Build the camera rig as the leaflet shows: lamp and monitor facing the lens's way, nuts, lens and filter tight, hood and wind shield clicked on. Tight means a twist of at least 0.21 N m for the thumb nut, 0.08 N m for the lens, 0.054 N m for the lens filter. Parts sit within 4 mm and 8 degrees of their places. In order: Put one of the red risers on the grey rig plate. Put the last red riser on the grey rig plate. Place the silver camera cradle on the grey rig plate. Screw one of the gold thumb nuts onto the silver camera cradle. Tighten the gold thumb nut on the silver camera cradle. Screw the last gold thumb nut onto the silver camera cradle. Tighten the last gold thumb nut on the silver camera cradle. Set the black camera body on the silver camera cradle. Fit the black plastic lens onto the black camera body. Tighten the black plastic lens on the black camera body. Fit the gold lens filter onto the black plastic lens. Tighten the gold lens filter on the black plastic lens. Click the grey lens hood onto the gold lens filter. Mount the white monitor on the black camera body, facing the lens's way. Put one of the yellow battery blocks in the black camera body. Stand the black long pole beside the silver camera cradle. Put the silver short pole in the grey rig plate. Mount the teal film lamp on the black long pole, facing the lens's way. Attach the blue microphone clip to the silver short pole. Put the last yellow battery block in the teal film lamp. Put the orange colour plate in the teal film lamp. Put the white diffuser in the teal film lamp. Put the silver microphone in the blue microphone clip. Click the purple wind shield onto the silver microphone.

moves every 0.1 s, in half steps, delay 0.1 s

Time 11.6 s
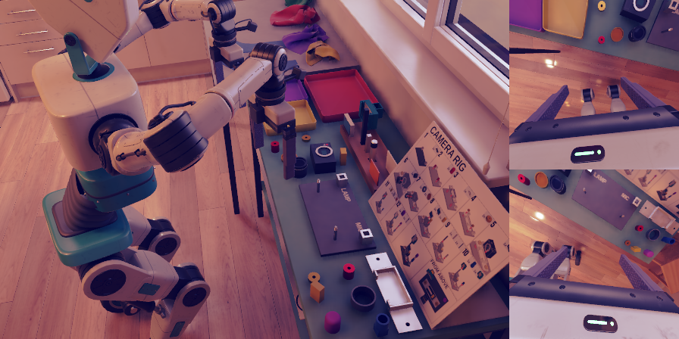C541 R500681467500600500550500413128e461615403 L471689556500600500550500413128e416639605

hold
R500494500 L500494500
R500480500e500482500 L500482500e500482500
R500464500e500464500 L500464500e500464500
R500454500e500456500 L500452500e500454500
R500450500e498454502 L500450500e500454498
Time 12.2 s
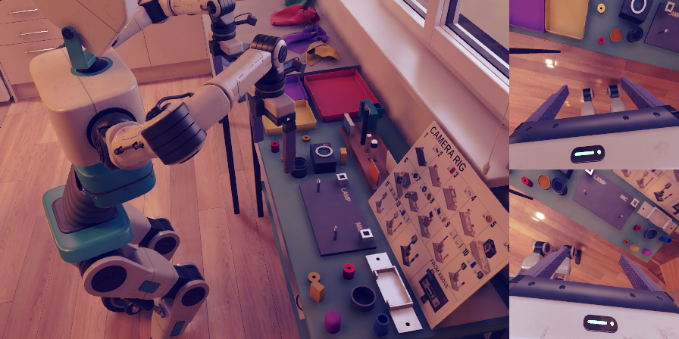C541 R500675467500600500550500413128e461611403 L471683556500600500550500413128e416634605

R500456500e498458502 L500456500e500458500
R500462500e500462500 L500462500e500462500
R500470500e502464498 L500470500e500466502
R500484500e504474498 L500484500e500476502
hold
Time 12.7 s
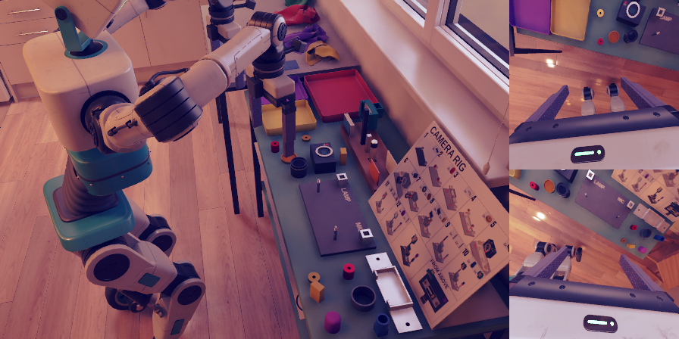C541 R500664467500600500550500413128e461599403 L471672556500600500550500413128e416623605

hold
hold
hold
L491502509e487492511
L478510522e472484525
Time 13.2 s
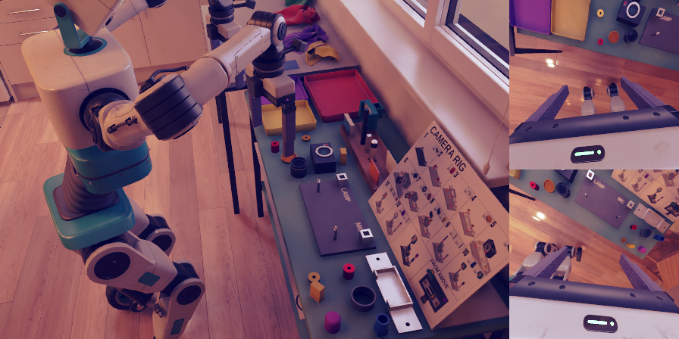C541 R500664467500600500550500413128e461598403 L470672556500600500550500413128e416622605

L460520542e456496544
L443528559
L432534572
L429536579
L429536579
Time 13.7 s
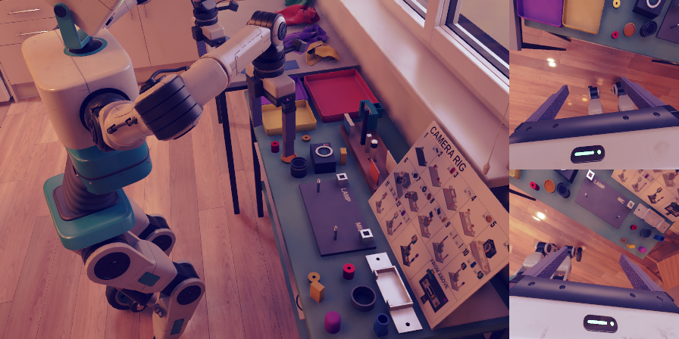C541 R500664467500600500550500413128e461598403 L456679571500600500550500413128e402623618

L429538579
L427536581
L425536581e399522533
L427536581e394520526
L429536581
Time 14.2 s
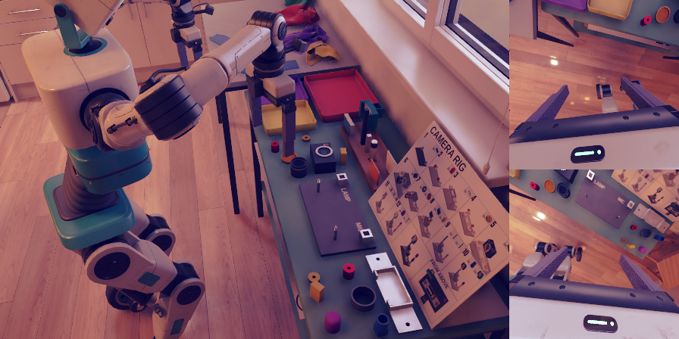C541 R500664467500600500550500413128e461598403 L434691596501600500550500413128e369633633

L432534574
L439530564
L456522546
L474514526
L489506513
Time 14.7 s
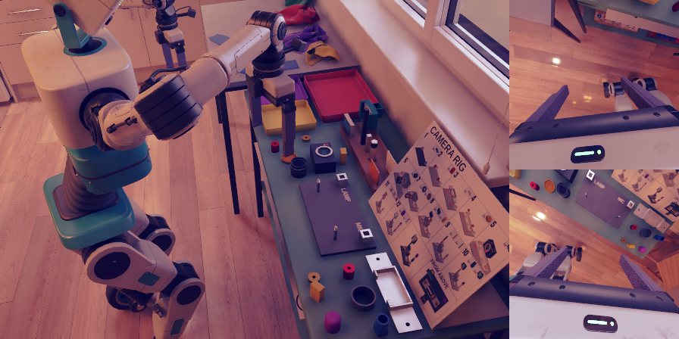C541 R500664467500600500550500413128e461598403 L420698611500600500550500413128e348637633

hold
hold
hold
hold
R502500498502502500500
R502502496504506502500
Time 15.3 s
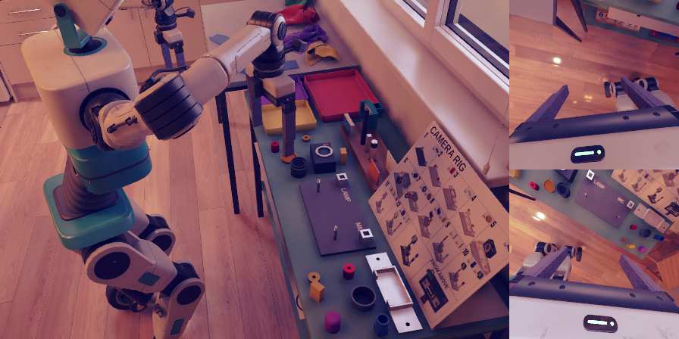C541 R500664467500600500550500413128e461598403 L420698611500600500550500413128e348638633

R504506496506510503500
R505508493510514503500
R507510493512518503500
R507512493514522505500
R507516493517526509500
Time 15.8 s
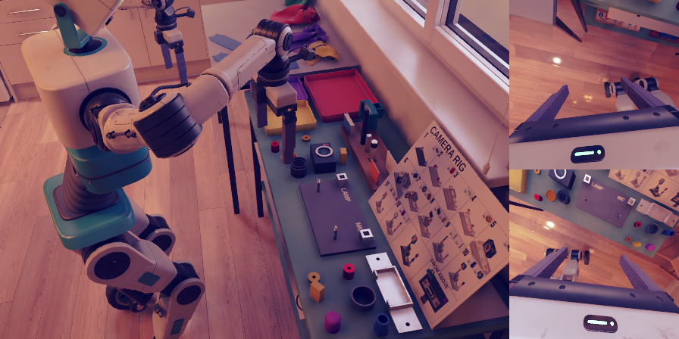C541 R502666465498600509538509408128e461603398 L420698611500600500550500413128e348638633

R508520495521528510500
R508524499521530512500
R507528505524532516500e496558474
R505532514526532518500
R504534522526532520500 L500500500
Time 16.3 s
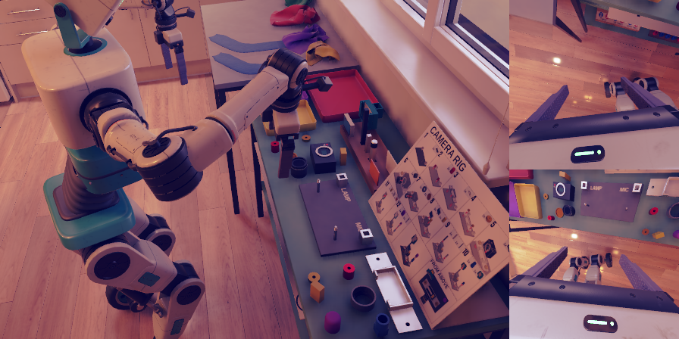C541 R504673466491594532508532406128e460618390 L420698611500600500550500413128e348638633

R501536530526530524500
R498538542529528528500
R495538557529526532500e512592505
R492536569527524534500e516588517
R485530584525520536500e521594528
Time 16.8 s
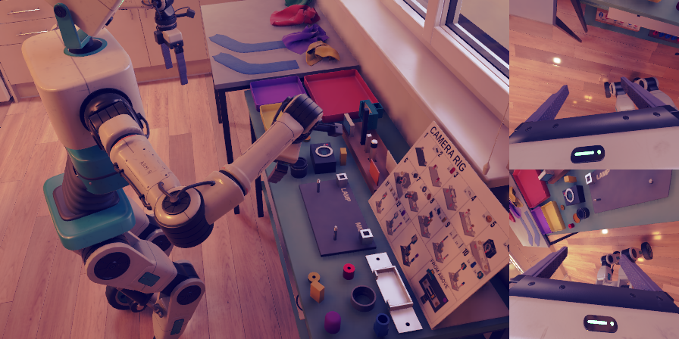C541 R503684480479576561468554422128e463649389 L420698611500600500550500413128e348638633

R479526596526516538500e524596540
R473520607524512538500
R472522613518506539500
R476534617509500533500e542574585
R482548614500494526500e546554592
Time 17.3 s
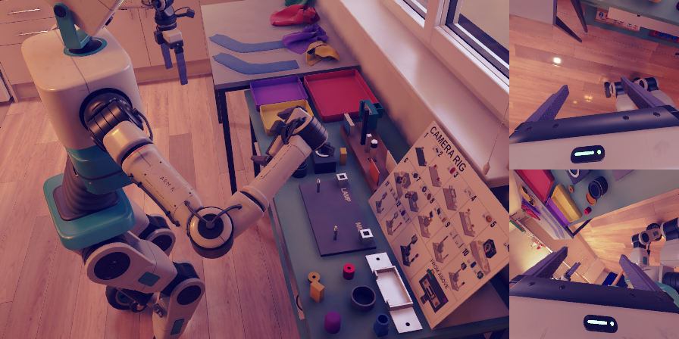C541 R497690506463555575444551435128e469669401 L420698611500600500550500413128e348638633

R481558606491490517500e547534596
R477562600485486509500e545518598
R473560597480484502500e543504601
R470558593478484496500e541492601
R472556585475484490500e537480599
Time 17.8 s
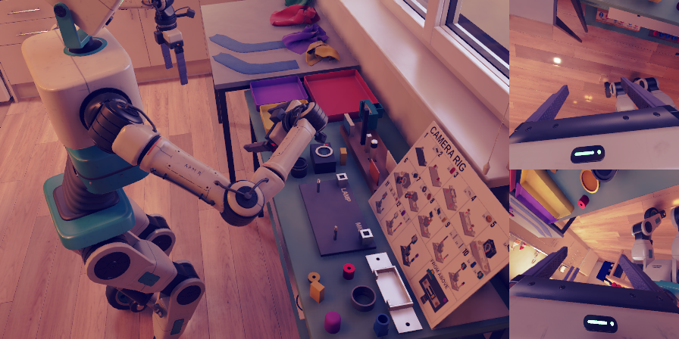C541 R490706535447558562448535422128e482678429 L420698611500600501550501413128e348638633

R474552573472482484500e531472598
R481548560472482480500e525462596
R491544551472486474500e520454589
R502538540473488470500e516450583
R513530531473488468500e507450578
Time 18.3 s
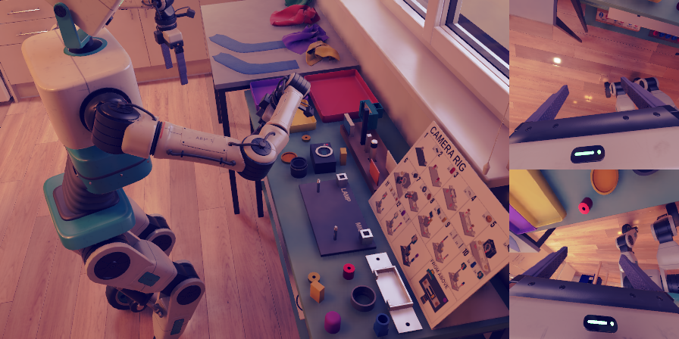C541 R484719553451580535467520408128e490669457 L420698611500600500550501413128e348638633

R522522524475490468500e503448574
R530514519477492468500e498448564
R537506515479494468500e495448557
R541500512483496467500e494452549
R541496510485496469500e491458539
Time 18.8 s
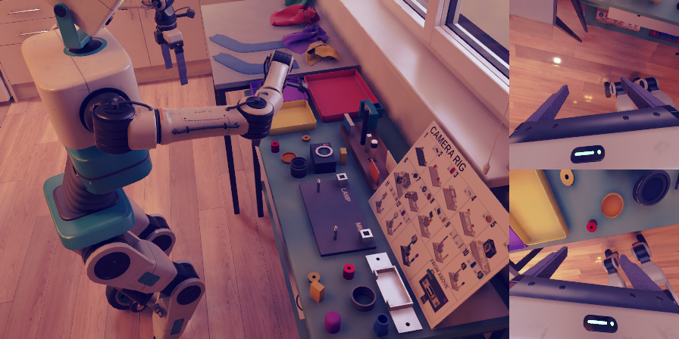C541 R492724559476596511478506403128e490655477 L420698611500600500550501413128e348638633

R539490507488498473500e491464535
R535488505490498477500e491472529
R528488503492498483500e492476521
R520492502495500486500
R514494503497500490500
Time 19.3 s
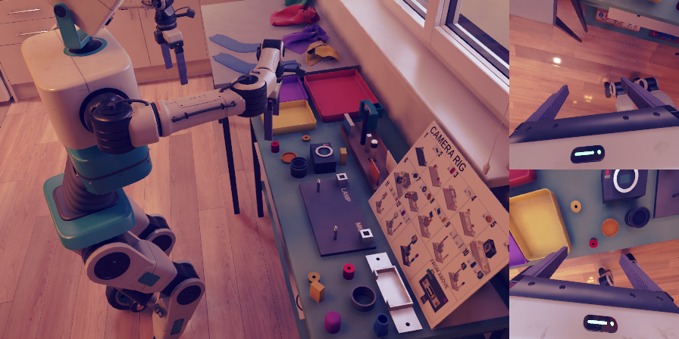C541 R501721560497600501481500402128e488646486 L420698611500600500550500413128e348638633

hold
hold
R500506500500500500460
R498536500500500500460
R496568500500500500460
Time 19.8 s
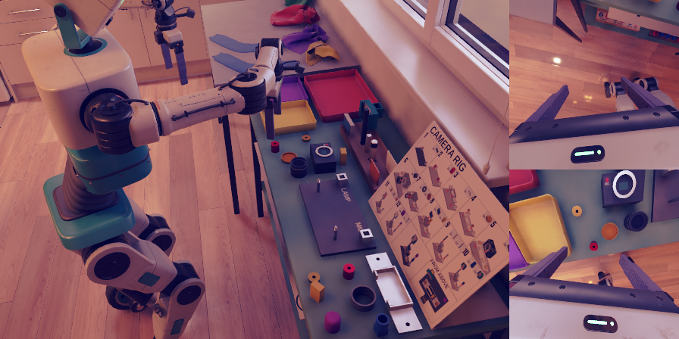C541 R502722561500600500481500402128e487645487 L420698611500600500550500413128e348638633

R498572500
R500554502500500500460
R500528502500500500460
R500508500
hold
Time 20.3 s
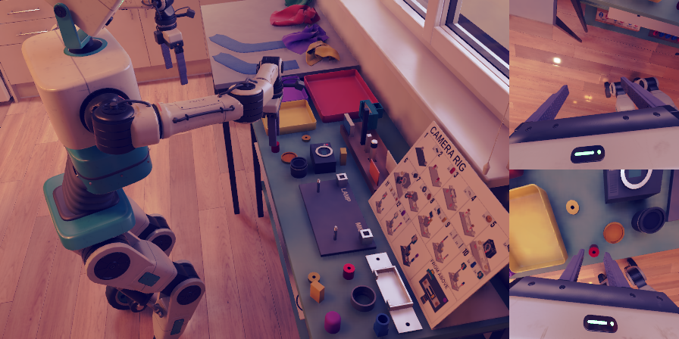C541 R502736561500600500481500402048e485653489 L420698611500600500550500413128e348638633

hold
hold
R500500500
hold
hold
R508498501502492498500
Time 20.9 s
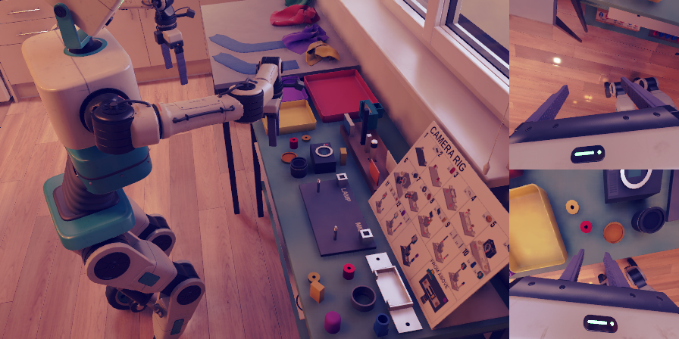C541 R502736561500600500481500402048e485653489 L420698611500600500550500413128e348638633

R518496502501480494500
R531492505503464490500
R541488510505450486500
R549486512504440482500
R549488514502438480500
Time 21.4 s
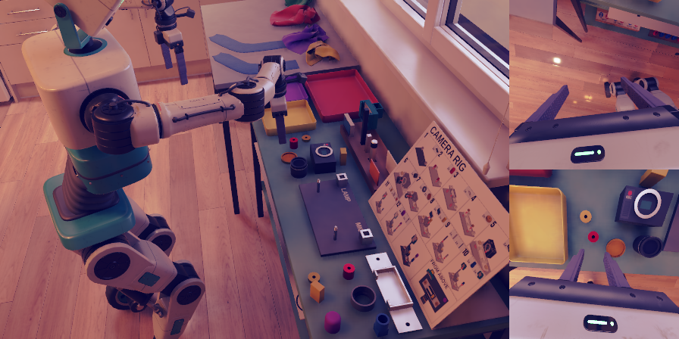C541 R510734562509600504513503401048e486651488 L420698611500600500550500413128e348638633

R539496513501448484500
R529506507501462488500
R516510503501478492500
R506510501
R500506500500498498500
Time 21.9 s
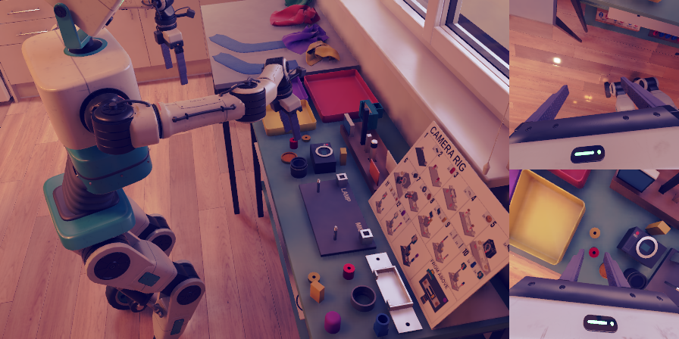C541 R518734565518598510548500412048e487651487 L420698611500600500550500413128e348638633

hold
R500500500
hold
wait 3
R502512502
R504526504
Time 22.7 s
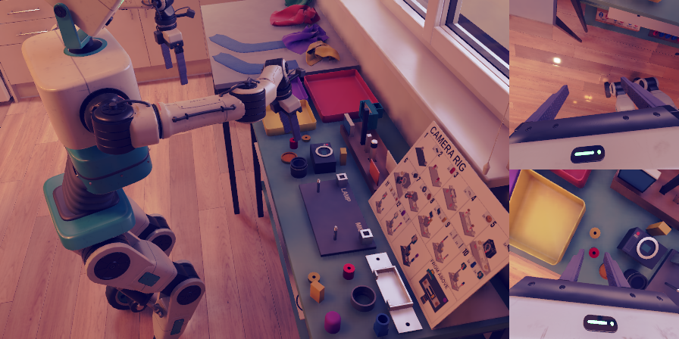C541 R518734565519598510549500413048e487651487 L420698611500600500550500413128e348638633

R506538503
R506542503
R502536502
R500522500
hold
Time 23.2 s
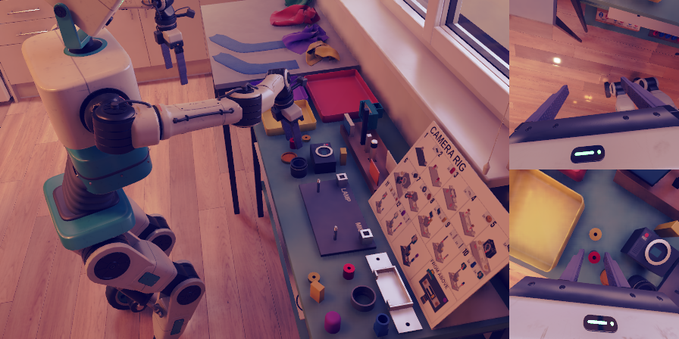C541 R519744565518598510549500413048e484657490 L420698611500600500550500413128e348638633

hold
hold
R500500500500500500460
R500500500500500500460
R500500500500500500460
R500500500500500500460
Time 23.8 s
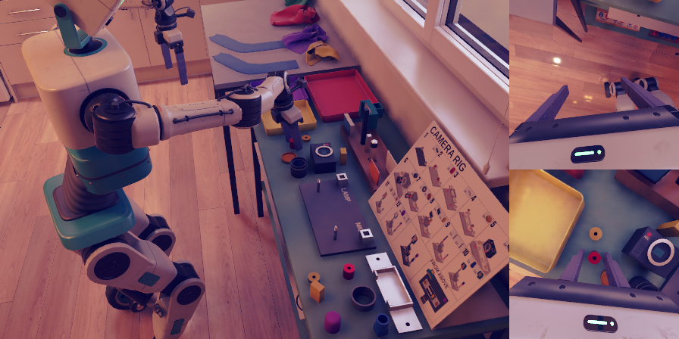C541 R519745565518598510549500413044e484657490 L420698611500600500550500413128e348638633

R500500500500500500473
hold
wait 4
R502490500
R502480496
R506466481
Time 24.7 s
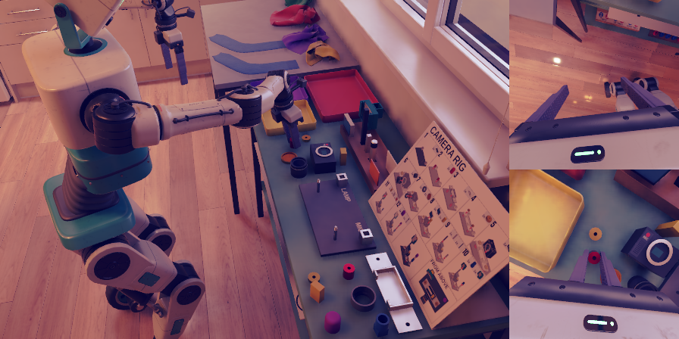C541 R519743565519598510549500413026e484657490 L420698611500600500550500413128e348638633

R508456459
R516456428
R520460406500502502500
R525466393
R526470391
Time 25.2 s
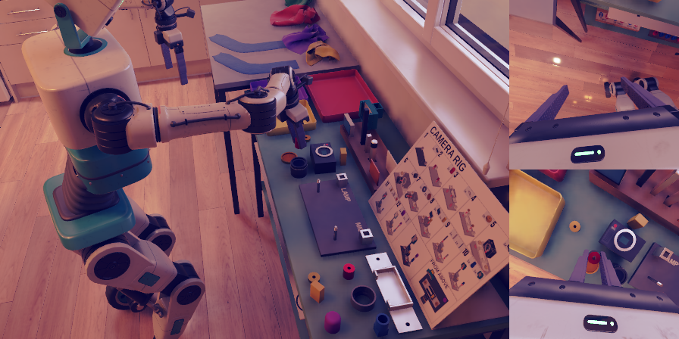C541 R524731545519598511548500412026e494647466 L420698611500600500550500413128e348638633

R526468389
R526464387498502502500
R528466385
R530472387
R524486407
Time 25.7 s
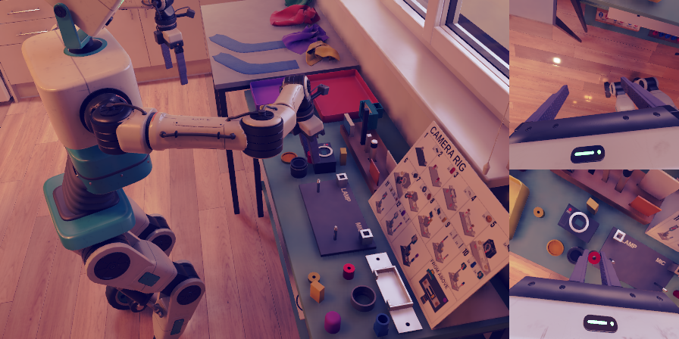C541 R531723514518598510547500412026e495642437 L420698611500600500550500413128e348638633

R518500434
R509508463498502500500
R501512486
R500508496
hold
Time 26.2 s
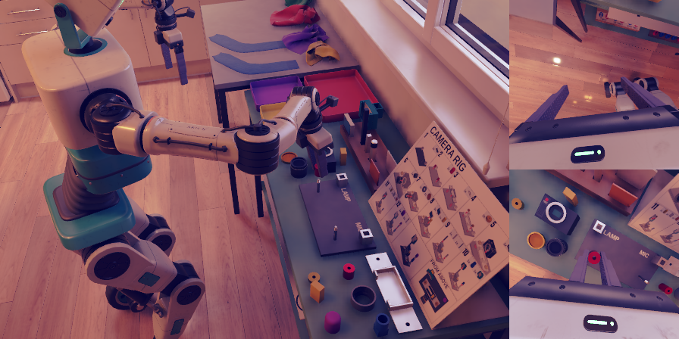C541 R534724505518598509547500412026e493642430 L420698611500600500550500413128e348638633

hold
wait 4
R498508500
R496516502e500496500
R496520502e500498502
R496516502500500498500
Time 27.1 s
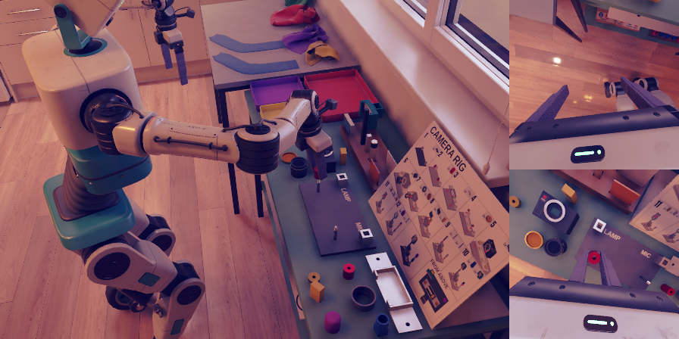C541 R533726505518598509547500412026e493642431 L420698611500600500550500413128e348638633

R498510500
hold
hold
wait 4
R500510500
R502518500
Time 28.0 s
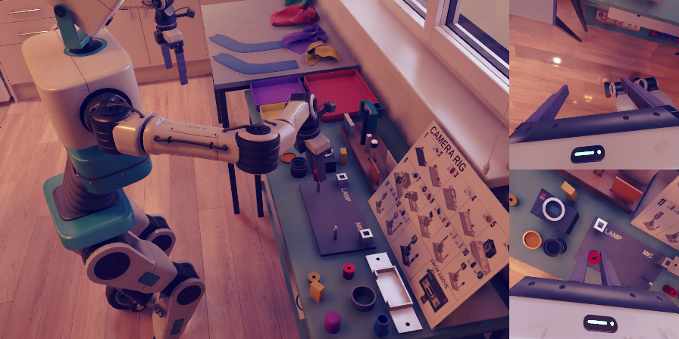C541 R533728505519598509547499412026e493643431 L420698611500600500550500413128e348638633

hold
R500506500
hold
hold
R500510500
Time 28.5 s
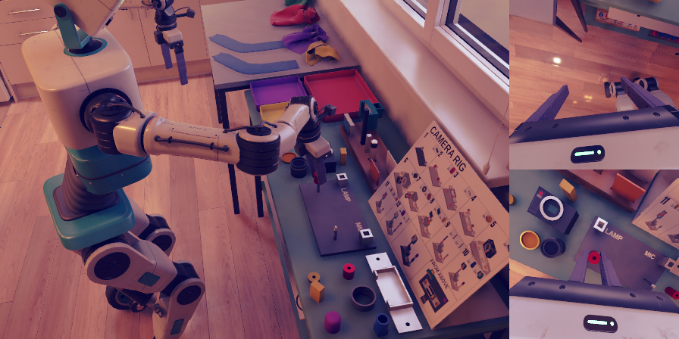C541 R533731505519598509547499412026e493644431 L420698611500600500550500413128e348638633

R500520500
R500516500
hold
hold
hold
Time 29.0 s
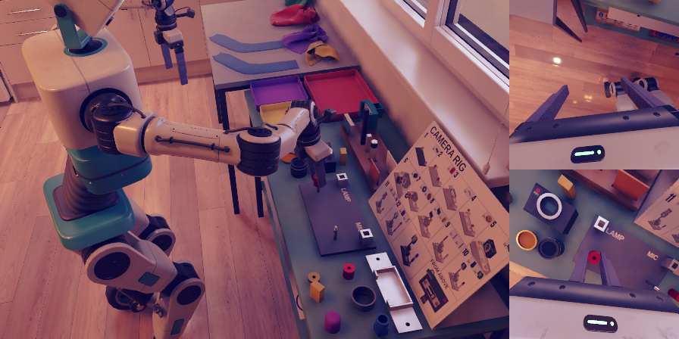C541 R533734505519598509547499412026e493645432 L420698611500600500550500413128e348638633

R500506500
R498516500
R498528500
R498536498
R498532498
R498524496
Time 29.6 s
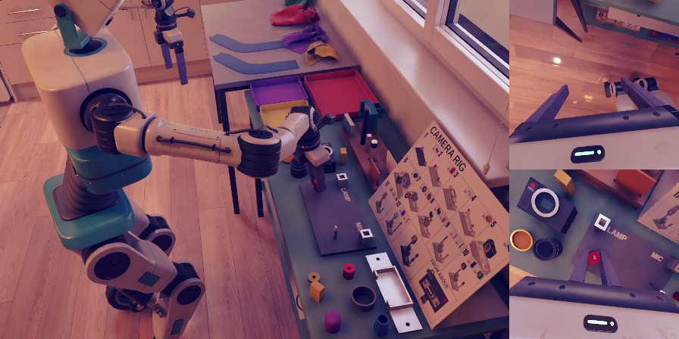C541 R533740505519598509547499412026e493648433 L420698611500600500550500413128e348638633

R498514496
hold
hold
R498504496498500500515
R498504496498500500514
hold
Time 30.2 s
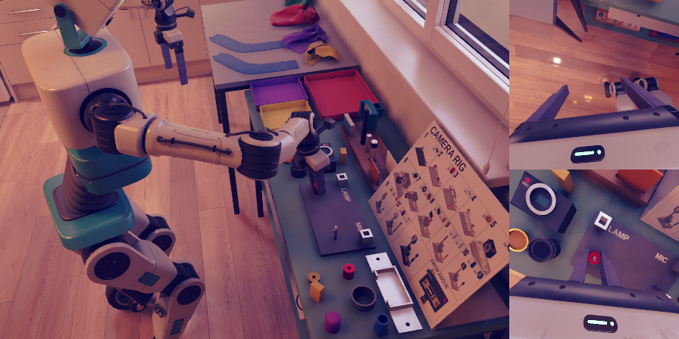C541 R533742505520598509547499412026e493649433 L420698611500600500550500413128e348638633

hold
hold
hold
hold
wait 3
R500488500
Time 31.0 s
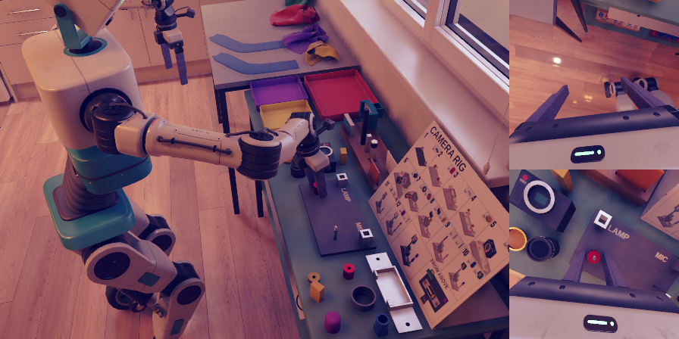C541 R533742504519598509547499412040e493649433 L420698611500600500550500413128e348638633

R500472500
R501448492500504502500
R504432478500508504508
R512430451503520506500
R515440420503532508500
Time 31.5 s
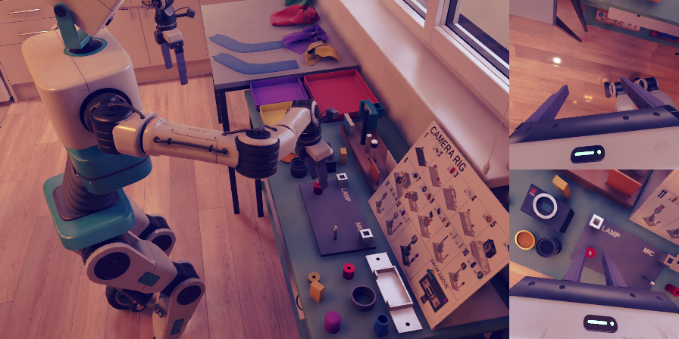C541 R534728499518598508539501408040e492643427 L420698611500600500550500413128e348638633

R515460396501540510500
R514480384501544512500
R515492380501546512500
R515496378501546512500
R515500376501546510500e467496449
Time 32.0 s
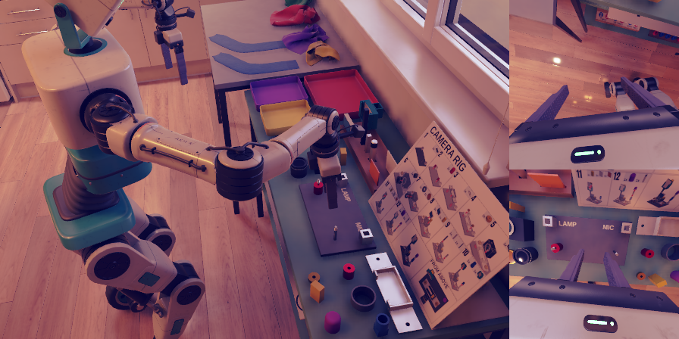C541 R538722471511599505503504400048e485641412 L420698611500600500550500413128e348638633

R517504374499546510500e470496459
R521514376497546510500e477498470
R519528382497546510500
R515544400497540506500
R507556423497532506500
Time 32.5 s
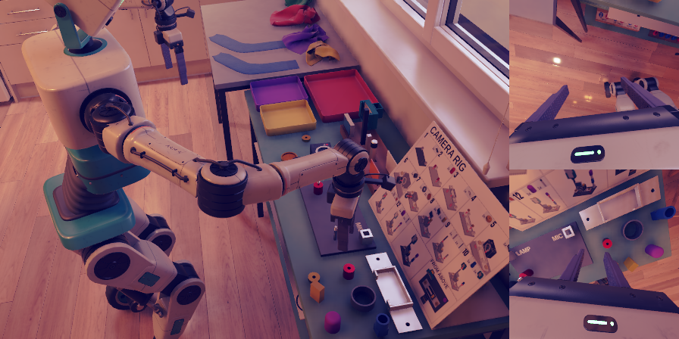C541 R543726438503600501460502408048e477641402 L420698611500600500550500413128e348638633

R506546455498520502500
R505528484498508500500
R502512498
R500504500
hold
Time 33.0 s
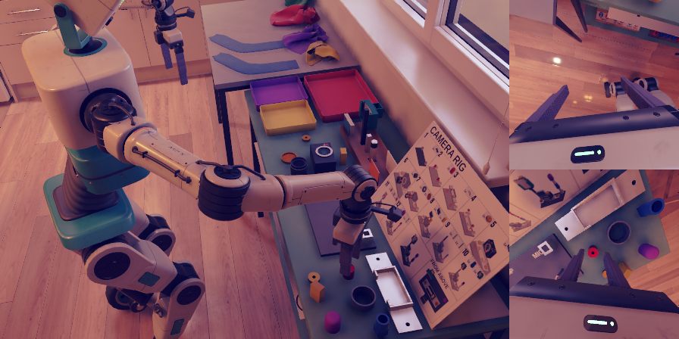C541 R544735429500600499449500414048e478644402 L420698611500600500550500413128e348638633

hold
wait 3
R502512502502500500500
R502526502
R502538502
R500544500
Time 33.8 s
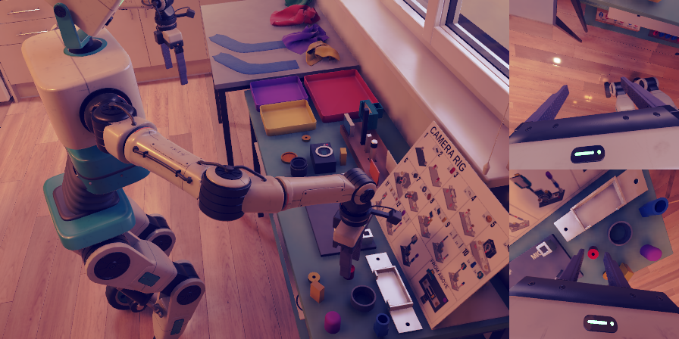C541 R544739429500600500449500414048e479646403 L420698611500600500550500413128e348638633

R500536500
R500522500
R500510502
hold
hold
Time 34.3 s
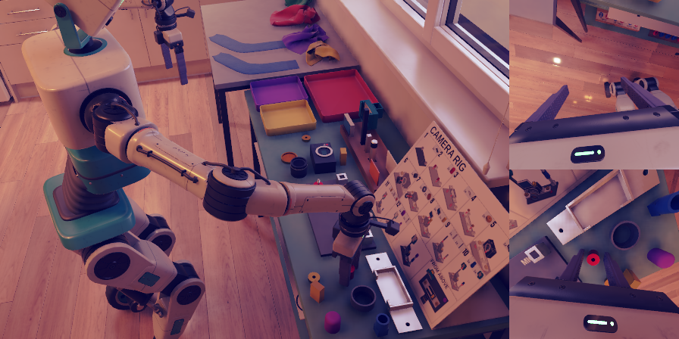C541 R544746429500600500449500414048e480648405 L420698611500600500550500413128e348638633

R500500500500500500460
R500500500500500500460
R500500500500500500460
R500500500500500500464
hold
hold
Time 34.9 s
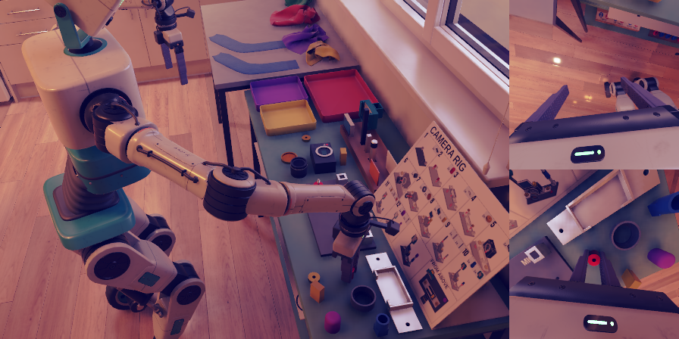C541 R544746430500600500449500414025e480648405 L420698611500600500550500413128e348638633

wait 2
R500490500
R500480504
R497464514500496500500
R493450531500490500500
R491442555500482500500
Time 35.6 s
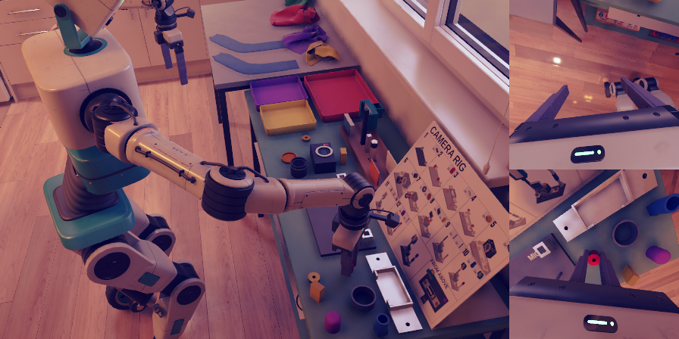C541 R544740432501600500451500413025e479646404 L420698611500600500550500413128e348638633

R487442577500474500500
R482444586500470502500
R479450582500472502500e518482520
R484466568500478502500
R493484551500484500500
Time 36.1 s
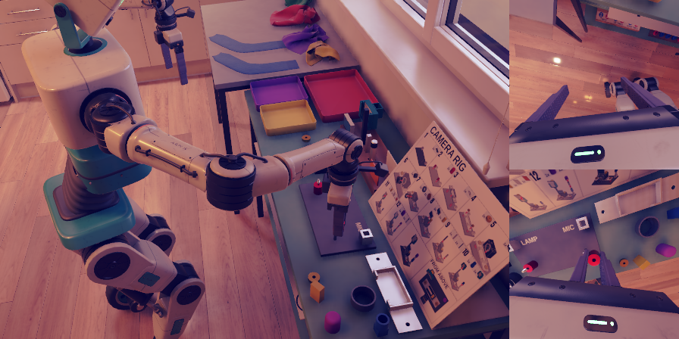C541 R540725452501600500473500404025e481642406 L420698611500600500550500413128e348638633

R497500528500490500500
R501508510
hold
hold
hold
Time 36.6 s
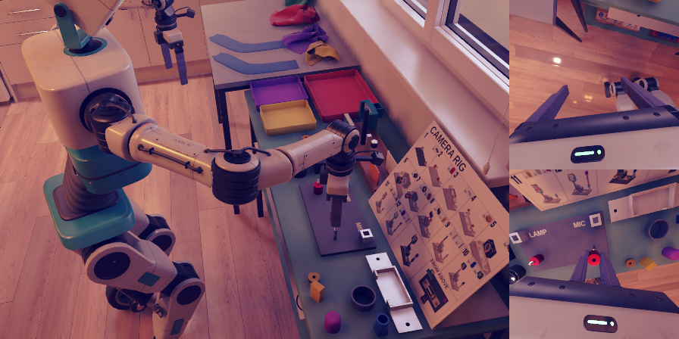C541 R539725458501600500479500402025e483641409 L420698611500600500550500413128e348638633

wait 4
R502508500
R502516500
R502518502502500500500
R502516502
R500510502
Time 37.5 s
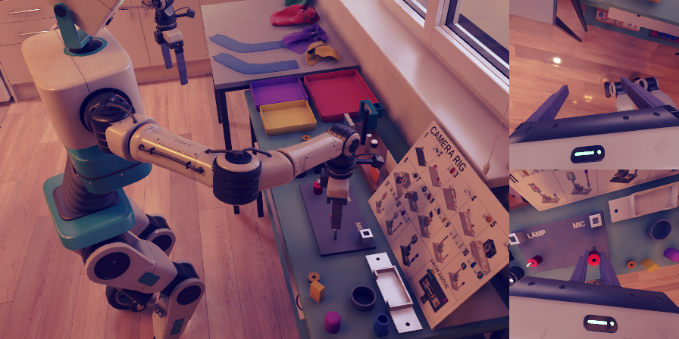C541 R540728458501600500479501402025e483642410 L420698611500600500550500413128e348638633

hold
R500500500
hold
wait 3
R502508498
R504516496
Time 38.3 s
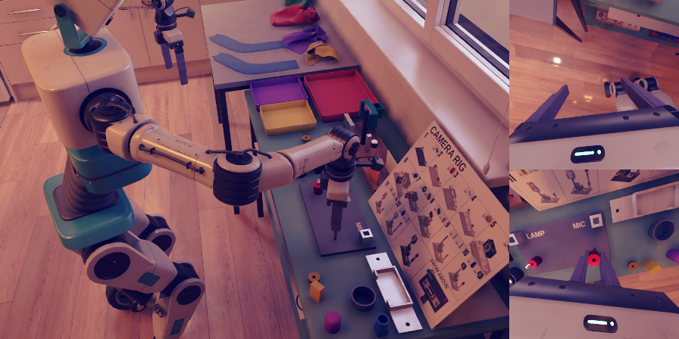C541 R540729458501600501479501402025e484643410 L420698611500600500550500413128e348638633

R502514498
hold
hold
hold
R502510498
R502520498
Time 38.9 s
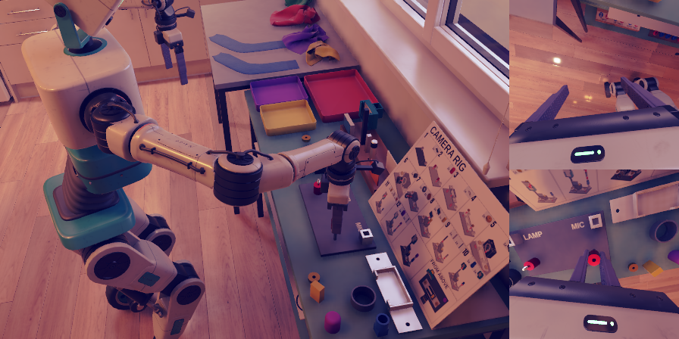C541 R540732457501600501479501402025e484644410 L420698611500600500550500413128e348638633

R502518498
hold
hold
R504508496
R503506494
hold
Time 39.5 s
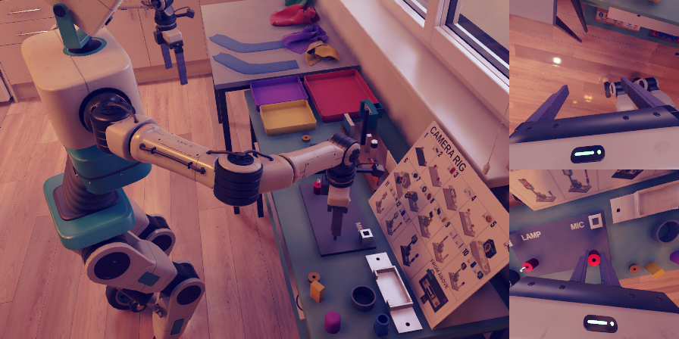C541 R540733457500600501479501402025e484644411 L420698611500600500550500413128e348638633

R504506496
R504506498
hold
R502506500
R500506500
R500506498
R498506498
R498506496
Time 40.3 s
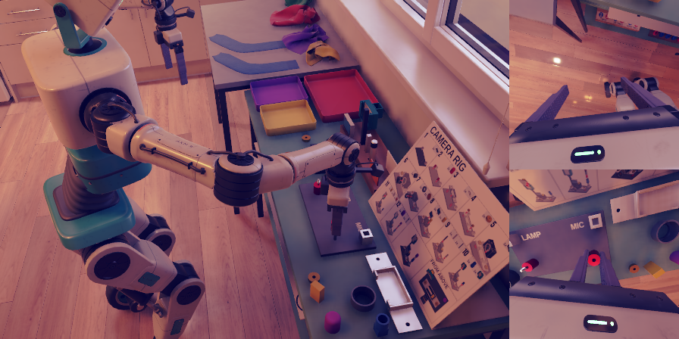C541 R540733457501600501479501402025e484644411 L420698611500600500550500413128e348638633

R497506494
R499506494
R501506494
R502508496
R502508498
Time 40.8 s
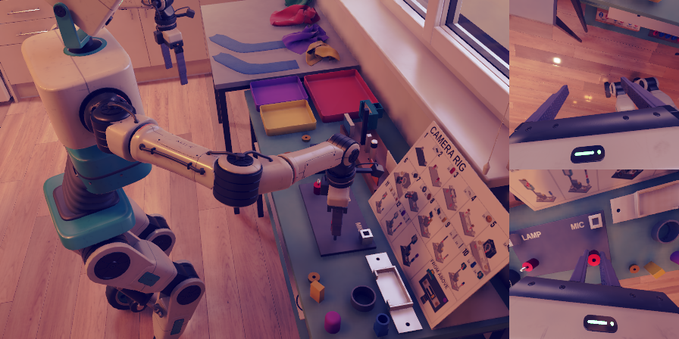C541 R540733457501600502479502402025e484644410 L420698611500600500550500413128e348638633

hold
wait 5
R502504498
R502500498
R500498498
R500494498
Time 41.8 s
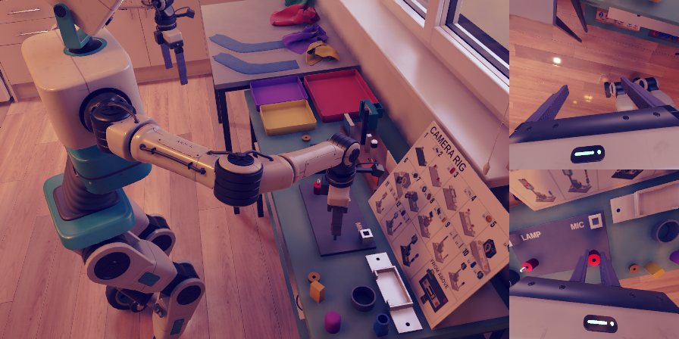C541 R540733457500600501479501402025e484644411 L420698611500600500550500413128e348638633

hold
hold
hold
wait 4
R502508498
R502514496
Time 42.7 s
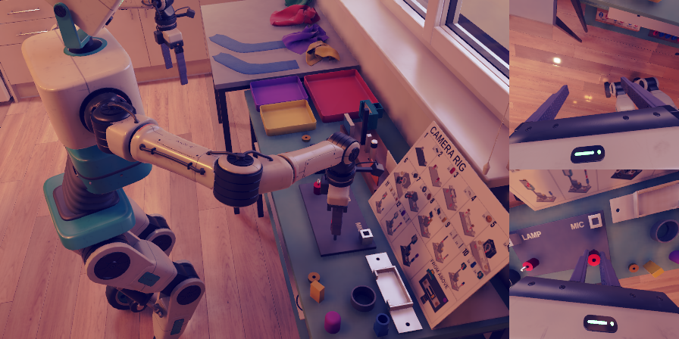C541 R540733457501600501479501402025e484644410 L420698611500600500550500413128e348638633

hold
hold
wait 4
R500504496
R500500496
R500496498
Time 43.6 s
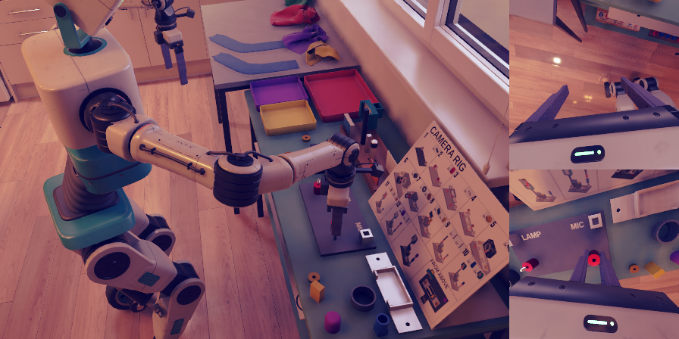C541 R540733457501600501479501402025e484644410 L420698611500600500550500413128e348638633

R500494498
hold
hold
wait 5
R500506498
R502512496
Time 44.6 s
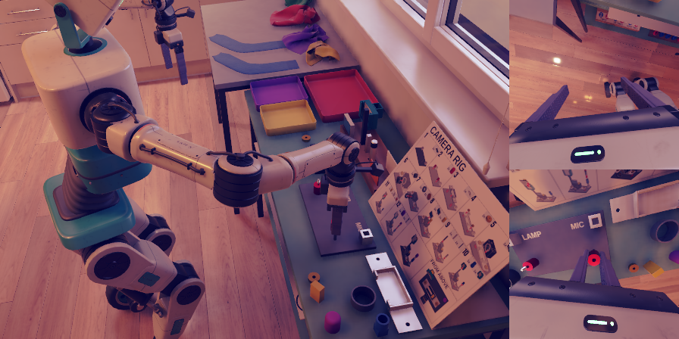C541 R540733457501600501479501402025e484644410 L420698611500600500550500413128e348638633

R502510496
R502508496
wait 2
R501506494
R503506492
R505504493
R506504495
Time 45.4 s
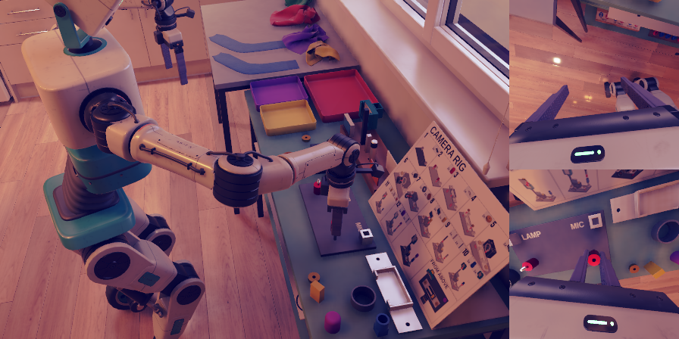C541 R540733457500600502479502402025e484645410 L420698611500600500550500413128e348638633

R506504497
R506504499
R504504500
R502504500
R500504498
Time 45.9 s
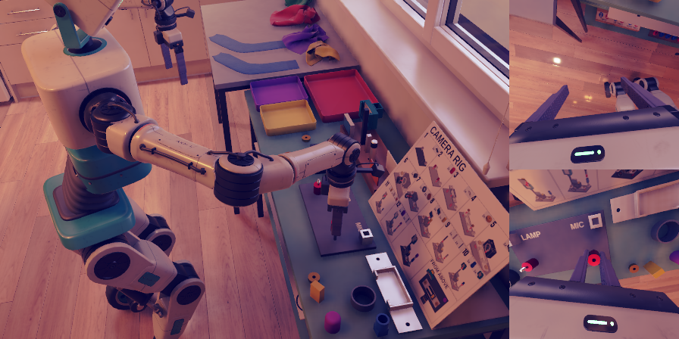C541 R540733457500600501479501402025e484645411 L420698611500600500550500413128e348638633

R498504498
R498506496
R499506494
R501506494
R503508494
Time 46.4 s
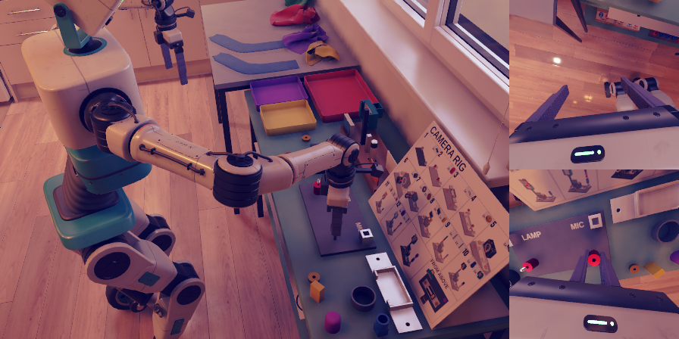C541 R540733457501600502479502402025e484644410 L420698611500600500550500413128e348638633

R504508496
R502508498
hold
hold
R502508498500500500500
hold
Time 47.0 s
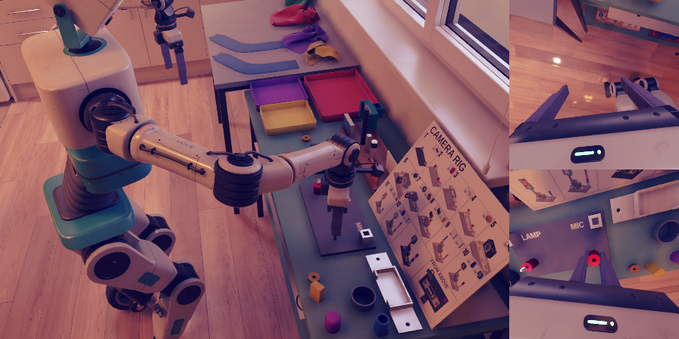C541 R540733457500600501479501402025e484645411 L420698611500600500550500413128e348638633

hold
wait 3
R504504498
R504498498
R504496500
R504494500
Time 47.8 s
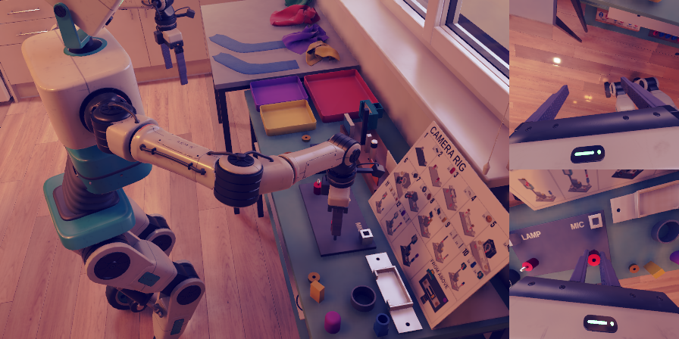C541 R540733457500600501479501402025e484645411 L420698611500600500550500413128e348638633

hold
R504496498
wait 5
R504506498
R504512498
hold
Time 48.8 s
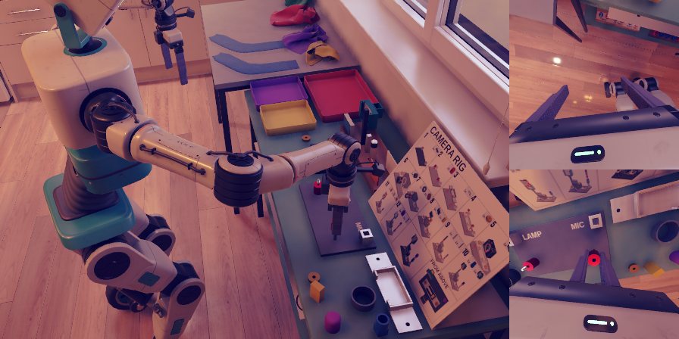C541 R540733457500600502479501402025e484644411 L420698611500600500550500413128e348638633

hold
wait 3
R502502498
R500498496
R500496496
R500494496
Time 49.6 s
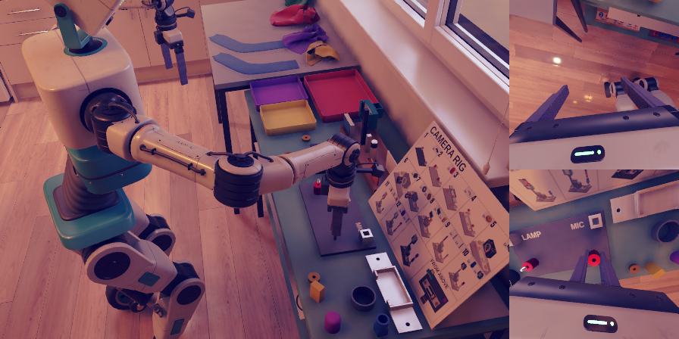C541 R540733457500600502479502402025e484645410 L420698611500600500550500413128e348638633

hold
hold
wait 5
R500506496
R502512496
R502512496
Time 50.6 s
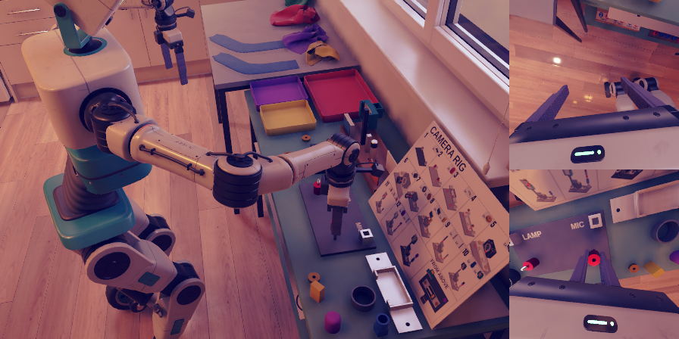C541 R540733457500600502479502402025e484644410 L420698611500600500550500413128e348638633

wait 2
R501506494
R503504494
R506504495
R508504495
R508504499
R506504499
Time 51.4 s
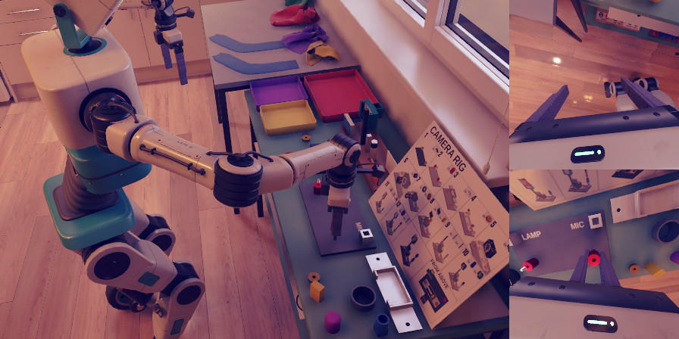C541 R540733457500600502479502402025e484645411 L420698611500600500550500413128e348638633

R504504502
R502504502
R500504500
R498504498
hold
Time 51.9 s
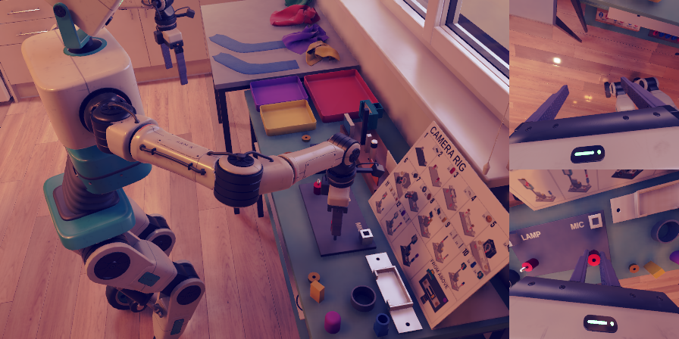C541 R540733457500600501479501402025e484645410 L420698611500600500550500413128e348638633

R500502496
R504500496
hold
hold
R504502498
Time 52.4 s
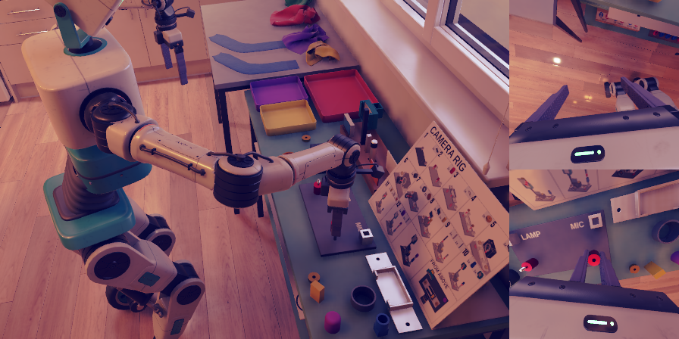C541 R540734457500600502479502402025e484645410 L420698611500600500550500413128e348638633

hold
R504502498
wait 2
R502510498e500496500
R500520498e502498504
R502530498
R502536498
R502534498
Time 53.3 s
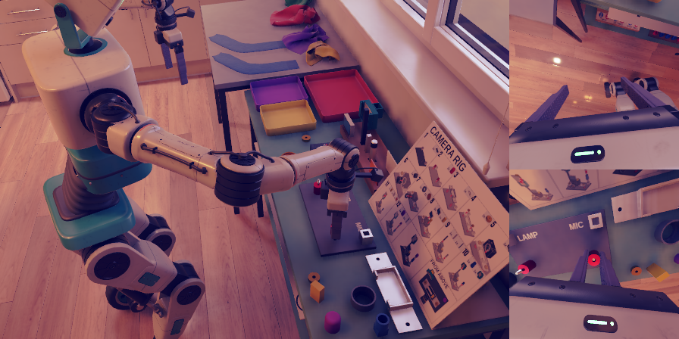C541 R540738457500600502479502402025e484645412 L420698611500600500550500413128e348638633

R502524498
R502512496
hold
hold
R502504498500500500515
hold
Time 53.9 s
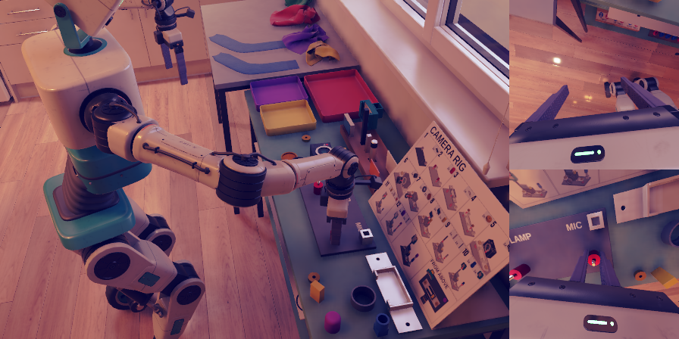C541 R540743457500600501479501402025e485647413 L420698611500600500550500413128e348638633

hold
hold
hold
hold
hold
hold
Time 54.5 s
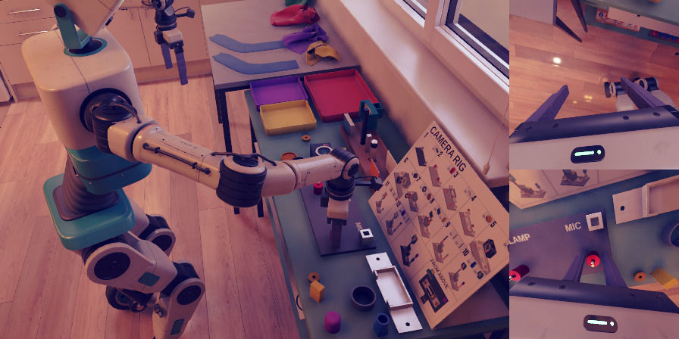C541 R540743457500600501479501402040e485647413 L420698611500600500550500413128e348638633

R500486500
R500470500
R502454498500506498500
R503446492500516498540
R512456481504536496540
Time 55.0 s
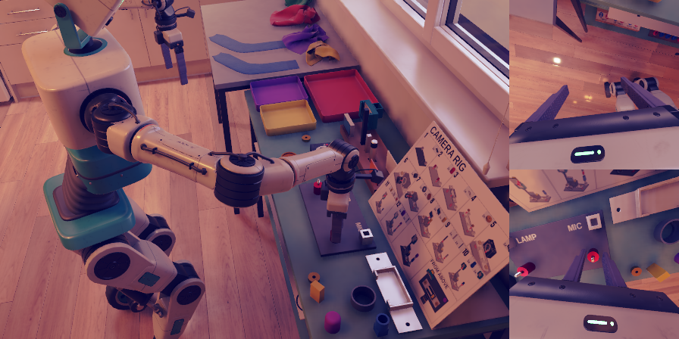C541 R540736457501600501476502403040e484645411 L420698611500600500550500413128e348638633

R523474470505556493540
R529490465505572491540
R531498461507580491540
R530502457511582491540
R528502455511582491521
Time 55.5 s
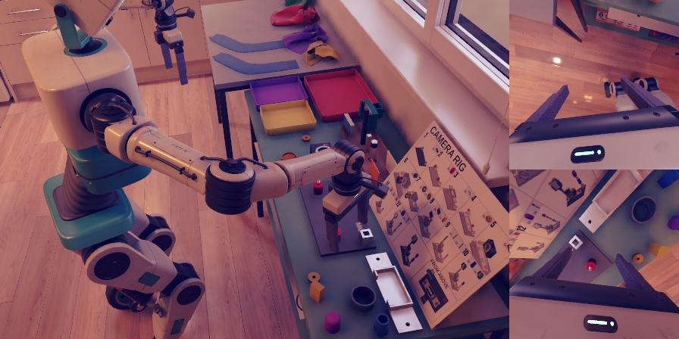C541 R547731448510599504424510435118e480644405 L420698611500600500550500413128e348638633

R528502457513582491500e488494483
R530502459515580491500
R530502457517580490500
R530502457519580492500
R530498457521580492500
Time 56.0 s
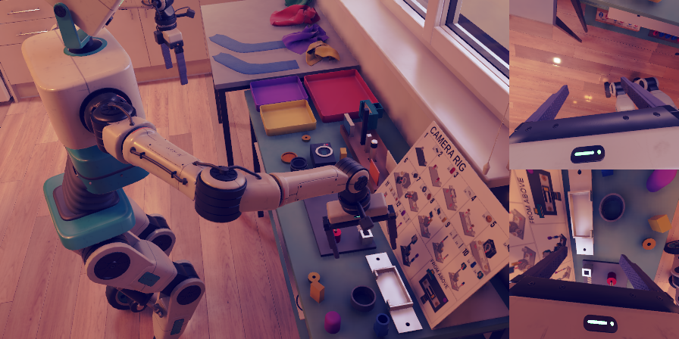C541 R556731436522597506403521509128e476643400 L420698611500600500550500413128e348638633

R530498459521580492500
R531500461523578492500
R531502463526578494500
R530504459528578494500
R530504459530576493500
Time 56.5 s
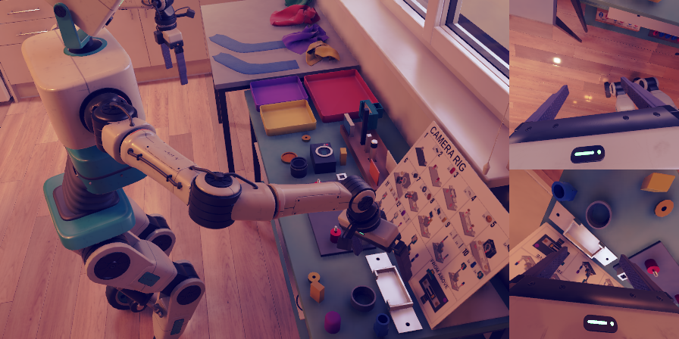C541 R564731424533594507439516578128e474644398 L420698611500600500550500413128e348638633

R527508461528566494500
R521512470522552494500
R513516483512532497500
R505518493506514497500
hold
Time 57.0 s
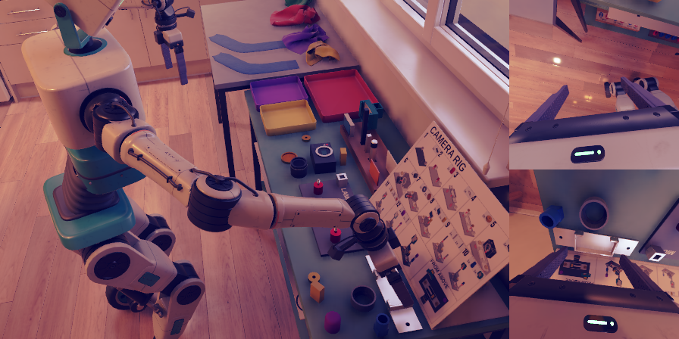C541 R570734417540591507483499599128e473646398 L420698611500600500550500413128e348638633

hold
R500500500
hold
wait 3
R496518500
R494536501500500502500
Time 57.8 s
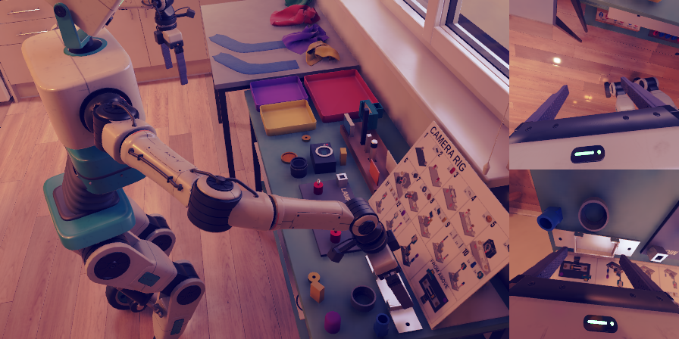C541 R570736416541591507484499599128e474646398 L420698611500600500550500413128e348638633

R498540498
R502532498e511504513
R500516500
L500500500
R500502500
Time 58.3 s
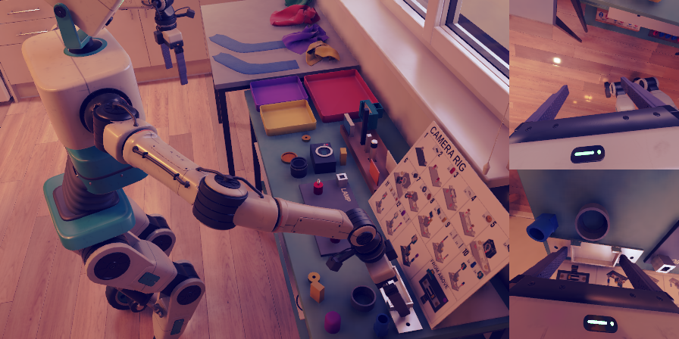C541 R569743416540591507484499599128e476648400 L420698611500600500550500413128e348638633

R500502500500500500460
R500502500500500500460
R500502500500500500460
R500502500500500500460
R500502500502500500490
R500502500502500500490
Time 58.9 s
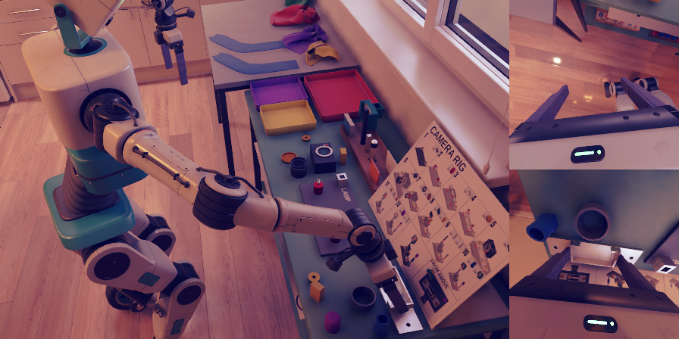C541 R569743416540591507484500599111e476648400 L420698611500600500550500413128e348638633

R500502500500500500490
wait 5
R500492500
R496478502
R495454514
R489434531502500500500
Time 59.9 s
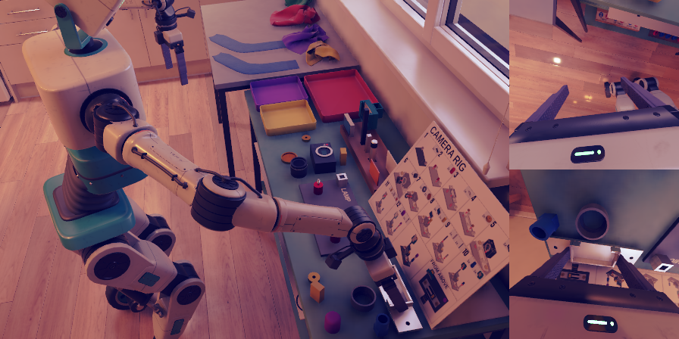C541 R568739417540591507484500599111e474646398 L420698611500600500550500413128e348638633

R479422552
R468422573
R462442588
R456466594502502500500
R451484601
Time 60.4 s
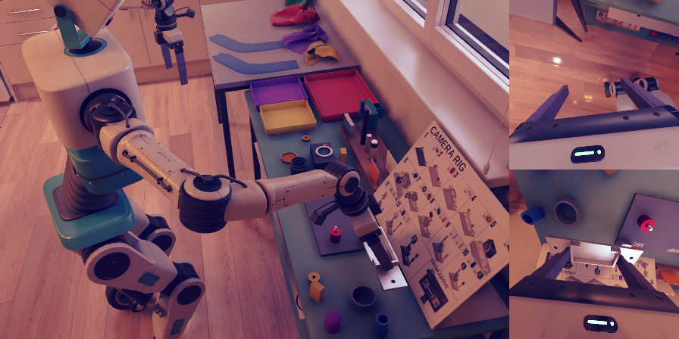C541 R561723435540591507484500599111e470642394 L420698611500600500550500413128e348638633

R447494607
R448496609
R449494607e533494531
R447494607500500502500
R449494605
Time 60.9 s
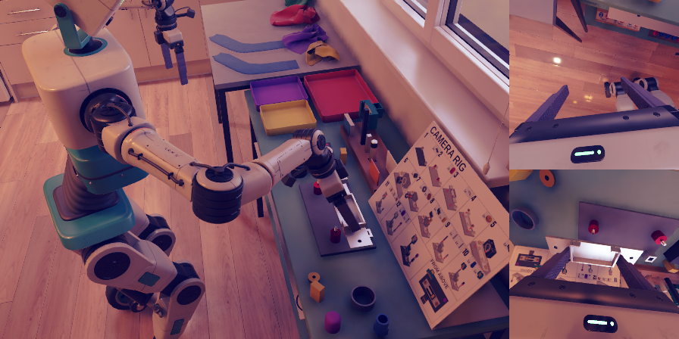C541 R546721464541591507485499599111e475642399 L420698611500600500550500413128e348638633

R458498586500502500500
R471502561
R483508534
R491510513
R496506504
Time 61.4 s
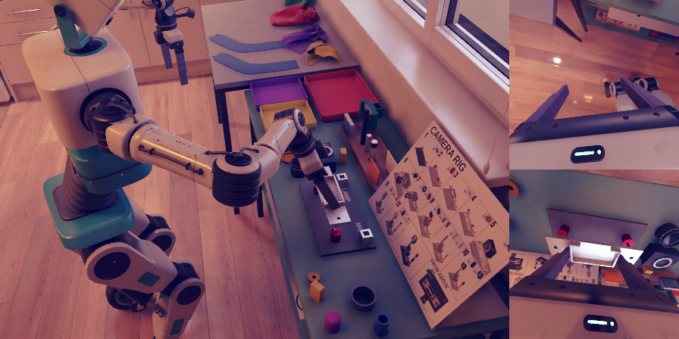C541 R538722481540591506486500599111e483643409 L420698611500600500550500413128e348638633

hold
R500498500
hold
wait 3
R498504498
R498512496
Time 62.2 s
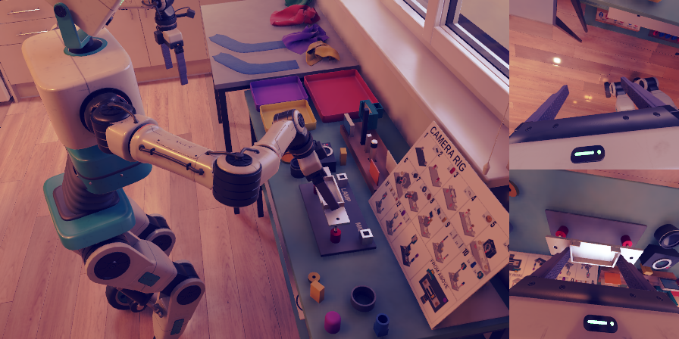C541 R538723481540591506486499599111e483643410 L420698611500600500550500413128e348638633

R496516496
R496514496500500498500
R496508496
hold
hold
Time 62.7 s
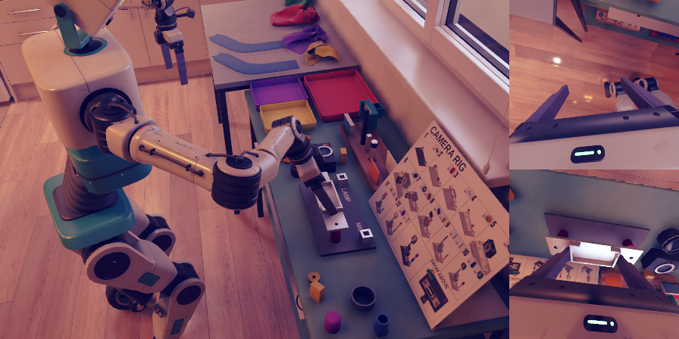C541 R537727480541591506486500599111e483645409 L420698611500600500550500413128e348638633

hold
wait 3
R500508502
R498516504
R498512502
hold
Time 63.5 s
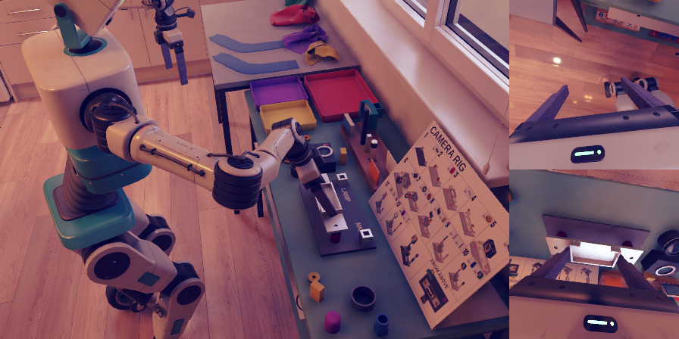C541 R537729481541591506486500599111e483645410 L420698611500600500550500413128e348638633

hold
R500510498
R498520500
R498514500
hold
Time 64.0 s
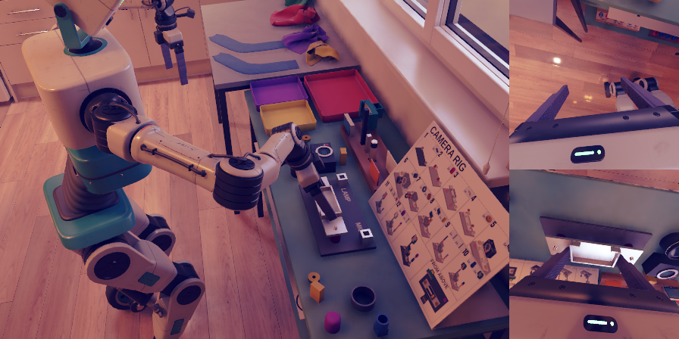C541 R537732481541591506486500599111e484646410 L420698611500600500550500413128e348638633

hold
R500504500
R500508500
hold
hold
R500506500500500500514
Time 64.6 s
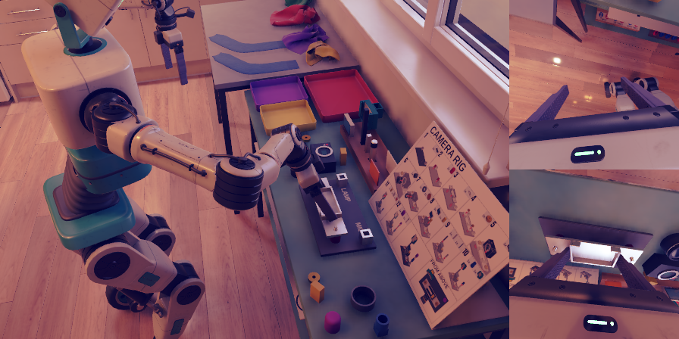C541 R537733481541591506486500599111e484647411 L420698611500600500550500413128e348638633

R500506500500500500513
hold
hold
hold
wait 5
R498494498
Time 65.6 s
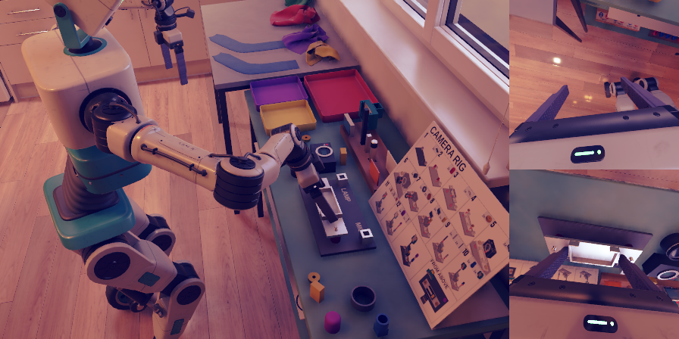C541 R537733481541591506486500599124e484647411 L420698611500600500550500413128e348638633

R496476500
R488444503e495474488
R474420502
R452408504
R436404504
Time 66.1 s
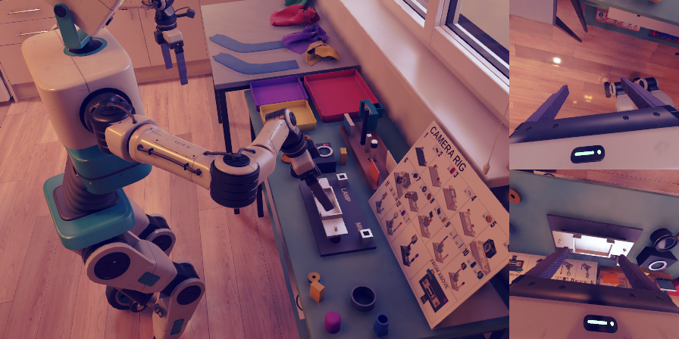C541 R531717482541591506486500599124e482641407 L420698611500600500550500413128e348638633

R426406505
R424416505
R440438503
R462460501
R482480502
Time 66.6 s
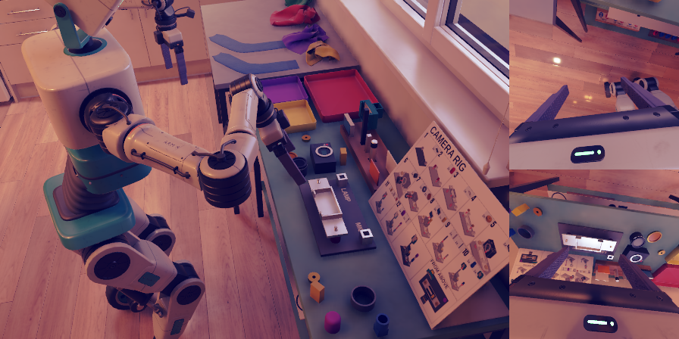C541 R515698482542591506486500599124e479637404 L420698611500600500550500413128e348638633

hold
hold
hold
B500500499
B500500494
B500500488
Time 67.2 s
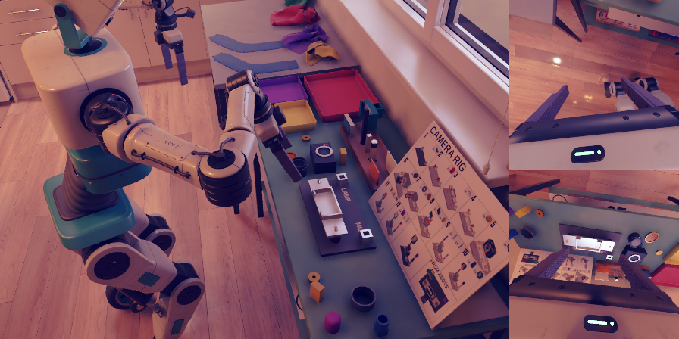C541 R513696483541591506486500599124e479637404 L420698611500600500550500413128e348638633

B500500481
B500500475
R500500498 B500500469
L502500500 B500500463
B500500457
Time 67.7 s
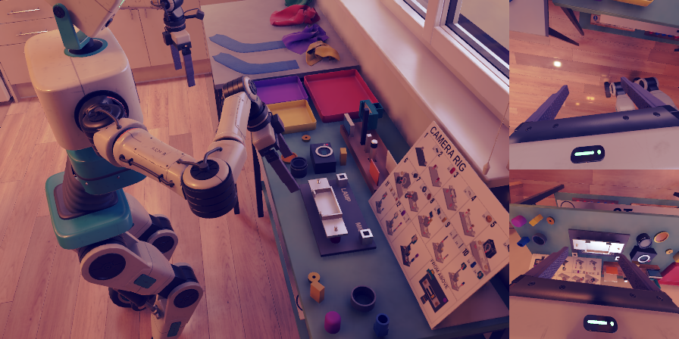C541 R511696472541591502494500600124e471637396 L429698607500600500542500409128e359638635

B500500452
B500500447
L500500498 B500500442
R500500498 B500500437
B500500433
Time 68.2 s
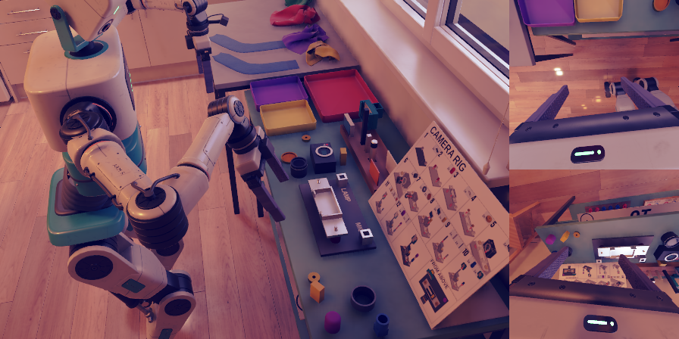C541 R503696443541591494516500599124e444637376 L451698594500600500522500402128e393638636

B500500430
B500500427
B500500423
B500500421
B500500419
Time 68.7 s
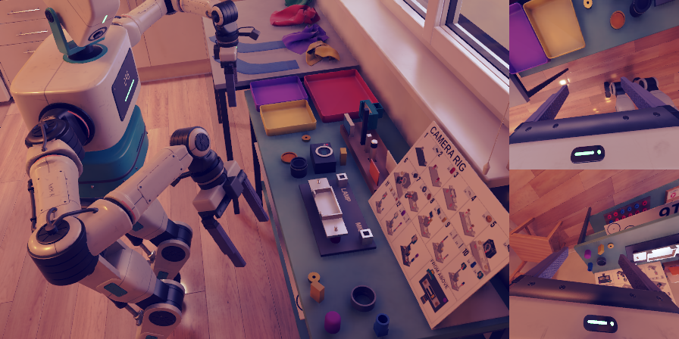C541 R485696413538591484540500592124e415637364 L473698572500600500497500400128e424638629

B500500418
B500500417
B500500417
R498500500 B500500417
B500500418
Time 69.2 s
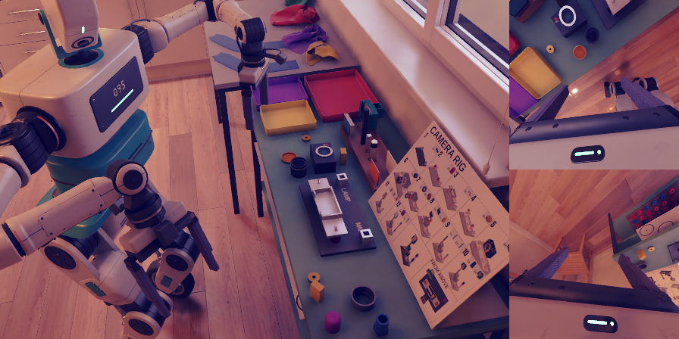C541 R453696384531591472567500575124e371637359 L491698538500600500466500406128e462638607

B500500419
B500500420
B500500422
B500500425
B500500428
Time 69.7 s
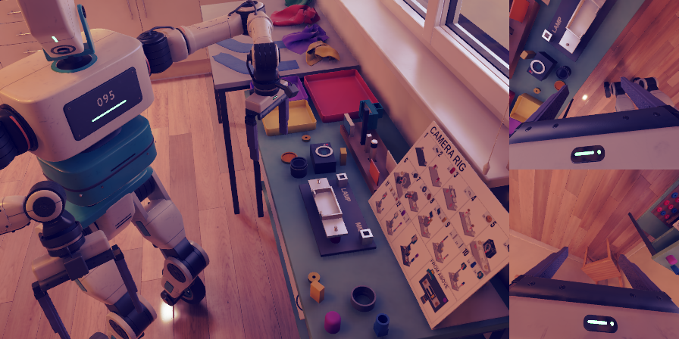C541 R410696365520591464588500548124e321637371 L498698498500600500436500423128e496638569

B500500431
B500500435
R502500500 B500500439
B500500444
B500500449
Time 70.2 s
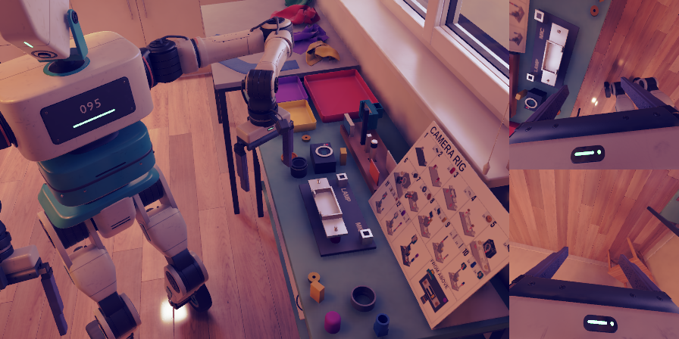C541 R379696361511591460596500527124e297637385 L495698470500600500420500440128e508638544

B500500454
B500500460
B500500466
B500500472
R502500500 B500500478
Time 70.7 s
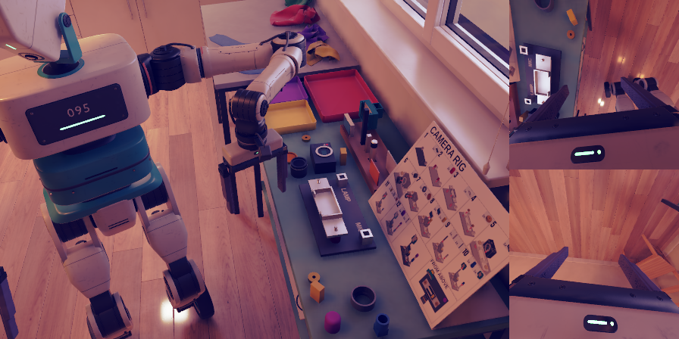C541 R356696363504591459600500510124e279637400 L489698451500600500411500454128e514638521

L502500502 B500500484
R502500500 B500500490
B501500496
B509500499
B523500500
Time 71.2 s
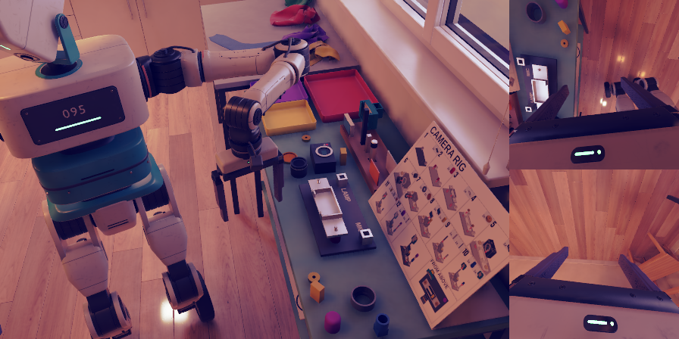C541 R349696364502591458600500504124e274637405 L486698445500600500409500459128e515638514

B538500500
B550500500
B556500500
B557500500
B552500499
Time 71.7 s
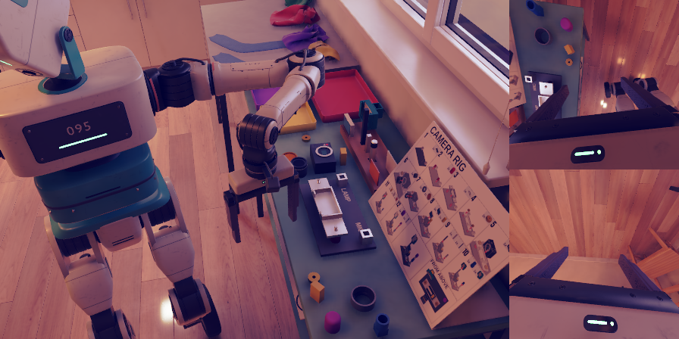C541 R360696342502591458600500504124e286637380 L496698422500600500409500459128e527638489

B544500499
B532500500
B517500500
B504500502
B498500508
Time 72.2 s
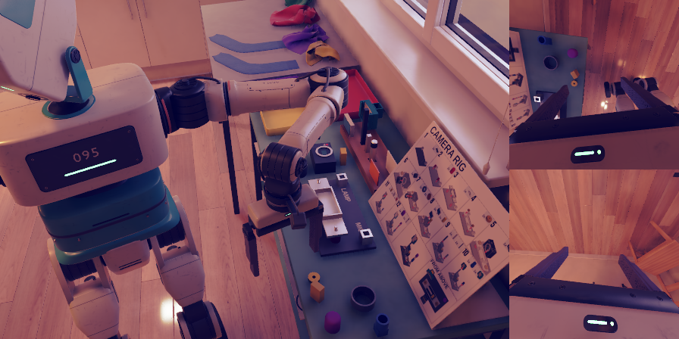C541 R367696325502591459600500504124e292637366 L504698405500600501409500459128e533638475

B498500516
B500500524
L502500500 B501500533
R502500500 L500500502 B501500541
B500500547
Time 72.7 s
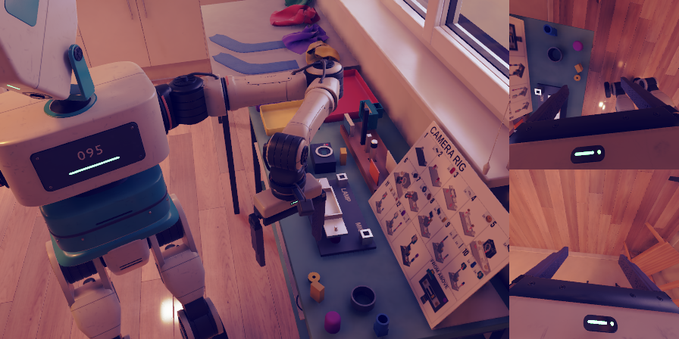C541 R376696324505591459599500512124e299637360 L507698414500600500412500452128e531638485

R502500500 B500500554
R500500500500498500500 L500500502 B500500560
B500500565
B500500570
R502500500 B500500574
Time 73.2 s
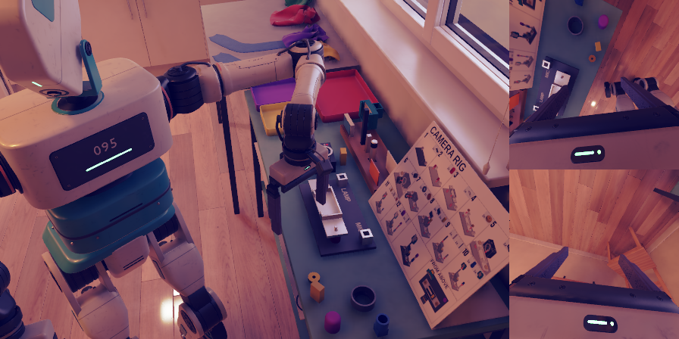C541 R406696323514591461594500533124e322637341 L514698440500600500424500435128e522638514

B500500577
B500500579
B500500580
B500500581
B500500581
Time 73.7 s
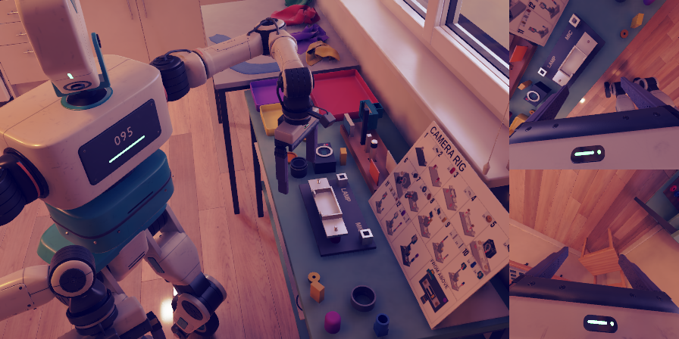C541 R446696332525591467580500560124e361637325 L515698476500600500447500415128e500638550

B500500579
B500500576
B500500573
B500500569
B500500565
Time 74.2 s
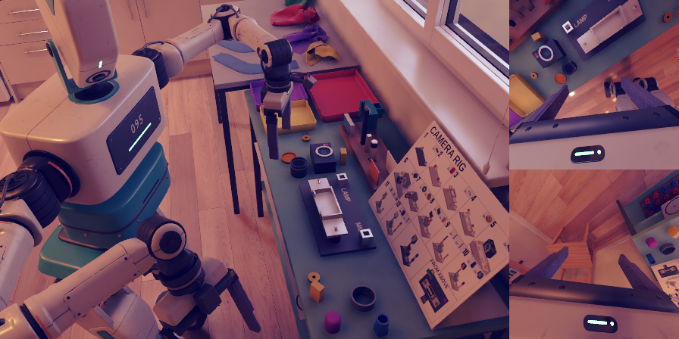C541 R481696353533591476559500581124e402637321 L504698510500600500474500403128e469638577

B500500560
B500500553
R498500500 B500500546
B500500539
R500500498 B500500531
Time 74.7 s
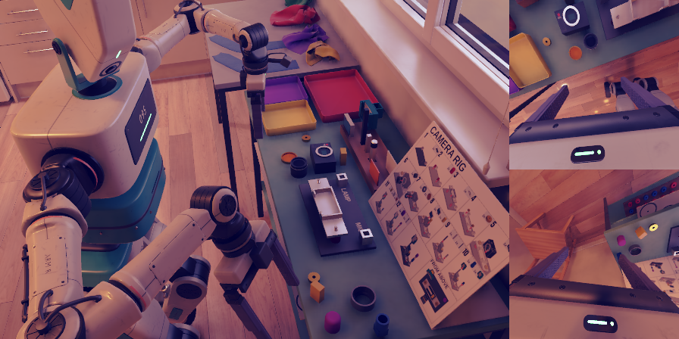C541 R502696375538591483540500592124e432637326 L491698533500600500496500400128e441638590

R500500498 L502500500 B500500523
B500500515
R498500498500502500500 L502500498 B500500507
hold
hold
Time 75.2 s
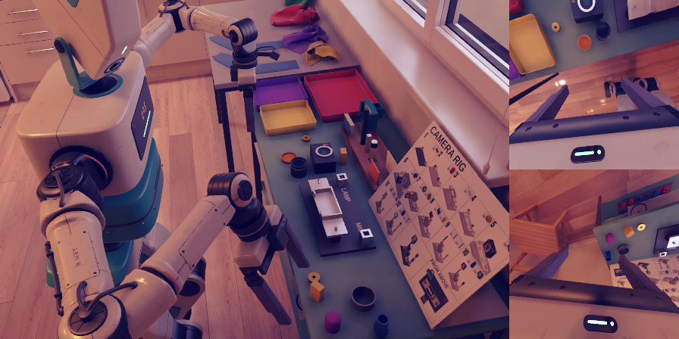C541 R508696383539591486533500594124e442637329 L485698540500600500504500400128e431638593

hold
hold
L504502502500488500460
L509504505500474500460
L515510511500454500460
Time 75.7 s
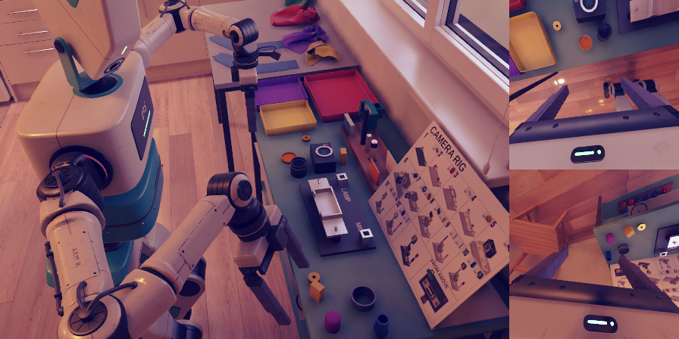C541 R508696383539591486533500594124e442637329 L486698541500600500511500401128e432638593

L519516514500434500500
L524518516500424500460
L526518516500420500460
L524520516500418500462
L522520516500418498500
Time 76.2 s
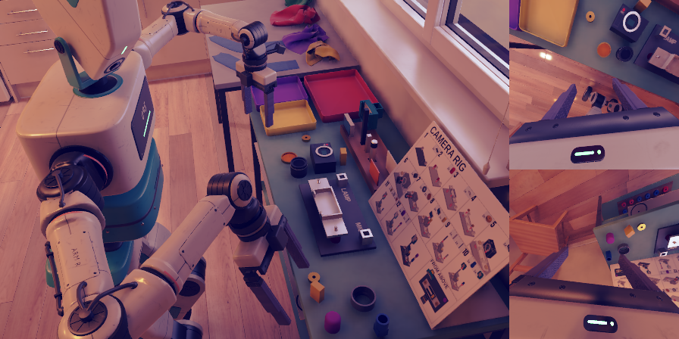C541 R508696383539591486533500594124e442637329 L492703545499600500570501428086e433639592

L522518516500418498500e504500502
L522518518500418500500e506500499
L522518518500418500500e508502499
L524520516500418500500e510504497
L526520516502418498500e512502495
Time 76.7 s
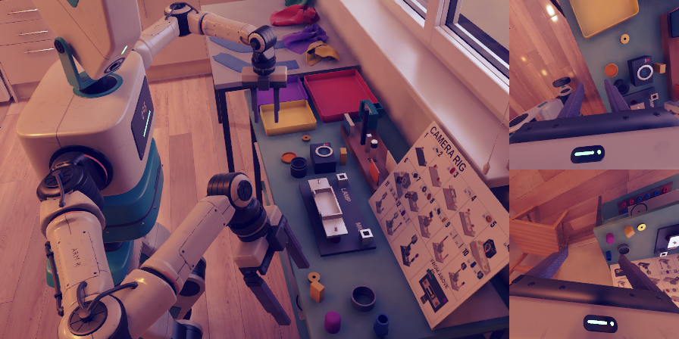C541 R508696383539591486533500594124e442637329 L498708550499600500600501499050e435640592

L526522516502418498500
L526520516500418500500
L526520518500418500500
L524520516500418498500
L523518514500418498500
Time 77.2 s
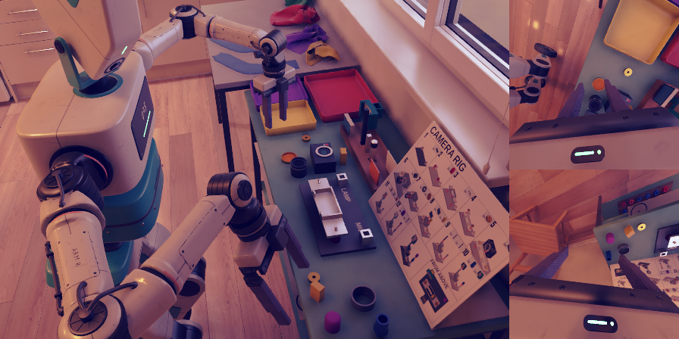C541 R508696383539591486533500594124e442637329 L505714555499600500571501571050e438642590

L526518516500418500500
L528520516500418500500
L526520516502418500500e513500493
L524520516502420500500
L524518518500420498500
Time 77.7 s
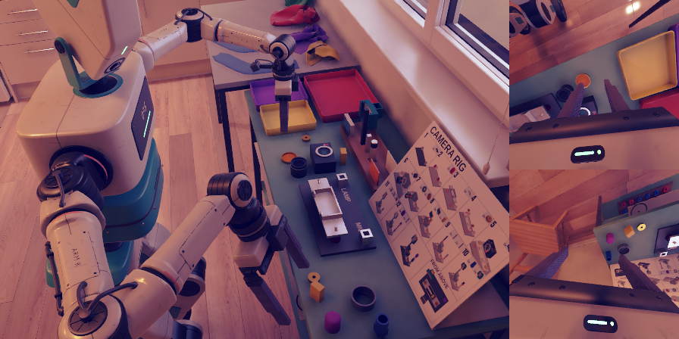C541 R508696383539591486533500594124e442637329 L511719559499600500500500600050e442644588

L524518518500418498500
L524518516502418500500
L521518514502418500500
L522520516500418500500
L524520518500418498500
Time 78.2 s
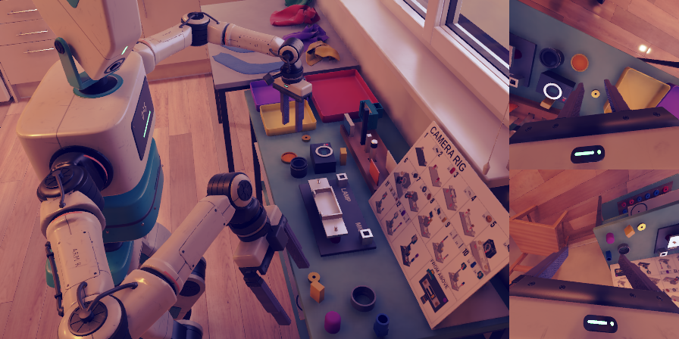C541 R508696383539591486533500594124e442637329 L517725563500600500429500571050e446646585

L526518516500418498500
L526516516500418500500e519502486
L526516518502418500500
L526516518502418500500
L524520516500418500500
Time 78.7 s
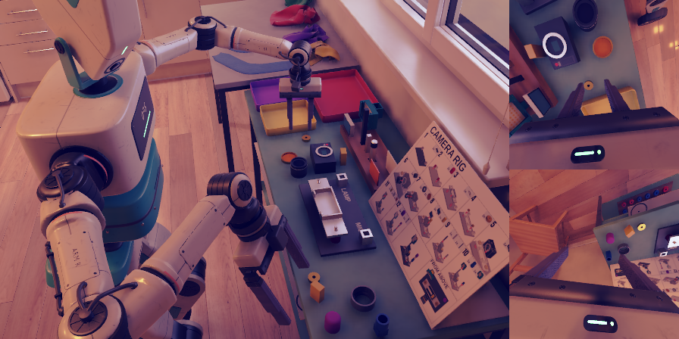C541 R508696383539591486533500594124e442637329 L525730568500600500400500491050e453649581

L524522516500420500500
L521524514500430500500
L517528513502446500500
L511526507502468498500
L504518504500486498500
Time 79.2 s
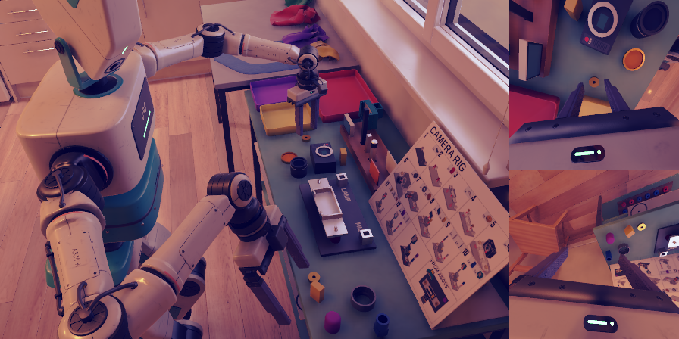C541 R508696383539591486533500594124e442637329 L530736571500600500420500440050e457652577

L500510502500494500500
hold
L500500500
hold
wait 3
L500518502
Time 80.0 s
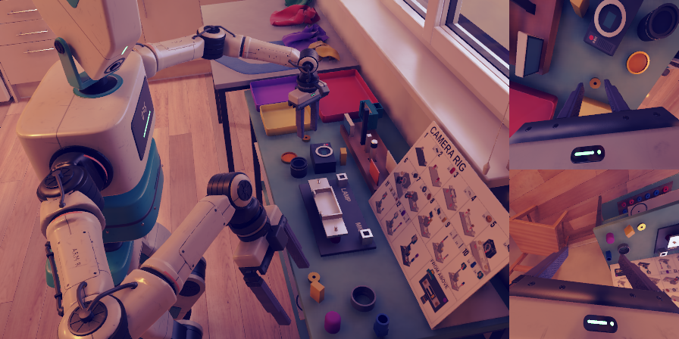C541 R508696383539591486533500594124e442637329 L530738572500600500423500437050e457653576

L498534502
L498536502500502500500
L500528502
L500516502
hold
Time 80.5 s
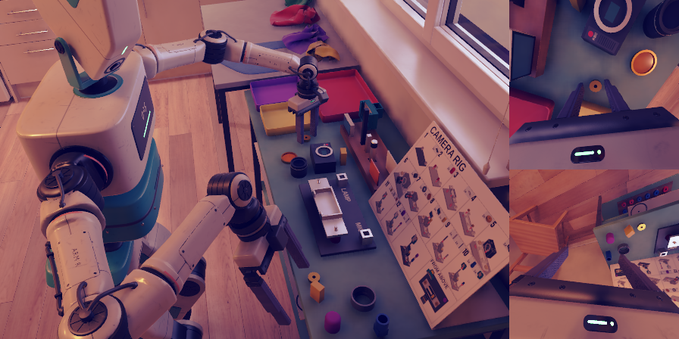C541 R508696383539591486533500594124e442637329 L530745572500600500422500437050e458656574

hold
L500500500500500500460
L500500500500500500460
L500500498500500500460
L500500500500500500460
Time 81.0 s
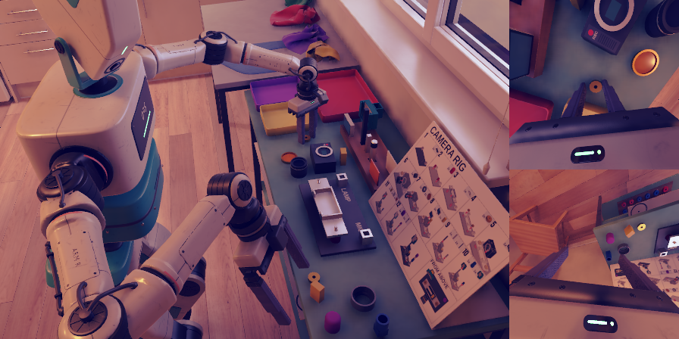C541 R508696383539591486533500594124e442637329 L530746572500600500422500437030e458656574

L500500500
hold
hold
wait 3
L500488498
L499474494
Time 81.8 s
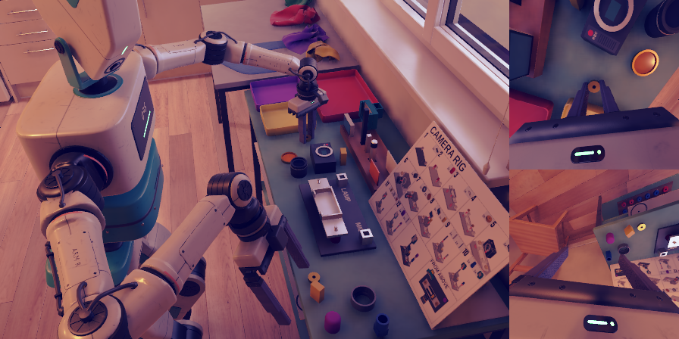C541 R508696383539591486533500594124e442637329 L530745572500600500422500437027e458656575

L500452480500506500500
L500436460500516500500
L502432430500526500500
L501440403500532500500
L504458385500536502500
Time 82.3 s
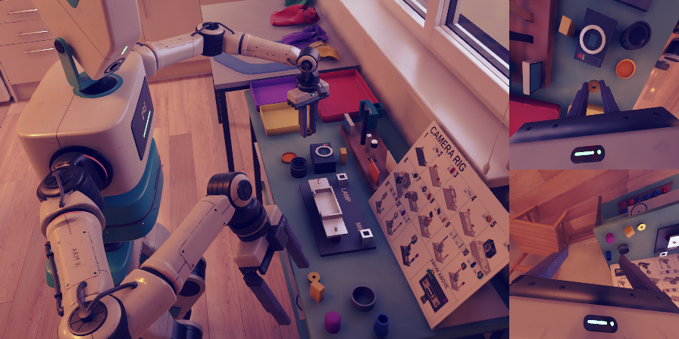C541 R508696383539591486533500594124e442637329 L530731560501600500414501449027e457651577

L507474379500536502500e537488463
L511484377500536500500e542490454
L511488375498536500500e545492446
L509488373498536500500e545496440
L507484377500536500500
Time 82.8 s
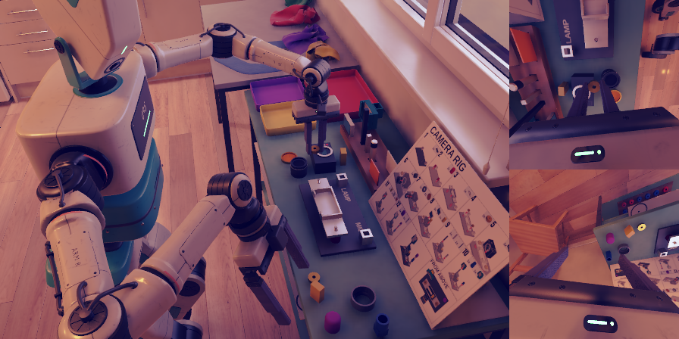C541 R508696383539591486533500594124e442637329 L532725527500600500402500482027e467647566

L505488397500530500500
L503498423498524500500
L502508458498514500500
L501512484
hold
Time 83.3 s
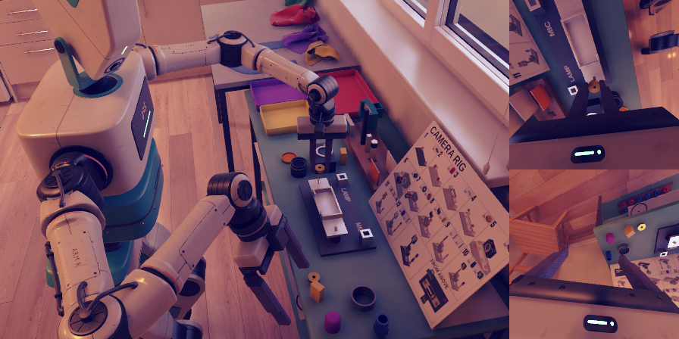C541 R508696383539591486533500594124e442637329 L533724506500600500400500504027e475647552

hold
hold
L500500498
hold
L500500500
hold
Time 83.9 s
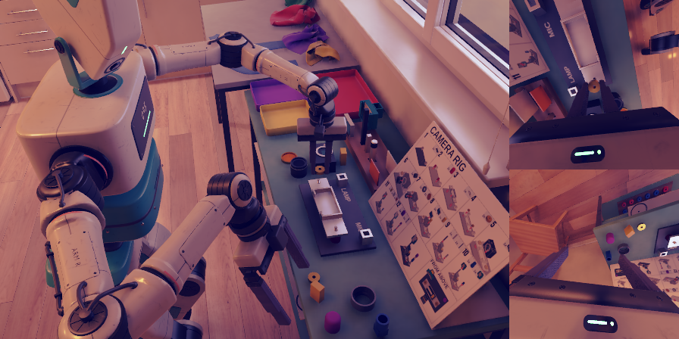C541 R508696383539591486533500594124e442637329 L533725505500600500400500504027e475648552

hold
L500508498
L500516496
L500520496
L500518496
hold
L500502500500500498500
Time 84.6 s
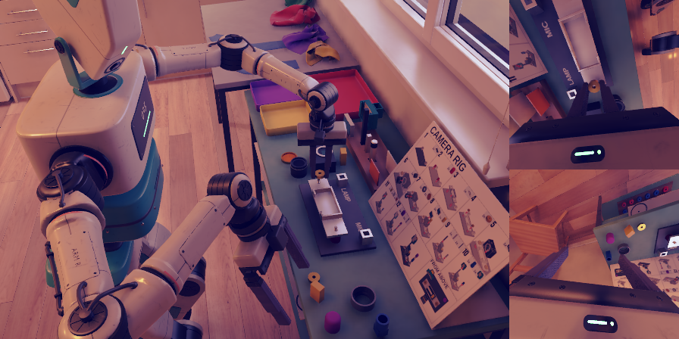C541 R508696383539591486533500594124e442637329 L533729504500600500400500504027e476650551

hold
hold
L500500500
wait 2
L498510500512500501500
L498518500520500500500
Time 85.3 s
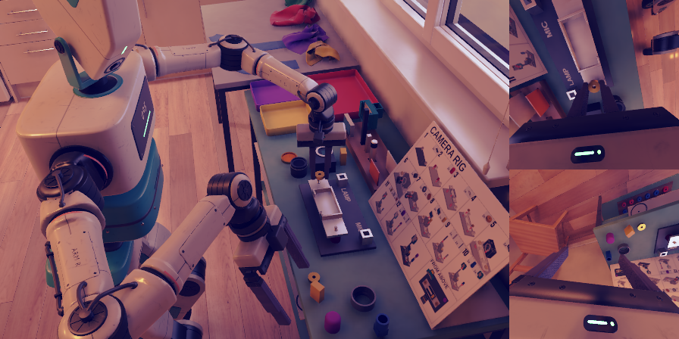C541 R508696383539591486533500594124e442637329 L533729505501600500400501504027e475650551

L500512498516502499500
L500510500
hold
hold
hold
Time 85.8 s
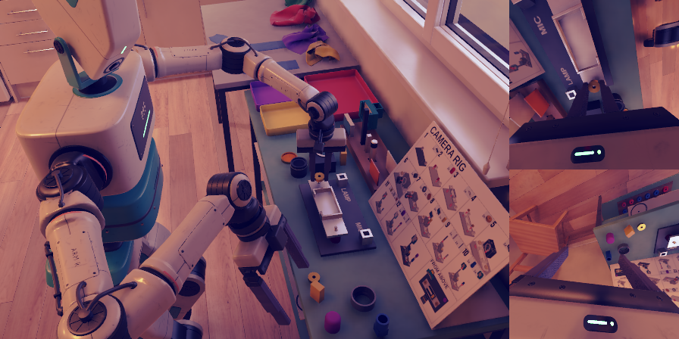C541 R508696383539591486533500594124e442637329 L533730504501599510400501505027e477650546

hold
hold
L500504502
L500498502
L500496500
L500494500
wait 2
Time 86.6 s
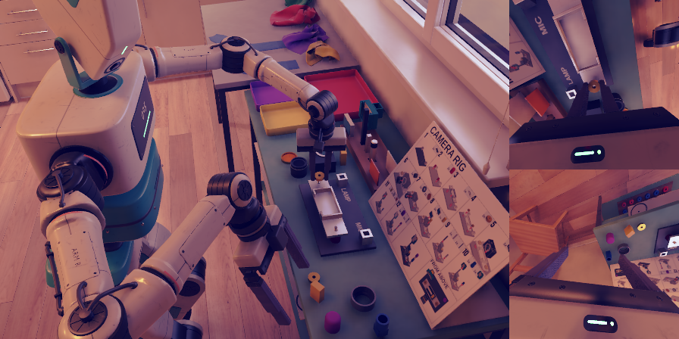C541 R508696383539591486533500594124e442637329 L533729505501599510400501504027e477649547

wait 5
L498508502
L498514502500500502500
L498510502
hold
L498510502500500500500
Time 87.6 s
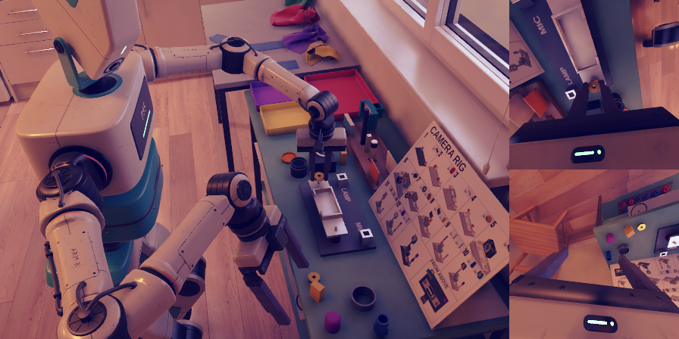C541 R508696383539591486533500594124e442637329 L533730505501599510400500505027e477650546

hold
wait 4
L500504502
L500500500
L500496500
hold
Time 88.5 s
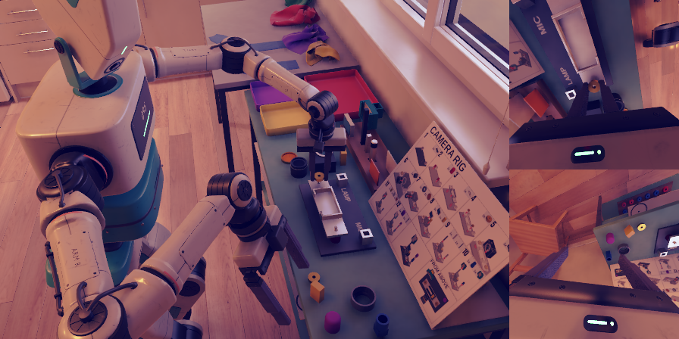C541 R508696383539591486533500594124e442637329 L533730505500599510400500505027e477650547

L500496500
hold
hold
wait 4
L498506500
L498512500
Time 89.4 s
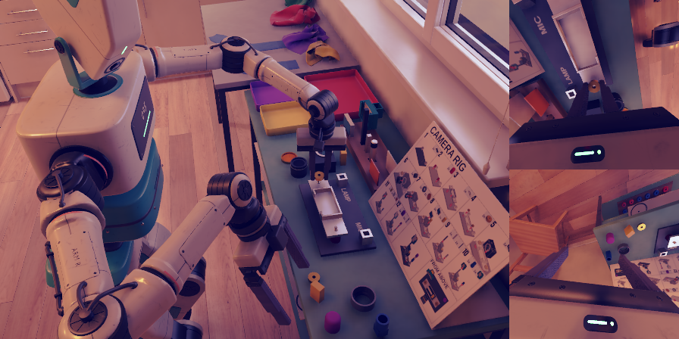C541 R508696383539591486533500594124e442637329 L533730505500599510400500505027e477649547

L498510500
L500504502
hold
hold
L502504502
L502508502
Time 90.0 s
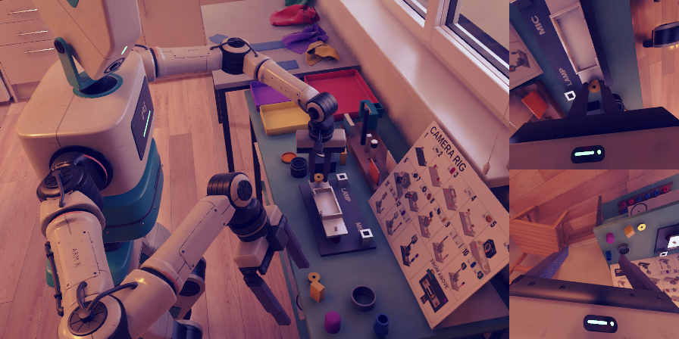C541 R508696383539591486533500594124e442637329 L532731505500600510400500505027e477650547

hold
L500506502500500498500
hold
hold
L502504502503548506504
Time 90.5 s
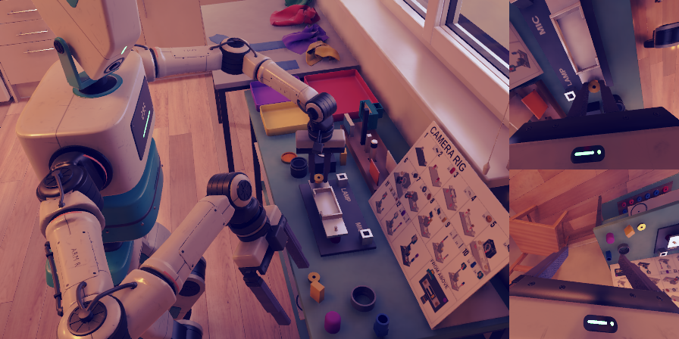C541 R508696383539591486533500594124e442637329 L532732505501600509400501505027e477651547

L504504502503596510500
L504504500501614510500
L504506500501614510500
L504504498501614510500
L504504498501616510500
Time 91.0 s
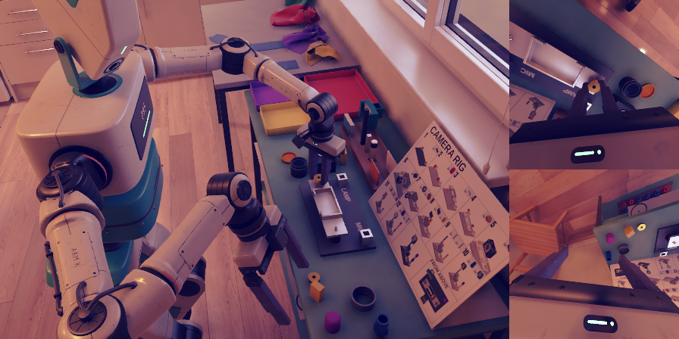C541 R508696383539591486533500594124e442637329 L533732505500600509433493574027e477650546

L504504496501616510500
L503504494501614510500
L503504494501614510500
L503506492499616510500
L503506492499616512500
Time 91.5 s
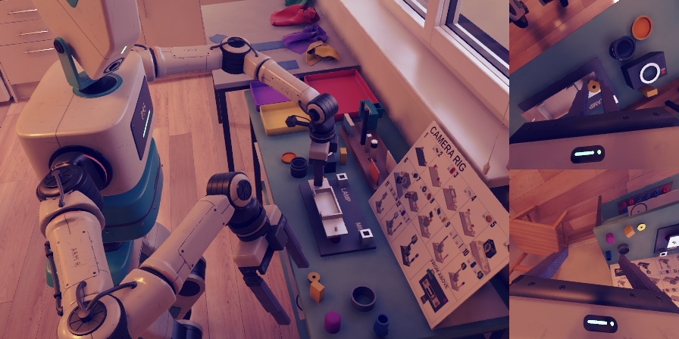C541 R508696383539591486533500594124e442637329 L533732505500599510534490594027e478649545

L501506492499616512500
L501506492499616510500
L501504492499616510500
L499504492499616510500
L497504492499616512500
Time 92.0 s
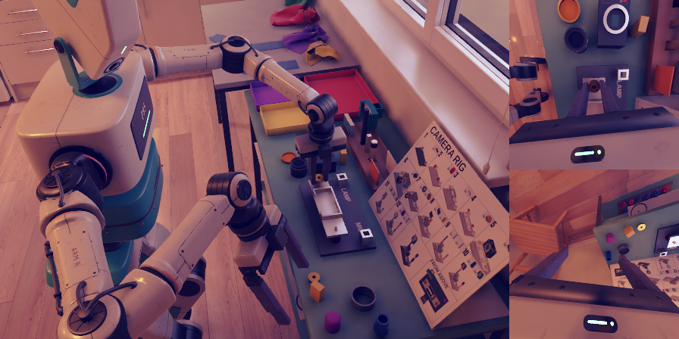C541 R508696383539591486533500594124e442637329 L533732504500599511599498513027e478648545

L497504494499616512500
L495504494499616512500
L496506496499614512500
L496506496499614514500
L496506498501616514500
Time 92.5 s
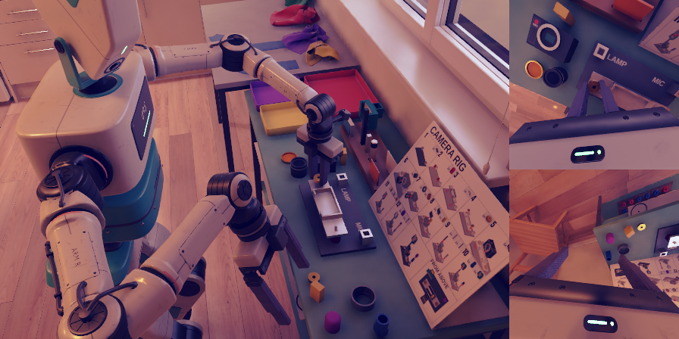C541 R508696383539591486533500594124e442637329 L533732504501599510558508419027e477648547

L496506498501616512500
L496506500501616512500
L496506500501608512500
L496506500501566508500
L496506500500524504500
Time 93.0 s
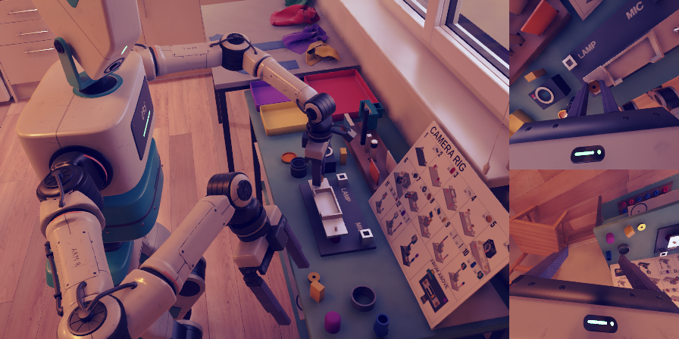C541 R508696383539591486533500594124e442637329 L532732504502599510457510410027e477647547

hold
hold
L496506500502500502515
L496506500502500502511
hold
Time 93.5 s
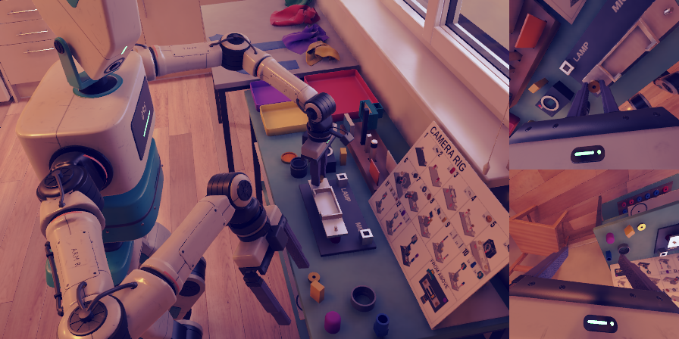C541 R508696383539591486533500594124e442637329 L532732504501599510448509415029e477647547

hold
L500500498500492500500e502492496
L500500500500452496500
L502500500499410490500
L502500500499392488500
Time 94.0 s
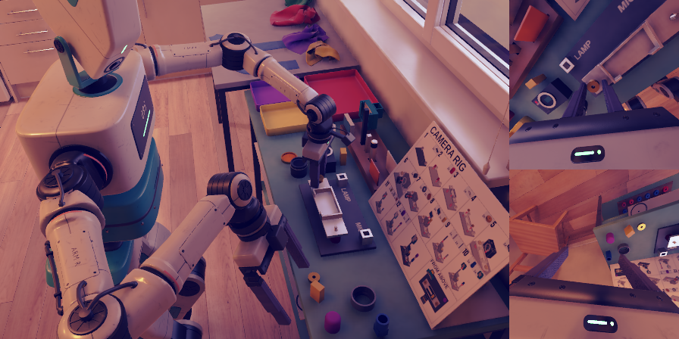C541 R508696383539591486533500594124e442636329 L532732504501599510462510408038e478647546

L502500498499388488500
L502500498499388490500
L502500498499388488500
L502500498499386488500
L500500500499386488500
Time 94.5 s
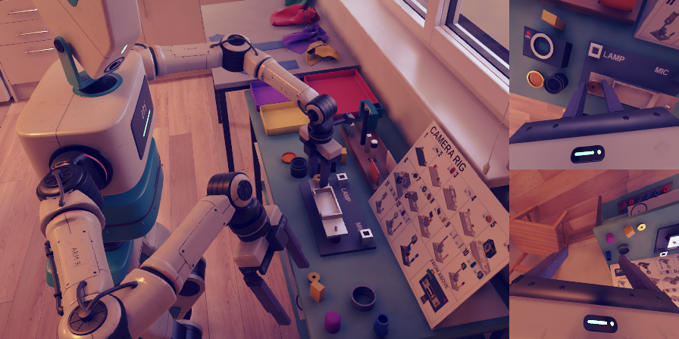C541 R508696383539591486533500594124e442636329 L533733504500599511562508422038e478648546

L500500500499388488500
L500500500499388488500
L502500500499386488500
L502500500499386488500e502496498
L500500500499388490500
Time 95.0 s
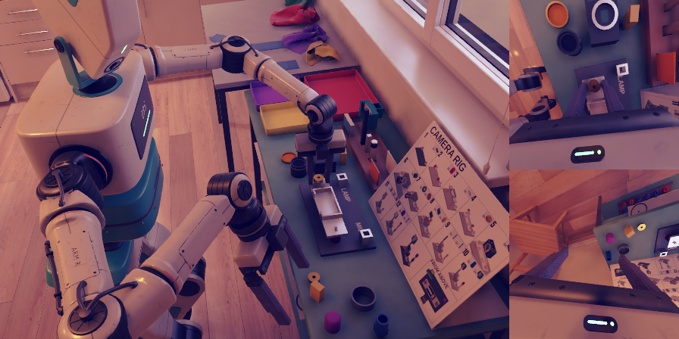C541 R508696383539591486533500594124e442636329 L533733504500599510596497529038e478648546

L500498500499388488500
L500498500499388488500
L498500500499388488500
L500500502499386488500
L500500500499386488500
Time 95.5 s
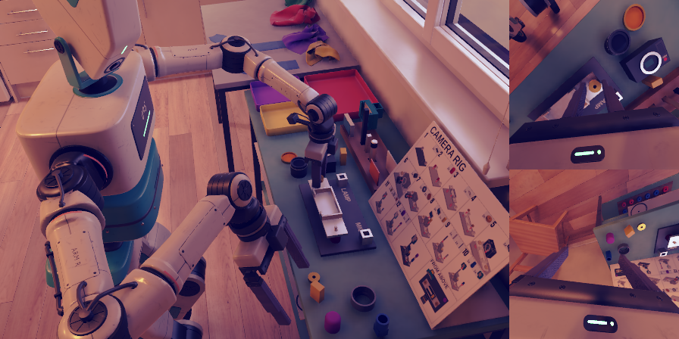C541 R508696383539591486533500594124e442637329 L533732504501600510530491595038e478649546

L500500500499388490500
L500500500499388490500
L500500500499386488500
L500502500501386488500
L500502500499388490500
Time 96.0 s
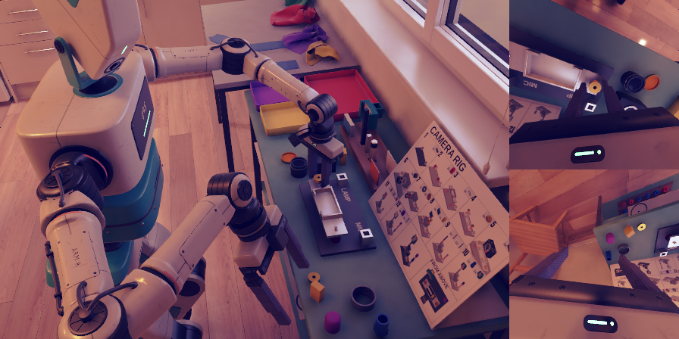C541 R508696383539591486533500594124e442637329 L533732504501600509430494571038e477650547

L500500498499388490500
L500500500499388488500
L500500500499396490494e500500500
L500500500499434494500
hold
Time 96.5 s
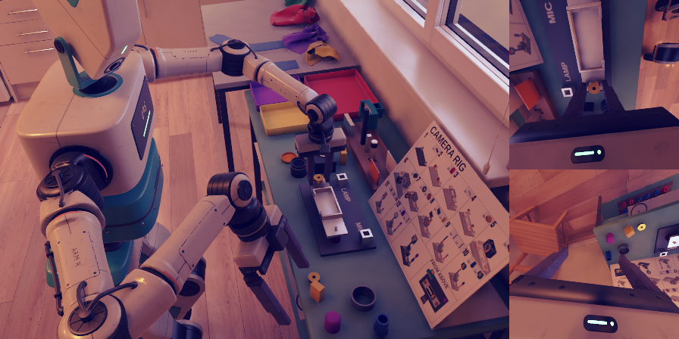C541 R508696383539591486533500594124e442636329 L533732504501600510405504468036e477651547

L500500500500498500494
hold
L498500500500500500494
hold
L500500500500500500494
L500500500500508500500
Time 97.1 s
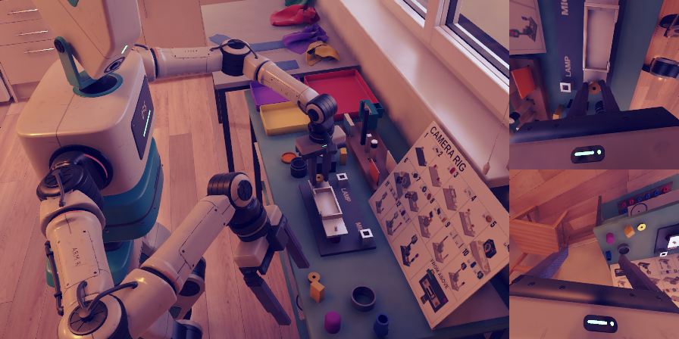C541 R508696383539591486533500594124e442636329 L533732504501600510407504464028e477651547

L500500500500546504500
L500500502501588508500
L500500500503608510500
L500502500503610512504
L500500500501610512500
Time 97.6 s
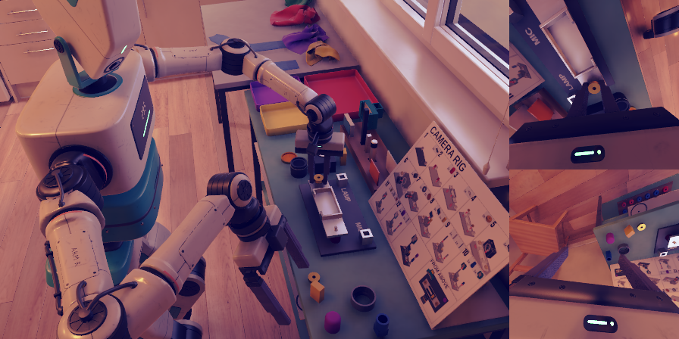C541 R508696383539591486533500594124e442636329 L532732504502599510408498539027e477651547

L502500502501612514500
L502500502501612514500
L504500502503610512500
L504500502503610510500
L504500500503610510500
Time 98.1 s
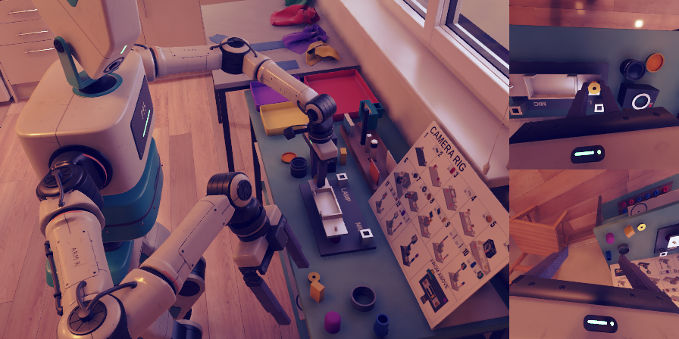C541 R508696383539591486533500594124e442636329 L532733505500600509479491597028e477650547

L504500500501610510500
L504500500501612512500
L504500498501612510500
L504500498501610510500
L504500496501610510500
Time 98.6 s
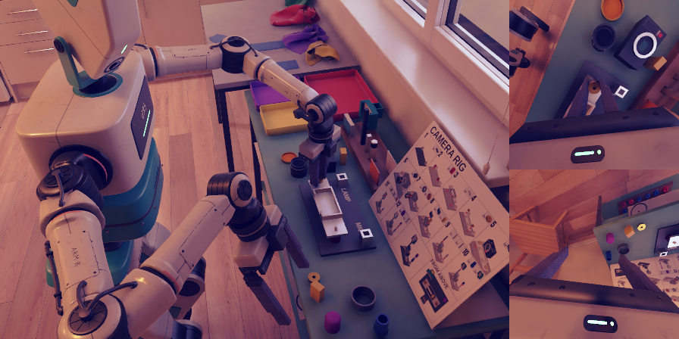C541 R508696383539591486533500594124e442636329 L533733505500600510575494566027e477649547

L504500496501612510500
L502500496499612510500
L502500496499610512500
L500498496501610512500
L497498494501612514500
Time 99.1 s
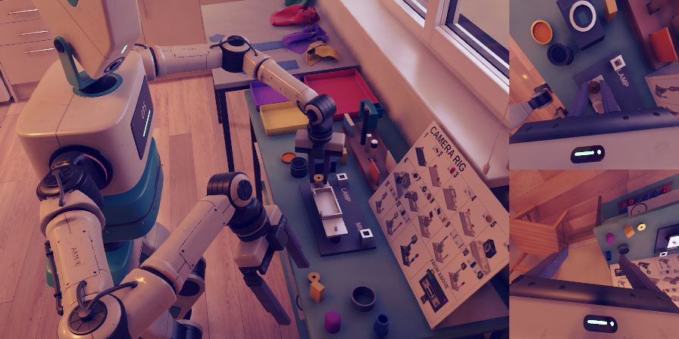C541 R508696383539591486533500594124e442636329 L533733505502599510590503457027e477648547

L498498496501612514500
L498498496501610514500
L498498496503610514500
L498498496503612514500
L500498496503612514500
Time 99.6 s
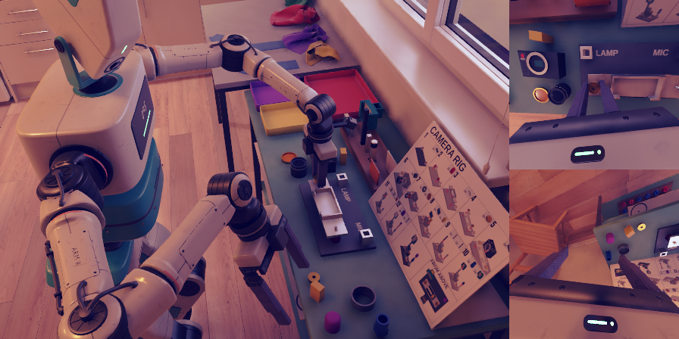C541 R508696383539591486533500594124e442636329 L533733504502600509517509402028e477648547

L500498496503604512500
L500498498503564506500
L500498498502522502500
hold
hold
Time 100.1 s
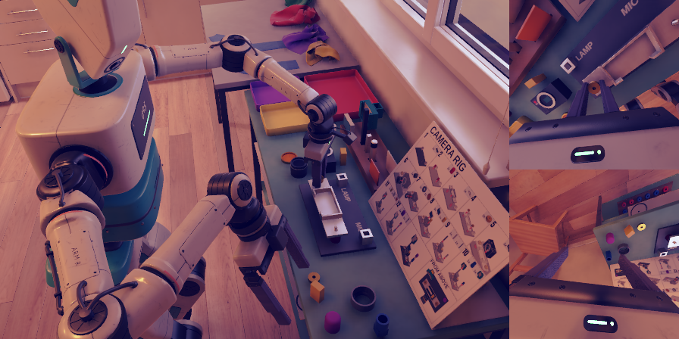C541 R508696383539591486533500594124e442636329 L533733504501600510457509410028e478648546

L500498498502500500514
L500498498502500500511
hold
hold
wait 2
L500500500500492500500
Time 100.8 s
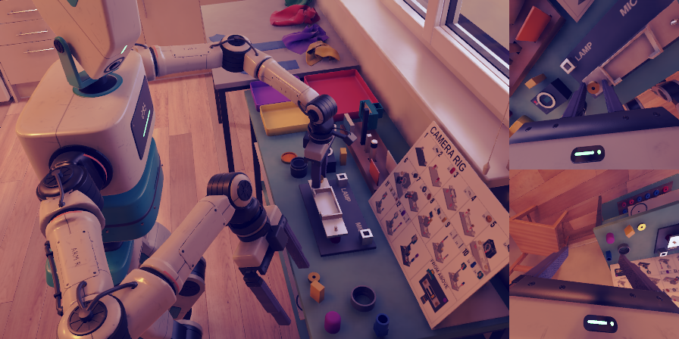C541 R508696383539591486533500594124e442636329 L533733504501599510457510410039e478648546

L500500500500452496500e502494498
L500502500499410490500
L500500500499392488500
L500500500499390490500
L500500500499390490500
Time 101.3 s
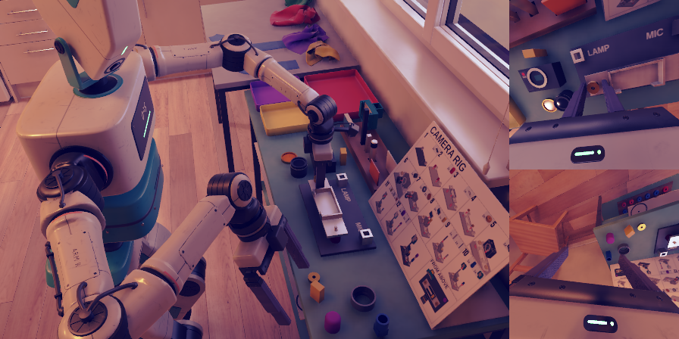C541 R508696383539591486533500594124e442637329 L533733504501599510512510401039e478647546

L500500500499388488500
L498500500499388488500
L500500500499390490500
L500500500499390490500
L500500500499388488500
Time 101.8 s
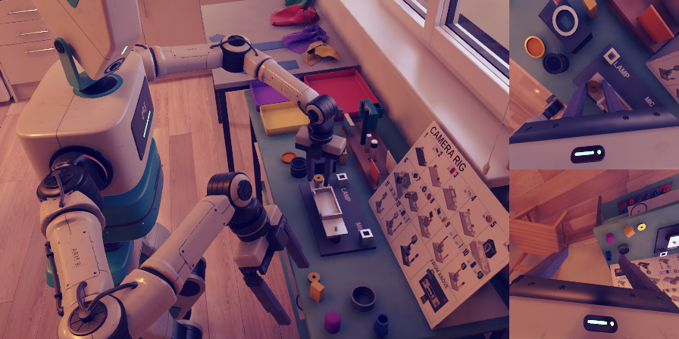C541 R508696383539591486533500594124e442637329 L533733504500599510596503473039e478648546

L500498500499388488500
L500498500499390488500
L502500502499390488500
L500500502499388490500e502498498
L500500500499388490500
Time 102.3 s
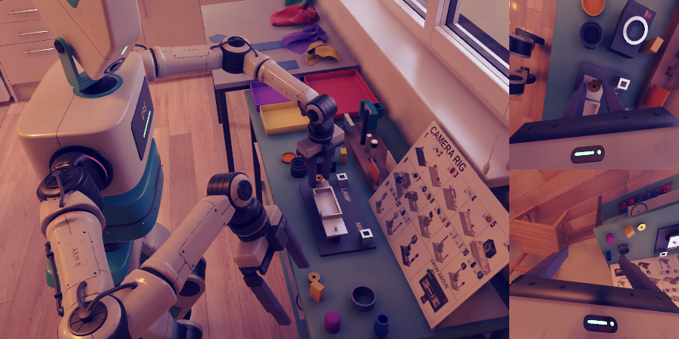C541 R508696383539591486533500594124e442637329 L533732504501600510578494563039e477649546

L500500498499390488500
L500500498501390488500
L498500500501388490500
L500502500499388490500
L500502500499390488500
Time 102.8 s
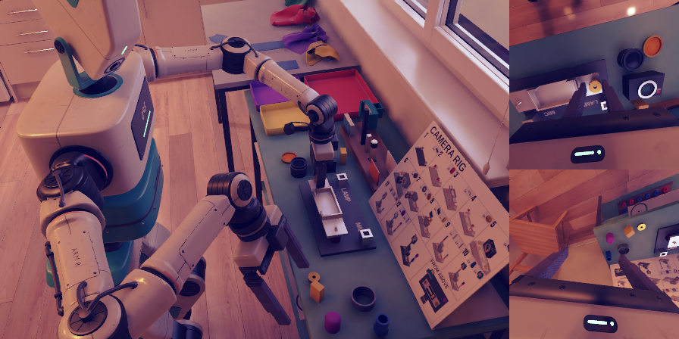C541 R508696383539591486533500594124e442637329 L533732504500600510482490598039e478650546

L500500500499390488500
L500500500499390488500
L500500500499388490500
L498500500499388490500
L500500500501390490500e500498498
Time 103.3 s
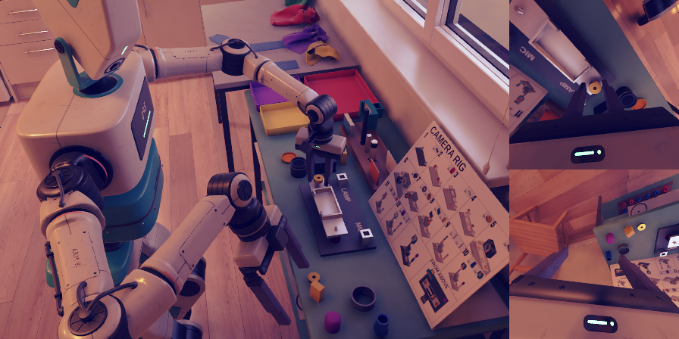C541 R508696383539591486533500594124e442637329 L533733504501600509405498532039e477651546

L500500502501398490494
L500500500499436494500
L500500500500478498500
L500500500500496500494
hold
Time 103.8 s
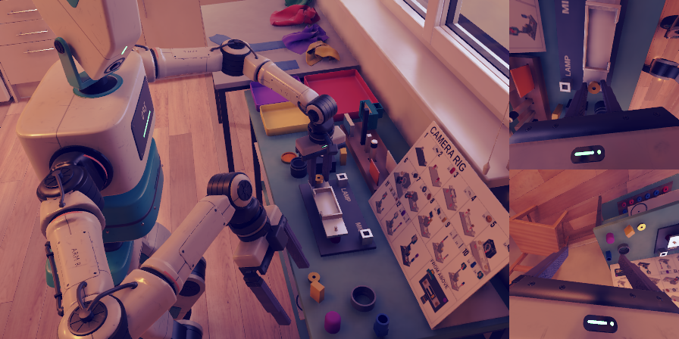C541 R508696383539591486533500594124e442637329 L533733504501599510407505462028e477651546

L500500500500500500494
hold
L500500500500502500494
L500500500500508500500
L500500500500546504500
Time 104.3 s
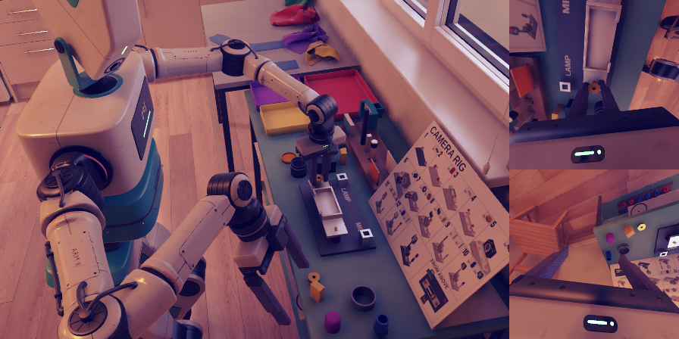C541 R508696383539591486533500594124e442637329 L533733504501599510407504462027e477651546

L500500500501590508500
L500500502501608512500
L500500502501610512500
L502500502501610512500
L502498502501610514500
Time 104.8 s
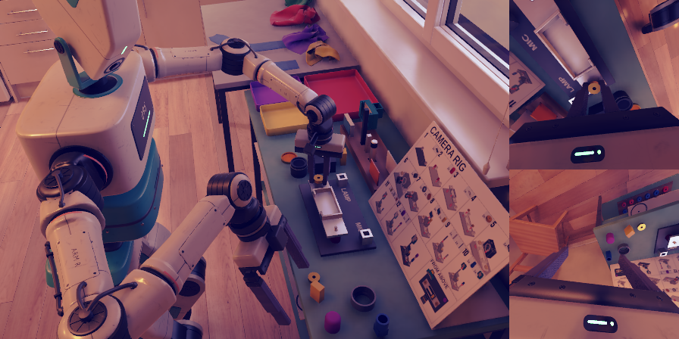C541 R508696383539591486533500594124e442637329 L532733504502600509412497547027e477651547

L502498502503610514500
L502498500503612512500
L502500500503612510500
L504500500501610510500
L504500498501610512500
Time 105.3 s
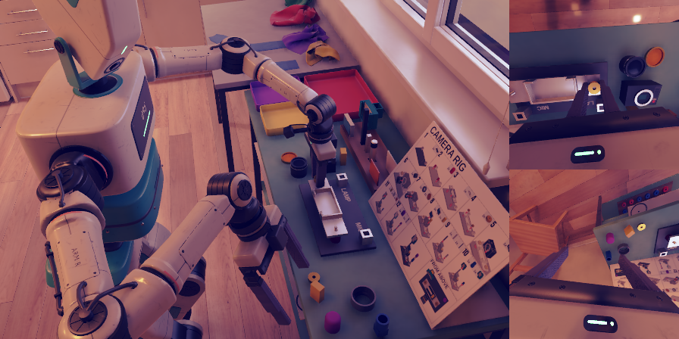C541 R508696383539591486533500594124e442637329 L532733505501600509498491600028e477650547

L504500498503612512500
L504500498503612510500
L504500496501610510500
L504500496501610510500
L502498496499612510500
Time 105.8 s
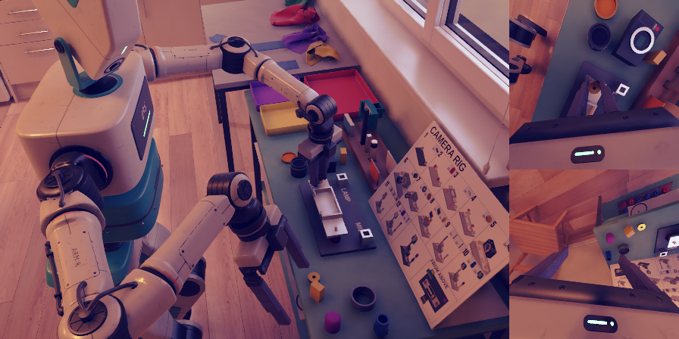C541 R508696383539591486533500594124e442637329 L533733505500599510581494559027e477649546

L499498494499612510500
L499498494499610512500
L499498494499610514500
L499500494501612514500
L500500496501612514500
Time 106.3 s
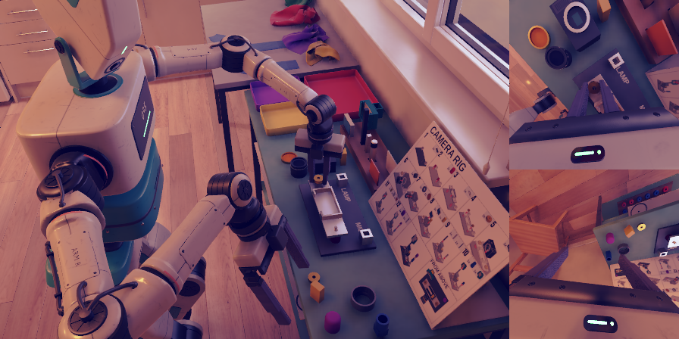C541 R508696383539591486533500594124e442637329 L533733505501599510591503459027e477649547

L500498496501610514500e503490492
L500498496501610514500
L500500496503612512500
L500500496503612512500
L498500498503602512500
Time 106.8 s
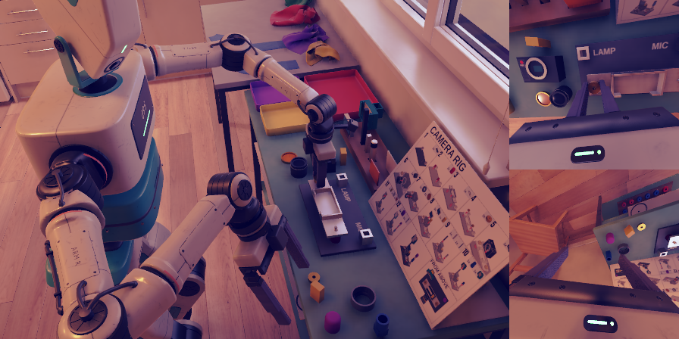C541 R508696383539591486533500594124e442636329 L533733504501600509508509401028e478647547

L498500498503564508500
hold
hold
hold
L500500498500500500514
L500500498500500500511
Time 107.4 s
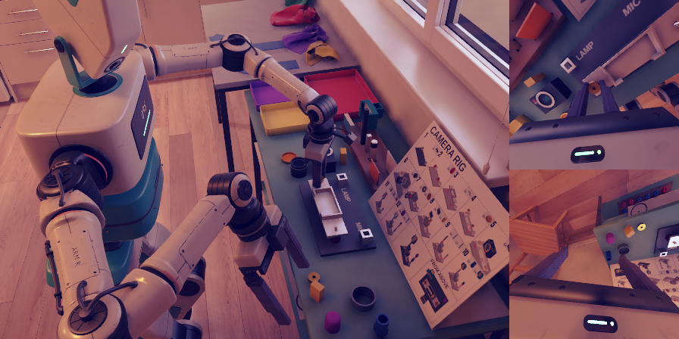C541 R508696383539591486533500594124e442636329 L533733504501600510459509409028e478647546

hold
hold
hold
hold
L500500502502474498500
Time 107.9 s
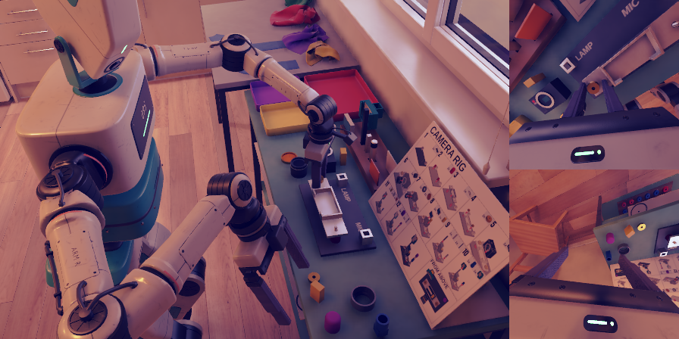C541 R508696383539591486533500594124e442636329 L533733504501600510459509409039e478647546

L500500502501430494500
L500500500499400490500
L500500500499390488500
L500500500499388488500
L500500500499390490500
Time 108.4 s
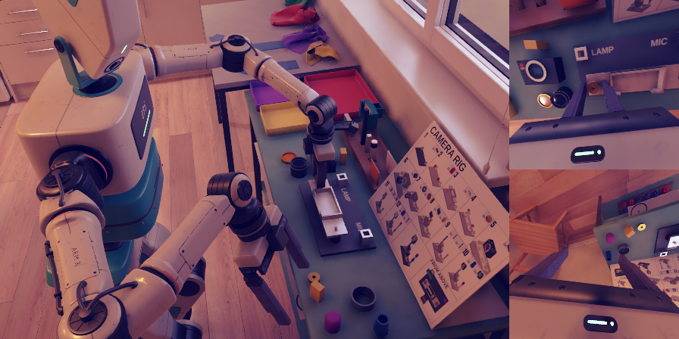C541 R508696383539591486533500594124e442636329 L533733504501599510525510404039e478648546

L500500500499390490500
L502500500499390488500
L500500500499390488500
L500500500499390488500e500498502
L500500500499388490500
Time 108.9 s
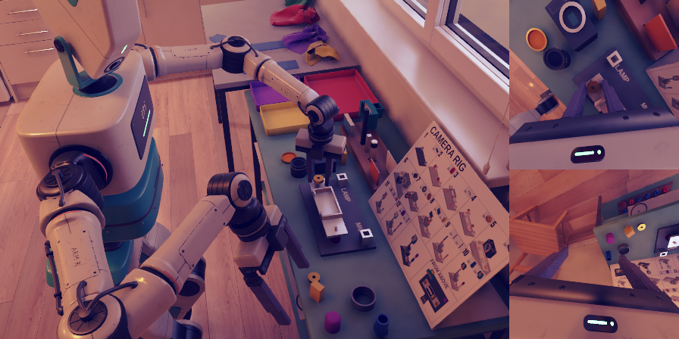C541 R508696383539591486533500594124e442636329 L533733504500600510597502474039e478649546

L502498500499388490500
L500500500499390488500
L498500500499390488500
L498500500499390490500
L500500502499390490500
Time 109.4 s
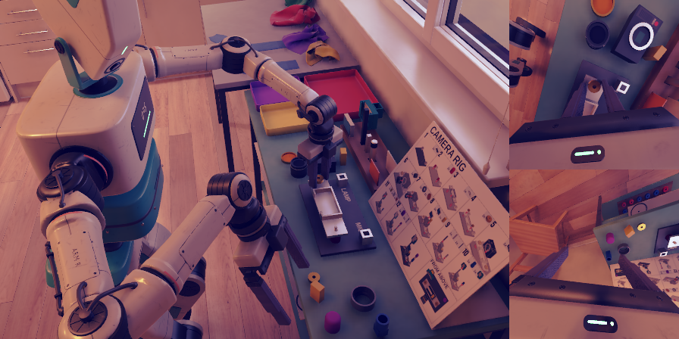C541 R508696383539591486533500594124e442637329 L533733505500600509562492578039e477649546

L500500500501390488500
L498500500501390488500
L498500498499390490500e500496500
L500500498499388490500
L502500498499388488500
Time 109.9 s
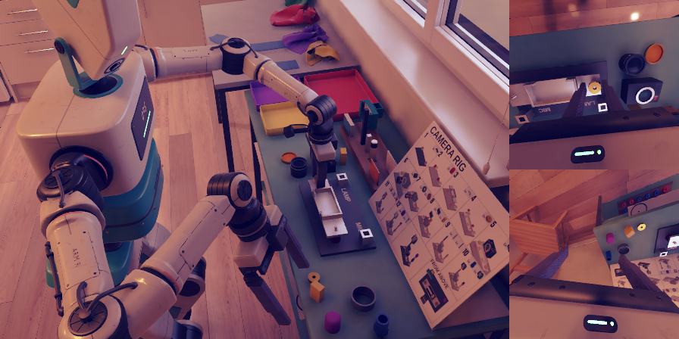C541 R508696383539591486533500594124e442637329 L532733505500600510472491595039e477650546

L500500500499390488500
L502500502499390490500
L502500500499390490500
L500502500501390490500
L500500500501390490500
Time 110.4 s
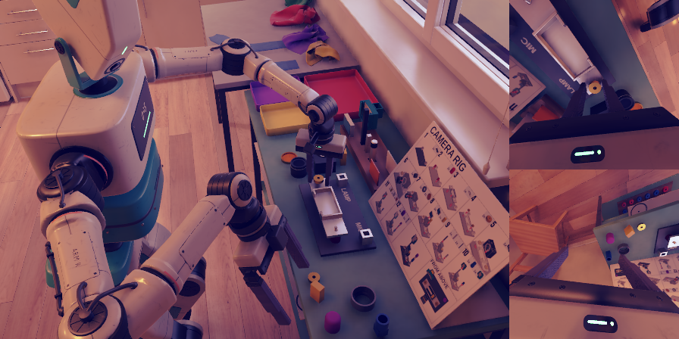C541 R508696383539591486533500594124e442637329 L533733504501600509402499522039e477651546

L500500500499414490494
L500500500500460496500
L500500502500490500500
L500500500
hold
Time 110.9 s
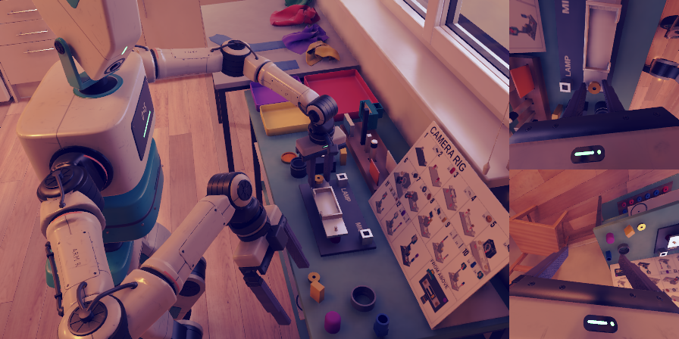C541 R508696383539591486533500594124e442637329 L533733504501600510407504462039e477652546

L500500500500500500494
hold
L500500500500500500494
hold
L500500500500500500494
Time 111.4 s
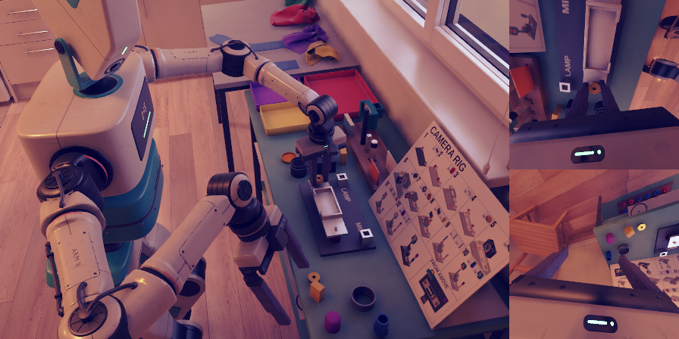C541 R508696383539591486533500594124e442637329 L533733504501600510407504462027e477652546

L500500500500526502500
L500500502501570506500
L500500502501600510500
L500500502501610512500
L500500502501612512500
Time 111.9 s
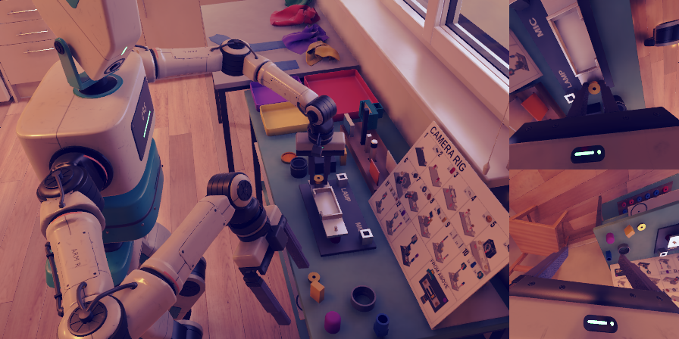C541 R508696383539591486533500594124e442637329 L532733504501600510402500517027e477651546

L502500502501610512500
L502498502501610512500
L502498500503610512500
L504500500503610512500
L504500500503612512500
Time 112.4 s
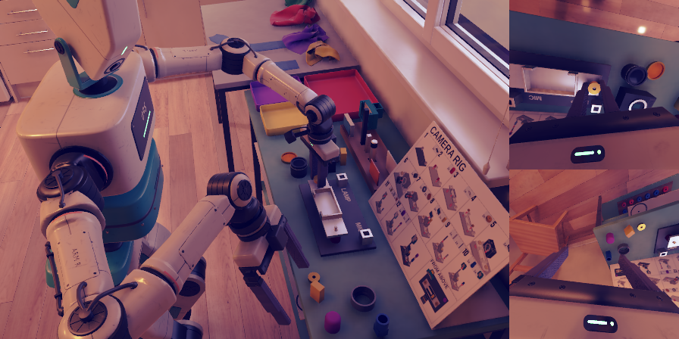C541 R508696383539591486533500594124e442637329 L532733505501600509477491597028e477650547

L504500498503612510500
L504500498501612510500
L504500498501612512500
L504498498501612510500
L504500496501610510500e502490496
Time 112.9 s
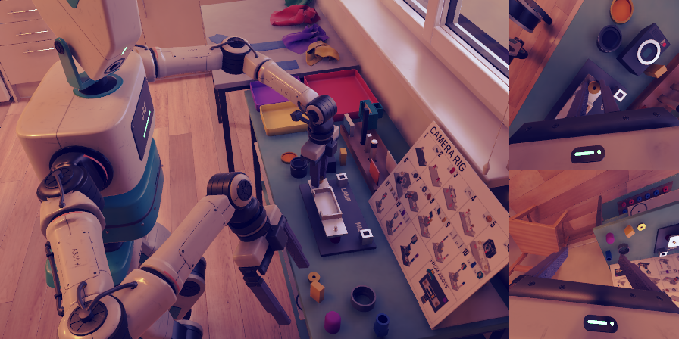C541 R508696383539591486533500594124e442637329 L533733505500600510574494567027e477650546

L504500496501610510500
L504500496501612510500
L504500496499612510500
L502500496499610512500
L502500496499610514500
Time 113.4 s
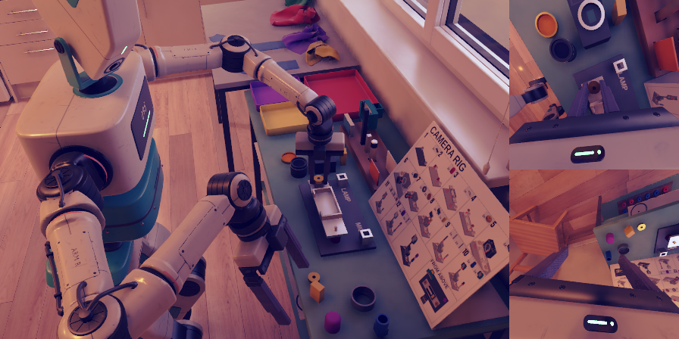C541 R508696383539591486533500594124e442637329 L533734505501599510595502468027e477648547

L502498496501612514500
L500500496501612514500
L499500494503612514500
L498500496503612514500
L498500496503612512500
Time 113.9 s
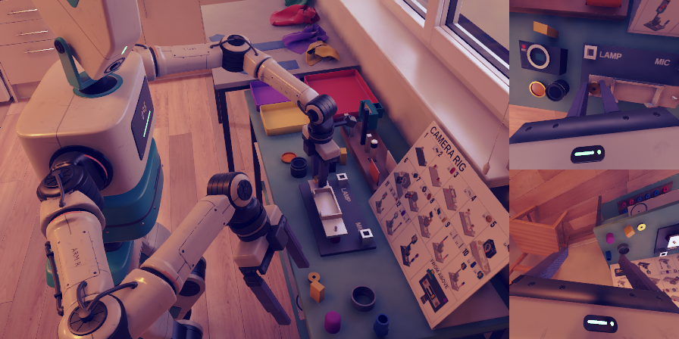C541 R508696383539591486533500594124e442637329 L533733504501600510529509405028e478648547

L496500496503612512500
L496500496503586510500
L496500498503540506500
hold
L496500498502502502500
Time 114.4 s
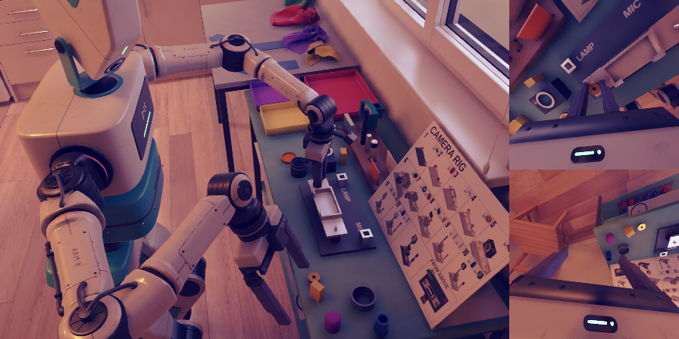C541 R508696383539591486533500594124e442637329 L533733504502600510460509409028e478648546

hold
L496500498502500502514
L496500498502500502511
hold
hold
L496502498500500502500
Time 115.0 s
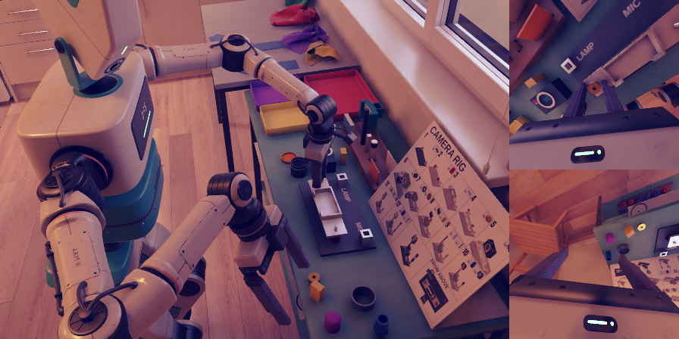C541 R508696383539591486533500594124e442637329 L533733504502599510459510409042e478648546

hold
L500500500500474498500
L500500502501430494500
L500500500499400490500
L500500500499390490500
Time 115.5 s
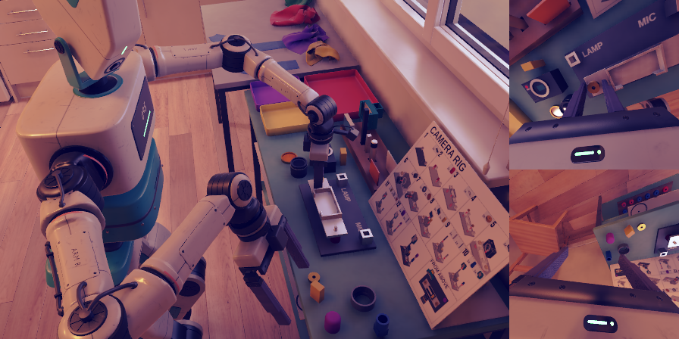C541 R508696383539591486533500594124e442637329 L533733504501599510493510401039e478648546

L500500500499390490500e502494498
L500502498499390488500
L500502500499390488500
L500502502499388490500
L500500500499388490500
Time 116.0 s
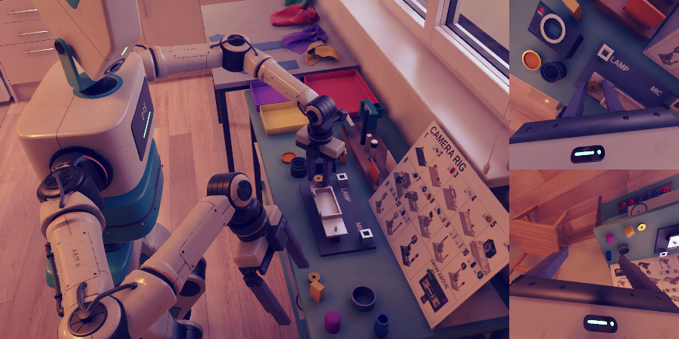C541 R508696383539591486533500594124e442637329 L533733504501600510583505445039e478648546

L500500498499390490500
L500500500499390488500
L500500500501390488500
L500500500499390490500
L500500500499390488500
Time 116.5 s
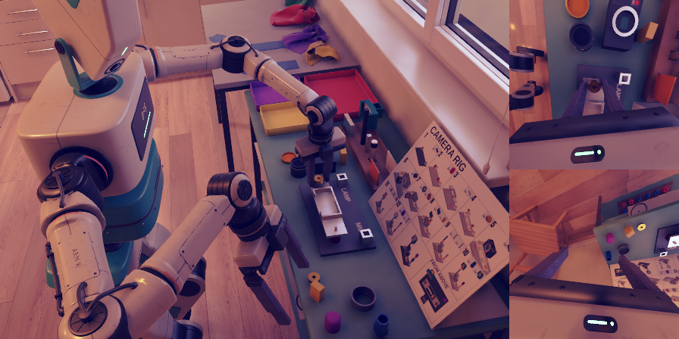C541 R508696383539591486533500594124e442637329 L533733504500599510589495545039e478649546

L502502500499390488500
L502502500499390488500
L502502500499390490500
L502502502499388490500
L500500500501388488500
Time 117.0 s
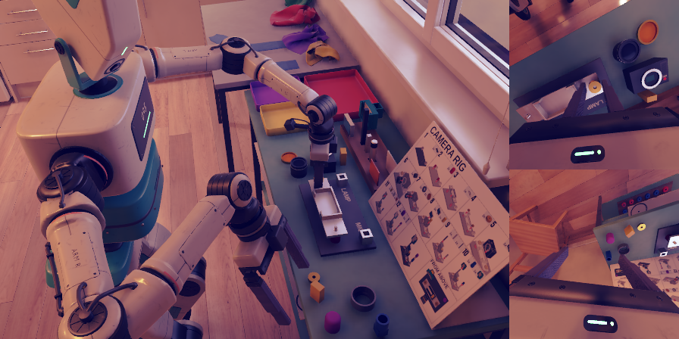C541 R508696383539591486533500594124e442637329 L533733505500600509504491600039e477650546

L500500500501390488500
L500500500499390490500
L502500500499390490500
L500500500501390490500e502494496
L500500498501390488500
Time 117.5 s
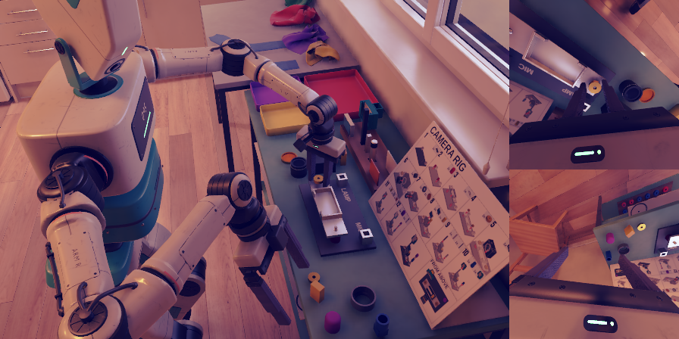C541 R508696383539591486533500594124e442637329 L533733504501600509415496552039e477651546

L502498500499390488500
L500500500499390490500
L500500500499414492494
L500500498500458496500
hold
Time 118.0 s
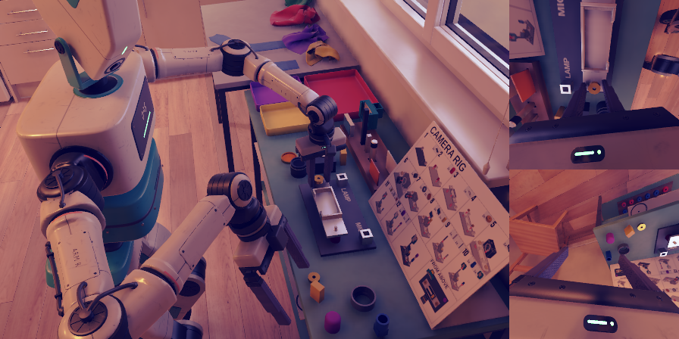C541 R508696383539591486533500594124e442637329 L533733504501600510406504465039e477651546

hold
hold
L500500500500500500494
hold
L500500500500500500494
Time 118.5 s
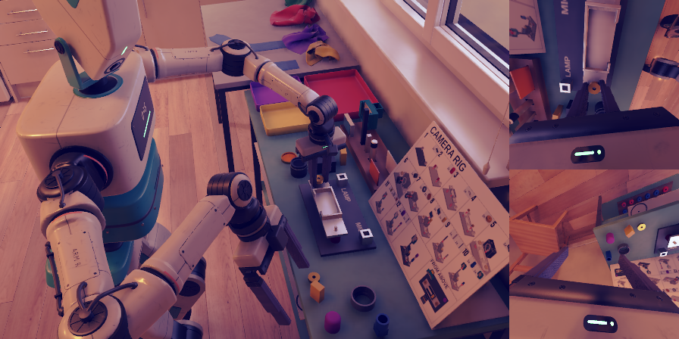C541 R508696383539591486533500594124e442637329 L533733504501600510407504464028e477651546

hold
L500500500500502500494
L500500500500526502500
L500500500501570506500
L500500500501600510500
L500500500501610512500
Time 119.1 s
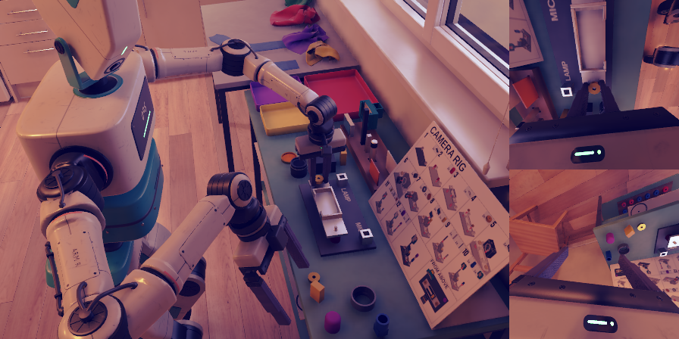C541 R508696383539591486533500594124e442637329 L532733504501599510401503488027e477651546

L500500502501610512500
L500500502501610514500
L502500502501610514500
L504500502501612512500
L504500502503612510500
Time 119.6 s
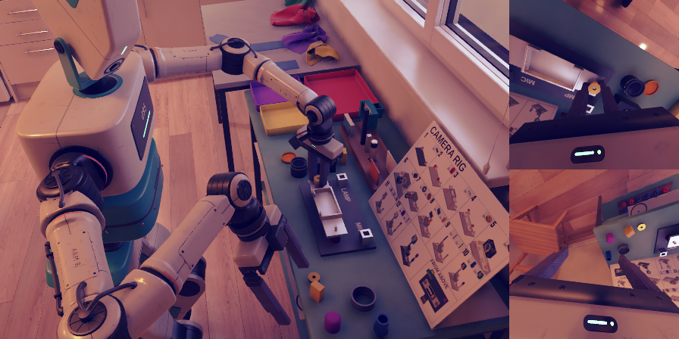C541 R508696383539591486533500594124e442637329 L532733505501600509440493580028e477650547

L504500500503610510500
L504502500503610510500
L506500499503612510500
L506502497501612510500
L506502497501612510500
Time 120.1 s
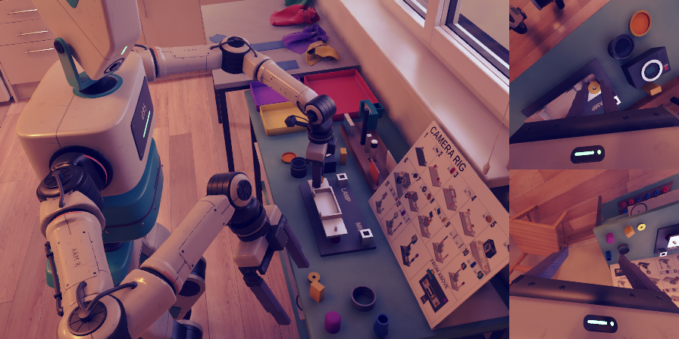C541 R508696383539591486533500594124e442637329 L533733505500600509541491591028e477650547

L504502496501612510500
L504502496501610510500
L504502496501610510500
L502502496499610510500
L502502496499612512500
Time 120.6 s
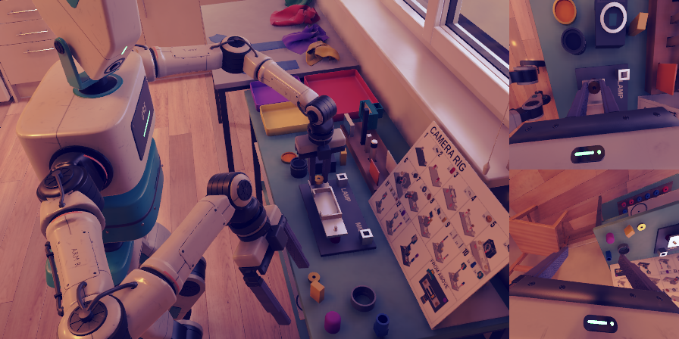C541 R508696383539591486533500594124e442637329 L533733505501599511600498509027e478649546

L502500496501612514500
L500500496501610514500
L499502494501612514500
L497502494501614514500
L495502494503612514500e505490490
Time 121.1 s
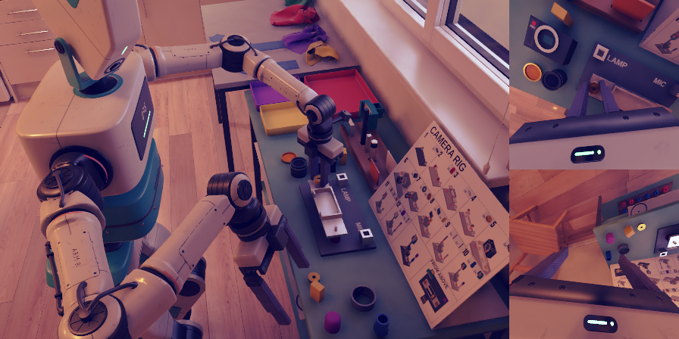C541 R508696383539591486533500594124e442637329 L534733505502600510557507418028e477648547

L493502495503610514500
L494502497503612514500
L494502499503586512500
L494502499503542506500
hold
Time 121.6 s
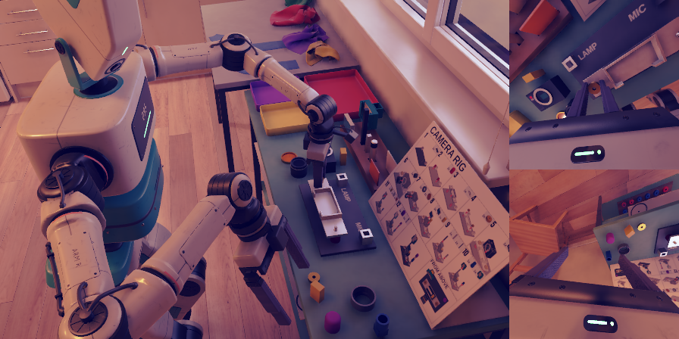C541 R508696383539591486533500594124e442637329 L533733504501600509462509408028e478647546

hold
L494502501502500502515
L494502501502500502514
hold
hold
hold
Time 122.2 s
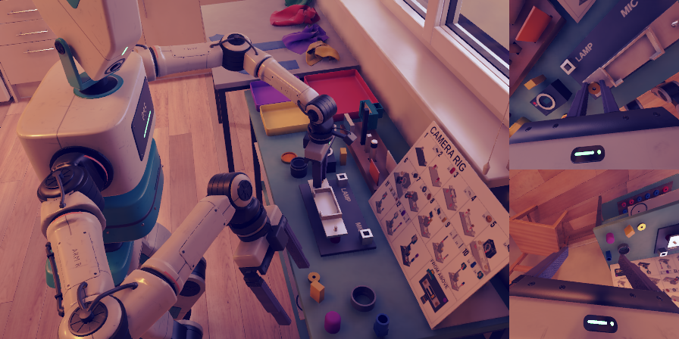C541 R508696383539591486533500594124e442637329 L533733504502600509457509410027e478647546

L498502498502498502500
hold
hold
hold
hold
L498504498498454496500
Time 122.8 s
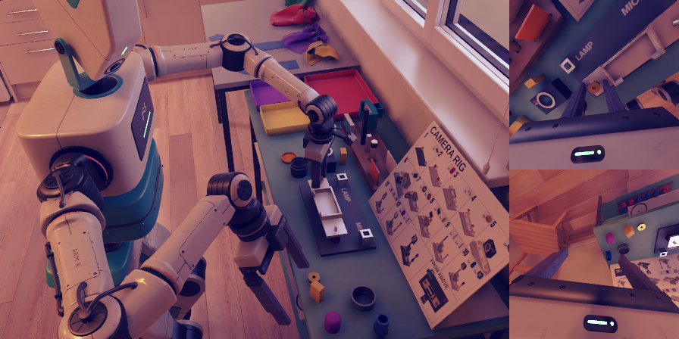C541 R508696383539591486533500594124e442637329 L533733504501599510458509410041e478647546

L498504498493410493500
L502504502493394493500
L502502500493394495500
L500502498493394495500
L500502500494394497500
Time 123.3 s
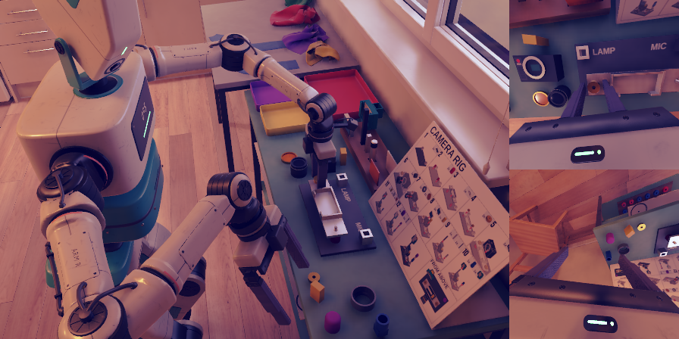C541 R508696383539591486533500594124e442637329 L533734504500600506530505405041e477648548

L500500502492394499500
L500500500492392499500
L500500498496394500500
L500500500500394500500
L500500500500394500500
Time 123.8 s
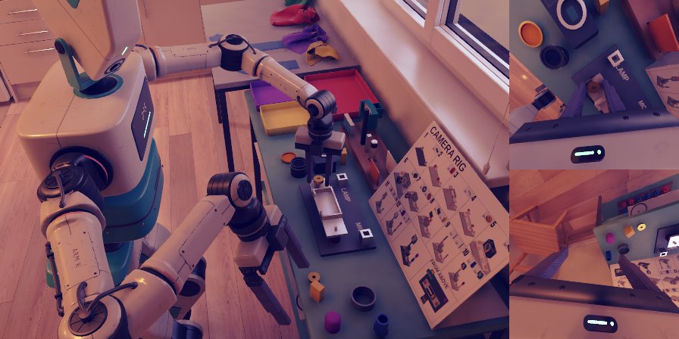C541 R508696383539591486533500594124e442637329 L533734504500600500597500475041e476650550

L498500502500394500500e500492502
L500500502500392500500
L500498500500392500500
L500500498500394500500
L500500500500394500500
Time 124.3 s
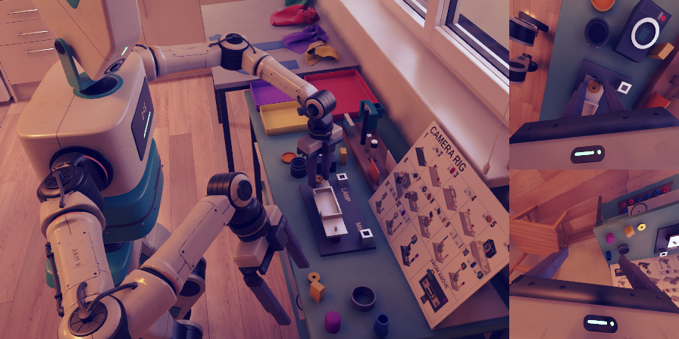C541 R508696383539591486533500594124e442637329 L533734505500600500572501570041e476649551

L502500500500394500500
L500500500500394500500
L500500500500394500500
L500498500500394500500
L500500500500392500500
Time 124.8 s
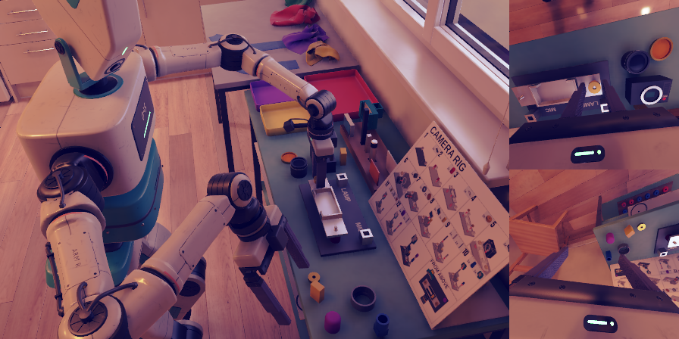C541 R508696383539591486533500594124e442637329 L533734505500600499479501598041e476649551

L498500500500392500500
L500500502500394502500
L500500502500394502500
L500500500500394500500
L500500500500400500494e498494502
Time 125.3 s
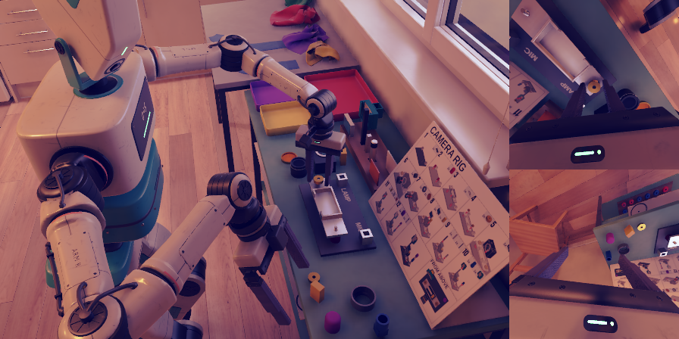C541 R508696383539591486533500594124e442637329 L532733505500600500406500533041e476650551

L500500500500438500500
L500500498500480500500
hold
hold
L500500500500500500494
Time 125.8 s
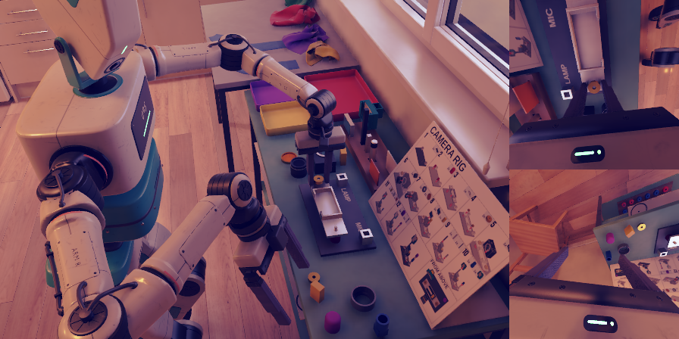C541 R508696383539591486533500594124e442637329 L532734504500600500401500486035e476649551

hold
L500500500500500500494
hold
L500500500500500500494
L500500500500508500500
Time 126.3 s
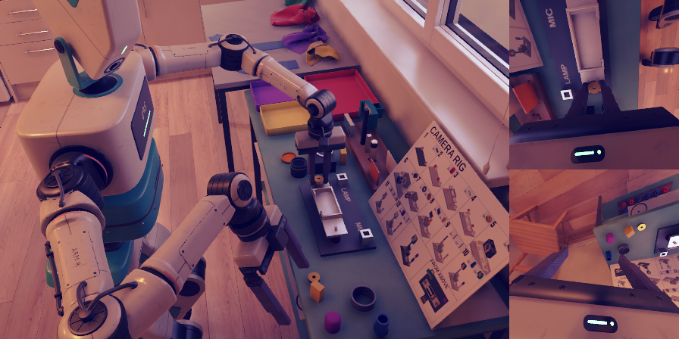C541 R508696383539591486533500594124e442637329 L532734504500600500401500486029e476649551

L500500500500546500500
L500500500500586500500
L500502500500602500500
L500502500500606500500
L502502500500606500500
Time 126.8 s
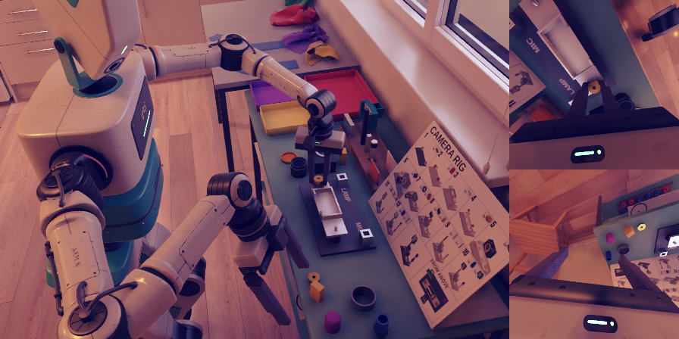C541 R508696383539591486533500594124e442637329 L532734504500600499412500548028e476649550

L502502498500606500500
L502502498500608498500
L502502498500608498500
L502502498500606500500
L502502498500606500500
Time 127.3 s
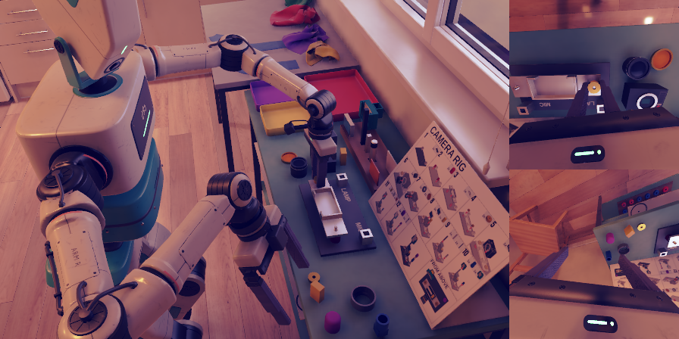C541 R508696383539591486533500594124e442637329 L533734505500600500485500599028e476650550

L502502498498608500500
L502502498498608498500
L502502498498606498500
L502502498500606500500
L502502498500606500500
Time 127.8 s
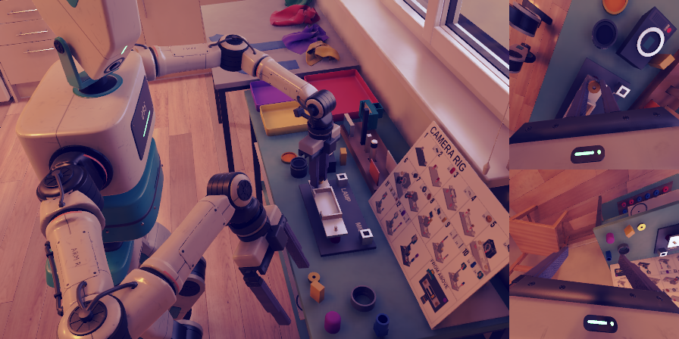C541 R508696383539591486533500594124e442637329 L533734505500600500576500565028e476650551

L502502498498608500500
L502502498498608500500e502494498
L502502498500606500500
L502502498500608498500
L502502498500610498500
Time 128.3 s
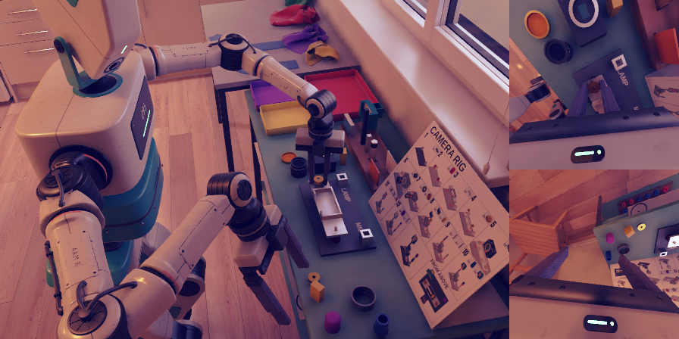C541 R508696383539591486533500594124e442636329 L533734504499600500592501461029e476649550

L502502500500610500500
L502502498500608500500
L500500498500608500500
L500500498500608500500
L500500498498610500500
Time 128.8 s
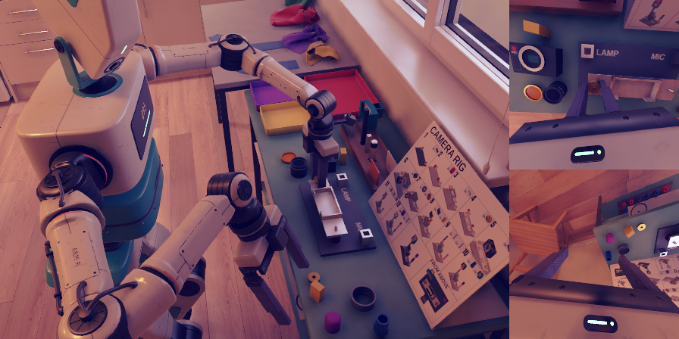C541 R508696383539591486533500594124e442636329 L533734504500600500525500403030e476649550

L500502498498602498500
L500502498500562498500
L500502498500524500500
hold
hold
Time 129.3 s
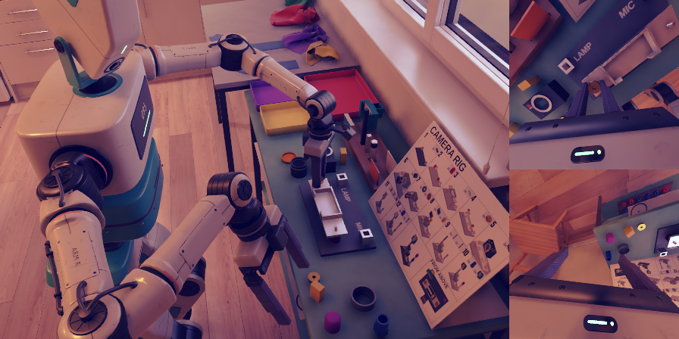C541 R508696383539591486533500594124e442636329 L533734504500600500457500410028e476649550

hold
L500502498500500500514
hold
hold
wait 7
L500502502500452500500
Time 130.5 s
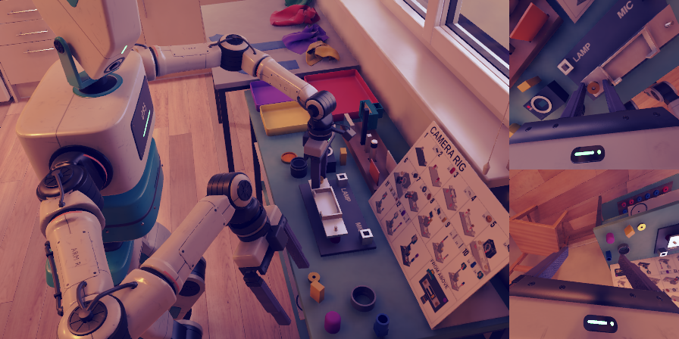C541 R508696383539591486533500594124e442636329 L533734504500600500457500410042e476649550

L500502502500402500500
L500502500498386500500
L502500500500386500500e500496500
L502500500500386500500
L502500500500384500500
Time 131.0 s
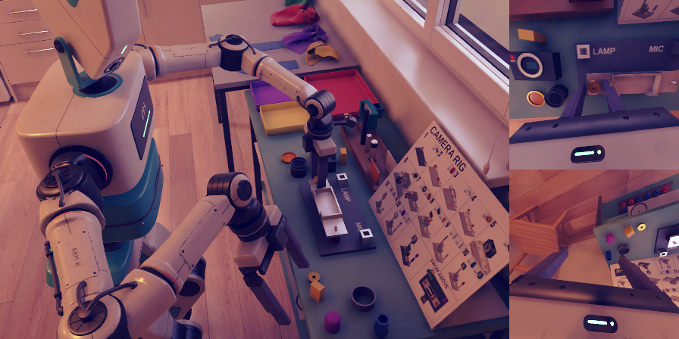C541 R508696383539591486533500594124e442636329 L533734504500600500535500406042e476649550

L500500500498384500500
L500500498498386500500
L500500498500386502500
L500502498500386502500
L500502500500386500500e498496502
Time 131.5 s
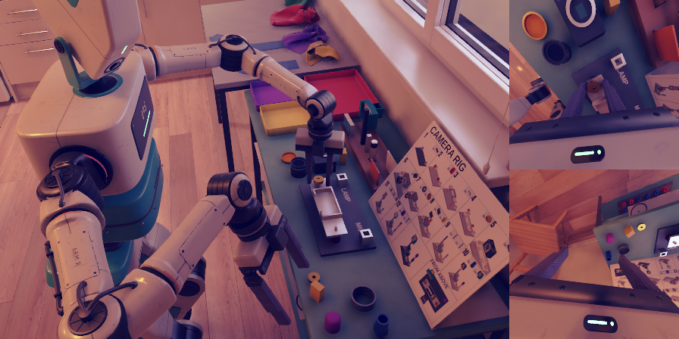C541 R508696383539591486533500594124e442637329 L533734504499600500599501488042e476650550

L500500504500384500500
L500500502500384500500
L500500500500386500500
L500500500500386500500
L500500500500386500500
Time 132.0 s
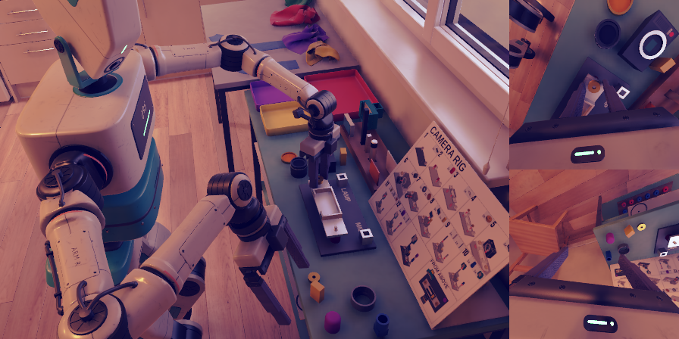C541 R508696383539591486533500594124e442636329 L533734504500600499556501583042e476650550

L500500500500386500500
L500500500500386500500
L502500500500386500500e500496500
L502500500500386500500
L502502498500384500500
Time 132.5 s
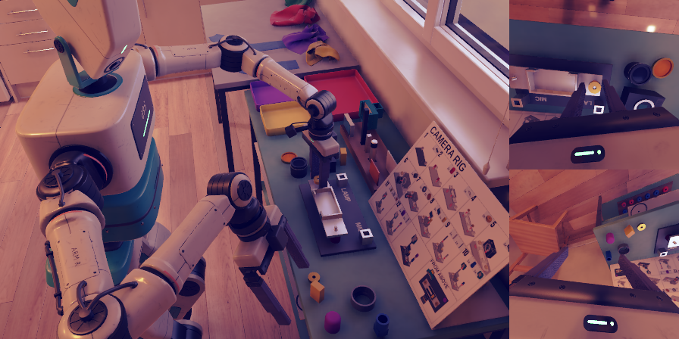C541 R508696383539591486533500594124e442636329 L533734505500600499453501588042e476650550

L498502500500384500500
L496502498500386500500
L498500498500394502494
L500500498498434502500
L500500500500476500500
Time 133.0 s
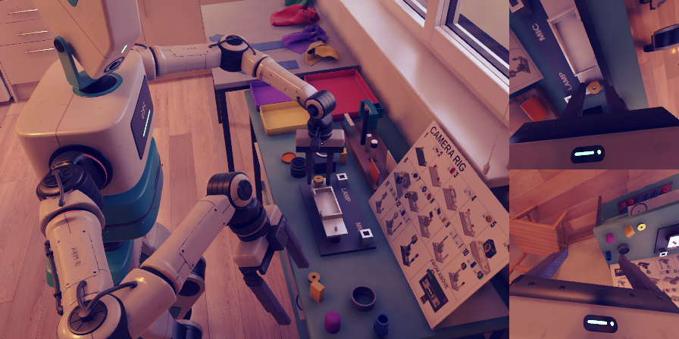C541 R508696383539591486533500594124e442636329 L532734504500600500400500495042e476650550

L500500502500496500494
hold
L500500500500502500494
hold
L500502500500500500494
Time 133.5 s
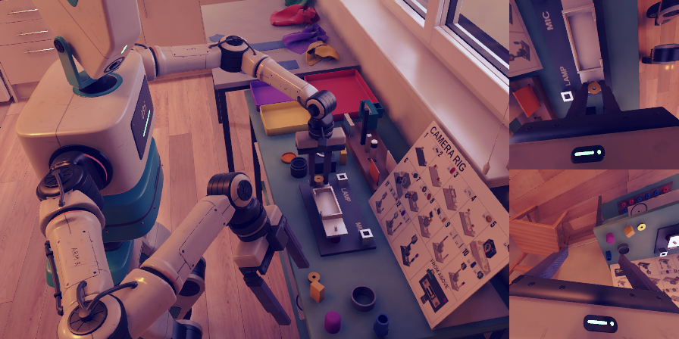C541 R508696383539591486533500594124e442636329 L532734504500600499400500490029e476650550

L500502500500508500500
L500502500500546500500
L500502500500588498500
L500502500500608498500
L500502500502610500500
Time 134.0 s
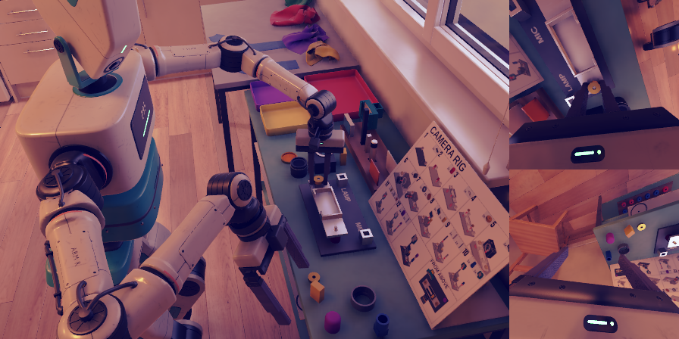C541 R508696383539591486533500594124e442636329 L532734504500600499403501524028e475650551

L502502500500610500500e504492496
L502502498500610498500
L500500498500612498500
L500500496498610500500
L502500498498610500504
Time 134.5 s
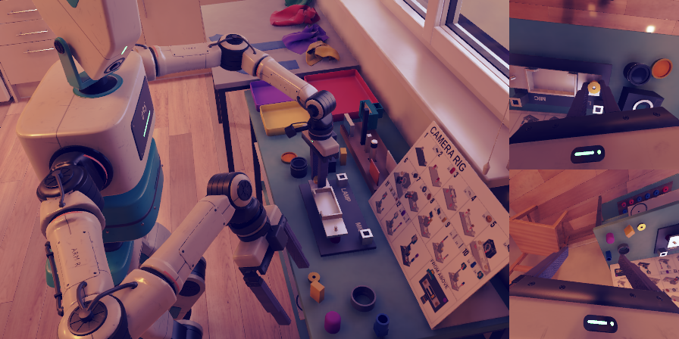C541 R508696383539591486533500594124e442637329 L533734505500600500471500596029e476649550

L502500498500612500500
L500500498500612500504
L500500498498610500504
L500500500500610500504
L500500500500612500500
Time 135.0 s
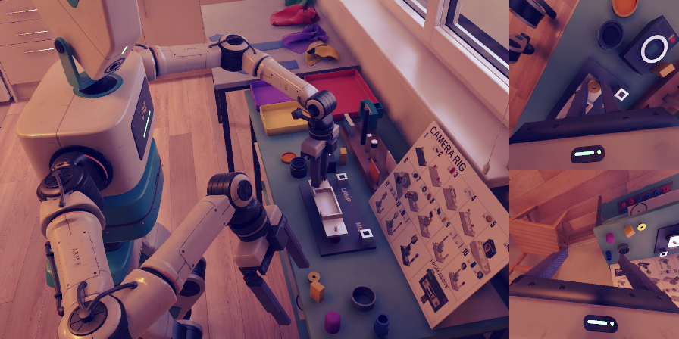C541 R508696383539591486533500594124e442637329 L533734504500600500568500573029e476649550

L500500502498610500500
L500500502500610500504
L500500502500612500504
L502500502500612500500
L502500502500610500500
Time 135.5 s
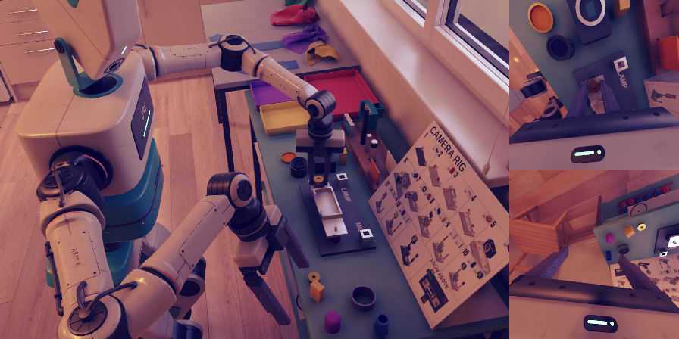C541 R508696383539591486533500594124e442637329 L533734504499600500595500468028e476650550

L502500500500608498504
L502500498500612498504
L500500498500612500500
L500500498500610500500e502494498
L500500498500602498504
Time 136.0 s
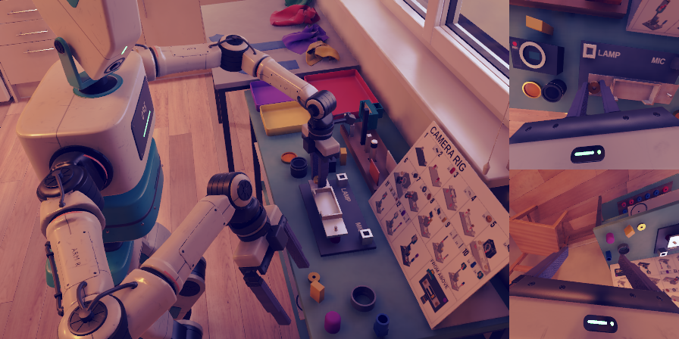C541 R508696383539591486533500594124e442637329 L533734504500600500521500402029e476649550

L500500500500566500504
L500500500500526500500
hold
hold
hold
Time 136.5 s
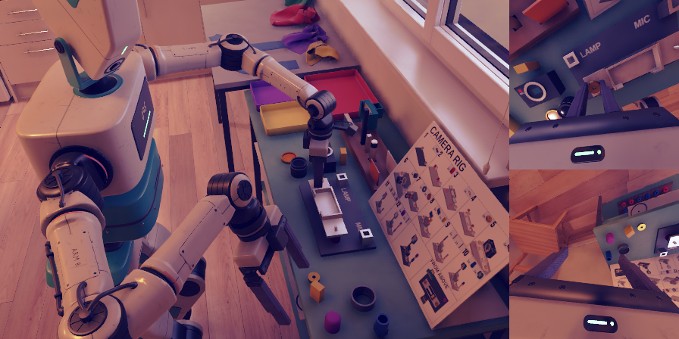C541 R508696383539591486533500594124e442637329 L533734504500600500481500402029e476649550

hold
L500500500500500500514
L500500500500500500513
hold
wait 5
R500506504496490502460 L502490498
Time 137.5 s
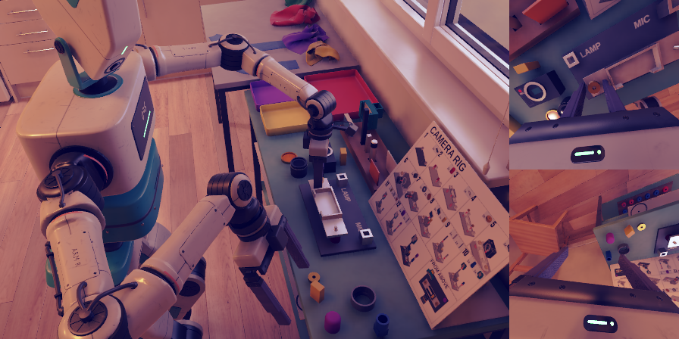C541 R508696383539591486533500594124e442637329 L533734504500600500481500402042e476649550

R503514512493478507460 L500478498
R508524525487462511460 L492460505
R509532537483444516500 L481446516
R514534543482434518460 L461442532
R516536543480430518464 L440446548
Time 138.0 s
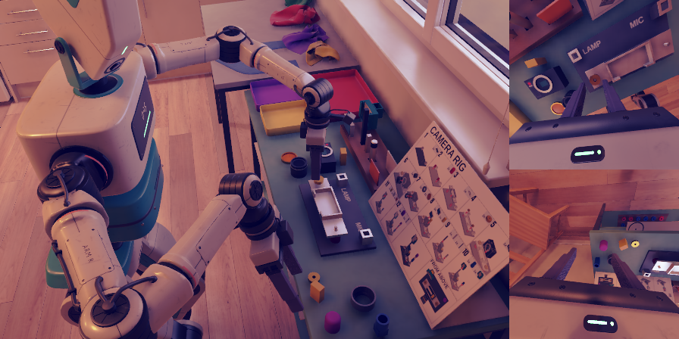C541 R510702389534593489498513599084e448637332 L530724506501600500481501402042e475645554

R516538545482428518500e545498530 L427450559
R516540545484428518500e545496534 L419452563
R518540543484426518500 L415452562
R516542543486426517500 L415452562
R516540545487426517500 L413454562e418480568
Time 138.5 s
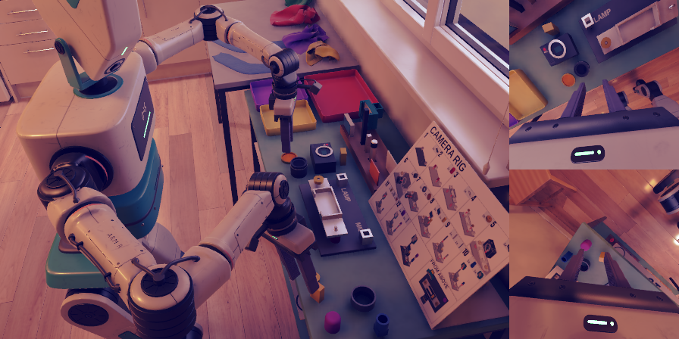C541 R515713402523597492433522571049e461638341 L509710522502600500481500402042e459638576

R514538545489426515500 L413456560e415482560
R516536545491424515500 L419460558
R518536543493424515500 L430466552
R516538545495424514500 L449476541
R514540545497424512500 L466484527
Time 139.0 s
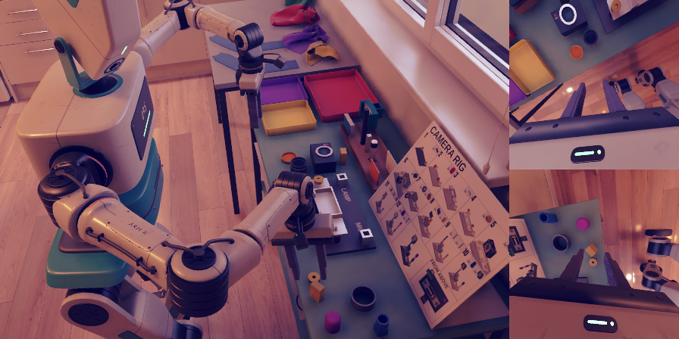C541 R519724414512599496401512507049e472641352 L488699537501600500481500402042e436635591

R514542543499424512500 L481492514
R514540541499426512500
R509540535501436510500
R506540528501452506500
R505532516500472502500
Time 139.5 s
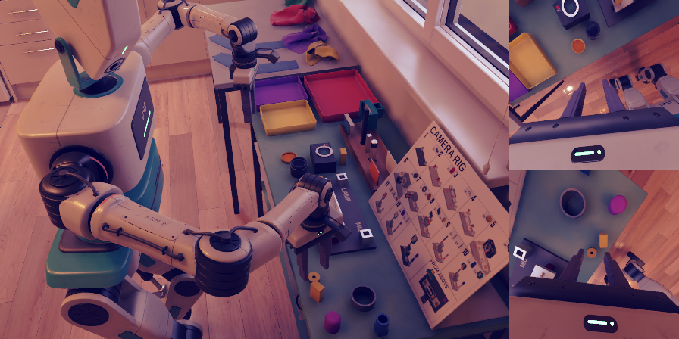C541 R522736426501600500419501441049e480648367 L485698540500600500481500402042e431635593

R503520508500488502500
R500510502500496500500
hold
hold
hold
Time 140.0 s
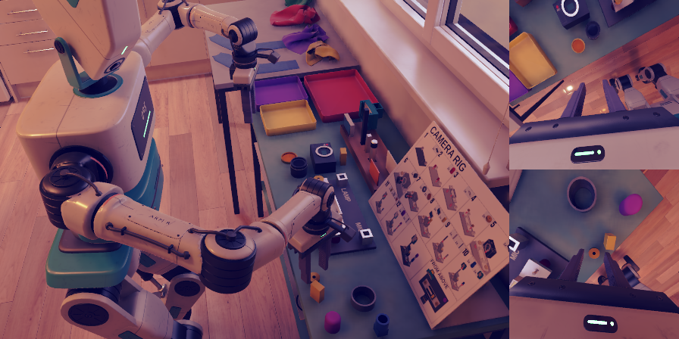C541 R523739427501600500423500437049e480650368 L485698540500600500481500402042e431635593

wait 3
R500516500
R500532500
R498534500
R498526500
R498514500502500500500
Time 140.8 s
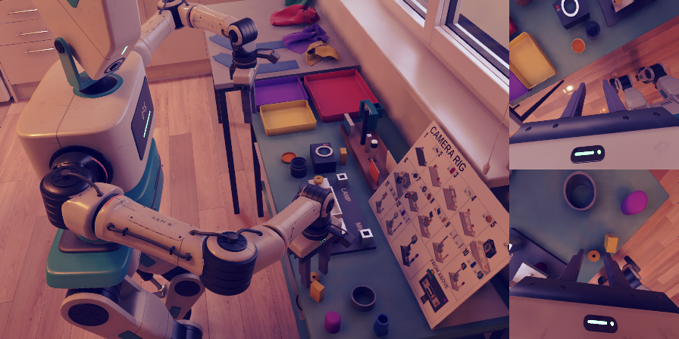C541 R522745427501600500423500437049e480653369 L485698540500600500481500402042e431635593

hold
R500500500500500500500
R500500502500500500460
R500500500500500500460
R500500500500500500460
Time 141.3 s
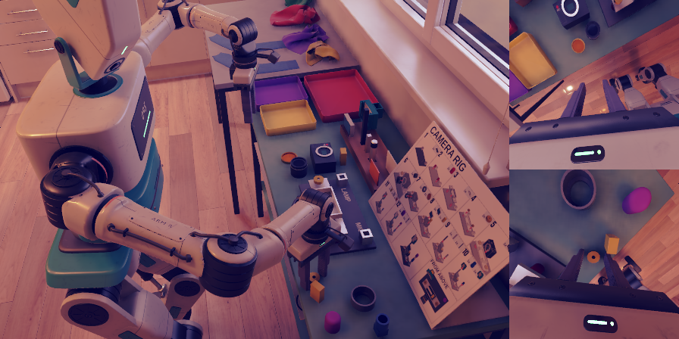C541 R522746427501600501423501437049e480653369 L485698540500600500481500402042e431635593

R500500500500500500460
R500500500500500500471
hold
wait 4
R500490500
R502480502500498500500
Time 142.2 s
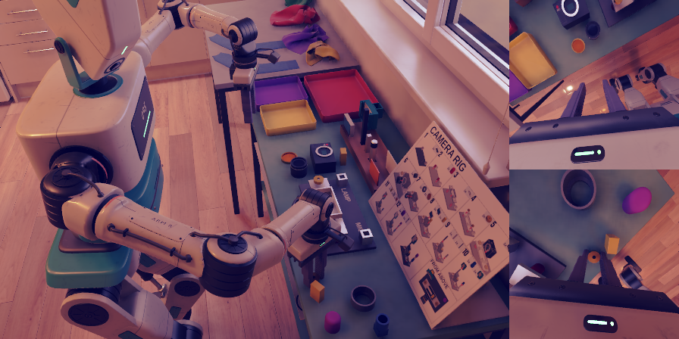C541 R522746427501600501423501437028e480653369 L485698540500600500481500402042e431635593

R507464511500490500500
R512454525500478500500
R522454544498460500500
R534458561498444500500
R541456571500434500500
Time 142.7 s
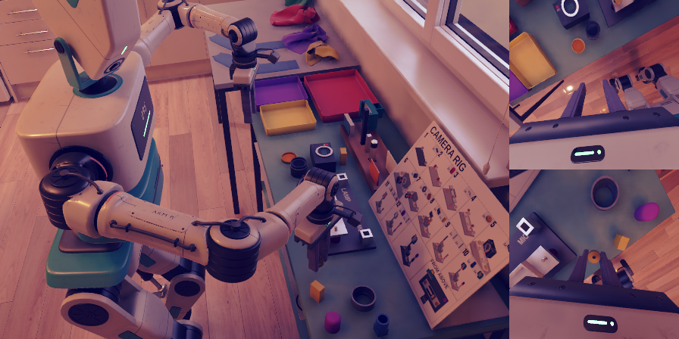C541 R526736434500600500440500420028e482649373 L485698540500600500481500402042e431635593

R543452572500428498500
R541456573500428498500
R538462569500432500500
R531478555500446500500
R522494540500460498500
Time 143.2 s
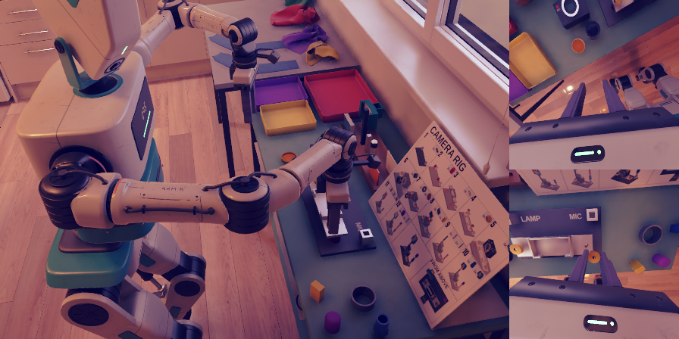C541 R537724455499600500504500400028e487646400 L485698540500600500481500402042e431635593

R512504521500478498500
R507508507
hold
hold
hold
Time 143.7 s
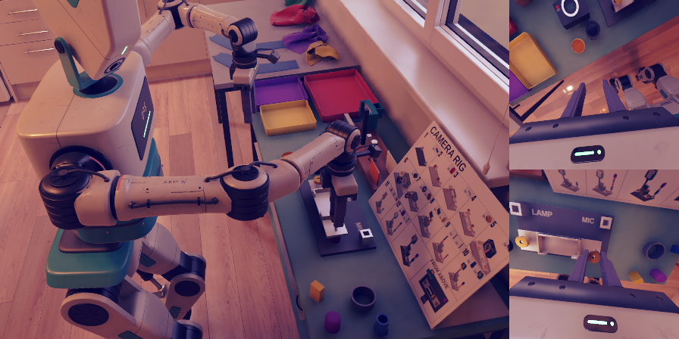C541 R539725458500600500513500401028e487647404 L485698540500600500481500402042e431635593

hold
R500500500500498500500
hold
hold
R500508500
R500518500
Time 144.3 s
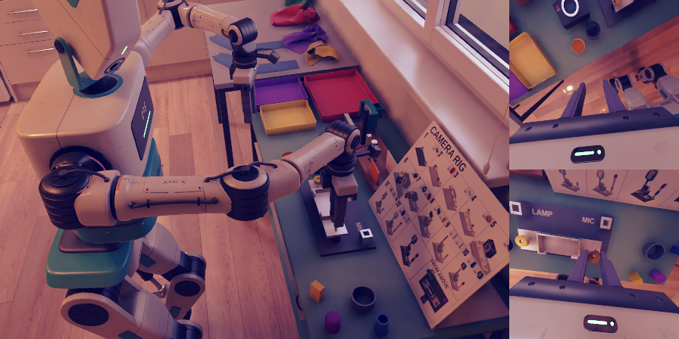C541 R539725458500600500514500401028e487647404 L485698540500600500481500402042e431635593

R500522500
R500518500502502500500
R500510500
hold
hold
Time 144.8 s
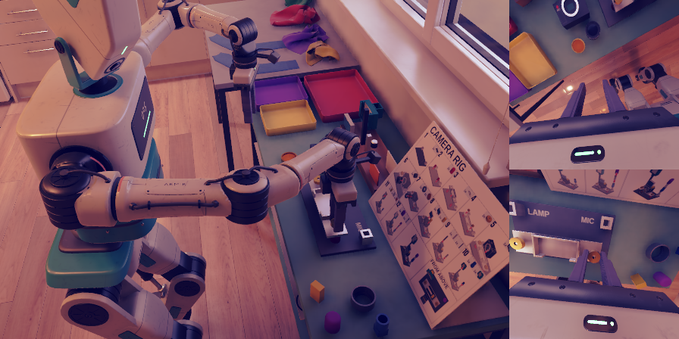C541 R539730457500600501513501401028e487649404 L485698540500600500481500402042e431635593

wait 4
R500510500
R502518500
hold
R500504500498500498500
hold
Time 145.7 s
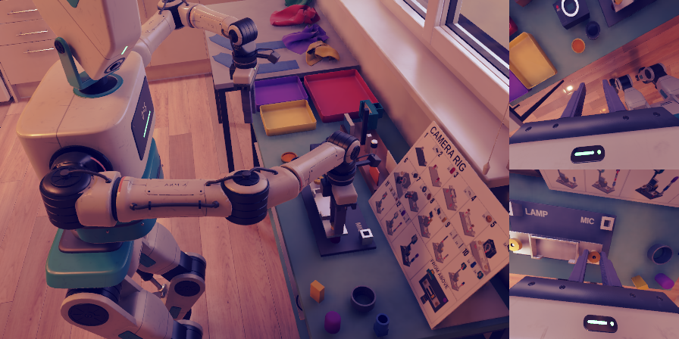C541 R539732458500600501513501401028e487650405 L485698540500600500481500402042e431635593

R502500498
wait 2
R500502500
R500506500
R500506500
R500504500500500500500
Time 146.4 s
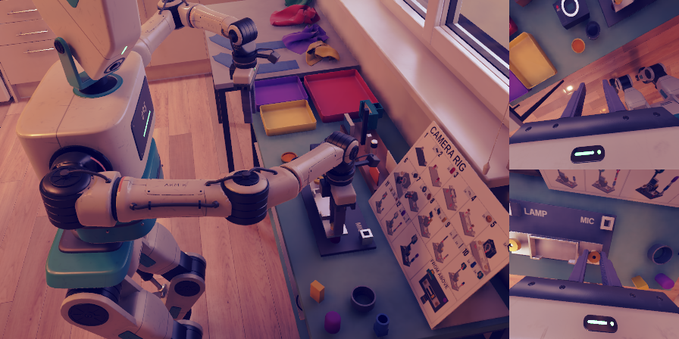C541 R539732458501600500513500401028e487650405 L484698540500600500481500402042e431635593

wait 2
R500504500500546500504
R500504500500590500500
R500504500500606500500
R500504502502608500500
R500504502502608500500
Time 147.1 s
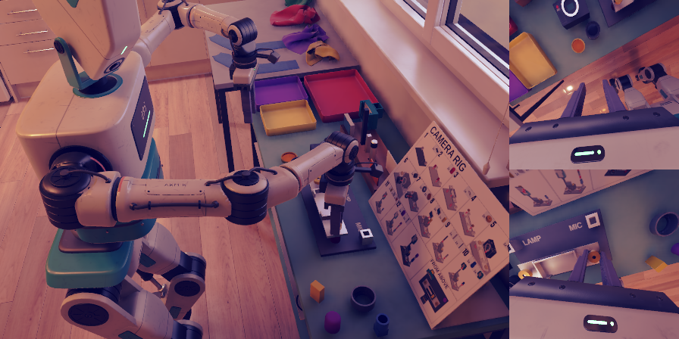C541 R539732458501600500461500408028e487650405 L484698540500600500481500402042e431635593

R500504502502608500500
R500504502502608500500e502494504
R502504502502608500500
R502504504502608500500
R502504504502608500500
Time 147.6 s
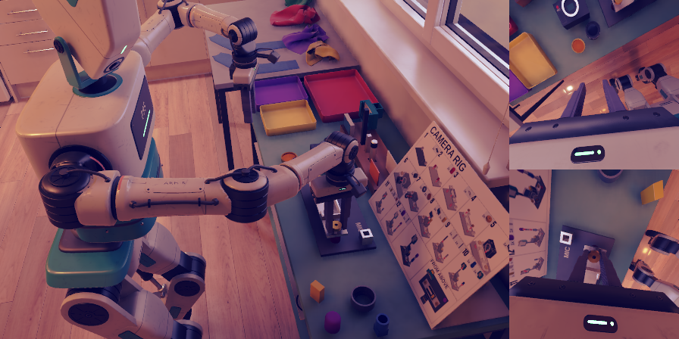C541 R540733457501600500401501485028e487649405 L484698540500600500481500402042e431635593

R502504504502608500500
R504504502500608500500
R504504500500608500504
R504504500502608500500
R504504500502608500500
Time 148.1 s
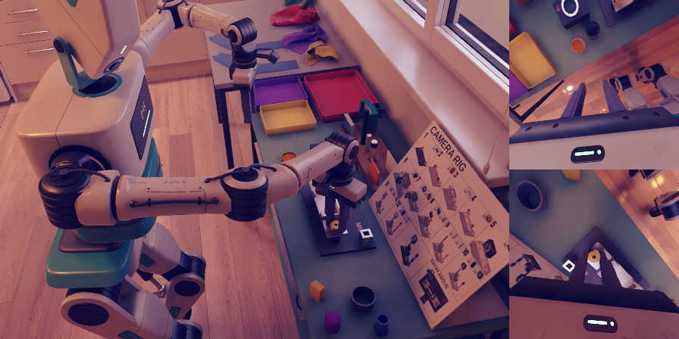C541 R539733457500600500444500583027e487650406 L484698540500600500481500402042e431635593

R504504500502608498500
R504504500502608500500
R504504500500608500500
R504504500500608500500
R504504500502608500500
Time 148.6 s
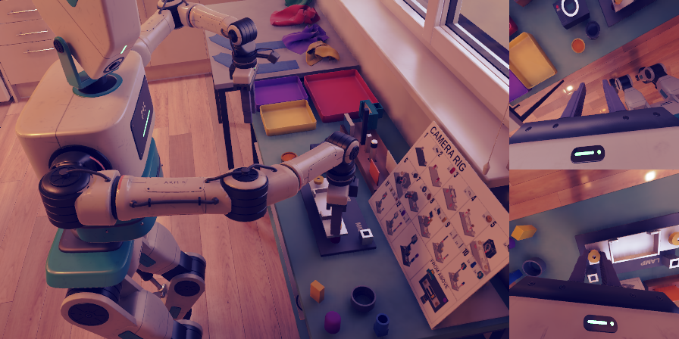C541 R539733457500600500532500595027e487650406 L484698540500600500481500402042e431635593

R504504498500610500500
R504504498500610500500
R504504498500608500500
R502504498500608500500
R502504498500608500500
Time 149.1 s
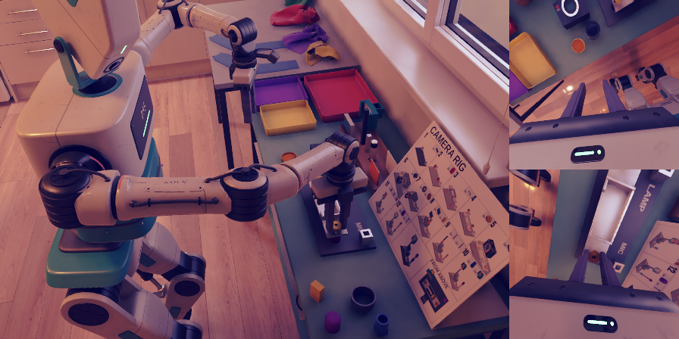C541 R539733457500600500598500522027e487649406 L484698540500600500481500402042e431635593

R502504498500600500500
R502504496500562500500
R502504496500522500500
hold
hold
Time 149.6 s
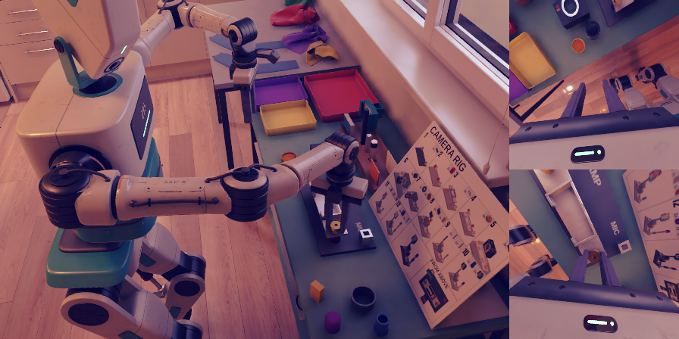C541 R539733457500600500589500455027e487649406 L484698540500600500481500402042e431635593

R502504498500502500515
R502504498500502500511
hold
hold
R500500500500490500500
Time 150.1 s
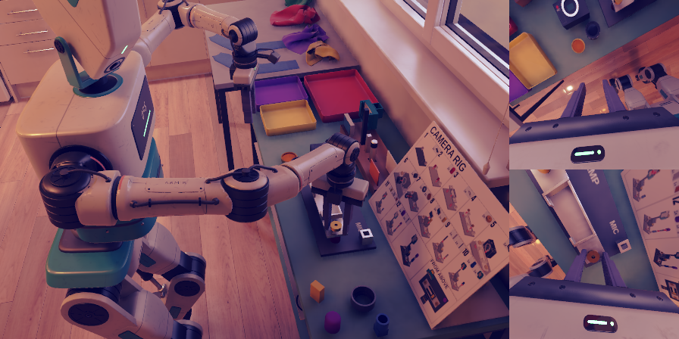C541 R539733457500600500589500454038e487650406 L485698540500600500481500402042e431635593

R500500500500450500500
R500500502500408500500
R500500502500390500500
R500500502500388498500
R500500500500386498500
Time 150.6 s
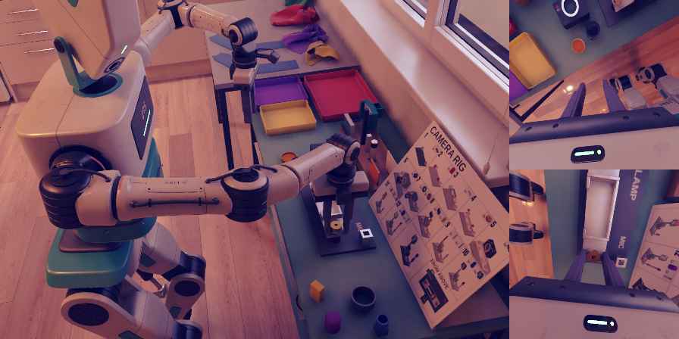C541 R539733457500600500595500531038e487650406 L485698540500600500481500402042e431635593

R500500500500386500500
R500500502500386500500
R500500502500386498500
R500498500500386498500
R500498500500386500500
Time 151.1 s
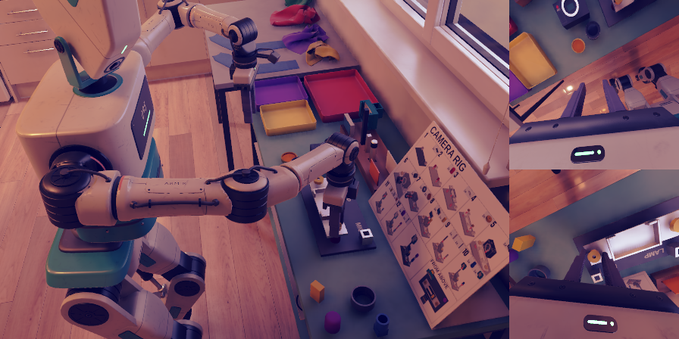C541 R540733457501600500527499596038e487650406 L485698540500600500481500402042e431635593

R500500502498386500500
R498500502498386500500
R500500500500386500500
R502500498500386500500
R500502500500386498500
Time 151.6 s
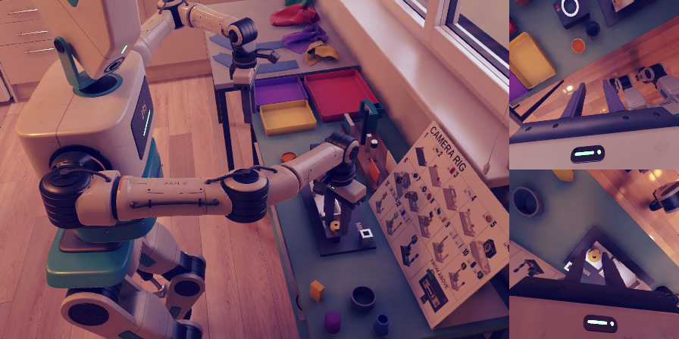C541 R540733457500600500427500568038e487650406 L485698540500600500481500402042e431635593

R500500502500386498500
R500500500500388500500
R500500498500388500500
R500500500498386500500
R500500500498386500500
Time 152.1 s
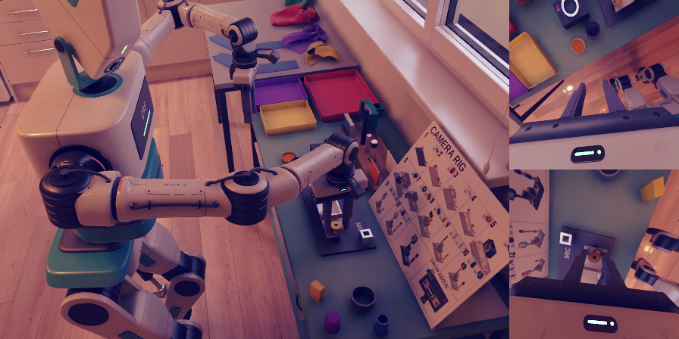C541 R540733457501600501405501468038e487650405 L485698540500600500481500402042e431635593

R500500500500386500500
R502500500500386500500
R500498500500386500500
R498498502500386498500
R500500500500386498500
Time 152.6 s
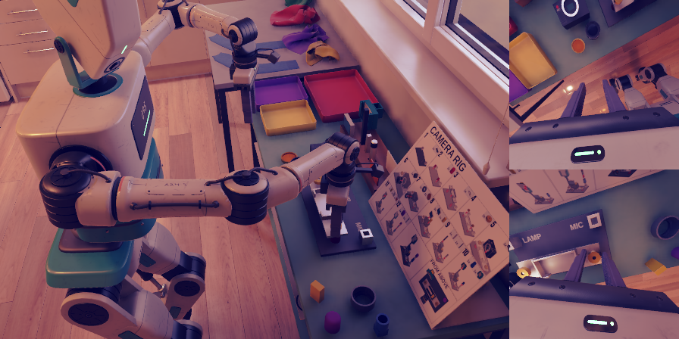C541 R540733458500600501485501401038e487651405 L485698540500600500481500402042e431635593

R500500500498394500494
R500500500498434500500
hold
hold
hold
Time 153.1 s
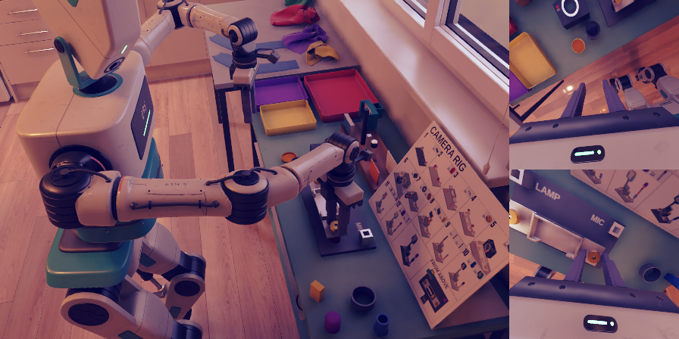C541 R539733458500600500545500411033e487651406 L485698540500600500481500402042e431635593

R500500500500500500494
hold
R500500500500500500494
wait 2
R500500500500508500500
R500500500500548500500
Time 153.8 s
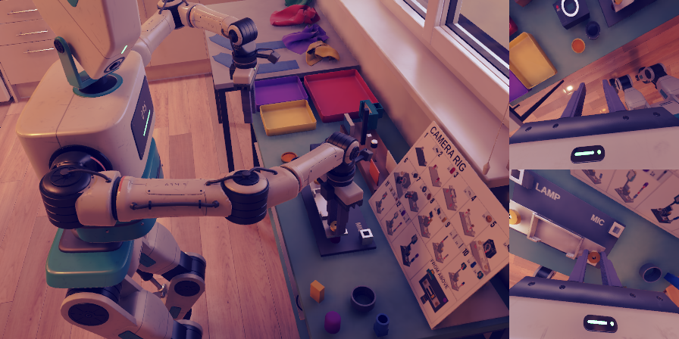C541 R539733458500600501544500410028e487651406 L485698540500600500481500402042e431635593

R500500500500590500500
R500500500502608500500
R500500500502610500500
R500500502502610502500
R500500502502612502500
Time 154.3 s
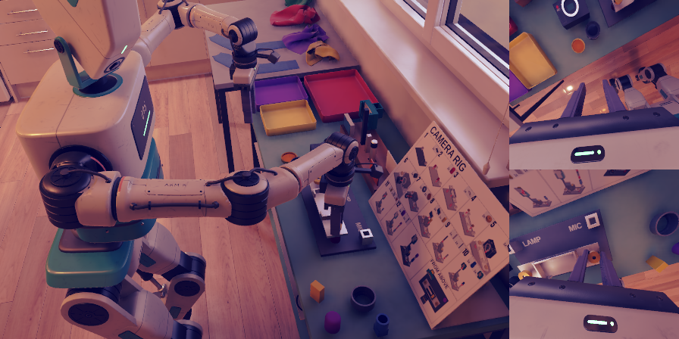C541 R540733457501600500460501408028e487651405 L485698540500600500481500402042e431635593

R500500502502612500500
R500500504502612500504e502492502
R500500504502612500500
R502502504502612500500
R502502504502612500500
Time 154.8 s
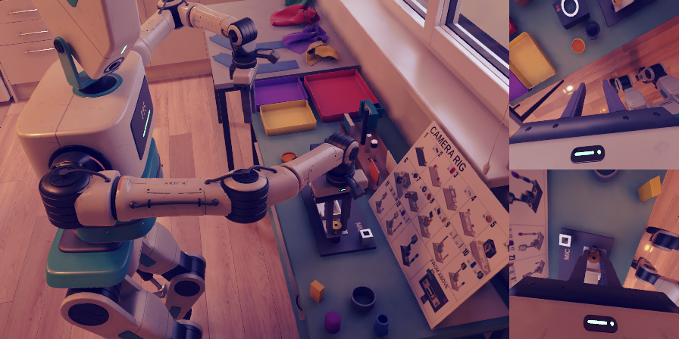C541 R540733457500600500400500491027e487650405 L484698540500600500481500402042e431635593

R502502504502610500500
R504502504502610500500
R504502504502612498500
R504502504502612498500
R504502504502612500500
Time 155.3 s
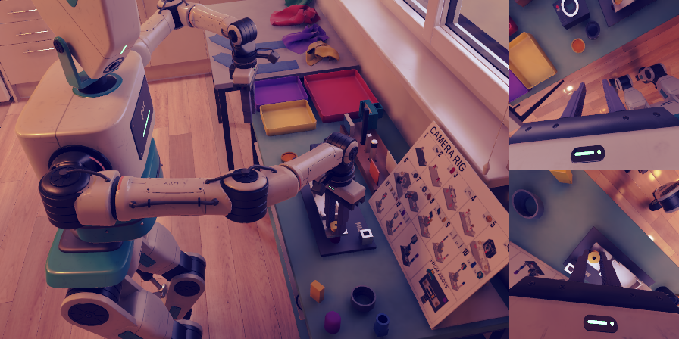C541 R539733457500600500453500588027e487650406 L484698540500600500481500402042e431635593

R504502502502612500500
R504502502502612498500
R504502502500612500500
R504502500502612500500
R504502500502612498500
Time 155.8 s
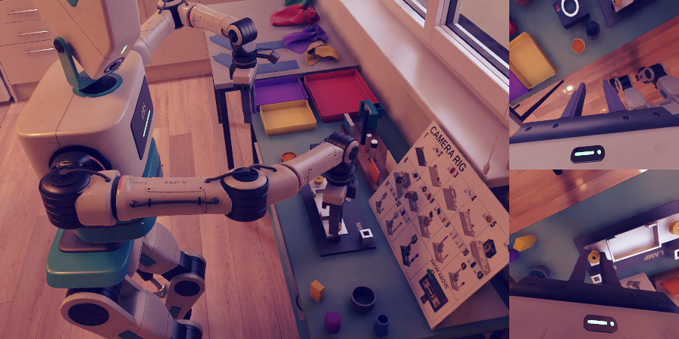C541 R539733457500600500545500589027e487650406 L484698540500600500481500402042e431635593

R504502500500612500500
R504502498500612500500
R504502498500612500500
R504502496500612500500
R502502496500604500500
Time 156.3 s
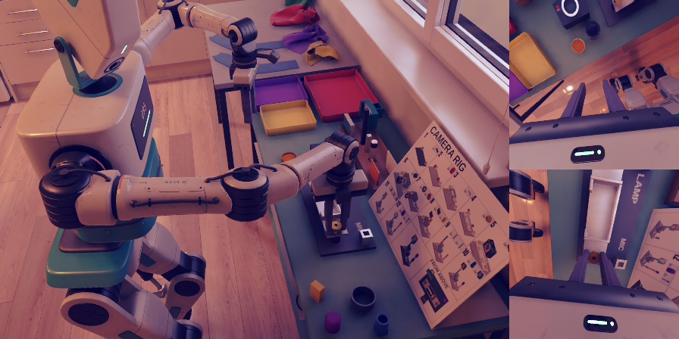C541 R539733458500600500600500503027e487650406 L485698540500600500481500402042e431635593

R502502496500564500500
R502502496500522500500
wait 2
R500502496500500500514
R500502496500500500511
hold
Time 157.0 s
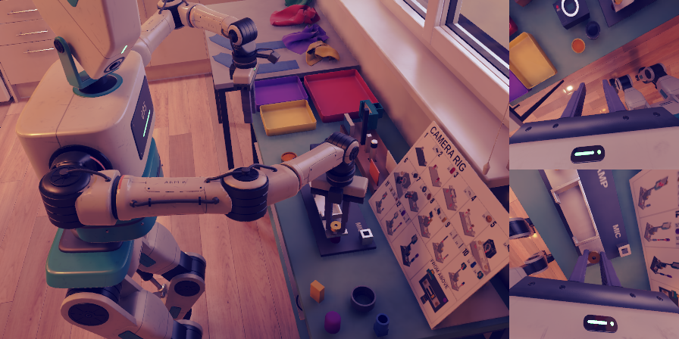C541 R539733458500600501593500464027e487650406 L485698540500600500481500402042e431635593

hold
hold
hold
R500500500500474500500
R500500500500428500500
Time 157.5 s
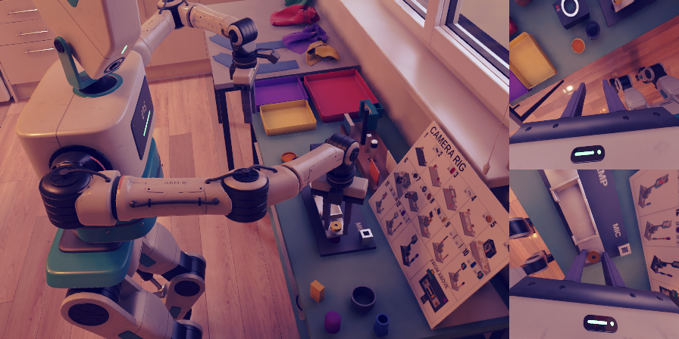C541 R539733457500600500593500464038e487650406 L485698540500600500481500402042e431635593

R500500500500398500500
R500500502500390498500
R500500502500388498500
R500500500498388500500
R500500500498388500500
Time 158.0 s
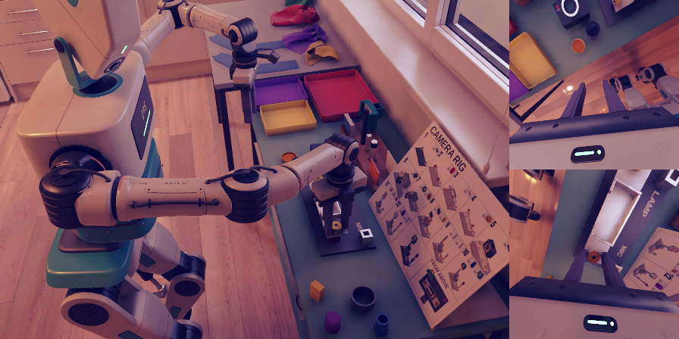C541 R539733457501600501587499550038e487650406 L485698540500600500481500402042e431635593

R500500502500388500500
R500500500500390500500
R500500500500390498500
R500500500500388498500
R502500500500388500500
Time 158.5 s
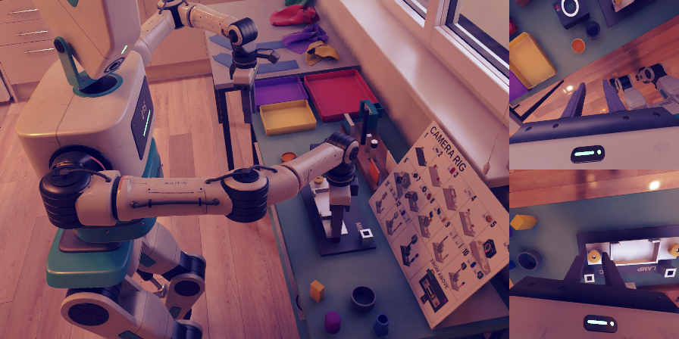C541 R539733457501600500498500600038e487650406 L485698540500600500481500402042e431635593

R500500500500388500500
R500502500500388500500
R500500500500388500500
R500500500500388500500
R500500500500388500500
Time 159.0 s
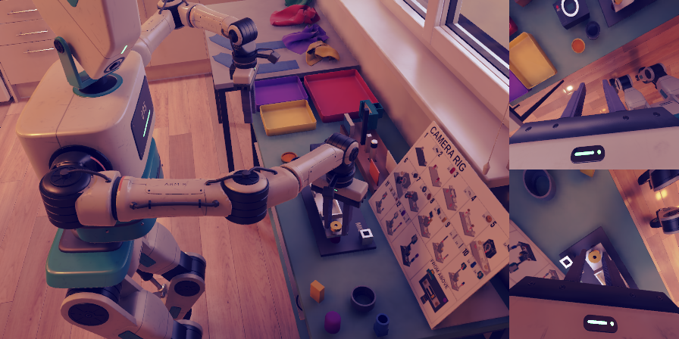C541 R540733457501600501412500547038e487650405 L485698540500600500481500402042e431635593

R500500498498390498500
R500500500498390498500
R502500500500388500500
R500500500500388500500
R498500500500388500500
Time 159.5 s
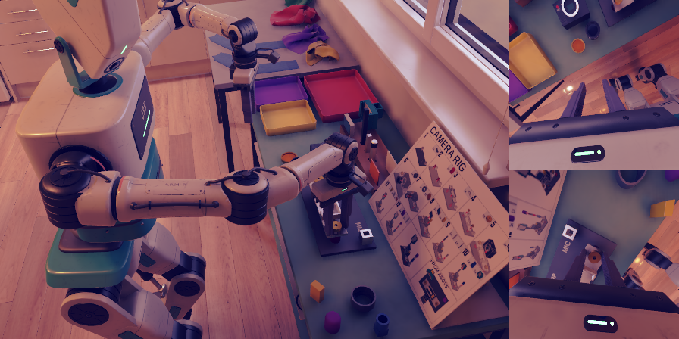C541 R540733457501600501416501445038e487651405 L485698540500600500481500402042e431635593

R500498500498388500500
R500500500498390500500
R500500500500388500500
R500500500500388500500
R500500500500414498494
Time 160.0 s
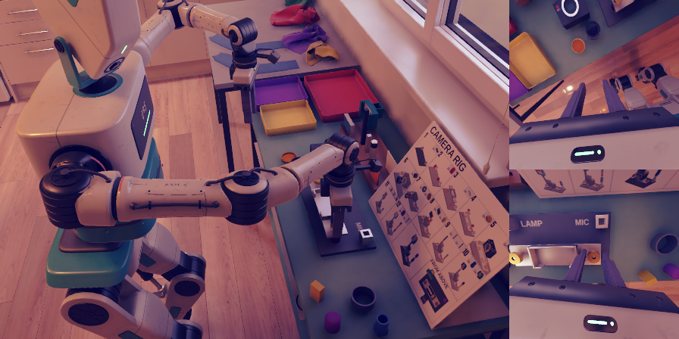C541 R539733457500600501508501400038e487651405 L485698540500600500481500402042e431635593

R500500502500460498500
R500500500500490500500
hold
R500500500500500500494
hold
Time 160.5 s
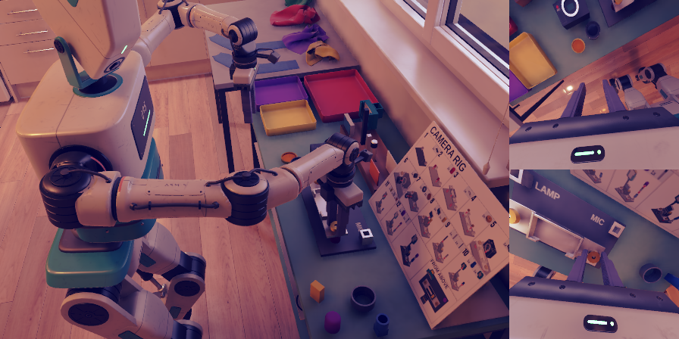C541 R539733457500600501546501411032e487651405 L485698540500600500481500402042e431635593

R502500500500502500494
hold
R502500500500526500494
R502500500500570500500
R502500500500600500500
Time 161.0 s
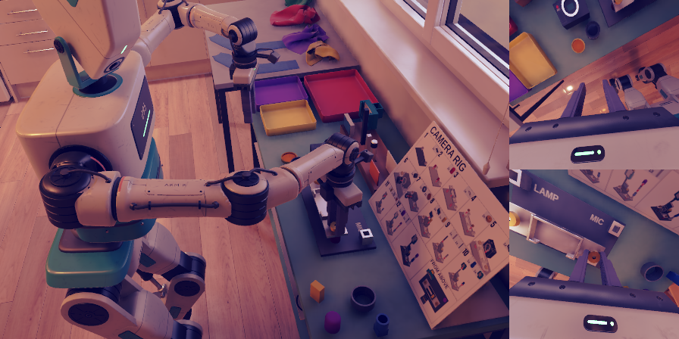C541 R539733458500600501538501407027e487651405 L484698540500600500481500402042e431635593

R502500500500612500500
R502500500500614500500
R500500500502612500500
R500500500502612500500
R500500500502612502500
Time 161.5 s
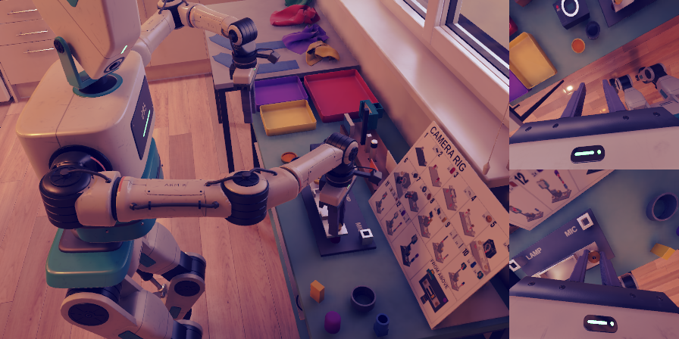C541 R539733457501600500442501419027e487651405 L485698540500600500481500402042e431635593

R502500500502612500500e502492502
R502500500502612500500
R502500500502612500500
R502500500502612500500
R502500500502612500500
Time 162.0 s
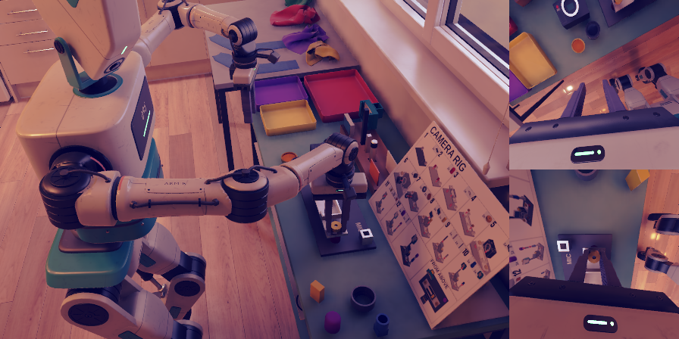C541 R539733457501600500401501512027e487650405 L484698540500600500481500402042e431635593

R504500500502612500500
R504500500502612500500
R504500500502612500500
R502500500502612500500
R504500500502612500500
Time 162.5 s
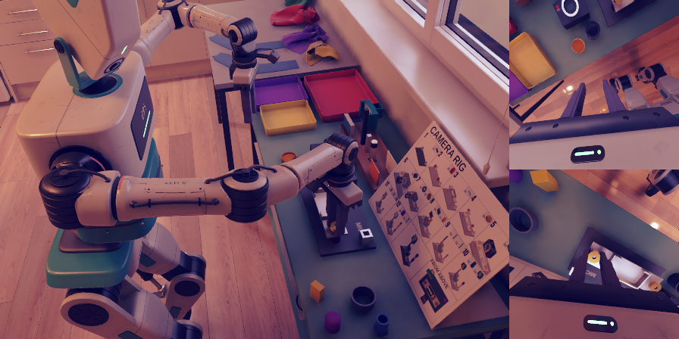C541 R539734457500600500463500593027e487650406 L484698540500600500481500402042e431635593

R504500500502612500500
R504500500502612500500
R502500500502612500500
R502500500502612500500
R502500500502612500500
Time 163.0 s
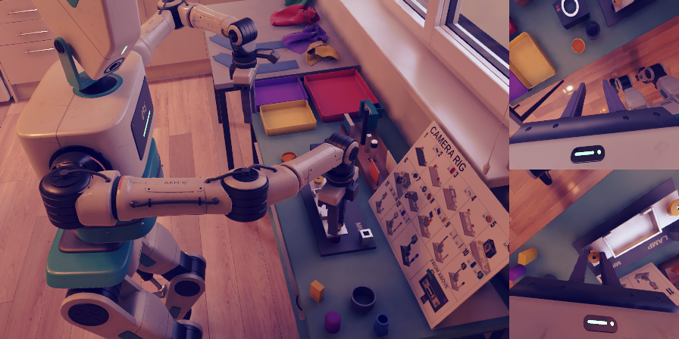C541 R539734457500600500563500577027e487650406 L485698540500600500481500402042e431635593

R502500500502612500500
R502500500500612500500
R502500500500612500500
R502500500500586500500
R502500500500540500500
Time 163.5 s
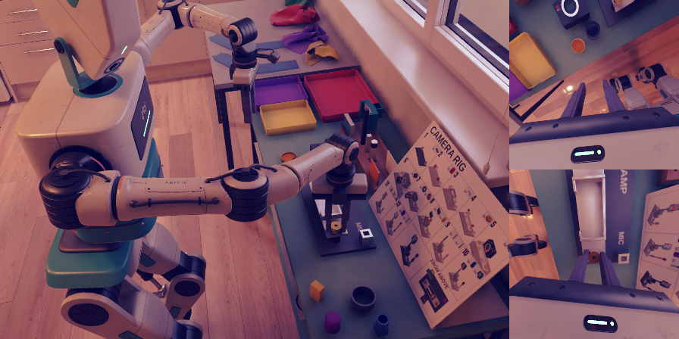C541 R539734457500600500598500482027e487650406 L485698540500600500481500402042e431635593

hold
hold
R502500500500500500514
R502500500500500500511
hold
hold
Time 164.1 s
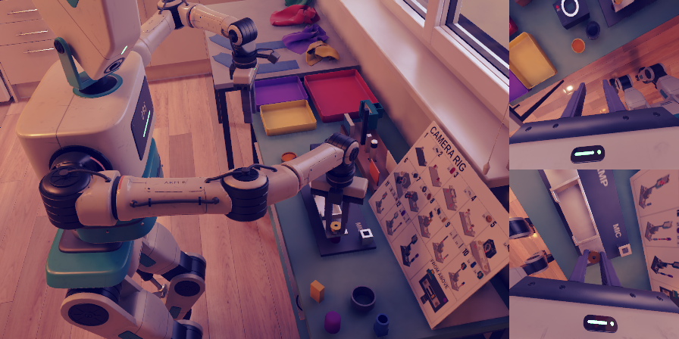C541 R539734457500600500593500464031e487650406 L484698540500600500481500402042e431635593

R498500500500490500500
R498500500500452500500
R500500500500410500500
R500502500500392500500
R500502500500390500500
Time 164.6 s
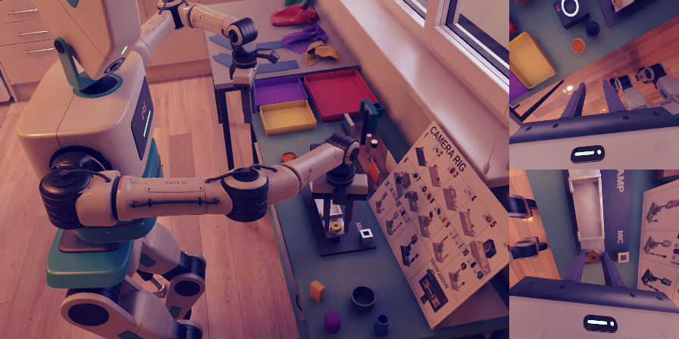C541 R539734457500600500600500510038e487650406 L485698540500600500481500402042e431635593

R500502500500388500500
R500502500500388498500
R500500500500388498500
R500500500500388498500
R500500500500388500500
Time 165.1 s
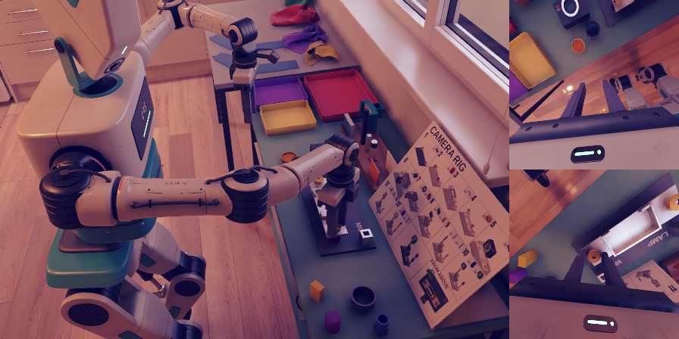C541 R540734457501600500549499587038e487650406 L485698540500600500481500402042e431635593

R502500500498388500500
R500500502498388500500
R500500500500390500500
R500498500500390500500
R500498500500388498500
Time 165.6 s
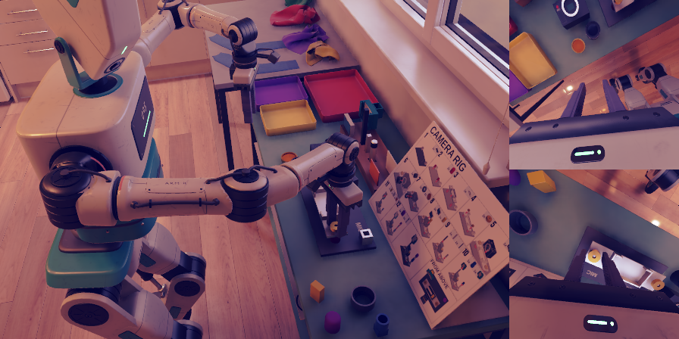C541 R540734457500600500439500579038e487651406 L485698540500600500481500402042e431635593

R498500500500388498500
R500502498500388500500
R500500500500388500500
R500500500500390500500
R500500500498390500500
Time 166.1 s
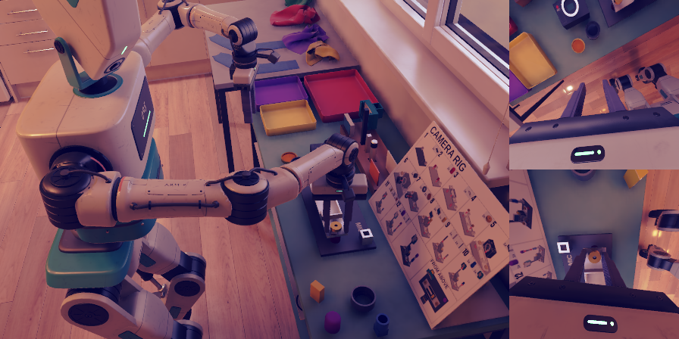C541 R540734457501600501400501495038e487651405 L485698540500600500481500402042e431635593

R500500500498388500500
R500500500500388500500
R500500498500388500500
R500500500500388500500
R500500500500388498500
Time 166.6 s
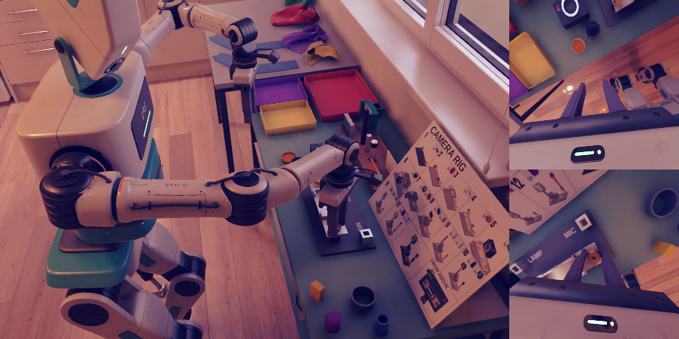C541 R540734457500600501456501410038e487651405 L485698540500600500481500402042e431635593

R500500500500388498500
R500500500498396500494
R500500500498436500500
hold
hold
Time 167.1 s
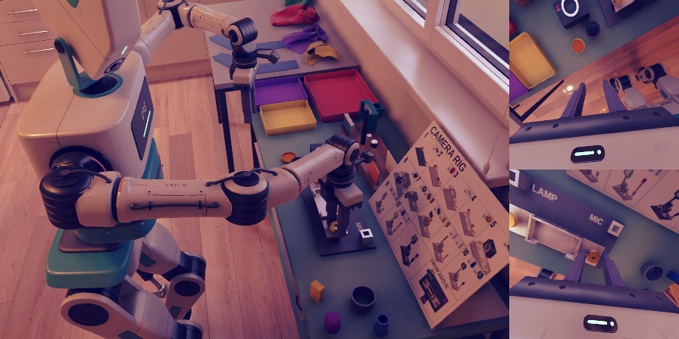C541 R539734457500600501544500410038e487651405 L485698540500600500481500402042e431635593

R500500500500500500500
R500500500500500500494
hold
R502500498500500500494
hold
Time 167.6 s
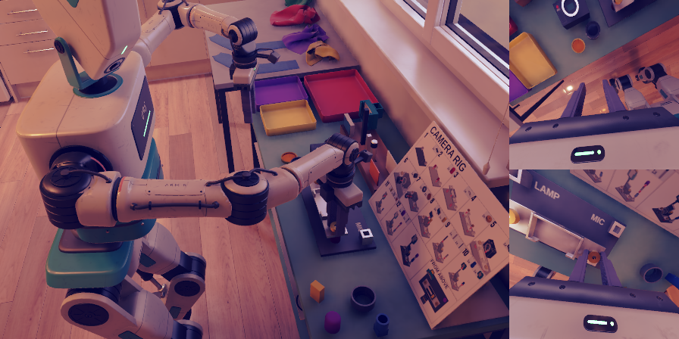C541 R539734458500600501545500411027e487651405 L485698540500600500481500402042e431635593

R502500498500500500494
R502500498500508500500
R502500500500548500500
R502500500500590500500
R502500500500608500500
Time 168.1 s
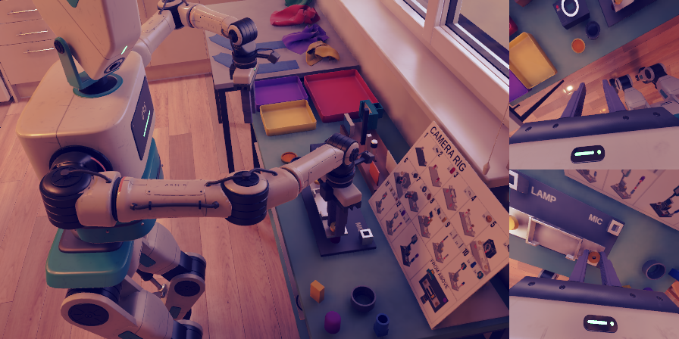C541 R539734458500600500531500405027e487651405 L485698540500600500481500402042e431635593

R502500500502612500500
R502500500502614500500
R502500500502614500500
R502500502502612500500e502492504
R502500502502612500500
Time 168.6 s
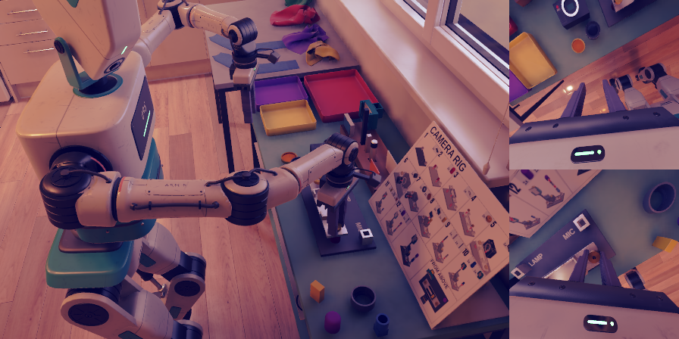C541 R539734457501600500433500426027e487651405 L485698540500600500481500402042e431635593

R502500502502612500500
R502500500502612500500
R502500500502612500500
R502500500502612500500
R502500500502612500500
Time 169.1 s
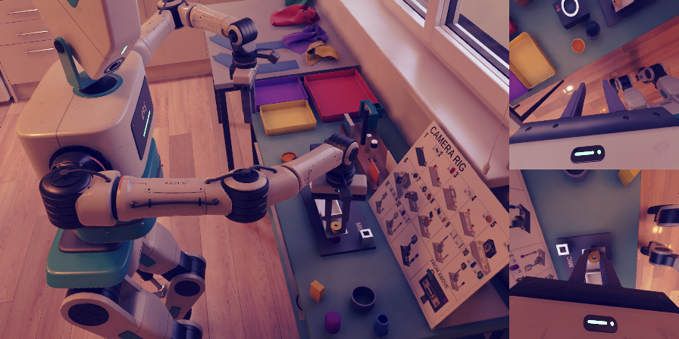C541 R539734457500600500403500523027e487650406 L485698540500600500481500402042e431635593

R502500500502612500500
R502500502502612500500
R502500502502612500500
R504500502502612500500
R504500500502612500500
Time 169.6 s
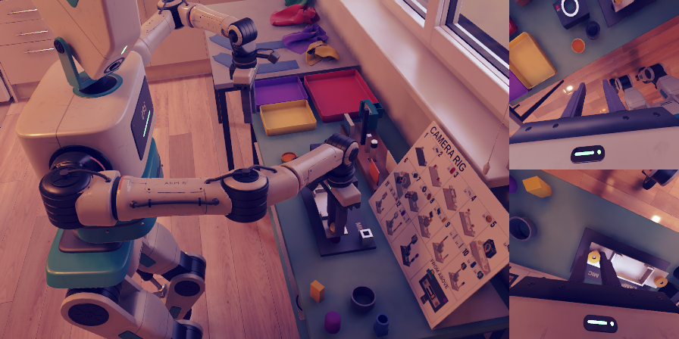C541 R539734457500600500473500596027e487650406 L485698540500600500481500402042e431635593

R504500500502612500500
R504500500502612500500
R504500500502612500500
R504500500502612500500
R502500500500612500500
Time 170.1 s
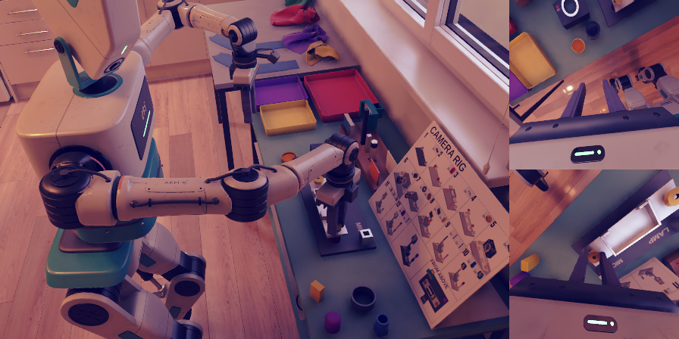C541 R539734457500600500578500562027e487650406 L484698540500600500481500402042e431635593

R502500502500612500500
R504500502502612500500
R504500502502604500500
R504500502500564500500
R504500502500522500500
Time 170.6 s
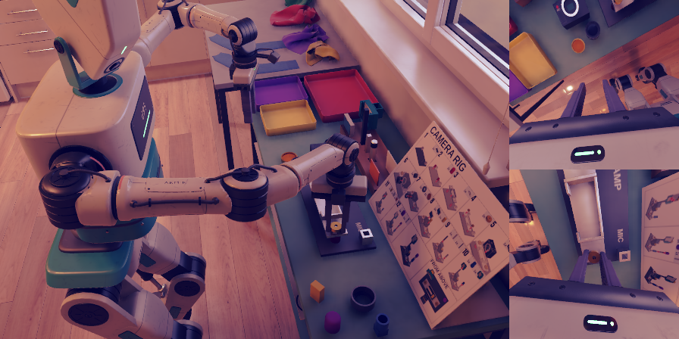C541 R539734457500600500597500474027e487650406 L484698540500600500481500402042e431635593

hold
hold
R504500502502500500515
R504500502502500500511
hold
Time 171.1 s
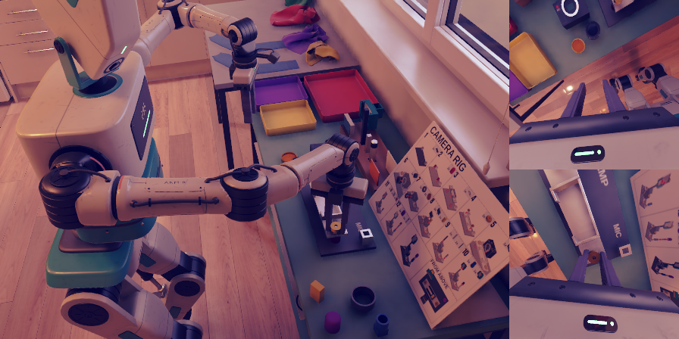C541 R539734457500600500593500464027e487650407 L484698540500600500481500402042e431635593

hold
hold
hold
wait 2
R498500500500474500500
R498500498500428498500
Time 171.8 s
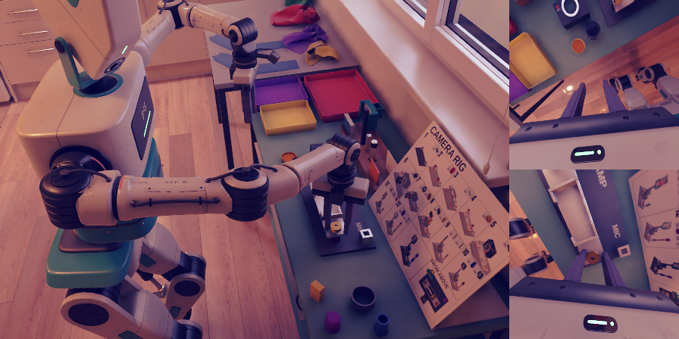C541 R540734458500600501593500464038e487650407 L485698540500600500481500402042e431635593

R500500498500398498500
R500498500498390500500
R498500502498388500500
R500502502500388500500
R502502498500388500500
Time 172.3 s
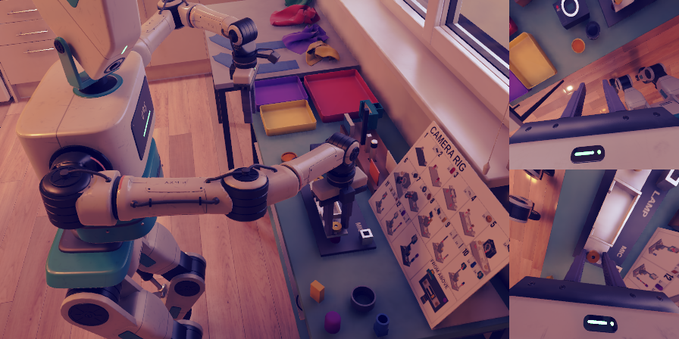C541 R539734458500600500587500550038e487650407 L485698540500600500481500402042e431635593

R500500498500388498500
R498500500500390498500
R500498500500390500500
R500500500500388500500
R500500500500388500500
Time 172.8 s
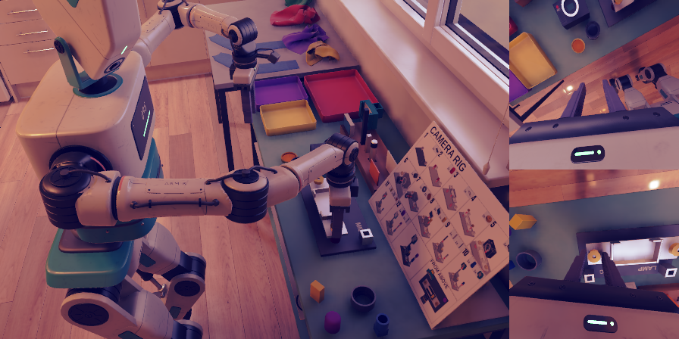C541 R540734457500600500499500600038e487650406 L485698540500600500481500402042e431635593

R500500500500388498500
R500500500500388498500
R500500500498390500500
R500500500498390500500
R500500502500388500500
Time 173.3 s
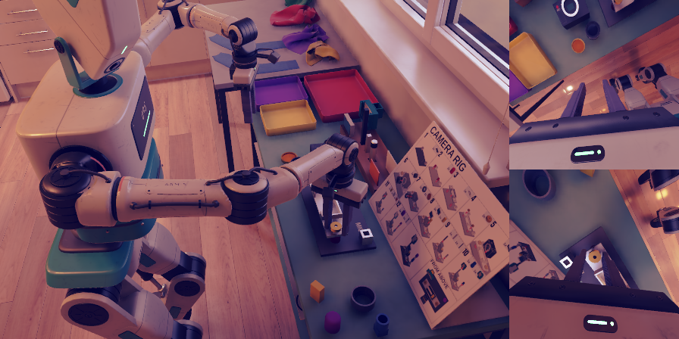C541 R540734457501600500407501538038e487651406 L485698540500600500481500402042e431635593

R500502500500388500500
R500502500500388500500
R500500500500388500500
R500498500500390498500
R498498500500390498500
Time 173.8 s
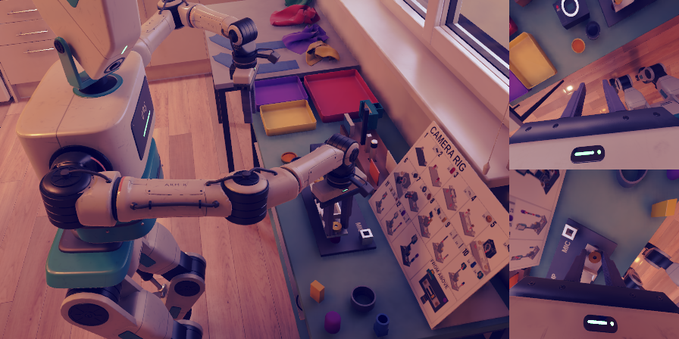C541 R540734458500600501422501437038e487651405 L485698540500600500481500402042e431635593

R500498500498388500500
R500500498498388500500
R498502500500388500500
R500502500500388500500
R500500500500414500494
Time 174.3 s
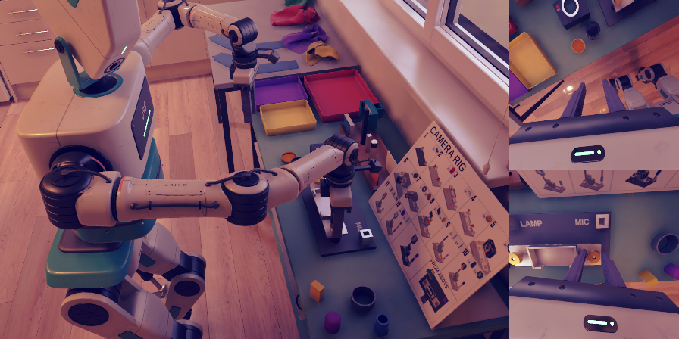C541 R539734458500600501507501400038e487651405 L485698540500600500481500402042e431635593

R500500500500460498500
hold
hold
hold
R500500500500500500494
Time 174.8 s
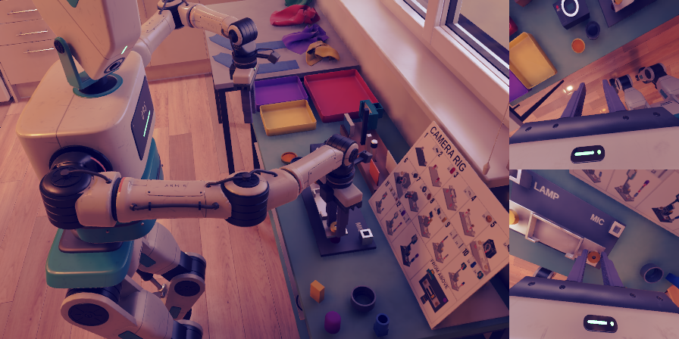C541 R539734457501600501545500410032e487651405 L485698540500600500481500402042e431635593

hold
R500500500500500500494
hold
hold
R500500500500526500500
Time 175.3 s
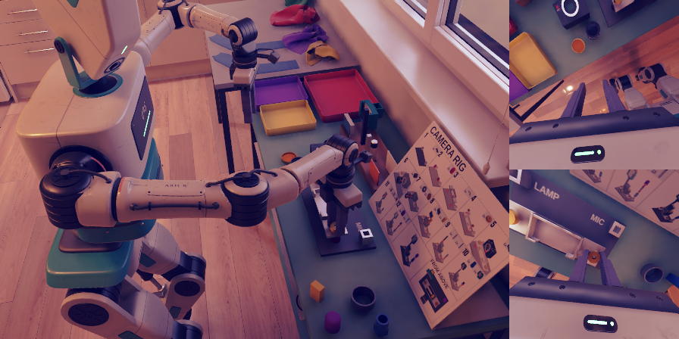C541 R539734458501600501545501411027e487651405 L485698540500600500481500402042e431635593

R502500500500570502500
R502500500500600502500
R502500500500610500500
R502500500500612500500
R502498500502612500500
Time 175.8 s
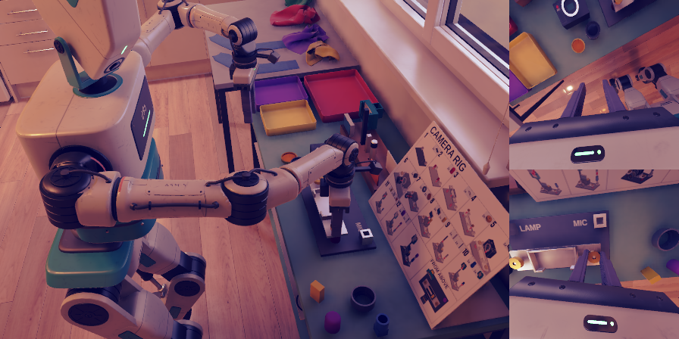C541 R539734458501600500480500402027e486651405 L485698540500600500481500402042e431635593

R502500500502612500500
R502500500502612500500
R502500500502612500500e502492500
R502500502502612500500
R502500502502612500500
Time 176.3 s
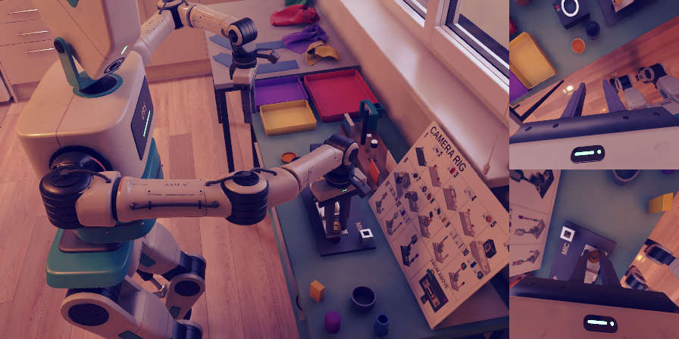C541 R540734457500600500404500471027e487651406 L484698540500600500481500402042e431635593

R502500500502612500500
R502500500502612500500
R504500500502612500500
R504500500502612500500
R504500500500612500500
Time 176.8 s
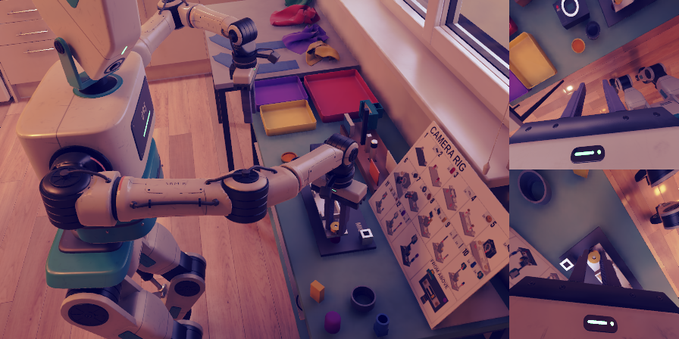C541 R539734457500600500428500569027e487650406 L484698540500600500481500402042e431635593

R504500500500612500500
R506500499502614498500
R506500499500612498500
R506500499500612500500
R506500499502614500500
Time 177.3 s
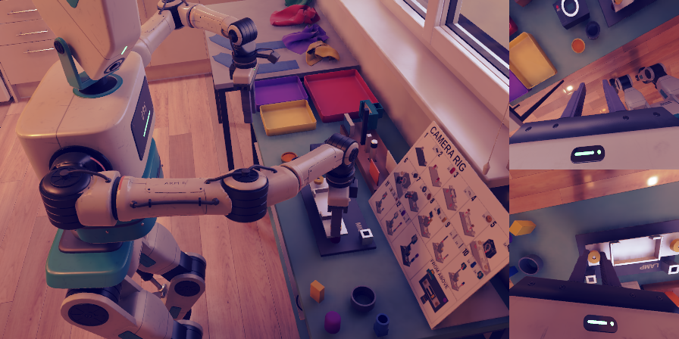C541 R539734457500600500525500597027e487650406 L484698540500600500481500402042e431635593

R506500499500614498500
R504502500500616500500
R500502502500616500500
R502502504502614500500
R503500506502612500500
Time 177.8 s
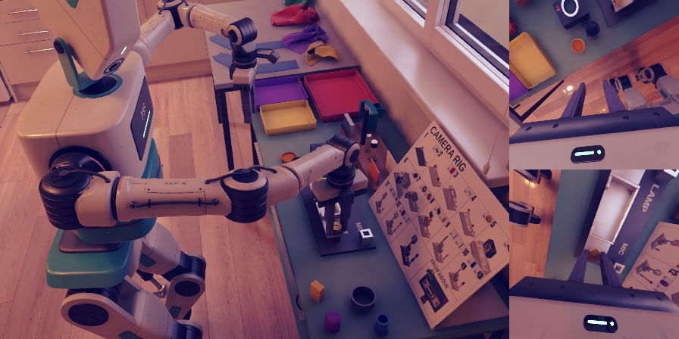C541 R539734456500600500597500524028e487650406 L484698540500600500481500402042e431635593

R505500506502590500500
R504500502500544500500
hold
R504500498500504500504
hold
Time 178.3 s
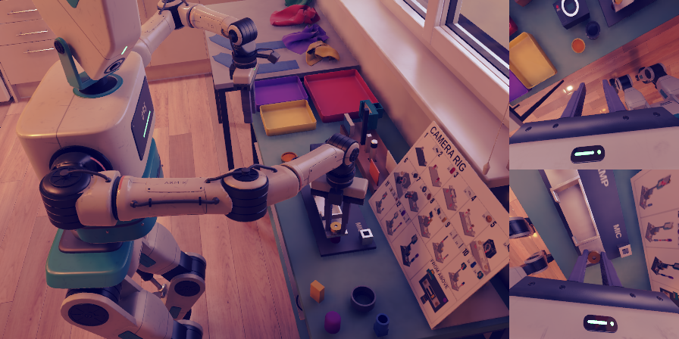C541 R539734458500600500594500465029e487650406 L484698540500600500481500402042e431635593

R504500498500500498500
hold
hold
hold
hold
R504500498500500500514
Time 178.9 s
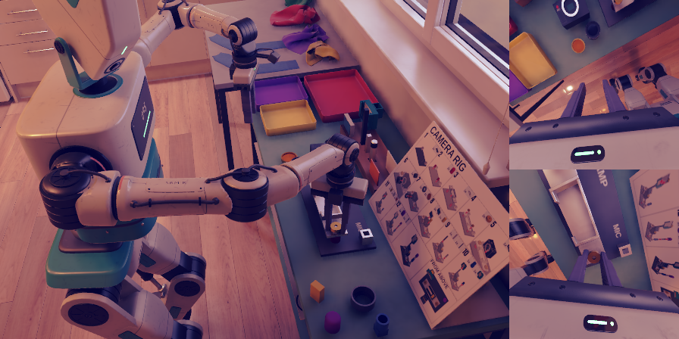C541 R539734458500600501593500464029e487650406 L485698540500600500481500402042e431635593

R504500498500500500513
hold
hold
hold
hold
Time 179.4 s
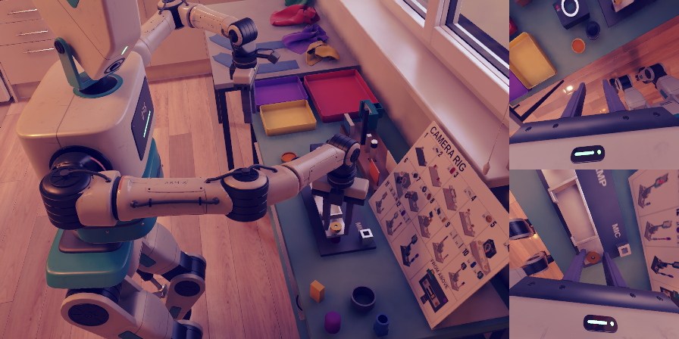C541 R540734457500600501593500463042e487650406 L485698540500600500481500402042e431635593

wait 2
R500488500 L506504499498488500540
R500474498500498500500 L514508499498474500540
R499458492500488500500 L526514498500454500540
R495452486500476500500 L534520499500436500540
R486460477500456500500 L540524498500424500540e529498487
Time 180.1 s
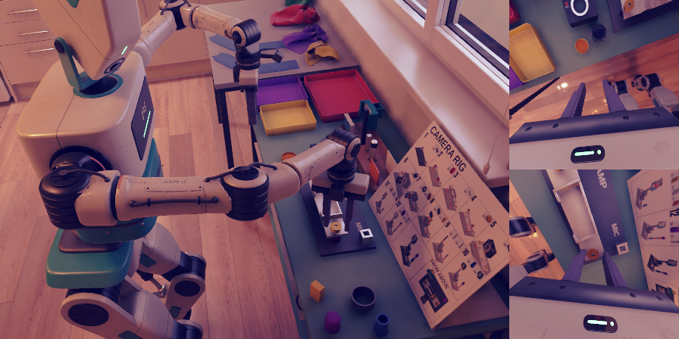C541 R539727456500600501595500470042e487645402 L489700540500600500508500400059e435636592

R477474470500436500500 L546524500500420500540e533498485
R477480464500426500500 L548522500500420500535e531498485
R474482460498422500500 L548522500500420500500
R472484460498420500500 L550520501500420500500
R471484462500418502500 L548522502500420500500
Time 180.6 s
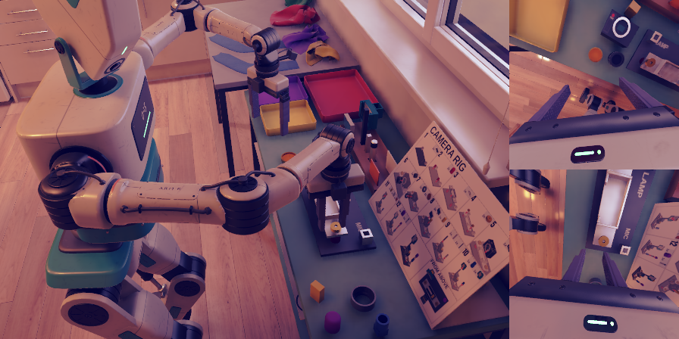C541 R534721448501600500597499526042e487641390 L501706540499600500569500428121e442635588

R471488462500418502500 L546522502500420498500
R470488461498420500500e488482453 L546520502500420498500
R471488462498420500500 L546520502500418500500
R473486462500418502500 L546522500502418500500
R472486460500418502500 L548522498502420498500e532504475
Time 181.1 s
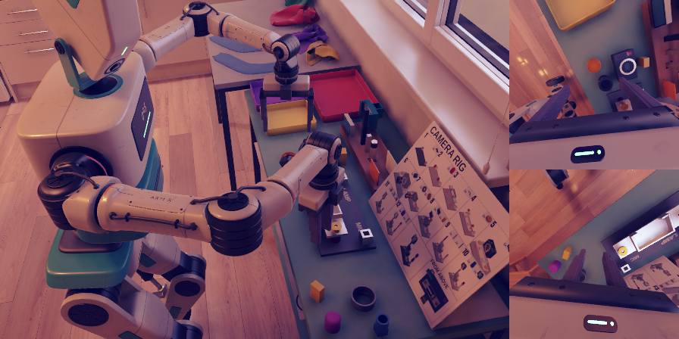C541 R526717437501600500551499586042e484638376 L514712541499600499600501498121e451638582

R472484460498420500500 L548524498500420498500e532502473
R471484462498420500500 L548524500500420498500
R469488463500420502500 L548526502500420500500
R473488462500418502500 L548524502500420500500
R474488460498418500500 L548522500500420498500
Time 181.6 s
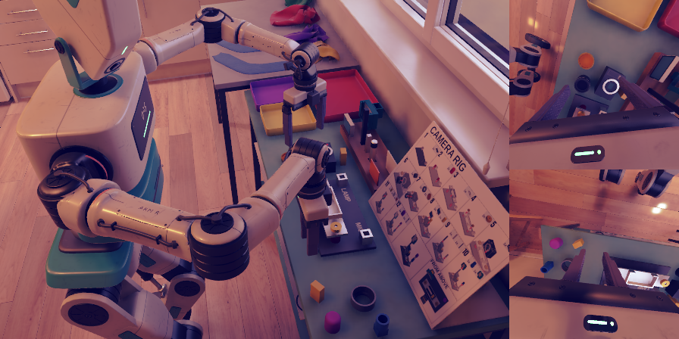C541 R518713427501600500476500597042e478636363 L527719541499600499573501568121e461640574

R474488460498420500500 L548522500502420498500
R472488460500420502500 L544524500502422500500
R473486462500418502500 L538528501500432498500
R473486464500418500500e471488464 L528530501500446498500
R473486464498420500500e471490466 L516526501502468498500
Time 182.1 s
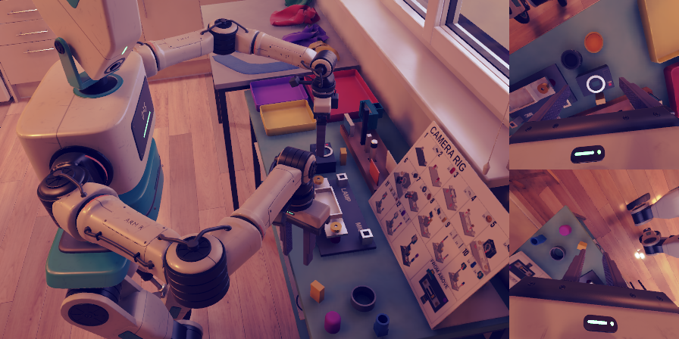C541 R511709416501600501414500552042e471635352 L539726541499600499508501600121e469644564

R473486462498420502500e469498465 L508520499502488498500
R472488458498418502500e467502465 L504512500
R474486458500418500500e463496465 L500504500500500500500
R472486460500420500500
R472484460498420502500
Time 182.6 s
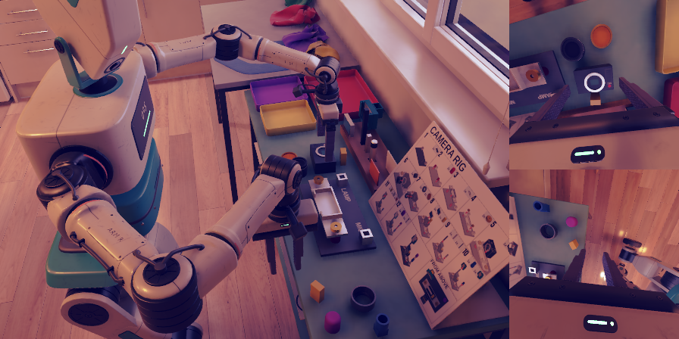C541 R504706405501600501403501476042e462634342 L541730541500600499493501600121e471647561

R472484460498418502500
R472484460500418500500
R472484460500418500500
R472484460498420500500
R473486462498422502500
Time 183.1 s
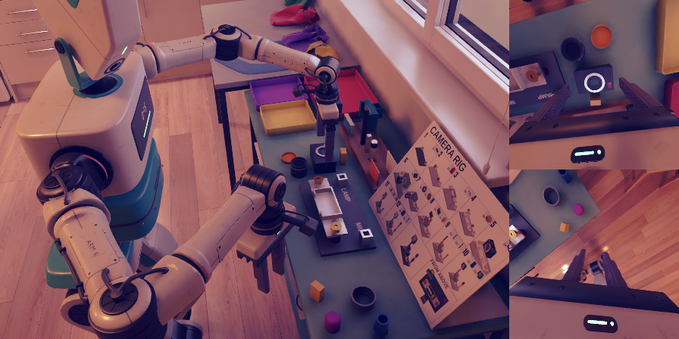C541 R496701394501600501447501415042e450635333 L541730541500600499493501600121e470647561

R477488468498428502500e466494483
R482492478498446500500e475494488
R489496487500466500500
R493500493500484502500
hold
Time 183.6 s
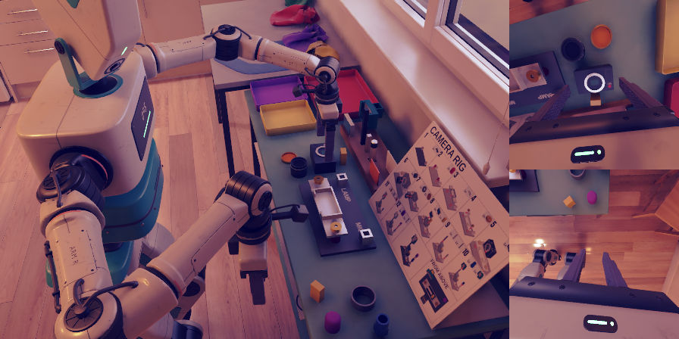C541 R490698387500600501503501400042e441635329 L541730541500600499493501600121e470647561

hold
hold
L500514500
L500532498
L500550500
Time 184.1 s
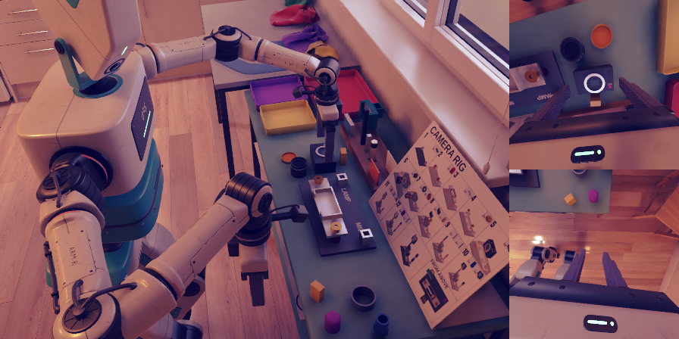C541 R490698386500600500504501400042e441635329 L541732541500600499493501600121e471647561

L502556500
L502546500
L500530500
L500514498
hold
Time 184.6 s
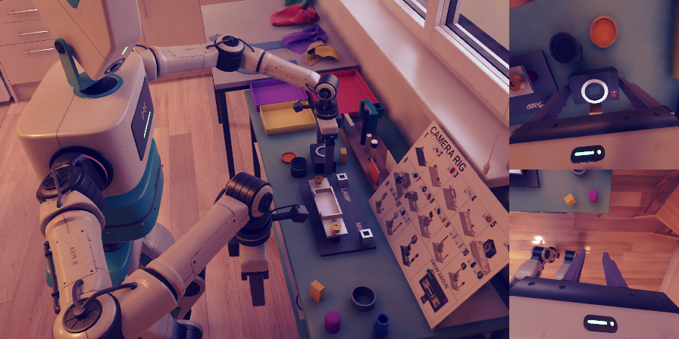C541 R490698386500600500503500400042e441635329 L541744541500600499493501600121e472654558

hold
L500500502500500500460
L500500502500500500460
L500500500500500500460
L500500500500500500460
L500500500500500500460
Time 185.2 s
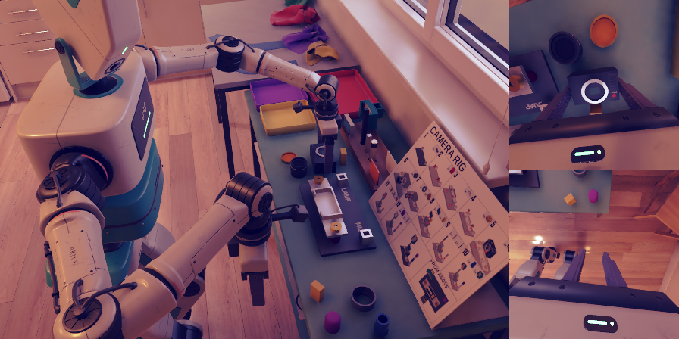C541 R490698386500600500503500400042e441635329 L541744541500600499493501600100e472654558

L500500500500500500490
L500500500500500500490
L500500500500500500490
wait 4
Le502490498
L500500498e506478495
R500500500 Le507474493
Le509476491
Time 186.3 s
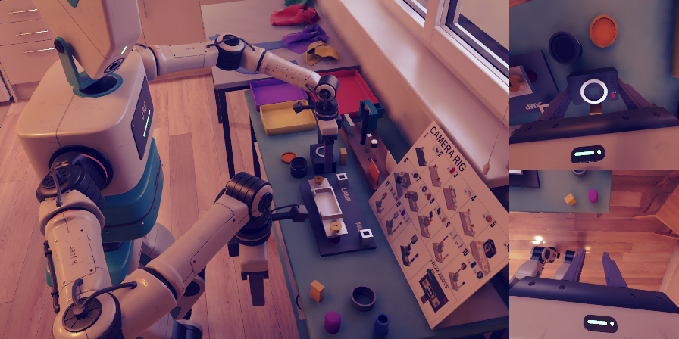C541 R490698386500600500503500400042e441635329 L541744541500600499493501600100e472651557

Le507476491
L500500500e507480491
L500498500e503480494
L498486500e500482502
L498472500498502498500
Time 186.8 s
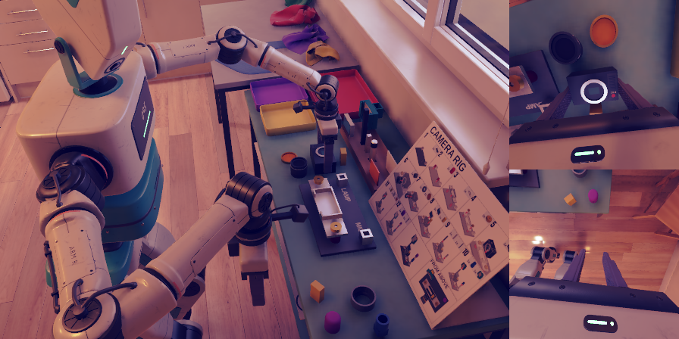C541 R490698386500600500503500400042e441635329 L541744541500600499493501600100e474645555

L501454494493508491500
L503442484486514483500
L503440472478524474500
L501444462471530464500
L500446452466528457500
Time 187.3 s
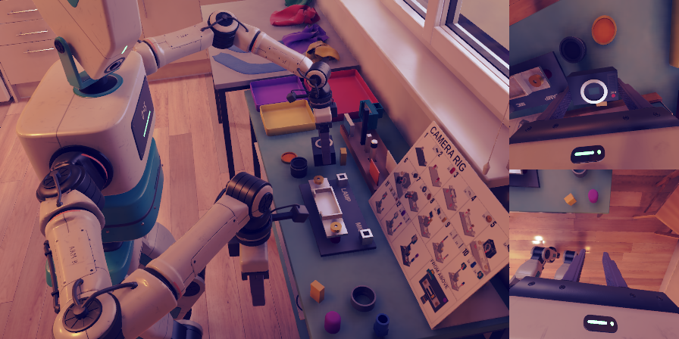C541 R490698386500600501503501400042e441634329 L541732537512599489505510599100e467638567

L501444448464526453500
L501446446463520451500
L501446446463514449500
L499450440465508447500
L498456438469502447500e456532524
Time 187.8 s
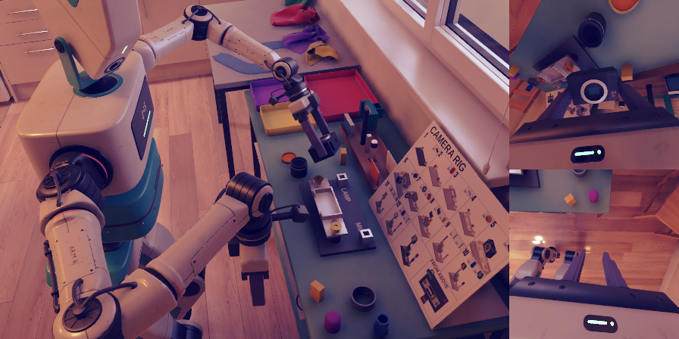C541 R490698386500600501503501400042e441635329 L542718523547575454536532588100e447641586

L499468442474496454500e487508507
L499476448478494462500
L499478446483492463500
L498482436484482461500e545518470
L502488428486472459500e554556457
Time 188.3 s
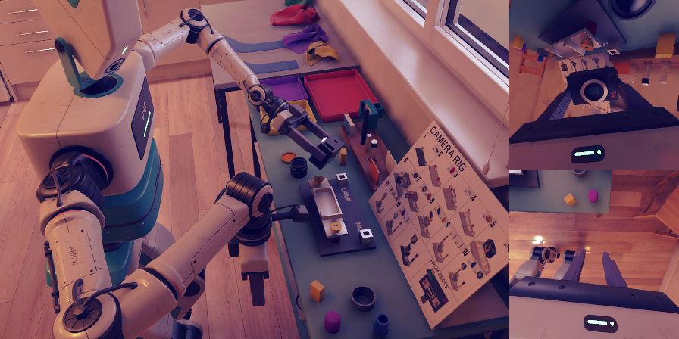C541 R490698386500600500503500400042e441635329 L541710507573537443548533582100e444644587

L499498426494460460500e557594441
L495502426503452466500e563612414
L492510438512448473500e566604390
L492514451520446480500
L491516463525450486500
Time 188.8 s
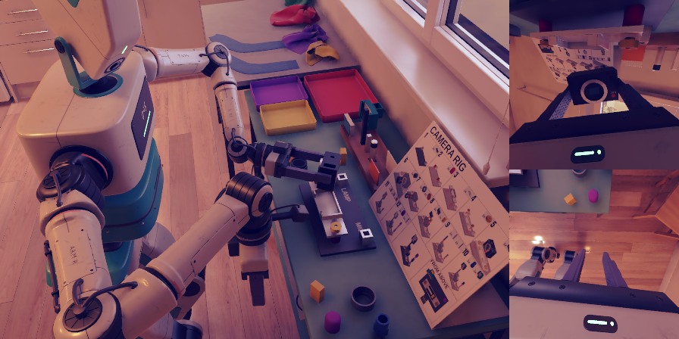C541 R490698386500600500503500400042e441635329 L541710488597507476522520595100e461667567

L492518473525456490500
L494514482518468494500
L495510490510482497500
L498504496
L500502498
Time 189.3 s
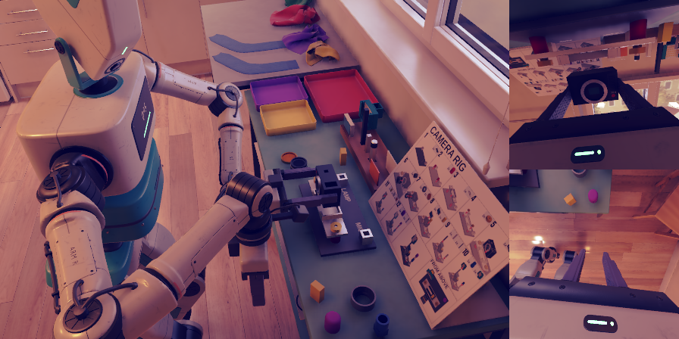C541 R490698386500600500503500400042e441635329 L539715482599501513487501599100e467682540

hold
R500500500
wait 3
L500504502
L500512502
L500516502502498500500
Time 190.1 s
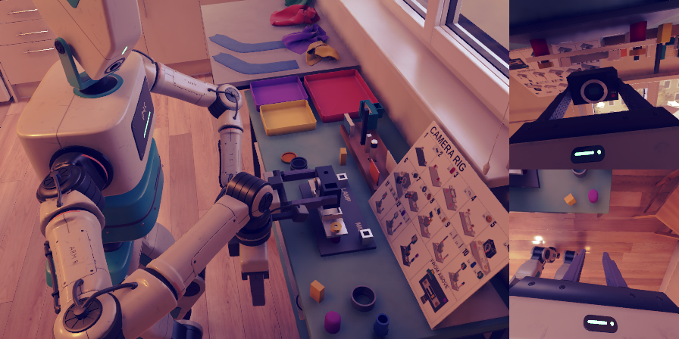C541 R490698386500600500503500400042e441635329 L539716481599501513487501599100e467683540

L500512500
L500508500
L500502500
L500498500500500498500
hold
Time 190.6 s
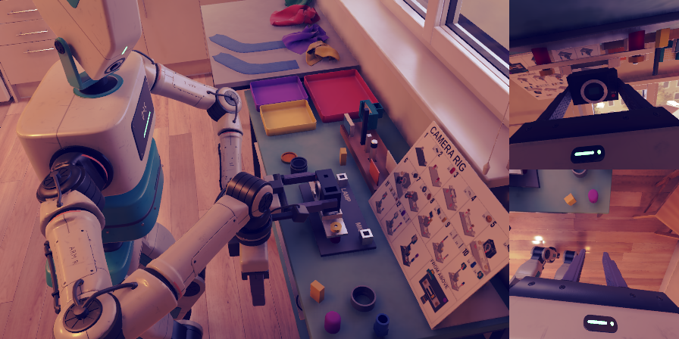C541 R490698386500600500503500400042e441635329 L539719482599501514486500599100e466684539

hold
hold
hold
L500508498
L500516498502502500500
L498512498
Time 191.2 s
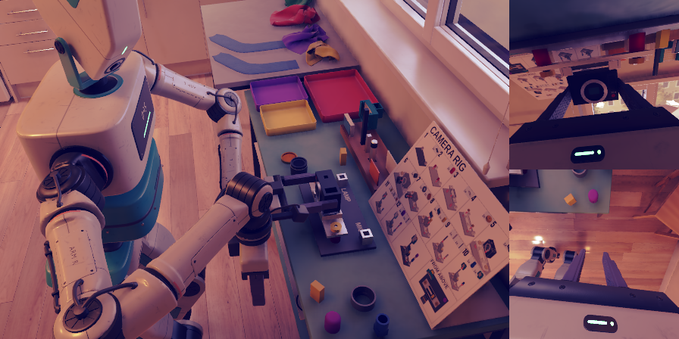C541 R490698386500600500503500400042e441635329 L539720482599500514486500599100e466685538

hold
hold
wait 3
L500512500
L502524500
L500518498
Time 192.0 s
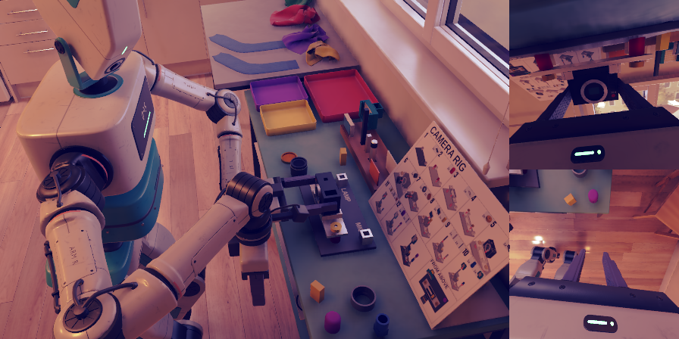C541 R490698386500600500503500400042e441635329 L539722481599500513487499599100e465686538

hold
hold
L500502500500500502514
L500502500500500502512
L500502500500500500500
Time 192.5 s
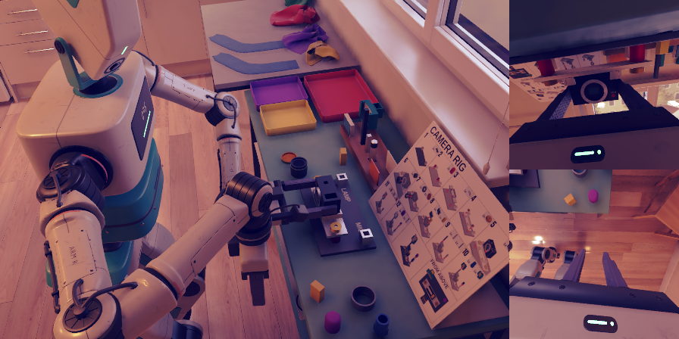C541 R490698386500600500503500400042e441635329 L539725481599500513487500599100e465687537

hold
hold
hold
hold
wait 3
L498488500
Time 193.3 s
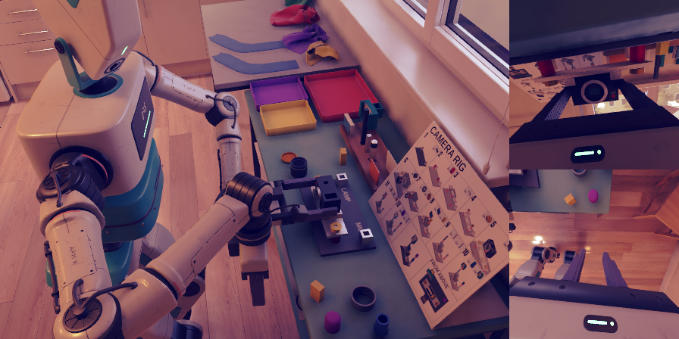C541 R490698386500600500503500400042e441635329 L539725481599500513487500599112e465687537

L498472500e511482509
L500450504e516472517
L501436508496500502500e514468527
L500438520485498507500e508466541
L499446532471496513460
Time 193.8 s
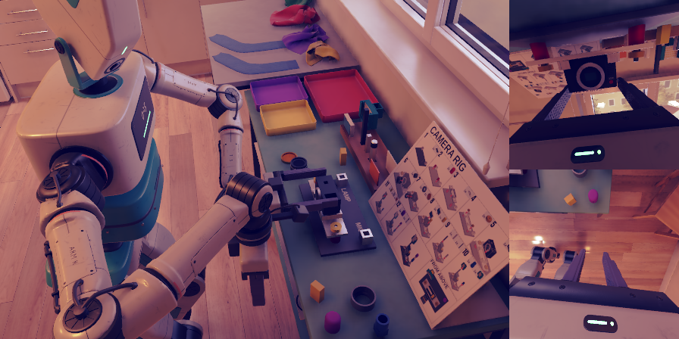C541 R490698386500600501503501400042e441635329 L539713483599502513487502599112e468680543

L498462546457494518500
L497476555448492523500
L495478557446490523500
L493478557446486525500
L491482557448484525500
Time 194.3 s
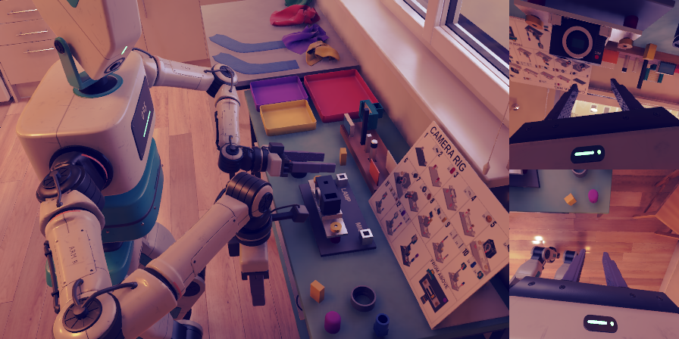C541 R490698386500600501503501400042e441635329 L538705495596525514478537590072e463675558

L491490553450480525500
L492502545450476527500e479482536
L491514535450474527500
L487524529452472526500
L484532526456470526500
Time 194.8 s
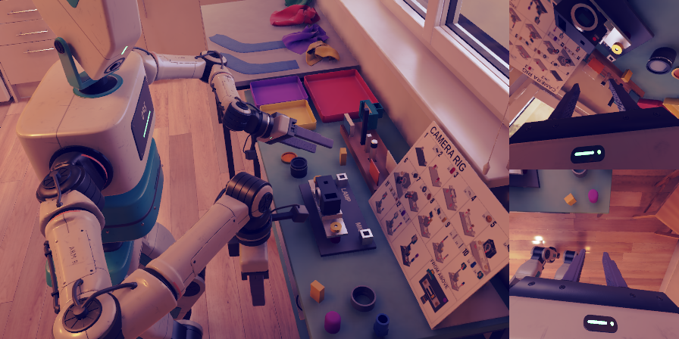C541 R490698386500600501503501400042e441635329 L535704508583554512450566556072e456670571

L484532526458466526500
L484532526458464528500
L484532524462462527500
L482532524464460527500
L482530522466458529500
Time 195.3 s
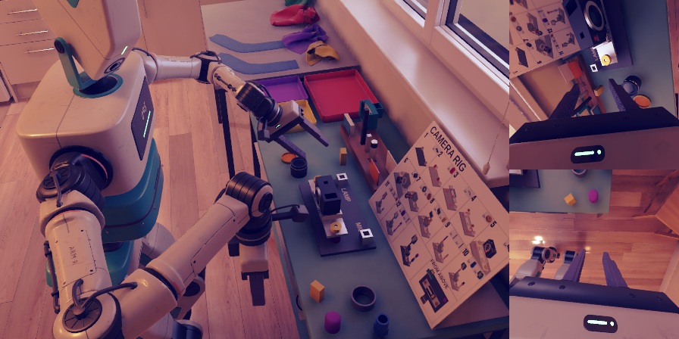C541 R490698386500600500503500400042e441635329 L530712515563577509422563507072e452672573

L482528524470456529500
L482528524472454529500
L482528524475452530500
L482530524479452530500
L482530524483452530500
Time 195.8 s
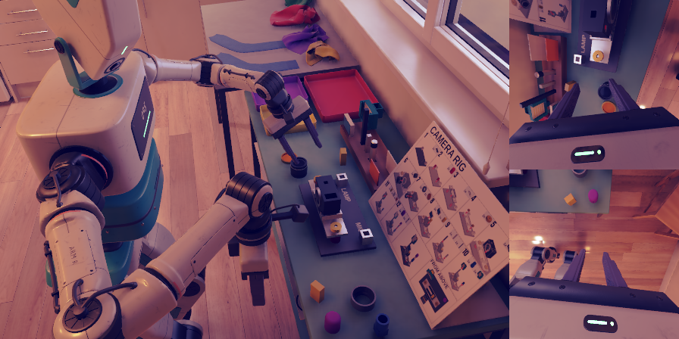C541 R490698386500600500503500400042e441635329 L525720521535593505417534456072e452675571

L480524524485450531500
L480520524487450531500
L484518522492458525500
L488518519496466518500e507498493
L491518511497480512500
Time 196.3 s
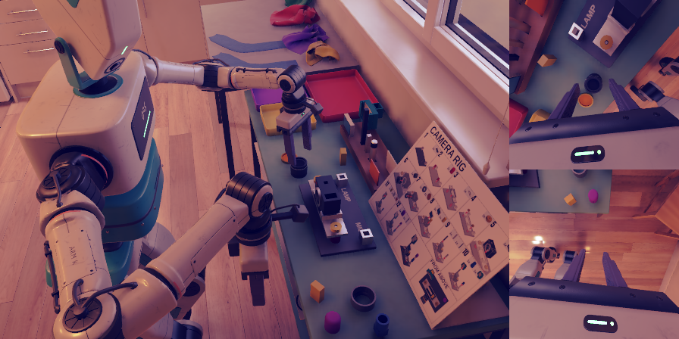C541 R490698386500600500503500400042e441635329 L520727527506600501441505420072e455677567

L497516506499492506500
hold
L500502500
hold
hold
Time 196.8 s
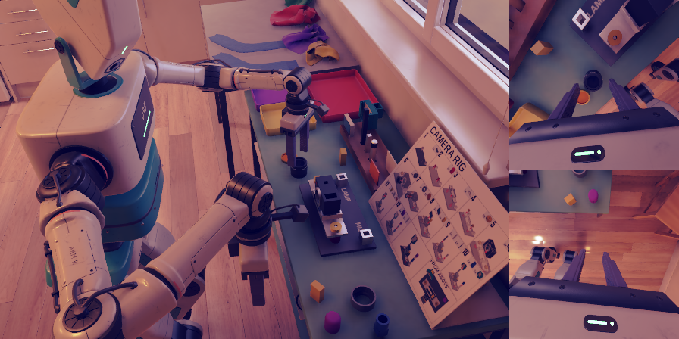C541 R490698386500600500503500400042e441635329 L519730529500600500449500414072e456677566

hold
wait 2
L502516502
L504532502
L504550502
L506558503
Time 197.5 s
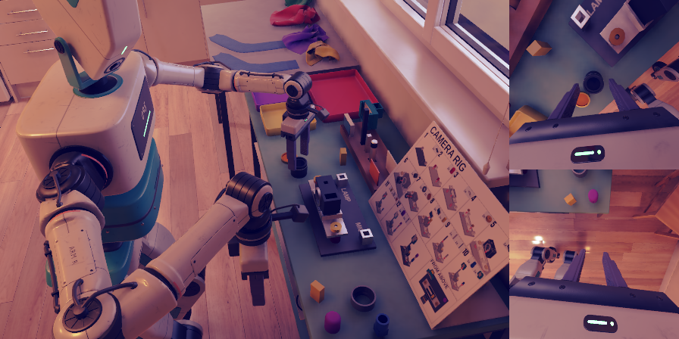C541 R490698386500600500503500400042e441635329 L520735529500600500448500414072e455678566

L502548502
L502528498
L500512498
hold
hold
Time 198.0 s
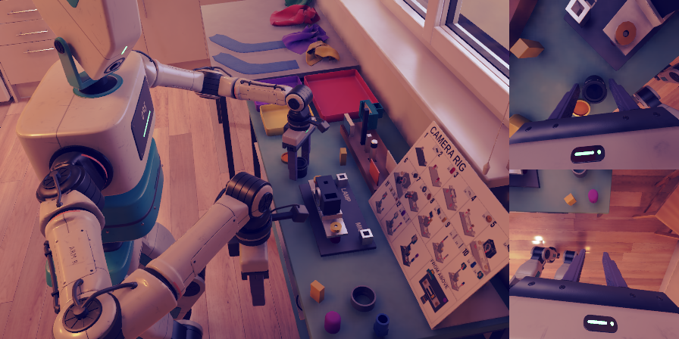C541 R490698386500600500503500400042e441635329 L520744529500600500448500414072e454681564

L500500500500500500460
L500500500500500500460
L500500500500500500460
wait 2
L500500500500500500460
L500500500500500500490
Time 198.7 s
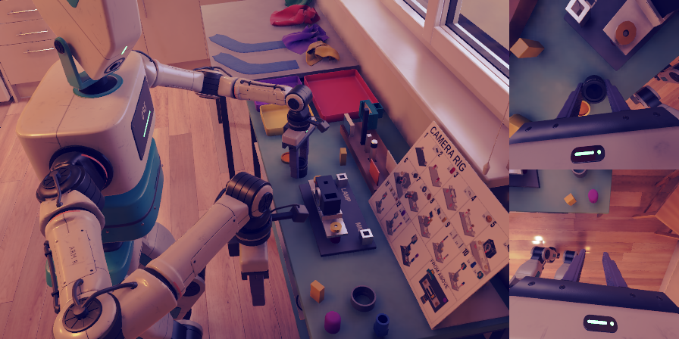C541 R490698386500600500503500400042e441635329 L520744529500600500448500414051e454681564

L500500500500500500490
L500500500500500500490
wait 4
L500490500
L500478498500500498500
L499466492501506492500
L499460484505512484500
L500462476509520471500
L499470468511528461500
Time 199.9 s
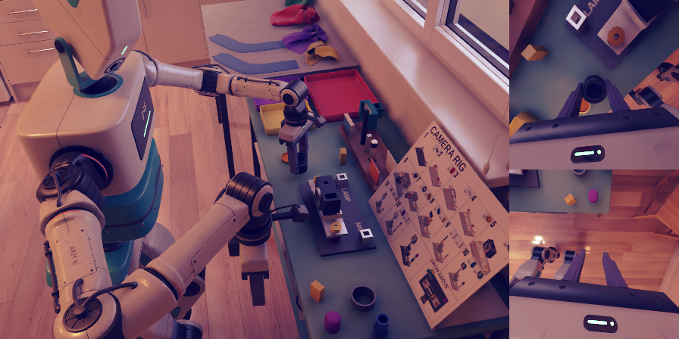C541 R490698386500600500503500400042e441635329 L520737527507600502445505417051e453680567

L501472464514532457500
L501468462516532454500
L500466458520530454500
L498466458522530454500
L496466460526528453500
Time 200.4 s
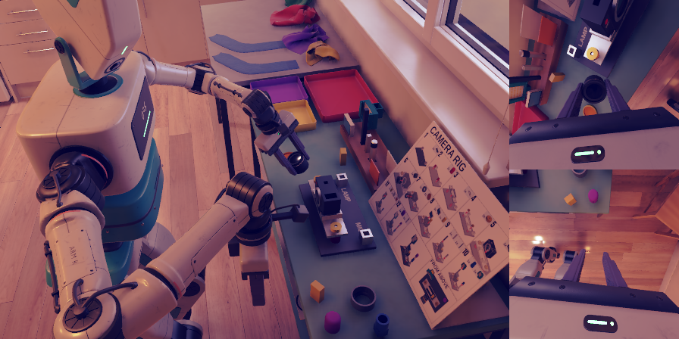C541 R490698386500600501503501400042e441635329 L520729517549587508434543439051e445681573

L497464462528526453500
L496464460530524455500
L496468458532522455500
L499482446534518455500e509534461
L502494432536516455500e517542440
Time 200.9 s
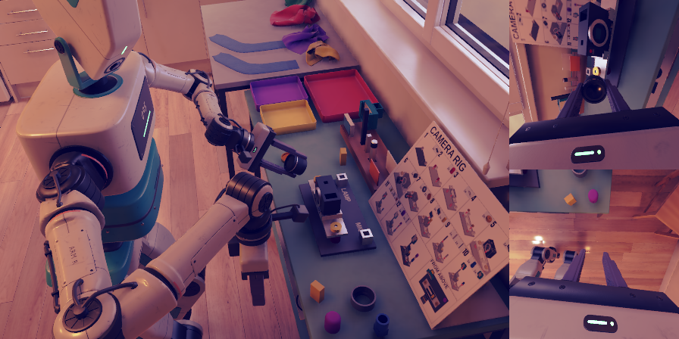C541 R490698386500600500503500400042e441635329 L519720506583555512450582471051e442687570

L507508419538512454500e519550420
L508520413538510454500e518550408
L509522419534508459500e516540410
L510520433529506467500e513528423
L510512457518504480500
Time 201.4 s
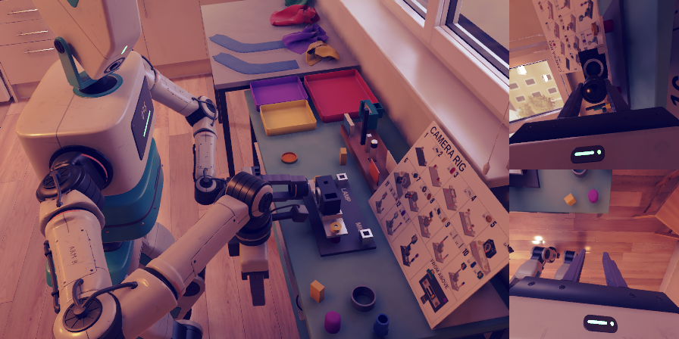C541 R490698386500600500503500400042e441634329 L521723485598511514488599508051e447699548

L510504481509502491500
L506502495
hold
L500500500
hold
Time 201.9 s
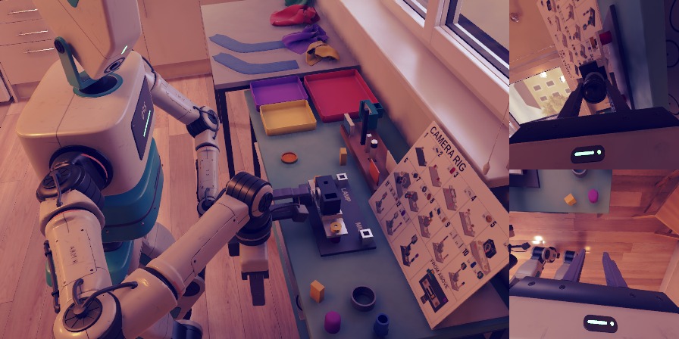C541 R490698386500600500503500400042e441634329 L522725479599500513498598518051e448701541

hold
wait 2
L510500501
L518502500500500498500
L514502501
hold
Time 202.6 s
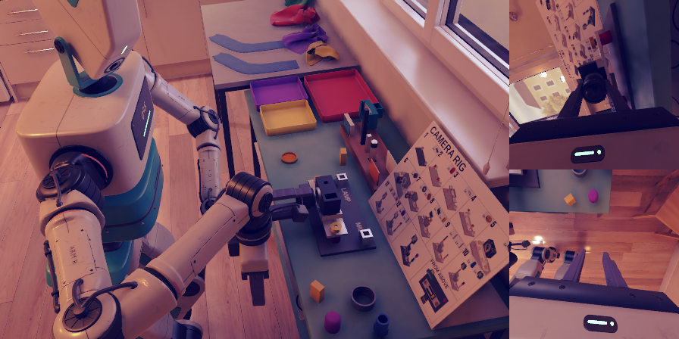C541 R490698386500600500503500400042e441634329 L525725479599499513499598517051e449701541

hold
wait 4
L506500499
L512500499
L510498499
hold
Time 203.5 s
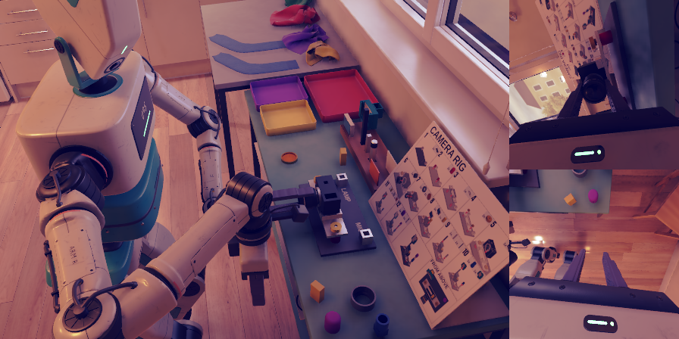C541 R490698386500600500503500400042e441634329 L527725479599499513499598517051e449701540

hold
hold
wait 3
L502500500547500504500
L502500500595500511500e528480495
L502500500610500514500
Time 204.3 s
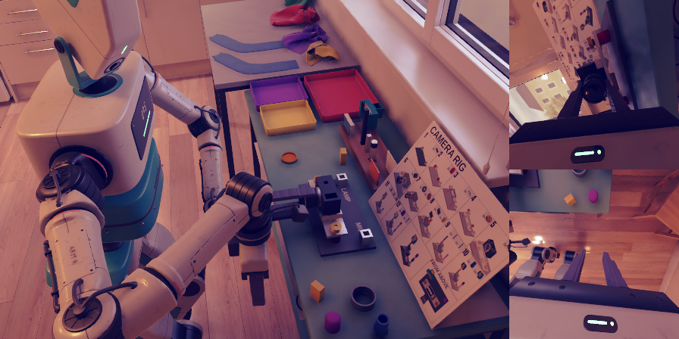C541 R490698386500600500503500400042e441634329 L527725479599499513497595531051e450700540

L500500500612500512500e533476491
L502500500612500512500
L502500500612500514500
L502498500612500514500e533470485
L500498500612500514500
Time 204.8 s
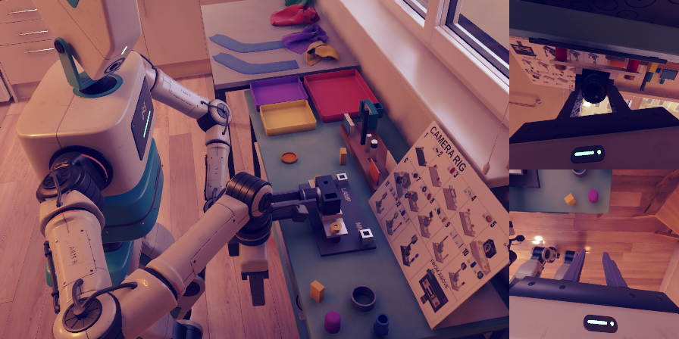C541 R490698386500600500503500400042e441635329 L527725480599500513487508599051e460692538

L500498500612500512500e519482488
L500500500610500512500e507494493
L502500500610500514500e502500498
L502500500612500514500e504498498
L502500500612500514500
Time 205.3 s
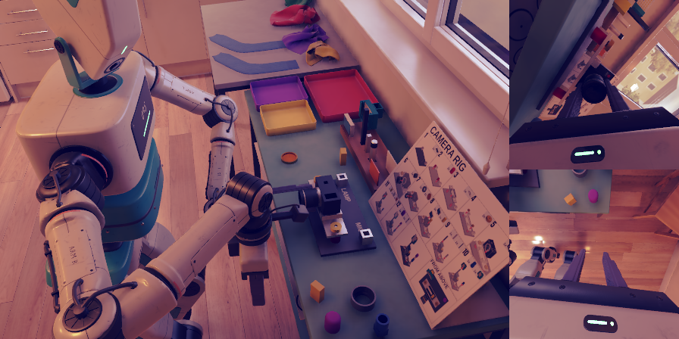C541 R490698386500600500503500400042e441635329 L527725480599500513491423563051e463689536

L500500500604500513500
L498500498563500508500
L494500499522500504500
hold
hold
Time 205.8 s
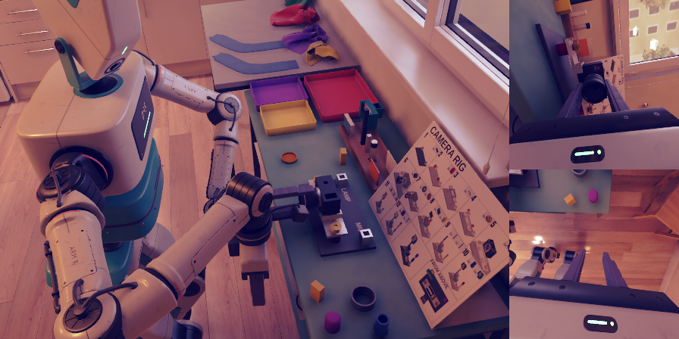C541 R490698386500600500503500400042e441635329 L526724480599500514500400497051e467685534

L500500498498500500508
L502500498498500500514
L504500498500500498510
hold
hold
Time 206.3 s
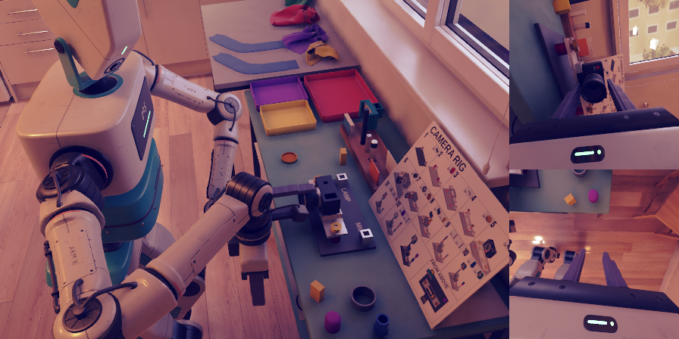C541 R490698386500600500503500400042e441635329 L527724479599499514500400497065e467685533

L498502502492500501500
L498502500453502494500
L500500500411502488500
L500500502392500486500
L500500500390500486500e471528515
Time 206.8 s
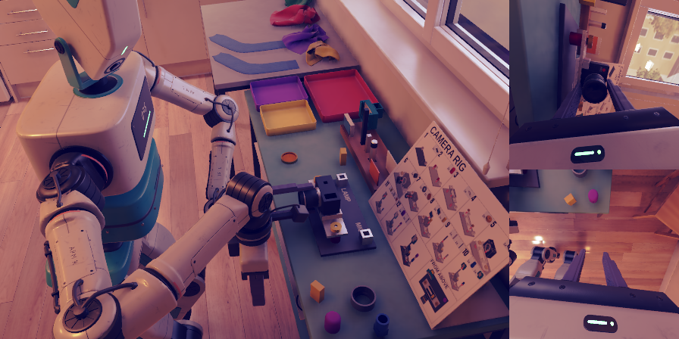C541 R490698386500600501503501400042e441635329 L527725480599500513494409541061e464689536

L500500500392502486500
L500500498392502484500
L500502500390500484500
L500502500390500486500e473522508
L500500500392502486500
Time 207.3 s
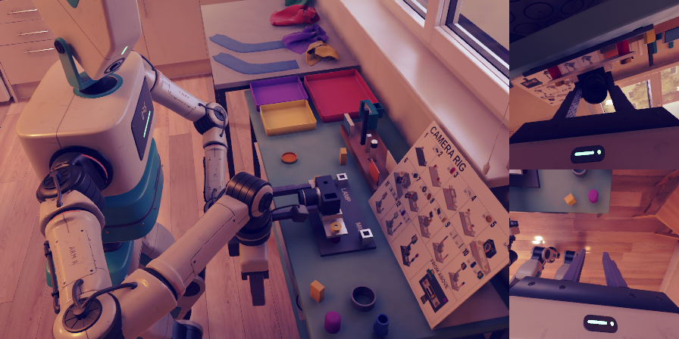C541 R490698386500600501503501400042e441635329 L527725480599500514486492599061e455697539

L500498498392502484500
L498500500390500486500e472518505
L498500502390500486500
L500500502390502484500
L500502500392502484500e474516500
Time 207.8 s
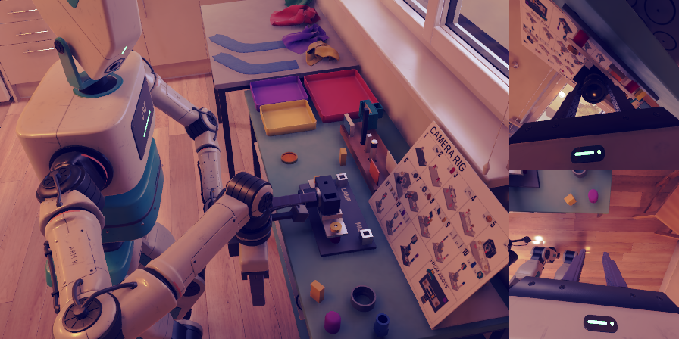C541 R490698386500600501503501400042e441635329 L527726480599499513495588547061e445703541

L500500500392500486500
L500498498390500486500
L498500498390502486500e476514498
L498500500390502486500
L500500502390502486500
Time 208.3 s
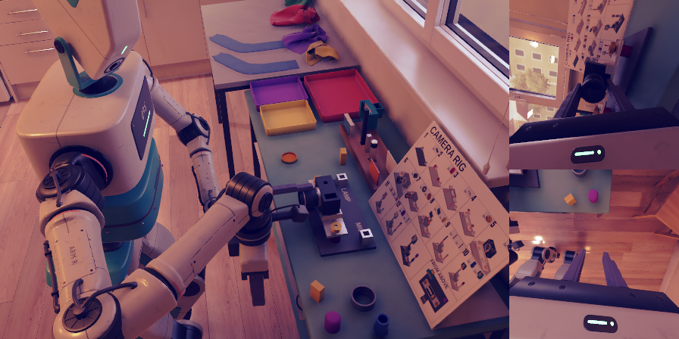C541 R490698386500600501503501400042e441635329 L527725479599499513507590457061e440707540

L500502500390502486500e480512496
L500500500390500486500
L500498500390500486500
L500500498390502486500e479510494
L500500498392502486500
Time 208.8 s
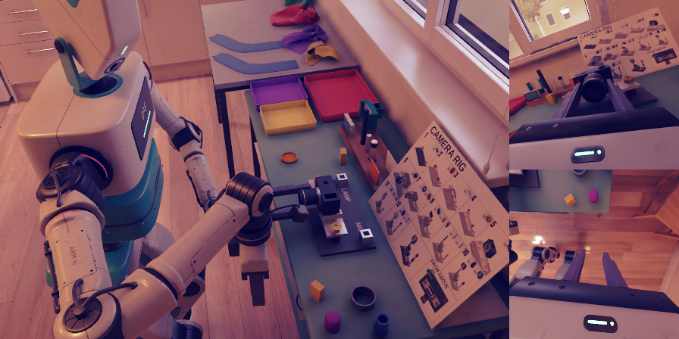C541 R490698386500600501503501400042e441635329 L527725479599499514514506401061e433710539

L500500500392500486500e483508493
L498500500398500487497
L500500500437502492508
L500500500478500496500
hold
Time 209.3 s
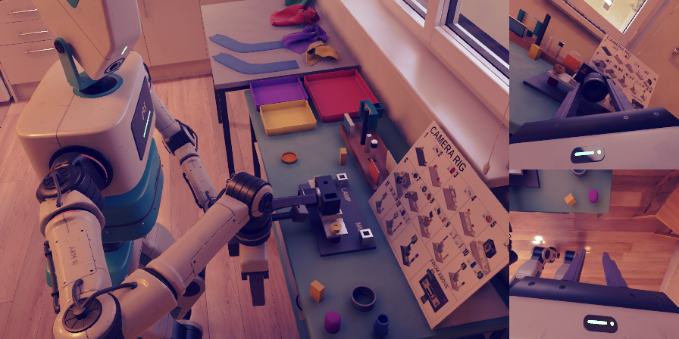C541 R490698386500600500503500400042e441635329 L527725479599499514510432428058e428712537

L500500500500500500497
hold
hold
hold
L500500500500500500508
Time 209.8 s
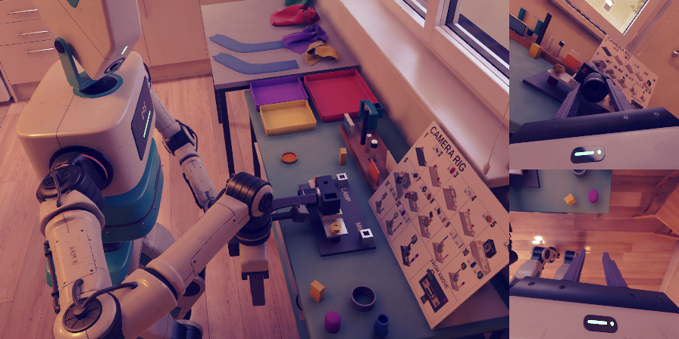C541 R490698386500600500503500400042e441635329 L527725479599499514510431428055e428712537

L500500500500500500497
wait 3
L500500500500500500497
hold
hold
L500500500508500501496
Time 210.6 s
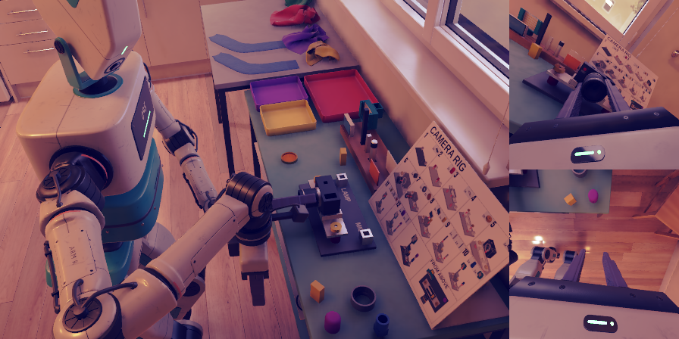C541 R490698386500600500503500400042e441635329 L527725479599499514510431428052e428712537

L500500500549500506508
L500500500591500512500e519490508
L500500500610500514500
L500500500614498514500
L500500500614498514500e525490506
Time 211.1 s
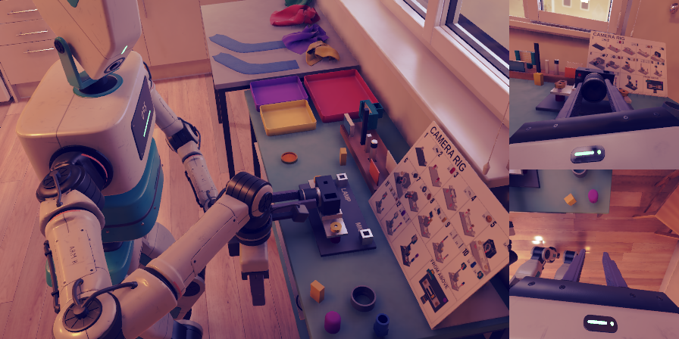C541 R490698386500600500503500400042e441634329 L527725479599499513513483402052e431711538

L500500500614498516500
L500500500614498516500
L500500500614500514500e527486506
L500500500614500514500
L500500500614500516500
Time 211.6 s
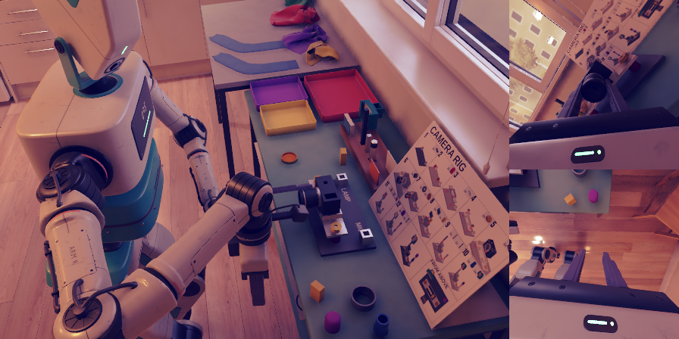C541 R490698386500600500503500400042e441635329 L527725479599499514509580441052e438708540

L500500500614498516500e528484501
L500502500614500514500
L500502498614500514500
L502502498614498516500e530482497
L502502498614498516500
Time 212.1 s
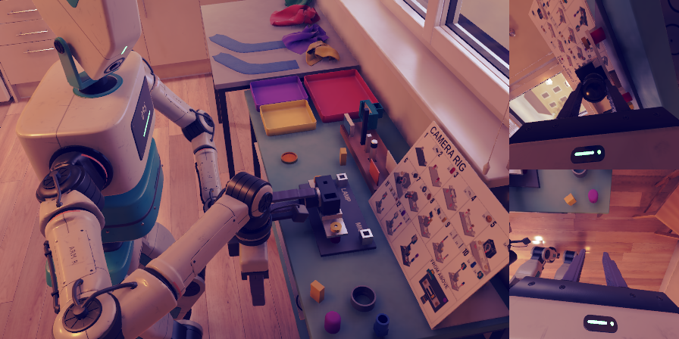C541 R490698386500600500503500400042e441635329 L526725480599498513496590544052e445704541

L502504498614500516500
L502504498614500516500e532476497
L502504500612500516500
L502504500612500516500
L502504500614500516500e533474491
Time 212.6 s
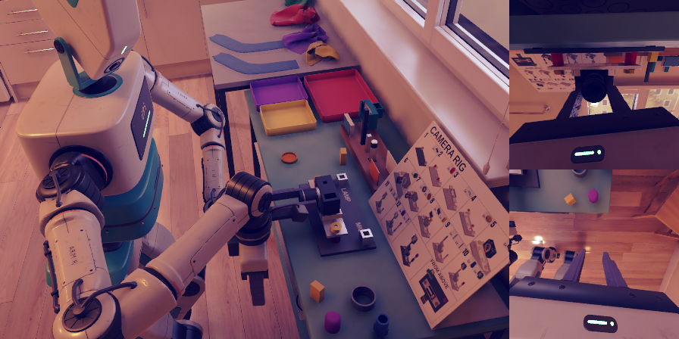C541 R490698386500600500503500400042e441635329 L527725480599499513487502599052e453698540

L502504498614500516500
L502504498614500518500
L500504500614500518500e533468487
L500504500614500516500
L500504500612500516500
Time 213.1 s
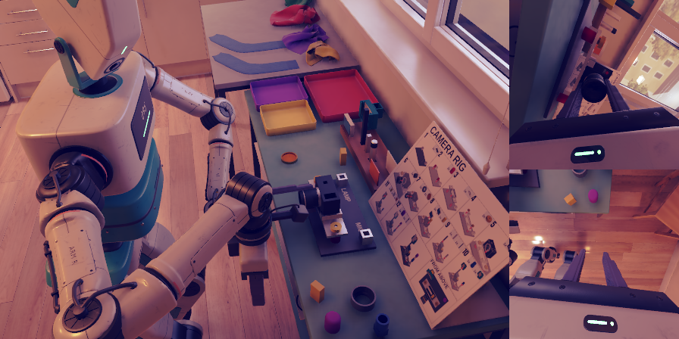C541 R490698386500600500503500400042e441635329 L527725479599499514493412547052e462690536

L500502500604500517500
L500502500565500512500
L500502500522500504500
hold
hold
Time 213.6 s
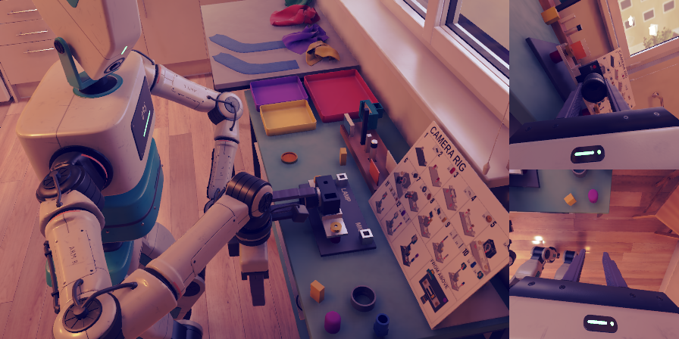C541 R490698386500600500503500400042e441635329 L527725479599499514502403476052e467685533

L500502500498500500514
L500502500498500500509
hold
hold
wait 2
L500500498474500496500
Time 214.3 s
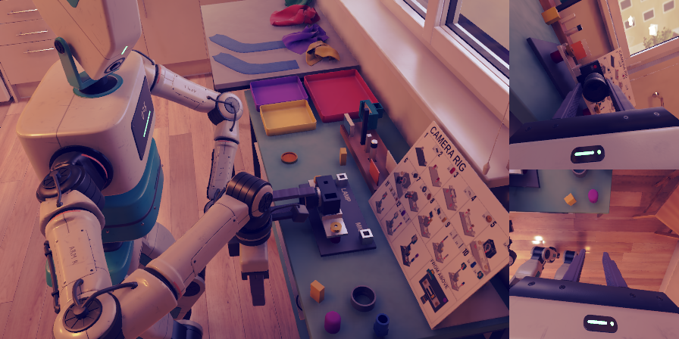C541 R490698386500600500503500400042e441635329 L527725479599499514503403477061e467685533

L500500500429500490500e485516513
L500500500396502487500
L500500498388502486500
L498500500388500484500
L500500500386500484500
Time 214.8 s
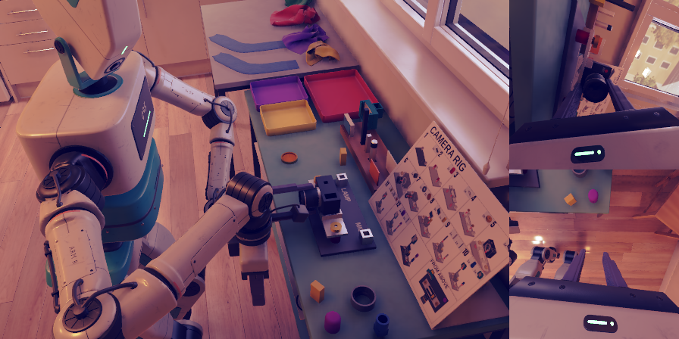C541 R490698386500600501503501400042e441635329 L527725479599500514491421561061e460692537

L502500500386502484500e471524515
L500500500388502484500
L500500502388502484500
L500500502388502484500e471522509
L500500500386500484500
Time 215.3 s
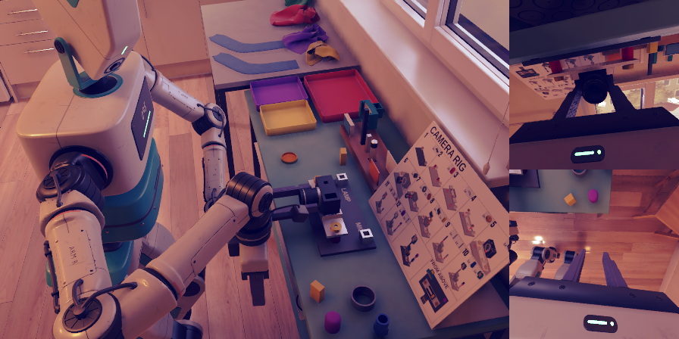C541 R490698386500600501503501400042e441635329 L527725480599499513487508599061e453698540

L500500500386500486500
L500500500388502486500e472518503
L500500500388502484500
L498500500386500484500
L498498500386500484500e476516498
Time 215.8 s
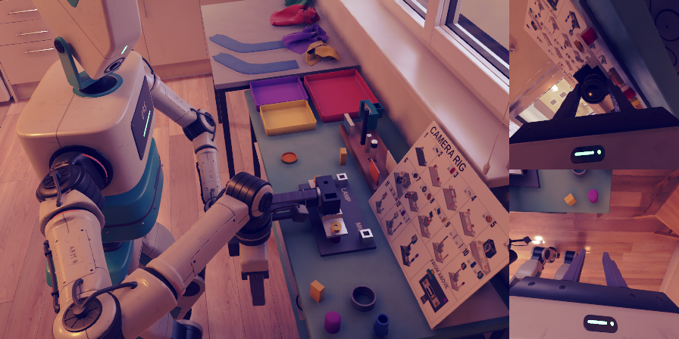C541 R490698386500600501503501400042e441634329 L527726480599499513496592539061e445703541

L500498498388502484500
L500500498388502486500
L498502498386502486500e476514496
L498500500386500484500
L500500502388500486500
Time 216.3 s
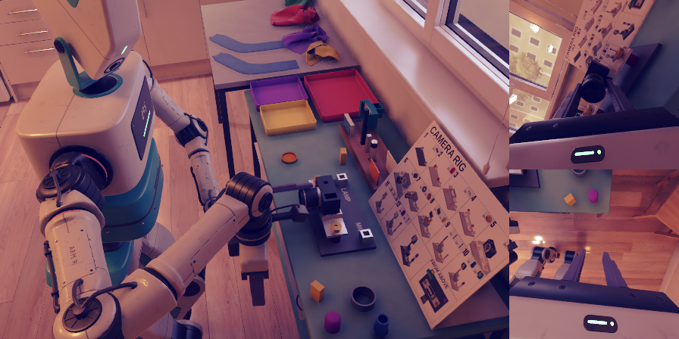C541 R490698386500600500503501400042e441635329 L527725479599499514511569429061e436709539

L500502500388502486500e478510498
L500500500386502484500
L500500500386500484500e481510494
L500500500386500486500
L500500500388502486500
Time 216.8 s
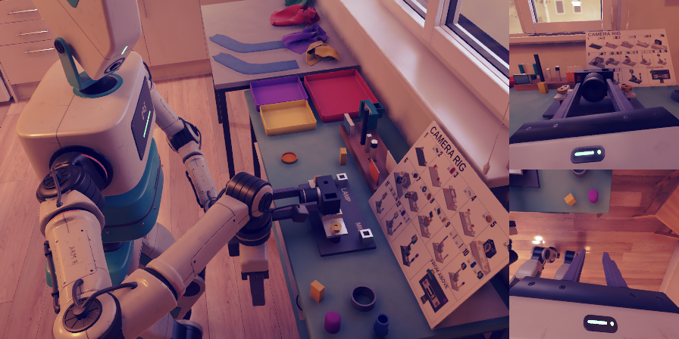C541 R490698386500600500503501400042e441635329 L527725479599500514513468406061e430712538

L498500500413502488497e486504497
L498500500459500494496
L500500500490500499508
L502500500500500500508
L500500500500500500497
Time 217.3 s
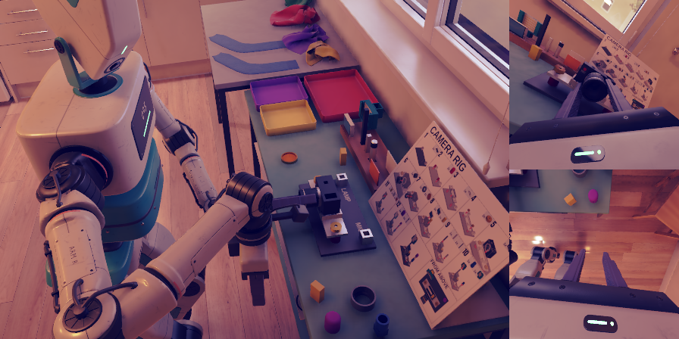C541 R490698386500600500503500400042e441635329 L527725479599500514510433426057e428712537

hold
hold
L500500500502500500497
hold
hold
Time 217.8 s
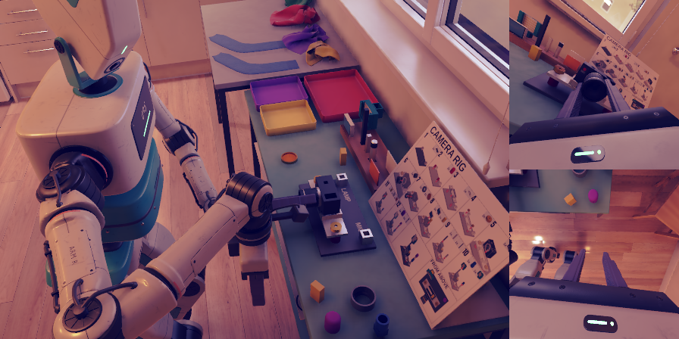C541 R490698386500600500503500400042e441635329 L527725479599499514510434426052e428712537

L500500500524500504500
L502500502571500510500
L502500502604500513500e521492508
L502500500614498514500
L502500500614498516500e524490504
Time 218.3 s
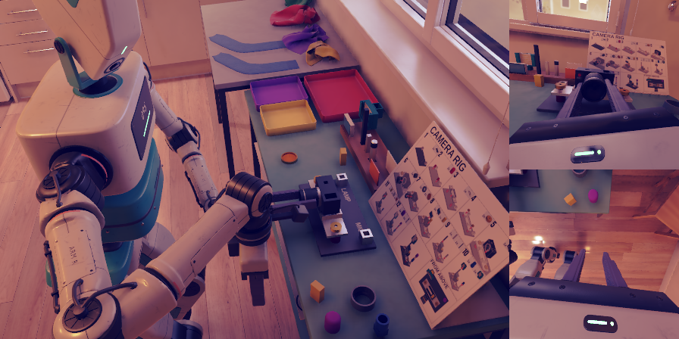C541 R490698386500600500503500400042e441635329 L527725479599499514514497401052e432711538

L502500500614498516500
L502500498614500514500
L500500498614500514500e527486506
L500500498614500516500
L502502498614498516500
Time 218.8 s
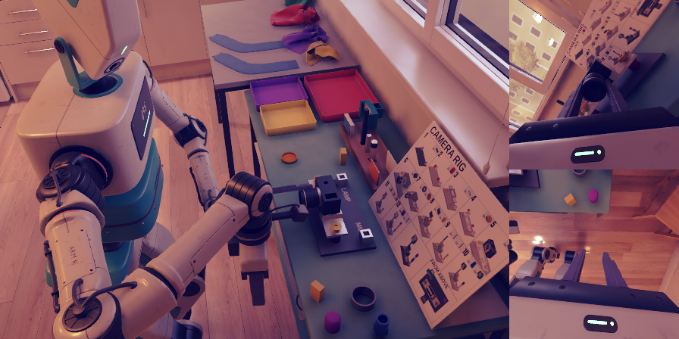C541 R490698386500600500503500400042e441635329 L527725479599499513507587452052e438707540

L502502498614498514500e528486499
L502502498614500516500
L502504498614500516500
L502504498614500516500e530480499
L502504500614498516500
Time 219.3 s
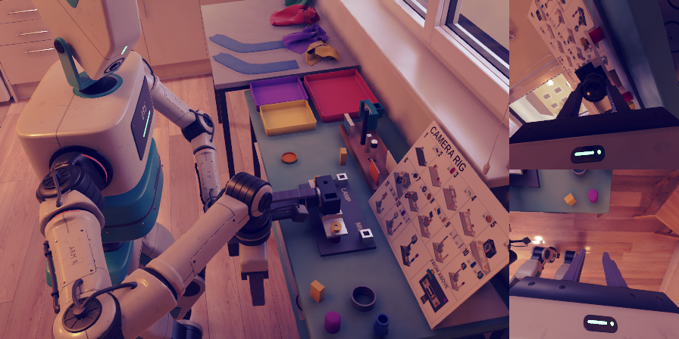C541 R490698386500600500503500400042e441635329 L527725480599499513495589546052e444704541

L502504500614498516500
L502504502614500516500e532478497
L502504502614500516500
L502502502614498516500
L502502500614498516500e533476491
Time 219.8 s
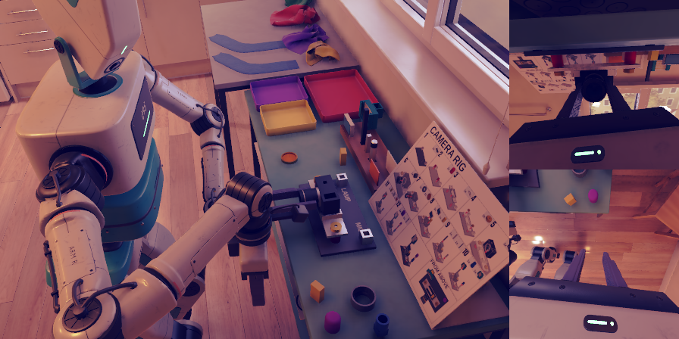C541 R490698386500600500503500400042e441634329 L527725480599499513487499599052e452698540

L502502500614500516500
L502502500612500516500
L502502500612500516500e533468487
L502502500614500516500
L502502500614500516500
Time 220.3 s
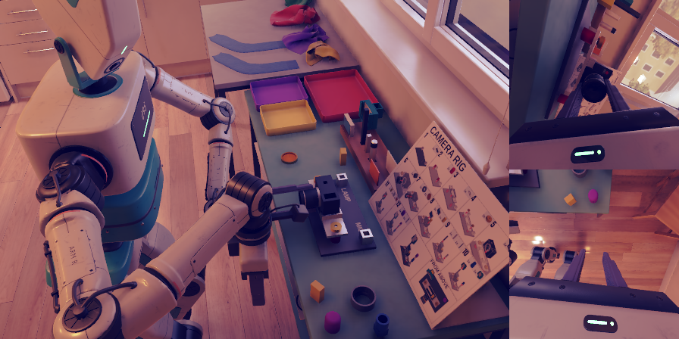C541 R490698386500600500503500400042e441634329 L527725480599499514494406535052e463690536

L502502500614500516500
L502502500587500512500
L502502500541500506500
hold
hold
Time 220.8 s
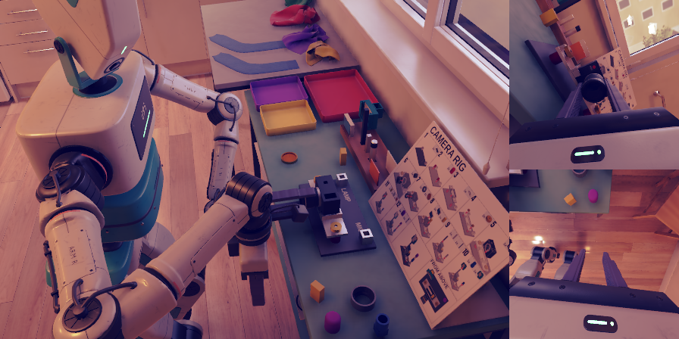C541 R490698386500600500503500400042e441635329 L527725479599499514503404474052e467685533

L502502500498500500509
hold
hold
hold
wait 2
R500500502500500500497 L500500500492500499500
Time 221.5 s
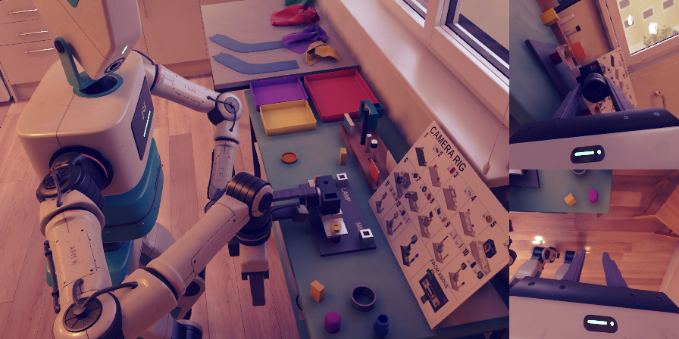C541 R490698386500600500503500400042e441635329 L527725479599499514503403474061e467685533

R507502515500500498496 L500500500451502494500e493508511
R517504533500500498508 L500500500409502488500
R530508562500498496500 L500500500390502486500
R540512587501498494497 L498500502386500484500
R545512600501500492500 L498500500386500484500
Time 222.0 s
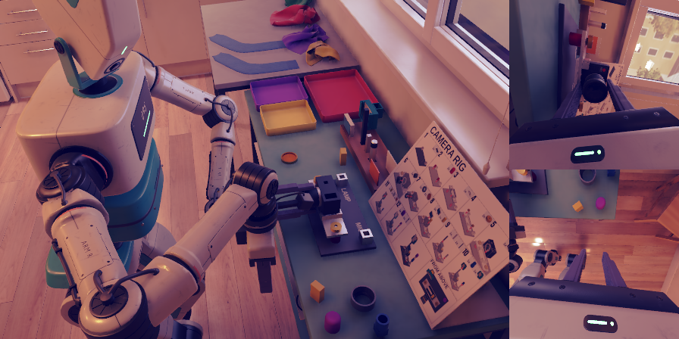C541 R495700397502600500504500400040e449634333 L527725480599500513494409541061e463689536

R546512606501500492500 L500500500386502484500e471526513
R548512612501500494497 L500500500386502484500
R548512612501500494500 L500500500388502484500
R546510610501500492497 L500500500388502484500
R544512607501500492500e556496591 L500498500386502484500e472520505
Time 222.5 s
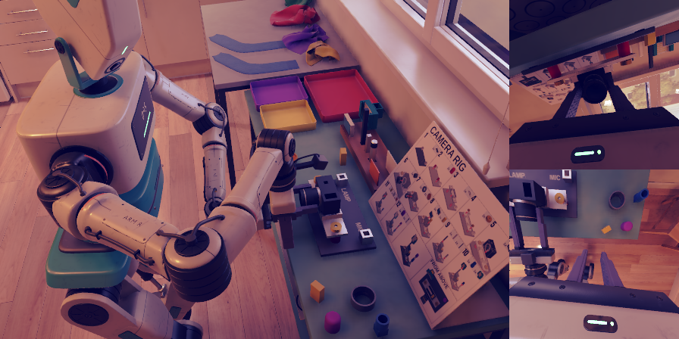C541 R508703427508600500504500400029e472633354 L527725480599499513487495599061e454697540

R546512608501500492497 L500500500386500484500
R550510610501500492500 L500500500386500484500
R552510610501500492497 L500500500386502484500e472518503
R554510612503500492500 L500500500386502484500
R552512612503500492497 L500500500386502486500
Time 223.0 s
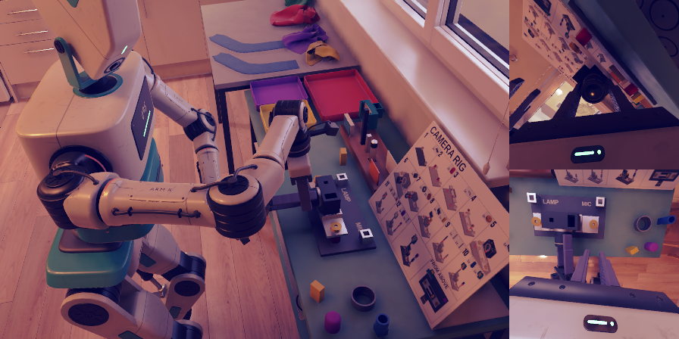C541 R521706457514599500504500400023e485634383 L527725480599499513495587549061e446703541

R550510612501498490500 L500500500386502486500e476516498
R546508606501498490497 L500500500388500484500
R543512597501500492500 L500502498388500484500e477514494
R537524573501500494497 L500502500386502484500
R528534548 L500500500386502486500
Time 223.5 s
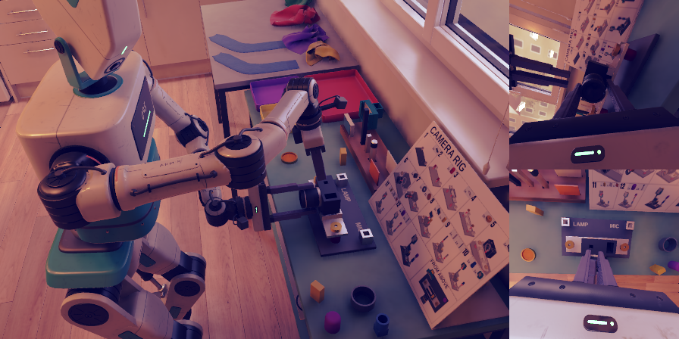C541 R533709486519598501504500400014e486637415 L527726479599499514509584446061e438708540

R518536520502500496497 L500500500386502486500e478510496
R506530503 L500500500386500484500
R502522496500500498497 L500500500386500484500e481510494
R500510498 L498500498386502486500
R500504500500500500497 L498498500386502486500
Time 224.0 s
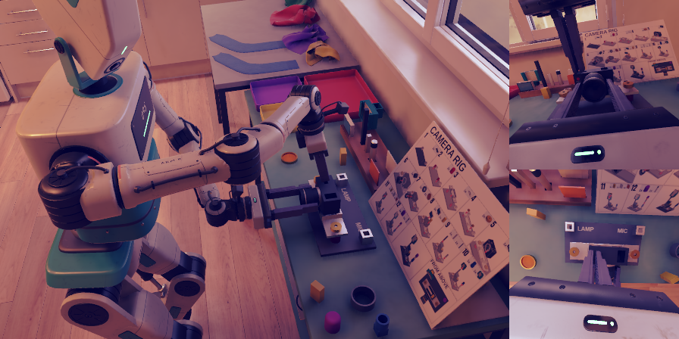C541 R535717490521598501504500400006e484643424 L527725479599499514514490402061e432711538

L498500500394502485497e481508494
L500500500435500490508
L500500500478500496500
hold
L500502500500500500497
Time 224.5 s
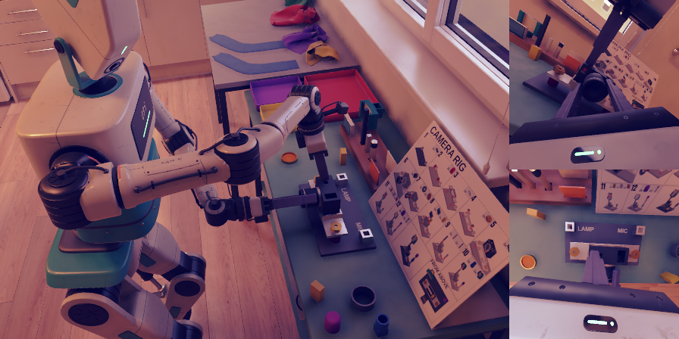C541 R535717490521598501504501400000e484643424 L527725479599499514510433426059e428713537

hold
hold
L502500502500500502508
L502500502500500502497
hold
L500500500
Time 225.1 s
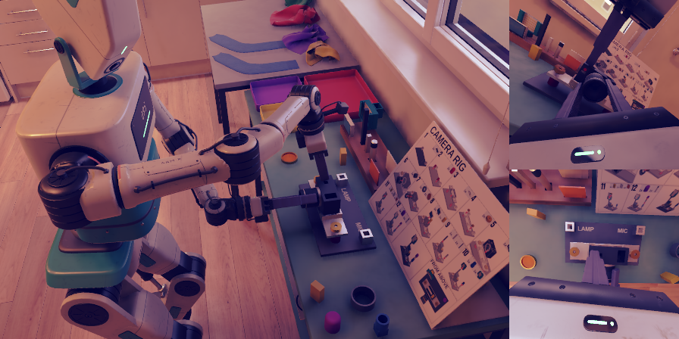C541 R535717490521598501504501400000e484643424 L527725479599500514510433426056e428712537

hold
hold
L500500500500500500497
hold
hold
L500502500508500501500
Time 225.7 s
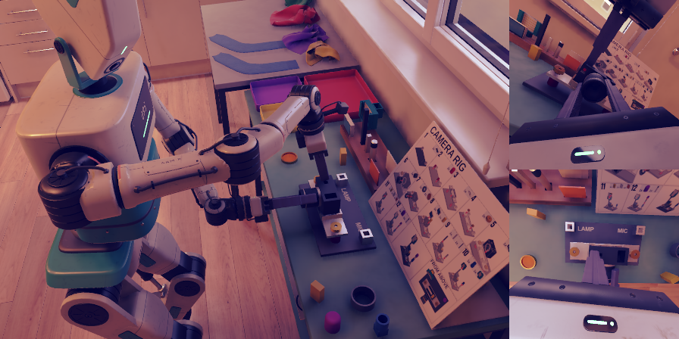C541 R535717490521598501504501400000e484643424 L527725479599500514510433426052e428712537

L500502502549500506500
L500500502591500512496e519492508
L500500502610498514508
L500500500614498514500
L500500500614498516500e524488504
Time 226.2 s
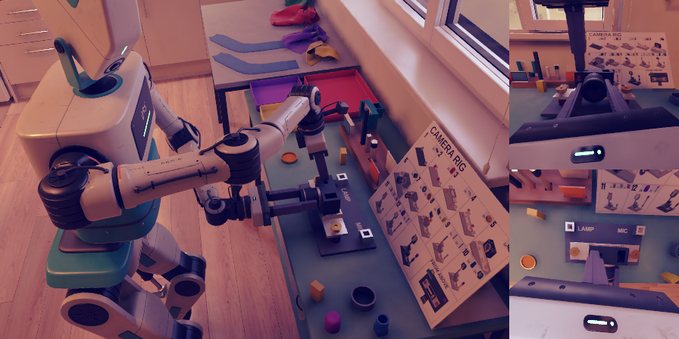C541 R535717490521598501504501400000e484643424 L527725479599499513513496401052e431711539

L500500500614498516500
L500500500614498514500
L500500498614498514500e526488502
L500500498614498514500
L500500498614500514500
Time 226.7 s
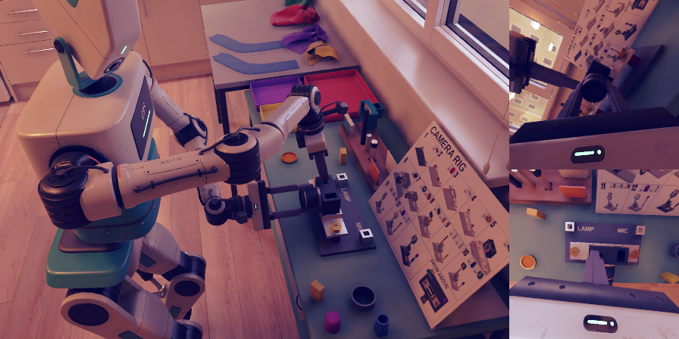C541 R535717490521598501504500400000e484643424 L527725480599499514508587452052e437708540

L500502498614500514500e526486504
L500502498614498514500
L500502498614498516500e528482499
L500502500614500516500
L500504500614500516500
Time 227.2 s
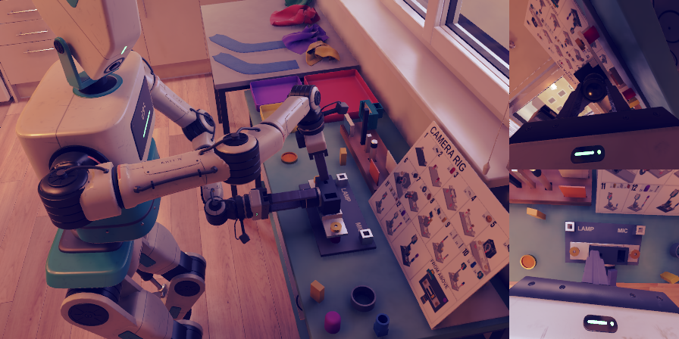C541 R535717490521598501504501400000e484643424 L527725480599499513494583555052e445704541

L500502500614500514500e532480497
L502504500614498516500
L502504500614498516500
L502504500612500516500e532476493
L502504500612500516500
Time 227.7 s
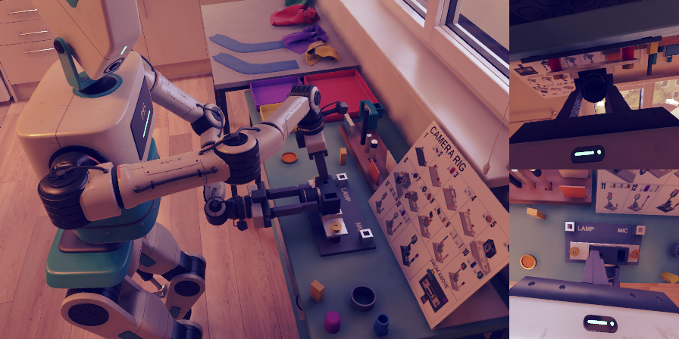C541 R535717490521598501504501400000e483643424 L527725480599499513487489598052e452698540

L502504500614500516500
L502502500616498516500e533472485
L502500500616500516500
L504500500614500516500
L504502500616500516500
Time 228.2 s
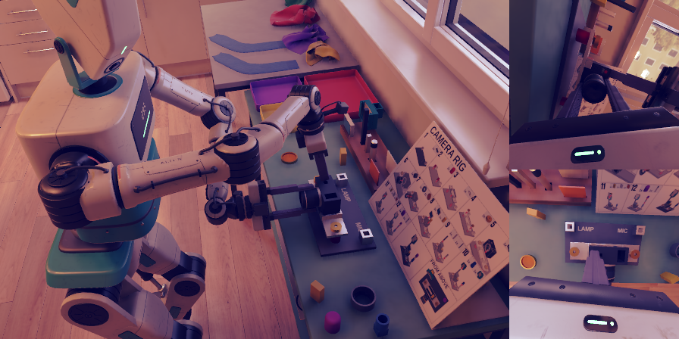C541 R535717490521598501504500400000e483643424 L527725480599500513495407536051e461691537

L502500498608498514500e534466473
L502502498569498510500
L502502500524498504500
hold
L502502500
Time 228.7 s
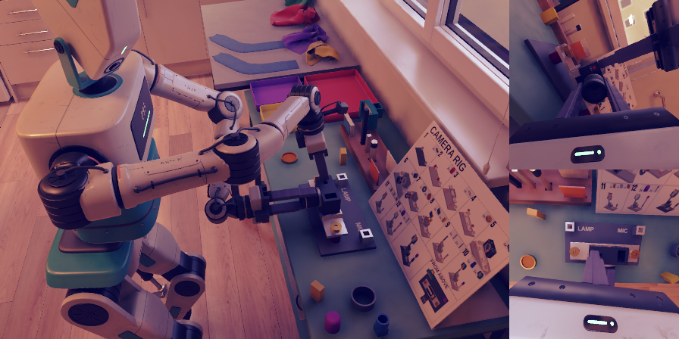C541 R535717490521598501504500400000e484643424 L527724479599500513503403475052e468684533

R500500500 L502502500502500500514
R500480500 L502502500502500500512
R498456500 L502502500500500500500
R500444500
R500450500
R500470500
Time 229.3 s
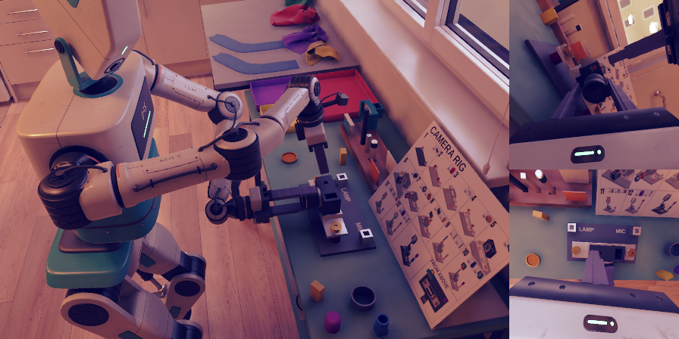C541 R535709490521598501504500400000e484638423 L528725480599500513503403474065e468684533

R502490498
hold
hold
hold
hold
R493500487 L488500499492500499500
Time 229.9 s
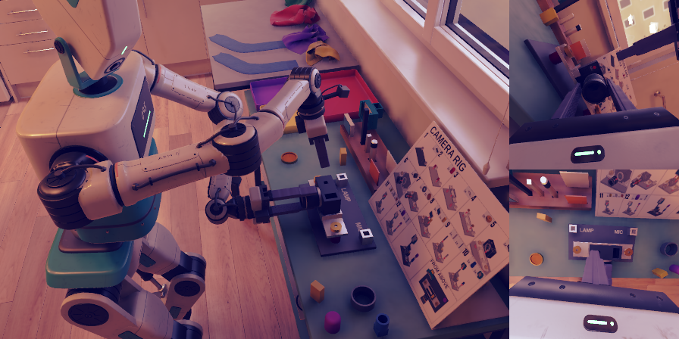C541 R535705490521598501504501400000e484636423 L528725479599500513503403474064e467684533

R485498467 L472500497484500497500
R478496436 L453502492474500496500
R470496408 L445504491467500495500
R464494393 L459502494474500496500
R460492387 L478498498484500499500
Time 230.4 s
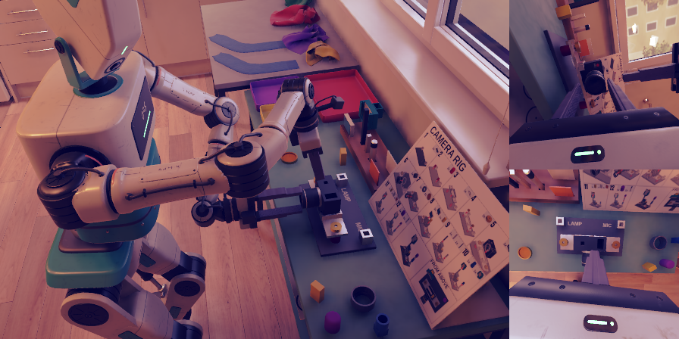C541 R529704474522598502504501400000e487634406 L517725478599500513500400495064e464689533

R456494386 L489492509480498502500
R452496386 L492488521468496507511
R456492386 L491482533453496510500
R459490383 L487476539443496513500
R458490385 L488472541439492514500
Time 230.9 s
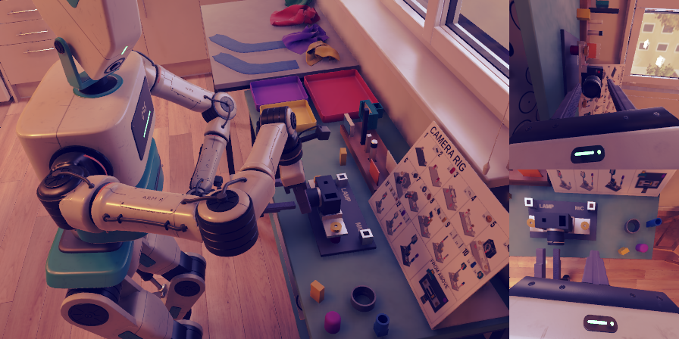C541 R518702443522597502504501400000e482632372 L514722483598511514506404527064e462689540

R454490388e437494397 L488470543439488514500
R452488388e425496398 L490474543439486514500
R450488386e413504401 L494478541439484514500
R452492386e406508412 L503486536441482513500
R454496386e396512421 L511494529443478513500
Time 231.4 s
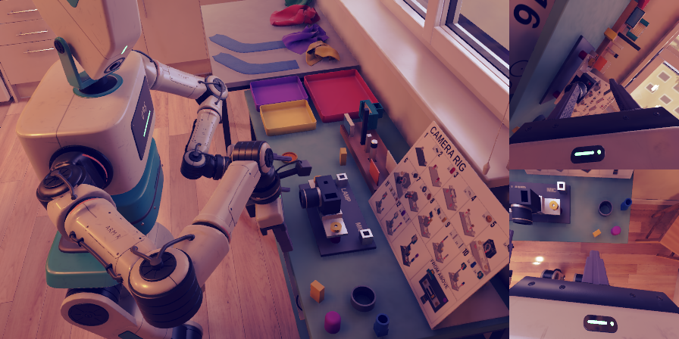C541 R505699412522598502504501400000e463632343 L511715495594533513511438577075e455685559

R456498392e394516433 L515502529443476515500
R461498403 L515506529443474515500
R471498428 L513510531445472515500
R480500456 L513516535447470515500
R490500479 L512520539447466515500
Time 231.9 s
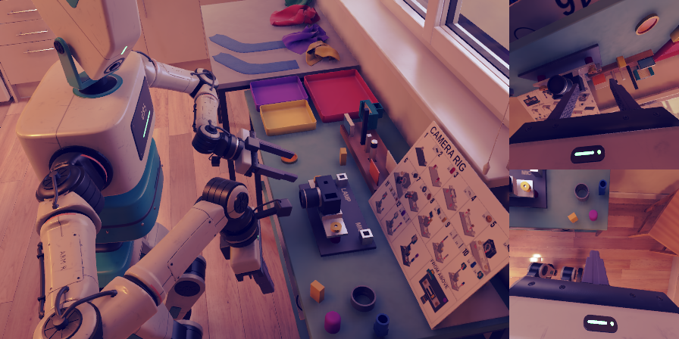C541 R495699387522598502504501400000e435636326 L515716503584553512494488599075e448684568

L506518542449464515500
L500516540451462516500
R502500500500500500500 L495516537451460516500
L489514537453458516500
L484512542457456518500
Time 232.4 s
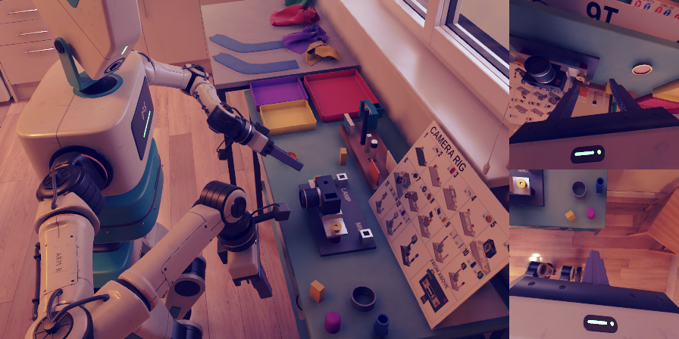C541 R494699385521598502504501400000e433636325 L515721514571570510457531585075e440683575

L481512538459456518500
L485512533459454518500
L491514533463450517500
L497516532466450519500e498498502
L501520532468448519500
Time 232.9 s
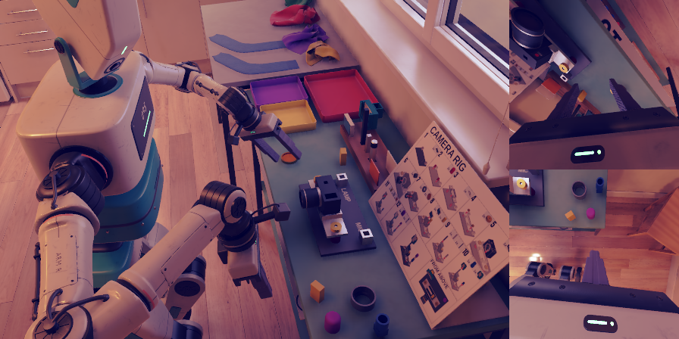C541 R494699385521598502504501400000e433637325 L511725524553584508421546541075e434682579

L503520534470446519500
L503522532472446519500
L503522532474446520500
L503522532478444520500
L505520532480442520500
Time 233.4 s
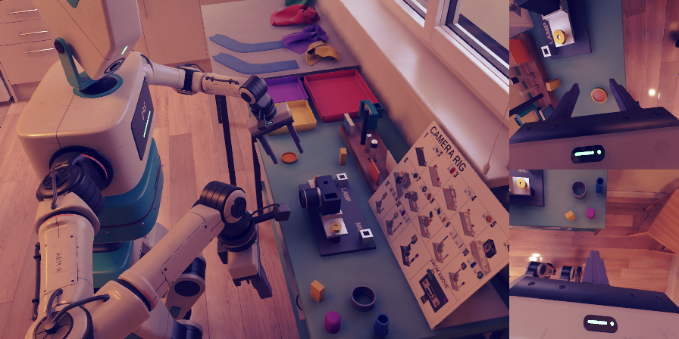C541 R494699385521598502504501400000e433637325 L512731533533594505407533483075e435684577

L505518534482442520500
L503518534486442519500
L501514534488440521500
L503510536490442521500
L505512532494450519500
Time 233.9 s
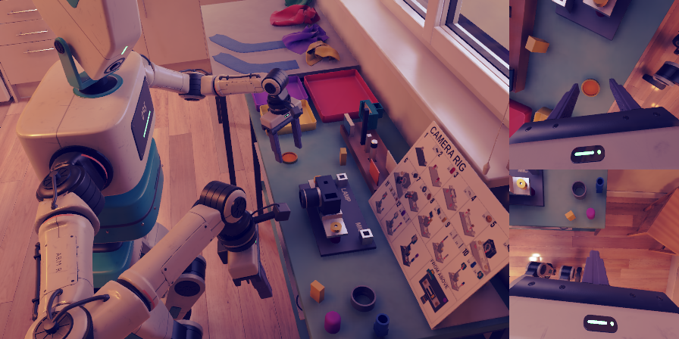C541 R494699385521598502504501400000e433637325 L513735542511599502429509431075e439687572

L505516528495458514500
L502516520499474508500
L501514510500490504500
L500510504
hold
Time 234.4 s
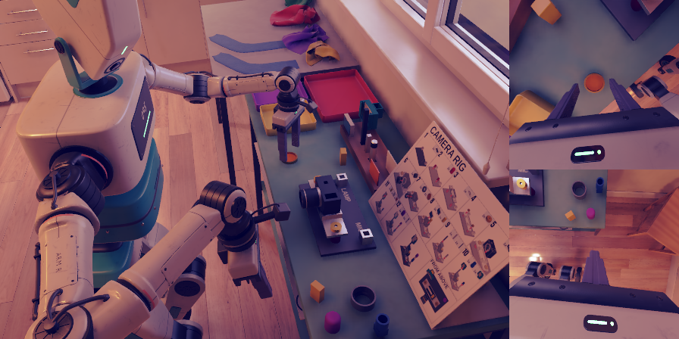C541 R494699385521598502504501400000e433637325 L514739547500600500449500414075e443687569

L500500500
L500500500500500500500
L500500500
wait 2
L500514500
L502528500
L500530500
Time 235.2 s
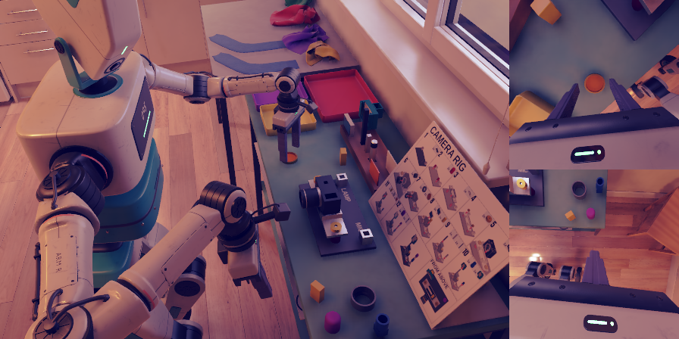C541 R494699385521598502504501400000e433637325 L514740547501600500449501414075e443687569

L500524500
L500514500
hold
hold
L500500500500500500460
L500500500500500500460
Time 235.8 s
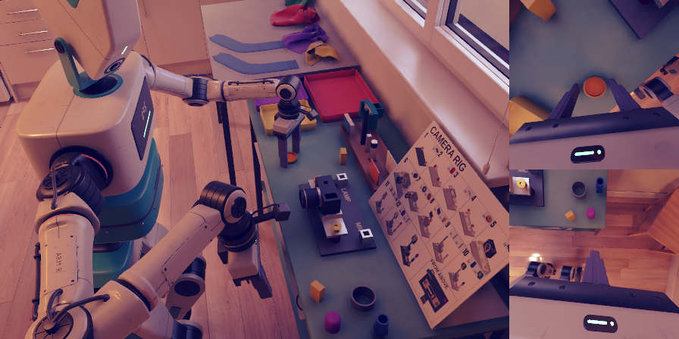C541 R494699385521598502504501400000e433637325 L514746547500600500449500414075e442689568

L500500500500500500460
L500500500500500500460
L500500500500500500490
L500500500500500500490
L500500500500500500490
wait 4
L502490500
L502480498500502498500
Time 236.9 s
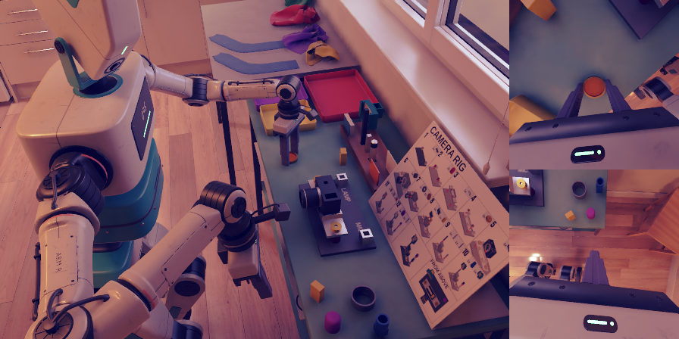C541 R494699385521598502504501400000e433637325 L514746547500600500449500414053e442689568

L499468486501506492500
L493464470505510484500
L492466455507520471500
L493472440511528461500
L494472434514530457500
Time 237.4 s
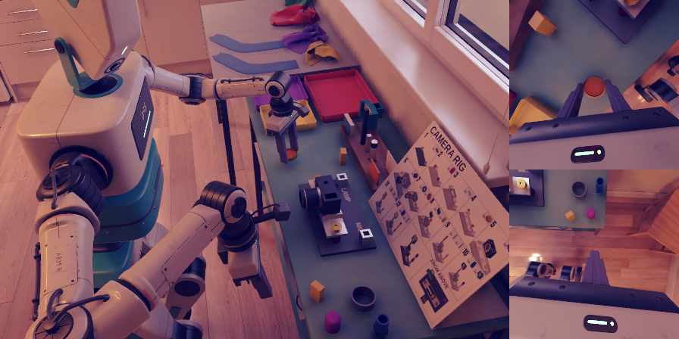C541 R494699385521598502504501400000e433637325 L513738541514599503442511419053e438689571

L496470430518532454500
L500468428520532454500
L501468426522530454500
L501466426526528453500
L501466426528526453500
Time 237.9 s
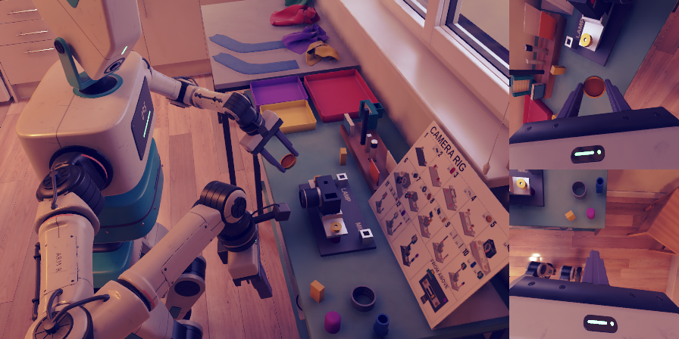C541 R494699385521598502504501400000e433637325 L512729520560579511436556447053e429694571

L499466426530524455500
L497466426532522455500
L495474424534518455500
L495486424536516455500
L497502420538512454500
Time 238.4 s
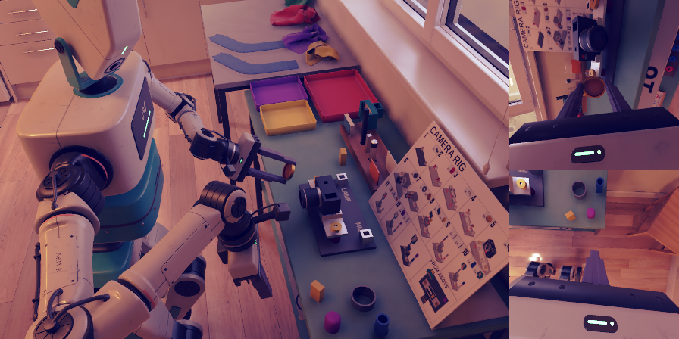C541 R494699385521598502504501400000e433637325 L512721501587547514457587478053e428702561

L499516418538510454500
L503520421534508459500
L508518433529506467500
L510512459520504480500
L511504483509502491500
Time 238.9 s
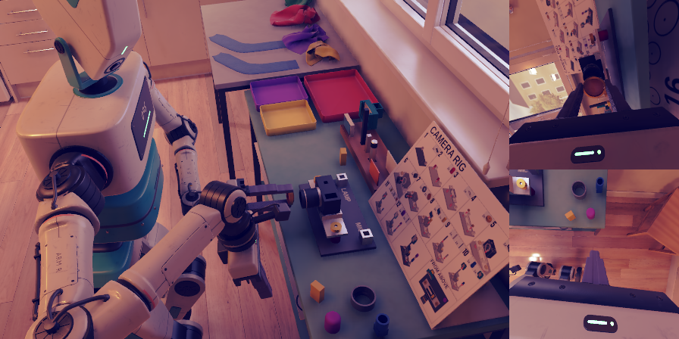C541 R494699385521598502504501400000e433637325 L512725480599504515494599513053e429711542

L508500495
hold
hold
hold
hold
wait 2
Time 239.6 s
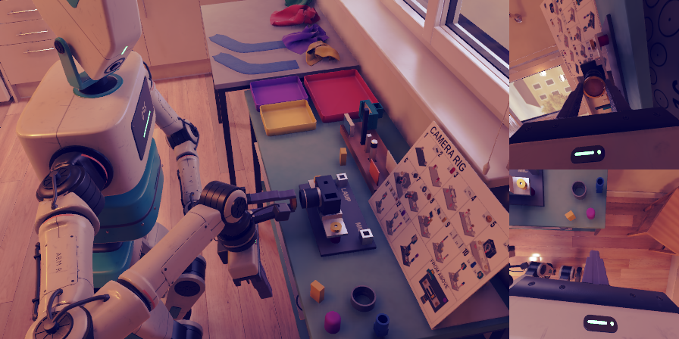C541 R494699385521598502504501400000e433637325 L513725477599500514498599517053e430711540

L510498501
L518498500e516494501
L514498499
hold
hold
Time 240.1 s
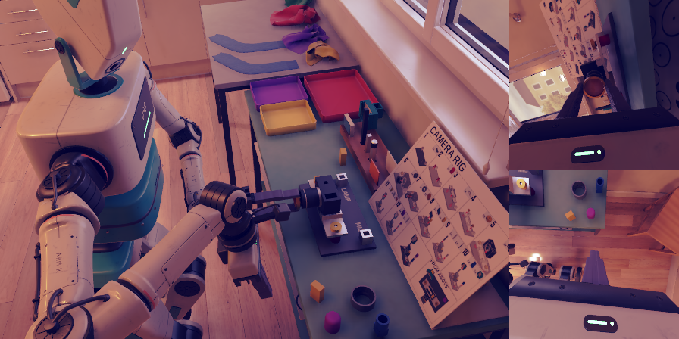C541 R494699385521598502504501400000e433637325 L516725477599500514498599517053e433710540

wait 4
L508500501
L514500501500502500500
L510500501
hold
L502498502500498498500
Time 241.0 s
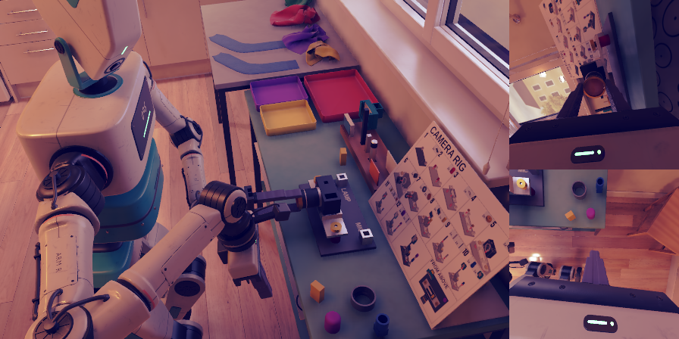C541 R494699385521598502504501400000e433637325 L518725478599500513497599517053e433710540

hold
hold
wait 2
L502500502545500504500
L502500502591500510500
L502500502606500513500e526486502
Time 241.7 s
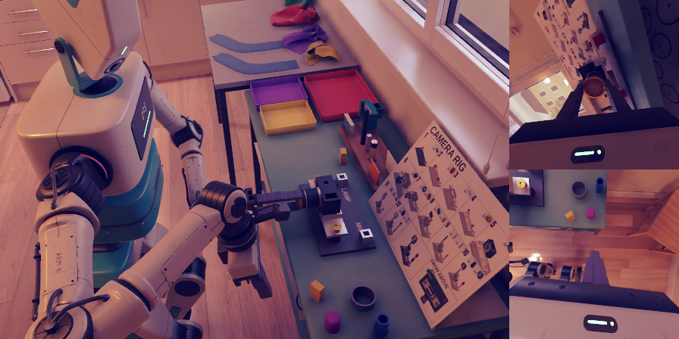C541 R494699385521598502504501400000e433637325 L518726478599500513493587548053e435709540

L502500502606500513500
L502498502608500512500
L502498502608500512500e528486501
L500498502608500512500
L500498500606500513500
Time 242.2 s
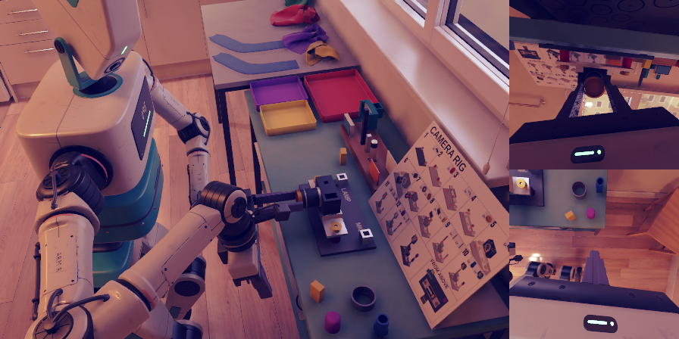C541 R494699385521598502504501400000e433636325 L518726478599500514486514598053e440706541

L500498500606500515500e530480499
L500498500606500515500
L500498500606502515500
L500500500606502515500
L500500500606500515500e534478495
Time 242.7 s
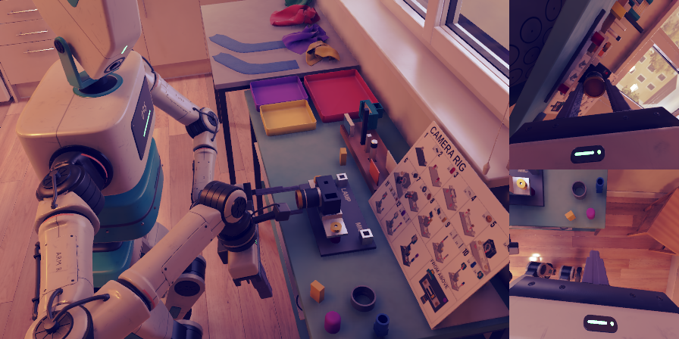C541 R494699385521598502504501400000e433636325 L518725479599500514491423563053e448702540

L498500498598500513500
R500500500 L494500499561500509500
L490500497520500504500
hold
L492500497
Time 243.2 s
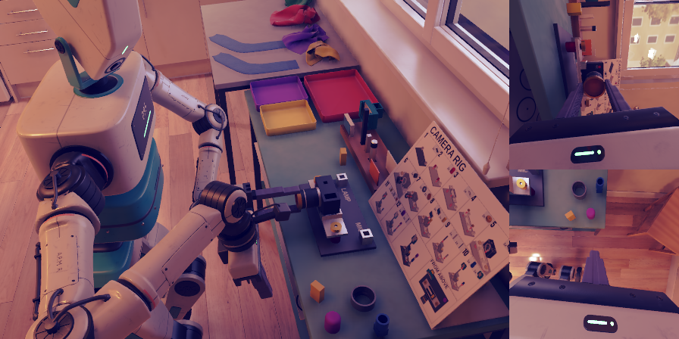C541 R494699386521598502504501400000e433636325 L517725479599500514498401511053e454698539

hold
hold
L496500496498500500509
L500500498498502500514
L500500498498502500511
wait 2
L500500500492500501500
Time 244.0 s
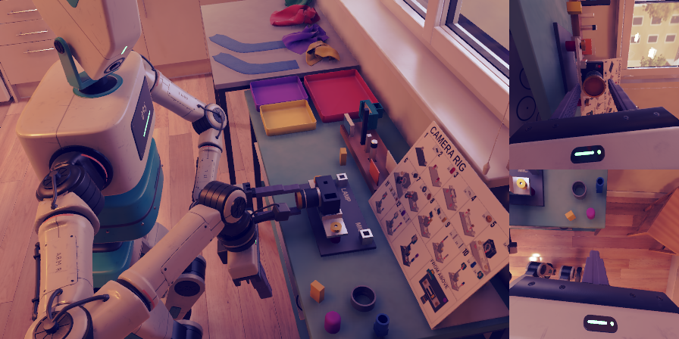C541 R494699385521598502504501400000e433636325 L517724478599500513498401511067e454698539

L500500500453500494500
L500500502411500488500
L500500502392500486500e471520509
L500500500390500486500
L500500500390500484500
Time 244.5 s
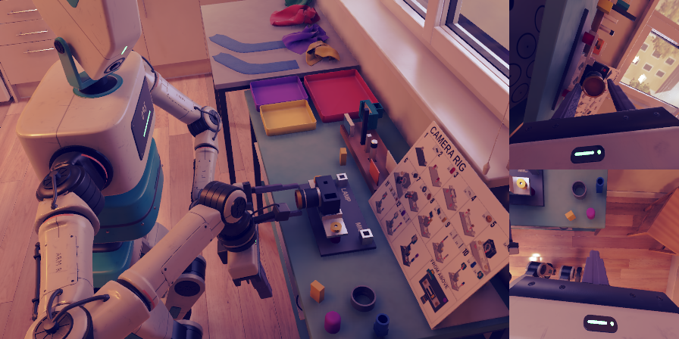C541 R494699386521598502504501400000e433637325 L517725479599501513492422563064e449701540

L498500500388500484500e472516503
L498500500388500484500
L500500500390500486500
L502500500390500486500
L502500498388500484500e478514498
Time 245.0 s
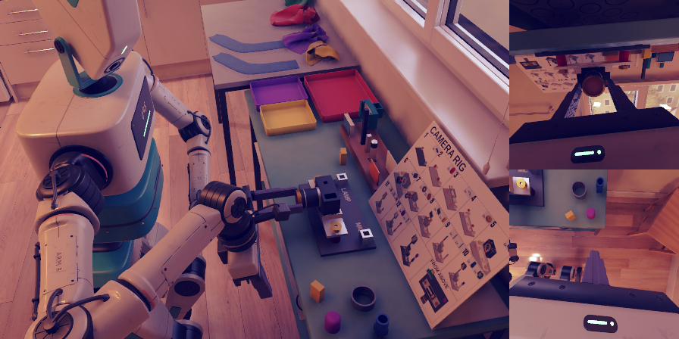C541 R494699385521598502504501400000e433636325 L517725479599500513487518597064e440706541

L500500498388500484500
L500500500390500484500
L498500500390500484500e476510498
L498500500388500486500
L500500500388500486500
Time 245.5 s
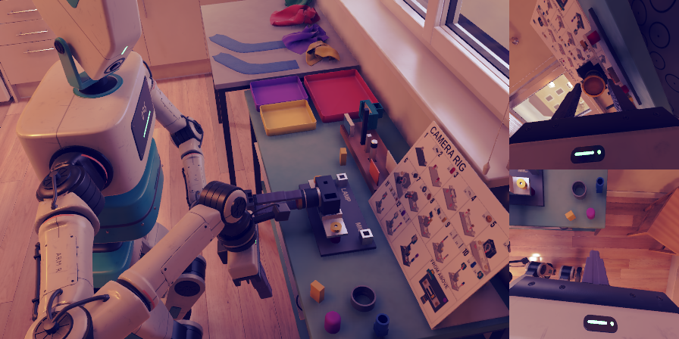C541 R494699385521598502504501400000e433636325 L517725478599499514498598521064e432710540

L500500500388500484500e480508496
L500500500390500484500
L500500500390500486500
L498500498388500486500e482508496
L500498498388500484500
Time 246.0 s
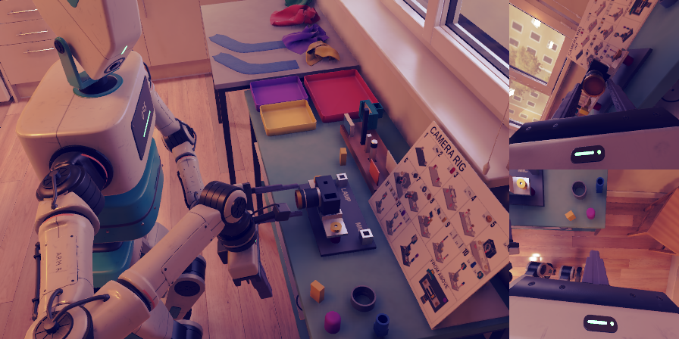C541 R494699386521598502504501400000e433636325 L517725478599500514511565425064e426713539

L500500500388500484500
L500502502390502484500e482504498
L500502502390502484500
L500502500388500486500
L498500500388500486500e486506495
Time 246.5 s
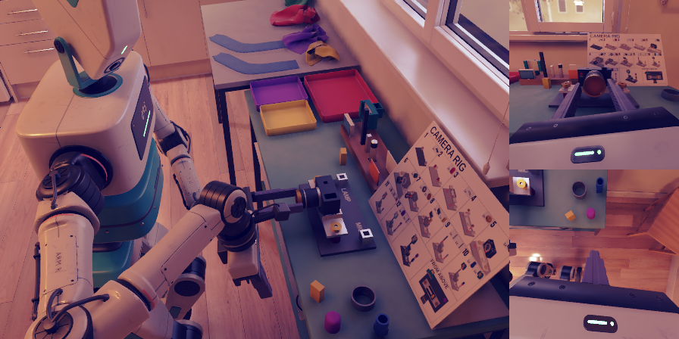C541 R494699386521598502504501400000e433636325 L517725478599499514513475404064e422714538

L500500500396500485497
L500502502437500492496
L500500500478500498509
L500500500496500500497
hold
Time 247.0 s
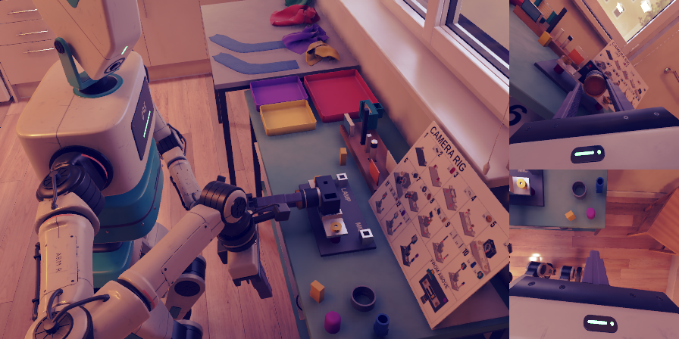C541 R494699385521598502504501400000e433637325 L517725478599500514508417445060e419715536

hold
L500500500502502500496
hold
L500500500500500500497
hold
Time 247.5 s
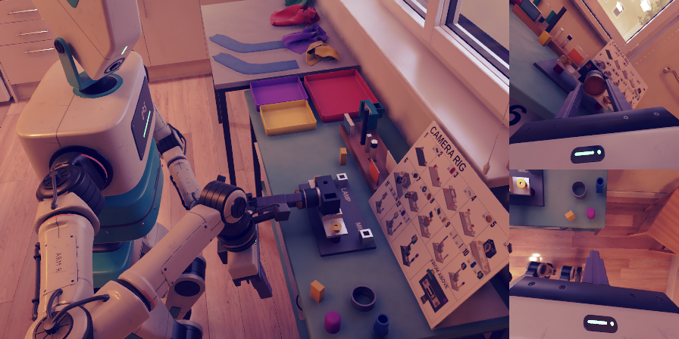C541 R494699385521598502504501400000e433637325 L517725478599500514508417444056e419715537

L500502500508500501500
L500500500545500506500
L500500502585500510500e516494505
L500500500604500513500
L500500500606498515500
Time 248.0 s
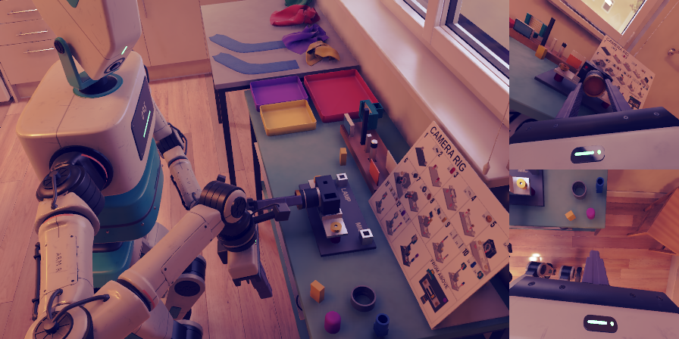C541 R494699385521598502504501400000e433636325 L517725478599500514511441420054e420714537

L500500500606498515500e518496504
L500500500606500515500
L500500500606500515500
L500500500606500515500e521492506
L500502500608500514500
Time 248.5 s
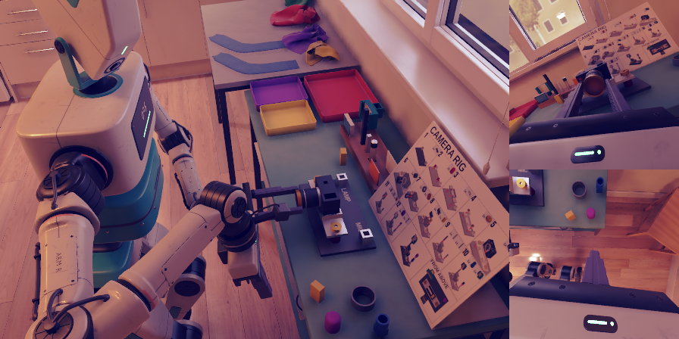C541 R494699385521598502504501400000e433636325 L517725478599499514513538408054e425713539

L500502500608500514500
L500502500606500515500e520492504
L500500500606500515500
L500500500606500517500
L502500500606500515500e524490504
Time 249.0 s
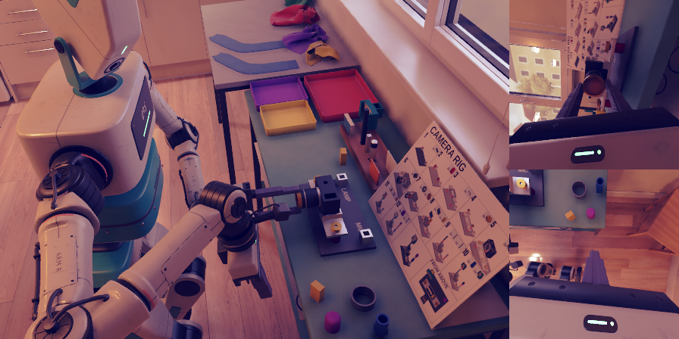C541 R494699385521598502504501400000e433636325 L517725478599499513503599485054e430711540

L502500500606500515500
L502500500606500515500
L502500500606500515500e526488502
L500502500608500514500
L500502500608500514500
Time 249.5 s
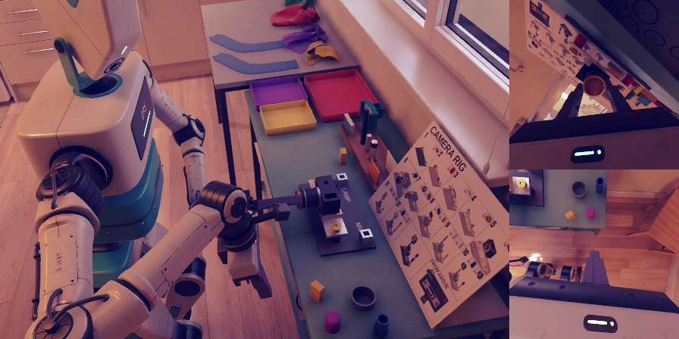C541 R494699385521598502504501400000e433637325 L517725478599500513490565576054e437708541

L502500500606500515500e530484499
L502500500606500515500
L500500500606500515500
L500500500606500515500
L500500500606500515500e532480495
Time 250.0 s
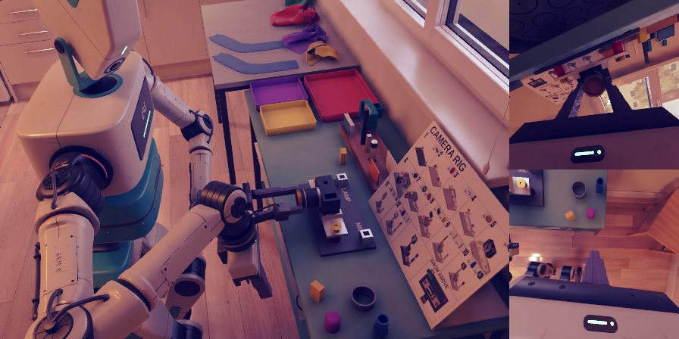C541 R494699385521598502504501400000e433636325 L517725479599500513487468594054e444704541

L500500498606500515497
L500500500606500515496
L500500500606500515509
L500500500598500515500e531478491
L500500498561500511500
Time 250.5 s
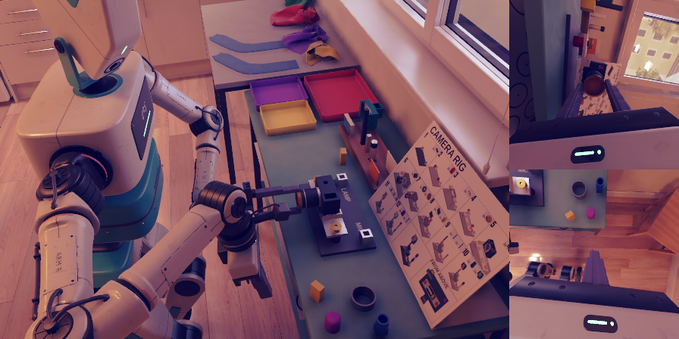C541 R494699385521598502504501400000e433636325 L517725478599500514497402521053e452699539

L500500498520500504509
L500500500
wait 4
L500500500500500500514
L500500500500500500511
hold
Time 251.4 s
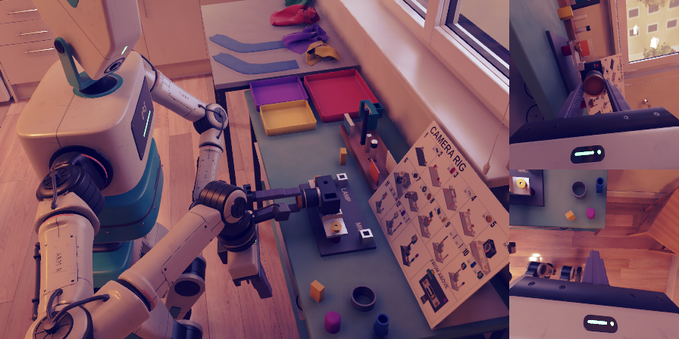C541 R494699385521598502504501400000e433636325 L517725478599501514501400495053e455697538

hold
hold
hold
L500500500478500496500
L500500500433500490500
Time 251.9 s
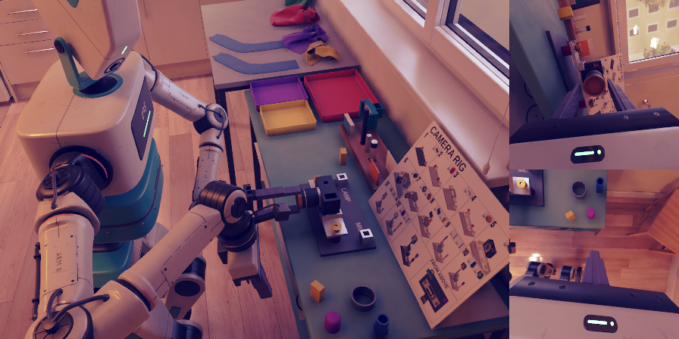C541 R494699385521598502504501400000e433636325 L517725478599500514501400497064e455697538

L500500500402500487500
L500500500394500485500
L500500500394502485500e473516508
L500500500396502485500
L500498500394500485500
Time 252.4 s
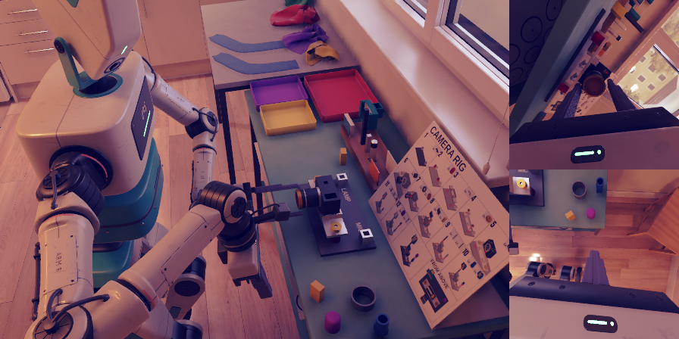C541 R494699385521598502504501400000e433636325 L517725479599501513490438578064e447702540

L498500500394500485500
L498500500394500485500e476514500
L500500498394500485500
L500500498394500485500
L500502500394500485500e476514498
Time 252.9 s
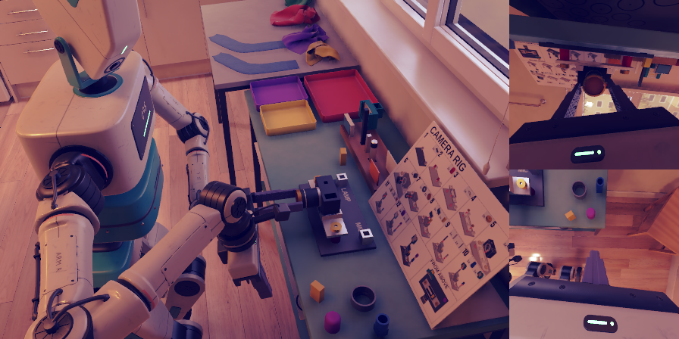C541 R494699385521598502504501400000e433636325 L517725478599500513488534593064e440706541

L500500500394500485500
L500500500394500485500
L500500500394500485500e480510498
L500500500394500485500
L500500500394500485500
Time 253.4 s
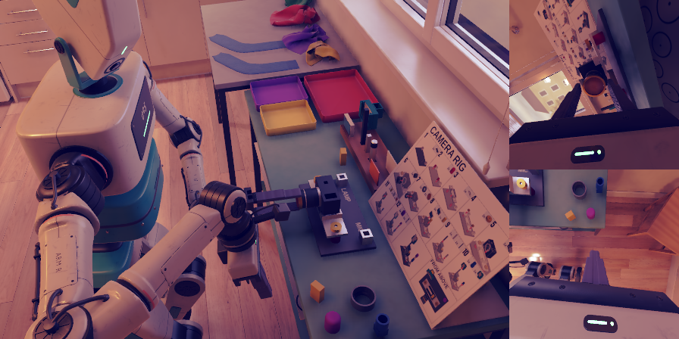C541 R494699385521598502504501400000e433637325 L517725478599499513498598520064e433710541

L500500500394500485500e482506496
L500502500394500485500
L500500500394500485500
L498500502394500485500e482508498
L498498502394500485500
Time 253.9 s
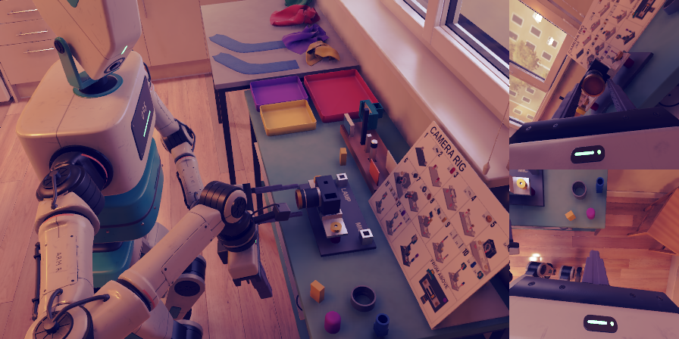C541 R494699385521598502504501400000e433636325 L517725478599499514511568427064e427712539

L498500500394500485500
L500500498394502485500e484504495
L502500500394502485500
L500500500394500485500
L500500498392500486500e487506493
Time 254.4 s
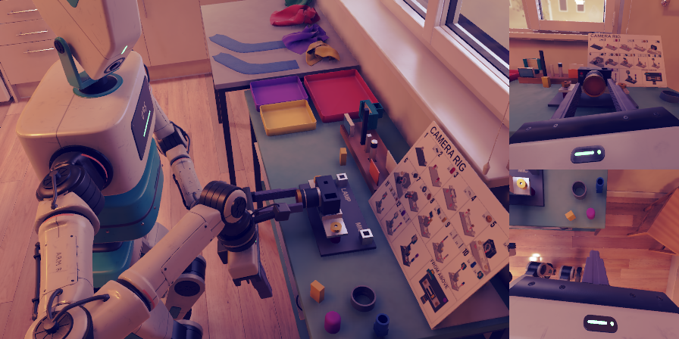C541 R494699386521598502504501400000e433636325 L517725478599500514514473405064e422714538

L500500498394502485500
L500500500419500489497
L500500500461500495496
L500500500490500499509
hold
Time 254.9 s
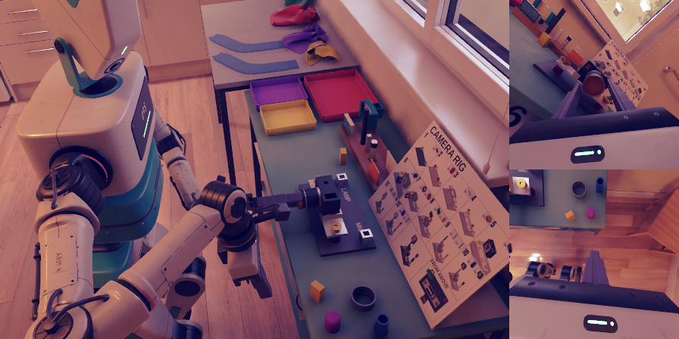C541 R494699385521598502504501400000e433637325 L517724478599500514508418444064e419715536

L500500500500500500497
hold
hold
hold
L500500500502500500497
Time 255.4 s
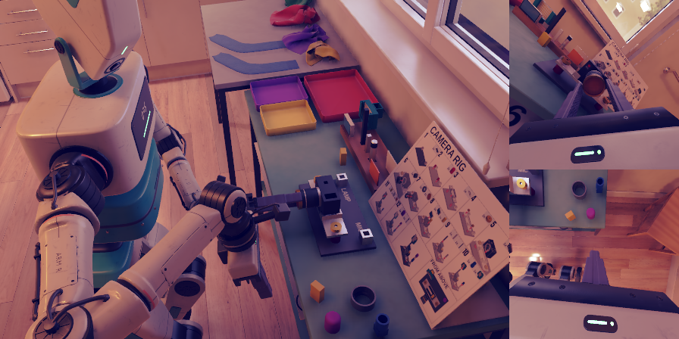C541 R494699385521598502504501400000e433637325 L517724478599500514508418444058e419715536

hold
L500500500500500500497
hold
hold
hold
L500500500524500504500
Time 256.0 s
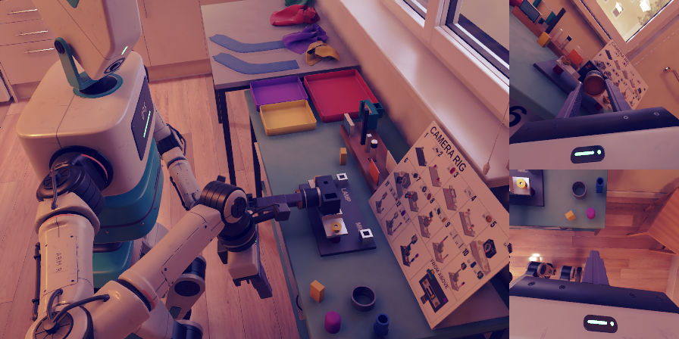C541 R494699385521598502504501400000e433637325 L517725478599500514508418443054e419715536

L498500500567500510500e513496507
L498498500596500513500
L500498500606500515500
L500498500608500514500e518494504
L500498500606500513500
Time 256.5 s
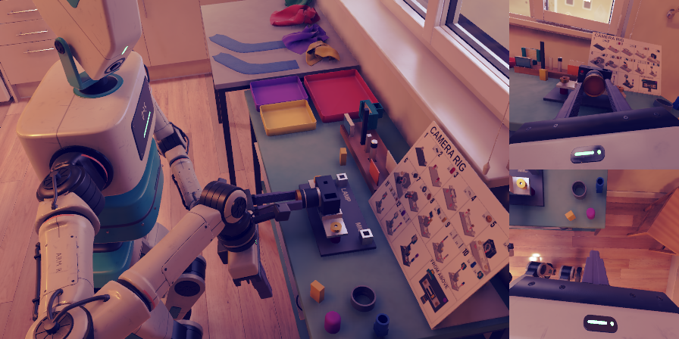C541 R494699385521598502504501400000e433637325 L517725478599500514514479403054e421714537

L500498500606500513500
L500500500608500514500e518494504
L500500500608500514500
L500500500606500515500
L500500500606500515500e522492504
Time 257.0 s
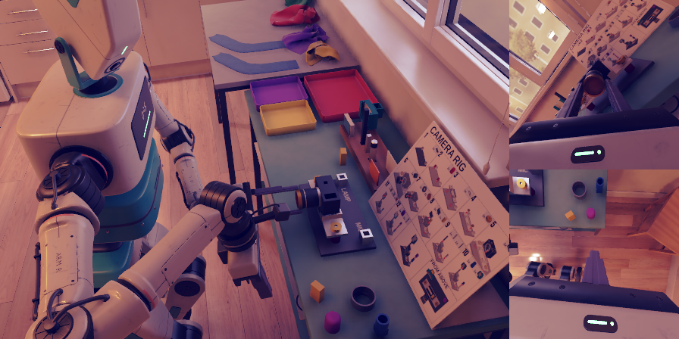C541 R494699386521598502504501400000e433636325 L517725478599500514510573432054e426713539

L502500500606500515500
L502498500606500515500
L502498500606500515500e525488506
L502500502606500515500
L500500502608500514500
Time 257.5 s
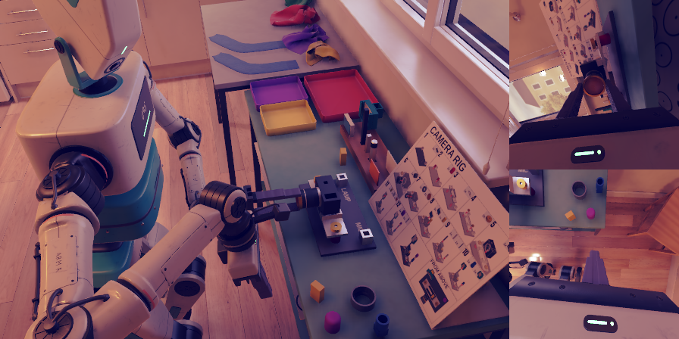C541 R494699385521598502504501400000e433636325 L517725478599500514497596526054e432710540

L500500500608500514500e524488504
L500500500606500515500
L500500502606500515500
L500500502606500515500e528486503
L500500500606500515500
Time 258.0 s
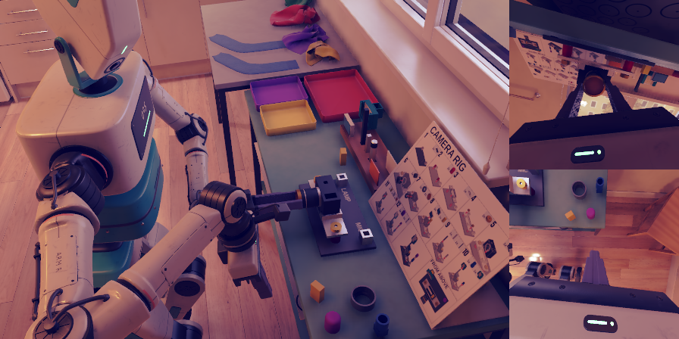C541 R494699385521598502504501400000e433636325 L517725479599500513487527595054e438707541

L500500500606500515500
L500500500606500515500
L500500500606500515500e532480497
L500498500606500515500
L500498500606500515500
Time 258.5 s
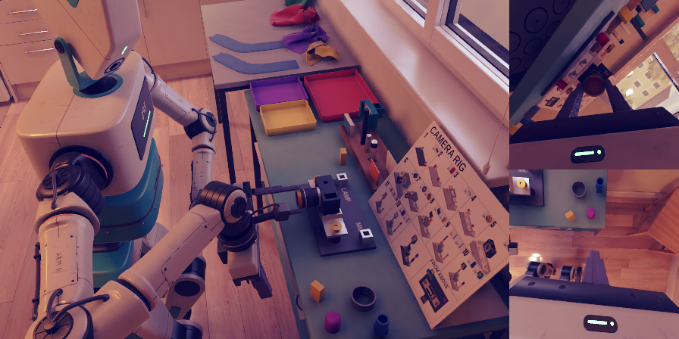C541 R494699385521598502504501400000e433636325 L517725479599501514490432573054e446703541

L500498500606500513500
L500498500606500513500
L500498500581500511500e527480492
L500498498539500507500
L500500498510500501500
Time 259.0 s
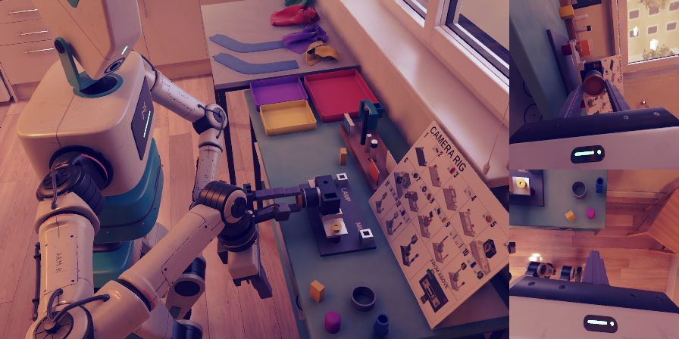C541 R494699385521598502504501400000e433636325 L517724478599500514501400494054e454697539

L500500500
hold
hold
L500498500500500500510
hold
hold
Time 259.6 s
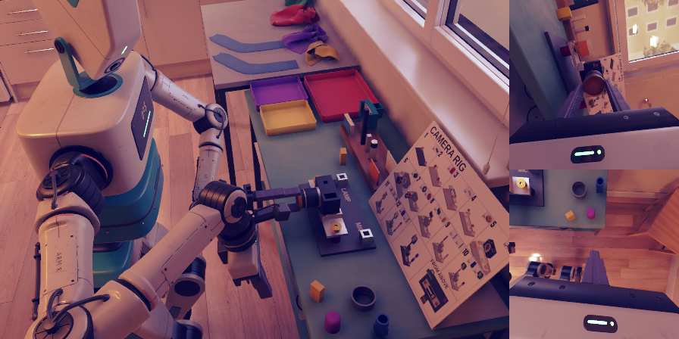C541 R494699386521598502504501400000e433636325 L517724478599500514501400493054e454697539

hold
hold
hold
R505500508 L500502500476500496500
R512502525 L500502500431500490500
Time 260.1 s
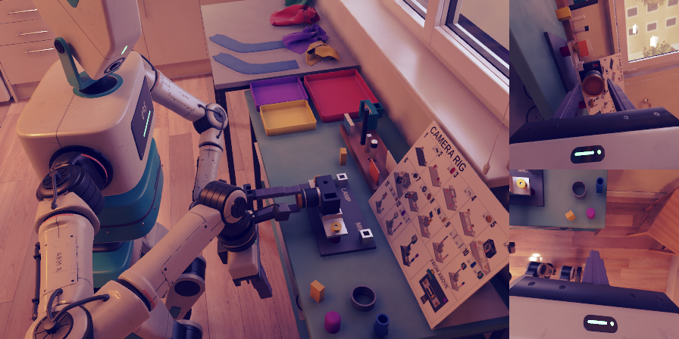C541 R494699386521598502504501400000e433636325 L517724478599500514501400495064e454697539

R522504548 L500502500402500487500
R533504575 L498502500394500487500
R539506595 L498502500394502485500e473518508
R540510607500498498500e605482569 L500500500394500483500
R540512611e597482576 L500500500394500485500
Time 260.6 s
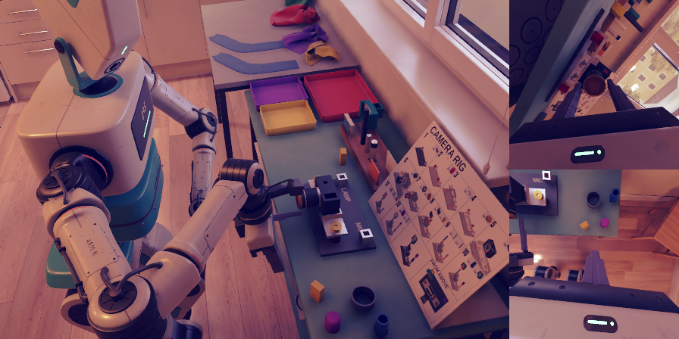C541 R502700404521598501504500400000e451634334 L517725478599500514490437577064e447702540

R540508609 L498500500394502485500
R542508607502500500500 L500500500394500485500
R546510610 L502500500394500485500e476512498
R548512612 L500500500394500485500
R546512612 L500500502392500486500
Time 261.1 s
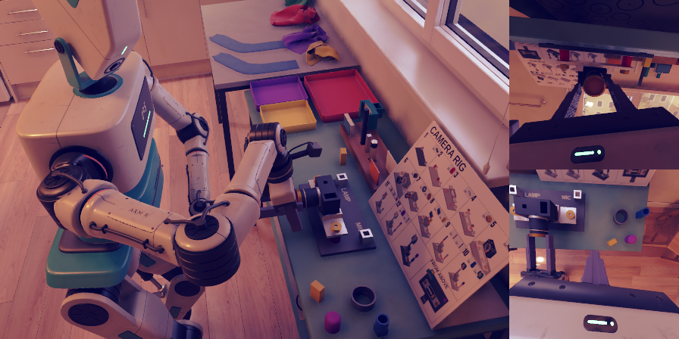C541 R513703435521598501505500400000e475631359 L517725478599500513487533593064e439707541

R546512612 L500500500392500486500e478512498
R548510612 L500500498394500485500
R548510610 L500500498394500485500
R546514608 L500500500394500485500e480508498
R544516607502500498500 L498500500394500485500
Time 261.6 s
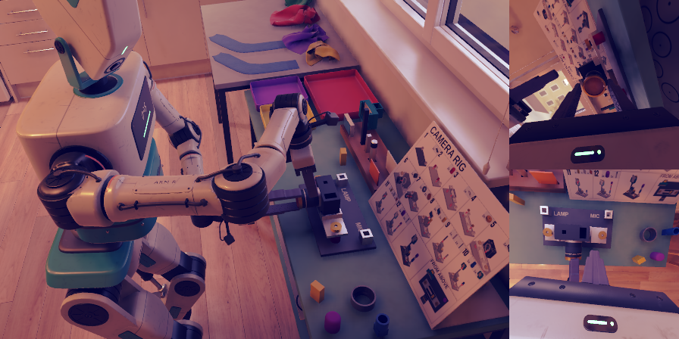C541 R527707469521598501505500400000e487635397 L517725478599500514499600510064e431710540

R544516605 L500500500394500485500
R536520589 L500500500394500485500e482508496
R528530564500500498500 L500500500394500485500
R519536534 L500500500392500486500
R511534513 L500500500392500486500e484506495
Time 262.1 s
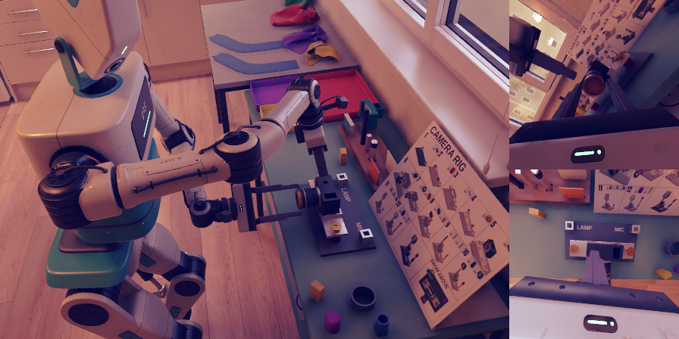C541 R534713489520598501504500400000e484640422 L517725478599500514511568427064e427712539

R506528499 L500500500394500485500
R504516498 L498500498394500485500
L498500500394500485500e486504495
L502500500394500485500
L504500502394500485500
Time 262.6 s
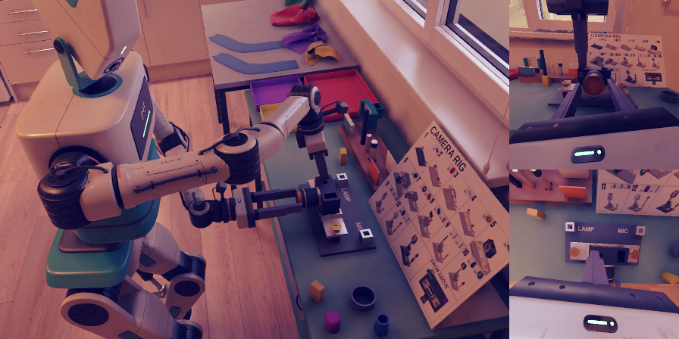C541 R535717490521598501504500400000e483643424 L517725478599500514514472405064e422714537

L500500502392502486500
L500500500417500487497e492502501
L500500500461500493509
hold
hold
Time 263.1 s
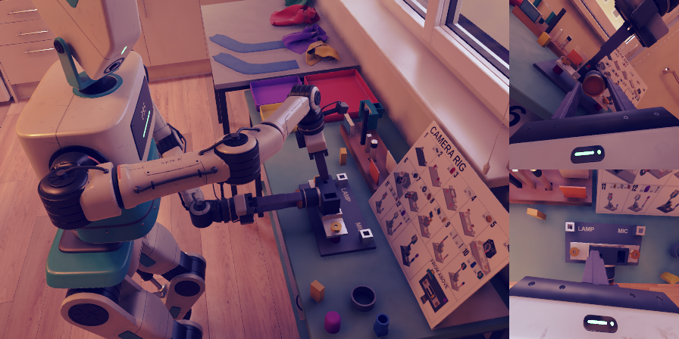C541 R535717490521598501504500400000e483643424 L517724478599500514508417444063e419715536

L502502500500500502497
L502502500500500502496
L502500500500500500509
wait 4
L500500502500500500497
hold
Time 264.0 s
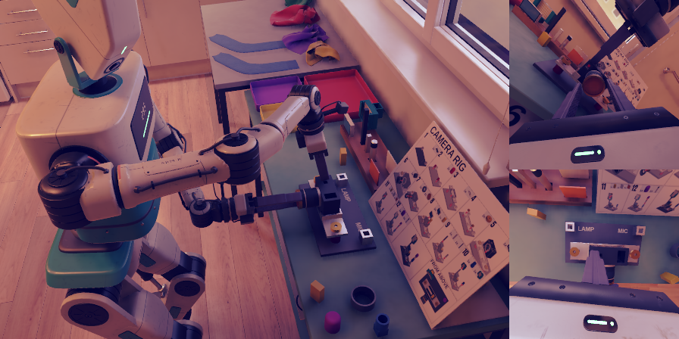C541 R535717490521598501504500400000e483643424 L517724478599500514508417444062e419715537

L500502500
L500502500500500500509
L500502500500500500497
hold
hold
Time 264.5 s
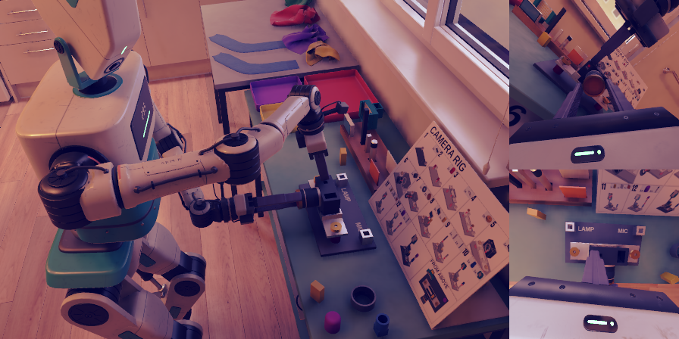C541 R535717490521598501504500400000e483643424 L517724478599500514508417444061e419715537

hold
hold
L502500500500500500497
hold
L502500500500500500497
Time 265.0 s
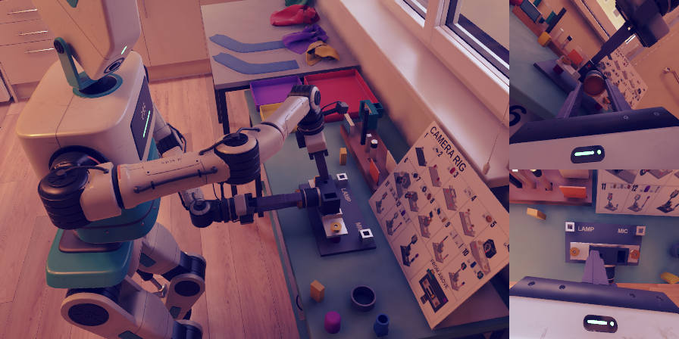C541 R535717490521598501504500400000e483643424 L517724478599500514508417444054e419715537

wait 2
L500500500500500500496
L500500500524500504509
L500500500567500510500
L500500498598500513500
L500500498606500515500e517494507
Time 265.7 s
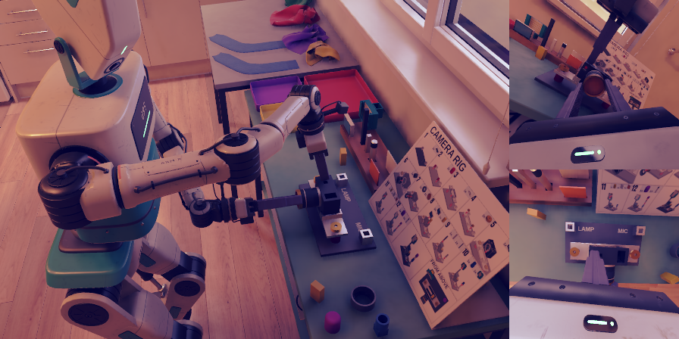C541 R535717490521598501504500400000e483643424 L517725478599500514511441420053e419715537

L498500500606500515500
L498500500606500515500
L500500500606500515500e518494504
L500500500606500513500
L500500500606500513500
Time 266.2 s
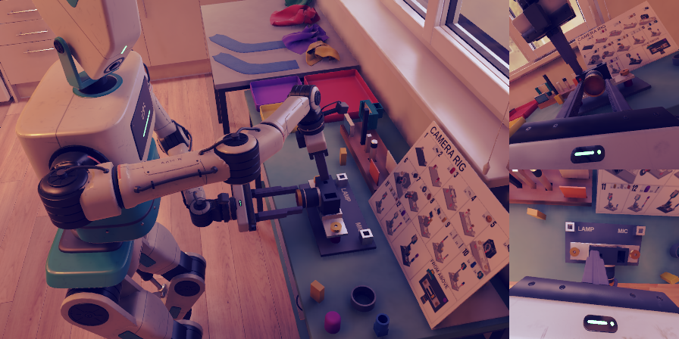C541 R535717490521598501504500400000e483643424 L517725478599500514513538409054e424713539

L500502500608500514500e522494504
L500502500608500514500
L500502500606500515500
L500502498606500515500e522492502
L500502498606500515500
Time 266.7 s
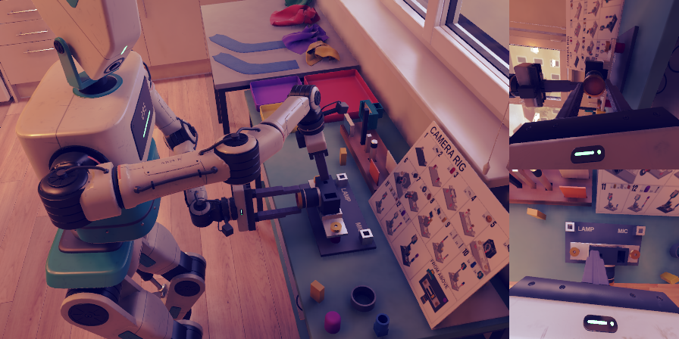C541 R535717490521598501505500400000e483643424 L517725478599500514501600495054e431711540

L500500498606500515500
L500500498606500515500e524488504
L500500498606500515500
L500500498608502514500
L500500498606502515500
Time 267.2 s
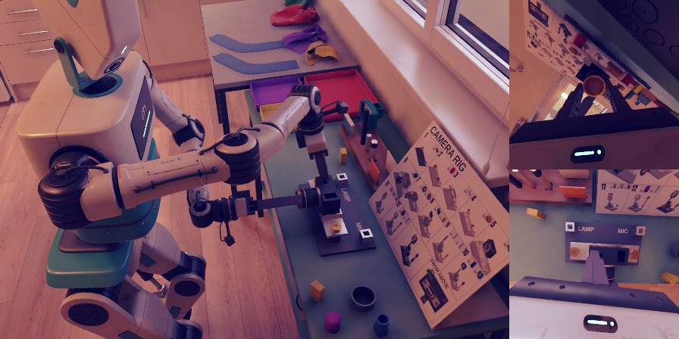C541 R535717490521598501505500400000e483643424 L517725479599500514489556582054e437708541

L500500498606500515500e528486501
L500500498606500515500
L500500498606500515500
L500500498606500515500e528482499
L500500498608502514500
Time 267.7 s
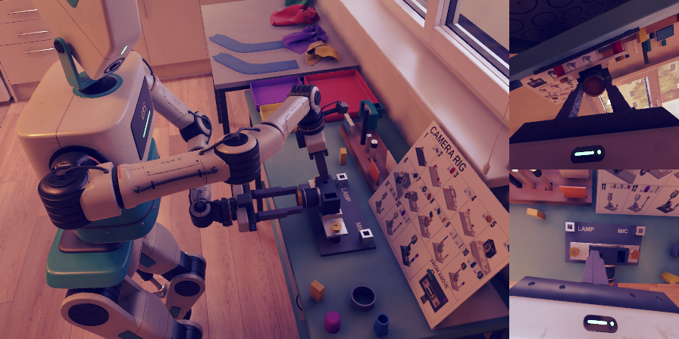C541 R535717490521598501505500400000e483643424 L517725479599500514487468594054e442705541

L500498500608500514509
L500498500608500514500
L502500502608500514497e534478493
L502500504608498514500
L502500504583498511500
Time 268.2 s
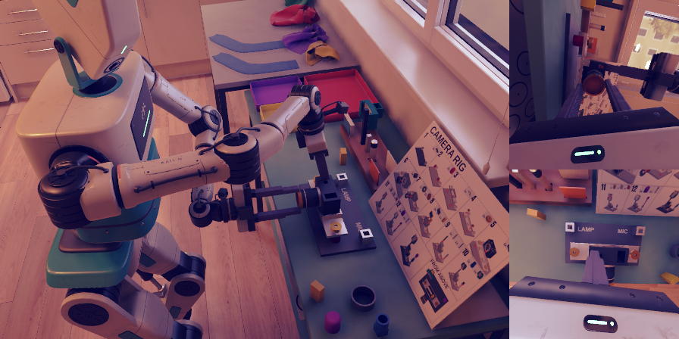C541 R535717490522598501504501400000e483643424 L517724478599500513497402522054e450700540

L502500502541500506500
hold
L502500500500500500509
hold
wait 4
R496482498 L502500500500500500514
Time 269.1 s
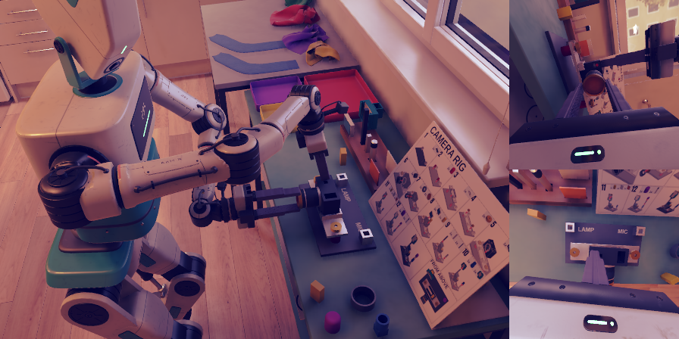C541 R536717490522598502504501400000e483643424 L517724478599500514501400494055e453698539

R494458501 L502500500500500500512
R498442502 L500500500
R500446502
R500468502
R500490500
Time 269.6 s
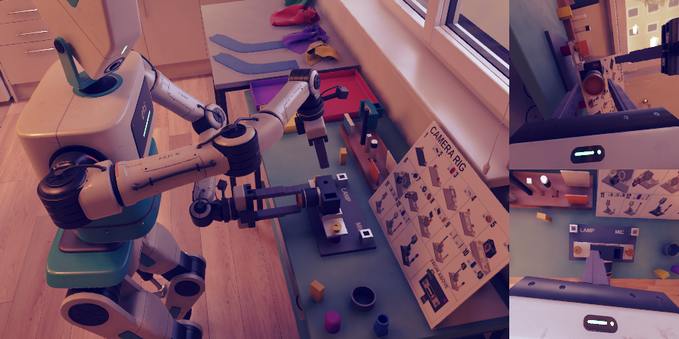C541 R535706491521598501504500400000e484637424 L517724478599500514501400494067e454698539

hold
hold
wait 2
R503506484502504500540 L494500501492500499500
R507512465502506502540 L488500499482500498500
R512520437503510506540 L482500498472500497500
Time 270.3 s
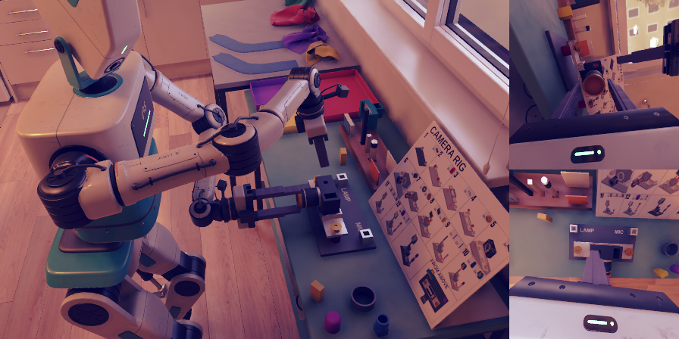C541 R535706489521598502503501400000e484637422 L517724478599500514501400497067e453698539

R514524412503516508540 L478500498467500495500
R517524394503520508540 L482500498476500496500
R516522386503522508540 L492496501484500499500
R518520384503522508527 L495490510476498504500
R520516388501522510500 L494486521465498507500
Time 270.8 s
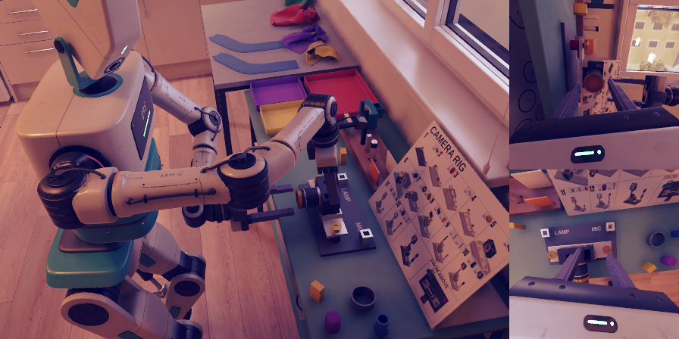C541 R539711465516599502488504401072e488639401 L513724478599501514498402520067e450700540

R520512390501522510500 L491482533453496508500
R522512390501522510500 L492478541443494511500e487488551
R520518390501522508500 L492474541439492512500
R517526396501522508500 L491472539439488512500
R515544402501522508500 L489476537439486512500
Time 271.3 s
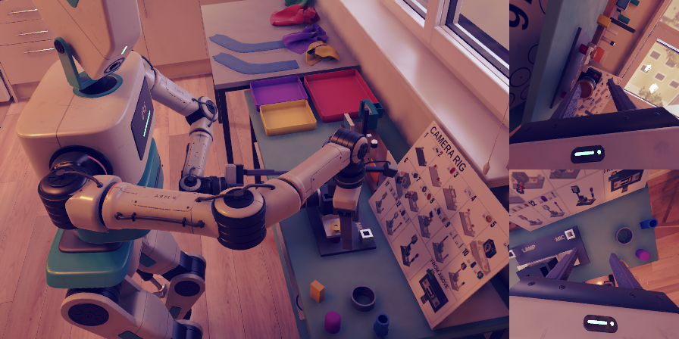C541 R545716434508600501467503406078e485642382 L510719487598517514505422563067e446698552

R516562408501522508500 L491480537439484512500
R511568425501518508500 L501486532441482511500
R507564445499514506500 L508492525443480513500
R505548469498508502500 L516500519443476513500
R503530488 L523504514443474513500
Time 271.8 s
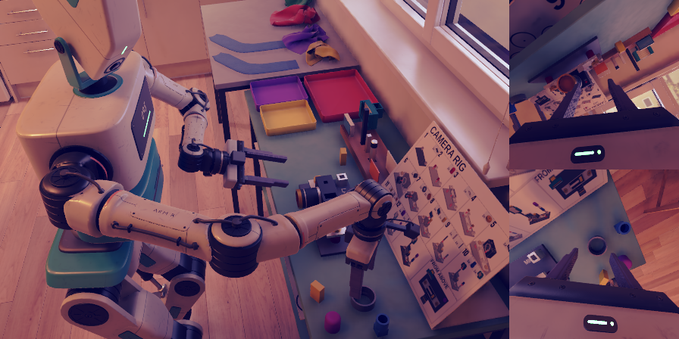C541 R548731412501600501450501413078e483650376 L509714496592537513499470595067e439697561

L523506514443472513500
R502504500 L519506514445472513500
L516504519447470513500
R500500500500502500500 L514498523449466513500
L512494525449464515500
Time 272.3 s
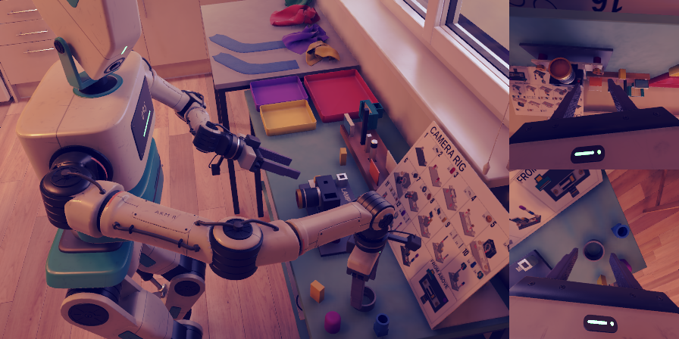C541 R549735410501600501449501414078e483652376 L515715501583555511473522594067e436699561

R500500500500500500500 L509492529451462514500
L503486534453460514500
L499482534455458514500
L495478535457456514500
L491476537457456516500
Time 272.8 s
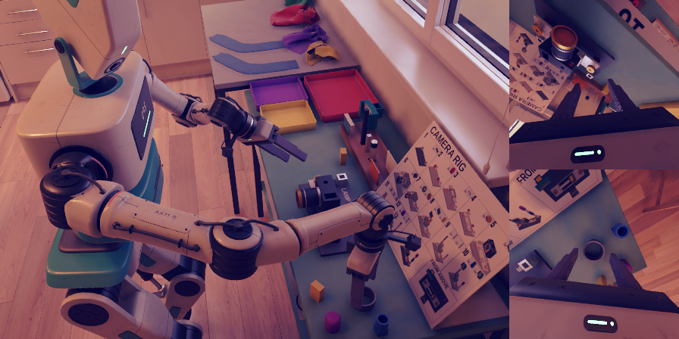C541 R549735410501600501449501414078e483652376 L517712509570571510438553558067e435701557

L487478537459454516500
L483480538463452515500
L479480534467454515500e525478514
L475478530471456515500e533436575
L467480535471454515500e525414598
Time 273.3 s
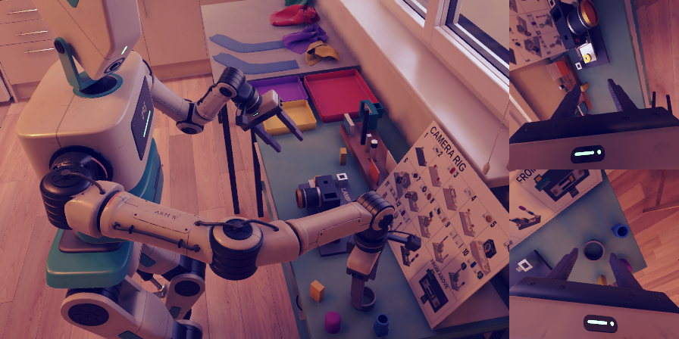C541 R549735410501600501449501414078e483652376 L512706518555584507416554504067e439702553

L461482538469448517500e512416589
L457482534472446519500e504426572
L455486530474446518500e497434558
L454488528474444518500e490442549
L452490526476442520500e486450541
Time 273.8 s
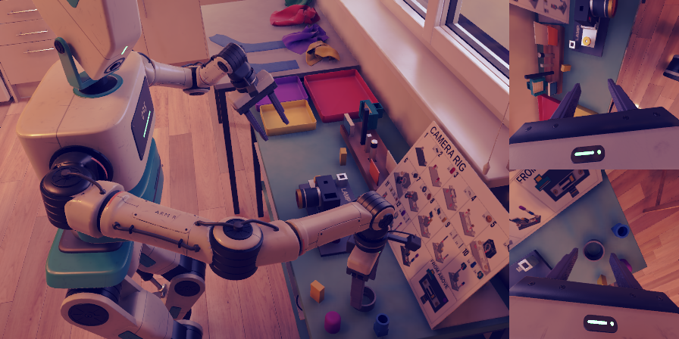C541 R549735410501600501449501414078e483652376 L502701527538592506421536450067e442681575

L454492524480442520500e487454533
L458492522482442520500e487454531
L464490523484440520500e487450531
L468492525488440519500e487444529
L472496529490442521500e482444528
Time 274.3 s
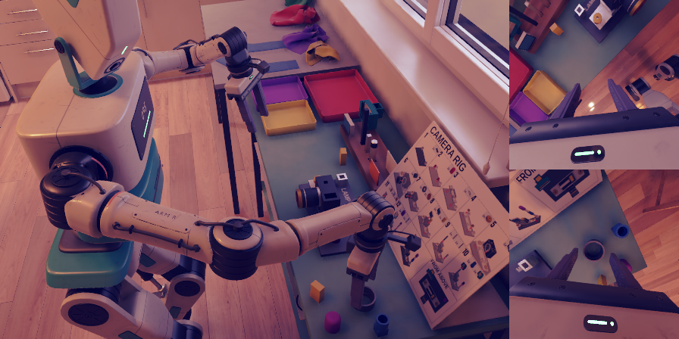C541 R549735410501600501449501414078e483652376 L490698534518598503458511410067e438667585

L479498532490444521500e480450524
L486500527493454517500e482458520
L491502517497468510500e485468515
L495502509498482504500e493482507
Le496494502
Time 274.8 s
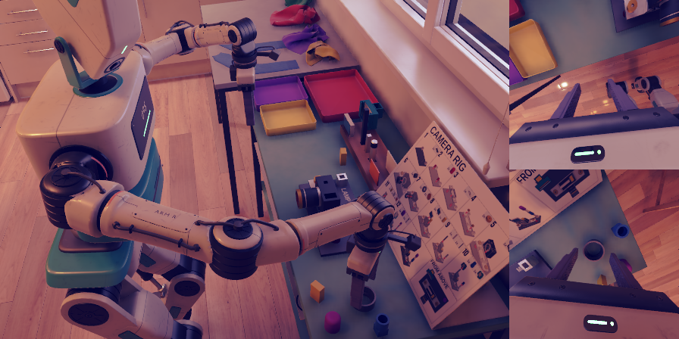C541 R549735410501600501449501414078e483652376 L485698541501600501502501400067e434655591

R500498500
hold
hold
R502508500
R504518500
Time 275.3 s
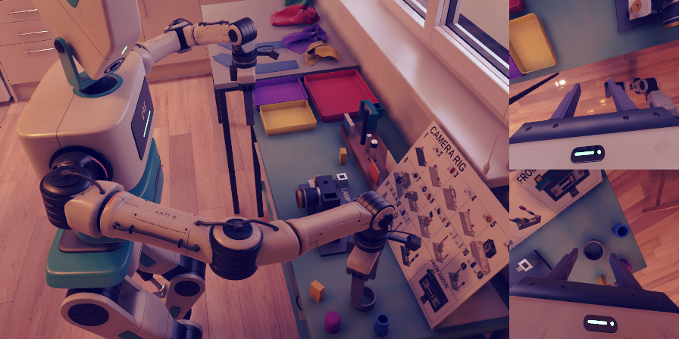C541 R549735410501600501449501414078e483652376 L485698541500600500505500400067e433654591

R504532500
R504544498
R502542498
R502528502
R504512502
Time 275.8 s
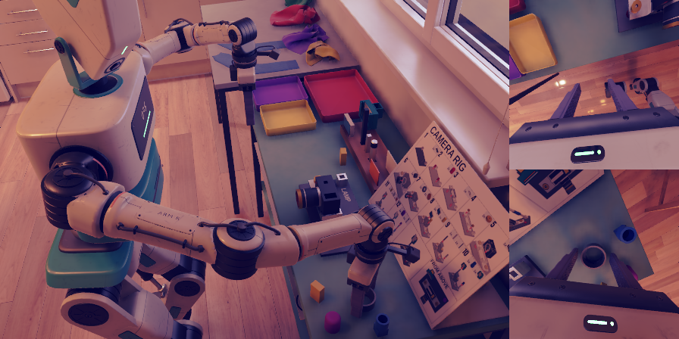C541 R550745410500600501449501414078e483656380 L485698541500600500504500400067e433654591

hold
R500500500
R500500500500500500460
R500500500500500500460
R500500500500500500460
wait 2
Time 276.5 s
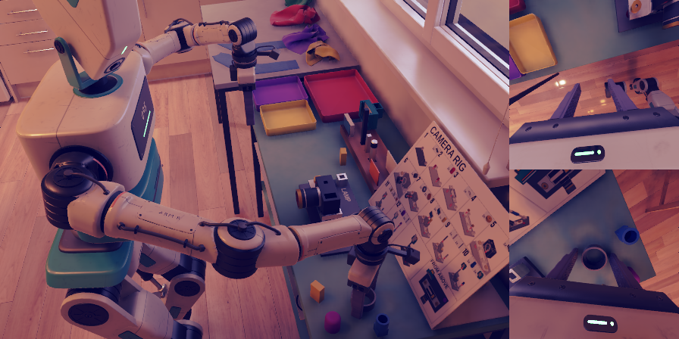C541 R550746410501600501449501414067e483657381 L485698541500600500504500400067e433654591

R500500500500500500460
R500500500500500500490
R500500500500500500490
R500500500500500500490
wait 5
Re504486504
Re507476505
Re507476505
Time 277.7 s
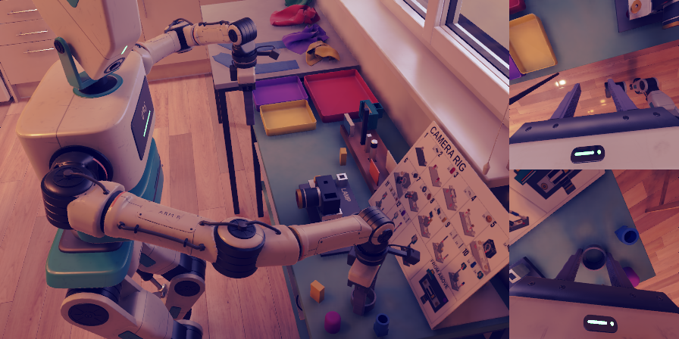C541 R550746410501600501449501414056e484656381 L485698541501600500504500400067e433654591

Re507478507
Re507478509
R500498500e507478509
R500490500e504480504
R498480500
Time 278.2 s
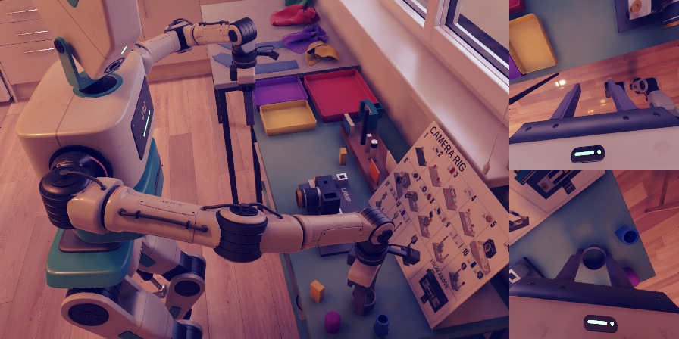C541 R550746410501600501449501414056e485650383 L485698541500600500504500400067e433654591

R495468507508496495500
R489458515515492489500 L500500500
R478458528528492481500
R466462547542492476500
R455462558552500475500
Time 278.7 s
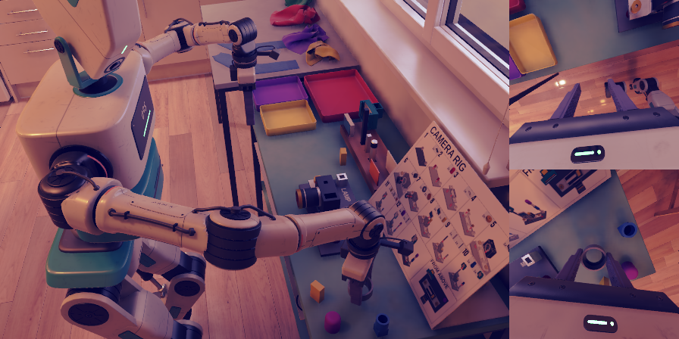C541 R548737414509599512453515413056e482641370 L485698541500600500504500400067e433654591

R449460563558510479500
R449466563559518487500
R453472558560522493500e440528435
R455480558558526499500e447534451
R457484558558528503500
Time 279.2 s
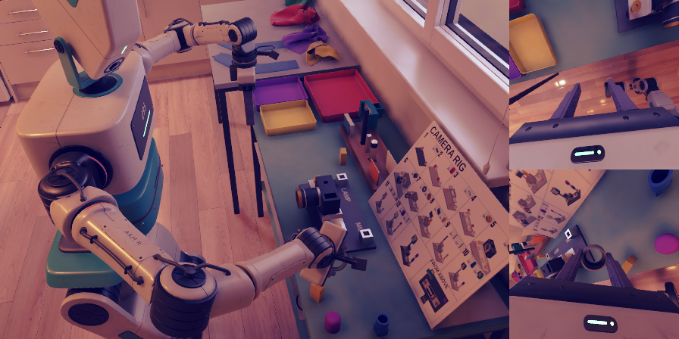C541 R535727430530577556452563439056e465644345 L485698541500600500504500400067e433654591

R457486558557530507500
R459486556555532509500
R459486556553532513500
R460488552552532515500
R464488551552532517500
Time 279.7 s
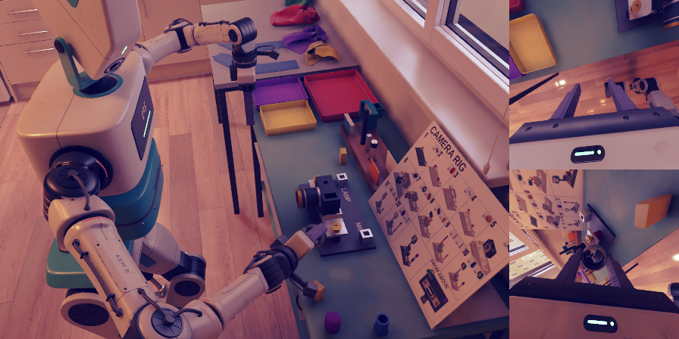C541 R523723445546544577436577494056e454659338 L485698541500600500504500400067e433654591

R469488553552534517500
R471492555550534520500
R473496555548534522500
R477500552546536522500
R479502552546538520500
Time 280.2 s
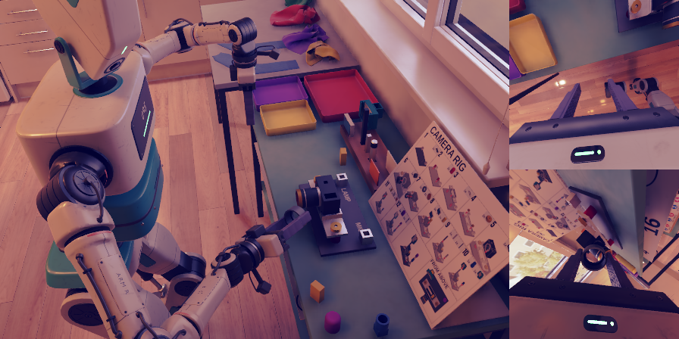C541 R515721460565517574431553549056e445682344 L485698541500600500504500400067e433654591

R480504550544540518500
R486508545542544516500
R492512541537548513500
R493514535533552507500
R497516530526550502500
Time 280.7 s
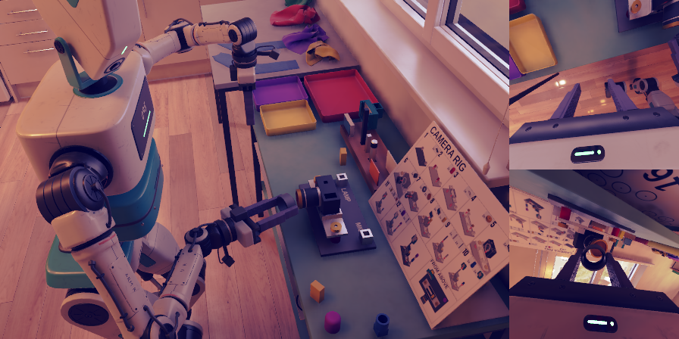C541 R510722473588504546453514587056e437706369 L485698541500600500504500400067e433654591

R500514524518546498500
R501510516510532499500
R503506508506516499500
R504504502
hold
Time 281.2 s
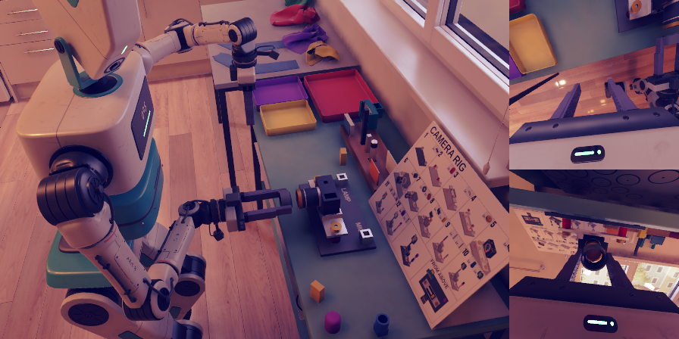C541 R510726478599499513487499599056e428716397 L485698541501600500504500400067e433654591

hold
hold
hold
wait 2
R512498501
R522496500
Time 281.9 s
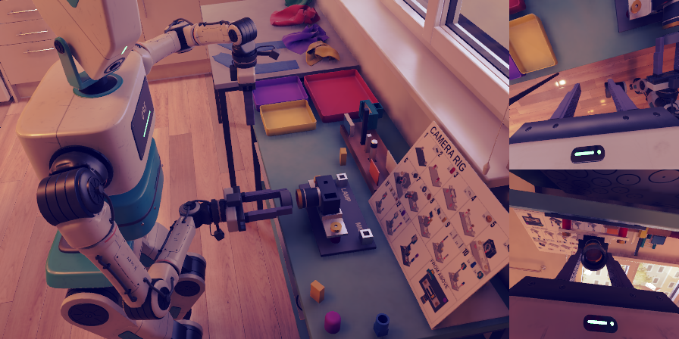C541 R511726478599499513487499599056e429716397 L485698541501600500504500400067e433654591

R516496501
R506498499
hold
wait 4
R508500499
R514500499
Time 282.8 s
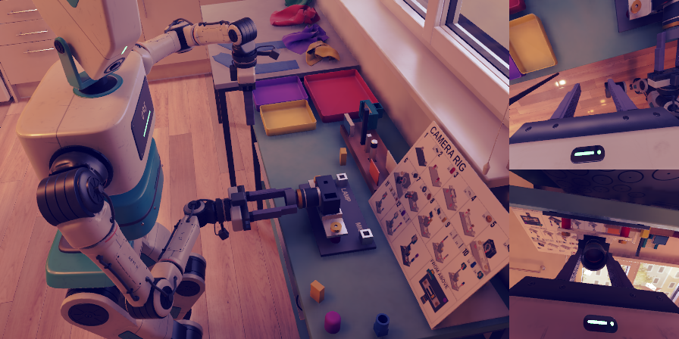C541 R514725478599499513487499599056e430715397 L485698541500600500504500400067e433654591

R510500499
hold
hold
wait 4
R508500501
R512500501
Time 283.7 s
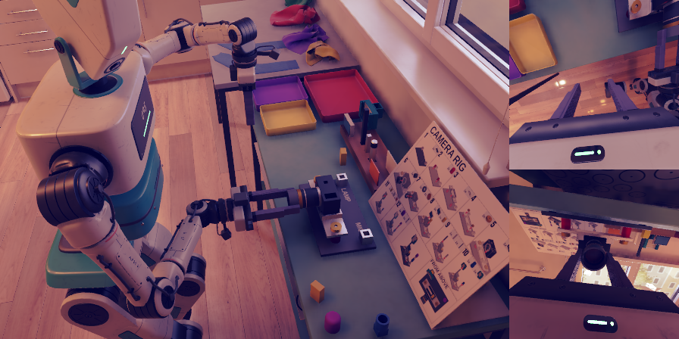C541 R516725478599499513487499599056e431715397 L485698541501600500504500400067e433654591

R510500501
R510500501502498500500
hold
hold
hold
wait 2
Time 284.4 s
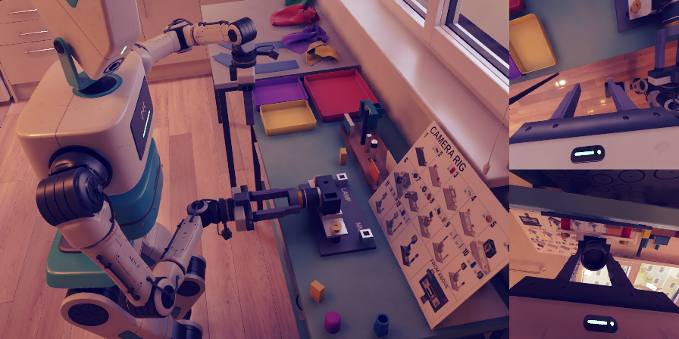C541 R516725478599499513487498599056e431715397 L484698541501600500504500400067e433654591

R510500501500500500514
hold
hold
hold
hold
hold
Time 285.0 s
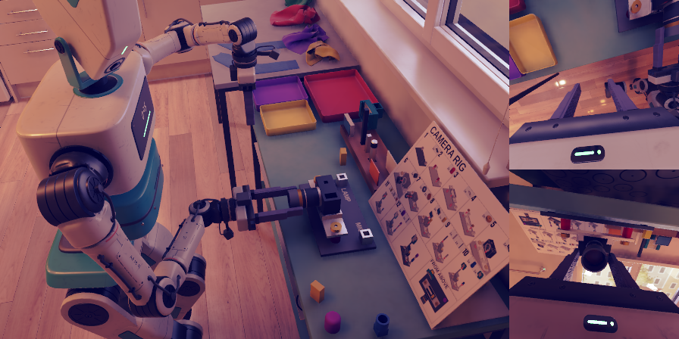C541 R517725478599499513487498599070e432715397 L485698541500600500504500400067e433654591

hold
hold
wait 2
Re516496495
Re545484492
Re566474492
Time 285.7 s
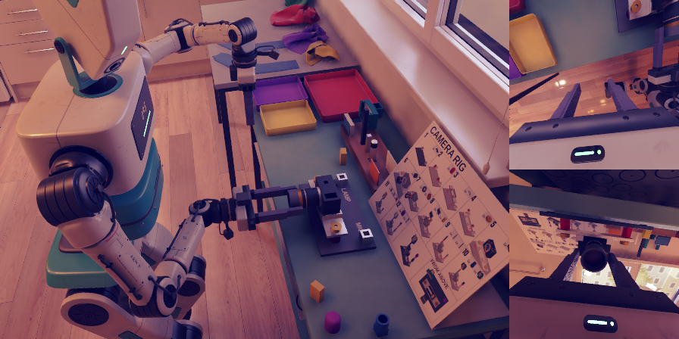C541 R517725478599499514486498599070e433714397 L485698541501600500504500400067e433654591

Re570468496
Re568466502
Re567462506
Re565460512
Re562456519
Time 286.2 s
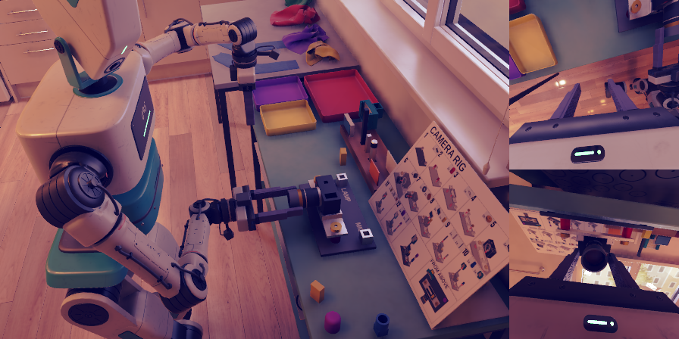C541 R517725478599499514486498599070e451706397 L485698541501600500504500400067e433654591

Re556454523
Re553452527
Re549452532
R498500500e539456531
R488500499
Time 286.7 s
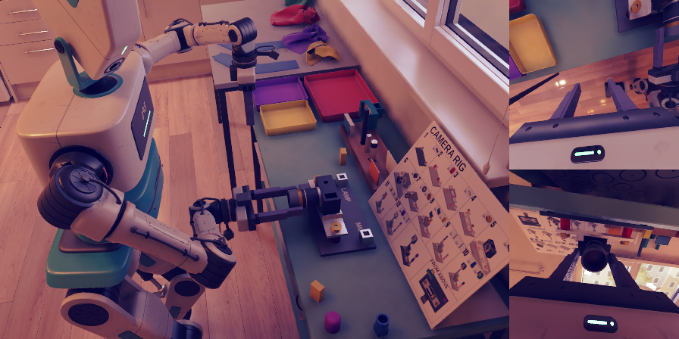C541 R517725478599499514486498599070e469691405 L485698541500600500504500400067e433654591

R474498496
R462498497
R462498497
R474498496502500502500
R489498491508500503500
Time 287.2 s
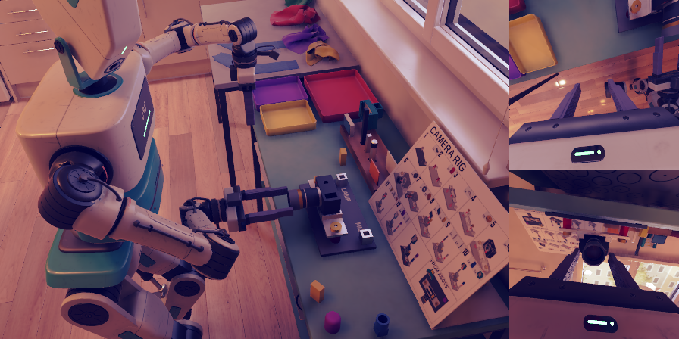C541 R509725477599500514486498599070e467692405 L485698541500600500504500400067e433654591

R498494478519502512500
R501490468532504521500
R502488458543504528500
R503486449549506532500
R501484448551510532500
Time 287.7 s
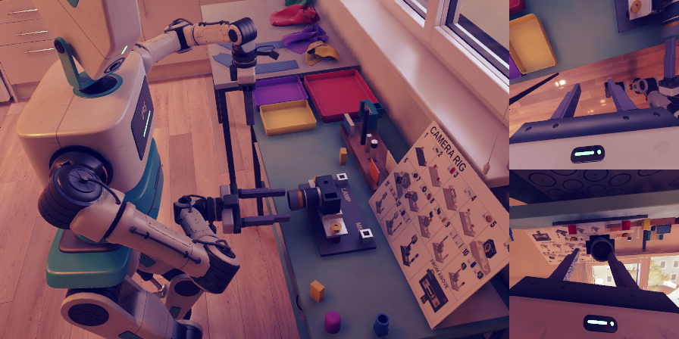C541 R508723470598512513491473596070e468692395 L485698541500600500504500400067e433654591

R499484448549514532500
R499482450549516534500
R502484452549518534500
R504488453547522532500e483492447
R506492459545524532500e484492457
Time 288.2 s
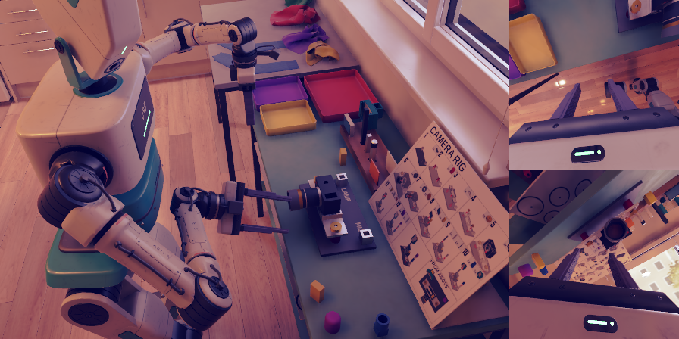C541 R509719456592538513518433572070e464690375 L485698541501600500504500400067e433654591

R511498465543526532500e483498465
R515502467543530532500e483500471
R517502466541532530500
R515498463539534531500
R516492456539536533500
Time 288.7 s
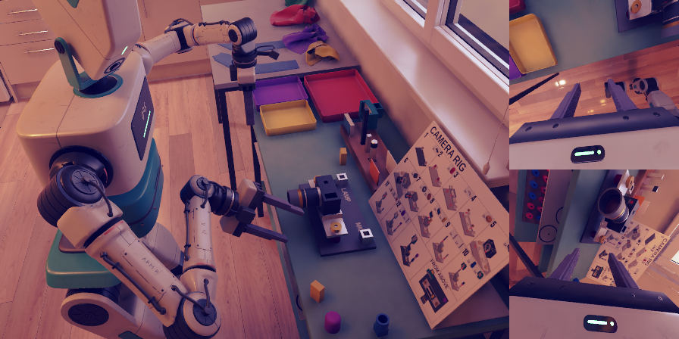C541 R512718446579560510555422530070e460689365 L485698541500600500504500400067e433654591

R514486453537538533500
R509480449533540531500
R501474444531542529500
R494470434529544530500
R488470431527546532500
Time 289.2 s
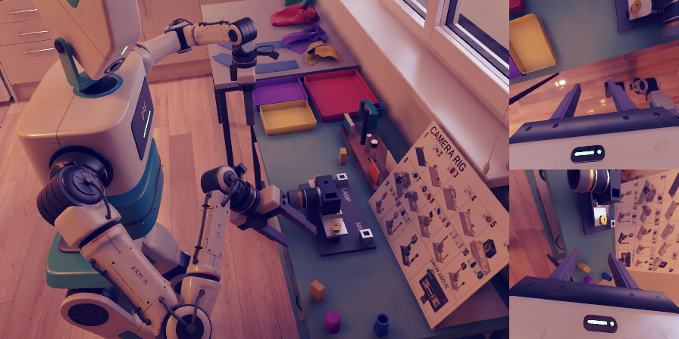C541 R514713433561579508578441480070e457687359 L485698541501600500504500400067e433654591

R478472432525548530500e497472470
R468474433523548530500e500448454
R460474431519550530500e497436444
R454476434517552531500e491430445
R452476438515552529500e485428447
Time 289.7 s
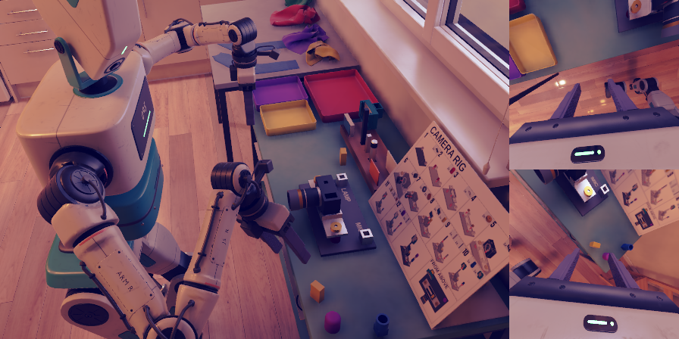C541 R506705412537593505568477430070e454673345 L485698541500600500504500400067e433654591

R450476440511554529500e484426451
R453480442509554529500e480428458
R454486440507554530500e470430459
R462492435505552528500e467446467
R472496436502548526500e470470477
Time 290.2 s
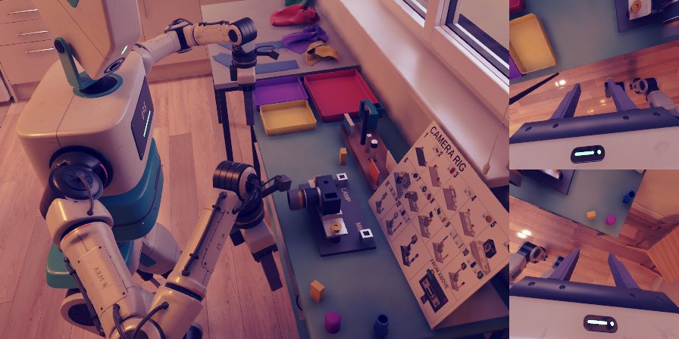C541 R494699397515599501532496405070e449658335 L485698541500600500504500400067e433654591

R484500453502536520500
R492500473499522512500
R495500488
hold
hold
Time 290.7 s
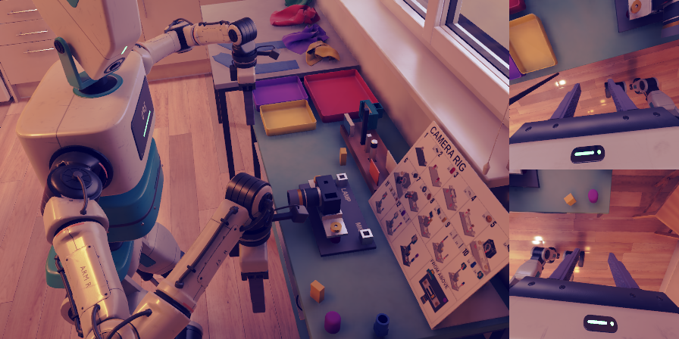C541 R490699386500600500503500400070e444653331 L485698541501600500504500400067e433654591

hold
B505500500
B518500500
B534500500
B546500500
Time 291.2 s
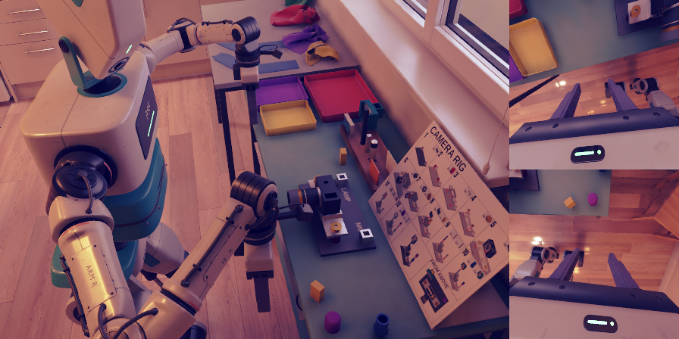C541 R497698387500600500504500400070e451653331 L492698541501600500504500400067e440654592

R504502500 B550500500
B547500500
B538500500
B523500500
hold
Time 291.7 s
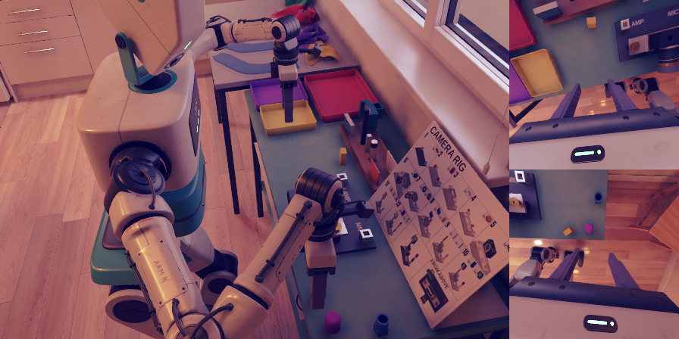C541 R519699388499600500504500400070e472653332 L514698542500600500504500400067e461654592

hold
hold
hold
hold
hold
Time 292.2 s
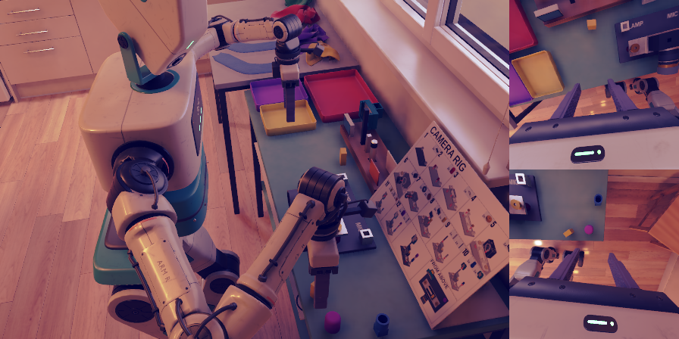C541 R519699388500600500504500400070e473653332 L514698542500600500504500400067e462654592

L511504507500500500527e502494500
L530510517500498500500e502490502
L555520533500496500500e514498495
L577530547500494500500
L589536552500494500500
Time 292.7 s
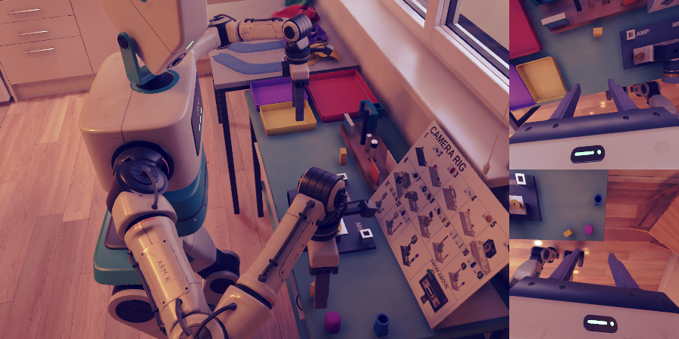C541 R519699387500600500504500400070e473653332 L523701548500600500506500400079e464653592

L595536554502494500500
L595536552502494498500
L595538550502494498500
L595538552502494498500
L595540552502494498500
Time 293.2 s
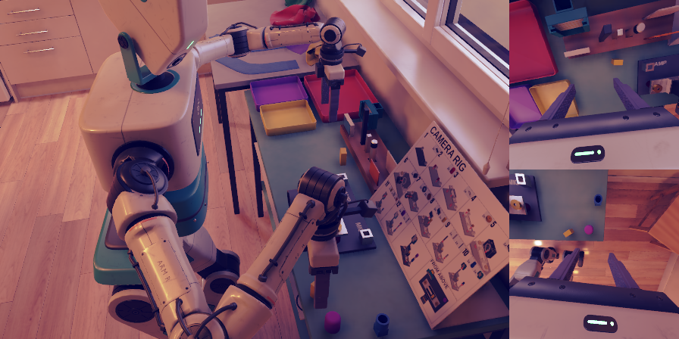C541 R519699388500600500504500400070e473653332 L551712564499600500513500401094e480658582

L581542547
L564544536502496496500
L538536523
L517522511
L504510504
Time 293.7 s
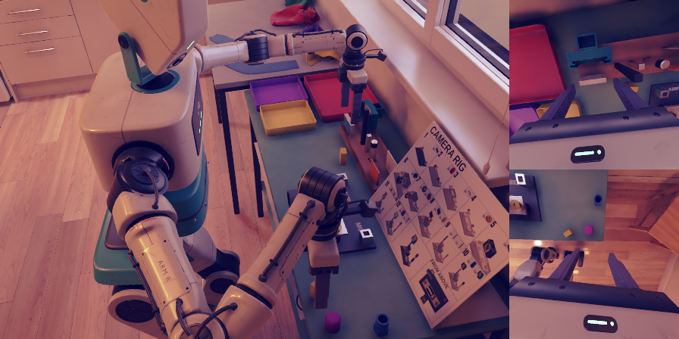C541 R519699388500600500504500400070e473653332 L565722572500600500516500401094e490659572

hold
hold
hold
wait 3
L502512502
L502526502
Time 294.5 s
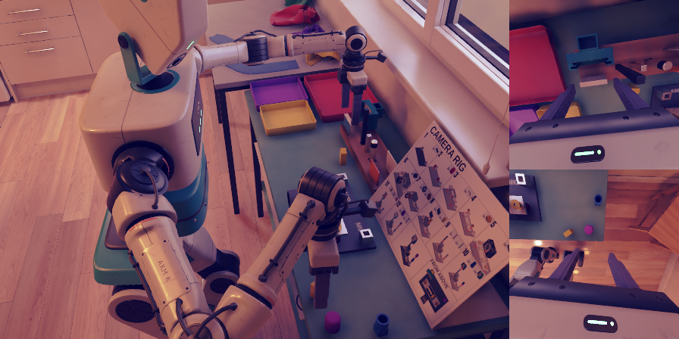C541 R519699388500600500504500400070e473653332 L565722572500600500516500401094e490659572

L502538500500502500500
L502544500
L502536500
L500522502
L500510502500500500500
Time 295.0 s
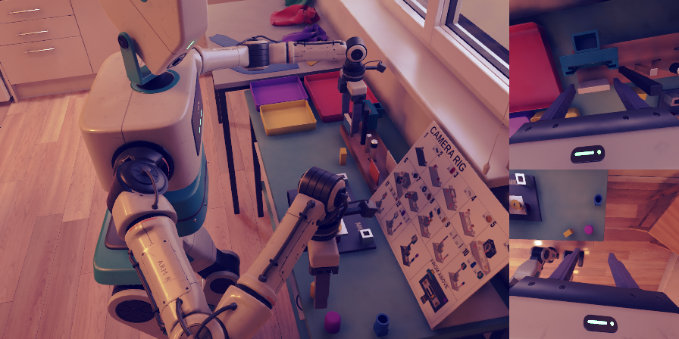C541 R519699388500600500504500400070e473653332 L566732572500600500515500401094e490663570

hold
hold
L500498500500500500460
L500500500500500500460
L500500500500500500460
hold
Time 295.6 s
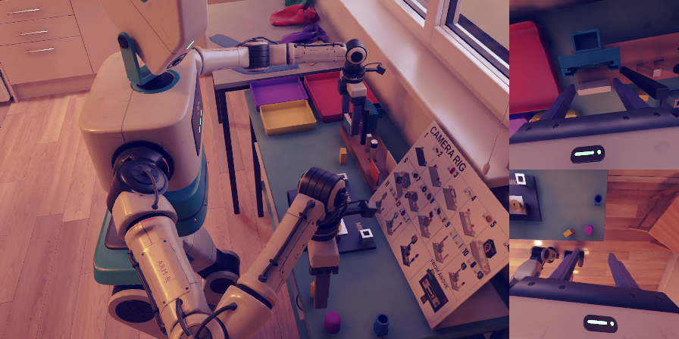C541 R519699388500600500504500400070e473653332 L566733572500600500515500401094e490663570

hold
L500500500500500500460
L500500500500500500490
L500500500500500500490
L500500500500500500490
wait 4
L500490500
L500478500e501486506
L500458498e499478510
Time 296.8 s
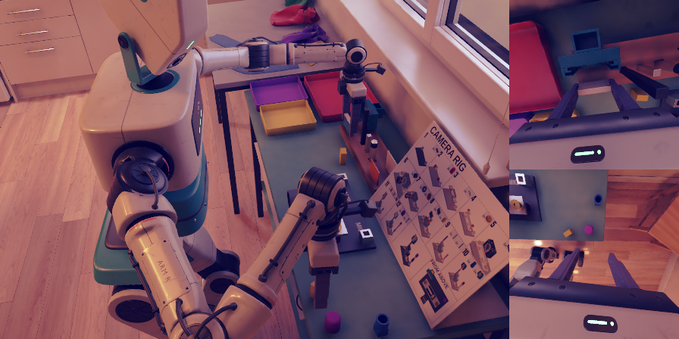C541 R519699388500600500504500400070e473653332 L566732572500600500515500401073e490663570

L497446492
L490442473
L479446448
L469456424
L461468405
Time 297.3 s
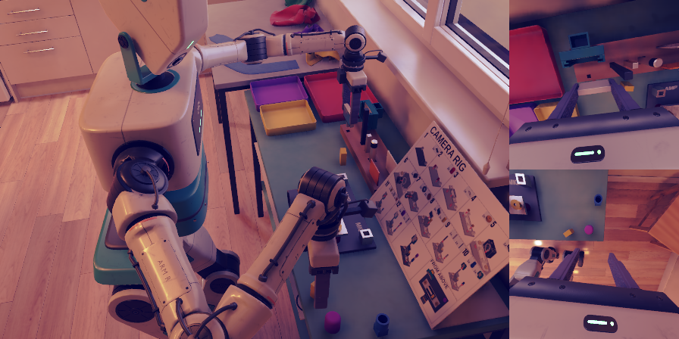C541 R519699388500600500504500400070e473653332 L563719566501600501515501401073e488658574

L458472395
L458474391498502502500e507502493
L460472391
L464470393e522492480
L466472389e528476477
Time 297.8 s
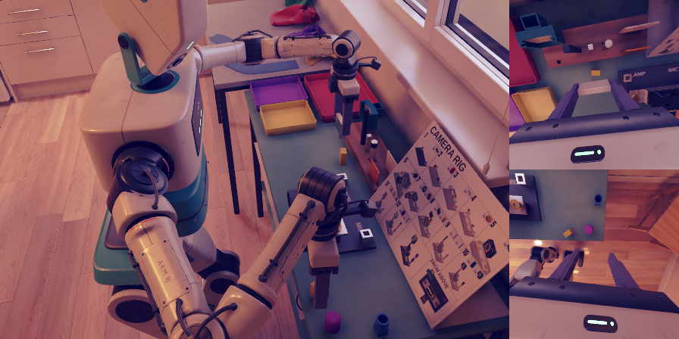C541 R519699388500600500504500400070e474654332 L553710538501600501514501401073e488660574

L466474385e534464473
L466472385e537464465
L466472385498502500500e540462456
L464478385e540466450
L462482393e537482444
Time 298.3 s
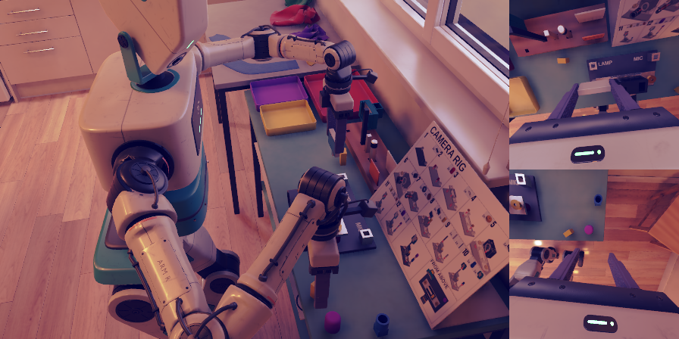C541 R519699388500600500504500400070e473653332 L542702504501600501513501401073e500649562

L466490413e528496451
L474502436e519494464
L487508465e510488481
L497508488e504486496
L502504498
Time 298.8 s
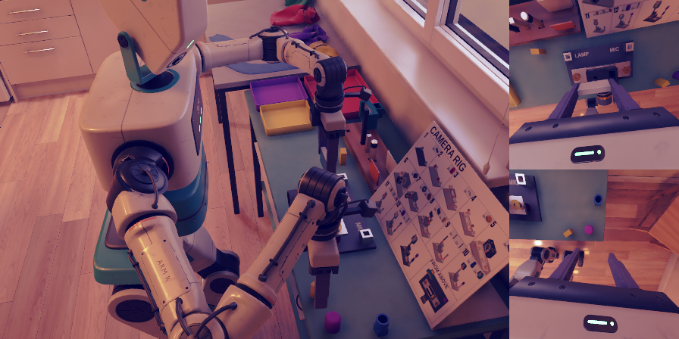C541 R519699388500600500504500400070e473653332 L536701486501600501513501401073e505646554

hold
hold
L500500500
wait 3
L502508500
L502514500
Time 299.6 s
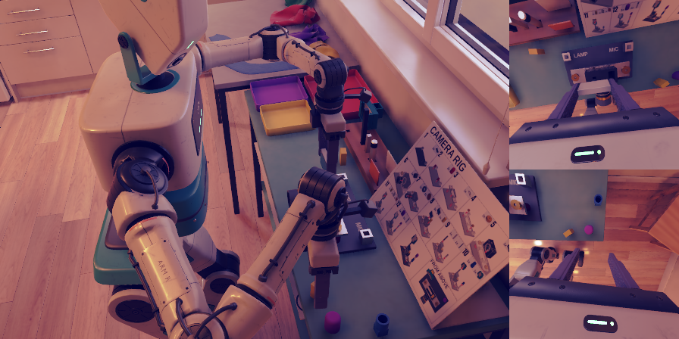C541 R519699388500600500504500400070e473653332 L536702486500600500513500401073e504647554

L502518498
L500516500
L498510500
hold
L500500500
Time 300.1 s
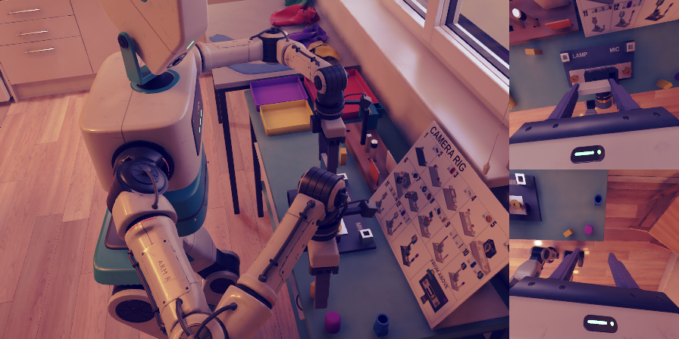C541 R519699388500600500504500400070e473653332 L536706486501600500513500401073e504648554

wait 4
L502508500
L502514500500502502500
L502512500
L502504500500500500500
hold
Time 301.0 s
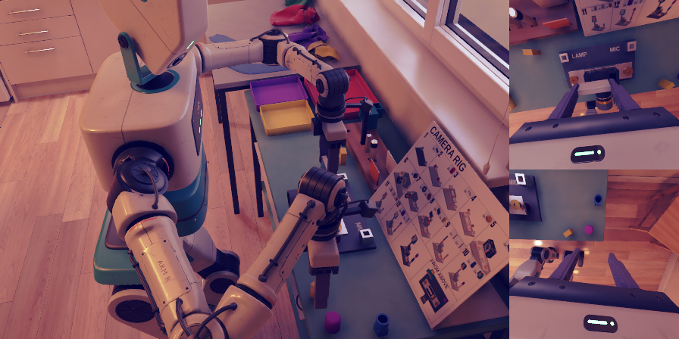C541 R519699388500600500504500400070e473653332 L536708486499600500512500401073e504649554

hold
L500512500
L500524500
L500520500
hold
hold
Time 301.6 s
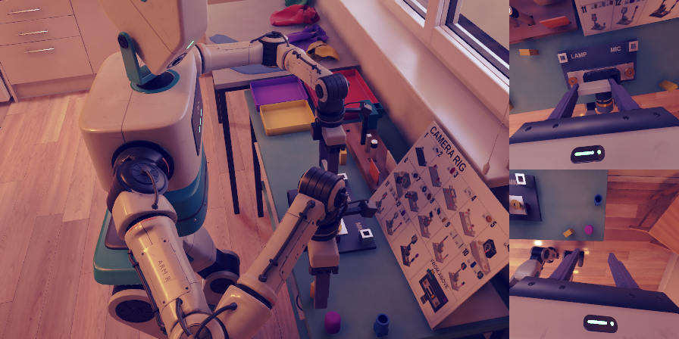C541 R519699388500600500504500400070e473653332 L536711486500600500513500401073e504651554

L502502500500500500514
L502502500500500500512
hold
hold
hold
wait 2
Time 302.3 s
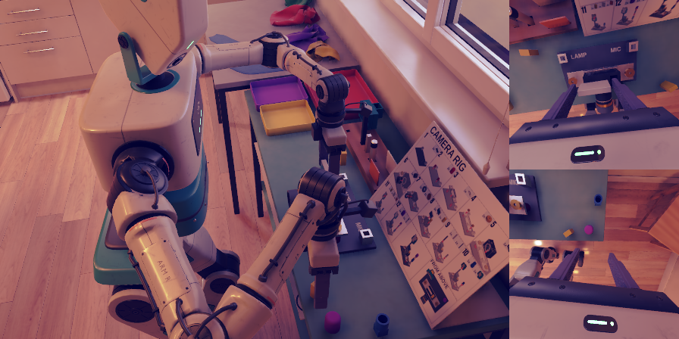C541 R519699388500600500504500400070e473653332 L537712486500600500513500401087e504651554

hold
hold
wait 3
R501512512502490498480 L500490500
R504528526503480494500 L500476500
R508550547505464490500 L500458504
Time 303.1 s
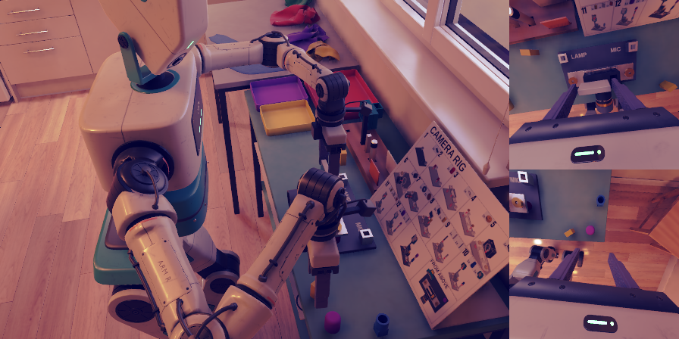C541 R520702390502600501511501401070e474654333 L537709486500600500513500401085e504650554

R512568567507448487500 L497446512
R513580581509442483500 L489452535
R512582583508442481500 L477466556
R507578574507448483500 L467480579e460488568
R505570556505460486500 L460492594e443490583
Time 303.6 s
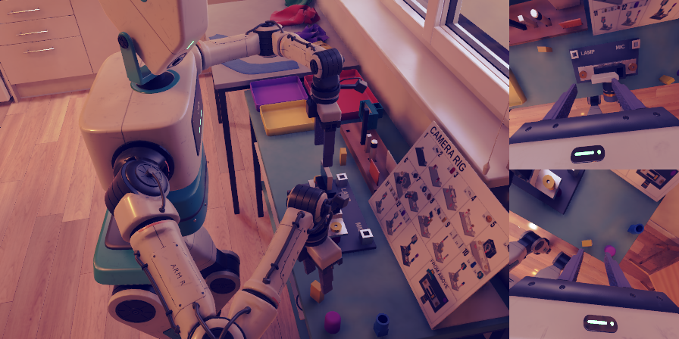C541 R522723410512599511559502419050e477666338 L532698498500600500513500401085e499645565

R505550532503476490500 L455500602
R503528512 L453504605
R502512502500498498500 L457504604
R502504500 L461504606
L463502602
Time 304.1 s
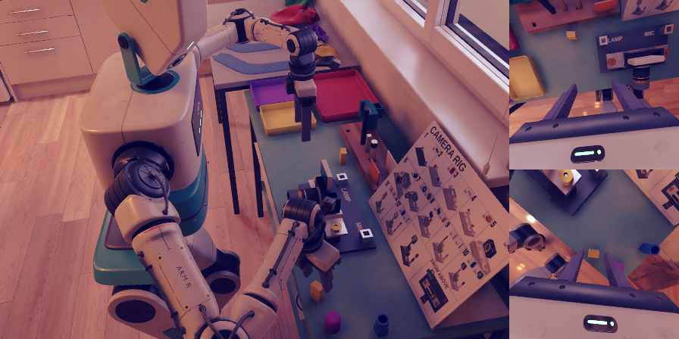C541 R523730415516598514567500426050e477669339 L521699524500600500513500401085e481645583

L464500592
L474500565
L483500538
R500500500 L491500517
hold
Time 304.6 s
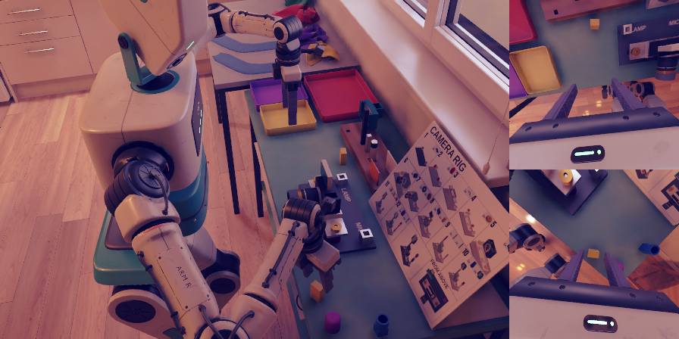C541 R523730414516598514567500426050e477669339 L514699542500600500513500401085e461644594

hold
L502500500
R500504500
R500518500500498500500
R500534500
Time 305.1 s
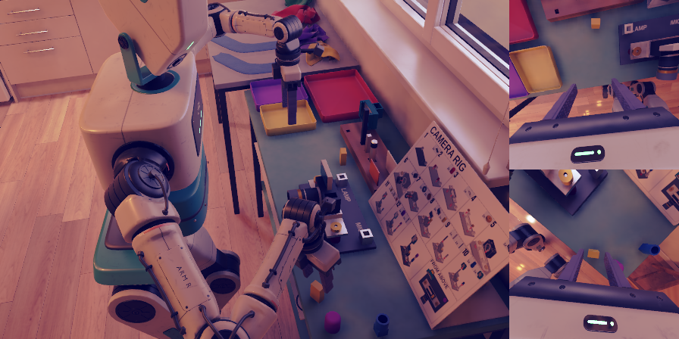C541 R523731415516598514567500426050e477669339 L514699542500600500513500401085e461644594

R500534500500498500500
R500526500
R500514500
hold
hold
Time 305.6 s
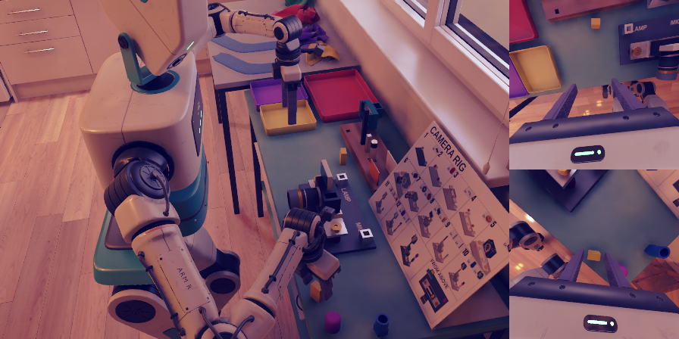C541 R523738415515598514568500427050e476672340 L514699542500600500513500401085e461644594

R500500500500500500460
R500500500500500500460
R500500500500500500460
R500500500500500500464
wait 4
R500488500
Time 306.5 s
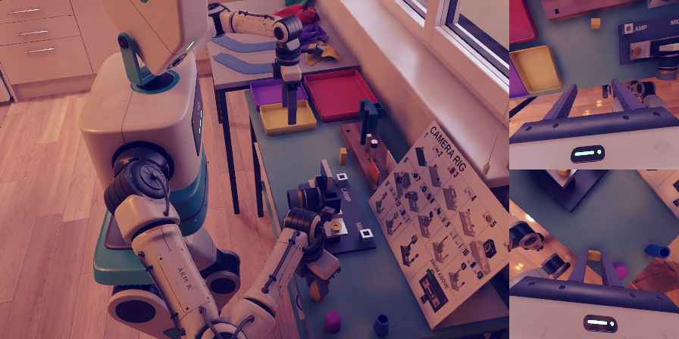C541 R523738415515598514568500427029e476672340 L514699542500600500513500401085e461644594

R502474502500498500500
R506458518500490500500
R510446539500480502500
R518442567498468502500
R526442590498458502500e587494572
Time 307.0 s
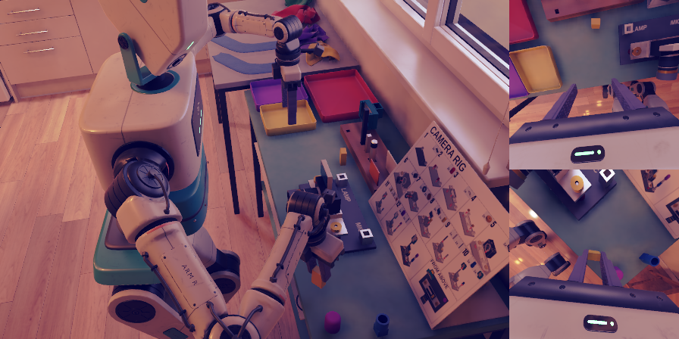C541 R525727421513598516576500435029e480671342 L514699542500600500513500401085e461644594

R529444602498452500500
R529446604500450500500
R526446608500450500500
R524442612502452500500
R524444610502452498500
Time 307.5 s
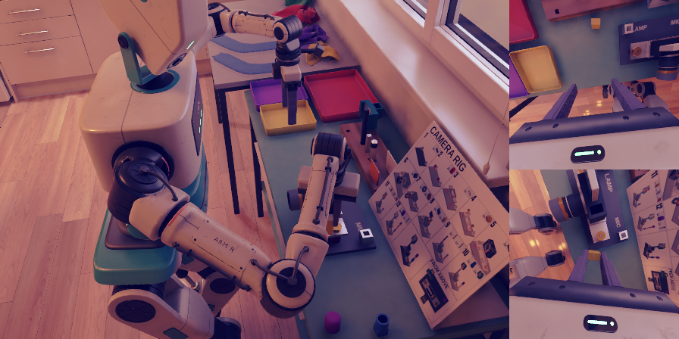C541 R532712449504598518597501476029e503668366 L514699542500600501513501401085e461644594

R523450600504452498500
R519466583504460498500
R516484563504470498500 L500500500
R509500535504484500500
R503506512
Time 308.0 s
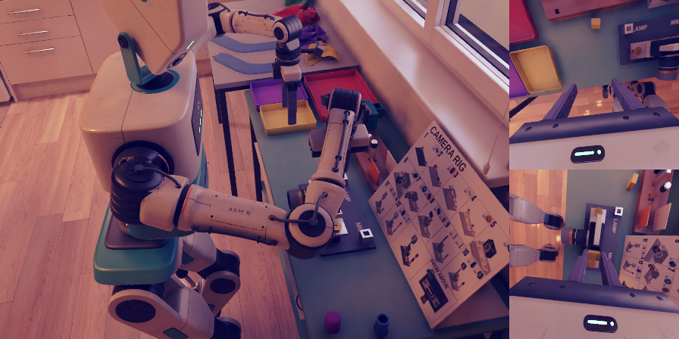C541 R537703472497598520599501513029e514660391 L514699542500600500513500401085e461644594

R500506502
R500502500500500498500
hold
hold
hold
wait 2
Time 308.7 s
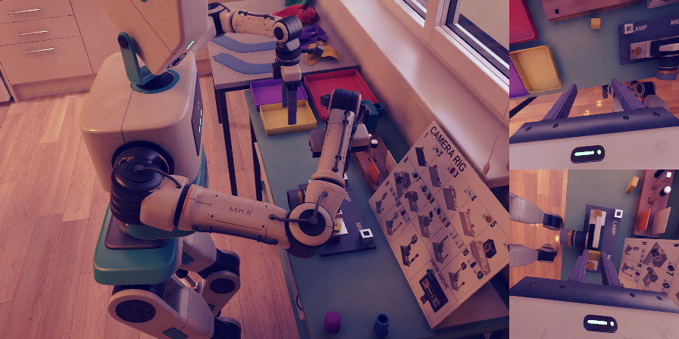C541 R537704473497598521599500514029e514660392 L514699542500600500513500401085e461644594

R500508500
R500516500
R500518502500500502500
R498516502
R498510502
R498504500
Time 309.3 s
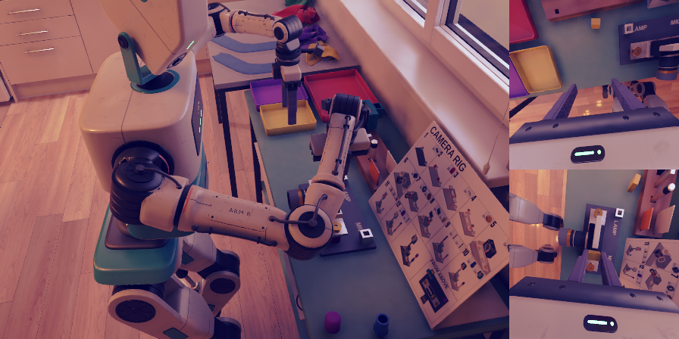C541 R537707473496598521599501514029e513662392 L514699542500600500513500401085e461644594

hold
R500500500
hold
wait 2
R500508500502500500500
R500516500
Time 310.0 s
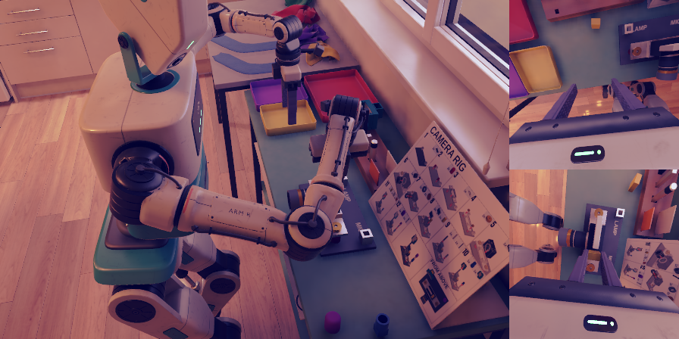C541 R537708473496598521599501514029e513662392 L514699542500600500513500401085e461644594

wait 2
R500500500
hold
R500502500
R502514500
R504528500
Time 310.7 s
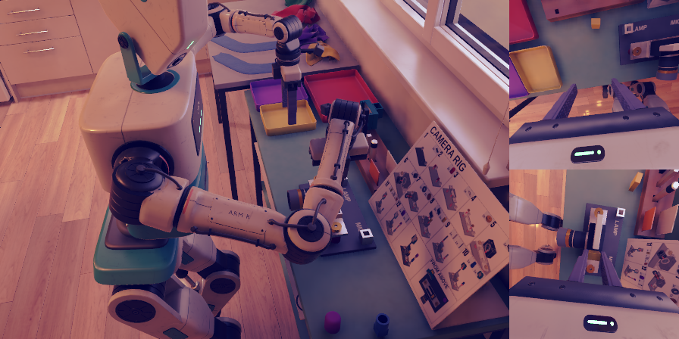C541 R537710473496598522599500514029e513664391 L514699542500600500513500401085e461644594

R502536500
R500534500500502498500
R500520500
hold
hold
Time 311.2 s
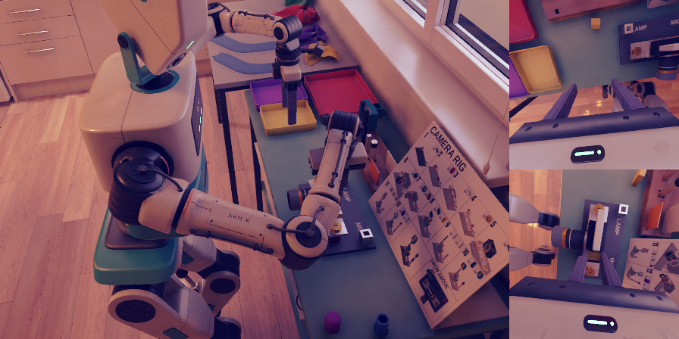C541 R537717473497598522599500513029e512667391 L514699542500600500513500401085e461644594

R500504500500500500514
R500504500500500500513
hold
hold
hold
hold
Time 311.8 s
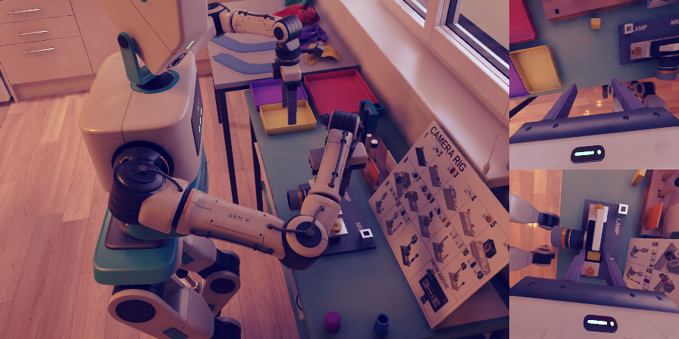C541 R537717473497598522599500513042e512667391 L514699542500600500513500401085e461644594

hold
hold
R500492500 L514498503500500500460
R498478498 L535498505500500500460
R495456488 L563496510500500500460
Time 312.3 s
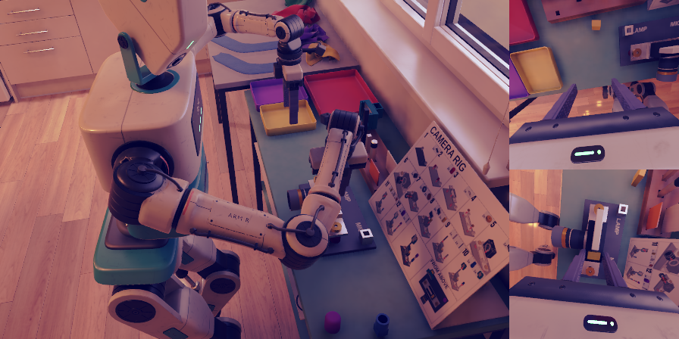C541 R537716473497598522599500513042e512667391 L516699543500600500513500401084e461644594

R491446469 L586494516500500500460
R488454437 L604494519502498500477e563496468
R482468407 L614496518
R480482387e469492398 L618496519
R479490379 L617498524500498498500
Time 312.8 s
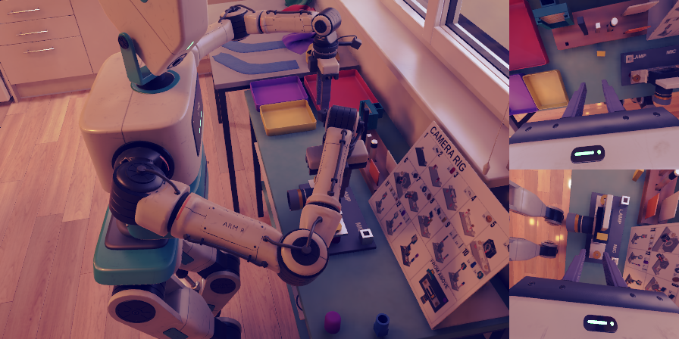C541 R534705457498597522599499513042e510664379 L542697547498600500514500401030e477644586

R477490378 L615496526
R475488380 L609498524502498496500
R473490380 L594504520
R471490382 L574512513
R469492382 L545516508
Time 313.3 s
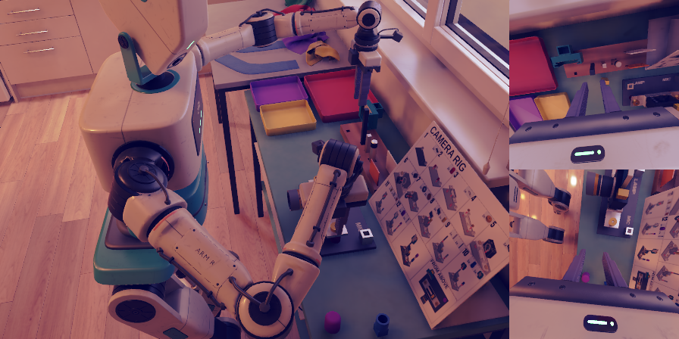C541 R528702424498597522599499513042e495661351 L570698553498600499515500401030e496642568

R467494382 L519516506
R466492385 L506510503
R468492392
R477494420
R487496449
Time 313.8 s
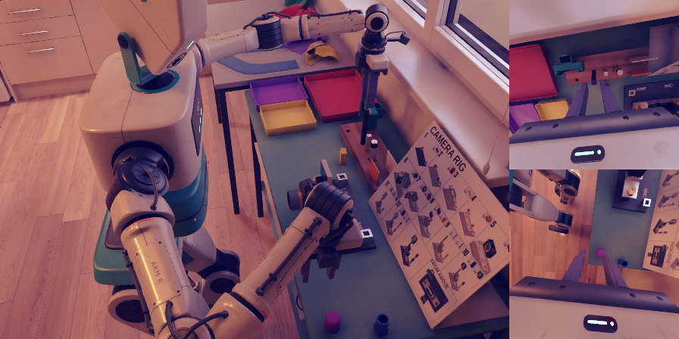C541 R519699393498597522599499513042e469653330 L574700554500600500515500401030e500642562

R496498476 L500502502
R499500492
hold
hold
L502510500
L502520500
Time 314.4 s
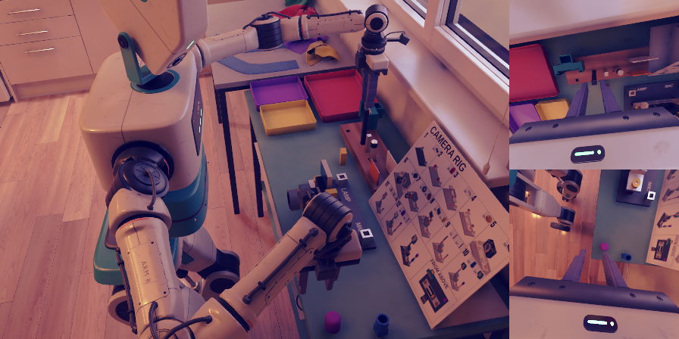C541 R518699389497598522599500513042e464650328 L574700554500600500515500401030e500642563

L502536500
L502550502
L500560502
L500562502e498522500
L500558502
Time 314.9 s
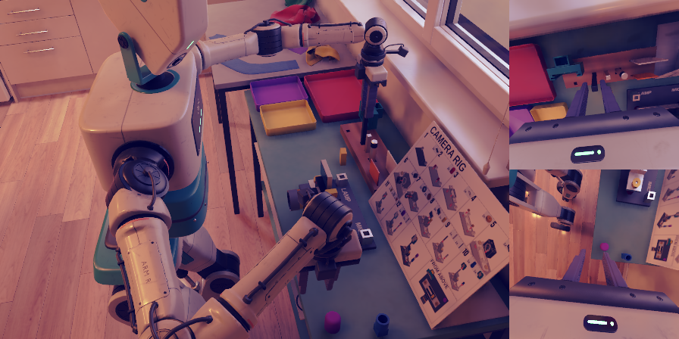C541 R518699389497598522599500513042e464650328 L575711554500600500515500401030e500647562

L502548500
L502534500
L500518500
L500508500
L500502500
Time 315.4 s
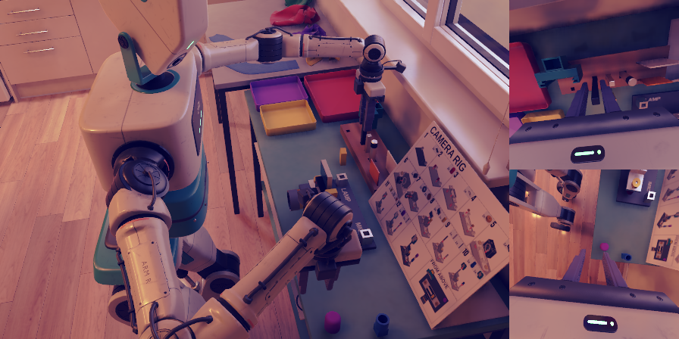C541 R518699389497598522599500513042e464650328 L575723555500600500515500401030e500652561

hold
L500500500500500500470
hold
hold
hold
hold
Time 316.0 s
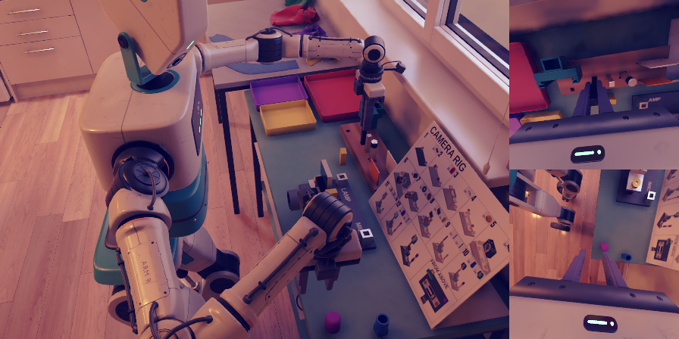C541 R518699389497598522599500513042e464650328 L575723554500600500515500401013e500652561

hold
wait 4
L498500502
hold
hold
L500488500
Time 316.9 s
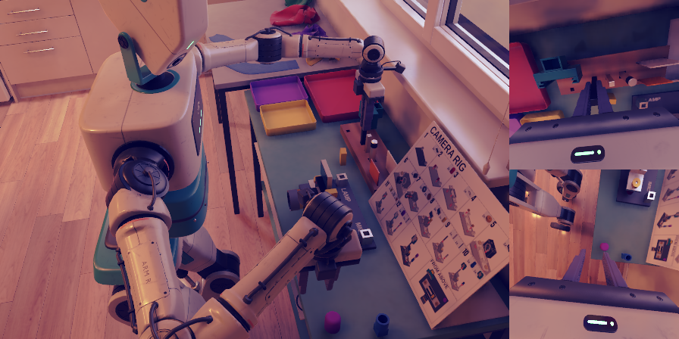C541 R518699389497598522599500513042e464650328 L575723555500600500515500401013e500652562

L500474500
L500452496
L495438488
L479442466
L457460446
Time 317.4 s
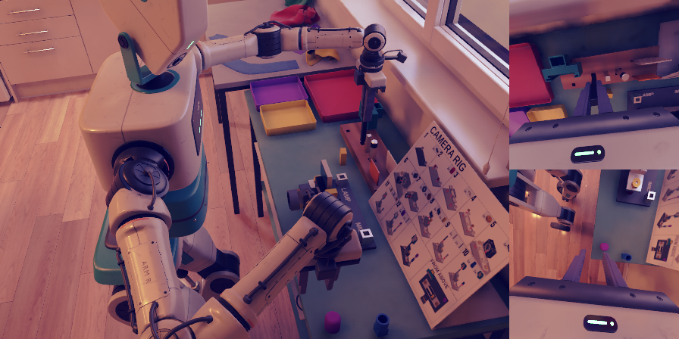C541 R518699389497598522599500513042e464650328 L574712553500600501515501401013e500648563

L432478434e468496545
L411490428498502502500
L415494425
L435494424
L468492415498502502500
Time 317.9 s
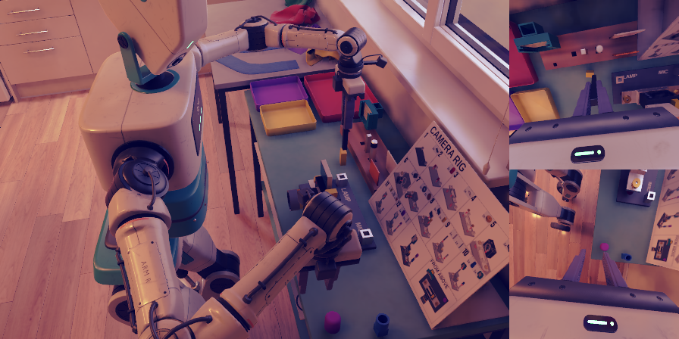C541 R518699389497598522599500513042e464650328 L555707534501600501515501401013e491648574

L496492406
L498498414
L488508433e520504472
L488514461e509502487
L495514484
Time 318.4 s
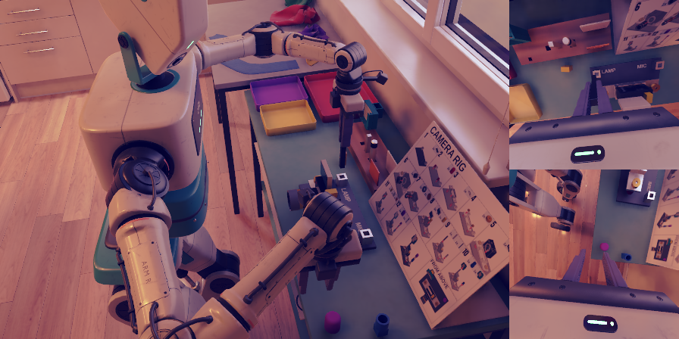C541 R518699389497598522599500513042e464650328 L551707512500600501514501401013e498649565

L499508494
hold
hold
L500500502
hold
hold
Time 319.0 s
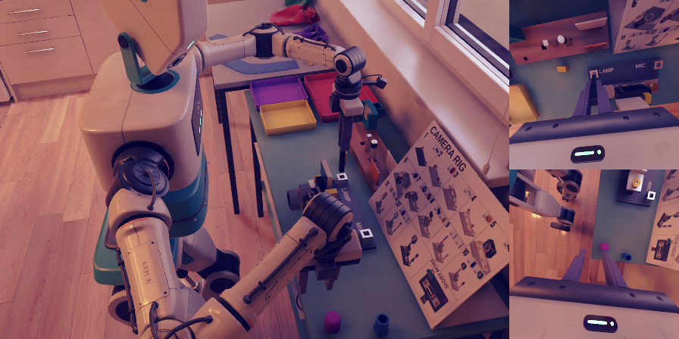C541 R518699389497598522599500513042e464650328 L551708512500600500514500401013e498650565

hold
L502508500
L502518500
L504522500
L506518499
hold
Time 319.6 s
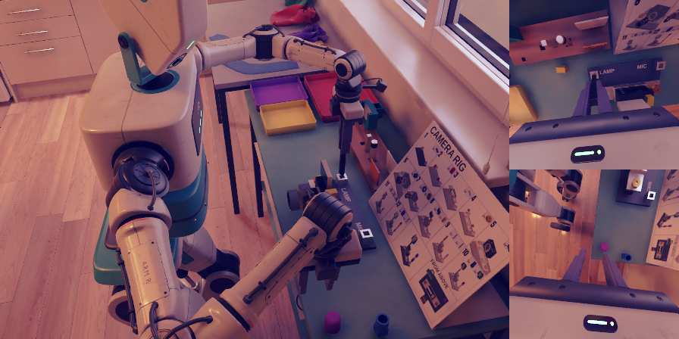C541 R518699389497598522599500513042e464650328 L551712512500600500514500401013e498651565

hold
hold
L500500500
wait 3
L500508500500502498500
L500514498
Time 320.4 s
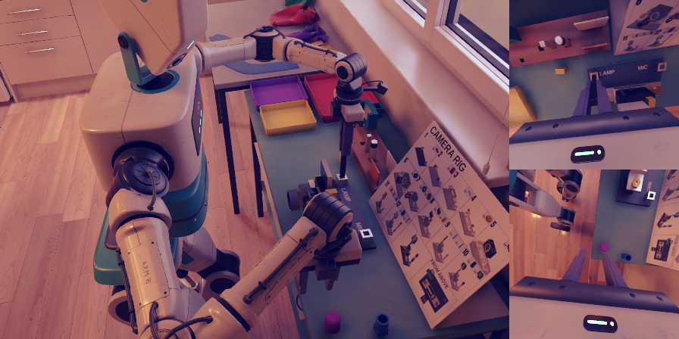C541 R518699389497598522599500513042e464650328 L552713512500600500514500401013e498652565

hold
L500502500
hold
hold
L502512500
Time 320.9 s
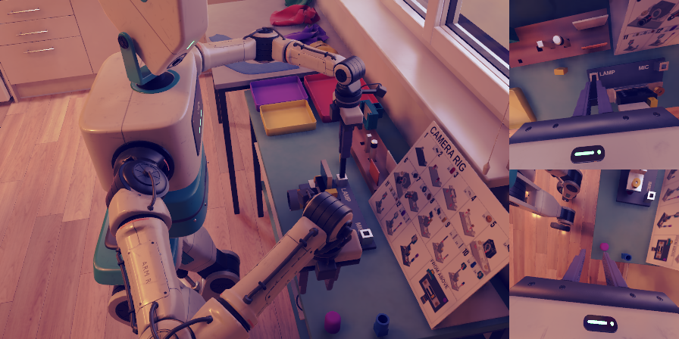C541 R518699389497598522599500513042e464650328 L552715512501600500513500401013e498652565

L502522500
L502528500
L500526500
L500516500
hold
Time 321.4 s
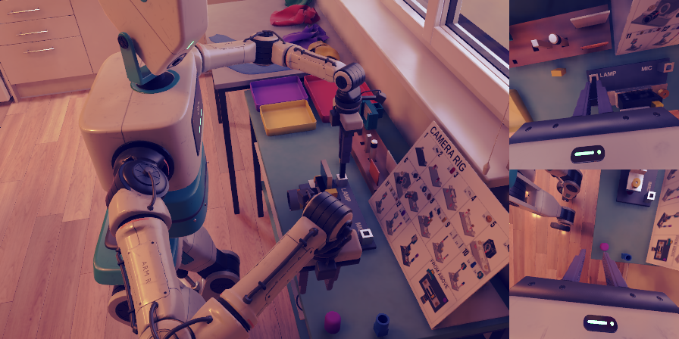C541 R518699389497598522599500513042e464650328 L552720512501600500513500401013e497655564

hold
L500500500500500500514
L500500500500500500513
hold
hold
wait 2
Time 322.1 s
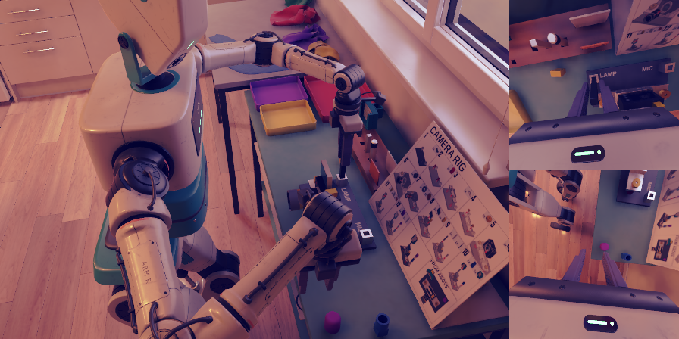C541 R518699389497598522599500513042e464650328 L552721512501600500513500401026e497655564

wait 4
L502490500
L502474502
L502450502
L500430504
L500422502
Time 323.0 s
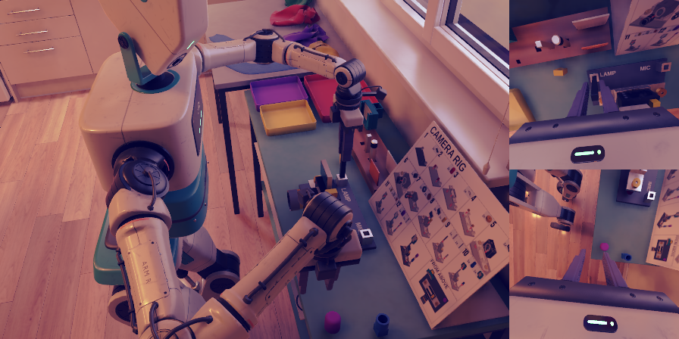C541 R518699389497598522599500513042e464650328 L552715512501600500513500401026e498653565

L505428506500500498500e504462502
L516454521502500496500
L532482543501500494503
L552514568501498490500
L568536586501498486500
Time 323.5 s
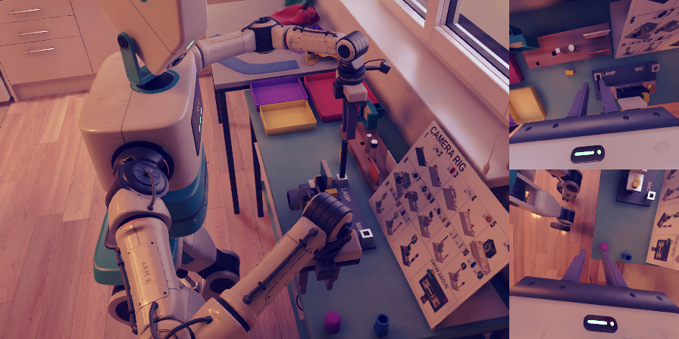C541 R518699389497598522599500513042e464650328 L556700517504600501513500401026e497646566

L571546592503498484500
L568548588503498484497
L559552573503498486500
L545554556503498488500
L527542534
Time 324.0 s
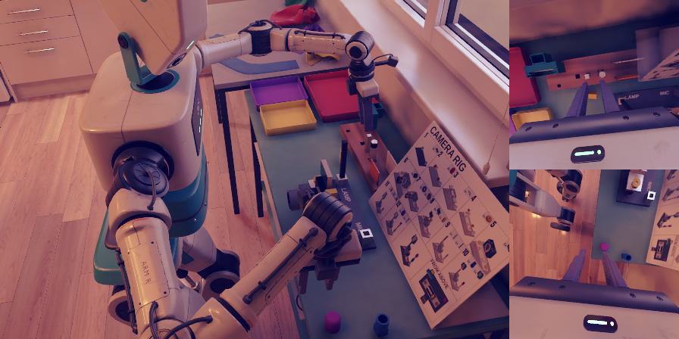C541 R518699389497598522599500513042e464650328 L573712540517599502515500401024e494650570

L513526515502500496500
hold
hold
hold
hold
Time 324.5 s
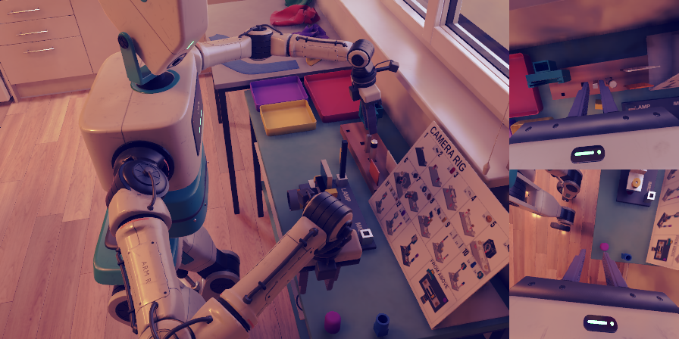C541 R518699389497598522599500513042e464650328 L577718544520598503515500401024e494653570

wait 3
L500516498e500498500
L498532498
L500544498
L500552498
L500544498
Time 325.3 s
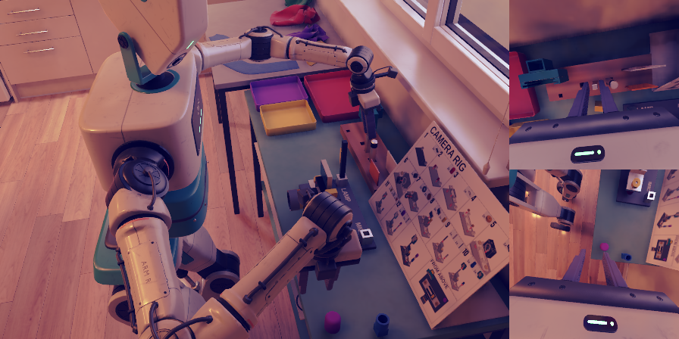C541 R518699389497598522599500513042e464650328 L577725544520598503515500401024e493656569

L500528498
L500512500
hold
hold
L500500500500500498476
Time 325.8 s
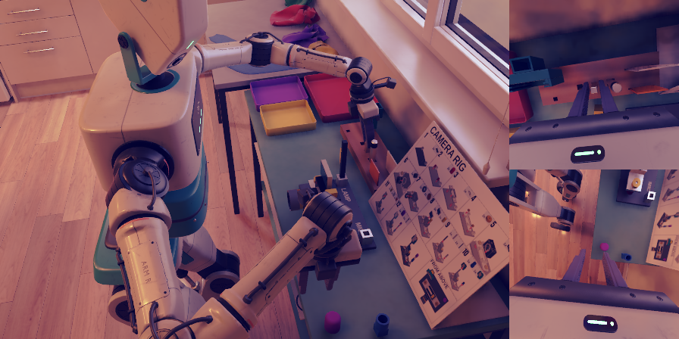C541 R518699389497598522599500513042e464650328 L577731544520598503515500401024e493658569

hold
L500500500
hold
hold
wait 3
L500488500
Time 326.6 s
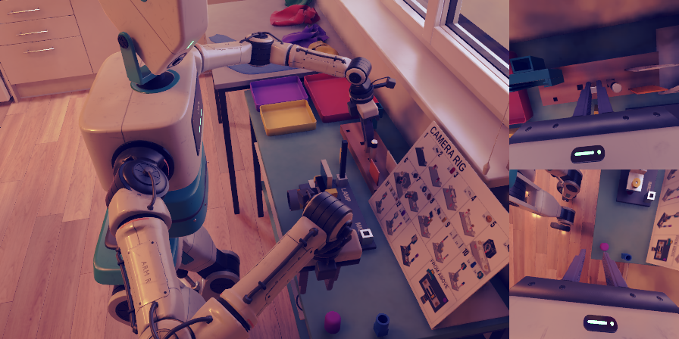C541 R518699389497598522599500513042e464650328 L577731544521598503515500401013e493658569

L502472500
L502448498
L502428496
L501412492500500502500
L499406486e510456497
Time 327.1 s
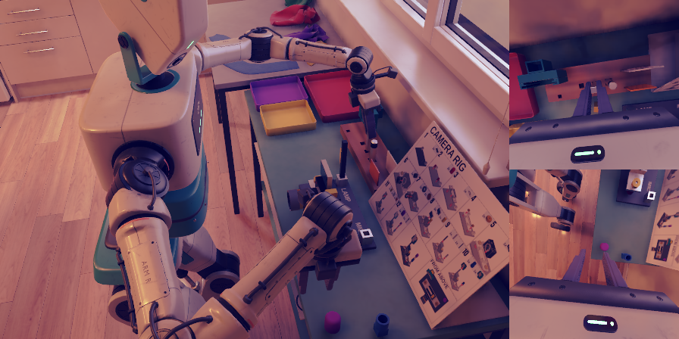C541 R518699389497598522599500513042e464650328 L577720543521598503515500401013e493654570

L493420463
L484444437
L482472407
L480492385500502500500
L481500375e534498449
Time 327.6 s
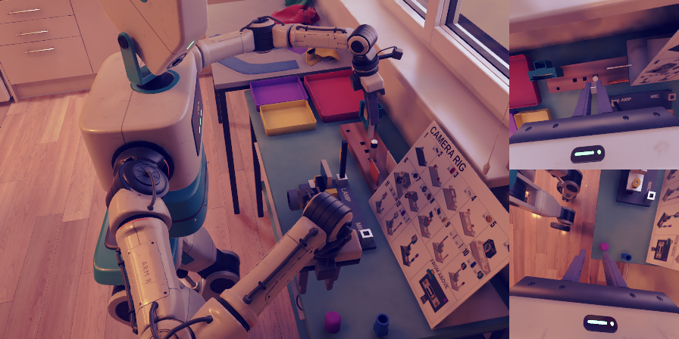C541 R518699389497598522599500513042e464650328 L575702530521598504515500401013e497646567

L483500377
L481496379
L479498377
L477498376
L475500374498502500500e527494417
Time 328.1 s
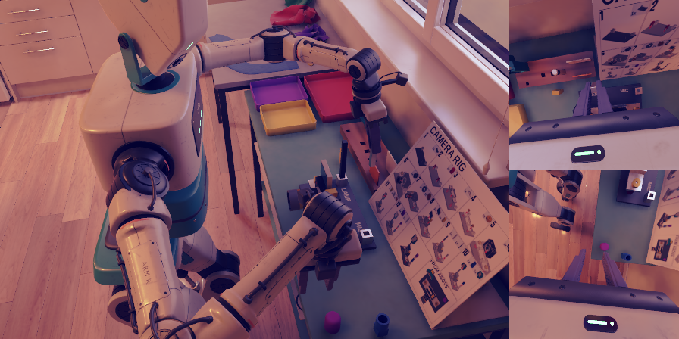C541 R518699389497598522599500513042e464650328 L569701495521598504514501401013e507646550

L475502376e522492414
L475504380
L476516394
L478530412
L485552443
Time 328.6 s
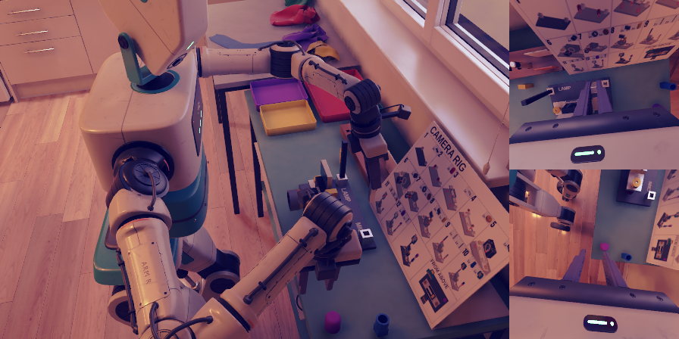C541 R518699389497598522599500513042e464650328 L563703463520598503514500401013e512646526

L494564472
L499552492
L500530498
L500512500
L500504502
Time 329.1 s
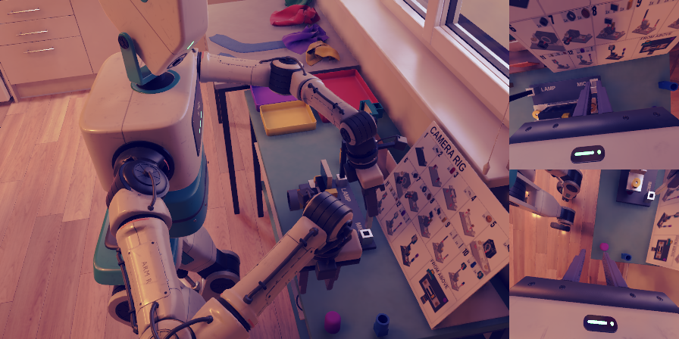C541 R518699389497598522599500513042e464650328 L561716454521598503514500401013e511653519

hold
hold
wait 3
L498508500502500500500
L498514500
L498518502
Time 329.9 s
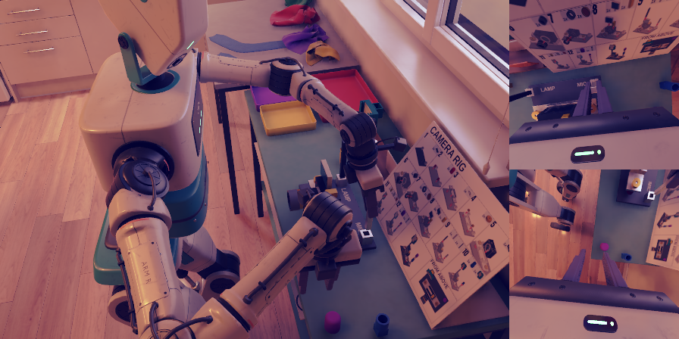C541 R518699389497598522599500513042e464650328 L561717455521598503514500401013e511654519

L498518502e499502506
hold
L500502500
hold
L500500500
hold
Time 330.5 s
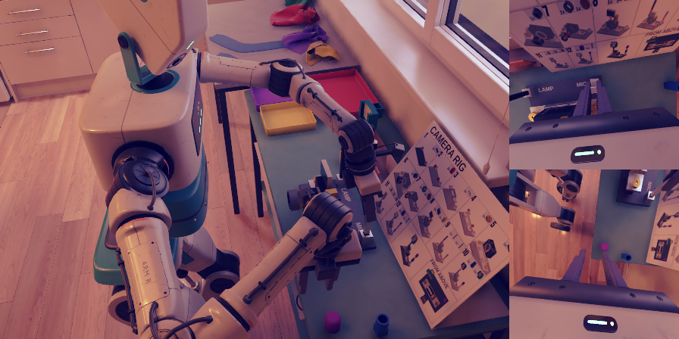C541 R518699389497598522599500513042e464650328 L560721455521598503514501401013e511654520

hold
hold
L500510500
L500518500
L500514500502500500500
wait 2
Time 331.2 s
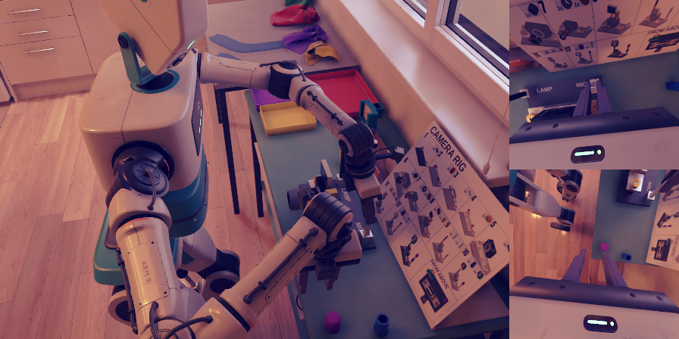C541 R518699389497598522599500513042e464650328 L560723455521598504513502401013e511656519

hold
L500512500
L500524500
L498530500
L498526500
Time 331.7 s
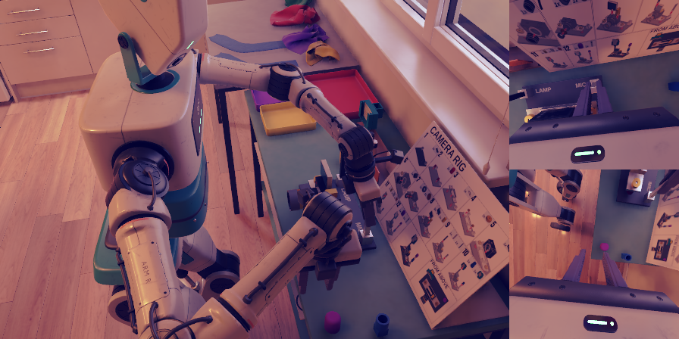C541 R518699389497598522599500513042e464650328 L560726455521598504514501401013e510657519

L500516500
hold
hold
L500506500500500500514
L498506500500500500511
hold
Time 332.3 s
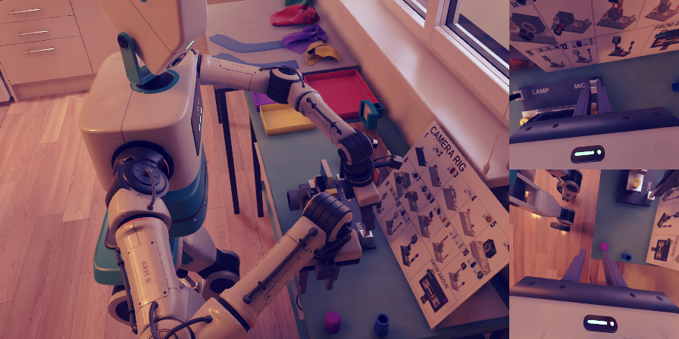C541 R518699389497598522599500513042e464650328 L560729455521598504514502401013e510659518

hold
hold
hold
hold
hold
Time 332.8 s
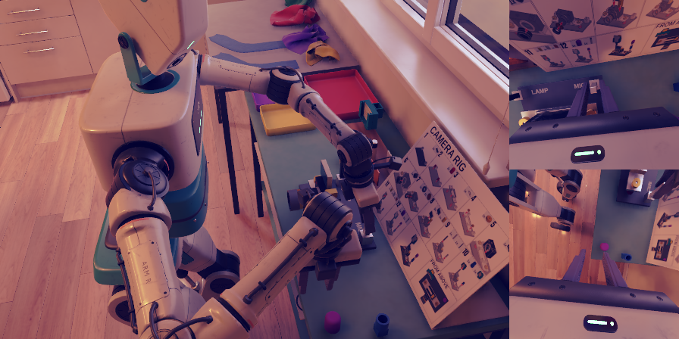C541 R518699389497598522599500513042e464650328 L560729455521598504514502401027e510659518

hold
hold
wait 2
L500488500
L500474500
L500454502
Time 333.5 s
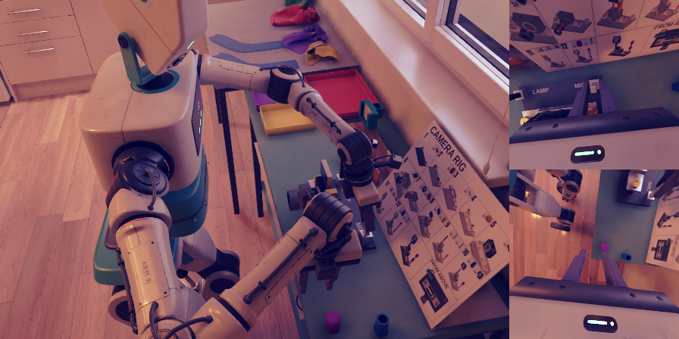C541 R518699389497598522599500513042e464650328 L560727455521598504514501401024e510659518

L501438508
L506438528500500498500
L511452553500500498540e504472550
L517470583502500498540e497480575
L519484605502500496540e490490589
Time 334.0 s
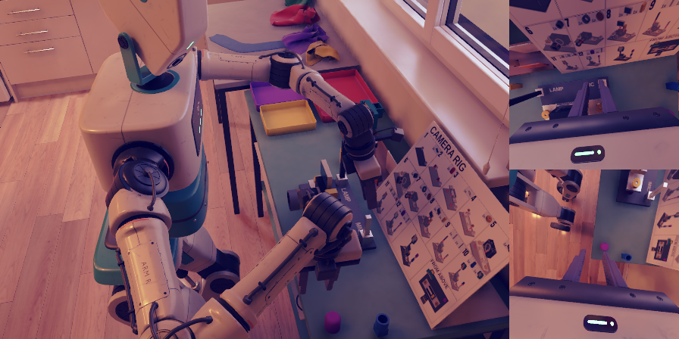C541 R518699389497598522599500513042e464650328 L562713463523597504514501401024e511652525

L521490617501500494540e481494600
L523492620502500496540
L525494620502500496540
L523496616500498496540
L525496616499498494540
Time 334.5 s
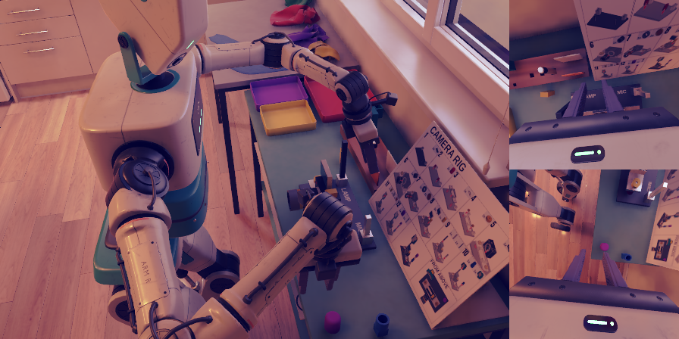C541 R518699389497598522599500513042e463650328 L568711496528596505514501401047e505650551

L525494618501498494540e462490570
L523494616502500496533
L522496614502500496500
L526498614501498494500
L531498616501498494500
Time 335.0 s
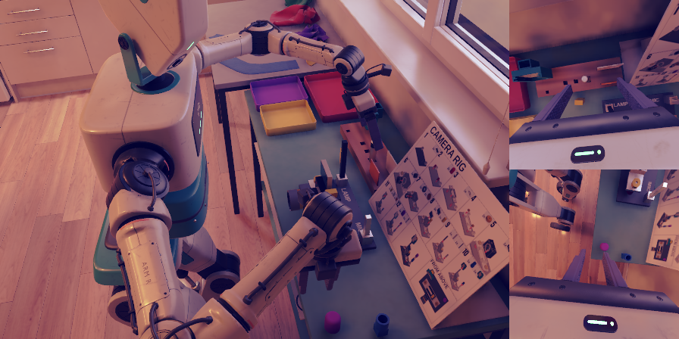C541 R518699389497598522599500513042e464650328 L574709528532594505514501401110e494649570

L531494618501498494500e467492535
L527492620501498494500e467488533
L525492620501500494500
L524498614501500494500
L519504599501498494500
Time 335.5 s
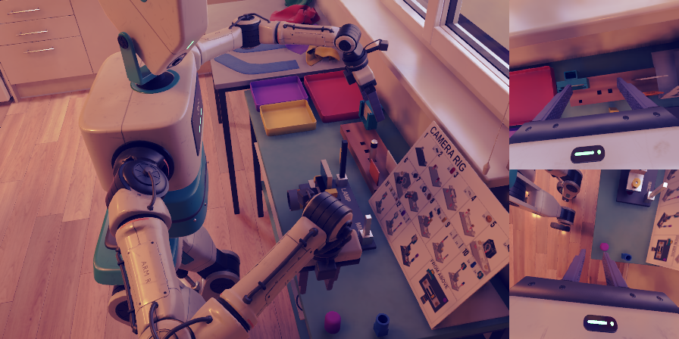C541 R518699389497598522599500513042e464650328 L582708564538592506515501401110e484648580

L513510575
L508514543
L506516518502500498500
hold
hold
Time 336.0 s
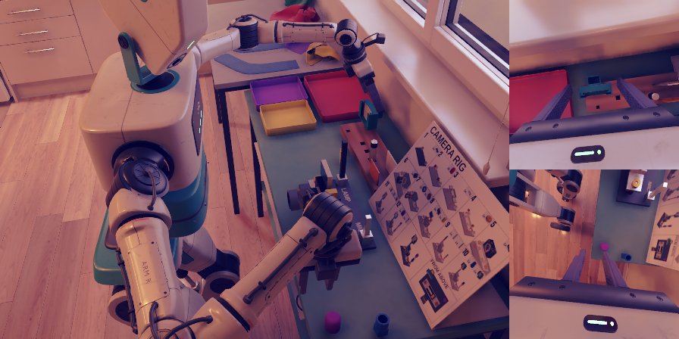C541 R518699389497598522599500513042e464650328 L584711575540592507516501401110e483650581

hold
hold
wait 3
L500514500
L498530500
L496544500
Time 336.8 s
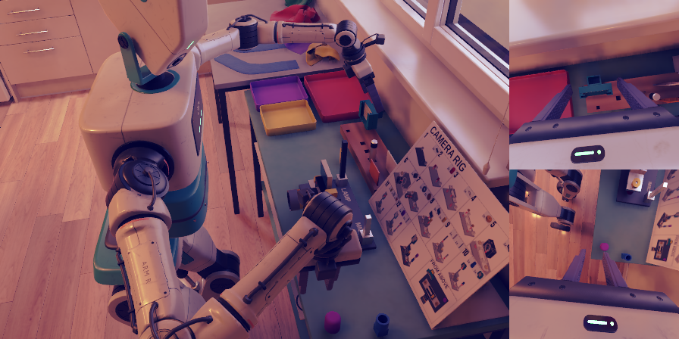C541 R518699389497598522599500513042e464650328 L584713575540591507516501401110e483651581

L498548500
L500542500498500498500
L502528502
L500514502500500500500
hold
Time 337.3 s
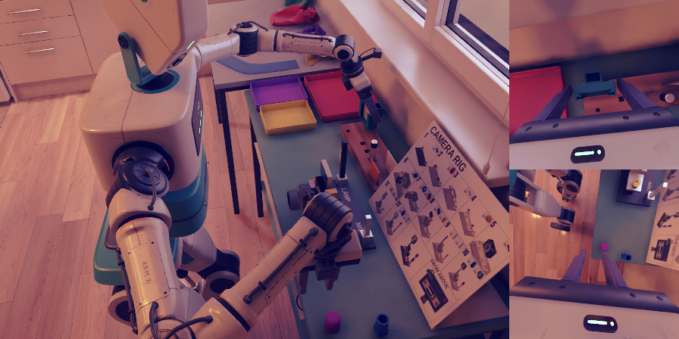C541 R518699389497598522599500513042e464650328 L584723575540591506516500401110e483655580

hold
L500500500500500500460
L500500500500500500460
L500500500500500500460
L500500500500500500460
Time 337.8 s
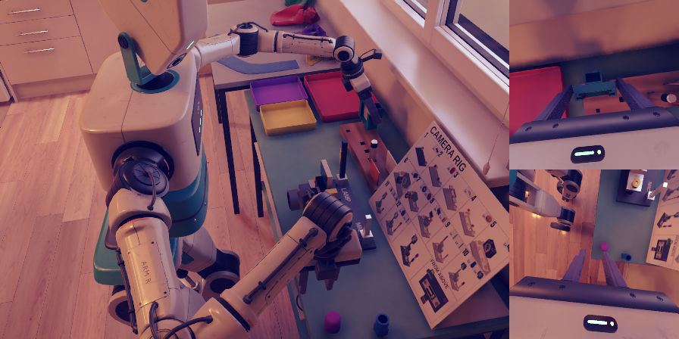C541 R518699389497598522599500513042e464650328 L584723575540591506516500401090e483655580

L500500500500500500490
L500500500500500500490
L500500500500500500490
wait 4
L500488500
L498474500e497482506
L498450498
L493436491
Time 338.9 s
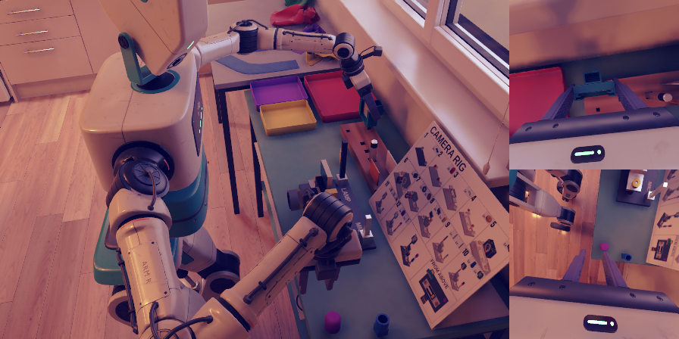C541 R518699389497598522599500513042e464650328 L584718575541591507516500401089e482652582

L481434464
L470436436
L460442415
L453448402500502502500
L448448396
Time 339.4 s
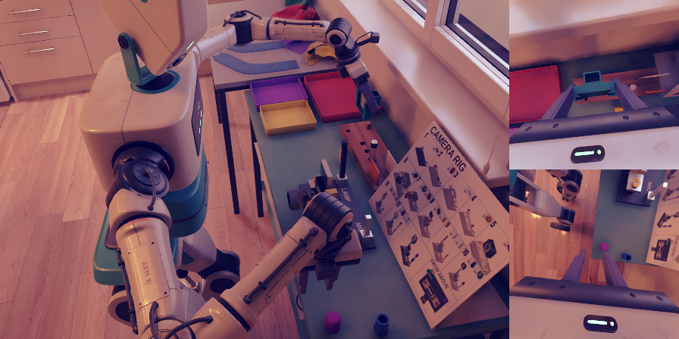C541 R518699389497598522599500513042e464650328 L576703559541591507516501401089e480647584

L450446394e511480493
L450446394e523476484
L450448394e530478477
L450448392e538476471
L450452394
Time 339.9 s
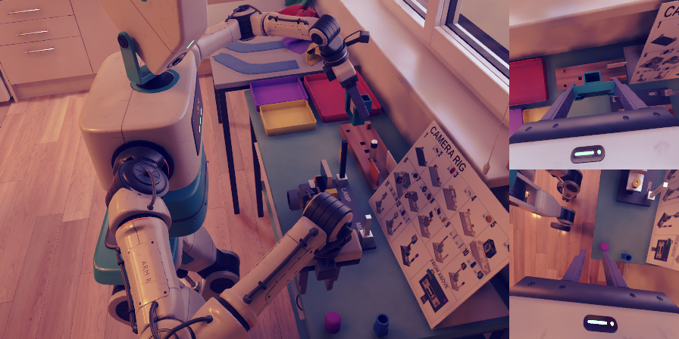C541 R518699389497598522599500513042e464650328 L561687528540591507515501401089e486641579

L456468410
L464486431
L476502460
L488508483
L495508494
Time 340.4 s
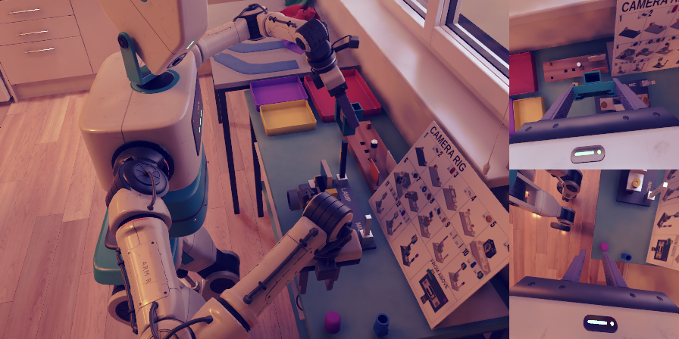C541 R518699389497598522599500513042e464650328 L553683512540591507515501401089e492639573

hold
hold
hold
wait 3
L500508500500502498500
L500516498
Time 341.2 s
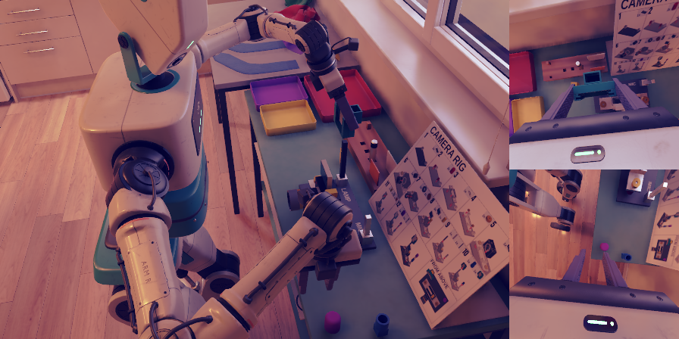C541 R518699389497598522599500513042e464650328 L553684512540591506515500401089e492639573

L500520498502502500500
L502518498502504500500
hold
hold
hold
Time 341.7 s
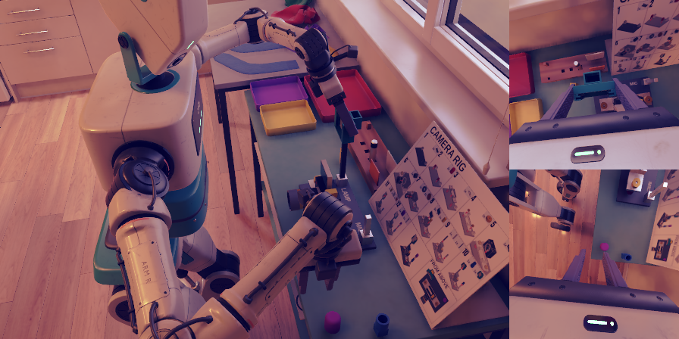C541 R518699389497598522599500513042e464650328 L553688512541591506512501401089e492641574

hold
L500500500
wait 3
L498506500
L496514500
L498510498500498502500
hold
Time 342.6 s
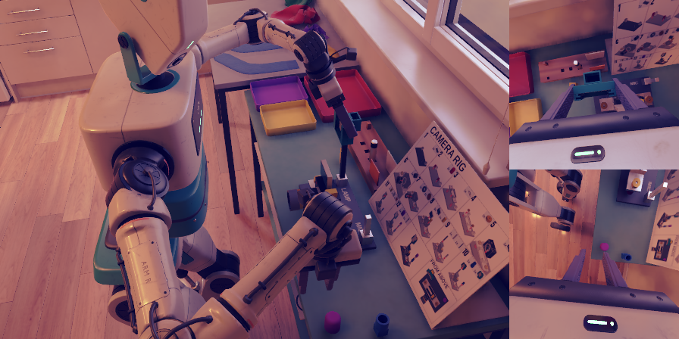C541 R518699389497598522599500513042e464650328 L553690512540591506513501401089e492642574

L500500500500500500500
hold
L500502500
L500516498
L500530498
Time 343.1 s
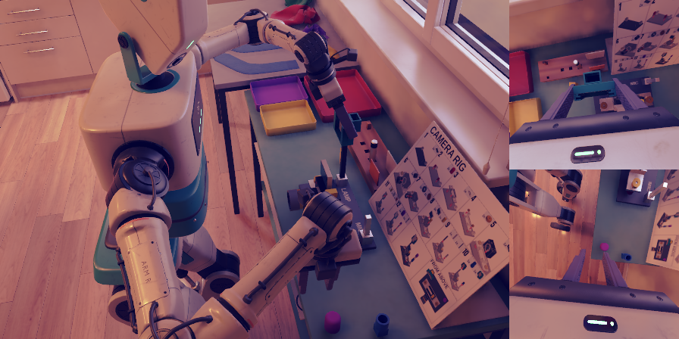C541 R518699389497598522599500513042e464650328 L553691512540591506513501401089e492643574

L500522500
L500506502
hold
hold
L500504500500500500514
L500504500500500500513
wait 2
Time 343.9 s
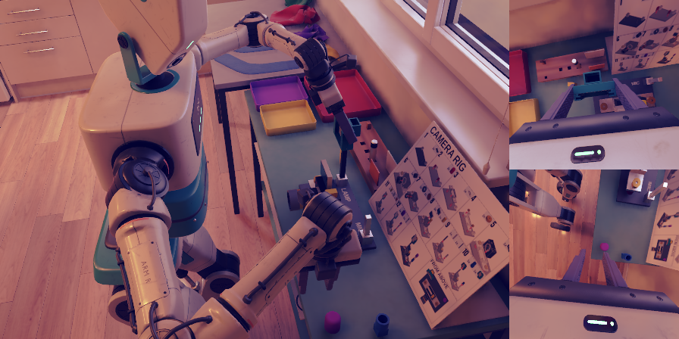C541 R518699389497598522599500513042e464650328 L553694511541591506513501401089e491644574

hold
hold
hold
hold
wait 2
R510506501498510502507 L500488500
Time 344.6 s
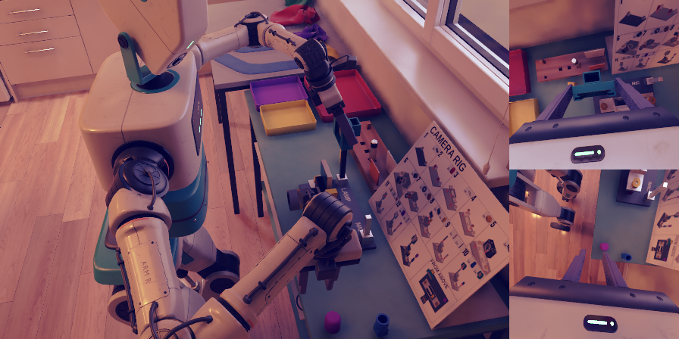C541 R518699389497598522599500513042e464650328 L553694512541591506513501401102e491644574

R522514502496522504500 L500474500
R542526502493542507500 L498454502e502472500
R559538505489560509500 L495440509
R565548504489570509500 L482450528
R567552504487574509500e553524533 L468470551
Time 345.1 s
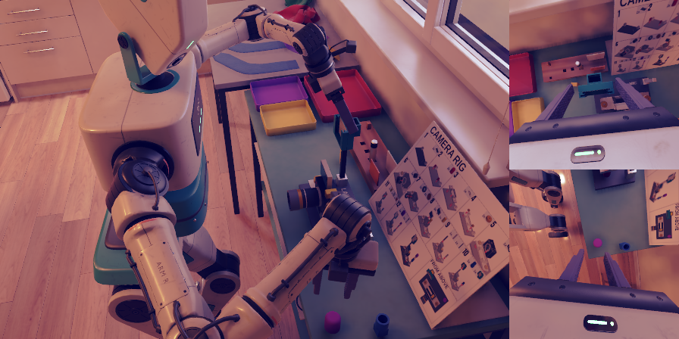C541 R530707390498599516595507469049e474656333 L551683514541591507513501401102e490639576

R569554504487576507500 L451486575
R570552502486578505500 L438498594
R570552500488578503500 L437512598
R570550502488574501500 L444524591
R560548501488564499500 L456550574
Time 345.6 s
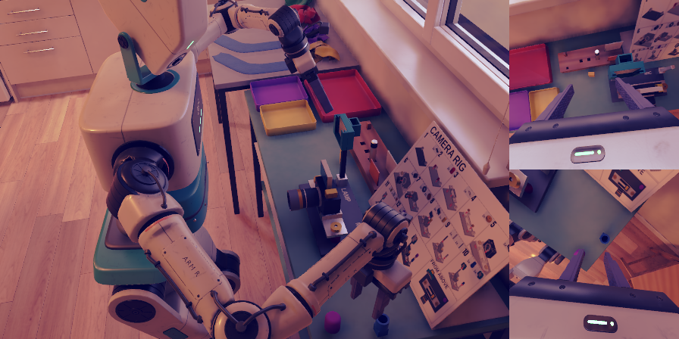C541 R548720390499600506555505417049e486662342 L537682536541591506513501401102e471640590

R546544500492550499500 L467568557500500502500
R526534500496530498500 L477558536
R512522501498512498500 L488538519
R504510500 L495520509
R500504500
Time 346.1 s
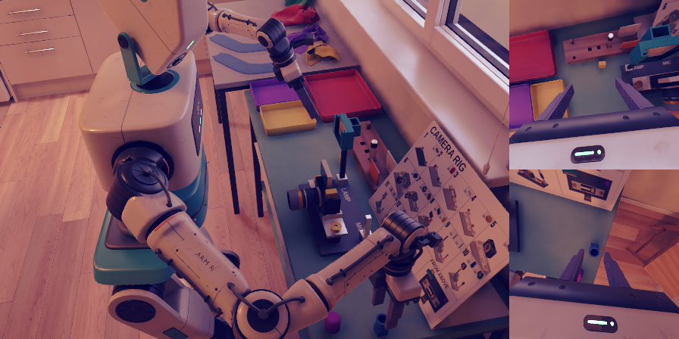C541 R556730391500600501526501403049e493667351 L530696547541591506513501401102e451642597

hold
hold
hold
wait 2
R500512500
R502526500500502500500
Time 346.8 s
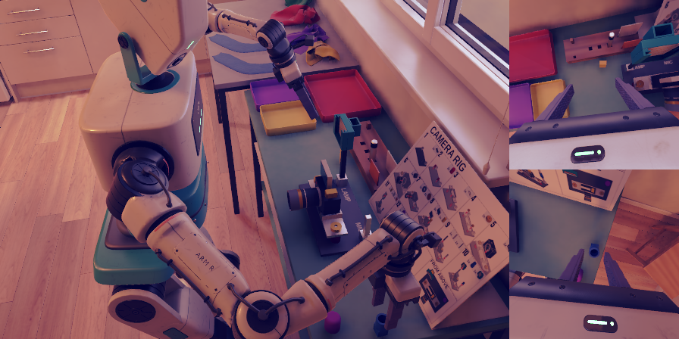C541 R556731391500600501526500404049e492667351 L530696547540591506513501401102e451642597

R502540500
R502544500
R500536500
R500522500
R500510500
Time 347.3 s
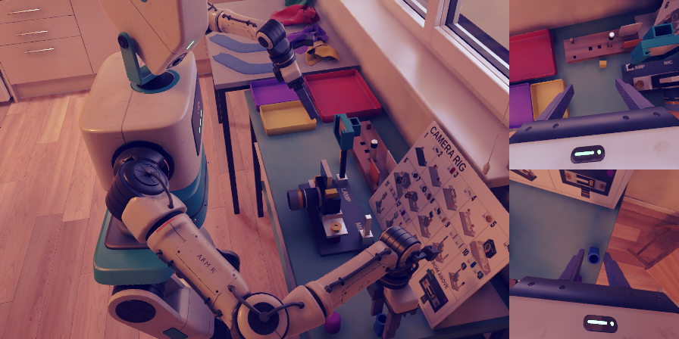C541 R556740391500600501526501403049e492671352 L530696547540591506513501401102e451642597

hold
hold
R500500498498500500460
R500500498498500500460
R500498500500500500460
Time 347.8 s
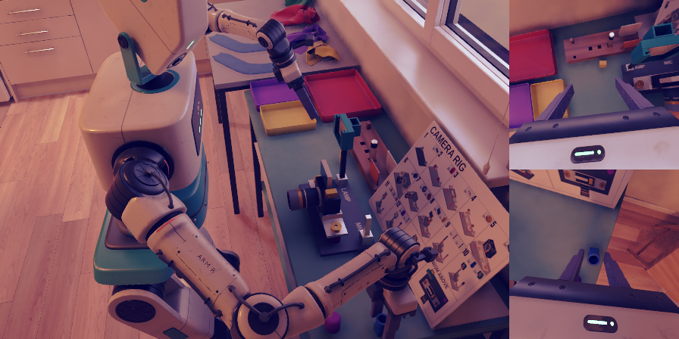C541 R556741391500600500526500403049e492671352 L530696547540591506513501401102e451642597

hold
R500500500500500500466
hold
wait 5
R498488502
R499474506
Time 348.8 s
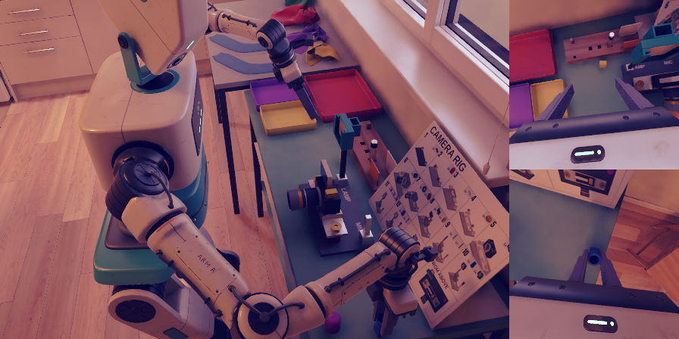C541 R556741391500600500526500403028e492671352 L530696547540591506513501401102e451642597

R502458524
R504446548500502500500
R507442580500506500500e537484537
R509446604500506500500
R506448614500506500500
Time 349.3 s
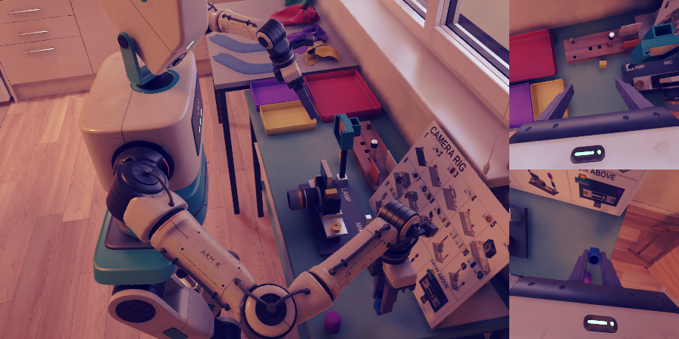C541 R557729401501600500523500403028e497668356 L530696547540591506513501401102e451642597

R504446614502508500500
R502446616502508500500
R503450618500508500500e546474586
R505452620500508500500e544454586
R508452614502508500500e536452589
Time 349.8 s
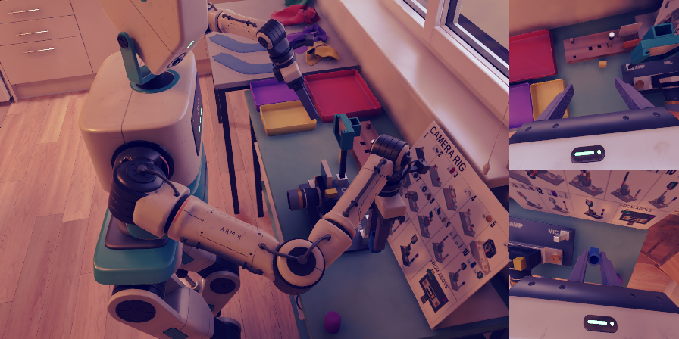C541 R558713436500600500516500401028e512661383 L530696547540591506513501401102e451643597

R506464594502506500500
R502482570502504498500
R502500540502504498500
R501510514
R500510502500500500500
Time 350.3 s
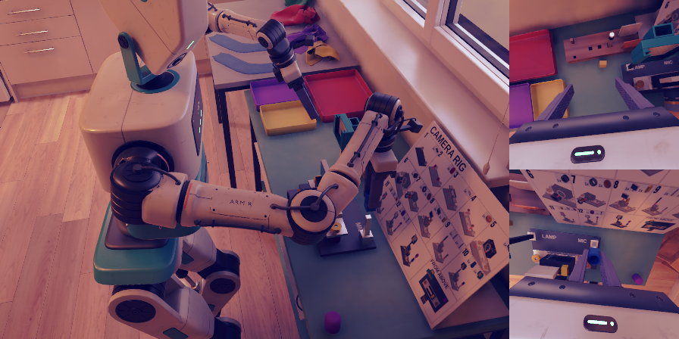C541 R559707456501600500511500401028e515656396 L530696547540591506513501401102e451642597

R500504500
L500500500
hold
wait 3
R500510498
R498520496500498500500
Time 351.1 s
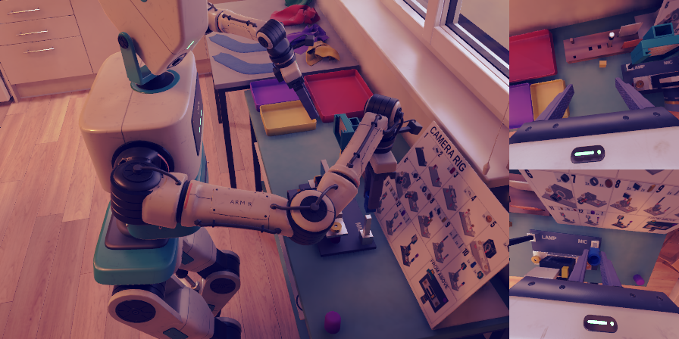C541 R559708456501600500511500401028e515657396 L530696547540591506513501401102e451642597

R498524496
R500520496500498500500
R500510496
R500504498
hold
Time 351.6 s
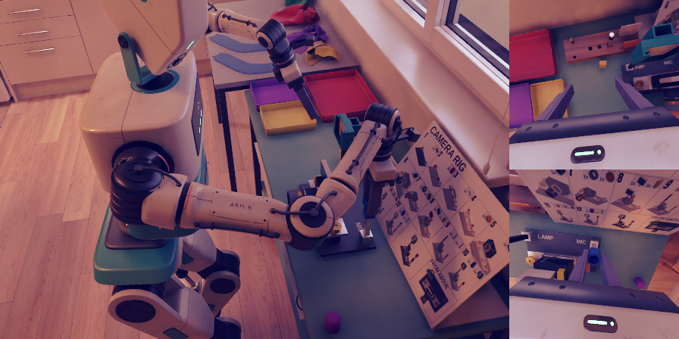C541 R559713455501600500512500401028e514660395 L530696547540591506513501401102e451642597

hold
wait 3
R502508500500498500500
R502514502500496500500
R502512502500496500500
hold
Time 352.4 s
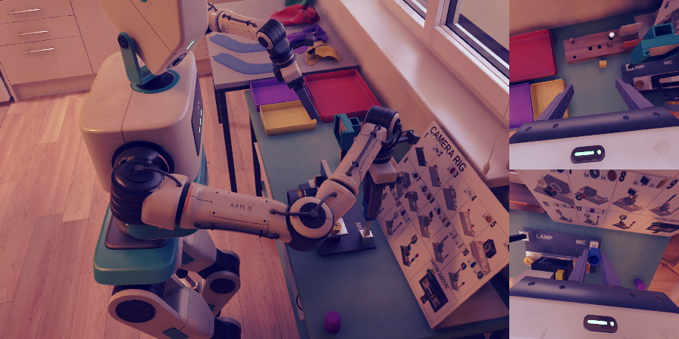C541 R559715455500600500514500401028e514660396 L530696547540591506513501401102e451642597

hold
hold
R500516498
R500530498
R500524498
hold
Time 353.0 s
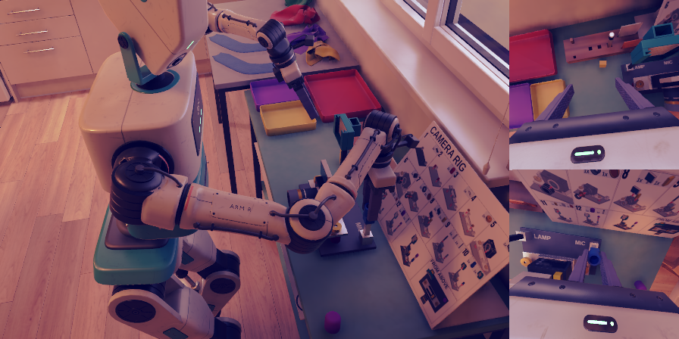C541 R559719455501600500515500401028e514662396 L530696547540591506513501401102e451642597

hold
hold
R500504498500500500515
R500504498500500500513
hold
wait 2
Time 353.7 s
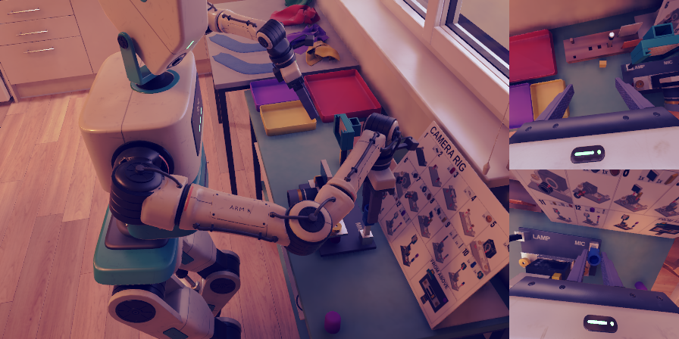C541 R559720455501600500515500401043e514663395 L530696547540591506513501401102e451642597

hold
hold
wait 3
R500488502 L514504497500500504460
R500474500 L532510493499502510460
R498456498 L563520490500506520460e582506475
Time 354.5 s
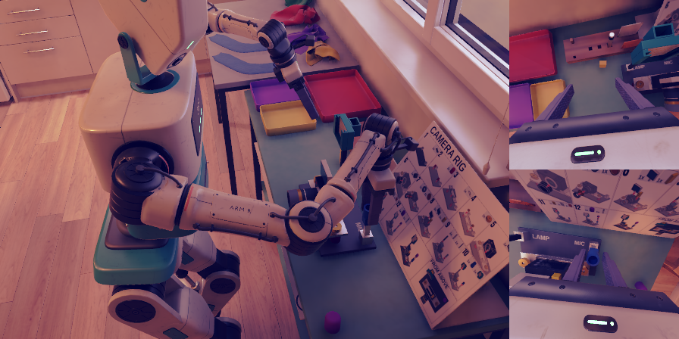C541 R559719455501600500515500401041e514662395 L532696547539592506513501401102e453643597

R493444491 L591530488500506526460e612506456
R483448467e502470460 L601532489501506528500
R471462444e498462430 L600532493501508528500
R460474431e488466413 L590534496501508528500
R451488424e478486410 L576538497500506526500
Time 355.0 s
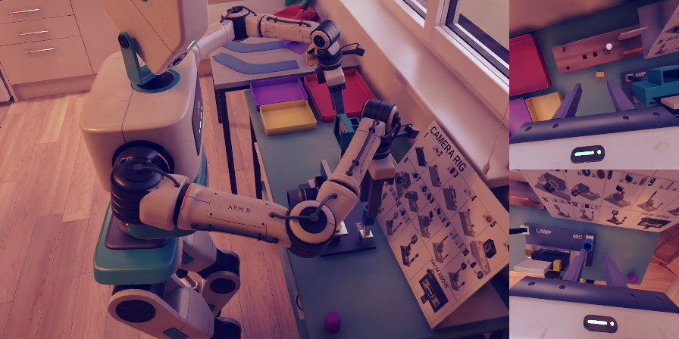C541 R556706448501600500515500401041e514655386 L555704545516599504506503400059e481644583

R446492418e469480404 L552540493500506524500
R442490409e459478399 L505552486500508526500
R439486399 L464564481499508528500
R440488393 L448572483498506524500
R442490391 L455570488498504518500
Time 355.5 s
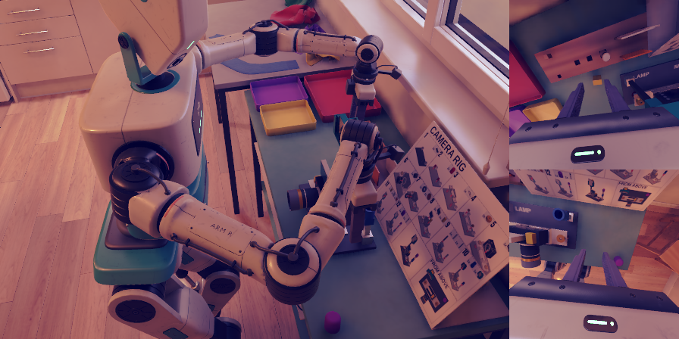C541 R541703424502600501515500401041e504650359 L562717541489599502499502400050e498649565

R440490391 L478550496499502510500
R440490395 L496528500500502504500
R443492403
R450492418
R463494443 L500500502
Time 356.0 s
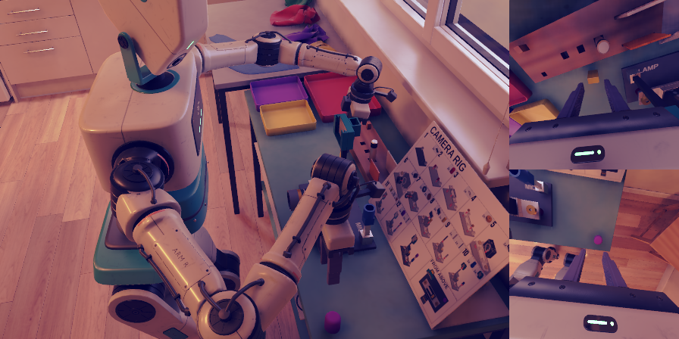C541 R525700396502600501515501401041e481648336 L556729540479598502496501400050e499654562

R477498466
R491500485
hold
hold
L502518500500498500500
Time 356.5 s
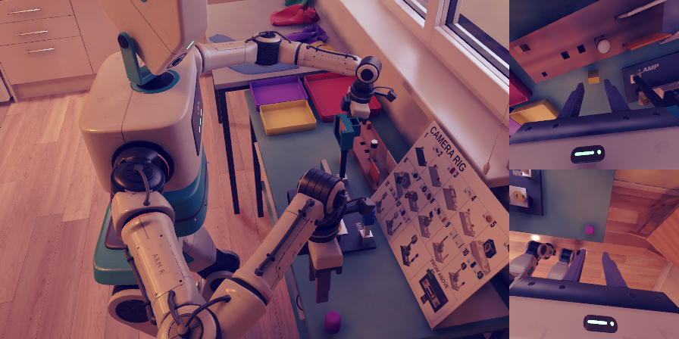C541 R520699387501600501515500401041e471646330 L556729540479598502496501400050e499654563

L502536500500496500500
L502540498
L502532498
L500518500500500500500
L500506500
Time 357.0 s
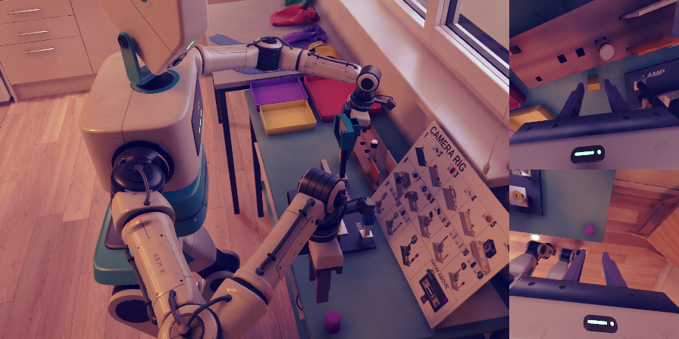C541 R520699387501600500515500401041e472646330 L556736540479598501498501400050e499658561

hold
L500500500500500500460
L500500500500500500460
L500500500500500500460
L500500500500500500460
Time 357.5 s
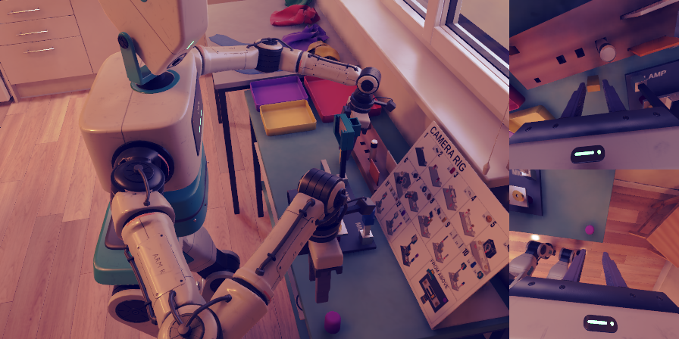C541 R520699387501600500515500401041e472646330 L556737540479598501498501400031e499658560

L500500500500500500490
L500500500500500500490
L500500500500500500490
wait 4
L500488502
L502472502
L504444498500498500500
L503418494
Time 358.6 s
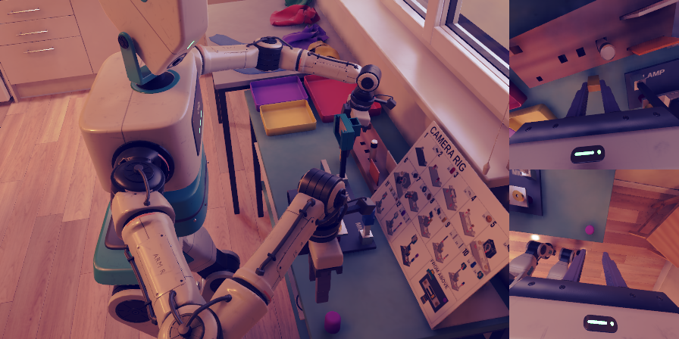C541 R520699387501600500515500401041e472646330 L556733540479598501498501400029e499656561

L502398496500496500500
L500384500500494500500e503448510
L500378500500494502500e502438504
L500376498500494502500e508438495
L500380496500494502500e507428489
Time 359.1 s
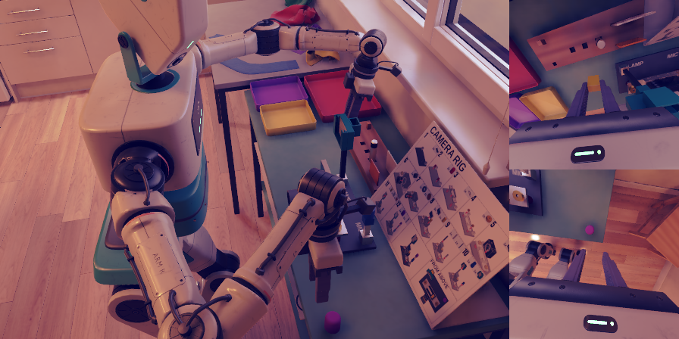C541 R520699387501600500515500401041e472646330 L557706539480598500502501400029e499644564

L499386494500494500500e505420488
L501402472500494500500e502426478
L503422444500492500500e507432463
L503438417500494500500e514450453
L499450402500494500500e515462446
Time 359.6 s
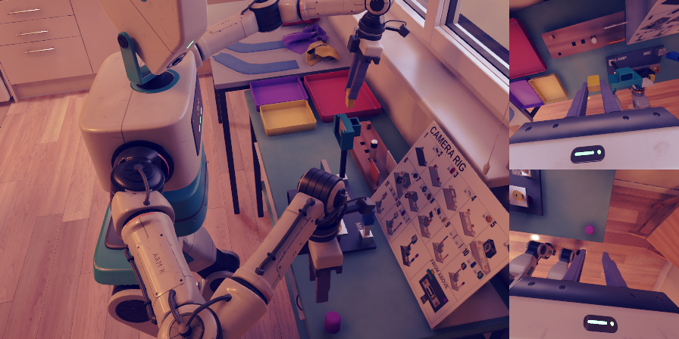C541 R520699387501600500515500401041e472646330 L557676530480598499509501400029e502622555

L496470412500494500500e514470453
L498488434e509484465
L499502462498498500500
L499510486
hold
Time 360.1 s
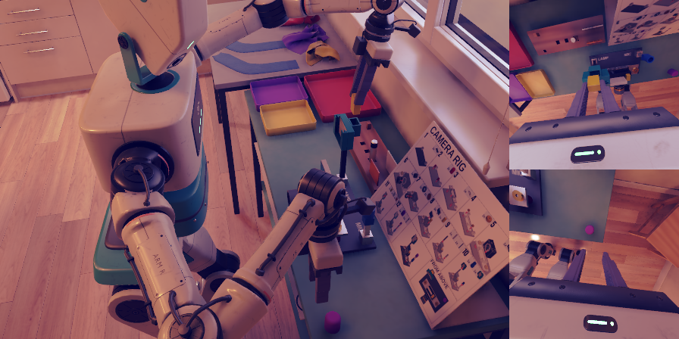C541 R520699387501600500515500401041e472646330 L557671513480598499512501401029e504618547

L500504500
hold
hold
hold
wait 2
L500508500
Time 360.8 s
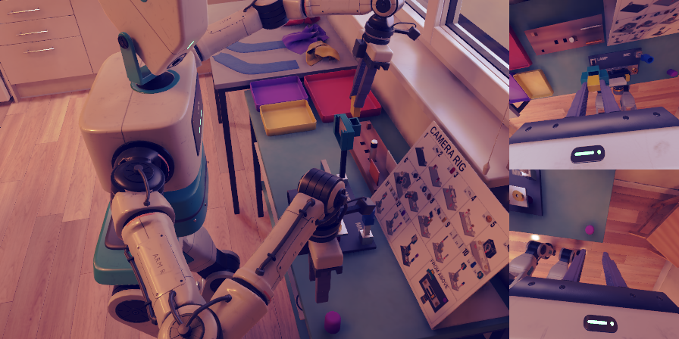C541 R520699387501600500515500401041e472646330 L557672512480598498513501401029e504619548

L500518498
L500522498
L502520500
L502512500
L500504500
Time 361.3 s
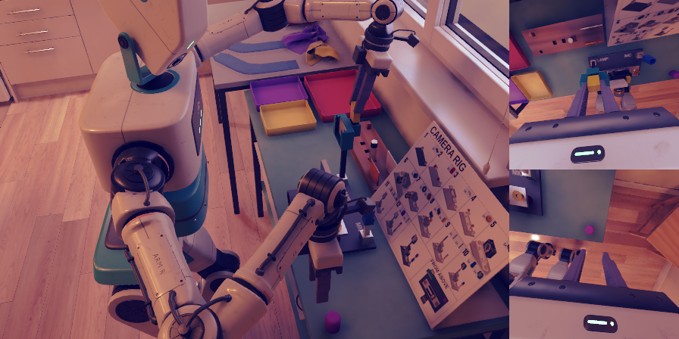C541 R520699387501600500515500401041e472646330 L557676512480598498513501401029e505621549

hold
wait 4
L502506500
L502512500
L502510500
L500504500
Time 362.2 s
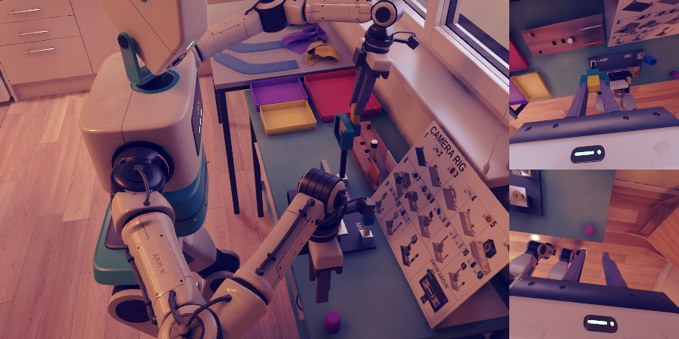C541 R520699387501600500515500401041e472646330 L557678512480598498513501401029e505622549

hold
hold
L502514500
L502528500
L500534500
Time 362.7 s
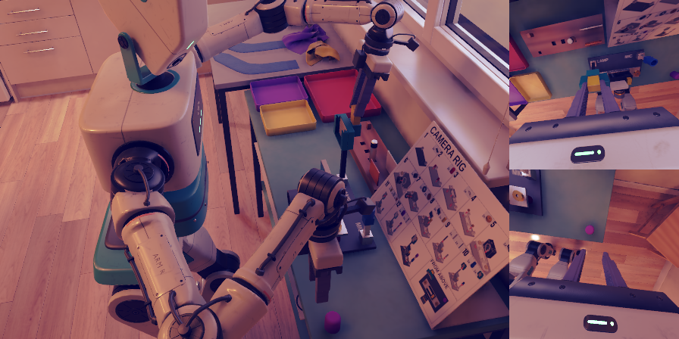C541 R520699387501600500515500401041e472646330 L557680512480598498513501401029e505623549

L498532498
L498520498
hold
hold
L500500500500500502515
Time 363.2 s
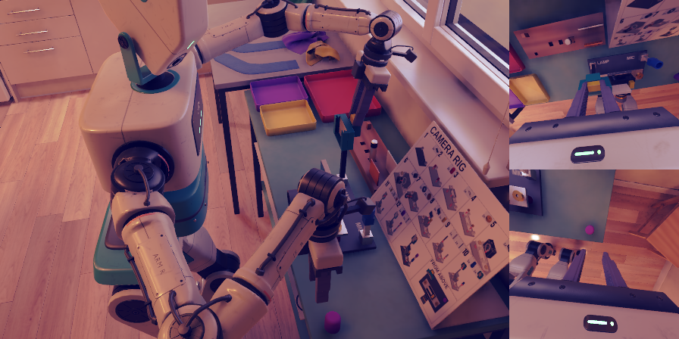C541 R520699387501600500515500401041e472646330 L557686512480598498513501401029e505626550

L500500500500500502513
hold
hold
hold
hold
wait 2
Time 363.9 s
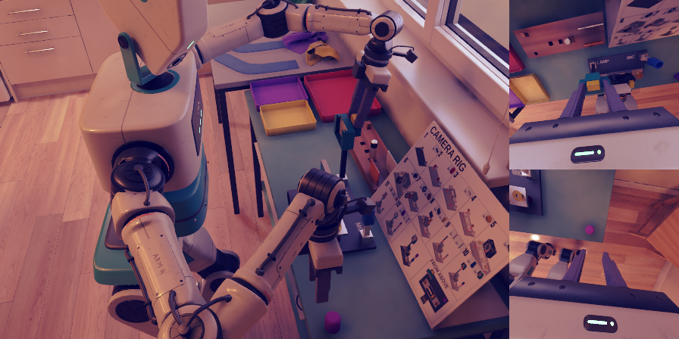C541 R520699387501600500515500401041e472646330 L557686512479598498513501401044e505626550

hold
hold
hold
L500490500
L500478500e498484496
L500464500e495474494
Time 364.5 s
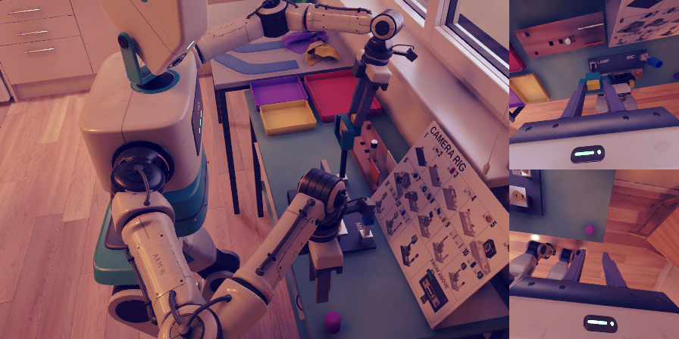C541 R520699387501600500515500401041e472646330 L557684512479598498513501401042e505626549

L502456500e497476490
L502462498
L502478498500502500500
L504500498
L508520497500500500540
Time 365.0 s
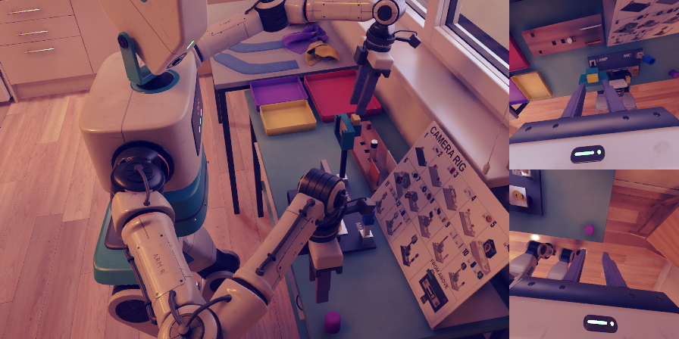C541 R520699387501600500515500401041e472646330 L557676512479598498512501401042e505621547

L522550498500498498500
L534578497501498494500
L542596498501498494500
L546602500501498494500
L544606498499498492500
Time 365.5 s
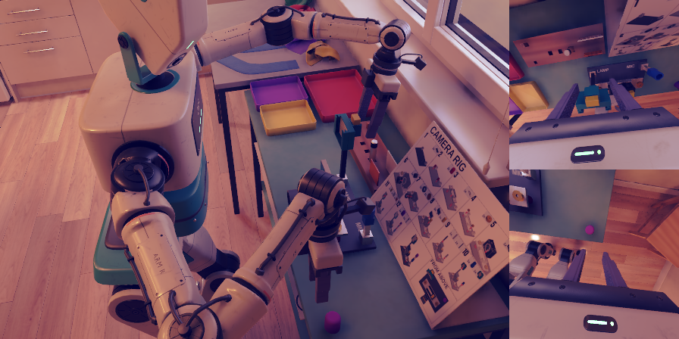C541 R520699387501600500515500401041e472646330 L565695511482598498514501401082e508629544

L540604496499498492500e513552467
L536594499501498492500e511544463
L530578497501498494500
L518552500
L508528501
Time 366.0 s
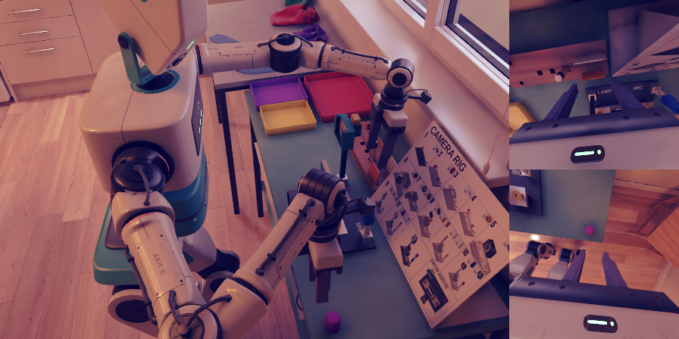C541 R520699387501600500515500401041e472646330 L574720510486599498515500401082e511643533

L504512502
hold
hold
hold
hold
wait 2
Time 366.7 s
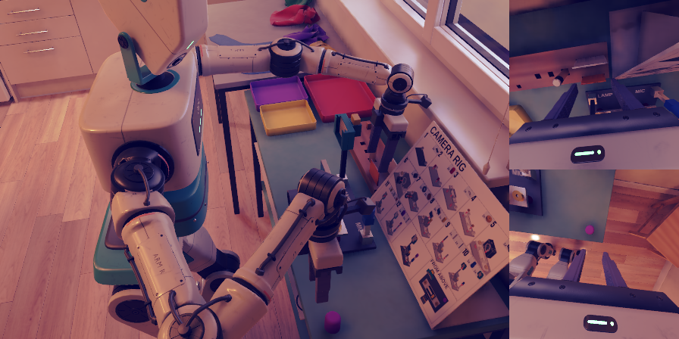C541 R520699387501600500515500401041e472646330 L575722511487599499515501401082e511645530

L498518504
L499534506500500498500
L499538506
L500530502
L500518498
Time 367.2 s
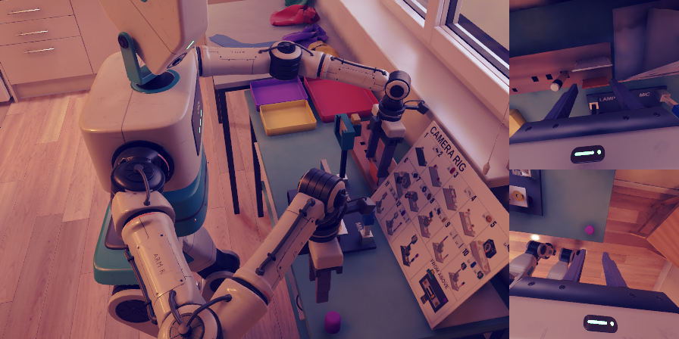C541 R520699387501600500515500401041e472646330 L575729512488599498515500401082e511648532

L500506498
hold
L500500502500498500460
L500500500500498500460
L500500500500500500460
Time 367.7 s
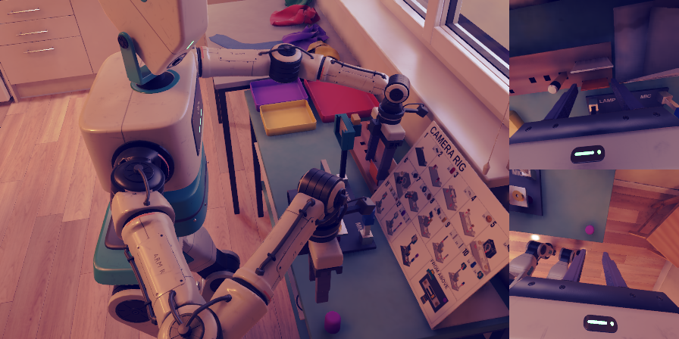C541 R520699387501600500515500401041e472646330 L575730512488599498516500401082e511650531

hold
hold
L500500500502500500460
L500500500500500500490
L500500502500500500490
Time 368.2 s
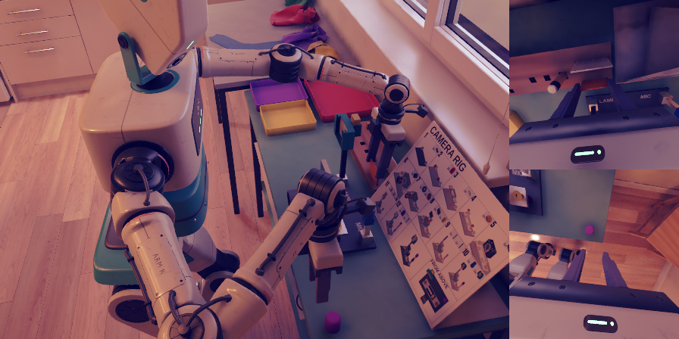C541 R520699387501600500515500401041e472646330 L575730512488599499516501401067e511650531

L500500502500500500490
hold
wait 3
L500488500
L500474500
L500452498500502500500
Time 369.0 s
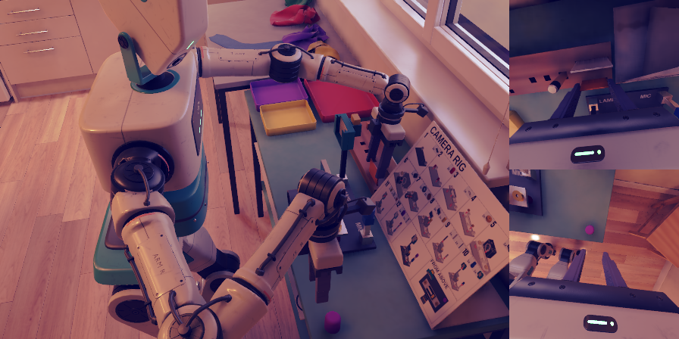C541 R520699387501600500515500401041e472646330 L575728512488599499516501401067e511648532

L502434496500506500500
L501422494498524500500
Re500502500 L501418494496542498500e499450508
L500416496494560497500
L496416498493574495500
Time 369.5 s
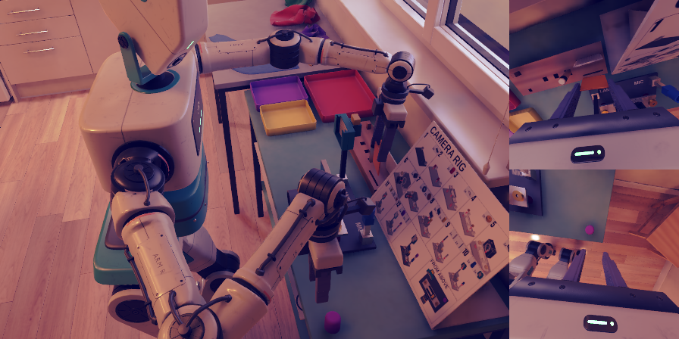C541 R520699387501600500514500401041e472646330 L575711511489599499498499400067e511639534

L496418498493580495500
L498416500495580494500
L502416500496580496500
L506416497496580496500e493458485
Re500492500 L504418496497580494500e495456486
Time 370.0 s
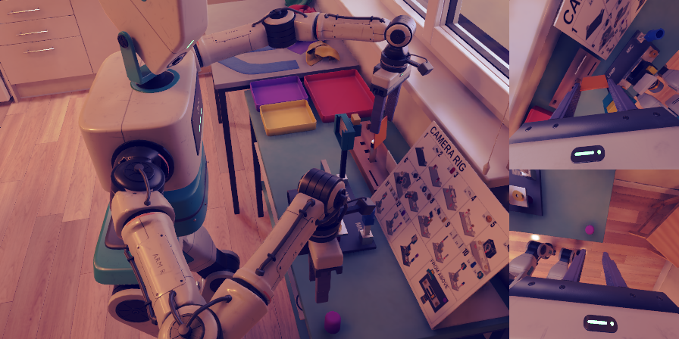C541 R520699387501600500515500401041e472646330 L575688511494600500431496428067e509628538

L500420498497580494500e491460493
L498420500499580494500
L498422502499580494500
L494428503500582496500
L484440503502582496500
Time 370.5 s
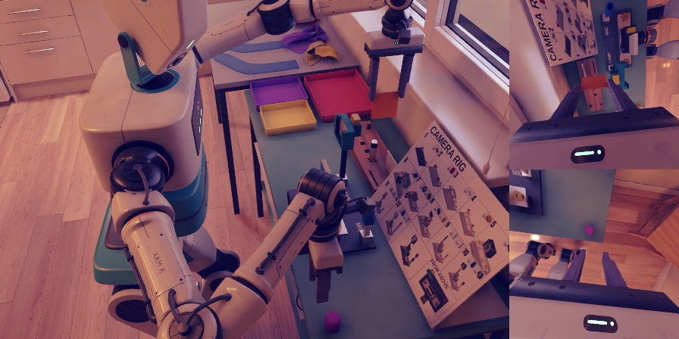C541 R520699387501600500515500401041e472645330 L575665511500600500400500497067e507617535

L464460503504578496500e476476550
L444476505504576496500e471482577
L430490506502578496500e468494587
L424502505504580498500
L430512502506580497500
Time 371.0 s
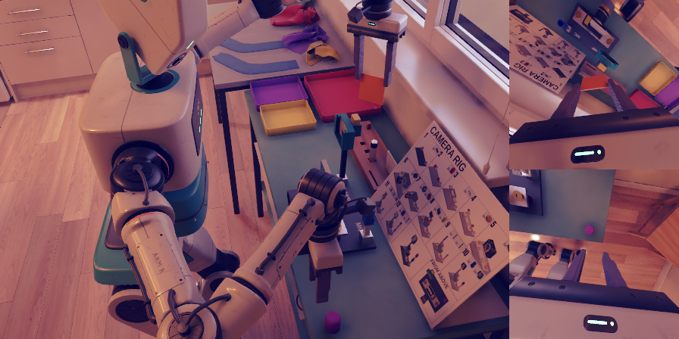C541 R520699387501600500515500401041e472645330 L564655512506600501426503567067e501612550

L440522499506578499500
L460536500504566500500
L480548500504550500500e492520525
L494542499502528502500
L498526498500512502500
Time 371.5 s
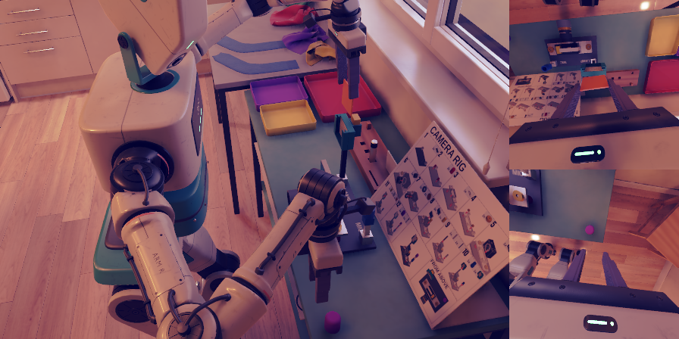C541 R520699387501600500515500401041e472645330 L550663512510600502482500598067e495617564

L500512500
L500504500
hold
hold
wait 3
L498506500500500498500
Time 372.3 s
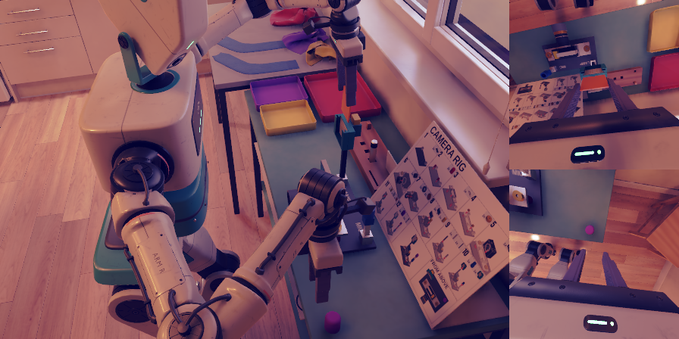C541 R520699387501600500515500401041e472645330 L550666512509600501487500599067e495618564

L498514500
L498518500500498498500
L496518500
hold
hold
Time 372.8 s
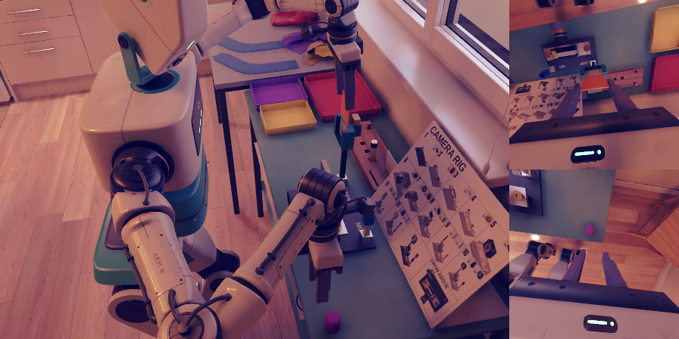C541 R520699387501600500515500401041e472645330 L549670512510599502487500599067e495620566

hold
hold
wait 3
L498512498498502498500
L498520498
L498514500500502500500
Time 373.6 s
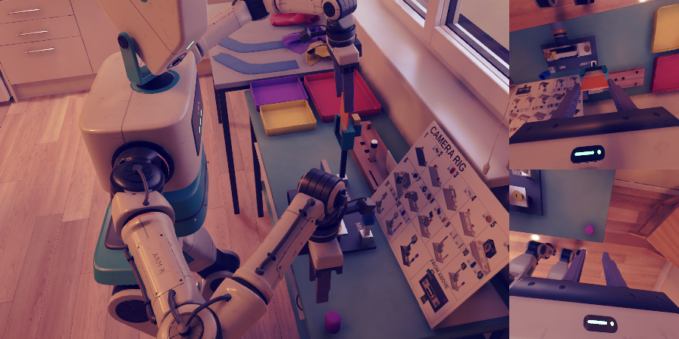C541 R520699387501600500515500401041e472645330 L549672512511599501487501599067e494621566

hold
hold
hold
hold
L500506500
L500516500
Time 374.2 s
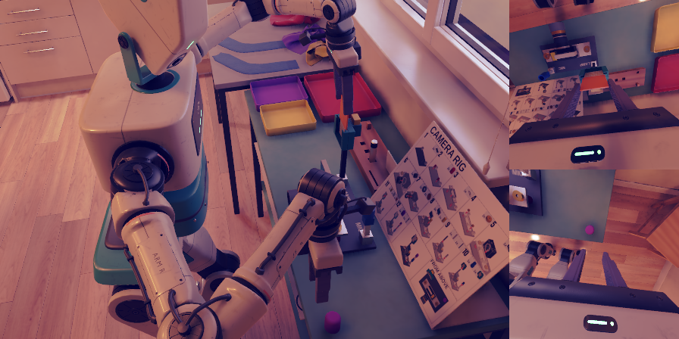C541 R520699387501600500515500401041e472645330 L549673512511599501488501599067e494622567

L498530502
L498538502
L500542500
L500542498
L500532498e498508504
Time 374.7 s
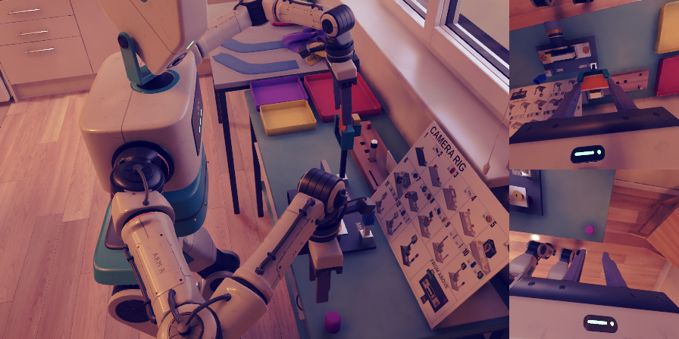C541 R520699387501600500515500401041e472645330 L549682512511599501488500599067e494625568

L500520500
L500508500
hold
L500502500
hold
L500502500500500500514
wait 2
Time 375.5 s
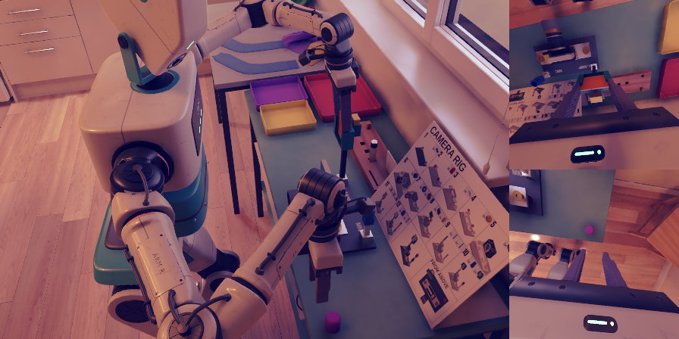C541 R520699387501600500515500401041e472645330 L549686512511599501488501599067e494627569

hold
hold
hold
hold
hold
L500490500
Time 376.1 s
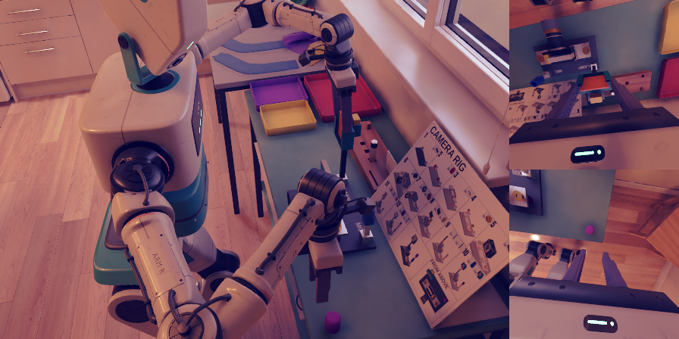C541 R520699387501600500515500401041e472645330 L549686512511599501488501599081e494627569

L500478502
L508468499
L518470498500500498507
L540496500502498496500
L564524502501498494500
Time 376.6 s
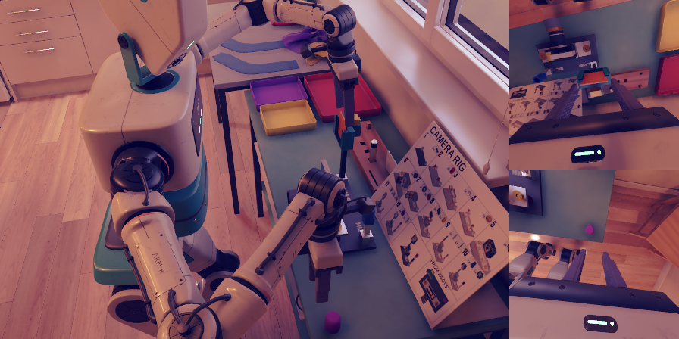C541 R520699387501600500515500401041e472645330 L551680512512599501488501599081e495625568

L585542504501498494500
L597548505501498492500e530516457
L599556505501498490500
L593564506501498490500
L577578505501498490500
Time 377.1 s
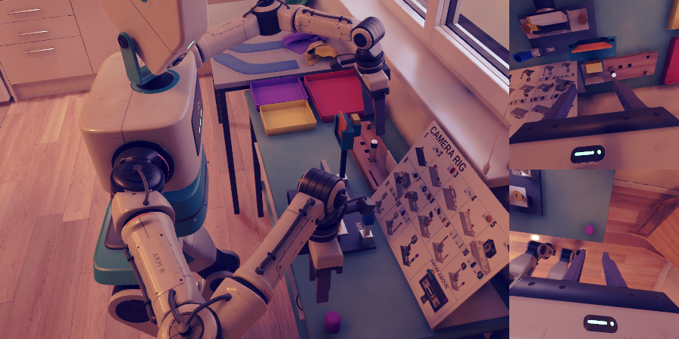C541 R520699387501600500515500401041e472645330 L573691513517599502486500599088e503629557

L560586503501498490500
L540586502501498490500
L524578502501500492500
L512554501
L506530499
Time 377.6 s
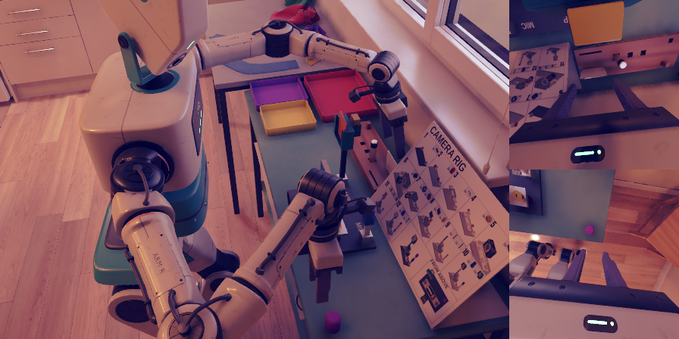C541 R520699387501600500515500401041e472645330 L588715514523597504485500599088e507643548

L502512500e502498498
hold
hold
hold
hold
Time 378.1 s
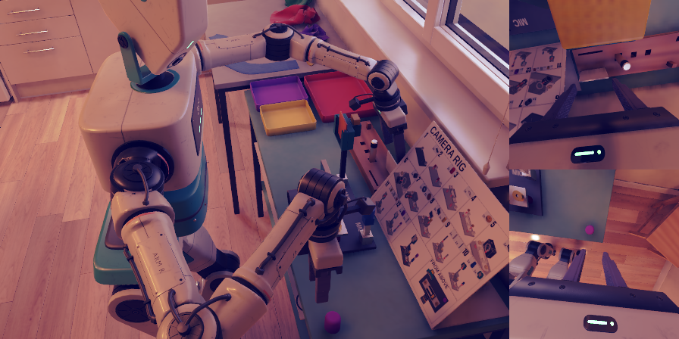C541 R520699387501600500515500401041e472645330 L588717514524597504485500599088e507643548

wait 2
L496512498
L496526498
L496538500
L498542500
L498534500500500502500
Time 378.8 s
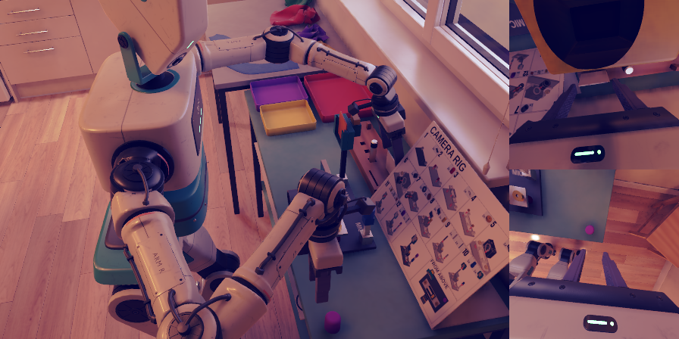C541 R520699387501600500515500401041e472645330 L588722514524597503485500599088e507645548

L500520498
hold
L500502500
hold
L500500502500500500460
L500500500500500500460
L500500500500500500460
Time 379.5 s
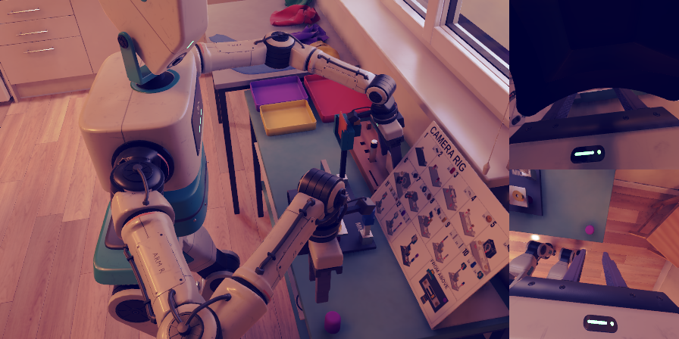C541 R520699387501600500515500401041e472645330 L587727514523597504485500599088e507648547

hold
L500500500500500500460
L500500500500500500490
L500500500500500500490
L500500500500500500490
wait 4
L500490500
L500474502
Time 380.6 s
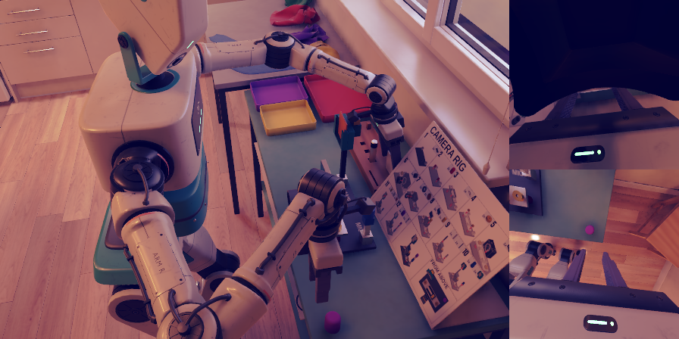C541 R520699387501600500515500401041e472645330 L587727514523597503485500599079e507648547

L500448502
L498426502
Re500502500 L494404499e497450512
L490392499e495440510
L484384501
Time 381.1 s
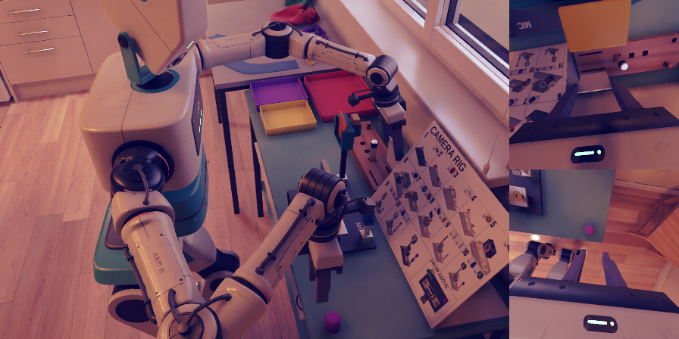C541 R520699387501600500515500401041e472645330 L587711514524597503485500599079e507640550

L480382502
L484380499500502500500
L486382495
L482384496500502502500e493442487
L471390495e489442491
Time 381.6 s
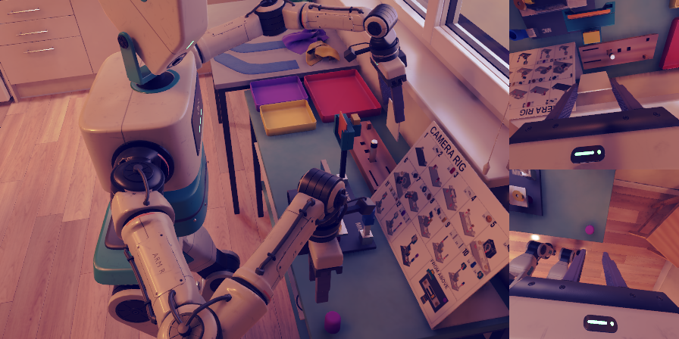C541 R520699387501600500515500401041e472646330 L582678514524597503486500599079e504625552

L449414497e479456516
L423446497e470472543
L397476497500502502500e461488562
L383496494e460496564
L395516493
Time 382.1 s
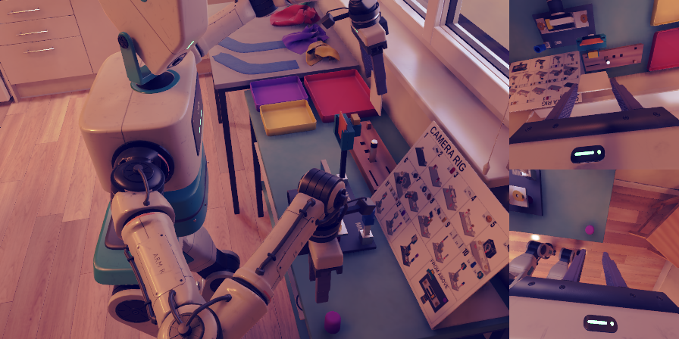C541 R520699387501600500515500401041e472646330 L565658513524597503487500599079e497615560

L421528495
L455528496
L480520498
L494512499
hold
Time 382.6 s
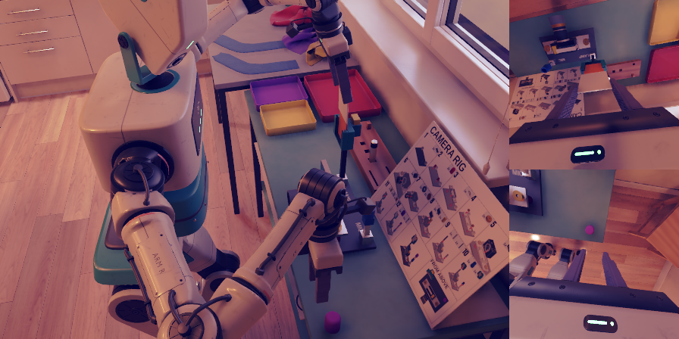C541 R520699387501600500515500401041e472646330 L547663511523597503487500599079e491617569

L500500500500502500500
L500500500
hold
hold
hold
L500506502500500502500
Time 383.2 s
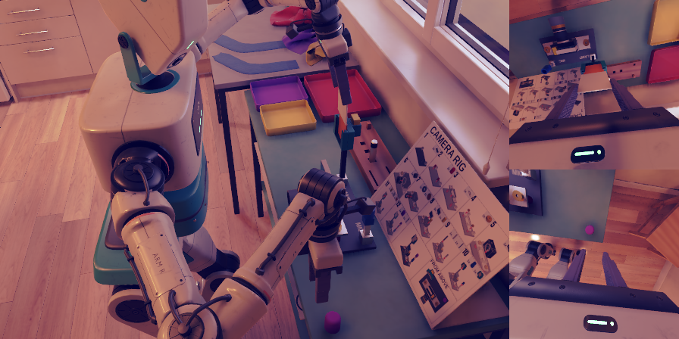C541 R520699387501600500515500401041e472646330 L547664511523597503488500599079e491617569

L502512504499498506500
L502516502499498508500
L502516500501500506500
L502510500
hold
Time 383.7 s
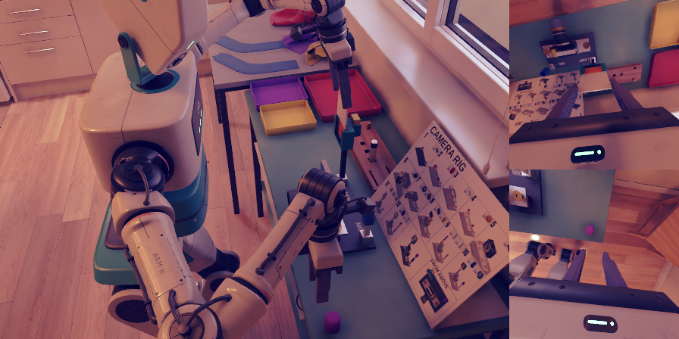C541 R520699387501600500515500401041e472646330 L548667512518598503487500599079e492618568

hold
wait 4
L496510500
L494518499498498500500
hold
L498504500
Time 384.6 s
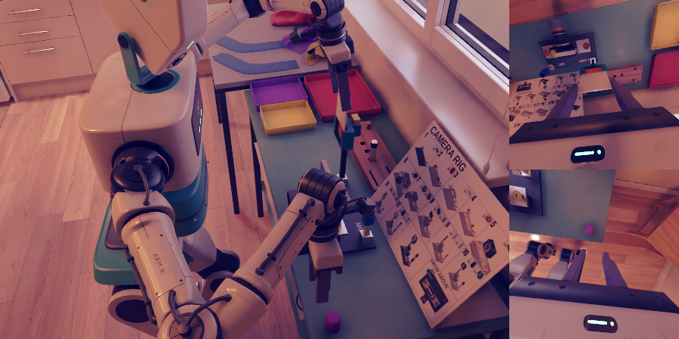C541 R520699387501600500515500401041e472646330 L547669512518598502487500599079e492620569

hold
hold
hold
L502506500
L502516500
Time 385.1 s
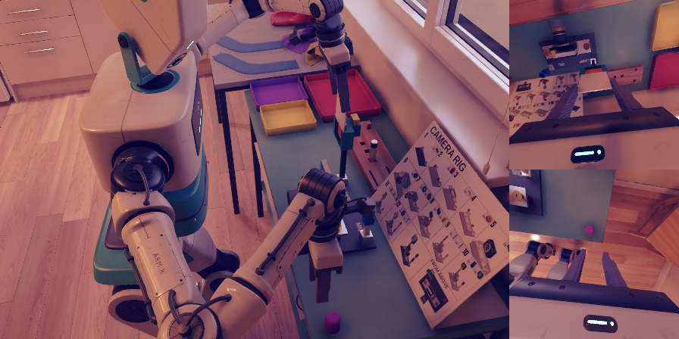C541 R520699387501600500515500401041e472646330 L547670512518598502487501599079e492620569

L500530498
L498540498
L500542500e499512506
L502540500
L500530500
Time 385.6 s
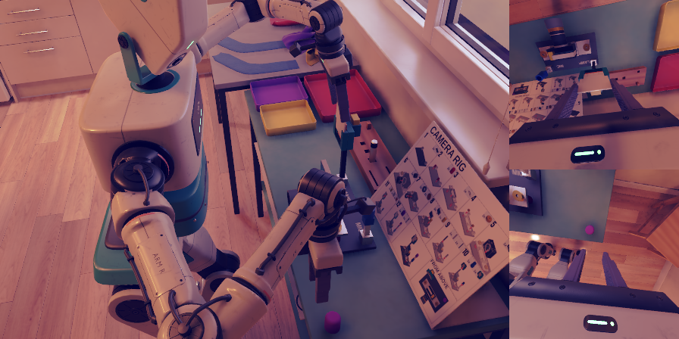C541 R520699387501600500515500401041e472646330 L547678512518598502487500599079e492623570

L498520500
L500510500
L500502500
hold
hold
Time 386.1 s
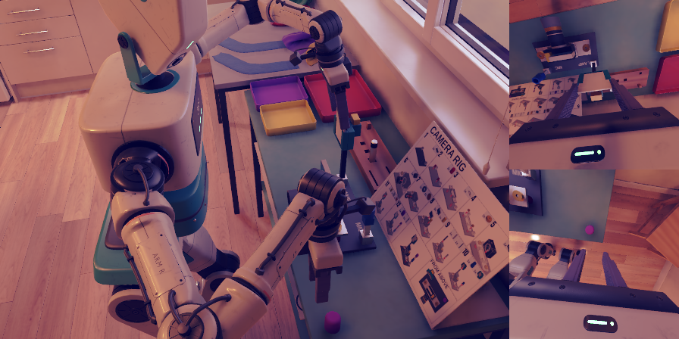C541 R520699387501600500515500401041e472646330 L547683511518598502487500599079e492625571

L500500500500500500514
L500500500500500500509
hold
hold
hold
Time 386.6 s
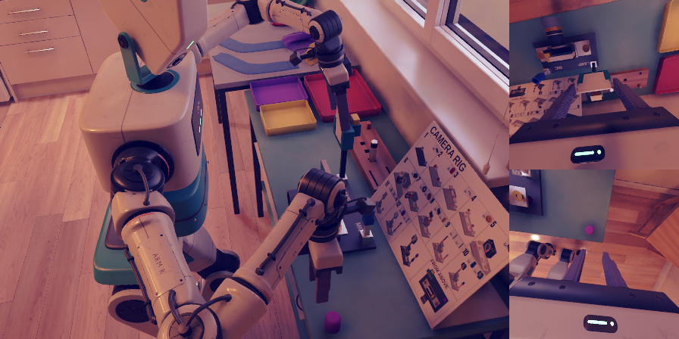C541 R520699387501600500515500401041e472646330 L547683512518598502487500599093e492625571

hold
hold
hold
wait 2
L500486500
L500470498
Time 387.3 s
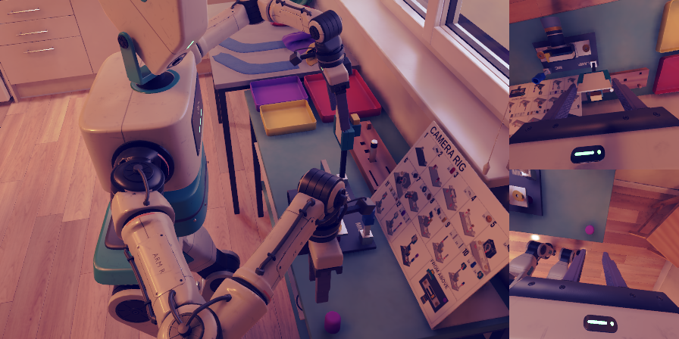C541 R520699387501600500515500401041e472646330 L547682512518598502487500599088e492625571

L502454500500494498500
L505448506498486498460
L521468514490466499460
L538498525486444501460e500500500
L551518534482430502500e502506500
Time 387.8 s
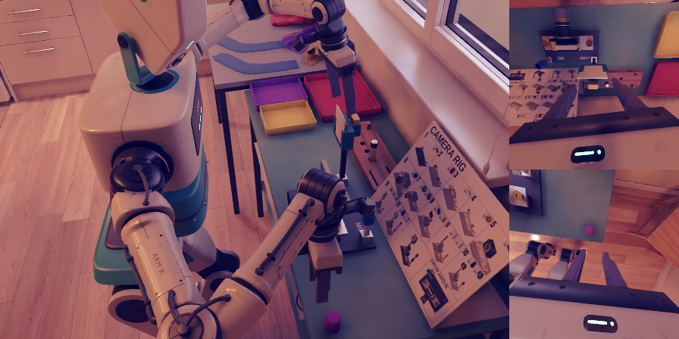C541 R520699387501600500515500401041e472646330 L551673514518598501462507592088e492622570

L558526537482422500500e504514500
L562534541482420500467e508518497
L564536540480420500500e508520497
L564534538480418500500e509516493
L558532539482418502500
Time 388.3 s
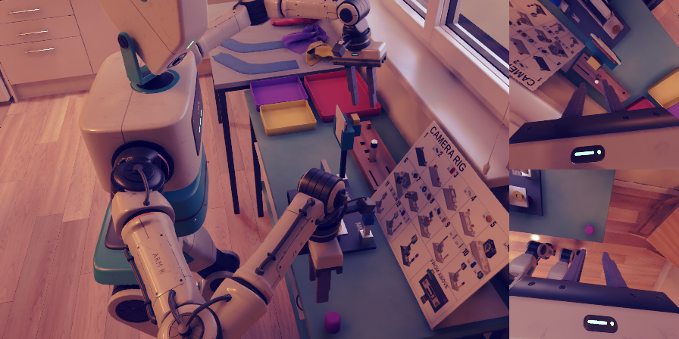C541 R520699387501600500515500401041e472646330 L568682525518598496409518537040e494626569

L551534536482420504500
L545540530480420504500
L530554519480420504500
L515566511482420504500
L506570503482418506500e499530506
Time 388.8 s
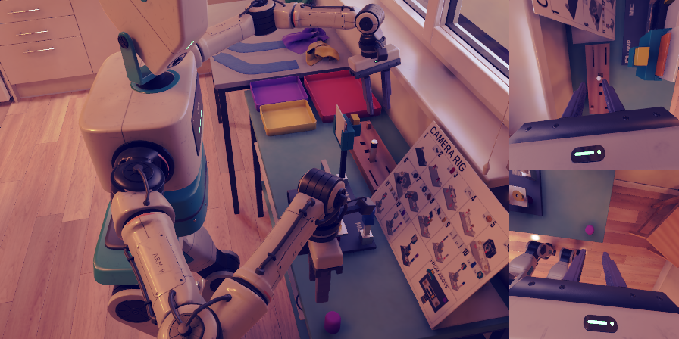C541 R520699387501600500515500401041e472646330 L578693531518598492407514467040e497632566

L502572500482420506500e499528506
L502574500484430505500e498530504
L502570500486444505500e498530502
L500550502490466503500e500520502
L496530502496484500500
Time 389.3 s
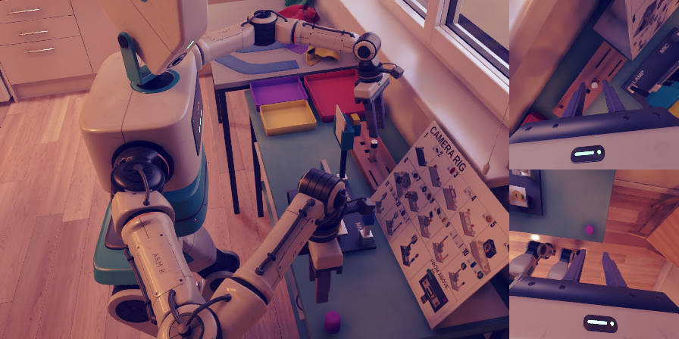C541 R520699387501600500515500401041e472646330 L578714532518598489447501415040e497641567

L496512502
hold
hold
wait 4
L500514500
L500528500
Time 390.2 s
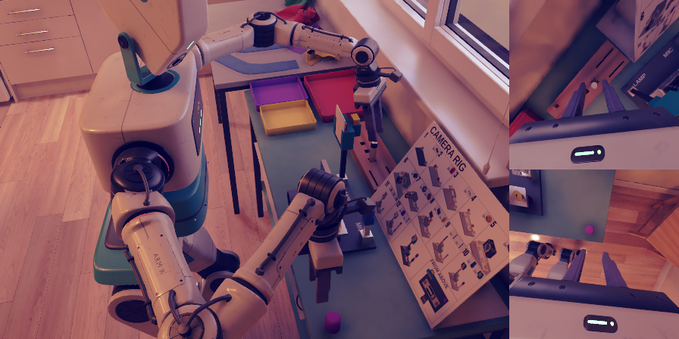C541 R520699387501600500515500401041e472646330 L578715532519598490449501414040e497642568

L500546502500500502500
L500554502
L500544500
L500524502
L500510500
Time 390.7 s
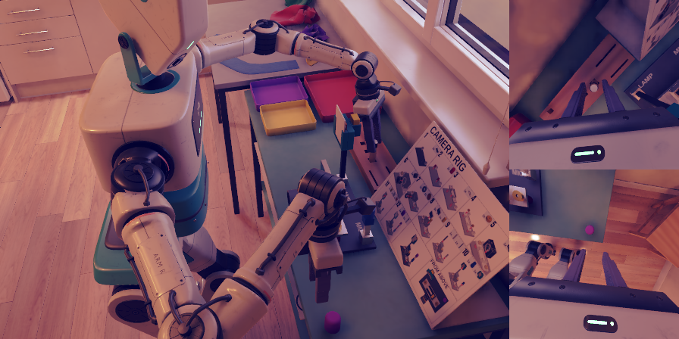C541 R520699387501600500515500401041e472646330 L578726532518598490448500414040e497647566

hold
L500500500
L500500502500500500460
hold
hold
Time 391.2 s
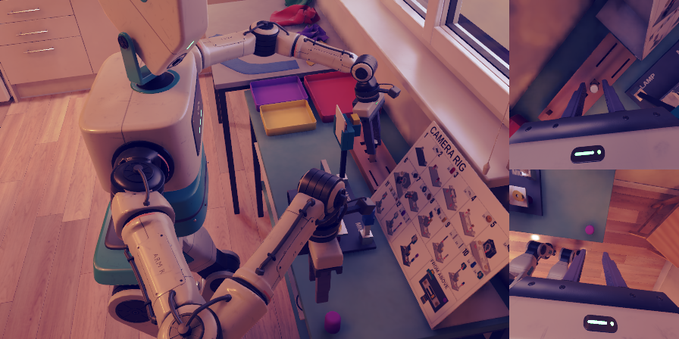C541 R520699387501600500515500401041e472646330 L578727532518598490448500414040e497648566

hold
hold
hold
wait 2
L500490500
L500476500
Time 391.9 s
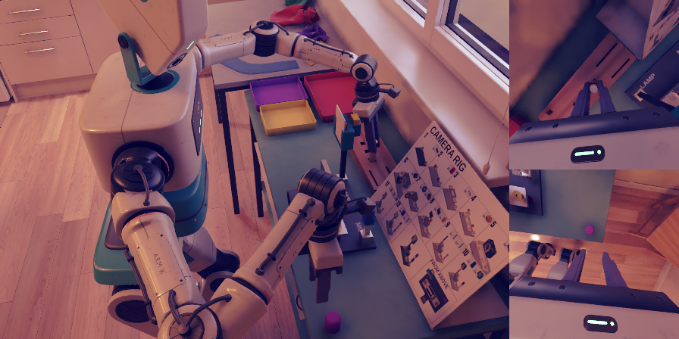C541 R520699387501600500515500401041e472646330 L578727532518598490449500414019e497648566

L500454498
L498440498
L498446496
L500462496
L497476492e502482500
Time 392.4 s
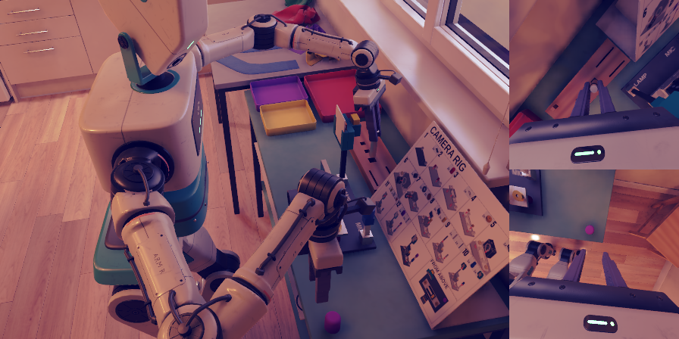C541 R520699387501600500515500401041e472646330 L578716532518598490449500414019e496643568

L495482486
L489466469
L485448447
L483438423
L480440407
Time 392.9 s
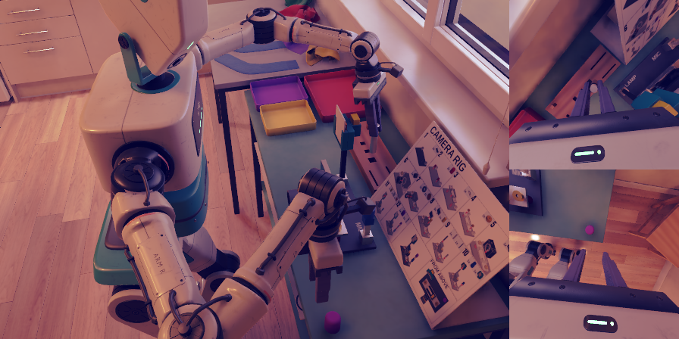C541 R520699387501600500515500401041e472646330 L576707525518598490449501414019e497638567

L477454396e524470460
L476468386e524474454
L473476382e525482448
L471480384e525488444
L471482384e524484436
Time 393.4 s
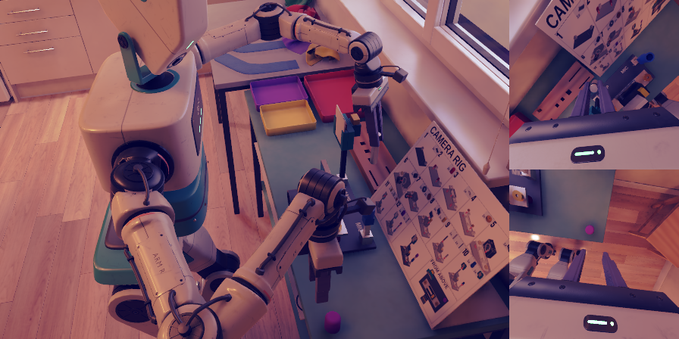C541 R520699387501600500515500401041e472646330 L569695496518598490449501414019e504631556

L472484386498500500500
L474478388
L474472390
L478478408
L484490433e505488447
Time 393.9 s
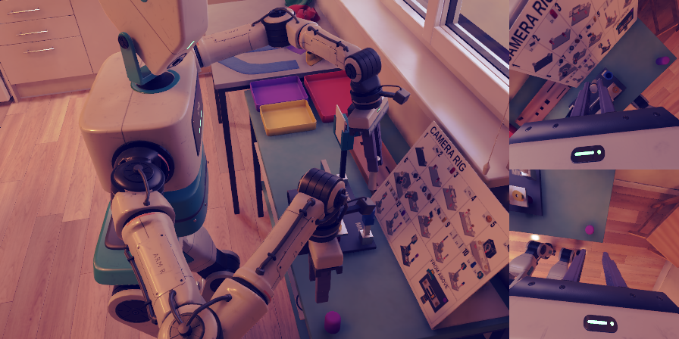C541 R520699387501600500515500401041e472646330 L562689464518598489449500414019e510627535

L493502463
L495508486
L498508498
hold
hold
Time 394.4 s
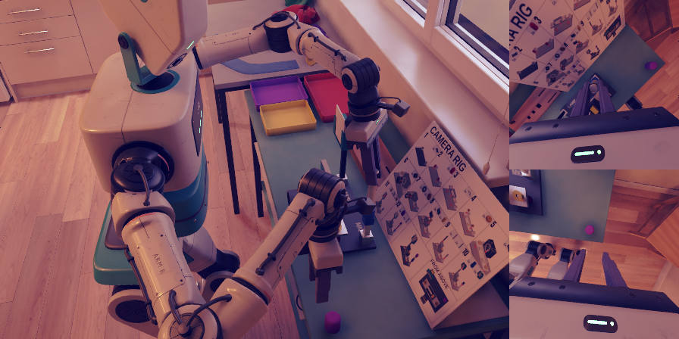C541 R520699387501600500515500401041e472646330 L559689455518598489449500414019e511627528

hold
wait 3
L498508500
L498516502502500500500
L498520502
L498518498
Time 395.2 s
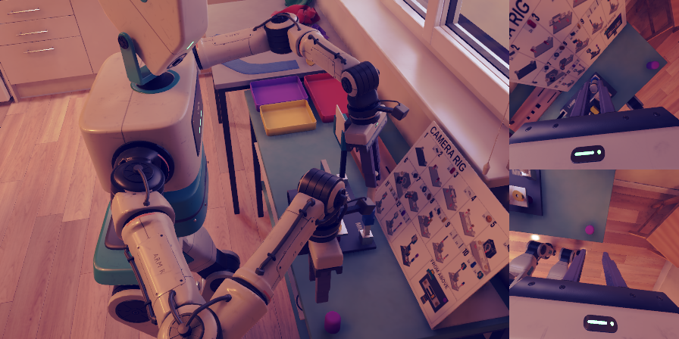C541 R520699387501600500515500401041e472646330 L559692455518598490449501414019e511627528

hold
L500502500
L500500500
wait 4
L500508500
L502514500
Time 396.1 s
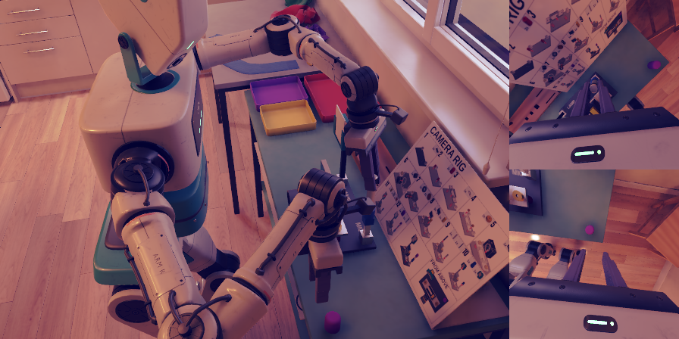C541 R520699387501600500515500401041e472646330 L559694455518598490449501414019e511629528

L502510500
hold
hold
L498510500
L498522502
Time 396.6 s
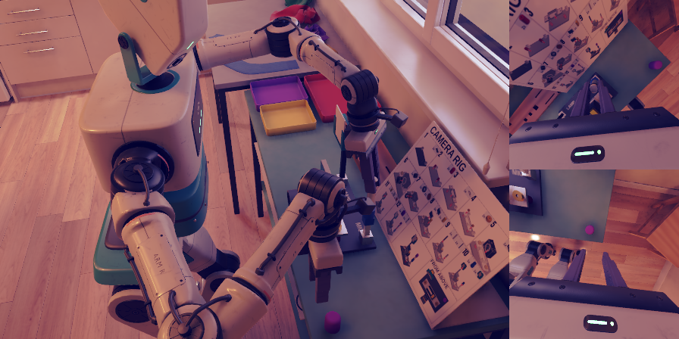C541 R520699387501600500515500401041e472646330 L559696455518598490449501414019e511630528

L500526502
L500524500
L500514500
hold
hold
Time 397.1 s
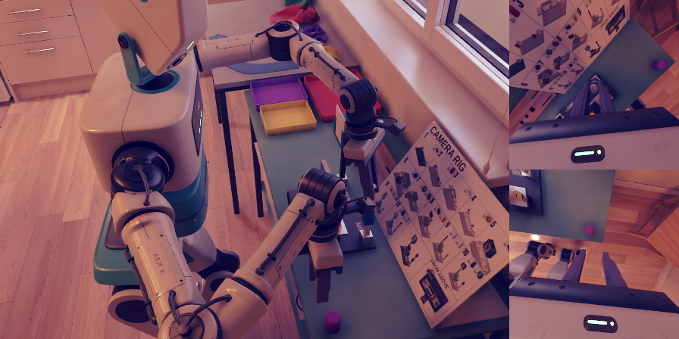C541 R520699387501600500515500401041e472646330 L559701455518598490449501414019e511633528

L500502500500500502514
hold
hold
hold
hold
hold
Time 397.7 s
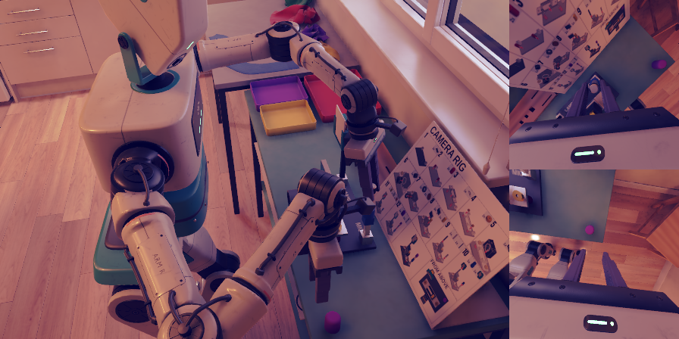C541 R520699387501600500515500401041e472646330 L559701455518598490449500414033e511633528

hold
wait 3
L498486500
L496468502
L493448507e495466509
L489438515
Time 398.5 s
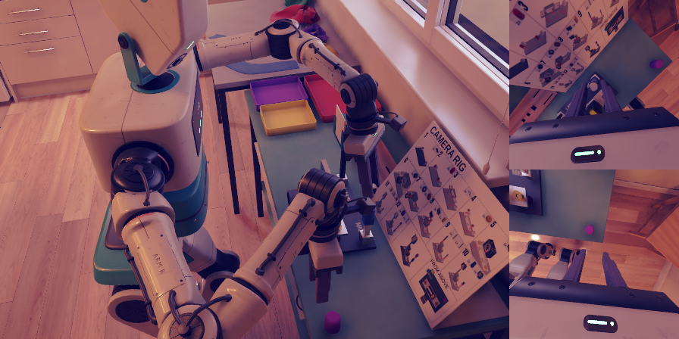C541 R520699387501600500515500401041e472646330 L558697455517598490449500414033e511631528

L480452540
L468474565
L456496592
L449512607e464500612
L448518613
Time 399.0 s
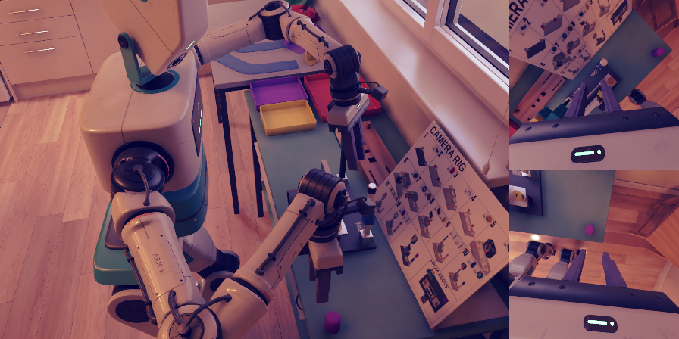C541 R520699387501600500515500401041e472646330 L550688472518598490449501414033e507626544

L446518615
L442518616
L438516616
L438518614e410514594
L442520614502500502500
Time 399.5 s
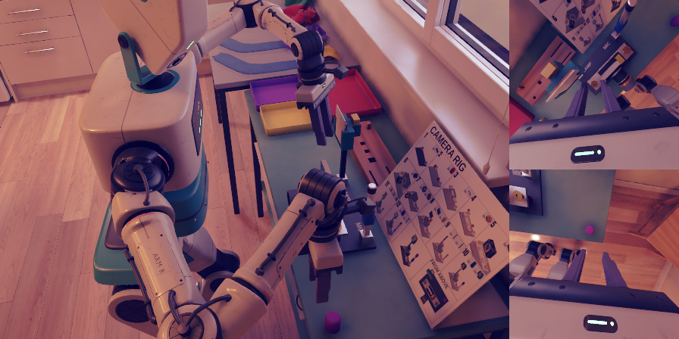C541 R520699387501600501515500401041e472646330 L534693503519598489449500414033e490629575

L446520611
L446518611
L446514611
L449510603
L465508575
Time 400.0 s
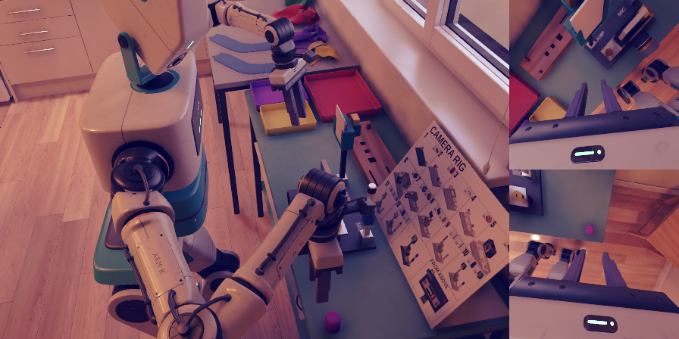C541 R520699387501600500515500401041e472646330 L519697534518598490449501414033e459636595

L480506546
L492504521
hold
hold
hold
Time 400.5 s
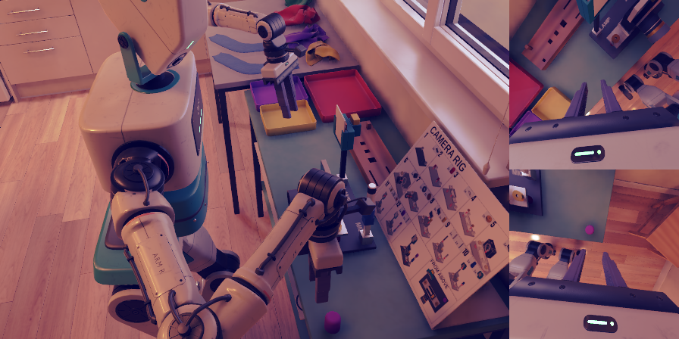C541 R520699387501600500515500401041e472646330 L515698542518598490449501414033e446638598

hold
hold
R502500502
R508502503502498498500
R516504505503494494500
R525504506503492490500
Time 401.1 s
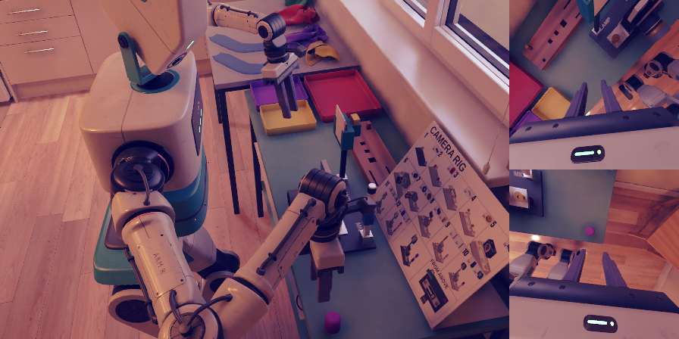C541 R521699388502600501516501401041e472646330 L515698543518598490449501414033e446638598

R533504509505490486500
R541504512506486481500
R547504514506484477500e492498497
R556502515506480473500e492496497
R564498518505476469500e491494495
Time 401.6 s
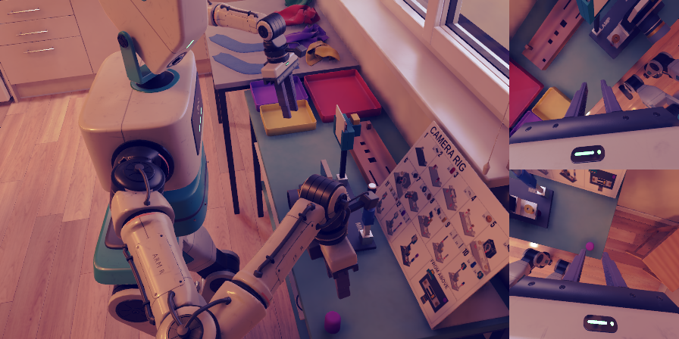C541 R532700391518598507529502404041e471646330 L515698542518598490449501414033e446638598

R570492518503472464500
R574486519500470460500
R576480521498466456500
R576472523496462452500
R575462525493460448500
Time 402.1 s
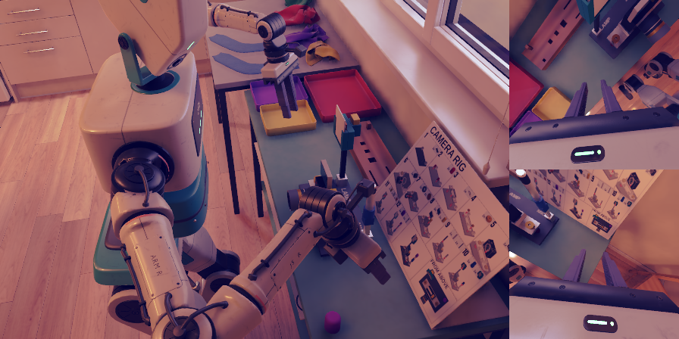C541 R552697396548586518554487417041e469646329 L515698542518598490449501414033e446638598

R571454530489456445500
R563446534485454441500e486498495
R554440537480452438500e486494495
R540434543476450434500
R526430548472448432500
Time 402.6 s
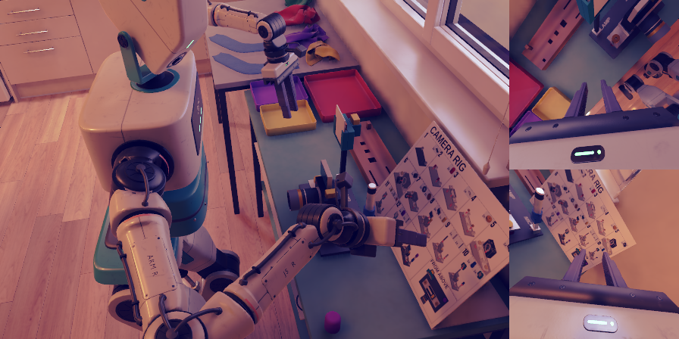C541 R569683405575555535565443450041e466646328 L515698542518598490449501414033e446638598

R511428551470448430500
R497428553469450428500
R483432554469452426500
R471440553471454428500
R458452550472452430500
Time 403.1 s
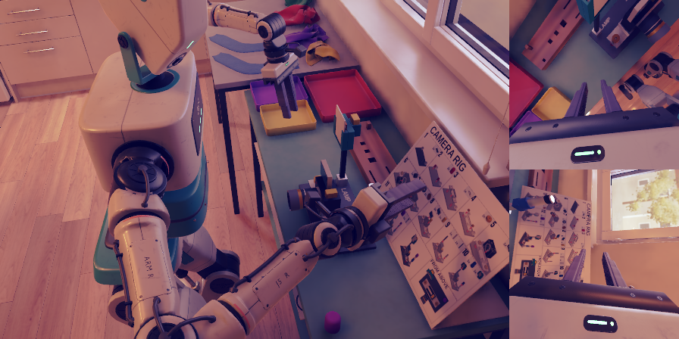C541 R569664420576516563523403497041e462647327 L515698542518598490449501414033e446638598

R444468547470450434500e498500500
R428484549468448435500
R408504552462442431500
R391512556455436420500
R378522553450432410500
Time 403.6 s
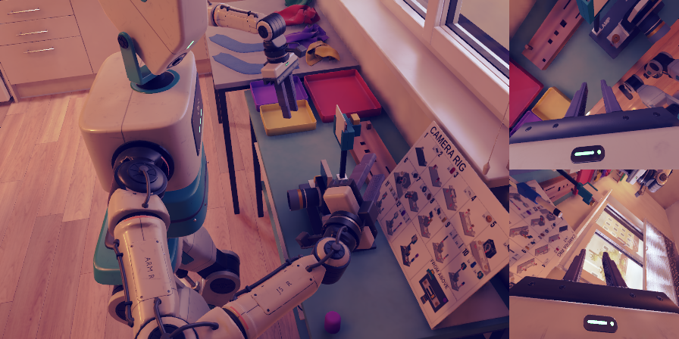C541 R549659434540502592453415523041e462648327 L515698542518598490449501414033e446638598

R375530543451428402500
R380542527452426396500
R394554506454424396500
R414564484457424401500
R438570463458424409500
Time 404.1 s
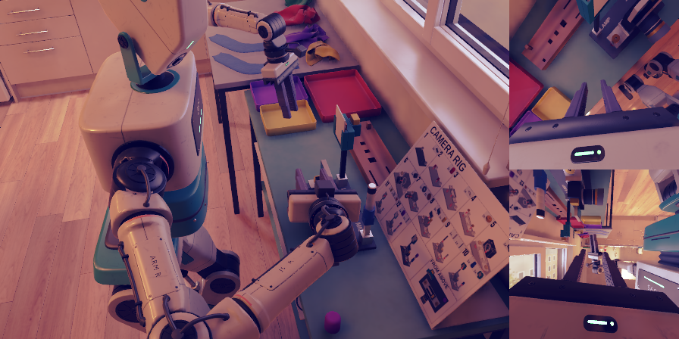C541 R518671440489534593401499489041e467648329 L515698542518598490449501414033e446638598

R461572445458426417500
R482566433459430427500
R499556424458434437500
R513546421459438443500
R523534420459444451500
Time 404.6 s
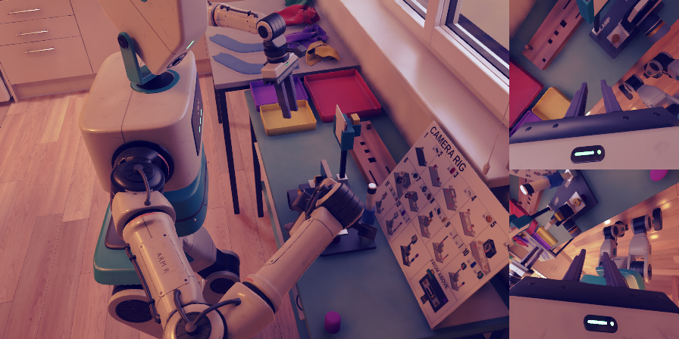C541 R511689423478579558448540425041e473647331 L515698542518598490449501414033e446638598

R529522421462450459500
R533510425463456467500
R532502431465462473500e517498509
R531496439470468477500e510500505
R525492448474474482500e513498509
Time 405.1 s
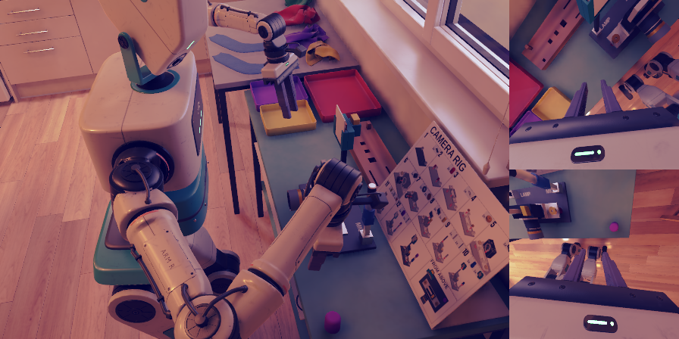C541 R519693402491598520497520402041e477645333 L515698542518598490449501414033e446638598

R522490456477478486500
R519492464481484490500
R514492475485488493500
R509494483490492495500
hold
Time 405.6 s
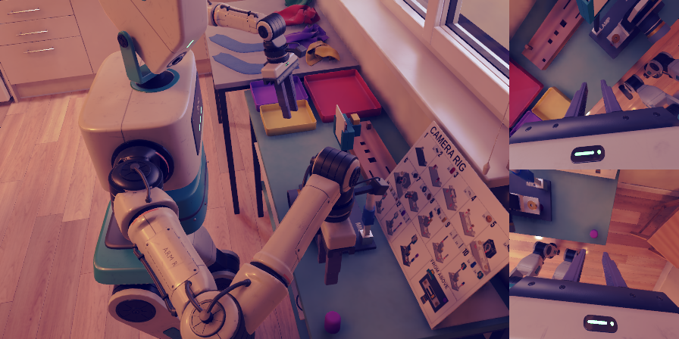C541 R525691391499600501515501401041e479644334 L515698542518598490449501414033e446638598

R500498498
hold
R500500500
hold
R502508502500500500515
R504524502
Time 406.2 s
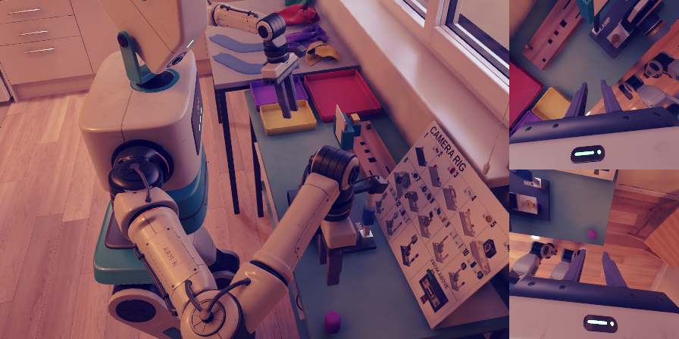C541 R525690391500600500516500401041e480644334 L515698542518598490449501414033e446638598

R510548503
R515578507
R519602510502498500500
R521612508
R517610507
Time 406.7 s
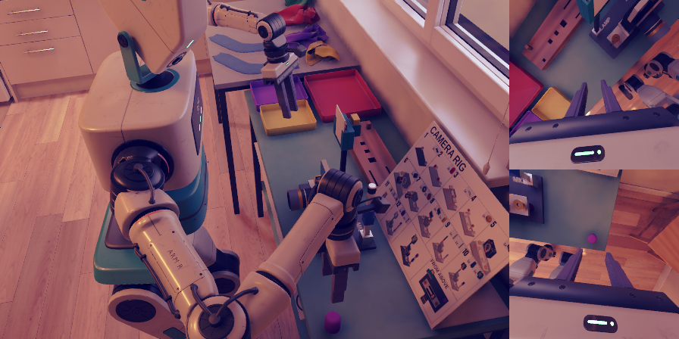C541 R529710393500600500517501401056e480651336 L515698542518598490449501414033e446638598

R513600509
R507578509
R503548506
R500522502
R500508500
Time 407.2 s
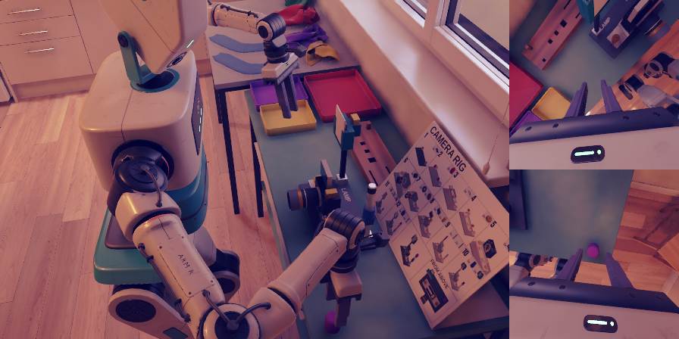C541 R531731394500600501517501401056e481658338 L515698542518598490449501414033e446638598

hold
hold
hold
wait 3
R500512500
R498528500
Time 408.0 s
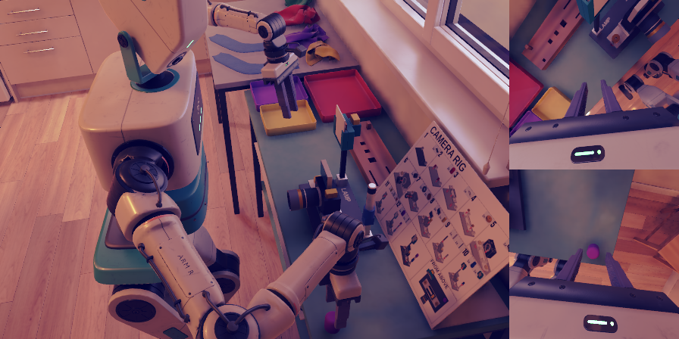C541 R531732394500600501517501401056e481658338 L515698542518598490449501414033e446638598

R496548500
R496556500498500500500
R498546500
R500528500
R500514500
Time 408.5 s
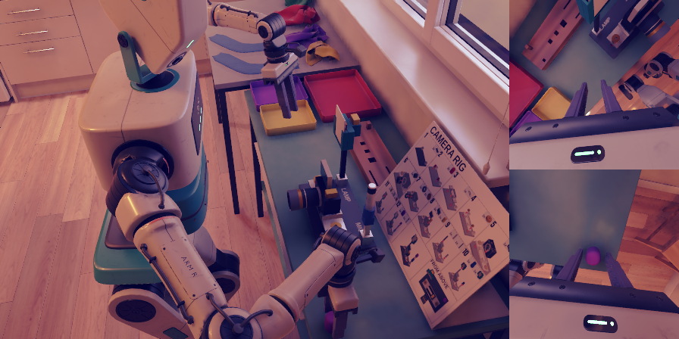C541 R530743394500600500517500401056e481662339 L515698542518598490449501414033e446638598

hold
hold
R500498500500500500460
R500500500500502500460
R500500500500500500460
R500500500500500500460
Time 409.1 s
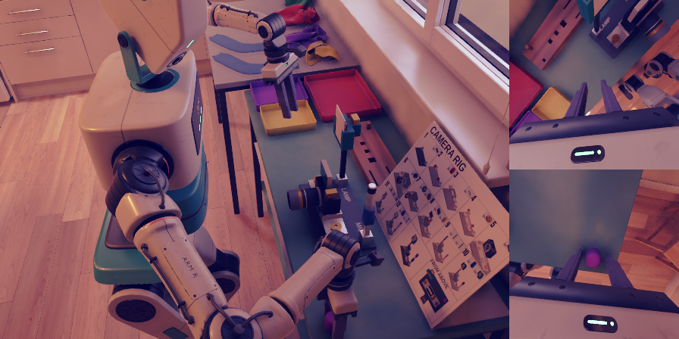C541 R530745394500600500516500401052e481663339 L515698542518598490449501414033e446638598

R500500500500500500490
R500500500500500500490
R500500500500500500490
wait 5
R500490500
R502476502
R504452504
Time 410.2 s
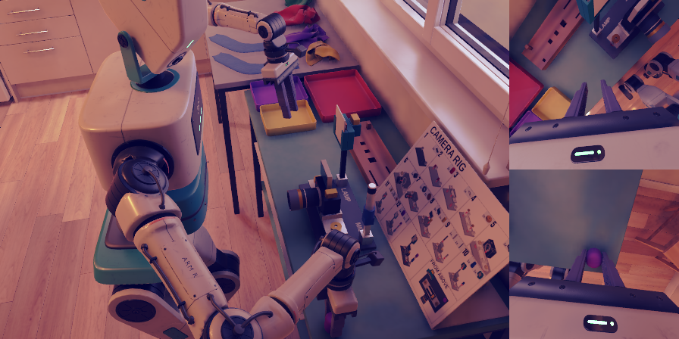C541 R530744394500600500517500401035e481662339 L515698542518598490449501414033e446638598

R507432511
R519422532
R529418556
R537424573e567480548
R540432583500502500500e570484560
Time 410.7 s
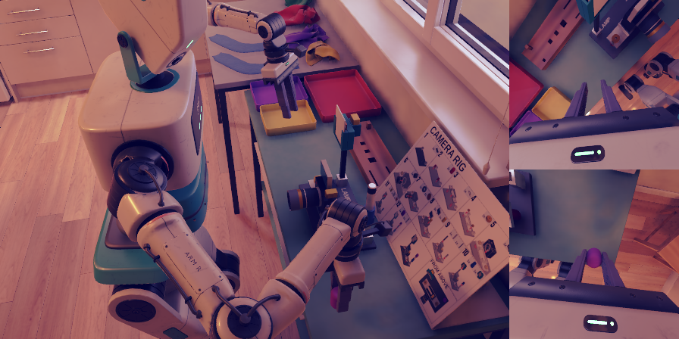C541 R534726401500600500516500401035e487658343 L515698542518598490449501414033e446638598

R540434587e566484566
R538434587502502500500
R538432587
R538428587
R538428587500502498500e548442582
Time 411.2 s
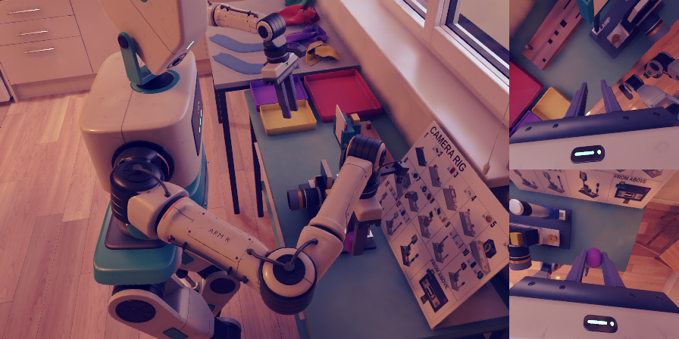C541 R546705427499600500515500401035e509650367 L515698542518598490449501414033e446638598

R538432587e540432583
R540432587e530432590
R540434585e522442592
R532454569
R523478550500502498500
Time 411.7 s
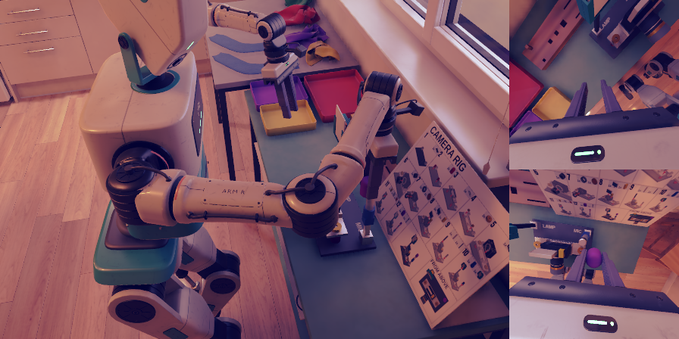C541 R555688449499600500514500401035e516636387 L515698542518598490449501414033e446638598

R514498525 L500500500
R507508505
R502510498
R500504498
hold
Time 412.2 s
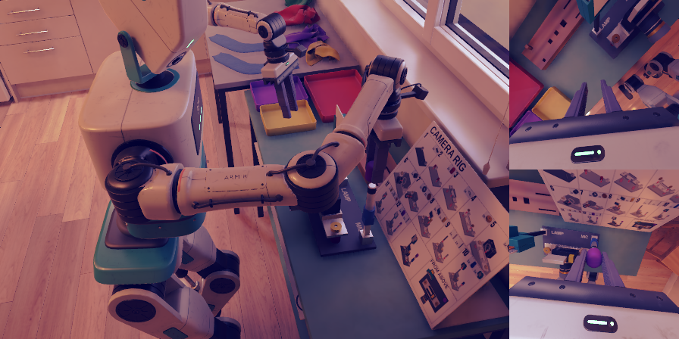C541 R559686456500600500513500401035e517634395 L515698542518598490449501414033e446638598

hold
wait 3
R500508500
R500518498
R502520498
R504518500
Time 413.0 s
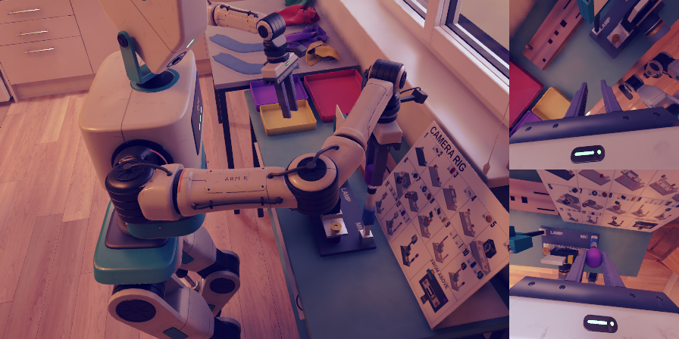C541 R559689455500600500513500401035e517635394 L515698543518598490449501414033e446638598

hold
hold
R500500500
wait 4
R500510500
R500518500
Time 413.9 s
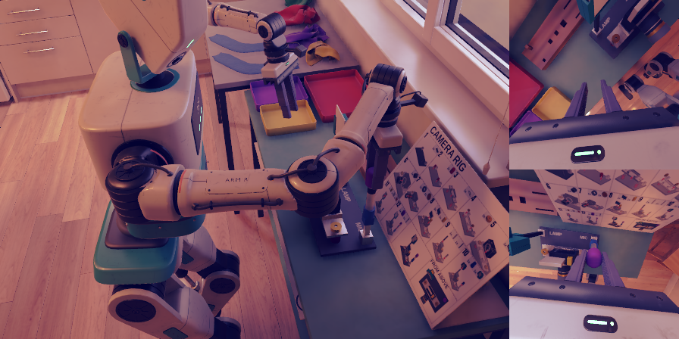C541 R559690455500600500513500401035e517636395 L515698543518598490449501414033e446638598

R500514500
R500504502
hold
hold
R500506498
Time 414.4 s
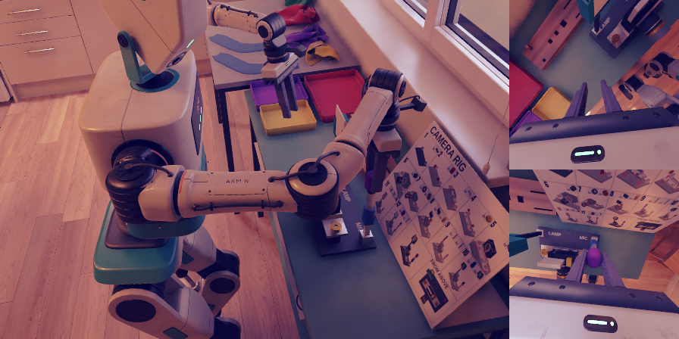C541 R559693455500600500513500401035e517637394 L515698543518598490449501414033e446638598

R500514496
R500522498
R500526500
R500524500
R500518500
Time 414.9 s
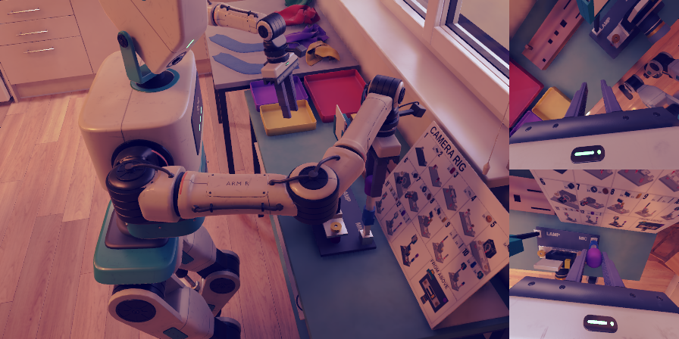C541 R559698455500600500513500401035e517640394 L515698543518598490449501414033e446638598

hold
hold
hold
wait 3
R500510498500500502514
R500510498500500502513
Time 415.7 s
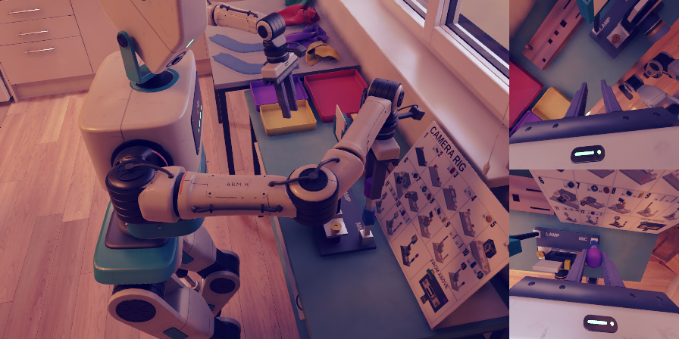C541 R559698455500600500513500401035e517640394 L515698543518598490449501414033e446638598

hold
hold
hold
hold
hold
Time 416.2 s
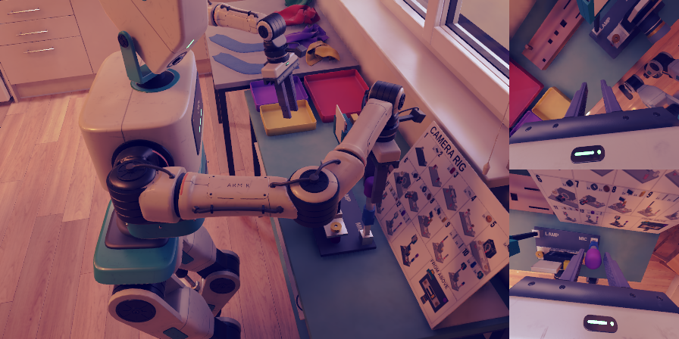C541 R559700455500600500513500401048e517641394 L515698543518598490449501414033e446638598

hold
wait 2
R500488500
R500472500
R500450500
R497438494
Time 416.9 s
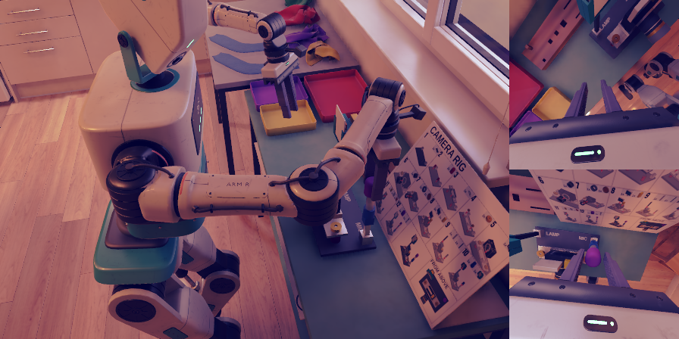C541 R559697455500600500513500401048e517639394 L515698543518598490449501414033e446638598

R485448471
R471468444
R456494418e479490405
R443514401500500500500e465494383
R434524393
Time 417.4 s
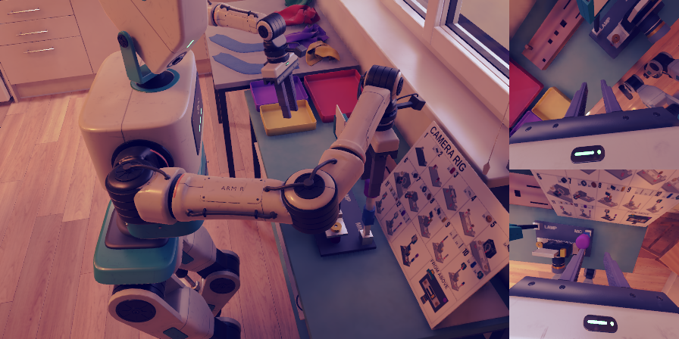C541 R553686444500600500513500401048e514634381 L515698543518598490449501414033e446638598

R434524393
R436524395
R439524397
R434524395
R430522394
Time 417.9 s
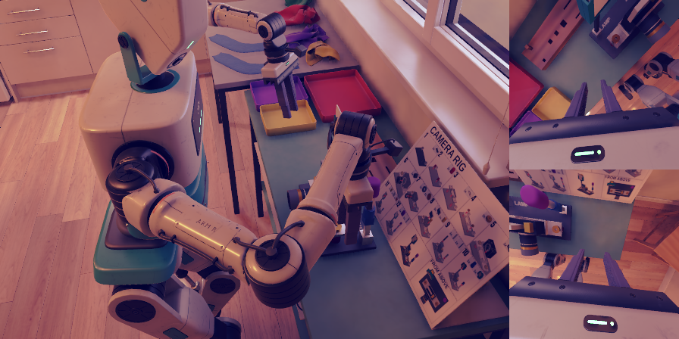C541 R536692415501600500513500401048e498638350 L515698543518598490449501414033e446638598

R435520399
R444518409
R460514433
R474510458
R488506481
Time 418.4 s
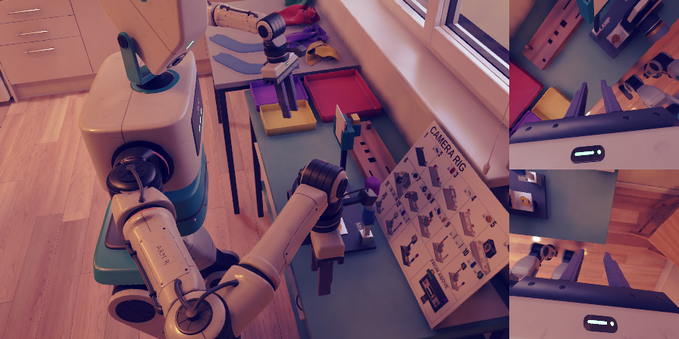C541 R520698389501600501513500401048e472641330 L515698542518598490449501414033e446638598

hold
R500500500
hold
hold
hold
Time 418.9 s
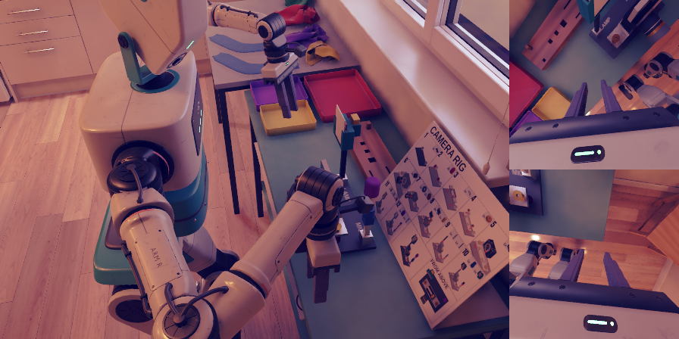C541 R519698387500600500513500401048e471641330 L515698543518598490449501414033e446638598

hold
hold
hold
hold
hold
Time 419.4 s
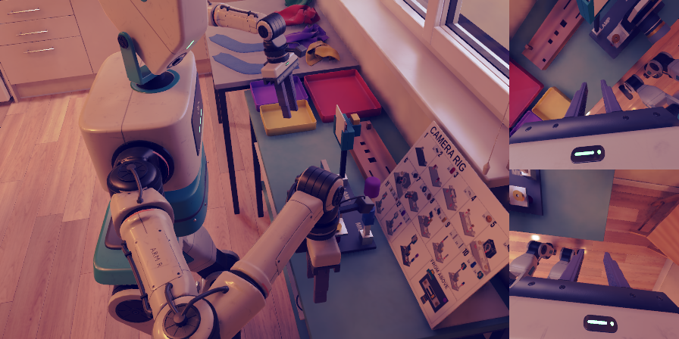C541 R519698387500600500513500401048e471641330 L515698543518598490449501414033e446638598

hold
hold
hold
hold
hold
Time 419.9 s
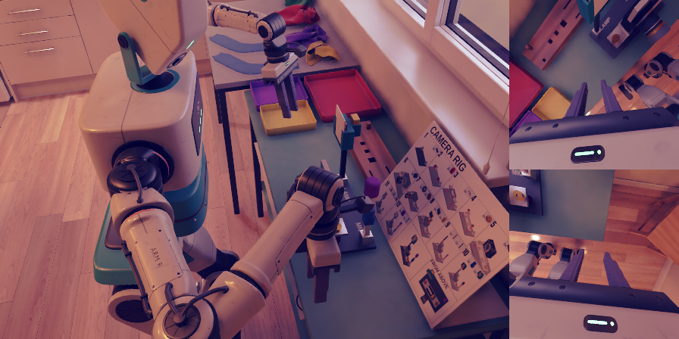C541 R519698387500600500513500401048e471641330 L515698543518598490449501414033e446638598

done
